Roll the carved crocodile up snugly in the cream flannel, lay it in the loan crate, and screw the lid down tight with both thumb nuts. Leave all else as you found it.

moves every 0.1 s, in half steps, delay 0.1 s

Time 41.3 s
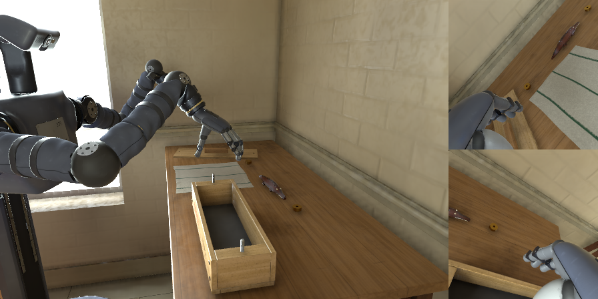C517 R494568460500600500599500490096t515488623i521606624m504606625r487607622l472604602e434553397 L448563586500600500401500510096t515512623i521394624m504394625r487393622l472396602e379577607

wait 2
L502500496 B500500501
R499500503 B500500503
R501500506 B500500505
R500500507500498500500 L503500498500502500500 B500500506
R500498507 L506500494 B500500507
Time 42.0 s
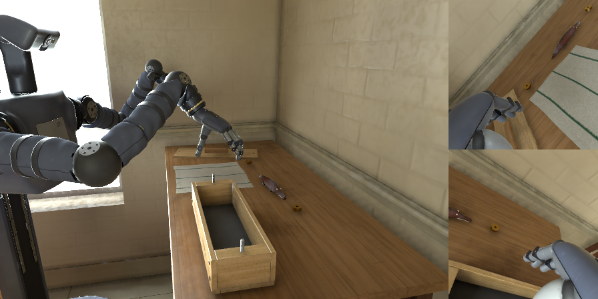C517 R494568462500600500600500491096t515488623i521606624m504606625r487607622l472604602e435553399 L448563587500600500400500509096t515512623i521394624m504394625r487393622l472396602e377576607

R500498507 L508498490500502500500 B500500509
R501500506500498500500 L510498489500502500500 B500500510
R500500507 L512500488500504500500 B500500511
L513500487500504500500 B500500512
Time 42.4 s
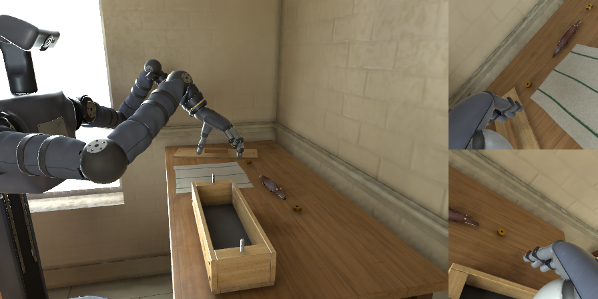C517 R495568467500600500600500495096t515488623i521606624m504606625r487607622l472604602e437553403 L447563588500600500400500509096t515512623i521394624m504394625r487393622l472396602e374574609

R500500504 L517498485499504498500 B500500513
R501500506 L517500482499504498500 B500500514
R500500507500498500500 L519500481500506500500 B500500516
R499498505 L521500480500506500500 B500500517
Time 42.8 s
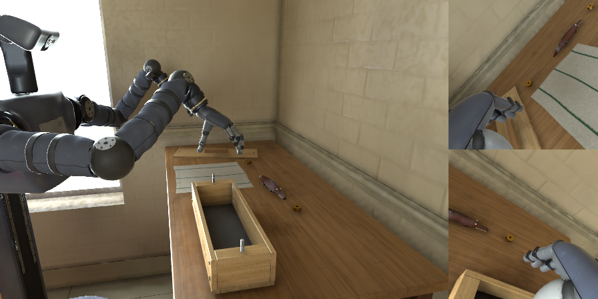C517 R495568476500600500600500500096t515488623i521606624m504606625r487607622l472604602e440553408 L446563589500600500400500508096t515512623i521394624m504394625r487393622l472396602e369570611

R500498504 L522500478500506500500 B500500517
R500500504 L524498474500506500500 B500500518
L527498475499506498500 B500500519
R499500503500498500500 L527500475499508498500 B500500520
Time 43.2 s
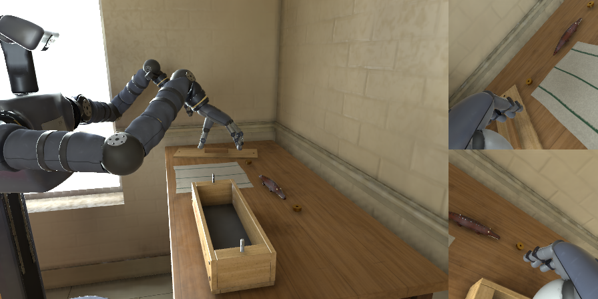C517 R495568484500600500600500505096t515488623i521606624m504606625r487607622l472604602e444553414 L445563589499600500400499507096t515512623i521394624m504394625r487393622l472396602e362562614

R499500505 L528500474500508500500e489434509 B500500521
L528500474500506500500 B500500521
R499498503 L530498473499506498500e488414500 B500500521
L533498469499508498500e500414496 B500500522
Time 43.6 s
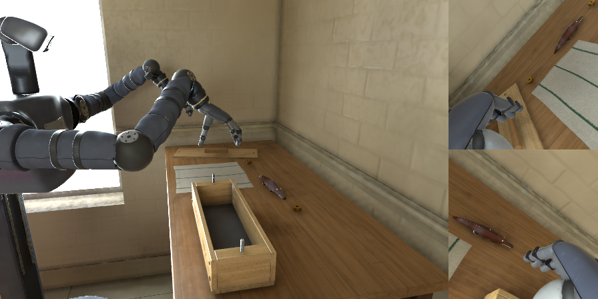C517 R494568495500600500599500513096t515488623i521606624m504606625r487607622l472604602e447552421 L444563590499600500400499507096t515512623i521394624m504394625r487393622l472396602e351545616

R498502501 L534500468499508498500 B500500523
R499504503 L534502468499508498500 B500500523
L534498468499510498500 B500500522
R500498500 L536498467500510500500e525430483 B500500522
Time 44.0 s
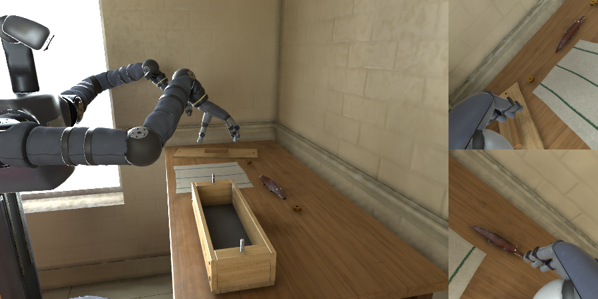C517 R492569506500600500598500520096t515488623i521606624m504606625r487607622l472604602e451552429 L444563590500600500400500506096t515512623i521394624m504394625r487393622l472396602e344529614

L536500467500508500500 B500500523
L535500465499508498500 B500500523
L534500468499510498500e533456485 B500500522
L534500468499510498500 B500500522
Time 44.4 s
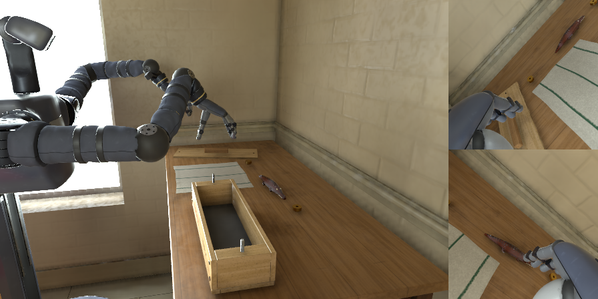C517 R490568514500600500597500525096t515488623i521606624m504606625r487607622l472604602e454552436 L444563590500600500400500506096t515512623i521394624m504394625r487393622l472396602e342517611

L534500468500508500500 B500500522
L533500469500508500500 B500500521
R501500497 L533498469500508500500 B500500521
L533500469499508498500 B500500520
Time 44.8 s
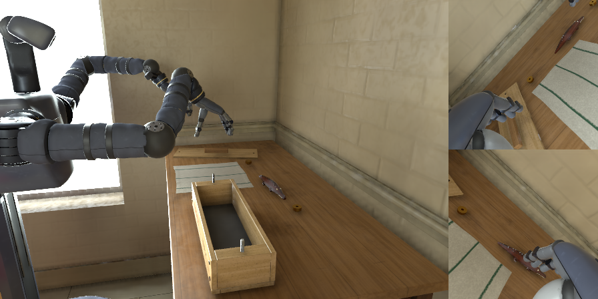C517 R487568524500600500595500531096t515488623i521606624m504606625r487607622l472604602e456552443 L444563590499600500400499507096t515512623i521394624m504394625r487393622l472396602e342510608

R501500497 L531500470499508498500 B500500520
R500500496 L532500471500508500500 B500500518
L530500473500508500500 B500500518
R501500495 L530498473499508498500 B500500517
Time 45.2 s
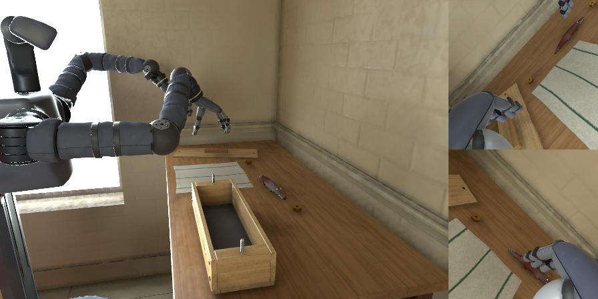C517 R484568532500600500593500537096t515488623i521606624m504606625r487607622l472604602e458553449 L445563590499600500400499507096t515512623i521394624m504394625r487393622l472396602e343507606

L527498475501508497500 B500500516
R502498496500502500500 L525500476502506499500 B500500515
R503498493 L525500476500506500500 B500500514
L523500477500506500500 B500500513
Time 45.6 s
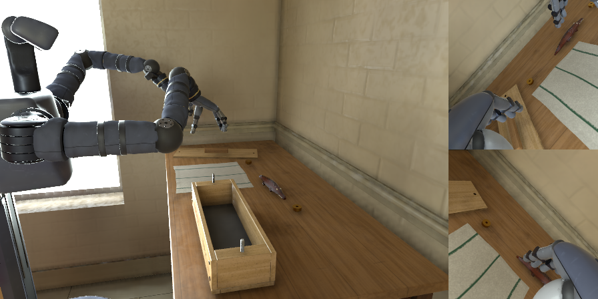C517 R482568537500600500591500540096t515488623i521606624m504606625r487607622l472604602e459553454 L445563589500600500400500507096t515512623i521394624m504394625r487393622l472396602e343505604

R503500493 L523500479500506500500 B500500511
R503500493500502500500 L519498481 B500500510
R503500493 L517500482500504500500 B500500509
R501500495 L516500484500504500500 B500500508
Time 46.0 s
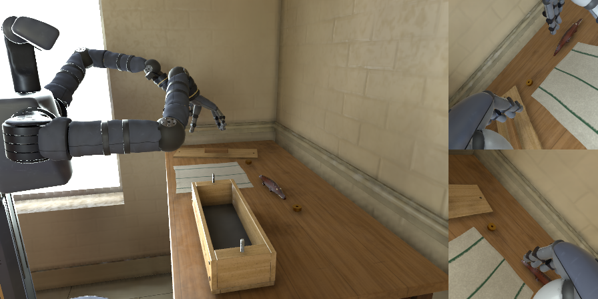C517 R480568541500600500590500543096t515488623i521606624m504606625r487607622l472604602e460553456 L446563588500600500400500508096t515512623i521394624m504394625r487393622l472396602e344503603

R501500495 L515500486499504498500 B500500506
R503500493500502500500 L512500488499504498500 B500500504
R503500493 L508500490 B500500503
R503500493 L507498491500502500500
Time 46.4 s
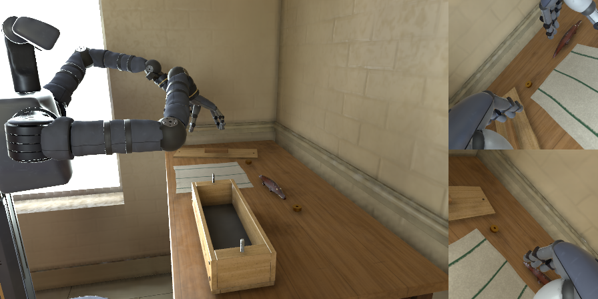C517 R480568542500600500590500543096t515488623i521606624m504606625r487607622l472604602e461553457 L447563587500600500400500509096t515512623i521394624m504394625r487393622l472396602e345503602

R501500495 L506500494
R501500495500502500500 L504500495
R501500495 L502500496
L502500496
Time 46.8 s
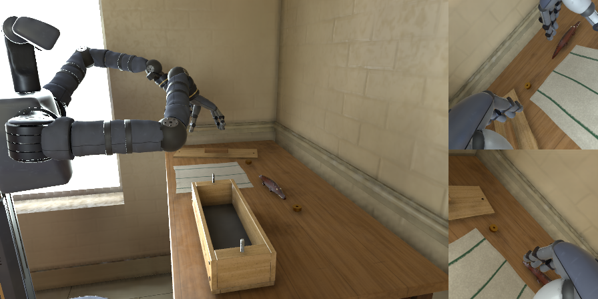C517 R480568541500600500590500543096t515488623i521606624m504606625r487607622l472604602e461553456 L448563587500600500400500510096t515512623i521394624m504394625r487393622l472396602e346503602

R501498497 L502500499
hold
hold
R500500500
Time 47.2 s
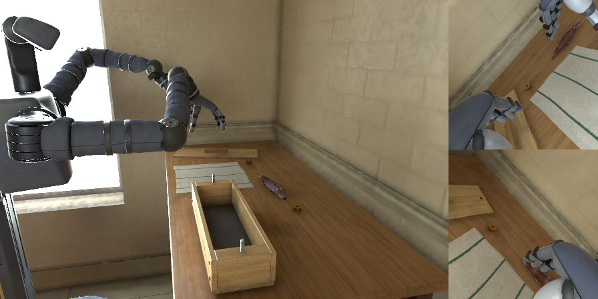C517 R481568540500600500591500542096t515488623i521606624m504606625r487607622l472604602e461553456 L448563586500600500400500510096t515512623i521394624m504394625r487393622l472396602e347503602

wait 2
R517500490t500505501i500495501m500494500r500494500l500496502
R539500479500502500500t500511501i500488501m500488500r500488500l500491505
R559504467500504500500t500511501i500487501m500488500r500488500l500492504
R573508458500504500500t500507501i500495500m500501500r500494500
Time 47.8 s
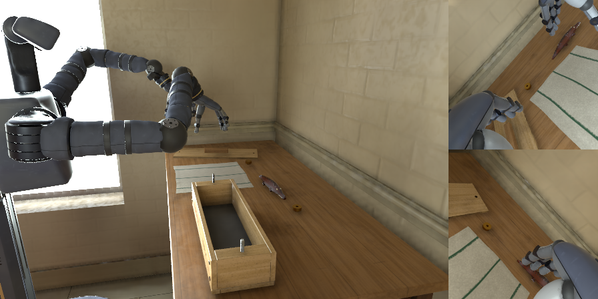C517 R488569536500600500591500541083t515497624i521594626m504596625r488596622l472597606e462553453 L448563586500600500400500510096t515512623i521394624m504394625r487393622l472396602e347503602

R584516454500506500500t500512501i500495501m500498500r500495500l501495502
R589522454t500503500i500497500m500496500r500497500l500501500
R586528457502504499500t500502500m500495500r500497500l500497501
R584530461502506499500t500498499m500495500
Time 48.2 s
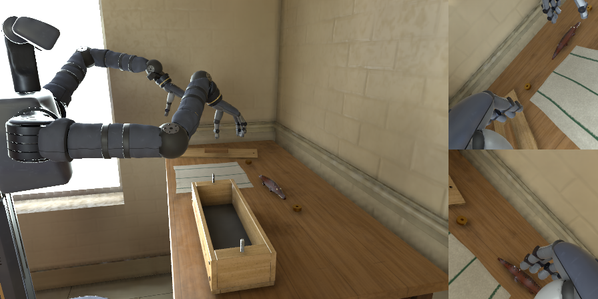C517 R506573527500600500592500538073t515504625i521590626m504593625r488592622l472595607e463556445 L449563586500600500400500510096t515512623i521394624m504394625r487393622l472396602e347503602

R580536466500506500500t500511500i500497500r500499500
R575540469499506498500t500500499i500501500
R569544475501506497500t500498500i500501500e501506495
R565544480502506499500
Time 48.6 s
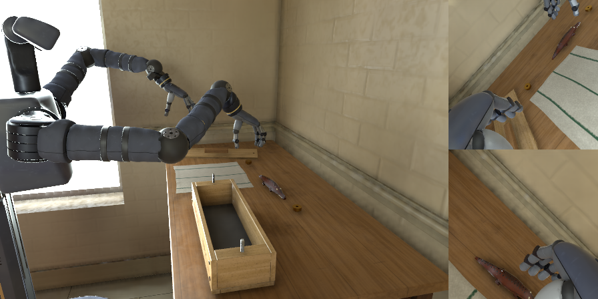C517 R522582520500600500594501534069t515506624i521590626m504590625r488591622l472592608e463558444 L448563586500600500400500510096t515512623i521394624m504394625r487393622l472396602e346503602

R560546487502506499500t500497500
R555550495499506498500
R551554500499504498500
R546558503502504499500
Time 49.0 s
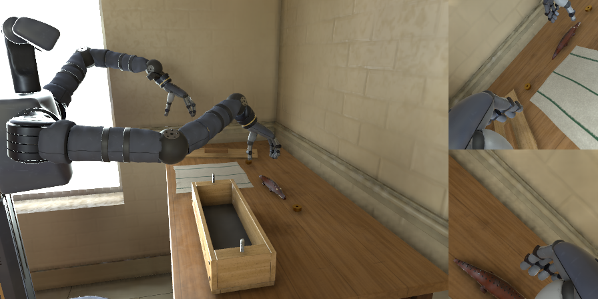C517 R534592518500600499595501531072t515503624i521590626m504590625r488591622l472592608e462559449 L449563586500600500400500510096t515512623i521394624m504394625r487393622l472396602e346503602

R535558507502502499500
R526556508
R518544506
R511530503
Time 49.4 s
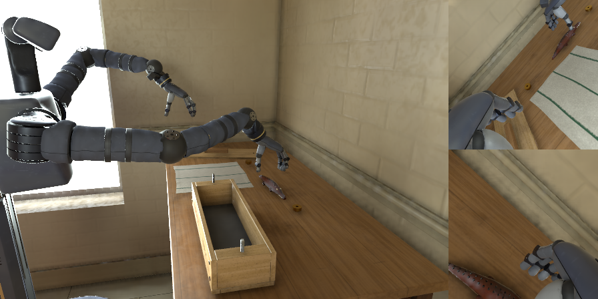C517 R541603519499600500595501530072t515503624i521590626m504590625r488591622l472592608e460562455 L449563586500600500400500510096t515512623i521394624m504394625r487393622l472396602e346503602

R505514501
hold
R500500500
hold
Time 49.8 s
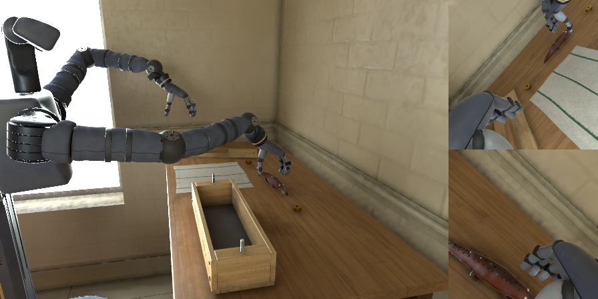C517 R541605519500600500595500530072t515503624i521590626m504590625r488591622l472592608e460562456 L449563586500600500400500510096t515512623i521394624m504394625r487393622l472396602e346503602

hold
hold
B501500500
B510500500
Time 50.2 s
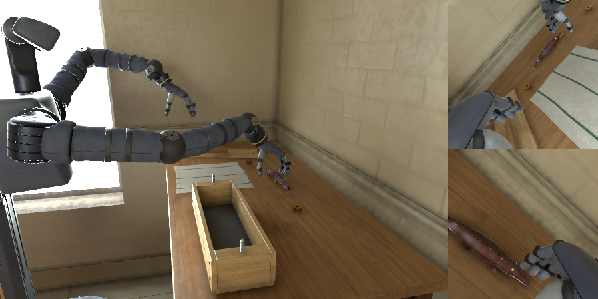C517 R541605520500600500595500530072t515503624i521590626m504590625r488591622l472592608e460562456 L449563586500600500400500510096t515512623i521394624m504394625r487393622l472396602e347503602

B524500500
B536500500
B540500500
B533500500
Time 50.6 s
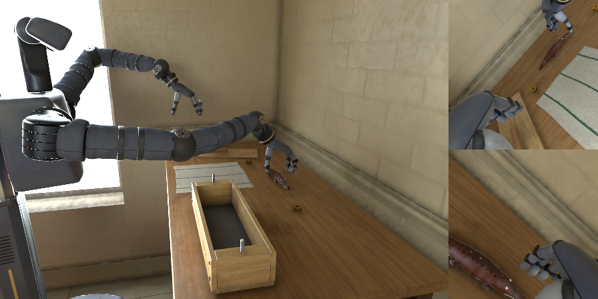C517 R554606525500600500595500530072t515503624i521590626m504590625r488591622l472592608e472562462 L461564592500600500400500510096t515512623i521394624m504394625r487393622l472396602e358503608

B518500500
hold
hold
hold
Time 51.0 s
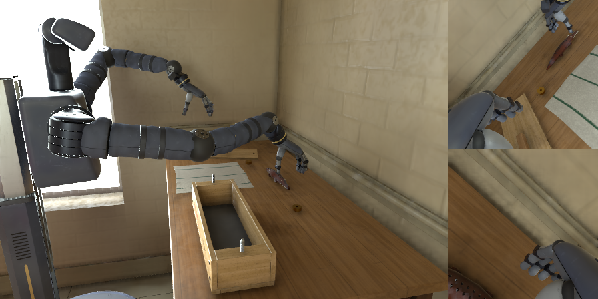C517 R558605527500600500595500530072t515503624i521590626m504590625r488591622l472592608e477563462 L464563594500600500400500510096t515512623i521394624m504394625r487393622l472396602e361503610

hold
hold
hold
hold
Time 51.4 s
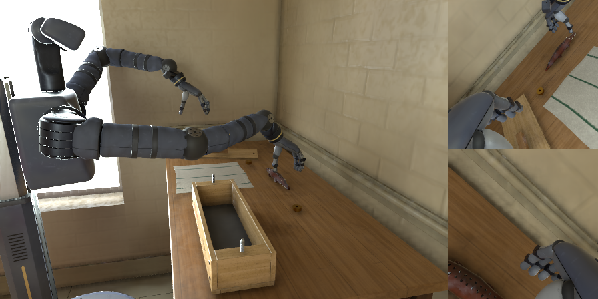C517 R558606527499600500595501530072t515503624i521590626m504590625r488591622l472592608e476562464 L465564594500600500400500510096t515512623i521394624m504394625r487393622l472396602e362503609

hold
hold
hold
R499506510
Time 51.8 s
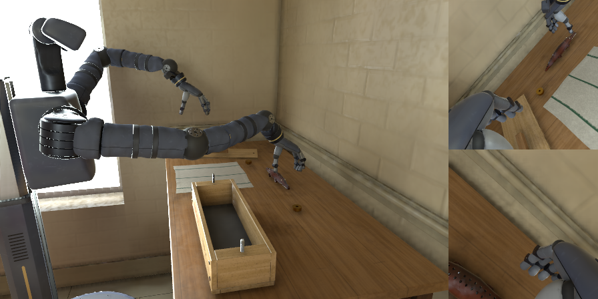C517 R557605527500600500595500530072t515503624i521590626m504590625r488591622l472592608e476562464 L464563594500600500400500510096t515512623i521394624m504394625r487393622l472396602e362503609

R492506519500502500500
R481504530
R473504540500504500500
R471506545
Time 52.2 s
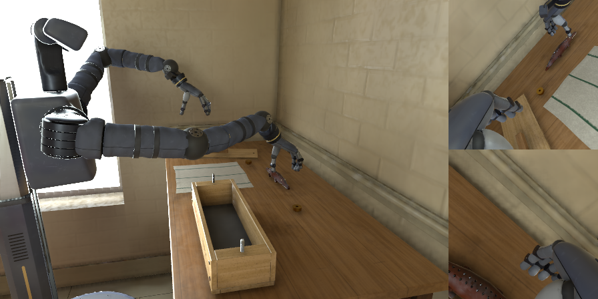C517 R554606533500600500596500528072t515503624i521590626m504590625r488591622l472592608e474563468 L464563594500600500400500510096t515512623i521394624m504394625r487393622l472396602e362503609

R475508543500504500500
R482506532
R490502518500502500500
R495500508
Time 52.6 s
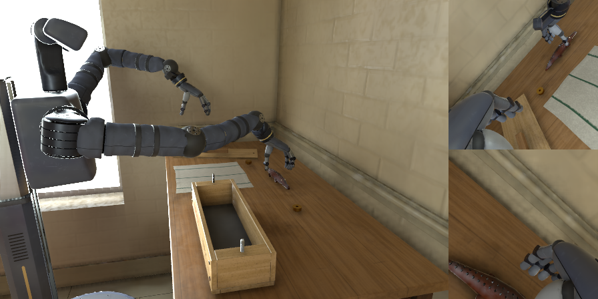C517 R550607540500600500597500526072t515503624i521590626m504590625r488591622l472592608e472563473 L464563594500600500400500510096t515512623i521394624m504394625r487393622l472396602e362503609

hold
R500500500
hold
R500500500
R500504500
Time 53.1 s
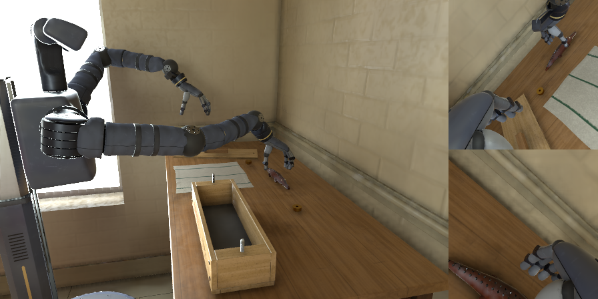C517 R550608540500600500597500526072t515503624i521590626m504590625r488591622l472592608e472563473 L464563594500600500400500510096t515512623i521394624m504394625r487393622l472396602e362503609

R500512500
R500522500
R500528500
R501532502
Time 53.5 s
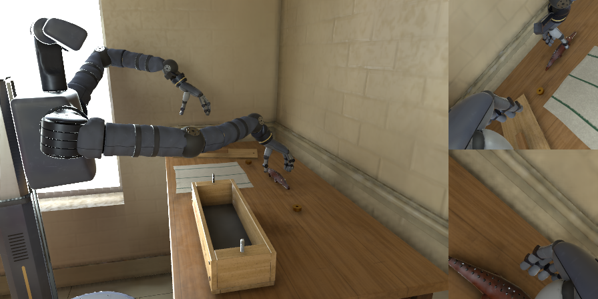C517 R550612540500600500597500526072t515503624i521590626m504590625r488591622l472592608e472564474 L464563594500600500400500510096t515512623i521394624m504394625r487393622l472396602e362503609

R501532502
R500524500
R501512497
R502504499
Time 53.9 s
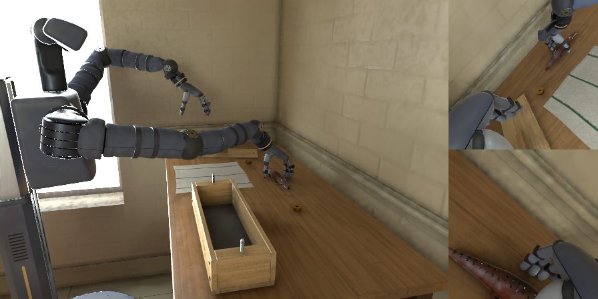C517 R550617540500600500597500526072t515503624i521590626m504590625r488591622l472592608e471566475 L464563594500600500400500510096t515512623i521394624m504394625r487393622l472396602e362503609

hold
hold
hold
Rt500504500i500497500m500496500r500496500l500492501
Rt500505500i500496500m500495500r500495500l500491501
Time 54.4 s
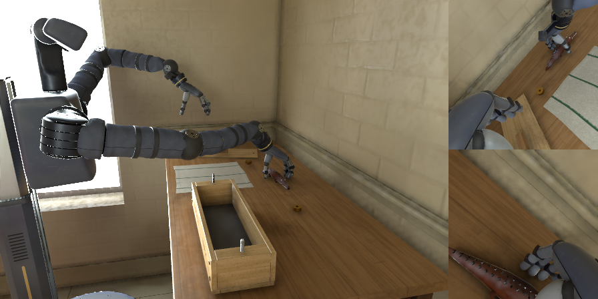C517 R550617541500600500597500526071t515504624i521590626m504590625r488590622l472590608e471566475 L464563594500600500400500510096t515512623i521394624m504394625r487393622l472396602e362503609

Rm500495500r500495500l500492501
Rt500504500i500496500m500495500r500495500l500494500
Rt500504500i500496500m500495500r500495500l500494500
Rt500504500i500496500m500495500r500495500l500495500
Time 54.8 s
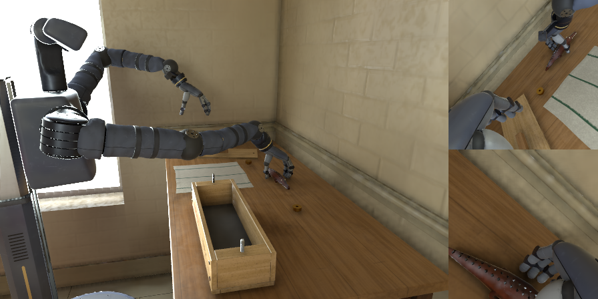C517 R550617541500600500597500526061t515509624i521585626m504584625r488584622l472581609e471566475 L464563594500600500400500510096t515512623i521394624m504394625r487393622l472396602e362503609

Rt500504500i500496500m500495500r500495500l500494500
Rt500504500i500495500m500495500r500495500l500494500
Rt500504500i500495500m500495500r500495500l501494500
Rt500504500i500495500m500495500r500495500l501494500
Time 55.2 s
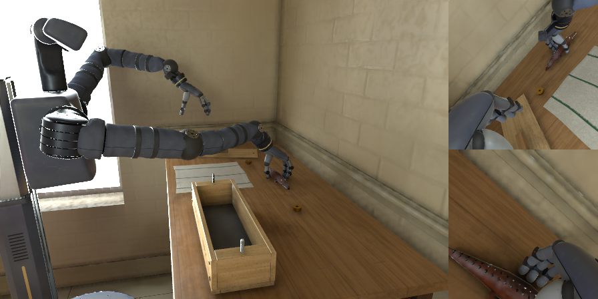C517 R550617541500600500597500526051t515513624i521580626m504578625r488578622l472574609e471566475 L464563594500600500400500510096t515512623i521394624m504394625r487393622l472396602e362503609

Rt500504500i500495500m500495500r500495500l500495500
Rt500505500i500494500m500495500r500495500l500495500
Rt500505500i500494500m500499500r500495500l500495500
Rt500500499i500497500r500495500l500495500
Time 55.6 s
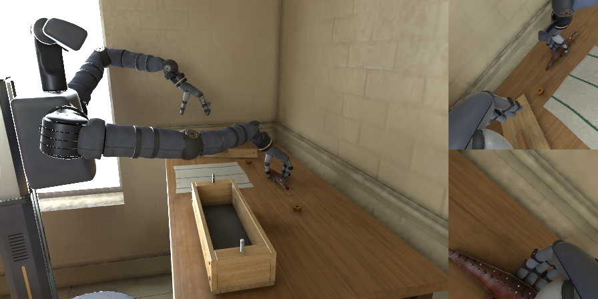C517 R550617541500600500597500526043t515516625i521574626m504574626r488572622l472567609e471566475 L464563594500600500400500510096t515512623i521394624m504394625r487393622l472396602e362503609

Rt500508499i500496499m500497499l500503500
Rt501516497i500493498m500495498r500498499l500505500
Rt501523495i500490497m500494498r500498499
Rt501522496
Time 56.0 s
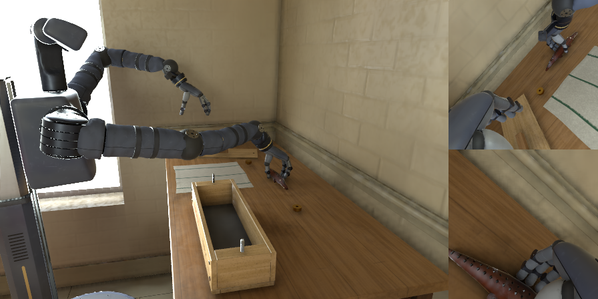C517 R550617541500600500597500526041t515517624i521573625m504573625r488570622l472569609e471566475 L464563594500600500400500510096t515512623i521394624m504394625r487393622l472396602e362503609

Rt501522496i500489498m500494499
Rl500499500
Rt500519496i500490498
R500498500t500513498i500492499m500495499r500499500
R496488498t499507499i500495499m500496499r500500501
R492472498
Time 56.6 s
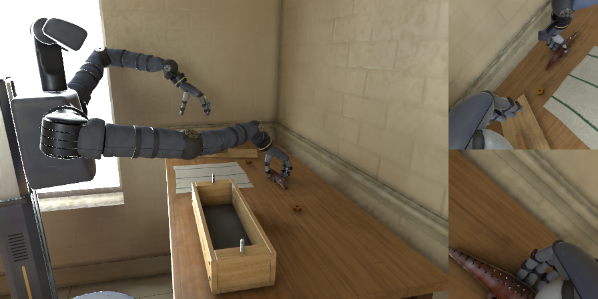C517 R550616541500600500597500526039t515519624i521573625m504573626r488570621l472569609e471566474 L464563594500600500400500510096t515512623i521394624m504394625r487393622l472396602e362503609

R481460495t500506499i499494499m500495499r500499500
R472452496t501504500r500498499l500498500
R457456498498502501500t501504500i500497500e517496462
R500502500500500500500t500499501i500500501m500498501r500497500l500497500
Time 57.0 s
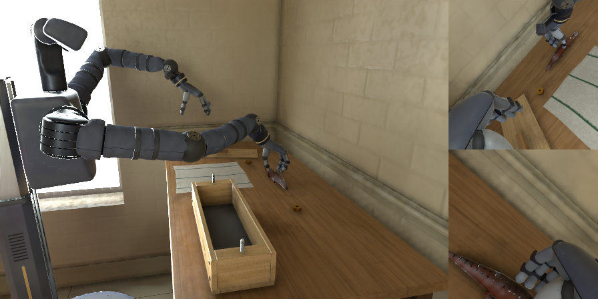C517 R545608540500600500597500526026t515527623i520567624m504568625r488569621l472568609e474566467 L464563594500600500400500510096t515512623i521394624m504394625r487393622l472396602e362503609

R521520499t500501501i500499501m500496501r500496500l500495500
Rt499502501i500498501r500496500l500495500
Rt500504500i500496500m500495500r500495500l500495500
Rt500505500i500495500m500494500r500496500l500495500
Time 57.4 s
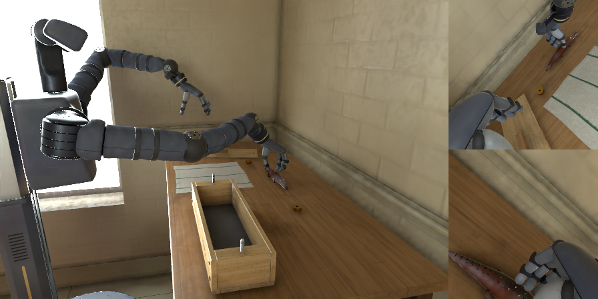C517 R547609540500600500597500526022t515528624i521565625m504564626r488564621l472563609e474566469 L465563594500600500400500510096t515512623i521394624m504394625r487393622l472396602e362504609

Rt500505500i500495500r500496500l500495500
Ri500495500m500494500r500495500l500495500
Rt500504500i500495500m500494500l501495500
Rt500504500i500495500m500494500r500496500l501496500
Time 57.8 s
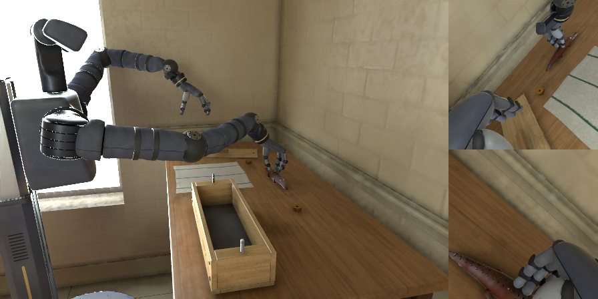C517 R547609540500600500597500526010t515533624i521559625m504558626r488559621l472557609e474566469 L464563594500600500400500510096t515512623i521394624m504394625r487393622l472396602e362504609

Rt500505500i500495500m500494500r500495500
Rt500505500i500494500
Rt500495500i500507500m500509500r500507500l498510500
R503500501t500485500i500515500m500516500r500515500l499516500
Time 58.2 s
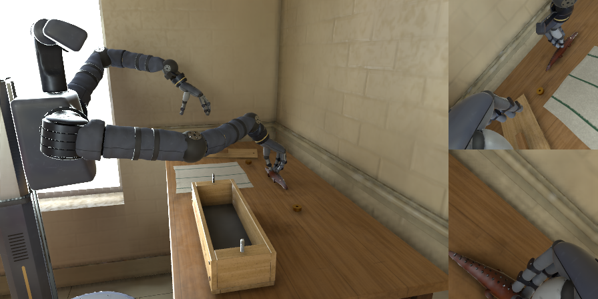C517 R546609540500600500597500526000t515539624i521553626m504551626r488554621l473553609e474566469 L464563594500600500400500510096t515512623i521394624m504394625r487393622l472396602e362504609

R504502500t500476500i500524500m500526501r500519500l500526500
R507502500t500473500i500525500m500524500r500527500l501526500
R508502502i500520500l500518500
R510502501m500512499l501508500
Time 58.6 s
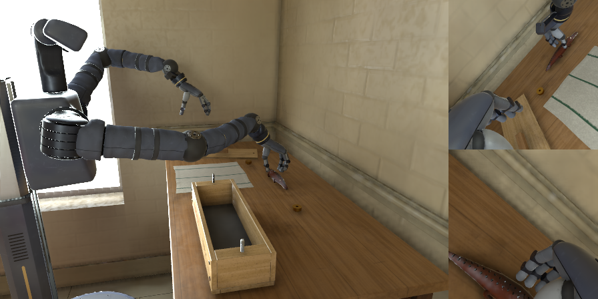C517 R548610540500600500597500526051t515513625i521579626m504579626r487579622l472583610e473565471 L464563594500600500400500510096t515512623i521394624m504394625r487393622l472396602e362504609

R510502501
R507502500l501503499
hold
hold
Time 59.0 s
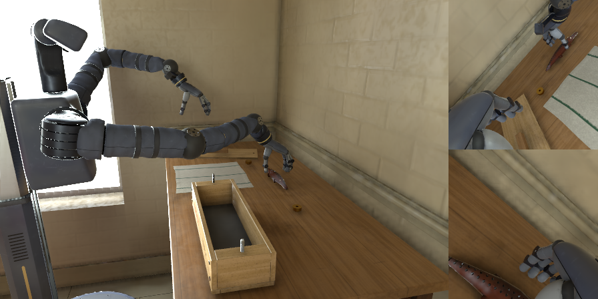C517 R549610540500600500597500526066t515506625i521587626m504587625r487588621l473589609e472564472 L464563594500600500400500510096t515512623i521394624m504394625r487393622l472396602e362504609

hold
R502502499
R500508500
R501514502
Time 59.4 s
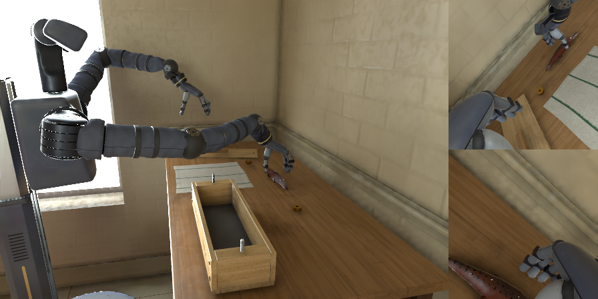C517 R549611540500600500597500526066t515506625i521587626m504587625r487588621l473590609e472564473 L464563594500600500400500510096t515512623i521394624m504394625r487393622l472396602e362504609

R501518502
R500518500498500501500
R500518500
R501514502
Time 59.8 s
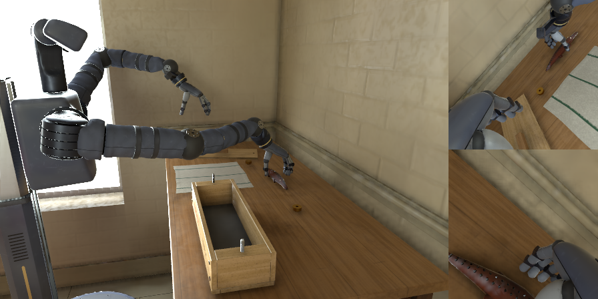C517 R550615540500600499597500526066t515506625i521587626m504587625r487588621l473590609e471565475 L464563594500600500400500510096t515512623i521394624m504394625r487393622l472396602e362504609

R501510502
R500504500
hold
hold
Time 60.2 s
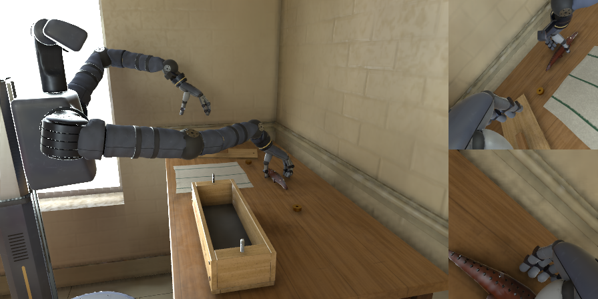C517 R550616541500600500597500526066t515506625i521587626m504587625r487588621l473590609e471566475 L464563594500600500400500510096t515512623i521394624m504394625r487393622l472396602e362504609

hold
R499502498
R499504498
R499506498
R500504500
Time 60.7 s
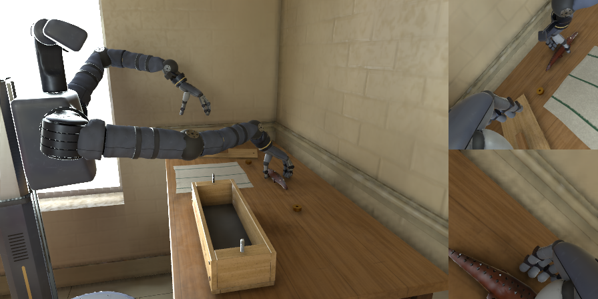C517 R550617540500600500597500526066t515506625i521587626m504587625r487588621l473590609e471566475 L464563594500600500400500510096t515512623i521394624m504394625r487393622l472396602e362504609

R500504500
R498504501502502499500
R497506499
R501506497
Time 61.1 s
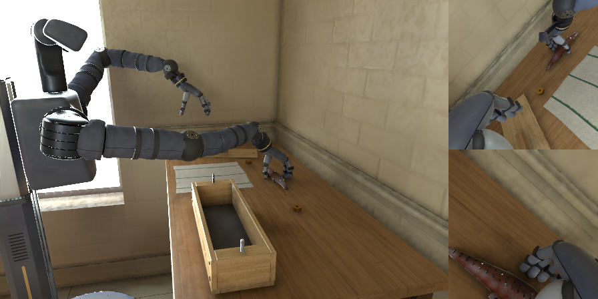C517 R549618540500600500597500525066t515506625i521587626m504587625r487588621l473590609e471567474 L464563594500600500400500510096t515512623i521394624m504394625r487393622l472396602e362504609

R501508497
R500500500
hold
hold
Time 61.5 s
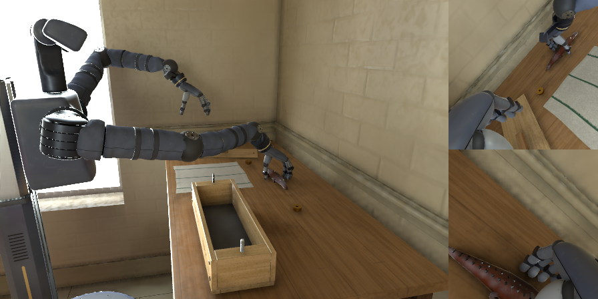C517 R550618540500600500597500525066t515506625i521587626m504587625r487588621l473590609e471567474 L464563594500600500400500510096t515512623i521394624m504394625r487393622l472396602e362504609

hold
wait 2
Rt500505500i500497500m500495500r500495500l500493501
hold
Rm500495500r500495500l500494500
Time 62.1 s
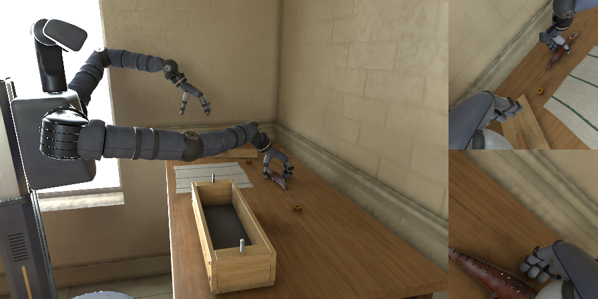C517 R550618540500600500597500525061t515509625i521585626m504584625r487584621l473584609e471567474 L464563594500600500400500510096t515512623i521394624m504394625r487393622l472396602e362504609

Rt500504500i500497500m500495500r500495500l500496500
Rt499504500m500495500r500495500l500496500
Ri500496500m500495500r500495500l500495500
Rt500504500i500496500m500495500r500495500
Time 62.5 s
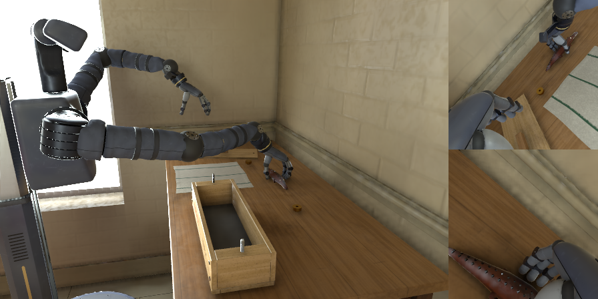C517 R550618540500600500597500525052t515514625i521582626m504579625r488579621l473579609e471567474 L464563594500600500400500510096t515512623i521394624m504394625r487393622l472396602e362504609

Rt500504500i500496500m500495500r500495500l500496500
Rt500504500i500495500m500495500r500495500l500496500
Rt500504500i500494500m500495500r500495500l500495500
Rt500500499i500494500m500495500r500500501l500496500
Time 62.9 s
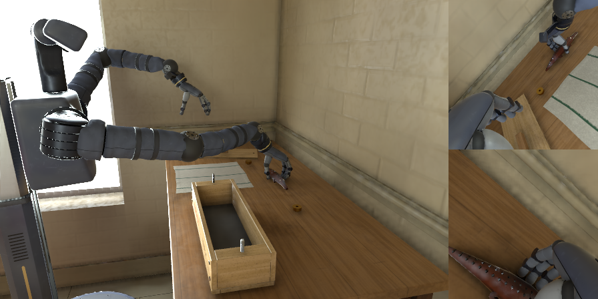C517 R550618540500600500597500525044t515516625i521576626m504575625r487574622l473574609e471567474 L464563594500600500400500510096t515512623i521394624m504394625r487393622l472396602e362504609

Ri500493500m500500499r500501500l500495500
Rt500502500i500498500m500499500r500499500l500497500
Rt501514498i500494498m500498499r500497499
Rt502524496i500490497m500494499
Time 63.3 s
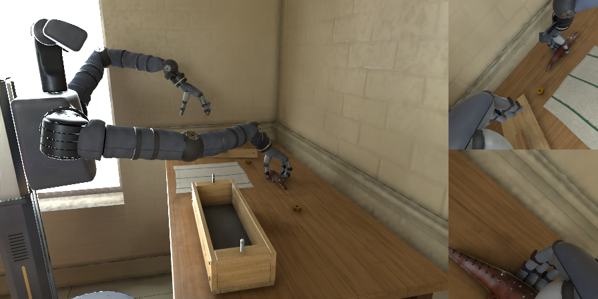C517 R550618540500600500597500525042t515517624i521573626m504573625r487573622l472570609e471567474 L464563594500600500400500510096t515512623i521394624m504394625r487393622l472396602e362504609

Rt502528493i500486496m500493498r500496499
Rt502527494i500486497m500493498
Rt501526494i500485497m500492498l500499500
hold
hold
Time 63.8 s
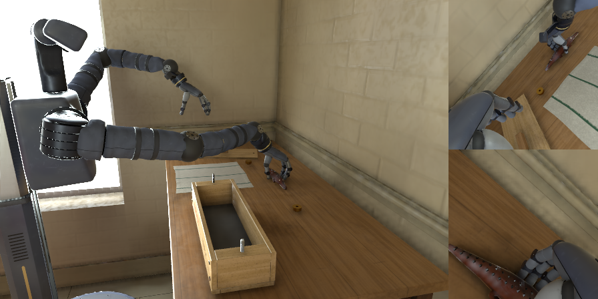C517 R550618540500600500597500525040t516518624i521573625m504573625r487572622l472569609e471567474 L464563594500600500400500510096t515512623i521394624m504394625r487393622l472396602e362504609

R500496500
R502492499
R502486499
R500484500
R498480501
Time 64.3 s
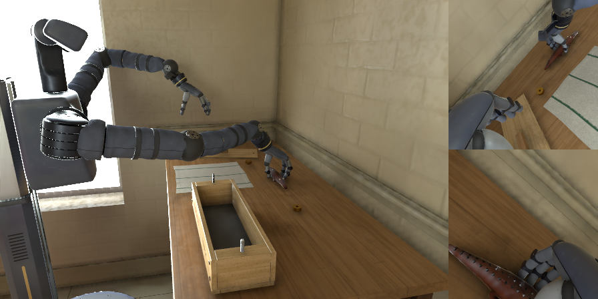C517 R550616540500600500597500525040t516518624i521573625m504573625r487572622l472569609e471566474 L464563594500600500400500510096t515512623i521394624m504394625r487393622l472396602e362504609

R497480499
R495480499
R491482496
R489484497
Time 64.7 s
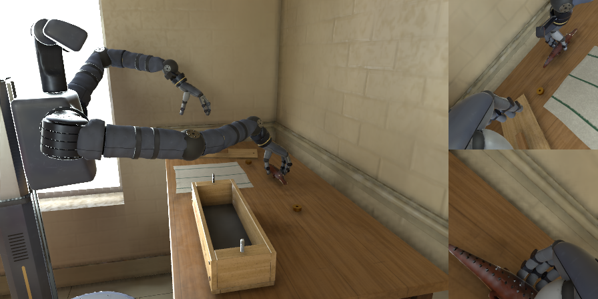C517 R548611540500600500597500525040t516518624i521573625m504573625r487572622l472569609e472566472 L464563594500600500400500510096t515512623i521394624m504394625r487393622l472396602e362504609

R489488497
R490492499
R495494499
hold
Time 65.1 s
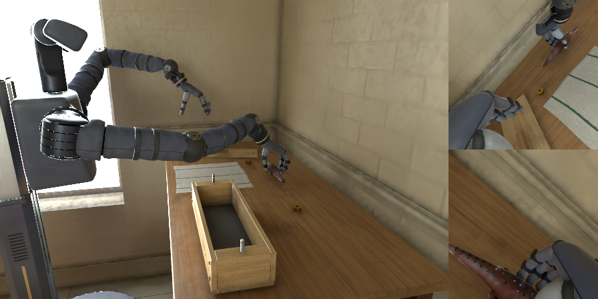C517 R547610540500600500597500525040t516518624i521573625m504573625r487572622l472569609e473566469 L464563594500600500400500510096t515512623i521394624m504394625r487393622l472396602e362504609

hold
hold
R487494501t500526494m501492498r501496499
R473488505
R457482507
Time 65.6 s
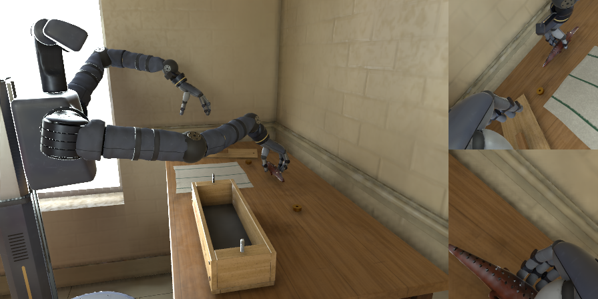C517 R545609540500600500597500525040t516518624i521573625m504573625r488572621l472569609e474567468 L464563594500600500400500510096t515512623i521394624m504394625r487393622l472396602e362504609

R446478511499502503500
R436478513
R428480513500502500500
R425486510500502500500e503508482
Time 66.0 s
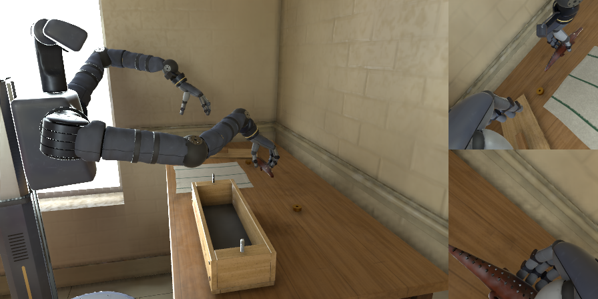C517 R533605543500600500597500524040t516518624i521573625m504573625r488572621l472569609e475569463 L464563594500600500400500510096t515512623i521394624m504394625r487393622l472396602e362504609

R423492511
R422498510
R419502509
R419504509
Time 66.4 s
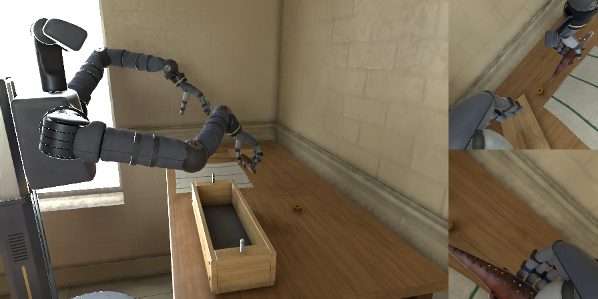C517 R517604545500600500597500523040t516518624i521573625m504573625r488572621l472569609e474572461 L464563594500600500400500510096t515512623i521394624m504394625r487393622l472396602e362503609

R419506509
R419506509e496514505
R420508506
R422510503
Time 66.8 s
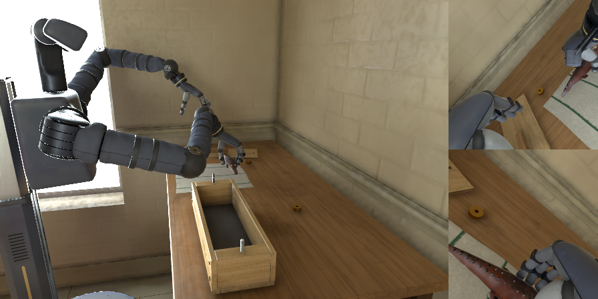C517 R500605547500600501597500523040t516518624i521573625m504573625r488572621l472569609e473576462 L464563594500600500400500510096t515512623i521394624m504394625r487393622l472396602e362504609

R424512501
R428516501
R431520502e495506508
R441526498e501494502
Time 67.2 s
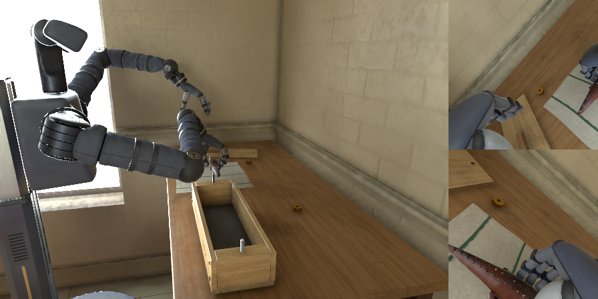C517 R484608547500600500597500523040t515518624i521573625m504573625r488572621l472569609e471580463 L464563594500600500400500510096t515512623i521394624m504394625r487393622l472396602e362504609

R454528497
R467526496
R477518497
R489508497
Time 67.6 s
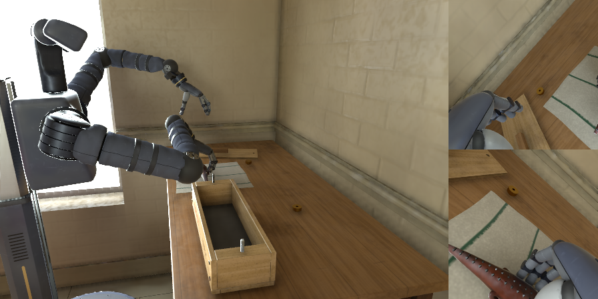C517 R474614547500600500597500523040t515518624i521573625m504573625r488572621l472569609e471581464 L464563594500600500400500510096t515512623i521394624m504394625r487393622l472396602e362504609

hold
hold
hold
R500500500
R500504500
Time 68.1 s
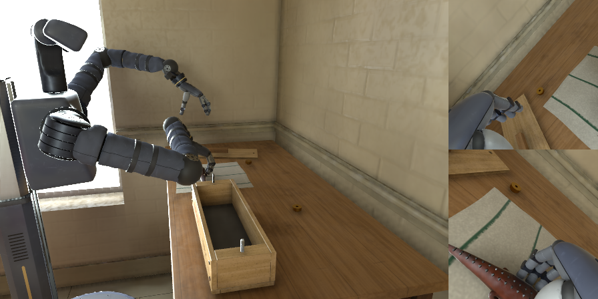C517 R474614546500600500597500523040t515518624i521573625m504573625r488572621l472569609e470582464 L464563594500600500400500510096t515512623i521394624m504394625r487393622l472396602e362504609

R500506500
R500506500
R502506499
R500506500
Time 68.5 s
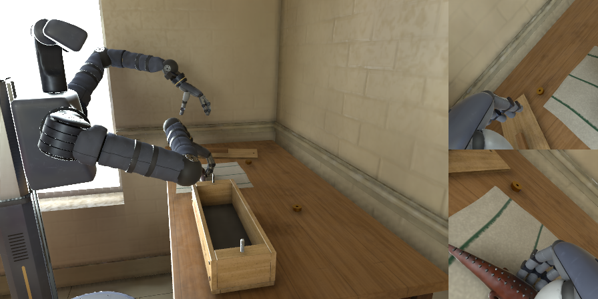C517 R474616546500600500597500523040t515518624i521573625m504573625r488572621l472569609e470582463 L464563594500600500400500510096t515512623i521394624m504394625r487393622l472396602e362504609

R500506500
R500506500
hold
hold
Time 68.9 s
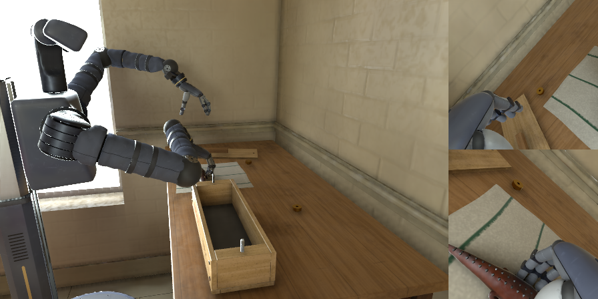C517 R474617546500600500597500523040t515518624i521573625m504573625r488572621l472569609e470583463 L464563594500600500400500510096t515512623i521394624m504394625r487393622l472396602e362504609

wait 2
R503498501
R507496500
R510494501
R511496503
R511498503
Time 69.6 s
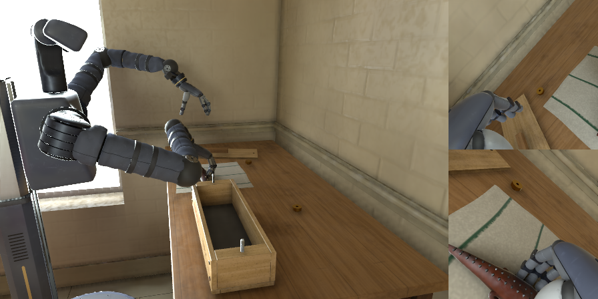C517 R476616547500600500597500524040t515518624i521573625m504573625r488572621l472569609e470582463 L464563594500600500400500510096t515512623i521394624m504394625r487393622l472396602e362504609

R511500503
R510502501
R507504500
R504504500
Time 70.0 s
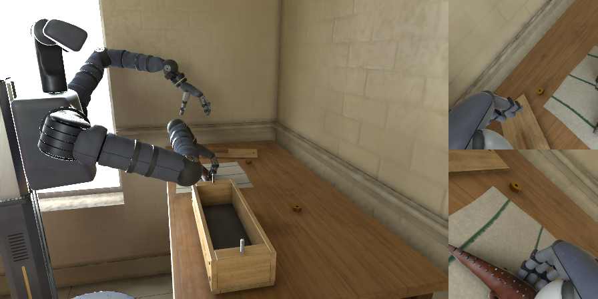C517 R478617547500600500597500523040t515518624i521573625m504573625r488572621l472569609e470582463 L464563594500600500400500510096t515512623i521394624m504394625r487393622l472396602e362504609

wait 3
Rt500514498i499493499m500496499r500499500
Rt499500500i500499500m500499500r500499500
Rt500499500i500502500m500502500r500502500l500502500
Rt500498500i500503500m500503500r500503500l500503500
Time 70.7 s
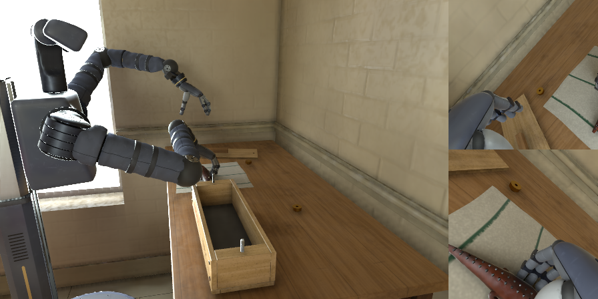C517 R478617547500600500597500523042t515516625i521573626m504573625r488573622l472569609e470582463 L464563594500600500400500510096t515512623i521394624m504394625r487393622l472396602e362504609

Rt500497500i500504500m500504500r500505500l500505500
Rt500493500i500508500m500507500r500508500l500512500
Rt500495500i500506500r500507500l501511500
Rt500498500m500505500r500505500
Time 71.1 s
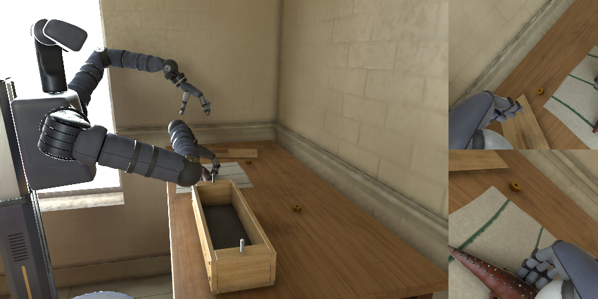C517 R478617547500600500597500523055t515510625i521581626m504580625r488581622l472580610e470582463 L464563594500600500400500510096t515512623i521394624m504394625r487393622l472396602e362504609

Rl500505500
hold
hold
hold
R500496500e503488498 L500496500
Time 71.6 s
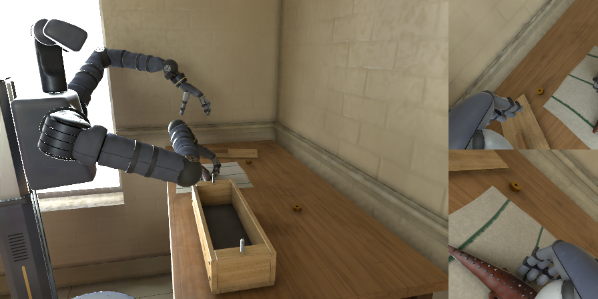C517 R478617547500600500597500523057t515511625i521582626m504582625r488582622l472585610e470582463 L464563594500600500400500510096t515512623i521394624m504394625r487393622l472396602e362504609

R500484500e503478498 L500484500e500484500
R500468500e502466499 L500468500e500468500
R499454498e500458500 L499454498e500458500
R499444498e501452502 L499444498e499452498
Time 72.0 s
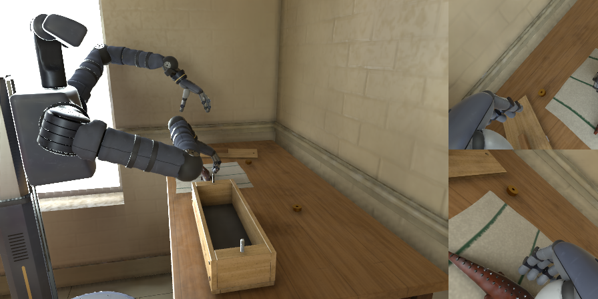C517 R478611547500600500597500523057t515511625i521582626m504582625r488582622l472585610e471575463 L464557594500600500400500510096t515512623i521394624m504394625r487393622l472396602e362498609

R499448498e501454502 L500448500e499454498
R498456501e500456500 L500454500e500458500
R498460501e500458500 L500460500e500458500
R500460500e500458500 L500460500e500458500
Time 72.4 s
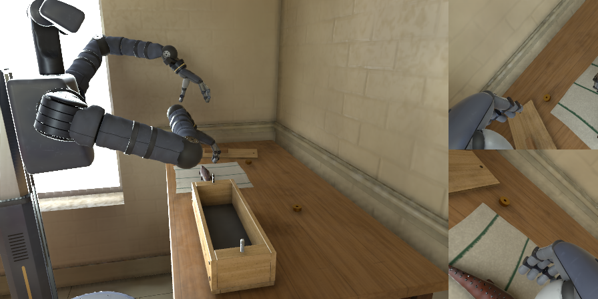C517 R478601547500600500597500523057t515511625i521582626m504582625r488582622l472585610e471566463 L464547594500600500400500510096t515512623i521394624m504394625r487393622l472396602e362488609

R500462500e499460498 L500460500e500458500
R500470500e498464497 L499470498e501460502
L499486498
L500498500
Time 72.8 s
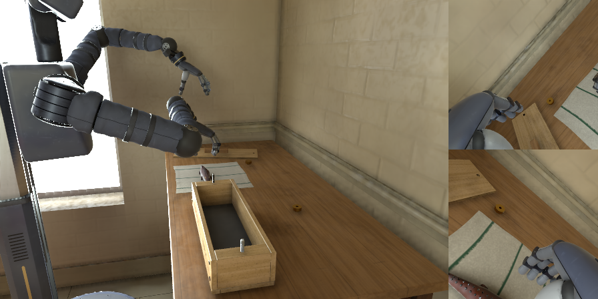C517 R478595547500600500597500524057t515511625i521582626m504582625r488582622l472585610e471559463 L464541594500600500400500510096t515512623i521394624m504394625r487393622l472396602e362481609

hold
hold
hold
R490498483502498499500t500505500i500496500m500496500r500496500l500497500
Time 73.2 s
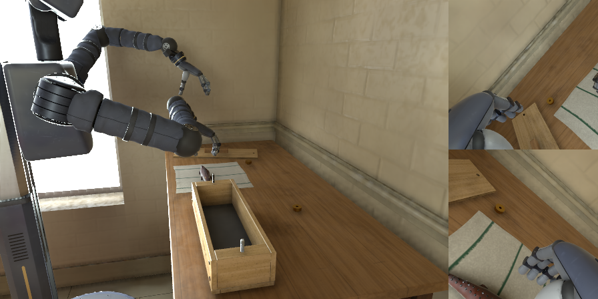C517 R478595547500600500597500523057t515511625i521582626m504582625r488582622l472585610e471559463 L464541594500600500400500510096t515512623i521394624m504394625r487393622l472396602e362481609

R478500464503498501500t500506500i500495500m500495500r500495500l500490500
R466506448505498501500i500495500m500495500
R458508439507496500500t500505500i500495500m500495500r500495500l500497500
R453516433508496502500t500504500i500495500m500495500r500495500l500498500e500520434
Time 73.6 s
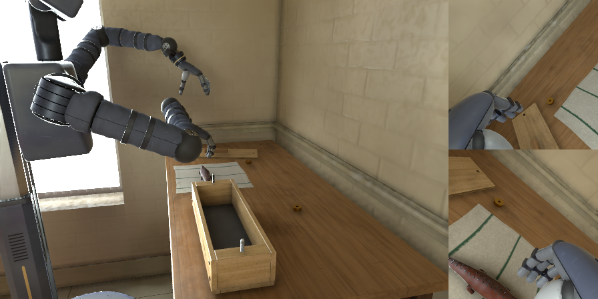C517 R472596538500600504597499525045t515517625i521576626m504577625r488577622l472576610e471563453 L464541594500600500400500510096t515512623i521394624m504394625r487393622l472396602e362481609

R451522434508496502500t500504500
R455528441508496502500m500499500
R461534451507496503500t500510498i500494499m500497499
R469542465t500503500i500498500m500499500
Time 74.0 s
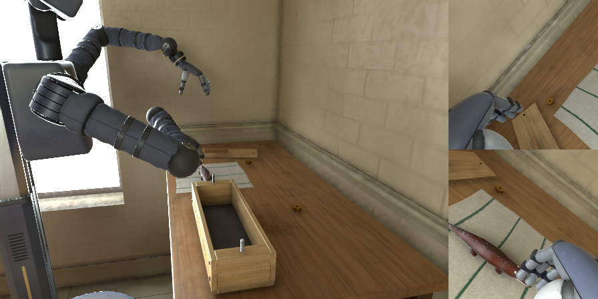C517 R462602525498599510596499528036t515521624i521572626m504573625r488573622l472575610e470568440 L464541594500600500400500510096t515512623i521394624m504394625r487393622l472396602e362481609

R477546477t499500500i500501500
R485542486i500503500
R490530492
R495516496t500499500
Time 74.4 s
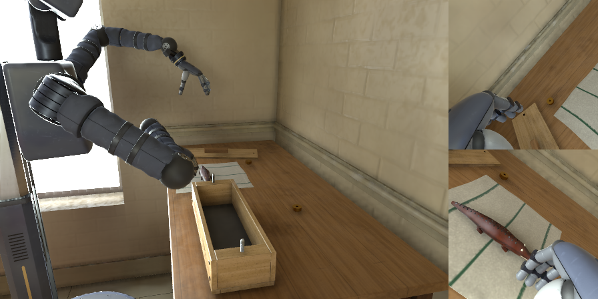C517 R458610522498599510596499528036t515522624i521572625m504572625r488573622l472575610e467572435 L464541594500600500400500510096t515512623i521394624m504394625r487393622l472396602e362481609

R499506498
Re504494500
hold
hold
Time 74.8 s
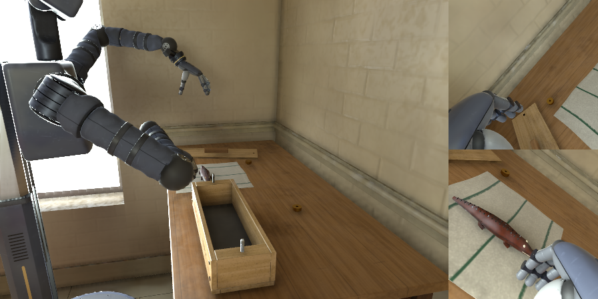C517 R458611522498599510596499528036t515522624i521572625m504572625r488573622l472575610e467572435 L464541594500600500400500510096t515512623i521394624m504394625r487393622l472396602e362481609

hold
L498500504
L492500514504498500500
L483500529508496498500
L472498543510494497500
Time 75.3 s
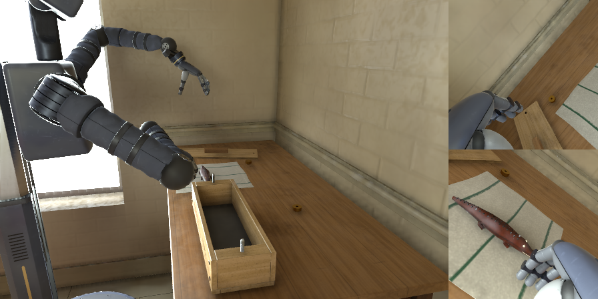C517 R458611521498599510596499528036t515522624i521572625m504572625r488573622l472575610e467572435 L463541597501600503400501508096t515512623i521394624m504394625r487393622l472396602e360481610

L463500555512492497500e454512513
L453500566516490495500
L446504572519490496500
L440506576520490495500
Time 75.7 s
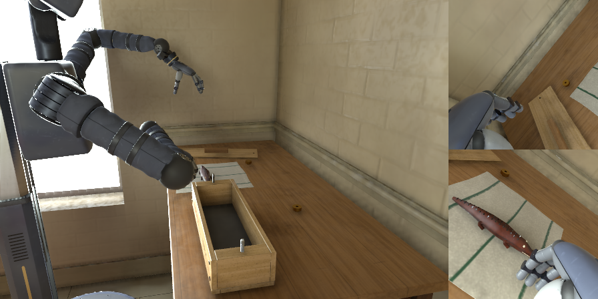C517 R458611522498599510596499528036t515522624i521572625m504572625r488573622l472575610e467572435 L453541611504599514400504502096t515512623i521394624m504394625r487393622l472396602e349484612

L437512573522490494500e425538515
L435516567523490491500
L438520560522490489500
R500498500 L444524550521492488500
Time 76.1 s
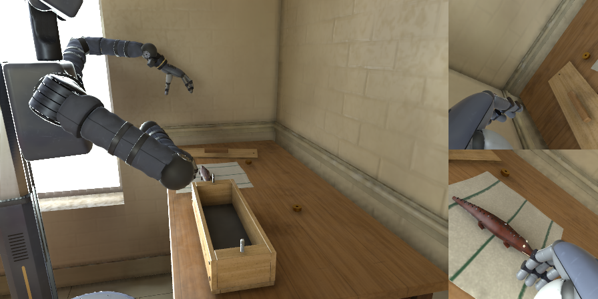C517 R458611522498599510596499528036t515522624i521572625m504572625r488573622l472575610e467572435 L440544626509595529401511495096t515512623i521394624m504394625r487393622l472396602e332494616

L455526534521496485500
L470524520524500481500e445592510
L485526509521502480500e460598508
L494540494509500483500e476606507
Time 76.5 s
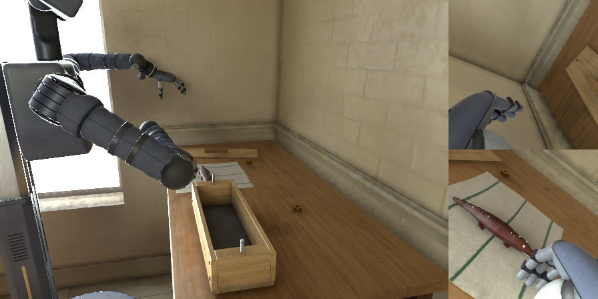C517 R458611522498599510596499528036t515522624i521572625m504572625r488573622l472575610e467572435 L434550632523587544404526497096t515512623i521394624m504394625r487393622l472396602e320514618

Re500500500 L498568478489494490500e494606506
L504590460473490498500e508596505
L510600443463490504500e524588504
L517594424462492507500e535580504
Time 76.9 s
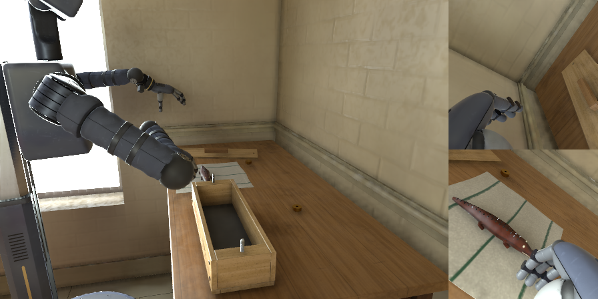C517 R458611522498599510596499528036t515522624i521572625m504572625r488573622l472575610e467572435 L435569621522594527405526486096t515512623i521394624m504394625r487393622l472396602e322535619

L522588409463496508500e543576502
L529574401466500509500e552566501
L530564395471504510500e558558500
L528552395476506510500e563548500
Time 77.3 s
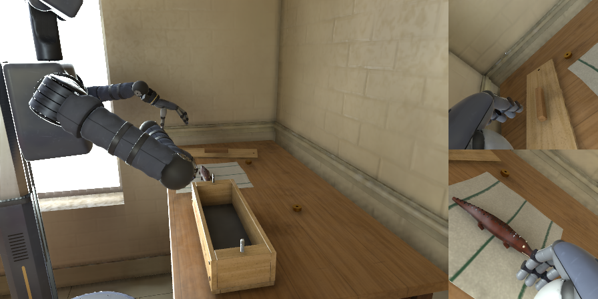C517 R458611522498599510596499528036t515522624i521572625m504572625r488573622l472575610e467572435 L440583602516599506403517481096t515512623i521394624m504394625r487393622l472396602e332550619

L524542397480508510500e563538500
L522534400485508509500e562530498
L518524410489508509500e561522496
L514520419491510508500e556516496
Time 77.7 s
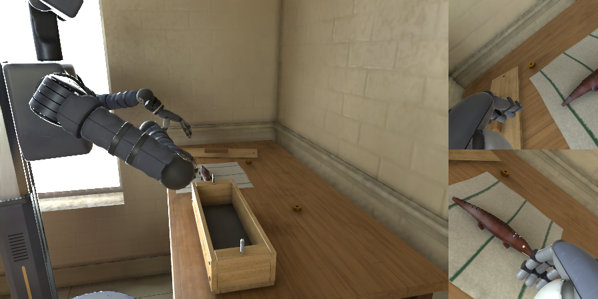C517 R458611522498599510596499528036t515522624i521572625m504572625r488573622l472575610e467572435 L444591581509599494401508485096t515512623i521394624m504394625r487393622l472396602e346557619

L509516429493510509500e549512496
L506512440495508508500e542508496
L504508453
L503506466499504503500e525504499
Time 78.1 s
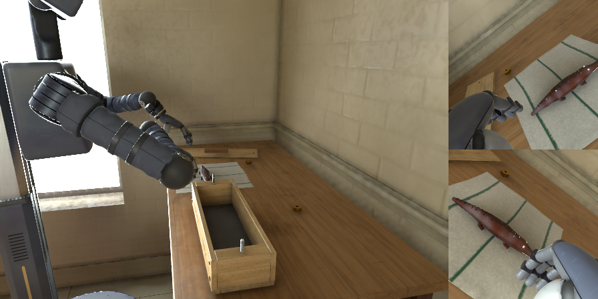C517 R458611522498599510596499528036t515522624i521572625m504572625r488573622l472575610e467572435 L446594568503599490400502490096t515512623i521394624m504394625r487393622l472396602e355560618

L501504478499504503500
hold
L498500497
hold
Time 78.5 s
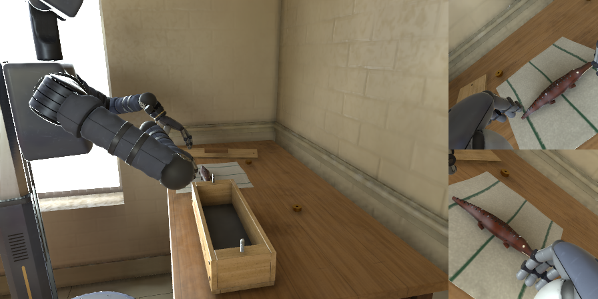C517 R458611522498599510596499528036t515522624i521572625m504572625r488573622l472575610e467572435 L446595565502599490400501492096t515512623i521394624m504394625r487393622l472396602e358560618

hold
hold
L503508501t500493501i500507501m500508500r500508500l500505503
L504516500t500489501i500512501m500512500r500512500l500509505
L508528498t500488501i500512501m500512500r500512500
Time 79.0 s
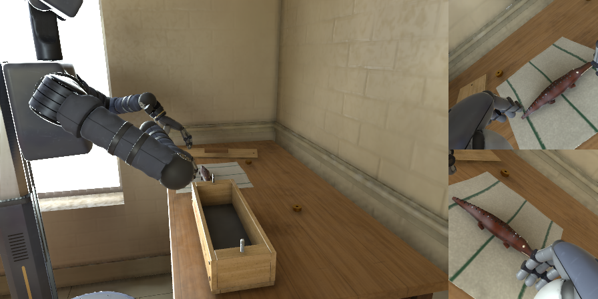C517 R458611522498599510596499528036t515522624i521572625m504572625r488573622l472575610e467572435 L446596565502599490400501492095t515509624i521399625m504398625r488397622l472398604e357560617

L511536498t500487500i500512500m500512500r500512500l501510504
L512542497t500488500i500512500m500512500r500512500l501510503
L512542497t500487500i500511500m500512500r500512500l501509502
L512542497t500487500i500511500m500512500r500512500l500513501
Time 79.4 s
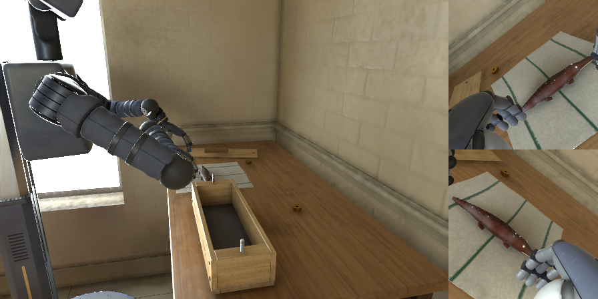C517 R458611522498599510596499528036t515522624i521572625m504572625r488573622l472575610e467572435 L448603564502599490400501492064t515493624i521415626m504413625r488413622l473411609e358564615

L512540497t500489500i500511500m500512500r500512500l500512500
L510530497t500498500i500502500m500501500r500506500l500506500
L506518499t501485498i500509499m500504499r500505500l500504500
L502508499t500498500i500503500m500503500
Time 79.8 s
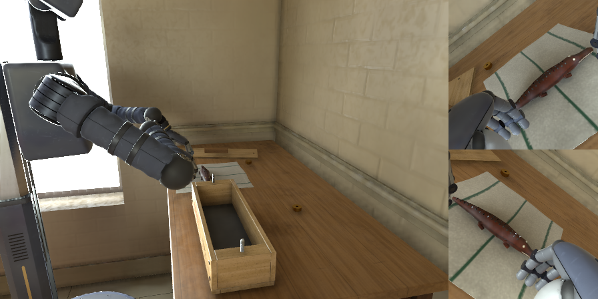C517 R458611522498599510596499528036t515522624i521572625m504572625r488573622l472575610e467572435 L451611564502599490400501492044t515483624i521424626m504423625r488425622l473423609e359567613

Lt500497500
Lt500490498i500507499m500505500
Lt500501500i500499500m500501500
L500500500i500499500
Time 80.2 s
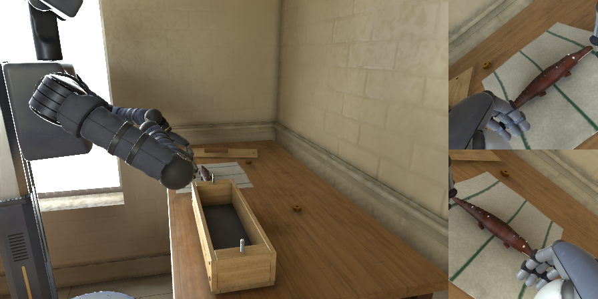C517 R458611522498599510596499528036t515522624i521572625m504572625r488573622l472575610e467572435 L451611564502599490400501492028t515473623i521431625m504428625r488427622l473425609e359568613

R500504500 L500502500
R502508499501500497500 L501506502499500498500
R503514501 L503512501
R504518500501500497500 L504516500499498498500
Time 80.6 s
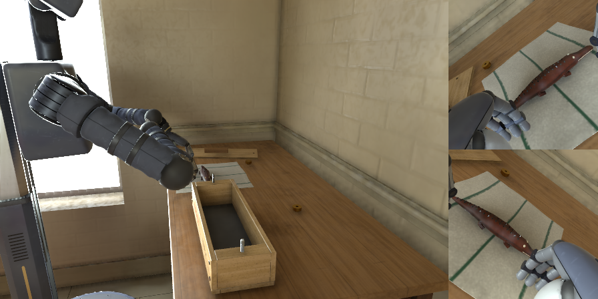C517 R458612521499599511596498528036t515522624i521572625m504572625r488573622l472575610e467572435 L451612564503599490400502492035t515478624i521428625m504428625r488427622l473425609e358568613

R505522501 L503518498501498497500
R504522500501500497500 L503518501501500497500e497502499
R503514501 L503514501
R500508500
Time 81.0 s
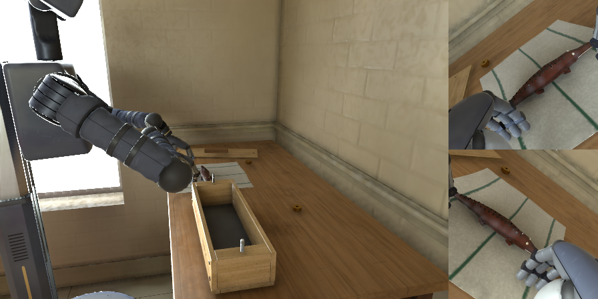C517 R459616522500599511596496528036t515522624i521572625m504572625r488573622l472575610e466574434 L452616564504599490400503492035t515478624i521428625m504428625r488427622l473425609e358569613

L500504500
hold
hold
hold
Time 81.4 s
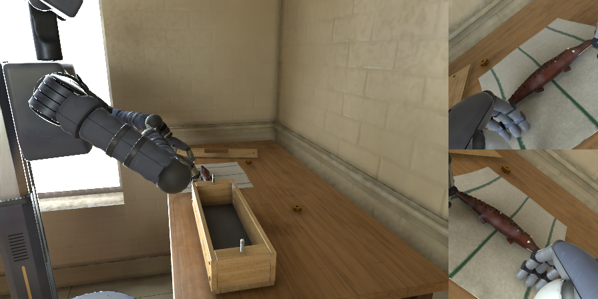C517 R459617522501599511596496528036t515522624i521572625m504572625r488573622l472575610e466574434 L452617564504599490400503492035t515478624i521428625m504428625r488427622l473425609e358569613

R501500502
R501502502 L499502498
R500504500 L499504498
R500506500 L501504497
R500506500 L502504499
L500506500
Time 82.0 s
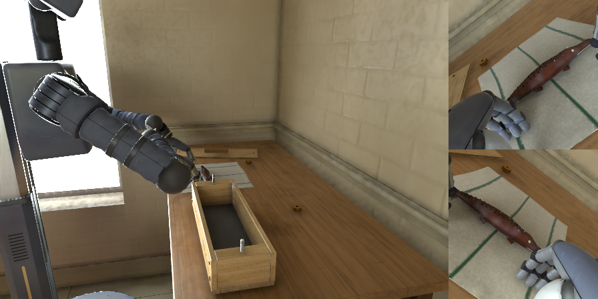C517 R460617522501599511596496529036t515521624i521572625m504572625r488573622l472575610e465574434 L452617564504599490400503492035t515478624i521428625m504428625r488427622l473425609e358570612

R500506500 L500506500
hold
Lt500501501
R500504500t501499500
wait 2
Rt501499501 Lt500501500
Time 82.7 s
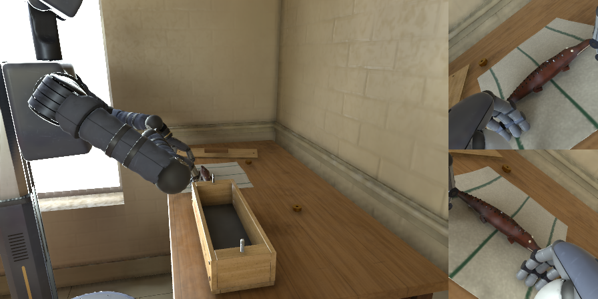C517 R460618522500599511596496529036t515522624i521572625m504572625r488573622l472575610e465574434 L452617564504599490400503492035t515478625i521428625m504428625r488427622l473425609e358570612

R500506500498500501500 L500508500
R500508500498500504500 L501508502499500505500t500502500
R502508499499500505500 L501508502498500508500
R502508499499500505500 L501508502
Rt501498500 L498508501500498504500
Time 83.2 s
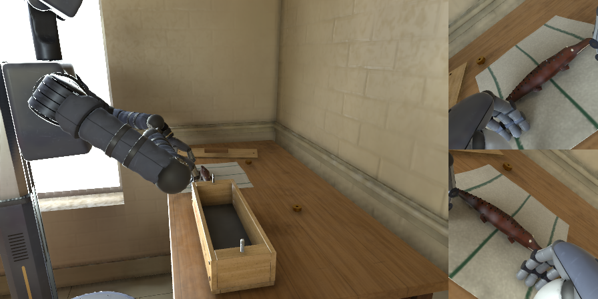C517 R460618522497599510596500529036t515521625i521572625m504572625r488573622l472575610e465574434 L452618564501599489400500492035t515479624i521428625m504429625r488427622l473425609e360569612

R498506501499500503500 L498508501
L498508501499500503500
Rm499501501 Lm499499501
R497508499 L498508501
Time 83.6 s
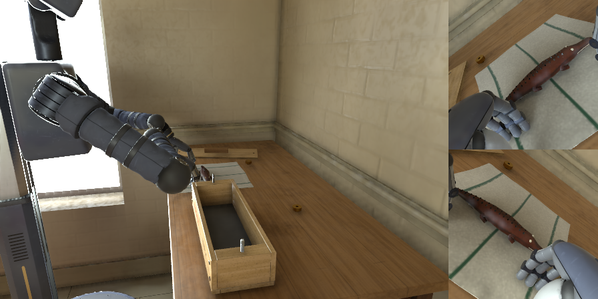C517 R460618522497599510596500529037t515521625i521572625m504572625r488573622l472575610e466574434 L452618564500599489400499492036t515479624i521428625m504428624r488427622l473425609e360570612

Lm499498502
Lt501500500
hold
Rt500499500
Rt499500500
Lm500497502
R499508498500500500500 L498510501500500500500t500499500
hold
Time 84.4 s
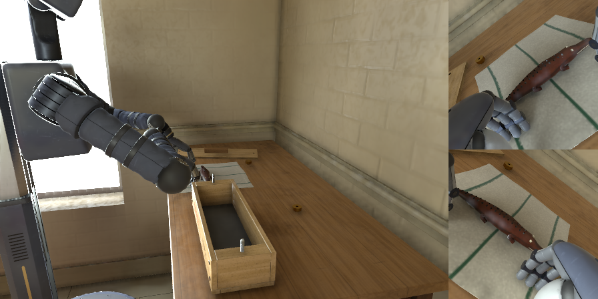C517 R460618522497599510596500529036t515521624i521572625m504572625r488573622l472575610e465574434 L452618564501599489400500492036t515479624i521428625m504429625r488427622l473425609e360570612

Rm500502502 L497508502500500500500
Lm500496502
Lt499500500
hold
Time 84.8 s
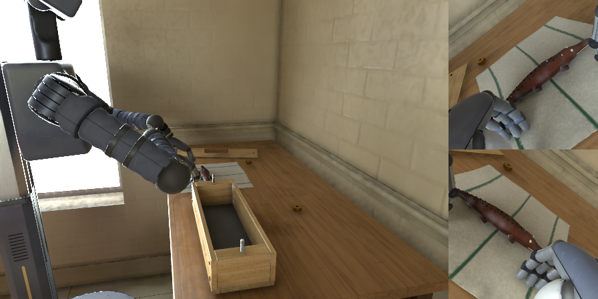C517 R460617522498599511596499529036t515521624i521572625m504572625r488573622l472575610e465574434 L452617564502599489400501492035t515478624i521428625m504428625r488427622l473425609e359570612

hold
R500508500498500501500
R497508499499500498500
L498510501500498500500
Rm500503501
Lm499496501
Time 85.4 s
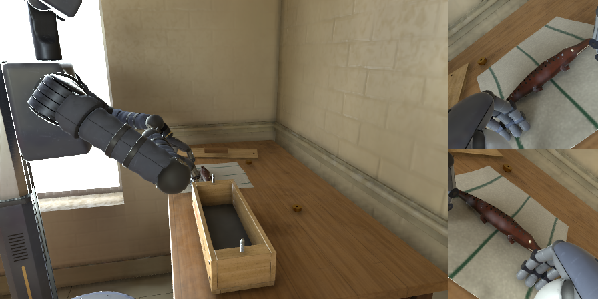C517 R460617522500599511596497529036t515522624i521572625m504572626r488573622l472575610e465574434 L452617564503599489400502491035t515478624i521428625m504428626r488427622l473425609e359570612

L501510502499500503500
Lt500501500
Rt500499500m500502500
hold
Rt500505500i500496500m500495500r500495500l500496500 Lt501495500i500505500m500504500r500505500l500504500
Rt500504500 Lm500505500
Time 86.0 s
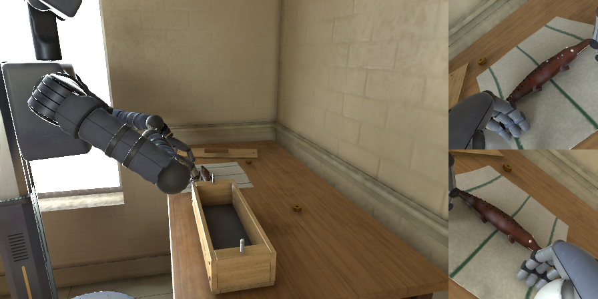C517 R459618522499599511596498529036t515522624i521572625m504573625r488573622l472575610e465574434 L452618563503599489400502491035t514479624i521428625m504428625r488427622l473425609e359570612

Rt500504500i500496500r500495500 L499508503i500505500r500505500l500504500
Rt500504500i500496500m500495500r500495500l500495500 Lt500496500i500505500m500505500r500505500l500504500
Rt500504500i500496500m500495500r500495500l500495500 Lt500496500i500505500m500505500r500505500l500505500
Rt500504500i500496500m500495500r500495500l500494500 Lt500496500i500505500r500505500l500505500
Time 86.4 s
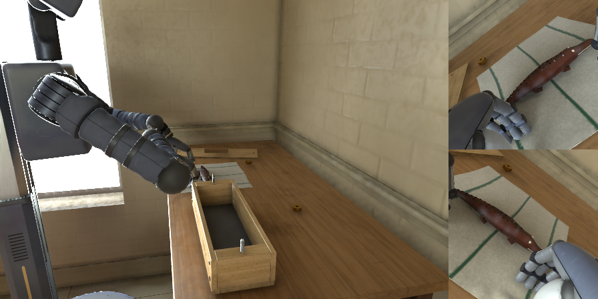C517 R460618522499599511596498529027t515526624i521567625m504567625r488566622l472569610e465574434 L452618564502599489400502491025t515474624i521435625m504433625r488434622l472430609e359570612

Rt500505500i500496500m500495500r500495500l500494500 Lt500495500i500505500m500505500r500505500l500505500
Ri500496500m500495500r500495500l500494500 Lt500495500i500505500m500504500r500505500l500506500
R502508499t500505500i500496500m500495500r500495500l500494500 Lt500495500i500505500m500504500r500505500l500506500
Rt500505500i500495500m500495500r500495500l501493500 L501510502t500495500i500506500m500504500r500505500l500506500
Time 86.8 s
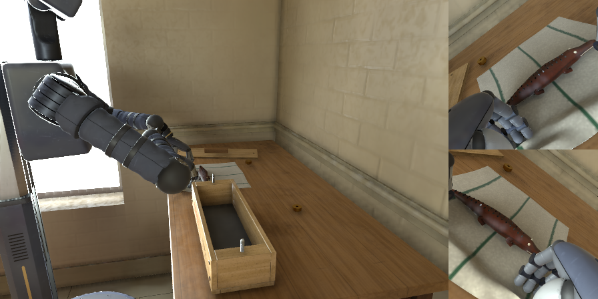C517 R460618522499599511596498529016t515530625i521561625m504561625r488560622l472561610e465574434 L452618564502599489400501491014t516469625i521441626m504439625r488441622l472438610e359570612

Rt500505500i500495500m500495500r500495500l501493499 Lt499495500i500506500m500504501r500505500l500506500
Rt500505500i500495500m500495500r500495500l500493499 L498510501t499495500i500507500m500504501r500505500l500506500
Rt499505500i500495500m500495500r500495500l500494500 Lt499494500i500507499m500505500r500505500l500506500
Rt499505500i500495500m500495500r500495500l500495500 Lt500494500i500507498m500505500r500506500l500506500
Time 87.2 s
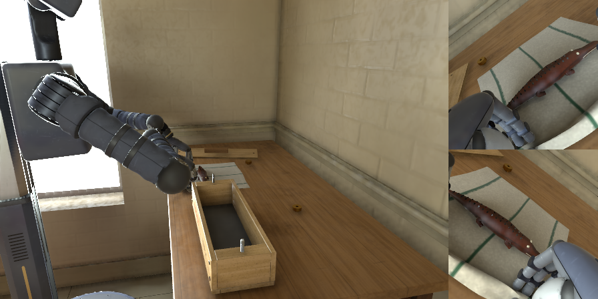C517 R460618522499599511596498529006t516535625i521556625m504556625r488554622l472554609e465574434 L452617563503599489400502491005t515465625i521447626m504443625r488446622l472444610e359570612

R499508498t499505500i500495500m500496500r500495500l500496500 Lt500493499i500506498m500505500r500506500l501506500
Rt500506499i500495499m500495500r500495500 L499510503t500492499m500505500
Rt500507500i500494499m500495500 Lt500492499m500505500
Rt500504499i500497499m500499500 Lm500505500
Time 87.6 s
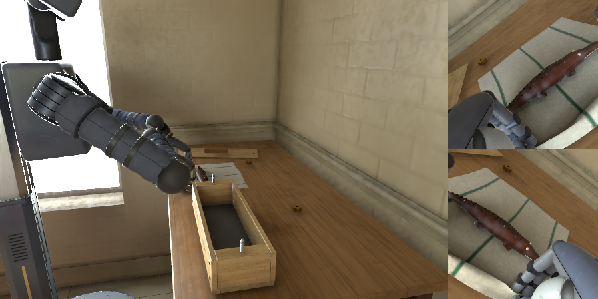C517 R460617522499599511596498529000t515538625i521552626m504552626r488548622l472549609e465574434 L452617563503599489400502492000t515461625i521452625m504448625r487452622l473451610e359570612

Rt501514495i499493497m500497498 Lt500496499i499500500m500501500
Rt502525490i498486495m500493497 Lt501485494i499505498m500503498
Rt503534484i498483492m500491495 Lt503475489i498511495m500506496
Lt504469485i498515493m501508496
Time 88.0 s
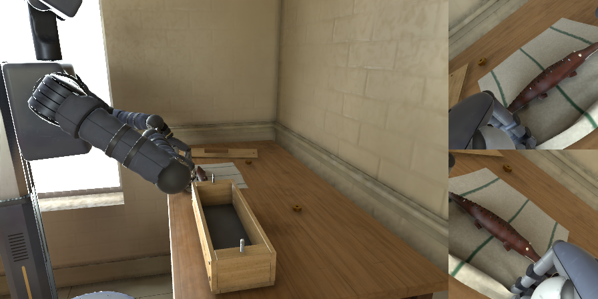C517 R460617522499599511596498529000t515539625i521551626m504550625r488547622l472549609e465574434 L452617563503599489400502492000t515458625i521452625m504449625r488453622l473451610e359570612

Rm501493496
hold
Rt504531486
Lt504476488i497513494
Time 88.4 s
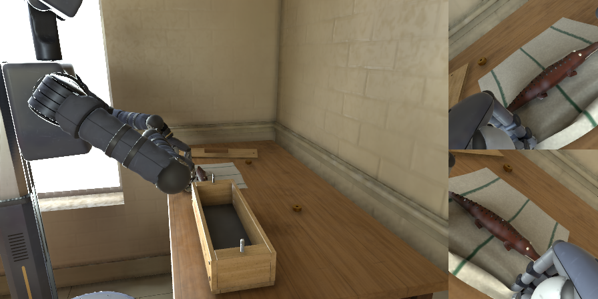C517 R459618522499599511596498529000t515541625i521552626m504550625r488547622l472549609e465574434 L452617564503599489400502491000t514453623i522454624m505449625r488453622l473451610e359570612

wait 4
R502506499 L498508501
R501502497 L498502501
R502494499 L501496502
R504486500 L504488502
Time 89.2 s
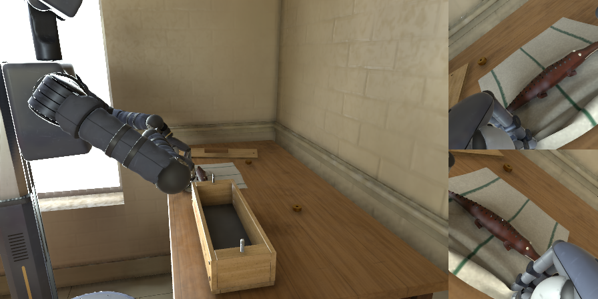C517 R459617522499599510596498529000t515542625i521553626m504550625r488547622l472549609e465574434 L452617564502599489400501491000t514452623i522454624m505449625r488453622l473451610e359570612

R506480499 L505480501
R507476500 L507476503
R505484501 L507480503
hold
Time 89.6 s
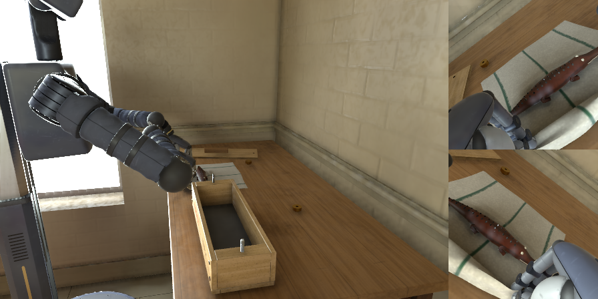C517 R461613522499599511596498529000t515542625i522553626m504550625r488547622l472549609e467573434 L453613564502599489400501491000t514452623i522454624m505449625r488453622l473451610e361568613

hold
hold
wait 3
R503494501501500502500 L503496501
R507490500499500503500 L508490502499500503500
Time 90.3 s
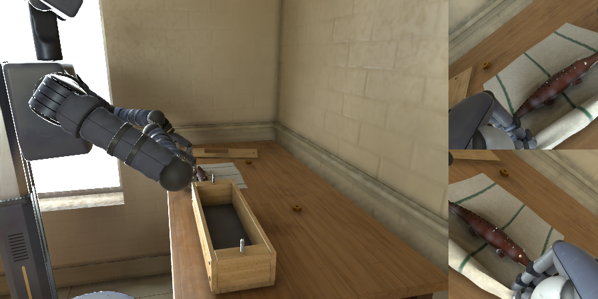C517 R461613522499599510596498529000t515542625i522553626m504550625r488547622l472549609e467573434 L454613564502599489400501491000t514452623i522454624m505449625r488453622l473451610e361568613

R513484502499500505500 L514484503500502504500
R518482503499500505500 L518480503500502507500
R524480504500500507500 L521480504500500507500
R526480505499502510500 L525482506500500507500
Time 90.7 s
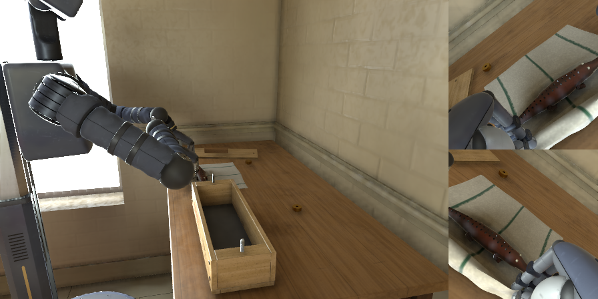C517 R465609523494599510596503529000t515542625i522554627m504551625r488547622l472549609e468570434 L457609565498599489400497492000t514452623i522454624m505449625r488453622l473451610e366567613

R529482506499500510500 L529484506499500510500
R531484505497500511500 L532484506497500511500
R534488505497500511500e512480500 L534488505497500511500
R534494505497500511500 L532494506498500513500
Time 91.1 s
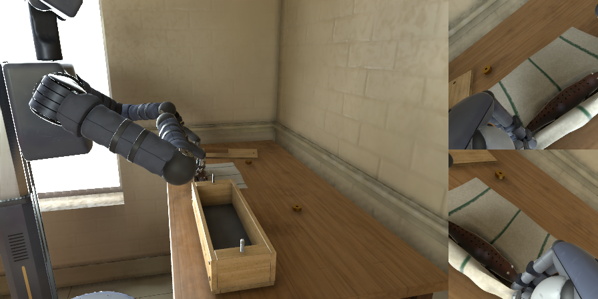C517 R471605524486599508595511528000t515543625i522554627m504551625r488547622l472549609e470567434 L463606566490599487401489492000t514452623i522454624m505449625r488453622l473451610e375565611

R534500505498500513500 L532500506498500513500
R534504505498500513500 L535504507498500513500
R536506506498500513500 L535508507498500513500
R534510505498500513500 L534510505498500513500
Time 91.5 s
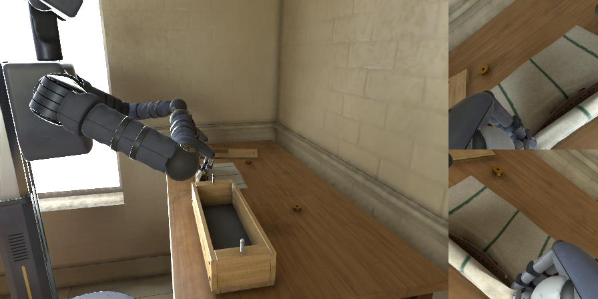C517 R477606525478597507594519528000t515543625i522554627m504551625r488547622l472549609e471565435 L469606567481597486402480493000t514452623i522454624m505449625r488453622l473451610e384564608

R531514505498500513500 L531514505498500513500
R528516504498500513500 L526516505498500513500
R524518504497500511500 L524516504499500510500
R518516503498500508500 L519516505500500507500
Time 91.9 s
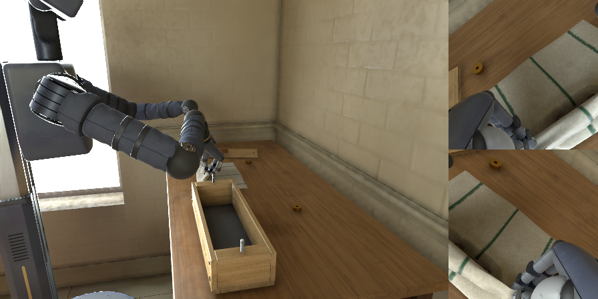C517 R483609526469595505592529528000t515543625i522554627m504551625r488547622l472549609e471565436 L475609568472595484405471493000t514452623i522454624m505449625r488453622l473451610e392564603

R514512501499500505500 L514514503499500505500
R509510499 L508508502
R504506500499500503500 L504504502501500502500
L501500502
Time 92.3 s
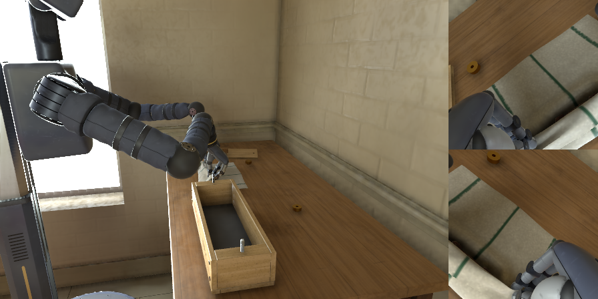C517 R485611527465594505590532528000t515543625i522554627m504551625r488547622l472549609e471565437 L478611568469594484406467494000t514452623i522454624m505449625r488453622l473451610e394564601

hold
hold
hold
hold
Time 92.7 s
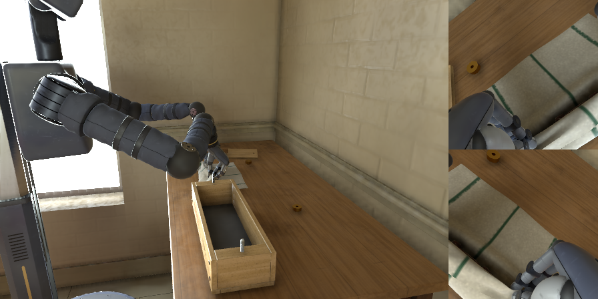C517 R486611527464593504590533528000t515543625i522554627m504551625r488547622l472549609e471565437 L478611569468594484406467493000t514452623i522454624m505449625r488453622l473451610e394564601

hold
hold
hold
hold
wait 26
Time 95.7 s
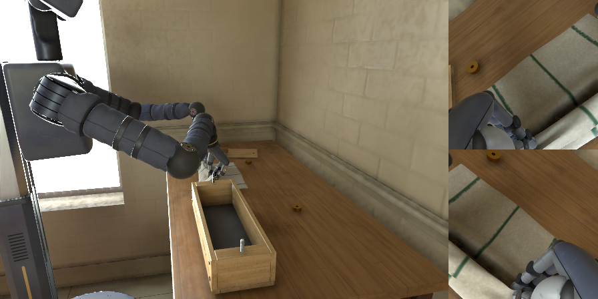C517 R486611527464593504590533528000t515543625i522554627m504551625r488547622l472549609e471565437 L478611569468594484406467493000t514452623i522454624m505449625r488453622l473451610e394564601

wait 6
Rt503528486 Lt504477488
Rt502518491i498487495m500498498r499505500l499505501 Lt503487493i499504497m500503497r499496500l499495500
Rt501499498i499502499m500508500r499515501l499513501 Lt502506500i499492501m499492500r499485501l498490501
Rt500486500i499511499m500513500r500517500l500517500 Lt501519502i500484502m499488500r500483500l499484500
Rt500483500i500514499m500515500r501511500 Lt501522502i499484501m499485500r500488500l500484500
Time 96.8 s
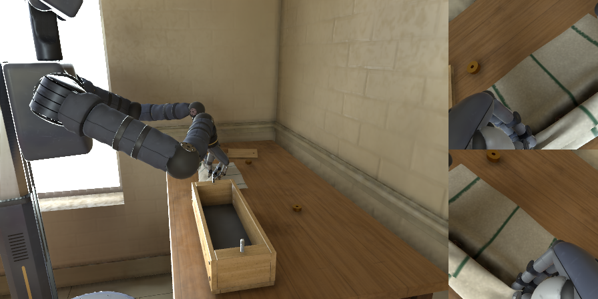C517 R486611527464593504590533527001t515541623i521556626m504557625r487559622l471560610e471565437 L478611569468594484406467493000t513456622i522448625m504443625r487441622l471442610e394564601

Rt500483501i500513499r501508499 L500500500t502517502i500487500m500490500r501492499l501490499
Rt500493500i500505499m500504500l501504500 Li499493499l501494499
Ri500501500l501503500 Li500496500
Rt500501500i500498500 Ll500499500
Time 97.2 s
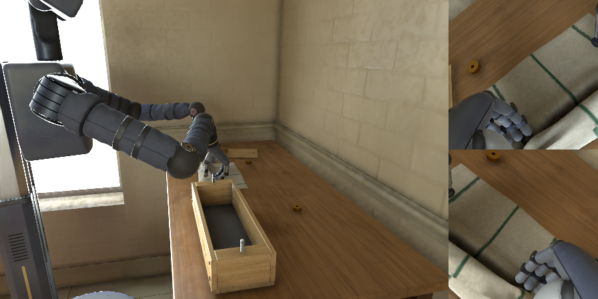C517 R486611527464593504590533528025t515526624i521567625m504566625r488567621l473569609e471565437 L478612569468594484406467493024t515473624i521434625m504433625r488433621l472431609e394564601

R501500502 L502500499
R504500502i500499500 L504500500
R505498501 L507500500
R507498500 L508500502
R505500501
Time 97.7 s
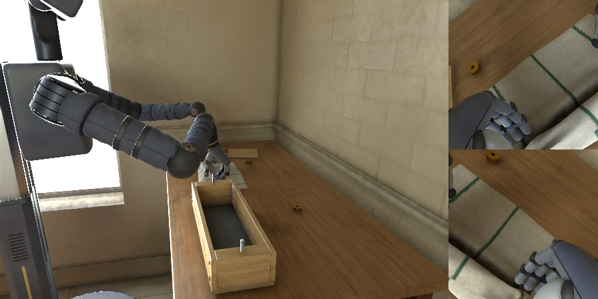C517 R486611527464593504590533528025t515527624i521566625m504566625r488567621l473569609e471565437 L479612569468594484406467493025t515473624i521433625m504433625r488433621l472431609e395564601

hold
hold
hold
R502486499 L502490499501500497500t500508500i500491500m500491500r500491500l500491500
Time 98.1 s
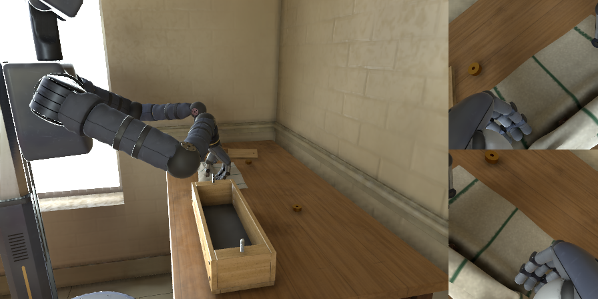C517 R487611527464593504590533528025t515527624i521566625m504566625r488567621l473569609e471565438 L479612569468594484406467493025t515473624i521433625m504433625r488433621l472431609e396564600

R503472501 L503480501501498495500t500517500i500483500m500483500r500487501l500483500
R505458501501498497500 L503468501503498493500t500522500i500479500m500479500r500482501l500482500
R504450500501494495500e512472497 L500462500504498491500t500516500r500485500l501488500
R505440485503486489500 L496456498505498485500r500489499
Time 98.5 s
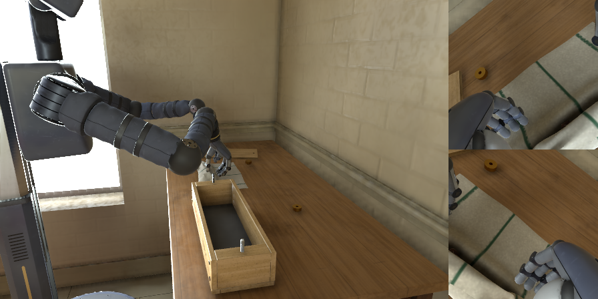C517 R488604527466594504590531529025t515527624i521566625m504566625r488567621l473569609e473561438 L480606569473595486404472492065t515493625i521413626m504413625r488416622l472412609e395562602

R506436471502480485500 L491454493506496480500l501497499e478488522
R506438456503476482500 L484456484508496479500l500497499
R509444445503476482500 L478460478508498479500
R510450443504474484500 L475472478508498479500
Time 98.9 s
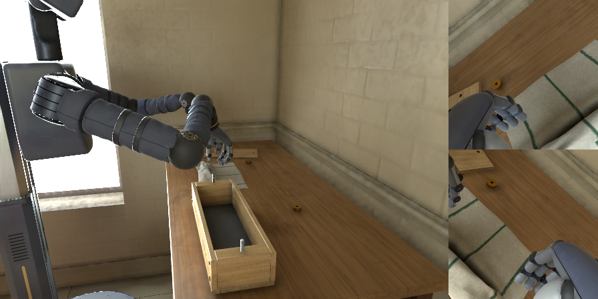C517 R490591519478598502588519544025t515527624i521566625m504566625r488567621l473569609e474555427 L478597567489599491401488488069t515496624i521411625m504411625r488410621l473409609e389560607

R510458443502474485500 L475482473510496478500
R511462440503474486500 L474492464508496479500
R512466434502472487500 L472494458508496479500
R513470429500472488500 L471496452508494479500
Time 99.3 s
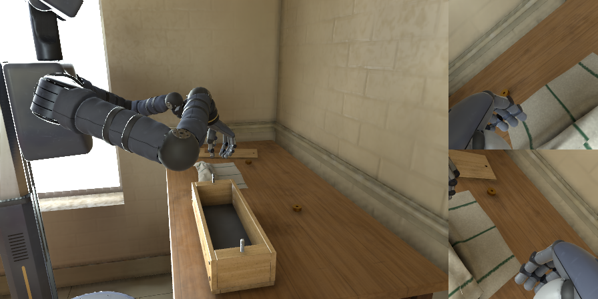C517 R493582506489599501579509561025t515527624i521566625m504566625r488567621l473569609e472550411 L473594560505600497401505485069t515496624i521411625m504411625r488410621l472408608e384564608

R512476427500472488500 L468496447508494479500
R513482429501472490500 L466500451508496479500
R513486432501470490500 L464504456506498480500
R512490434500468493500 L464508463505498481500e484522493
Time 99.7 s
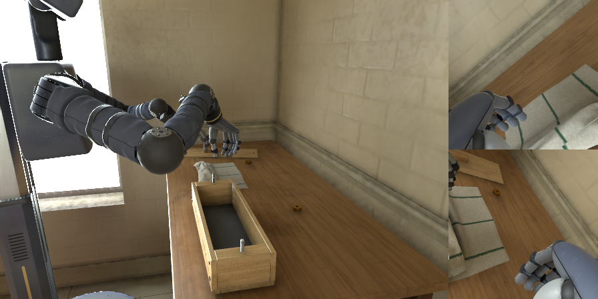C517 R496578491497600499564502577025t515527624i521566625m504566625r488567621l473569609e465545395 L466594550521598503404521483069t515496624i521411625m504411625r488410621l472408608e382570605

R510492438500468496500 L462514467504498484500
R509494445501472497500 L466518474502500487500
R508496455502476499500 L471520480501500490500
R506500468502482499500 L480516486502500492500
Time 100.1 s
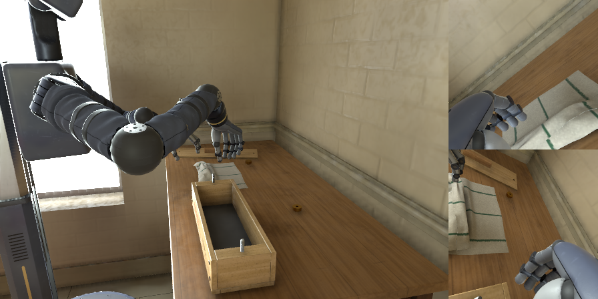C517 R498577479500600500547500588025t515527624i521566625m504566625r488567621l473569609e457541384 L460597544531595505407532482069t515496624i521411625m504411625r488410621l472408608e377575604

R505502478500488500500 L485512490501500495500
R503500489500494500500 L492506495
hold
hold
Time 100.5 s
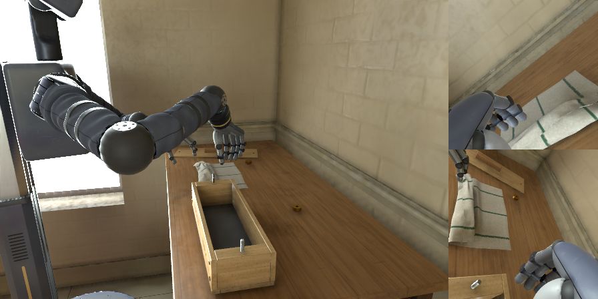C517 R498577476500600500542500591025t515527624i521566625m504566625r488567621l473569609e455540382 L458598543534594506408534482069t515496624i521411625m504411625r488410621l472408608e375576603

hold
Lt505498501i500496500m500499500
R500500500 Lt531480499i501484497m500489501r500496500
Lt552455487i503466488m500468498r499486499l498495498
Lt551432468i504456478m500453490r497465491l493482490
Lt520423454i504466479m500454481r496458483l490475483
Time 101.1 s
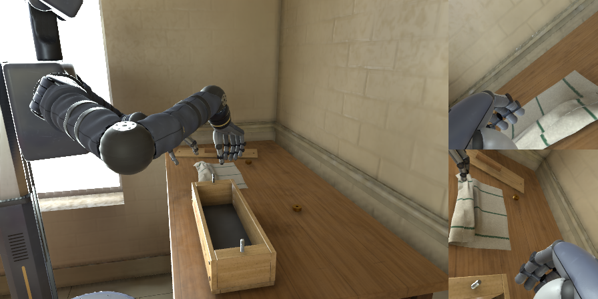C517 R498577476500600500542500591025t515527624i521566625m504566625r488567621l473569609e456540382 L458598543534594506408534482065t556469621i523388619m504390626r487401621l472406608e376576603

Lt490438459m500467479r496466483l489472477
Lt481464475i501492492r498482488l493483484
Lt488488492i501494494m500492492r499491493
Lt494497500r499493493l499497496
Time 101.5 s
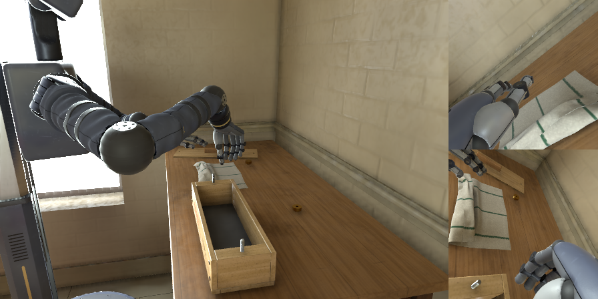C517 R498577476500600500542500591025t515527624i521566625m504566625r488567621l473569609e456540382 L458598543534594506408534482028t560398574i526360601m504349604r483361603l461380589e376576603

L502504499t497499501
L506514499501500497500
L510528497501502495500
L512538497503502493500
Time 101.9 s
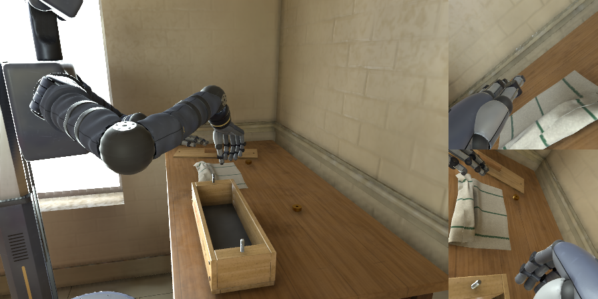C517 R498577476500600500542500591025t515527624i521566625m504566625r488567621l473569609e456540382 L459600543535594506408535483029t556396575i527357597m504347602r482355597l461380588e375578603

L514546496502500492500t501500499
L515554498501500490500e488518488
Re500492500 L513558499501500490500t500500499
L510558501503500489500t499500500
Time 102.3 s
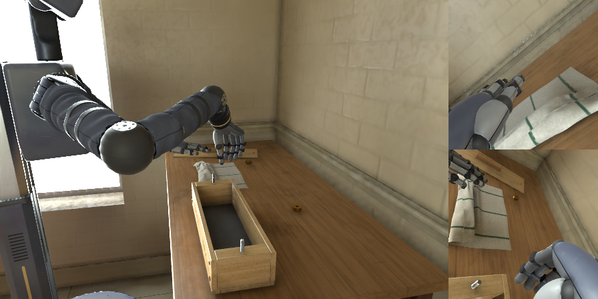C517 R498577476500600500542500591025t515527624i521566625m504566625r488567621l473569609e456540382 L462611542541591507410541484029t556396574i527357597m504347602r482355597l461379588e372581600

L507554500502500492500
L503548501501500495500
L503536501500500496500
L502526499
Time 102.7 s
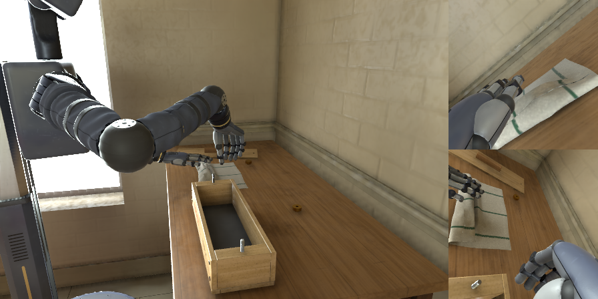C517 R498577476500600500542500591025t515527624i521566625m504566625r488567621l473569609e455539382 L464621542545589508413546484029t555396574i527357597m504347602r482355597l461379588e369585597

L500516500501500497500
hold
hold
hold
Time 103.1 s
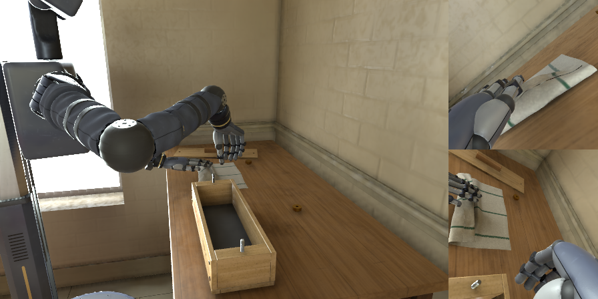C517 R499577476500600500542500591025t515527624i521566625m504566625r488567621l473569609e455539382 L464624542547588509413547485029t555396574i527357597m504347602r482355597l461379588e368586597

L500500500
hold
L500502500
hold
L500502500
L500502500
L500504500
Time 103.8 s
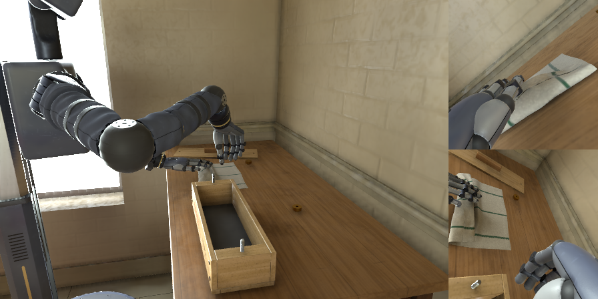C517 R498577476500600500542500591025t515527624i521566625m504566625r488567621l473569609e455539382 L464625542547588509413547485029t555396574i527357597m504347602r482355597l461379588e368586596

hold
L500502500
L500502500
hold
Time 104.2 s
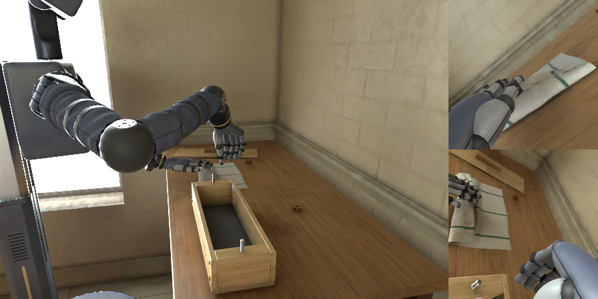C517 R498577476500600500542500591025t515527624i521566625m504566625r488567621l473569609e455539382 L464625542547588509413547485029t555396574i527357597m504347602r482355597l461379588e368586596

L500502500
hold
hold
hold
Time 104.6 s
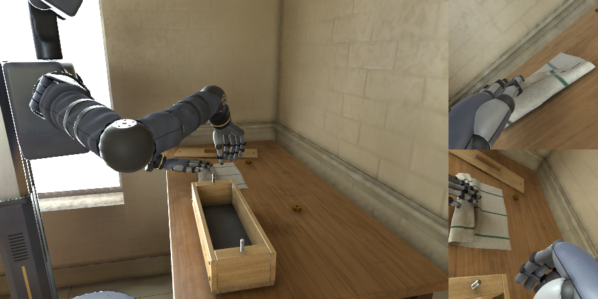C517 R498577476500600500542500591025t515527624i521566625m504566625r488567621l473569609e455539382 L464626542547588509413547485029t555396574i527357597m504347602r482355597l460379587e368586596

L498502501
L500506500l499498497
L500508500
L500508500
L500506500l500498497
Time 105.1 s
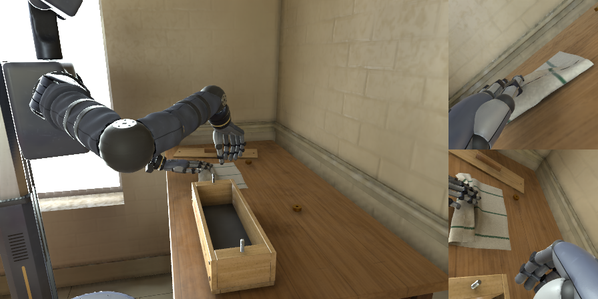C517 R498577476500600500542500591025t515527624i521566625m504566625r488567621l473569609e455539382 L464627542547588509413547484029t555396574i527357597m504347602r482355597l460379588e367587596

L500504500
L500504500
L498504501
hold
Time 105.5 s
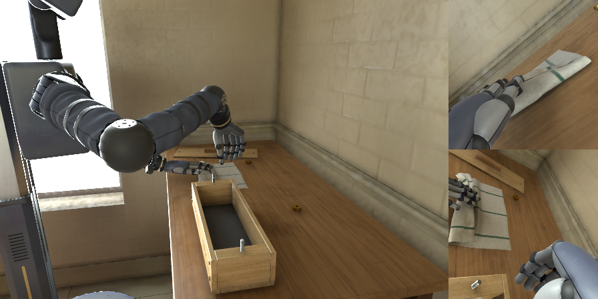C517 R498577476500600500542500591025t515527624i521566625m504566625r488567621l473569609e455539382 L464628542547588509413547485029t555396574i527357597m504347602r482355597l461379588e367587595

L500502500
L500504500
hold
L500502500
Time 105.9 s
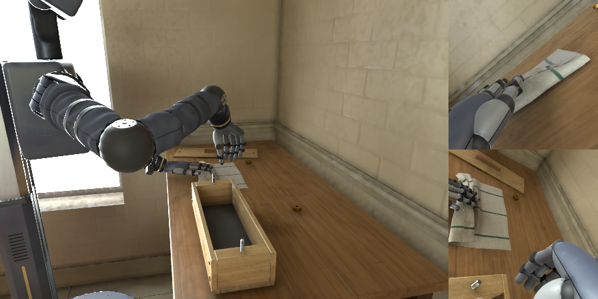C517 R498577476500600500542500591025t515527624i521566625m504566625r488567621l473569609e455539382 L464629542547588509413547485029t555396574i527357597m504347602r482355597l461379588e367587595

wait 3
L500502500
hold
L500502500
L499502498
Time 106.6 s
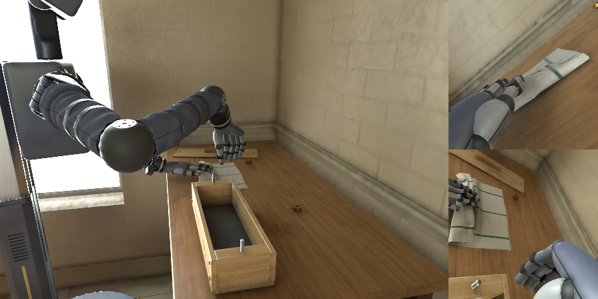C517 R498577476500600500542500591025t515527624i521566625m504566625r488567621l473569609e455539382 L464629542547588509413547485029t555396574i527357597m504347602r482355597l461379588e367587595

L499504498
Lr500501501
L498502501
L498504501
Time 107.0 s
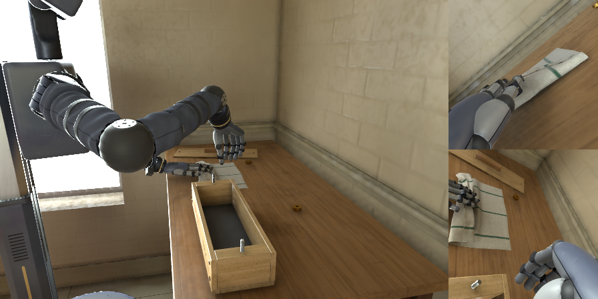C517 R498577476500600500542500591025t515527624i521566625m504566625r488567621l473569609e455539382 L464630542547588509413548485029t555396574i527357597m504347602r482354597l461379587e367588595

hold
L500502500
L503500501r500502502l499498497
L505502501l499497496
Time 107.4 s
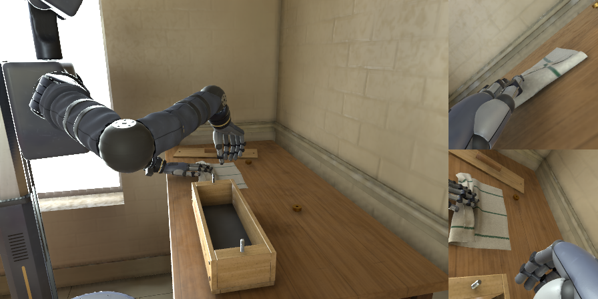C517 R498577476500600500542500591025t515527624i521566625m504566625r488567621l473569609e455539382 L464630542547588509413548485029t555396574i527356596m504347602r482355597l461378587e367588595

hold
L505502501l499497495
hold
L505502501l500498497
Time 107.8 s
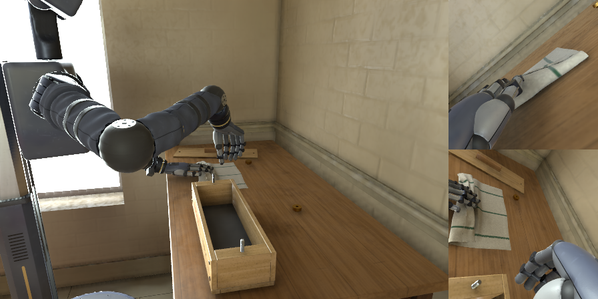C517 R498577476500600500542500591025t515527624i521566625m504566625r488567621l473569609e455539382 L465630542547588509414548485029t555396574i527356596m504347602r482356598l460377585e367588595

L505502501
L505502501
L505502501i500501501
L505502501r500499500l500499496
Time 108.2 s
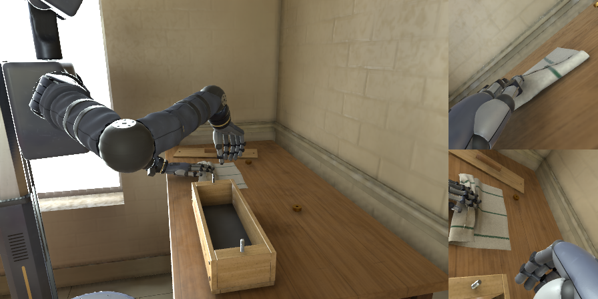C517 R498577476500600500542500591025t515527624i521566625m504566625r488567621l473569609e455539382 L466630543547588509414548485029t555396574i527356596m504347602r482356598l460377585e368588594

L505502501l500498496
L505500501l499498495
L505502501l500501501
Lr500502502
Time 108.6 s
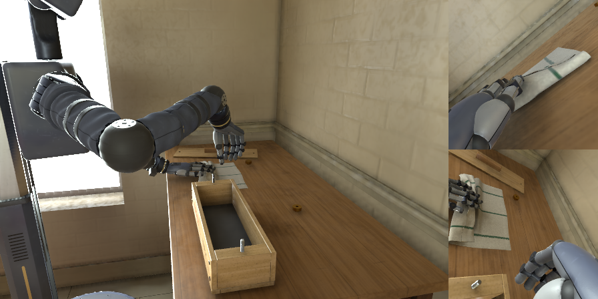C517 R498577476500600500542500591025t515527624i521566625m504566625r488567621l473569609e455539382 L467630543547588509414548485029t555396574i527357597m504347602r482354596l460375581e368588594

L504502500l501502504
L505502501
L505502501l500501502
L505502501r500501500
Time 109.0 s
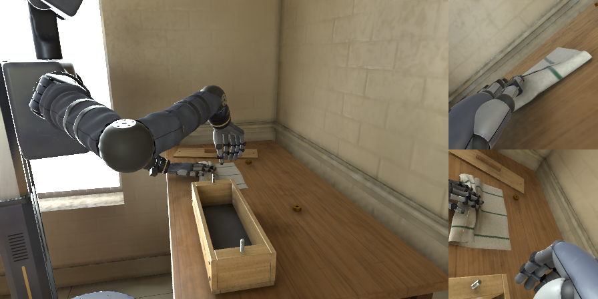C517 R498577476500600500542500591025t515527624i521566625m504566625r488567621l473569609e455539382 L468630543547588509414548485029t555396574i527357597m504347602r482355598l460376584e369588594

L505502501i500499500
L505502501r500500499l500502502
L505502501r500499499
L505502501i500501500r500499500
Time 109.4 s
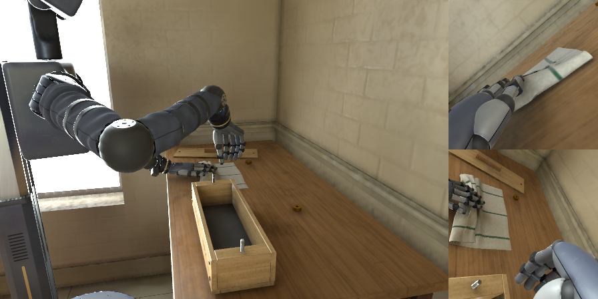C517 R498577476500600500542500591025t515527624i521566625m504566625r488567621l473569609e455539382 L469630543547588509414548485030t555396574i527355595m504347602r482356597l460377585e370588594

L505502501i500500499
L505504501i500501500
Li500501501l501501502
hold
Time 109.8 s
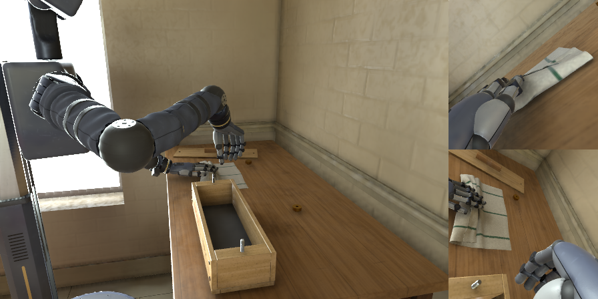C517 R498577476500600500542500591025t515527624i521566625m504566625r488567621l473569609e455539382 L470630543547588509414548485029t556396574i527356596m504347602r482355598l460377584e370588594

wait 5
Ll500502503
hold
hold
hold
hold
Ll500503502
hold
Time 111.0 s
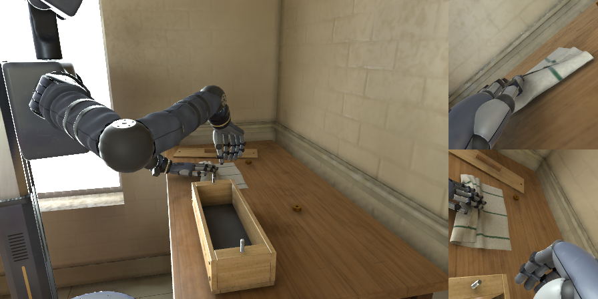C517 R498577476500600500542500591025t515527624i521566625m504566625r488567621l473569609e455539382 L470630543547588509414548485029t556396574i527357597m504347602r482355598l460377585e370588593

Ll500502501
L500502500l501502501
L500500500
L500490500l501502502
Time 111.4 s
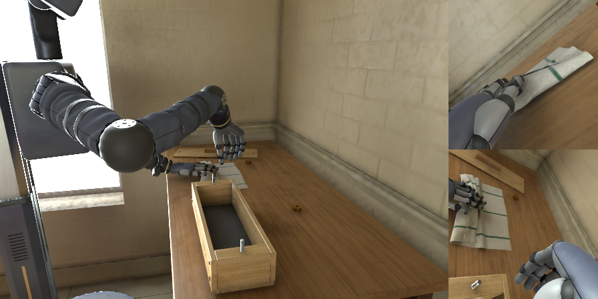C517 R498577476500600500542500591025t515527624i521566625m504566625r488567621l473569609e455539382 L470630543547588509414548485029t556396574i527357597m504347602r482355598l460378585e370588594

L500476500l501503503
L505462501498500501500
L509452504498500504500l500500501
L514446512497500507500
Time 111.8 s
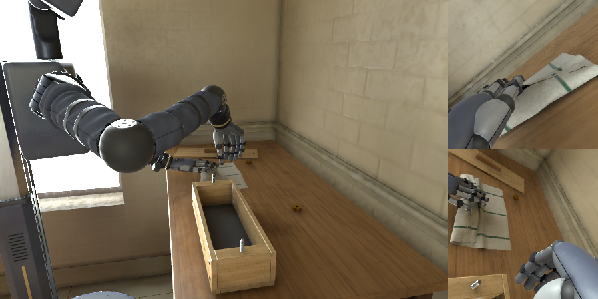C517 R498577476500600500542500591025t515527624i521566625m504566625r488567621l473569609e455539382 L471623544546589508413546484029t556396574i527357597m504347602r482355598l461380587e372586595

L520446521497500511500l500498499e528468527
L527448533496500512500l499498498
L533450539494500513500
L538454547494500513500
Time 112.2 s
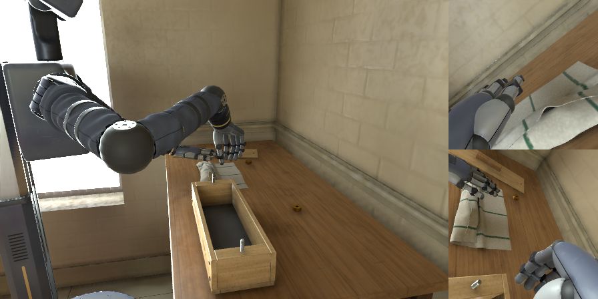C517 R499577476500600500542500591025t515527624i521566625m504566625r488567621l473569609e456540382 L477611551537593505409537483029t556396574i527357597m504347602r482355598l460378585e377578601

L540456551495502515500
L541462548495502515500e528450523
L542470547494500513500
L544476546492500514500
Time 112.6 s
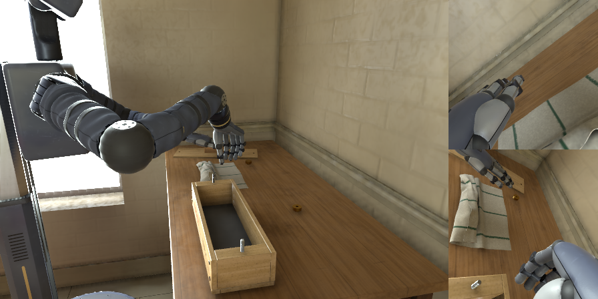C517 R498577476500600500542500591025t515527624i521566625m504566625r488567621l473569609e456540382 L484605560528596501406528482029t556396574i527357597m504347602r482355598l460378585e383568605

L546478545491500517500
L548480546491502517500
L547484544491502517500
L541488541490500515500
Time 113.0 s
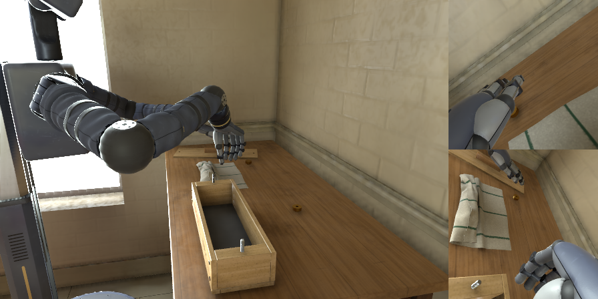C517 R498577476500600500542500591025t515527624i521566625m504566625r488567621l473569609e456540382 L494601569516599495403514482029t556396574i527357597m504347602r482355598l460378585e391561605

L534492533493500511500
L526496524496500509500e525480494
L518496515497500507500
L508498509
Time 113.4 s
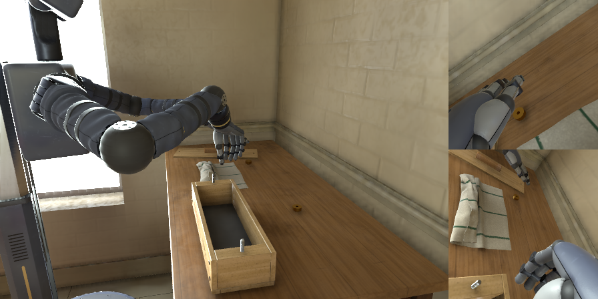C517 R498577476500600500542500591025t515527624i521566625m504566625r488567621l473569609e456540382 L499600574508599490402506482029t556396574i527357597m504347602r482355598l460378585e396557604

hold
hold
hold
hold
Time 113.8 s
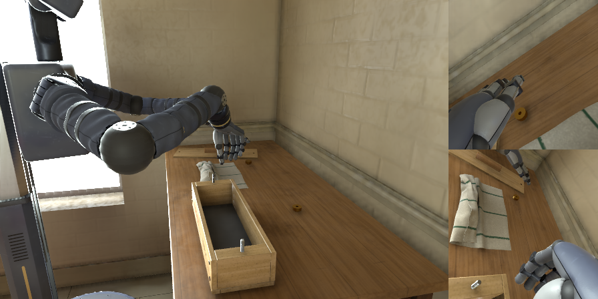C517 R498577476500600500542500591025t515527624i521566625m504566625r488567621l473569609e456540382 L500600575508599490402506481029t556396574i527357597m504347602r482355598l460378585e396557604

Lt512510506i499505506m500502503
Lt523535523i497516516m500514513r501506506l501501502
Lt513566540i495525521m500527518r503517514l504506507
Lt477588545i495532521m500534518r504524518l508512513
Lt445585531m500532512r504525516l510515514
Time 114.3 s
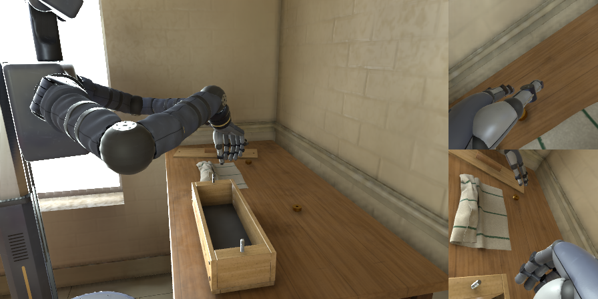C517 R498577476500600500542500591025t515527624i521566625m504566625r488567621l473569609e456540382 L500600575508599490402506481053t576439603i523375615m504366617r484366608l462381589e396557604

Lt448552513m500521506r502518509l508510509
Lt470530499r501515506l504505504
Lt489512497r501509503l502504503
Lt492507498
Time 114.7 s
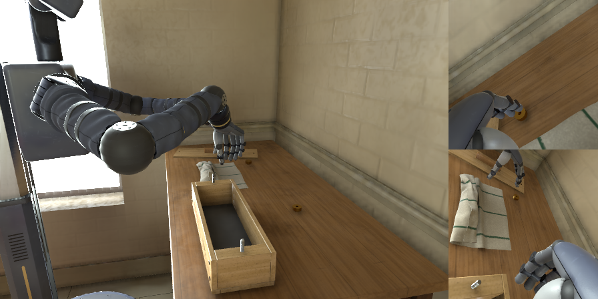C517 R498577476500600500542500591025t515527624i521566625m504566625r488567621l473569609e456540382 L500600575508599490402506481096t521510624i521394624m504393625r487392621l471394601e396557604

Lt494502499l501502501
hold
R500500504t500501500l500499500 Lt499494502i500511502m500506500r500506500l500503502
R504500514500506500500t501506499i500498500m500499500 L502502499t500486502i500517502m500512500r500512500l500508504
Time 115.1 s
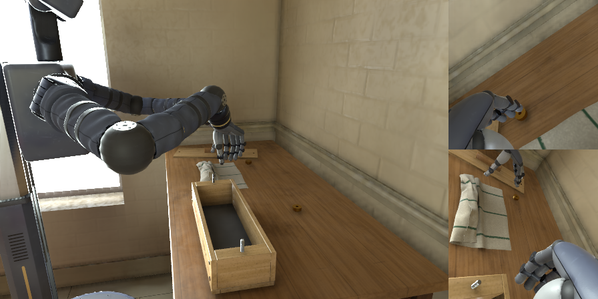C517 R499577476500600500542500591025t515527624i521566625m504566625r488567621l473569609e456540383 L500600575508599490402506481096t515512623i521394624m504393625r488393622l472398604e396557604

R507502526500512500500t500501500i500501500m500501500 L503506501t500485501i500515501r500511500l500511505
R510506540501520502500i500500501m500500501e526508531 L504510502i500511500m500512500r500511500
R513508553503524501500i500501500 L505512501i500510500m500512500r500511500l501511502
R517510562503528501500i500499500m500499500 L505512501501500502500i500511500m500512500r500511500l500512501
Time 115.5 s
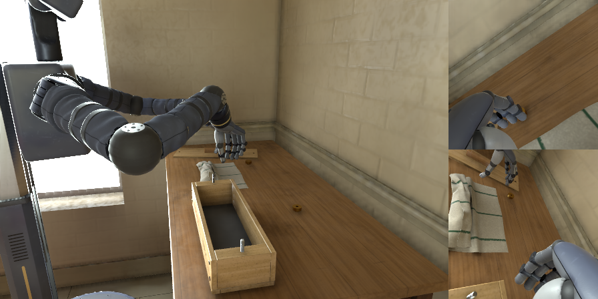C517 R500578482499600501551500586023t515529624i521567626m504567625r488567621l473568609e461542389 L500601575508599490402506481071t515496627i521412626m504408625r488407622l472409609e397557603

R516516565503532501500 L505512501t500499498i500511500m500512500r500511500l500511500
R516518565503534501500 L505512501t500491500i500511500m500512500r500512500l500511500
R516518565502532499500 L505514501498500501500t500489500i500513500m500512500r500512500l500511500
R516520565502532499500 L505514501t500489500i500506500m500512500r500512500l500506500
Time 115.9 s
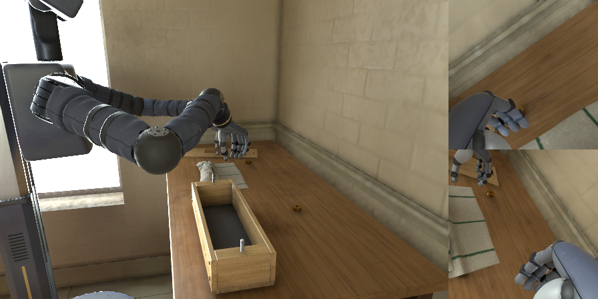C517 R504581496499600503570499572022t515528624i521565625m504566625r488567621l473568609e468548402 L501604575507599491402505481052t515491625i521426626m504423626r488422622l473424609e398558602

R517526562503532501500 L507512500t500490500i500506500m500506500r500505500l500504500
R518532564503532501500 L507514500501500502500t500489500m500506500r500506500l500503500
R518538564504530500500 L506512499t500489500
R518542561504530500500 L505512501t500495499i500504499m500504499
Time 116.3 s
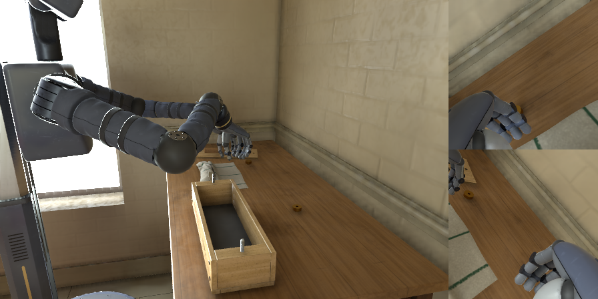C517 R508587510499600505584498554022t515528624i521565625m504566625r488567621l473568609e473554418 L503607575506599490402504482030t515478625i521434626m504432626r488431622l472431609e399559600

R516544558504530500500 L505512501t500499500i500500499m500501500
R513548553504530500500 L507512500498500501500t499498500
R510552548503530501500 L507512500499500503500i500498500
R509556541503524501500e494524552 L505512501t500497500
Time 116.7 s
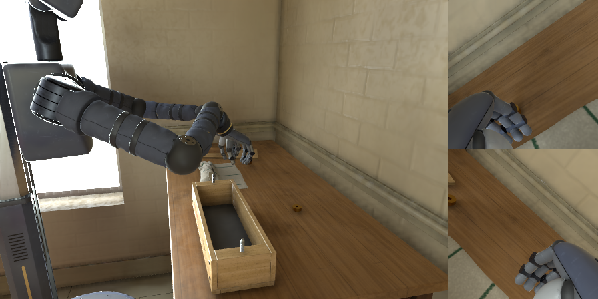C517 R511597522500600508594497534022t515528624i521565625m504566625r488567621l473568609e473561432 L504610575505599490402503481025t515474625i521434625m504434626r488433622l472432609e401560599

R506556534503518501500 L505512501
R506552525503512501500 L504510500
R502544520503510501500 L503508501
R500534512502508499500 L503506501
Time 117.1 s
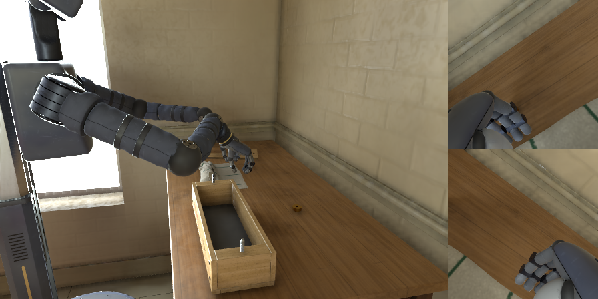C517 R513608529500600510598498522022t515528624i521565625m504566625r488567621l473568609e471566440 L505612576504599490402502481023t515472625i521434625m504434626r488433622l472432609e402560597

R501522506
R499512503
hold
hold
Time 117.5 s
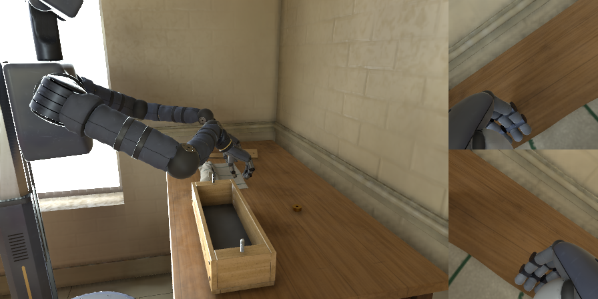C517 R513613530501599510598498519022t515528624i521565625m504566625r488567621l473568609e470567441 L506613576505599490402503482023t515472625i521434625m504434626r488433622l472432609e402560597

R500498500
hold
hold
R500498500
hold
L500500500
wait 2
R500502500 L499502498
R502506499501502502500 L499506498501502502500
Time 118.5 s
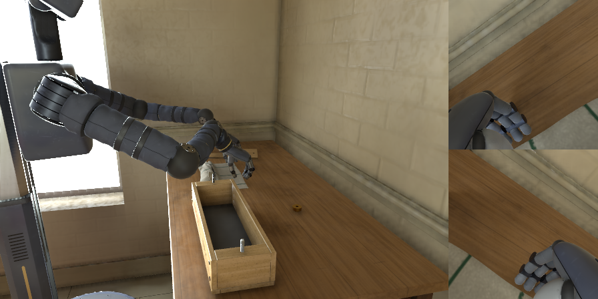C517 R513612530501599510598497519022t515528624i521565625m504566625r488567621l473568609e470567441 L506613576505599490402503481023t515472625i521434625m504434626r488433622l472432609e402561597

R502512499 L498510501
R502514499 L497512502
R499516498 L497514502
R499516498 L496514500498500501500
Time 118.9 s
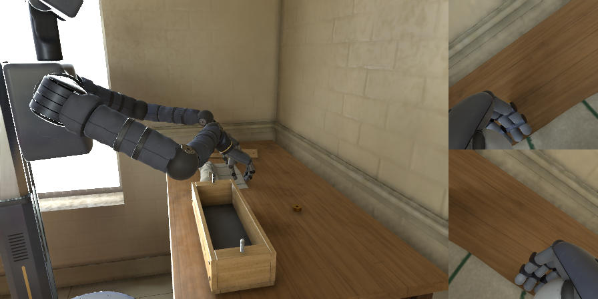C517 R513615530500599511598498518022t515528624i521565625m504566625r488567621l473568609e470568441 L505615576504599490402502482023t515472625i521434625m504434626r488433622l472432609e402561597

R499512498 L498510501
R502506499 L500506500
hold
hold
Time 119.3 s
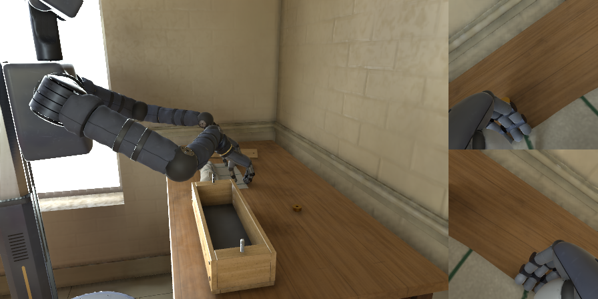C517 R513617530500599511598498518022t515528624i521565625m504566625r488567621l473568609e469569441 L505617576503599490402501482023t515472625i521434625m504434626r488433622l472432609e401562596

hold
R498502501 L500500500
R498504501 L500504500
R500506500 L500506500
R500508500 L500506500
R500508500 L499508498
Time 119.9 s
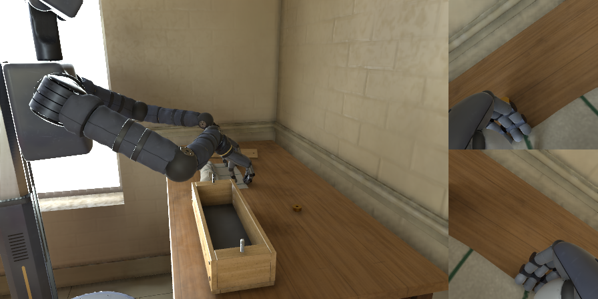C517 R513618530500599511598498518022t515528624i521565625m504565625r488567621l473568609e469569441 L505617576503599490402502482023t515472625i521434625m504435625r488433622l472432609e402562596

R500510500m500501501 L499508498501500502500
L500510500m500499500
hold
R500508500m500502501
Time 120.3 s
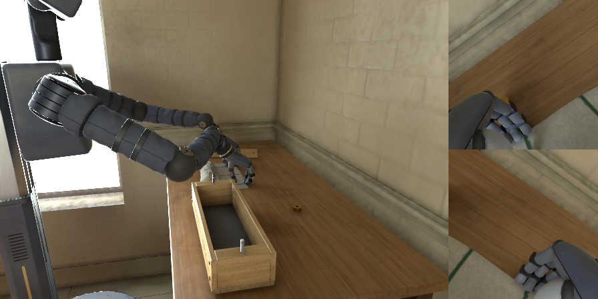C517 R513618530500599511598498518022t515528624i521565625m504565625r488567621l473568609e469569442 L505618576503599490402501482022t515472624i521434625m504435625r488433622l472432609e402562596

hold
R500510500
hold
Rt500499501 Lt500501500
Rm499502502
Lm499499501
R500510500t500505500i500495500m500496501r500496500l500495500 Lt500495500i500504500m500504501r500506500l500505500
Rt500506500m500495500 L500510500
Rt500506500i500495500m500495500r500496500l500495500 Li500504500m500504500r500506500l500506500
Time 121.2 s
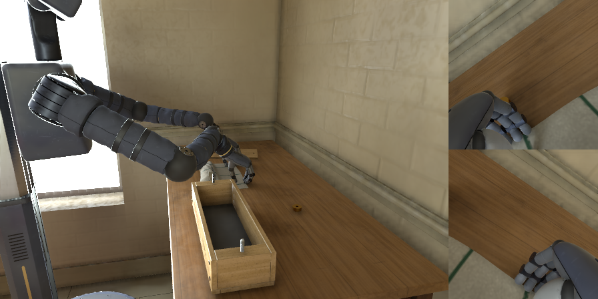C517 R513617530501599511598497518016t515531625i521562625m504562625r488564621l472565609e469569442 L505618576503599490402502482017t515469624i521437625m504437625r488438622l472435609e402562596

R499508498t500506500i500495500m500495500r500496500l500495500 Lt500496500i500504500m500505500r500506500l500506500
Rt500506499i500495500m500495500r500496500l500495500 Lt500496500i500504500r500506500l500506500
R502510499t500506499i500495500m500495500r500496500l500494500 Lt500496500i500504500m500504500r500506500l500506500
Rt500506500i500494500m500495501r500496500l500494500 Lt500495500i500504500m500504501r500506500l501506500
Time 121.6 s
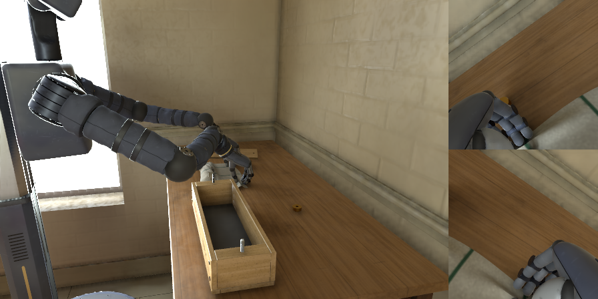C517 R513618530500599511598498518006t515536625i521557626m504557625r488560621l472559609e469569441 L505618576503599490402502483009t515466624i521441625m504442625r488444622l472441610e402563596

Rt500504500i500494500m500496501r500496500l500494500 Lt500495500i500504500m500504501r500506500l501506500
Rt500504500i500494500m500496501r500496500l500494500 Lt500495500i500505500m500504501r500506499l500506500
Rt500507499i500494498m500495500r500495500l500494500 Lt500494500i500505500m500504500r500505499l500505500
Ri500494498r500495500 Lt500494500i500505500m500504501
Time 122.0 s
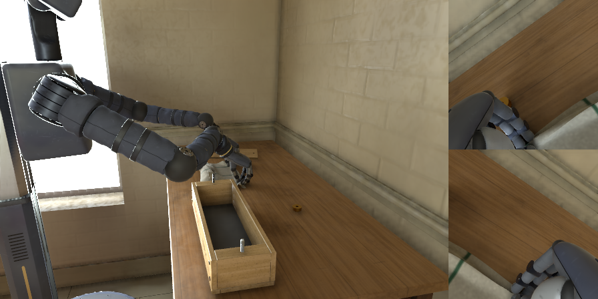C517 R513617530501599511598497518000t515540625i521550626m504551625r488555622l472551610e469569441 L505618576503599490402502483000t515461625i521446626m504448625r488451621l472449610e402562596

Rt500507499m500501500r500495500 Lt500493499i500505499m500504500
Rt500508498i500497499m500499500r500494500 Lt500498499i500507499m500505500
Rt502517493i499492496m500496498 Lt500492497i500505498m500501499
Rt503527487i498486494m501493497 Lt501480493i499510496m500503498
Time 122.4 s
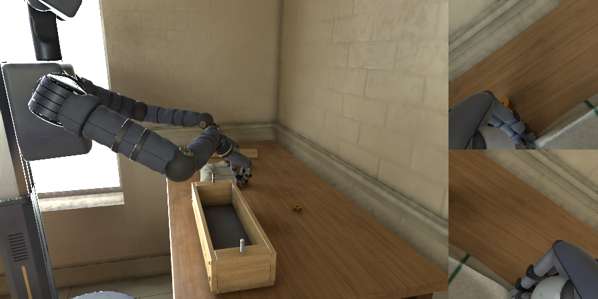C517 R513617530500599511598498518000t515541625i521548625m504550625r488549622l472549609e469569441 L505617576503599490402502483000t515462626i521448626m504451625r488453621l472451610e402562596

Rt504530485i497484492m501492496 Lt503469487i498515494m500505497
R500510500t505528486 Lt503467485i498517493m501507497
Rt505526487
Ri497488494 Li499518492
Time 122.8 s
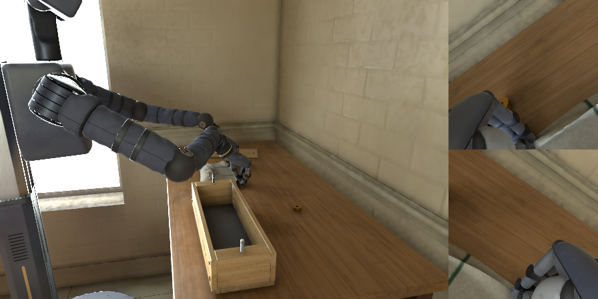C517 R513618530500599511598498518000t513546623i522544623m504548624r488547622l472549609e469569442 L505618575503599490402501483000t515459625i520447626m505452625r488453621l472451610e402562596

hold
Lt503468485
hold
Ri497489494
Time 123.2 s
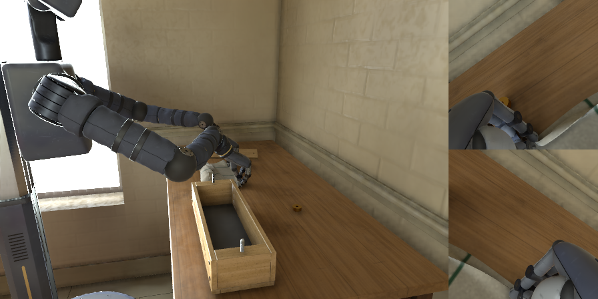C517 R513618530500599511598498518000t513546623i522544623m504549624r488547622l472549609e469569442 L505618576503599490402501483000t517458625i526448626m505452624r488453621l472451610e402563596

Li493516493
R502506499 L501508502
R502502499 L501502502
R503494501i498488494 L502494503i498519492m500506497
R501484502 L501486502500498500500
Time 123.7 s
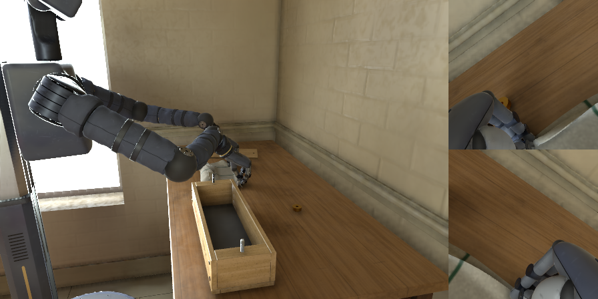C517 R513618530500599510598498518000t513549622i521544623m504548624r488547622l472549609e469569442 L505618576503599490402501482000t516458625i519446626m505452624r488453621l472451610e402562596

R498474501 L498476501
R497472499 L497470499501500497500
R496472498502500499500 L496470498
R495472499 L493474497499500498500
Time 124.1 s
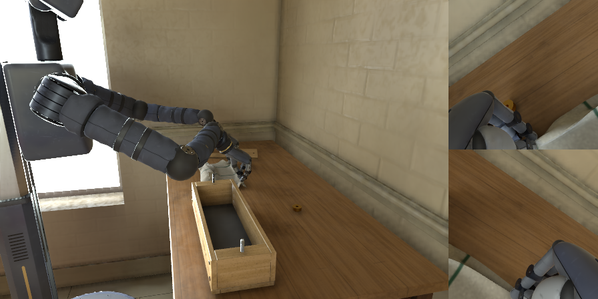C517 R513613530500599511598498518000t512549622i521545624m504549625r488547622l472549609e470568441 L505612576504599491402502482000t519457625i524446627m505453624r488453621l472451610e401561598

R493474500 L492478498
R490478499499500498500t503497501i500502500m500501500r500502500l500501500 L492480498
R492484498i500504501r500504500l501504500 L493484500
R495490499t504507497i500499499m500498499 L495488499
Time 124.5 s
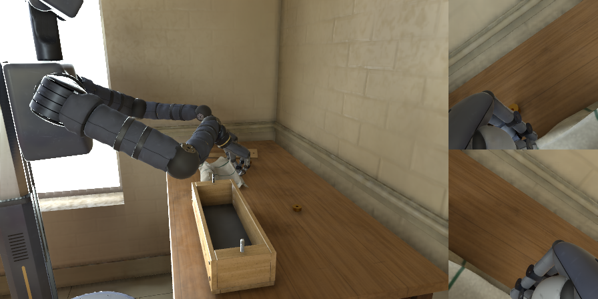C517 R511607530501599511598497518000t512547623i521546624m504549625r488548622l472549609e471566440 L503608575504599490402503482000t519457625i525446627m505453624r488453621l472451610e400559600

R497496499t505520491i499491496m500494497 L496494500502500499500
Rt506523489i499489495m501493497l500501500
Rt505520491i498491496m501494497
Rt504513494i498495497m501495497
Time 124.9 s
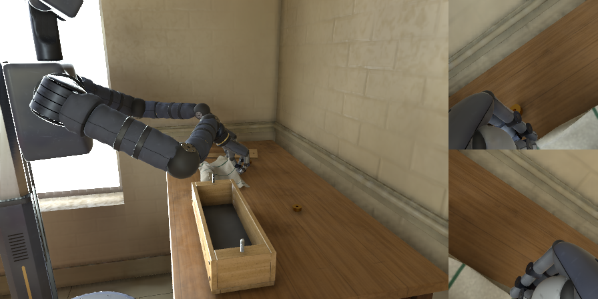C517 R511607530501599511598497518000t514551622i523545623m504550625r488551622l473553609e471566440 L503607576505599491402503482000t519457625i525446627m505453624r488453621l472451610e399559600

Rt503511495i497496498m500495497
Rt505513494i499494497
Rt505516492i499492496m501493497
Rt505515492i499492496
Rt505516492
Rt505517492
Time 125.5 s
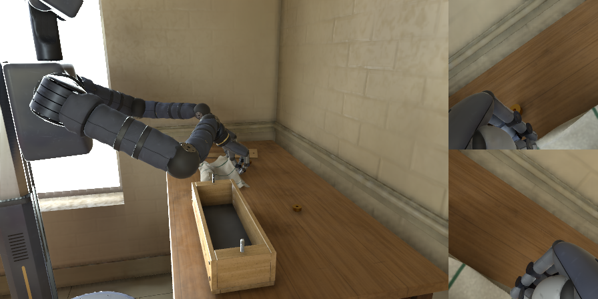C517 R511607530501599511598497518000t513551622i521546623m504551625r488551622l473553609e471566440 L503607576505599491402503482000t519457625i525446627m505453624r488453621l472451610e399559600

Rt505518491i498492496
hold
Rt504516492i498492497
hold
Rt505515493i500492497m500493497
Rt505510496i501495498m500494498
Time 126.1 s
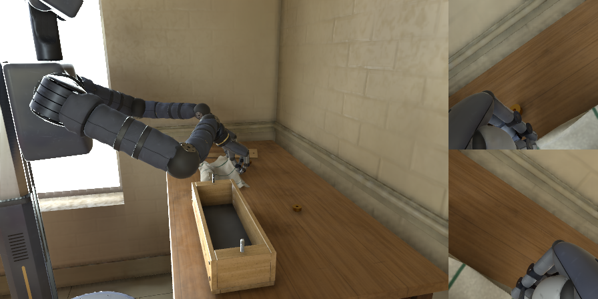C517 R511607530501599511598497518000t511550622i519546624m504551625r488551622l473553609e471566440 L503607575505599491402503482000t519457625i525446627m505453624r488453621l472451610e399559600

Rt505508497i501496498m500495498
Rt504506497i500497498
Rt504507497
Rt504512495i499495498m501495498
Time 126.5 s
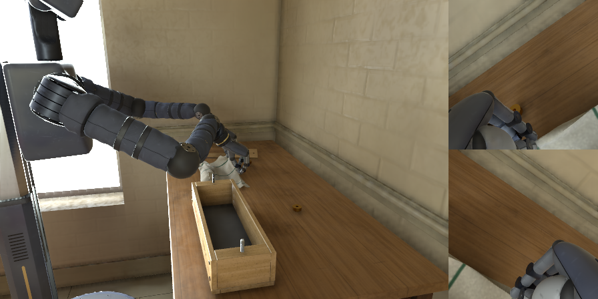C517 R511607530501599511598497518000t512550622i521546624m504551625r488551622l473553609e471566440 L503607575505599491402503482000t519457625i525446627m505453624r488453621l472451610e399559600

Rt505517491i499492496m501493496
Rt505516492m501493497
Rt505513494i499494497m501494497
Rt505516492i498493497m501493497
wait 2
Rt505514494i500493497m500493497
hold
Rt505513494i500494497m500494497
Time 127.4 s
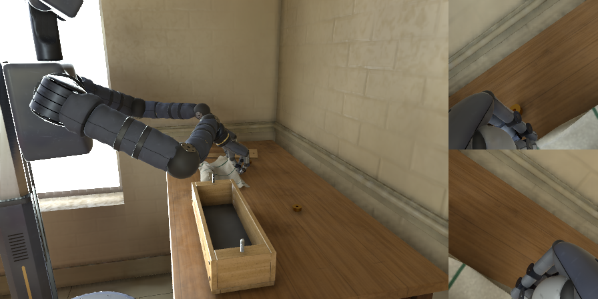C517 R511607530501599511598497518000t513550622i521545624m504551625r488551622l473553609e471566440 L503607576505599491402503482000t519457625i525446627m505453624r488453621l472451610e399559600

Rt504509496i499497498m501495498
hold
Rt504511495i498495498
Rt504514493i498493497m501493497
hold
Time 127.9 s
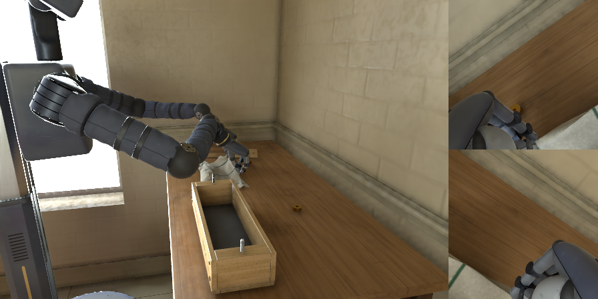C517 R511607530501599511598497518000t513551622i521546624m504551626r488551622l473553609e471566440 L503607576505599491402503482000t519457625i525446627m505453624r488453621l472451610e399559600

Rt504511495i499495498m500494497
Rt505513494i500494497
Rt505512494i500495497
Rt505511495i499495497
Rt505513494i499494498m501494497
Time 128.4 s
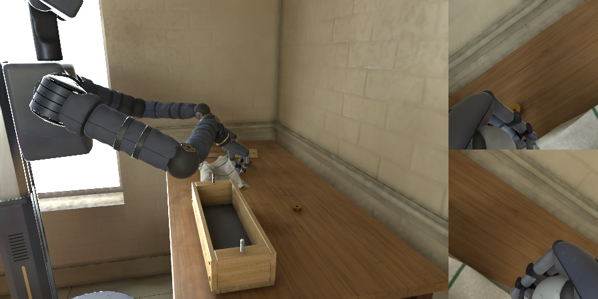C517 R511607530501599511598497518000t513551622i521545623m503551625r488551622l473553609e471566440 L503607576505599491402503482000t519457625i525446627m505453624r488453621l472451610e399559600

Rt505517491i499492496m501492496
Rt505515493i499493497m501493497
Rt504510496i498496498m501495498
Rt504513494i498495498m501494497
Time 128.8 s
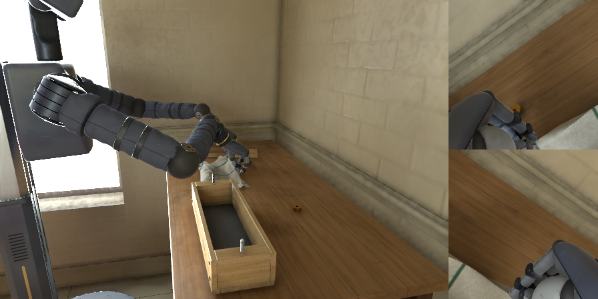C517 R511607530501599511598497518000t513551621i521545623m503551625r488551622l473553609e471566440 L503607576505599491402503482000t519457625i525446627m505453624r488453621l472451610e399559600

Rt505512494
Rt505511495i500495498m501494497
hold
hold
Rt504512495
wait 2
Rt504510496i499496498
Rt504509496
hold
Rt504511495
Ri499495497
Rt504512494
Rt504513494
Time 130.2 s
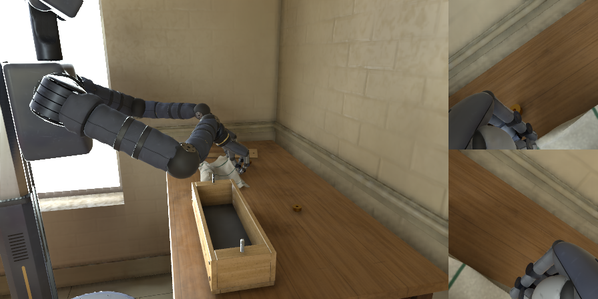C517 R511607530501599511598497518000t513551622i521545623m504551625r488551622l473553609e471566440 L503607576505599491402503482000t519457625i525446627m505453624r488453621l472451610e399559600

Rt505516492i498493497m501492497
Rt505517491m501492496
Rt505516492
Rt505512494i500494497m501493497
Rt505514494i500493497
Rt505514493
hold
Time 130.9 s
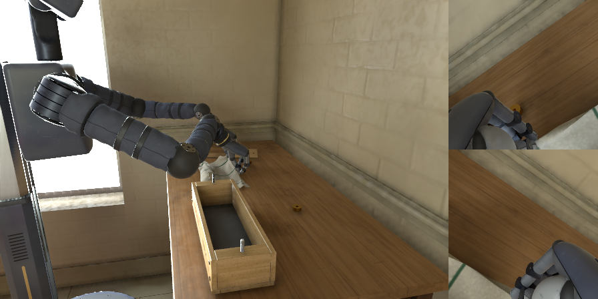C517 R511607530501599511598497518000t513551622i521545624m504552626r488551622l473553609e471566440 L503607576505599491402503482000t519457625i525446627m505453624r488453621l472451610e399559600

Rt504510495i498495498
Rt504511495
hold
Rt505510495m501494497
Rt505510496i500496498
hold
Rt505514494i500494497m500493497
Rt505515493i499493497
Rt505514493i499494497
Rt504511495i499495498
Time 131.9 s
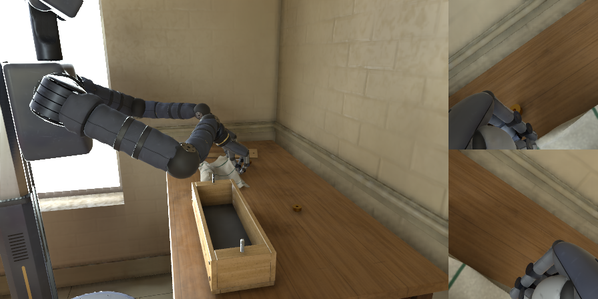C517 R511607530501599511598497518000t512551622i521545624m503552625r488551622l473553609e471566440 L503607576505599491402503482000t519457625i525446627m505453624r488453621l472451610e399559600

Rt504509496i499496498m501494497
Rt504511495i499495498
Rt504509496i499496498
Rt504511495i499495497
hold
Rt505513494i499494497m501493497
Rt505516492i499493497m501492496
Ri499492497
Rt505514493i499493497
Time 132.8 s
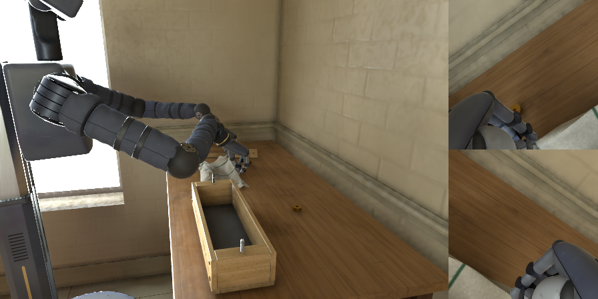C517 R511607530501599511598497518000t512551621i521545623m503552625r488551622l473553609e471566440 L503607576505599491402503482000t519457625i525446627m505453624r488453621l472451610e399559600

Rt505512494i499495497m501493497
Rt504510496i499496498m501494498
Rt504512494i499495497m502493497
Rt505514493i499494497
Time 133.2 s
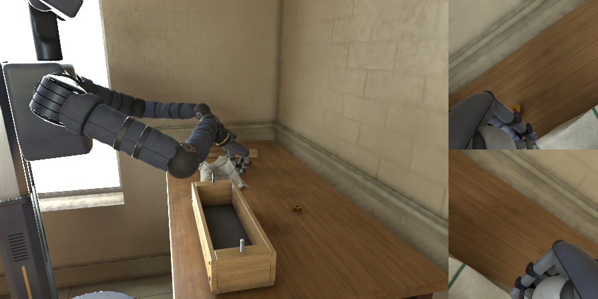C517 R511607530501599511598497518000t513551621i521545623m503552626r488551622l473553609e471566440 L503607576505599491402503482000t519457625i525446627m505453624r488453621l472451610e399559600

R500502500t504509495i499497498m501495497r499502500l499502500
R502506499t503494500i500507501m500505499r499509501l500506500
R503512501t502478503i500520503m500511500r500513500l499514500
R504516500t502474503m500515500r500516500l500513500
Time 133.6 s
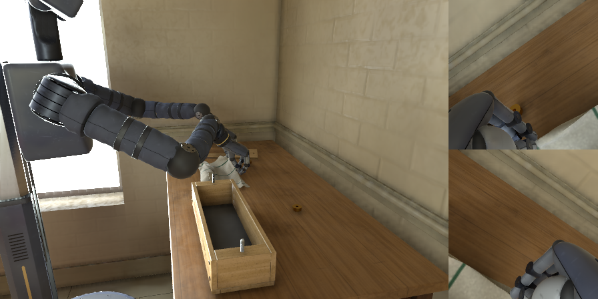C517 R511608530501599511598497518000t512550620i521547622m504555624r487558622l472559609e470567440 L503607575505599491402503482000t519457625i525446627m505453624r488453621l472451610e399559600

R505518501501500502500i501517503l500508500
R505520501t502485502i500512501m500508500l501507500
R505522501
R504522500e500502500
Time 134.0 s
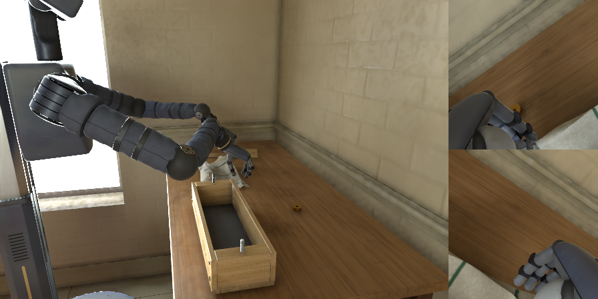C517 R512612530500599511598498518026t515526624i522566625m504568625r487569622l472569610e469568441 L503607575505599491402503482000t519457625i525446627m505453624r488453621l472451610e399559600

R502520499
R502516499
R500514500
R500510500
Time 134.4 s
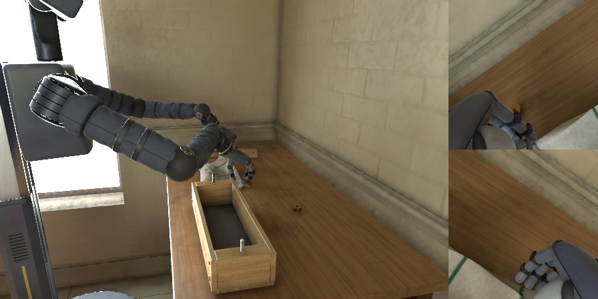C517 R513616530500599511598498518029t515525624i521568625m504569625r487569622l473571609e469569441 L503607575505599491402503482000t519457625i525446627m505453624r488453621l472451610e399559600

R500506500
hold
hold
hold
hold
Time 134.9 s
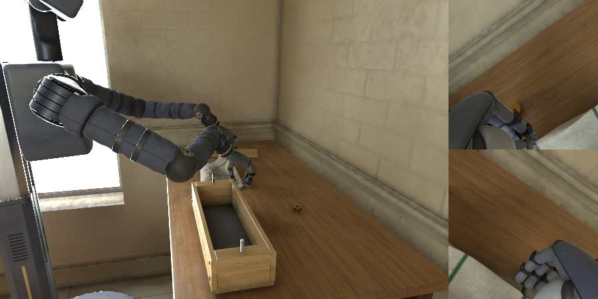C517 R513617530500599511598497518029t515525624i521568625m504569625r487569622l473571609e469569441 L503607576505599491402503482000t519457625i525446627m505453624r488453621l472451610e399559600

hold
R500502500
R500504500
R498506501
R498506501
R498508501
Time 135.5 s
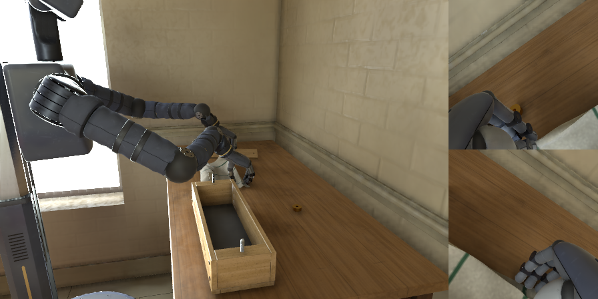C517 R513618530501599511598497518029t515525624i521568625m504569625r487569622l473571609e469570441 L503607575505599491402503482000t519457625i525446627m505453624r488453621l472451610e399559600

R500508500
hold
R500510500
hold
R500508500
Rt501500501m500500501
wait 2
Rt502501500
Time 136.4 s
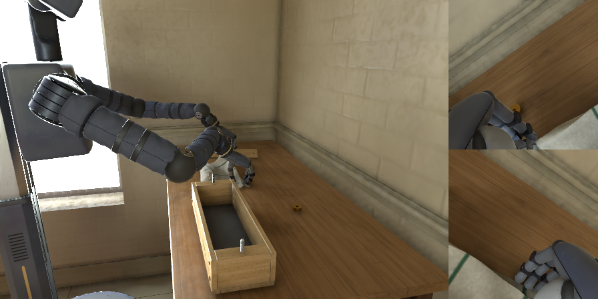C517 R513617530501599511598497518028t515525625i521568625m504568625r487569622l473571609e469570441 L502607575505599491402503482000t519457625i525446627m505453624r488453621l472451610e399559600

hold
hold
Rm501501501
hold
hold
Rm500502501
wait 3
Rt500500499m499502501
hold
Rt500499500m499503501
hold
L502500499
Rt499500500
R499508498m500503501
Rt499499500
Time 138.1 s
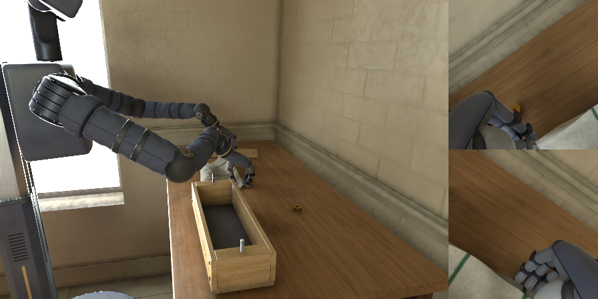C517 R513618531501599512598497518028t515526624i521568625m504569625r487569622l473571609e469570441 L503607575505599491402503482000t519457625i525446627m505453624r488453621l472451610e399559600

hold
hold
hold
Rt499498501
hold
hold
hold
Rm501503501
Rt499497500
hold
hold
hold
Rm500501501
Rm499501501
Rt499497501
Rm499500501
hold
hold
hold
hold
Rt500498500
hold
Rm500499500
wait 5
Rt500499500m500499499
hold
hold
Rt500498500
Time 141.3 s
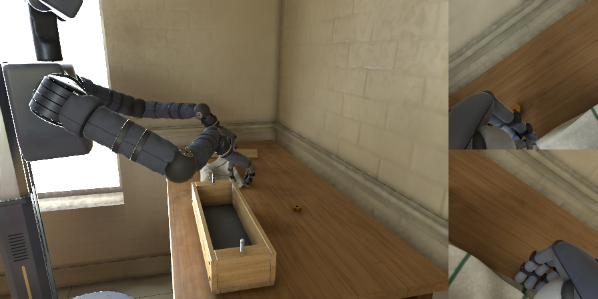C517 R513618531501599512598497518028t515525624i521568625m504568625r487569622l473571609e469570441 L503607575505599491402503482000t519457625i525446627m505453624r488453621l472451610e399559600

Rt500503500i500495500m500496500r500495500l500495500
Rt500504500
Ri500494500r500495500l500495500
Rt500504500i500494500m500496500r500494500l500495500
R502510499t500504500i500494500m500496500r500495500l500494500
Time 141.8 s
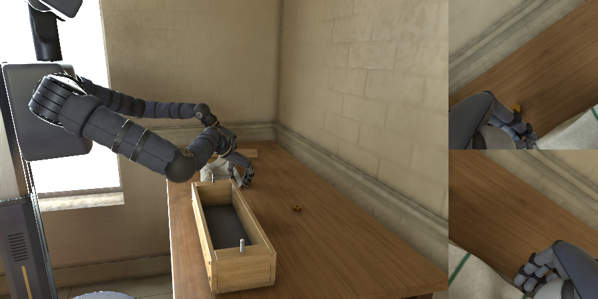C517 R513618531500599512598498518021t515527624i521563626m504565625r487564622l473566610e469570441 L503607575505599491402503482000t519457625i525446627m505453624r488453621l472451610e399559600

Rt500504500i500494500m500496500r500494500l500494500
Rt500505500i500494500m500496500r500494500l500494500
R502508499t500505500i500494500m500496501r500494500l500494500
Rt499505500i500494500m500496501r500494500l500494500
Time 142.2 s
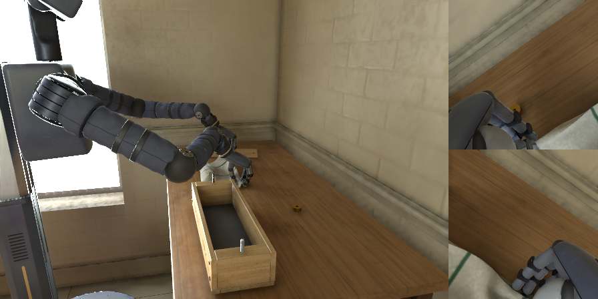C517 R513618531500599512598497518011t516531625i521555626m504559625r487556622l472558610e469570441 L502607575505599491402503482000t519457625i525446627m505453624r488453621l472451610e399559600

Rt499506500i500493499m500495500r500494500l500494500
R499510498t499506500i500493498m500495500r500494500l500494500
Rt500503499m500495500r500494500l500495499
Ri499496499m500495500
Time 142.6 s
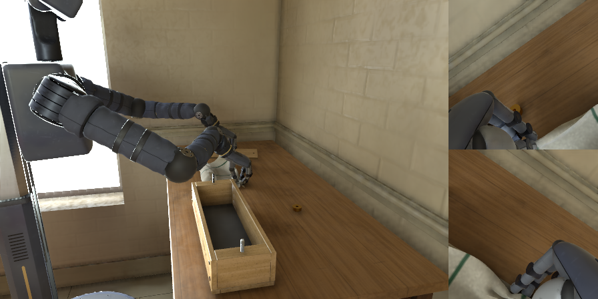C517 R513617531501599512598497518005t515533625i522553626m504554625r487550622l472551610e469570441 L503607575505599491402503482000t519457625i525446627m505453624r488453621l472451610e399559600

R501510497m500495500
Rm500495500
Rt500507498i499494498m500500499
Rt501516496i499490497m500499499
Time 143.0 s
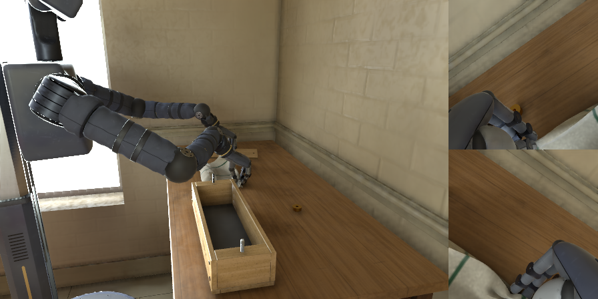C517 R513618531501599512598497518004t515532625i522553626m504548625r487546622l472549609e469570441 L503607575505599491402503482000t519457625i525446627m505453624r488453621l472451610e399559600

Rt502523492i498486494m500497497
Rt502524492i498484494
Rt503521492m501495498
hold
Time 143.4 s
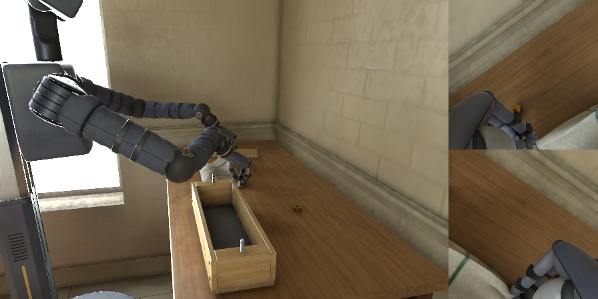C517 R513618531501599512598497518000t514537624i523548625m504549624r487546622l472549609e469570441 L503607575505599491402503482000t519457625i525446627m505453624r488453621l472451610e399559600

Rt503521492
Rm500495498
Rr500501500
hold
Rt503521492
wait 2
Rm501494498
R501506497
R501504497i496488495
R501498497498500501500
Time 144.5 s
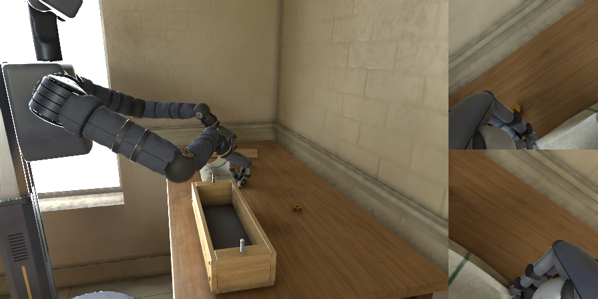C517 R513618531501599511598497518000t514538624i523548625m504549625r487547622l472549609e469570441 L503607575505599491402503482000t519456625i525446627m505453624r488453621l472451610e399559600

R502490496
R501482495498500501500
R498476497
R497474499t504518493i500488495m500495497
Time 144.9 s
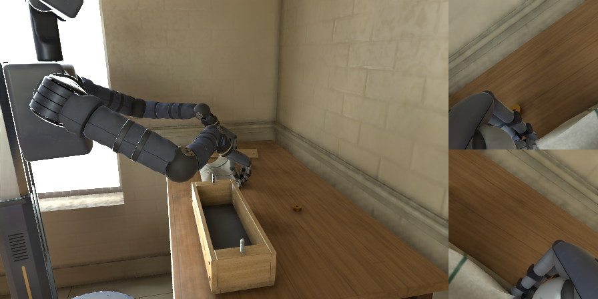C517 R513615530500599510598498518000t513538624i519549625m504549625r487547622l472549609e469569441 L503607575505599491402503482000t519456625i525446627m505453624r488453621l472451610e399559600

R496476500t503512496i501492497m500497498
R495476499t503510497i501493497
R492478498
R492482498
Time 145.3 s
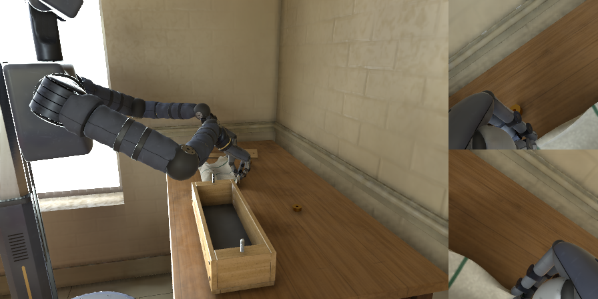C517 R512609530500599510598498518000t513537624i521548625m504549625r487547622l472549609e470567440 L503607575505599491402503482000t519456625i525446627m505453624r488453621l472451610e399559600

R493488500499500498500m500497499
R496492500
hold
hold
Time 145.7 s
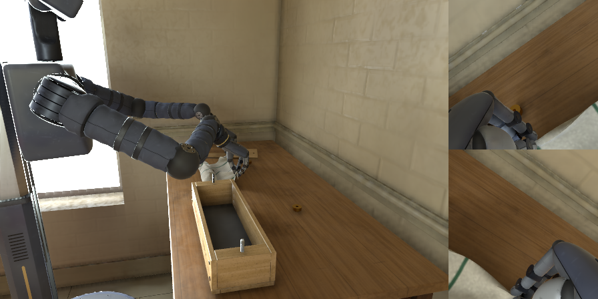C517 R511608530501600510598497518000t513537624i521548625m504549625r487547622l472549609e470567440 L503607575505599491402503482000t519456625i525446627m505453624r488453621l472451610e399559600

hold
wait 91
R496494498502500499500 L495494499
R492490498 L492488498499500498500
R486486497 L487482498
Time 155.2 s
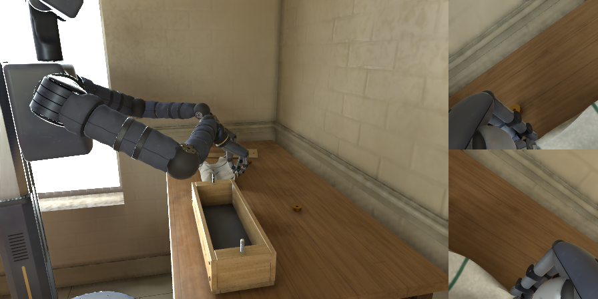C517 R509606529501599511598497518000t513537624i521548625m504549625r487547622l472549609e470567440 L502605575506599490402504482000t519457625i525446627m505453624r488453621l472451610e399559601

R484482496 L482478497
R481478495502498499500 L479474496
R478478495501498497500e504490491 L476474496499500498500
R475480494501500497500 L474476495
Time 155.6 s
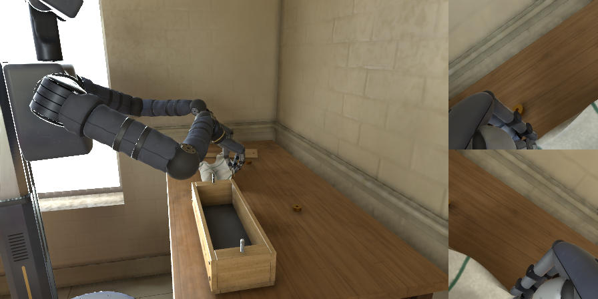C517 R506603528502599511598496519000t513537624i521548625m504549625r487547622l472549609e471566438 L498601574506599490402504482000t519457625i525446627m505453624r488453621l472451610e395558604

R475482497 L473480493501500497500
R472486496 L471484494
R474486495500500500500 L471486494e480492517
R471486494 L468486494
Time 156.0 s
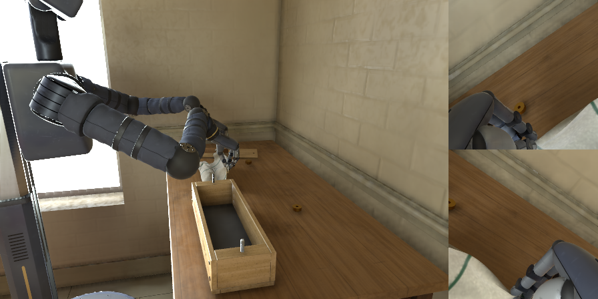C517 R500599528503599512598495519000t513537624i521548625m504549625r487547622l472549609e471566437 L492597573508599490402506482000t519457625i525446627m505453624r488453621l472451610e391557607

R470488493501500497500 L467484492500500500500
R468492494 L465488493499500498500
R468494494 L465490493
R468496494 L465496493
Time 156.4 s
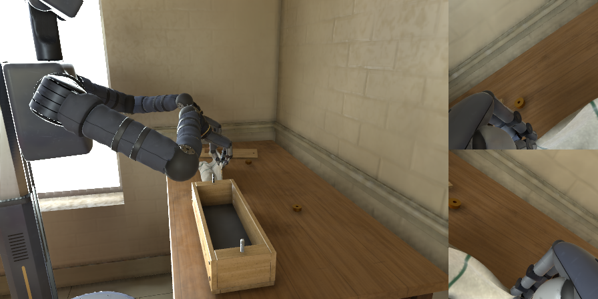C517 R494597526505599512598493518000t513537624i521548625m504549625r487547622l472549609e470567436 L485594572509599490402507481000t519457625i525446627m505453624r488453621l472451610e385557611

R469498495499500498500 L465498493502500499500
R469502495501500497500 L464504494501500497500
R468504494e497504495 L464506494501500497500
R467508492499500498500 L464510494501500497500
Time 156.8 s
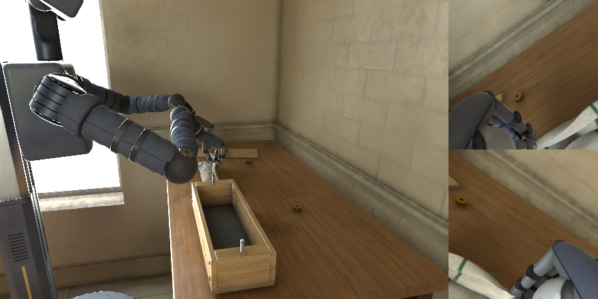C517 R487598525506599513598492518000t513537624i521548625m504549625r487547622l472549609e469568435 L477595570510599491402509481000t519457625i525446627m505453624r488453621l472451610e379558613

R468508494501500497500 L465514493
R469510495501500497500 L468516494499500498500
R473512493 L471516494501500497500
R474516495501500497500 L474518495501500497500
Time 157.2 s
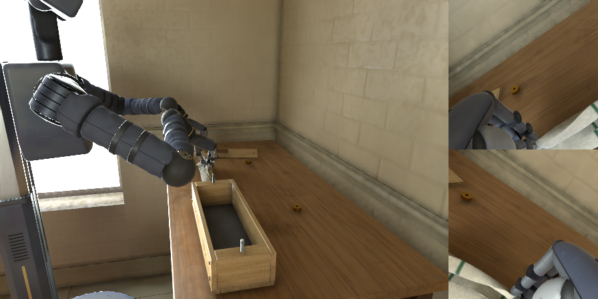C517 R481600524508599513598490518000t513537624i521548625m504549625r487547622l472549609e468570435 L470598569512599491402511481000t519457625i525446627m505453624r488453621l472451610e373559614

R474518495501500497500 L474522495501500497500
R475522497501500497500 L476526496501500497500
R477524497501500497500 L478530495501500497500e476506503
R482526497501500497500 L481532495501500497500
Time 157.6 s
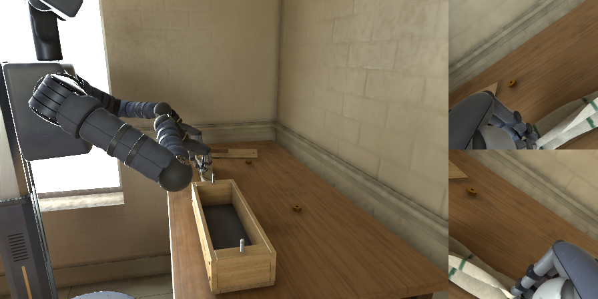C517 R476604523510599513598488518000t513537624i521548625m504549625r487547622l472549609e466574434 L465603568515599492403513481000t519457625i525446627m505453624r488453621l472451610e368561615

R484526496501500497500 L484532496
R489524497 L489530497
R492520498 L492524498
R495516499e502502499 L495518499
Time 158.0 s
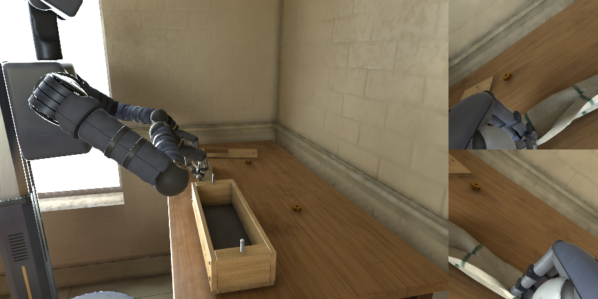C517 R473610522511598513597486518000t513537624i521548625m504549625r487547622l472549609e464576433 L463610568515598492403514481000t519457625i525446627m505453624r488453621l472451610e365564614

R497510499 L497512499
R500504500
hold
hold
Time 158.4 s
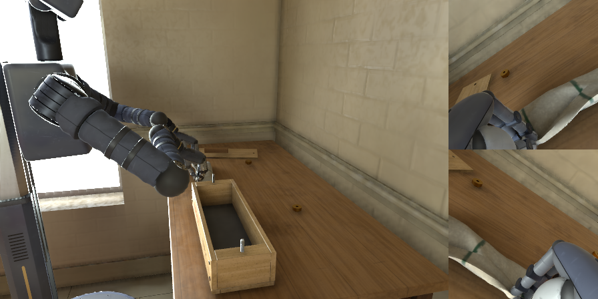C517 R473611522511598514597486518000t513537624i521548625m504549625r487547622l472549609e464576433 L462611567515599492403513481000t519457625i525446627m505453624r488453621l472451610e365565614

L500500500
R500500500
L497502499
R500502500 L497504499
R500506500 L495506499499500498500
R500508500499500498500 L493506500
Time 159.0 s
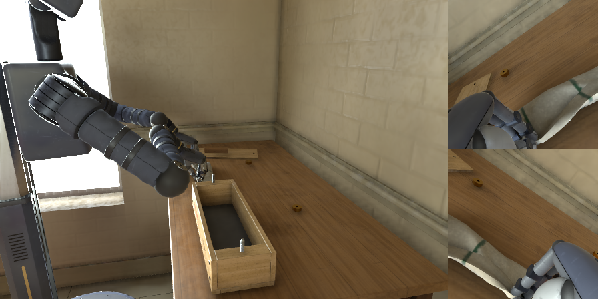C517 R473612522511598513597486518000t513537624i521548625m504549625r487547622l472549609e464576433 L462612567516598491403514481000t519457625i525446627m505453624r488453621l472451610e364565614

R500508500 L493508500
R501508502 L493508500502500499500
R501508502 L491510501
R500506500 L493508500
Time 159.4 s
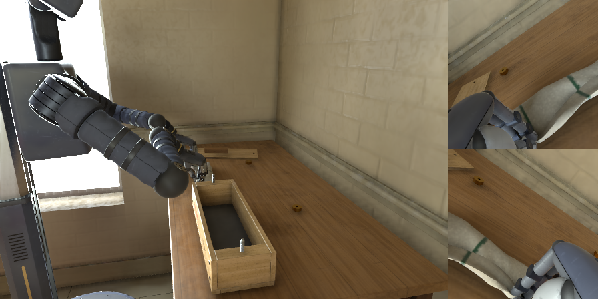C517 R473613523512598513597486518000t513537624i521548625m504549625r487547622l472549609e464577434 L460613567516598492403515482000t519457625i525446627m505453624r488453621l472451610e362566614

R500504500 L496506500
R500504500 L497504499
L497502499
hold
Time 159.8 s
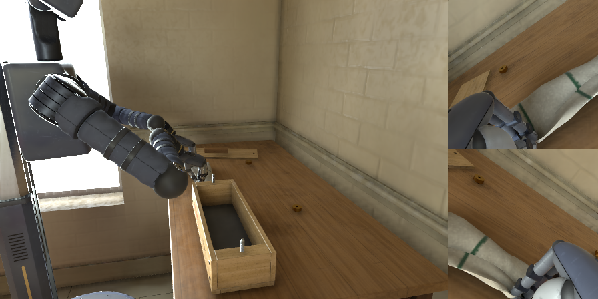C517 R473614523512598513597486518000t513537624i521548625m504549625r487547622l472549609e463577433 L460614567516598492403515482000t519457625i525446627m505453624r488453621l472451610e362566614

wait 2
Rt503509498i500496499m500499499r500502500l500502501 Lt500475488i495516493m499503498r500498501l500499500
Rt502502499i500504501m500506500r500508500l499507501 Lt498490495i496506497m499494500r499492501l500494500
Rt502494500i500514502m500513500r499515500l499516501 Lt497509499i498494499m499485501r500488500l500486500
Rt502490500i500515501m500515500r500518501l500514500 Lt498516500i499490499m500486501r500484500l500483500
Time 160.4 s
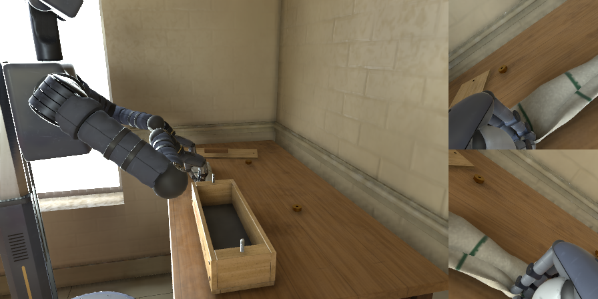C517 R473614523512598513597486518001t514537624i521553626m504554625r487554622l471556610e463577433 L460614567516598492403515482000t517457624i522445626m504448624r487446622l472445610e362566614

Rt501490501i500517500r500511500l501509500 Lt498518500i499488498m500484501r500489500
Ri500507499r501506500l501506499 Lt499511501i499492500m500492501r500492500
Rt500498500i500502499 Lm500496500r500497500
hold
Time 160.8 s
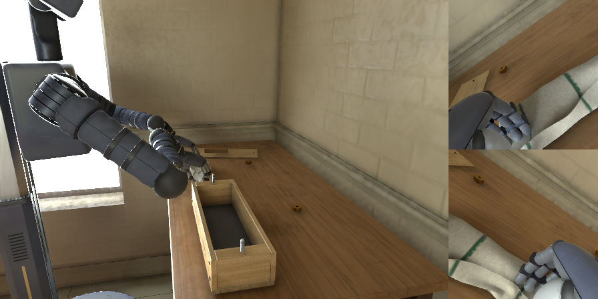C517 R473614523512598513597486518023t515528625i521566626m504565625r488566622l472567609e463577433 L460614567516598492403515482024t515473624i521434625m504434625r487434622l472433610e362566614

Li500501500m500501500
R500498500 L500498500
R500496500 L500496500
R500492500 L500490500t500499500
R500484500 L500484500
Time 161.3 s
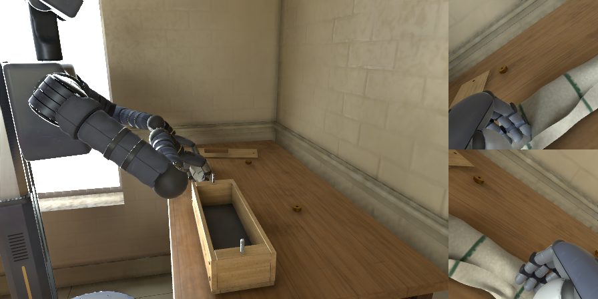C517 R473613523512598513597486518023t515528624i521566625m504565625r488566622l472568609e463577434 L460614567516598492403515482023t515473625i521434625m504435625r487434622l472433610e362566614

R502476499498500501500 L503478501
R504474500 L505472501
R508472502 L508470502
R507478503 L507478503
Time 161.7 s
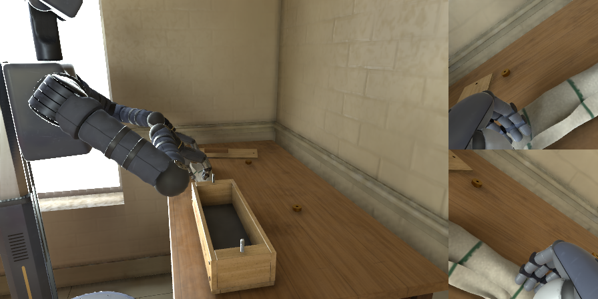C517 R474609523512599512597486518023t515528624i521566625m504565625r488566622l472568609e465575434 L460609567516598492403515482022t515472625i521435625m504435625r487434622l472433610e363564615

L503490501
R500498500
hold
hold
hold
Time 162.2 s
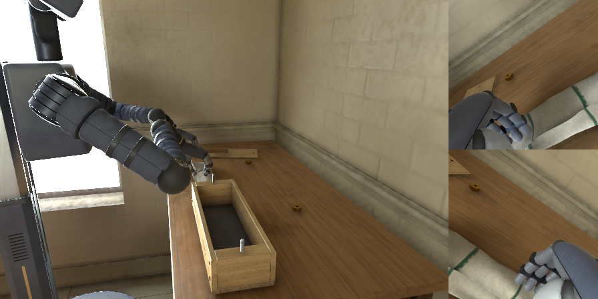C517 R475606523512599512597486518023t515528624i521566625m504565625r488566622l472568609e465575435 L461607568516598492403515482022t515472625i521435625m504435625r487434622l472433610e363563615

L502502499499500503500
L504506500498502508500e515490502
L507510500497502514500
L508512502497500518500
L507518500498500520500
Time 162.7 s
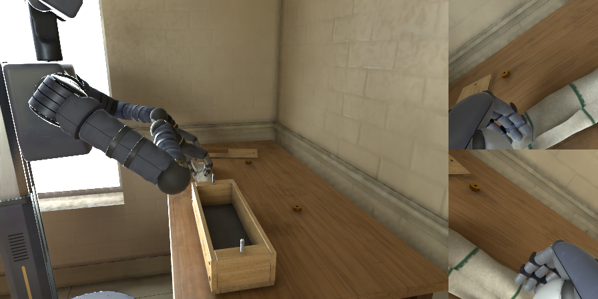C517 R474607523512599512597486518023t515528624i521566625m504565625r488566622l472568609e465575435 L462609568509599490402507482022t515472625i521435625m504435625r487434622l472433610e368562615

L509520499496500521500
L508522502496500521500
L508520502497500518500
L504518502498500515500
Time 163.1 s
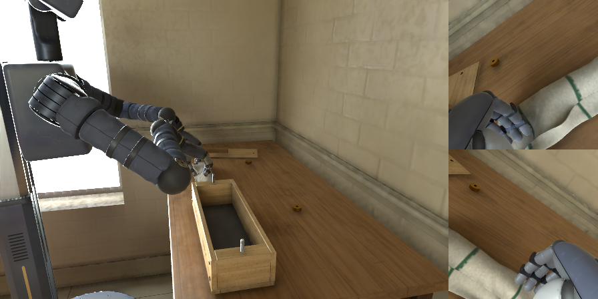C517 R475606523512599512597486518023t515528624i521566625m504565625r488566622l472568609e465575435 L463613568494599488402492482022t515472625i521435625m504435625r487434622l472433610e374562613

L503512501498500513500
L502510499499500510500
L502508499
L500504500499500503500
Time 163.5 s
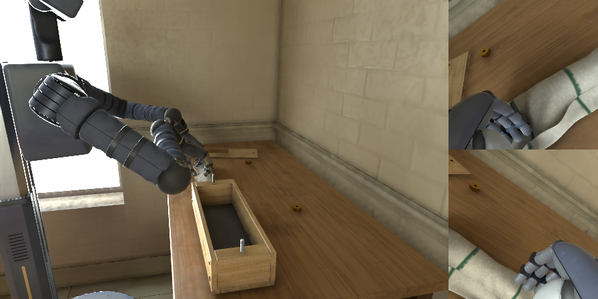C517 R475607523512599512597486518023t515528624i521566625m504565625r488566622l472568609e465575435 L463616568485598487403483482022t515472625i521435625m504435625r487434622l472433610e377562612

hold
hold
hold
L500502500
hold
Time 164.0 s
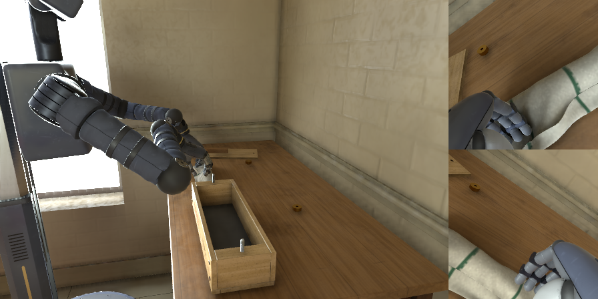C517 R474607523512599512597486518023t515528624i521566625m504565625r488566622l472568609e465575435 L463616568485598486403483483022t515472625i521435625m504435625r487434622l472433610e377562612

L499504498
L499504498
L499504498
L500504500
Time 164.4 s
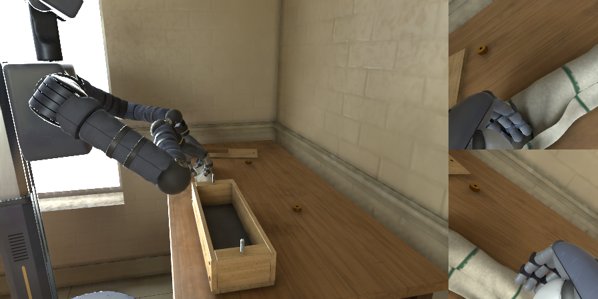C517 R474607523512599512597486518023t515528624i521566625m504565625r488566622l472568609e465575435 L463617568485598486403483482022t515472625i521435625m504435625r487434622l472433610e377562612

L498504501
L497504499
hold
Lm500499501
hold
L500504500m500498501
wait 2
Lt499508500
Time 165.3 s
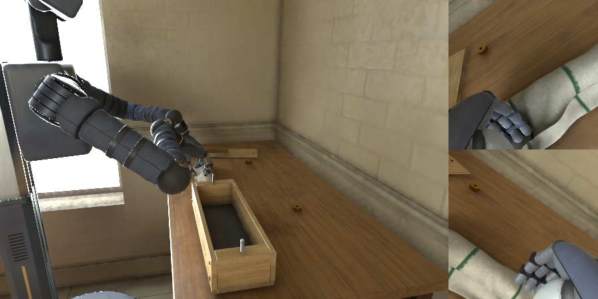C517 R474606523512599512597486518023t515528624i521566625m504565625r488566622l472568609e465575435 L463617568485598487403483482021t515472625i521435625m504436625r487434622l472433610e377563612

Lt497522500
Lt496524501
hold
Lt497514500
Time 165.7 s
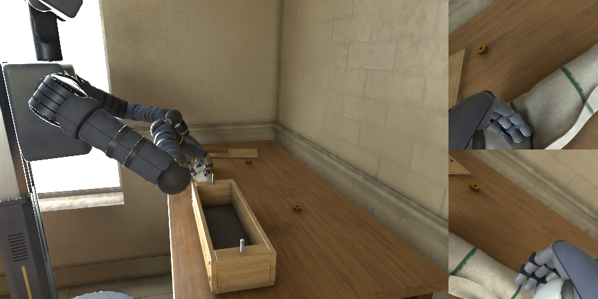C517 R474607523512599512597486518023t515528624i521566625m504565625r488566622l472568609e465575435 L463617568485598487403483482038t512490626i521436625m504437625r488434622l472433610e377563612

Lt497515498
Lt497517498
Lt498517497
Lt498515497
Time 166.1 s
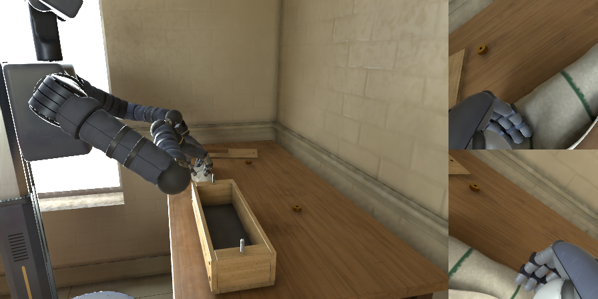C517 R474606523512599512597486518023t515528624i521566625m504565625r488566622l472568609e465575435 L463617568485598487403483482047t509499625i521437625m504437624r488435621l472433610e377563612

Lt499512497
hold
hold
hold
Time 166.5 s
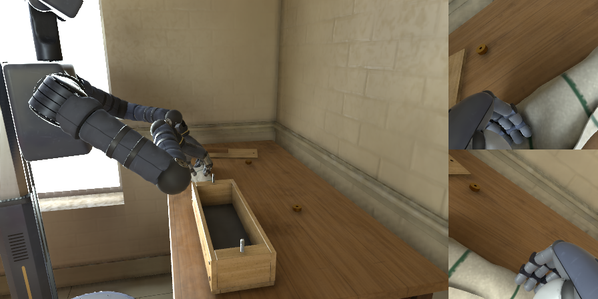C517 R474606523512599512597486518023t515528624i521566625m504565625r488566622l472568609e465575435 L463617568485598487403483482049t509502625i521437625m504438624r488435621l472433610e377563612

L497500499t506496500i500499501m500498501r500501500l500501500
L497496499t506492500
L497492499
L496490500t502492500
L491490501499498503500t501491499
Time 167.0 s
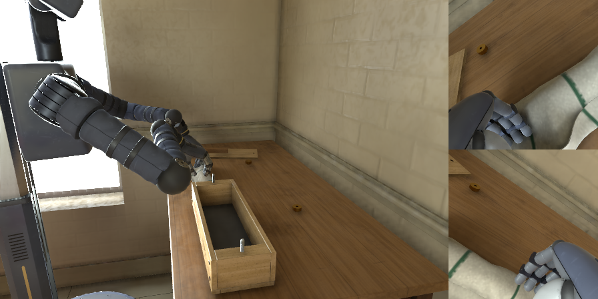C517 R475607523512599512597486518023t515528624i521566625m504565625r488566622l472568609e465575435 L463616568485598486403483482043t514494625i521436626m504436625r488436621l472433610e377562612

L486492499496498505500t500488499
L485496498t500485499
L485500498497500502500t500485500
L487504498t500496500i500502499r500502500l500503500
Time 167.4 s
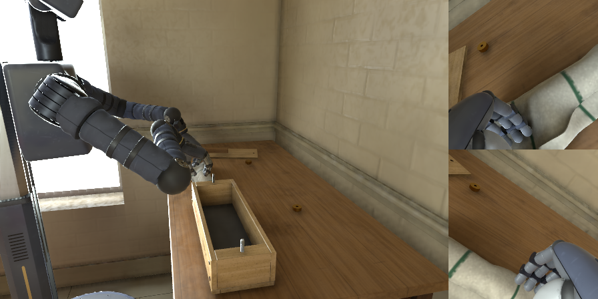C517 R474607523512599512597486518023t515528624i521566625m504565625r488566622l472568609e465575435 L459615567483597484404480482027t515478624i521436626m504436625r488436621l472433610e375562613

L490506499t501490498i500509498m500505499r500508500l500509500
L493508500t500497500i501500500m500500501r500499500l500501500
L496506500t500496500m500499500l501497499
L498504501t500498501i500495501r500495500
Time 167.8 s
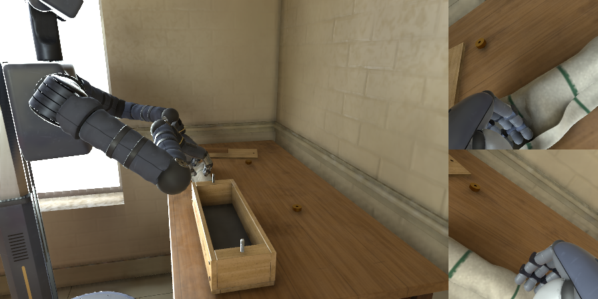C517 R474607523512599512597486518023t515528624i521566625m504565625r488566622l472568609e465575435 L458616567482597484404480482017t515472624i521440625m504438625r488439621l472438610e373562613

Lt500493499i499505499m500504499r500506500l500505500
Lt501486496i499511497m500506498r500508500l500508500
Lt501488497m500506499r500508500l500508500
Lt500504501i500494501m500496501r500494500l500494500
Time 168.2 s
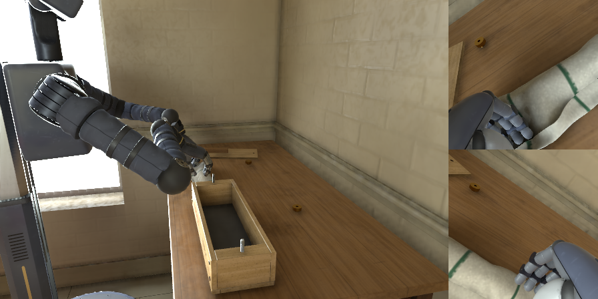C517 R475607523512599512597486518023t515528624i521566625m504565625r488566622l472568609e465575435 L458617567482597484404480482002t516461621i520446623m504442624r488443622l472442609e373562613

Lt499510503i501490502r500492500l500493500
Lt499510503i501490502m500495501l500493500
L499502498t499504501i500496501l500497500
L499506498t500501500
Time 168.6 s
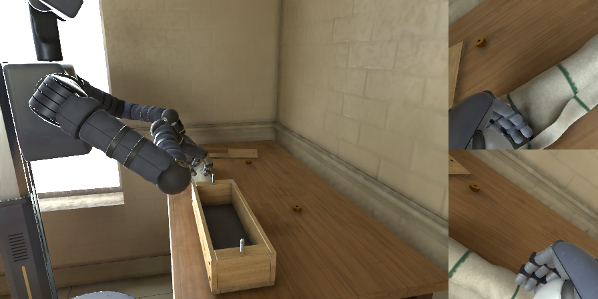C517 R475607523512599512597486518023t515528624i521566625m504565625r488566622l472568609e465575435 L458617567482597484404480482019t515470624i521436625m504436625r488436622l472435609e373562613

L496512498i500501500
L496516498
L495518499
Lm500498501
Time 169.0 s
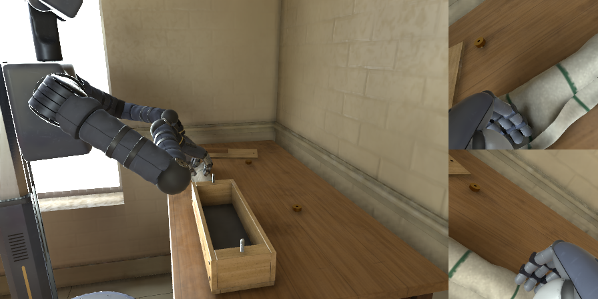C517 R474606523512599512597486518023t515528624i521566625m504565625r488566622l472568609e465575435 L458617567484597484404481482018t515470624i521437625m504438624r488436621l472434609e373563613

L493518497m500497502
Li500499500m500496502
Lr500498501
L493518497499500505500i500498501m500495503
hold
Li500498501m500494503
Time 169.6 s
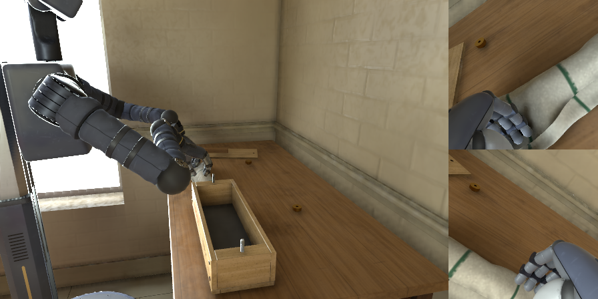C517 R474606523512599512597486518023t515528624i521566625m504565625r488566622l472568609e465575435 L458617567484597485404481482017t515471624i521437625m504438624r488437621l472434609e373563613

Lm500494503r500497501
Li500497500m500493503
Li500497501m500493504r499497502
Li500497501m500492504
Li500497501
Lt498513500
Lt497522500
Lt497522500
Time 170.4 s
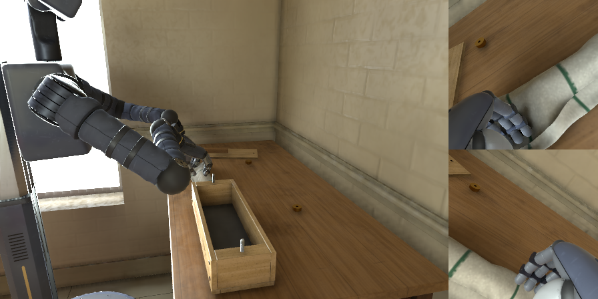C517 R474606523512599512597486518023t515528624i521566625m504565625r488566622l472568609e465575435 L458617567484597485404481482023t514475624i521437625m504438625r487436622l472434609e373563613

hold
hold
hold
hold
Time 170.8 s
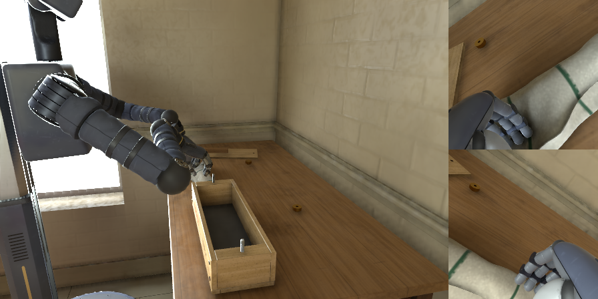C517 R474606523512599512597486518023t515528624i521566625m504565625r488566622l472568609e465575435 L458617567484598485404481482031t512484624i521438625m504439624r487437622l472434609e373563613

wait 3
Lt500507500
Lt498512501
Lt498515501
Lt498516500
Lt498520498
Lt498521497
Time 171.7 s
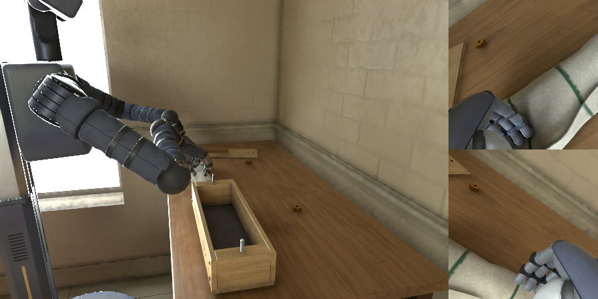C517 R474606523512599512597486518023t515528624i521566625m504565625r488566622l472568609e465575435 L458617567484598485404481482034t511488626i521438625m504440624r487437621l472434609e373563613

hold
Lt498520497
Lt499520497
Lt499520497
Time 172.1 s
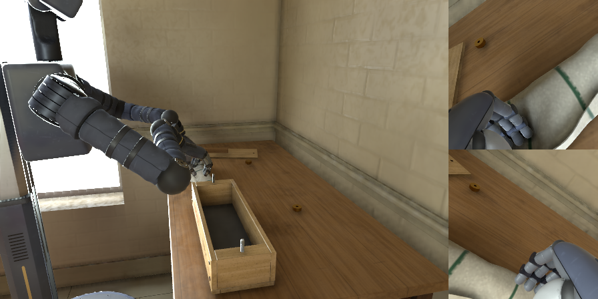C517 R474606523512599512597486518023t515528624i521566625m504565625r488566622l472568609e465575435 L458617567484597485404481482037t509492626i521439625m504441624r487438621l472434609e373563613

Lt499520496
Lt499522495
hold
hold
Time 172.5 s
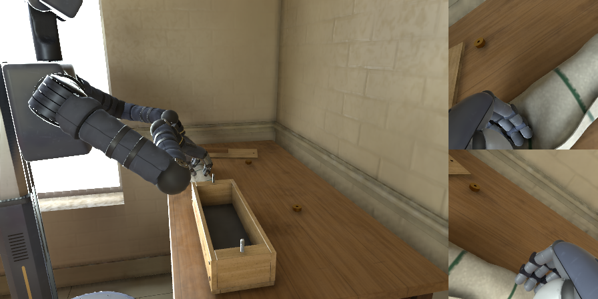C517 R474606523512599512597486518023t515528624i521566625m504565625r488566622l472568609e465575435 L458617567484597485404481482039t507494626i521439625m504441624r487439621l472434609e373563613

hold
hold
hold
L490522499
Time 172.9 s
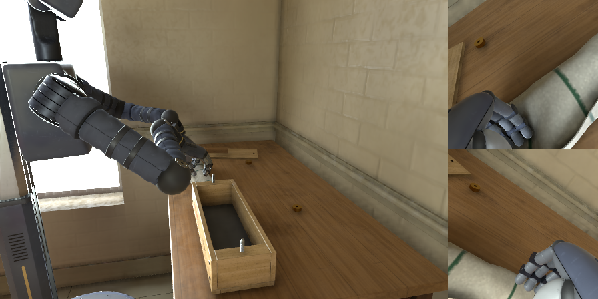C517 R474606523512599512597486518023t515528624i521566625m504565625r488566622l472568609e465575435 L458617567483597485404481482053t507508623i521438625m504440624r487438621l472434609e373563613

L492528498m499490504
L492534498
L504502502500500500500
hold
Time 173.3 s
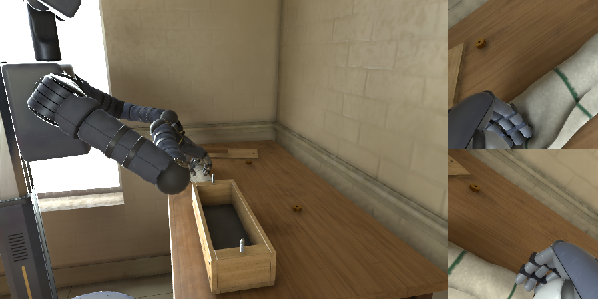C517 R474606523512599512597486518023t515528624i521566625m504565625r488566622l472568609e465575435 L458617567485598486403482482064t507514621i521435626m504436626r487435623l472434609e373563613

L504504502498500501500
hold
hold
hold
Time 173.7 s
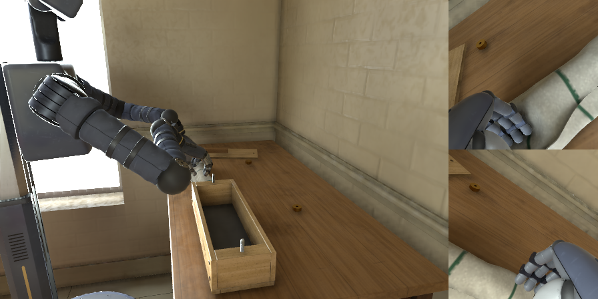C517 R474606523512599512597486518023t515528624i521566625m504565625r488566622l472568609e465575435 L458617567485598485403482482064t507515621i521434626m504436626r487434623l472434609e373563613

hold
hold
Lt500509496
hold
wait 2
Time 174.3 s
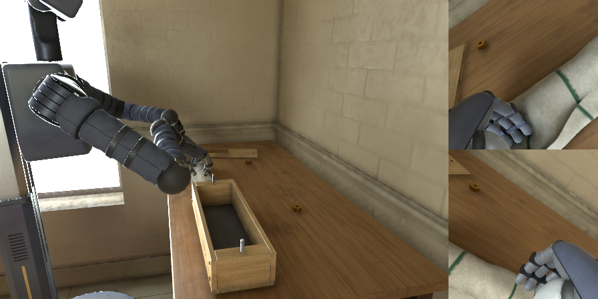C517 R474606523512599512597486518023t515528624i521566625m504565625r488566622l472568609e465575435 L458617567484598485403482482073t507523618i521434626m504436626r487434623l472434609e373563613

hold
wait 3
R504488495498496501500 L497504499
R507474491497490502500 L496502500
R514460485495484503500 L493502500
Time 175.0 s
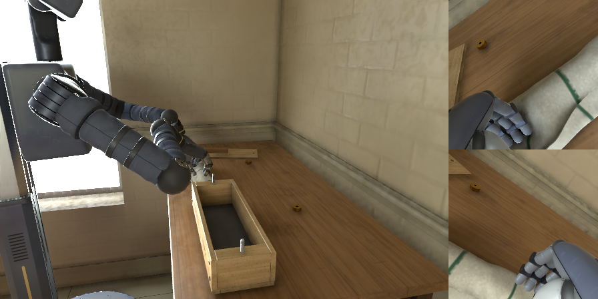C517 R475605522511599512597487520023t515528624i521566625m504565625r488566622l472568609e466573434 L458616567484598485403482482074t507523617i521434626m504435626r487434623l472434609e373563613

R518452475492480502500 L487502498
R522448466492474502500 L482504497
R526448461493472504500 L479506496
R530452454493470504500e512444430 L476506496
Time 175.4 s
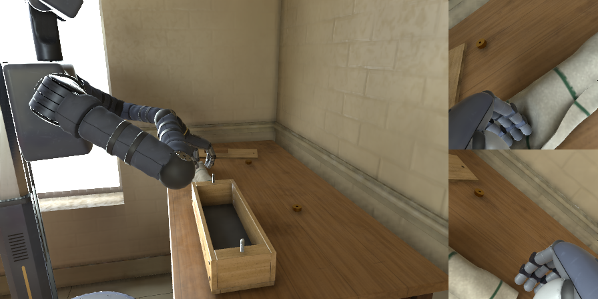C517 R479593515507599508592491539023t515528624i521566625m504565625r488566622l472568609e470565424 L455616566485598485403482482075t507523617i521434626m504432627r487434623l472434609e371563614

R535456449493470504500 L476506496
R538460442493470504500 L476506496499498503500m500498501
R538464440491468505500 L475506494499496503500
R536468436493468504500 L473506493502492503500
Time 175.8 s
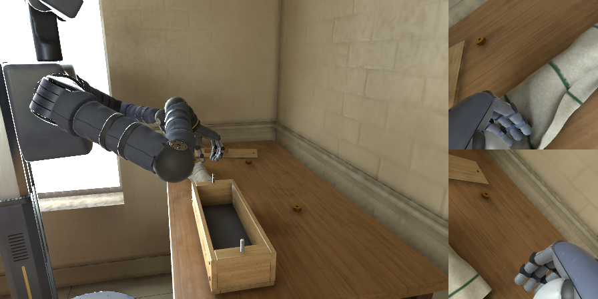C517 R486586505503600504582495557023t515528624i521566625m504565625r488566622l472568609e469554407 L451616565485598485404482481075t507523617i521434626m504432627r487434623l472434609e368563615

R535472437493470504500 L474506492502490503500
R532476436495468503500 L480504491502492503500
R529480436498466501500 L488504491502492503500
R528484434500466500500 L494504490502492503500
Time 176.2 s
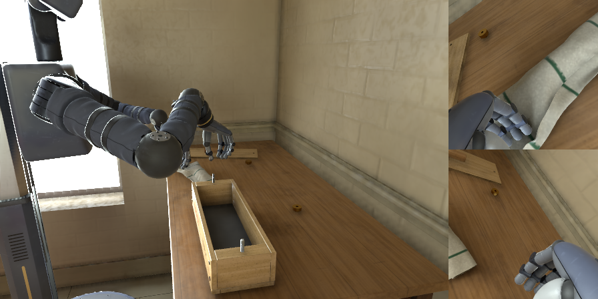C517 R493579489500600500564500577023t515528624i521566625m504565625r488566622l472568609e463546393 L447616564484598486405481474075t507523617i521434626m504431627r487434623l472434609e367563614

R526486435500468500500 L499506487502492503500
R523490442500472500500 L501504483501492502500
R519494451500476500500 L504504479501492502500
R513496464500482500500 L505504478501492502500
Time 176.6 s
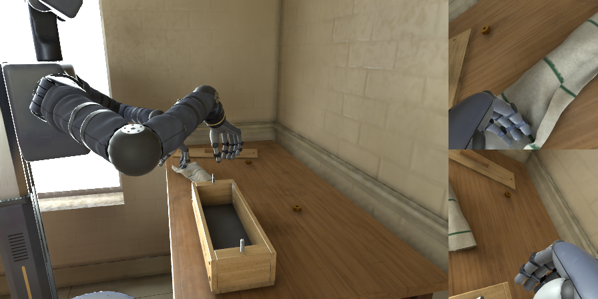C517 R498577477501600500547500588023t515528624i521566625m504565625r488566622l472568609e456541383 L447616561484598486407481468075t507523617i521434626m504432627r487434623l472434609e370565613

R508498474500488500500 L504504476501494502500
R503500486 L504504476501494502500
R502502496498498501500 L504504476501494502500
L505504478499494503500e523504488
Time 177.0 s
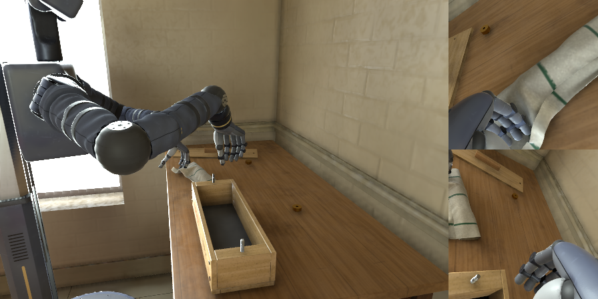C517 R499577473501600500542499591023t515528624i521566625m504565625r488566622l472568609e454540381 L449616556484598486409480464075t507523617i521434626m504432627r487434623l472434609e375568610

L505504478
R500500500 L506504480
L506504480
L506504480
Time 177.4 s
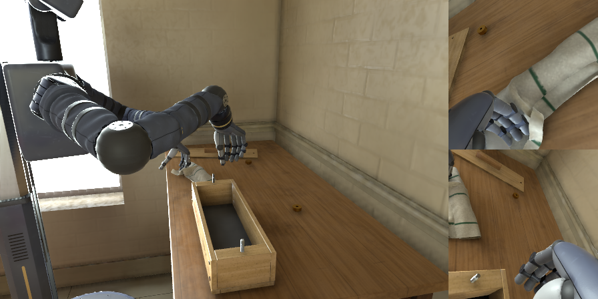C517 R499577474500600500542500591023t515528624i521566625m504565625r488566622l472568609e454540381 L450616552484598486410480462075t507523617i521434626m504433627r487434623l472434609e379569608

L506502480
L506502480
L508504481
L509504480
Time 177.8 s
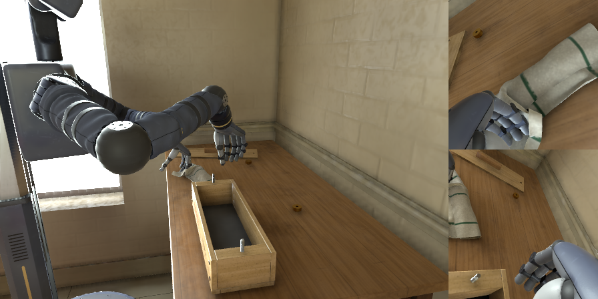C517 R499577474500600500542500591023t515528624i521566625m504565625r488566622l472568609e454540381 L451616548484598486410480462075t507523617i521434626m504433627r487434623l472434609e382570605

L508504481
L508502481
L506502487
L505502490
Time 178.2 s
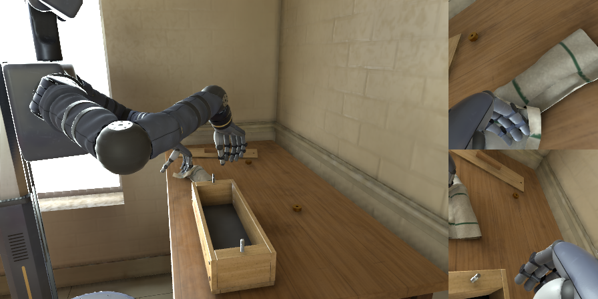C517 R499577473500600500542500591023t515528624i521566625m504565625r488566622l472568609e454540381 L453616545484598486410479462075t507523617i521434626m504433627r487434623l472434609e385571603

L503502493
hold
hold
L498504501
L496504505
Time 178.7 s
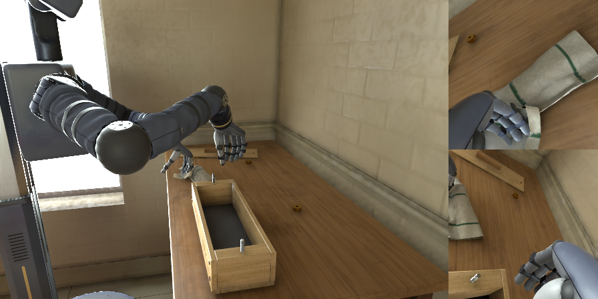C517 R499577473500600500542500591023t515528624i521566625m504565625r488566622l472568609e454540381 L453616544484598486410480462075t507523617i521434626m504433627r487434623l472434609e386571602

L493504509
L491504512
L489504516
L488504519
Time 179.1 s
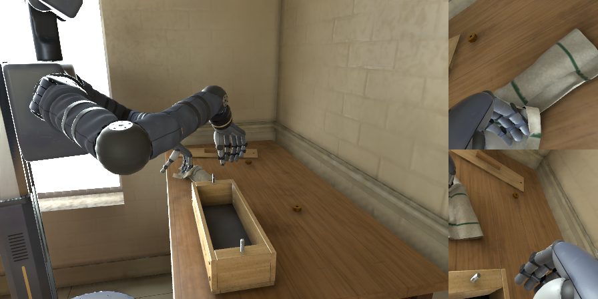C517 R499577473500600500542500591023t515528624i521566625m504565625r488566622l472568609e454540381 L452616545484598486410480462075t507523617i521434626m504433627r487434623l472434609e383571604

L488504519
L490504518
L491504520501500502500
L494504520501498502500
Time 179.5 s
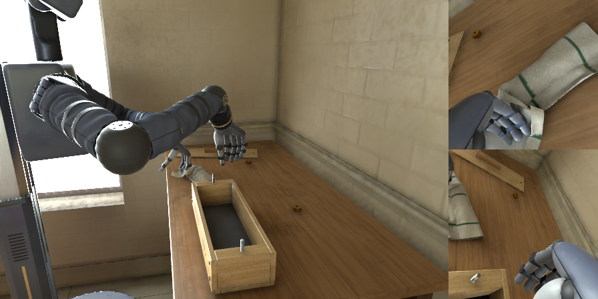C517 R499577473500600500542500591023t515528624i521566625m504565625r488566622l472568609e454540381 L450616549484598486410480462075t507523617i521434626m504433627r487434623l472434609e380570606

L494504520
L494504520501496502500
L492504521501496502500
L492504521501496502500e488490512
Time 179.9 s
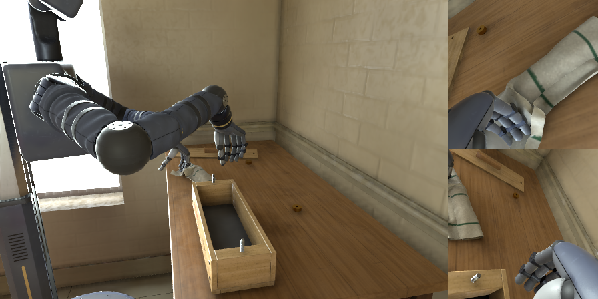C517 R499577473500600500542500591023t515528624i521566625m504565625r488566622l472568609e454540381 L449616553484598486411480460075t507523617i521434626m504433627r487434623l472434609e377569608

L494504520500496500500
L495504519500496500500
L495504519501496502500
L496504516501496502500
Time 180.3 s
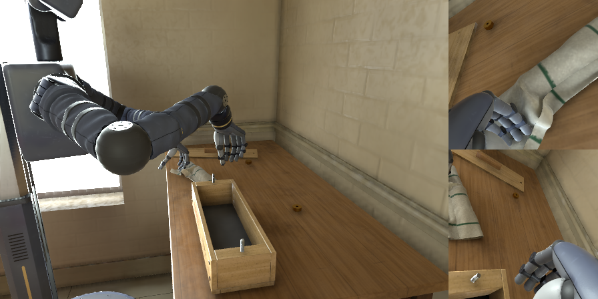C517 R499577473500600500542500591023t515528624i521566625m504565625r488566622l472568609e454540381 L448616557484598486412480458074t507523617i521434626m504433627r487434623l472434609e375567610

L498504513
L499504510
hold
hold
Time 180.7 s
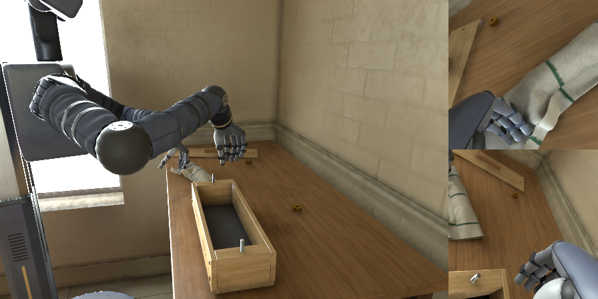C517 R499577473500600500542500591023t515528624i521566625m504565625r488566622l472568609e454540381 L448616559484598487412480456074t507523617i521434626m504434627r487434623l472434609e374567610

hold
L498502504
L499502505
L498504508
L496504512
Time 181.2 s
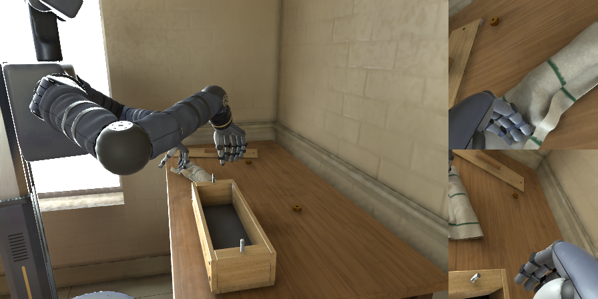C517 R499577473500600500542500591023t515528624i521566625m504565625r488566622l472568609e454540381 L448616559484598487412480456075t507523617i521434626m504433627r487434623l472434609e374567611

L496504512500498500500
L496504512501496502500
L496504512501494502500
L498504513501492502500
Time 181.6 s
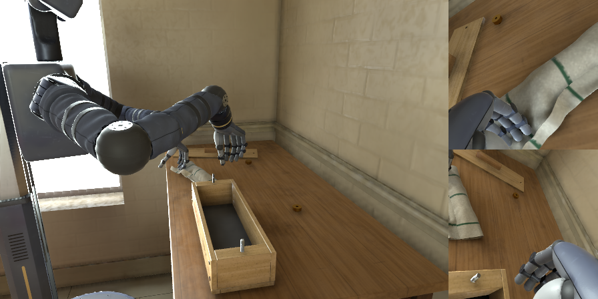C517 R499577473500600500542500591023t515528624i521566625m504565625r488566622l472568609e454540381 L447616561484598487413480455074t507523617i521434626m504433627r487434623l472434609e372566611

L499504510501494502500
L497504507501496502500
hold
hold
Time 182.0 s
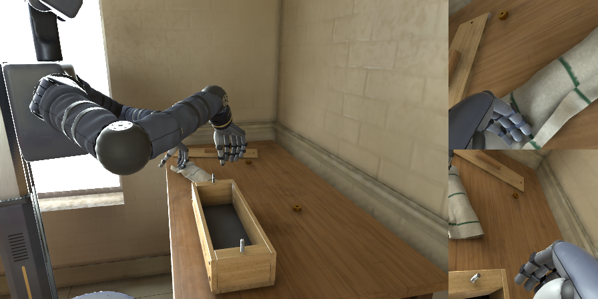C517 R499577473500600500542500591023t515528624i521566625m504565625r488566622l472568609e454540381 L447616563484598487415480451075t507523617i521434626m504433627r487434623l472434609e372566611

hold
L499498503
L501494502
L503484501
L503474501
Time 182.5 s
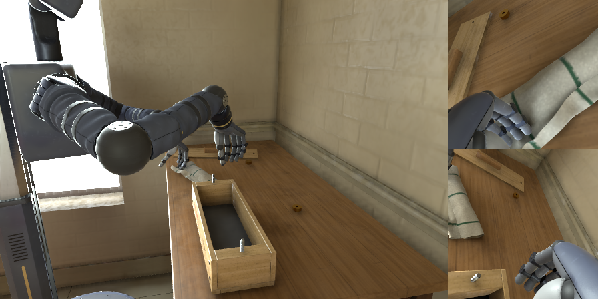C517 R499577474500600500542500591023t515528624i521566625m504565625r488566622l472568609e454540381 L447616563484598487415479451076t507523617i521434626m504430628r487434623l472434609e373566612

L504468502
L505470504
L504472507
L503474510
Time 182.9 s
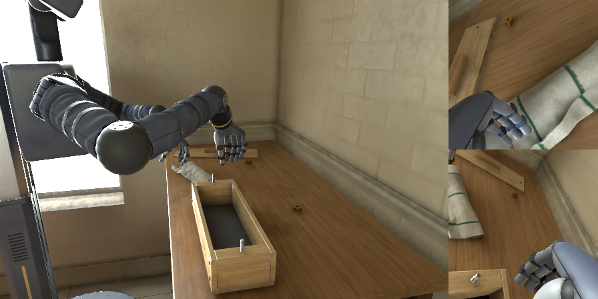C517 R499577473500600500542500591023t515528624i521566625m504565625r488566622l472568609e454540381 L448609564484598487415479451076t507523617i521434626m504430628r487434623l472434609e374564612

L503480510
L501488506
hold
hold
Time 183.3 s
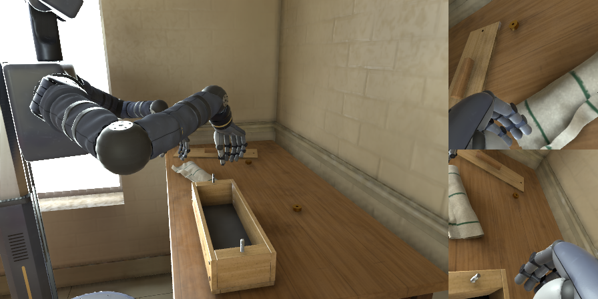C517 R499577474500600500542500591023t515528624i521566625m504565625r488566622l472568609e454540381 L448606565484598487415479451076t507523617i521434626m504430628r487434623l472434609e374562613

hold
L494500494t508478507i500473499m500476497r501478499l499473498
L490500487499498498500t508485507i500464500m501474499r501466499l500466495
L486502480501498497500t507492504i500465498m501468498r501465499l500469493
L481502476i500482497m500481498r500479498l501485494e501502497
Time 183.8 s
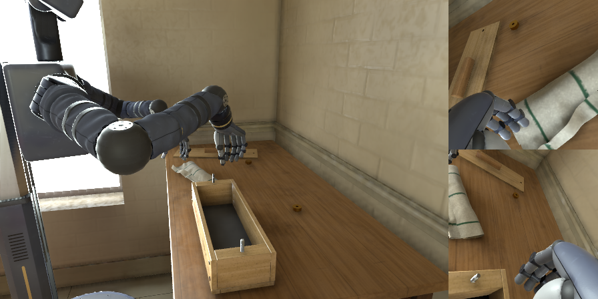C517 R499577474500600500542500591023t515528624i521566625m504565625r488566622l472568609e454540381 L447606564485598486415480451087t514509624i521405627m504408627r487409623l471406607e374563613

L480504475502498496500r500490499l500493496
L482506474r500496499
L482510474501498497500m500499500
L485508479502498496500
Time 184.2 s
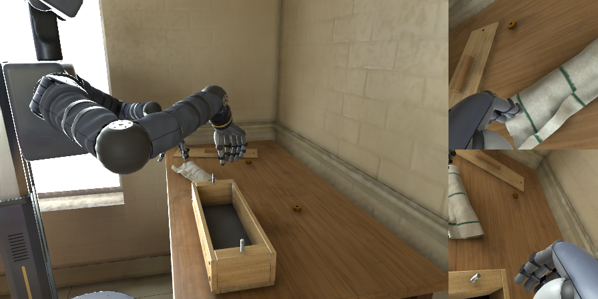C517 R499577473500600500542500591023t515528624i521566625m504565625r488566622l472568609e454539381 L443607558487598488416483449096t515512623i521398625m504394625r487393622l472396602e374565612

L488510484
L491512489501500497500
L494514494501500497500
L496516498502498499500
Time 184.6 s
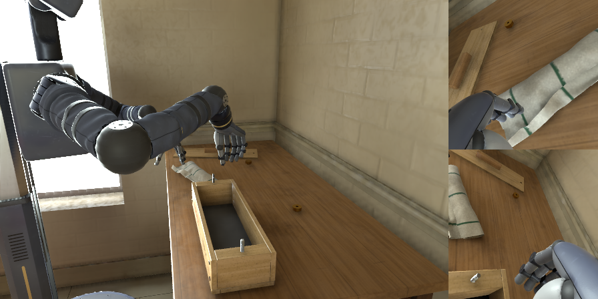C517 R499577473500600500542500591023t515528624i521566625m504565625r488566622l472568609e454539381 L441609555490599489416485449096t515512623i521398625m504394625r488393621l471395602e373567610

L497520499
L500520500
L500516500
L500510500
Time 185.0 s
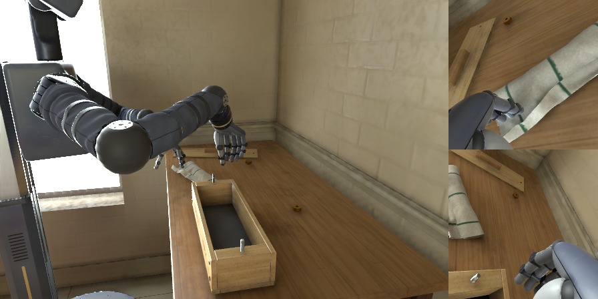C517 R499577474500600500542500591023t515528624i521566625m504565625r488566622l472568609e454539381 L441613555490599489416486448096t515512623i521398625m504394625r488393621l471395602e373569610

L500506500
hold
hold
hold
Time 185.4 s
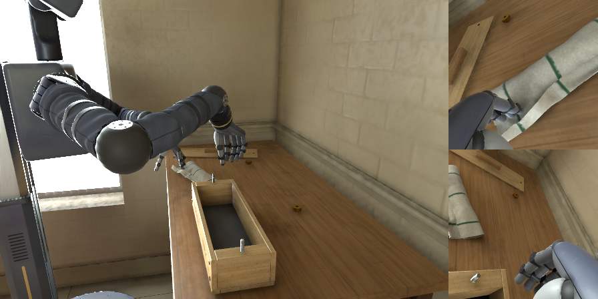C517 R499577474500600500542500591023t515528624i521566625m504565625r488566622l472568609e454539381 L441614555490599489416486448096t515512623i521398625m504394625r488393621l471395602e372569610

L497500499
L493500497
L490500495500498500500
L490502495
L490502492502498499500
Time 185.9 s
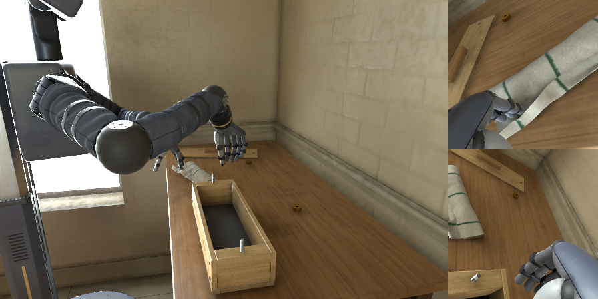C517 R499577474500600500542500591023t515528624i521566625m504565625r488566622l472568609e454539381 L439614554490599489416486447096t515512623i521398625m504394625r488393621l471395602e372570609

L488500491502496499500
L487500489500494500500
L487500489500494500500e503502498
L489500490500494500500
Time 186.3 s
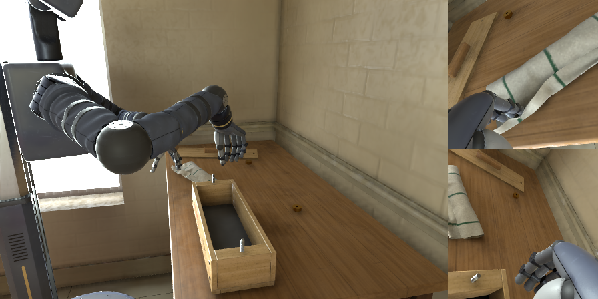C517 R499577474500600500542500591023t515528624i521566625m504565625r488566622l472568609e454539381 L436615552491599489418486444096t515512623i521398625m504394625r488393621l471395602e372571609

L489500490500494500500
L490500492
L491500493500496500500
L494500494
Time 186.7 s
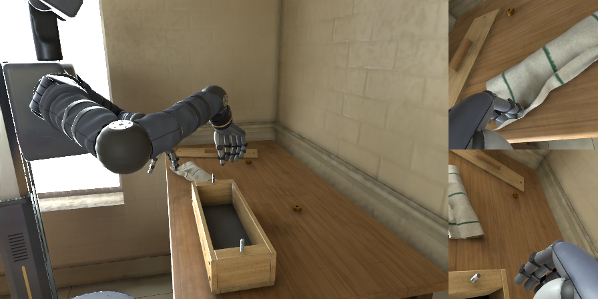C517 R499577473500600500542500591023t515528624i521566625m504565625r488566622l472568609e454539381 L434614550491599489420487441096t515512623i521398625m504394625r488393621l471395602e373572608

L497500495500498500500
L499500498
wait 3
L497500499
hold
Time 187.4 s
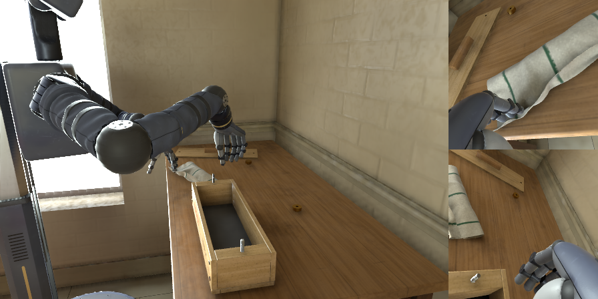C517 R499577474500600500542500591023t515528624i521566625m504565625r488566622l472568609e454539381 L434615550492599489421487440096t515512623i521398625m504394625r488393621l471395602e373572607

L495500499
L492500498
L489500497
L490500499498498501500
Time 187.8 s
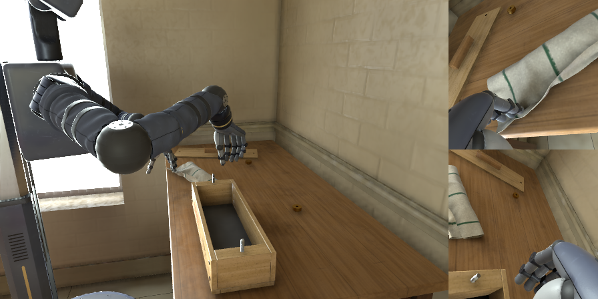C517 R499577474500600500542500591023t515528624i521566625m504565625r488566622l472568609e454539381 L433614549492599489421487440096t515512623i521398625m504394625r488393621l471395602e372573607

L492500498
L492500498
L491500496
L492502498501500502500
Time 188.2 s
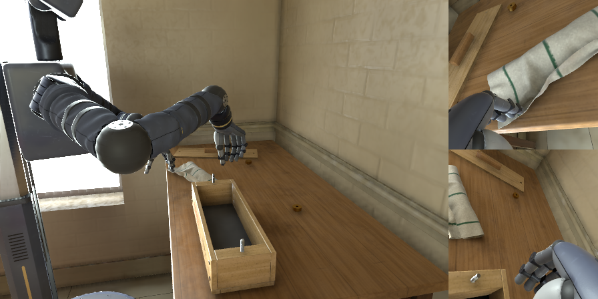C517 R499577474500600500542500591023t515528624i521566625m504565625r488566622l472568609e454539381 L431615549491599488422486440096t515512623i521398625m504394625r488393621l471395602e371573607

L495502499
L496500500
hold
hold
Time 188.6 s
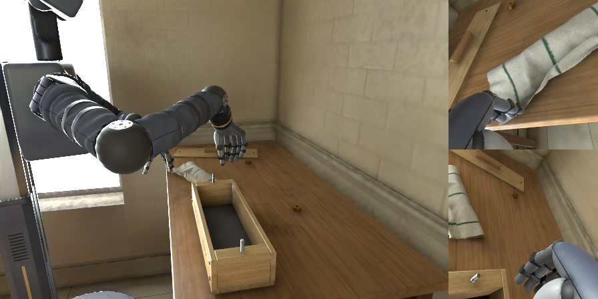C517 R499577474500600500542500591023t515528624i521566625m504565625r488566622l472568609e454539381 L430615549491599489422486440096t515512623i521398625m504394625r488393621l471395602e371573607

hold
L500496500
L500492500
L502488499
L502486499
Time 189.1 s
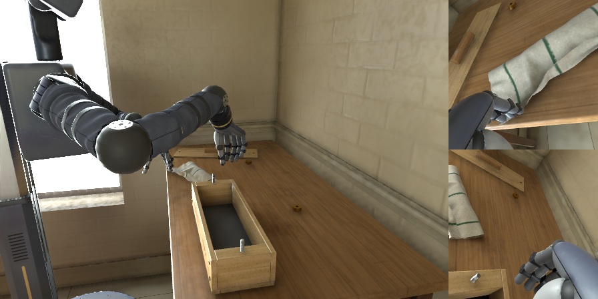C517 R499577474500600500542500591023t515528624i521566625m504565625r488566622l472568609e454539381 L430614549491599489422486440096t515512623i521398625m504394625r488393621l471395602e372573607

L503490501499498498500
L504494500499494498500
L509498499500492500500
L513500499500490500500
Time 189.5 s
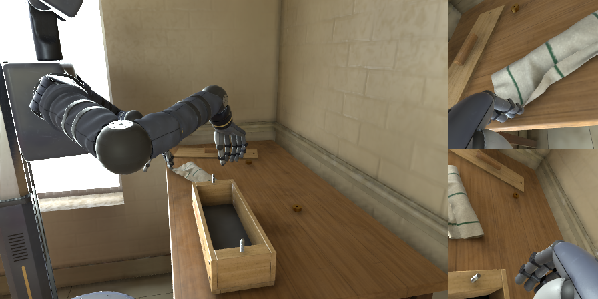C517 R499577474500600500542500591023t515528624i521566625m504565625r488566622l472568609e454539381 L430612549492599488423486437096t515512623i521398625m504394625r488393621l471395602e373573607

L519500496499490498500
L521500497499490498500
L523500496500490500500
L521500497500490500500e524502490
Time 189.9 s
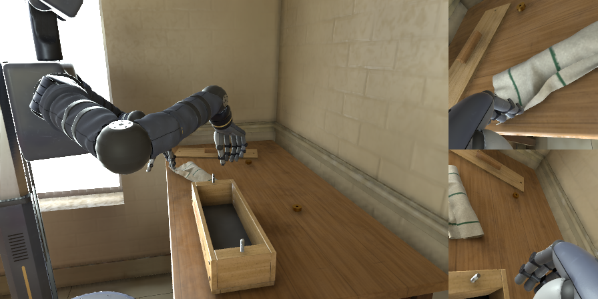C517 R499577474500600500542500591023t515528624i521566625m504565625r488566622l472568609e454539381 L435612548493599487429486431096t515512623i521398625m504394625r488393621l471395602e377575604

L519500493499492498500
L515500493499490498500
L513502490500490500500
L510506489500490500500
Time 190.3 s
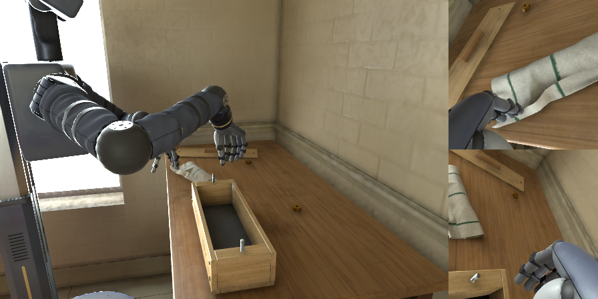C517 R499577474500600500542500591023t515528624i521566625m504565625r488566622l472568609e454540381 L438612547495599486433486427096t515512623i521398625m504394625r488393621l471395602e381576601

L509508488500490500500
L508510486500490500500
L510508485500490500500
L510506485500490500500
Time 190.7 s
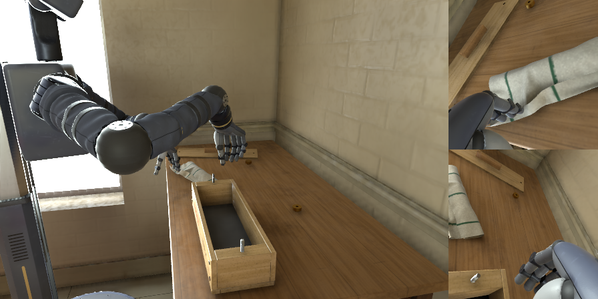C517 R499577474500600500542500591023t515528624i521566625m504565625r488566622l472568609e454540381 L440614544495599486439486422096t515512623i521398625m504394625r488393621l471395602e384579597

L512504486500490500500
L511504487500492500500
L511502487500494500500
L512500486500496500500
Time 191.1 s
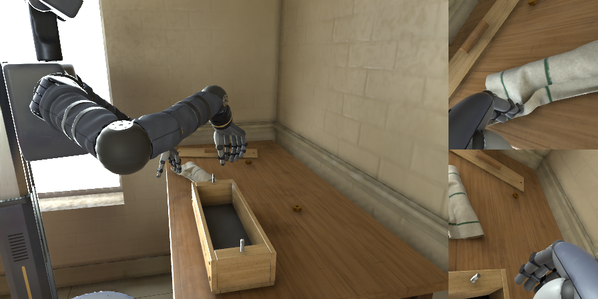C517 R499577474500600500542500591023t515528624i521566625m504565625r488566622l472568609e454540381 L443615540496599485444486418096t515512623i521398625m504394625r488393621l471395602e388581593

L513500487500496500500
L513500487500496500500
L512500488500496500500e520494490
L512500488502496499500e523486496
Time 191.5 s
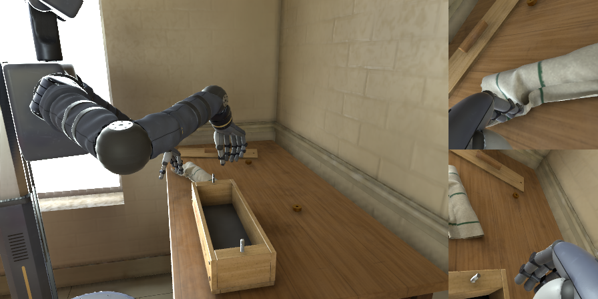C517 R499577474500600500542500591023t515528624i521566625m504565625r488566622l472568609e454540381 L446615538496599485446486417096t515512623i521398625m504394625r488393621l471395602e391581590

L511498487e522486494
L509498483500498500500e521488492
L509500483
L506500482e518494491
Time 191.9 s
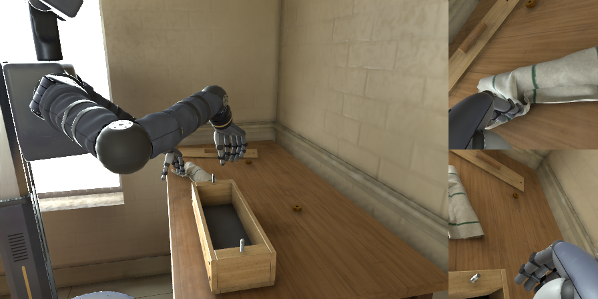C517 R499577474500600500542500591023t515528624i521566625m504565625r488566622l472568609e454539381 L448614535497599486448486416096t515512623i521398625m504394625r488393621l471395602e396578588

L504500484
L506498482e518492491
L506500482
L506500482e515492491
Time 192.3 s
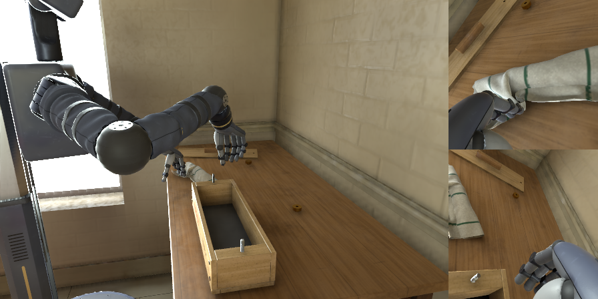C517 R499577474500600500542500591023t515528624i521566625m504565625r488566622l472568609e454540381 L449614531497599486448486416096t515512623i521398625m504394625r488393621l471395602e399577586

L506500482
L509500483
L508500486e515492491
L511500487e520484495
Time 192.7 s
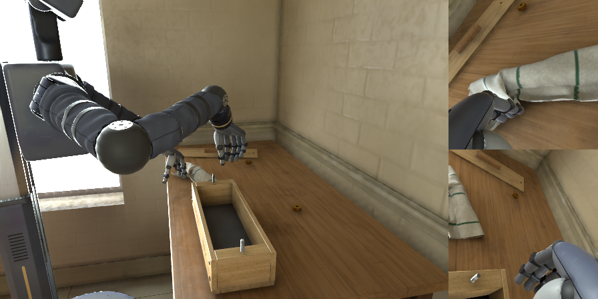C517 R499577473500600500542500591023t515528624i521566625m504565625r488566622l472568609e454540381 L451615527497599486448486416096t515512623i521398625m504394625r488393621l471395602e402576583

L513500487e520484495
L513500487e518486491
L510498489e516484495
L509498492e515482498
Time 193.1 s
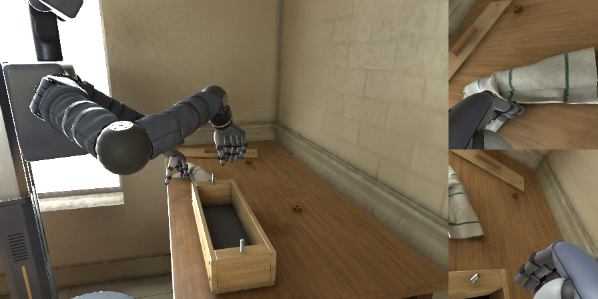C517 R499577473500600500542500591023t515528624i521566625m504565625r488566622l472568609e454540381 L453615525497599486448486416096t515512623i521398625m504394625r488393621l471395602e407573582

L508500493
Le510486501
L502500499
hold
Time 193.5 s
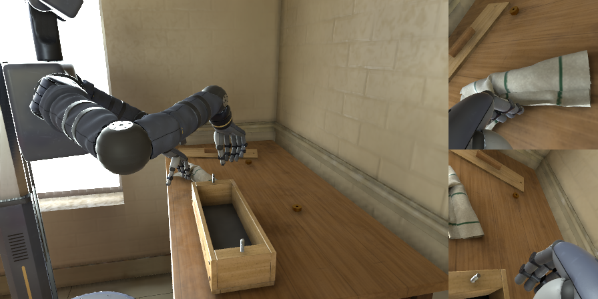C517 R499577473500600500542500591023t515528624i521566625m504565625r488566622l472568609e454540381 L455615524497599486448486416096t515512623i521398625m504394625r488393621l471395602e409570582

hold
hold
L500492500e505490504
L499484503e509480507
L498476504e512468512
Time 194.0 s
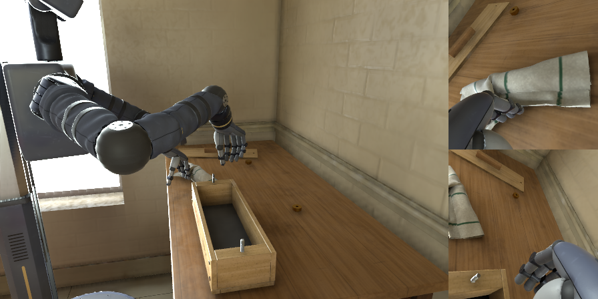C517 R499577473500600500542500591023t515528624i521566625m504565625r488566622l472568609e454540381 L455613524497599486448486416096t515512623i521398625m504394625r488393621l471395602e410568582

L497474507e514462515
L493474509e510462517
L491478512e504470519
L489482513497502499500e497474523
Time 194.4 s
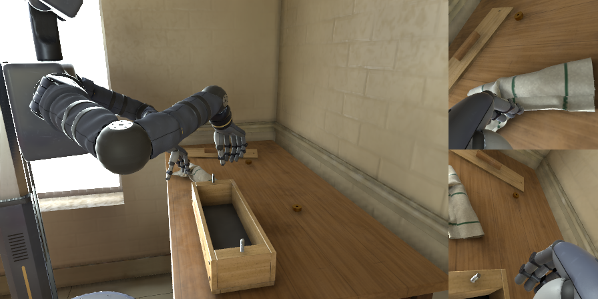C517 R499577473500600500542500591023t515528624i521566625m504565625r488566622l472568609e454539381 L454608525497599486448486416096t515512623i521398625m504394625r488393621l471395602e412560586

L486486515496504498500e493476527
L484488519497504499500e493470530
L482490520497504499500e492462533
L481492523497504499500e488458535
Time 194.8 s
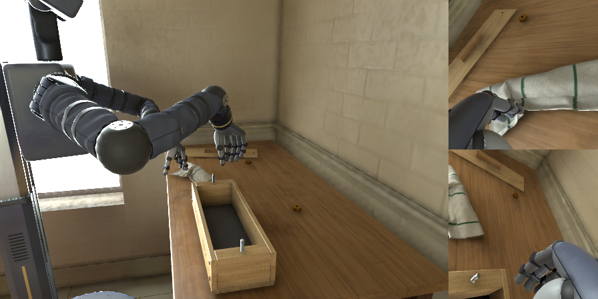C517 R499577474500600500542500591023t515528624i521566625m504565625r488566622l472568609e454539381 L450605529498599483446485417096t515512623i521398625m504394625r488393621l471395602e410554592

L475494524496506500500e485458537
L472494526496506500500e481460537
L471494529497506499500
L473496525497504499500
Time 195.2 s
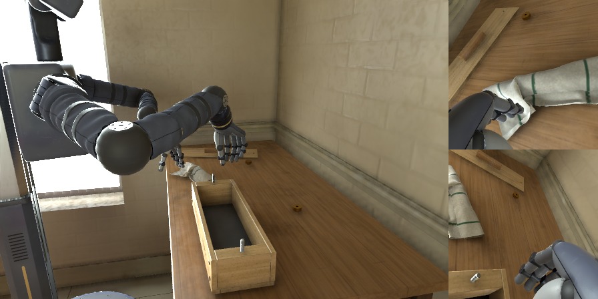C517 R499577473500600500542500591023t515528624i521566625m504565625r488566622l472568609e454540381 L445604534498598481443483420096t515512623i521398625m504394625r488393621l471395602e406546600

L476500522497502499500
L483500518497502499500
L488500512
L492500507
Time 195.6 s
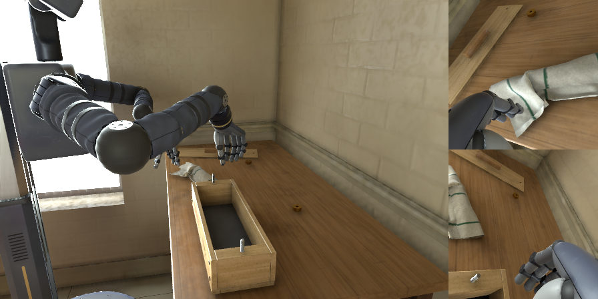C517 R499577474500600500542500591023t515528624i521566625m504565625r488566622l472568609e454540381 L441604538498598479441482421096t515512623i521398625m504394625r488393621l471395602e401546604

hold
L500500500
hold
hold
L500504500
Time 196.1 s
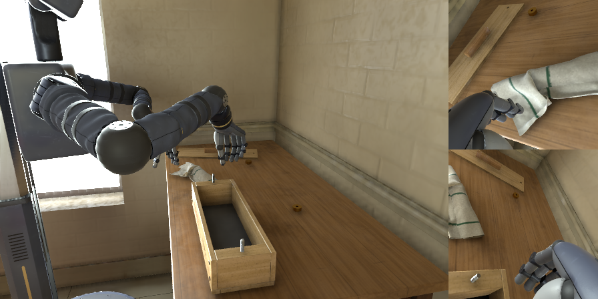C517 R499577473500600500542500591023t515528624i521566625m504565625r488566622l472568609e454540381 L440604539498598479441482421096t515512623i521398625m504394625r488393621l471395602e400546605

L500510500e502496499
L500518500501502502500
L500522500
L498526501
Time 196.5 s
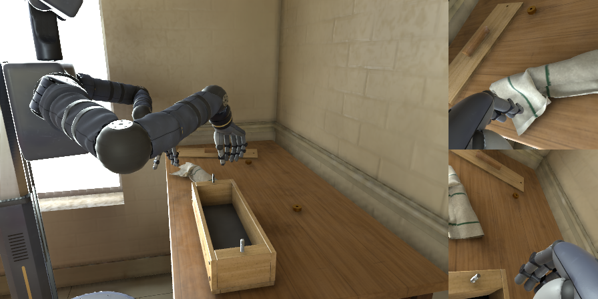C517 R499577473500600500542500591023t515528624i521566625m504565625r488566622l472568609e454539381 L440607539497598480440482422096t515512623i521398625m504394625r488393621l471395602e400547604

L500524500502500499500
L500524500503502501500
L499524498
L500518500
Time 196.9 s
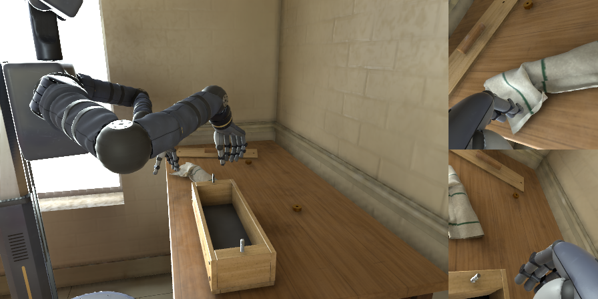C517 R499577473500600500542500591023t515528624i521566625m504565625r488566622l472568609e454539381 L440613539496598481440483422096t515512623i521398625m504394625r488393621l471395602e400550603

L500510500
hold
hold
L500500500
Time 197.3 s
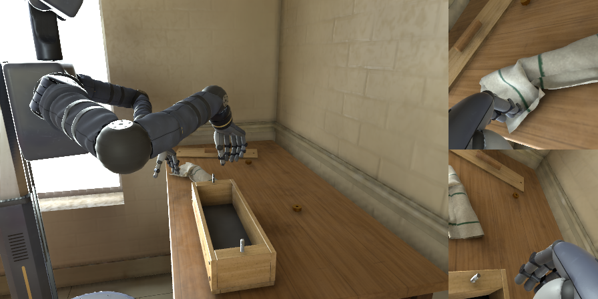C517 R499577473500600500542500591023t515528624i521566625m504565625r488566622l472568609e454539381 L440614539497598481440483422096t515512623i521398625m504394625r488393621l471395602e400551603

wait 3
L500502500
hold
L499504498
hold
L500502500
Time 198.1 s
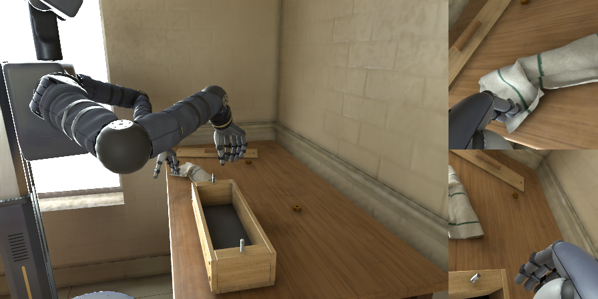C517 R499577473500600500542500591023t515528624i521566625m504565625r488566622l472568609e454539381 L440615538496598481440483422096t515512623i521398625m504394625r488393621l471395602e400551603

L500502500
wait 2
L498502501
L498502504
L497502507500502500500
L495502510500506500500
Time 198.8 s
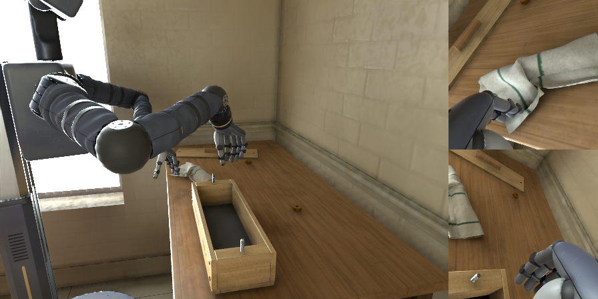C517 R499577473500600500542500591023t515528624i521566625m504565625r488566622l472568609e454539381 L440615539497598481439483422096t515512623i521398625m504394625r488393621l471395602e400551603

L492502514498508501500
L490504515498508501500
L489504516499508503500
L490504518499508503500m499499500
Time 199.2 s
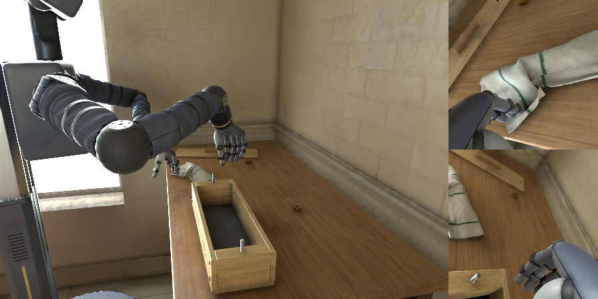C517 R499577473500600500542500591023t515528624i521566625m504565625r488566622l472568609e454539381 L438615542495598482434483426096t515512623i521398625m505394625r488393621l471395602e396550607

L492504519498508501500
L491504520498508501500
L491504520498508501500
L491504520498508501500m498498500
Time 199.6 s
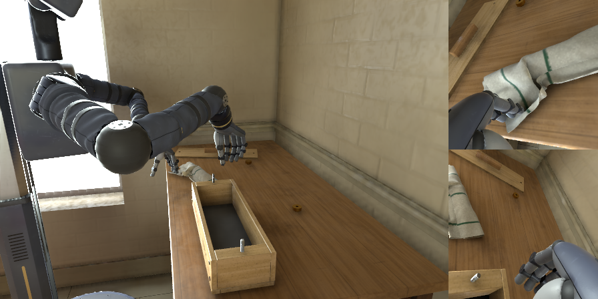C517 R499577473500600500542500591023t515528624i521566625m504565625r488566622l472568609e454539381 L437615545494598482430483430096t515512623i521398625m505394625r488393621l471395602e391548610

L494504520498508501500
L494504520498508501500
L492504519498510501500
L491504520499510503500m499498501
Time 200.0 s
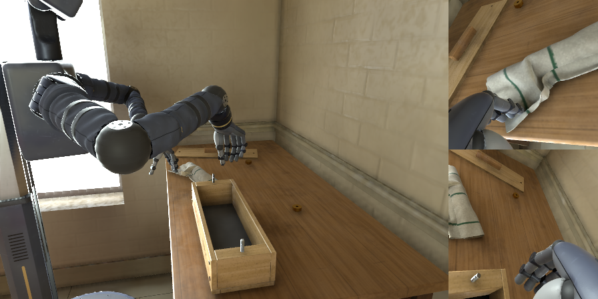C517 R499577473500600500542500591023t515528624i521566625m504565625r488566622l472568609e454539381 L435615549494598483426484435096t515512623i521398625m504394625r488393621l471395602e386546614

L494504520498508504500
L494506520497508502500
L494506520498510501500
L493506523499510503500
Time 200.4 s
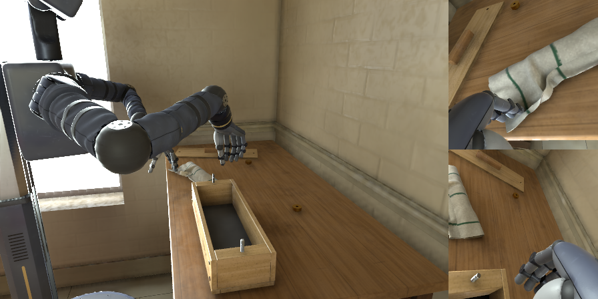C517 R499577473500600500542500591023t515528624i521566625m504565625r488566622l472568609e454539381 L434615553492598483421484440096t515512623i521398625m504394626r488393621l471395602e381544617

L495506522498508504500
L495504519498506504500m498498500
L495506515498506501500
L496506512498504501500
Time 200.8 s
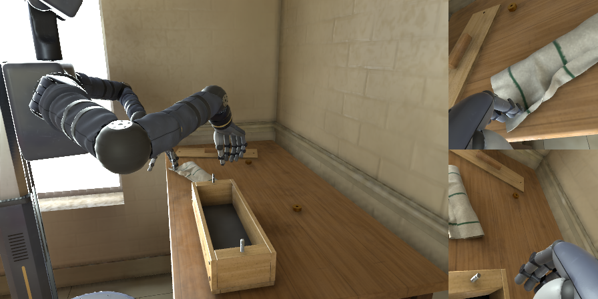C517 R499577473500600500542500591023t515528624i521566625m504565625r488566622l472568609e454539381 L433615557491598484418483445096t515512623i521398625m504393626r488393621l471395602e376543619

L496504509
L499504505498502504500
hold
hold
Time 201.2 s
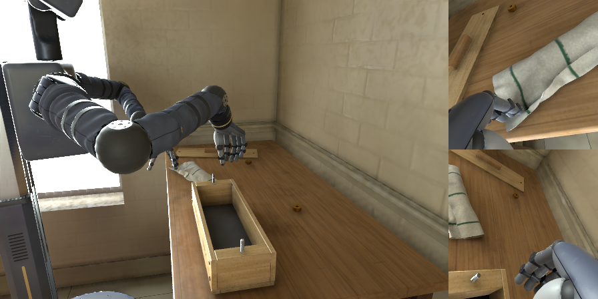C517 R499577473500600500542500591023t515528624i521566625m504565625r488566622l472568609e454539381 L433615558491598484417483447096t515512623i521398625m503393625r488393621l471395602e375542619

L500496500m499500500
L500488500
L503478498m500501500
L505472497m501501500
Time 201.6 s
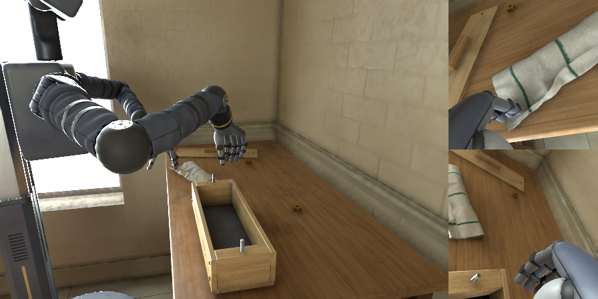C517 R499577474500600500542500591023t515528624i521566625m504565625r488566622l472568609e454539381 L433613558490598483417482447096t515512623i521398625m502393625r488393621l471395602e375541620

L511476491502500499500
L516482488
L524484481503502501500
L530486477503502501500
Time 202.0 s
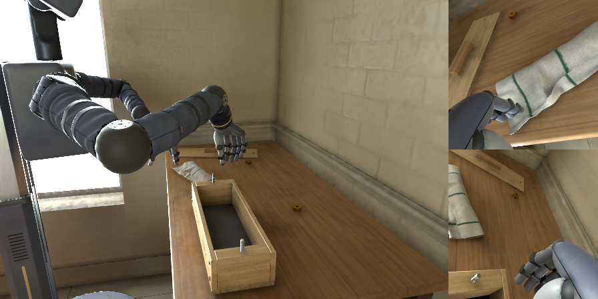C517 R499577474500600500542500591023t515528624i521566625m504565625r488566622l472568609e454539381 L435609556490598484417483447096t515512623i521398625m503393625r488393621l471395602e379540618

L535488472503504501500
L535490469e551494476
L536492467503502498500
L534496468503502498500
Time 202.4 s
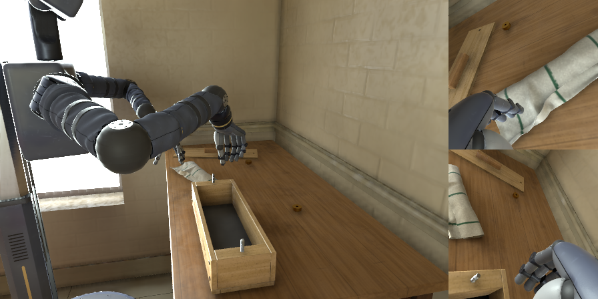C517 R499577474500600500542500591023t515528624i521566625m504565625r488566622l472568609e454539381 L443606550489598486416484449096t515512623i521398625m503393625r488393621l471395602e390539613

L533498469
L532500467
L530502465
L529504464e541504468
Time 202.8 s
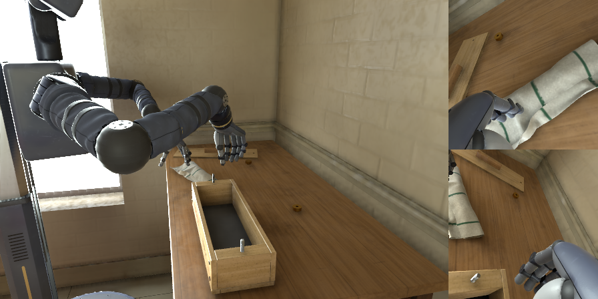C517 R499577474500600500542500591023t515528624i521566625m504565625r488566622l472568609e454539381 L450606543490599487415485449096t515512623i521398625m503393625r488393621l471395602e399541607

L524506469
L517506478
L507512489
L500518496
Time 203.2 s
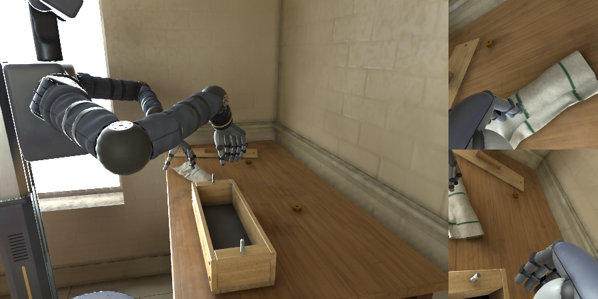C517 R499577473500600500542500591023t515528624i521566625m504565625r488566622l472568609e454540381 L454607537490599488415485449096t515512623i521398625m503393625r488393621l471395602e404542603

L497520499
L497516499
L498510501
hold
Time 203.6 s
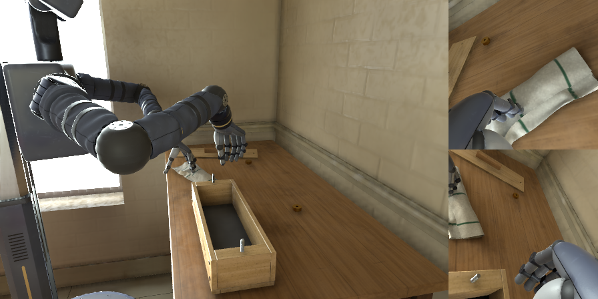C517 R499577474500600500542500591023t515528624i521566625m504565625r488566622l472568609e454540381 L454611537490599487415485449096t515512623i521398625m503393625r488393621l471395602e404544603

hold
hold
L499502498
L499504498502500499500
L496506498502502499500
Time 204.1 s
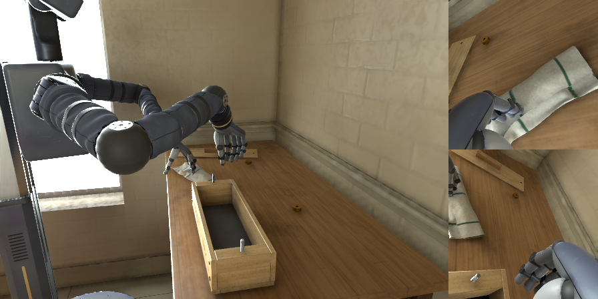C517 R499577474500600500542500591023t515528624i521566625m504565625r488566622l472568609e454540381 L454612537490599488415485449096t515512623i521398625m503393625r488393621l471395602e404544602

L493508497502502499500
L492508495
L492506495
L491506493
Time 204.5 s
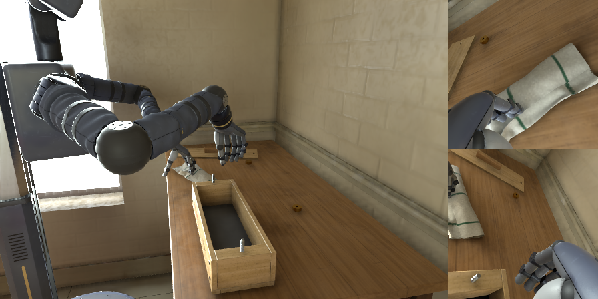C517 R499577474500600500542500591023t515528624i521566625m504565625r488566622l472568609e454540381 L453613536491599489415486450096t515512623i521398625m503393625r488393621l471395602e404545602

L490506495
L489504493
L489502493
L489502493
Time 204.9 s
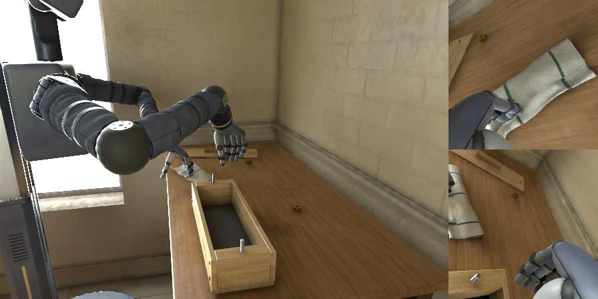C517 R499577474500600500542500591023t515528624i521566625m504565625r488566622l472568609e454540381 L450614535491599489415486450096t515512623i521398625m503393625r488393621l471395602e404547602

L490502495e505496497
Re499494498 L490502495
L490500492
L489500493
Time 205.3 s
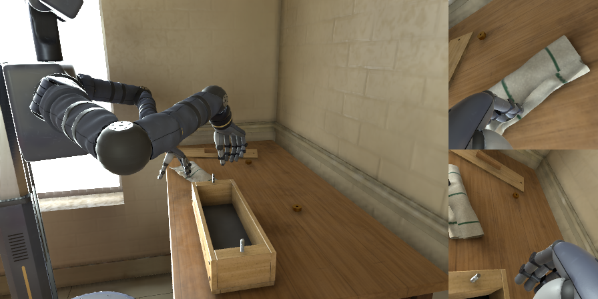C517 R499577473500600500542500591023t515528624i521566625m504565625r488566622l472568609e454539381 L448614534491599489415486450096t515512623i521398625m503393625r488393621l471395602e404546601

L490500495
L491500496
L492500495m501501500
L495500496
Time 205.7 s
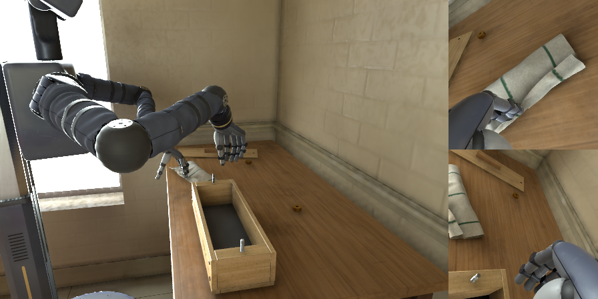C517 R499577474500600500542500591023t515528624i521566625m504565625r488566622l472568609e454539381 L446614533491599489415486450096t515512623i521398625m504393625r488393621l471395602e405547601

L496500498
hold
hold
hold
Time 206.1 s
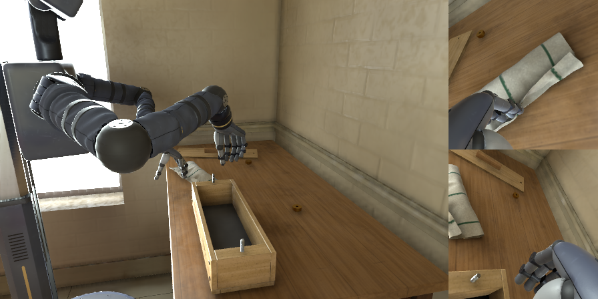C517 R499577474500600500542500591023t515528624i521566625m504565625r488566622l472568609e454539381 L446615532491599489415486450096t515512623i521398625m504394625r488393621l471395602e405547601

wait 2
L497500499
L496502498
L493502497
L492502498
L491502496
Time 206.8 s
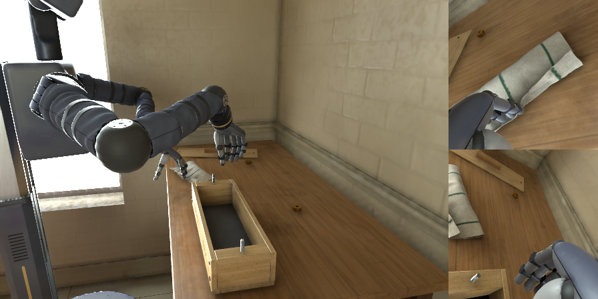C517 R499577474500600500542500591023t515528624i521566625m504565625r488566622l472568609e454539381 L445615532491599489415486450096t515512623i521398625m504394625r488393621l471395602e405547600

L490502495
L489502493
L490500495
L490500495
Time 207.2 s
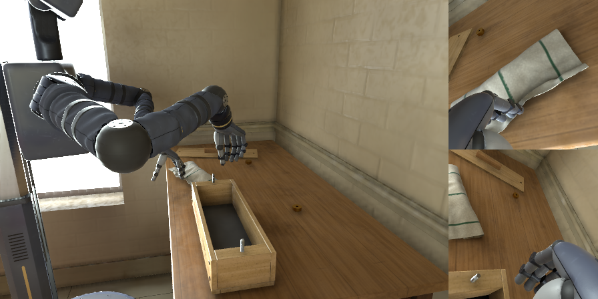C517 R499577473500600500542500591023t515528624i521566625m504565625r488566622l472568609e454539381 L442615530491599489415486450096t515512623i521398625m504394625r488393621l471395602e405548600

L492500495m499500500
L495500496
L496500498
hold
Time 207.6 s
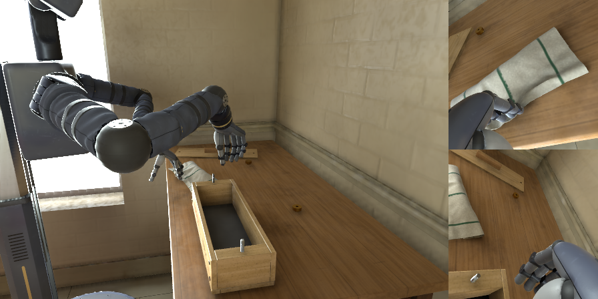C517 R499577474500600500542500591023t515528624i521566625m504565625r488566622l472568609e454539381 L441615530491599489415486450096t515512623i521398625m504394625r488393621l471395602e405549600

hold
hold
Rt500492500i500508500m500508500r500508500l500508500 L500484500t500492501i500507500m501508500r500509500l501506504
Rt500484500i500517500m500516500r500512500l500515500 L499466503t500488501i500510500m501512500r500512500l501509505
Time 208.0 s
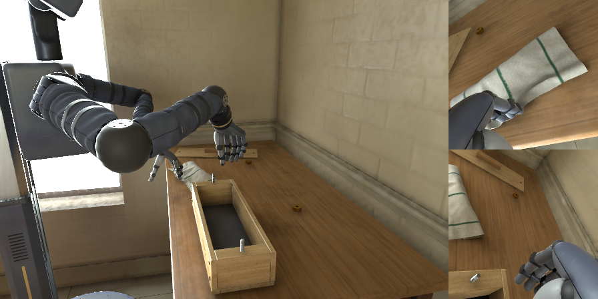C517 R499577474500600500542500591025t515527624i521567625m504567625r488567622l472569609e454539381 L441614530491599489415486450096t515511623i521398625m504395625r488395622l472396602e405548600

Rt500478500i500522500m500517500r500518500l500519501 L499452505500498500500t500487501i500510500m500512500r500512500
Rm500516500r500514500l501513500 L501450509502494499500t500487500i500510499m500512500r500512500l500508504
Rt500491500r500511500 L507454524503488501500t500495500i501500500m500502500r500507500l500506502e499468510
Ri500502500l501503499 L515460540504484500500t500488500i500506500m500503500r500507500l500506502
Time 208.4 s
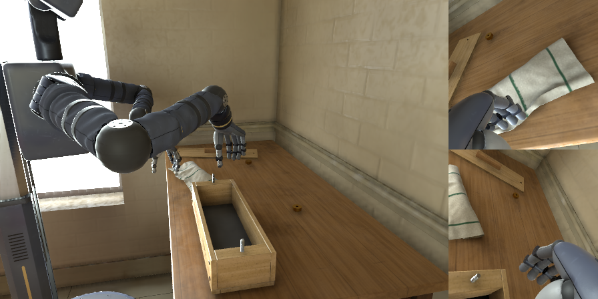C517 R499577473500600500542500591067t515506624i521588625m504587626r488587622l473585610e454539381 L442603533492599489418487444070t515495624i521410625m504409625r488411621l472409609e405543602

L525466562506480499500t500496500m500503500r500503500l500501501
R498500504 L532472576506480499500m500505500r500504500l500503500
R494502513500504500500 L539474588505480497500i500503500m500505500
R488504526500506500500 L541480592505480497500t500492500i500504500m500502500e465474531
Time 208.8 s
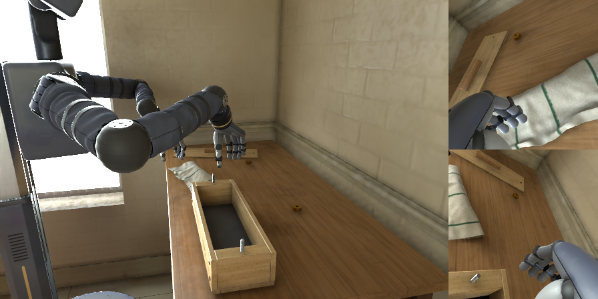C517 R498577475500600500543500590068t515505624i521588626m504588626r488588622l473591609e455539382 L449597550495600492427491432061t515491624i521415625m504414625r488415621l473415610e399538608

R483506541500510500500 L544484593506480499500t501479498i500510500m500504500
R479508555500514500500 L543486591506478499500t500501500i500499500m500502500
R476512566500518500500e533516543 L542488585505478497500i500497500m500501500
R472516573500520500500 L539494580505476497500
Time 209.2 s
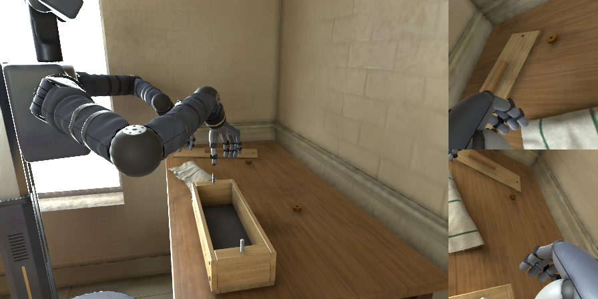C517 R495579485500600500551500586068t515505624i521588626m504588626r488588622l473591609e460543388 L458595567496600495437494423053t516485624i521417626m504416625r488415621l473416611e393534612

R470518574501520497500 L536494576503476498500
R472520573499520498500 L536496576503474498500
R473522572500520500500 L539494577503474498500e503492498
R473522572500520500500 L539494577504476500500
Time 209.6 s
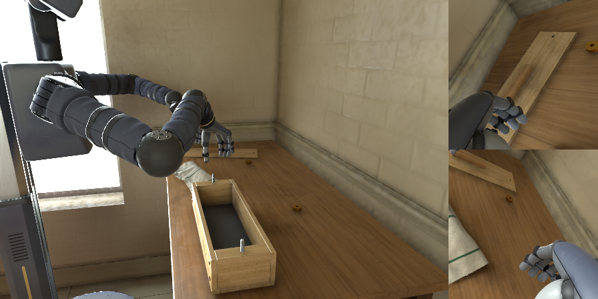C517 R489583501500600500564500577068t515505624i521588626m504588626r488588622l473591609e468550403 L466594583498600497453496412060t515491624i521416625m504416625r488415621l473416611e392533613

R473524572500522500500 L538494575503476498500
R473526572500522500500 L538494575503474498500
R474526574502520499500 L539496577503474498500
R474528574500520500500 L544498576503476498500
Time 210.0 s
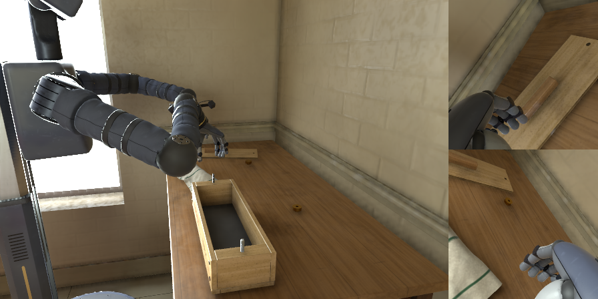C517 R483588517500600500575500566068t515505624i521588626m504588626r488588622l473591609e472557421 L474592600499600499470498405060t515491624i521416625m504416625r488415621l473416611e395533611

R474528577500520500500 L544502574503476498500e528498481
R473526579500518500500 L545504571502476499500
R471526583500516500500e498518597 L541506560502480499500
R469526584499514498500 L535510547502484499500
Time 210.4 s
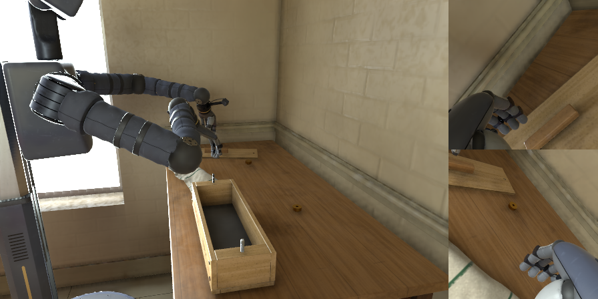C517 R477595536500600500584501554068t515505624i521588626m504588626r488588622l473591609e472562441 L484594616499600499487499401060t515491624i521416625m504416625r488415621l473416611e401533606

R472528578501514497500 L527508533502488499500
R477532563502512499500 L519504524500490500500
R486536539500510500500 L509502511
R493536516500506500500
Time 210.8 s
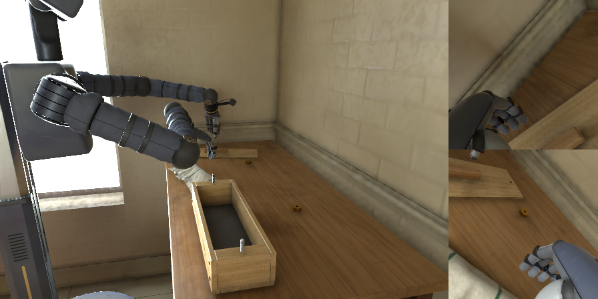C517 R473601547500600499588500548068t515505624i521588626m504588626r488588622l473591609e469566457 L488595620499600499493499400060t515491624i521416625m504416625r488415621l473416611e406535602

R499532503502504499500
R500526500
R499516498
hold
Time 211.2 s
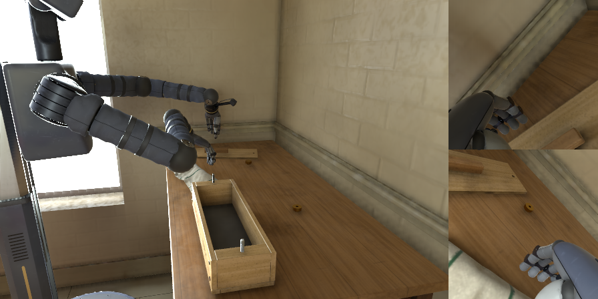C517 R473607547500600500589500546068t515505624i521588626m504588626r488588622l473591609e467569457 L488595620499600499493499400060t515491624i521416625m504416625r488415621l473416611e406535602

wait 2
R500500500
R500504500
R500506500
R500508500
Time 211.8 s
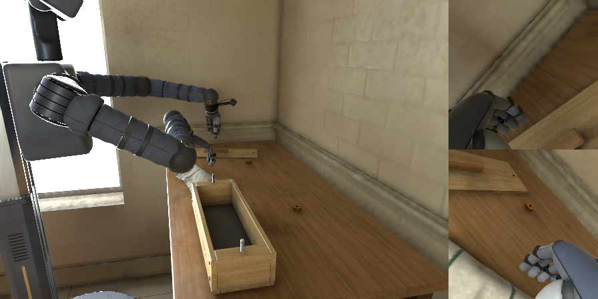C517 R473608547501600500589500546068t515505624i521588626m504588626r488588622l473591609e467569457 L488595620499600499493499400060t515491624i521416625m504416625r488415621l473416611e406535602

R500510500
R500512500
R500512500
R500512500e502498499
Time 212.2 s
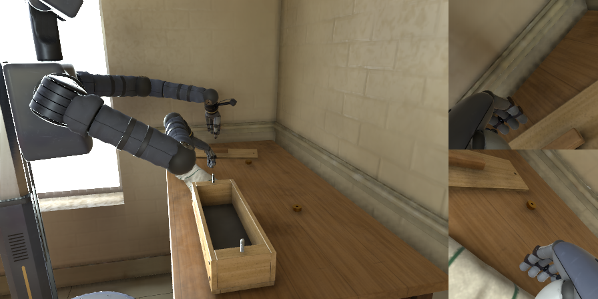C517 R473610547500600500589500546068t515505624i521588626m504588626r488588622l473591609e466570456 L488595620499600499493499400060t515491624i521416625m504416625r488415621l473416611e406535602

R500512500
R500510500
R500512500
R500512500
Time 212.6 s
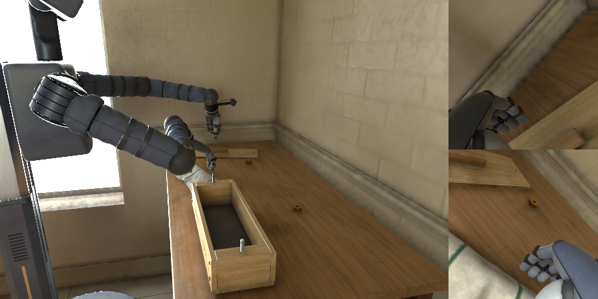C517 R473612547500600500589500546068t515505624i521588626m504588626r488588622l473591609e466571456 L488595620499600499493499400060t515491624i521416625m504416625r488415621l473416611e406535602

R500512500
R500512500
R500512500
R500510500
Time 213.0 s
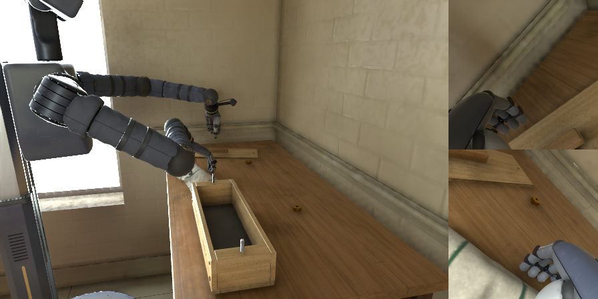C517 R473615548500600500589500546068t515505624i521588626m504588626r488588622l473591609e466572456 L488595620499600499493499400060t515491624i521416625m504416625r488415621l473416611e406535602

R500510500
R500510500
R500508500
hold
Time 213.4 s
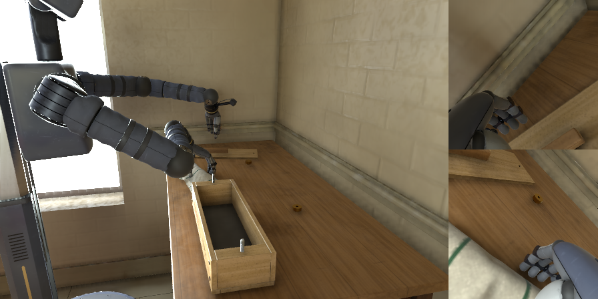C517 R473617548500600500589500546068t515505624i521588626m504588626r488588622l473591609e465573456 L488595620499600499493499400060t515491624i521416625m504416625r488415621l473416611e406535602

R500502500
hold
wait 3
Rt500505500i500496500m500495500r500496500l500495501
hold
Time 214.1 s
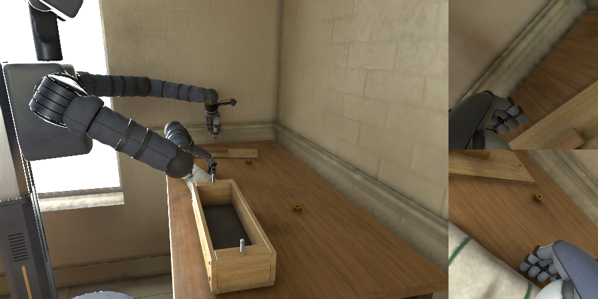C517 R473617548500600500589500546068t515505624i521588626m504588626r488588622l473591609e465573456 L488595620499600499493499400060t515491624i521416625m504416625r488415621l473416611e406535602

Rt500505500i500496500m500495500r500496500
Rt500505500i500496500m500495500r500495500l500497500
Rt500504500i500496500m500495500l500497499
Rt500504500i500495500m500495500r500495500
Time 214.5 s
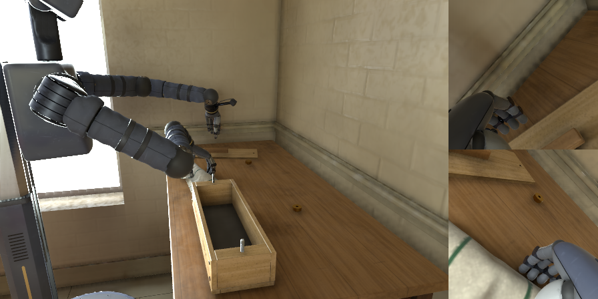C517 R473617548500600500589500546056t515512624i521583626m504582626r488583622l473584610e465573456 L488595620499600499493499400060t515491624i521416625m504416625r488415621l473416611e406535602

Rt500504500i500495500m500494500r500495500l500497500
Rt500504500i500495500m500494500r500495500l500495500
Rt500504500i500495500m500494500r500494500l500494500
Rt500504500i500494500m500494500r500494500
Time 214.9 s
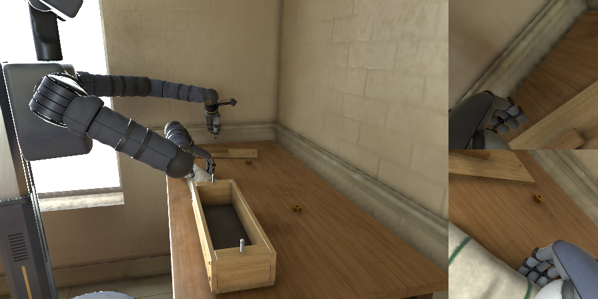C517 R473617548500600500589500546047t515514625i521577626m504576626r488577622l473579609e465573456 L488595620499600499493499400060t515491624i521416625m504416625r488415621l473416611e406535602

Ri500494500m500493499r500494499l500495500
Rt499501500i500494500m500493499r500494499l500495500
R499500498i500493500m501493499r500494499l500495500
Rt499502499i500493499m501493499r500495500l500495500
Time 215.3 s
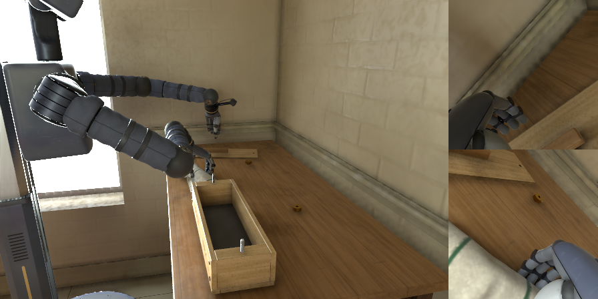C517 R473617548500600500589500546046t516511625i521572626m503572626r488571622l473572609e465573456 L488595620499600499493499400060t515491624i521416625m504416625r488415621l473416611e406535602

Rt499502499i500492499m501493499r500495500l500495500
Ri500492499m500494499r500495500l500495500
Rt500504500m500494499r500494500l500495500
Rt500505500i500494499m500494499r500494500l500495500
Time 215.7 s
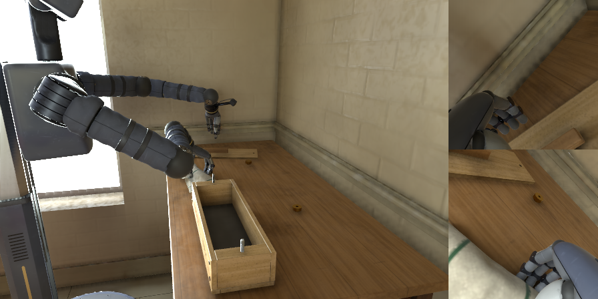C517 R473617548500600500589500546046t515506624i521567626m504567626r487567622l473567609e465573456 L488595620499600499493499400060t515491624i521416625m504416625r488415621l473416611e406535602

Rt500505500i500493499m500494499r500494500l500495500
Rm500494499r500493499l500495500
R500500500i500494500m500494500r500493499l500495500
Rt499505500i500499499m500494499r500492499l500495500
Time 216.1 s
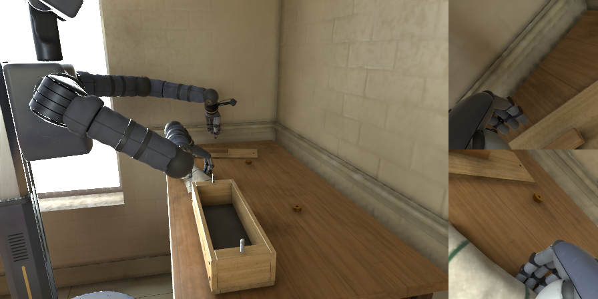C517 R473617547500600500589500546046t516504624i521565626m504564626r487563623l472561609e465573456 L488595620499600499493499400060t515491624i521416625m504416625r488415621l473416611e406535602

Rm500493499r501498499l500495500
Rt498508500i500495498m500497498r501496499l500499500
Rt498513500i500492499m501496498r501496498
Rt499518499i499490498m501495497
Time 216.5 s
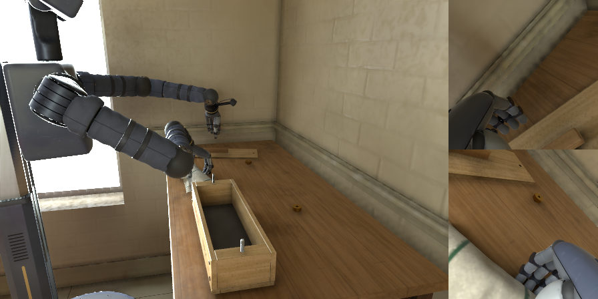C517 R473617548500600500589500546046t517503624i521564625m503563626r487561623l472557609e465573456 L488595620499600499493499400060t515491624i521416625m504416625r488415621l473416611e406535602

Rt499520500i499490498m501494498
Rt499520499i499490497
Rm500494498
hold
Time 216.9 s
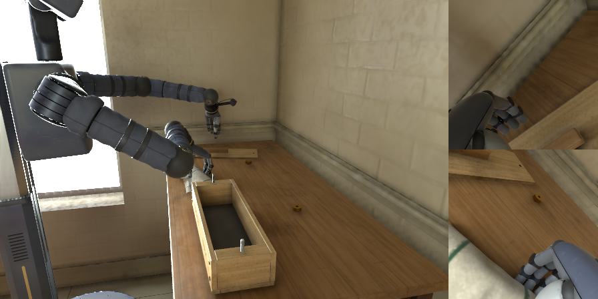C517 R473617548500600500589500546045t517503624i521564626m504563626r487561622l472558609e465573456 L488595620499600499493499400060t515491624i521416625m504416625r488415621l473416611e406535602

Rt498508500i500497499m500498499r500498499
Rt498514500i500494499m500496499r500497499
Rt499519500i500492498m500495498
Rt499521499i500490497m500494498
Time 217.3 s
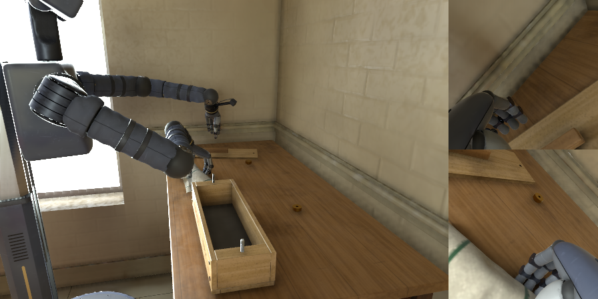C517 R473617548500600500589500546046t517503624i521564626m504563626r487561622l472558609e465573456 L488595620499600499493499400060t515491624i521416625m504416625r488415621l473416611e406535602

hold
hold
hold
hold
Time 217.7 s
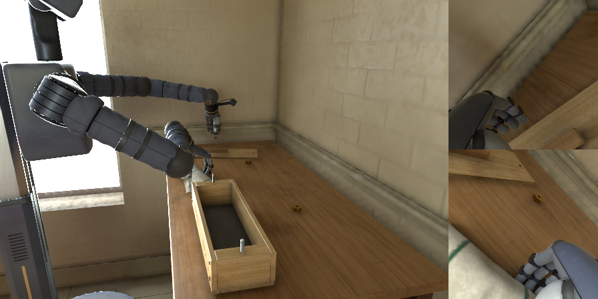C517 R473617548500600500589500546045t517503624i521564626m504563626r487561622l472558609e465573456 L488595620499600499493499400060t515491624i521416625m504416625r488415621l473416611e406535602

hold
hold
hold
Rt499521499
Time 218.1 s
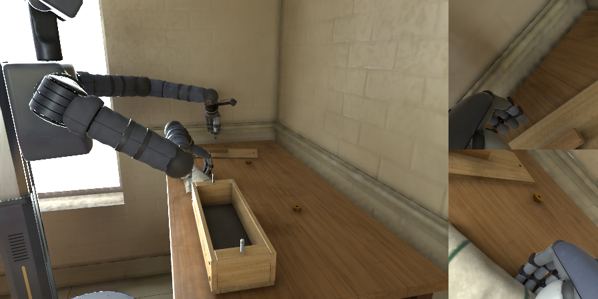C517 R473617548500600500589500546045t517503624i521564626m504563626r487561622l472558609e465573456 L488595620499600499493499400060t515491624i521416625m504416625r488415621l473416611e406535602

hold
Rr501497499
hold
hold
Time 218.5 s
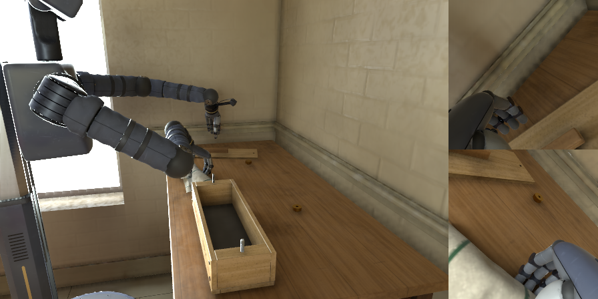C517 R473617548500600500589500546045t517503624i522565626m504563626r487560622l472558609e465573456 L488595620499600499493499400060t515491624i521416625m504416625r488415621l473416611e406535602

hold
hold
hold
hold
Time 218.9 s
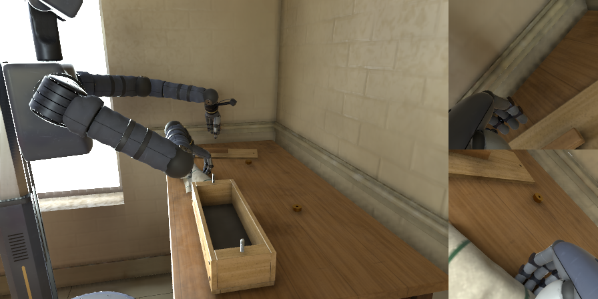C517 R473617548500600500589500546046t517503624i522565626m504563626r488560622l472558609e465573456 L488595620499600499493499400060t515491624i521416625m504416625r488415621l473416611e406535602

hold
hold
hold
hold
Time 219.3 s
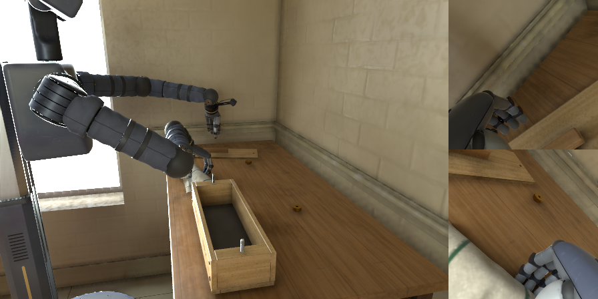C517 R473617548500600500589500546046t517503624i522565626m504563626r488560622l472558609e465573456 L488595620499600499493499400060t515491624i521416625m504416625r488415621l473416611e406535602

hold
hold
hold
hold
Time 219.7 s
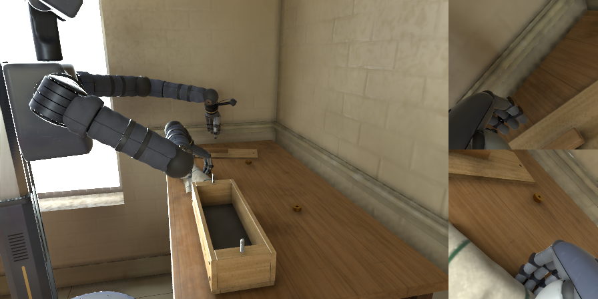C517 R473617548500600500589500546046t516503624i522565626m504563626r488560622l472558609e465573456 L488595620499600499493499400060t515491624i521416625m504416625r488415621l473416611e406535602

hold
hold
hold
hold
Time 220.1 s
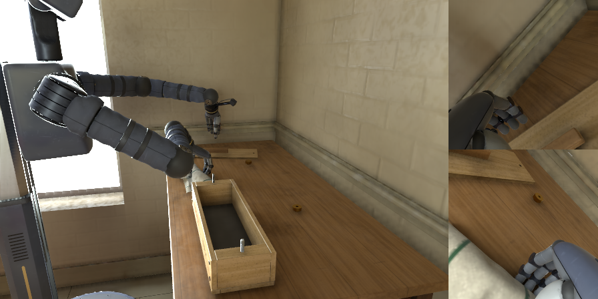C517 R473617548500600500589500546046t516503624i522565626m504563626r488560622l472558609e465573456 L488595620499600499493499400060t515491624i521416625m504416625r488415621l473416611e406535602

hold
hold
hold
hold
hold
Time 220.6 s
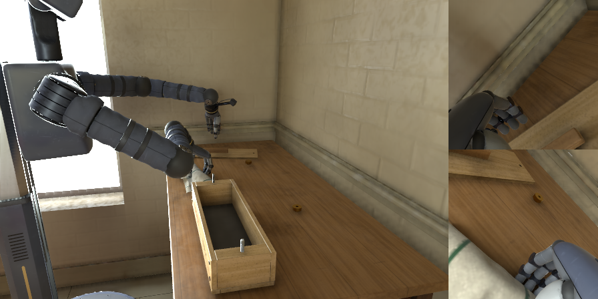C517 R473617548500600500589500546046t516503624i522565626m504563626r488560622l472558609e465573456 L488595620499600499493499400060t515491624i521416625m504416625r488415621l473416611e406535602

hold
hold
hold
hold
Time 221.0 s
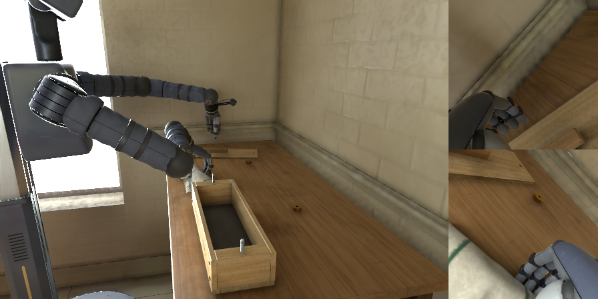C517 R473617548500600500589500546046t516503624i522565626m504563626r488560622l472558609e465573456 L488595620499600499493499400060t515491624i521416625m504416625r488415621l473416611e406535602

hold
hold
hold
hold
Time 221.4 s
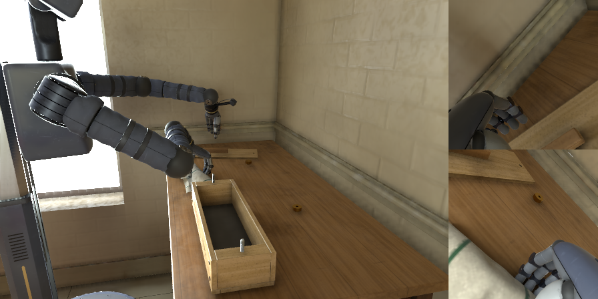C517 R473617548500600500589500546046t516503624i522565626m504563626r488560622l472558609e465573456 L488595620499600499493499400060t515491624i521416625m504416625r488415621l473416611e406535602

hold
hold
hold
hold
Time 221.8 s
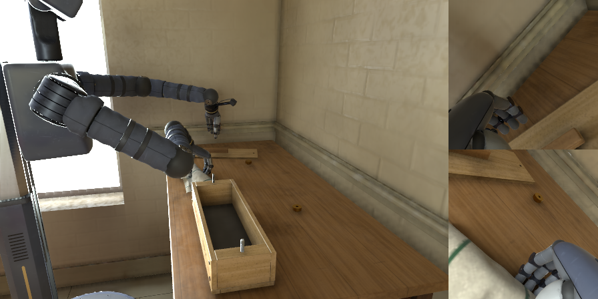C517 R473617548500600500589500546046t516503624i522565626m504563626r488560622l472558609e465573456 L488595620499600499493499400060t515491624i521416625m504416625r488415621l473416611e406535602

hold
hold
hold
hold
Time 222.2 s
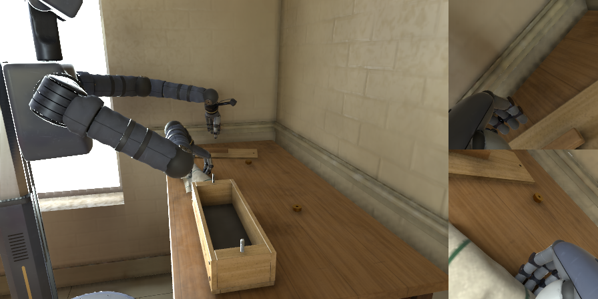C517 R473617548500600500589500546046t516503624i522565626m504563626r488560622l472558609e465573456 L488595620499600499493499400060t515491624i521416625m504416625r488415621l473416611e406535602

hold
hold
hold
hold
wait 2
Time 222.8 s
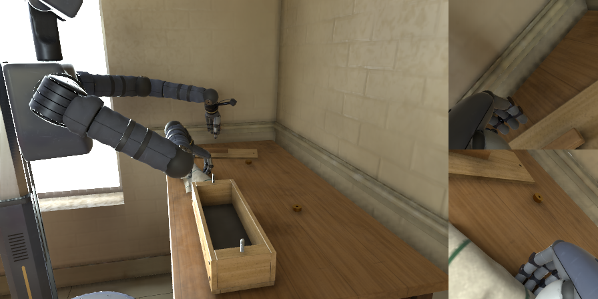C517 R473617548500600500589500546046t516503624i522566626m504563626r488560622l472558609e465573456 L488595620499600499493499400060t515491624i521416625m504416625r488415621l473416611e406535602

hold
hold
hold
R500498500
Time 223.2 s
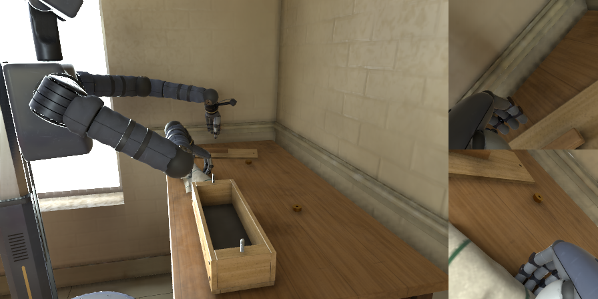C517 R473617547500600500589500546046t516503624i522566626m504563626r488560622l472558609e465573456 L488595620499600499493499400060t515491624i521416625m504416625r488415621l473416611e406535602

R500494500
R500490500
R500486500
R500484500
R500482500
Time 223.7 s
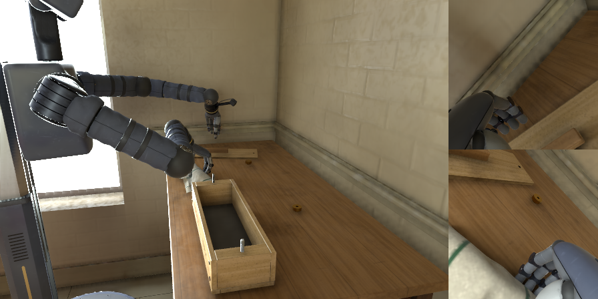C517 R473615547501600500589500546046t516503624i522565626m504563626r488560622l472558609e466572456 L488595620499600499493499400060t515491624i521416625m504416625r488415621l473416611e406535602

R501482502
R504482502
R507484503
R507484503
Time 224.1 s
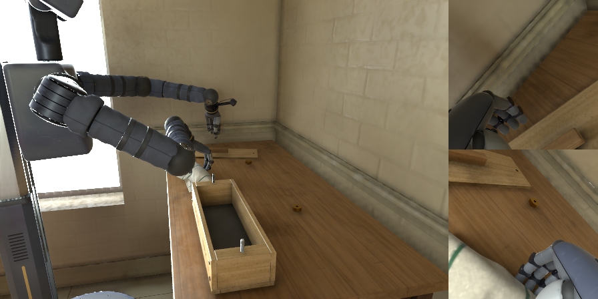C517 R474612548500600500589500546046t516503624i522565626m504563626r488560622l472558609e466571456 L488595620499600499493499400060t515491624i521416625m504416625r488415621l473416611e406535602

R507486503
R507488503
R505492501
R503494501
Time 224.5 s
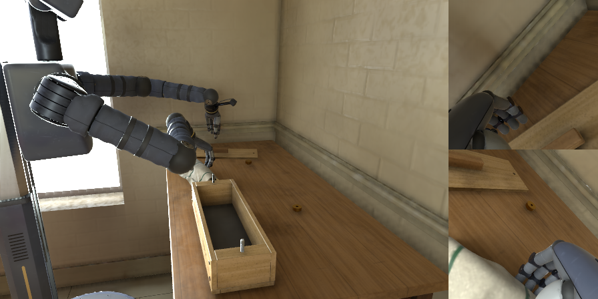C517 R475609548500600500589500546046t516503624i522565626m504563626r488560622l472558609e467569457 L488595620499600499493499400060t515491624i521416625m504416625r488415621l473416611e406535602

hold
hold
hold
hold
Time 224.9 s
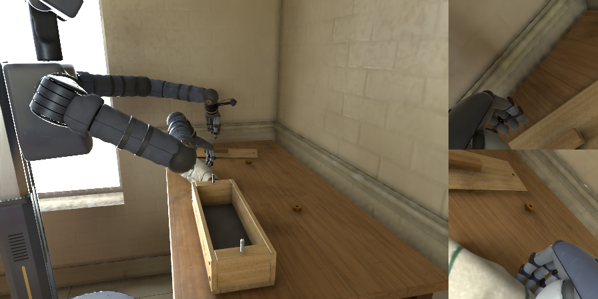C517 R475609549500600500589500546046t516503624i522565626m504563626r488560622l472558609e467569457 L488595620499600499493499400060t515491624i521416625m504416625r488415621l473416611e406535602

hold
hold
hold
hold
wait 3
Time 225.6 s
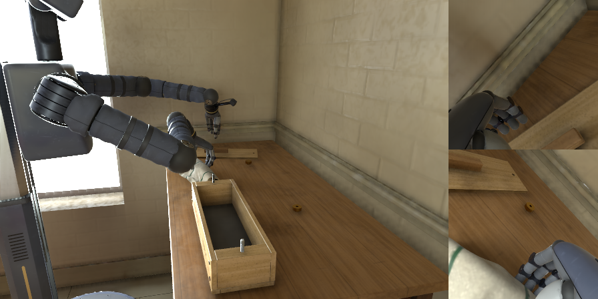C517 R475609549500600500589500546046t516503624i522565626m504563626r488560622l472558609e467569457 L488595620499600499493499400060t515491624i521416625m504416625r488415621l473416611e406535602

hold
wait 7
R500490500
R503480501
R505470501e511480503
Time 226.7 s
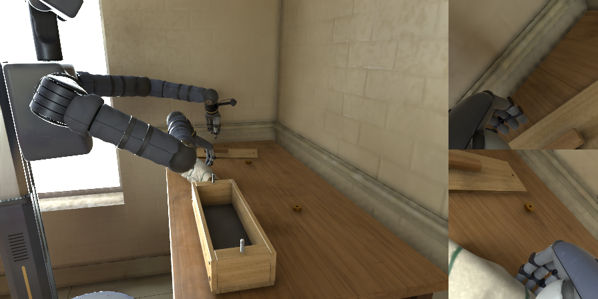C517 R476606549500600500589500546046t516503624i522565626m504563626r488560622l472558609e467569457 L488595620499600499493499400060t515491624i521416625m504416625r488415621l473416611e406535602

R505466501
R510470501498502501500
R516474500499504503500
R527480498501508502500
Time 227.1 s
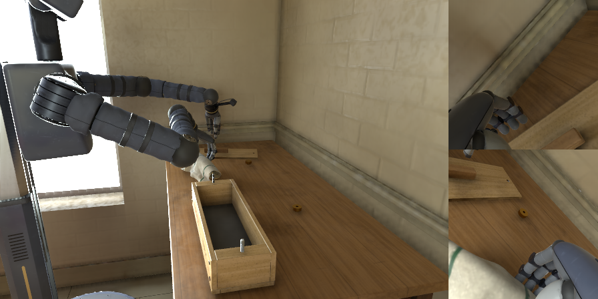C517 R478600549499600500590500544046t516503624i522565626m504563626r488560622l472558609e469565458 L488595620499600499493499400060t515491624i521416625m504416625r488415621l473416611e406535602

R535482495500510500500
R541486491500510500500
R548488490500510500500
R549492489500510500500
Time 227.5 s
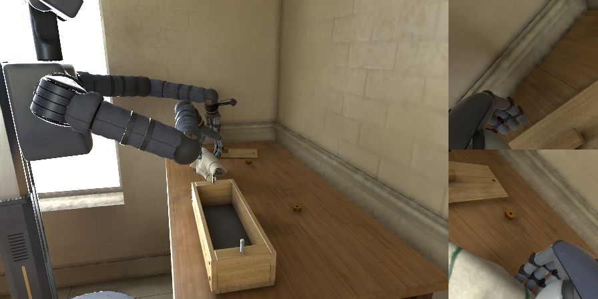C517 R486598547499600500592500538046t516503624i522565626m504563626r488560622l472558609e470563458 L488595620499600499493499400060t515491624i521416625m504416625r488415621l473416611e406535602

R546494491500510500500
R543498493500510500500
R541498494500508500500
R542498496500508500500
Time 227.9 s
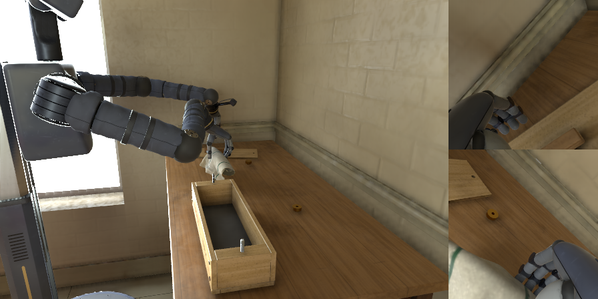C517 R496597546499600500595501532046t516503624i522565626m504563626r488560622l472558609e471561457 L488595620499600499493499400060t515491624i521416625m504416625r488415621l473416611e406535602

R542498496499508498500
R542500496499506498500e505486501
R542500496500506500500
R543500493500508500500
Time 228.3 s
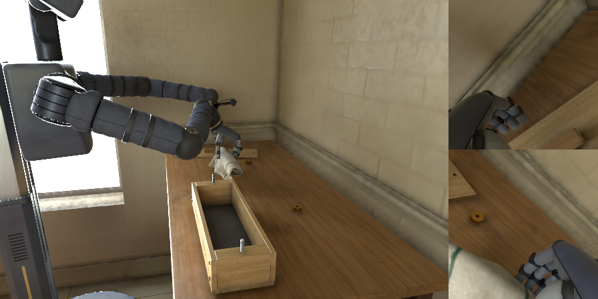C517 R506598545499600499596501526046t516503624i522565626m504563626r488560622l472558609e472559458 L488595620499600499493499400060t515491624i521416625m504416625r488415621l473416611e406535602

R540500497502508499500
R542500496502508499500
R540500497500506500500
R536502497500506500500
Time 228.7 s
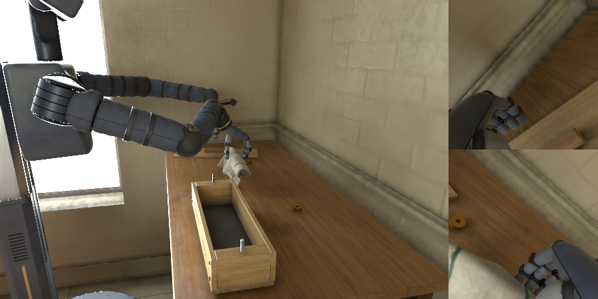C517 R514598544499600500598501522046t516503624i522565626m504563626r488560622l472558609e472558460 L488595620499600499493499400060t515491624i521416625m504416625r488415621l473416611e406535602

R529502499
R522500498499504498500
R515498498
R507500500502502499500
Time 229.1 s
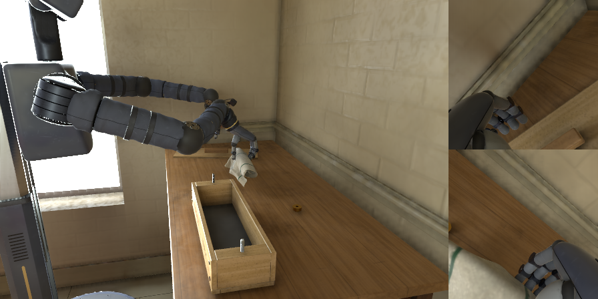C517 R519598544499600499598501519046t515503624i522565626m504563626r488560622l472558609e472557461 L488595620499600499493499400060t515491624i521416625m504416625r488415621l473416611e406535602

hold
hold
hold
hold
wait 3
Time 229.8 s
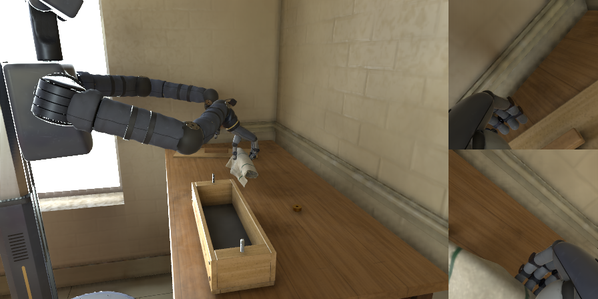C517 R519598544500600500598500519046t515503624i522565626m504563626r488560622l472558609e472557461 L488595620499600499493499400060t515491624i521416625m504416625r488415621l473416611e406535602

hold
hold
hold
hold
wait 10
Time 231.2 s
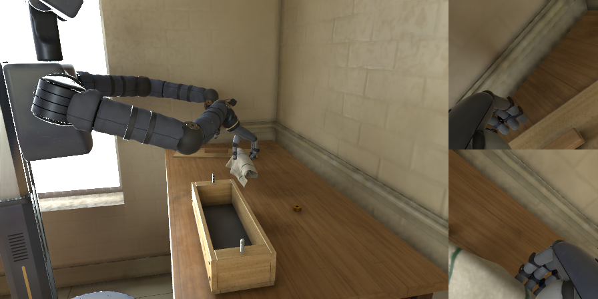C517 R519598544500600500598500519046t515503624i522566626m504563626r488560622l472558609e472557461 L488595620499600499493499400060t515491624i521416625m504416625r488415621l473416611e406535602

hold
hold
hold
hold
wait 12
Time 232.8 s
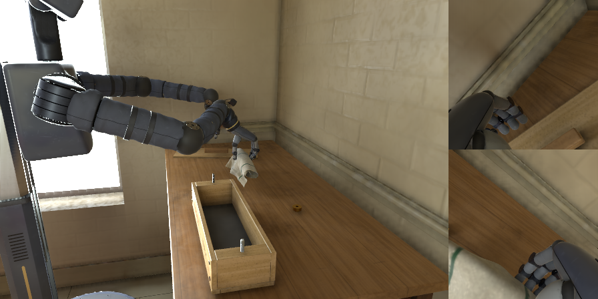C517 R519598544500600500598500519046t515503624i522566626m504563626r488560622l472558609e472557461 L488595620499600499493499400060t515491624i521416625m504416625r488415621l473416611e406535602

hold
hold
hold
hold
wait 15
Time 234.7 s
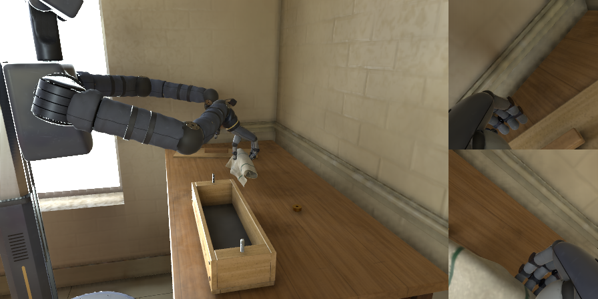C517 R519598544500600500598500519046t515503624i522566626m504563626r488560622l472558609e472557461 L488595620499600499493499400060t515491624i521416625m504416625r488415621l473416611e406535602

hold
hold
hold
hold
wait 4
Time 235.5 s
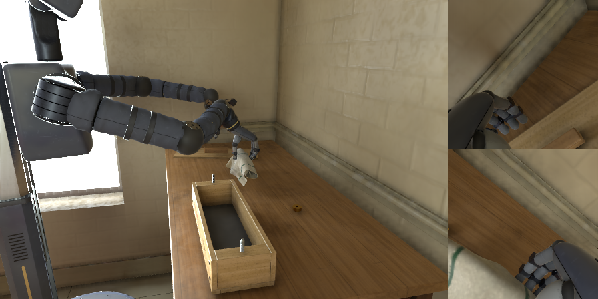C517 R519598544500600500598500519046t515503624i522566626m504563626r488560622l472558609e472557461 L488595620499600499493499400060t515491624i521416625m504416625r488415621l473416611e406535602

hold
hold
hold
hold
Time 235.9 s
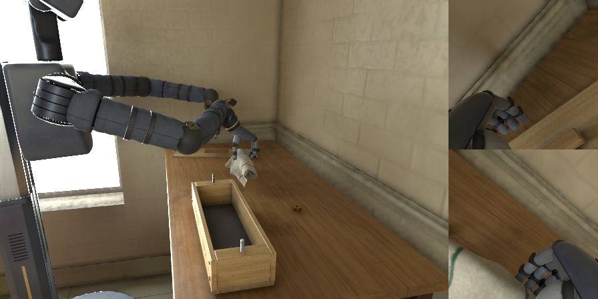C517 R519598544500600500598500519046t515503624i522566626m504563626r488560622l472558609e472557461 L488595620499600499493499400060t515491624i521416625m504416625r488415621l473416611e406535602

hold
hold
hold
hold
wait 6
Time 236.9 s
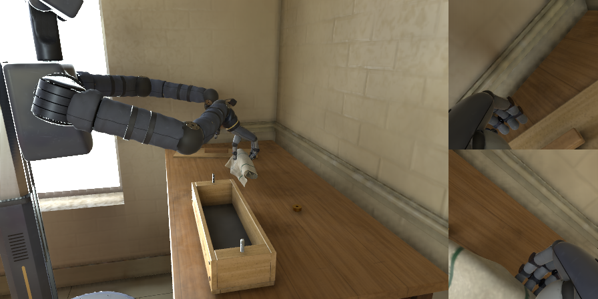C517 R519598544500600500598500519046t515503624i522566626m504563626r488560622l472558609e472557461 L488595620499600499493499400060t515491624i521416625m504416625r488415621l473416611e406535602

hold
hold
hold
hold
hold
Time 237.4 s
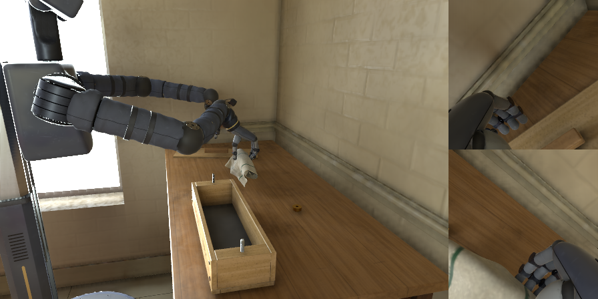C517 R519598544500600500598500519046t515503624i522566626m504563626r488560622l472558609e472557461 L488595620499600499493499400060t515491624i521416625m504416625r488415621l473416611e406535602

hold
hold
hold
hold
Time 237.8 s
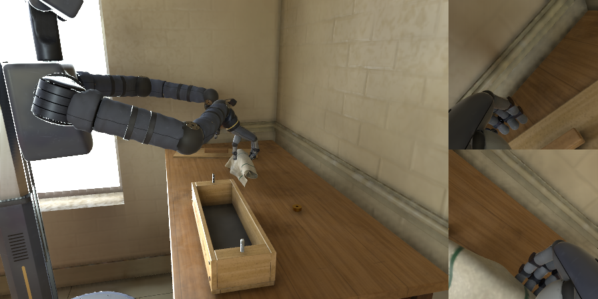C517 R519598544500600500598500519046t515503624i522566626m504563626r488560622l472558609e472557461 L488595620499600499493499400060t515491624i521416625m504416625r488415621l473416611e406535602

hold
hold
hold
hold
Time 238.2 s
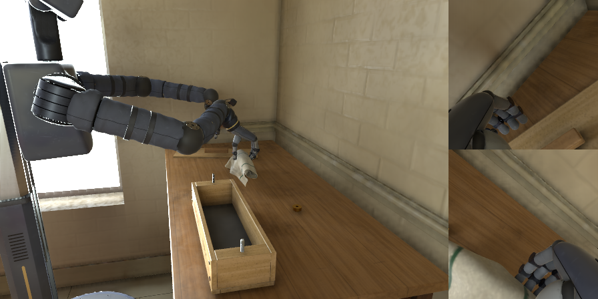C517 R519598544500600500598500519046t515503624i522566626m504563626r488560622l472558609e472557461 L488595620499600499493499400060t515491624i521416625m504416625r488415621l473416611e406535602

hold
hold
hold
hold
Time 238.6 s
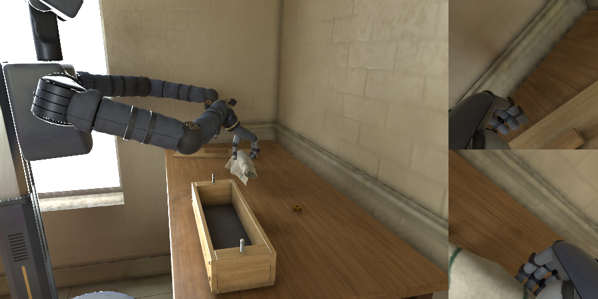C517 R519598544500600500598500519046t515503624i522566626m504563626r488560622l472558609e472557461 L488595620499600499493499400060t515491624i521416625m504416625r488415621l473416611e406535602

hold
hold
hold
hold
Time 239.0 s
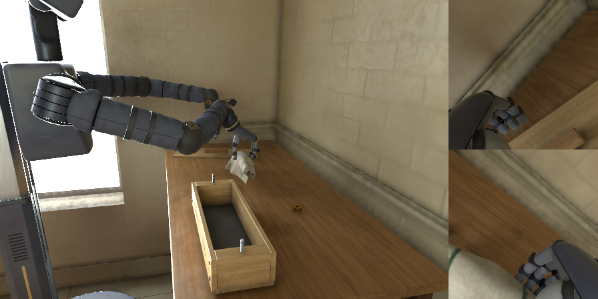C517 R519598544500600500598500519046t515503624i522566626m504563626r488560622l472558609e472557461 L488595620499600499493499400060t515491624i521416625m504416625r488415621l473416611e406535602

hold
hold
hold
hold
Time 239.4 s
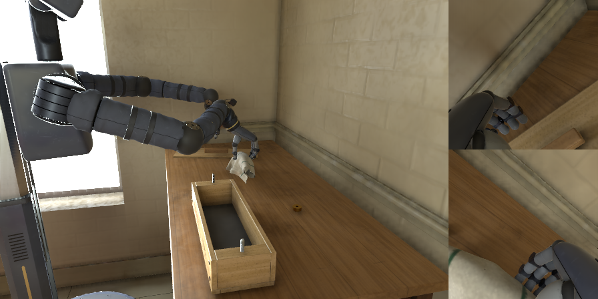C517 R519598544500600500598500519046t515503624i522566626m504563626r488560622l472558609e472557461 L488595620499600499493499400060t515491624i521416625m504416625r488415621l473416611e406535602

hold
hold
hold
hold
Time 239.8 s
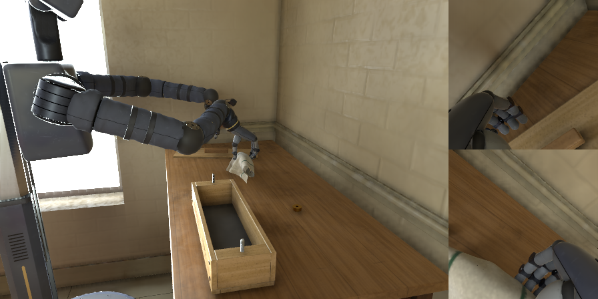C517 R519598544500600500598500519046t515503624i522566626m504563626r488560622l472558609e472557461 L488595620499600499493499400060t515491624i521416625m504416625r488415621l473416611e406535602

hold
hold
hold
hold
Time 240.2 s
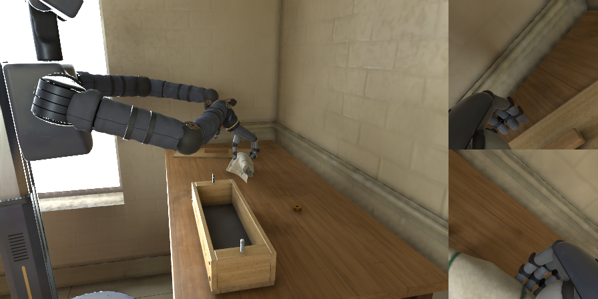C517 R519598544500600500598500519046t515503624i522566626m504563626r488560622l472558609e472557461 L488595620499600499493499400060t515491624i521416625m504416625r488415621l473416611e406535602

hold
hold
hold
hold
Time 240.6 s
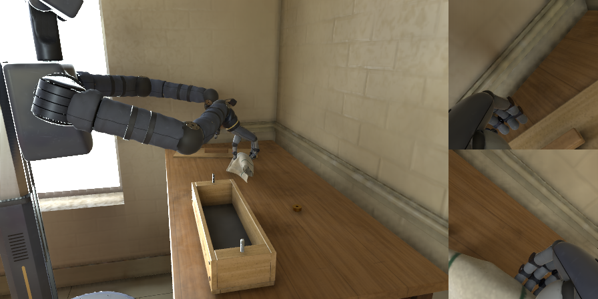C517 R519598544500600500598500519046t515503624i522566626m504563626r488560622l472558609e472557461 L488595620499600499493499400060t515491624i521416625m504416625r488415621l473416611e406535602

hold
hold
Rt500519499i499490498m501493498l500498500
hold
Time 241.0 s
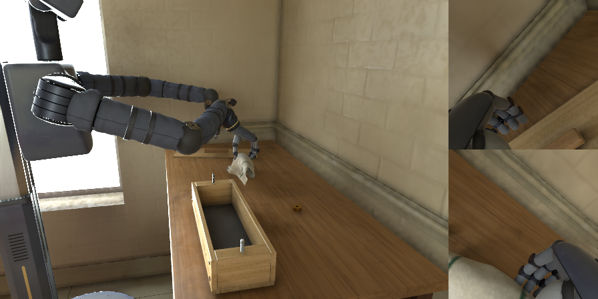C517 R519598544500600500598500519040t515507624i521563626m504562626r488560622l472558609e472557461 L488595620499600499493499400060t515491624i521416625m504416625r488415621l473416611e406535602

hold
R499498498501500497500i499489497l500498500
R499496498500500493500t500515499i500491498l500498500
R499496498502500487500
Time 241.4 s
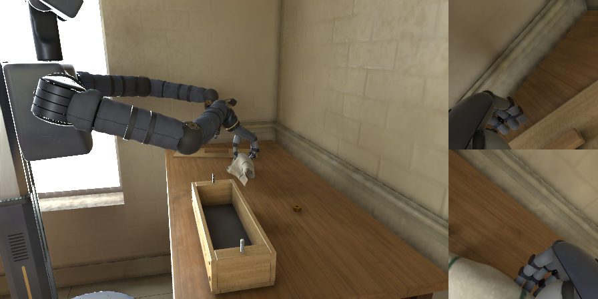C517 R519598544501600501598499519040t515507625i521562626m504561626r488559622l472555609e472557461 L488595620499600499493499400060t515491624i521416625m504416625r488415621l473416611e406535602

R497496499502500485500
R497498499503500482500l500499500
R497498499504500479500
R496500498505500478500e501506483
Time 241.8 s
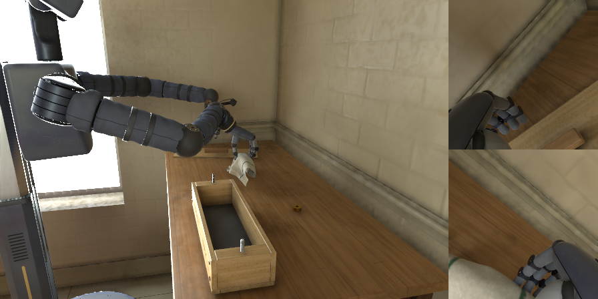C517 R520598544515599503597484518039t515507625i522562627m504561626r488559622l472553609e472559458 L488595620499600499493499400060t515491624i521416625m504416625r488415621l473416611e406535602

R496500498505500478500
R496498498503500477500
R496500498503500477500i499491497
R496500498504500479500
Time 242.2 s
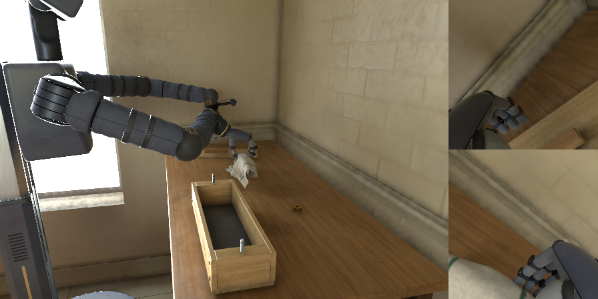C517 R520597544530595505594470518039t515507625i522562627m504560626r488559622l472553609e472561455 L488595620499600499493499400060t515491624i521416625m504416625r488415621l473416611e406535602

R496502498504500479500
R496500500505500478500
R496500500504500479500
R490504499502500485500
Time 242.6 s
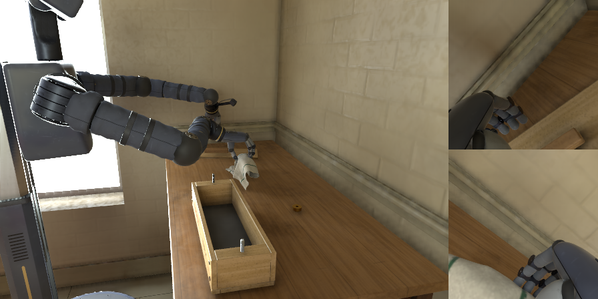C517 R520597543545589508587454517039t515507625i521561626m505560626r488558622l472553609e471564454 L488595620499600499493499400060t515491624i521416625m504416625r488415621l473416611e406535602

R485508498501500490500
R478514495501500495500
R473516493502500496500
R471516494500500500500
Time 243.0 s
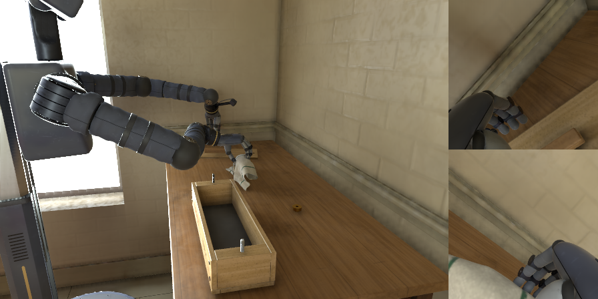C517 R516600543551586509584448516039t515507625i521561626m505560626r488558622l472553609e469567453 L488595620499600499493499400060t515491624i521416625m504416625r488415621l473416611e406535602

R473512493499500503500e500504496
R474510495499500505500
R475508494498500508500
R474508495498500508500
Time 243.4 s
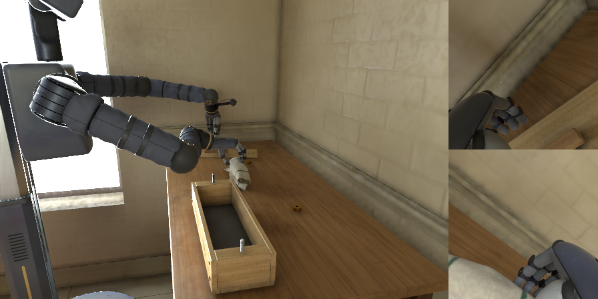C517 R510602542549587509585450516039t515507625i521561626m505560626r488558622l472553609e469568452 L488595620499600499493499400060t515491624i521416625m504416625r488415621l473416611e406535602

R474508495498500508500
R474510495497500511500
R476510496498500515500
R479512496497500518500
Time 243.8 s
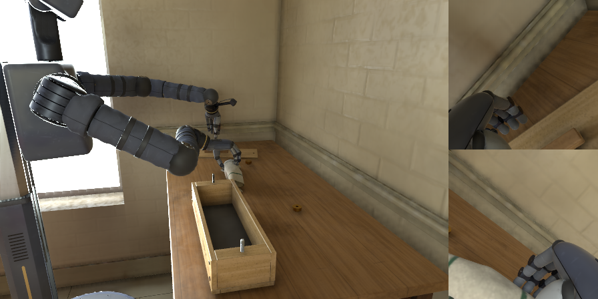C517 R505605541542590508589457517039t515507625i521561626m505560626r488558621l472553609e468570451 L488595620499600499493499400060t515491624i521416625m504416625r488415621l473416611e406535602

R481512495497500518500
R482512497498500515500
R485510498496500512500
R487506498498500508500
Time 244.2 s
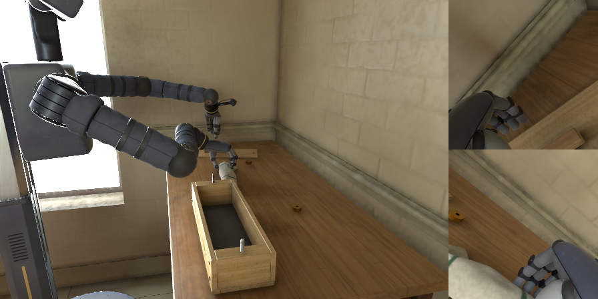C517 R500608540531595506593469518039t515507625i521561626m505560626r488558621l472553609e468570451 L488595620499600499493499400060t515491624i521416625m504416625r488415621l473416611e406535602

R492506498500500507500
hold
hold
hold
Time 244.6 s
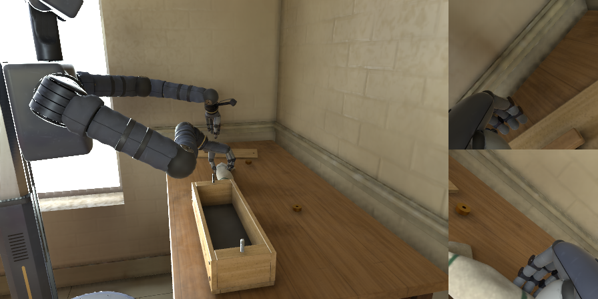C517 R499609539527596505594473518039t515507625i521561626m505560626r488558621l472553609e467571451 L488595620499600499493499400060t515491624i521416625m504416625r488415621l473416611e406535602

hold
hold
hold
hold
R497500499499500503500e504494502
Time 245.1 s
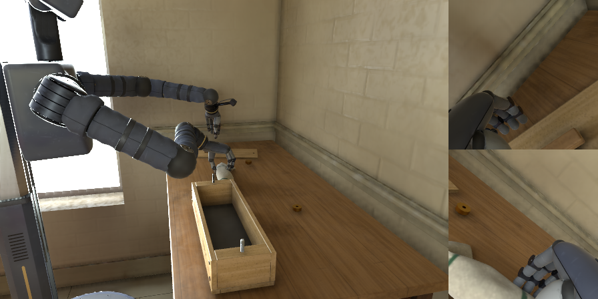C517 R499609539527596505594473518039t515507625i521561626m505560626r488558621l472553609e467571451 L488595620499600499493499400060t515491624i521416625m504416625r488415621l473416611e406535602

R495502499499500505500
R493504500497500507500
R490506499498500508500
R490506499498500508500
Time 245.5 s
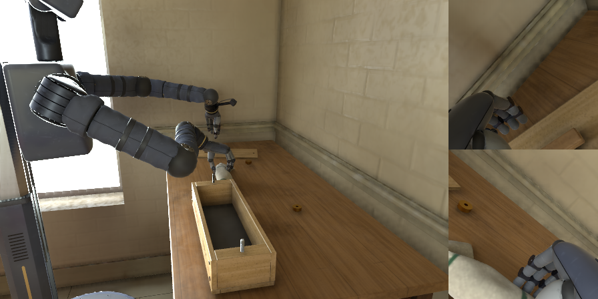C517 R497609539523597504595477518039t515507625i521561626m505560626r488558621l472553609e468570452 L488595620499600499493499400060t515491624i521416625m504416625r488415621l473416611e406535602

R492508498498500508500
R493506500498500508500
R493506500500502507500
R493506500500502507500
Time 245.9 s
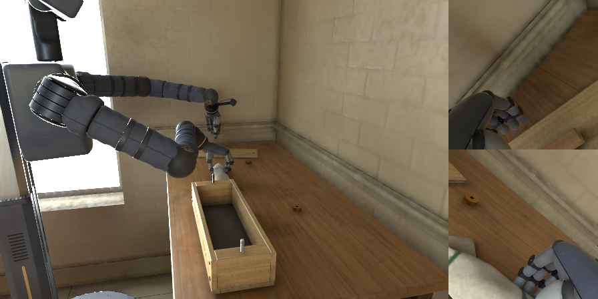C517 R496611539517598503597483519039t515507624i521561626m505560626r488558621l472553609e467571452 L488595620499600499493499400060t515491624i521416625m504416625r488415621l473416611e406535602

R492508498498500508500
R492508498499500510500
R492508498499500510500
R500500500500500500500
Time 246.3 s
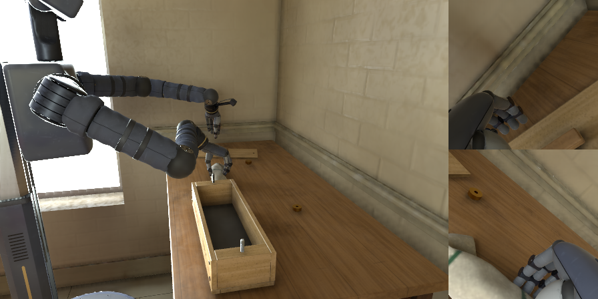C517 R494612539511599502598489518038t515507624i521561626m505560626r488558621l472553609e467571452 L488595620499600499493499400060t515491624i521416625m504416625r488415621l473416611e406535602

R503498501499500498500m500494498
hold
hold
hold
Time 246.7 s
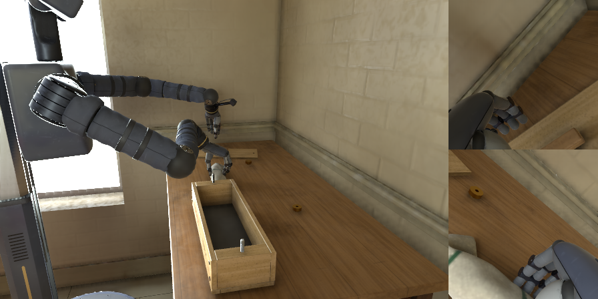C517 R494612539511599502598489518038t515507624i521561626m504560626r488558621l472553609e467571452 L488595620499600499493499400060t515491624i521416625m504416625r488415621l473416611e406535602

R500500500
hold
R500502500
R498504501499500503500
R497504499
R495506499499498503500
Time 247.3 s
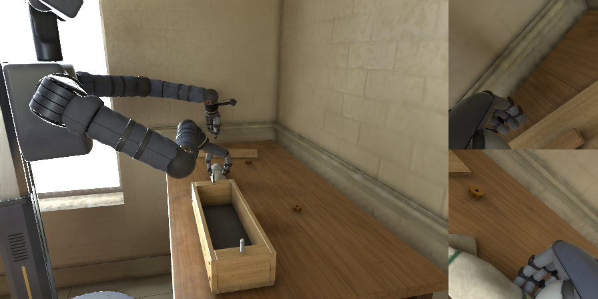C517 R494612539510600501598490518038t515507624i521561626m504560626r488558621l472553609e467571452 L488595620499600499493499400060t515491624i521416625m504416625r488415621l473416611e406535602

R495508499499498503500
R502498499500500500500
R503498501
hold
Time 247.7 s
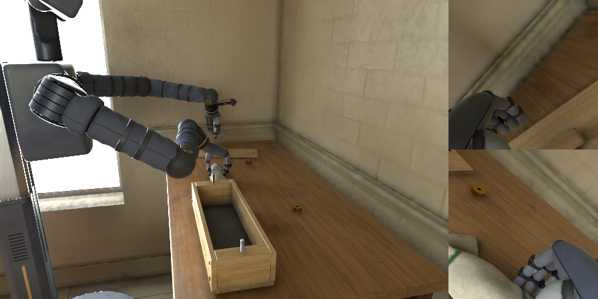C517 R494612539509600501598491518038t515508624i521561626m504560626r488558621l472553609e467571452 L488595620499600499493499400060t515491624i521416625m504416625r488415621l473416611e406535602

hold
hold
hold
R499502498501500502500i500492498m500495498r500501500l500501500
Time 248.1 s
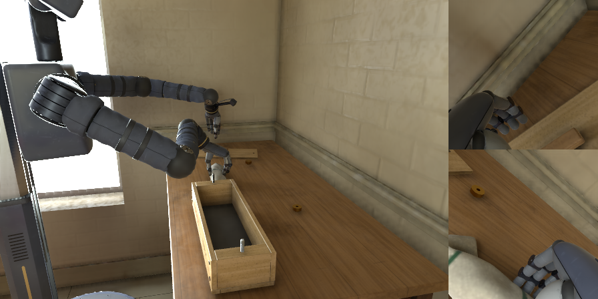C517 R494612539509600501598491518038t515508624i521561626m504560626r488558621l472553609e467571452 L488595620499600499493499400060t515491624i521416625m504416625r488415621l473416611e406535602

R499502498499500503500t501509500i500503500m499506500r499510502l498511503
R496500498499500503500t500499501i500520501m499519501r499523502l499524503
R493500500499500503500t500493500i499528499m500531499r500528501l499534499
R493498500500500504500t500489500i499527498r500527499l501526497
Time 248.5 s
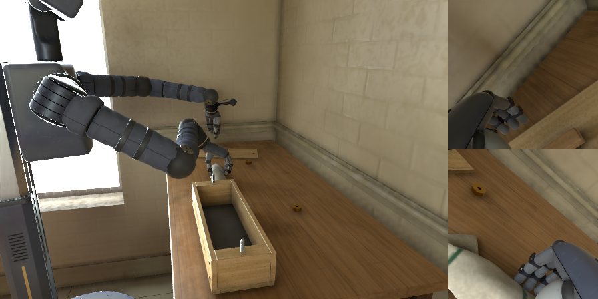C517 R493613539507600501598493518055t515508625i521578627m503577627r487578624l470575612e467571452 L488595620499600499493499400060t515491624i521416625m504416625r488415621l473416611e406535602

R493498500500500504500t500492499m501517498l501514497
R493498497499500505500i500506499l502509497
R493498497t500499500r500502499l502506498
R495498499499500503500
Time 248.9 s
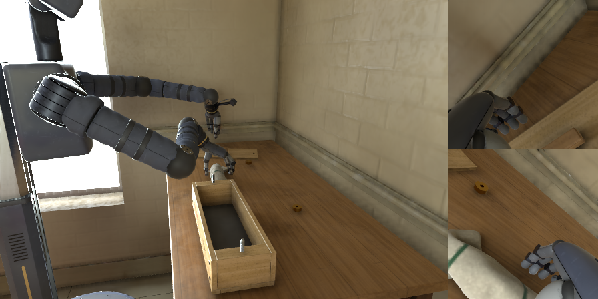C517 R491612538504600501598496518079t515500624i521593625m504593625r487594622l472593608e467571452 L488595620499600499493499400060t515491624i521416625m504416625r488415621l473416611e406535602

hold
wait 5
R499502498
R499506498
R501512497499500503500
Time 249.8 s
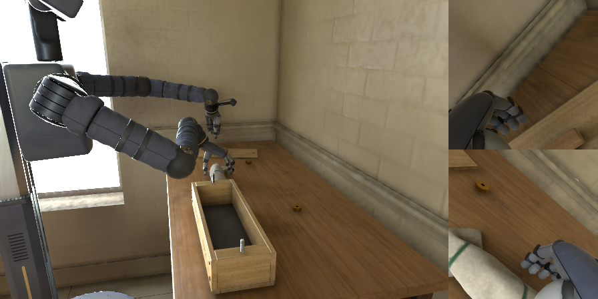C517 R491612538503600501598497518079t515500625i521593625m504594625r487594622l473594608e467572452 L488595620499600499493499400060t515491624i521416625m504416625r488415621l473416611e406535602

R501516497
R501518497499500503500
R500518496499500503500
R500512496
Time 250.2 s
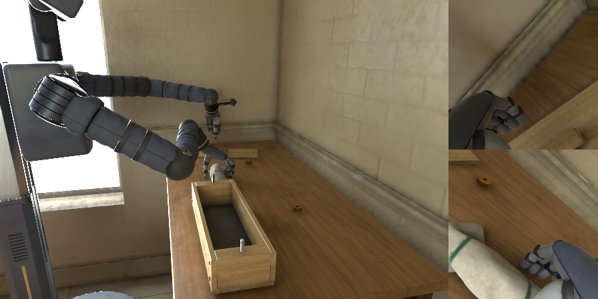C517 R491616538501600500598499519079t515500625i521593625m504594625r487594622l473594608e466573451 L488595620499600499493499400060t515491624i521416625m504416625r488415621l473416611e406535602

R499508498
hold
hold
hold
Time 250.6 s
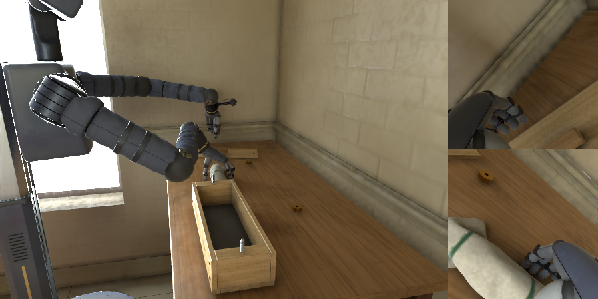C517 R491618537500600500598500519079t515500625i521593625m504594625r487594622l473594608e466574451 L488595620499600499493499400060t515491624i521416625m504416625r488415621l473416611e406535602

R502500499501500502500t500504500i500494500m500495500r500495500l500495502
R503500498
Rm500495500r500495500l500495501
Rt500503500i500494500m500495500r500495500l500496500
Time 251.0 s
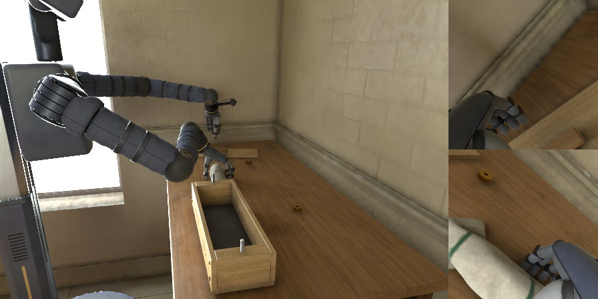C517 R491618537500600500598500519070t515503625i521588625m504589625r487589622l473589609e466574451 L488595620499600499493499400060t515491624i521416625m504416625r488415621l473416611e406535602

R500500500t500504500i500494500m500495500r500495500l500497500
Rm500495500r500495500l499496500
Rt500504500i500495500m500495500r500495500l500495500
Rt500504500i500495500m500495500r500495500
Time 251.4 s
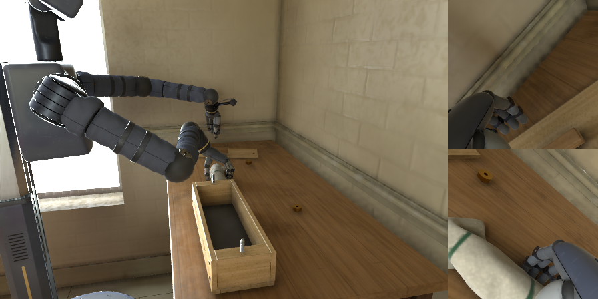C517 R491618537500600500598500519060t515507625i521582625m504583625r487583622l473583609e466574451 L488595620499600499493499400060t515491624i521416625m504416625r488415621l473416611e406535602

Rt500504500i500495500m500495500r500495500l500496500
Rt500504500i500495500m500495500r500495500l500495500
Rt500504500i500495500m500495500r500495500
Rt500504500i500495500m499495500r500495500l500495500
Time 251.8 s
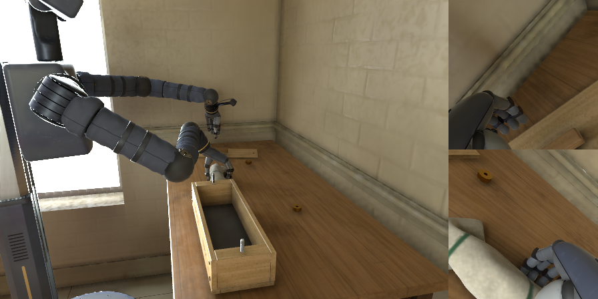C517 R491618537500600500598500518051t515511625i521576625m505577625r487577622l473577609e466574451 L488595620499600499493499400060t515491624i521416625m504416625r488415621l473416611e406535602

Rt500504500i500495500m499495500r500495500l500495500
Rt500505500i500495500m500495500r500495500l500495500
Ri500494500m500495500r500495500l500495500
Rt500501500i500494500m500494500r500495500l500495500
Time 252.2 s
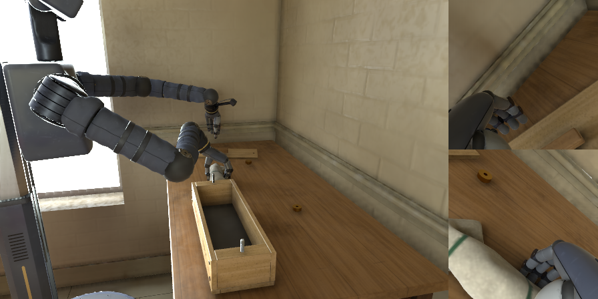C517 R491617537500600500598500519047t515511625i521574626m504573626r487571622l473572609e466573451 L488595620499600499493499400060t515491624i521416625m504416625r488415621l473416611e406535602

Ri500493500m500494500r500495500l500495500
Ri500492499m500493499r500495500l500495500
Rt500502500i500492499m500493499r500495500l500495500
Ri500491499m500493499r500494500l500495500
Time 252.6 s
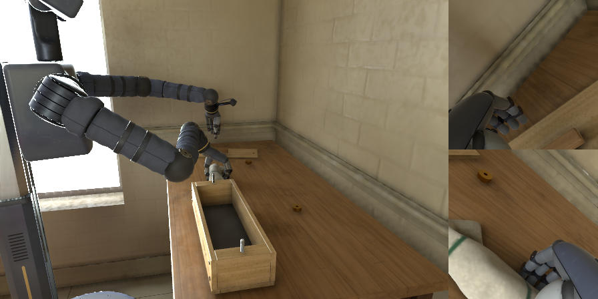C517 R491617537500600500598500519047t515507625i521570626m504569626r487566622l472565609e466573451 L488595620499600499493499400060t515491624i521416625m504416625r488415621l473416611e406535602

Rt500502499m500493499r500494500l500495500
Rt500502500i500492499m500493499r500494500l500495500
Ri500498499m500493499r500493499l500495500
Rm500493499r500493499l500495500
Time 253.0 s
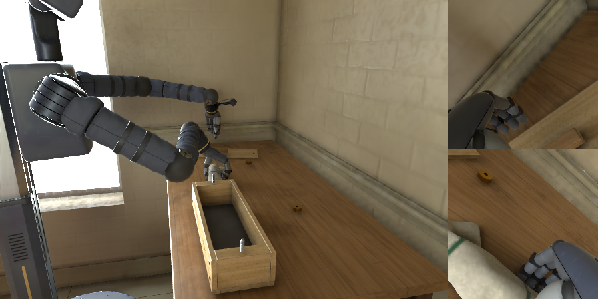C517 R491618537500600500598500519048t515502624i521565626m503563626r487560622l472558609e466573451 L488595620499600499493499400060t515491624i521416625m504416625r488415621l473416611e406535602

Rt500505500m501493499r501493499l500495500
Rt499505500m501493499r501493499l500495500
Rt499508501i500499500m501497499r501498499l500501500
Rt499517500i500495499m500495497l500504500
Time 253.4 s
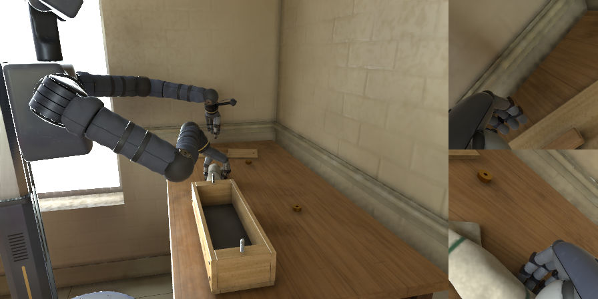C517 R491617537500600500598500519048t517501624i521565625m504562627r487558623l472554609e466573451 L488595620499600499493499400060t515491624i521416625m504416625r488415621l473416611e406535602

Rt499525499i500491497m500492496
Rt499529498i500489497r500496498
Rm501491496
Rm501490496
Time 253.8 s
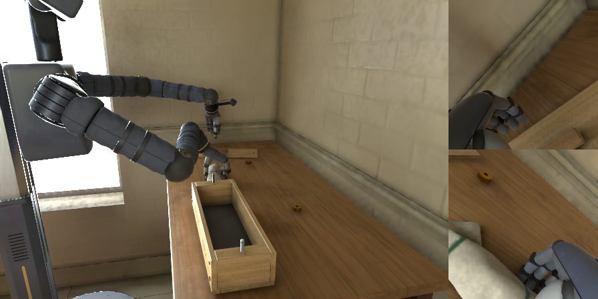C517 R491617537500600500598500519046t517503624i521565625m504563627r487559622l472559609e466573451 L488595620499600499493499400060t515491624i521416625m504416625r488415621l473416611e406535602

hold
Ri499488496
R500496500
R500486500
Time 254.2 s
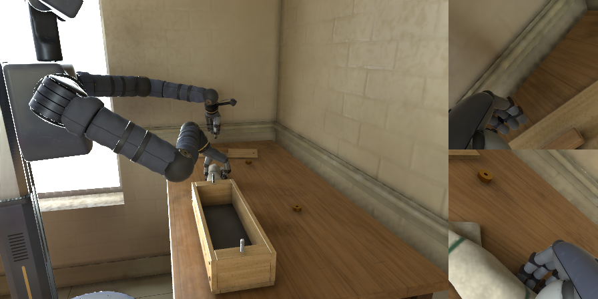C517 R491617537499600500598500519046t517503624i521565625m504563627r487559622l472559609e466573451 L488595620499600499493499400060t515491624i521416625m504416625r488415621l473416611e406535602

R502472499
R503462501
R502454499
R502448499499502498500e515474505
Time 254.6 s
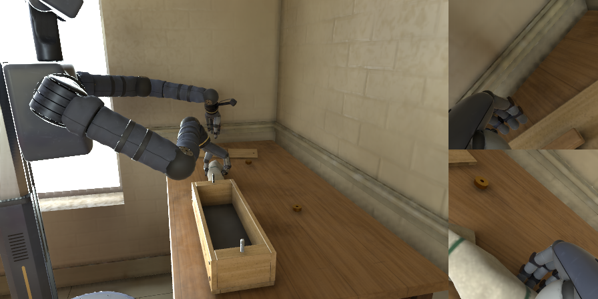C517 R492610537500600500598500519046t517503624i521565625m504563627r487559622l472559609e467571451 L488595620499600499493499400060t515491624i521416625m504416625r488415621l473416611e406535602

R504446495
R505446492500500500500
R504454491
R504460491
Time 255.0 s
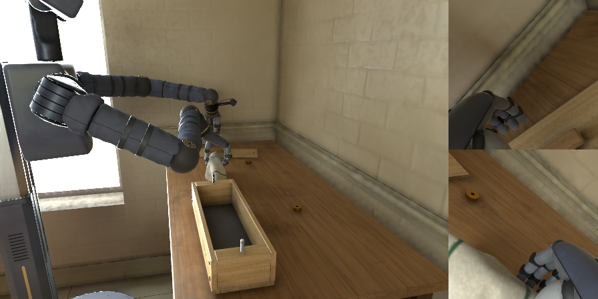C517 R493599536500600500598500518046t517503624i521565625m504563627r487559622l472559609e470566451 L488595620499600499493499400060t515491624i521416625m504416625r488415621l473416611e406535602

R504470491
R503478493
R501488497
hold
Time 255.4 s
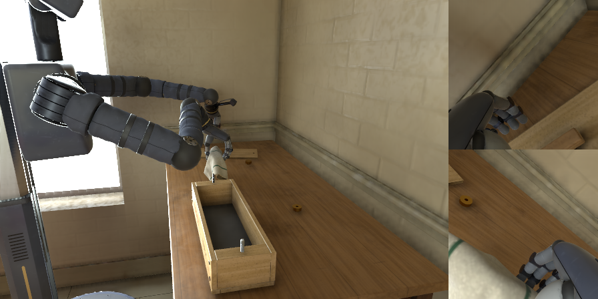C517 R493595534500600500598500518046t517503624i521565625m504563627r487559622l472559609e471565450 L488595620499600499493499400060t515491624i521416625m504416625r488415621l473416611e406535602

R500498500
hold
hold
hold
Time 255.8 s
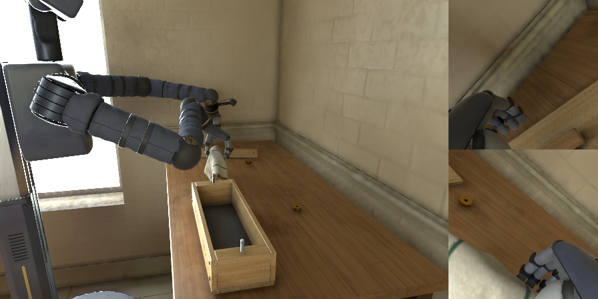C517 R493595534500600500598500518046t517503624i521565625m504563627r487559622l472559609e471564451 L488595620499600499493499400060t515491624i521416625m504416625r488415621l473416611e406535602

hold
hold
Rt498510500i500498499m500496498r501498499
Rt499519499i500494498m500494497r501497499
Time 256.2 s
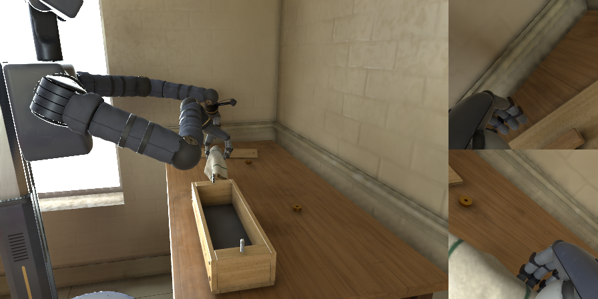C517 R493595534500600500598500518047t517503624i521565625m504563627r487559622l472559609e471564451 L488595620499600499493499400060t515491624i521416625m504416625r488415621l473416611e406535602

Rt499527498i500489497m500491496r501496499
Rt500529497
Ri500487496m501490496
Rt499529497i499487496m501489496l501499500
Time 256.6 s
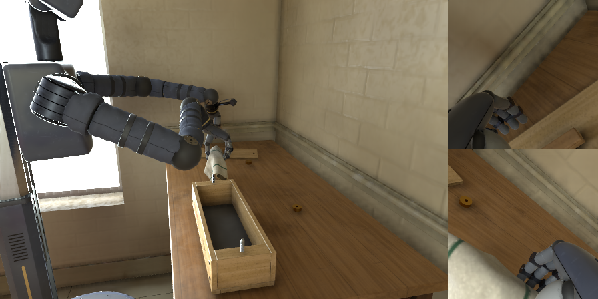C517 R493595534500600500598500518046t518504624i521566626m504564627r487560622l472559609e471564451 L488595620499600499493499400060t515491624i521416625m504416625r488415621l473416611e406535602

Rt499529497i499486496
hold
Rl500499500
hold
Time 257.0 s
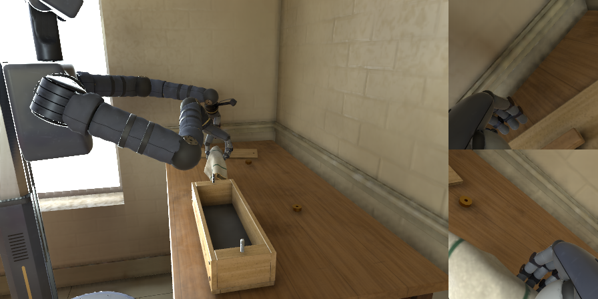C517 R493595534500600500598500518046t518504624i521566626m504564627r487560622l473558609e471564451 L488595620499600499493499400060t515491624i521416625m504416625r488415621l473416611e406535602

Rm501488496
hold
hold
Rt499530497
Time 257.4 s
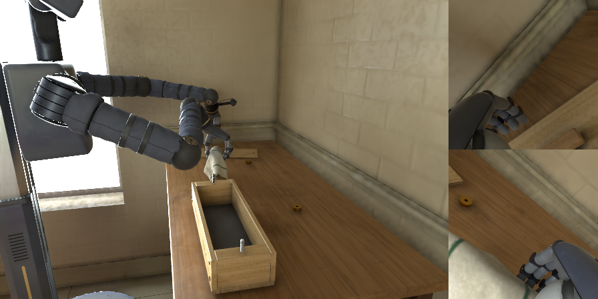C517 R493595534500600500598500518046t518504624i521566626m504564627r487560623l473557609e471564451 L488595620499600499493499400060t515491624i521416625m504416625r488415621l473416611e406535602

Rm500488495
hold
hold
hold
Ri500485496
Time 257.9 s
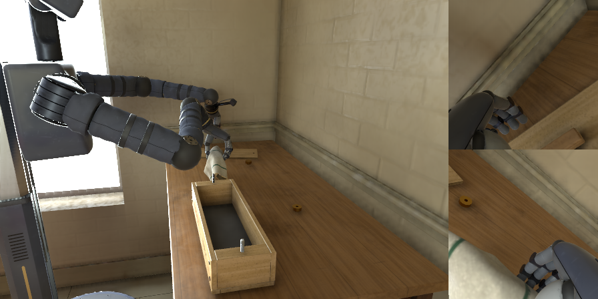C517 R493595534500600500598500518045t518504624i520566626m503563627r487560623l473557609e471564451 L488595620499600499493499400060t515491624i521416625m504416625r488415621l473416611e406535602

hold
hold
Rl500499500
hold
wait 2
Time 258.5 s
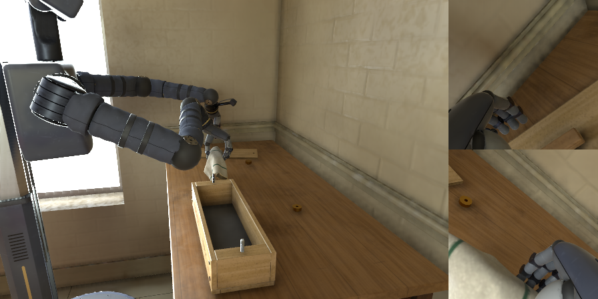C517 R493595534500600500598500518045t518504624i521566626m503563627r487560623l472556609e471564451 L488595620499600499493499400060t515491624i521416625m504416625r488415621l473416611e406535602

hold
R499496498
R501484497500498500500
R503466493
R508448486501498497500
R509438476501498495500
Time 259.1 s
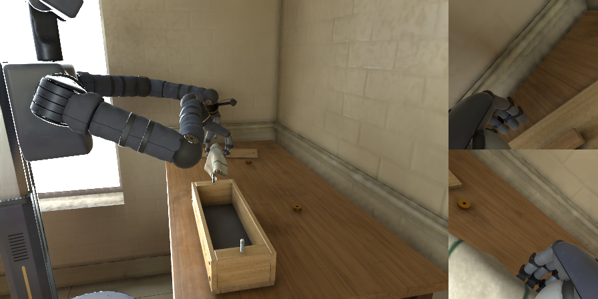C517 R494587532502600500598498519045t518504624i521566626m503563627r487560623l472556609e472562450 L488595620499600499493499400060t515491624i521416625m504416625r488415621l473416611e406535602

R513440464500498493500e516470469
R513450452500500493500
R517458439502500492500m501488495
R517468424503498489500
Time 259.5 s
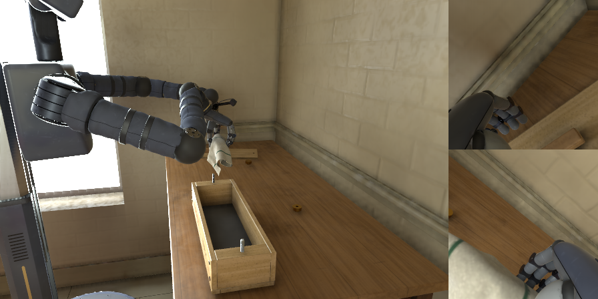C517 R498577521508600502598492520045t518504624i521565626m504563627r487560623l472556609e475557441 L488595620499600499493499400060t515491624i521416625m504416625r488415621l473416611e406535602

R518476414503498489500
R519484411503500489500e493490406
R517490413503500489500
R514496415501500490500
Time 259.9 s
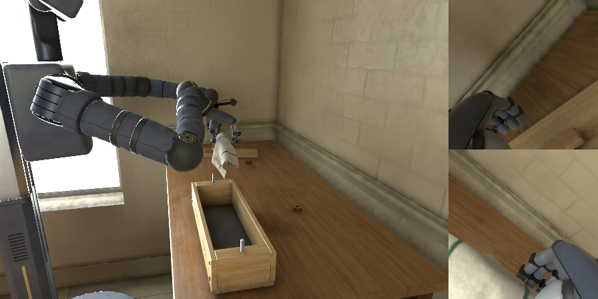C517 R502574505516599504597484520045t518504624i521565626m504563627r487560623l472556609e473556421 L488595620499600499493499400060t515491624i521416625m504416625r488415621l473416611e406535602

R513498417501500490500
R515498416502500487500
R514498415502500487500
R514498415503500489500e452468401
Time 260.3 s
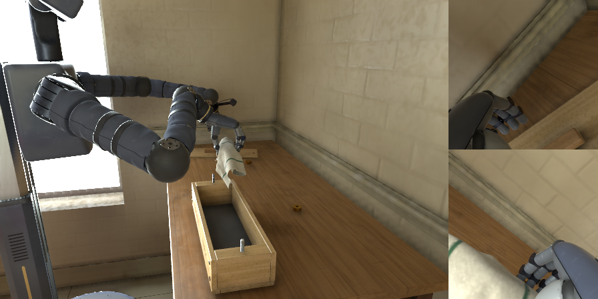C517 R505573487524597505595475520045t518504624i521565626m504563627r487560623l472556609e466553401 L488595620499600499493499400060t515491624i521416625m504416625r488415621l473416611e406535602

R514498415503500489500
R514498415503500489500
R512498416503498489500
R512500416503500489500
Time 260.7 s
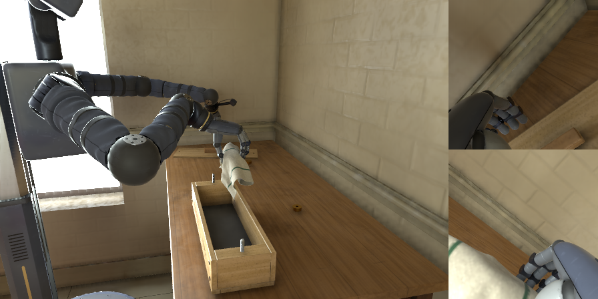C517 R508573469532595507592468520045t518504624i521565626m504563627r487560623l472556609e453544381 L488595620499600499493499400060t515491624i521416625m504416625r488415621l473416611e406535602

R511500417503500489500
R507504419503500489500
R501510420502500487500
R495518421503500489500
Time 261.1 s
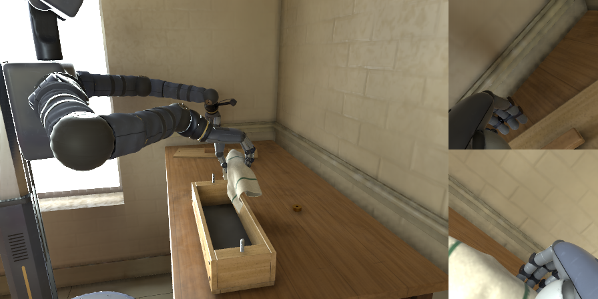C517 R510575450541591509589458520045t518504624i521565626m504563627r487560623l472556609e438529368 L488595620499600499493499400060t515491624i521416625m504416625r488415621l473416611e406535602

R490520429502500492500e439434472
R490516441502500492500
R492512456
R496508470501500497500
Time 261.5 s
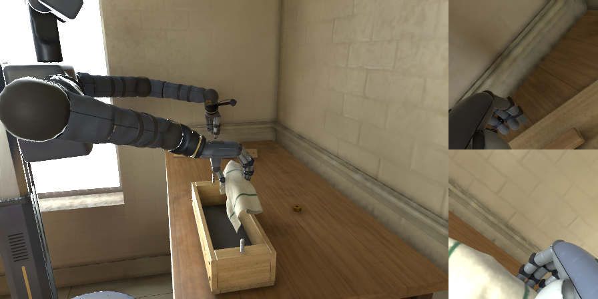C517 R508578438545589510587454519045t518504624i521565626m504563627r487560623l472556609e427517364 L488594620500600499493499400060t515491624i521416625m504416625r488415621l473416611e406535602

R498506485
hold
R500500500
hold
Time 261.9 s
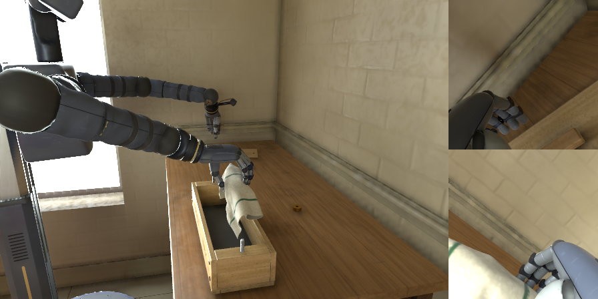C517 R508578437545588510586453519045t518504624i521565626m504563627r487560623l472556609e426516363 L488595620499600499493499400060t515491624i521416625m504416625r488415621l473416611e406535602

hold
hold
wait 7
R497504499
R497510499
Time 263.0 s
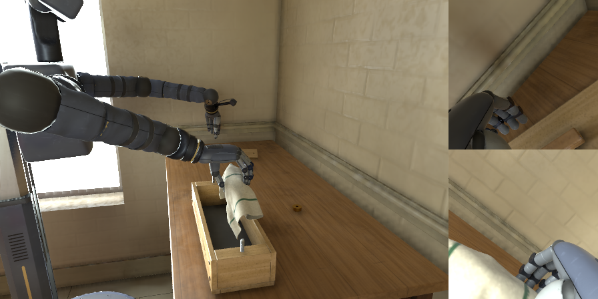C517 R508579437546588510586453519045t518504624i521565626m504563627r487560623l472556609e426516363 L488595620499600499493499400060t515491624i521416625m504416625r488415621l473416611e406535602

R496516500
R496518500
R493524500
R493528500499502498500
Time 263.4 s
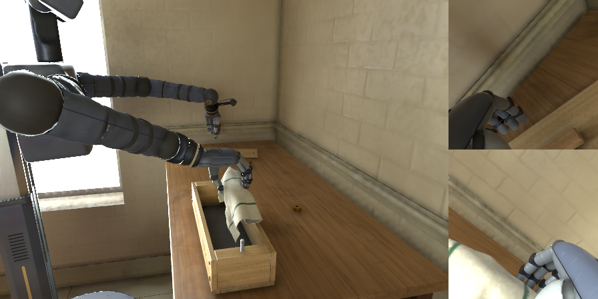C517 R507582437546588510586453519045t518504624i521565626m504563627r487560623l472556609e427518364 L488595620499600499493499400060t515491624i521416625m504416625r488415621l473416611e406535602

R495532499
R497532499
R499534498
R500532500
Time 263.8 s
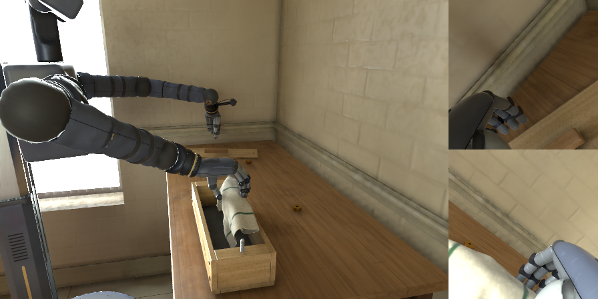C517 R507589437546588509586453519045t518504624i521565626m504563627r487559622l472556609e430521364 L488595620499600499493499400060t515491624i521416625m504416625r488415621l473416611e406535602

R500532500
R499530498
R496526500499500505500
R493518500498500513500
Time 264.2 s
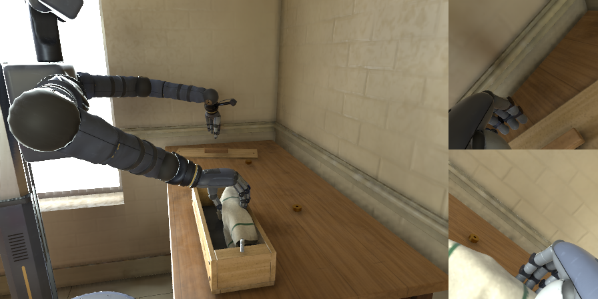C517 R506596436546588509586453519045t518504624i521565626m504563627r487559622l472556609e432524365 L488595620499600499493499400060t515491624i521416625m504416625r488415621l473416611e406535602

R492514498498500515500
R492512498497502514500
R492512498498500515500
R491510501497500518500
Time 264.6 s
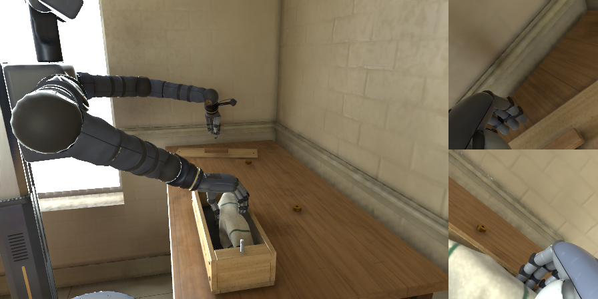C517 R505600436537593507591463519045t518504624i521565626m504563627r487559622l472556609e432524365 L488595620499600499493499400060t515491624i521416625m504416625r488415621l473416611e406535602

R492510498495500519500
R493510500495500519500
R492510498497500518500
R490510499497500518500
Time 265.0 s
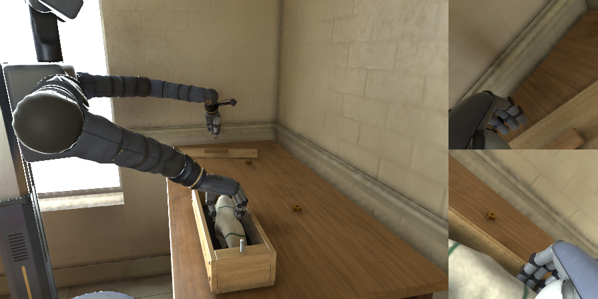C517 R502602436523597504595476520045t518504624i521565626m504563627r487559622l472556609e433525365 L488595620499600499493499400060t515491624i521416625m504416625r488415621l473416611e406535602

R492508498497500518500
R493508500496500516500
R495504499497500511500
R497500499
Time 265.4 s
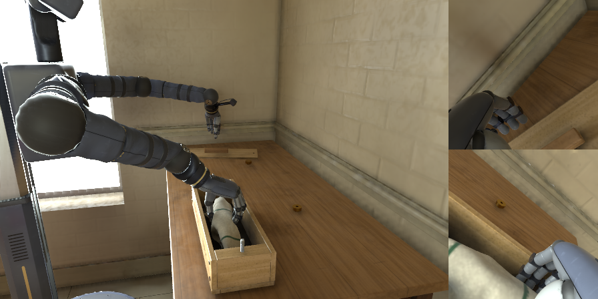C517 R500604436511599502597489520045t518504624i521565626m504563627r487559622l472556609e434526366 L488595620499600499493499400060t515491624i521416625m504416625r488415621l473416611e406535602

hold
hold
hold
R498500501
R498504501499500503500
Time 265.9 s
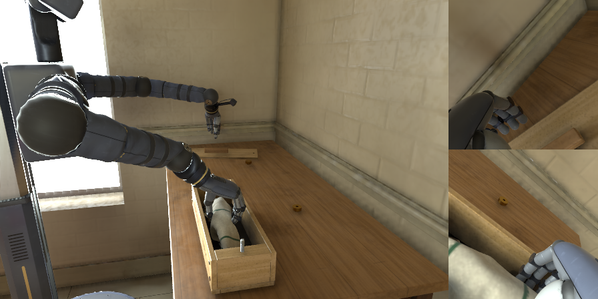C517 R500604435510599502597489520045t518504624i521565626m504563627r487559622l472556609e434526366 L488595620499600499493499400060t515491624i521416625m504416625r488415621l473416611e406535602

R498508501499500505500
R498510501500500507500r501495498
R497510502500500507500
R497510502500500507500
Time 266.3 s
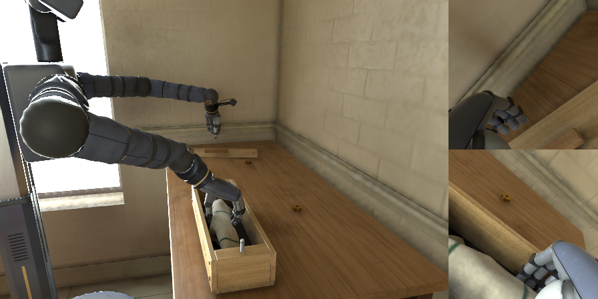C517 R500606436506600501598494520045t518504624i521565626m504563627r487559622l472556609e435527366 L488595620499600499493499400060t515491624i521416625m504416625r488415621l473416611e406535602

R498510501499500505500r500496498
R500510500499500505500
R500510500499500505500
R500510500
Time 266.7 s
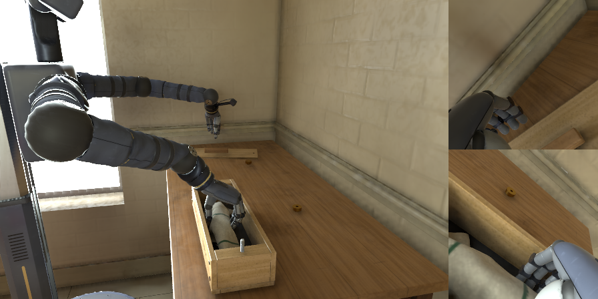C517 R499609436501600500598499520045t518504624i521565626m504563627r487559622l472556609e436529367 L488595620499600499493499400060t515491624i521416625m504416625r488415621l473416611e406535602

R499510498
R499512498
R500512500
R500512500
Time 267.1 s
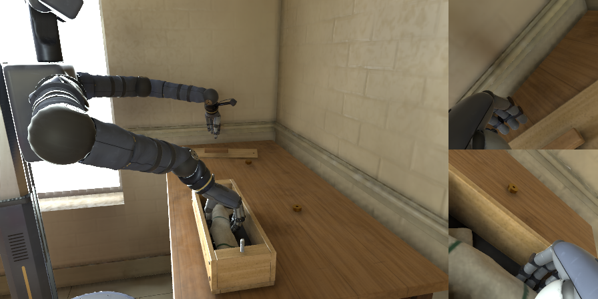C517 R499611435501600500598499520045t518504624i521565626m504563627r487559622l472556609e436530367 L488595620499600499493499400060t515491624i521416625m504416625r488415621l473416611e406535602

R500510500
R500510500
hold
hold
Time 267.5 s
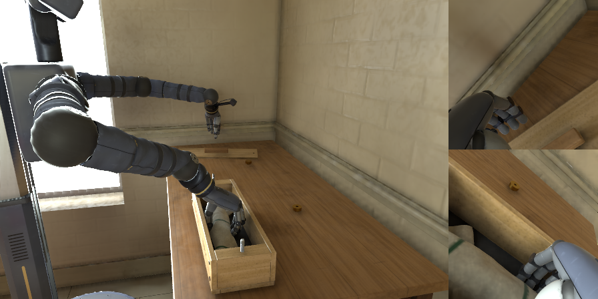C517 R499613435501600500598499520045t518504624i521565626m504563627r487559622l472556609e437531367 L488595620499600499493499400060t515491624i521416625m504416625r488415621l473416611e406535602

hold
Rr501497499
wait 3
Rt496497500i500504500m500504500r501504499l500504500
Rt495491499m500504499
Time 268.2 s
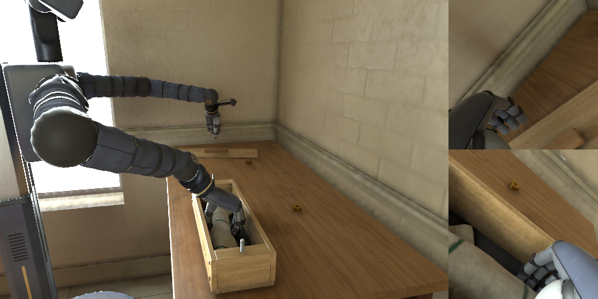C517 R499613435501600500598499520046t517504624i521565626m504564627r488560622l472557609e437531367 L488595620499600499493499400060t515491624i521416625m504416625r488415621l473416611e406535602

Rt495490499m500504499r501504499l500504500
Rt496491499i500504499m500504499r500505500l500505500
Rt497496499i500504499m500504499r499506501l500506500
Rt497497499m500505499r499506501l500506500
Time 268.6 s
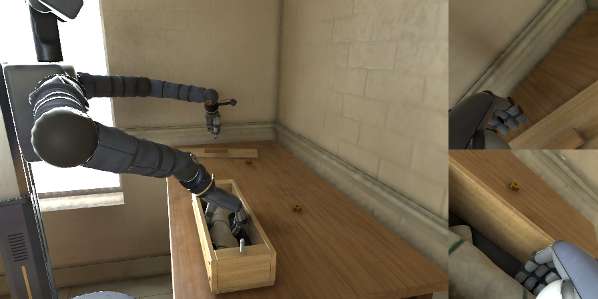C517 R499613435501600500598499520059t512496624i521570625m504568626r488566621l472563609e437531367 L488595620499600499493499400060t515491624i521416625m504416625r488415621l473416611e406535602

Rt497499499r499506500l501506500
Rt497499499m501505499r500505500l501506500
R500498500500498500500t498501500l500506500
Rt498501500m501506500l499505500
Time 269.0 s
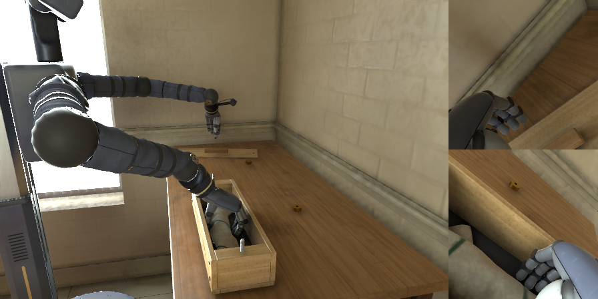C517 R499614435501600500598499520056t511500624i521572625m504569624r488573622l473571609e437531367 L488595620499600499493499400060t515491624i521416625m504416625r488415621l473416611e406535602

Rt499501500m501508502
Rm500509502
Rt501498500m499509502
R503496501t501495500m498508502
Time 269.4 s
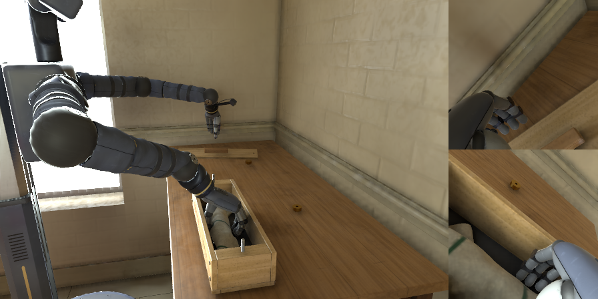C517 R499613435501600500598499520057t510501624i521572625m505574626r488573622l472573609e437531367 L488595620500600499493499400060t515491624i521416625m504416625r488415621l473416611e406535602

R503492501t502492499m498506501
R503488501t502490498m498504500
R504486500t503490498m498501498
R503484501t503490498m499501498
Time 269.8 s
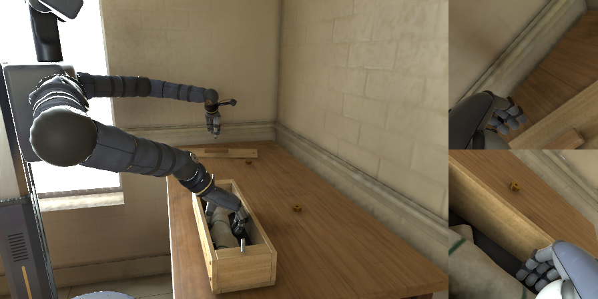C517 R499612435501600500598499521057t512500624i521572625m503572626r488573622l472573609e436530367 L488595620499600499493499400060t515491624i521416625m504416625r488415621l473416611e406535602

R502482499t503492499m500503499
R500480500t502495499m502505499
R501482502499500503500
R501484502
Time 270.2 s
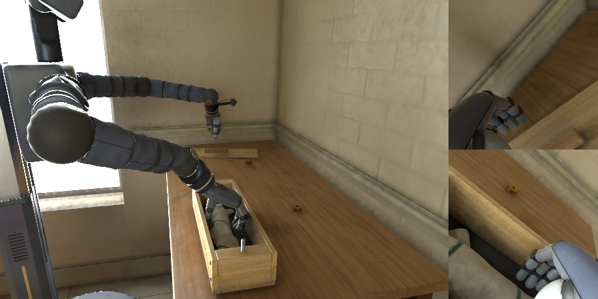C517 R499609435500600500598500520057t514499625i521572625m504570623r488573622l472573609e436529367 L488595620499600500493499400060t515491624i521416625m504416625r488415621l473416611e406535602

R503486501t500497499m500504502
R503488501
R501492502500500500500t500496499m499505502
Rt500495499m499508502
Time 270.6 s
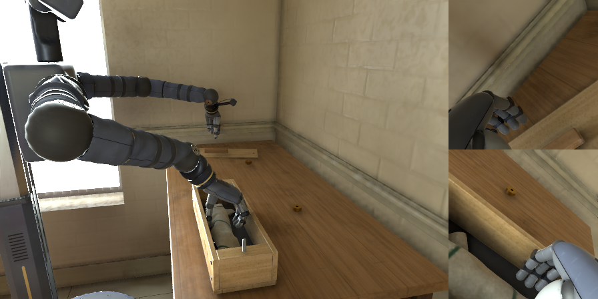C517 R500607435500600500598500520057t514499624i521572625m504571625r488573622l472573609e435528367 L488595620499600499493499400060t515491624i521416625m504416625r488415621l473416611e406535602

Rt499494499m499509501
Rt499493499m499508501
hold
R500500500
R500496500
R500492500
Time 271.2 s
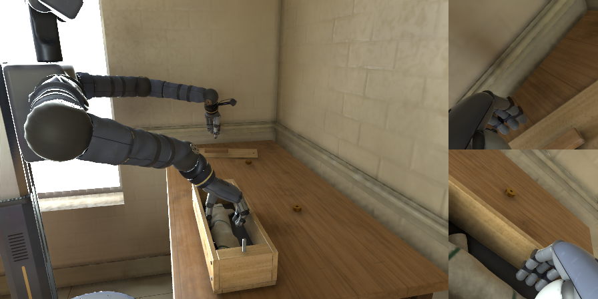C517 R500607436501600500598499520061t513498625i521572625m503576626r488573622l472573609e435528367 L488595620499600499493499400060t515491624i521416625m504416625r488415621l473416611e406535602

R500486500499500503500
R500480500
R500476500t501498499m500502500
R498474501t501501500m500499500
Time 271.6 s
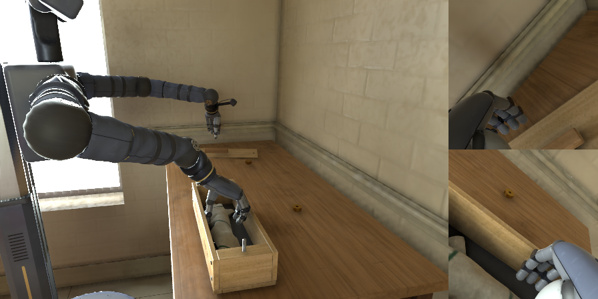C517 R500603436500600500598500520065t513496624i521572625m503580627r488573622l472573609e435527366 L488595620499600499493499400060t515491624i521416625m504416625r488415621l473416611e406535602

R498474501498500501500t502503500
R500500500500500500500
R500512500t500499500
Rt499499500
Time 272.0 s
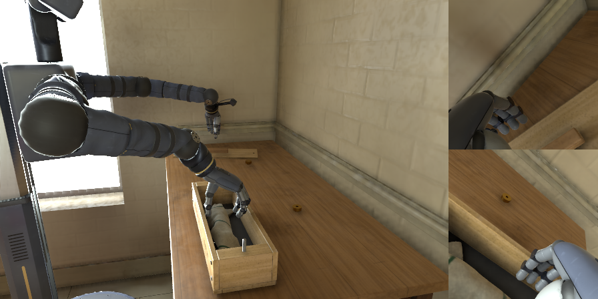C517 R500602436500600500598500520061t515499624i521572625m503578627r488573622l472573609e434526366 L488595620500600499493499400060t515491624i521416625m504416625r488415621l473416611e406535602

Rt499500500
hold
Rt501503501i500507501m501503499r500507500l500508500
R500492500t501511500i500508500r500508500l500509500
R500482500t501513500i500507500m501502499
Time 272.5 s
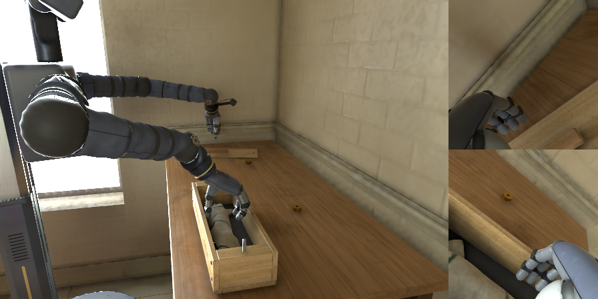C517 R500602436500600500598500520063t514499624i521575626m503579626r488576622l472577610e434526366 L488595620499600499493499400060t515491624i521416625m504416625r488415621l473416611e406535602

R500468500
R499456498t500501500i500499500m500499500
R500448496t500501500i500501500m500501500
R500446496t500503500m500501500
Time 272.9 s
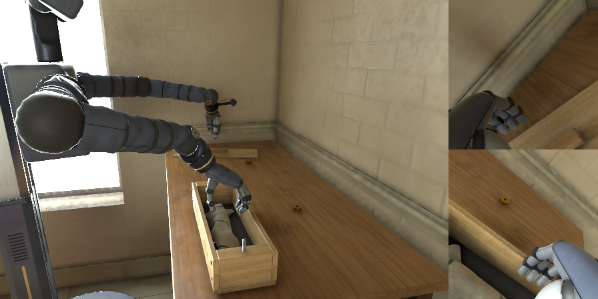C517 R500594435500600500598500520055t515510624i521579625m504580625r488581622l472582609e432523365 L488595620499600499493499400060t515491624i521416625m504416625r488415621l473416611e406535602

R501446490i500501500
R502448480500502500500
R503448470m500499500
R503450463500502500500
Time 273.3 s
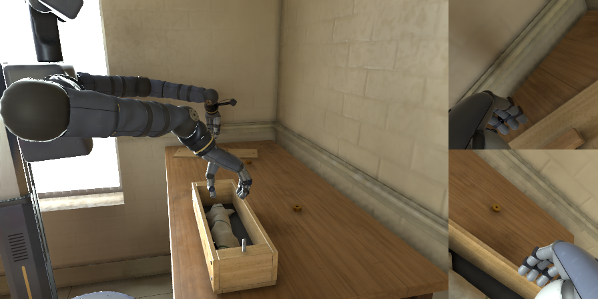C517 R500583432500600500598500519053t515513624i521580625m504581625r488581622l472582609e427517364 L488595620499600499493499400060t515491624i521416625m504416625r488415621l473416611e406535602

R504458460
R503466463
R504474472
R504482479
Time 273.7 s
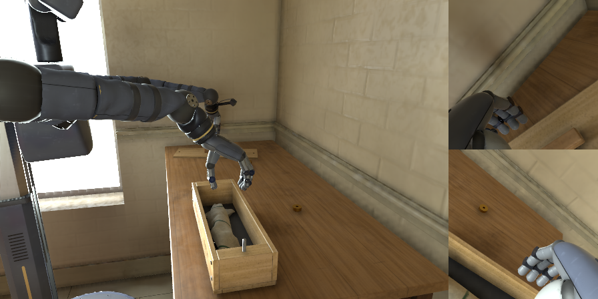C517 R501574424500600500598500519052t515513624i521580625m504580625r488581622l472582609e421511363 L488595620499600499493499400060t515491624i521416625m504416625r488415621l473416611e406535602

R502492487
hold
R499500498
hold
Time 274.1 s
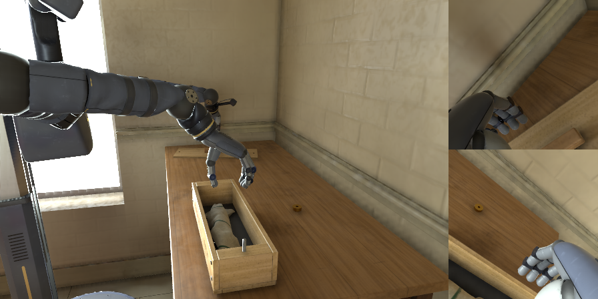C517 R501573422500600500598500519052t515513624i521580625m504580625r488581622l472582609e419510363 L488595620499600499493499400060t515491624i521416625m504416625r488415621l473416611e406535602

hold
Rt500499501i500502501m500498499
Rt500493501i498509501m500485492r500491497l501498500
Rt500484501i496515501m501468474r501470483l503479496
Rt500482499i494521498m502469461r502461463l507459479
Rt500482497i496514498m502479459r502470452l506460457
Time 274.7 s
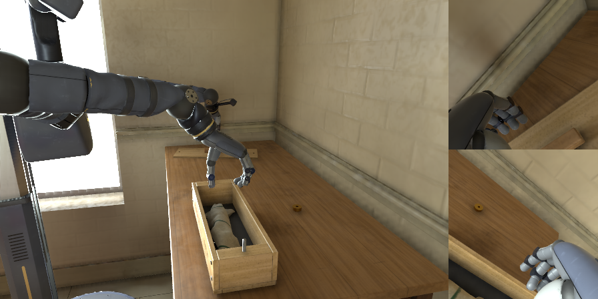C517 R501573422500600500598500519059t515499625i518596626m505550601r488552605l475560605e419509363 L488595620499600499493499400060t515491624i521416625m504416625r488415621l473416611e406535602

Ri498510497r502488461l503479458
Rl501496474
Rt500497500m500500496l500501489
hold
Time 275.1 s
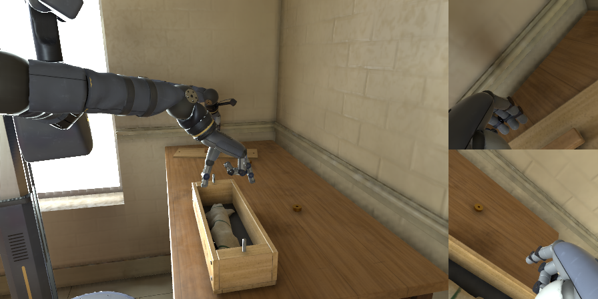C517 R501573422500600500598500519071t515488623i516606623m506543575r490540566l479539563e419510363 L488595620499600499493499400060t515491624i521416625m504416625r488415621l473416611e406535602

Rl500501497
Rl500500498
hold
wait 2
R511500510t500510501i499487502 L500502500t500495500i500505500m500505500r500505500l499498499
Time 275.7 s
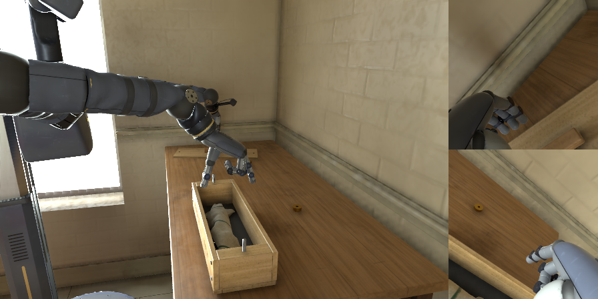C517 R501573422500600500598500519072t515488623i516606623m506544574r490540566l478539559e419510363 L488595620499600499493499400060t515491624i521416625m504416625r488415621l473416611e406535602

R523502519500498500500t500517501i499481502 L500506500t500489500m500503500l499502499
R536506529500494500500 L500512500t500496500i500503500m500503500r500503500l499496498
R546508538500492500500t500513500i500487500 L502516499t500491499i500505499m500503499r500501500l499501498
R556512546500492500500t500514500i501488500 L502516499t500502500i500501500m500502500
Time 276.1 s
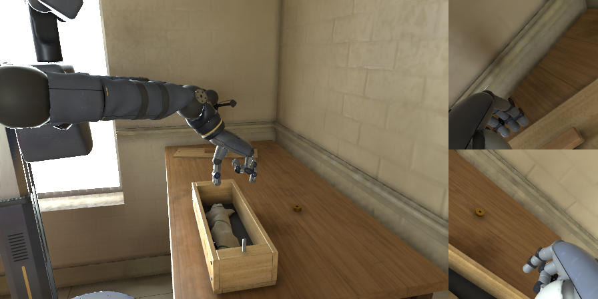C517 R508574428500600500598500522045t515505624i515587625m506544574r490540566l478539559e428518364 L488597620499600499493499400048t515483624i521421625m504419625r488419621l472416609e406536602

R560514550499492498500t500507500i501496500 L500516500
R560516553499492498500t500513500i501491500m500500498r500500498l500501499 L498518501
R558516554501490497500t500503500i500497500m500499500r499500500l501500500 L498518501i500499500
R556516555502490499500t500503500m500500501 L501518502
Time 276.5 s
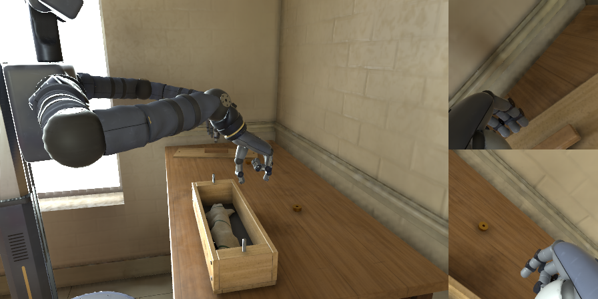C517 R521577439500600500596500528028t515517624i516576625m506544573r490540565l478539559e443536372 L488601620499600499493499400049t515485624i521421625m504421625r488420621l472418609e406538601

R555520553500492500500t500502500i500496500m500500501r500500501e558556554 L501518502
R556524555499492498500t501510498i501488498m500500498r500501498l500501498 L500518500
R557526557499492498500t500502500i500497500m500500499r501500500l500501500 L500518500
R556530558499492498500t500498500i499504500r500500501l500500501 L498518501
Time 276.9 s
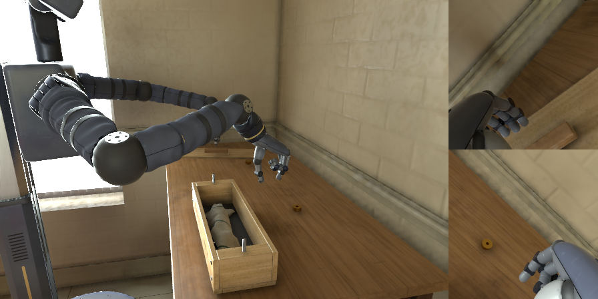C517 R533582450500600500594500535018t516523623i516568624m506543573r490541565l479540558e455547384 L488604620499600500493499400049t515485624i521421625m504421625r488420621l472418609e407540601

R556532558501492497500m500500501 L500518500
R552538555502492499500 L499518498
R551542553500492500500 L499518498
R549546550499492498500 L499518498
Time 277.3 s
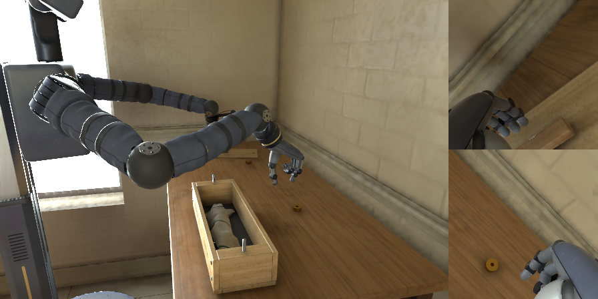C517 R544590462499600500592501540027t515518624i515576625m506543574r490540566l479539560e464554398 L488608620499600499493499400049t515485624i521421625m504421625r488420621l472418609e407542600

R546548545501492497500 L500518500
R541552536501492497500 L500518500
R535554530501492497500 L498516501502500499500
R527554521 L500514500
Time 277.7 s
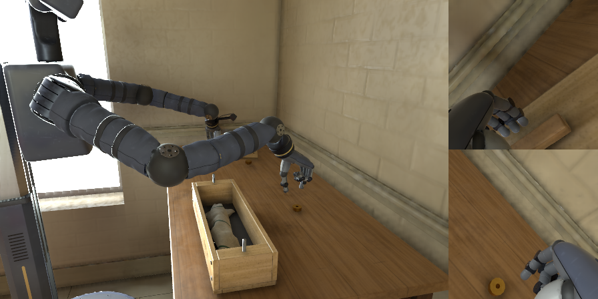C517 R554603471500600500589500546027t515518624i515576625m506543574r490540567l479539560e469559411 L488613620500600500493500400049t515485624i521421625m504421625r488420621l472418609e407545599

R520550514499498498500 L500512500
R511540507500498500500 L500510500
R508528505 L498506501
R504514502
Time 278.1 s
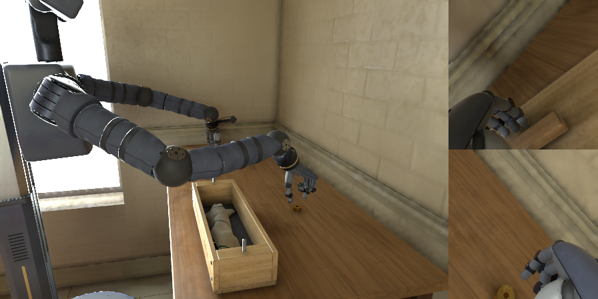C517 R557610473500600500588500547027t515518624i515576625m506543574r490540567l479539560e469562416 L488614620500600500493500400049t515485624i521421625m504421625r488420621l472418609e407546598

hold
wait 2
L500500500
R500500500 Lt500495500i500505500m500505500r500505500l500506500
R500504500
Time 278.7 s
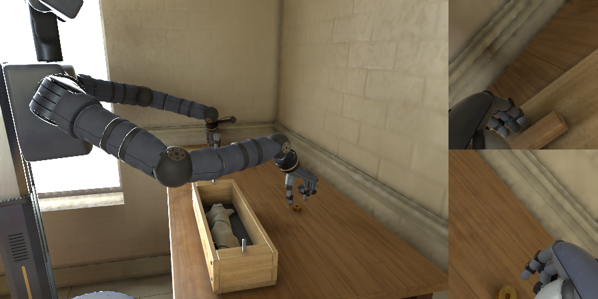C517 R557610473500600500588500547027t515518624i515576625m506543574r490540567l479539560e469562416 L488614620500600500493500400048t515485624i521421625m504422625r488420622l472419609e407546598

R500508500 Li500505500m500505500r500505500l500506500
R500510500 Lt500496500i500505500m500505500r500505500l500506500
R500512500 Lt500496500i500505500m500505500r500505500l500506500
R500514500 Lt500496500i500505500m500505500r500505500l501506500
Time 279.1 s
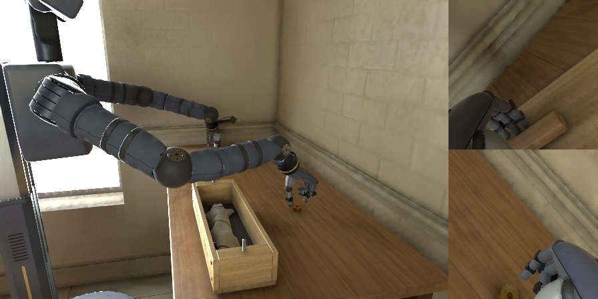C517 R557613473500600500588500547027t515518624i515576625m506543574r490540567l479539560e469563417 L488615620500600500493500400034t515478625i521429625m504429625r488428622l472429609e407546598

R500516500 L499500503t500496500i500505500m500505500r500505500l501505500
R500516500 Lt500496500i500505500m500505500r500505500l500505500
R500514500 Lt500495500i500505500m500505500r500505500l500505500
R499512498 Lt499495500i500505500m500505500r500505500l500505500
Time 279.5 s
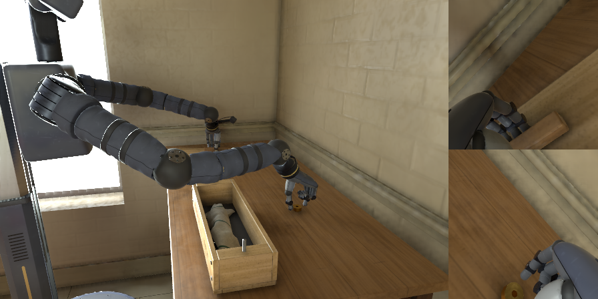C517 R557616473500600500588500547027t515518624i515576625m506543574r490540567l479539560e469564418 L488615620500600500493500400025t516474625i521434625m504434626r488433622l472434609e407546598

R499510498 Lt499495500i500505500m500503500r500505500l500505500
R499506498500498500500 Lt500495500i500500499m500500499r500505500l500505500
R500502500 Lt500499500i500501500m500501500r500506500
L500500500t502484495i500509497m500505498r500502499
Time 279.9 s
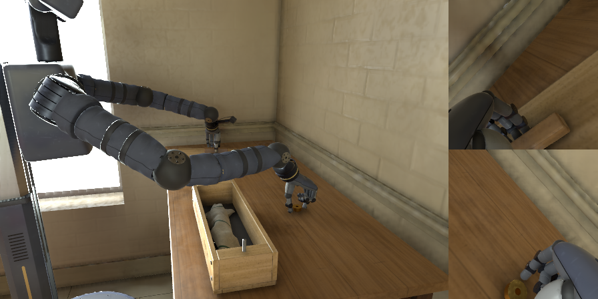C517 R557617473500600500588500548027t515518624i515576625m506543574r490540567l479539560e469564418 L488614620500600500493500400020t515471625i521436625m504436625r488437622l472439609e407546599

Lt503470488i499517495m500510497r500505498
Lt505459479i499521491m500512495r501507497l501502500
Lt505461480r501506498l501503499
R498500501t500505500i500495500 Lt505460480i499521491m501512495
R497502502
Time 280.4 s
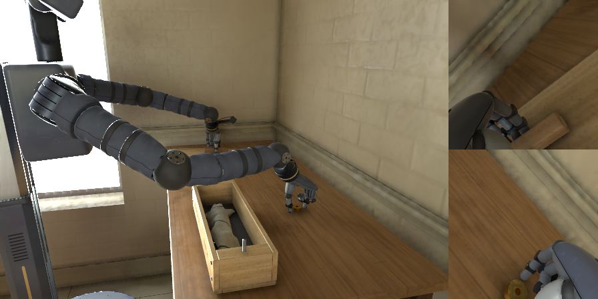C517 R557617473500600500588500548024t515520624i515574625m506543574r490540567l479539560e469564418 L488615620500600500492500400015t515469624i519438625m504438625r488438622l472440609e407546599

R497502502500502500500t500505500 Lr500506498
Rt500504500i500496500 Ll500502500
Ri500496500
Rt500503500i500496500
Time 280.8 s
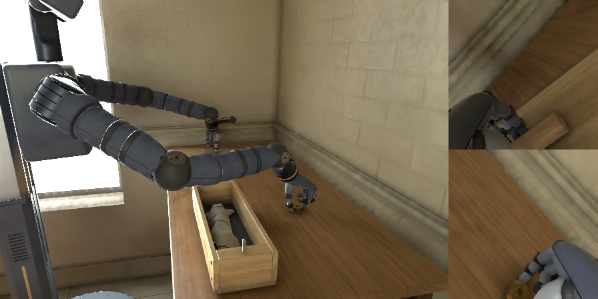C517 R556618473500600500588500547017t515524624i515570625m506543574r490540567l479539560e468565418 L488615620500600500492500400015t515469624i518439625m505438625r487438622l472440609e407546599

Rt500503500i500496500
Rt500503500i500496500
Rt500503500i500498500
Rt500501500i500498500r500500499
Rt500505499i501493499m500500499r500500498l500500498
Rt500509498i501490497m500500497r500500497l501500497
Ri501490497r500500497
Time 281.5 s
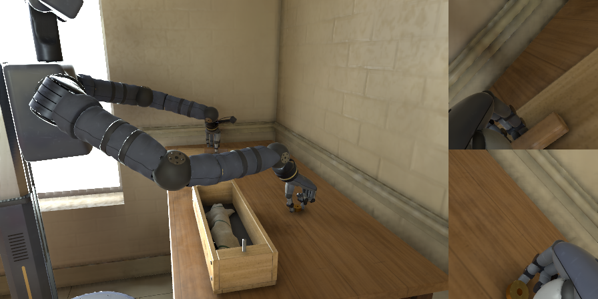C517 R556618473500600500588500547013t515527624i515567626m506543573r490540565l479539558e468565418 L488615620500600500492500400015t515469624i518439625m505438625r487438622l472441609e407546599

R500496500t501511497i501489497m500500497r500500497l501501497 L500494500
R500486500t501510498i501492498m500500497r500500497e505488492 L499486498
R500472500t501506499i501496499m500500497r500500497l500500498 L500474500i502522491l500503500
R499462498t500505499m500500497r500500497l500500498 L498462501t502462480i502524490m500511495l501502500e496476509
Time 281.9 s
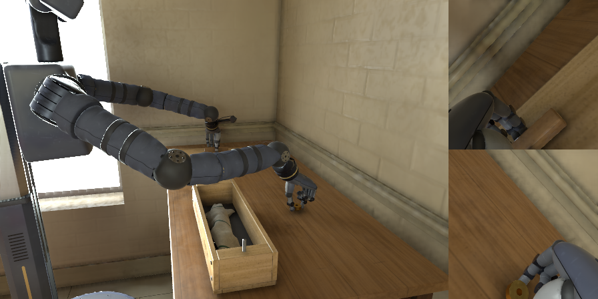C517 R557615473500600500588500547013t515527624i515566625m506543569r490540561l479540555e469563417 L488612620500600500493500400015t518468624i518437625m505439625r487441621l472442609e407545599

R496454498r500501498 L497450499
R498448492m500501498l500501499 L496444498499502498500
R498446489 L495446491499504498500t501463481i504526489r500502500l500499500
R496446486498498501500 L493446488500504500500
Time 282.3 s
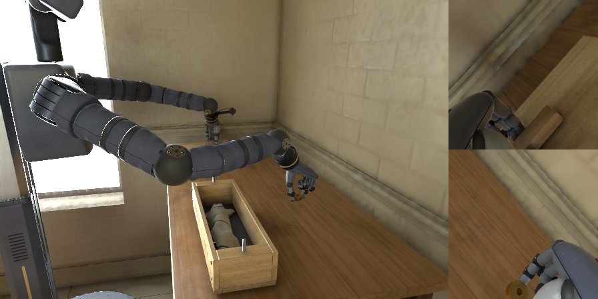C517 R556605472500600500588500547014t515527624i515567625m506544566r490541559l479540554e470559414 L487602620501600500492500400014t518467624i517436625m504439625r488442621l473444609e405539602

R496448481 L492448484500504500500t499463482
R498448478 L490448483500506500500t498462481i496521491r501505498l500501500
R498450478 L488450479500508500500t500460480i494516493r501508497e486470515
R496450477 L488450477500508500500
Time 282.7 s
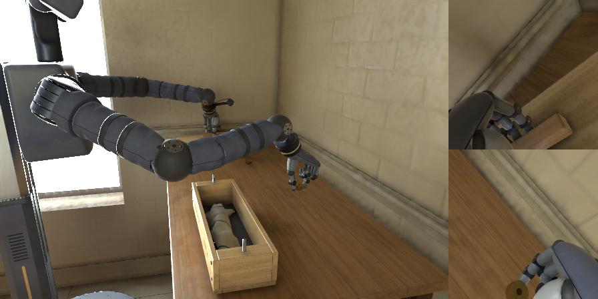C517 R556594468500600499588500548014t515527624i515567625m506544566r490541559l479540554e470555410 L486592616501600500487500401016t516470624i525440625m504439625r487438622l472443609e402534606

R494452475 L487452475500510500500i495518493l501499500
R497452472 L485454472498512501500i496520492
R495456473 L483458473498510501500
R494462475 L485464474500510500500t502462481i499523490l501500500
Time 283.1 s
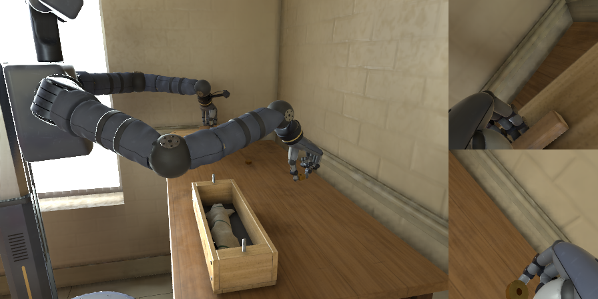C517 R555583462500600499588500548014t515527624i515567625m506544566r490541559l479540554e470551406 L482582610501600500479500402015t515468624i520437625m504438625r487440622l473443609e399530608

R496470481 L488474479
R499480487 L491480485500504500500
R499488491 L494488490
L497494495498502501500
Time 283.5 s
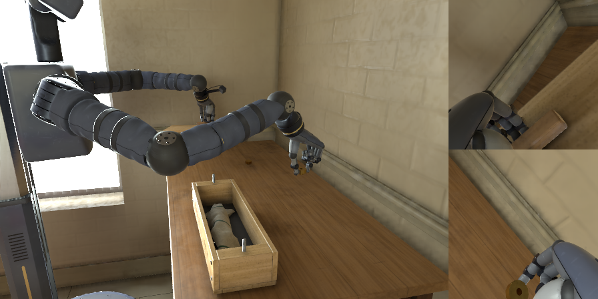C517 R555580459500600499588501548014t515527624i515567625m506544566r490541559l479540554e469550404 L481578607501600500476500403015t515469624i520438625m504438625r487440622l474443609e397528610

R499498498
Rt501505499i500495499m500500501
hold
B500500497
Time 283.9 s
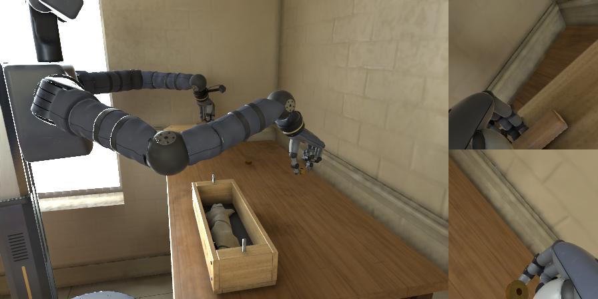C517 R555580459500600499588501548014t515527624i515567625m506544567r490541559l479540554e469550404 L481578607500600499476499403015t515469624i520438625m504438625r487440622l474443609e397528610

B500500487
B500500472
R499500494 L502496496 B500500458
R499500491502502499500 L503496493 B500500446
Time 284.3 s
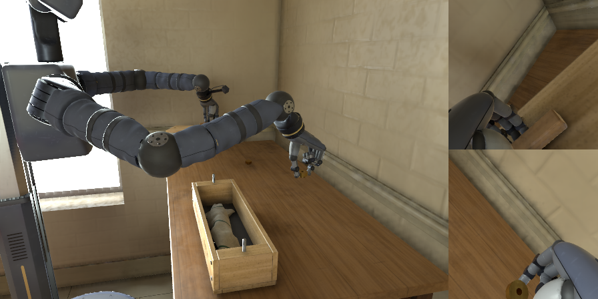C517 R551580442500600499592501540014t516527624i515567625m506544567r490541559l479540554e463550397 L491578596500600499467499406015t515469624i520438625m504438625r487440622l474443609e406528606

B500500436
R498498497 L500496496502502499500t501462482i500524490r501505498l499500500 B500500429
B500500426
R497498499 B500500425
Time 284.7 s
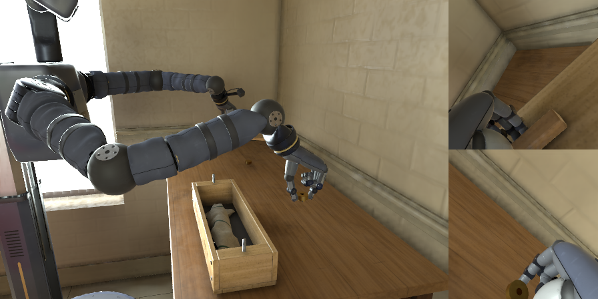C517 R538580402500600500598500519014t516527624i515567625m506544567r490541559l479540554e443550377 L512578564501600499447500415015t514469624i516438625m504439625r488441621l473443609e430528594

Li503525489r500504499 B500500427
L499498498 B500500431
B500500440
L497498502t502460481i492516494r501506498 B500500450
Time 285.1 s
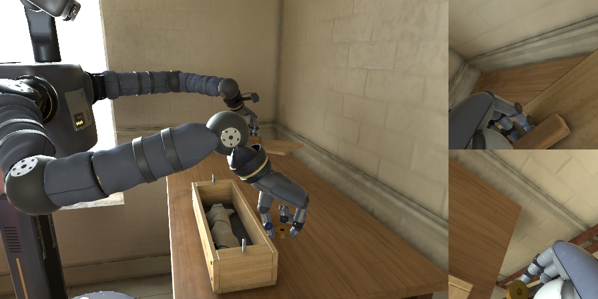C517 R519580368500600500600500500014t516527624i515567625m506544567r490541559l479540554e420550362 L525578533501600500432500427015t511473625i530444623m504440624r487439622l473441609e451528577

Lt505457480i491509497m500508497l500503499 B500500463
R500496504 L499498505t506457479i492510496l501504499 B500500477
R501498506 L500498507500498500500t507459480i496518492m500510496
R504498507498498501500 Lt505462481i497524489m501512494l501501500
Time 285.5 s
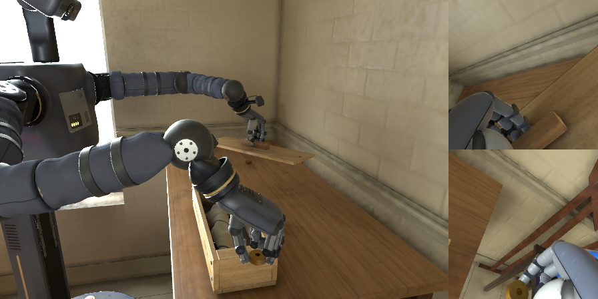C517 R512580359500600500600500494014t516527624i515567625m506544567r490541559l479540554e410550357 L527578523501600500428500431016t513468624i522436626m503438626r487439622l473444609e458528570

hold
hold
R496500498
hold
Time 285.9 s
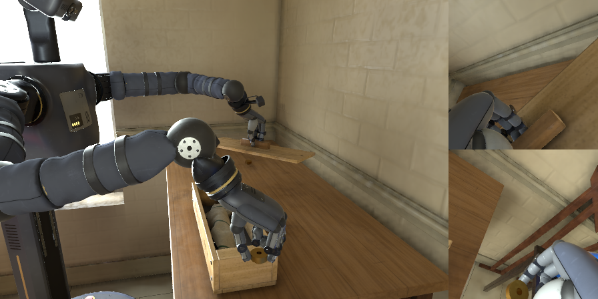C517 R513580360500600499600500495014t516527624i515567625m506544567r490541559l479540554e411550358 L527578524500600500428500430015t513468624i518437625m504438625r488440622l473444609e458528570

Lt505463482i501525489m501512495l500499500
hold
hold
hold
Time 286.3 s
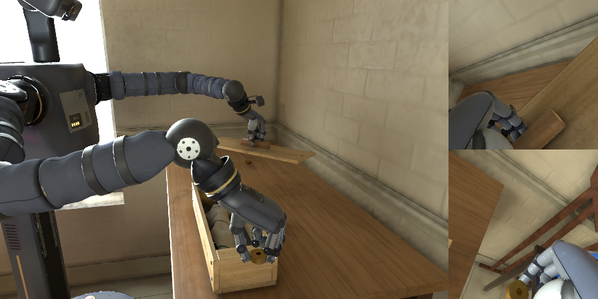C517 R513580360500600499600500495014t516527624i515567625m506544567r490541559l479540554e411550358 L527578524500600500428500430015t514468624i519437626m504438625r488440622l473443609e458528570

L498496497
R498498501 L494496487500504500500
R500496504 L490498476500508500500
R500492507 L484498458500512500500
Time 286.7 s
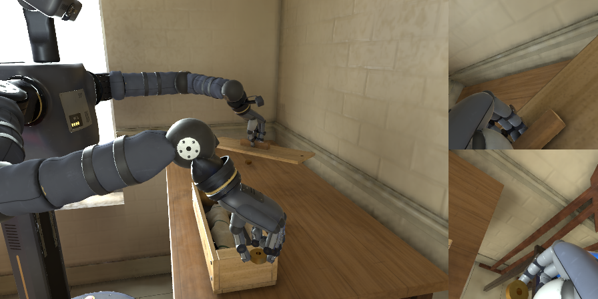C517 R513579360500600499600500495014t516527624i515567625m506544567r490541559l479540554e411550358 L526578521500600500426500433015t514468624i519437626m504439625r488440622l473443609e458528569

R499490510 L478496443500514500500
R497492511500498500500 L476494433500518500500
R498492513 L475494427500520500500
R500490512 L473496425500520500500e513494467
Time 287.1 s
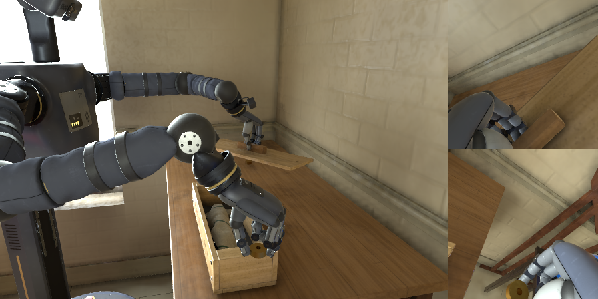C517 R513578363500600499600500496014t516527624i515567625m506544567r490541559l479540554e412549358 L521578506500600500418500443015t514468624i519437625m504439625r488440622l473443609e460529564

R500488512 L475498427500520500500
R500490512500498500500 L476496428500520500500
R500490512 L473496428501520502500
R500490512 L473496428500522500500e511496461
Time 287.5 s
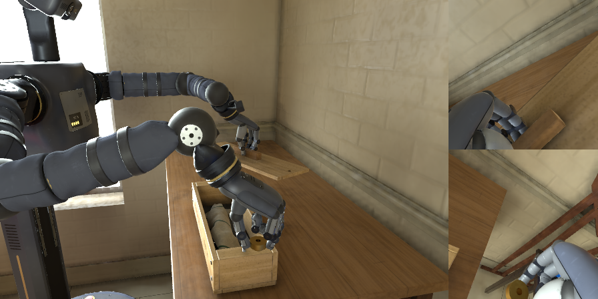C517 R513576365500600499600500497014t516527624i515567625m506544567r490541559l479540554e412549358 L516578493500600500411500454015t514468624i519437625m504439625r488440622l473443609e462528556

R500488512 L475498427500520500500
R500490512502498499500 L475498427500518500500
R501490513 L473498425500516500500
R501490513e503498501 L473498425501516497500e506496448
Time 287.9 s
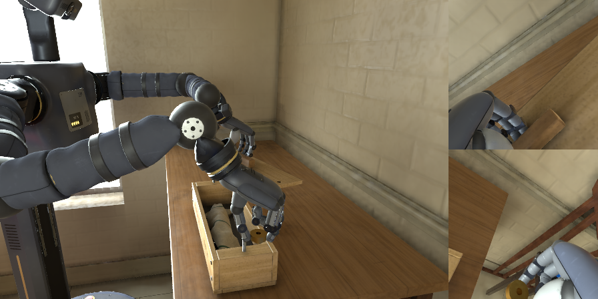C517 R513574368500600500600500498014t516527624i515567625m506544567r490541559l479540554e413548359 L511578477500600500406500467015t514468624i519437625m504439625r488440622l473443609e464528546

R500488512 L473500425501516497500i501526488r500504499l500501500
R498490513500498500500 L473500425502516499500
R499490514 L475500424502516499500
R499490514 L476500426501516497500i497523490r500505498l500499500e499496440
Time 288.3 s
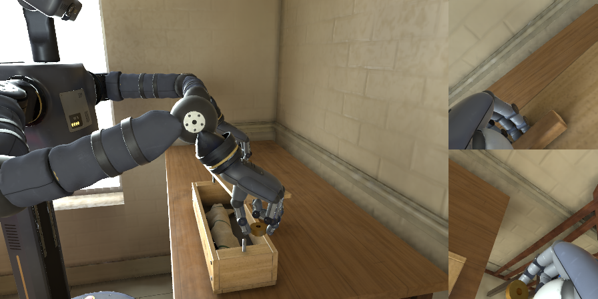C517 R513572370500600500600500499014t516527624i515567625m506544567r490541559l479540554e414548359 L506578461501600502402502479015t514469624i523439625m505439625r487439622l473444609e464528534

R500488512 L476502426499514498500i497521491r500506498
R500488512500498500500 L479502426499514498500
R500490512 L482504427502514499500i501525489m500511495l500501500
R500492512 L487504436502512499500i497523490l500501500
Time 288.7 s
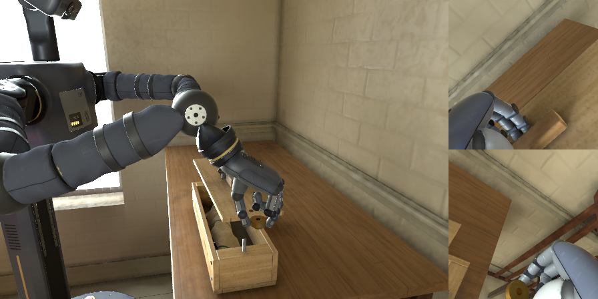C517 R514570373500600500600500499014t516527624i515567625m506544567r490541559l479540554e415547359 L501580445502600502401503489015t515469624i523438625m505439625r487440622l473443609e463529522

R501494509 L490506448
R500494507 L494506464499502498500i500525489l500499500
R499494505 L496504477i503527488e494496478
L498502489
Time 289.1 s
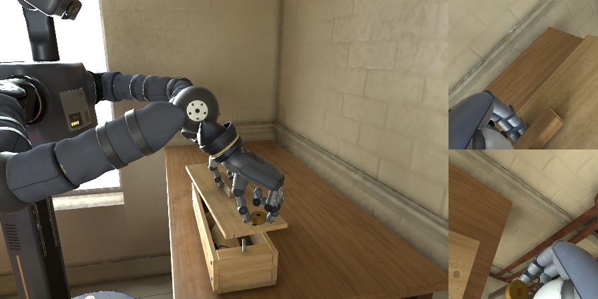C517 R514569374500600500600500499014t516527624i515567625m506544567r490541559l479540554e415547360 L500581436503600502400503492015t516470624i523438625m504440625r487441622l473443609e461530513

Lt502461481i497522491l500501500
hold
hold
hold
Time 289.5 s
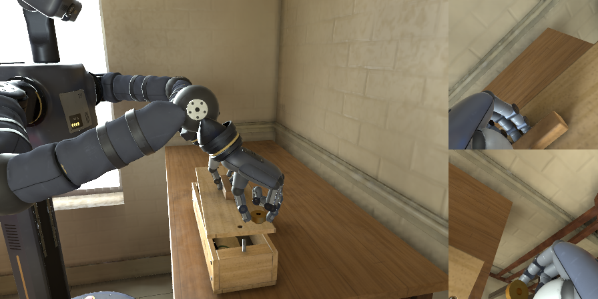C517 R514569374500600500600500499014t516527624i515567625m506544567r490541559l479540554e415547360 L500581436503600502400503492015t515470624i523439625m504439625r487440622l473444609e461529513

Rt499505499 Ll500499500
hold
L498498501
L498500501501500502500
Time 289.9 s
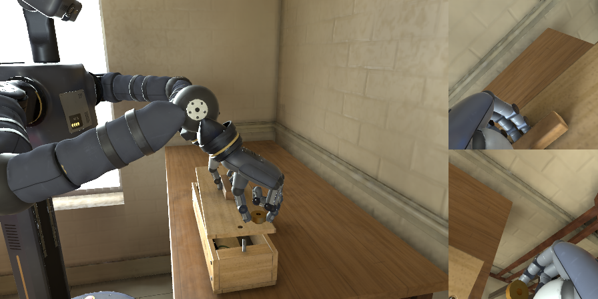C517 R514569374500600500600500499013t515527624i515567625m506544567r490541559l479540554e415547360 L500581436503600502400503492015t515470624i523439625m504439625r487440622l473443609e461529513

L498500501501498502500
L498500501501498502500
L498500501501498502500
L498502501502496503500
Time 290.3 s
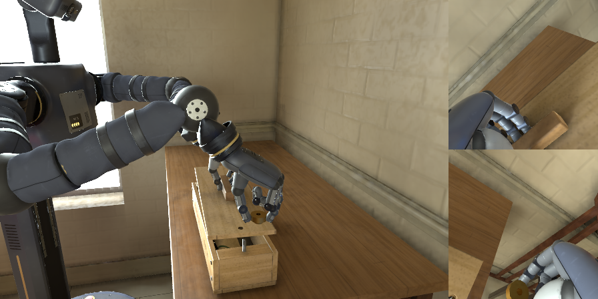C517 R514569374500600500600500499013t514527624i515567625m506544567r490541559l479540554e415547360 L500582436502600503400502491015t515470624i523439625m504439625r487440622l473443609e460530512

L498502501
L499504503501498502500
L499502503501498502500t504461481i497523490m500510496r501506498
L499502503501496502500
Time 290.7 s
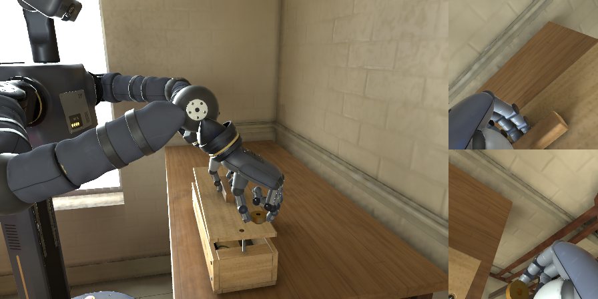C517 R514569374500600500600500499013t514527624i515567625m506544567r490541559l479540554e415547360 L500583436500600504401500489015t515470624i524439625m504439625r487440622l473443609e460530511

L498500501
Rt502505499 L498500501501498502500i494521491
hold
hold
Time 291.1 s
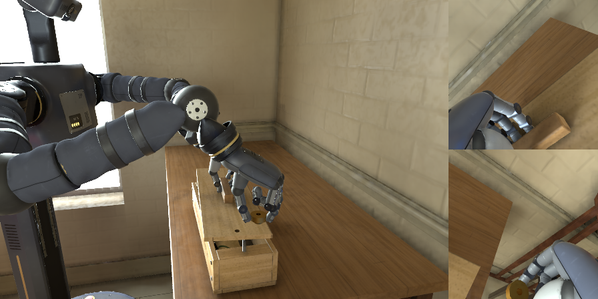C517 R514569374500600500600500499014t516527624i515567625m506544567r490541559l479540554e415547360 L500584436499600505401499487015t515470624i525439625m503439625r487439623l473443609e460531511

L500498500
Lt504461481i495522490r501508497
hold
L498498501
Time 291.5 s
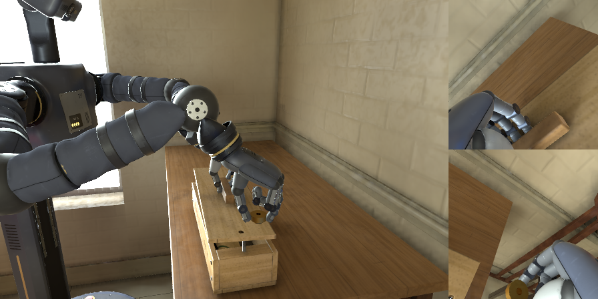C517 R514569374500600500600500499013t516527624i515567625m506544567r490541559l479540554e415547360 L500584436499600505401499487015t516470624i522439625m503440625r487441622l473443609e460531510

hold
Li498524489r501505498
Rt499505499 L500498500500498500500
L500500500501496502500
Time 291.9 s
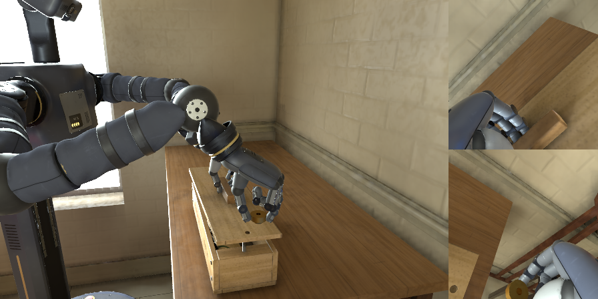C517 R514569374500600500600500499013t516527624i515567625m506544567r490541559l479540554e415547360 L500584436499600505401499486015t515470624i515438625m503440625r488443621l473443609e460531510

L498500501501496502500
L498500501t502462481i504526488r500501500
L500500500502496499500
hold
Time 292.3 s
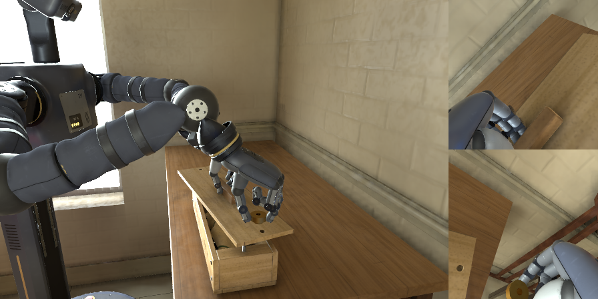C517 R514569374500600500600500499013t515527624i515567625m506544567r490541559l479540554e415547360 L500585436498600506401499483015t516470624i524439625m503440625r487441622l473443609e459531509

L498498501502496499500t500461481i497524489m501509496r500504499
L498498501
Li494521491r501507497
hold
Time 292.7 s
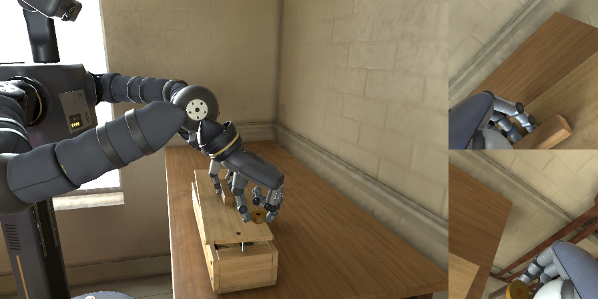C517 R514569374500600500600500499013t515527624i515567625m506544567r490541559l479540554e415547360 L500585436498600506402499482015t513471624i527442624m504440625r487438623l473443609e459531508

hold
Lt505465485i495517492m501508496r501508497
L500496500t505469488i497516493m501507497r501506498
L500494500t505472490i497515494m501506498r501505498
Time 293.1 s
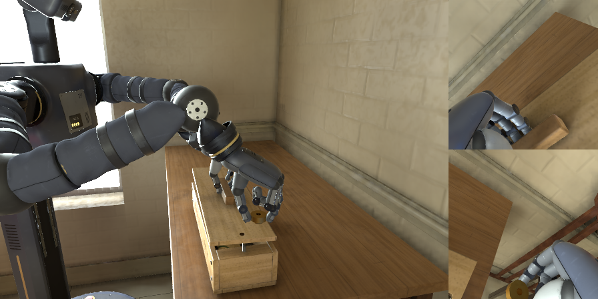C517 R514569374500600500600500499013t515527624i515567625m506544567r490541559l479540554e415547360 L500585436498600506402499482016t513471624i522440625m504440625r487440622l473443609e459531508

L498492501t505474491i498514494m501505498
L498494501t504476492
Lt503477493i499514495m500504498r500503499
Lt503478493i499514495r500502499
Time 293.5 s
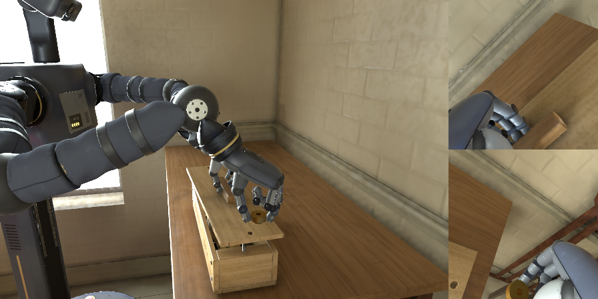C517 R514569374500600500600500499013t515527624i515567625m506544567r490541559l479540554e415547360 L500584436498600506402499482017t514471624i521439625m504440625r488441622l473443609e459531508

hold
Li499513495
Lt502479494r500501500
hold
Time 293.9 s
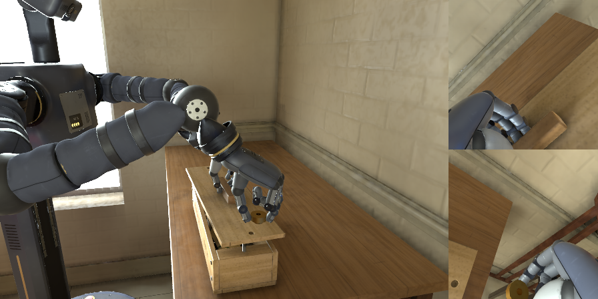C517 R514569374500600500600500499013t515527624i515567625m506544567r490541559l479540554e415547360 L500584436498600506402499482017t514471625i521439625m504440625r487441622l473443609e459531508

hold
Lr500502499
Lt503479494
L498496501m501503499
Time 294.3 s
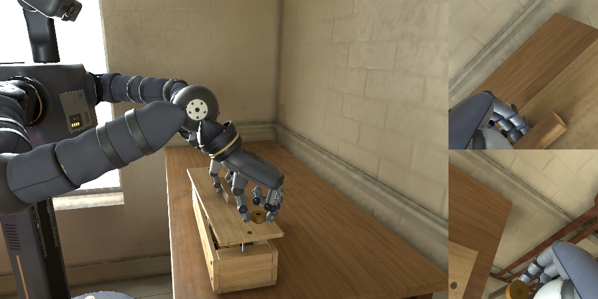C517 R514569374500600500600500499013t515527624i515567625m506544567r490541559l479540554e415547360 L500584436498600506402499482017t514471625i521439625m504439625r487441622l473443609e459531508

hold
Rt502505499
hold
hold
hold
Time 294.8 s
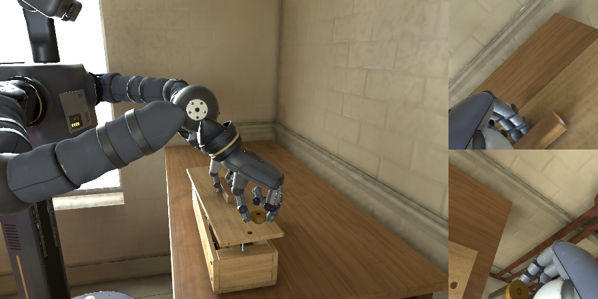C517 R514569374500600500600500499013t516527624i515567625m506544567r490541559l479540554e415547360 L500584436498600506402499482017t514471625i521439625m505439625r487441622l473443609e459531508

L498498501498502501500
Lt504479493
Rt499505499 L500498500499504503500
L502498499499506503500
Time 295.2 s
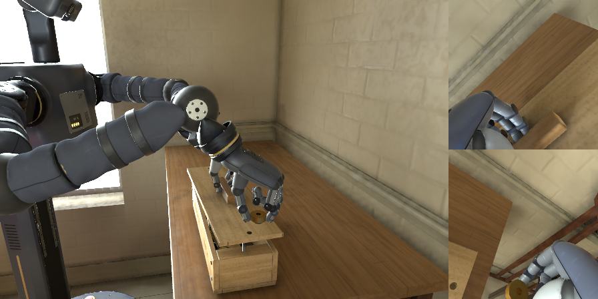C517 R514569374500600500600500499013t516527624i515567625m506544567r490541559l479540554e415547360 L500584436498600505401499483017t514471625i521439625m505439625r487441622l473443609e459531509

L500498500500506500500
L500500500500506500500
L500500500498506501500
hold
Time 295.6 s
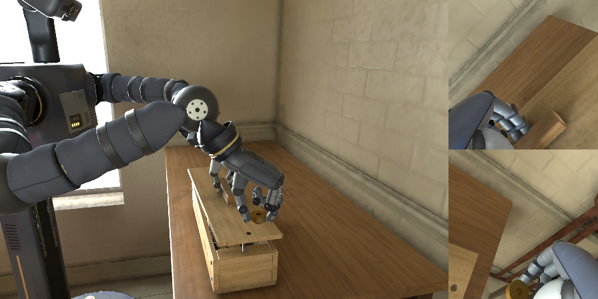C517 R514569374500600500600500499013t515527624i515567625m506544567r490541559l479540554e415547360 L500584436497600505401498488017t515471625i521438625m505439625r487441622l473443609e460531510

L500498500498502501500
hold
hold
hold
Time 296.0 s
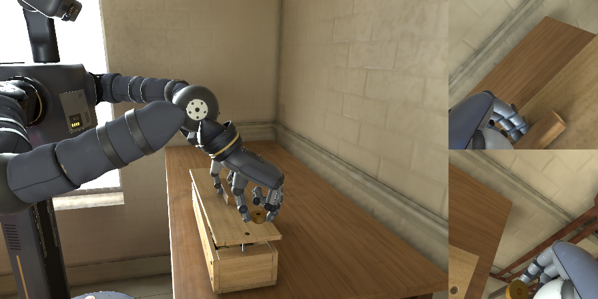C517 R514569374500600500600500499013t515527624i515567625m506544567r490541559l479540554e415547360 L500585436496600504401497489017t515471625i521438625m505439625r487441622l473443609e460531510

L498496501
L496496500
L493496500
L493498500
L493498500
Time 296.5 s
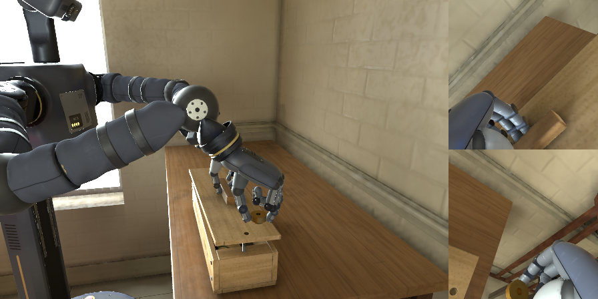C517 R514569374500600500600500499013t515527624i515567625m506544567r490541559l479540554e415547360 L499584435496600504401497489017t515471625i521438625m505439625r487441622l473443609e460531511

L493498500
hold
L498498501503500501500
L500498500
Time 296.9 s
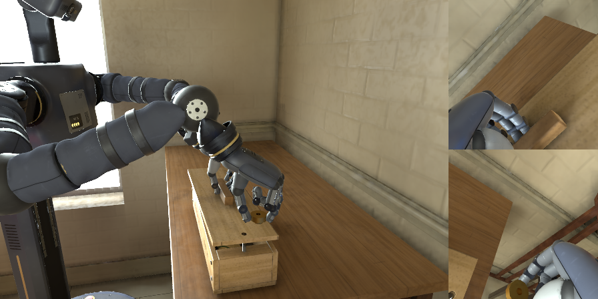C517 R514569374500600500600500499013t515527624i515567625m506544567r490541559l479540554e415547360 L498585435496600505401497489017t515471625i521438625m505439625r487441622l473443609e460532510

hold
L500500500
L500500500503500501500
hold
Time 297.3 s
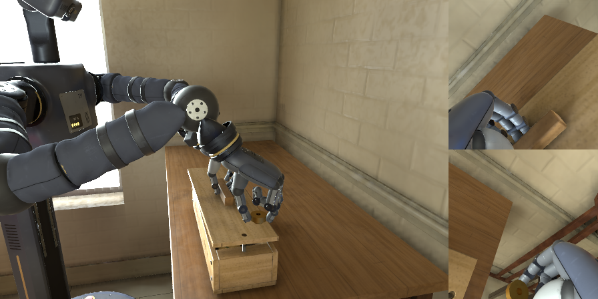C517 R514569374500600500600500499013t515527624i515567625m506544567r490541559l479540554e415547360 L499585435496600506401497489017t515471625i521438625m505439625r487441622l473443609e459532509

Lm500504498r501501500
hold
hold
L498498501
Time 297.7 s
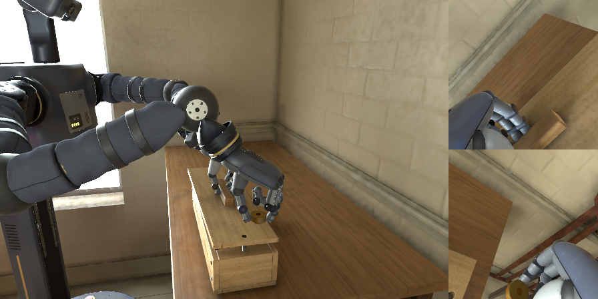C517 R514569374500600500600500499013t515527624i515567625m506544567r490541559l479540554e415547360 L499585435496600507401496489017t515470625i521438625m505439625r488441622l473443609e459532509

L498500501
L500502500500502500500
L503500501
L504500502499502498500
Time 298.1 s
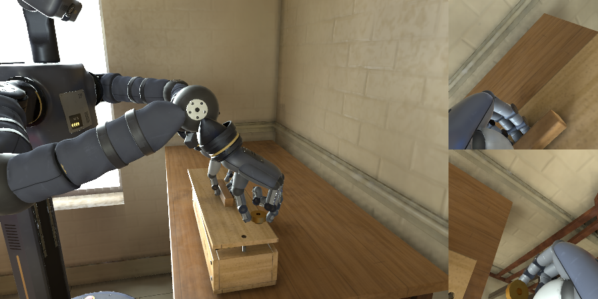C517 R514569374500600500600500499013t515527624i515567625m506544567r490541559l479540554e415547360 L499586435496600507401496490017t515470625i521438625m505439625r488441622l473443609e459532509

L504498502499502498500
L504498502501504497500
L504498502
hold
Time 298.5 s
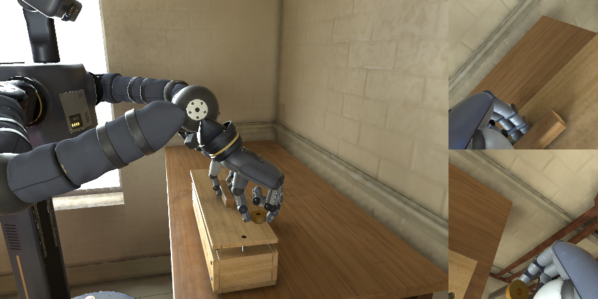C517 R514569374500600500600500499013t515527624i515567625m506544567r490541559l479540554e415547360 L500586436497600507400498492017t515470625i521438625m505439625r488441622l473443609e459532510

L500498500
L500498500
hold
hold
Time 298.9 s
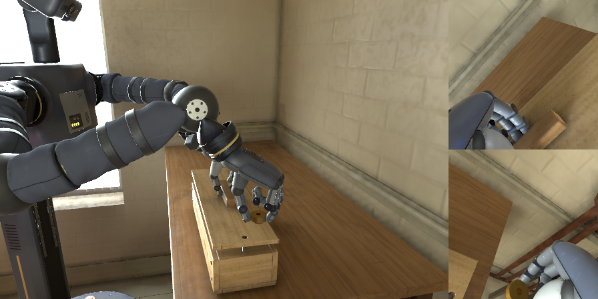C517 R514569374500600500600500499013t515527624i515567625m506544567r490541559l479540554e415547360 L500586435497600507400498492017t515470625i521438625m505439625r488441622l473443609e459532510

L498500501
L499504503499502498500
L499506503
L499508503498500501500
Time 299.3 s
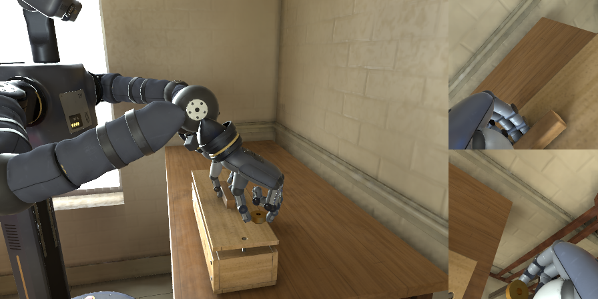C517 R514569374500600500600500499013t515527624i515567625m506544567r490541559l479540554e415547360 L500587436498600507400499493017t515470625i521438625m505439625r488441622l473443609e460533511

L498508501498500501500
L498508501
L497508499
L497508499
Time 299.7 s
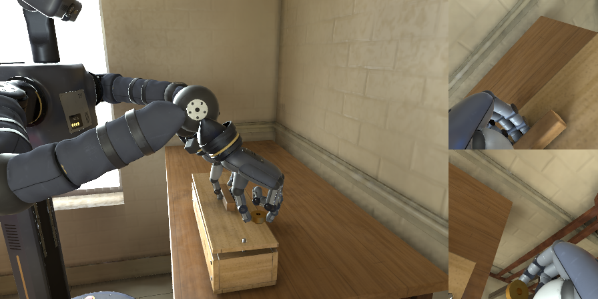C517 R514569374500600500600500499013t515527624i515567625m506544567r490541559l479540554e415547360 L500590436498600506400498493017t515470625i521438625m505439625r488441622l473443609e460534511

L500506500
L500506500499500498500e498518501
L498508501
L498510501
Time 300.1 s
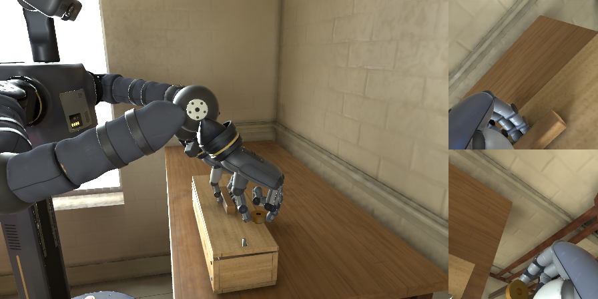C517 R514569374500600500600500499013t515527624i515567625m506544567r490541559l479540554e415547360 L500592436498600506400499493017t515470625i521438625m505439625r488441622l473443609e459537511

L499508503
L498508501498500501500
L498506501
L498498501500500500500
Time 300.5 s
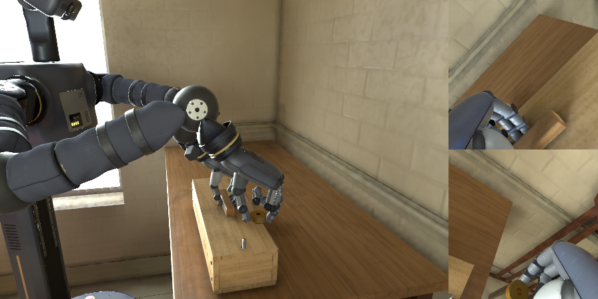C517 R514569374500600500600500499013t515527624i515567625m506544567r490541559l479540554e415547360 L500593436498600505400499493017t515470625i521438625m505439625r488441622l473443609e459538511

hold
L500498500
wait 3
L500500500t502482494i499512496m500503499
Lt501492498i499505499m500501500r500501500
Lt500501500i500499500m500499500r500499500
Lt500502500i500498500m500498500r500498500l500498500
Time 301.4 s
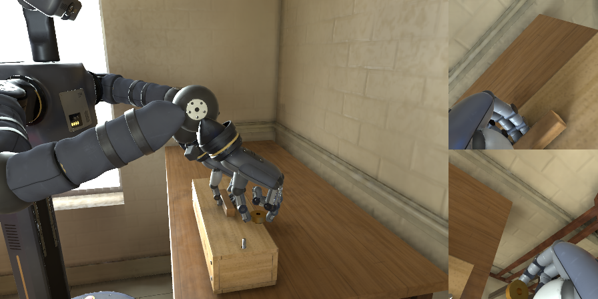C517 R514569374500600500600500499013t515527624i515567625m506544567r490541559l479540554e415547360 L500593436498600505400499493019t515472625i521437625m505438625r488441622l473443609e459538511

Lt500503500i501497500m500497500r500496500l500496500
Lt500503500i500496500m500496500r500495500l500495500
Lt500509499i500490500m500490500r500487500l501488501
Lt500510499i500489500m500488500l500485501
Lt500507499r500489500
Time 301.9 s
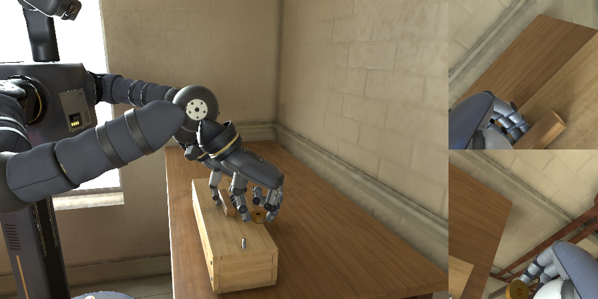C517 R514569374500600500600500499013t515527624i515567625m506544567r490541559l479540554e415547360 L500593436498600505400499493036t515480624i521428625m505429625r488429622l473431610e459538511

Lt500503500l500490499
hold
hold
hold
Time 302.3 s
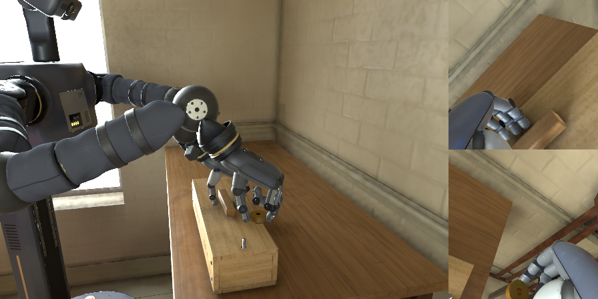C517 R514569374500600500600500499013t515527624i515567625m506544567r490541559l479540554e415547360 L500593436498600505400499493044t515483624i521424625m505424625r488424622l473421609e459538511

hold
L498496501
L498488501
L500480500
L500484500
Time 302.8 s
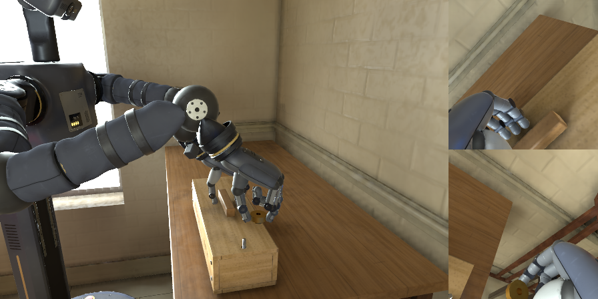C517 R514569374500600500600500499013t515527624i515567625m506544567r490541559l479540554e415547360 L500591436498600505400499493044t515483624i521424625m505424625r488424622l473421609e460537511

hold
hold
hold
L501480506497498499500
L501462513495494499500
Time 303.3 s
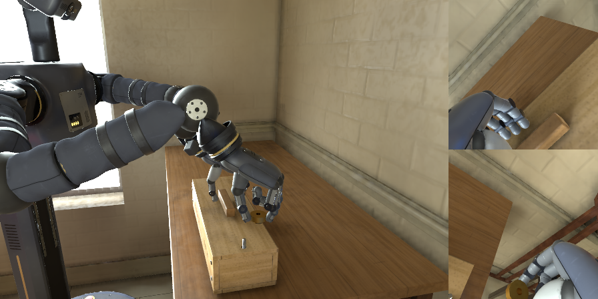C517 R514569374500600500600500499013t515527624i515567625m506544567r490541559l479540554e415547360 L500590436498600505400499493044t515483624i521424625m505424625r488424622l473421609e460536512

L504454526493490497500
L504458537493488497500
L508470551495490499500
L511486565498490501500e513490560
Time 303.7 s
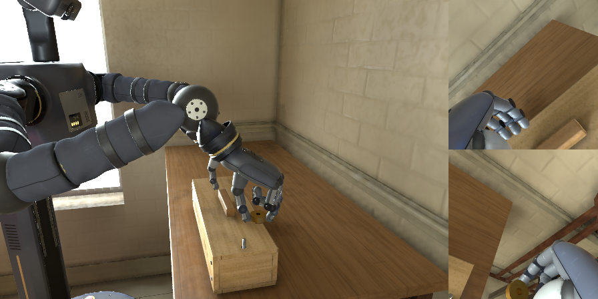C517 R514569374500600500600500499013t515527624i515567625m506544567r490541559l479540554e415547360 L501581442500600500401500486044t515483624i521424625m505424625r488424622l473421609e462533520

L514494578500490500500
L515492587500492500500
L517494597500492500500
L516496605501492502500e500498589
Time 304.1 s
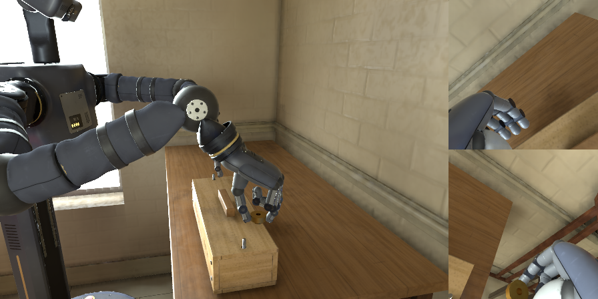C517 R514569374500600500600500499013t515527624i515567625m506544567r490541559l479540554e415547360 L504579458501600499402500479044t515483624i521424625m505424625r488424622l473421609e464533536

R499502505 L517496606501490502500
R497504511 L519496605500490500500
R496510516 L517500606500492500500e485496588
R496508521 L517498606501492502500
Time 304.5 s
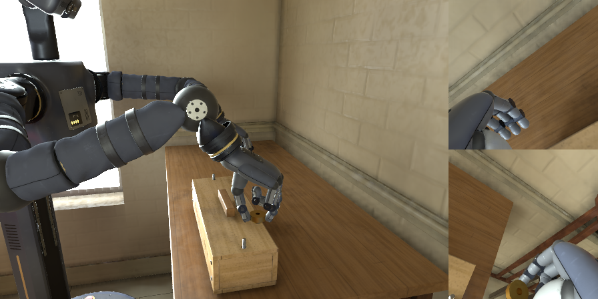C517 R513570376500600500600500499013t515527624i515567625m506544567r490541559l479540554e415547360 L508578481500600499404500473044t515483624i521424625m505424625r488424622l473421609e462532556

R496512524 L515500603501492502500
R494512525500498500500 L515502598500492500500
R493514523 L516504596502492499500e471498571
R493516523t501506499i501494499r499501500 L517504595502492499500
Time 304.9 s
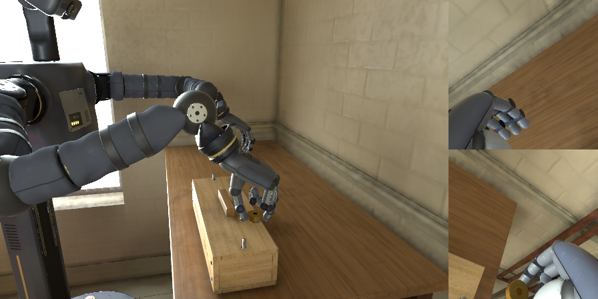C517 R512572381500600500600500500013t515527624i515567625m506544567r490541559l479540554e415549360 L511579503500600499406500467044t515483624i521424625m505424625r488424622l473421609e457532572

R495518522t501505499i501495499 L516506596500494500500
R494518520 L515512598500494500500
R492520519500498500500 L514516601500494500500e458500562
R492520519 L513518599500494500500
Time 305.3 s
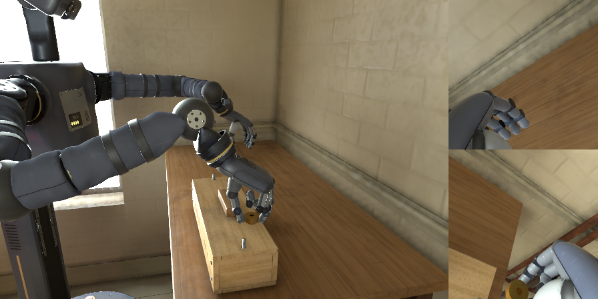C517 R511576385500600500600500500013t516528624i515567625m506544567r490542559l478541554e414551360 L515581523500600500407500463044t515483624i521424625m505424625r488424622l473421609e449533586

R493522516 L512520598500494500500
R493522516 L514524597500492500500
R494524513 L514528597500492500500
R494524513 L513530595500494500500
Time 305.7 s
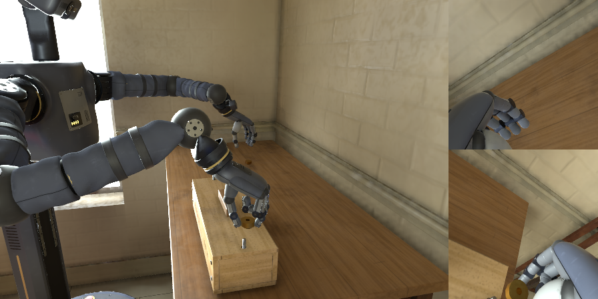C517 R510581388500600500600500501013t516528624i515567625m506544567r490542559l478541554e413553360 L518585544500600500409500458044t515483624i521424625m505424625r488424622l473421609e440534596

R492522510 L514530592500494500500e466500532
R494518506 L514532589502494499500
R497514502 L514534585502494499500
R498508504 L514538581500494500500
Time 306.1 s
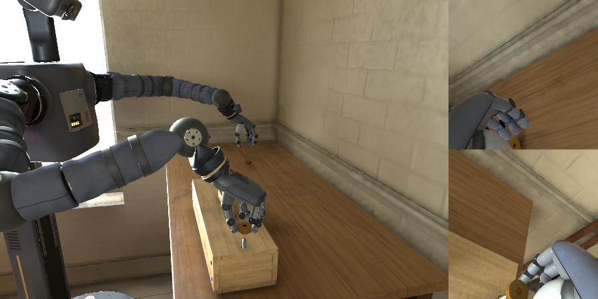C517 R509586390500600500600500501013t516528624i515567625m506544567r490542559l478540554e412556360 L521592564500600500411500454044t515483624i521424625m505424625r488424622l473421609e433536602

R498504504 L513538576500492500500
L513540572500494500500
L512544558500496500500
L510546543502496499500
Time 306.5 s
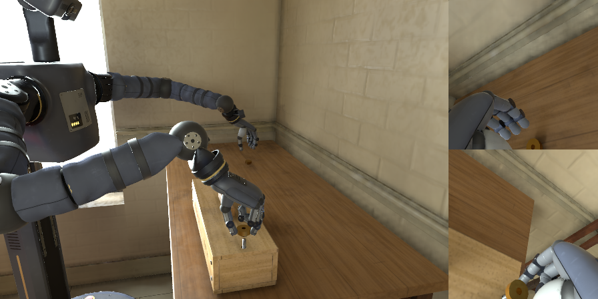C517 R508587391500600500600500501013t516528624i515567625m506544567r490542559l478540554e411556360 L524601579500600500413499451044t515483624i521424625m505424625r488424622l473421609e431538603

L508538528
L504526519
L501514509500498500500
hold
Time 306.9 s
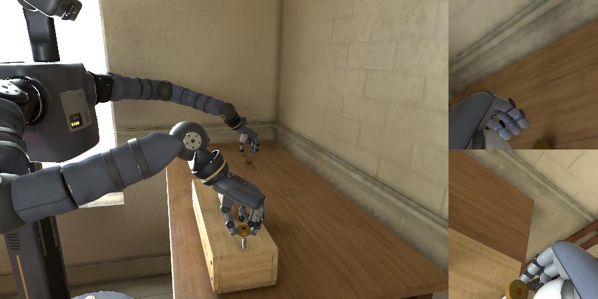C517 R508587391500600500600500501013t516528624i515567625m506544567r490542559l478540554e411556360 L525608585500600500414500449044t515483624i521424625m505424625r488424622l473421609e431540603

hold
hold
R500500500 L500500500
hold
hold
L500500500
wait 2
R500500500
R499504498503500501500
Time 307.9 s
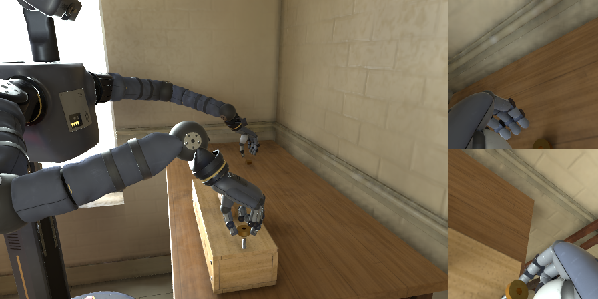C517 R508587391500600500600500501013t516528624i515567625m506544567r490542559l478540554e411556360 L525608585500600500414500449044t515483624i521424625m505424625r488424622l473421609e431540603

R497506499
R497506499502500499500
R500504500
R500504500
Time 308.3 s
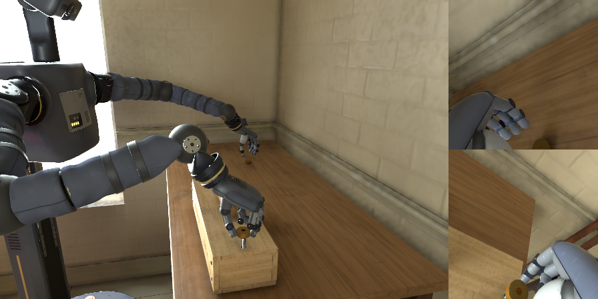C517 R508588391500600502600500501013t516528624i515567625m506544567r490542559l478540554e411557360 L525608585500600500414500449044t515483624i521424625m505424625r488424622l473421609e431540603

R500504500 L500500500
R500504500
R500504500
hold
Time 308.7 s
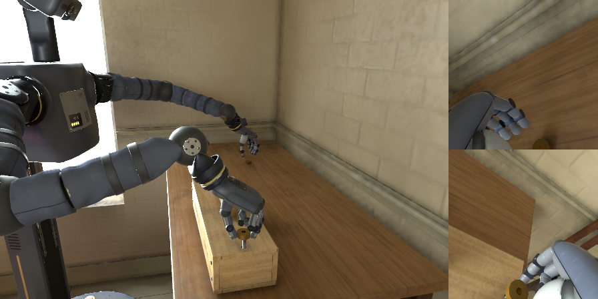C517 R508589391500600501600500501013t516528624i515567625m506544567r490542559l478540554e411557360 L525608585500600500414500449044t515483624i521424625m505424625r488424622l473421609e431540603

R497502499
R499504498
R500500500
hold
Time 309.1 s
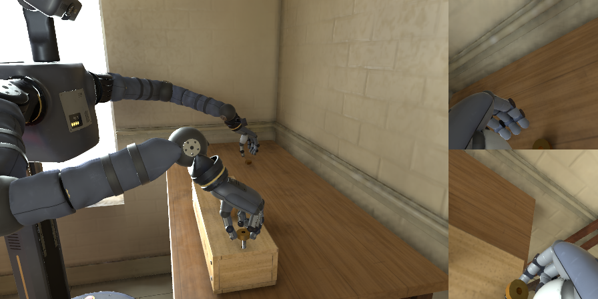C517 R508589391500600501600500501013t516528624i515567625m506544567r490542559l478541554e410557360 L525608585500600500414500449044t515483624i521424625m505424625r488424622l473421609e431540603

hold
hold
hold
hold
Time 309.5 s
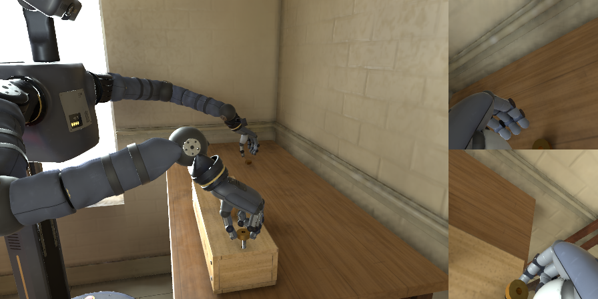C517 R508589391500600501600500501013t516528624i515567625m506544567r490542559l478540554e411557360 L525608585500600500414500449044t515483624i521424625m505424625r488424622l473421609e431540603

hold
R499500498
hold
hold
hold
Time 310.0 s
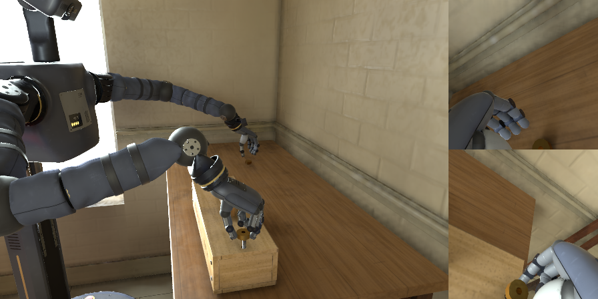C517 R508589391500600501600500501013t516528624i515567625m506544567r490542559l478541554e410557360 L525608585500600500414500449044t515483624i521424625m505424625r488424622l473421609e431540603

hold
R499502498
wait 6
R500500500
Rt499505499i500494499
Ri500495499
hold
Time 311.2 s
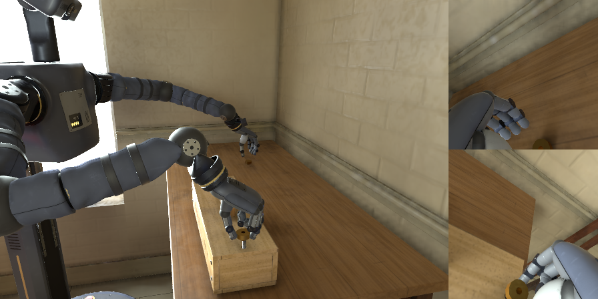C517 R508589390500600501600500501013t516528624i515567625m506544567r490542559l478540554e410557360 L525608585500600500414500449044t515483624i521424625m505424625r488424622l473421609e431540603

hold
hold
R498502501
hold
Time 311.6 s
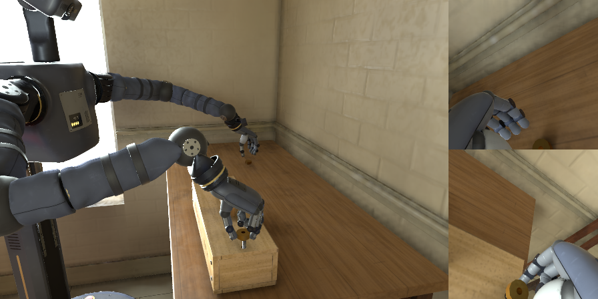C517 R508589391500600501600500501013t515528624i515567625m506544567r490542559l478541554e410557360 L525608585500600500414500449044t515483624i521424625m505424625r488424622l473421609e431540603

hold
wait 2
Ri501493499
Rt501506499i502492499m500500499r500500499
Rt501508498i502491498m500500498r500501498l500501499
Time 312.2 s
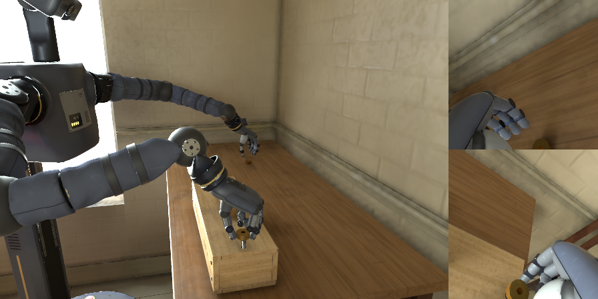C517 R508589391500600501600500501013t515528624i515567625m506544567r490542559l478541554e410557360 L525608585500600500414500449044t515483624i521424625m505424625r488424622l473421609e431540603

Rt501509498i502490498m500500497l500501498
R498502501t501510497i501489497r500501498
Ri501488497m500501498r500501498l500500498
Rt501510497
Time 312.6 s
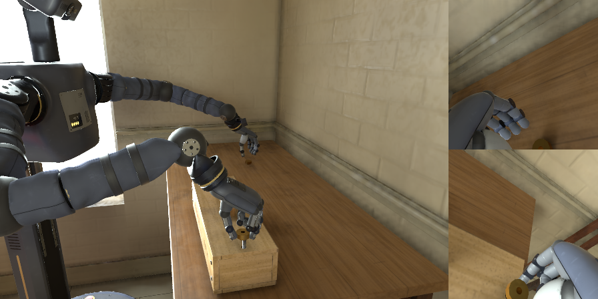C517 R508589391500600501600500501012t515529624i515567625m507544564r490543557l478541552e410557360 L525608585500600500414500449044t515483624i521424625m505424625r488424622l473421609e431540603

R500502500
hold
hold
R500498500
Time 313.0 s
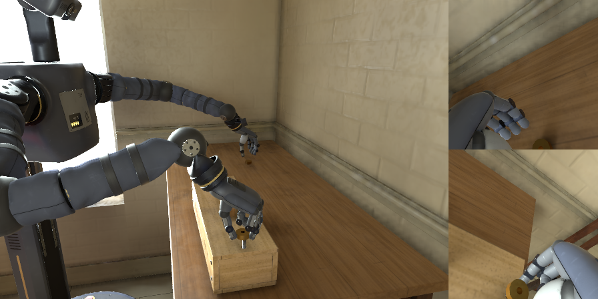C517 R508589391500600501600500501012t515529624i515566625m507545563r490543556l478541551e410557360 L525608585500600500414500449044t515483624i521424625m505424625r488424622l473421609e431540603

R501498497
R502498496t501509498i502490498
R502498496t500506499i501493499
R502500496t500504499i501495499m500499501r500500501l501500501
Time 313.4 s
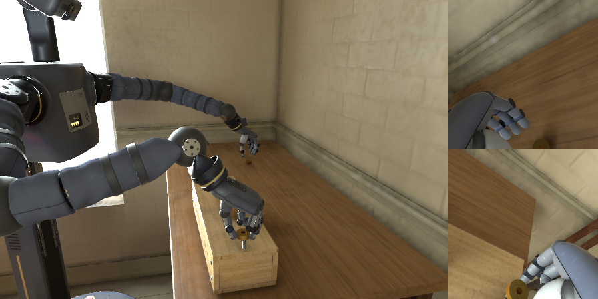C517 R508589390500600501600500501013t515528624i515566626m507545563r490543556l478541551e410557360 L525608585500600500414500449044t515483624i521424625m505424625r488424622l473421609e431540603

Rm500499502r500499502l501500502
R502500499m500499503
Ri500496499r500499502l501499502
hold
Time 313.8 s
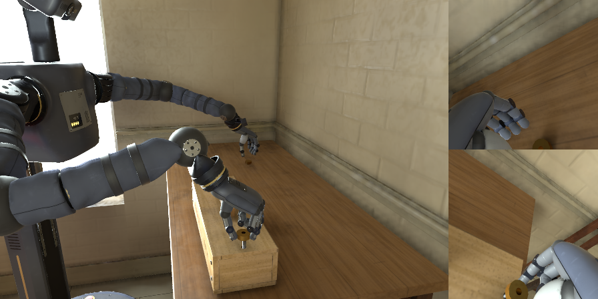C517 R508589390500600501600500501013t515527624i515566625m507544566r490542558l479541553e410557360 L525608585500600500414500449044t515483624i521424625m505424625r488424622l473421609e431540603

hold
hold
R502498499
R503498498
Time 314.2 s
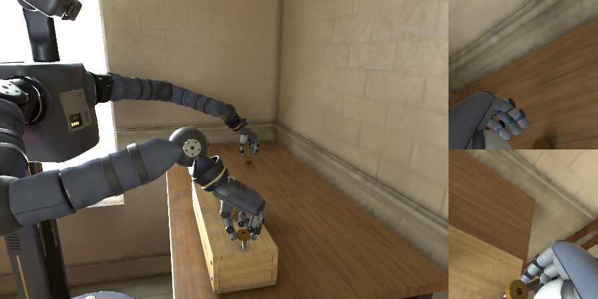C517 R508589390500600501600500501013t515527624i515567625m507544566r490542559l479540554e411557360 L525608585500600500414500449044t515483624i521424625m505424625r488424622l473421609e431540603

hold
hold
hold
hold
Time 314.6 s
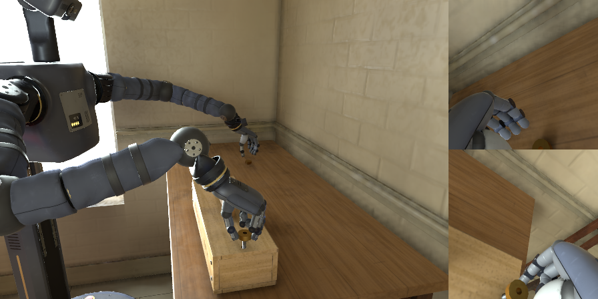C517 R509589390500600501600500501013t515527624i515567625m507544566r490542559l479540554e411557360 L525608585500600500414500449044t515483624i521424625m505424625r488424622l473421609e431540603

R500500500
R500502500
hold
R500502500
hold
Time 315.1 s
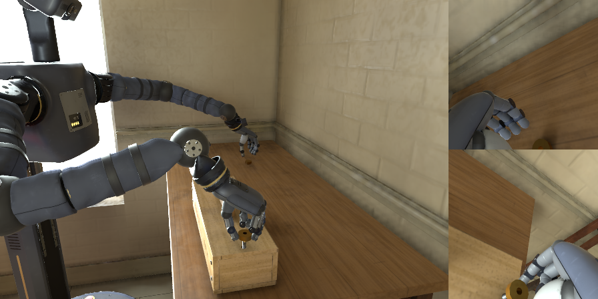C517 R509589390500600501600500501013t515528624i515567625m507544566r490542559l479540554e411557360 L525608585500600500414500449044t515483624i521424625m505424625r488424622l473421609e431540603

R500504500
hold
Ri501494499m500500501
R501500502i501495499
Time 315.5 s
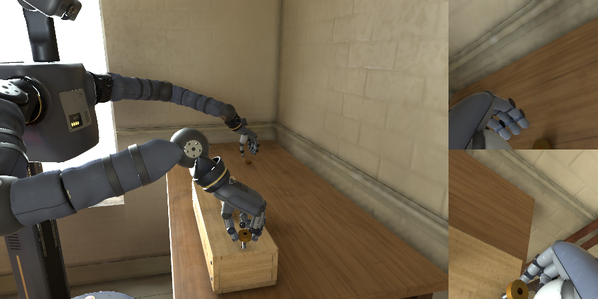C517 R509590390500600501600500501013t515528624i515567625m507544566r490542559l479540554e411557360 L525608585500600500414500449044t515483624i521424625m505424625r488424622l473421609e431540603

hold
R500500500
hold
hold
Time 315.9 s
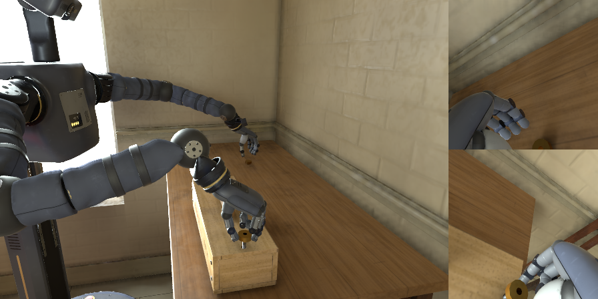C517 R509590390500600501600500501013t515528624i515566625m507544567r490542559l479540554e411557361 L525608585500600500414500449044t515483624i521424625m505424625r488424622l473421609e431540603

hold
R500500500
R498502501
hold
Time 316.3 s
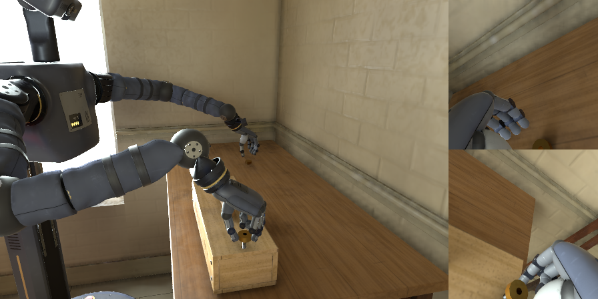C517 R509590390500600501600500501013t515528624i515566625m507544567r490542559l479540554e411557361 L525608585500600500414500449044t515483624i521424625m505424625r488424622l473421609e431540603

R500502500
R500502500
hold
R500502500t501505500
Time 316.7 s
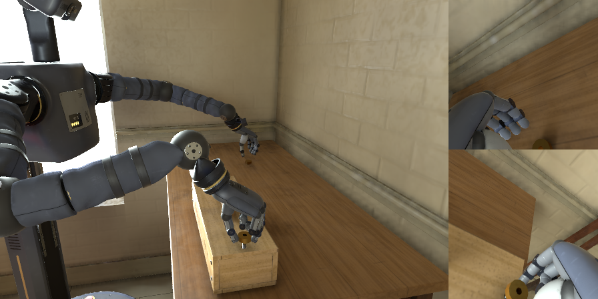C517 R509591390500600501600500501013t515528624i515566625m507544567r490542559l479540554e411557361 L525608585500600500414500449044t515483624i521424625m505424625r488424622l473421609e431540603

R500502500
R500504500
hold
R500502500
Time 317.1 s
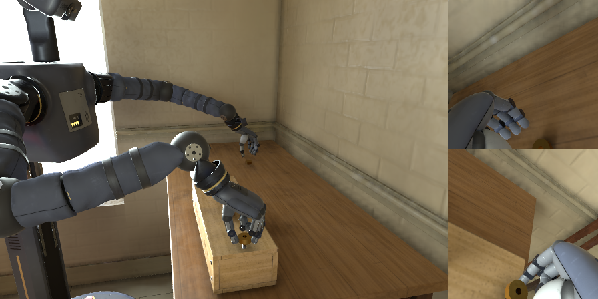C517 R509591390500600501600500501013t515527625i515566625m507544567r490542559l479540554e411558361 L525608585500600500414500449044t515483624i521424625m505424625r488424622l473421609e431540603

R498502501
hold
R500502500
R500502500
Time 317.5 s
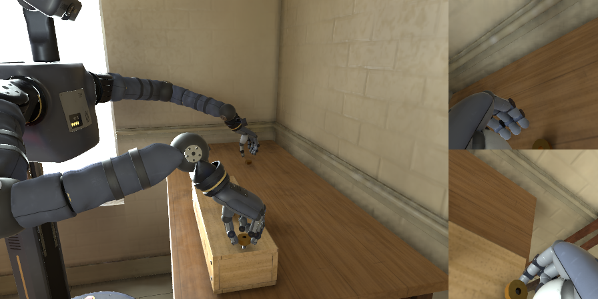C517 R509592390500600501600500501013t515528625i515566625m507544567r490542559l479540554e410558361 L525608585500600500414500449044t515483624i521424625m505424625r488424622l473421609e431540603

R500502500
R500502500
R500502500
R500502500
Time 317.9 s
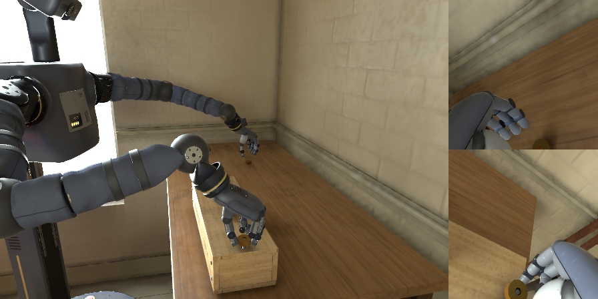C517 R509592390500600501600500501013t515527625i515566625m507544567r490542559l479540554e410558361 L525608585500600500414500449044t515483624i521424625m505424625r488424622l473421609e431540603

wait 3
R498500501
R498502501
hold
R500504500
hold
Rt502505498
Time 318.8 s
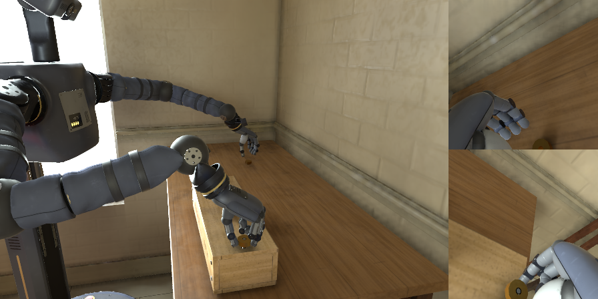C517 R509593390500600501600500501012t516528624i515566625m507544567r490542559l479540554e410558361 L525608585500600500414500449044t515483624i521424625m505424625r488424622l473421609e431540603

Rt502507498i501494499
Rt502508498i501493498m500500499r500500499l500501499
Rt502509498i501491498m500501498r500501498
Rt502510498m500500497l500501498
Rt502511497i501490497m500501498r500501498
Rm500501498
hold
Rr500500499
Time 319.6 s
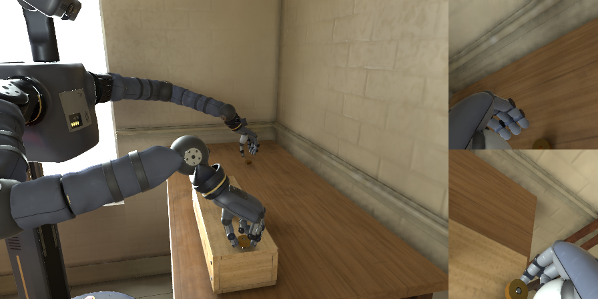C517 R509593390500600501600500501012t516529624i515566625m507545563r490543556l478541551e410558361 L525608585500600500414500449044t515483624i521424625m505424625r488424622l473421609e431540603

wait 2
Rt500508498i501492498m500500501r500500501l500500501
Rt500498500i500502500m500500502r500500502
Rt500495500i501505500m500500503r500499503l500499502
Rt495496500i505504500l501499502
R500500500t489500500i511500500m500500502r500499502l501499502
Rt484505500i514495500m500500502r500500502
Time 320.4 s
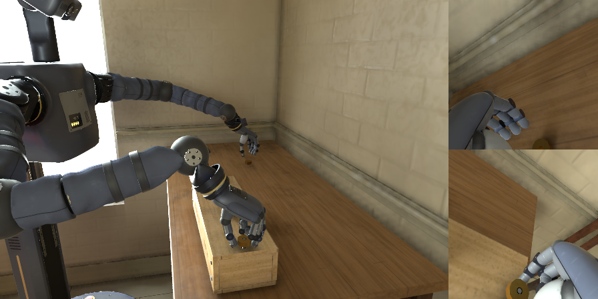C517 R509593390500600502600500501018t511524624i520570625m507545566r490542559l479540554e410559361 L525609585500600500414500449044t515483624i521424625m505424625r488424622l473421609e431540603

Rt487508500i513493500l500500502
Rt495509500i506492500m500500502
Rt504511499i498490498r500500501
Rt509512499i493487497
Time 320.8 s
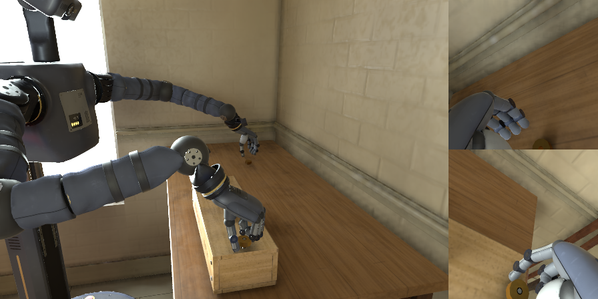C517 R509593390500600502600500501005t500534624i532563625m507545568r490542561l478540556e410558361 L525608585500600500414500449044t515483624i521424625m505424625r488424622l473421609e431540603

Rt510507500i493489497
Ri494490497m500500501r500500501
Rt509505499i494491497
Rt509506498i493491496l500500501
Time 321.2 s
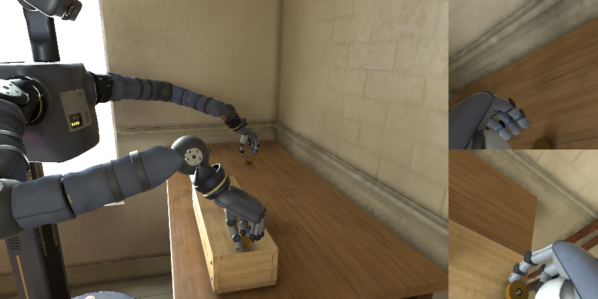C517 R509593390500600502600500501004t503535624i529562626m507545569r490542562l478540556e410558361 L525609585500600500414500449044t515483624i521424625m505424625r488424622l473421609e431540603

Rt511506498i493491496
Rt511506497i493490496
Rt511507497i493490496
Rt511509497i494489497
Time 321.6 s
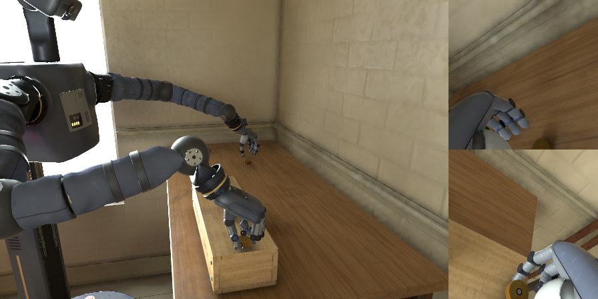C517 R509593390500600501600500501009t508531624i522565625m507545569r490542562l478540557e410558361 L525609585500600500414500449044t515483624i521424625m505424625r488424622l473421609e431540603

Ri496489497
Rt504498500i497500500
Rt502496500i498503500
Rt501494500i499504500
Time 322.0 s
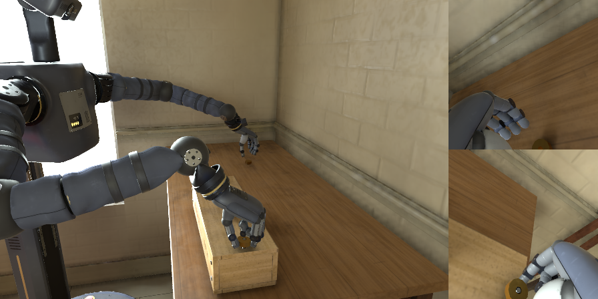C517 R509593390500600501600500501014t514528624i515567625m507545569r490542562l478540557e410558361 L525608585500600500414500449044t515483624i521424625m505424625r488424622l473421609e431540603

Rt499496500i503503500
Rt492499500i509501500
Rt486504500i514496500
Rt485507500i514493500
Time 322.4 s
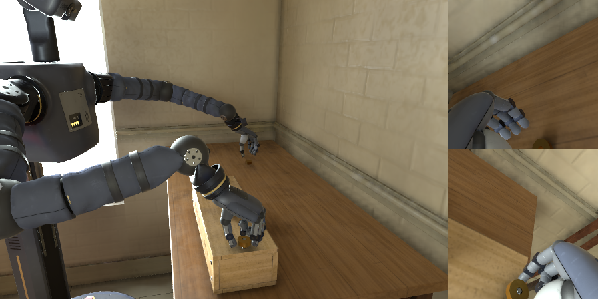C517 R509593390500600501600500501017t508525624i523569625m507545569r490542562l478540557e410558361 L525608585500600500414500449044t515483624i521424625m505424625r488424622l473421609e431540603

Rt491509500i508492499
Rt500510499i500491498
Rt507512499i494488497
Rt509511499i493487497
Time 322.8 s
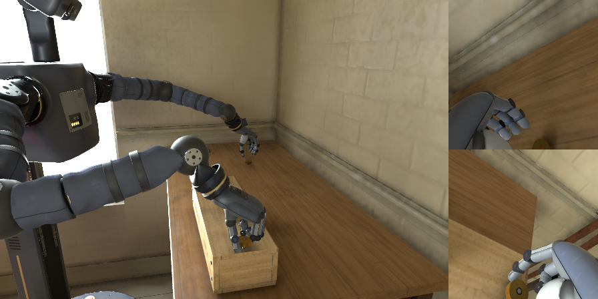C517 R509593390500600502600500501005t500535624i531563625m507545569r490542562l478540557e410558361 L525609585500600500414500449044t515483624i521424625m505424625r488424622l473421609e431540603

Rt509506500i494490498
Rt509505499i494490497
Rt510505498i494491496
Rt510505498i493490496
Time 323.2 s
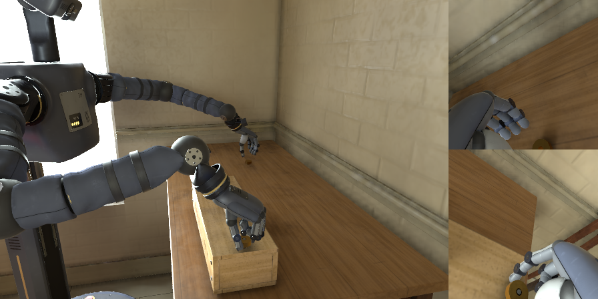C517 R509593390500600502600500501004t503535624i528563626m507545569r490542562l478540557e410558361 L525609585500600500414500449044t515483624i521424625m505424625r488424622l473421609e431540603

Rt511506498i493490496
Rt511507497i493490496
Rt511508497i494490496
Rt510510497i495489496
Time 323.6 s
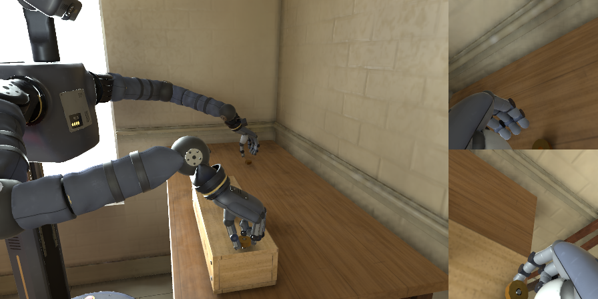C517 R509593390500600502600500501010t509531624i520565625m507545569r490542562l478540557e410558361 L525609585500600500414500449044t515483624i521424625m505424625r488424622l473421609e431540603

Rt509510497i497489497
Rt504497500i498502500
Rt502494500i499505500
Rt500495500i501505500
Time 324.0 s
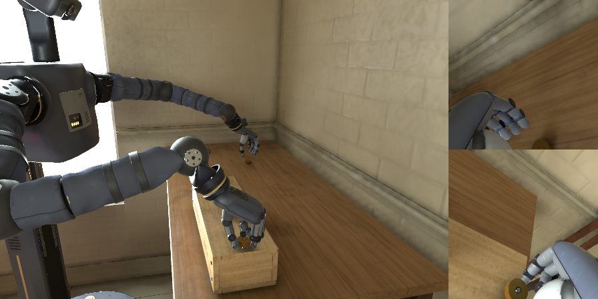C517 R509593389500600501600500501013t514528624i515567625m507545569r490542562l478540557e410558361 L525608585500600500414500449044t515483624i521424625m505424625r488424622l473421609e431540603

Rt494497500i506502500
Rt488502500i512498500
Rt485506500i515494500
Rt488508500i511492500
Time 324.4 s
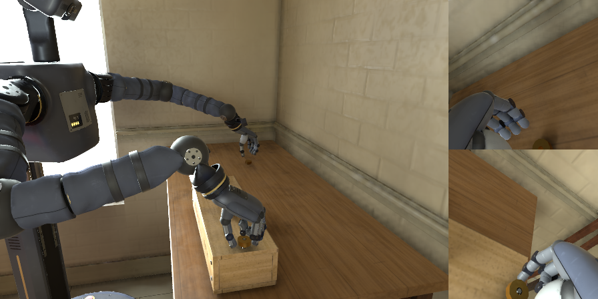C517 R509593390500600501600500501015t504526624i526568625m507545569r490542562l478540557e410558361 L525608585500600500414500449044t515483624i521424625m505424625r488424622l473421609e431540603

Rt497509500i504491499
Rt505511499i497489498
Rt509512499i493487497
Rt509507499i493489497
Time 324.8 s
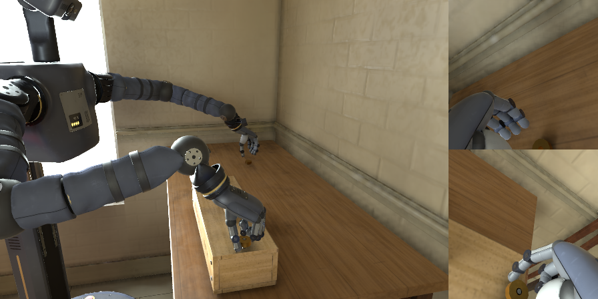C517 R509593390500600502600500501003t502536624i531562625m507545569r490542562l478540557e410558361 L525609585500600500414500449044t515483624i521424625m505424625r488424622l473421609e431540603

R497500499
Rt509505499i494490497
Rt510505498i493491496
Rt511505498i492491496
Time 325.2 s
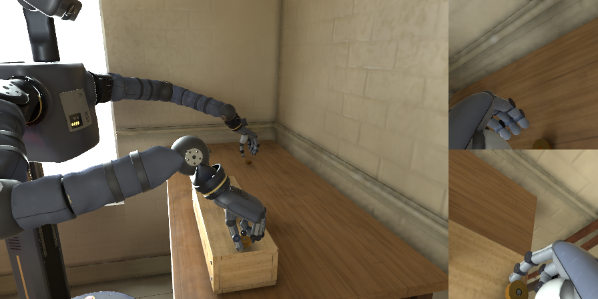C517 R509593390500600502600500501005t503535624i528563626m507545569r490542562l478540557e410558361 L525609585500600500414500449044t515483624i521424625m505424625r488424622l473421609e431540603

Rt512506498i492491496
Rt512508497i494490496
Rt511509497i495489496
Ri497489497
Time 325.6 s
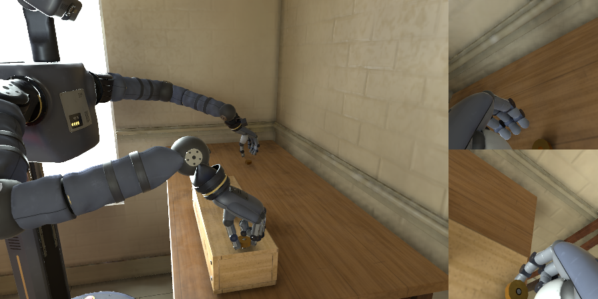C517 R509593390500600501600500501010t510530624i519566625m507545569r490542562l478540557e410558361 L525609585500600500414500449044t515483624i521424625m505424625r488424622l473421609e431540603

Rt504498500i497500500
Rt503495500i499504500
Rt502494500i500505500
Rt498496500i504503500
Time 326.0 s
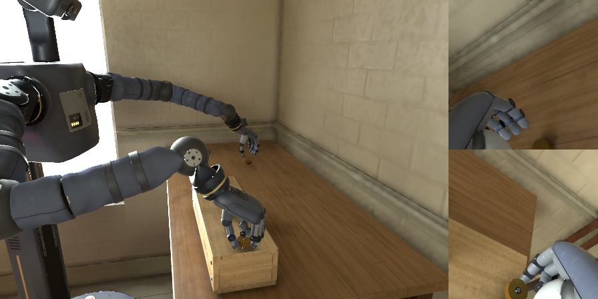C517 R509593390500600501600500501015t515527624i515568625m507545569r490542562l478540557e410558361 L525608585500600500414500449044t515483624i521424625m505424625r488424622l473421609e431540603

Rt490500500i510500500
Rt485505500i514495500
Rt485508500i513493500
Rt493509500i507492500
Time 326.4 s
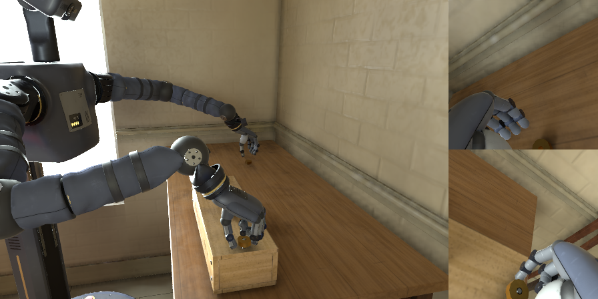C517 R509593390500600501600500501015t504527624i527567625m507545569r490542562l478540557e410558361 L525608585500600500414500449044t515483624i521424625m505424625r488424622l473421609e431540603

Rt502510500i499490499
Rt508512499i493487497
Rt511508500
Ri494490497
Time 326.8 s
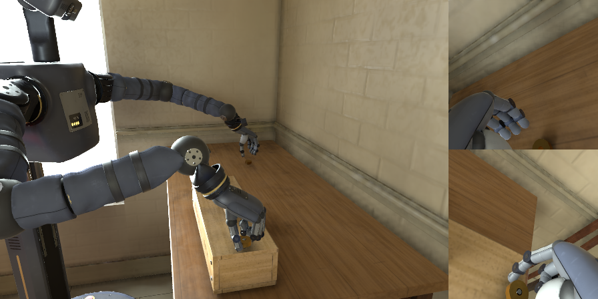C517 R509593390500600502600500501003t502536624i530562626m507545569r490542562l478540557e410558361 L525609585500600500414500449044t515483624i521424625m505424625r488424622l473421609e431540603

Rt509505499i494490497
Rt509505498i493490496
Rt510505498i492490496
Rt511506498i493490496
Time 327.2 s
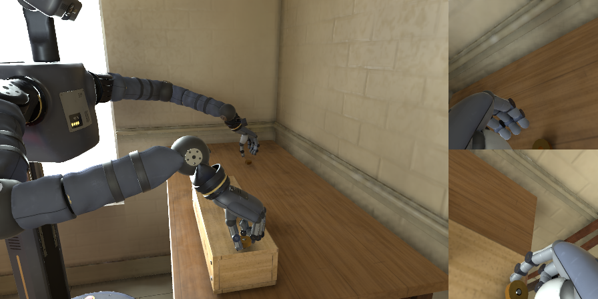C517 R509593390500600502600500501006t504533624i526564626m507545569r490542562l478540557e410558361 L525609585500600500414500449044t515483624i521424625m505424625r488424622l473421609e431540603

Rt512508497i494490496
Rt511509497i494489496
Rt510510497
Rt505498500i496500500
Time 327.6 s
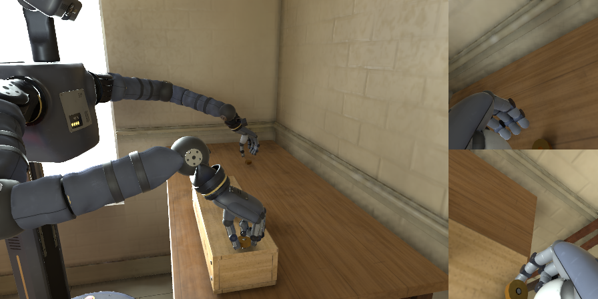C517 R509593390500600501600500501011t513530624i516565625m507545569r490542562l478540557e410558361 L525608585500600500414500449044t515483624i521424625m505424625r488424622l473421609e431540603

Rt503496500i499503500
Rt502494500i500505500
Rt499496500i502504500
Rt493499500i508501500
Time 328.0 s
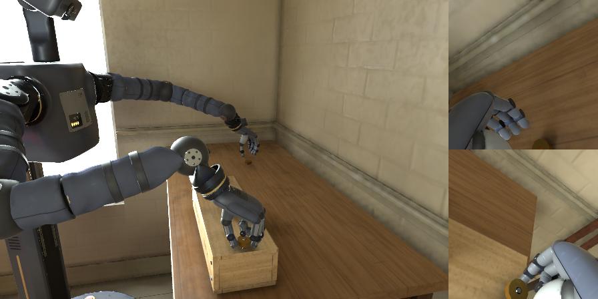C517 R509593390500600502600500501017t515525624i515569625m507545569r490542562l478540557e410558361 L525608585500600500414500449044t515483624i521424625m505424625r488424622l473421609e431540603

Rt487503500i513497500
Rt485507500i514493500
R500500500t489508500i509492500
Rt498510500i502491499
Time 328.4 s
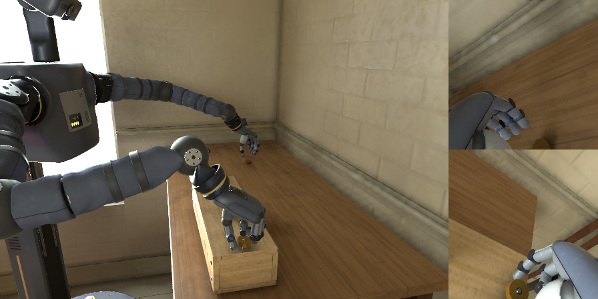C517 R509593390500600501600500501013t501528624i530566625m507545569r490542562l478540557e410558361 L525608585500600500414500449044t515483624i521424625m505424625r488424622l473421609e431540603

Rt506512499i495489497
Rt510512498i493487496
Rt510506499i494490497
Ri494490497
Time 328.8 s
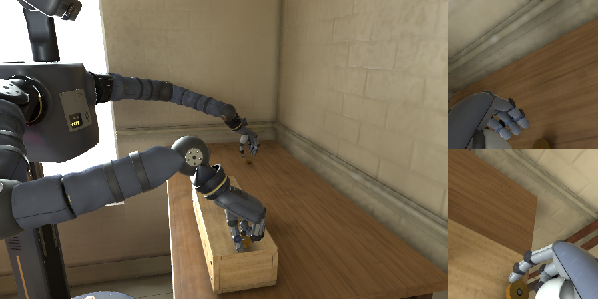C517 R509593390500600502600500501003t502536624i529562625m507545569r490542562l478540557e410559361 L525609585500600500414500449044t515483624i521424625m505424625r488424622l473421609e431540603

Rt510504499
Rt510505498i493490496
Rt511506498i493490496
Rt511507497i492490496
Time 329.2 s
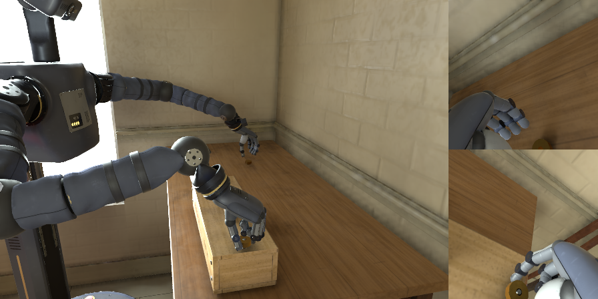C517 R509593390500600502600500501008t506532624i524564625m507545569r490542562l478540557e410559361 L525609585500600500414500449044t515483624i521424625m505424625r488424622l473421609e431540603

Rt511508497i493490496
Rt511509497
Ri497489497
Rt504498500i498501500
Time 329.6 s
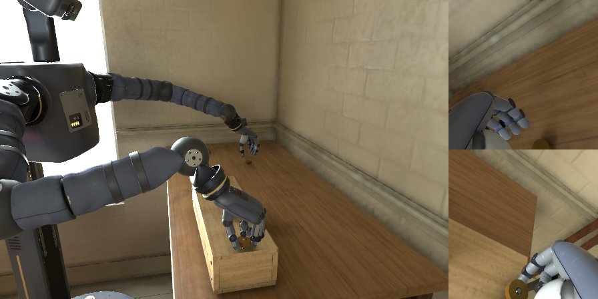C517 R509594390500600501600500501011t512530624i517565625m507545569r490542562l478540557e410559361 L525608585500600500414500449044t515483624i521424625m505424625r488424622l473421609e431540603

Rt503495500i499505500
Rt501495500
Rt496497500i505503500
Rt489501500i511499500
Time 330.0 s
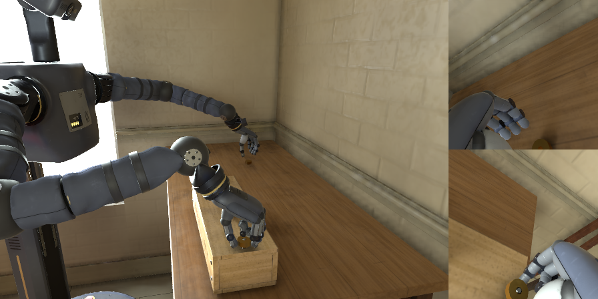C517 R509593390500600501600500501017t515525624i515570625m507545569r490542562l478540557e410559361 L525608585500600500414500449044t515483624i521424625m505424625r488424622l473421609e431540603

Rt485505500i515494500
Rt487507500i513493500
Rt494509500i505492500
Rt503511499i497490498
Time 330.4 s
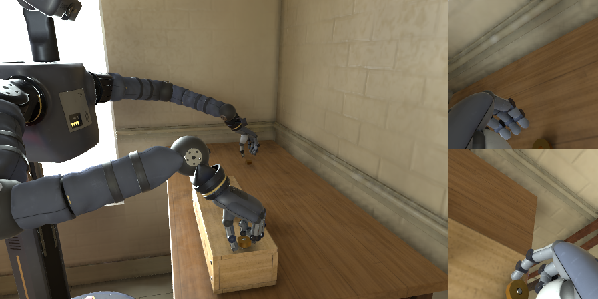C517 R509593390500600501600500501011t499529624i532565625m507545569r490542562l478540557e410559361 L525608585500600500414500449044t515483624i521424625m505424625r488424622l473421609e431540603

Rt509512499i493487497
Rt510507500i493489497
Rt509505500
Rt509505499i494490497
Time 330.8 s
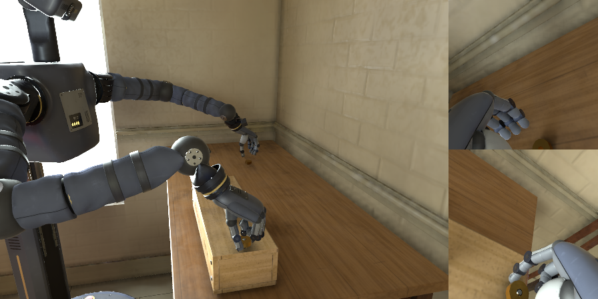C517 R509593390500600502600500501004t502535624i529562626m507545569r490542562l478540557e410558361 L525609585500600500414500449044t515483624i521424625m505424625r488424622l473421609e431540603

Rt510505498i494491496
Rt511506498i493490496
Rt512506498i493490496
Rt512508497i493490496
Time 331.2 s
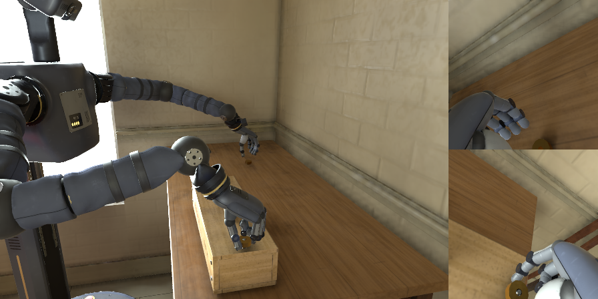C517 R509593390500600502600500501008t506532624i524564625m507545569r490542562l478540557e410559361 L525609585500600500414500449044t515483624i521424625m505424625r488424622l473421609e431540603

Rt511509497i494489496
Rt510510497
Rt505498500i497500500
Rt503496500i499503500
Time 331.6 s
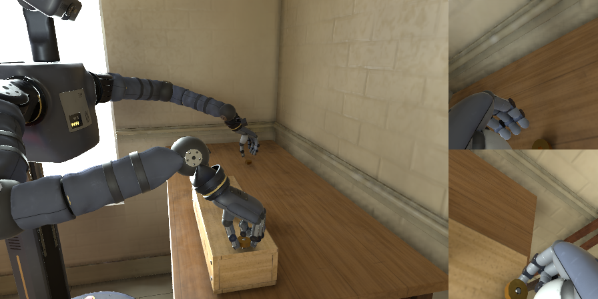C517 R509593389500600501600500501011t513530624i516565625m507545569r490542562l478540557e410558361 L525608585500600500414500449044t515483624i521424625m505424625r488424622l473421609e431540603

Rt502495500i499505500
R499500503t498496500i502503500
Rt491499500i508501500
Rt486504500i514496500
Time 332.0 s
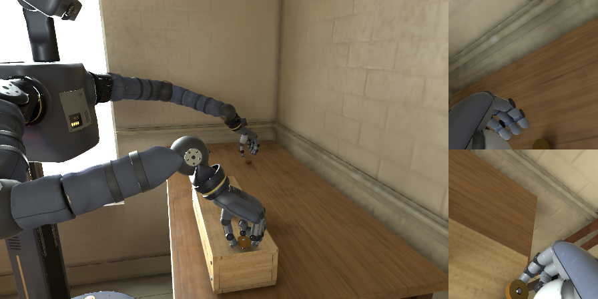C517 R509593390500600501600500501018t514525624i516570625m507545569r490542562l478540557e410559361 L525608585500600500414500449044t515483624i521424625m505424625r488424622l473421609e431540603

Rt485507500i514493500
Rt492509500i509492500
Rt500510500i501491499
Rt508512499i495488497
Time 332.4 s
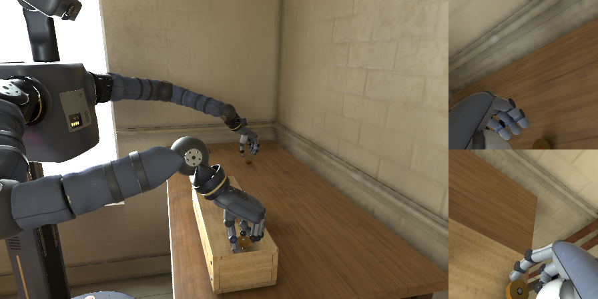C517 R509593390500600501600500501008t499531624i532564625m507545569r490542562l478540557e410559361 L525608585500600500414500449044t515483624i521424625m505424625r488424622l473421609e431540603

Rt509511498i493487496
Rt509506499i493490497
Rt509505499
Rt510505499i493491497
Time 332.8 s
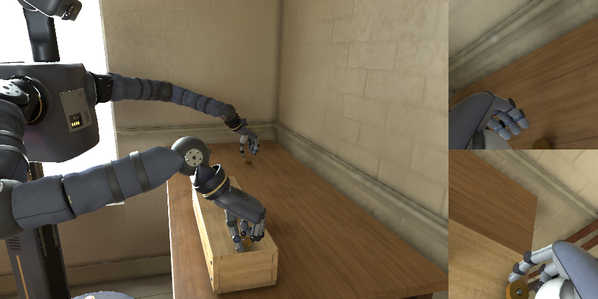C517 R509593390500600502600500501003t502536624i529562625m507545569r490542562l478540557e410559361 L525609585500600500414500449044t515483624i521424625m505424625r488424622l473421609e431540603

Rt510505498i493491496
Rt511506498i492491496
Rt512507497i493490496
Rt511508497i494489496
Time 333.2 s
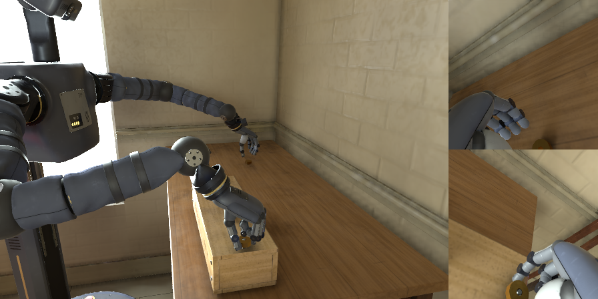C517 R509594390500600502600500501009t507532624i522565625m507545569r490542562l478540557e410559361 L525609585500600500414500449044t515483624i521424625m505424625r488424622l473421609e431540603

Rt510510497i496489497
Rt509511497
Rt504497500i498502500
Rt502494500i499505500
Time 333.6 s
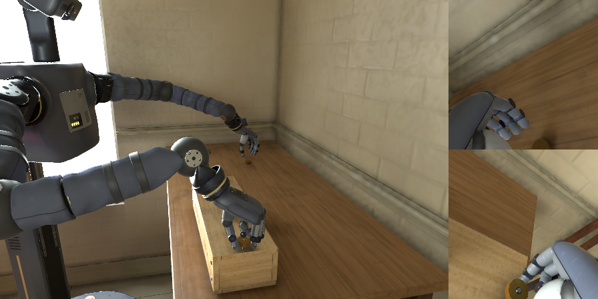C517 R509594389500600501600500501011t514530624i515565625m507545569r490542562l478540557e410559361 L525608585500600500414500449044t515483624i521424625m505424625r488424622l473421609e431540603

Rt500495500i501505500
Rt494497500i506502500
Rt488502500i512498500
Rt485506500i515494500
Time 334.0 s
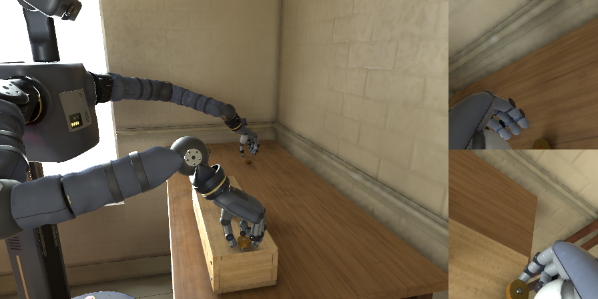C517 R509593390500600501600500501019t512524624i518570625m507545569r490542562l478540557e410559361 L525609585500600500414500449044t515483624i521424625m505424625r488424622l473421609e431540603

Rt489508500i511492500
Rt497509500i504491499
Rt505511499i497489498
Rt509512499i493487497
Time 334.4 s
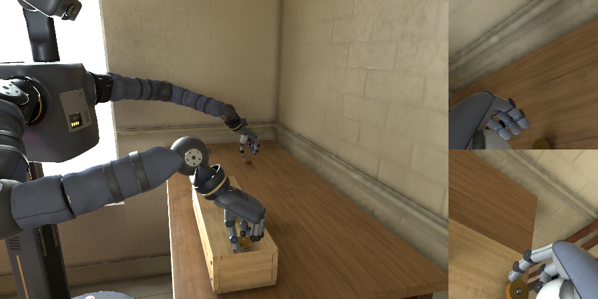C517 R509593390500600502600500501006t500533624i532563625m507545569r490542562l478540557e410559361 L525609585500600500414500449044t515483624i521424625m505424625r488424622l473421609e431540603

Rt509507499i493490497
hold
Rt509505499i493491496
Rt510505498i493491496
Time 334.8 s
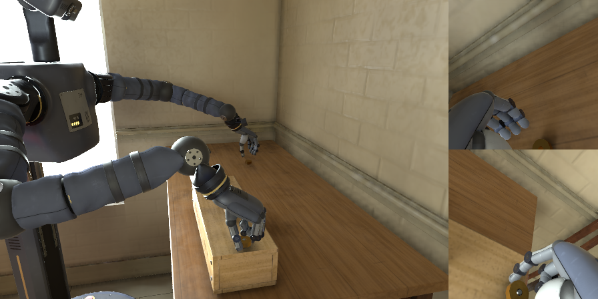C517 R509593390500600502600500501005t503535624i528563626m507545569r490542562l478540557e410559361 L525609585500600500414500449044t515483624i521424625m505424625r488424622l473421609e431540603

Rt511506498i493491496
Rt511507497i493490496
Rt512508497i494490496
Rt511509497i495489497
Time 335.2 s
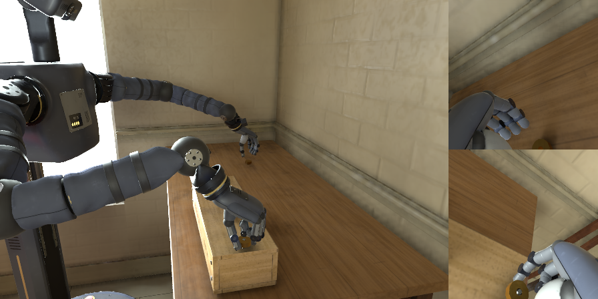C517 R509594390500600501600500501010t509531624i520565625m507545569r490542562l478540557e410559361 L525609585500600500414500449044t515483624i521424625m505424625r488424622l473421609e431540603

Rt510510497i497489497
Rt504498500i497501500
Rt503495500i499504500
Rt502495500i500505500
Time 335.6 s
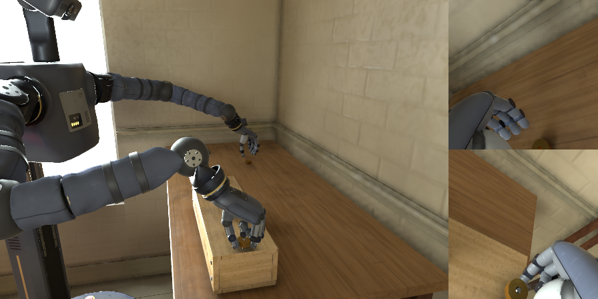C517 R509594389500600501600500501013t514528624i515566625m507545569r490542562l478540557e410559361 L525608585500600500414500449044t515483624i521424625m505424625r488424622l473421609e431540603

Rt497497500i504503500
Rt490500500i510499500
Rt485505500i514495500
Rt485507500i513493500
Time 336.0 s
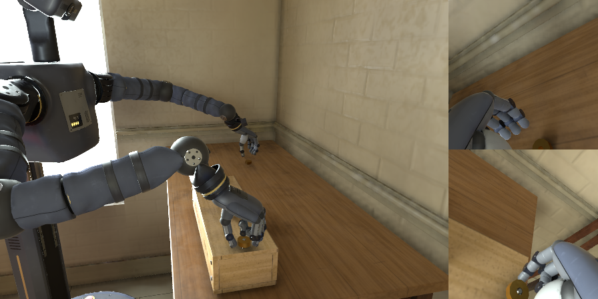C517 R509593390500600501600500501018t509525624i522569625m507545569r490542562l478540557e410559361 L525608585500600500414500449044t515483624i521424625m505424625r488424622l473421609e431540603

Rt493509500i507492499
Rt502510500i499490499
Rt509512499i494488497
Rt511508499i493489497
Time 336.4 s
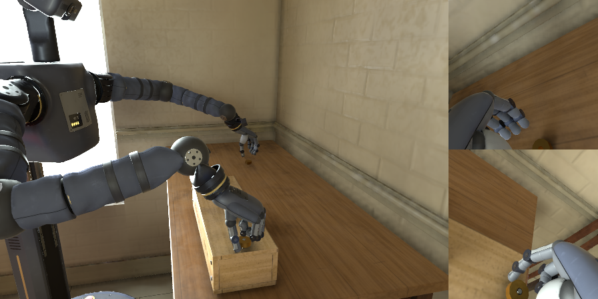C517 R509593390500600502600500501004t501535624i532562625m507545569r490542562l478540557e410559361 L525609585500600500414500449044t515483624i521424625m505424625r488424622l473421609e431540603

hold
Rt509505499i493491497
Rt509505499
Rt510506498i492491496
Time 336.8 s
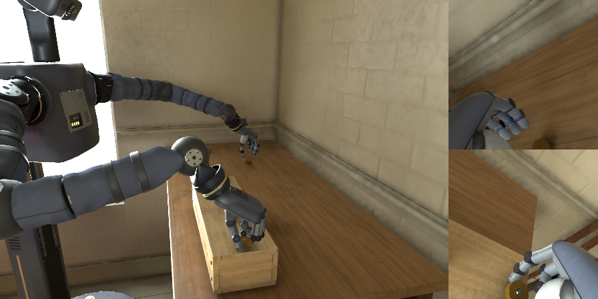C517 R509593390500600502600500501005t504534624i528563626m507545569r490542562l478540557e410559361 L525609585500600500414500449044t515483624i521424625m505424625r488424622l473421609e431540603

Rt511507498i493490496
Rt512507497i493490496
Rt511509497i494489496
Rt511510497
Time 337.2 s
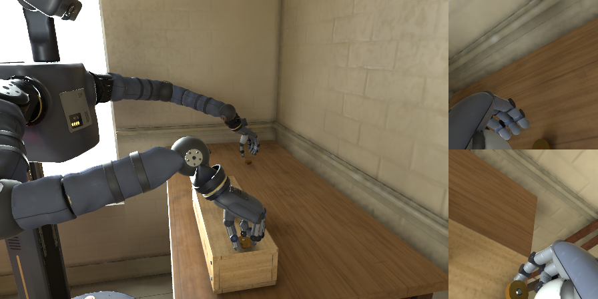C517 R509594390500600501600500501010t509530624i520565625m507545569r490542562l478540557e410559361 L525609585500600500414500449044t515483624i521424625m505424625r488424622l473421609e431540603

Rt505499500i496500500
Rt504497500i499503500
Rt502495500i499505500
Rt500496500i502504500
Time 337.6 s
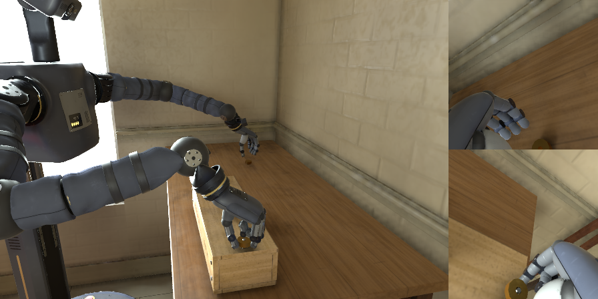C517 R509593390500600501600500501014t514527624i515567625m507545569r490542562l478540557e410559361 L525608585500600500414500449044t515483624i521424625m505424625r488424622l473421609e431540603

Rt493498500i508501500
Rt486503500i513497500
Rt484507500i514493500
Rt489508500i509492500
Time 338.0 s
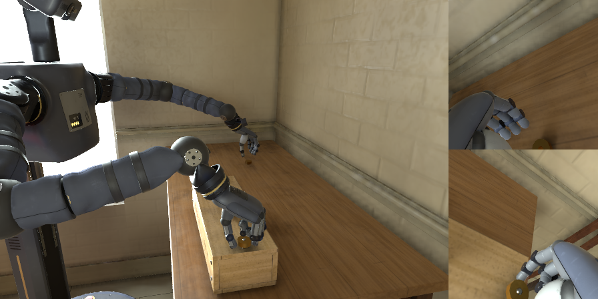C517 R509593390500600501600500501015t503527624i527567625m507545569r490542562l478540557e410559361 L525608585500600500414500449044t515483624i521424625m505424625r488424622l473421609e431540603

Rt499510500i502491499
Rt507511499i496489498
Rt510512498i493487496
Rt509506499i494490497
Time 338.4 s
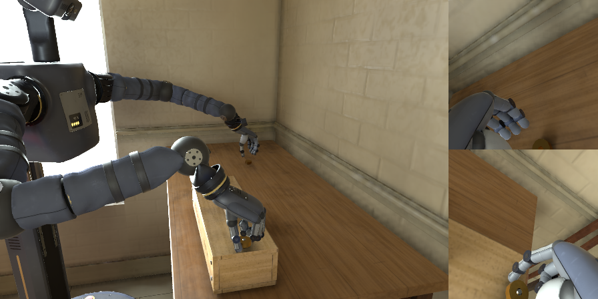C517 R509593390500600501600500501003t501536624i531562625m507545569r490542562l478540557e410559361 L525609585500600500414500449044t515483624i521424625m505424625r488424622l473421609e431540603

R497500499
Ri495490497
Rt508505500i495490497
Rt508505499
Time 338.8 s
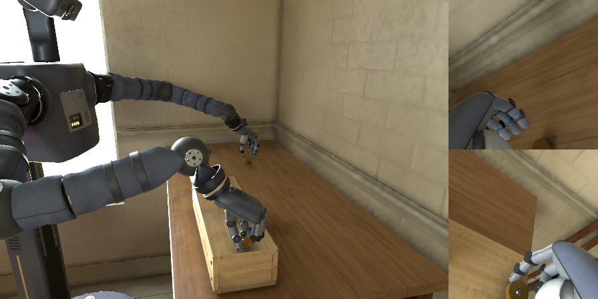C517 R509593390500600502600500501004t503535624i529562626m507545569r490542562l478540557e410559361 L525609585500600500414500449044t515483624i521424625m505424625r488424622l473421609e431540603

Rt509506499i495490497
Ri495490496
hold
Ri496490496
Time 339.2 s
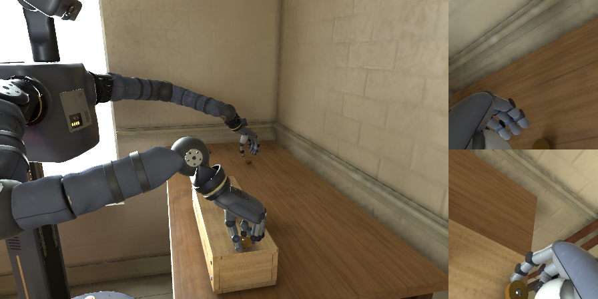C517 R509593390500600502600500501006t505534624i526564625m507545569r490542562l478540557e410559361 L525609585500600500414500449044t515483624i521424625m505424625r488424622l473421609e431540603

Rt500497500i500500499
Rt498495500i502502500
Rt497495500
Rt497497500i503500500
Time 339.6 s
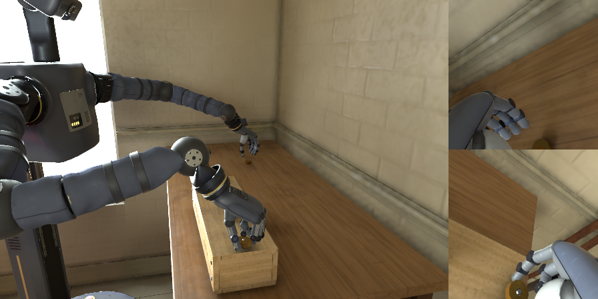C517 R509594390500600502600500501010t504531624i527566625m507545569r490542562l478540557e410559361 L525609585500600500414500449044t515483624i521424625m505424625r488424622l473421609e431540603

Rt496500500i503498500
Rt496503500i504496500
Rt496503500
Rt500506500i499494499
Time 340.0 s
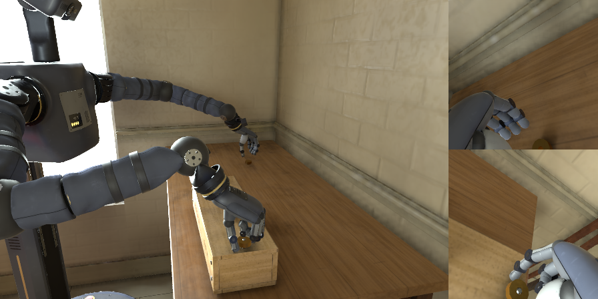C517 R509594390500600501600500501010t499530624i532564626m507545569r490542562l478540557e410559361 L525609585500600500414500449044t515483624i521424625m505424625r488424622l473421609e431540603

Rt505509500i495491498
Rt510511499i493488497
Rt510507499
Ri495491497
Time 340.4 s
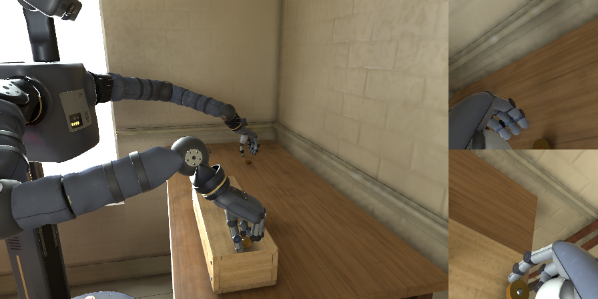C517 R509594390500600502600500501002t502536624i530561626m507545569r490542562l478540557e410559361 L525609585500600500414500449044t515483624i521424625m505424625r488424622l473421609e431540603

hold
hold
Rt507506500i495490497
hold
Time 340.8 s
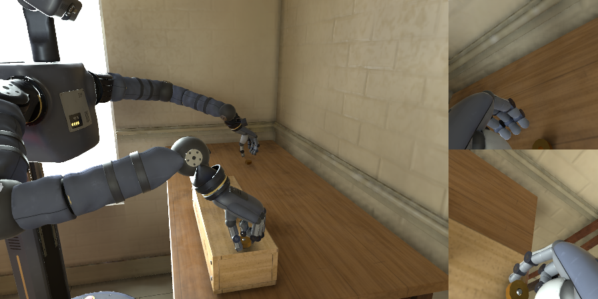C517 R509594390500600502600500501004t503535624i529562626m507545569r490542562l478540557e410559361 L525609585500600500414500449044t515483624i521424625m505424625r488424622l473421609e431540603

Rt507506499
Ri496490497
hold
Rt505509498i496489496
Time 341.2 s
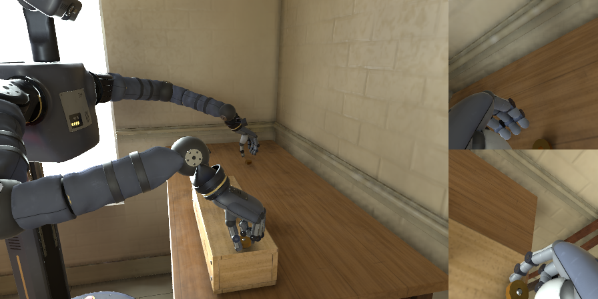C517 R509594390500600502600500501005t504534624i528563626m507545569r490542562l478540557e410559361 L525609585500600500414500449044t515483624i521424625m505424625r488424622l473421609e431540603

Rt501505499i498493497
Rt496499500i502499499
Rt495496500i503501499
Rt499494500i500503500
Rt506492500i493506500
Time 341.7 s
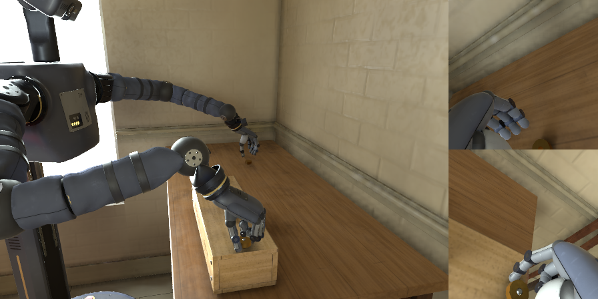C517 R509594390500600501600500501007t500532624i531564625m507545569r490542562l478540557e410559361 L525609585500600500414500449044t515483624i521424625m505424625r488424622l473421609e431540603

Rt513493500i487506500
Rt514495500i486504500
R500500500t499501500i501499500
Rt502499500i497500500m500499504r500500502l500500501
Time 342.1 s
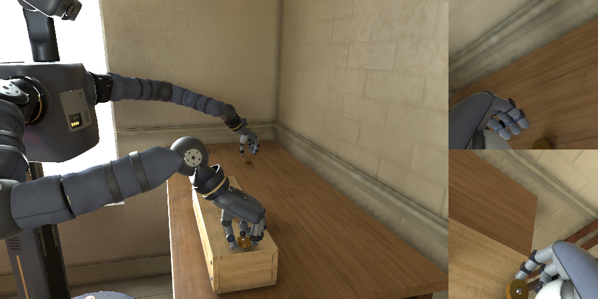C517 R509594390500600501600500501018t513525624i518570625m507545569r490542562l478540557e410559361 L525609585500600500414500449044t515483624i521424625m505424625r488424622l473421609e431540603

Rt503499500i497500500l501499503
Rt506504500i493502500m499499504r500498503
Rt503505500i497498500
Ri499496500m500499501
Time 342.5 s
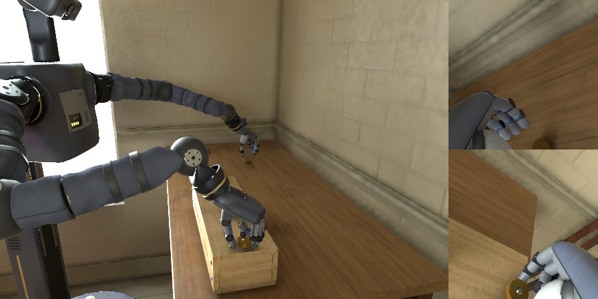C517 R509594390500600501600500501016t514526624i515571625m506544574r490541565l479539559e410559361 L525608585500600500414500449044t515483624i521424625m505424625r488424622l473421609e431540603

Rt501499500i500495500
Ri500495500
Rt500502499i500498499
Rt501508498i501494498m500500499r500500499l500500499
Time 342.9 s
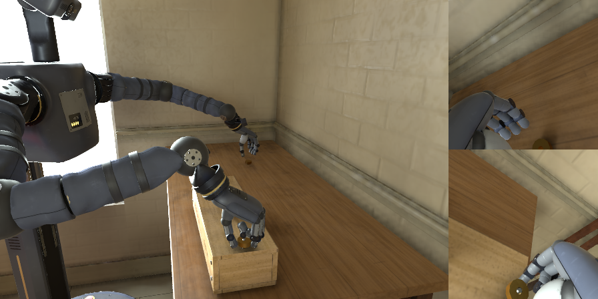C517 R509594390500600501600500501014t515526624i515567625m507543574r490540566l479539560e410559361 L525609585500600500414500449044t515483624i521424625m505424625r488424622l473421609e431540603

Rt501512497i502491497m500500497r500500497l500500497
Rt501513497i501489497
Rm500500497r500500497
Rm500500497r500500497l501500498
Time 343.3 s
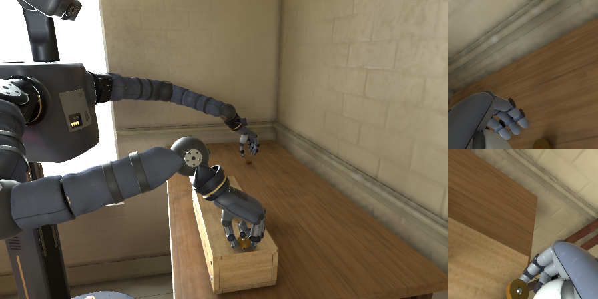C517 R509594390500600501600500501012t515528624i515566625m507543571r490540562l479539557e410559361 L525608585500600500414500449044t515483624i521424625m505424625r488424622l473421609e431540603

Ri502490498m500500497l501501498
Rm500500497r500500497l501501498
Rm500500497r500500497l500500498
hold
Rm500500497r500501498l500500498
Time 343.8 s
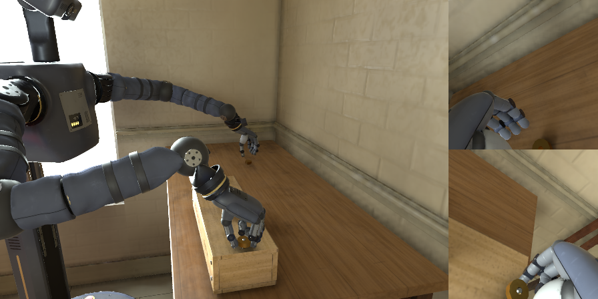C517 R509594390500600501600500501012t515528624i516566625m507543567r490540559l479540554e410559361 L525608585500600500414500449044t515483624i521424625m505424625r488424622l473421609e431540603

hold
hold
Rm500501498r499501499l500501499
hold
hold
Rm500501499r500501499l500501499
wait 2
Rt501508498i501492498m500500501r500499501l500499501
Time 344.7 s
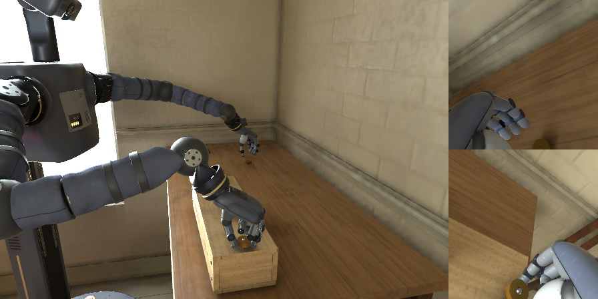C517 R509594390500600501600500501013t515528624i515566625m507545563r490541557l478541552e410559361 L525608585500600500414500449044t515483624i521424625m505424625r488424622l473421609e431540603

Rt500497500i500503500m500499502r500499502l500499502
Rt499495500i501505500m500499503r500499503
Rt494497500i506504500m500499503r500500503l501500502
Rt488501500i512499500m500500503l501500502
Rt484506500i515494500r500500502
Rt488509500i512491500m500500502l500500502
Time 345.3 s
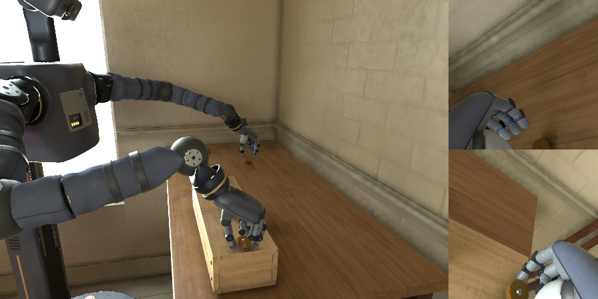C517 R509594390500600501600500501017t507525624i524569625m507544567r490541560l479541554e410559361 L525608585500600500414500449044t515483624i521424625m505424625r488424622l473421609e431540603

Rt496510500i504491499r500500502
Rt505512499i496489498
Rt510513499i492487497m500500501
Rt511507499i493489497
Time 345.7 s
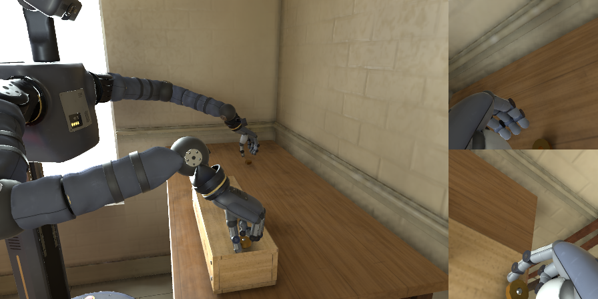C517 R509594390500600502600500501002t501536624i531561625m507544568r490541562l478541556e410559361 L525609585500600500414500449044t515483624i521424625m505424625r488424622l473421609e431540603

Ri494490497
Rt510506499i493491496
Rt511506498i492491496m500500501l501499501
Rt512507498i492490496r500499501
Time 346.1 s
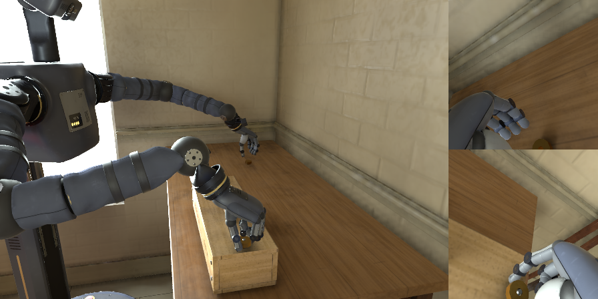C517 R509594390500600502600500501005t503534624i528562626m507544569r490541562l478541556e410559361 L525609585500600500414500449044t515483624i521424625m505424625r488424622l473421609e431540603

Rt513509497i493490496
Rt512510497i493489496
Rt511512496
Rt509512496i497488496
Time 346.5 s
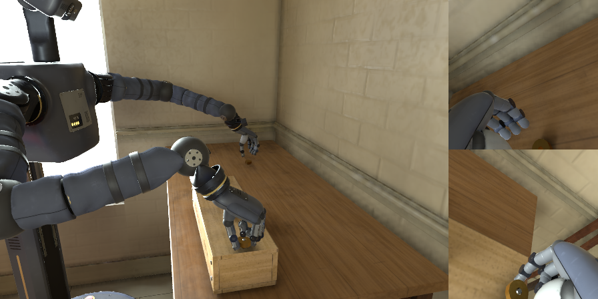C517 R509594390500600501600500501010t512529625i518565626m507544570r490540563l479540557e410559361 L525608585500600500414500449044t515483624i521424625m505424625r488424622l473421609e431540603

Rt504499500i498501500
Rt502496500i498504500
Rt501495500i499505500
Rt497496500i502504500
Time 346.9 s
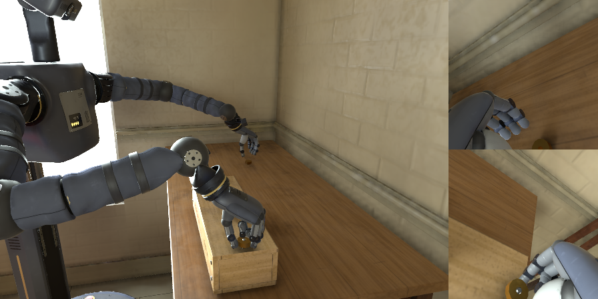C517 R509594390500600501600500501015t516526625i515568625m507544570r490540563l479540557e410559361 L525608585500600500414500449044t515483624i521424625m505424625r488424622l473421609e431540603

Rt490500500i510500500
Rt484505500i515495500
Rt484508500i516492500
Rt491509499i508491499
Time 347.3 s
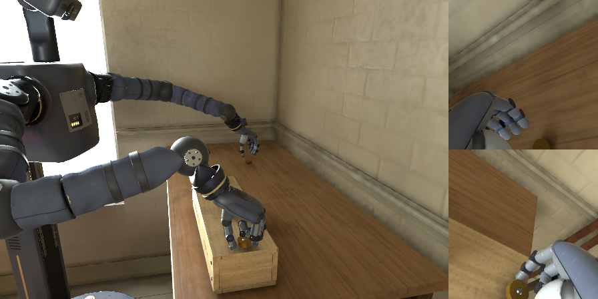C517 R509594390500600501600500501015t504526625i527568626m507544570r490540563l479540557e410559361 L525608585500600500414500449044t515483624i521424625m505424625r488424622l473421609e431540603

Rt501511499i499490498
Rt509513498i493487497
Rt510512498i492486496
Rt510506500i493489497
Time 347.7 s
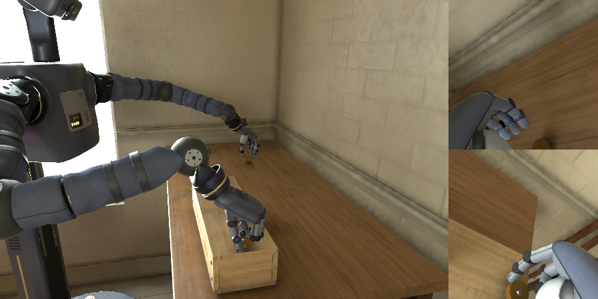C517 R509594390500600501600500501001t501536624i531561625m507544570r490540563l479540557e410559361 L525609585500600500414500449044t515483624i521424625m505424625r488424622l473421609e431540603

Rt510505500i493490497
Rt511505499i493490496
Rt512506498i493490496
Rt512507497i492489495
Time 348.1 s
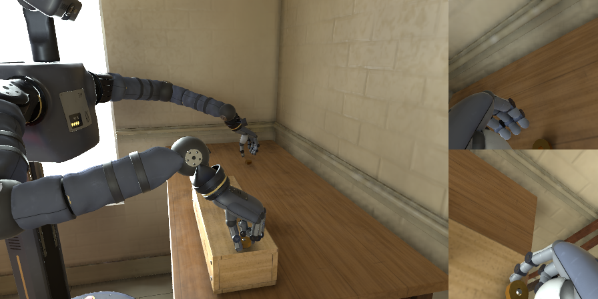C517 R509593390500600502600500501005t504534624i527563626m507544570r490540563l479540557e410559361 L525609585500600500414500449044t515483624i521424625m505424625r488424622l473421609e431540603

Rt512508497i492489496
Rt512510496i493488496
Rt510511496
Rt509512496
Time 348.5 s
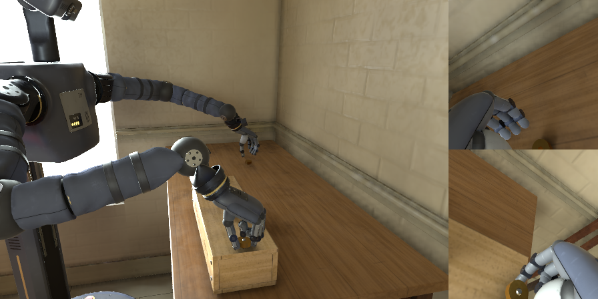C517 R509594390500600501600500501010t512530624i517565625m507544570r490540563l479540557e410559361 L525609585500600500414500449044t515483624i521424625m505424625r488424622l473421609e431540603

Rt503497500i498503500
Rt502494500i499505500
Rt499494500i500505500
Rt493497500i507502500
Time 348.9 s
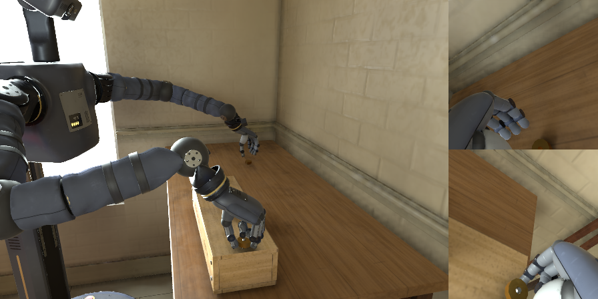C517 R509594390500600502600500501016t516526624i515569625m507544570r490540563l479540557e410559361 L525608585500600500414500449044t515483624i521424625m505424625r488424622l473421609e431540603

R500500500t486503500i514498500
Rt483507500i516493500
Rt488509500i511492500
Rt497510500i503490499
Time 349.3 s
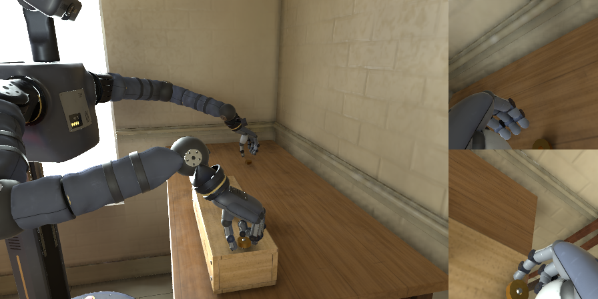C517 R509594390500600501600500501011t499529624i531565626m507544570r490540563l479540557e410559361 L525608585500600500414500449044t515483624i521424625m505424625r488424622l473421609e431540603

Rt506512499i495488497
Rt510513498i492486496
Rt510507500i493489497
Rt510505500i494490497
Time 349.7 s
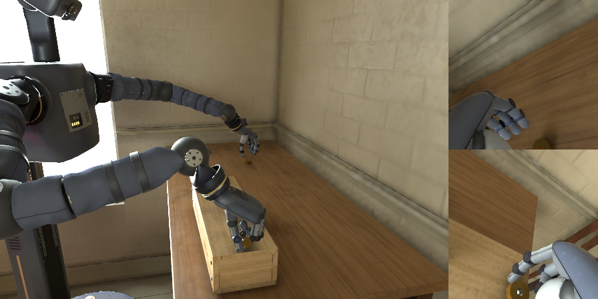C517 R509594390500600502600500501002t501536624i530562626m507544570r490540563l479540557e410559361 L525609585500600500414500449044t515483624i521424625m505424625r488424622l473421609e431540603

Rt511505499i493490496
Rt511506498i492490496
Rt512507497i492489496
Rt512509497i493489496
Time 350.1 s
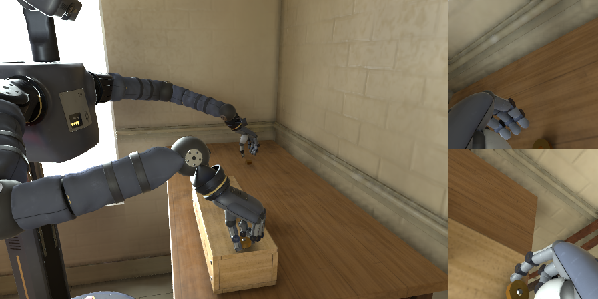C517 R509594390500600502600500501008t507531625i524565626m507544570r490540563l479540557e410559361 L525609585500600500414500449044t515483624i521424625m505424625r488424622l473421609e431540603

Rt511510496i493488496
Rt510512496
Rt508513496i497487496
Rt503499500i498501500
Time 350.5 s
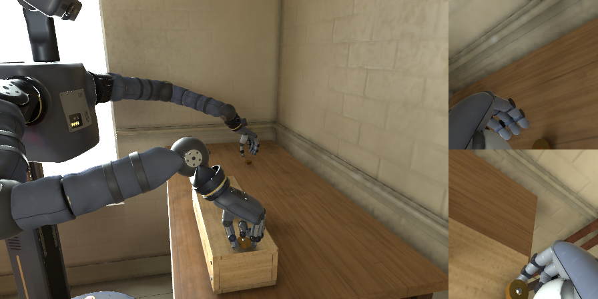C517 R509594390500600501600500501012t515528624i516566626m507544570r490540563l479540557e410559361 L525609585500600500414500449044t515483624i521424625m505424625r488424622l473421609e431540603

Rt501496500i498504500
Rt500495500i499505500
Rt495497499i504503499
Rt488501500i511499500
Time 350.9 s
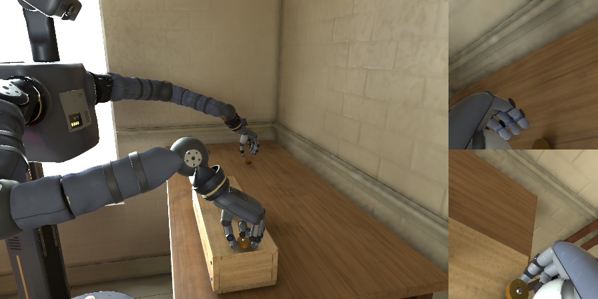C517 R509594390500600501600500501018t516524625i515570626m507544570r490540563l479540557e410559361 L525608585500600500414500449044t515483624i521424625m505424625r488424622l473421609e431540603

Rt483506500i516494500
Rt484508500i514492500
R500500500t493509499i506491499
Rt504511499i498489498
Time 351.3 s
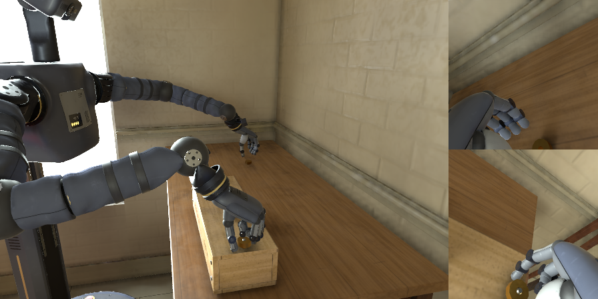C517 R509594390500600501600500501010t498529625i532564625m507544570r490540563l479540557e410559361 L525608585500600500414500449044t515483624i521424625m505424625r488424622l473421609e431540603

Rt510513499i493487497
Rt512508500i493489497
hold
Rt510506499i493491497
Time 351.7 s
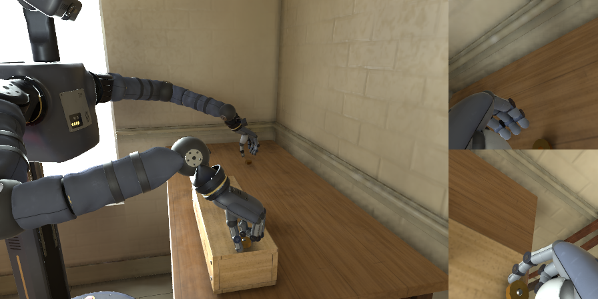C517 R509594390500600501600500501002t502535624i530561625m507544570r490540563l479540557e410559361 L525609585500600500414500449044t515483624i521424625m505424625r488424622l473421609e431540603

Rt511506498i493491496
Rt512507498i492491496
Rt512508497i492490496
Rt513510497i493489496
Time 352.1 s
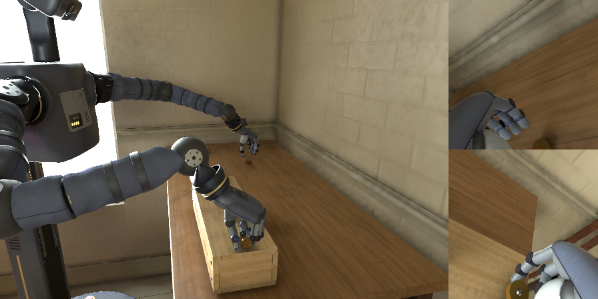C517 R509594390500600501600500501008t506531625i524564626m507544570r490540563l479540557e410559361 L525609585500600500414500449044t515483624i521424625m505424625r488424622l473421609e431540603

Rt512511496i494488496
Rt510513496
Rt504499500i496501500
Rt502497500i498503500
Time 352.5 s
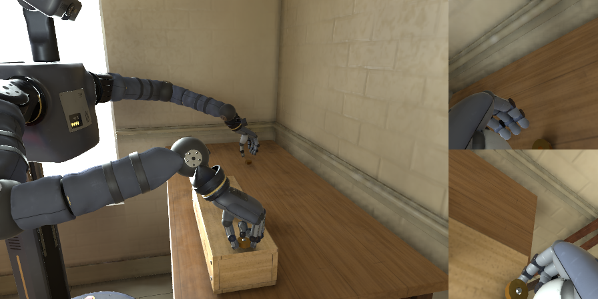C517 R509594390500600501600500501011t515528625i516565625m507544570r490540563l479540557e410559361 L525608585500600500414500449044t515483624i521424625m505424625r488424622l473421609e431540603

Rt501495500i499505500
Rt499496499i502504499
Rt491499500i508501500
Rt484504500i514497500
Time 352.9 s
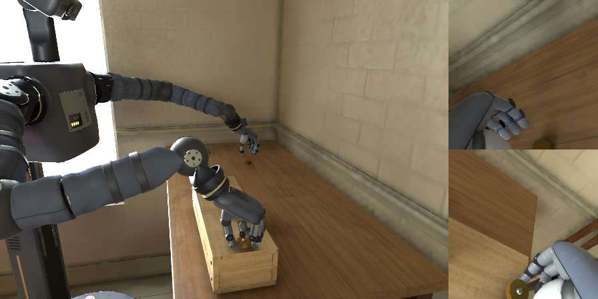C517 R509594390500600501600500501019t516524624i516570625m507544570r490540563l479540557e410559361 L525608585500600500414500449044t515483624i521424625m505424625r488424622l473421609e431540603

Rt483508500i516493500
Rt490509500i510492500
Rt500511499i502490499
Rt508513499i495488498
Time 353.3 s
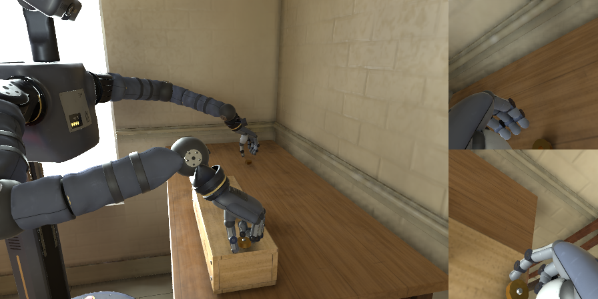C517 R509594390500600501600500501008t498531625i532563625m507544570r490540563l479540557e410559361 L525608585500600500414500449044t515483624i521424625m505424625r488424622l473421609e431540603

Rt510513498i492486496
Rt510506500i493489497
Rt510505499i493490496
Rt511505499i493490496
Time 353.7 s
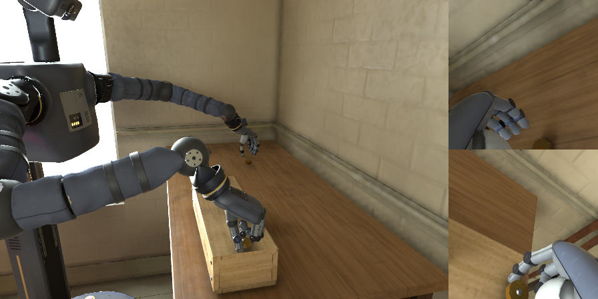C517 R509594390500600502600500501002t502536624i530562626m507544570r490540563l479540557e410559361 L525609585500600500414500449044t515483624i521424625m505424625r488424622l473421609e431540603

Rt511506498i492490496
Rt512507497i492490496
Rt512508497i492489496
Rt512510497i494489496
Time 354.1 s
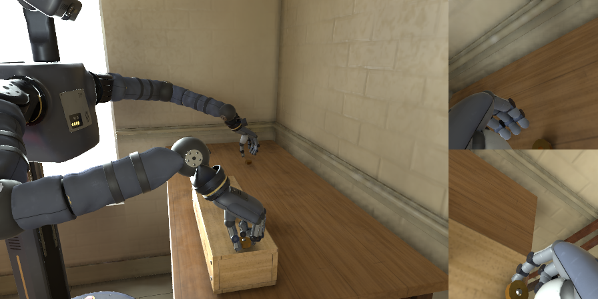C517 R509594390500600502600500501008t507531624i523565626m507544570r490540563l479540557e410559361 L525609585500600500414500449044t515483624i521424625m505424625r488424622l473421609e431540603

Rt511511496i496488496
Rt509512496
Rt504497500i498502500
Rt502494500i498505500
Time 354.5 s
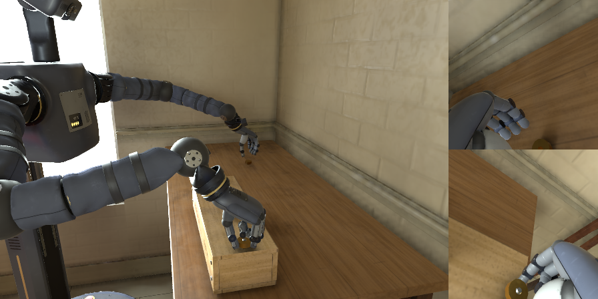C517 R509594390500600501600500501011t515529624i516566625m507544570r490540563l479540557e410559361 L525608585500600500414500449044t515483624i521424625m505424625r488424622l473421609e431540603

Rt500494500i499505500
Rt494497500i505503500
R500500500t487502500i512498500
Rt483507500i516493500
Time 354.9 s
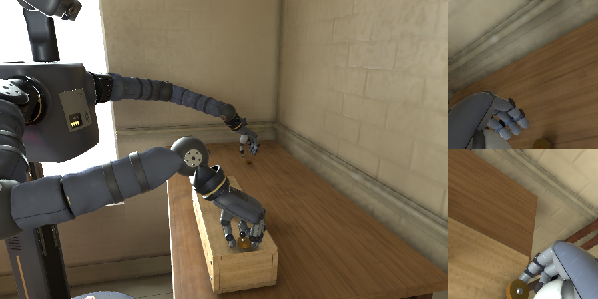C517 R509594390500600501600500501019t513524624i518570625m507544570r490540563l479540557e410559361 L525608585500600500414500449044t515483624i521424625m505424625r488424622l473421609e431540603

Rt487509500i513491500
Rt495510500i505491499
Rt505512499i497489498
Rt510513498i492486496
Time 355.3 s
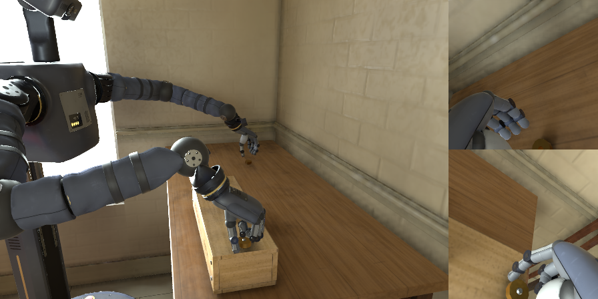C517 R509594390500600502600500501005t499533624i533562626m507544570r490540563l479540557e410559361 L525609585500600500414500449044t515483624i521424625m505424625r488424622l473421609e431540603

Rt511507500i493489497
Rt510505500i493490497
Rt511505499i493490496
Rt511506498i492490496
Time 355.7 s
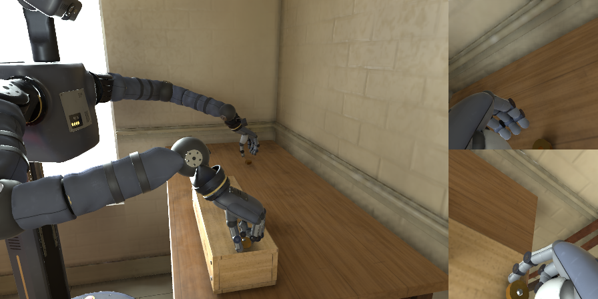C517 R509594390500600502600500501004t503535625i530562626m507544570r490540563l479540557e410559361 L525609585500600500414500449044t515483624i521424625m505424625r488424622l473421609e431540603

Rt511507497i492489495
Rt512508497i492489496
Rt511510497i493488496
Rt511511496i494488496
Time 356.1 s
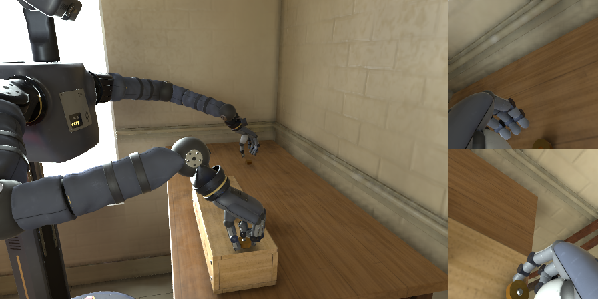C517 R509594390500600501600500501010t511530625i520566626m507544570r490540563l479540557e410559361 L525609585500600500414500449044t515483624i521424625m505424625r488424622l473421609e431540603

hold
Rt504499500i497500500
Rt502496500i499504500
Rt501495500i499505500
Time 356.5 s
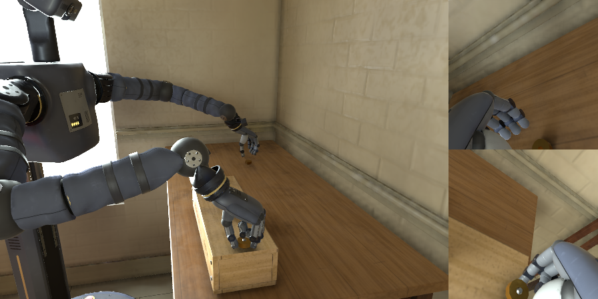C517 R509594390500600501600500501013t516527625i515567626m507544570r490540563l479540557e410559361 L525608585500600500414500449044t515483624i521424625m505424625r488424622l473421609e431540603

Rt497497499i503503499
Rt489500500i509500500
Rt483505500i515495500
Rt483508500i515492500
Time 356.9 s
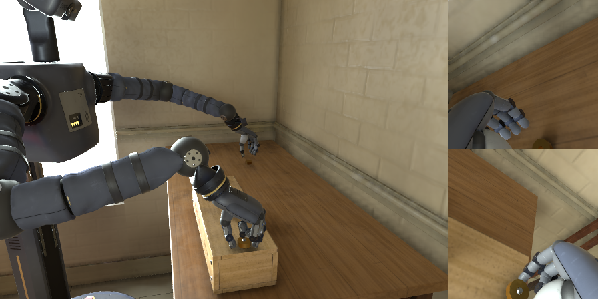C517 R509594390500600501600500501018t510524624i521570625m507544570r490540563l479540557e410559361 L525608585500600500414500449044t515483624i521424625m505424625r488424622l473421609e431540603

Rt491509500i508491500
Rt502511499i500490498
Rt509513499i493488497
Rt510512498i492487496
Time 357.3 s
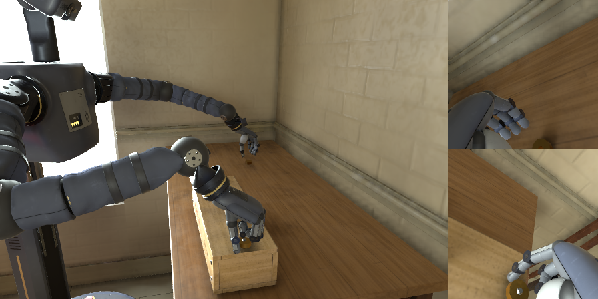C517 R509594390500600502600500501003t500535624i532561625m507544570r490540563l479540557e410559361 L525609585500600500414500449044t515483624i521424625m505424625r488424622l473421609e431540603

Rt510506499i494490497
Ri494490497
Rt511505499i493491497
Rt512506498i492491496
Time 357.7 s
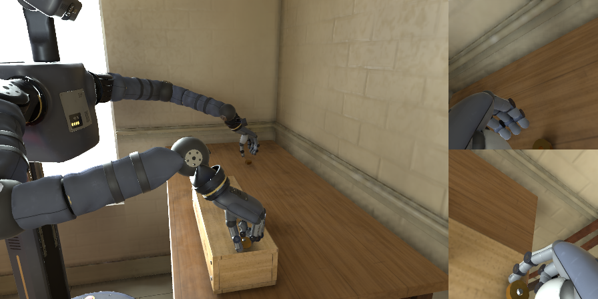C517 R509594390500600502600500501003t503535624i529562626m507544570r490540563l479540557e410559361 L525609585500600500414500449044t515483624i521424625m505424625r488424622l473421609e431540603

Rt513507497i492490495
Rt513509497i493489496
Rt512511496i494488496
Rt510513496i495488496
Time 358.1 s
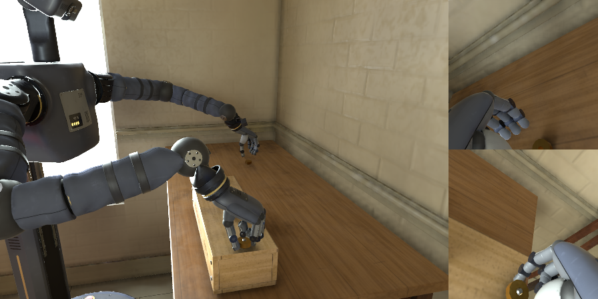C517 R509594390500600501600500501011t510529624i520565625m507544570r490540563l479540557e410559361 L525609585500600500414500449044t515483624i521424625m505424625r488424622l473421609e431540603

Rt508513496
Rt503498500i498502500
Rt501495500i499505500
Rt499495500i501505500
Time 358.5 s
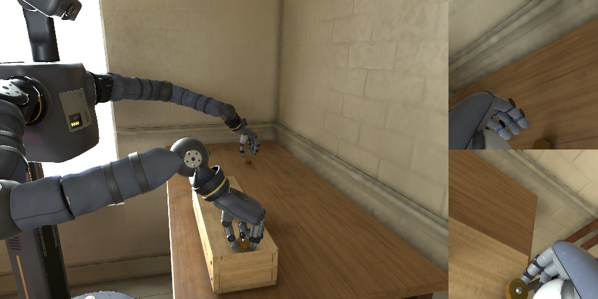C517 R509594390500600501600500501013t516527624i515567625m507544570r490540563l479540557e410559361 L525608585500600500414500449044t515483624i521424625m505424625r488424622l473421609e431540603

Rt493498500i507503500
R500500500t485503500i513498500
Rt483507500i516493500
Rt488509500i512491500
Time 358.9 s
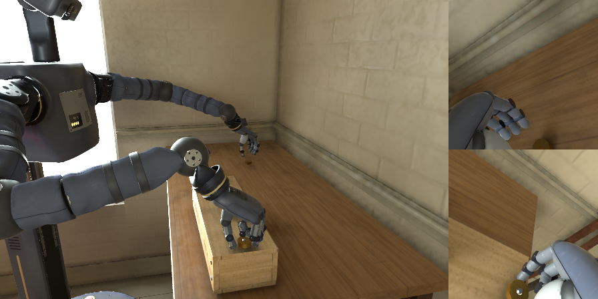C517 R509594390500600501600500501017t506525625i524569625m507544570r490540563l479540557e410559361 L525608585500600500414500449044t515483624i521424625m505424625r488424622l473421609e431540603

Rt497510499i503490499
Rt506512499i495488498
Rt510513498i492487496
Rt510507500i493489497
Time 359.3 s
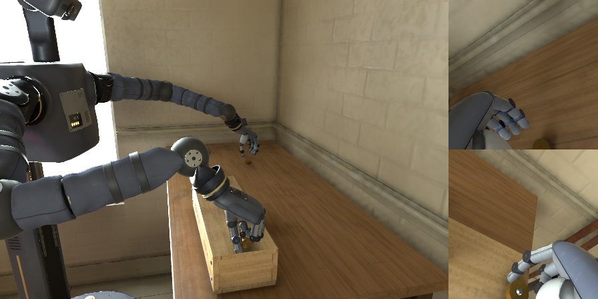C517 R509594390500600502600500501002t501536624i531561625m507544570r490540563l479540557e410559361 L525609585500600500414500449044t515483624i521424625m505424625r488424622l473421609e431540603

Rt511506500i494490497
Rt511505499i493490496
Rt511506498i492490496
Rt512507497i492490495
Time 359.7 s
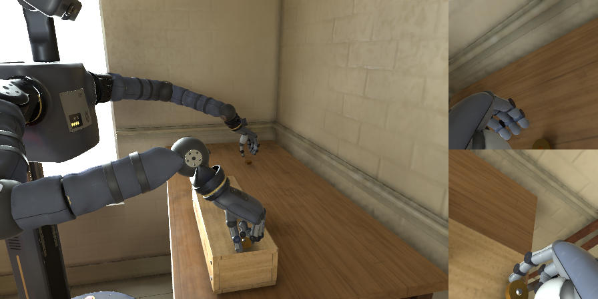C517 R509594390500600502600500501005t504534624i528563626m507544570r490540563l479540557e410559361 L525609585500600500414500449044t515483624i521424625m505424625r488424622l473421609e431540603

Rt512508497i492489496
Rt512509497i494489496
Rt511511496i495488496
Rt510512496
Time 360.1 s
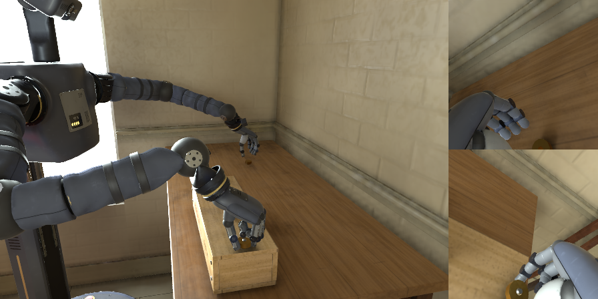C517 R509594390500600501600500501010t511530624i518566625m507544570r490540563l479540557e410559361 L525608585500600500414500449044t515483624i521424625m505424625r488424622l473421609e431540603

Rt504498500i497501500
Rt503495500i499505500
Rt501494500i499505500
Rt496496500i504503500
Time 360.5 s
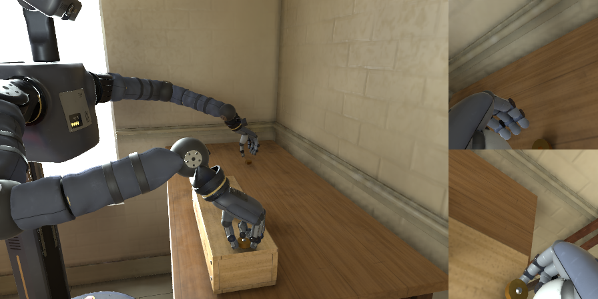C517 R509594390500600502600500501015t516526624i515568625m507544570r490540563l479540557e410559361 L525608585500600500414500449044t515483624i521424625m505424625r488424622l473421609e431540603

R500500500t488500500i511499500
Rt483506500i516494500
Rt485509500i515492500
Rt493510500i506491500
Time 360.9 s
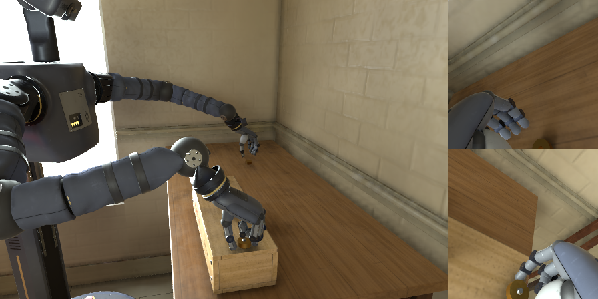C517 R509594390500600502600500501012t500528625i530566625m507544570r490540563l479540557e410559361 L525608585500600500414500449044t515483624i521424625m505424625r488424622l473421609e431540603

Rt503511499i498489498
Rt510513499i492487497
Rt512508500
Rt510506500
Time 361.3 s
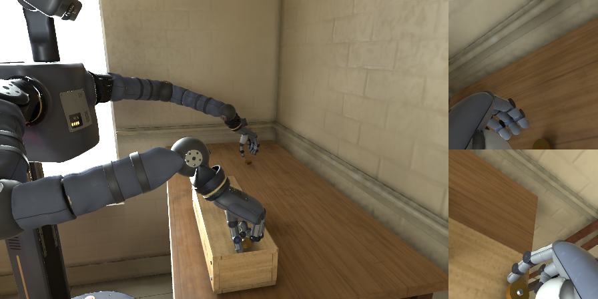C517 R509594390500600502600500501001t501536624i531561626m507544570r490540563l479540557e410559361 L525609585500600500414500449044t515483624i521424625m505424625r488424622l473421609e431540603

Rt511506499i494490496
Rt511506498i493490496
Rt511507497i491490495
Rt512508497i491489496
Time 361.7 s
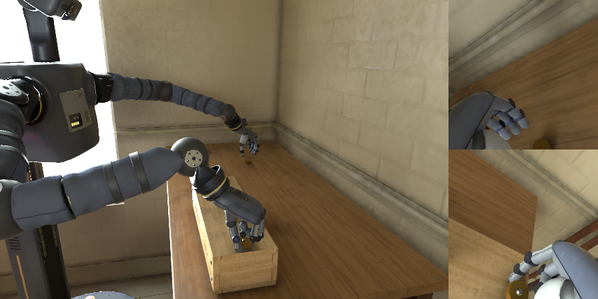C517 R509594390500600502600500501006t505533625i528564626m507544570r490540563l479540557e410559361 L525609585500600500414500449044t515483624i521424625m505424625r488424622l473421609e431540603

Rt512509497i492488496
Rt512510496i494488496
Rt510512496i496487496
Rt505499499i497500499
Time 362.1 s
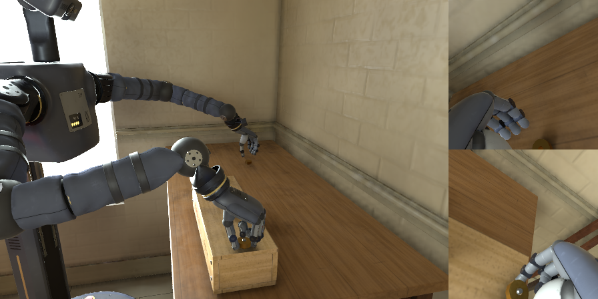C517 R509594390500600501600500501011t513529625i517566626m507544570r490540563l479540557e410559361 L525608585500600500414500449044t515483624i521424625m505424625r488424622l473421609e431540603

Rt502497500i498503500
Rt501495500i499505500
Rt498497500i501504500
Rt491499500i508501500
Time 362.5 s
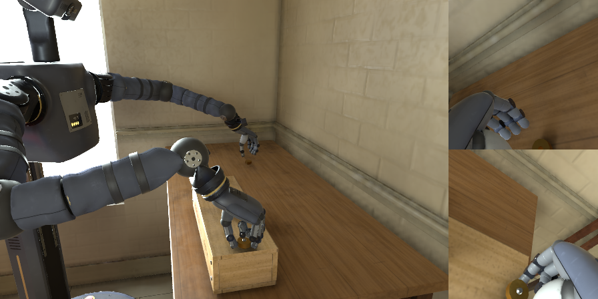C517 R509594390500600502600500501017t516525624i515569625m507544570r490540563l479540557e410559361 L525608585500600500414500449044t515483624i521424625m505424625r488424622l473421609e431540603

Rt484504500i514496500
Rt483508500i516492500
Rt489509500i510491500
Rt499511500i501490499
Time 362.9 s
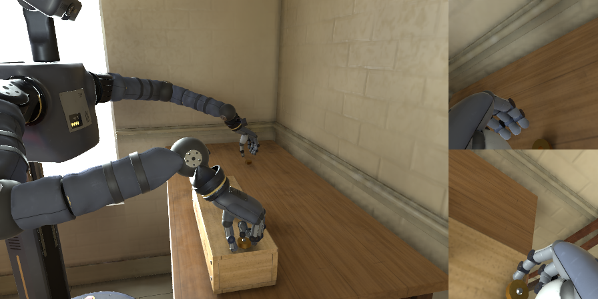C517 R509594390500600501600500501012t500528625i530565626m507544570r490540563l479540557e410559361 L525608585500600500414500449044t515483624i521424625m505424625r488424622l473421609e431540603

Rt508513499i494488497
Rt511513498i492487496
Rt511506499i494490497
Ri494490497
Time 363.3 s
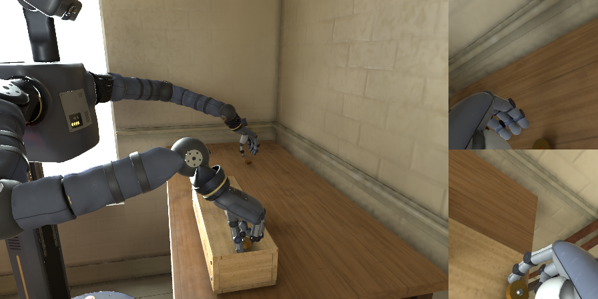C517 R509594390500600501600500501001t501537624i530561626m507544570r490540563l479540557e410559361 L525609585500600500414500449044t515483624i521424625m505424625r488424622l473421609e431540603

Rt511505499i493491496
Rt512506498i493491496
Rt512507497i492490495
Rt513508497i493489496
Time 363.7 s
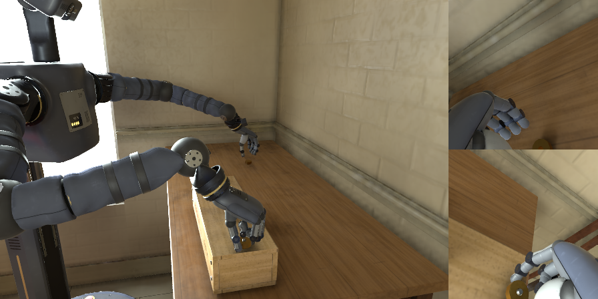C517 R509594390500600501600500501007t505532624i525564626m507544570r490540563l479540557e410559361 L525609585500600500414500449044t515483624i521424625m505424625r488424622l473421609e431540603

Rt513510497i493489496
Rt512511497i495488497
hold
Rt505497500i498502500
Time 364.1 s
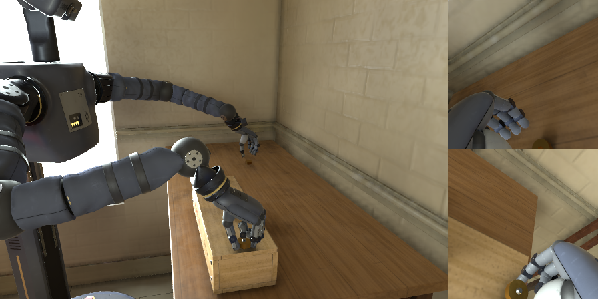C517 R509594390500600501600500501011t513529624i516566625m507544570r490540563l479540557e410559361 L525608585500600500414500449044t515483624i521424625m505424625r488424622l473421609e431540603

Rt503494500i499505500
Rt501495500
Rt495497500i505503500
Rt487502500i512499500
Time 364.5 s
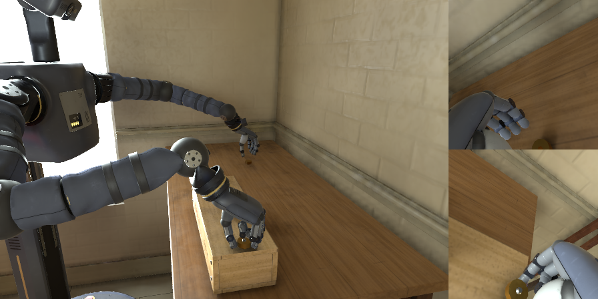C517 R509594390500600502600500501018t516524625i515570626m507544570r490540563l479540557e410559361 L525608585500600500414500449044t515483624i521424625m505424625r488424622l473421609e431540603

Rt483506500i516494500
Rt487509499i513492499
Rt495510499i505491499
Rt505512499i497489498
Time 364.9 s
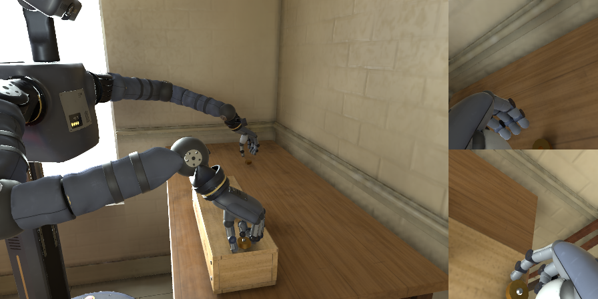C517 R509594390500600501600500501009t499530624i532564625m507544570r490540563l479540557e410559361 L525608585500600500414500449044t515483624i521424625m505424625r488424622l473421609e431540603

Rt509513499i492487497
Rt511507500i493489497
hold
Rt511506499i494490496
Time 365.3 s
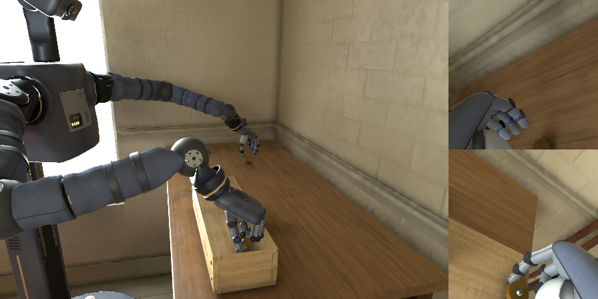C517 R509594390500600502600500501002t502536624i530561626m507544570r490540563l479540557e410559361 L525609585500600500414500449044t515483624i521424625m505424625r488424622l473421609e431540603

Rt511506498i492490496
Rt512507498i492490496
Rt512508497i492490496
Rt512509497i493489496
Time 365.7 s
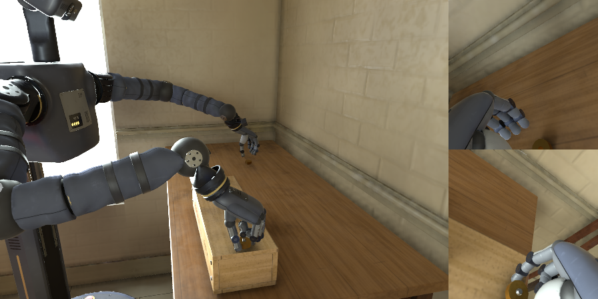C517 R509594390500600502600500501008t507532624i523565626m507544570r490540563l479540557e410559361 L525609585500600500414500449044t515483624i521424625m505424625r488424622l473421609e431540603

Rt512510496i494488496
hold
Rt505498500i497501500
Rt503496500i498504500
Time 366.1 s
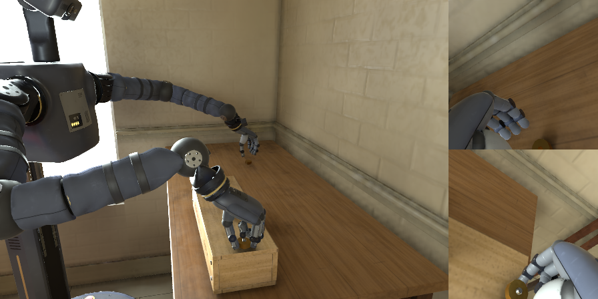C517 R509594390500600501600500501011t514529624i516565625m507544570r490540563l479540557e410559361 L525608585500600500414500449044t515483624i521424625m505424625r488424622l473421609e431540603

Rt502495500i499505500
Rt498496500i503504500
Rt490499500i510500500
Rt483504500i515495500
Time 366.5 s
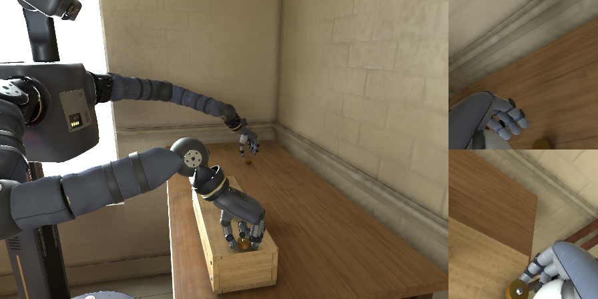C517 R509594390500600501600500501018t515524624i516570625m507544570r490540563l479540557e410559361 L525608585500600500414500449044t515483624i521424625m505424625r488424622l473421609e431540603

Rt483508500i515492500
Rt491510500i508492500
Rt502512499i500490498
Rt509513499i493487497
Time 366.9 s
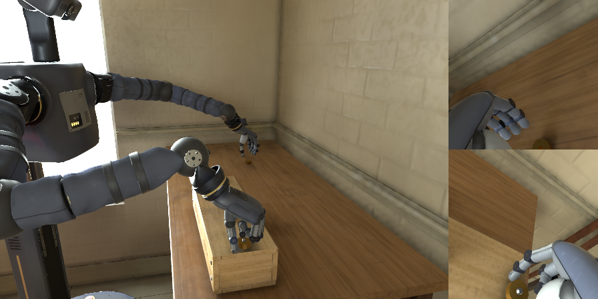C517 R509594390500600501600500501007t498532625i533563626m507544570r490540563l479540557e410559361 L525608585500600500414500449044t515483624i521424625m505424625r488424622l473421609e431540603

Rt510512498i492486496
Rt510506500i493489497
Rt510505499i493490496
Rt511505499i493490496
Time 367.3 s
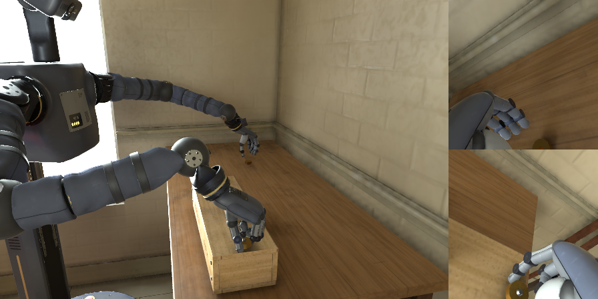C517 R509594390500600502600500501002t502536624i530562626m507544570r490540563l479540557e410559361 L525609585500600500414500449044t515483624i521424625m505424625r488424622l473421609e431540603

Rt512506498i492490496
Rt512507497i492489496
Rt513508497i492489496
Rt513509497i494488496
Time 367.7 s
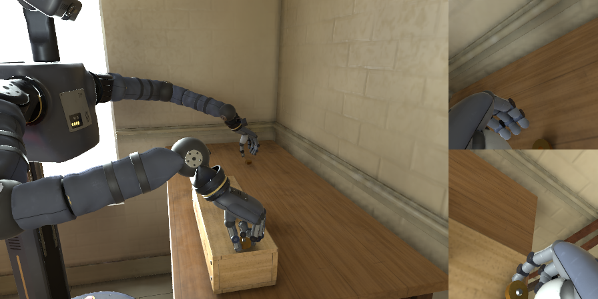C517 R509594390500600502600500501008t507532624i522565626m507544570r490540563l479540557e410559361 L525609585500600500414500449044t515483624i521424625m505424625r488424622l473421609e431540603

Ri496488496
Rt510512496
Rt505497500i498503500
Rt504494500i499506500
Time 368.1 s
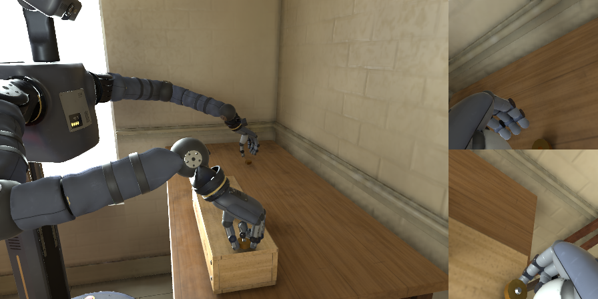C517 R509594389500600501600500501011t514529624i515565625m507544570r490540563l479540557e410559361 L525608585500600500414500449044t515483624i521424625m505424625r488424622l473421609e431540603

Rt501494500i501506500
Rt493497500i507503500
R500502500t485502500i513497500
Rt483507500i516493500
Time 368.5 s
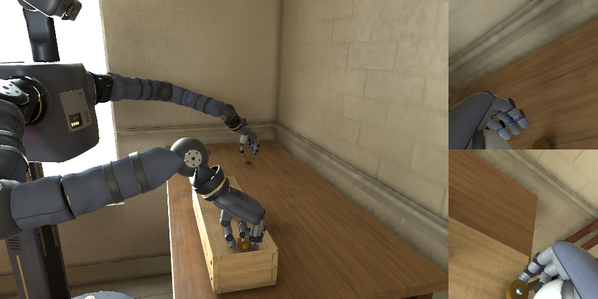C517 R509594390500600501600500501018t510524624i521570625m507544570r490540563l479540557e410559361 L525609585500600500414500449044t515483624i521424625m505424625r488424622l473421609e431540603

Rt487509500i511491500
Rt496511499i503491499
Rt506513499i496488498
Rt510514498i492486496
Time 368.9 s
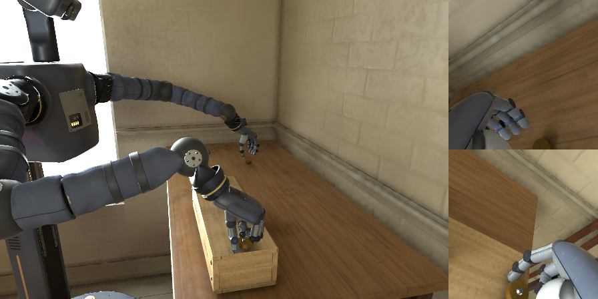C517 R509594390500600501600500501005t498533624i532562626m507544570r490540563l479540557e410559361 L525608585500600500414500449044t515483624i521424625m505424625r488424622l473421609e431540603

Rt511507500i493489497
Ri493490497
Rt511505499i493490496
Rt511506498i492490496
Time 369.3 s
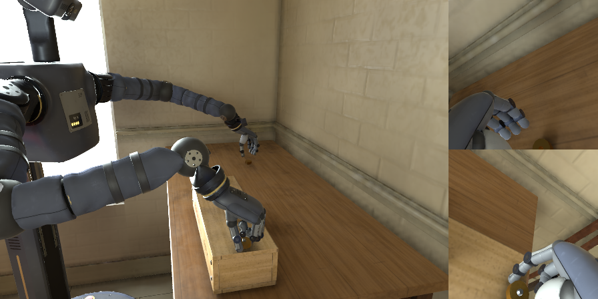C517 R509594390500600502600500501003t502535625i529562626m507544570r490540563l479540557e410559361 L525609585500600500414500449044t515483624i521424625m505424625r488424622l473421609e431540603

Rt512507497i492490495
Rt513508497i492489496
Rt513509497i493489496
Ri494488496
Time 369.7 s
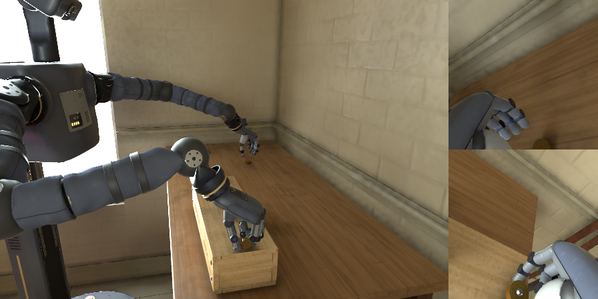C517 R509594390500600501600500501009t508531624i521565626m507544570r490540563l479540557e410559361 L525609585500600500414500449044t515483624i521424625m505424625r488424622l473421609e431540603

Rt510512496
Rt504498500i497501500
Rt503496500i498504500
Rt501495500i499505500
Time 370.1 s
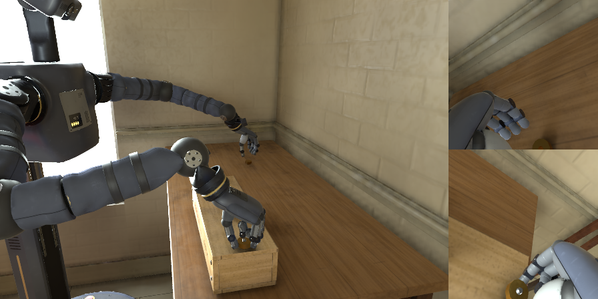C517 R509594390500600501600500501013t515527624i515566625m507544570r490540563l479540557e410559361 L525608585500600500414500449044t515483624i521424625m505424625r488424622l473421609e431540603

Rt496497500i504504500
Rt488500500i511500500
Rt483505500i516495500
Rt484508500i515492500
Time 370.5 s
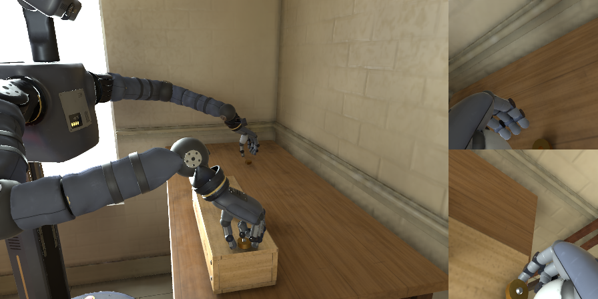C517 R509594390500600502600500501017t510525625i522570625m507544570r490540563l479540557e410559361 L525608585500600500414500449044t515483624i521424625m505424625r488424622l473421609e431540603

Rt492509499i506491499
Rt503512499i498489498
Rt510514499i493487497
Rt512509500i493489497
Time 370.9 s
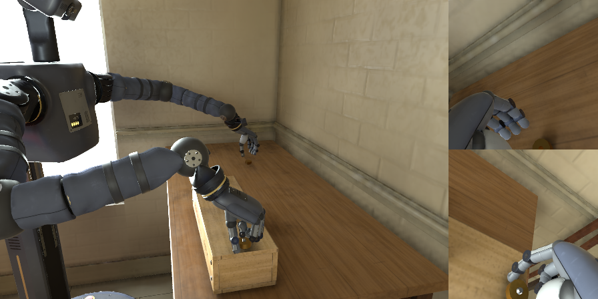C517 R509594390500600501600500501003t500535624i532561625m507544570r490540563l479540557e410559361 L525608585500600500414500449044t515483624i521424625m505424625r488424622l473421609e431540603

Ri493490497
Rt510505499
Rt511506498i493491496
Rt512506498i492491496
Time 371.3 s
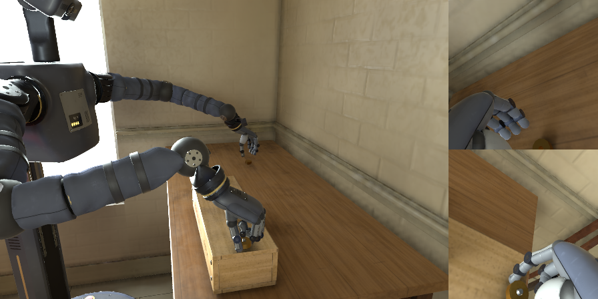C517 R509594390500600501600500501004t503534624i528562626m507544570r490540563l479540557e410559361 L525609585500600500414500449044t515483624i521424625m505424625r488424622l473421609e431540603

Rt513507497i492490496
Rt513509497i492489496
Rt513510496i494488496
Rt512512496i496488496
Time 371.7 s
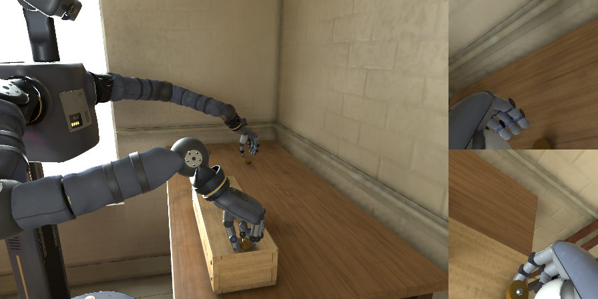C517 R509594390500600501600500501010t509529624i520565626m507544570r490540563l479540557e410559361 L525608585500600500414500449044t515483624i521424625m505424625r488424622l473421609e431540603

Rt506499500i496501500
Rt504497500i498504500
Rt502495500i498505500
Rt499496500i501504500
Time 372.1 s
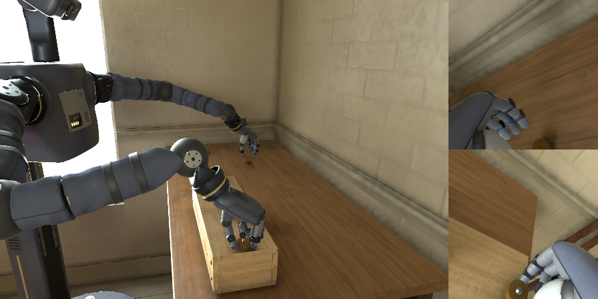C517 R509594390500600501600500501014t515526624i515567625m507544570r490540563l479540557e410559361 L525608585500600500414500449044t515483624i521424625m505424625r488424622l473421609e431540603

Rt492499500i508502500
Rt485504500i515498500
Rt483508500i516493500
Rt488509500i510492500
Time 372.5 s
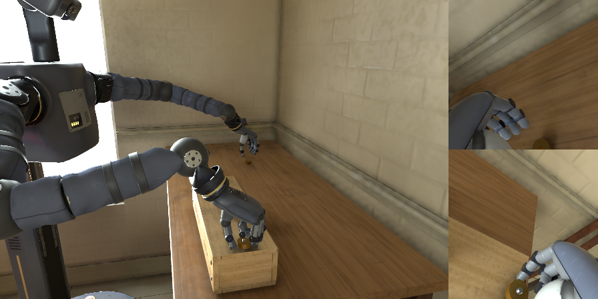C517 R509594390500600502600500501016t507526625i526569625m507544570r490540563l479540557e410559361 L525608585500600500414500449044t515483624i521424625m505424625r488424622l473421609e431540603

Rt498510500i501490499
Rt507513499i494488498
Rt510514498i492486496
Rt511507499i493489497
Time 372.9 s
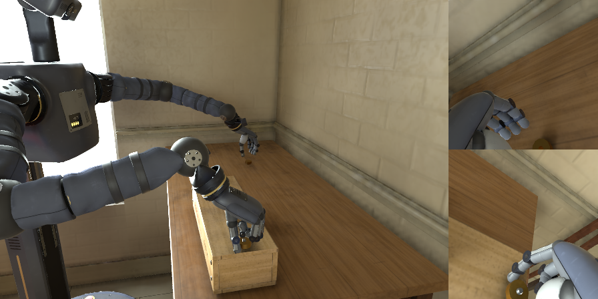C517 R509594390500600501600500501002t501536625i531561626m507544570r490540563l479540557e410559361 L525608585500600500414500449044t515483624i521424625m505424625r488424622l473421609e431540603

hold
Rt512506499i493490496
Rt512506498i492490496
Rt513507497i492490495
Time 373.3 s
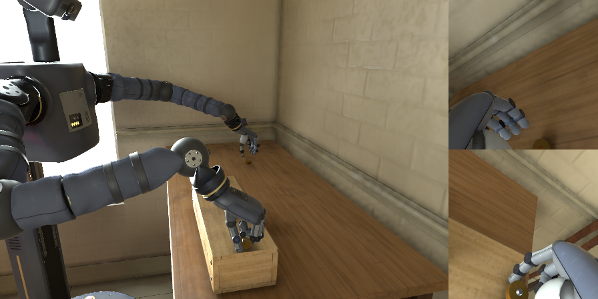C517 R509594390500600502600500501005t504534624i527563626m507544570r490540563l479540557e410559361 L525609585500600500414500449044t515483624i521424625m505424625r488424622l473421609e431540603

Rt513508497i492490496
Rt512509497i493489496
Rt512510497
hold
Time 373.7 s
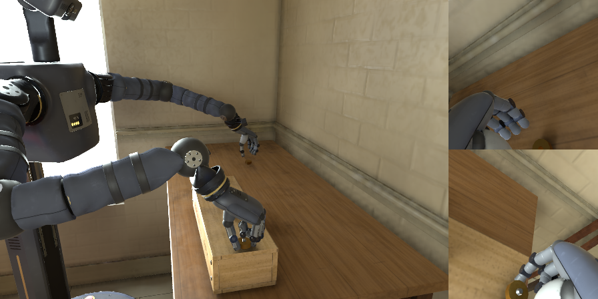C517 R509594390500600501600500501010t512530624i517565625m507544570r490540563l479540557e410559361 L525608585500600500414500449044t515483624i521424625m505424625r488424622l473421609e431540603

Rt505497500i498502500
Rt504494500i498505500
Rt502494500
Rt495497500i505503500
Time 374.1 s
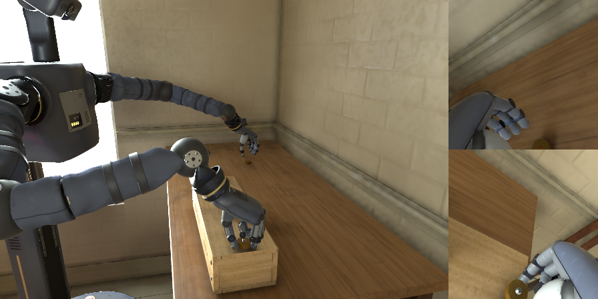C517 R509594390500600502600500501015t516526624i515568625m507544570r490540563l479540557e410559361 L525608585500600500414500449044t515483624i521424625m505424625r488424622l473421609e431540603

Rt487501500i512499500
Rt482506500i516495500
Rt486509500i513492500
Rt494510499i505491499
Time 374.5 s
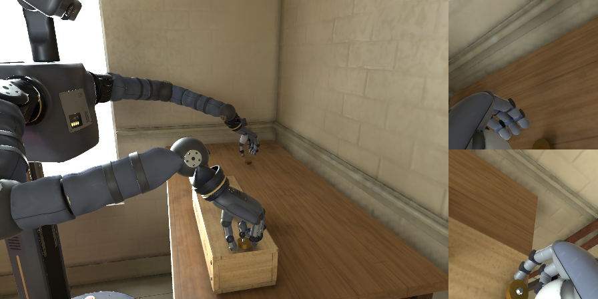C517 R509594390500600501600500501014t503527625i529567625m507544570r490540563l479540557e410559361 L525608585500600500414500449044t515483624i521424625m505424625r488424622l473421609e431540603

Rt504512499i497489498
Rt509514499i492486497
Rt511508500i492488497
Rt510506500i493489497
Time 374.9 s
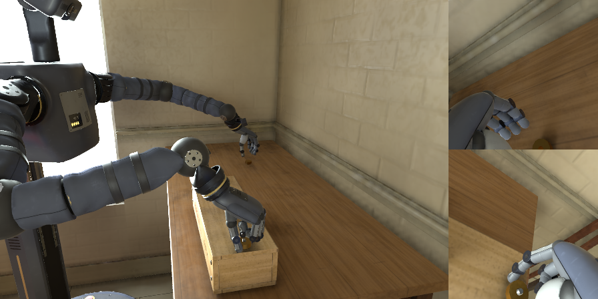C517 R509594390500600501600500501002t501536624i531561626m507544570r490540563l479540557e410559361 L525609585500600500414500449044t515483624i521424625m505424625r488424622l473421609e431540603

Rt511506499i493490496
Rt512506498i493490496
Rt512507497i492490495
Rt512507497i492489496
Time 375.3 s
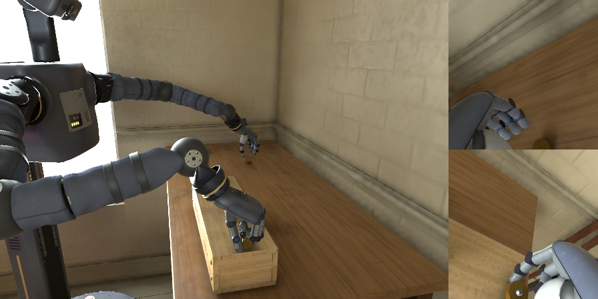C517 R509594390500600502600500501006t504533624i526564626m507544570r490540563l479540557e410559361 L525609585500600500414500449044t515483624i521424625m505424625r488424622l473421609e431540603

Rt513509497i493489496
Rt512510497i494488496
Rt511511497
Rt506498500i497501500
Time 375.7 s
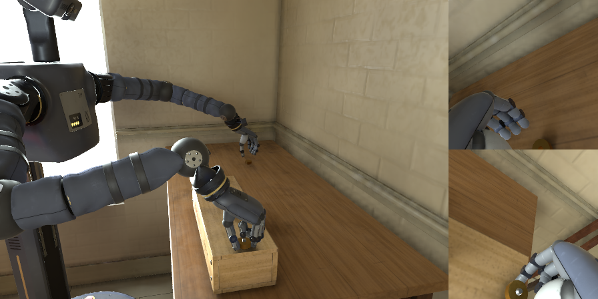C517 R509594390500600501600500501010t511530624i517565625m507544570r490540563l479540557e410559361 L525608585500600500414500449044t515483624i521424625m505424625r488424622l473421609e431540603

Rt505495500i499504500
Rt504494500i499505500
Rt499495500i503504500
Rt490499500i510501500
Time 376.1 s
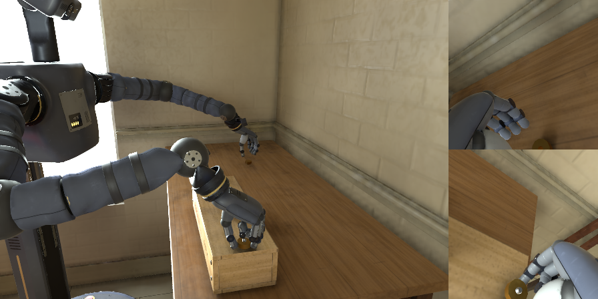C517 R509594390500600501600500501016t516525624i515568625m507544570r490540563l479540557e410559361 L525608585500600500414500449044t515483624i521424625m505424625r488424622l473421609e431540603

Rt483504500i515497500
Rt483508500i515493500
Rt490509500i508492500
Rt501511500i500490499
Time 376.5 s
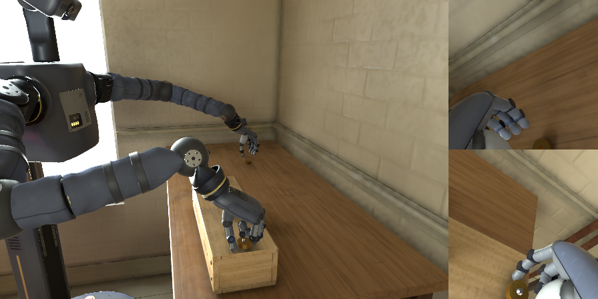C517 R509594390500600501600500501011t500529625i531565625m507544570r490540563l479540557e410559361 L525608585500600500414500449044t515483624i521424625m505424625r488424622l473421609e431540603

Rt508513499i493487497
Rt511513498i492486496
Rt510507499i493489497
Rt511506499
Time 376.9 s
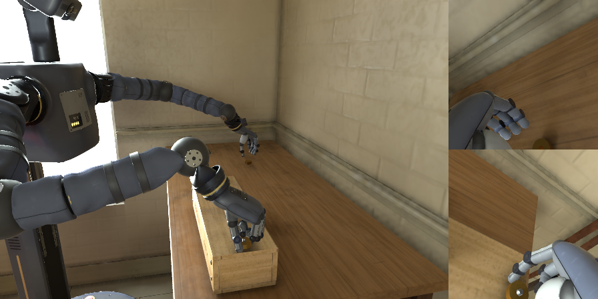C517 R509594390500600501600500501002t501536624i530562626m507544570r490540563l479540557e410559361 L525609585500600500414500449044t515483624i521424625m505424625r488424622l473421609e431540603

Ri493490496
Rt512506498i492490496
Rt512507497i491490495
Rt514508497i492489496
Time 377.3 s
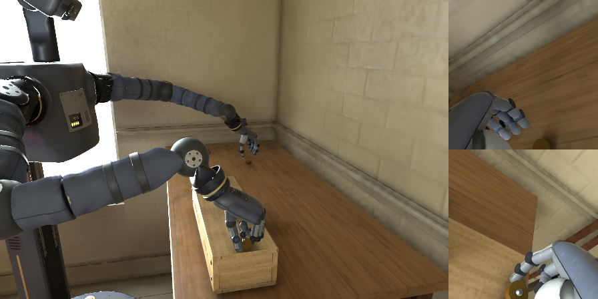C517 R509594390500600502600500501006t504533624i525564626m507544570r490540563l479540557e410559361 L525609585500600500414500449044t515483624i521424625m505424625r488424622l473421609e431540603

Rt513509497i493488496
Rt513510497
hold
Rt505496500i498503500
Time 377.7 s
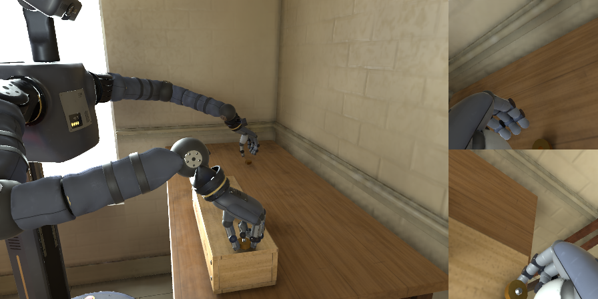C517 R509594390500600501600500501010t513530624i516565625m507544570r490540563l479540557e410559361 L525608585500600500414500449044t515483624i521424625m505424625r488424622l473421609e431540603

Rt504494500i499505500
Rt501494500i500505500
Rt494497500i507503500
Rt485502500i513498500
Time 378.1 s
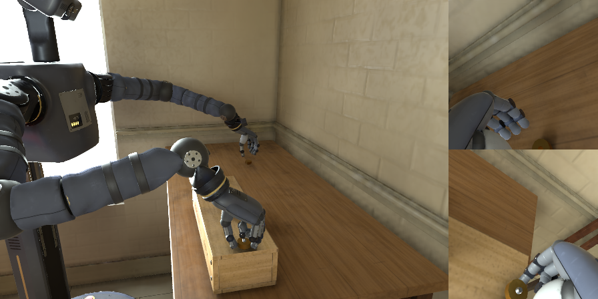C517 R509594390500600501600500501017t516525624i515569625m507544570r490540563l479540557e410559361 L525608585500600500414500449044t515483624i521424625m505424625r488424622l473421609e431540603

Rt482507500i516494500
Rt487509500i512492500
Rt496510499i503491499
Rt506512499i496488498
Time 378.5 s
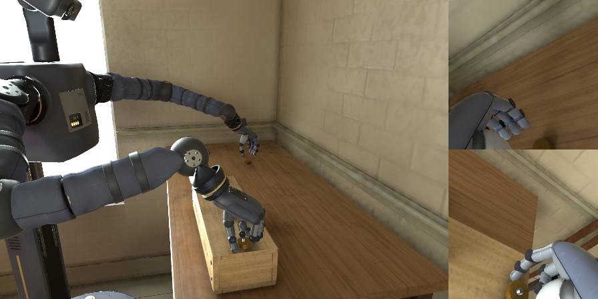C517 R509594390500600501600500501009t498530625i532564625m507544570r490540563l479540557e410559361 L525608585500600500414500449044t515483624i521424625m505424625r488424622l473421609e431540603

Rt510514498i492486496
Rt511507500i493489497
Rt510506500i493490497
Rt511505499i492490496
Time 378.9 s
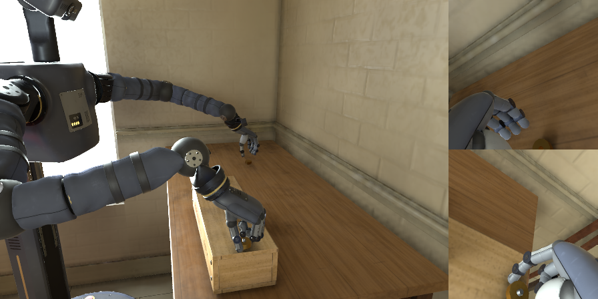C517 R509594390500600502600500501002t502536624i530561625m507544570r490540563l479540557e410559361 L525609585500600500414500449044t515483624i521424625m505424625r488424622l473421609e431540603

Rt511506498i492490496
Rt512507497i492490495
Rt512508497i492489496
Rt512510497i493488496
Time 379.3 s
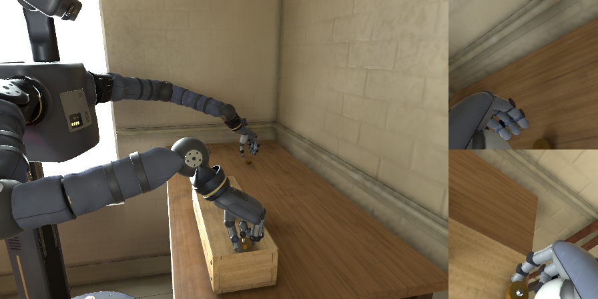C517 R509594390500600501600500501008t506531624i524565626m507544570r490540563l479540557e410559361 L525609585500600500414500449044t515483624i521424625m505424625r488424622l473421609e431540603

R499502498t512511496i495487496
Ri497487496
Rt506498500i497501500
Rt505496500i498504500
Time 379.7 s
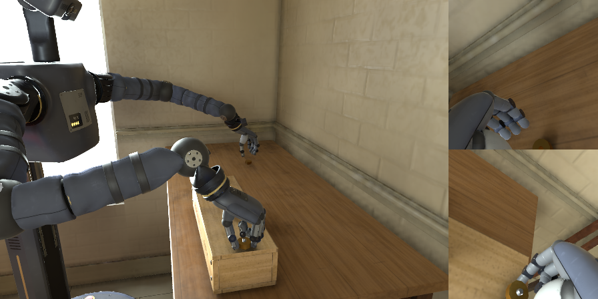C517 R509594390500600502600500502012t513528624i516566625m507544570r490540563l479540557e410559361 L525609585500600500414500449044t515483624i521424625m505424625r488424622l473421609e431540603

Rt503495500i498505500
Rt497497500i504503500
Rt488500500i511500500
Rt483506500i516495500
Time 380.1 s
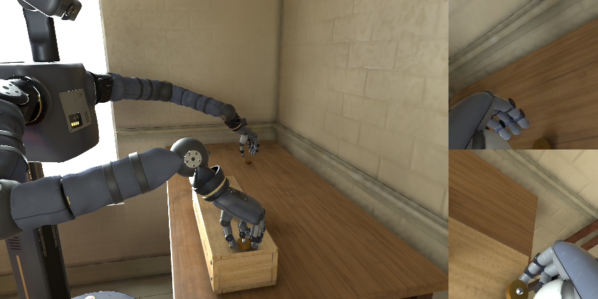C517 R509594390500600501600500501018t513524624i519570625m507544570r490540563l479540557e410559361 L525608585500600500414500449044t515483624i521424625m505424625r488424622l473421609e431540603

Rt484508500i514492500
Rt492509500i506491500
Rt502511499i498489498
Rt509514499i493487497
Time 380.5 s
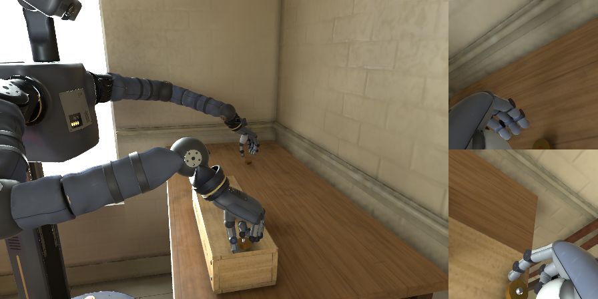C517 R509594390500600501600500501007t498531625i533563626m507544570r490540563l479540557e410559361 L525608585500600500414500449044t515483624i521424625m505424625r488424622l473421609e431540603

Rt512509500i493488497
Rt510506500i493490497
Rt510505499i493490496
Rt511505498i492490496
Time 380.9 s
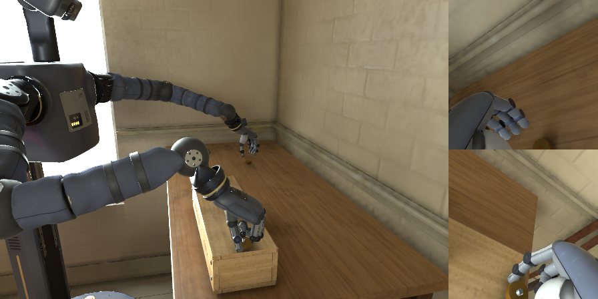C517 R509594390500600502600500501002t502536624i530561626m507544570r490540563l479540557e410559361 L525609585500600500414500449044t515483624i521424625m505424625r488424622l473421609e431540603

Rt513505498i492490496
Rt514506498i492490496
Rt515508498i492490496
Rt515509497i492489496
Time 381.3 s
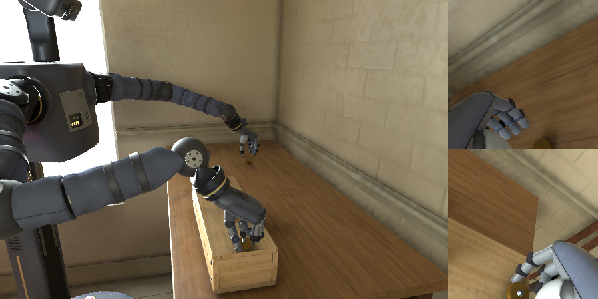C517 R509594391501600502600499502006t503533623i524564626m507544570r490540563l479540557e410559361 L525609585500600500414500449044t515483624i521424625m505424625r488424622l473421609e431540603

Rt515510497
Rt510496501i496502500
Rt509493501i498505500
Rt508492501i498507500
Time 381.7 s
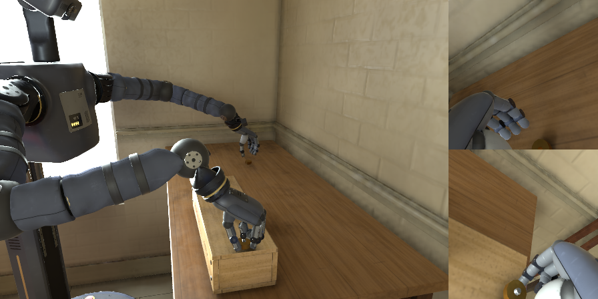C517 R509594389501600501600499501009t510530624i516565625m507544570r490540563l479540557e410559361 L525608585500600500414500449044t515483624i521424625m505424625r488424622l473421609e431540603

Rt502494500i501505500
Rt493498500i508502500
Rt485503500i514497500
Rt483507500i516493500
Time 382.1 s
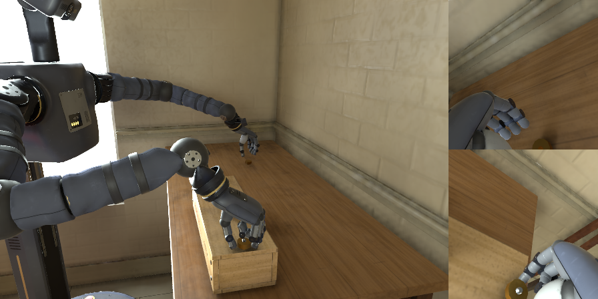C517 R509594390500600502600500501017t509525624i522570625m507544570r490540563l479540557e410559361 L525608585500600500414500449044t515483624i521424625m505424625r488424622l473421609e431540603

Rt488509500i510491500
Rt498510500i501490499
Rt507513499i494488498
Rt511514498i492487496
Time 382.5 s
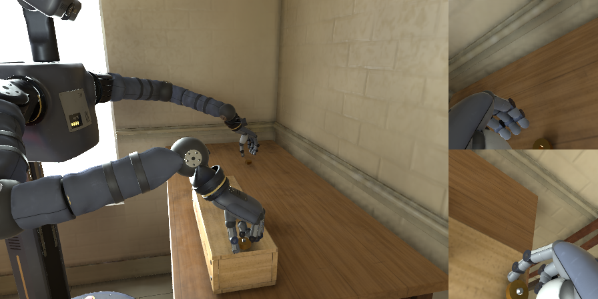C517 R509594390500600501600500501004t499534624i531561625m507544570r490540563l479540557e410559361 L525608585500600500414500449044t515483624i521424625m505424625r488424622l473421609e431540603

Rt511508499i493489497
Rt511506499i494490496
Rt512506499i494491497
Rt512506498i493491496
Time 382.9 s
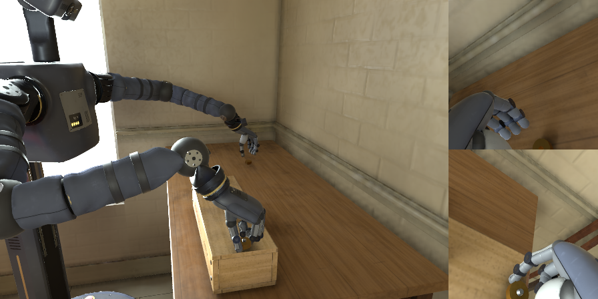C517 R509594390500600502600500501003t501535624i528561625m507544570r490540563l479540557e410559361 L525609585500600500414500449044t515483624i521424625m505424625r488424622l473421609e431540603

Rt514507498i492491496
Rt515508497i492491496
R500500496t516509497i493490496
Rt516510497i494489496
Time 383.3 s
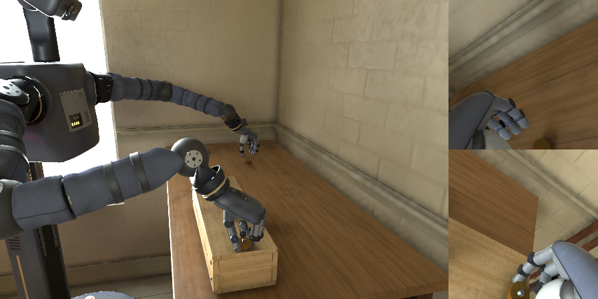C517 R509594391500600502600500502008t504532623i522564625m507544570r490540563l479540557e410559361 L525609585500600500414500449044t515483624i521424625m505424625r488424622l473421609e431540603

Ri496489497
Rt511497501i496503500
Rt509494501i498506501
Rt505493500i499507500
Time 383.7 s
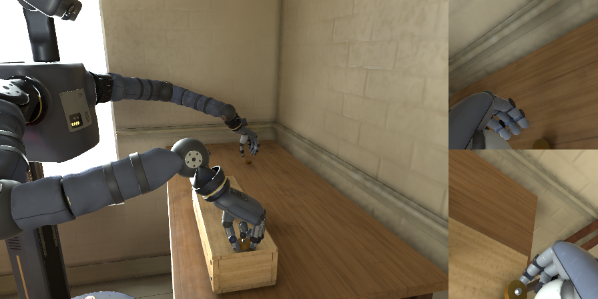C517 R509594389500600502600500501011t512529624i515565625m507544570r490540563l479540557e410559361 L525608585500600500414500449044t515483624i521424625m505424625r488424622l473421609e431540603

Rt496496500i505504500
Rt487501500i512499500
Rt483507500i516494500
Rt486509500i513492500
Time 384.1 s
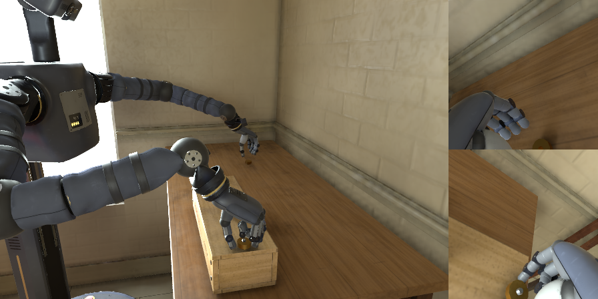C517 R509594390500600501600500501016t505526624i526568625m507544570r490540563l479540557e410559361 L525609585500600500414500449044t515483624i521424625m505424625r488424622l473421609e431540603

Rt495510500i505491499
Rt504512499i497489498
Rt510513499i493487497
Rt512508499i493489497
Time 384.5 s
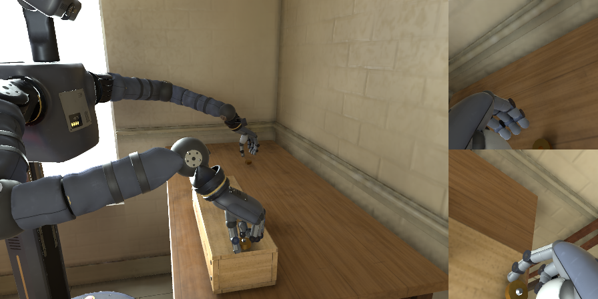C517 R509594390500600501600500501002t500536624i531561625m507544570r490540563l479540557e410559361 L525609585500600500414500449044t515483624i521424625m505424625r488424622l473421609e431540603

hold
Ri493490496
Rt511506499i492491496
Rt513506498i492491496
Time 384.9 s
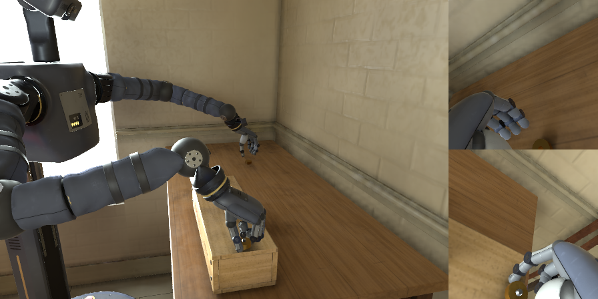C517 R509594390500600502600500501002t502536624i528561625m507544570r490540563l479540557e410559361 L525608585500600500414500449044t515483624i521424625m505424625r488424622l473421609e431540603

Rt514506498i492491496
Rt515506498i493490497
Rt516507498i494490497
Rt516508498
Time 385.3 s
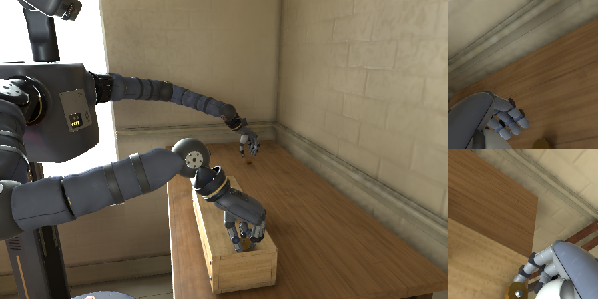C517 R509594390500600501600500502005t505534623i519563625m507544570r490540563l479540557e410559361 L525609585500600500414500449044t515483624i521424625m505424625r488424622l473421609e431540603

Rt510506498i499493498
Rt507499500i499500500
Rt507491501i498509501
Rt507490501i498511501
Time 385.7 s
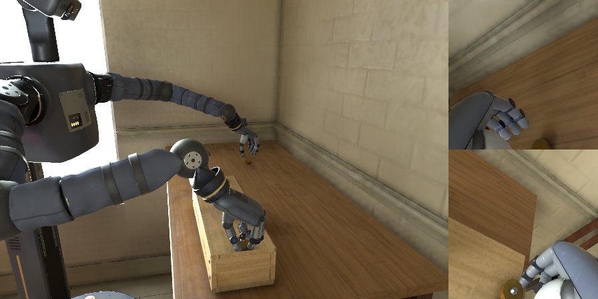C517 R509594389500600501600500501004t510533623i516560624m507544570r490540563l479540557e410559361 L525608585500600500414500449044t515483624i521424625m505424625r488424622l473421609e431540603

hold
Rt503496501
Ri501502500
Rt499500500
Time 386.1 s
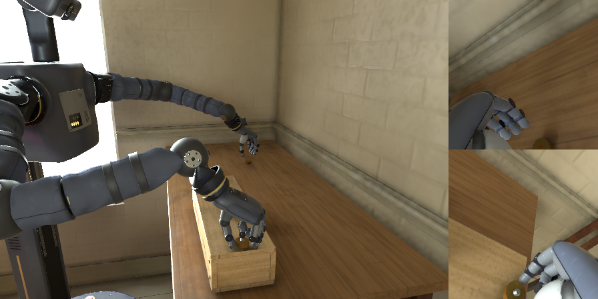C517 R509594390500600501600500501019t516523624i514570625m507544570r490540563l479540557e410559361 L525608585500600500414500449044t515483624i521424625m505424625r488424622l473421609e431540603

Rt500501500i500500501m500500501
Rm500499504r500500502l500500502
Rt499500500
Rt500498500i500502499r500500502
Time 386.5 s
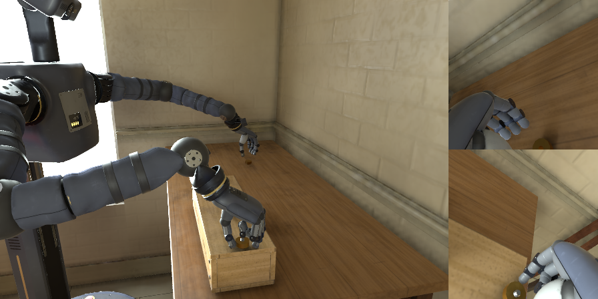C517 R509594390500600502600500501019t515523624i515570626m507543573r490540565l479540559e410559361 L525608585500600500414500449044t515483624i521424625m505424625r488424622l473421609e431540603

Rt500498500i500503499m499500502r500500502l500499501
R499504498r500500501
hold
hold
R500500500
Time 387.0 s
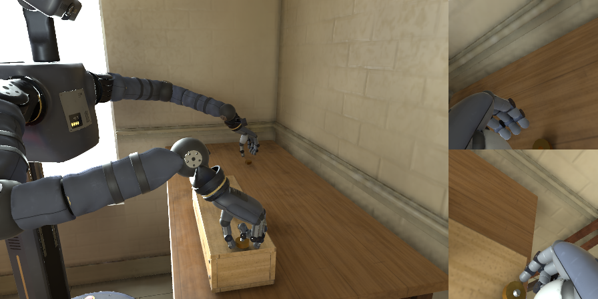C517 R509594390500600501600500501021t516522624i515573625m506543575r490540566l479539559e410559361 L525608585500600500414500449044t515483624i521424625m505424625r488424622l473421609e431540603

Rt499498500
Ri500499501
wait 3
Rt500505500i500493499
hold
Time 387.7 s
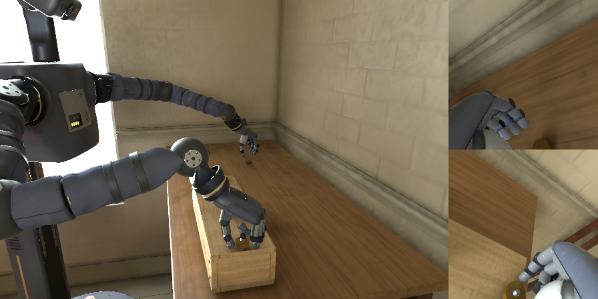C517 R509594390500600501600500501020t515522624i515570626m506543575r490540566l479539559e410559361 L525608585500600500414500449044t515483624i521424625m505424625r488424622l473421609e431540603

hold
Rt500504500i500495500
Rt500499500
R500502500t500498500i500496500
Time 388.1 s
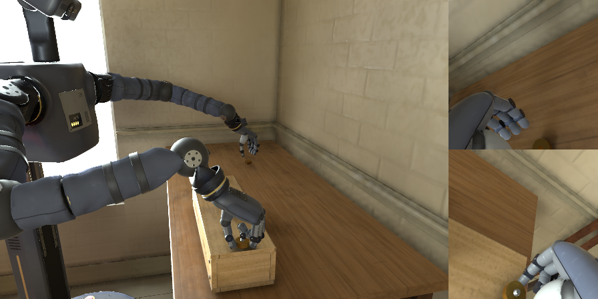C517 R509594390500600501600500501015t515524624i515565626m506543575r490540566l479539559e410559361 L525608585500600500414500449044t515483624i521424625m505424625r488424622l473421609e431540603

Ri500495500
Ri500495500
Ri500495500
R499504498i501494500
Rt501504500i501495499m500501499
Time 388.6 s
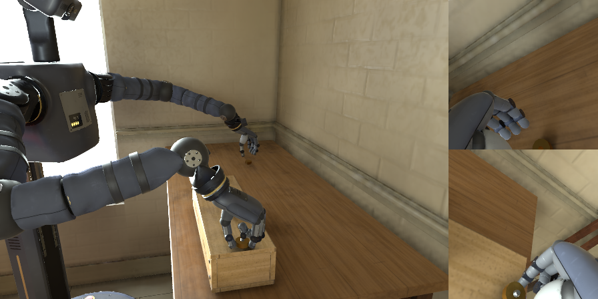C517 R509594390501600502600499501015t515522624i515561626m506543575r490540566l479539559e410559361 L525608585500600500414500449044t515483624i521424625m505424625r488424622l473421609e431540603

Rt501509499i502491497m500500498r500501498l500501499
Rt501514497i502487495m500500497r500500497l501500497
Ri502487495m500500497
Rt501514497i502486495m500500497r500500497l501500497
R498504501m500500497r500500497l500500497
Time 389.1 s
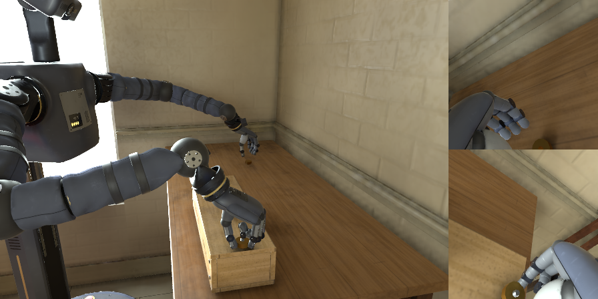C517 R509594390501600502600499501012t515525624i516560625m506544572r490540563l480539557e410559361 L525608585500600500414500449044t515483624i521424625m505424625r488424622l473421609e431540603

Rm500500497
Rm500500497r500500497l500500498
R498506501m500500497l500501498
hold
Rm500500497r500501498l500501498
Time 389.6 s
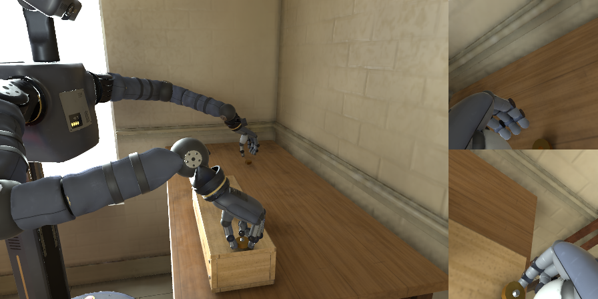C517 R509594390501600502600499501012t515525624i516560625m506544566r490540559l479540553e410559361 L525608585500600500414500449044t515483624i521424625m505424625r488424622l473421609e431540603

R500504500
Rm500500497r500501498l500501499
hold
hold
Rm500501499r499501499l500501499
R498506501
hold
hold
R500504500
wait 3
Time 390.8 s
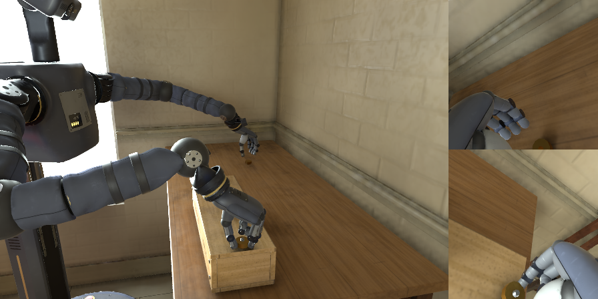C517 R509594390501600502600499501012t515525624i516560625m506545563r490542556l478542551e410559361 L525608585500600500414500449044t515483624i521424625m505424625r488424622l473421609e431540603

hold
R498506501
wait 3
R500504500501508502500
R500504500501520502500
R498506501499528503500
R498504501498532501500
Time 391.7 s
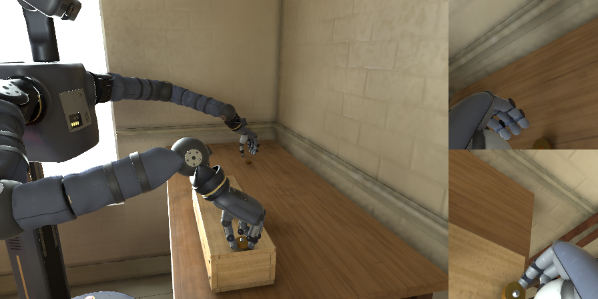C517 R509594390500600502600500492012t513525624i516560625m506545563r490542556l478542551e411560362 L525608585500600500414500449044t515483624i521424625m505424625r488424622l473421609e431540603

R500504500500532500500
R500506500501532502500t506513497r500501499
R500504500499532503500
R500504500499534503500t509513497
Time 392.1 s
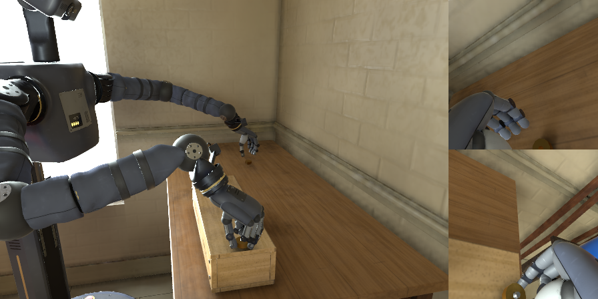C517 R509594390500600502595500470012t509525624i516559625m506545563r490542556l478542551e413561364 L525608585500600500414500449044t515483624i521424625m505424625r488424622l473421609e431540603

R500504500500534500500
R498506501500528500500t512514497i501488496
R500500500500500500500
hold
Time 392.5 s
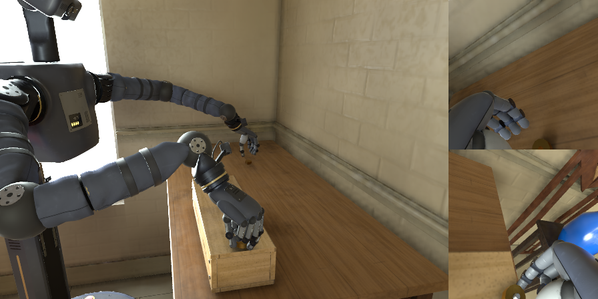C517 R509594389501600502588500452011t509525624i516558625m506545563r490543556l478542551e414562365 L525608585500600500414500449044t515483624i521424625m505424625r488424622l473421609e431540603

Ri501490497
hold
hold
R501500502500500500500t504510498
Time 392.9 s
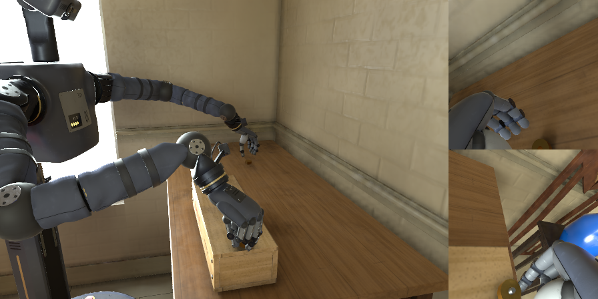C517 R509594389500600502590500456007t516529623i516556625m506545563r490543556l478542551e414562365 L525608585500600500414500449044t515483624i521424625m505424625r488424622l473421609e431540603

Rt502505499i501496499
Rt500499500i500501500
Rt500498500i500502500
Rt500497500i500503500
Rt500496500i499504500
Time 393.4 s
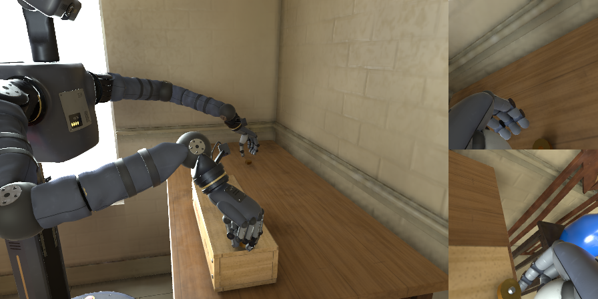C517 R509594389500600502590500456010t515527624i516558625m506545563r490543556l478542551e414562365 L525608585500600500414500449044t515483624i521424625m505424625r488424622l473421609e431540603

R500500500 L502500499
Rt501497500
Ri500501500
Rt501500500i500505500m500500502r500499502l500499501
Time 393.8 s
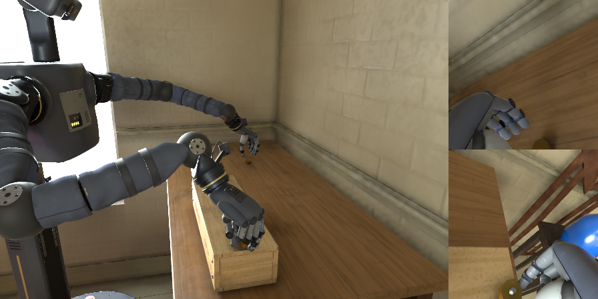C517 R509594389500600502590500456015t515523624i515561625m506545563r490543556l478542551e414562365 L525609585500600500414500449044t515483624i521424625m505424625r488424622l473421609e431541602

Rt500501500i500506500m500501504r500497503
Rr500498503
Rm500500502l500500501
Rm500499501r500500501l500500501
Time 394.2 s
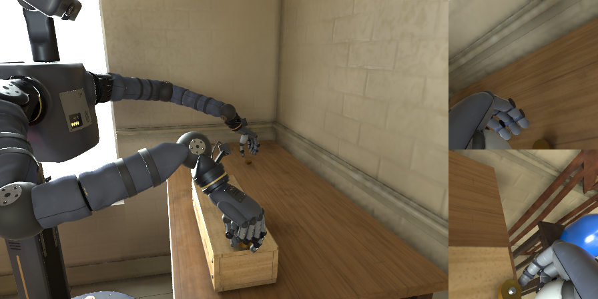C517 R509594389500600502590500456017t516524624i516567625m506545567r490540559l478541553e414562365 L525608585500600500414500449044t515483624i521424625m505424625r488424622l473421609e431541602

Rr500500501l500500501
Rm500499501l501500502
Rr500501501 L498500501
Rm500499501
Rl500499501
hold
Rt500502500m500500502r500500502l500500502
R499500503l500500502
R500500504500496500500m500500502
Rt500501501m500500502r500500501
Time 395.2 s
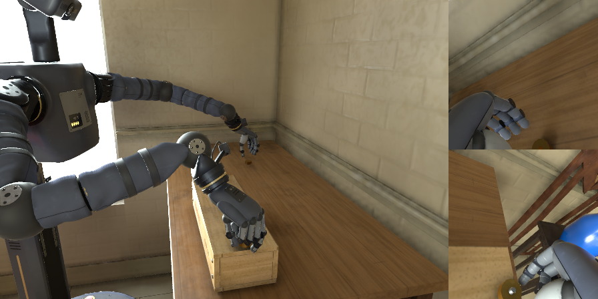C517 R509594389500600502590500457015t515525624i516567625m506543570r490541562l478540556e414562365 L525608585500600500414500449044t515483624i521424625m505424625r488424622l473421609e431541603

R501500502500496500500t500501501l501499501
R499500503
hold
R501500502
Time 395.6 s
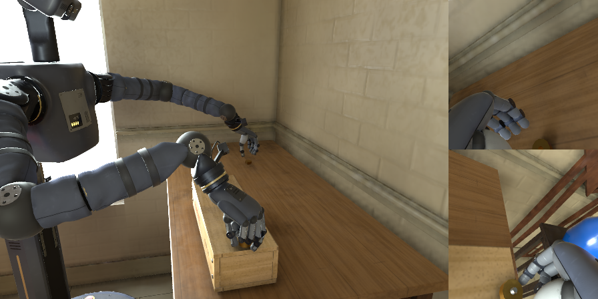C517 R509594390500600502591500459014t514526624i516567625m506543571r490541563l479539557e414562365 L525608585500600500414500449044t515483624i521424625m505424625r488424622l473421609e431541603

hold
Rt501500500
R501502502t502500500
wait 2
Ri500497501m500500503r500499504l500500503
Rt501501500
Ri499496500l500500502
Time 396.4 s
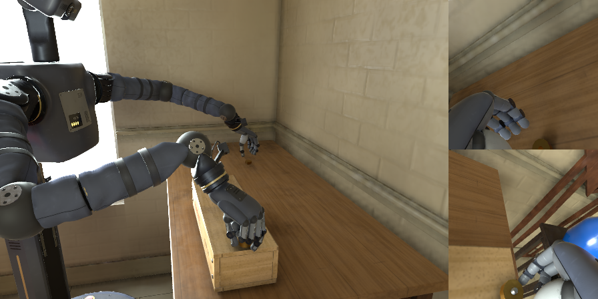C517 R509594390500600502591500459014t514526624i516566626m506543573r490540565l479539559e414562365 L525608585500600500414500449044t515483624i521424625m505424625r488424622l473421609e431541603

Ri500494500
Ri500494500
Ri501494500
Rt502502500i501497499
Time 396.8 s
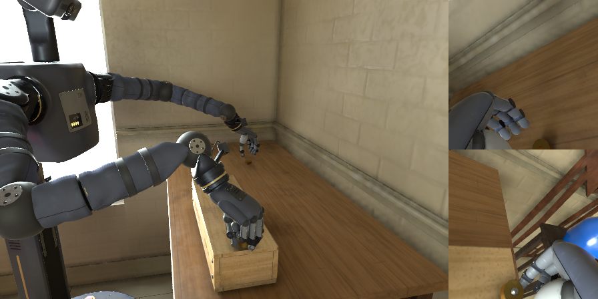C517 R509594390500600502591500459011t514526625i515561626m506543574r490540566l479539560e414562365 L525608585500600500414500449044t515483624i521424625m505424625r488424622l473421609e431541603

R500502500t502508498i501493497m500500499r500500498l500500499
Rt502513497i502488496m500500497r500500497l500500497
Rt502514496i502486495l501500497
R501502502t502513497m500500497r500500497
R501502502m500500497r500500497l501501497
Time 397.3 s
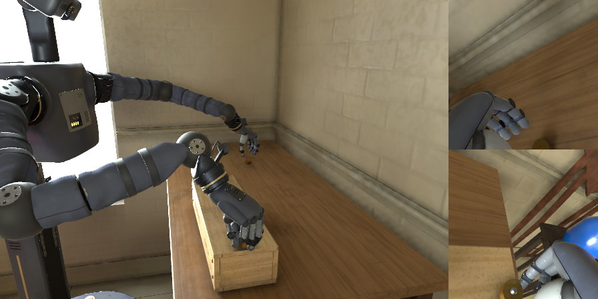C517 R509594389500600502591500458007t513529624i516559625m506544571r490540564l479539557e414562365 L525608585500600500414500449044t515483624i521424625m505424625r488424622l473421609e431541603

Rm500500497
R501504502m500500497r500500497
Rt502511497m500500497r500500497l500500498
hold
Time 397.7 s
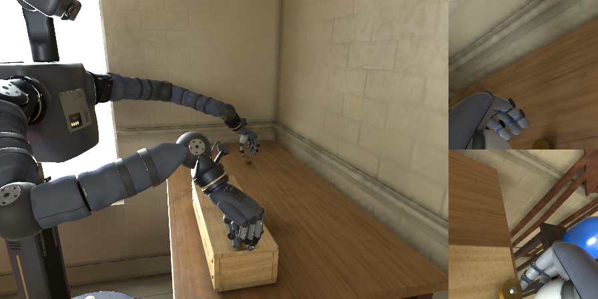C517 R509594389500600502591500458006t514530624i516559625m507544568r490540560l479540554e414562365 L525608585500600500414500449044t515483624i521424625m505424625r488424622l473421609e431540603

R501504502m500500497r500501497l500500498
R500504500
Rm500500497l500501498
hold
Rm500501498r499501499
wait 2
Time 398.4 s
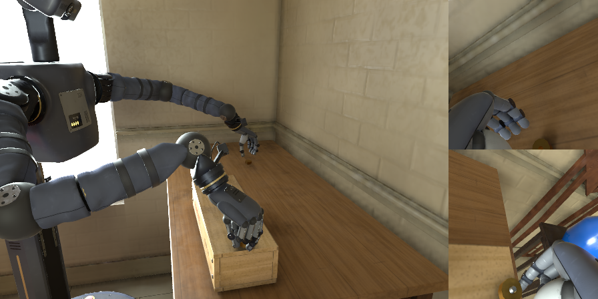C517 R508594389500600502591500458005t514531623i516558625m507545563r490543556l478542551e414562365 L525608585500600500414500449044t515483624i521424625m505424625r488424622l473421609e431541603

Rr500502499l500501500
R500502500
hold
R501504502
hold
R500504500
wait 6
R501502502500502500500
R500502500500510500500
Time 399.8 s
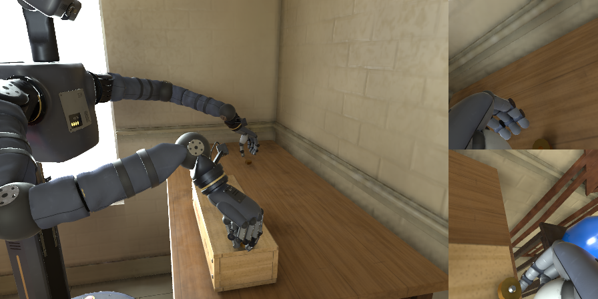C517 R508594389500600502591501458004t514532623i516557624m507545563r490543556l478542551e414562365 L525608585500600500414500449044t515483624i521424625m505424625r488424622l473421609e431541603

R500504500500518500500
R498504501500522500500
R498502501498522501500
R501502502498522501500
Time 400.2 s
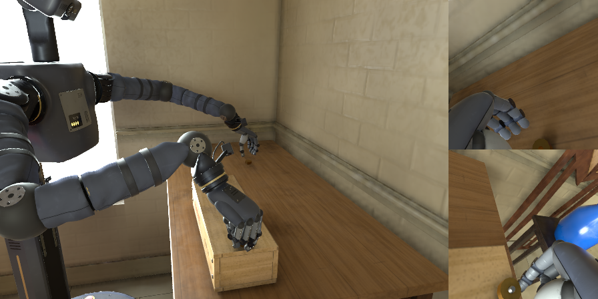C517 R508594389500600502584501446002t513533623i516556624m507545563r490543556l478542551e415563367 L525608585500600500414500449044t515483624i521424625m505424625r488424622l473421609e431541603

R501504502500522500500
R500504500500524500500
R500504500500524500500
R501502502500522500500
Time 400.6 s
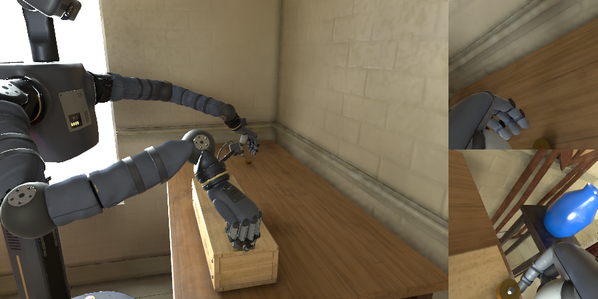C517 R508594388500600502574501432001t512534622i517554624m507545563r490543556l478542551e418564369 L525608585500600500414500449044t515483624i521424625m505424625r488424622l473421609e431541603

R501502502500522500500
R501504502498522501500i501493498
R501504502498522501500
R501502502500522500500t504507499
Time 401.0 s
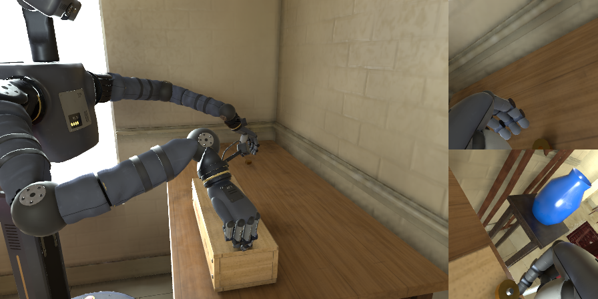C517 R507595388500600501562501421000t512535622i517551623m507545563r490543556l478542551e421564372 L525608585500600500414500449044t515483624i521424625m505424625r488424622l473421609e431540603

R501502502500522500500i501494498
R499504503500522500500
R499504503500524500500t504507498i501493498
R502502503500524500500
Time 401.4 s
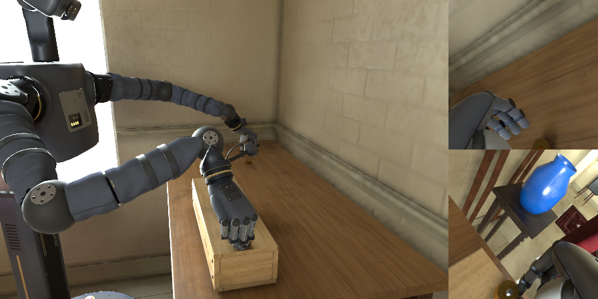C517 R506595389501600502548501412000t512538622i517550623m507545563r490543556l478542551e423565375 L525608585500600500414500449044t515483624i521424625m505424625r488424622l473421609e431541603

R501502502498522501500t504506499
R499504503498522501500t504507499i501494498
R500504504500522500500
R499504503501522502500t504507498i501493497
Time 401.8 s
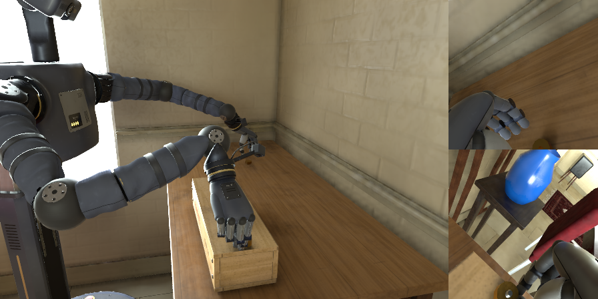C517 R506594389501600501534501406000t512539622i517550623m507545563r490543556l478542551e426565379 L525608585500600500414500449044t515483624i521424625m505424625r488424622l473421609e431541603

R500504500501522502500
R500504500498524501500
R500502500498522501500t504507498
hold
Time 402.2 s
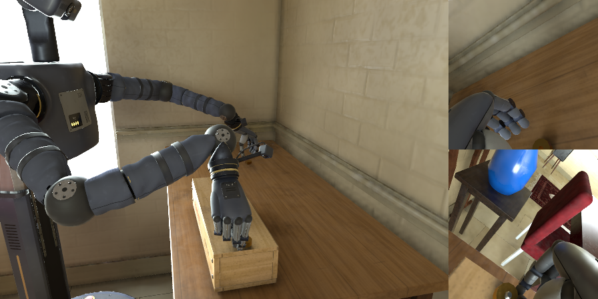C517 R506594389500600501518501402000t512539622i517549623m507545563r490543556l478542551e429565382 L525608585500600500414500449044t515483624i521424625m505424625r488424622l473421609e431541603

hold
R503502501500502500500t504499502i499507502m499499512r500497510l501497509
R500502500500508500500
R499504498500514500500t504500502
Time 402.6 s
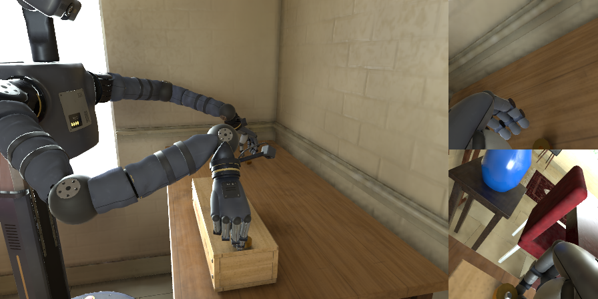C517 R505594389500600501515501401000t512540623i517553624m506543571r490540563l479539557e429565383 L525608585500600500414500449044t515483624i521424625m505424625r488424622l473421609e431540603

R499504498500518500500t503502501i499503501r500500503
R500506500501518502500i500502501
R502502499500496500500t503503501
Rt503502500i501495499m500500499l500500499
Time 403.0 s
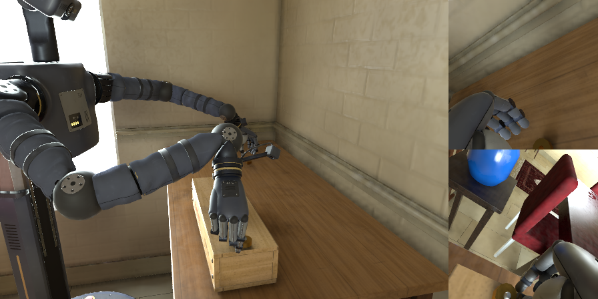C517 R505594389500600501508501400000t512542624i516557626m506544574r490540566l479539560e430563383 L525608585500600500414500449044t515483624i521424625m505424625r488424622l473421609e431540603

Rt504508497i502489496m501500497r500500497l500500498
Rt504513495i502485495l500500497
Rm500500497r500500497l501500497
R500500500t503510496i501490496m500500498
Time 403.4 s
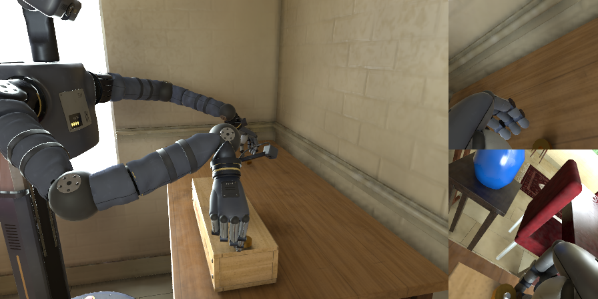C517 R505594389501600501510501401000t513543623i517552625m507544571r490540563l479539557e430563382 L525608585500600500414500449044t515483624i521424625m505424625r488424622l473421609e431541603

Rt503502498i501498498m500499500r500500501l501500500
Rt502490500i499509500m500500502r500500502l500500502
Rt502483501i498516501m500500504l500500503
Rm500500502r500500502l500500502
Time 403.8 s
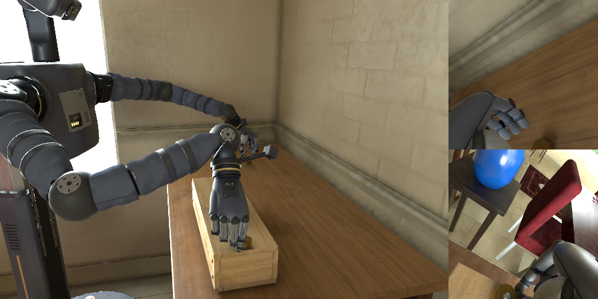C517 R505594388501600501510501400000t514540622i516559625m506544573r490540564l479539558e430563382 L525608585500600500414500449044t515483624i521424625m505424625r488424622l473421609e431541603

Rt501482503m500500502r500500502l500500501
Rt502482503i500503500
Rt503485502
hold
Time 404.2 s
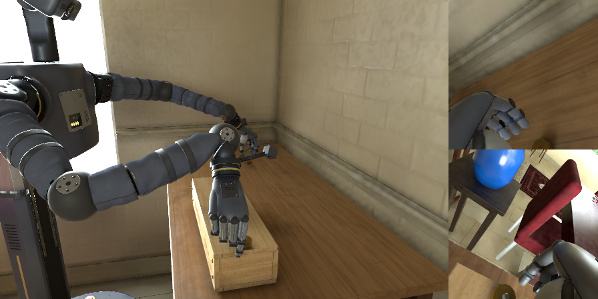C517 R505594389501600501510501401019t515522625i515568625m506544575r490540566l479539559e430563382 L525608585500600500414500449044t515483624i521424625m505424625r488424622l473421609e431540603

Rt502495500
Rt501498500
Rt501500500
Rt500503500
Rt500504499
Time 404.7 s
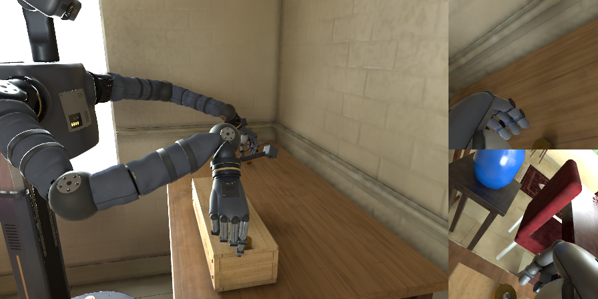C517 R505594389501600501510501401023t516518625i515568625m506544575r490540566l479539559e430563382 L525608585500600500414500449044t515483624i521424625m505424625r488424622l473421609e431541603

Rt500505499
Rt500505499
Rt500505500
Rt500505500
Rt500505500
Rt500505500
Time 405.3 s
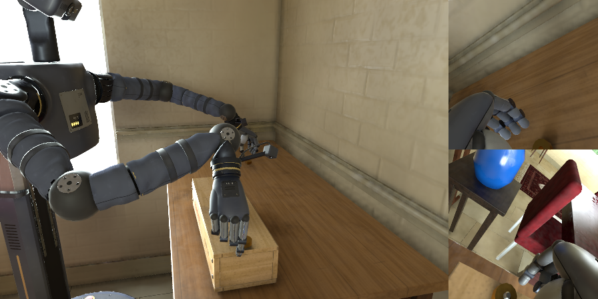C517 R505594389501600501510501401017t515524625i515568625m506544575r490540566l479539559e430563382 L525608585500600500414500449044t515483624i521424625m505424625r488424622l473421609e431541603

Rt500505500
hold
hold
Rt501504499
R501500497
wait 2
R500500500
hold
R504500502500498500500t502503499
R506500506
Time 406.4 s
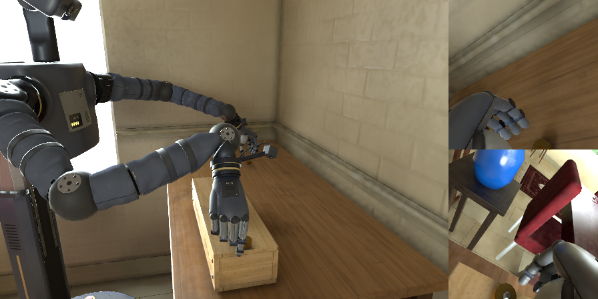C517 R505594389500600501511501401015t514526624i515568625m506544575r490540566l479539559e430563382 L525608585500600500414500449044t515483624i521424625m505424625r488424622l473421609e431541603

R507500508500498500500
R507498508
R505498509t504500500
R504500507
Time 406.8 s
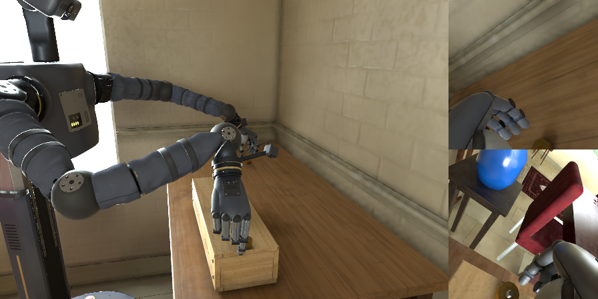C517 R506594390500600501512501401013t513528623i515568625m506544575r490540566l479539559e431563383 L525608585500600500414500449044t515483624i521424625m505424625r488424622l473421609e431541603

R506500506t505499501
R505500504t505498501
R505500504
Rt506498501
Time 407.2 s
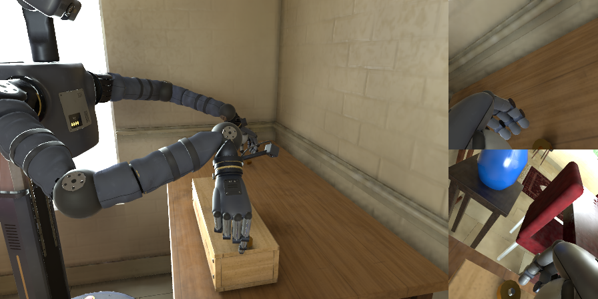C517 R507594391500600501512501401015t514526624i515568625m506544575r490540566l479539559e431563384 L525608585500600500414500449044t515483624i521424625m505424625r488424622l473421609e431541603

R504500502
Rt503500500
hold
Rt499502500i500495500
Rt498502500
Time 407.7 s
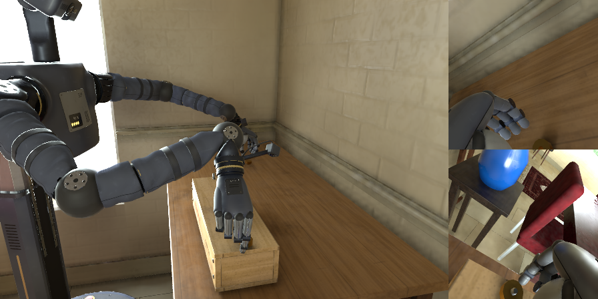C517 R507594391500600501512501401017t518524625i515568625m506544575r490540566l479539559e432563384 L525608585500600500414500449044t515483624i521424625m505424625r488424622l473421609e431541603

Rt497502500i500495500
Ri500495500
Ri500495500
Ri500495500
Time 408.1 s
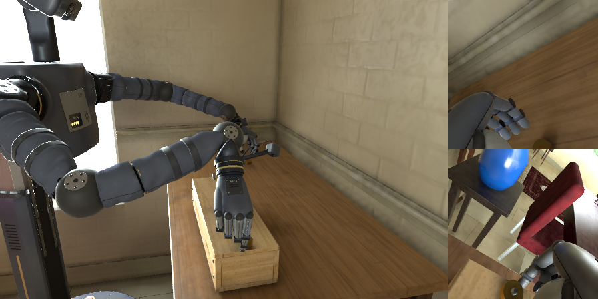C517 R507594391500600501512501401013t516525625i515562626m506544575r490540566l479539559e432563384 L525609585500600500414500449044t515483624i521424625m505424625r488424622l473421609e431541603

hold
R500502500t500507498i501496498m500500499r500500499
Rt500510497i501493497m500500497r500500497l500500498
R498504501t500510498
Rt500510498i501492498m500500497r500500497l500500497
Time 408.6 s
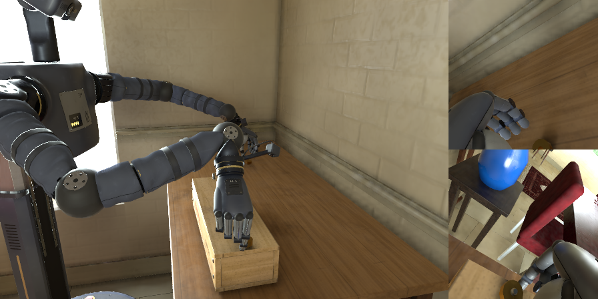C517 R507594391501600501512501401011t515526624i516560625m507544572r490540564l479539558e432563384 L525608585500600500414500449044t515483624i521424625m505424625r488424622l473421609e431541603

Rm500500497r500500497
Rm500500497r500500497l500500498
R500506500m500500497l500501498
Rm500500497r500501498
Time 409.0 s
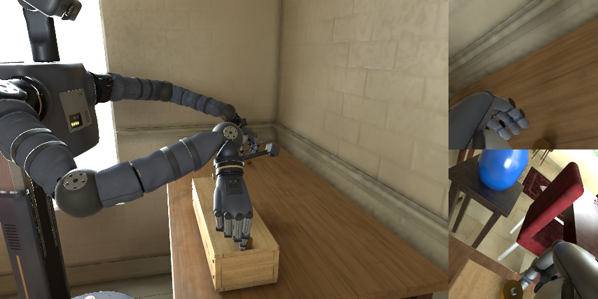C517 R507594391501600501512501401011t515526624i516560626m507544569r490540561l479539555e432563384 L525608585500600500414500449044t515483624i521424625m505424625r488424622l473421609e431541603

R500504500
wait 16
R500506500500502500500
R500506500500510500500
R500504500501516502500
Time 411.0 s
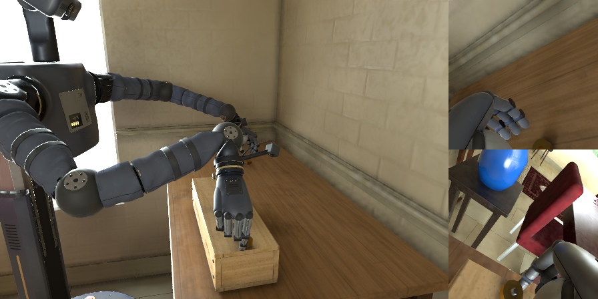C517 R507594391501600501510500401011t514526624i516560626m507544567r490541560l479540554e432563385 L525608585500600500414500449044t515483624i521424625m505424625r488424622l473421609e431540603

R500504500501520502500
R499504498500522500500t503511498i502490497r500501499l500501499
R499506498500522500500t504512497i502489496m500500499
R499504498501522502500t505514497i502488496m500500498r500501498l500501498
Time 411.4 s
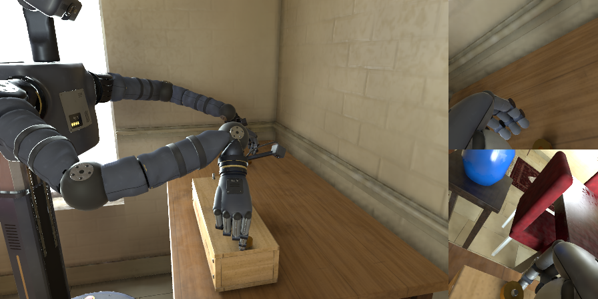C517 R507594391501600500496500400010t512526624i516559625m507544567r490541559l479540554e435557385 L525608585500600500414500449044t515483624i521424625m505424625r488424622l473421609e431541603

R500504500501520502500
R501504497501522502500t505515496m500500497r499501498l500501498
R501504497501522502500
R499504498501522502500t508515496m500501498r499501498
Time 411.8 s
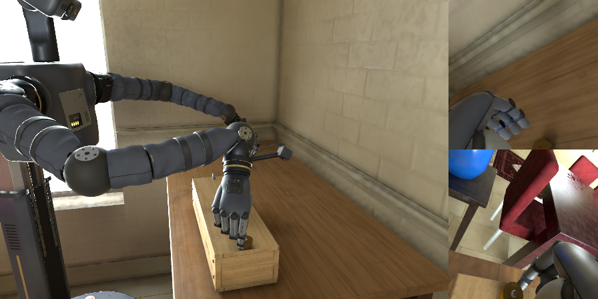C517 R507594391500600500480501402009t511527624i517558625m507544564r490542557l478542552e438550386 L525608585500600500414500449044t515483624i521424625m505424625r488424622l473421609e431541603

R499504498500522500500
R502504499500520500500
R503504498500514500500
R502504499500510500500t509514497i501492497
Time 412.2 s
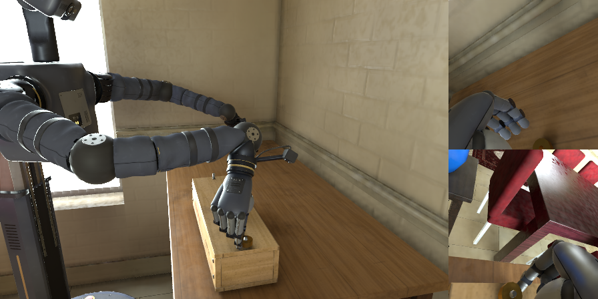C517 R506594392500600500467500406008t511528624i516556625m507545563r489543556l478542551e440546388 L525608585500600500414500449044t515483624i521424625m505424625r488424622l473421609e431541603

R501504497502508499500
R502504496502508499500
R501504497500508500500
R501504497500508500500
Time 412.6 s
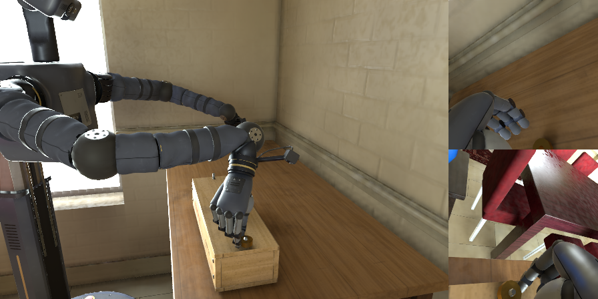C517 R506594392501600501462501408005t513530624i516555624m507545563r489543556l478542551e441544388 L525608585500600500414500449044t515483624i521424625m505424625r488424622l473421609e431541603

R501504495500508500500t508512497
R501504495498508501500
R501504497498508501500
R501504497500514500500
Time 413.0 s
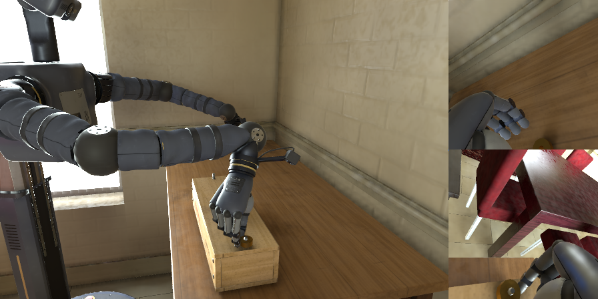C517 R506594393500600501457501410004t514531624i516554624m507545563r489543556l478542551e442543389 L525608585500600500414500449044t515483624i521424625m505424625r488424622l473421609e431541603

R502504496500520500500t507512497
R502504496500522500500
R502504499498522501500
R503504498498522501500
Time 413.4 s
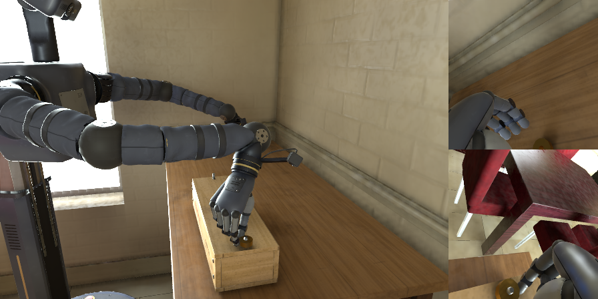C517 R505594394500600501445501416002t515533623i517554624m507545563r489543556l478542551e444540392 L525608585500600500414500449044t515483624i521424625m505424625r488424622l473421609e431541603

R502504496500518500500t501510497i501492497
R503504493500512500500
Ri501493498
hold
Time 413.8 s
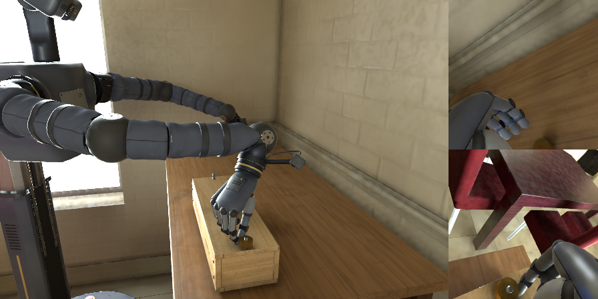C517 R505594394500600501437501423000t514535623i517552623m507545563r489543556l478542551e445539395 L525609585500600500414500449044t515483624i521424625m505424625r488424622l473421609e431541603

hold
Re503488501
Rt502502500i500502500m500499503r500499502l501499502
Rt502494502i499512502m500497505r500499504l500499503
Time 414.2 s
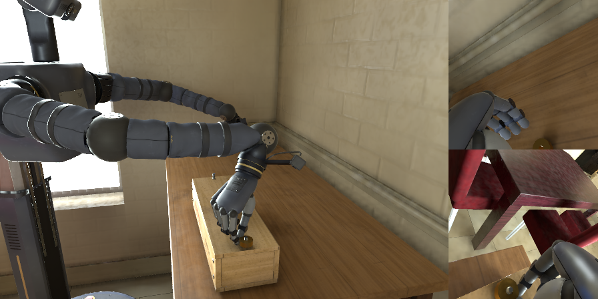C517 R505594394500600501436501423000t513536622i517551623m507545563r489543556l478542551e445537395 L525608585500600500414500449044t515483624i521424625m505424625r488424622l473421609e431541603

Rt502489502i498517502m499499509r501498509l501498507
Rt502488502i498517502l501498506
Rt503489501i498515501m500501505r500499505
Rt503492501i498512501r500500502l500500502
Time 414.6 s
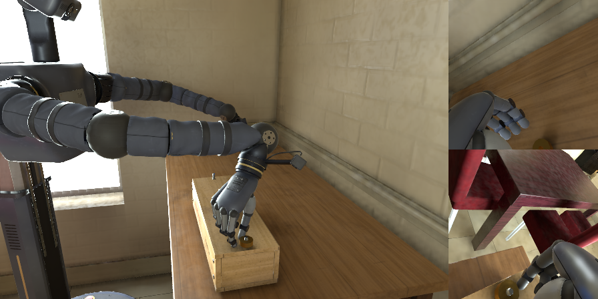C517 R505594393500600501436501423011t513528624i516564625m506544572r490541565l479539558e445537395 L525608585500600500414500449044t515483624i521424625m505424625r488424622l473421609e431541603

Rt503494501m500500502l500500501
Ri499507501r500500501
Rt501502500i500502500
Rt500509498i501494499m500500499r500500499l500500499
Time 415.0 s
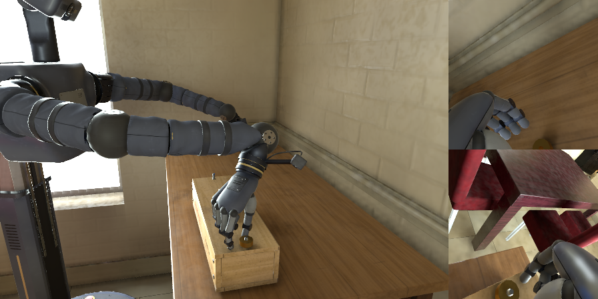C517 R506594393500600501436500423020t515523625i515572625m506544574r490540566l479539559e445537395 L525608585500600500414500449044t515483624i521424625m505424625r488424622l473421609e431541603

Rt501514497i502489498m500500497r500500497l500500497
Rt501516497i502487498
Rm500500497r500500497
Rt501496501i499505502m500499500r500500499
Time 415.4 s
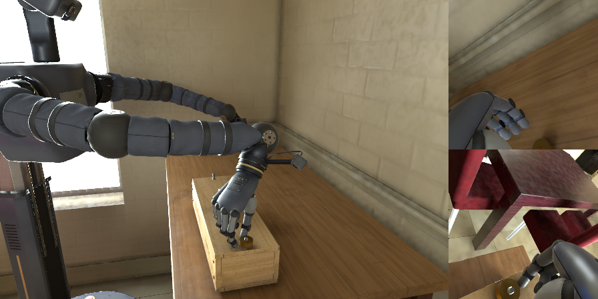C517 R506594394500600501436501423005t514532623i517559623m506544571r490540563l479539556e445537395 L525609586500600500414500449044t515483624i521424625m505424625r488424622l473421609e431541603

Rt501493501m500500502r500500502l500500502
Rt501491502r500500502
Rt501493501i498506501m500500502r500500502
Ri498507501m500500502r500500502l500500502
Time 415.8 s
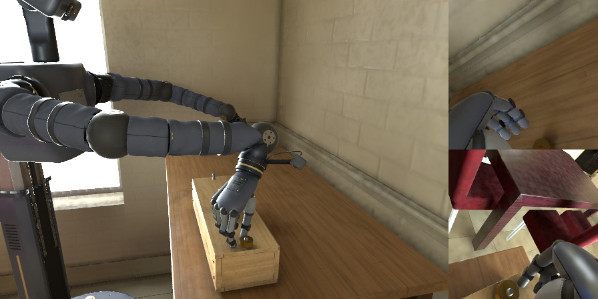C517 R505594393500600501436501423013t514526624i516565625m506543573r490540564l479539558e445537395 L525608585500600500414500449044t515483624i521424625m505424625r488424622l473421609e431541603

hold
R502500499t502496501i499506501
R499494498t502497501i499506501
R499486498t501500500e500484496
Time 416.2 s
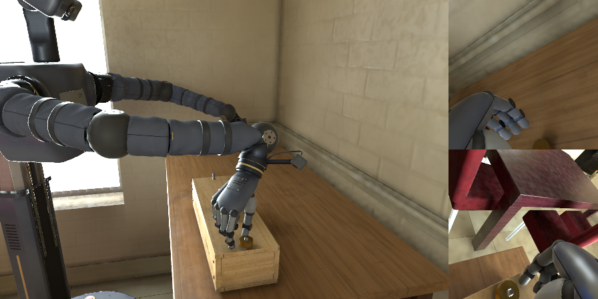C517 R506594393500600501436500423021t516521625i514570626m506543574r490540566l479539560e445537394 L525609585500600500414500449044t515483624i521424625m505424625r488424622l473421609e431541603

R500476500t499503500i500499500
R501474502500498500500t499504499i500497499e502472499
R501480502500490500500t499504499
R502486499500480500500e495470484
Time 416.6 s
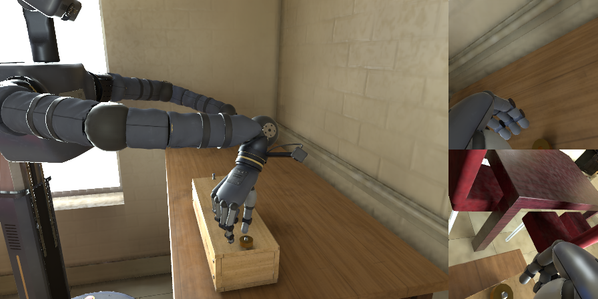C517 R506589394500600501440501420016t515525624i515569625m506543574r490540566l479539560e445532393 L525609585500600500414500449044t515483624i521424625m505424625r488424622l473421609e431541603

R502490499500470500500t500501500i500499500e492466479
R501494497500464500500
R502496499500462500500e488476477
R503498498500464500500
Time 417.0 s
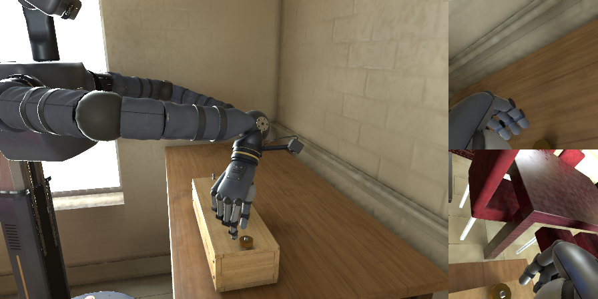C517 R506588393500600500460500409015t515526624i515568625m506543574r490540566l479539560e443526389 L525609585500600500414500449044t515483624i521424625m505424625r488424622l473421609e431540602

R506494499500464500500
R505496497500462500500
R503498498500462500500
R502498496500464500500
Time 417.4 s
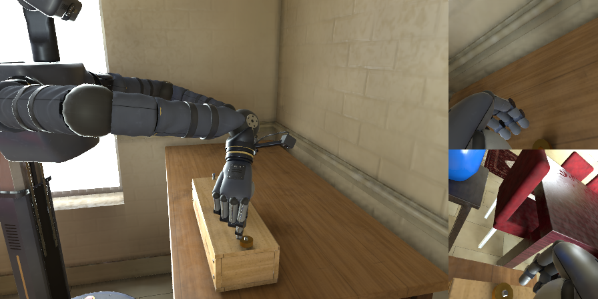C517 R507587393499600500489500401015t515526624i515568625m506543574r490540566l479539560e440523383 L525608585500600500414500449044t515483624i521424625m505424625r488424622l473421609e431541603

R503496498500464500500
R503498498500464500500
R503498498500462500500
R502498499502462499500
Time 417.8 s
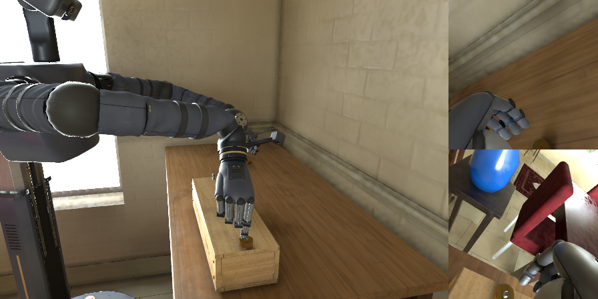C517 R508587392499600500513500401015t515526624i515568625m506543574r490540566l479539560e436522378 L525609585500600500414500449044t515483624i521424625m505424625r488424622l473421609e431541603

R502498499502464499500
R502498499499464498500
R504498500499462498500
R503498498500462500500
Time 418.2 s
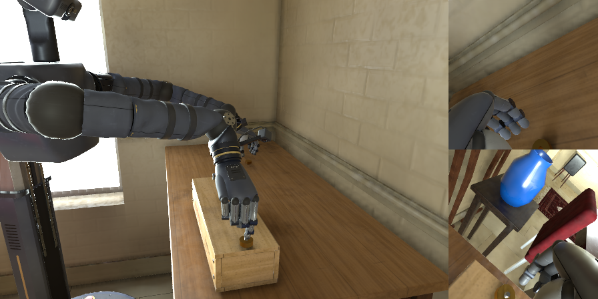C517 R509586392500600500540500408015t515526624i515568625m506543574r490540566l479539560e432521372 L525608585500600500414500449044t515483624i521424625m505424625r488424622l473421609e431541603

R502498499500464500500
R502500499502464499500
R502500499502464499500
R499500498500464500500
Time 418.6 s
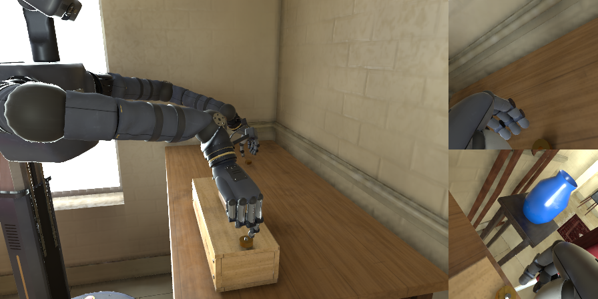C517 R509586392500600500563500422015t515526624i515568625m506543574r490540566l479539560e427521367 L525608585500600500414500449044t515483624i521424625m505424625r488424622l473421609e431541603

R500500500500462500500e479494480
R502500499500462500500
R502498499500464500500
R500498500502464499500
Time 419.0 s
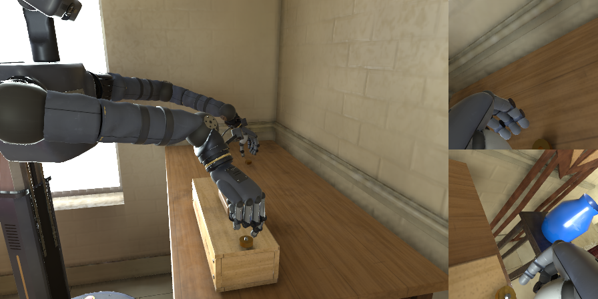C517 R509586392500600499582500442015t515526624i515568625m506543574r490540566l479539560e422521363 L525609585500600500414500449044t515483624i521424625m505424625r488424622l473421609e431541603

R499500498502464499500
R499502498500462500500
R500502500500462500500
R502502499502464499500
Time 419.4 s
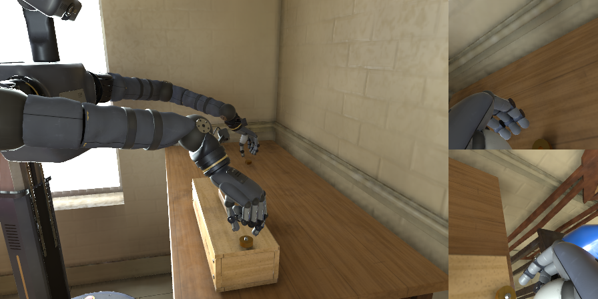C517 R509586392500600500594500467015t515526624i515568625m506543574r490540566l479539560e418522359 L525608585500600500414500449044t515483624i521424625m505424625r488424622l473421609e431541603

R502500499502464499500
R499500498500464500500e485498490
R500500500500470500500
R500500500500476500500
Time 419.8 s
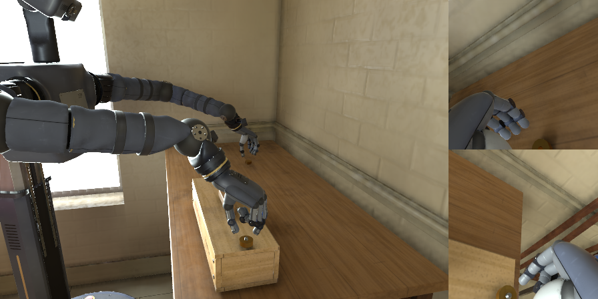C517 R510586392500600500600500494015t515526624i515568625m506543574r490540566l479539560e415522357 L525608585500600500414500449044t515483624i521424625m505424625r488424622l473421609e431541603

R500500500500482500500
R499502498500488500500
hold
R500500500
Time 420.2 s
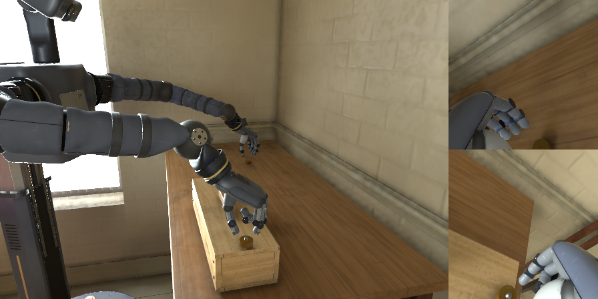C517 R510587391500600500600500501015t515526624i515568625m506543574r490540566l479539560e414523357 L525608585500600500414500449044t515483624i521424625m505424625r488424622l473421609e431541603

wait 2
Rt500499500i500501500
Rt500494501i500508502m499501504
Rt500483502i503520503m498508527
Rt500470500i506526501m498533546
Rt500469498i507526498m499555544
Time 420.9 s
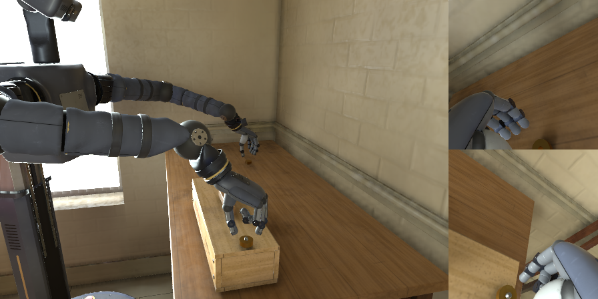C517 R510587392500600500600500501033t515516626i516582628m506545590r490540566l479539560e414523357 L525608585500600500414500449044t515483624i521424625m505424625r488424622l473421609e431541603

Ri506518497m499549525
Rt500489497i504511497m503529506
Rm502515500
hold
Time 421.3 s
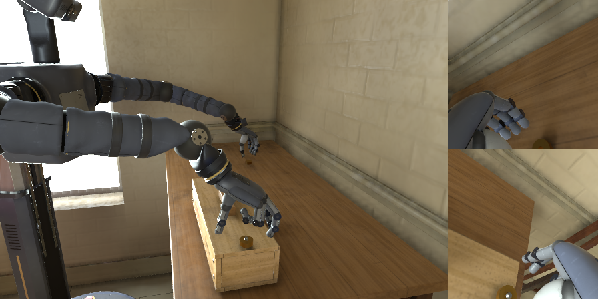C517 R510587392500600500600500501096t515489623i523603625m505598626r490540566l479539560e414523357 L525609585500600500414500449044t515483624i521424625m505424625r488424622l473421609e431541603

Rm501506500
hold
Rm500501500
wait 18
R498502501t500512502i500496500m500494500
R499504503t500518502i500489500m500488500
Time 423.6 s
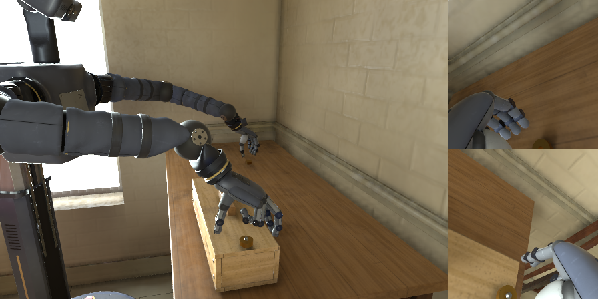C517 R510587392500600500600500501096t515490623i524602626m506605625r490540566l479539560e414523357 L525608585500600500414500449044t515483624i521424625m505424625r488424622l473421609e431541603

R499508503i500491500m500488500
R499510503t500513500m500488500
R498514501t500511500i500493499m500488500
R498516501t500511500i500490500m500488500
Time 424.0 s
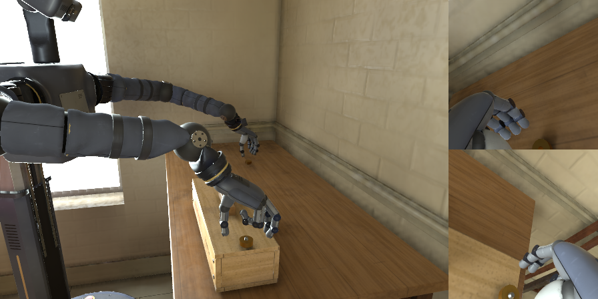C517 R510588392500600500600500501069t515508624i523592626m506591625r490540566l479539560e414524357 L525609585500600500414500449044t515483624i521424625m505424625r488424622l473421609e431541603

R498516501t500506500i500490500m500488500
R500514500t500503500i500490500m500495500
R500512500t500502500i500496500m500495500
R500510500i500495500m500497500
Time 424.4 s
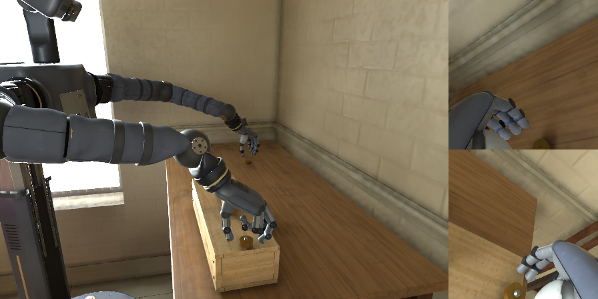C517 R509592392500600500600500501049t515516625i523579626m506579626r490540566l479539560e415525357 L525608585500600500414500449044t515483624i521424625m505424625r488424622l473421609e431541603

R500508500t500502499i500499499l500500499
R500506500t500501500i500498500l501500500
Rl501500500
Rl500500501
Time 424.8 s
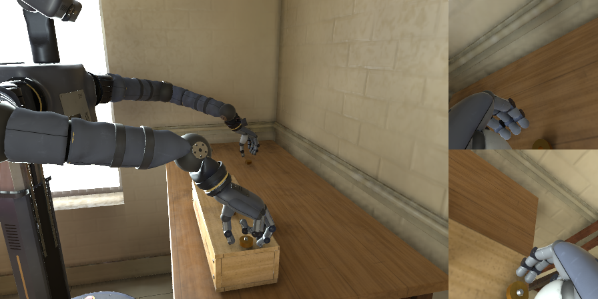C517 R510593392500600500600500501044t515517624i523577626m506576625r490540566l479539560e415526357 L525609585500600500414500449044t515483624i521424625m505424625r488424622l473421609e431541603

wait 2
Rt500504500i500495500m500495500
Rt500505500i500494500l500500499
Rt500505500i500494500m500495500
Rt500505500i500494500m500495500
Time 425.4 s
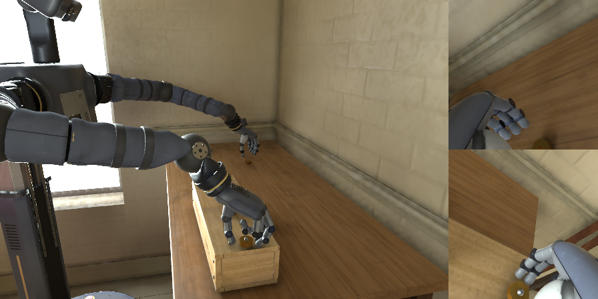C517 R510593392500600500600500501036t515521625i523572626m506572625r490540566l479539560e415526357 L525608585500600500414500449044t515483624i521424625m505424625r488424622l473421609e431541603

Rt500504500i500494500m500495500
Rt500505500i500494500m500495500
Rt500505500i500494500m500495500
Rt500505500i500499500m500495500
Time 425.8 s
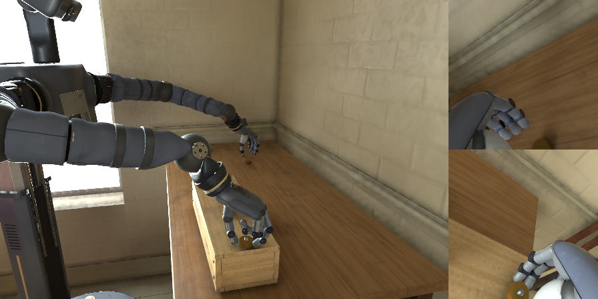C517 R510593392500600500600500501026t515526625i524566626m506567626r490540566l479539559e415526357 L525609585500600500414500449044t515483624i521424625m505424625r488424622l473421609e431541603

Rt500501499i500497499m500499499
Rt501512497i499492498m500495498r500500499l500500499
Rt502521493i498487496m500490495r500500497l500500497
Rl501500497
Rt502521494i498487496r500500497
Rr500500497l501501498
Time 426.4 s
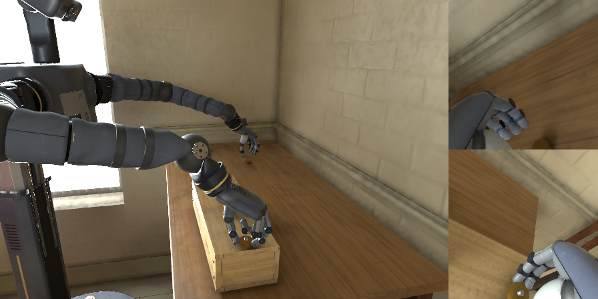C517 R510593392500600500600500501022t515528624i524565626m506565625r490540563l479539556e415526357 L525609585500600500414500449044t515483624i521424625m505424625r488424622l473421609e431541603

Rt502521493m499490496l500500498
Rt502522493i498487496r500500497l500500498
Ri498486496r500500497l500500498
Rm500489496l500501498
Rt502523492r500501497l500501498
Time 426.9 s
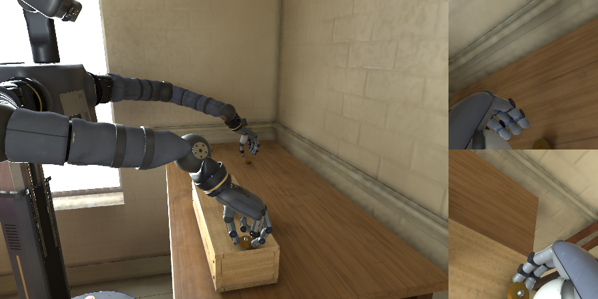C517 R510593392500600500600500501021t515528624i524564626m506565625r490540559l479540554e415526357 L525609585500600500414500449044t515483624i521424625m505424625r488424622l473421609e431541603

Ri498486495l500501498
Rt502524492i498485495
Rt502525491m500488495r499501499l500501499
hold
hold
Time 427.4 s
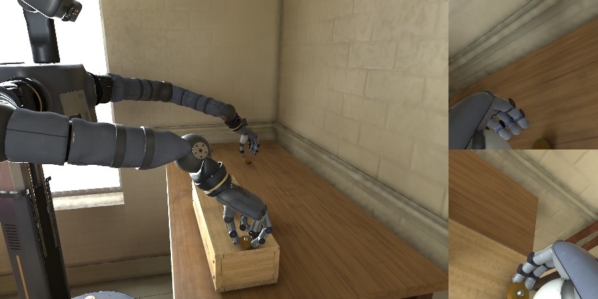C517 R510593392500600500600500501021t515529624i524564626m506565625r490542556l478542551e415526357 L525609585500600500414500449044t515483624i521424625m505424625r488424622l473421609e431541603

Rt502528490i497484495m499487495r500501499
hold
R497498499i497484494r500501499
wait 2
R497498499500504500500
R497498499500510500500
R497498499500514500500
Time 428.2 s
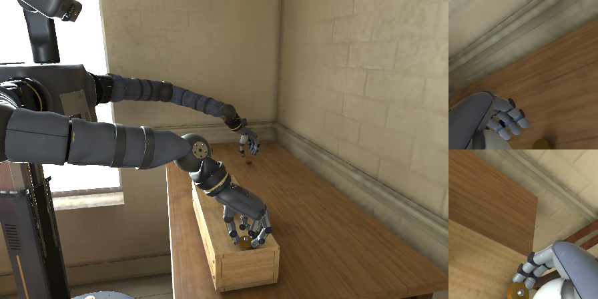C517 R510593392500600500600500498021t515529624i524564626m506565625r490543556l478542551e415526357 L525609585500600500414500449044t515483624i521424625m505424625r488424622l473421609e431541603

R499498498500516500500
R499498498500516500500
R499498498500514500500e505490504
R499498498500514500500
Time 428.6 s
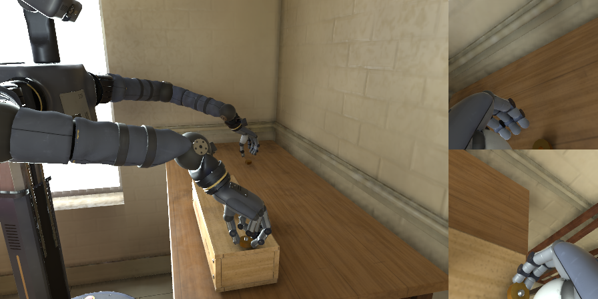C517 R510593393500600500599500487021t513529624i524564626m506565626r490543556l478542551e416525358 L525609585500600500414500449044t515483624i521424625m505424625r488424622l473421609e431541603

R499498498500514500500t505527490m499485494
R498498497500516500500
R498500497500516500500
R498500497500516500500
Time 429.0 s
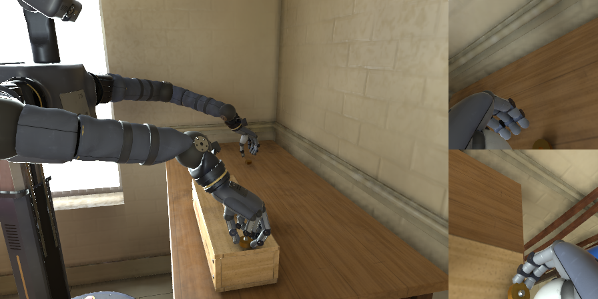C517 R510593393500600500597500477020t512529624i524563625m506565626r490543556l478542551e417525359 L525609585500600500414500449044t515483624i521424625m505424625r488424622l473421609e431541603

R498498497500516500500
R498498497500516500500
R498498497500514500500t508527490m500485493
R498498497500512500500
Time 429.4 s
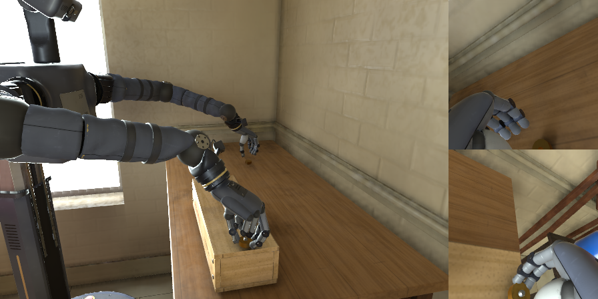C517 R509593393500600500595500467020t512529624i524563625m506565626r490543556l478542551e418525359 L525609585500600500414500449044t515483624i521424625m505424625r488424622l473421609e431541603

R499498498500508500500
R499498498500506500500
R499498498500506500500
R499498498500506500500
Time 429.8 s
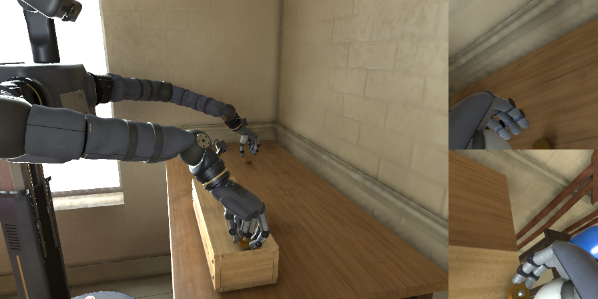C517 R509593393500600500593500463020t512529624i524563625m506565625r490543556l478542551e419525360 L525609585500600500414500449044t515483624i521424625m505424625r488424622l473421609e431541603

R499498498500508500500
Rt509527489
R499498498500506500500
R499498498500506500500
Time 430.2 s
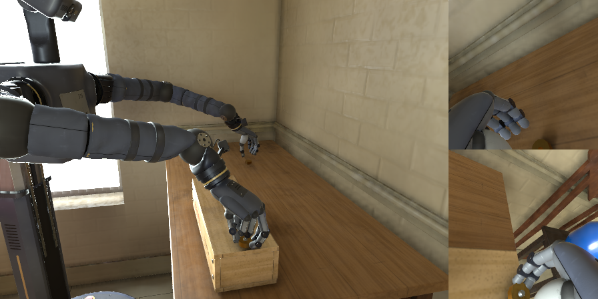C517 R509593393500600500592500460020t513529624i524563625m506565625r490543556l478542551e420525360 L525609585500600500414500449044t515483624i521424625m505424625r488424622l473421609e431541603

R499498498500506500500
R499498498500506500500
R499498498500506500500t509527490
hold
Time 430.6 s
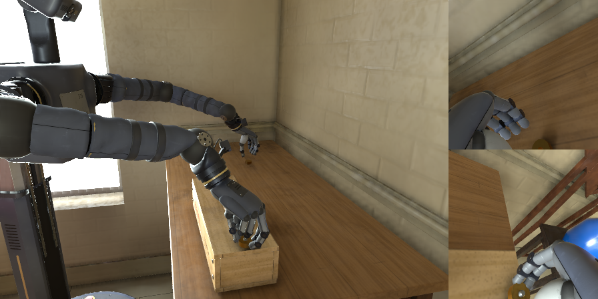C517 R510593393500600500590500457020t513529624i524563625m506565625r490543556l478542551e420525361 L525609585500600500414500449044t515483624i521424625m505424625r488424622l473421609e431541603

hold
R499498498500508500500t510532487i497483494m499483492
R498498497500514500500t510538482i497480492m499479490
R499498498500516500500t510539481
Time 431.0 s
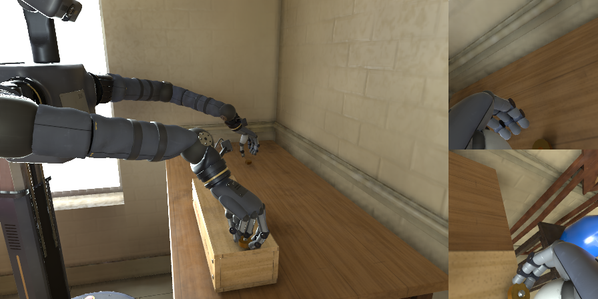C517 R510593393500600500588500453020t514529624i524562625m507565625r490543556l478542551e421525361 L525609585500600500414500449044t515483624i521424625m505424625r488424622l473421609e431541603

R497498499498516501500i496480492
R497498499500516500500
R499498498500516500500
R499498498500516500500
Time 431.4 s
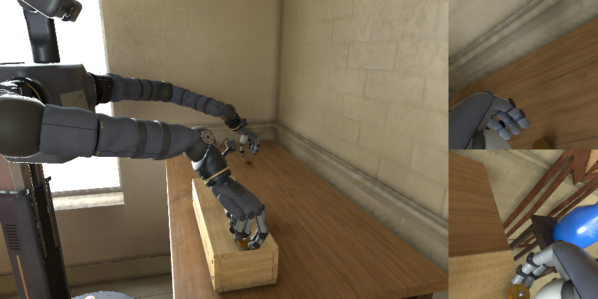C517 R509593392500600500583500444019t514529624i525562625m508565625r490543556l478542551e423525363 L525609585500600500414500449044t515483624i521424625m505424625r488424622l473421609e431541603

R499498498500516500500t511540480m497478489
R499498498500516500500
R499498498500516500500
R499498498500516500500e511492510
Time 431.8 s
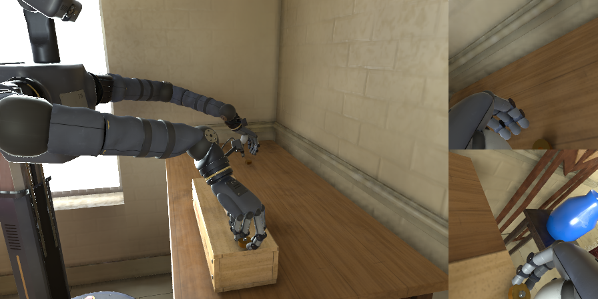C517 R509593393500600500576500435018t514530624i525562625m503564625r490543556l478542551e424526364 L525609585500600500414500449044t515483624i521424625m505424625r488424622l473421609e431541603

R499498498500516500500t512539481m502481491
R499498498500516500500
R499498498500516500500
R499498498500516500500
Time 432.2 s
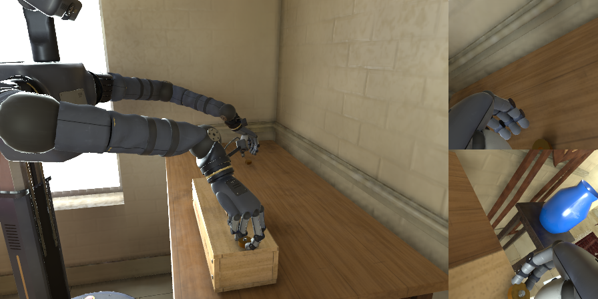C517 R509593392500600500569500428018t513529624i525561625m506564625r490543556l478542551e426525366 L525609585500600500414500449044t515483624i521424625m505424625r488424622l473421609e431540603

R499498498500516500500
Rt514540480i495480491m499480489
hold
hold
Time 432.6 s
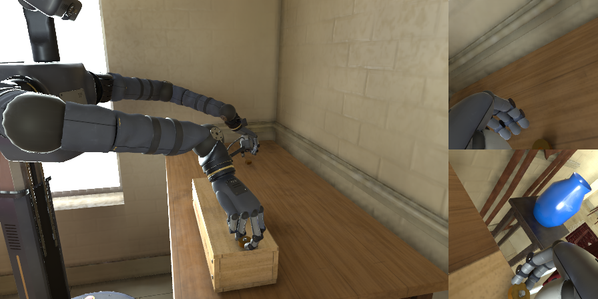C517 R509593393500600500565500424018t512530624i525561625m503564624r490543556l478542551e427525367 L525609585500600500414500449044t515483624i521424625m505424625r488424622l473421609e431540603

R499498498498510501500
R499498498498518501500
R499498498500522500500
R499498498500522500500
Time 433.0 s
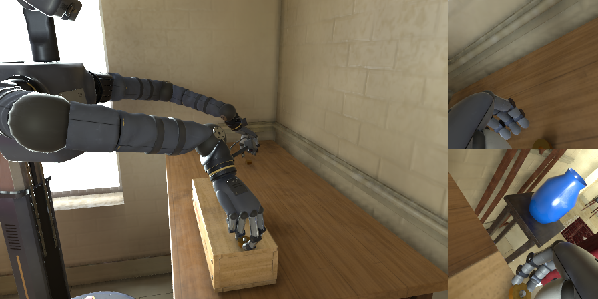C517 R509593393500600500556500417018t512530624i525561625m503564624r490543556l478542551e429525369 L525609585500600500414500449044t515483624i521424625m505424625r488424622l473421609e431540603

R499498498500522500500
R499498498500522500500
R499498498500522500500t516540480i495480492m502481491
R499498498500522500500
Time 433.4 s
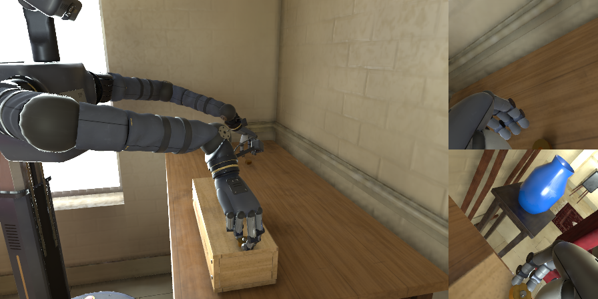C517 R510593392500600500545500411018t511530624i524560625m503564624r490543556l478542551e432526372 L525609585500600500414500449044t515483624i521424625m505424625r488424622l473421609e431540603

R499498498500522500500
R496498498500522500500e515496517
R497498499500518500500t519540479m503479490
R499498498500514500500
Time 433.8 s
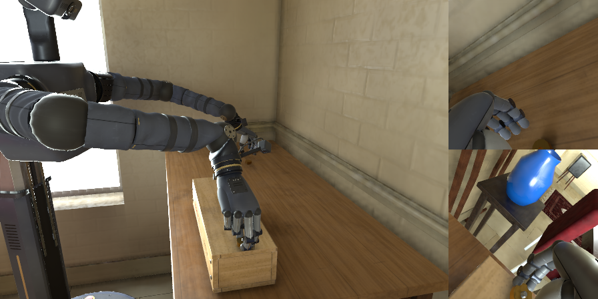C517 R509593392500600500534500406018t510529623i523560625m504565625r490543556l478542551e434526374 L526608585500600500414500449044t515483624i521424625m505424625r488424622l473421609e431540602

R500498500500510500500
R500498500500508500500
R501498502500508500500
R501498502500510500500
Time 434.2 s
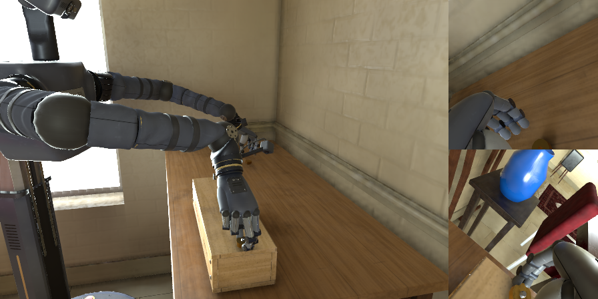C517 R509593392500600500528500404019t510529624i524561625m509566625r490543556l478542551e434526375 L525609585500600500414500449044t515483624i521424625m505424625r488424622l473421609e431540602

R500498500500516500500
R500498500500520500500
R501498502500522500500
R502500503500520500500
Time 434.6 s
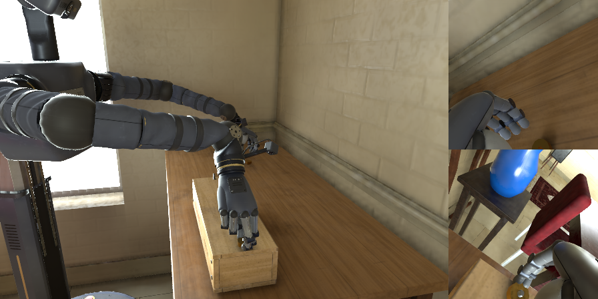C517 R509593392500600500518500402020t511529624i523563626m511565625r490543556l478542551e436527378 L525608585500600500414500449044t515483624i521424625m505424625r488424622l473421609e431540602

R502500503500514500500
Rt519541479i497477490m494478489
hold
hold
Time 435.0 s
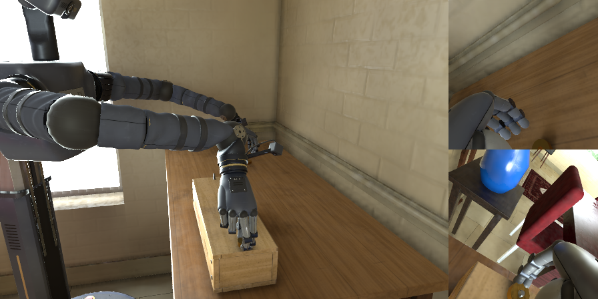C517 R509593392500600500513500401020t510529624i522563626m506564625r490543556l478542551e437527379 L525608585500600500414500449044t515483624i521424625m505424625r488424622l473421609e431540602

Rt515531488i499482494m500484493
Rt506511497i500494498m501494498
Rt500499500i500501500m501501500
Rt500498500i499502500m501503500
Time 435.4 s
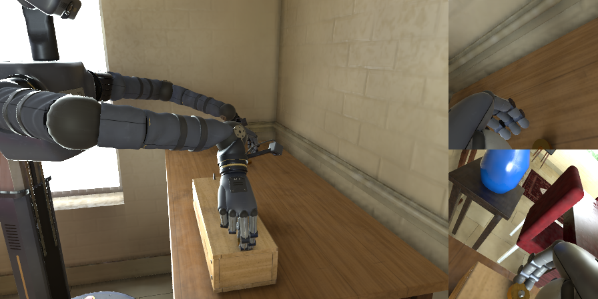C517 R509593392500600500512500401021t509528623i523564626m506565625r490543556l478542551e437527379 L525608585500600500414500449044t515483624i521424625m505424625r488424622l473421609e431540602

Rt501497500i499503500m501503500
Rt502496500i499504500m501504500
Rt504488500i500511499m501512500r500500503l500500503
Rt504489501i501514499m500515500r500499504l500499503
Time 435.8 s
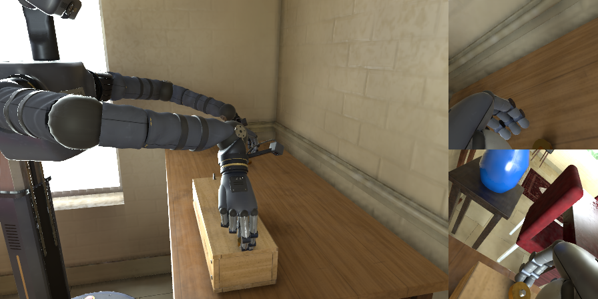C517 R509593392500600500512500401033t510523624i521570626m507571625r490543556l478542551e437527379 L525609585500600500414500449044t515483624i521424625m505424625r488424622l473421609e431540602

Rt504493501i502509500m500508500r500498507l501498506
Ri502502500m499500500r500499504l500499504
Rt502500500r500501504l500500503
R500498500r500500502l500500502
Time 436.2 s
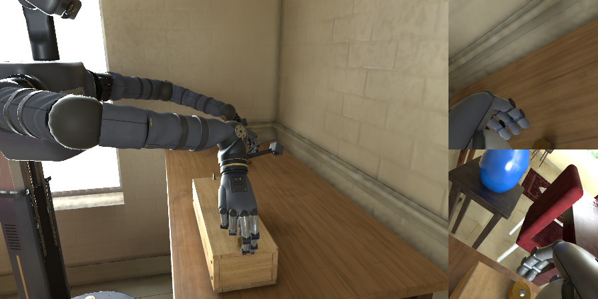C517 R509593392500600500512500401047t514516625i524578626m506578626r490541563l478540557e437527379 L525609585500600500414500449044t515483624i521424625m505424625r488424622l473421609e431540602

R500496500r500500502
R500488500
R500480500r500499501l500500501
R500472500r500499501
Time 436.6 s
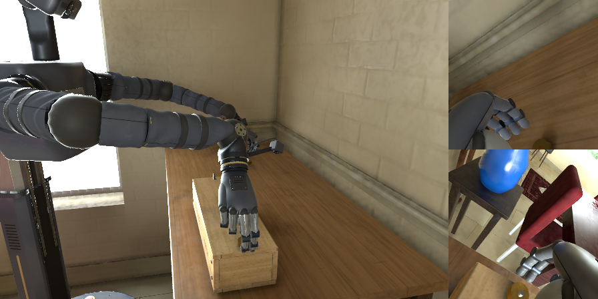C517 R509590392500600500512500401047t515516624i524577625m506578625r490541565l478540559e437526379 L525609585500600500414500449044t515483624i521424625m505424625r488424622l473421609e431540602

R498468501501496502500l500499501
R497468499501484502500r500500501
R496470498500472500500
R494472494500466500500
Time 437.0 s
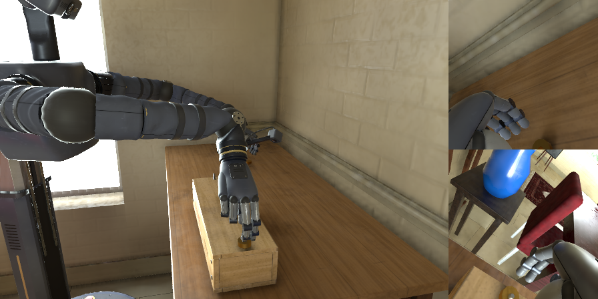C517 R509584392500600500522500403047t515516624i524577625m506578625r490540566l478539559e435523376 L525609585500600500414500449044t515483624i521424625m505424625r488424622l473421609e431540602

R492476491502464499500
R489478490502464499500e466482462
R489482490500464500500
R489482490500464500500
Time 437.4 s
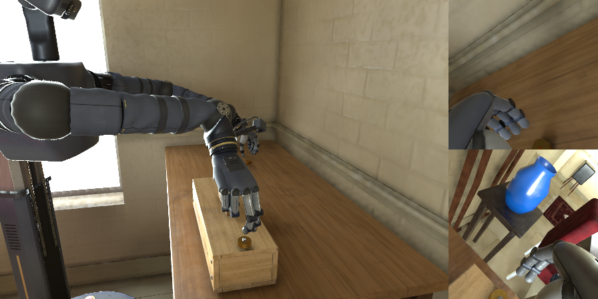C517 R507580390500600500547500412047t515516624i524577625m506578625r490540566l478539559e428520368 L525609585500600500414500449044t515483624i521424625m505424625r488424622l473421609e431540602

R489482490500464500500
R488482488500464500500
R487482487502464499500
R487484487502464499500
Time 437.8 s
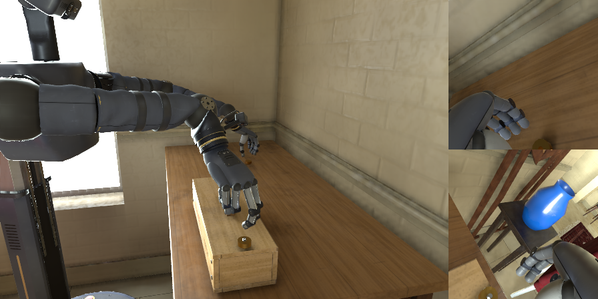C517 R505576388500600501571500430047t515516624i524577625m506578625r490540566l478539559e420519361 L525608585500600500414500449044t515483624i521424625m505424625r488424622l473421609e431540602

R485486486500464500500
R485486486500464500500e460494473
R485486486500466500500
R484486484500466500500
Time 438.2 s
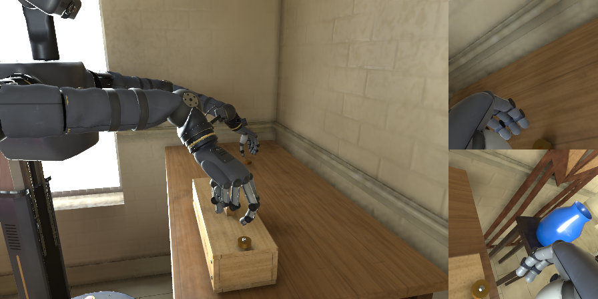C517 R502573385500600500585500448047t515516624i524577625m506578625r490540566l478539559e411518355 L525608585500600500414500449044t515483624i521424625m505424625r488424622l473421609e431539602

R482490483502466499500
R484490484502468499500
R486492488500474500500
R489494490501482502500
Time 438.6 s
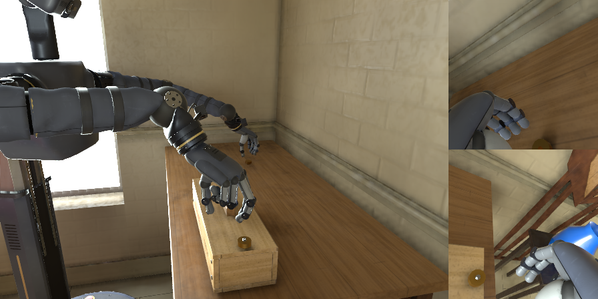C517 R498571382500600500595500469047t515516624i524577625m506578625r490540566l478539559e403519351 L525608585500600500414500449044t515483624i521424625m505424625r488424622l473421609e431539602

R494498494501488502500
R498500497500494500500
hold
hold
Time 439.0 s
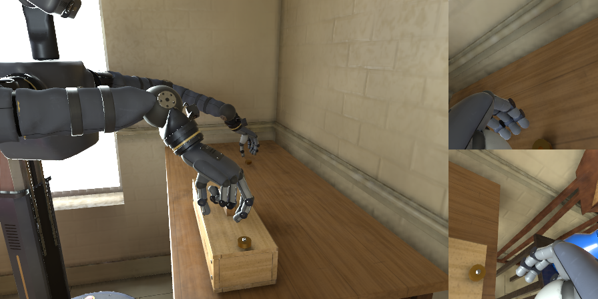C517 R498571381500600501597500474047t515516624i524577625m506578625r490540566l478539559e402520350 L525608585500600500414500449044t515483624i521424625m505424625r488424622l473421609e431539602

Li499498500
Lt500507501i498491502m500509497r500505498l500501500
Lt500517501i497481501m500525480r500520487l502515497
Lt500525499i495478499m501531459r502536464l506536482
Lt500523498i495480497m502521459r502531454l506537464
Li497488497m501509473r502515459l503524457
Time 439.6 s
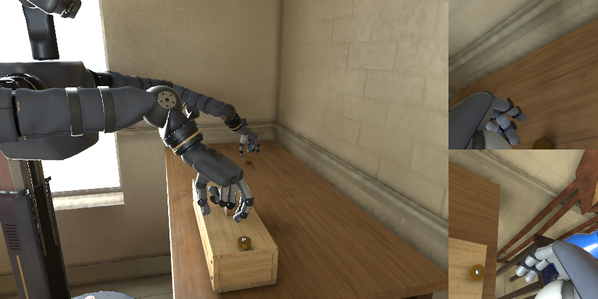C517 R498571381500600501597501474047t515516624i524577625m506578625r490540566l478539559e402520350 L525608585500600500414500449059t515502625i517403626m505453596r489453599l477447600e431539602

Lm500501488l501506471
Lm500501494l501500488
Lm500500496r500500497
Ll501500498
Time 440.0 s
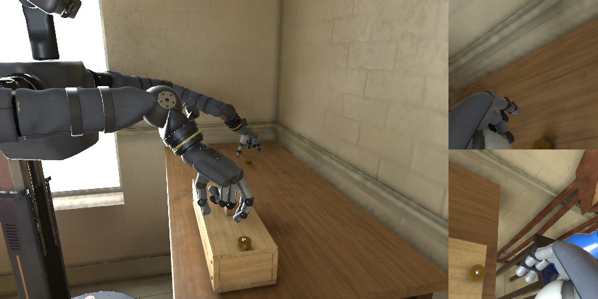C517 R498571381500600501597501474047t515516624i524577625m506578625r490540566l478539559e402520350 L525608585500600500414500449071t515512623i515394624m506456576r490460567l479461563e431539602

Lr500500499
Ll500500498
Ll500500498
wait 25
Lt500498501i500502501
L499502498t500486502i500515502
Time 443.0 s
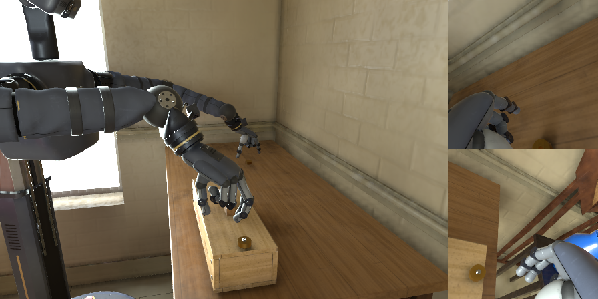C517 R498571381500600501597500474047t515516624i524577625m506578625r490540566l478539559e402520350 L525608585500600500414500449071t515512623i515394624m506457575r490460566l479461560e431539602

L499504498t500484502i500518502
L499508498t500487501
L499512498i500510500
L498514497i500511500
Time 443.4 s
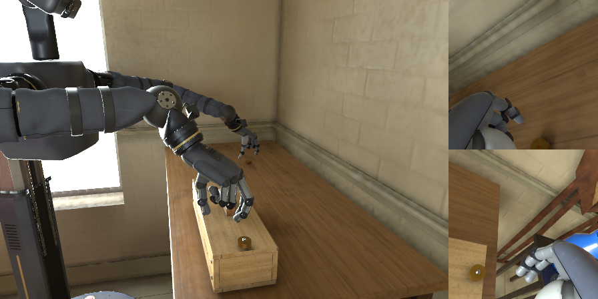C517 R498571381500600501597500474047t515516624i524577625m506578625r490540566l478539559e402520350 L525610585500600500414500449045t515495627i515413626m506457575r490460566l479461560e431540602

L499514498t500499498i500511500
L499514498t500494499i500503500
L499514498t500491500i500504500
L500516500t500490500
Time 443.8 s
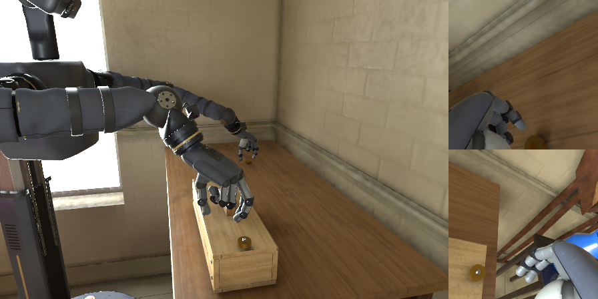C517 R498571381500600501597500474047t515516624i524577625m506578625r490540566l478539559e402520350 L525613584500600500414500449037t515491625i515422626m506457575r490460566l479461560e432541601

L500516500t500501500
L500512500t500497500i500507499m500500498r500500499l500500498
L500508500i500501500m501500500r500499500l500500499
L500506500t500496500
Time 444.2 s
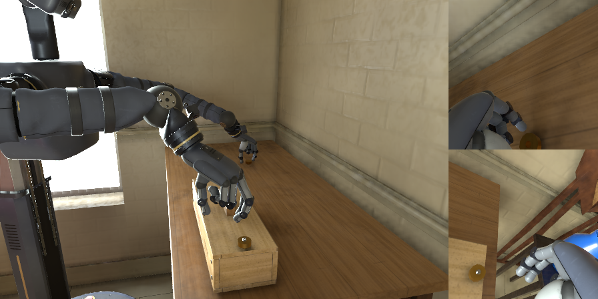C517 R498571381500600501597501474047t515516624i524577625m506578625r490540566l478539559e402520350 L525616584500600500414500449030t515487625i515427625m506457573r490460566l479461559e432543601

L500506500t500495500m500500501r500500501
Lt500497499i500502499
Lt500497500i500499500
hold
Lt500499500
Lt500496500i500505500
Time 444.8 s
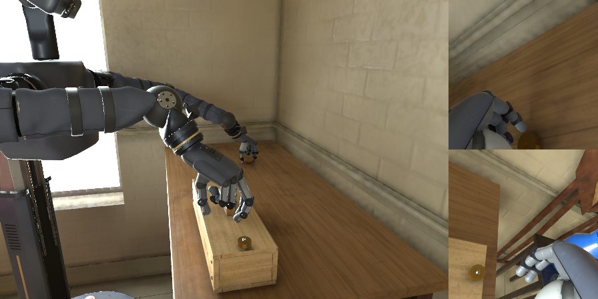C517 R498571381500600501597500474047t515516624i524577625m506578625r490540566l478539559e402520350 L525617584500600500414500449026t515482625i515425626m506457574r490460567l479461559e432543601

Lt500495500
Lt500495500i500506500
Lt500495500i500506500
Lt500495500i500506500
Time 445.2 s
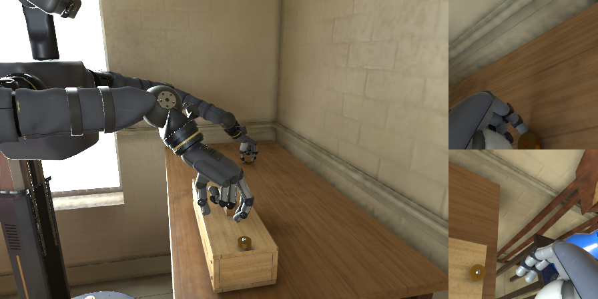C517 R498571381500600501597500474047t515516624i524577625m506578625r490540566l478539559e402520350 L525617584500600500414500449018t515477625i516431626m506457574r490460567l479461559e432543601

Li500506500
Lt500495500i500507500
Lt500497499i500504499r500500499
Lt500492498i501509497m500500498r500500498l500499499
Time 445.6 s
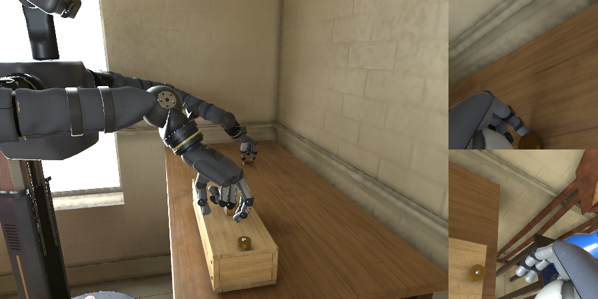C517 R498571381500600501597500474047t515516624i524577625m506578625r490540566l478539559e402520350 L525617584500600500414500449013t515474625i515434626m506457574r490460566l479461559e432543601

Lt501488496i502513495m500500497r500500497l501500497
Lt501486496r500500497l501499497
Lt501485496i501513496m500500497r500500497
Lm500500497r500500497l501499498
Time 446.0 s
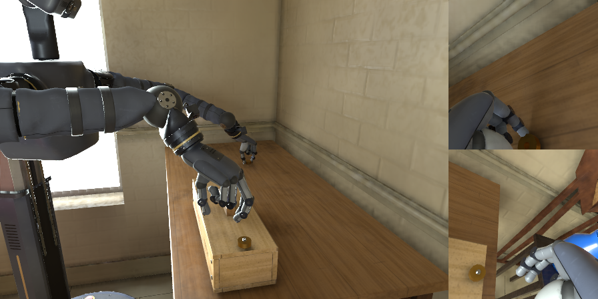C517 R498571381500600501597501474047t515516624i524577625m506578625r490540566l478539559e402520350 L525617584500600500414500449012t515474624i515436625m506457571r490460563l479460556e432543601

Lt501486497m500500497r500500497l500500498
Lm500500497r500500497l500500498
hold
Lm500500497r500499497l500499498
hold
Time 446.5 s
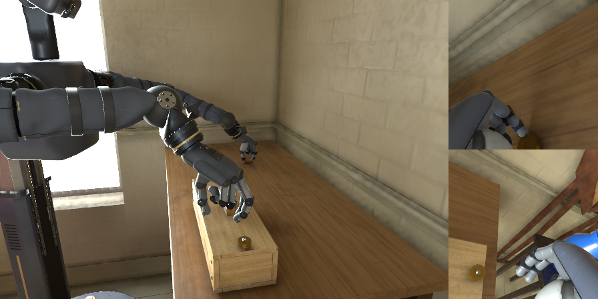C517 R498571381500600501597501474047t515516624i524577625m506578625r490540566l478539559e402520350 L525617584500600500414500449012t515473624i515436625m506457567r490460559l479460553e432543601

Lm500500497l500499498
Lm500499497r499499498
hold
L500496500
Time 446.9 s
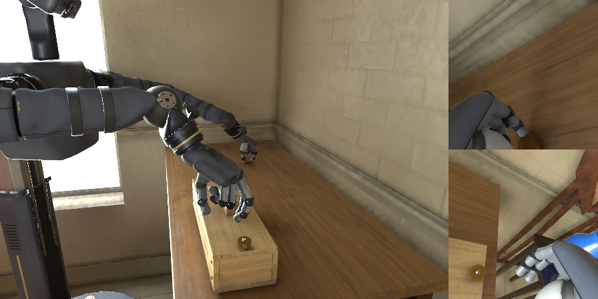C517 R498571381500600501597501474047t515516624i524577625m506578625r490540566l478539559e402520350 L525617584500600500414500449012t515473624i515436625m506456563r490459557l478459552e432543601

L500484500
L499470498r500498499l500499499
L498454497
L497442490
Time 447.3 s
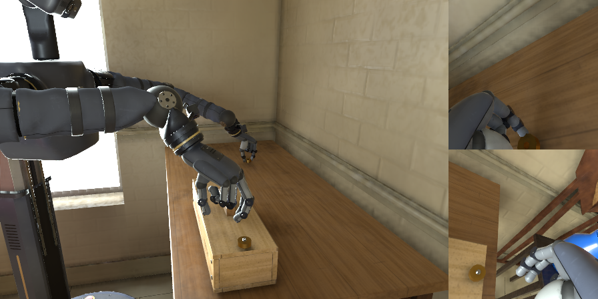C517 R498571381500600501597501474047t515516624i524577625m506578625r490540566l478539559e402520350 L525613584500600500414500449013t515473624i515436625m506456563r490458556l478458551e431541602

L492434475500502500500
L486432457
L480438444500502500500
L477444439500504500500
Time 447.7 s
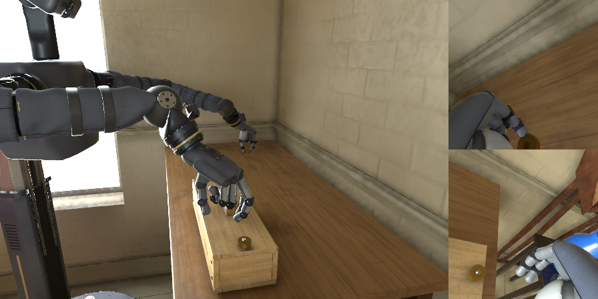C517 R498571381500600501597501474047t515516624i524577625m506578625r490540566l478539559e402520350 L522598576500600500414501450012t515473624i515436625m506456563r490457556l478458551e430537603

L479456438
L479464438498504501500e512488493
L480468435498504501500
L476468433500504500500
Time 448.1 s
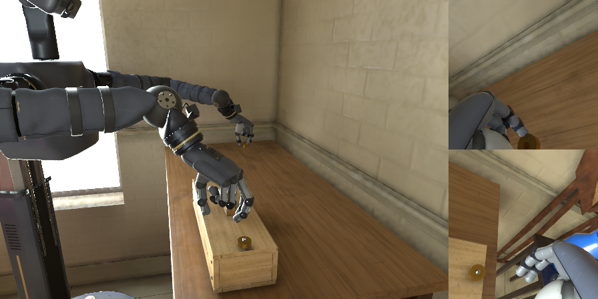C517 R498571381500600501597501474047t515516624i524577625m506578625r490540566l478539559e402520350 L518590565500600500412500452012t515473624i515436625m506456563r490457556l478458551e432535602

L474472429501504502500
L475472427501506502500e525490480
L474474422
L471476421498504501500
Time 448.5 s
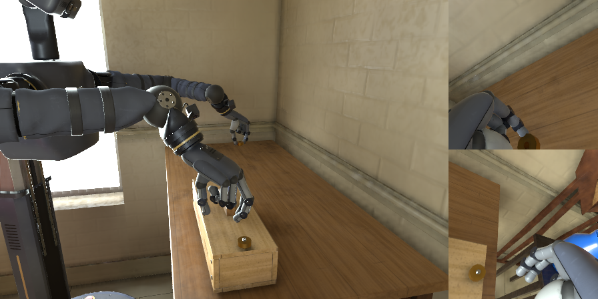C517 R498571381500600501597501474047t515516624i524577625m506578625r490540566l478539559e402520350 L513584549500600501411500455012t515473624i515436625m506456563r490457556l478458551e437533598

L471480421498504501500
L471482421500504500500
L470484420500506500500e536492462
Re497494499 L470486420
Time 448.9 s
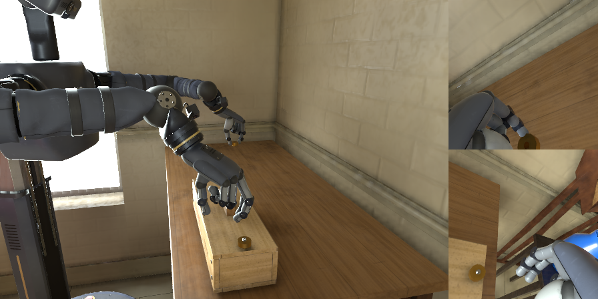C517 R498571381500600501597500474047t515516624i524577625m506578625r490540566l478539559e402520350 L507580532500600500409500458012t515473624i515436625m506456563r490457556l478458551e444533591

L470488420500504500500
L473490420500504500500
L474496422501504502500
L474498422499504503500
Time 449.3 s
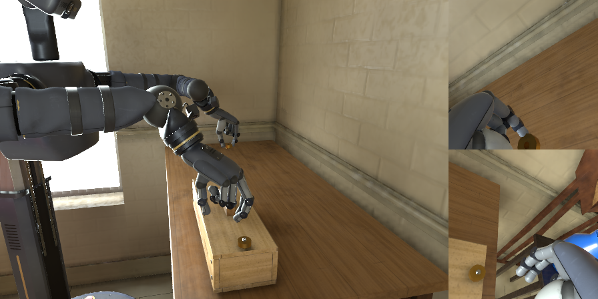C517 R498571381500600501597500474047t515516624i524577625m506578625r490540566l478539559e402519350 L500578513500600500408500461012t515473624i515436625m506456563r490457556l478458551e452533581

L474502422498504501500
L473504425500504500500
L475506424500504500500e528504434
L477508423
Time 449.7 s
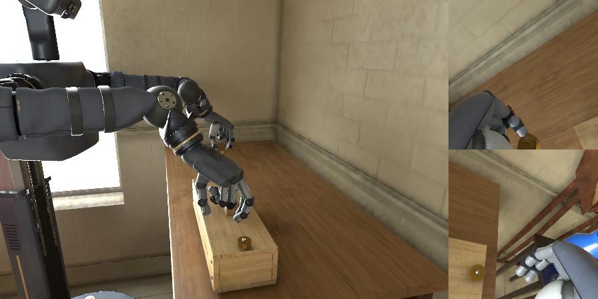C517 R498571381500600501597501474047t515516624i524577625m506578625r490540566l478539559e402519350 L495578499500600500407500463012t515473624i515436625m506456563r490457556l478458551e458534568

L479510433500502500500
L481510446e515494451
L486508462500502500500e512480465
R498498501 L491502473
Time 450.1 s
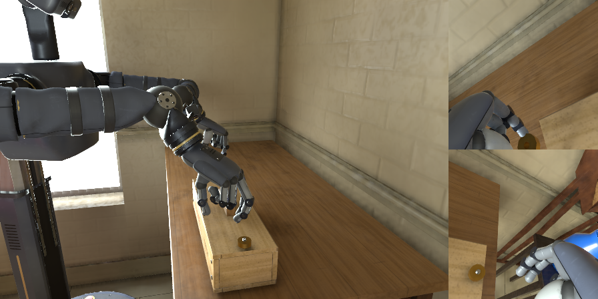C517 R498571381500600501597501474047t515516624i524577625m506578625r490540566l478539559e402519350 L491580486500600500407500464012t515473624i515436625m506456563r490457556l478458551e462533557

L494502487e503490486
hold
hold
L498500501
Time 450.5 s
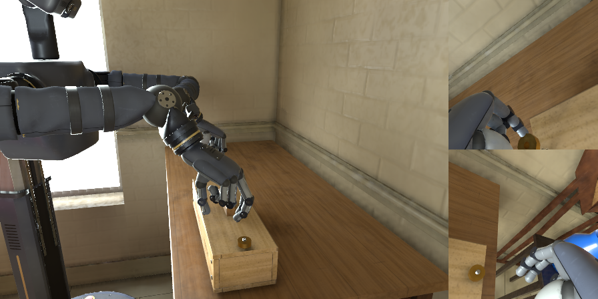C517 R497571381500600501597500474047t515516624i524577625m506578625r490540566l478539559e402519350 L490581483500600500406500465012t515473624i515436625m506456563r490457556l478458551e462532555

hold
hold
L500498500
hold
L500498500
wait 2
L500502500
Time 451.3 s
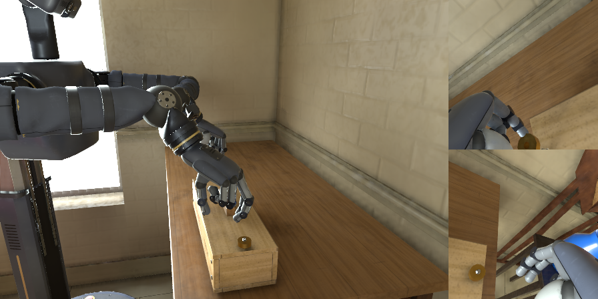C517 R497571381500600501597501474047t515516624i524577625m506578625r490540566l478539559e402519350 L490581483500600500406500465012t515473624i515436625m506456563r490457556l478458551e462532555

L500504500
L498508501
L498510501
L500512500
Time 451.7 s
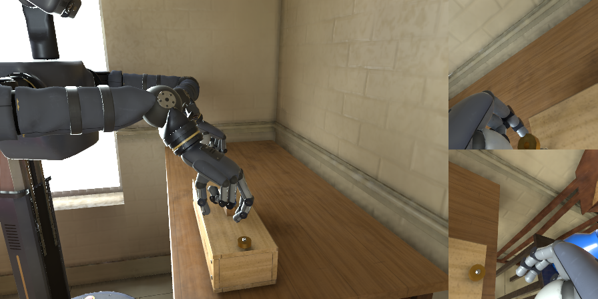C517 R497571381500600501597501474047t515516624i524577625m506578625r490540566l478539559e402519350 L490582483500600500406500465012t515473624i515436625m506456563r490457556l478458551e462533555

L500512500
L497512499
L498512501
L500510500
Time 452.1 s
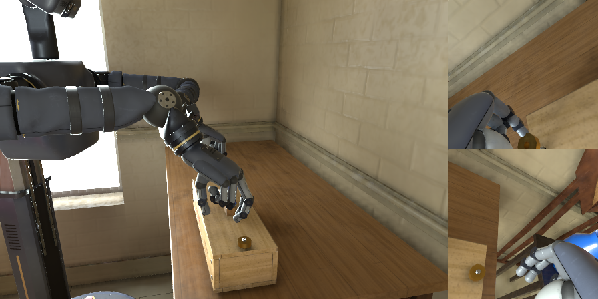C517 R497571381500600501597501474047t515516624i524577625m506578625r490540566l478539559e402519350 L490585483500600500406500465012t515473624i515436625m506456563r490457556l478458551e462534555

L500508500
L500508500
L500508500
L500506500
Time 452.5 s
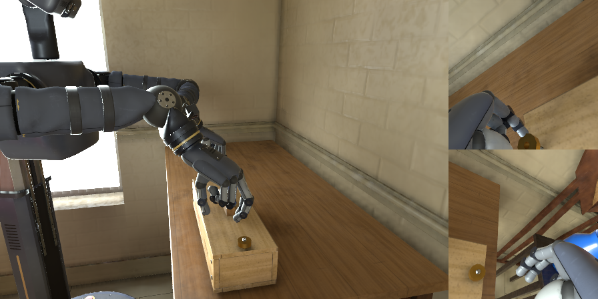C517 R497571381500600501597501474047t515516624i524577625m506578625r490540566l478539559e402519350 L490587483500600500406500465012t515473624i515436625m506456563r490457556l478458551e462535555

L500504500
L500504500
L498504501
L498504501
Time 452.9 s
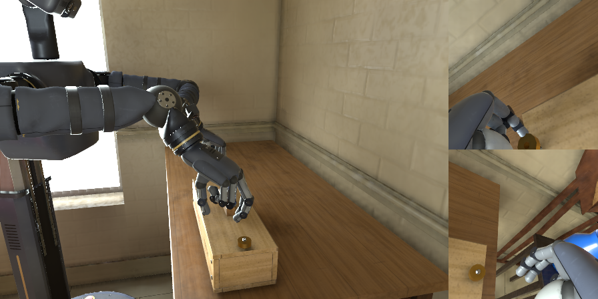C517 R497571381500600501597501474047t515516624i524577625m506578625r490540566l478539559e402519350 L490588483500600500406500465012t515473624i515436625m506456563r490457556l478458551e462536555

L498504501
L500506500
L500506500
L500498500
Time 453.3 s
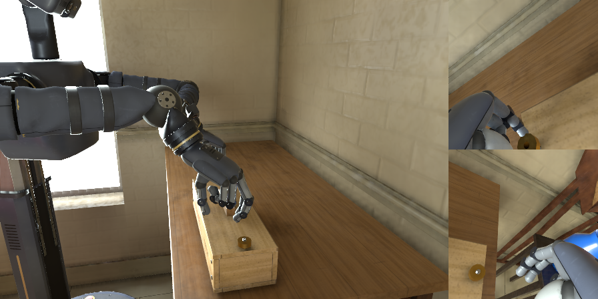C517 R497571381500600501597500474047t515516624i524577625m506578625r490540566l478539559e402519350 L490589483500600500406500465012t515473624i515435625m506456563r490457556l478458551e462536555

hold
hold
hold
hold
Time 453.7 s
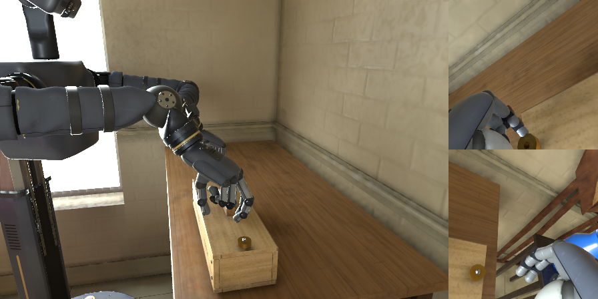C517 R497571381500600501597501474047t515516624i524577625m506578625r490540566l478539559e402519350 L490588483500600500406500465012t515473624i515436625m506456563r490457556l478458551e462536555

L500500500
hold
hold
L499498503
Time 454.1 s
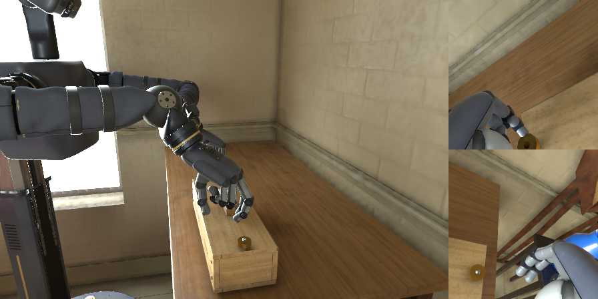C517 R497571381500600501597501474047t515516624i524577625m506578625r490540566l478539559e402519350 L490588483500600500406500465012t515473624i515436625m506456563r490457556l478458551e462536555

hold
hold
L500502500
L500504500
hold
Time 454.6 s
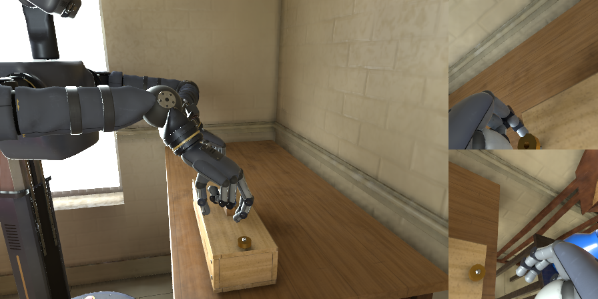C517 R497571381500600501597501474047t515516624i524577625m506578625r490540566l478539559e402519350 L490588483500600500406500465012t515473624i515436625m506456563r490457556l478458551e462536555

L498502501
L498504501
L501504502
L500506500
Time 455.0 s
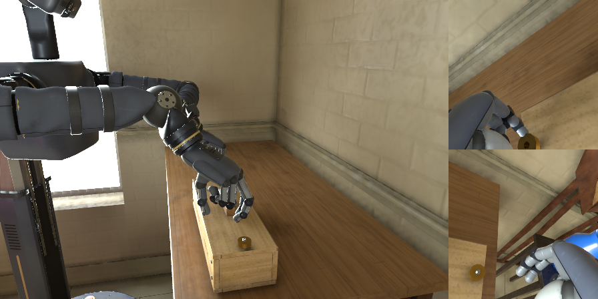C517 R497571381500600501597501474047t515516624i524577625m506578625r490540566l478539559e402519350 L490589483500600500406500465012t515473624i515436625m506456563r490457556l478458551e462537555

L498506501
L498506501
L498504501
L500504500
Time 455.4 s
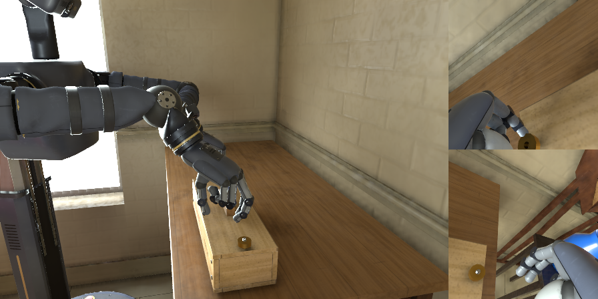C517 R498571381500600501597501474047t515516624i524577625m506578625r490540566l478539559e402519350 L490590483500600500406500465012t515473624i515435625m506456563r490457556l478458551e462538555

L500506500
hold
L498502501
L498502501
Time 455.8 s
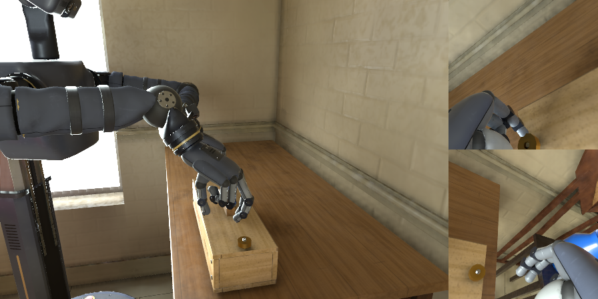C517 R497571381500600501597501474047t515516624i524577625m506578625r490540566l478539559e402519350 L490591483500600500406500465012t515473624i515436625m506456563r490457556l478458551e462538555

L500504500
hold
L498498501
hold
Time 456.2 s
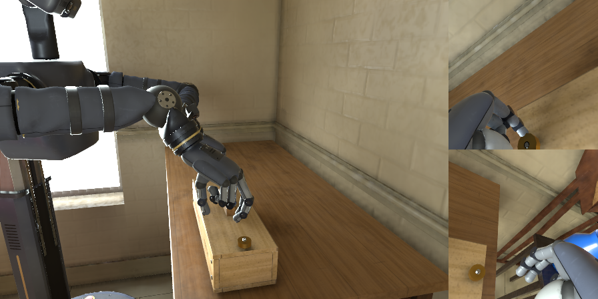C517 R497571381500600501597500474047t515516624i524577625m506578625r490540566l478539559e402519350 L490592483500600500406500465012t515473624i515435625m506456563r490457556l478458551e462538555

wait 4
Lt500492498i501508498m500500501r500500501l500500501
Lt500502500i500498500m500500502
Lt500505500i500495500m500500503r500501502l500501502
Lm500500503r500501502
Lr500501502l501501502
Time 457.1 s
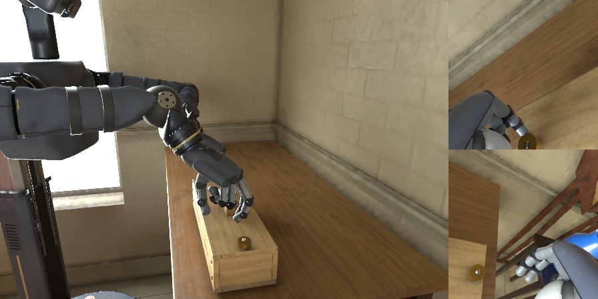C517 R497571381500600501597501474047t515516624i524577625m506578625r490540566l478539559e402519350 L490592483500600500406500465017t515476624i515432625m506456565r490457557l478458552e462538555

Lm500500502r500500502
Lr500500502l501500502
Lt500496500i500504500m500500502
Lt501490499i501510499r500500501
Lt501485498i502515498r500500501
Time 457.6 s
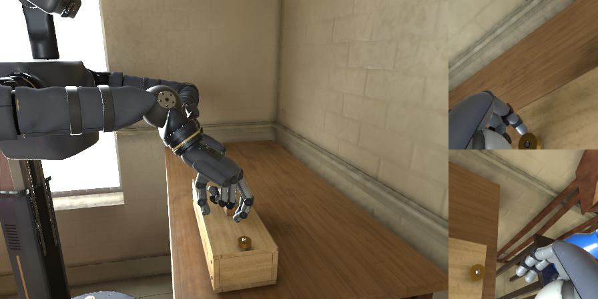C517 R497571381500600501597501474047t515516624i524577625m506578625r490540566l478539559e402519350 L490592483500600500406500465017t515476624i515432625m506456568r490458560l479459554e462538555

Lt498487497i502514497m500500501
hold
Lt497488497i503513496l500500501
Lt496487497i504513496
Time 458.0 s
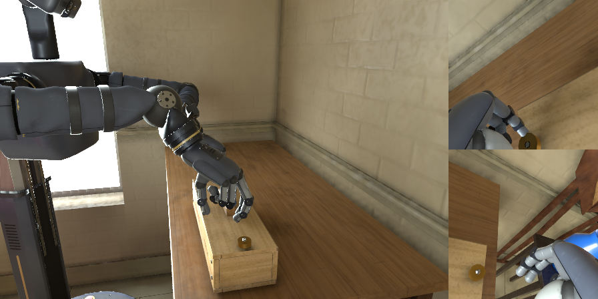C517 R497571381500600501597501474047t515516624i524577625m506578625r490540566l478539559e402519350 L490592483500600500406500465012t514473624i516435626m506456569r490458561l479459555e462538555

Lt496486497i505514496
Lt497485498i505514496m500500501
Lt498484498i504515496
Lt499484498i502515496r500500501
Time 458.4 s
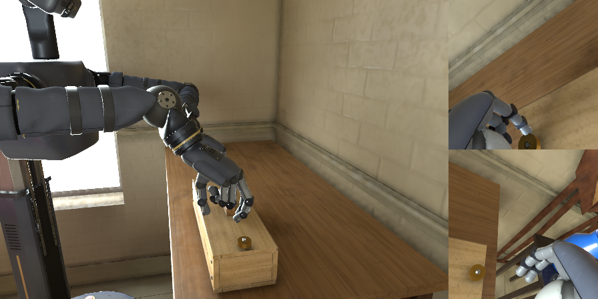C517 R497571381500600501597501474047t515516624i524577625m506578625r490540566l478539559e402519350 L490592483500600500406500465009t507471624i523437626m506456570r490458561l478459556e462538555

Lt501484498i500515496
Lt496497500i502503500
Lt495500500i503500500
Lt495502500i503498500
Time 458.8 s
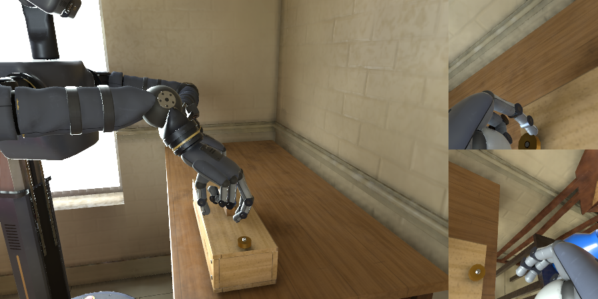C517 R497571381500600501597500474047t515516624i524577625m506578625r490540566l478539559e402519350 L490592483500600500406500465004t501467625i530440626m506456570r490458562l478459556e462538555

Lt499504500i501497500
Lt506507500i495494500
Lt513508500i488492500
Lt515507499i485494499
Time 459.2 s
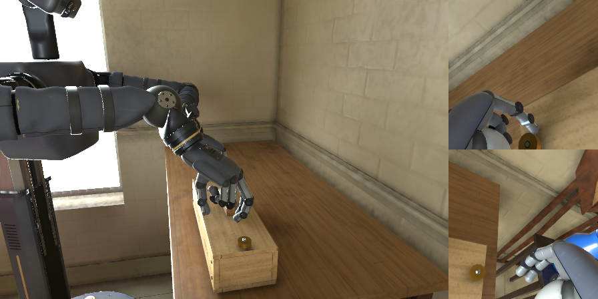C517 R497571381500600501597501474047t515516624i524577625m506578625r490540566l478539559e402519350 L490592483500600500406500465011t501472625i528436626m506456570r490458562l478459556e462538555

Lt512502499i489499499
Lt507495499i495506499
Lt503488498i500512498
Lt501486498i501514498
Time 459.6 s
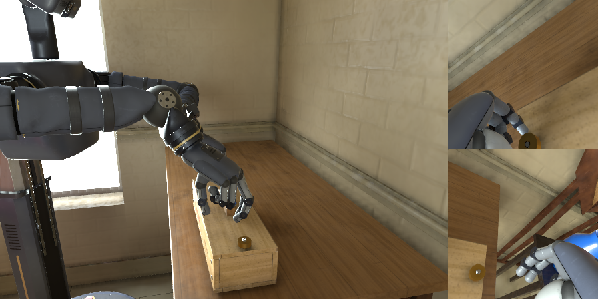C517 R497571381500600501597501474047t515516624i524577625m506578625r490540566l478539559e402519350 L490592483500600500406500465014t515474624i516434625m506456570r490458562l478459556e462538555

Lt498488498i502513497
Lt497488498
Lt497487497i504513496
Lt496486497i504513496
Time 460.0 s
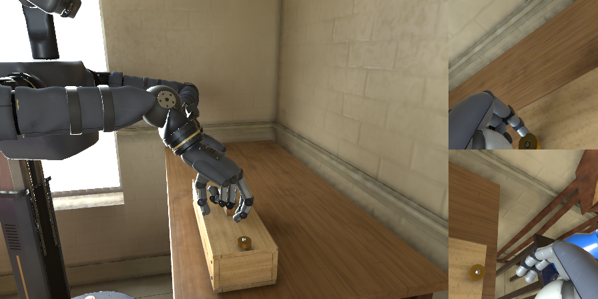C517 R497571381500600501597500474047t515516624i524577625m506578625r490540566l478539559e402519350 L490592483500600500406500465012t513473625i516435626m506456570r490458562l478459556e462538555

Lt496485497i505514496
Lt497484497i504515496
Lt498484498i503515496
Lt500484498i501515496
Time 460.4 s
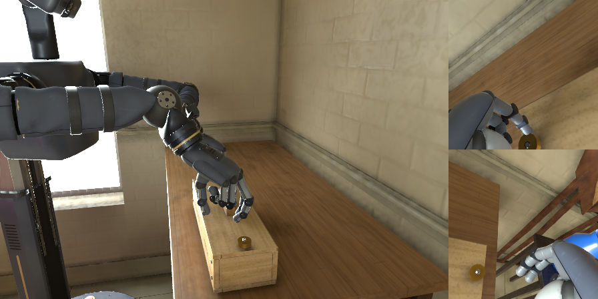C517 R497571381500600501597500474047t515516624i524577625m506578625r490540566l478539559e402519350 L490592483500600500406500465007t505470624i526438626m506456570r490458562l478459556e462538555

Li499515496
Lt496499500i503502500
Lt495502500i504499500
Lt497503500i502497500
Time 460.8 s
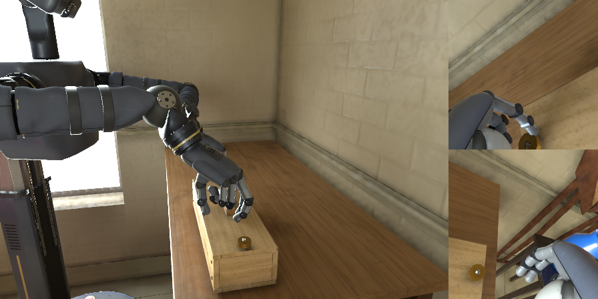C517 R497571381500600501597500474047t515516624i524577625m506578625r490540566l478539559e402519350 L490592483500600500406500465004t500467624i530440626m506456570r490458562l478459556e462538555

Lt503506500i497494500
Lt510508500i490492500
Lt515508500i485493500
Lt513504499i487497499
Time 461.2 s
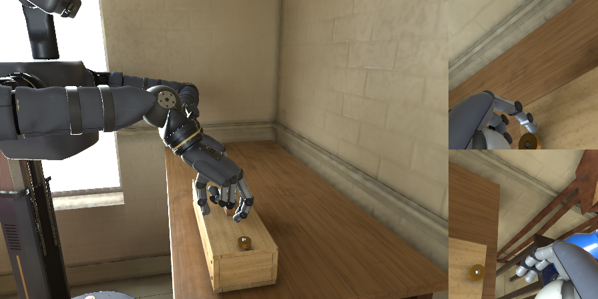C517 R497571381500600501597501474047t515516624i524577625m506578625r490540566l478539559e402519350 L490592483500600500406500465014t504474625i526433626m506456570r490458562l478459556e462538555

Lt509498499i493503499
Lt504490498i498510498
Lt502486498i501514498
Lt498487498i501514497
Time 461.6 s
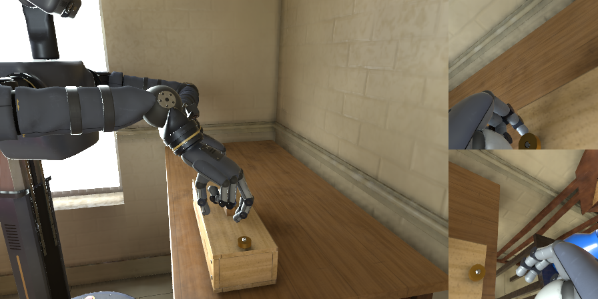C517 R497571381500600501597501474047t515516624i524577625m506578625r490540566l478539559e402519350 L490592483500600500406500465014t515474624i516434625m506456570r490458562l478459556e462538555

Li502513497
Lt497487497i503513496
Lt497487497i505514496
Lt496486497i505514496
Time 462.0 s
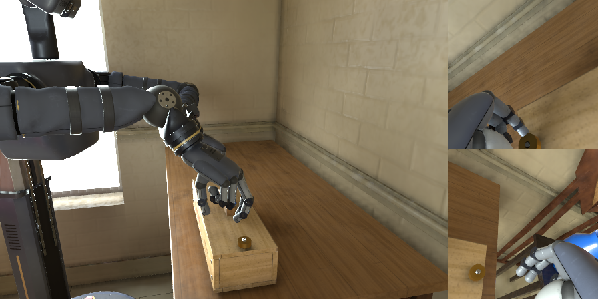C517 R497571381500600501597501474047t515516624i524577625m506578625r490540566l478539559e402519350 L490592483500600500406500465012t513473624i517435626m506456570r490458562l478459556e462538555

Lt497485497i505515496
Lt497484498i503515496
Lt499483498i502516496
hold
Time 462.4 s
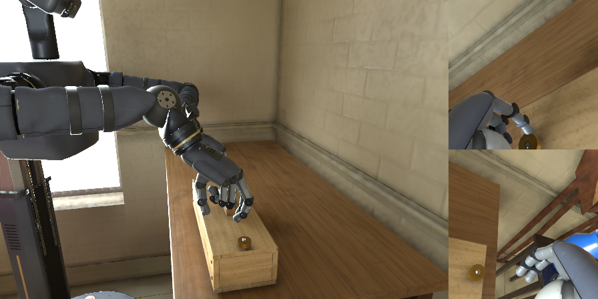C517 R497571381500600501597500474047t515516624i524577625m506578625r490540566l478539559e402519350 L490592483500600500406500465008t505470624i526437626m506456570r490458562l478459556e462538555

Lt496497500i502504500
Lt495501500i503500500
Lt496502500i503499500
Lt500504500i499496499
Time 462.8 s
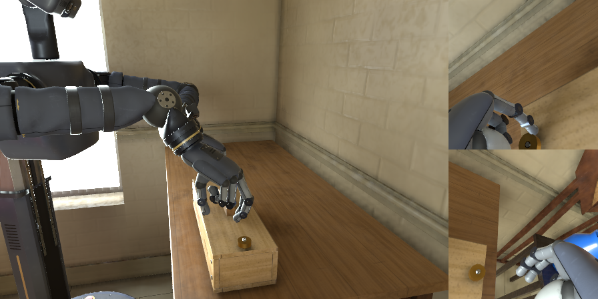C517 R497571381500600501597501474047t515516624i524577625m506578625r490540566l478539559e402519350 L490592483500600500406500465005t498468625i531439626m506456570r490458562l478459556e462538555

Lt507507500i493493500
Lt514508500i487492500
L500500500t515507500i486494500
Lt511501499i491500499
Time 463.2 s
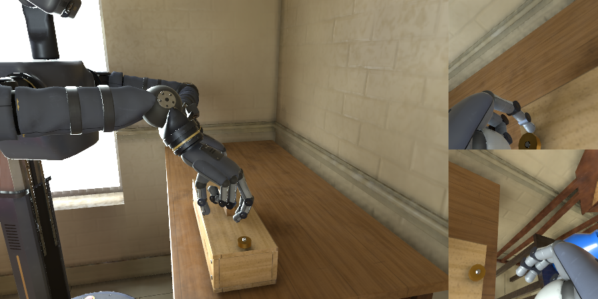C517 R497571381500600501597500474047t515516624i524577625m506578625r490540566l478539559e402519350 L490592483500600500406500465016t507475625i522432626m506456570r490458562l478459556e462538555

Lt505493498i496508498
Lt502487498i500514498
Lt498486497i501514497
Li502513497
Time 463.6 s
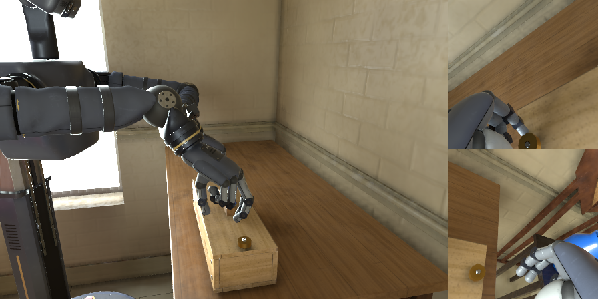C517 R497571381500600501597501474047t515516624i524577625m506578625r490540566l478539559e402519350 L490592483500600500406500465013t514473624i515434625m506456570r490458562l478459556e462538555

Li503513496
Lt498487497i504513496
Lt497486497i505514496
Lt496485498
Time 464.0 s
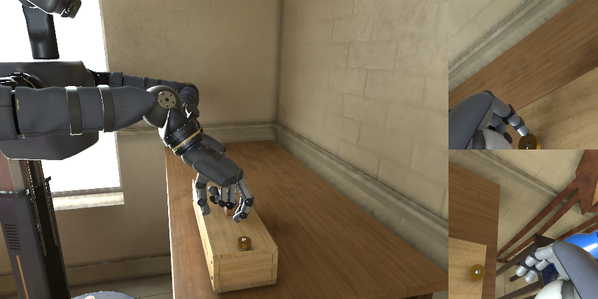C517 R497571381500600501597501474047t515516624i524577625m506578625r490540566l478539559e402519350 L490592483500600500406500465012t512473624i518435625m506456570r490458562l478459556e462538555

Lt497484498i504515496
Lt498483498i502516496
Li501516496
Lt496496500i503505500
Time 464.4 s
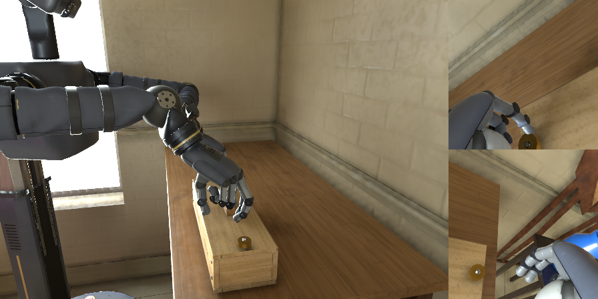C517 R497571381500600501597500474047t515516624i524577625m506578625r490540566l478539559e402519350 L490592483500600500406500465007t503469625i527438626m506456570r490458562l478459556e462538555

Lt496499500i503502500
Lt496501500i504499500
Lt498503499i501498499
Lt504506500i495494500
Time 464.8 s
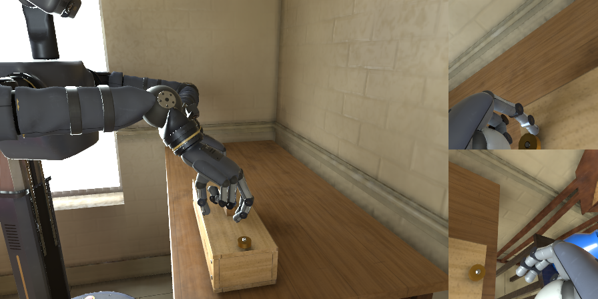C517 R497571381500600501597501474047t515516624i524577625m506578625r490540566l478539559e402519350 L490592483500600500406500465005t498468625i532440626m506456570r490458562l478459556e462538555

Lt512508500i489492500
Lt516507500i485493500
Lt513503500i488498500
Lt507496499i494505499
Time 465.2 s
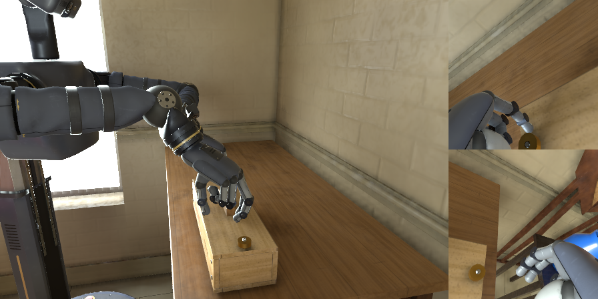C517 R497571381500600501597501474047t515516624i524577625m506578625r490540566l478539559e402519350 L490592483500600500406500465017t511476624i519431626m506456570r490458562l478459556e462538555

Lt503489498i499512498
Lt501486498i501514497
Lt499487498i502514497
Lt498487497
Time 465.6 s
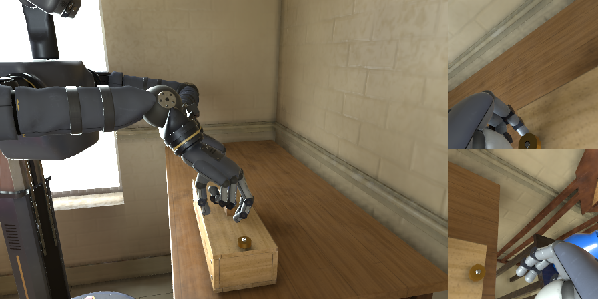C517 R497571381500600501597501474047t515516624i524577625m506578625r490540566l478539559e402519350 L490592483500600500406500465013t514473625i515434626m506456570r490458562l478459556e462538555

Lt497487497i504514496
Lt496486497i504514496
Lt496485497i505515496
Lt496484497i504515496
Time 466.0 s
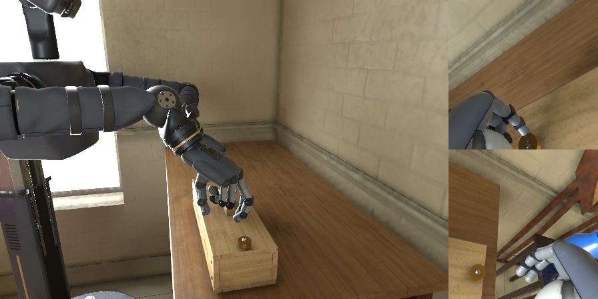C517 R497571381500600501597501474047t515516624i524577625m506578625r490540566l478539559e402519350 L490592483500600500406500465012t510473625i519435626m506456570r490458562l478459556e462538555

Lt498484498i503516496
Lt499483498i501516496
hold
Lt497497499i503503499
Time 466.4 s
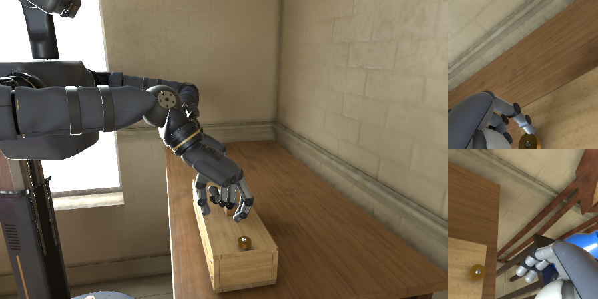C517 R497571381500600501597500474047t515516624i524577625m506578625r490540566l478539559e402519350 L490592483500600500406500465006t502469625i528439626m506456570r490458562l478459556e462538555

Lt496501499i504500499
Li503499499
Lt501505500i498496500
Lt508508500i491493500
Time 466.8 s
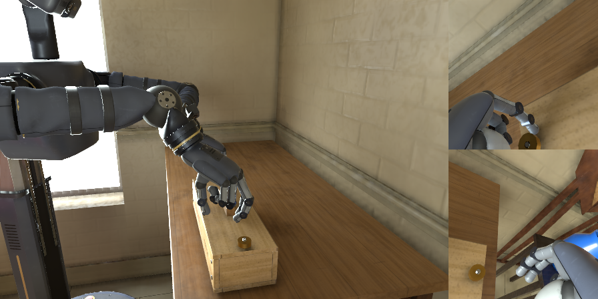C517 R497571381500600501597501474047t515516624i524577625m506578625r490540566l478539559e402519350 L490592483500600500406500465006t498469624i532439625m506456570r490458562l478459556e462538555

Lt514508500i486492500
Lt515506500i487495500
Lt510499500i492502500
Lt505491499i497509499
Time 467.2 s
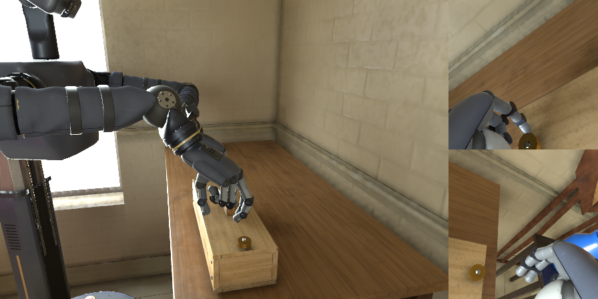C517 R497571381500600501597501474047t515516624i524577625m506578625r490540566l478539559e402519350 L490592483500600500406500465018t513477624i517431625m506456570r490458562l478459556e462538555

Lt502486498i501514497
Lt498487498i501514497
Lt498487497i502514496
Lt497487497i503514496
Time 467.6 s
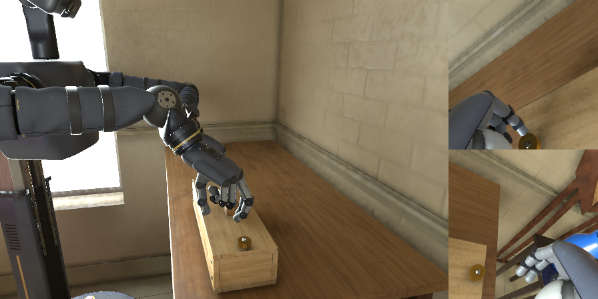C517 R497571381500600501597501474047t515516624i524577625m506578625r490540566l478539559e402519350 L490592483500600500406500465013t514473624i515434626m506456570r490458562l478459556e462538555

Lt497487497i504514496
Lt496486497i505514496
Lt496485497i504515496
Lt497484498i504516496
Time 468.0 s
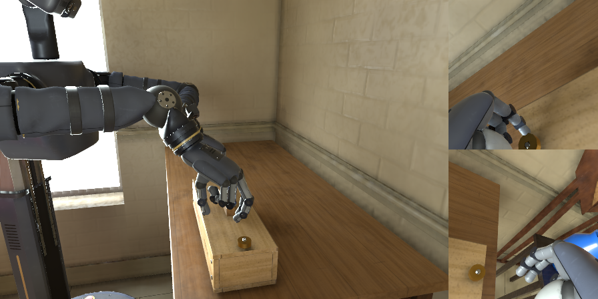C517 R497571381500600501597501474047t515516624i524577625m506578625r490540566l478539559e402519350 L490592483500600500406500465012t510473624i521435626m506456570r490458562l478459556e462538555

Lt498483498i502516496
Lt500483498i500516496
Lt496496500i503504500
Lt496499500i504501500
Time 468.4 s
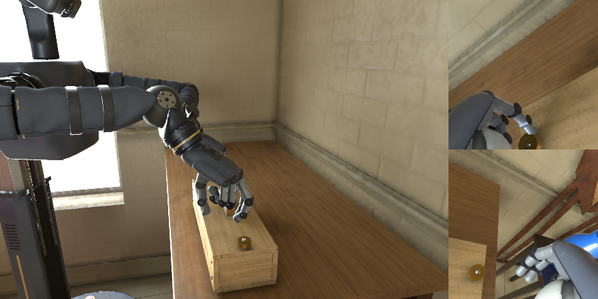C517 R497571381500600501597500474047t515516624i524577625m506578625r490540566l478539559e402519350 L490592483500600500406500465005t502468625i528439626m506456570r490458562l478459556e462538555

Lt496501500i504500499
Lt499503500i500497499
Lt505507500i494493500
Lt513508500i488492500
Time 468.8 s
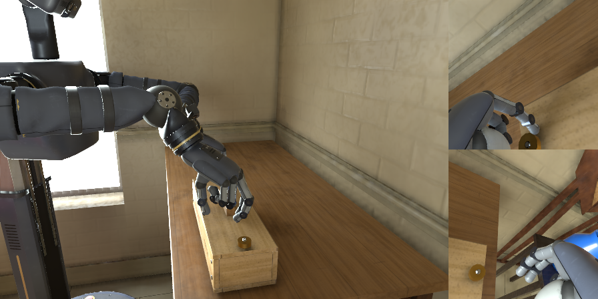C517 R497571381500600501597501474047t515516624i524577625m506578625r490540566l478539559e402519350 L490592483500600500406500465007t498469625i531438625m506456570r490458562l478459556e462538555

L500500500t516507500i486494500
Lt512502499i489499499
Lt506495499i495506499
Lt502488498i499512498
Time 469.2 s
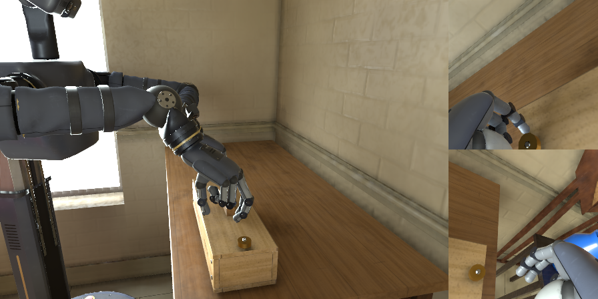C517 R497571381500600501597501474047t515516624i524577625m506578625r490540566l478539559e402519350 L490592483500600500406500465017t514476625i516432625m506456570r490458562l478459556e461538555

Lt501486497i501514497
Lt499487497i502514497
Lt498487497i503513497
Lt497487497i504514496
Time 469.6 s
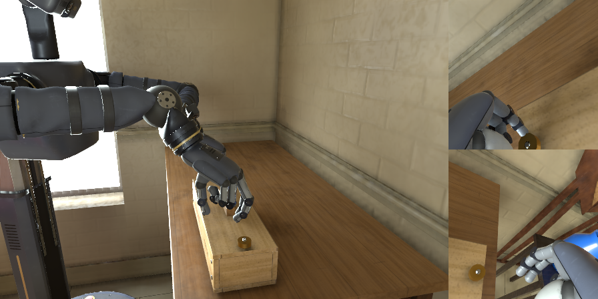C517 R497571381500600501597501474047t515516624i524577625m506578625r490540566l478539559e402519350 L490592483500600500406500465013t514473624i516435626m506456570r490458562l478459556e462538555

Lt496486497i504514496
Lt496485497i504514496
Lt497484497i504515496
Lt498483498i503516496
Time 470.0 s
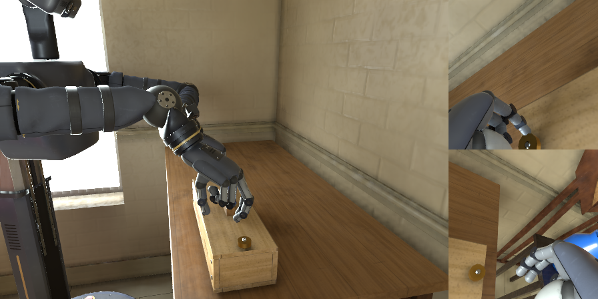C517 R497571381500600501597501474047t515516624i524577625m506578625r490540566l478539559e402519350 L490592483500600500406500465011t507472624i523436626m506456570r490458562l478459556e462538555

Li502516496
Lt501484498
Lt496498500i503502500
Lt495501500i503499500
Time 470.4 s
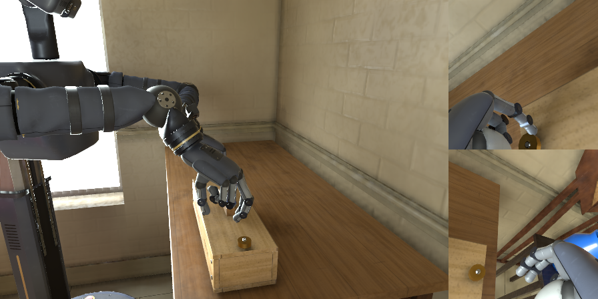C517 R497571381500600501597500474047t515516624i524577625m506578625r490540566l478539559e402519350 L490592483500600500406500465004t501468624i529440626m506456570r490458562l478459556e462538555

Lt497502500i502498500
Lt503505500i497495500
Lt510508500i490492500
Lt515508500i485493500
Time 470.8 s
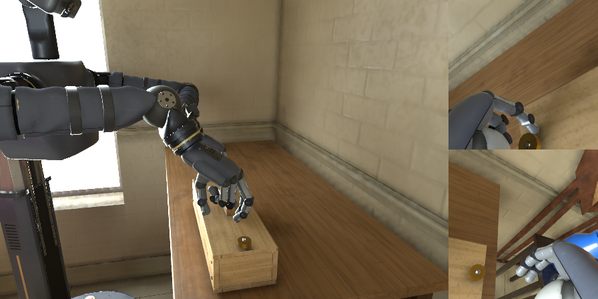C517 R497571381500600501597501474047t515516624i524577625m506578625r490540566l478539559e402519350 L490592483500600500406500465009t500471625i530437626m506456570r490458562l478459556e462538555

Lt513504499i487497499
Lt509498499i493503499
Lt504490498i498510498
Lt502486498i501514498
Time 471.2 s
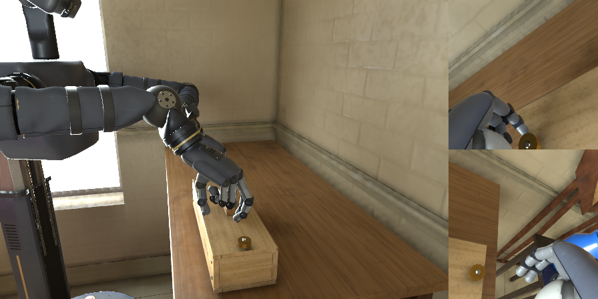C517 R497571381500600501597501474047t515516624i524577625m506578625r490540566l478539559e402519350 L490592483500600500406500465015t514475624i515433625m506456570r490458562l478459556e461538555

Lt499487498i502514497
hold
Lt498487497i504514496
Lt497486497i504514496
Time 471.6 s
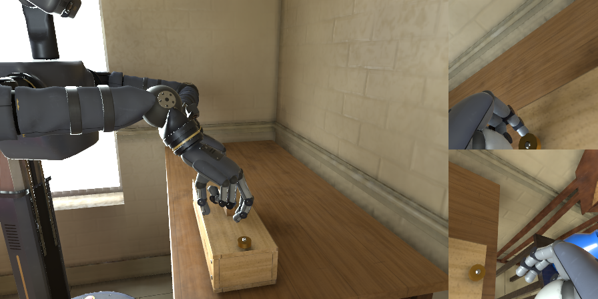C517 R497571381500600501597500474047t515516624i524577625m506578625r490540566l478539559e402519350 L490592483500600500406500465013t513473625i516434626m506456570r490458562l478459556e462538555

Lt496485497i505514496
Lt496484497i504515496
Lt497483498i503516496
Lt499483498i502516496
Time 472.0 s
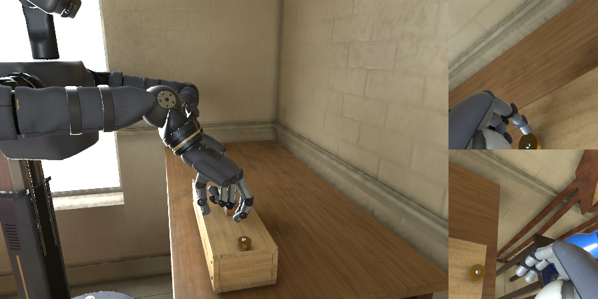C517 R497571381500600501597500474047t515516624i524577625m506578625r490540566l478539559e402519350 L490592483500600500406500465011t507472624i524436626m506456570r490458562l478459556e462538555

Li500516496
Lt497497499i503504499
Lt496501500i503500500
Lt497502500i503498500
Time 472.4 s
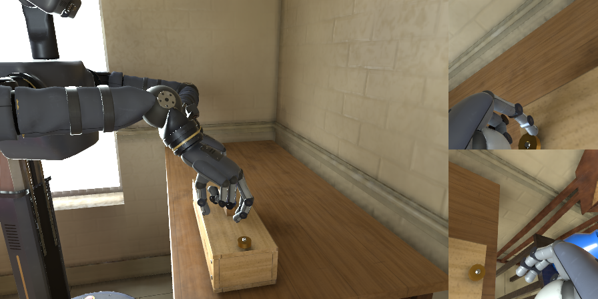C517 R497571381500600501597501474047t515516624i524577625m506578625r490540566l478539559e402519350 L490592483500600500406500465005t499468624i531440626m506456570r490458562l478459556e462538555

Lt500504500i499496500
Lt507507500i493493500
Lt514508500i487492500
Lt515507500i485494500
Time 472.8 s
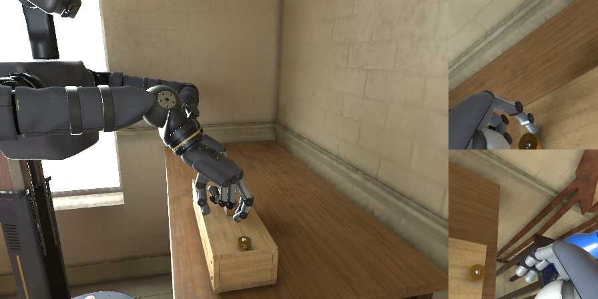C517 R497571381500600501597501474047t515516624i524577625m506578625r490540566l478539559e402519350 L490592483500600500406500465012t502472624i527435626m506456570r490458562l478459556e461538555

Lt511501499i490500499
Lt505493499i496508499
Lt502487498i500514497
Lt499486498i502514497
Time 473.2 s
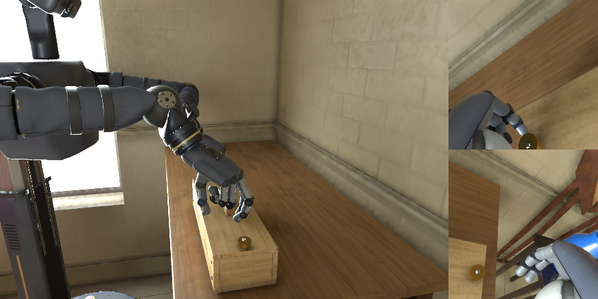C517 R497571381500600501597501474047t515516624i524577625m506578625r490540566l478539559e402519350 L490592483500600500406500465014t515474624i515434625m506456570r490458562l478459556e461538555

Lt498487498
Lt497487497i503513496
Lt497487497i504513496
Lt497486497i505514496
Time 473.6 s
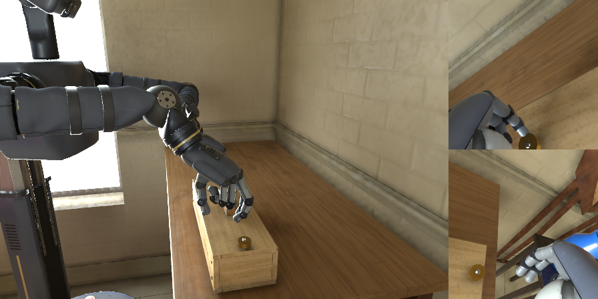C517 R497571381500600501597501474047t515516624i524577625m506578625r490540566l478539559e402519350 L490592483500600500406500465012t511473624i517435625m506456570r490458562l478459556e462538555

Lt497485497i505514496
Lt498484498i504515497
Lt499484498i502515496
Lt501484498i500515496
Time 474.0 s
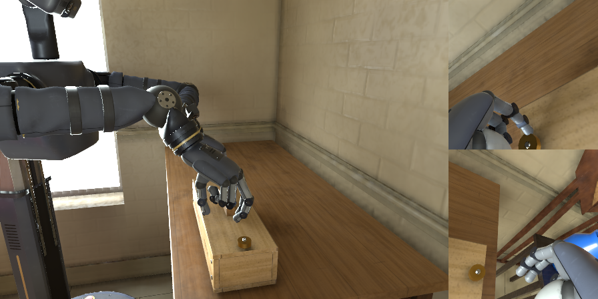C517 R497571381500600501597501474047t515516624i524577625m506578625r490540566l478539559e402519350 L490592483500600500406500465007t504470624i525438626m506456570r490458562l478459556e462538555

Lt497497500i503503500
Lt496500500i503501500
Lt496502500i504498500
Lt498503500i501497500
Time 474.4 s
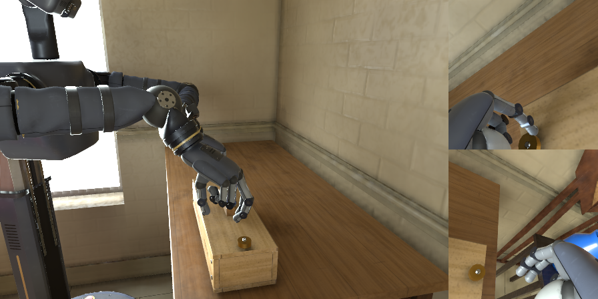C517 R497571381500600501597500474047t515516624i524577625m506578625r490540566l478539559e402519350 L490592483500600500406500465004t499468624i530440626m506456570r490458562l478459556e462538555

Lt504507500i496494500
Lt512508500i489492500
Lt515508500i485493500
Lt513503499i488498499
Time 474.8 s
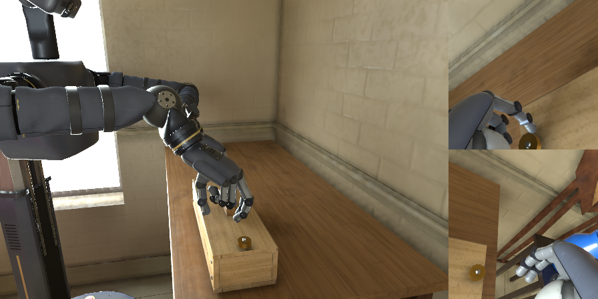C517 R497571381500600501597501474047t515516624i524577625m506578625r490540566l478539559e402519350 L490592483500600500406500465016t508475625i522432626m506456570r490458562l478459556e461538555

Lt507496499i493505499
Lt503489498i499512498
Lt501486498i501514498
Lt498488498i502513497
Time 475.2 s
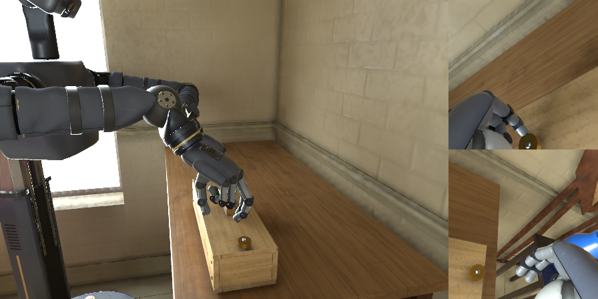C517 R497571381500600501597501474047t515516624i524577625m506578625r490540566l478539559e402519350 L490592483500600500406500465013t515473624i515435625m506456570r490458562l478459556e461538555

Lt498488498i503513497
Lt497487497i504513496
Lt497487497i505513496
Lt497486497i505514496
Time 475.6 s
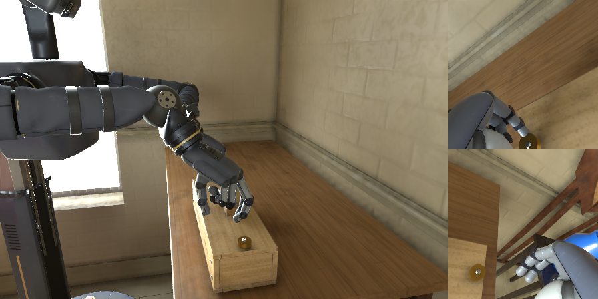C517 R497571381500600501597500474047t515516624i524577625m506578625r490540566l478539559e402519350 L490592483500600500406500465012t512473624i518435626m506456570r490458562l478459556e462538555

Lt497485498i504514496
Lt498484498i502515496
Lt500484498i501515496
hold
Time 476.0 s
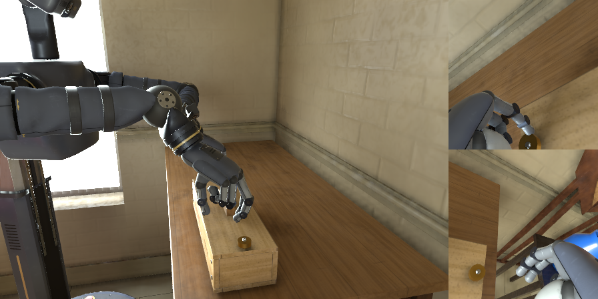C517 R497571381500600501597500474047t515516624i524577625m506578625r490540566l478539559e402519350 L490592483500600500406500465007t504469624i526438626m506456570r490458562l478459556e462538555

Lt497498500i503502500
Lt496502500i504499500
L500502500t496503500i503498500
Lt501505500i499495500
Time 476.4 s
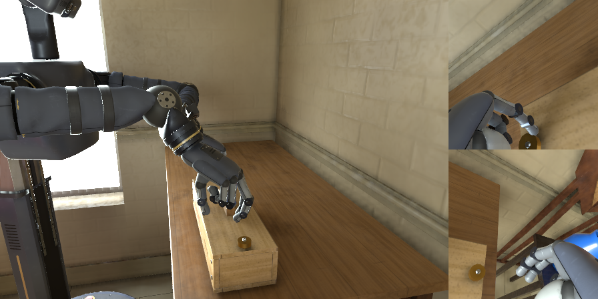C517 R497571381500600501597500474047t515516624i524577625m506578625r490540566l478539559e402519350 L490592483500600500406500465005t499468624i531440626m506456570r490458562l478459556e462538555

Lt508508500i491492500
Lt515508500i486492500
Lt515506500i486495500
Lt509499499i491502499
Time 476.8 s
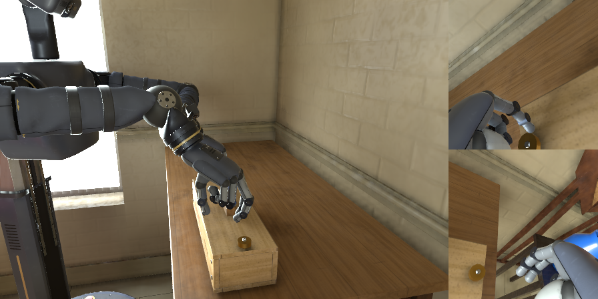C517 R497571381500600501597501474047t515516624i524577625m506578625r490540566l478539559e402519350 L490592483500600500406500465017t509476625i521432626m506456570r490458562l478459556e462539555

Lt504491498i497509498
Lt502486497i501514497
Lt499487498i502514497
Lt498488498
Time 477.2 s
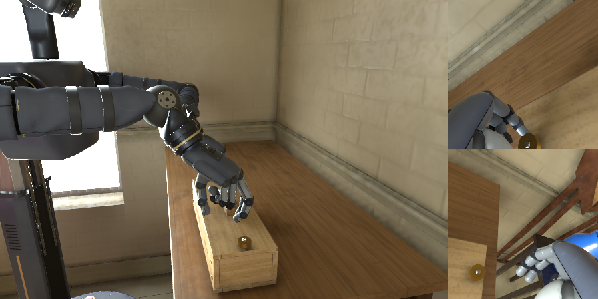C517 R497571381500600501597500474047t515516624i524577625m506578625r490540566l478539559e402519350 L490592483500600500406500465012t514473624i516435625m506456570r490458562l478459556e462539555

Lt497488498i503513497
Lt497487497i504513496
Lt496486497i505514496
Lt497485497i505515496
Lt497484498
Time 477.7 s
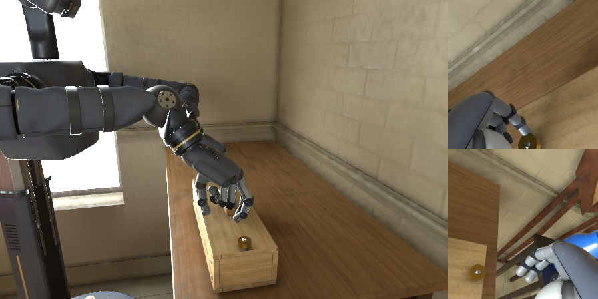C517 R497571381500600501597501474047t515516624i524577625m506578625r490540566l478539559e402519350 L490592483500600500406500465011t509472624i521436626m506456570r490458562l478459556e462538555

Lt499484498i502515496
Lt501484498i500515496
Lt496497500i503504500
Lt496500500i503500500
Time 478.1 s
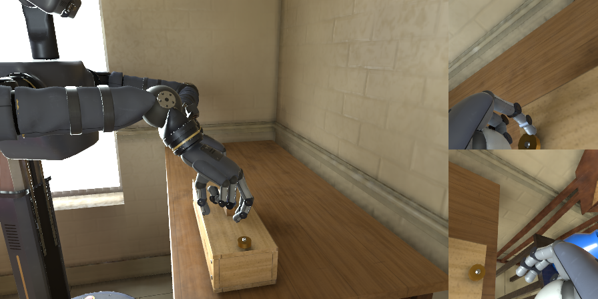C517 R497571381500600501597500474047t515516624i524577625m506578625r490540566l478539559e402519350 L490592483500600500406500465004t501467624i529440625m506456570r490458562l478459556e462538555

Lt496502500i503498500
Lt499504500i500496500
Lt506507500i495493500
Lt513508500i488492500
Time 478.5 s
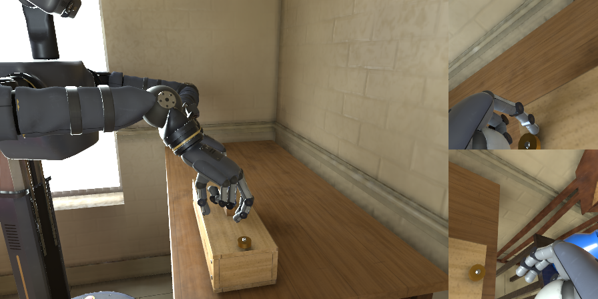C517 R497571381500600501597501474047t515516624i524577625m506578625r490540566l478539559e402519350 L490592483500600500406500465009t499471625i530436626m506456570r490458562l478459556e462538555

Lt516507500i486494500
Lt512502499i489499499
Lt506494499i495507499
Lt502488498i499513498
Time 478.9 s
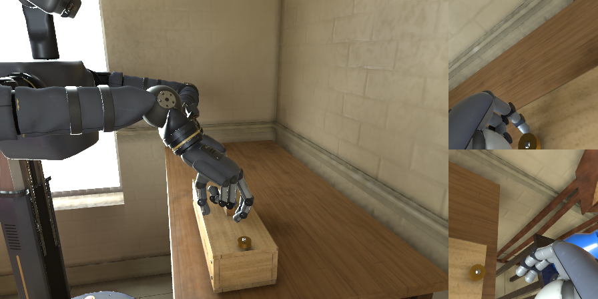C517 R497571381500600501597501474047t515516624i524577625m506578625r490540566l478539559e402519350 L490592483500600500406500465017t514476624i516432625m506456570r490458562l478459556e462539555

Lt501486498i501514498
Lt498487498i502513497
Li503513496
Lt497487497i504513496
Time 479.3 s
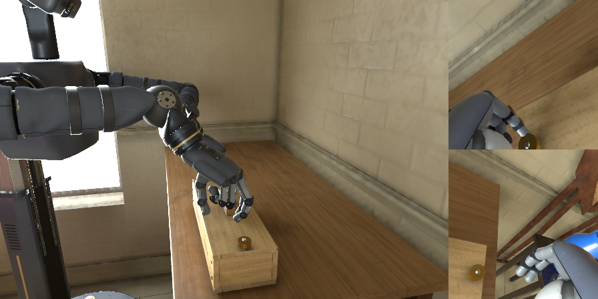C517 R497571381500600501597500474047t515516624i524577625m506578625r490540566l478539559e402519350 L490592483500600500406500465013t514473625i516435626m506456570r490458562l478459556e462538555

Lt496486497i504514496
Lt496485497i505514496
Lt497484497i504515496
Lt498484498i503516496
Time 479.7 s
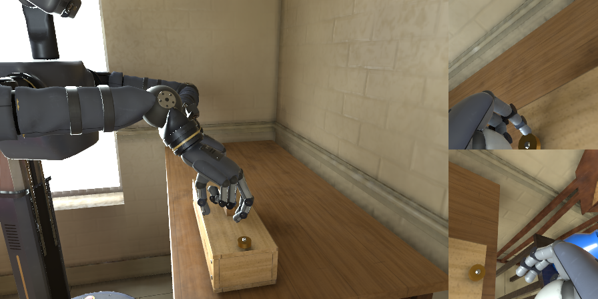C517 R497571381500600501597500474047t515516624i524577625m506578625r490540566l478539559e402519350 L490592483500600500406500465011t508472625i522436626m506456570r490458562l478459556e462538555

Lt500484498
Lt502484498i498515496
Lt496498500i502502500
Lt495501500i504499500
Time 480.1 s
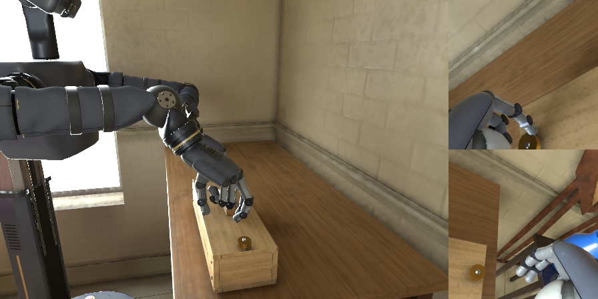C517 R497571381500600501597500474047t515516624i524577625m506578625r490540566l478539559e402519350 L490592483500600500406500465004t501468625i529440626m506456570r490458562l478459556e462538555

Lt497503500i503498500
Lt503505499i498495499
Lt510508500i490492500
Lt515508500i485493500
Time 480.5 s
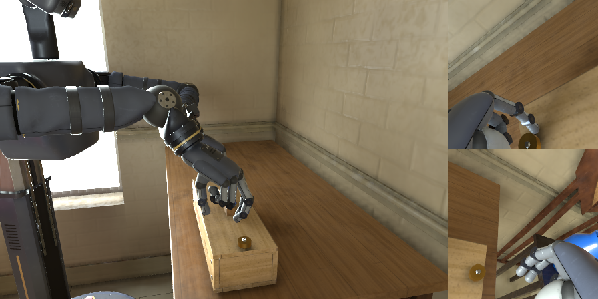C517 R497571381500600501597501474047t515516624i524577625m506578625r490540566l478539559e402519350 L490592483500600500406500465009t500471624i530437625m506456570r490458562l478459556e462539555

Lt514505500i487496500
Lt509497499i493503499
Lt504490498i498510498
Lt502486497i501514497
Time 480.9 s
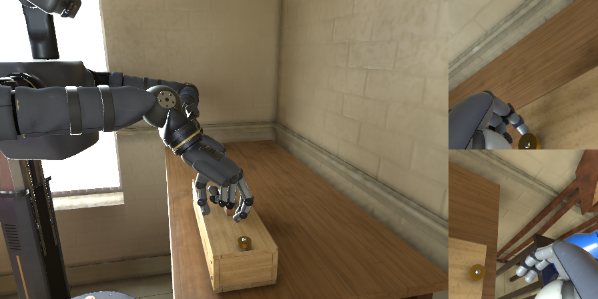C517 R497571381500600501597501474047t515516624i524577625m506578625r490540566l478539559e402519350 L490592483500600500406500465016t515475624i516432625m506456570r490458562l478459556e462539555

Lt498487497i501514497
Li503513497
Lt497487498i503513497
Lt497486497i505514496
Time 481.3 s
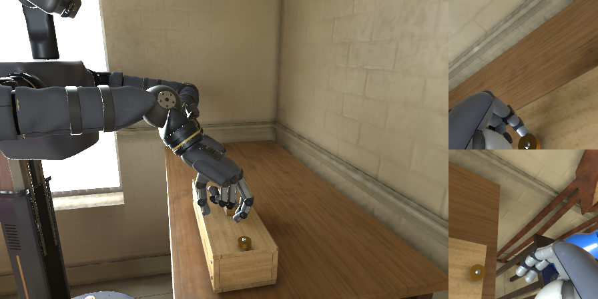C517 R497571381500600501597501474047t515516624i524577625m506578625r490540566l478539559e402519350 L490592483500600500406500465013t514473624i516435626m506456570r490458562l478459556e462538555

Lt496485497i504514496
Lt496484497i504515496
Lt497484498i503516496
Lt499483498i502516496
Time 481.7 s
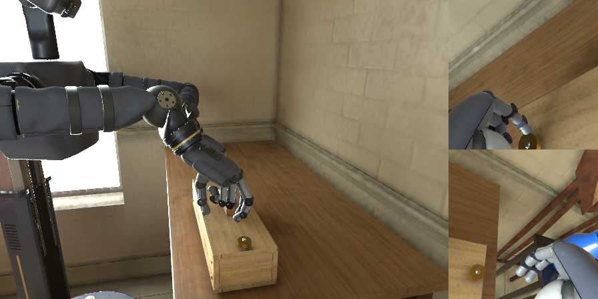C517 R497571381500600501597501474047t515516624i524577625m506578625r490540566l478539559e402519350 L490592483500600500406500465010t507472624i523436626m506456570r490458562l478459556e462538555

hold
Lt496496500i502503500
Lt495500500i503500500
Lt496501500i504499500
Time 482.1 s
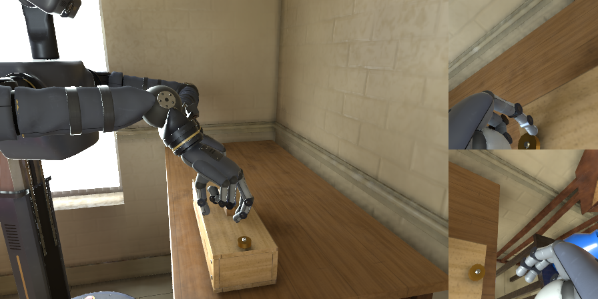C517 R497571381500600501597500474047t515516624i524577625m506578625r490540566l478539559e402519350 L490592483500600500406500465005t500468625i530439626m506456570r490458562l478459556e462538555

Lt500503499i500497499
Lt507507500i493493500
Lt514508500i487492500
Lt515507500i485494500
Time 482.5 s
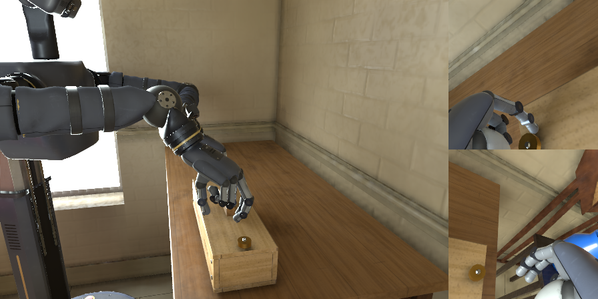C517 R497571381500600501597501474047t515516624i524577625m506578625r490540566l478539559e402519350 L490592483500600500406500465012t502472625i528435626m506456570r490458562l478459556e462539555

Lt511501499i490500499
Lt506493498i496508498
Lt502487498i500514498
Lt499486498i502515497
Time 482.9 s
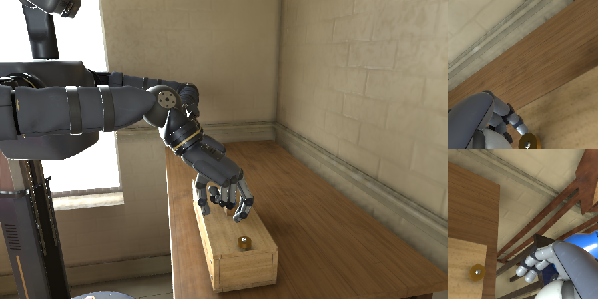C517 R498571381500600501597501474047t515516624i524577625m506578625r490540566l478539559e402519350 L490592483500600500406500465014t515474624i515433625m506456570r490458562l478459556e462539555

Lt498487498
Li503514496
Lt497486497i504514496
Lt497485497i505515496
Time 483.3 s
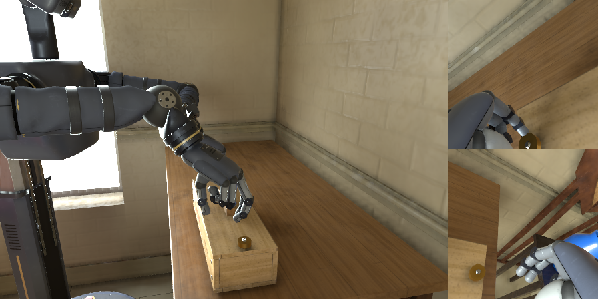C517 R497571381500600501597500474047t515516624i524577625m506578625r490540566l478539559e402519350 L490592483500600500406500465013t513474625i516434626m506456570r490458562l478459556e462538555

Lt497484497i505515496
Lt498484497i504515496
Lt500484498i502515496
Lt501484498i500515496
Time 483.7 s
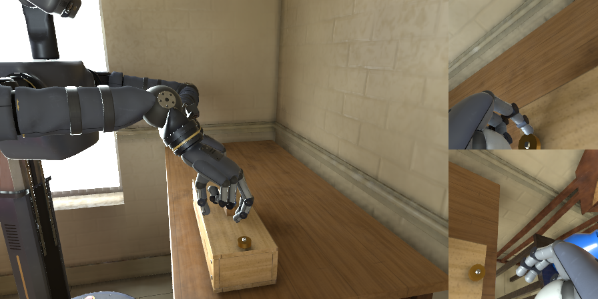C517 R497571381500600501597501474047t515516624i524577625m506578625r490540566l478539559e402519350 L490592483500600500406500465008t504470624i525437626m506456570r490458562l478459556e462538555

Lt497497500i503504500
Lt496500500i503501500
Lt496502500i504499500
Lt498503500i501497499
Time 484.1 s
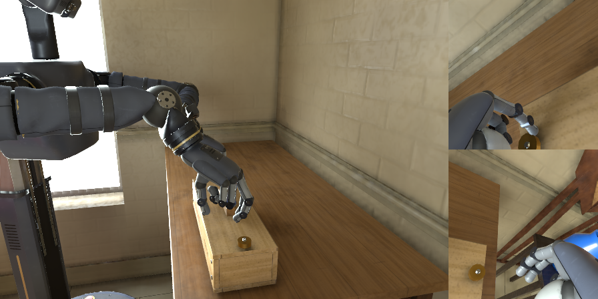C517 R497571381500600501597500474047t515516624i524577625m506578625r490540566l478539559e402519350 L490592483500600500406500465005t499468624i531440626m506456570r490458562l478459556e462538555

Lt505506500i496494499
Lt512508500i489492500
Lt515507500i485493500
Lt512503500i488498500
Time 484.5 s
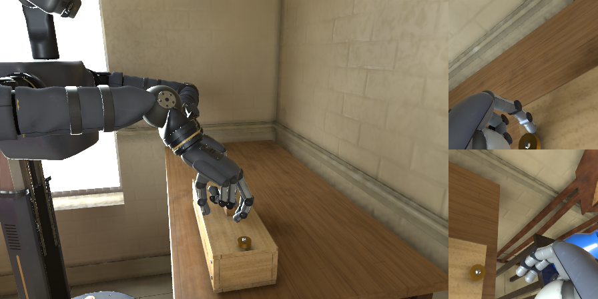C517 R497571381500600501597501474047t515516624i524577625m506578625r490540566l478539559e402519350 L490592483500600500406500465014t506474624i525433625m506456570r490458562l478459556e462538555

Lt507496499i493505499
Lt504489498i499511498
Lt502486497i501514497
Lt498487497i502513497
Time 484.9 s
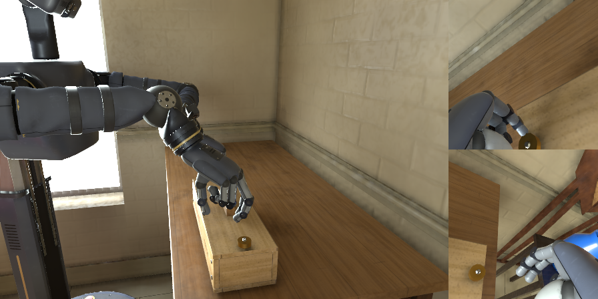C517 R497571381500600501597501474047t515516624i524577625m506578625r490540566l478539559e402519350 L490592483500600500406500465013t515473624i515434625m506456570r490458562l478459556e462539555

Li503513497
Lt497487498i504513497
Lt497487498i505513497
Lt497486498i505514497
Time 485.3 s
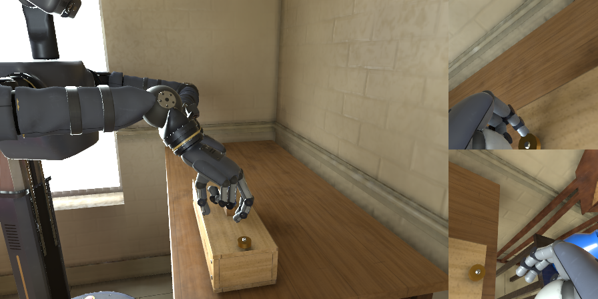C517 R497571381500600501597501474047t515516624i524577625m506578625r490540566l478539559e402519350 L490592483500600500406500465012t511473624i518435625m506456570r490458562l478459556e462538555

Lt498485497i504514496
Lt498484498i502515496
Lt500484498i500515496
hold
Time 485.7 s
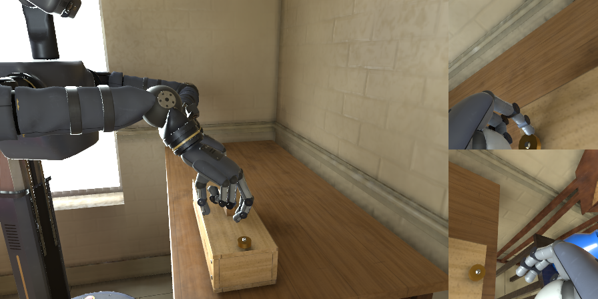C517 R497571381500600501597501474047t515516624i524577625m506578625r490540566l478539559e402519350 L490592483500600500406500465007t504469624i526439626m506456570r490458562l478459556e462538555

Lt497498500i503502500
L499502503t496502500i505499500
Li504498500
Lt501505500i499495500
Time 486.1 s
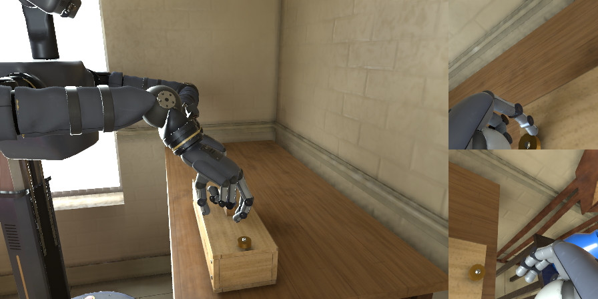C517 R497571381500600501597501474047t515516624i524577625m506578625r490540566l478539559e402519350 L490592483500600500406500465005t499468624i531440626m506456570r490458562l478459556e461539555

Lt508508500i491493500
Lt515508500i486492500
Lt514506500i486495500
Lt509499499i491502499
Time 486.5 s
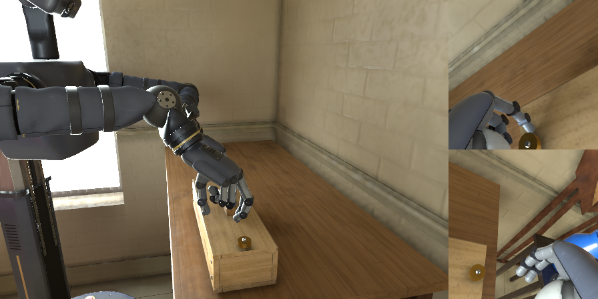C517 R497571381500600501597501474047t515516624i524577625m506578625r490540566l478539559e402519350 L490592483500600500406500465016t509475625i521432626m506456570r490458562l478459556e461539555

Lt504491498i497509498
Lt502486497i501514497
Lt499487498i502514497
Lt498488498
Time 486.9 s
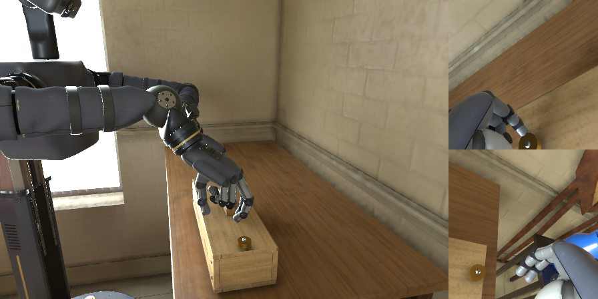C517 R497571381500600501597501474047t515516624i524577625m506578625r490540566l478539559e402519350 L490592484500600500406500465012t514473624i516435625m506456570r490458562l478459556e461539555

Li503513497
Lt497487497i504513496
Lt496486497i505514496
Lt497485497i505514496
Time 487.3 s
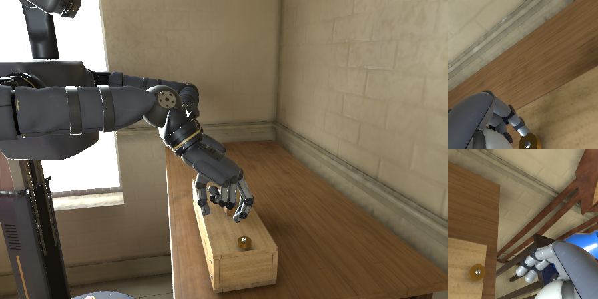C517 R497571381500600501597501474047t515516624i524577625m506578625r490540566l478539559e402519350 L490592483500600500406500465011t510472624i520435626m506456570r490458562l478459556e461539555

Lt498485498i504515496
Lt499484498i502515496
L500500500i500515496
Lt496497500i502504500
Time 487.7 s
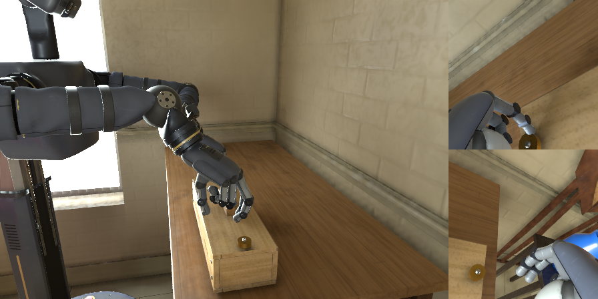C517 R497571381500600501597500474047t515516624i524577625m506578625r490540566l478539559e402519350 L490592483500600500406500465005t503468624i528439626m506456570r490458562l478459556e462539555

Lt496501500i503500500
Lt496502500i504498500
Lt499504500i501497499
Lt506507500i495494500
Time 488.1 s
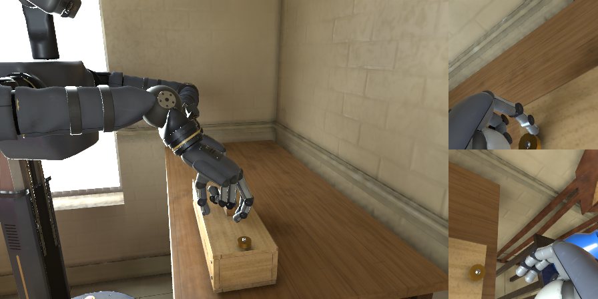C517 R497571381500600501597501474047t515516624i524577625m506578625r490540566l478539559e402519350 L490592483500600500406500465005t498468624i532439626m506456570r490458562l478459556e462539555

Lt513509500i488492500
Lt516507500i485493500
Lt511502500i488499500
Lt506494499i494506499
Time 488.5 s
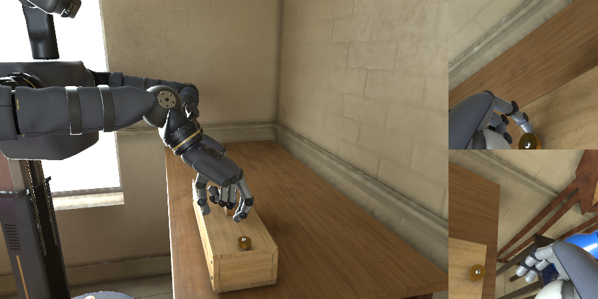C517 R497571381500600501597501474047t515516624i524577625m506578625r490540566l478539559e402519350 L490592483500600500406500465018t512477625i519431625m506456570r490458562l478459556e461539555

Lt502488498i499513498
Lt501486497i501514497
Lt498488498i502513497
Lt498488497i504513496
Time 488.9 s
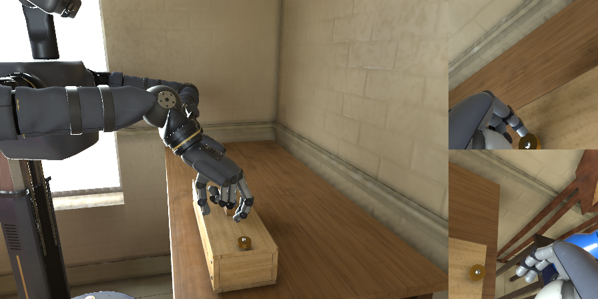C517 R497571381500600501597501474047t515516624i524577625m506578625r490540566l478539559e402519350 L490592483500600500406500465012t514473624i515435626m506456570r490458562l478459556e461539555

Lt497487497
Lt497486497i505514496
Lt496485497i504514496
Li504515496
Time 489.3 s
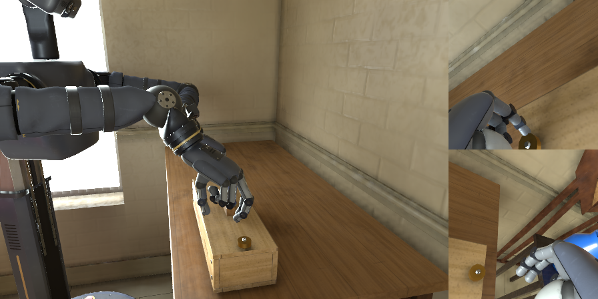C517 R497571381500600501597501474047t515516624i524577625m506578625r490540566l478539559e402519350 L490592483500600500406500465010t508471624i522436626m506456570r490458562l478459556e462539555

Lt498484498i503515496
Lt500484498i501516496
hold
Lt496498500i503502500
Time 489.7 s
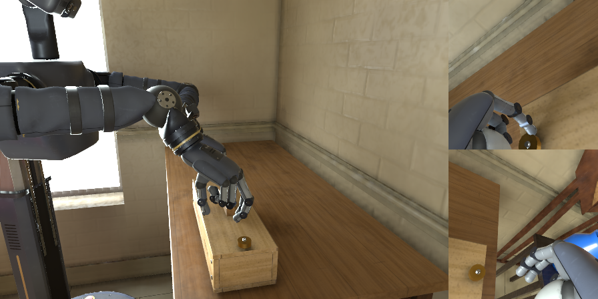C517 R497571381500600501597500474047t515516624i524577625m506578625r490540566l478539559e402519350 L490592483500600500406500465004t502468624i529440626m506456570r490458562l478459556e462539555

Lt495501500i504499500
Lt496503500i502498500
Lt503506500i497494500
Lt510508500i490492500
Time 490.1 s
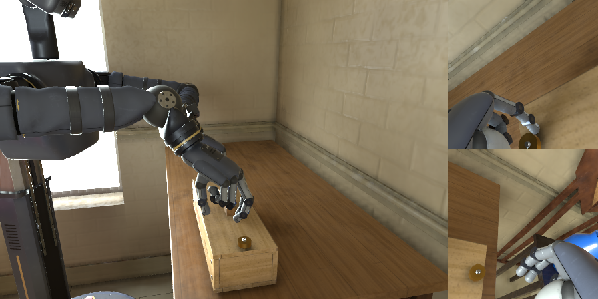C517 R497571381500600501597501474047t515516624i524577625m506578625r490540566l478539559e402519350 L490592483500600500406500465009t500471625i530437626m506456570r490458562l478459556e461539555

Lt515508500i485493500
Lt513504500i487497500
Lt509498499i493503499
Lt504490498i498510498
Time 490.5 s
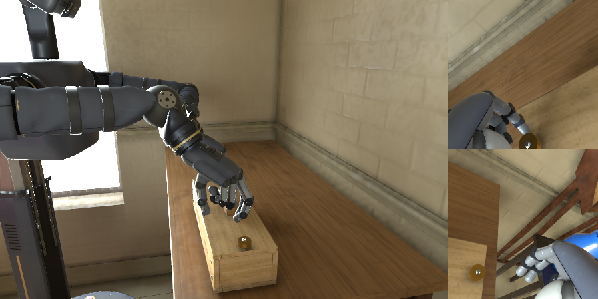C517 R497571381500600501597501474047t515516624i524577625m506578625r490540566l478539559e402519350 L490592483500600500406500465017t514476624i516432626m506456570r490458562l478459556e461539555

Lt502486497i501514497
Lt499487498i502514497
Lt498488498
Lt497487497i503513496
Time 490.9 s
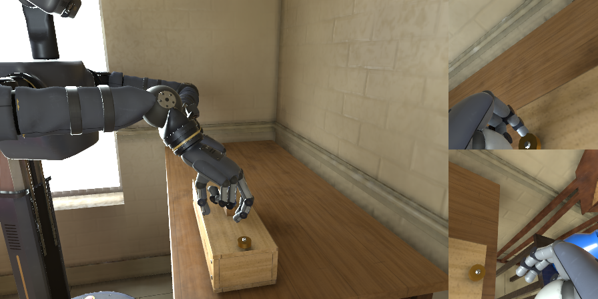C517 R497571381500600501597500474047t515516624i524577625m506578625r490540566l478539559e402519350 L490592483500600500406500465012t514473625i516435626m506456570r490458562l478459556e462539555

Lt497487497i504514496
Lt496486497i505514496
Lt497485497i505515496
Lt497484498i503515496
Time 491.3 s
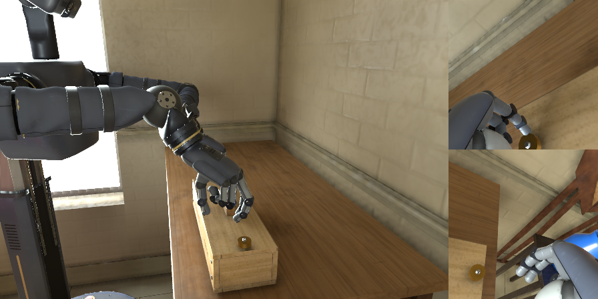C517 R497571381500600501597501474047t515516624i524577625m506578625r490540566l478539559e402519350 L490592483500600500406500465011t508472624i523436626m506456570r490458562l478459556e462539555

Lt499483498i501516496
hold
Lt496497500i503504500
Lt495500500i504501500
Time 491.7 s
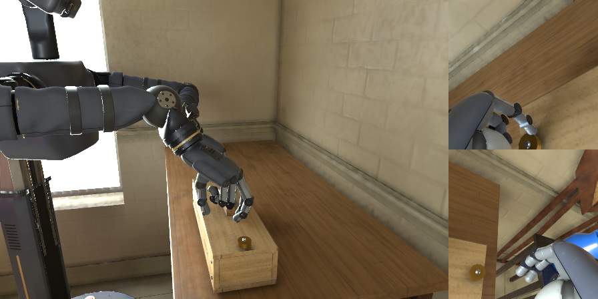C517 R497571381500600501597500474047t515516624i524577625m506578625r490540566l478539559e402519350 L490592483500600500406500465005t501468625i529439626m506456570r490458562l478459556e462539555

Lt496502500i504499500
Lt500504500i500496499
Lt507507500i493493500
L500500500t514508500i487492500
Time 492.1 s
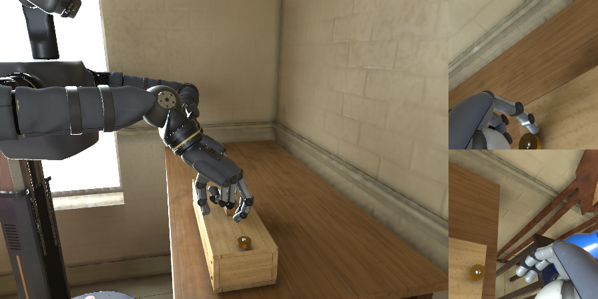C517 R497571381500600501597501474047t515516624i524577625m506578625r490540566l478539559e402519350 L490592483500600500406500465010t500471625i530436626m506456570r490458562l478459556e461539555

Lt515507500i485494500
Lt511501499i490500499
Lt505493498i496508498
Lt502486497i500514497
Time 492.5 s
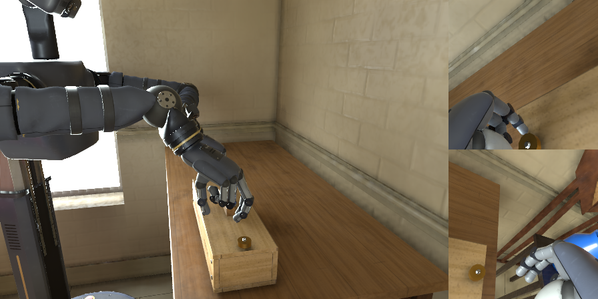C517 R497571381500600501597501474047t515516624i524577625m506578625r490540566l478539559e402519350 L490592483500600500406500465015t515475624i515433625m506456570r490458562l478459556e461539555

Lt499486497i502514497
Lt498487498i502513497
Li503513497
Lt497487498i504513497
Lt497486497i505514496
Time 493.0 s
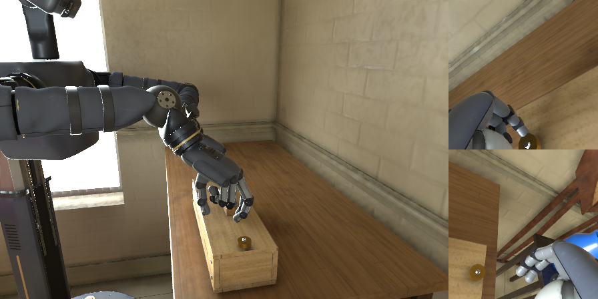C517 R497571381500600501597500474047t515516624i524577625m506578625r490540566l478539559e402519350 L490592483500600500406500465012t513473625i516435625m506456570r490458562l478459556e461539555

Lt496485497i505515496
Lt497484497i504515496
Lt498484498i502516496
Lt501484498
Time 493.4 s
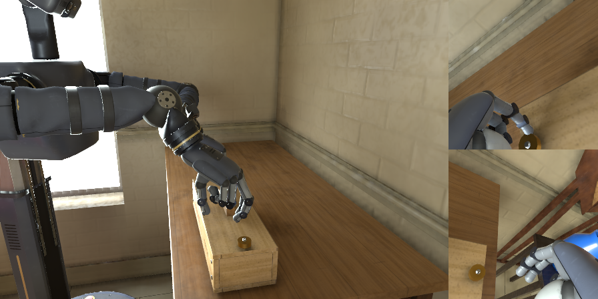C517 R497571381500600501597500474047t515516624i524577625m506578625r490540566l478539559e402519350 L490592483500600500406500465009t505471624i526437626m506456570r490458562l478459556e461539555

Lt496496500i502504500
Lt496499500i503501500
Lt495501500i504499500
Lt499503500i502498499
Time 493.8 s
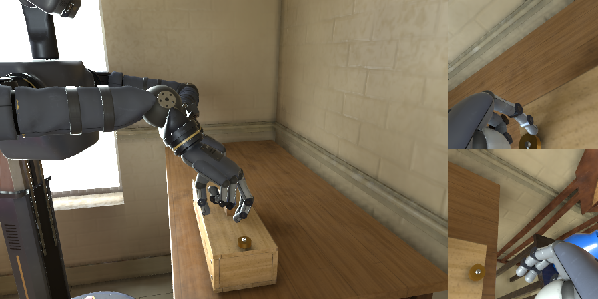C517 R497571381500600501597501474047t515516624i524577625m506578625r490540566l478539559e402519350 L490592483500600500406500465005t499468625i530440626m506456570r490458562l478459556e461539555

Lt505506500i496494500
Lt512508500i489492500
Lt515507500i485493500
Lt512503499i488498499
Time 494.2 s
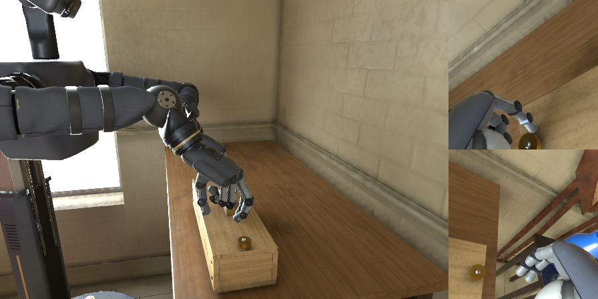C517 R497571381500600501597500474047t515516624i524577625m506578625r490540566l478539559e402519350 L490592483500600500406500465015t505474625i525433626m506456570r490458562l478459556e461539555

Lt507496499i493505499
Lt504489498i499512498
Lt502486498i501514498
Lt499487497i502514497
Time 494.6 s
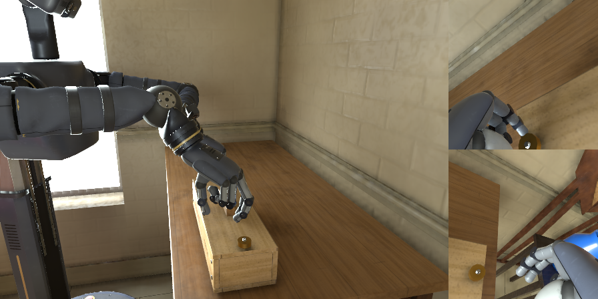C517 R497571381500600501597501474047t515516624i524577625m506578625r490540566l478539559e402519350 L490592483500600500406500465013t514474624i515434625m506456570r490458562l478459556e461539555

hold
Lt498488497i503513496
hold
Lt498487497i504513496
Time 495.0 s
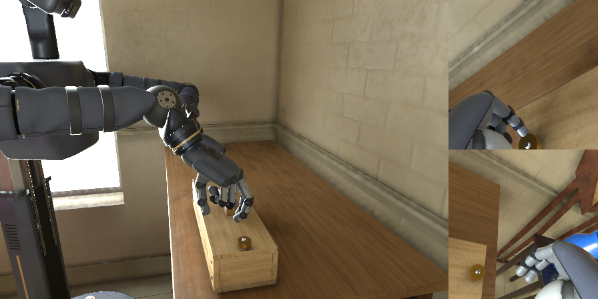C517 R497571381500600501597501474047t515516624i524577625m506578625r490540566l478539559e402519350 L490592483500600500406500465012t513473624i517435626m506456570r490458562l478459556e461539555

Lt498487497
Lt498486497i503513496
Lt499486497i502513496
Lt499486497
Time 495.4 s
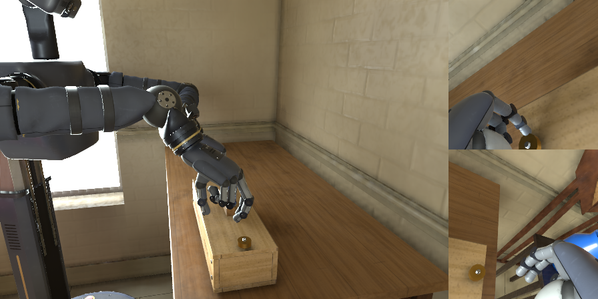C517 R497571381500600501597501474047t515516624i524577625m506578625r490540566l478539559e402519350 L490592483500600500406500465011t509472624i521436626m506456570r490458562l478459556e461539555

Lt498500500i501500500
Lt498503500i502497500
Lt499504500
Lt501503500i499497499
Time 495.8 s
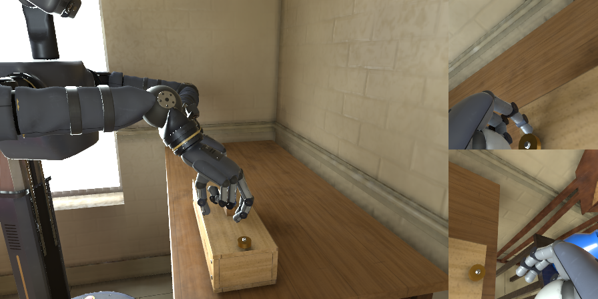C517 R497571381500600501597501474047t515516624i524577625m506578625r490540566l478539559e402519350 L490592483500600500406500465014t506474624i524434626m506456570r490458562l478459556e461539555

Lt504503500i495497500
Lt508502500i493498500
Lt507502500i493499500
Lt505497500i496504500
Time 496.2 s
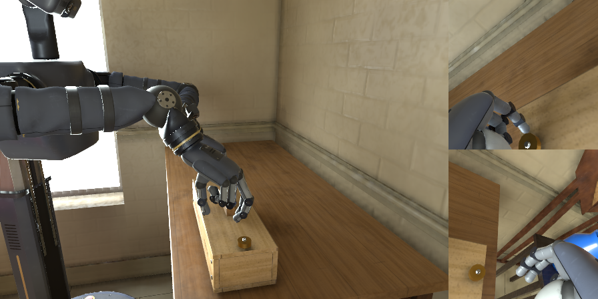C517 R497571381500600501597501474047t515516624i524577625m506578625r490540566l478539559e402519350 L490592483500600500406500465019t513477624i517431625m506456570r490458562l478459556e461539555

Lt503490499i499510499
Lt502485498i501514498
Lt499487498i502514497
Lt498488497
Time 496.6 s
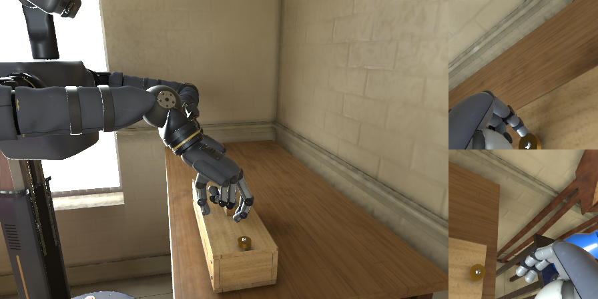C517 R497571381500600501597500474047t515516624i524577625m506578625r490540566l478539559e402519350 L490592483500600500406500465013t515473625i515435626m506456570r490458562l478459556e461539555

hold
hold
Lt499488497
Li502513496
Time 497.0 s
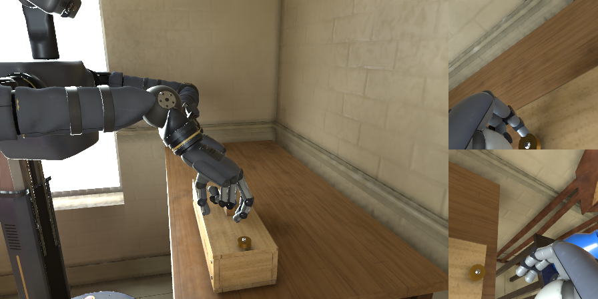C517 R497571381500600501597501474047t515516624i524577625m506578625r490540566l478539559e402519350 L490592483500600500406500465012t513473624i516435626m506456570r490458562l478459556e461539555

Lt499488497i503513496
hold
hold
Lt503488498i501511497
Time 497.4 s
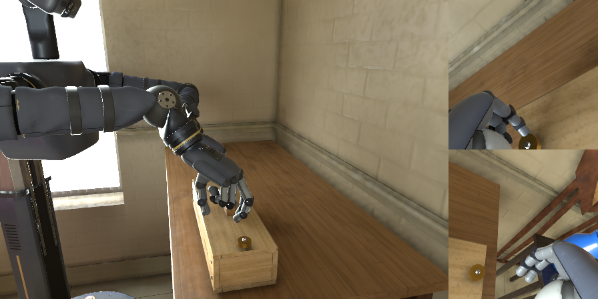C517 R498571381500600501597501474047t515516624i524577625m506578625r490540566l478539559e402519350 L490592483500600500406500465012t511473624i518436626m506456570r490458562l478459556e461539555

Lt502494499i500505498
Lt500502500i500498499
Lt500504500i500496500
Li500496500
Lt502503500i499497500
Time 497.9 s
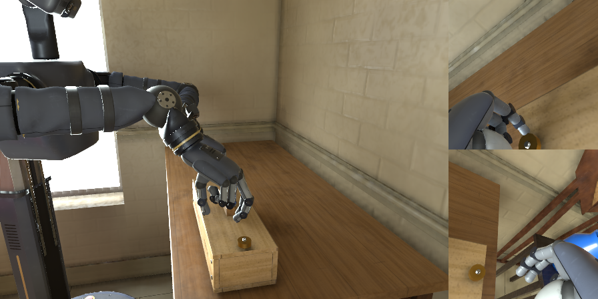C517 R497571381500600501597501474047t515516624i524577625m506578625r490540566l478539559e402519350 L490592483500600500406500465016t512475624i518432625m506456570r490458562l478459556e461539555

Lt503502500i498499500
Lt503501500i497500500
Lt500499500i500500501
Lt500499500i499499500m500501503r500501503l500501501
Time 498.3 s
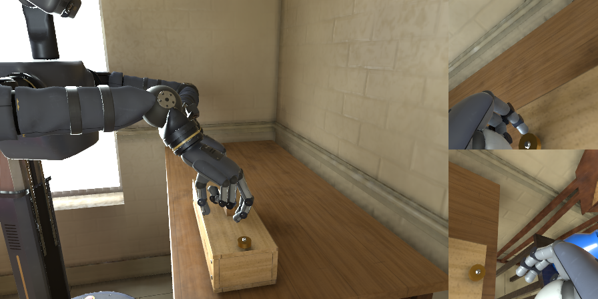C517 R497571381500600501597501474047t515516624i524577625m506578625r490540566l478539559e402519350 L490592483500600500406500465019t514477624i516430626m506456570r490458562l478459556e461539555

Lt500499500m500501504r500502504l500500502
Lt501500500l500500502
L501502497l500500502
hold
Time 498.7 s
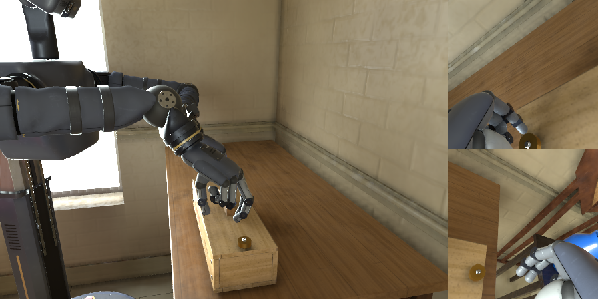C517 R497571381500600501597500474047t515516624i524577625m506578625r490540566l478539559e402519350 L490593483500600500406500465018t515477624i515429625m506457574r490460566l478459558e462539555

L501502497l501502502
hold
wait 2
Lt500495500i500505500
hold
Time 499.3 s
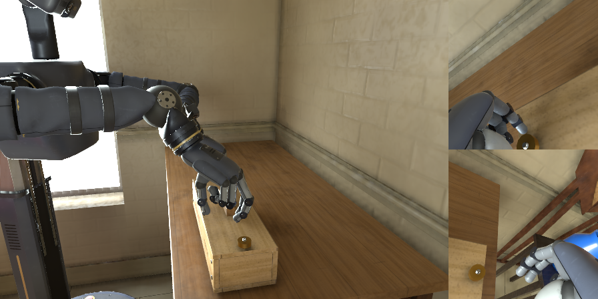C517 R497571381500600501597500474047t515516624i524577625m506578625r490540566l478539559e402519350 L490593483500600500406500465018t515477624i515429625m506457574r490460566l479461560e462539555

Lt500495500i500505500
Lt501500500i500505500
Lt500498499i500502499
Lt501493498i501506498m500500499r500500499l500500499
Lt501488497i501510497m500500497r500500497l500500497
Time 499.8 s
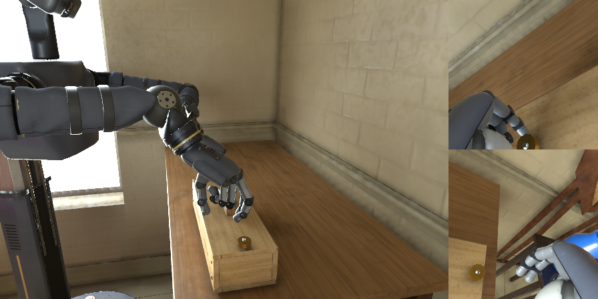C517 R498571381500600501597501474047t515516624i524577625m506578625r490540566l478539559e402519350 L490593483500600500406500465013t515474624i515434625m507457574r490460566l479461560e462539555

L500498500l501500497
Lm500500497r500500497
Lm500500497r500500497l501499497
Lm500500497
Lm500500497r500500497
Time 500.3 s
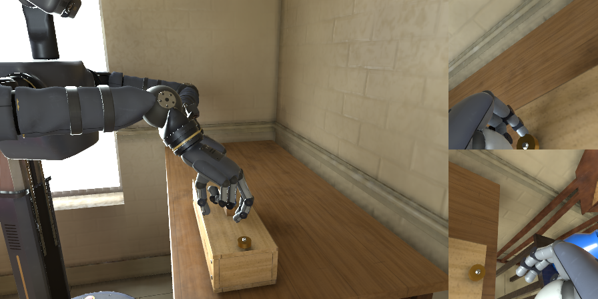C517 R497571381500600501597501474047t515516624i524577625m506578625r490540566l478539559e402519350 L490593483500600500406500465012t515473624i515435625m507457570r490460562l479461556e462539555

Lm500500497r500500497l500500498
hold
Lm500500497r500499497l500500498
hold
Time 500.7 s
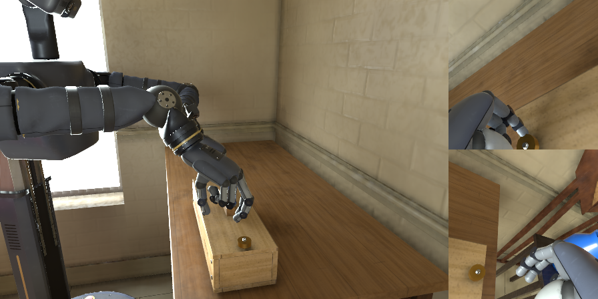C517 R497571381500600501597501474047t515516624i524577625m506578625r490540566l478539559e402519350 L490593483500600500406500465012t515473624i515435625m507457565r490460558l479460553e462539555

hold
Lm500499498r499499499l500499499
hold
hold
Lm500499499r500498499l500499499
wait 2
Lt501493498i501507498m500500501r500501501l500501501
Lt500503500i500497500m500501502r500501502l500501502
Lt500505500i500495500m500501503r500501503l501501503
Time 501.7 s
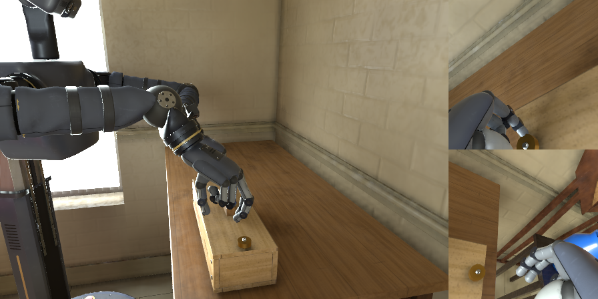C517 R497571381500600501597501474047t515516624i524577625m506578625r490540566l478539559e402519350 L490593483500600500406500465014t515474624i515435625m507455563r490458557l478459552e462539555

Lm500501503r500501503
Lm500500503l501500502
Lr500501502
Lt500499500i500501500m500500502l500500501
Lt500495500i500505500l500500501
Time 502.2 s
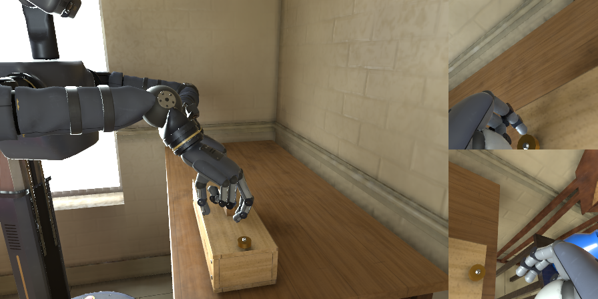C517 R497571381500600501597501474047t515516624i524577625m506578625r490540566l478539559e402519350 L490592483500600500406500465020t515478624i515430625m507456567r490460561l479459555e462539555

Lt501489499i501510499r500500501
Lt501486497i502514497m500500501l500500501
Lt498487497i502513497r500500501
Li502512497
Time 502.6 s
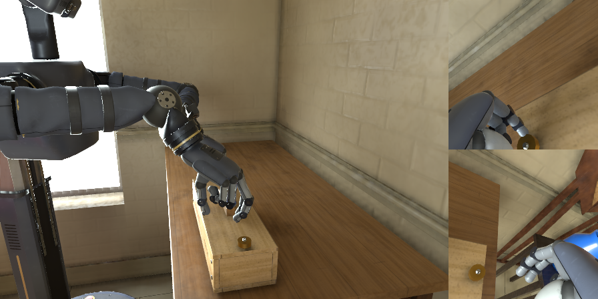C517 R497571381500600501597500474047t515516624i524577625m506578625r490540566l478539559e402519350 L490593483500600500406500465012t514473624i516435625m507456568r490460562l478460556e462539555

Lt497488498i503512497
Lt496487497i504513496m500500501
Lt496486497i505513496
Lt496485497i505514496r500500501
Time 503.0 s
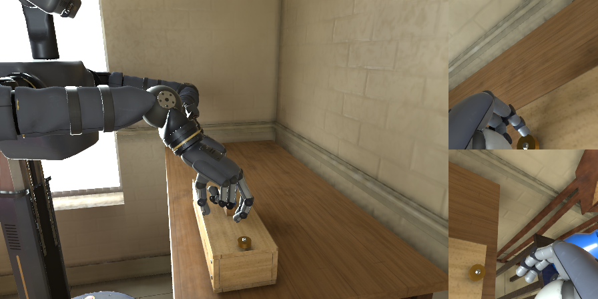C517 R497571381500600501597500474047t515516624i524577625m506578625r490540566l478539559e402519350 L490593483500600500406500465011t510473624i520436625m507456569r490460562l478460556e462539554

Lt498484498i504514497
Lt499483498i502514497l501500501
hold
Lt497496500i503502500
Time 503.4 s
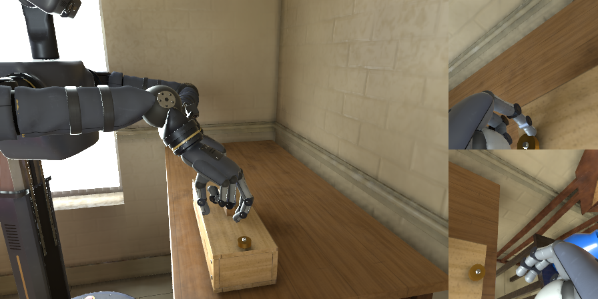C517 R497571381500600501597500474047t515516624i524577625m506578625r490540566l478539559e402519350 L490592483500600500406500465005t502469624i528441625m507456569r490460563l479460556e462539554

Lt495499500i504499500
Lt496500500i505497500
Lt500503500i501495500
Lt507507500i494492500
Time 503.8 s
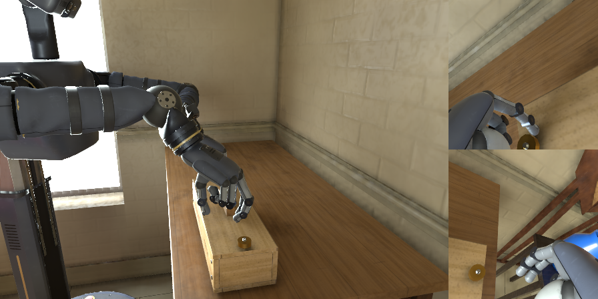C517 R498571381500600501597501474047t515516624i524577625m506578625r490540566l478539559e402519350 L490593483500600500406500465006t497469624i532439625m507456569r490460563l479460557e462539555

Lt513508500i487492500
Lt515507500i485494500
Lt512501499i490499499
Lt506494499i495507499
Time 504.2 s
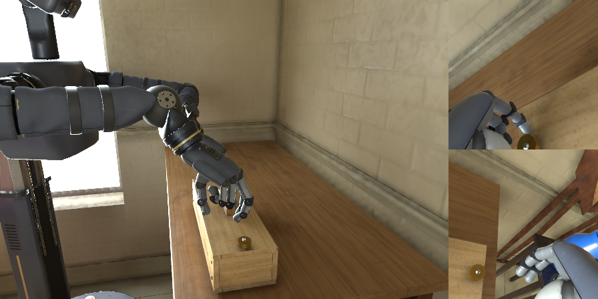C517 R497571381500600501597501474047t515516624i524577625m506578625r490540566l478539559e402519350 L490593483500600500406500465017t514476624i516432625m507456569r490460563l479460557e462539555

Lt503487498i500513498
Lt501486497i501513497
Lt498487497i502512497
Li503512496
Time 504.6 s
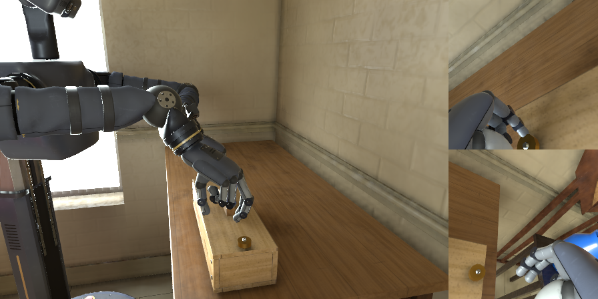C517 R497571381500600501597500474047t515516624i524577625m506578625r490540566l478539559e402519350 L490593483500600500406500465012t514473624i515435625m507456569r490460563l479460557e462539555

Lt497487497i504512496
Lt497486497i505513496
Lt496485498i504513497
Lt497484498i504514497
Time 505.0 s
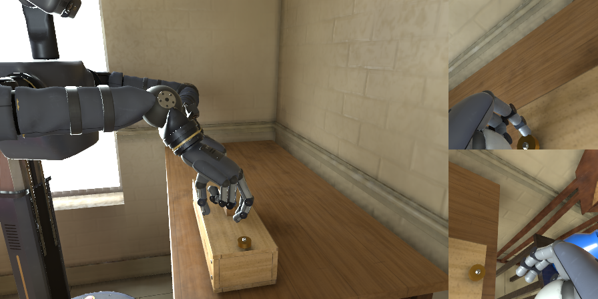C517 R497571381500600501597500474047t515516624i524577625m506578625r490540566l478539559e402519350 L490593483500600500406500465011t508473624i521437625m507456569r490460563l479460557e462539555

Lt498483498
Li501514496
Lt503484498i499513496
L501502502t496498500i504500500
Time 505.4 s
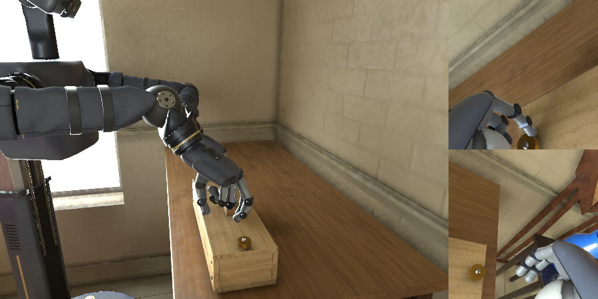C517 R497571381500600501597500474047t515516624i524577625m506578625r490540566l478539559e402519350 L490592483500600500406500465005t501469624i528442625m507456569r490460563l479460557e462539554

Lt495500500i505497500
Lt497502500i503495500
Lt504505500i498493500
Lt512508500i490492500
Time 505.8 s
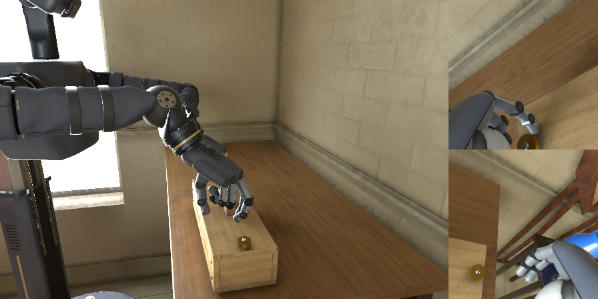C517 R498571381500600501597501474047t515516624i524577625m506578625r490540566l478539559e402519350 L490593483500600500406500465008t497470625i531437625m507456569r490460563l479460557e462539555

Lt516508499i485493500
Lt514504499i487497500
Lt508497499i493504499
Lt503490498i498511498
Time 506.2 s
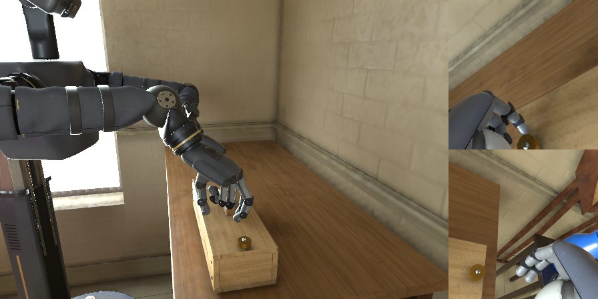C517 R497571381500600501597500474047t515516624i524577625m506578625r490540566l478539559e402519350 L490593483500600500406500465017t514476624i516432625m507456569r490460563l479460557e462539555

Lt502486498i501514498
Lt499487498i502513498
Lt498487498i503512497
Lt497487497i503512496
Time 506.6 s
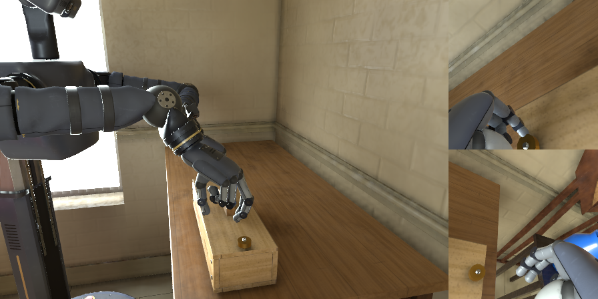C517 R497571381500600501597500474047t515516624i524577625m506578625r490540566l478539559e402519350 L490593483500600500406500465013t513474624i516435626m507456569r490460563l479460557e462539555

Lt496486497i504513496
Lt496485497i504513496
Lt497484497i505514496
Lt498483498
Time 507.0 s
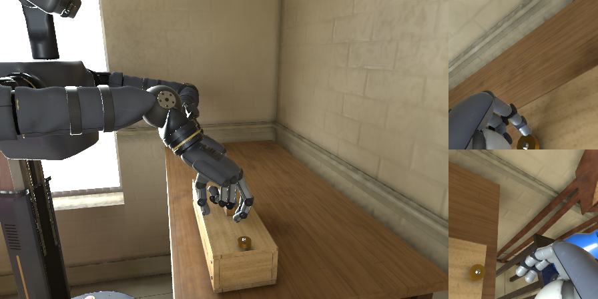C517 R497571381500600501597500474047t515516624i524577625m506578625r490540566l478539559e402519350 L490593483500600500406500465011t507472624i522437625m507456569r490460563l479460557e462539555

Lt500483498i502514496
Lt501483498i499514496
Lt497496499i504502500
Lt496500499i505498500
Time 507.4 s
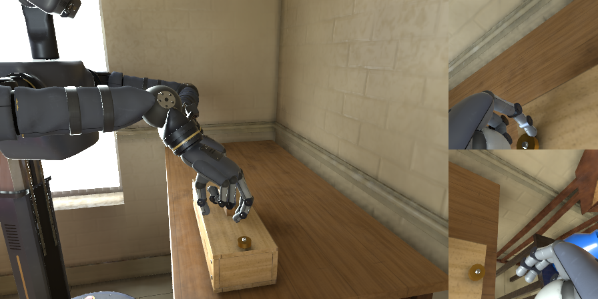C517 R497571381500600501597500474047t515516624i524577625m506578625r490540566l478539559e402519350 L490593483500600500406500465004t500468624i528442625m507456569r490460563l479460557e462539554

Lt496501500
Lt500504500i500494500
Lt508507500i493492500
Lt514508500i486492500
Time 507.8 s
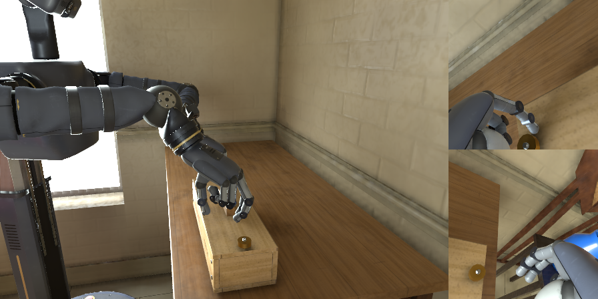C517 R498571381500600501597501474047t515516624i524577625m506578625r490540566l478539559e402519350 L490593483500600500406500465013t502473624i528434625m507456569r490460563l479460557e462539555

Lt515506500i485494500
Lt510500500i490501500
L500500500t505492499i496508499
Lt502486498i500514498
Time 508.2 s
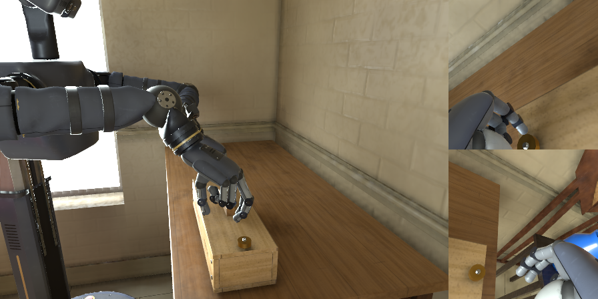C517 R497571381500600501597500474047t515516624i524577625m506578625r490540566l478539559e402519350 L490593483500600500406500465016t514475624i515433625m507456569r490460563l479460557e462539555

Lt499486497i502514497
hold
Lt498487497i504513497
Lt497486497i504513496
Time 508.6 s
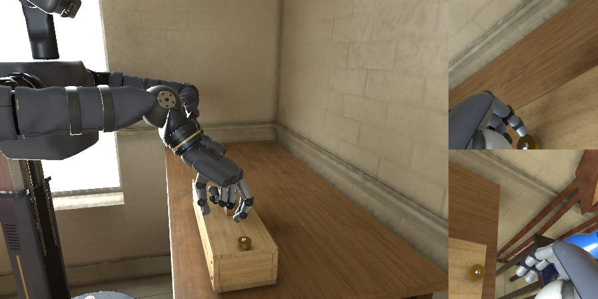C517 R497571381500600501597500474047t515516624i524577625m506578625r490540566l478539559e402519350 L490593483500600500406500465013t513474624i516435625m507456569r490460563l479460557e462539555

Lt496485497i505514496
Lt496484497i504514496
Lt497483497i503514496
Lt499483498i502514497
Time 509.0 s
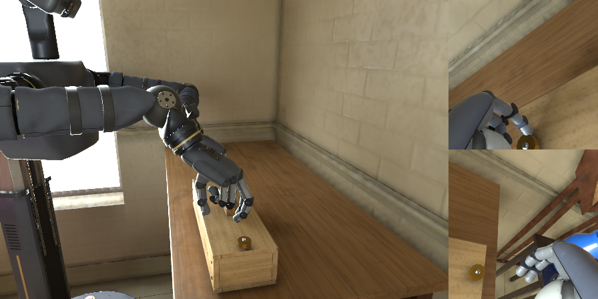C517 R497571381500600501597501474047t515516624i524577625m506578625r490540566l478539559e402519350 L490593483500600500406500465010t505472624i524438625m507456569r490460563l479460557e462539554

Lt501483498i501514497
Lt497495500i504503500
Lt496498500i504500500
Lt495501500i504498500
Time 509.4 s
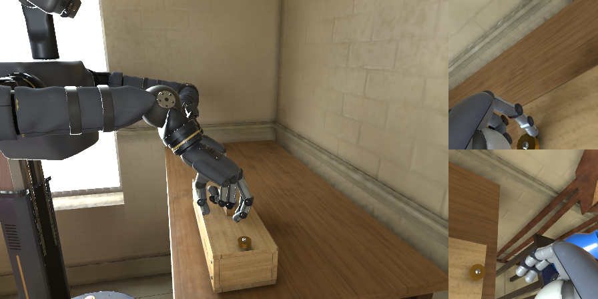C517 R497571381500600501597500474047t515516624i524577625m506578625r490540566l478539559e402519350 L490593483500600500406500465005t500469625i530441626m507456569r490460563l479460557e462539555

Lt498502499i501496499
Lt505506499i495493499
Lt513508500i489491500
Lt516508500i485493500
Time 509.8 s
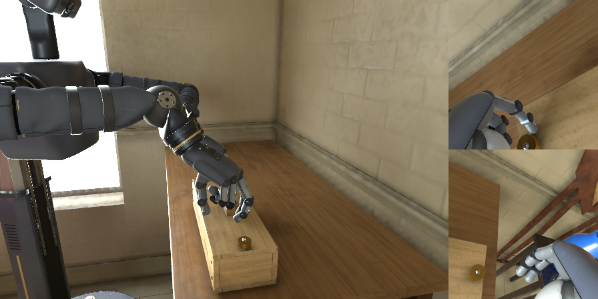C517 R497571381500600501597501474047t515516624i524577625m506578625r490540566l478539559e402519350 L490593483500600500406500465013t503473624i527434625m507456569r490460563l479460557e462539555

Lt512503500i488498500
Lt507495499i494506499
Lt503488498i499512498
Lt502486497i502514497
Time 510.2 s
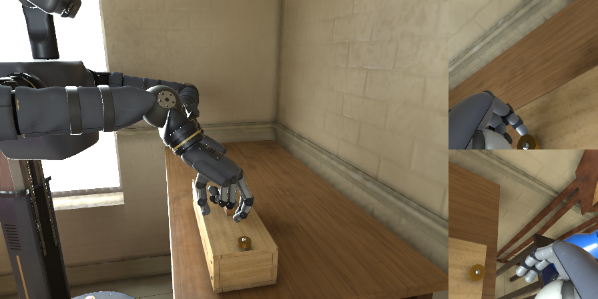C517 R497571381500600501597501474047t515516624i524577625m506578625r490540566l478539559e402519350 L490593483500600500406500465014t514474624i515434625m507456569r490460563l479460557e462539555

Lt498487497i502513497
Li503513497
Lt497487497i504513497
Lt497486498i505513497
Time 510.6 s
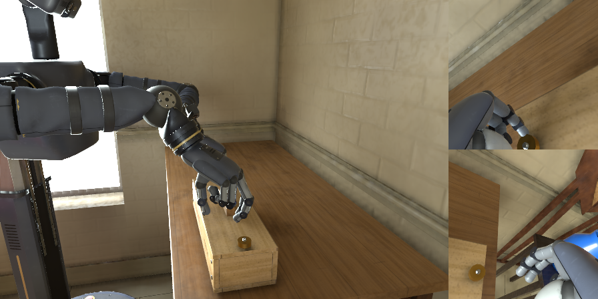C517 R497571381500600501597501474047t515516624i524577625m506578625r490540566l478539559e402519350 L490593483500600500406500465012t511473624i518436625m507456569r490460563l479460557e462539555

Lt497485498i505513497
Lt498484498i504514497
Lt499484497i502514496
Lt500484498i500514496
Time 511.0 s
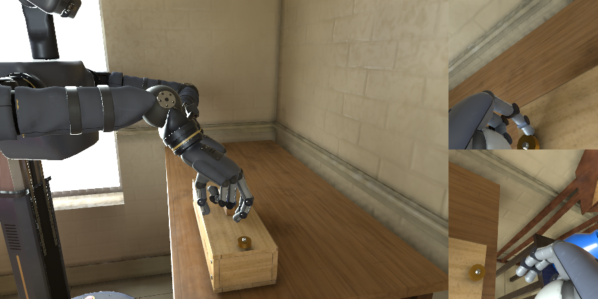C517 R497571381500600501597500474047t515516624i524577625m506578625r490540566l478539559e402519350 L490593483500600500406500465007t504470624i526439625m507456569r490460563l479460557e462539555

Lt502484498
Lt497498500i504501500
Lt496501500i505497500
Lt497502500i504496500
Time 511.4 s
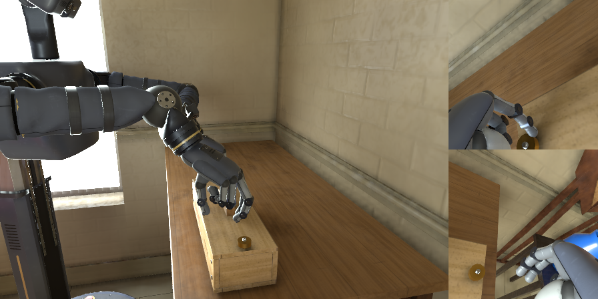C517 R497571381500600501597500474047t515516624i524577625m506578625r490540566l478539559e402519350 L490593483500600500406500465005t498469624i531440625m507456569r490460563l479460557e462539554

Lt502505500i498494500
Lt509508500i491492500
Lt515508500i486492500
Lt514505500i487496500
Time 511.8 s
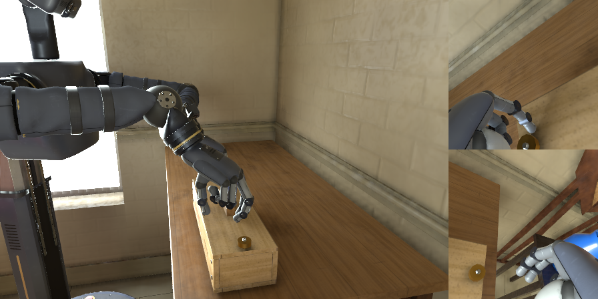C517 R497571381500600501597501474047t515516624i524577625m506578625r490540566l478539559e402519350 L490593483500600500406500465016t505475625i524432625m507456569r490460563l479460557e462539555

Lt510498499i492502499
Lt504491498i497510498
Lt502486497i500514497
Lt499487498i502513498
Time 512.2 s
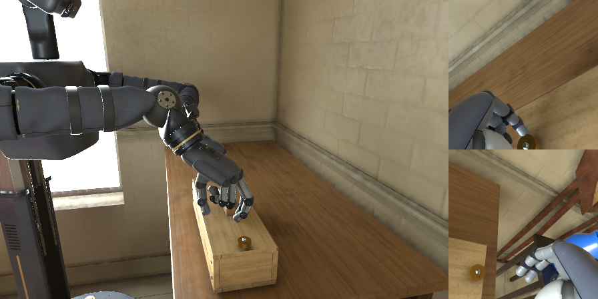C517 R497571381500600501597501474047t515516624i524577625m506578625r490540566l478539559e402519350 L490593483500600500406500465013t514474624i515435624m507456569r490460563l479460557e462539555

Lt498488498
Lt497488497i503512497
Lt497487497i504512496
Lt497486497i505513496
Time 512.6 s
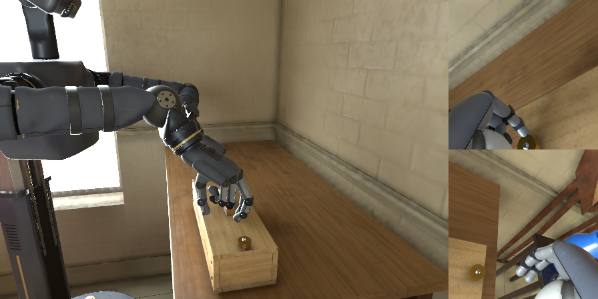C517 R497571381500600501597500474047t515516624i524577625m506578625r490540566l478539559e402519350 L490593483500600500406500465012t511473624i518436625m507456569r490460563l479460557e462539555

Lt497485497i505513496
Lt498484498i504514497
Lt499483498
Li500513496
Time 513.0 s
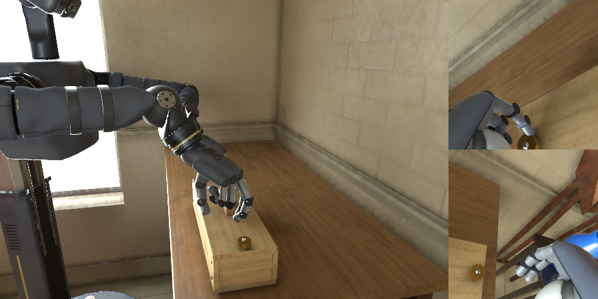C517 R497571381500600501597500474047t515516624i524577625m506578625r490540566l478539559e402519350 L490593483500600500406500465007t503470624i527440625m507456569r490460563l479460557e462539555

Lt497496500i503501500
Lt495499500i504499500
Lt495501500i504497500
Lt500503500i501495500
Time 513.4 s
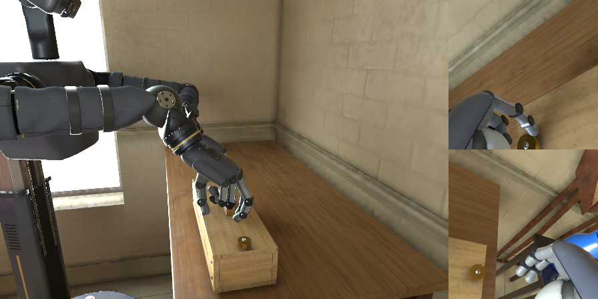C517 R497571381500600501597500474047t515516624i524577625m506578625r490540566l478539559e402519350 L490593483500600500406500465005t497469624i531440625m507456569r490460563l479460557e462539555

Lt507507500i494492500
Lt514508500i488492500
Lt515507500i485494500
Lt512501499i490499500
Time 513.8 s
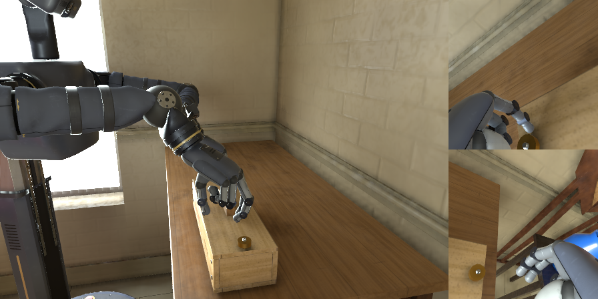C517 R497571381500600501597500474047t515516624i524577625m506578625r490540566l478539559e402519350 L490593483500600500406500465018t511477625i518431625m507456569r490460563l479460557e462539555

Lt506494499i495507499
Lt503487498i500513498
Lt501486497i501514497
L500500500t498487497i502512497
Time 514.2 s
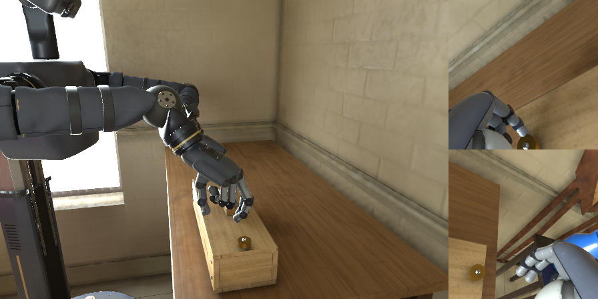C517 R497571381500600501597500474047t515516624i524577625m506578625r490540566l478539559e402519350 L490593483500600500406500465012t514473624i516435625m507456569r490460563l479460557e462539555

Li503512497
Lt497487497i504512496
Lt496486497i504513496
Lt496485497i504513496
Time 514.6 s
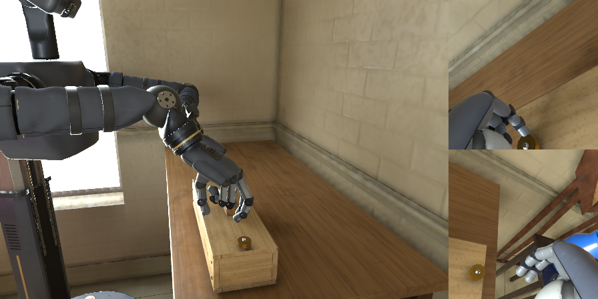C517 R497571381500600501597500474047t515516624i524577625m506578625r490540566l478539559e402519350 L490593483500600500406500465011t509473624i520437625m507456569r490460563l479460557e462539555

Lt497484498i504513497
Lt499483498i503514497
Lt500483498i501514497
hold
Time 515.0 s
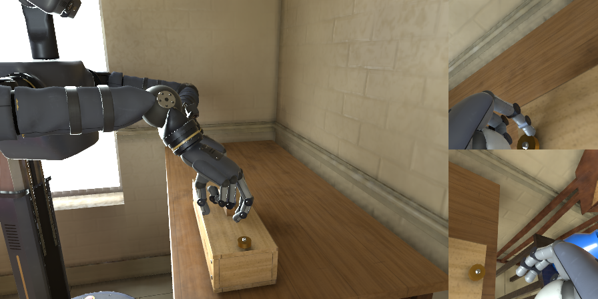C517 R497571381500600501597500474047t515516624i524577625m506578625r490540566l478539559e402519350 L490593483500600500406500465006t502470624i527441625m507456569r490460563l479460557e462539554

Lt497498500i504500500
Lt496500500i505497500
L501502502t498502500i504495500
Lt503505500i497493500
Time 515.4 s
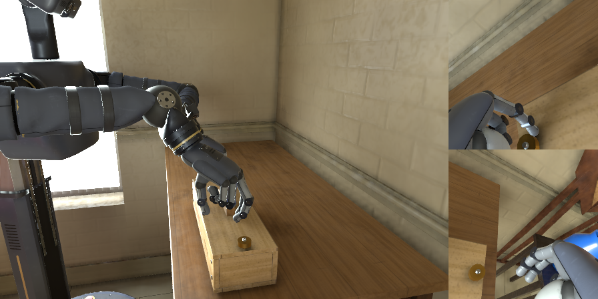C517 R497571381500600501597501474047t515516624i524577625m506578625r490540566l478539559e402519350 L490593483500600500406500465006t497469624i532439625m507456569r490460563l479460557e462539555

Lt511508500i490492500
Lt516508500i485493500
Lt514504500i488497500
Lt508497499i493504499
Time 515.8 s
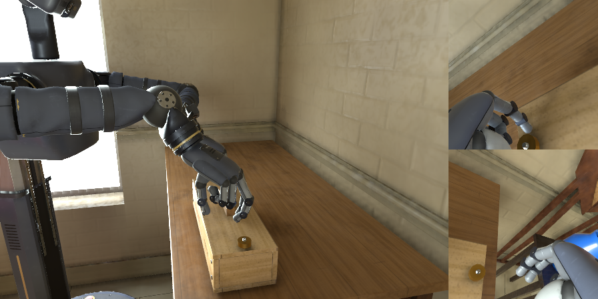C517 R497571381500600501597500474047t515516624i524577625m506578625r490540566l478539559e402519350 L490593483500600500406500465018t512477625i518431625m507456569r490460563l479460557e462539555

Lt503489498i498511498
Lt502485497i501514497
Lt499487497i502512497
Lt498487497i502512497
Lt497487497i503512496
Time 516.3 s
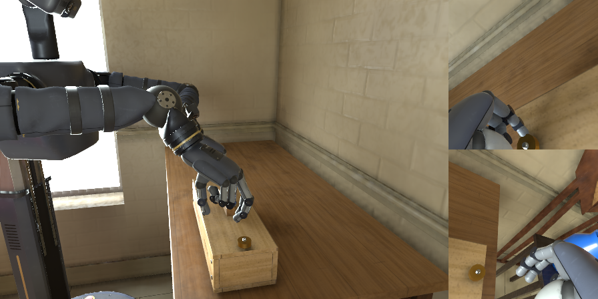C517 R497571381500600501597500474047t515516624i524577625m506578625r490540566l478539559e402519350 L490593483500600500406500465013t514474624i516435625m507456569r490460563l479460557e462539555

Lt497486497i504513496
Lt496485497i505513496
Lt497484498i505513497
Lt497483498i503514497
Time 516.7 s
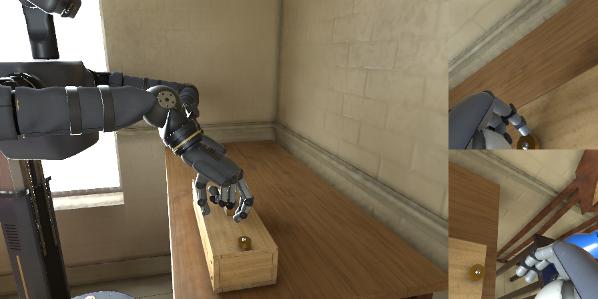C517 R497571381500600501597500474047t515516624i524577625m506578625r490540566l478539559e402519350 L490593483500600500406500465011t507473624i523437625m507456569r490460563l479460557e462539555

Lt499483498i501514497
Lt501483498i499514497
Lt497496500i504501500
Lt496500500i505498500
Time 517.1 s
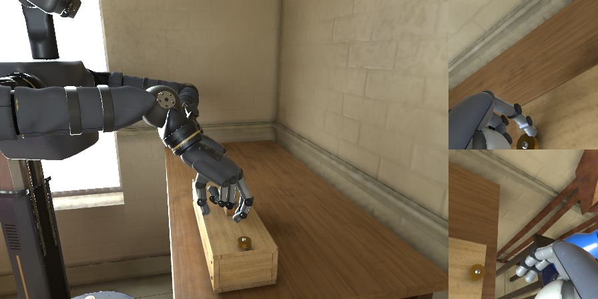C517 R497571381500600501597500474047t515516624i524577625m506578625r490540566l478539559e402519350 L490593483500600500406500465004t500468625i528442626m507456569r490460563l479460557e462539554

Li504496500
Lt501503500i500494500
Lt508507500i493492500
Lt514508500i486492500
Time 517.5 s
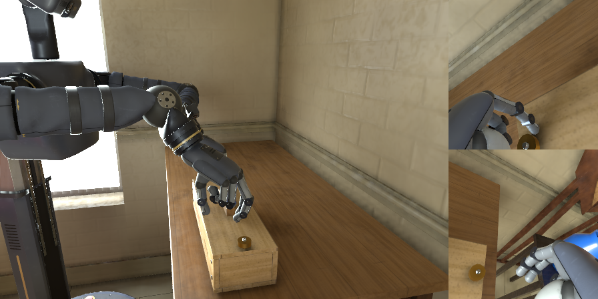C517 R498571381500600501597501474047t515516624i524577625m506578625r490540566l478539559e402519350 L490593483500600500406500465008t498470625i531437625m507456569r490460563l479460557e462539555

Lt515506499i485494499
Lt510500499i490501499
Lt505492498i496509498
Lt502487498i500514498
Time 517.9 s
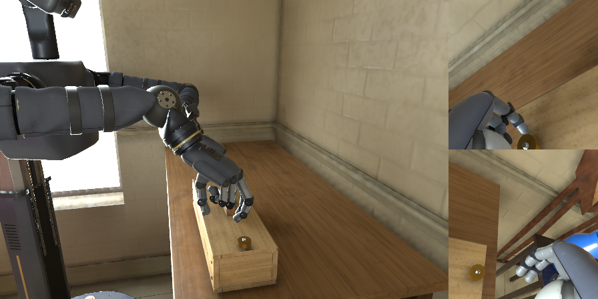C517 R497571381500600501597501474047t515516624i524577625m506578625r490540566l478539559e402519350 L490593483500600500406500465017t514476624i515432625m507456569r490460563l479460557e462539555

Lt499486497i502514497
hold
Lt498487497i504513497
Lt497486497
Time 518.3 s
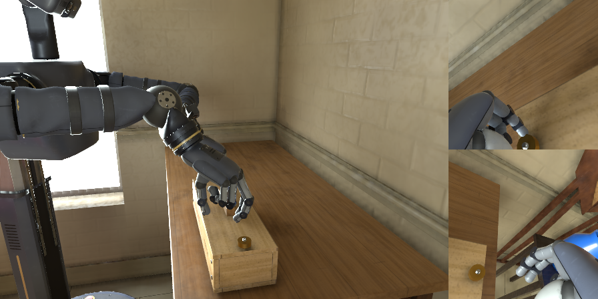C517 R497571381500600501597501474047t515516624i524577625m506578625r490540566l478539559e402519350 L490593483500600500406500465013t513474624i516435625m507456569r490460563l479460557e462539555

Lt496485497i505513496
Lt496484497i504514496
Lt497483498i504515496
Lt498483498i502515497
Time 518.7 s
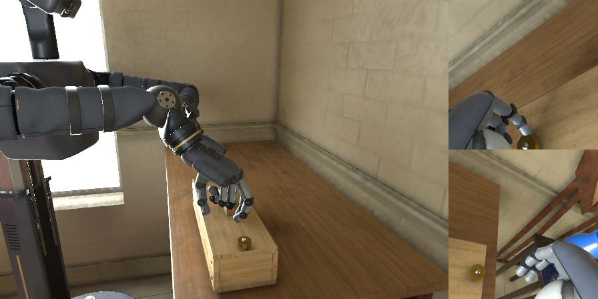C517 R497571381500600501597501474047t515516624i524577625m506578625r490540566l478539559e402519350 L490593483500600500406500465010t507472624i523437625m507456569r490460563l479460557e462539555

Lt501483498i501514497
Lt496495500i503503500
Lt495498499i504500499
Lt494500499i504498499
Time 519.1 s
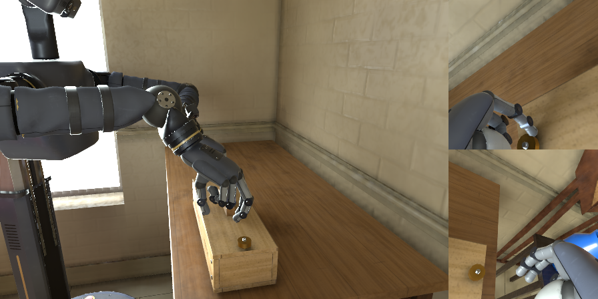C517 R497571381500600501597500474047t515516624i524577625m506578625r490540566l478539559e402519350 L490593483500600500406500465005t501469625i529441626m507456569r490460563l479460557e462539554

Lt498502499i502496499
Lt505506500i496493500
Lt513508500i489492500
Lt516507500i485493500
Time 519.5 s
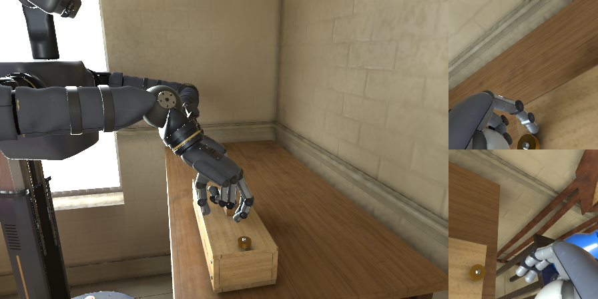C517 R497571381500600501597501474047t515516624i524577625m506578625r490540566l478539559e402519350 L490593483500600500406500465011t500472624i529436625m507456569r490460563l479460557e462539555

Lt512503500i488498500
Lt507495499i494505499
L500500500t503488498i499512498
Lt502485498i501514498
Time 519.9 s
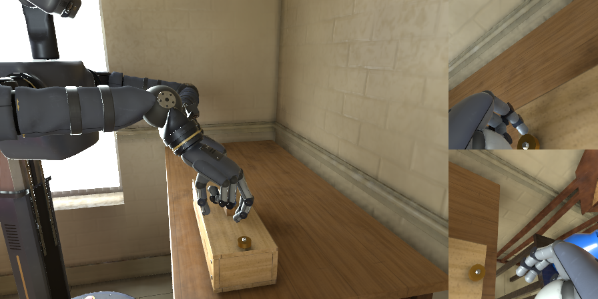C517 R497571381500600501597501474047t515516624i524577625m506578625r490540566l478539559e402519350 L490593483500600500406500465015t514475624i516433625m507456569r490460563l479460557e462539555

Lt499487498
Lt498487497i502513497
Lt498487497
Lt498487497i504513496
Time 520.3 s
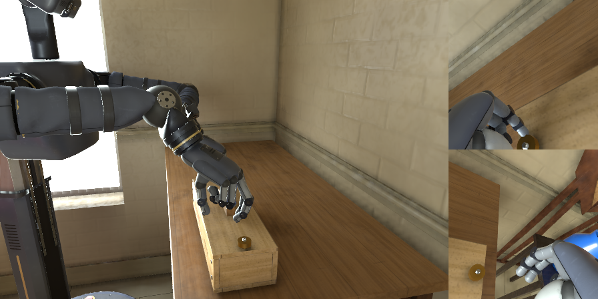C517 R497571381500600501597500474047t515516624i524577625m506578625r490540566l478539559e402519350 L490593483500600500406500465013t513474625i516435625m507456569r490460563l479460557e462539555

Lt497487497
Lt497486497i504513496
Lt497486497
Lt498485497i502513496
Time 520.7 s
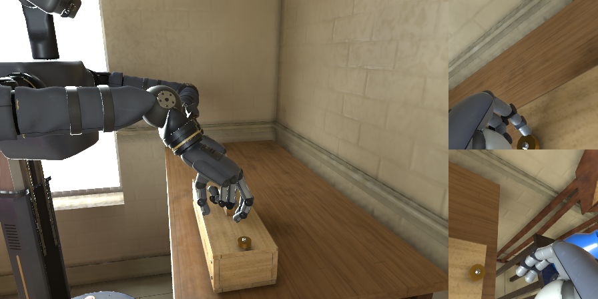C517 R497571381500600501597500474047t515516624i524577625m506578625r490540566l478539559e402519350 L490593483500600500406500465011t511473625i521436625m507456569r490460563l479460557e462539554

Lt498486497
Lt495500499i502499500
Lt494503499i502496500
Lt495503499i501495500
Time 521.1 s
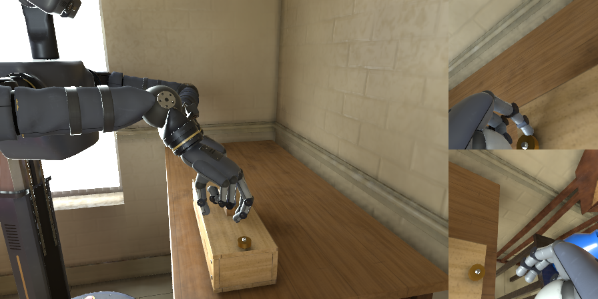C517 R497571381500600501597501474047t515516624i524577625m506578625r490540566l478539559e402519350 L490593483500600500406500465014t506475624i524435625m507456569r490460563l479460557e462539554

Lt500503500i499495500
Lt506503500i495496500
Lt509502500i492497500
Lt508500500i493500500
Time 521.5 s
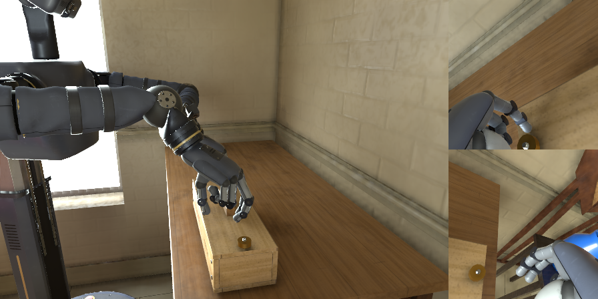C517 R497571381500600501597501474047t515516624i524577625m506578625r490540566l478539559e402519350 L490593483500600500406500465019t510477624i520431625m507456569r490460563l479460557e462539555

Lt505496500i496504500
Lt502490499i499510499
Lt501486498i501514498
Lt498487497i501513497
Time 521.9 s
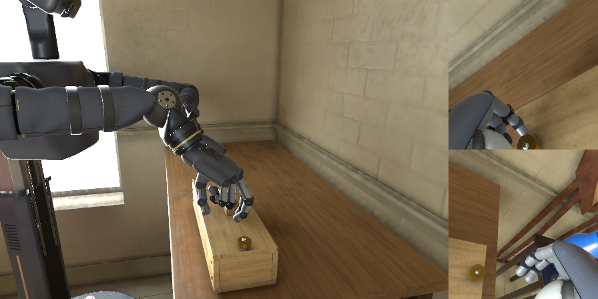C517 R497571381500600501597500474047t515516624i524577625m506578625r490540566l478539559e402519350 L490593483500600500406500465013t515473624i515435625m507456569r490460563l479460557e462539555

Li502512497
hold
Lt498488497
Li502512496
Li503512496
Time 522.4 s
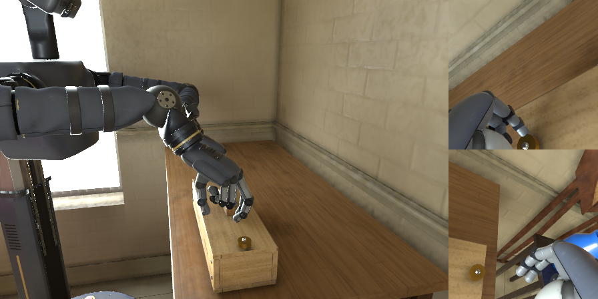C517 R497571381500600501597500474047t515516624i524577625m506578625r490540566l478539559e402519350 L490593483500600500406500465012t514473624i516435625m507456569r490460563l479460557e462539555

Lt498488497
hold
Lt498487497
Lt497500500i501500500
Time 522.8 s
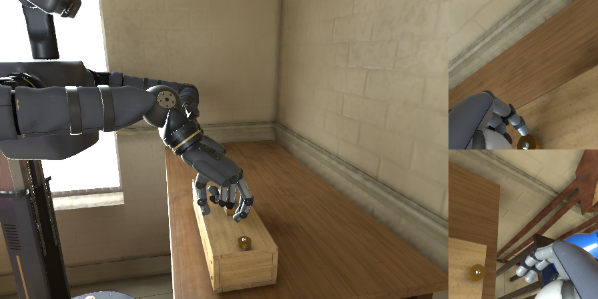C517 R497571381500600501597500474047t515516624i524577625m506578625r490540566l478539559e402519350 L490593483500600500407500464012t513473624i518435625m507456569r490460563l479460557e462539555

Lt497503500i502497500
Lt497504500i502496500
Li500497500
Lt501502500i498498500
Lt503501500i496499500
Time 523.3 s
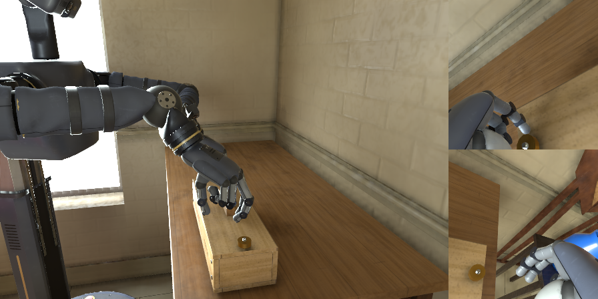C517 R497571381500600501597501474047t515516624i524577625m506578625r490540566l478539559e402519350 L490593483500600500406500465018t511477624i519431625m507456569r490460563l479460557e462539555

Lt504501500
Lt503498500i498502500
Lt502492499i499508499
Lt502486498i501513498
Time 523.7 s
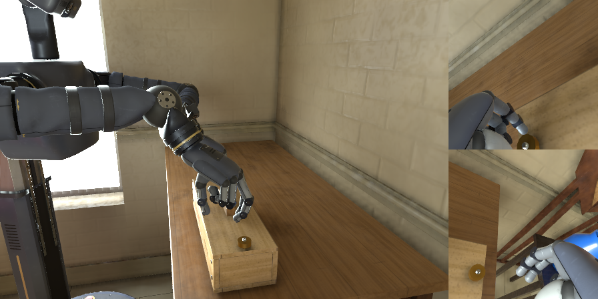C517 R497571381500600501597501474047t515516624i524577625m506578625r490540566l478539559e402519350 L490593483500600500406500465018t514477624i516431625m507456569r490460563l479460557e462539555

Lt501486497i501514497
Lt498488497i502512497
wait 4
Lt498488497i502512496
hold
hold
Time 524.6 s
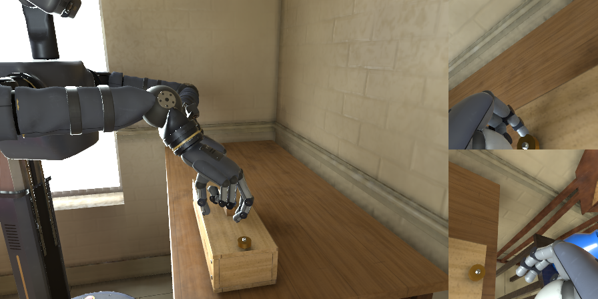C517 R497571381500600501597501474047t515516624i524577625m506578625r490540566l478539559e402519350 L490593483500600500406500465012t514473624i516435625m507456569r490460563l479460557e462539555

Li502512497
Lt500492498i502507498
Lt499500500i502500500
Lt498505500i501495500
hold
Lt499503500i499497500
Lt501501500i498499500
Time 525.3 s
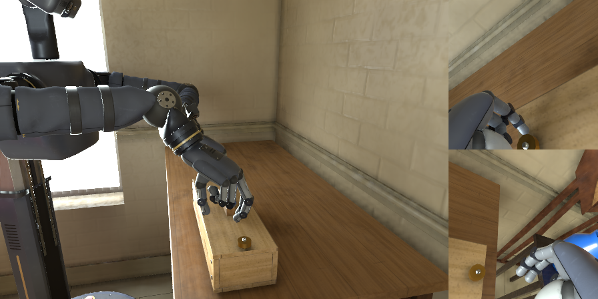C517 R497571381500600501597501474047t515516624i524577625m506578625r490540566l478539559e402519350 L490593483500600500406500465018t512477624i517431625m507456569r490460563l479460557e462539555

Lt503501500
Lt499500500i501500500
Lt501500500i500499500m500500503r500500501l500500501
Lt501499500i499499500m499500505r500500502l500500502
hold
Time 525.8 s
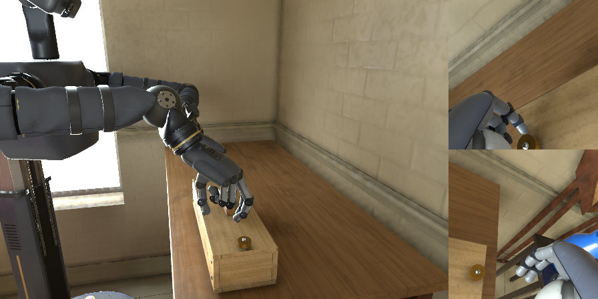C517 R497571381500600501597501474047t515516624i524577625m506578625r490540566l478539559e402519350 L490593483500600500406500465019t514478624i516430625m507456572r490460564l479460557e462539555

L500498500t501505500i499494500r500500502
L500494500m500500501l500501501
L498488501
L498484501
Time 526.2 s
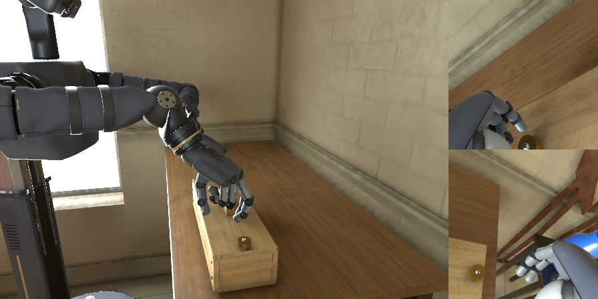C517 R497571381500600501597501474047t515516624i524577625m506578625r490540566l478539559e402519350 L490592483500600500406500465026t515482624i515424625m506456574r490460566l479460559e462538555

L498480501
L498478501
L498480501
L500486500
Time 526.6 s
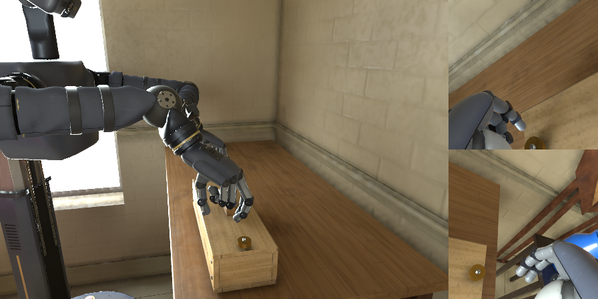C517 R497571381500600501597501474047t515516624i524577625m506578625r490540566l478539559e402519350 L490587483500600500406500465027t515482624i515424625m506456574r490460566l479461559e462537555

hold
L500498500
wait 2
Lt500501500i500498500
Lt500507501i501491501m499499511
Lt500518501i504481501m499487533
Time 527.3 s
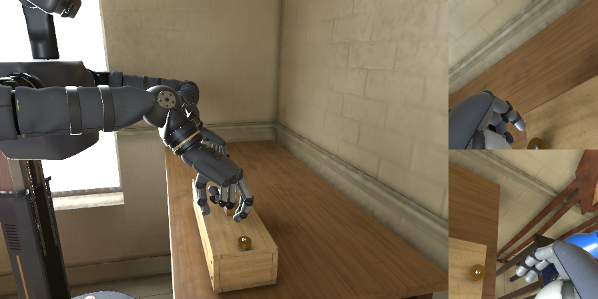C517 R497571381500600501597500474047t515516624i524577625m506578625r490540566l478539559e402519350 L490587483500600500406500465028t515483624i515423625m506456575r490460566l479461559e462536555

Lt500525499i506478500m499457548
Lt501523498i505483499m500442539
Li505489498m501455518
Li503494499m501475502
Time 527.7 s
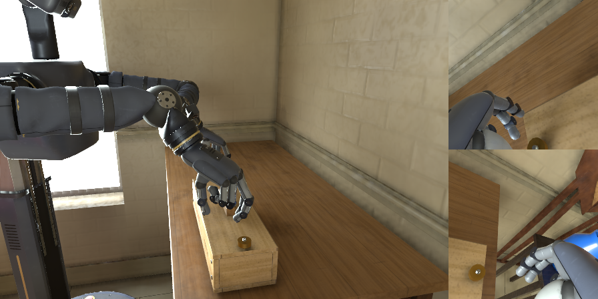C517 R497571381500600501597501474047t515516624i524577625m506578625r490540566l478539559e402519350 L490587483500600500406500465089t515509624i521399625m505411625r490460566l479461559e462536555

Lm501489499
hold
hold
hold
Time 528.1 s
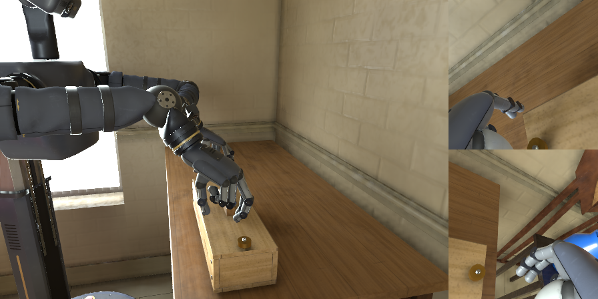C517 R497571381500600501597501474047t515516624i524577625m506578625r490540566l478539559e402519350 L490587483500600500406500465096t515512623i523396625m506394625r490460566l479461559e462536555

L500502500t500492501i501504500m500505500
L500506500t500484501i501512500m500513500
L498508501m500513500
L498510501t499488500m500513500
L501512502t499487500i500508499m500513500
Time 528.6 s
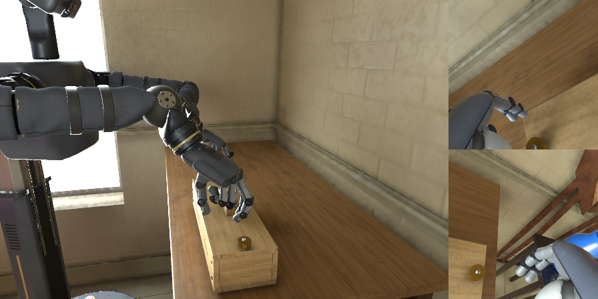C517 R497571381500600501597501474047t515516624i524577625m506578625r490540566l478539559e402519350 L490588483500600500406500465075t516497624i524408626m506406625r490460566l479461559e462537555

L501514502t500487500i500513500m500512500
L500516500t500493500i500513500m500512500
L497516499t500496500i500505500m500505500
L497512499t500498500i500504500m500505500
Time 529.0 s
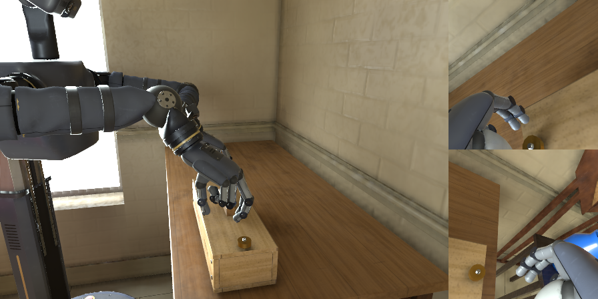C517 R497571381500600501597501474047t515516624i524577625m506578625r490540566l478539559e402519350 L490591483500600500406500465049t515485624i524421625m506421625r490460566l479461559e461539555

L500508500i500502500m500501500
L500506500i500503500m500502500
L500506500t500497500m500501500
Lt500492499i499504500m500504500r500500498l500500498
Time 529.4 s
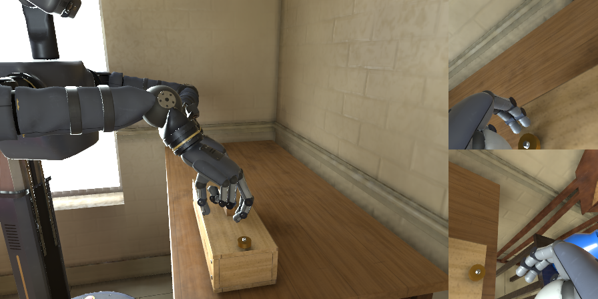C517 R497571381500600501597500474047t515516624i524577625m506578625r490540566l478539559e402519350 L490593483500600500406500465045t515483624i524423625m506423625r490460566l479461559e461540555

Lt500498500i500501500m500501500r500500501l500501500
Lt500502500i500499500m500499500r500500501l500500501
Li500498500
Lt500497500i500504500m500504500
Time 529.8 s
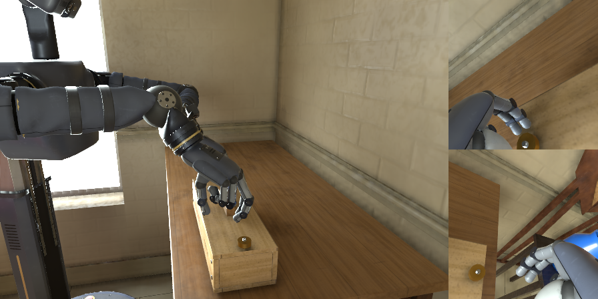C517 R497571381500600501597500474047t515516624i524577625m506578625r490540566l478539559e402519350 L490593483500600500406500465043t515482624i524424625m506424625r490460566l479461560e461540555

Lm500504500
Lm500504500
Lt500496500i500505500m500504500
Lt500496500i500505500m500504500
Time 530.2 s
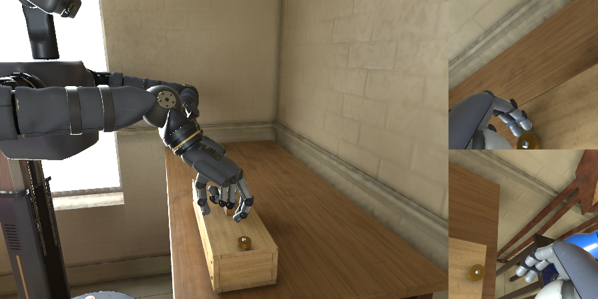C517 R497571381500600501597501474047t515516624i524577625m506578625r490540566l478539559e402519350 L490593483500600500406500465034t515478624i524429625m506428625r490460566l479461560e461540555

Lm500504500
Lt500496500i500505500m500504500
Lt500496500i500505500m500504500
Lt500496500i500505500m500504500
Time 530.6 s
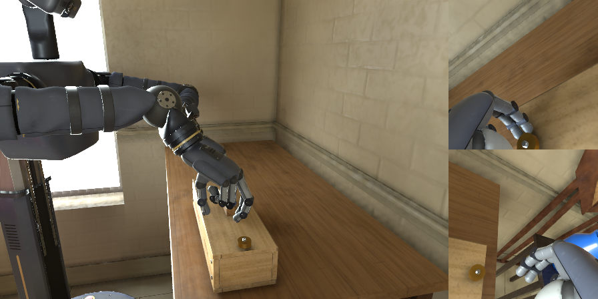C517 R497571381500600501597501474047t515516624i524577625m506578625r490540566l478539559e402519350 L490593483500600500406500465025t515474624i524434625m506433625r490460566l479461560e461540555

Lt500494499i499503499m500502499
Lt502478493i498510496m500509496r500500497l500500498
Lt504464484i497517493m499516492
Lt505461481i497520492m499518491r500500497l501500497
Lt505461481m499519491r500500497l501499497
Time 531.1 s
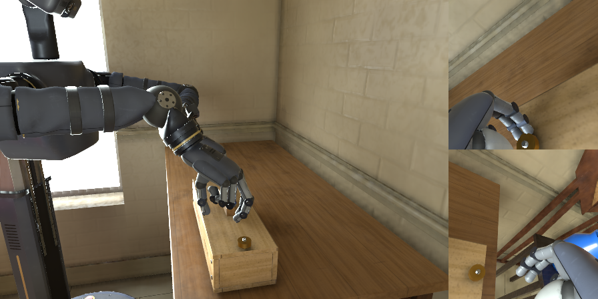C517 R497571381500600501597501474047t515516624i524577625m506578625r490540566l478539559e402519350 L490593483500600500406500465020t515471624i523436625m505435624r490460564l479461558e461540555

Li497520493m500519492r500500497
Lt504463482i497520492r500500497l500500498
Lr500500497l500500498
hold
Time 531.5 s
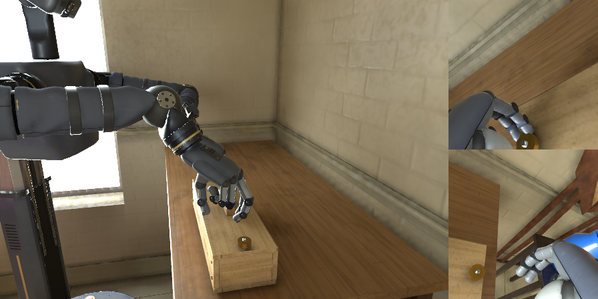C517 R497571381500600501597500474047t515516624i524577625m506578625r490540566l478539559e402519350 L490593483500600500406500465019t515470624i523436625m505435625r490460561l479460555e461540555

Lr500499497l500499498
hold
Ll500499498
L499498503500500500500
L499498503500508500500r499499499l500499498
L499498503500514500500e499488514
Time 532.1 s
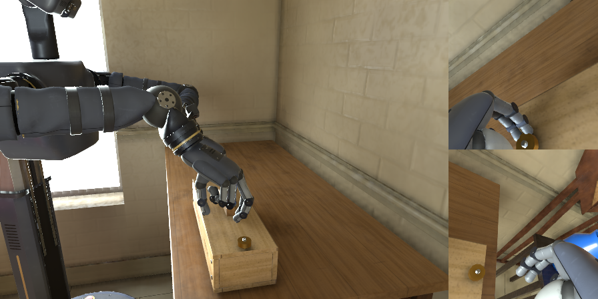C517 R497571381500600501597501474047t515516624i524577625m506578625r490540566l478539559e402519350 L490593483500600500406500466019t515470624i523436625m505435625r490459557l479459552e461540555

L499498503500518500500
L501498502500518500500r500499499
L501498502500520500500
L501498502500520500500
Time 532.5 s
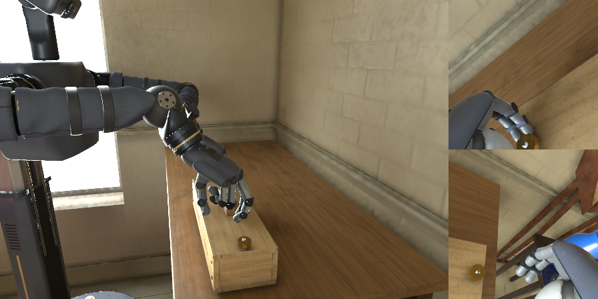C517 R497571381500600501597501474047t515516624i524577625m506578625r490540566l478539559e402519350 L490593483500600500402500478019t517470624i522436625m505436625r490458556l478458551e461538559

L501498502500518500500t500462482
L500498500499518498500
L500498500499520498500
L500498500500520500500
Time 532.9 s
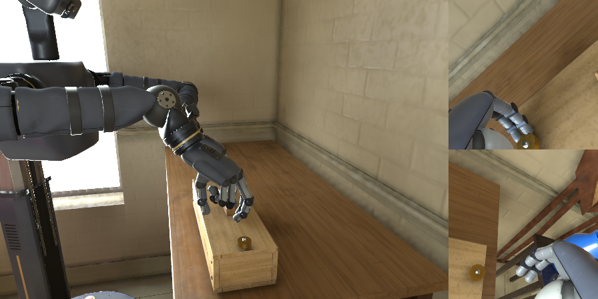C517 R497571381500600501597500474047t515516624i524577625m506578625r490540566l478539559e402519350 L490593483500600500400500494019t519470624i522436625m505437624r490457556l478458551e460538562

L500498500500520500500t497462481i499521492m501516492
L500498500500520500500
L500498500500520500500
L500498500498520501500
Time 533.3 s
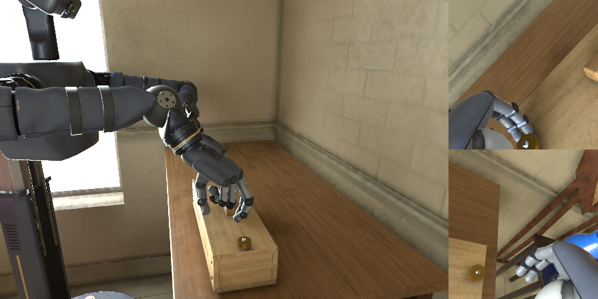C517 R497571381500600501597500474047t515516624i524577625m506578625r490540566l478539559e402519350 L490593483500600501400500506018t519470624i524437625m506436624r490457556l478458551e459537566

L502498499498520501500t496462481i496519493e494490518
L502498499500520500500
L502498499499520498500
L500498500499520498500
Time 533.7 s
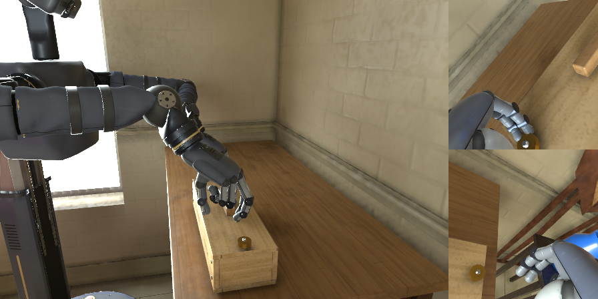C517 R497571381500600501597500474047t515516624i524577625m506578625r490540566l478539559e402519350 L490593483500600500402500520018t519470624i523437625m506436624r490457556l478458551e457536569

L500498500500520500500
L500498500500520500500t495463481i498520492
L500498500500520500500
L500498500500520500500
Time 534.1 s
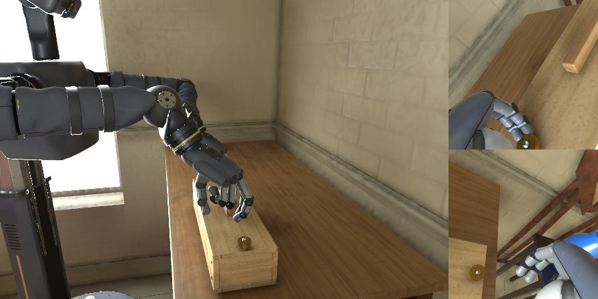C517 R497571381500600501597501474047t515516624i524577625m506578625r490540566l478539559e402519350 L490593483500600500406500533018t519470624i523437625m506436624r490457556l478458551e456536572

L500498500500516500500t493463481
L500498500500510500500
L500498500500508500500
L500498500500508500500
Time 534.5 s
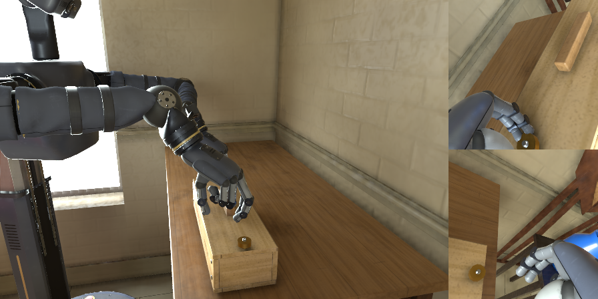C517 R497571381500600501597501474047t515516624i524577625m506578625r490540566l478539559e402519350 L490593483500600500409500541018t519470624i524437625m506436624r490457556l478458551e456535573

L500498500500510500500
L500498500500510500500t491463482i497519493
L500498500500508500500
L500498500500508500500
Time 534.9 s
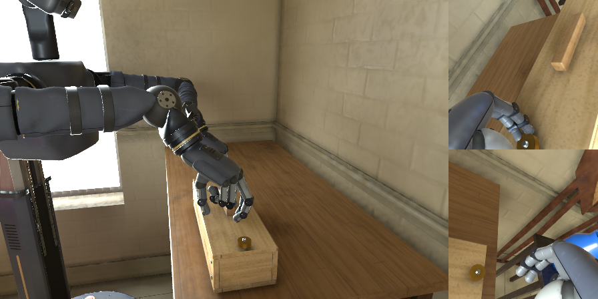C517 R497571381500600501597500474047t515516624i524577625m506578625r490540566l478539559e402519350 L490593483500600500411500545018t519470624i524437625m506436624r490457556l478458551e455535574

L500498500500510500500
L500498500500510500500
L500498500500508500500
L500498500500508500500e499490505
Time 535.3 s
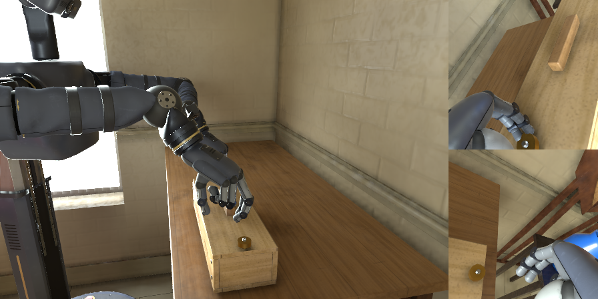C517 R497571381500600501597500474047t515516624i524577625m506578625r490540566l478539559e402519350 L490593483500600500413500549018t519470624i524437625m506436624r490457556l478458551e455535575

L500498500500510500500
L500498500500510500500
L500498500500508500500
L500498500500508500500
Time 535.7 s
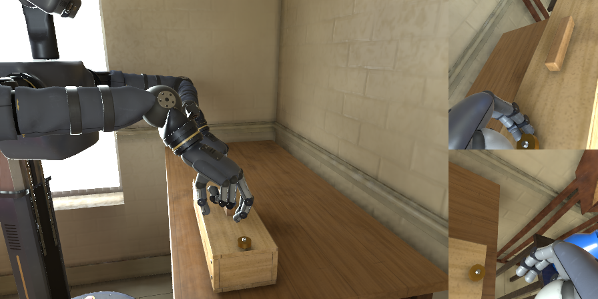C517 R497571381500600501597500474047t515516624i524577625m506578625r490540566l478539559e402519350 L490593483501600500415500553018t520470624i524437625m506436624r490457556l478458551e455534576

L500498500498510501500
L500498500500510500500
L500498500500510500500
L500498500500510500500
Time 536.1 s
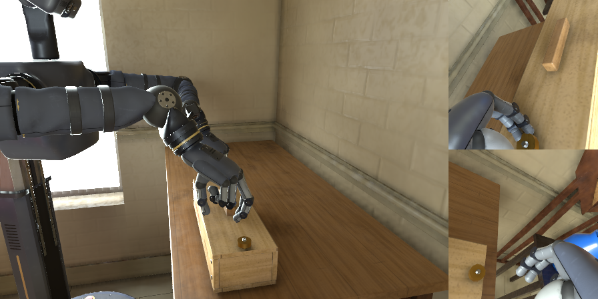C517 R497571381500600501597501474047t515516624i524577625m506578625r490540566l478539559e402519350 L490593483500600500418500557018t520470624i524437625m506436624r490457556l478458551e454534576

L500498500500510500500
L500498500500510500500
L500498500500510500500
L500498500500510500500
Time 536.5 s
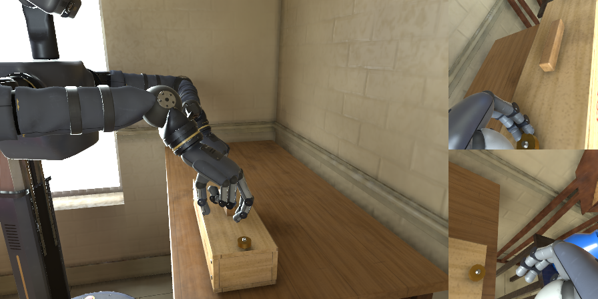C517 R497571381500600501597501474047t515516624i524577625m506578625r490540566l478539559e402519350 L490593483500600500420500561018t520470624i524437625m506437624r490457556l478458551e454533577

L500498500500510500500
L500498500500510500500
L500498500500510500500t489463481i497518493m500515493
L498498501500510500500
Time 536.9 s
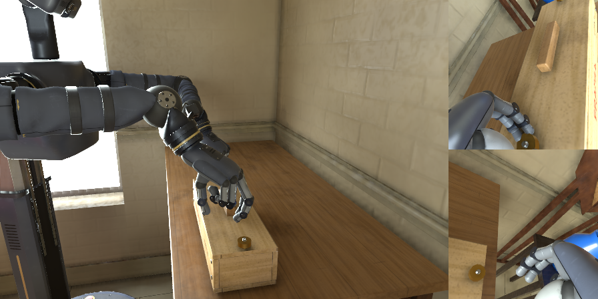C517 R497571381500600501597501474047t515516624i524577625m506578625r490540566l478539559e402519350 L490593483500600500423500564018t521470624i524437625m506437624r490457556l478458551e454533577

L498498501500508500500
L498498501500510500500
L498498501501516502500
L500498500501520502500
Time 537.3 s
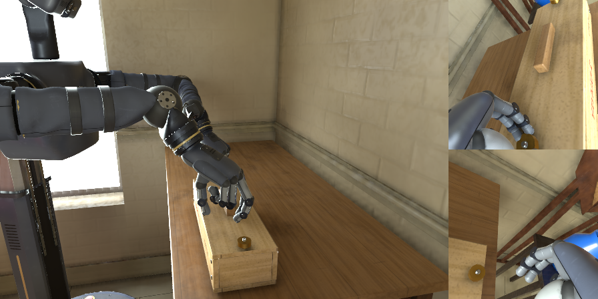C517 R497571381500600501597501474047t515516624i524577625m506578625r490540566l478539559e402519350 L490593483500600500427500568017t520469623i524438625m506435625r490457556l478458551e453533578

L501498502500522500500t490464482i497516494m500519492
L498498501500520500500
L502498503500512500500t496470486i498510496m498525490
L504498502t510476488i499506498
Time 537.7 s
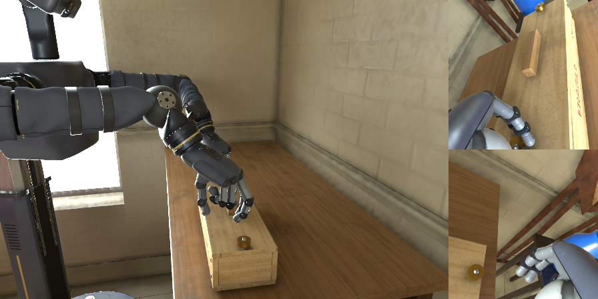C517 R497571381500600501597500474047t515516624i524577625m506578625r490540566l478539559e402519350 L490593483500600500437500577000t508448615i521453619m508441623r490457556l478458551e453532579

Lt511485493i499505499
Lt507517509i503486507m497501502r500502510l501503509
Lt505513509i503489507m497504501
Lt505511508i503491506m497505501
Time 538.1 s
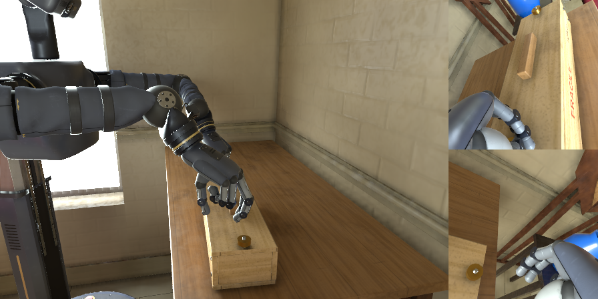C517 R497571381500600501597501474047t515516624i524577625m506578625r490540566l478539559e402519350 L490593483500600500437500578000t511450618i521453621m508441625r490459561l479460555e453532579

Lt504504504i501499502m499506500
Li500504500m499506499
Lt501495499i499503499m499504498
Lt502484494i498508497m499509496r500500498l500500498
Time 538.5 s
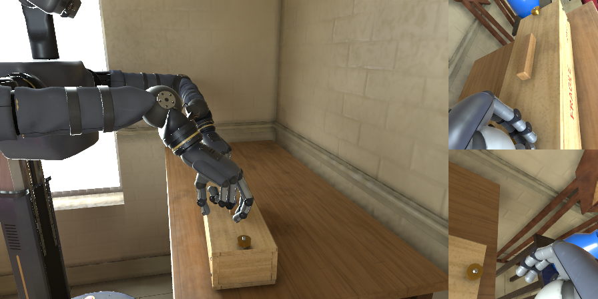C517 R497571381500600501597501474047t515516624i524577625m506578625r490540566l478539559e402519350 L490593483500600500438500578000t515458625i524448626m507445626r490459566l479461560e453532579

Lt503474488i497512495m499513493r500500497l500500497
Rt500502500i500499500m500499500 L501494502t505464479i495518491m498519489
Rt501506499i500497499m500497499r500500499l501500499 L498482501t506464478i495520490m498518489r500500497l501500497
Rt501511499i499495500m500495499r500500497l501500497 L500502500i494519490r500500497
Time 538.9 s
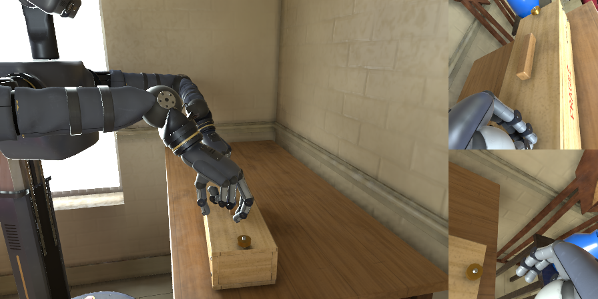C517 R497571381500600501597501474046t515517624i524577625m506577625r490540566l478539559e402519350 L490592483500600500437500578000t515452623i525450625m507448625r490459563l479461557e453531579

Rt501510499i499494500m500494499 Lm498517489l501499498
Rt500508499i500496500r500500497 Lr500500497l500500498
Rr500500497l501501497 Ll500500498
Lr500499497l500500498
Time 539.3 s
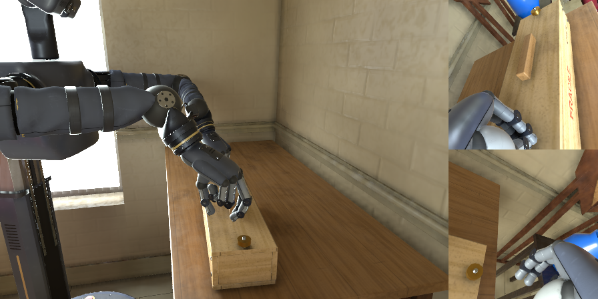C517 R497571381500600501597500474029t516528623i523571625m506571624r490540563l479539557e402519350 L489593483500600500437500578000t515450622i524450625m506449624r490459560l479461554e453532579

Rt499489502i500505501m500505501r500500502l500500503 Lr500499497l500499498
Rr500501504
Ri500505500 Lr500499498l500499499
Rt500496500m500502500r500500502 Ll500499499
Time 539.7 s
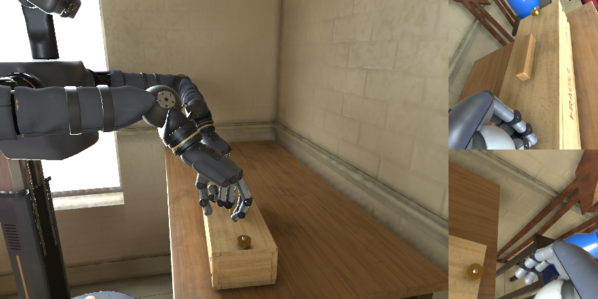C517 R497571381500600501597500474042t515518625i523575626m506576625r490541565l479539559e402519350 L489593483500600500438500578000t515450622i524450625m506449624r490459557l479460552e453532578

Rl500500501 Lr500499499
Rr500499501 L501494502t505472482i495516491m499514491r500499500l500499500
L499480498t503489493i498506496m500505496r500502502l501501503
L496462498t501510501i500493500m501494500r500501505l501502507
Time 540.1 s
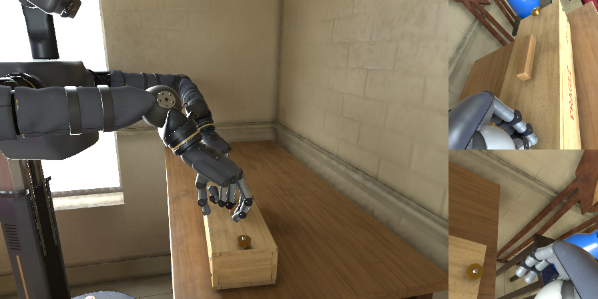C517 R498571381500600501597501474044t515517624i524576625m506576625r490540566l479539560e402519350 L489590483500600500437500578000t515451622i525449624m506448624r490459557l479459552e453531579

L496446498500498500500t500518502i499488501m500490501r500502509l500502505
L495444508500490500500t500516503i499491501
L492456526500478500500l500500502
L489468551500468500500e476478538
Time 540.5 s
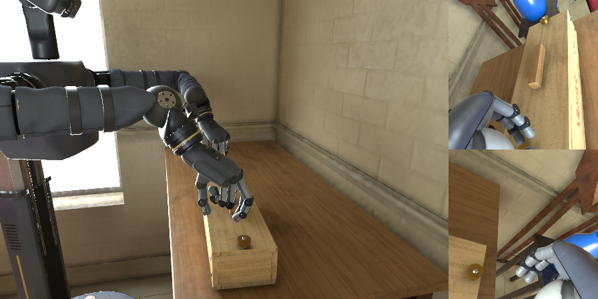C517 R497571381500600501597501474044t515517624i524576625m506576625r490540566l479539560e402519350 L488580486500600500429500571013t515467624i523439625m506439625r490460566l479461557e452527581

L484474575500466500500
L481478593501464502500l500500502
L479482601501464502500
R501500509500498500500 L480486598500466500500
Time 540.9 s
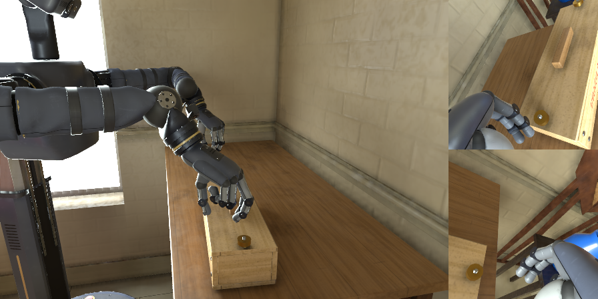C517 R497571381500600501597501474044t515517624i524576625m506576625r490540566l479539560e402519350 L485576503500600500415500552014t515468625i523439625m506438625r490460566l479461559e442524594

R502500522500494500500 L480490591500466500500
R502500543500490500500 L482494586501466502500e441494549
R504500561500486500500 L483496580501466502500
R505500574500482500500 L482496579501466502500
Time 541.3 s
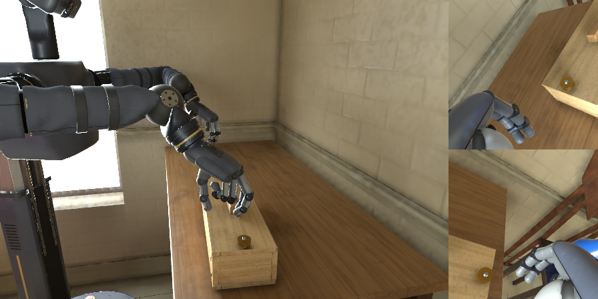C517 R498571389500600501598501481044t515517624i524576625m506576625r490540566l479539560e405518352 L481574521500600500404500529014t515468625i523439625m506438625r490460566l479461560e429524605

R505500586500480500500 L481496581501466502500
R504500591500480500500e539492523 L481498581500464500500
R503502594500478500500 L481500581502464499500
R504502591500478500500 L480500582503466501500
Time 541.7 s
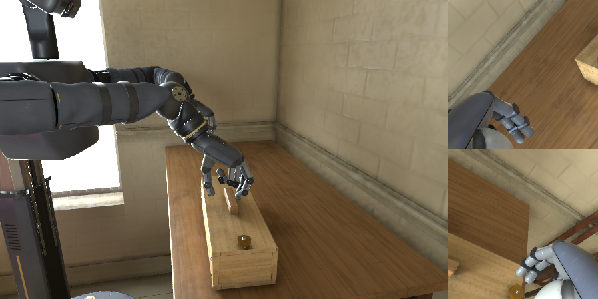C517 R499571411499600500600501498044t515517624i524576625m506576625r490540566l479539560e413517356 L476574541500600500400500500014t515468625i523439625m506438625r490460566l479461560e416525613

R502504592500478500500 L479498581501466502500
R502504592502478499500e544492534 L481500572500468500500
R502502592502478499500 L483500561500472500500
R501502591500480500500 L488500549501480502500
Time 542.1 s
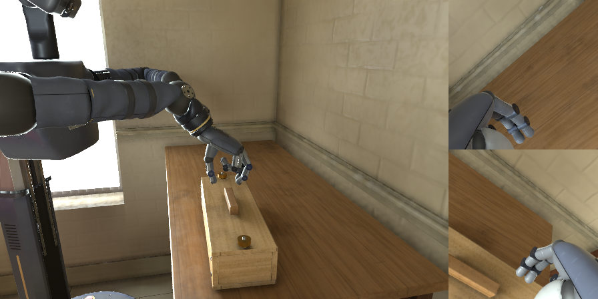C517 R500571430500600500599500514044t515517624i524576625m506576625r490540566l479539560e422516363 L472574556500600499402500479014t515468625i523439625m506438625r490460566l479461560e403526617

R500506589500480500500 L491500536501486502500
R499506592500480500500 L496500521500490500500
R498506594502480499500e543498549 L498500508
R496508598502480499500
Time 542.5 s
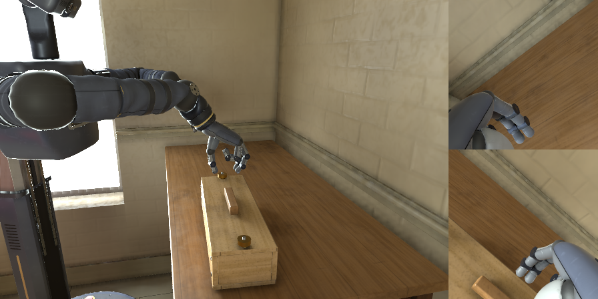C517 R499573448499600500596501527044t515517624i524576625m506576625r490540566l479539560e432517373 L472574559500600499404500473014t515468625i523439625m506438625r490460566l479461560e399526618

R494510599500480500500
R494516599500480500500e543506563
R496518598502480499500
R495522592502480499500
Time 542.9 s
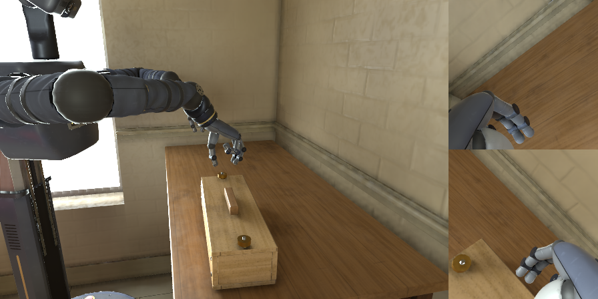C517 R498576471499600500590500543044t515517624i524576625m506576625r490540566l479539560e441518386 L472574560500600500404500473014t515468625i523439625m506438625r490460566l479461560e399526618

R493524581500480500500
R493528565499484498500e523512549
R493530546502488499500
R494530529502492499500
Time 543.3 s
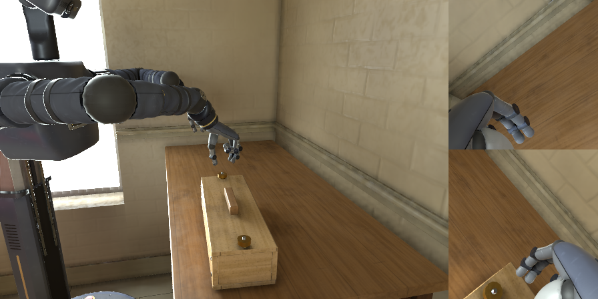C517 R497582483500600500586500552044t515517624i524576625m506576625r490540566l479539560e446521396 L472574560500600500404500473014t515468625i523439625m506438625r490460566l479461560e399527618

R498530515502494499500
R500522507
R499512503
R498502501500500500500
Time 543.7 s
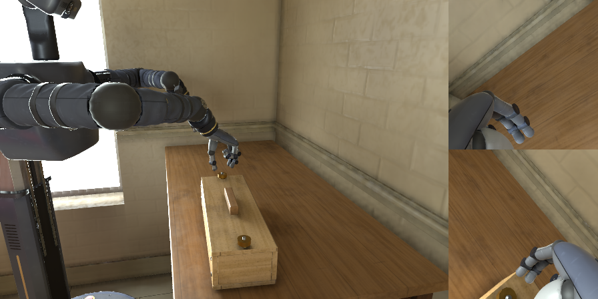C517 R497586486500600500584500554044t515517624i524576625m506576625r490540566l479539560e447524398 L472574559500600500404500473014t515468625i523439625m506438625r490460566l479461560e399527618

R500500500
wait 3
R497502499
R497504499
R496508498
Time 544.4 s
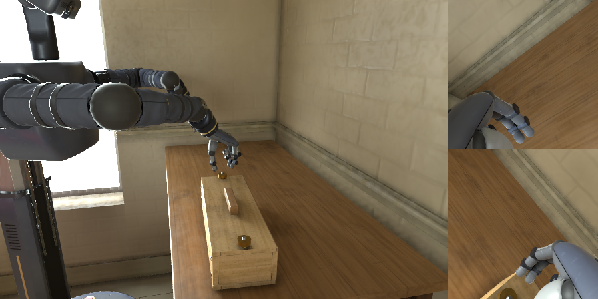C517 R497587486500600500584500554044t515517624i524576625m506576625r490540566l479539560e447524398 L472574559500600500404500473014t515468625i523439625m506438625r490460566l479461560e399527618

R496510498
R497514499
R497516499
R499516498
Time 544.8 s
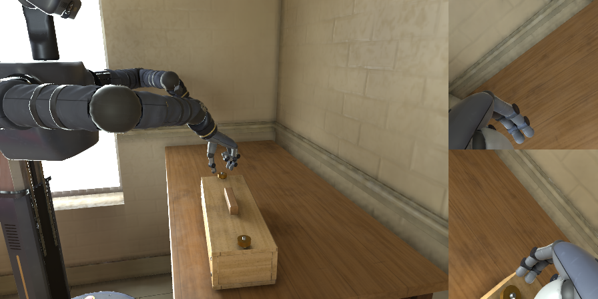C517 R496589486500600500584500554044t515517624i524576625m506576625r490540566l479539560e447526398 L472574559500600500404500473014t515468625i523439625m506438625r490460566l479461560e399527618

R500514500
R500512500
R499510498
R499508498
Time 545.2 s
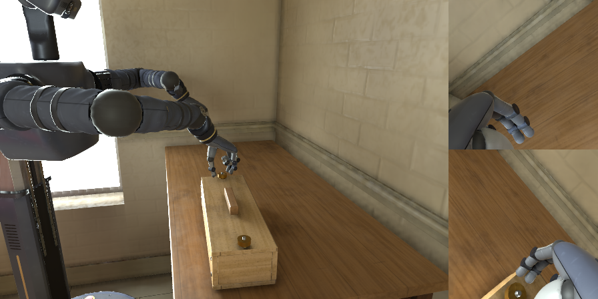C517 R496592485500600500584500554044t515517624i524576625m506576625r490540566l479539560e447528398 L472574559500600500404500473014t515468625i523439625m506438625r490460566l479461560e399527618

hold
R500502500
hold
hold
hold
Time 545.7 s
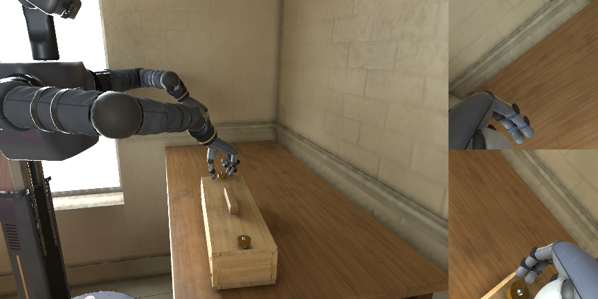C517 R496593485500600500584500554044t515517624i524576625m506576625r490540566l479539560e447528398 L472574559500600500404500473014t515468625i523439625m506438625r490460566l479461560e399527618

Rt500505500i500496500m500495500
hold
Rt500505500i500495500m500495500
Rt500504500i500496500m500495500
Rt500504500i500496500m500495500
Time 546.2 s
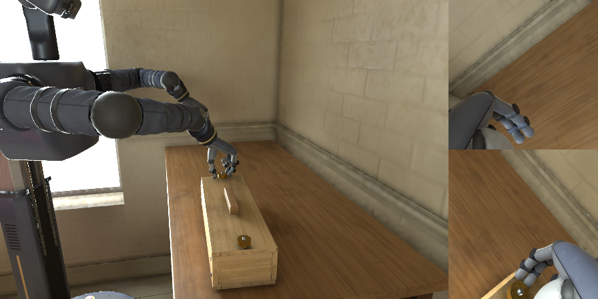C517 R496593485500600500584500554034t515522624i524571625m506571625r490540566l479539560e447528398 L472574559500600500404500473014t515468625i523439625m506438625r490460566l479461560e399527618

Rt500504500i500496500m500495500
Rt500504500i500496500m500495500
Rt500505500i500496500m500501500
Rt500505500i500501500m500501500
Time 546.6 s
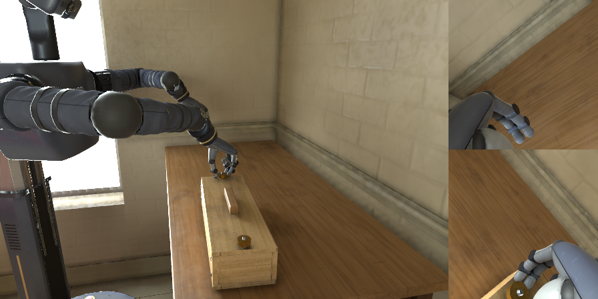C517 R496593485500600500584500554025t515527625i524568625m506567626r490540566l479539560e447528398 L472574560500600500404500473014t515468625i523439625m506438625r490460566l479461560e399527618

R497500499t500505500
Rt501514496i499492498m500491497r500500499l500500499
Rt503527489i498483495m499483494r500500497l500500497
Rt505538481i497476492m499477490l501500497
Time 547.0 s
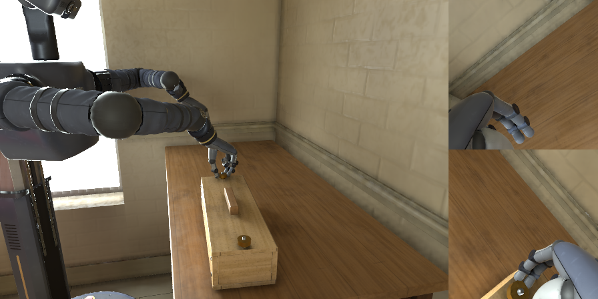C517 R496593485500600500584500554021t515531624i524567625m506567625r490540565l479539559e447528398 L472574559500600500404500473014t515468625i523439625m506438625r490460566l479461560e399527618

Ri497478492r500500497
Rt505538481r500500497l501501497
hold
Ri497479492r500500497
Rr500500497l500500498
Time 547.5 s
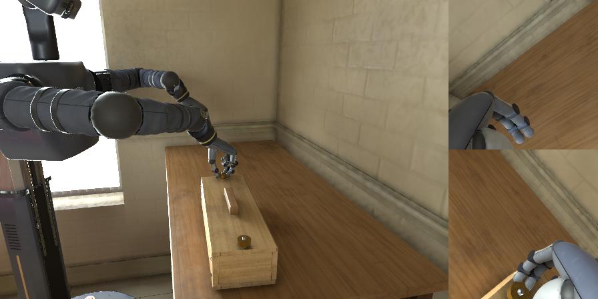C517 R496593485500600500584500554019t515532624i525566625m505566625r490540561l479540555e447528398 L472574559500600500404500473014t515468625i523439625m506438625r490460566l479461560e399527618

hold
R500500500500504500500
R500500500500512500500r500501498l500501498
R500498500500516500500
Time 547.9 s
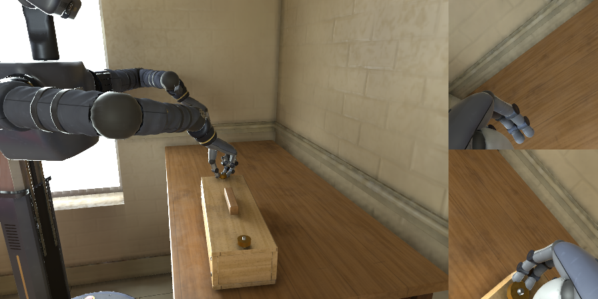C517 R496593485500600501586500551019t514532624i526565625m505566625r490540558l479540553e447528398 L472574559500600500404500473014t515468625i523439625m506438625r490460566l479461560e399527618

R500498500500518500500e503494510
R500498500500520500500t507537481m500479490r499501499l500501499
R500498500499520498500
R501500497500520500500
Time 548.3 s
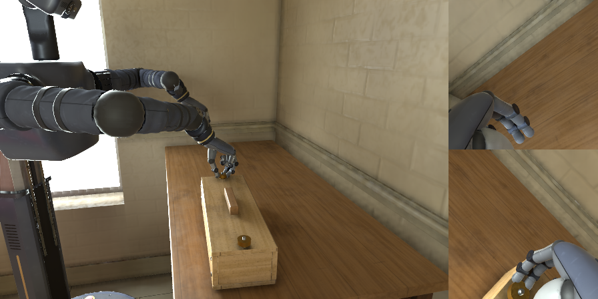C517 R496593485500600500593500537019t512532624i526564625m507566625r490541557l478542551e448528400 L472574560500600500404500473014t515468625i523439625m506438625r490460566l479461560e399527618

R499498498500520500500t509537481r500502499
R499498498500520500500
R501500497500520500500t512537481
R501500497498520501500
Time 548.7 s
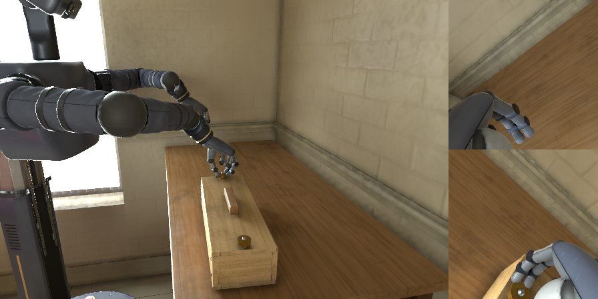C517 R496593486500600501597500525019t510532623i527564625m508567625r490543556l478542551e448529402 L472574560500600500404500473014t515468625i523439625m506438625r490460566l479461560e399527618

R501498497498520501500
R501500497500520500500t515538481i494480493m497478490
R499500498500520500500
R499500498500520500500e504494514
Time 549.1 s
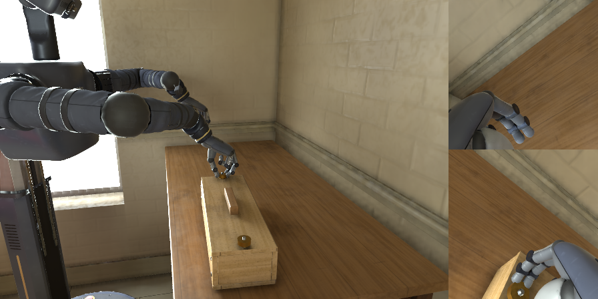C517 R496593486500600501599500512018t509532623i525564625m507566625r490543556l478542551e449529405 L472574560500600500404500473014t515468625i523439625m506438625r490460566l479461560e399527618

R499500498498520501500t517538481i495479492
R499500498498518501500t519538480
R499500498500514500500
R498500497500510500500
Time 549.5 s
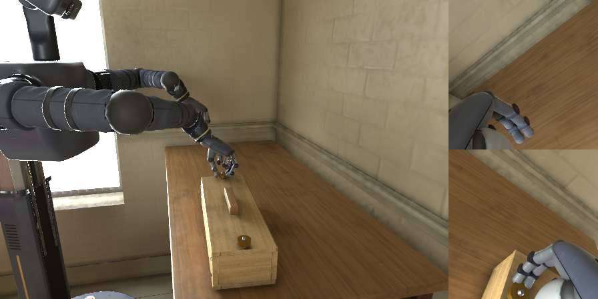C517 R496593486500600500600500501018t508532623i524564625m507566625r490543556l478542551e450529408 L472574560500600500404500473014t515468625i523439625m506438625r490460566l479461560e399527618

R498500497498508501500t521538480
R499500498498508501500
R499498498500510500500
R499498498501510502500t522539479i496479491m498478489
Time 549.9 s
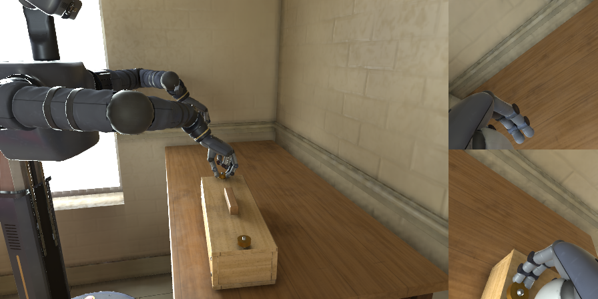C517 R496593486501600500600499496018t508532623i524564625m507566625r490543556l478542551e450529409 L472574560500600500404500473014t515468625i523439625m506438625r490460566l479461560e399527618

R499500498501510502500
R497500499500508500500
R499500498500500500500
hold
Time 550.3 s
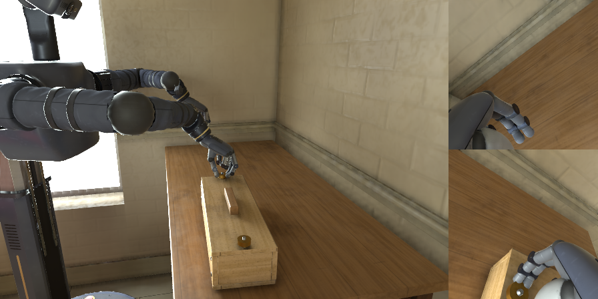C517 R496593485500600501600500494018t508532623i523565625m508565625r490543556l478542551e450529409 L472574559500600500404500473014t515468625i523439625m506438625r490460566l479461560e399527618

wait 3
Rt516534484i497481493m497480491
Rt509515496i499492498m498492497
Rt500499500i500501500m500501500
Rt501498500i500502500m501502500
Rt501497500i499503500m501503500
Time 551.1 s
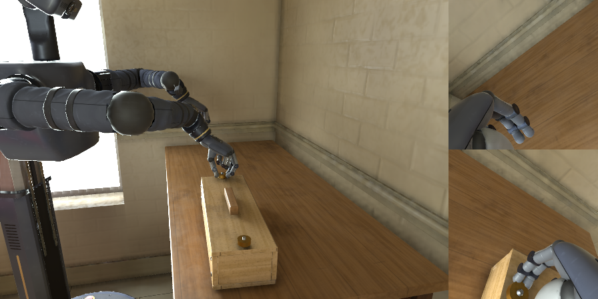C517 R496593485500600501600500495022t507530623i524567625m508567625r490543556l478542551e450529409 L472574560500600500404500473014t515468625i523439625m506438625r490460566l479461560e399527618

Rt501496500i499504500m500503500
Rt504487501i499511500m499510500r500498504l500499503
Rt505481501i500521500m499517500r500499503
Rt505478501i500522500m499520500r500498507l501498506
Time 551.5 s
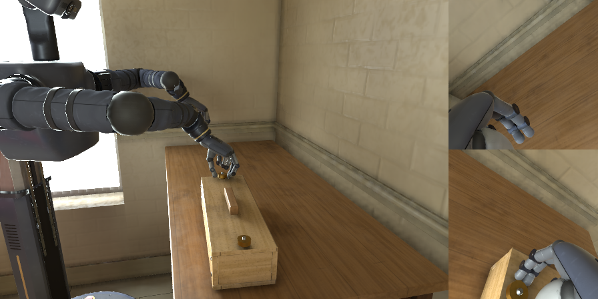C517 R496593485500600501600500494044t511519624i523578626m508577625r490542559l478541553e450529409 L472574559500600500404500473014t515468625i523439625m506438625r490460566l479461560e399527618

Rt504485500i500512500m499512500
Ri500503500r500500504l500500503
Rm499501500r500500502l500500502
Rr500500502l500500502
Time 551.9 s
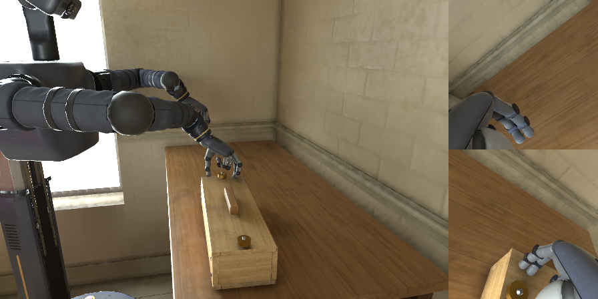C517 R496593485500600501600500494071t515504624i523590626m507589625r490541564l479540558e450529409 L472574559500600500404500473014t515468625i523439625m506438625r490460566l479461560e399527618

R500498500i500499500
Rr500500502
R500490500r500499501l500500501
R498478501
R499462498
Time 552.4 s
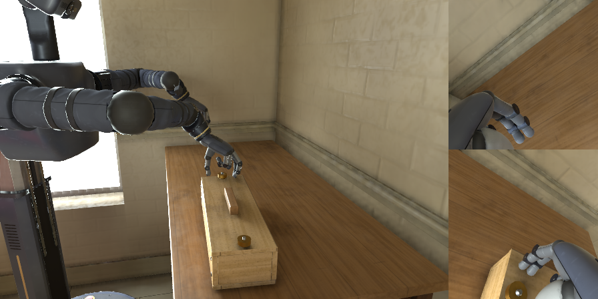C517 R496591485500600501600500494071t515504624i523589626m506589625r490540566l479539559e450528409 L472574559500600500404500473014t515468625i523439625m506438625r490460566l479461560e399527618

R499454498
R489448490
R477446481e493464476
R465448470498498501500
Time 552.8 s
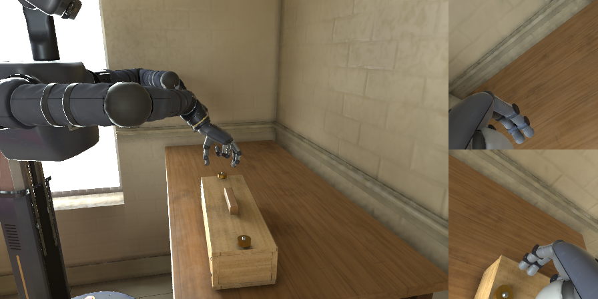C517 R494580483500600501600500494071t515504624i523589626m506589625r490540566l479540560e449522406 L472574560500600499404500473014t515468625i523439625m506438625r490460566l479461560e399527618

R457454460
R457460456
R458466458
R461470458
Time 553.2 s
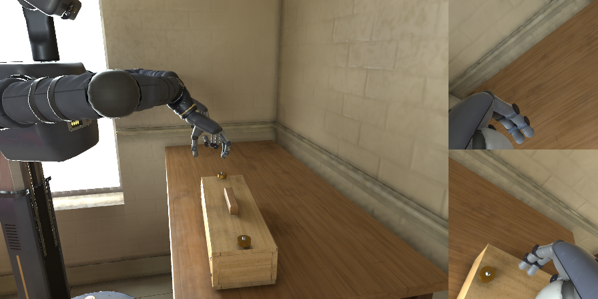C517 R485572475500600500600500495071t515504624i523589626m506589625r490540566l479540560e446517396 L472574559500600500404500473014t515468625i523439625m506438625r490460566l479461560e399527618

R462472455
R460474454e475480450
R458476450498498501500
R459480448
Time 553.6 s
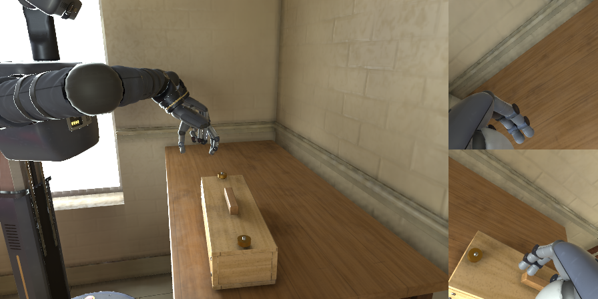C517 R475566464500600500600500496071t515504624i523589626m506589625r490540566l479540560e440514386 L472574559500600500404500473014t515468625i523439625m506438625r490460566l479461560e399527618

R459484448
R464488452
R468494459500498500500
R474496469
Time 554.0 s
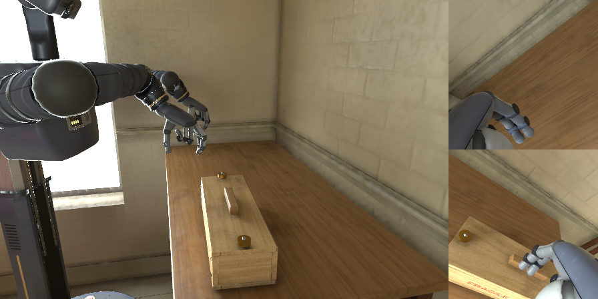C517 R468563455500600500600500496071t515504624i523589626m506589625r490540566l479540560e433513375 L472574559500600500404500473014t515468625i523439625m506438625r490460566l479461560e399527618

R482498478e479494477
R490498487
hold
R500500500
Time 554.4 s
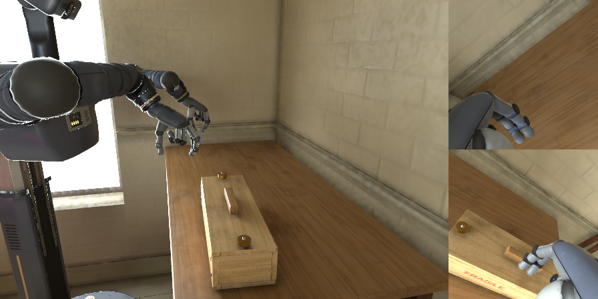C517 R466563452500600500600500497071t515504624i523589626m506589625r490540566l479540560e430512372 L472574559500600500404500473014t515468625i523439625m506438625r490460566l479461560e399527618

hold
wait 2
Lt500507500i500493500m500494500
Lt500515500i500485500m500485500
Lt500523500i500478500m500478500
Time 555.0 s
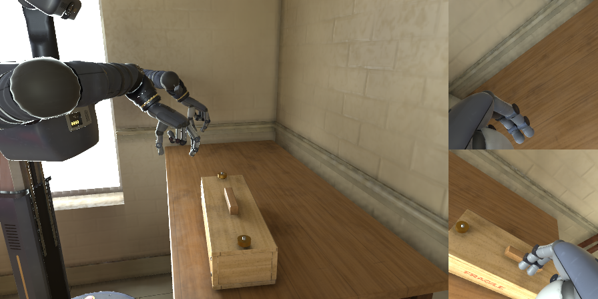C517 R466563452500600500600500497071t515504624i523589626m506589625r490540566l479540560e430512372 L472574559500600500404500473020t515471625i523436625m506436625r490460566l479461560e399527618

Lt500522500i500478500m500478500
hold
hold
hold
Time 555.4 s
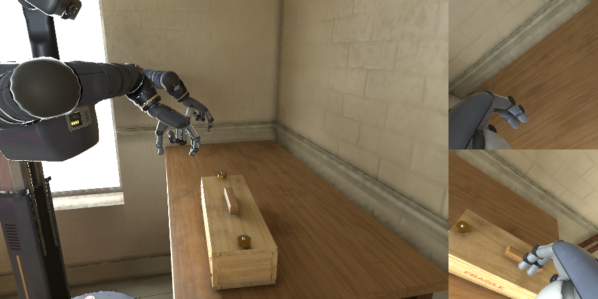C517 R466563452500600500600500497071t515504624i523589626m506589625r490540566l479540560e430512372 L472574559500600500404500473067t515494625i523412626m506412625r490460566l479461560e399527618

hold
hold
hold
hold
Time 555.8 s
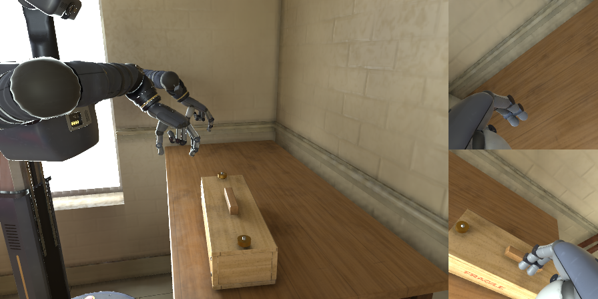C517 R466563452500600500600500497071t515504624i523589626m506589625r490540566l479540560e430512372 L472574559500600500404500473069t515495625i523411626m506411625r490460566l479461560e399527618

hold
hold
hold
hold
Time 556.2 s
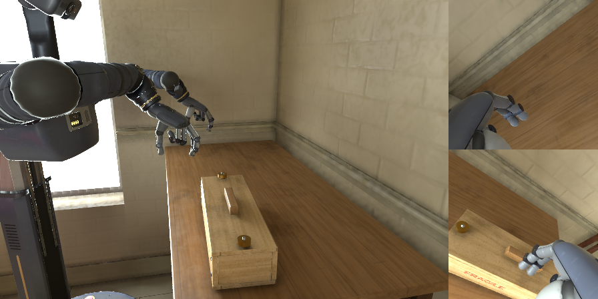C517 R466563452500600500600500497071t515504624i523589626m506589625r490540566l479540560e430512372 L472574559500600500404500473069t515495625i523411626m506411625r490460566l479461560e399527618

done
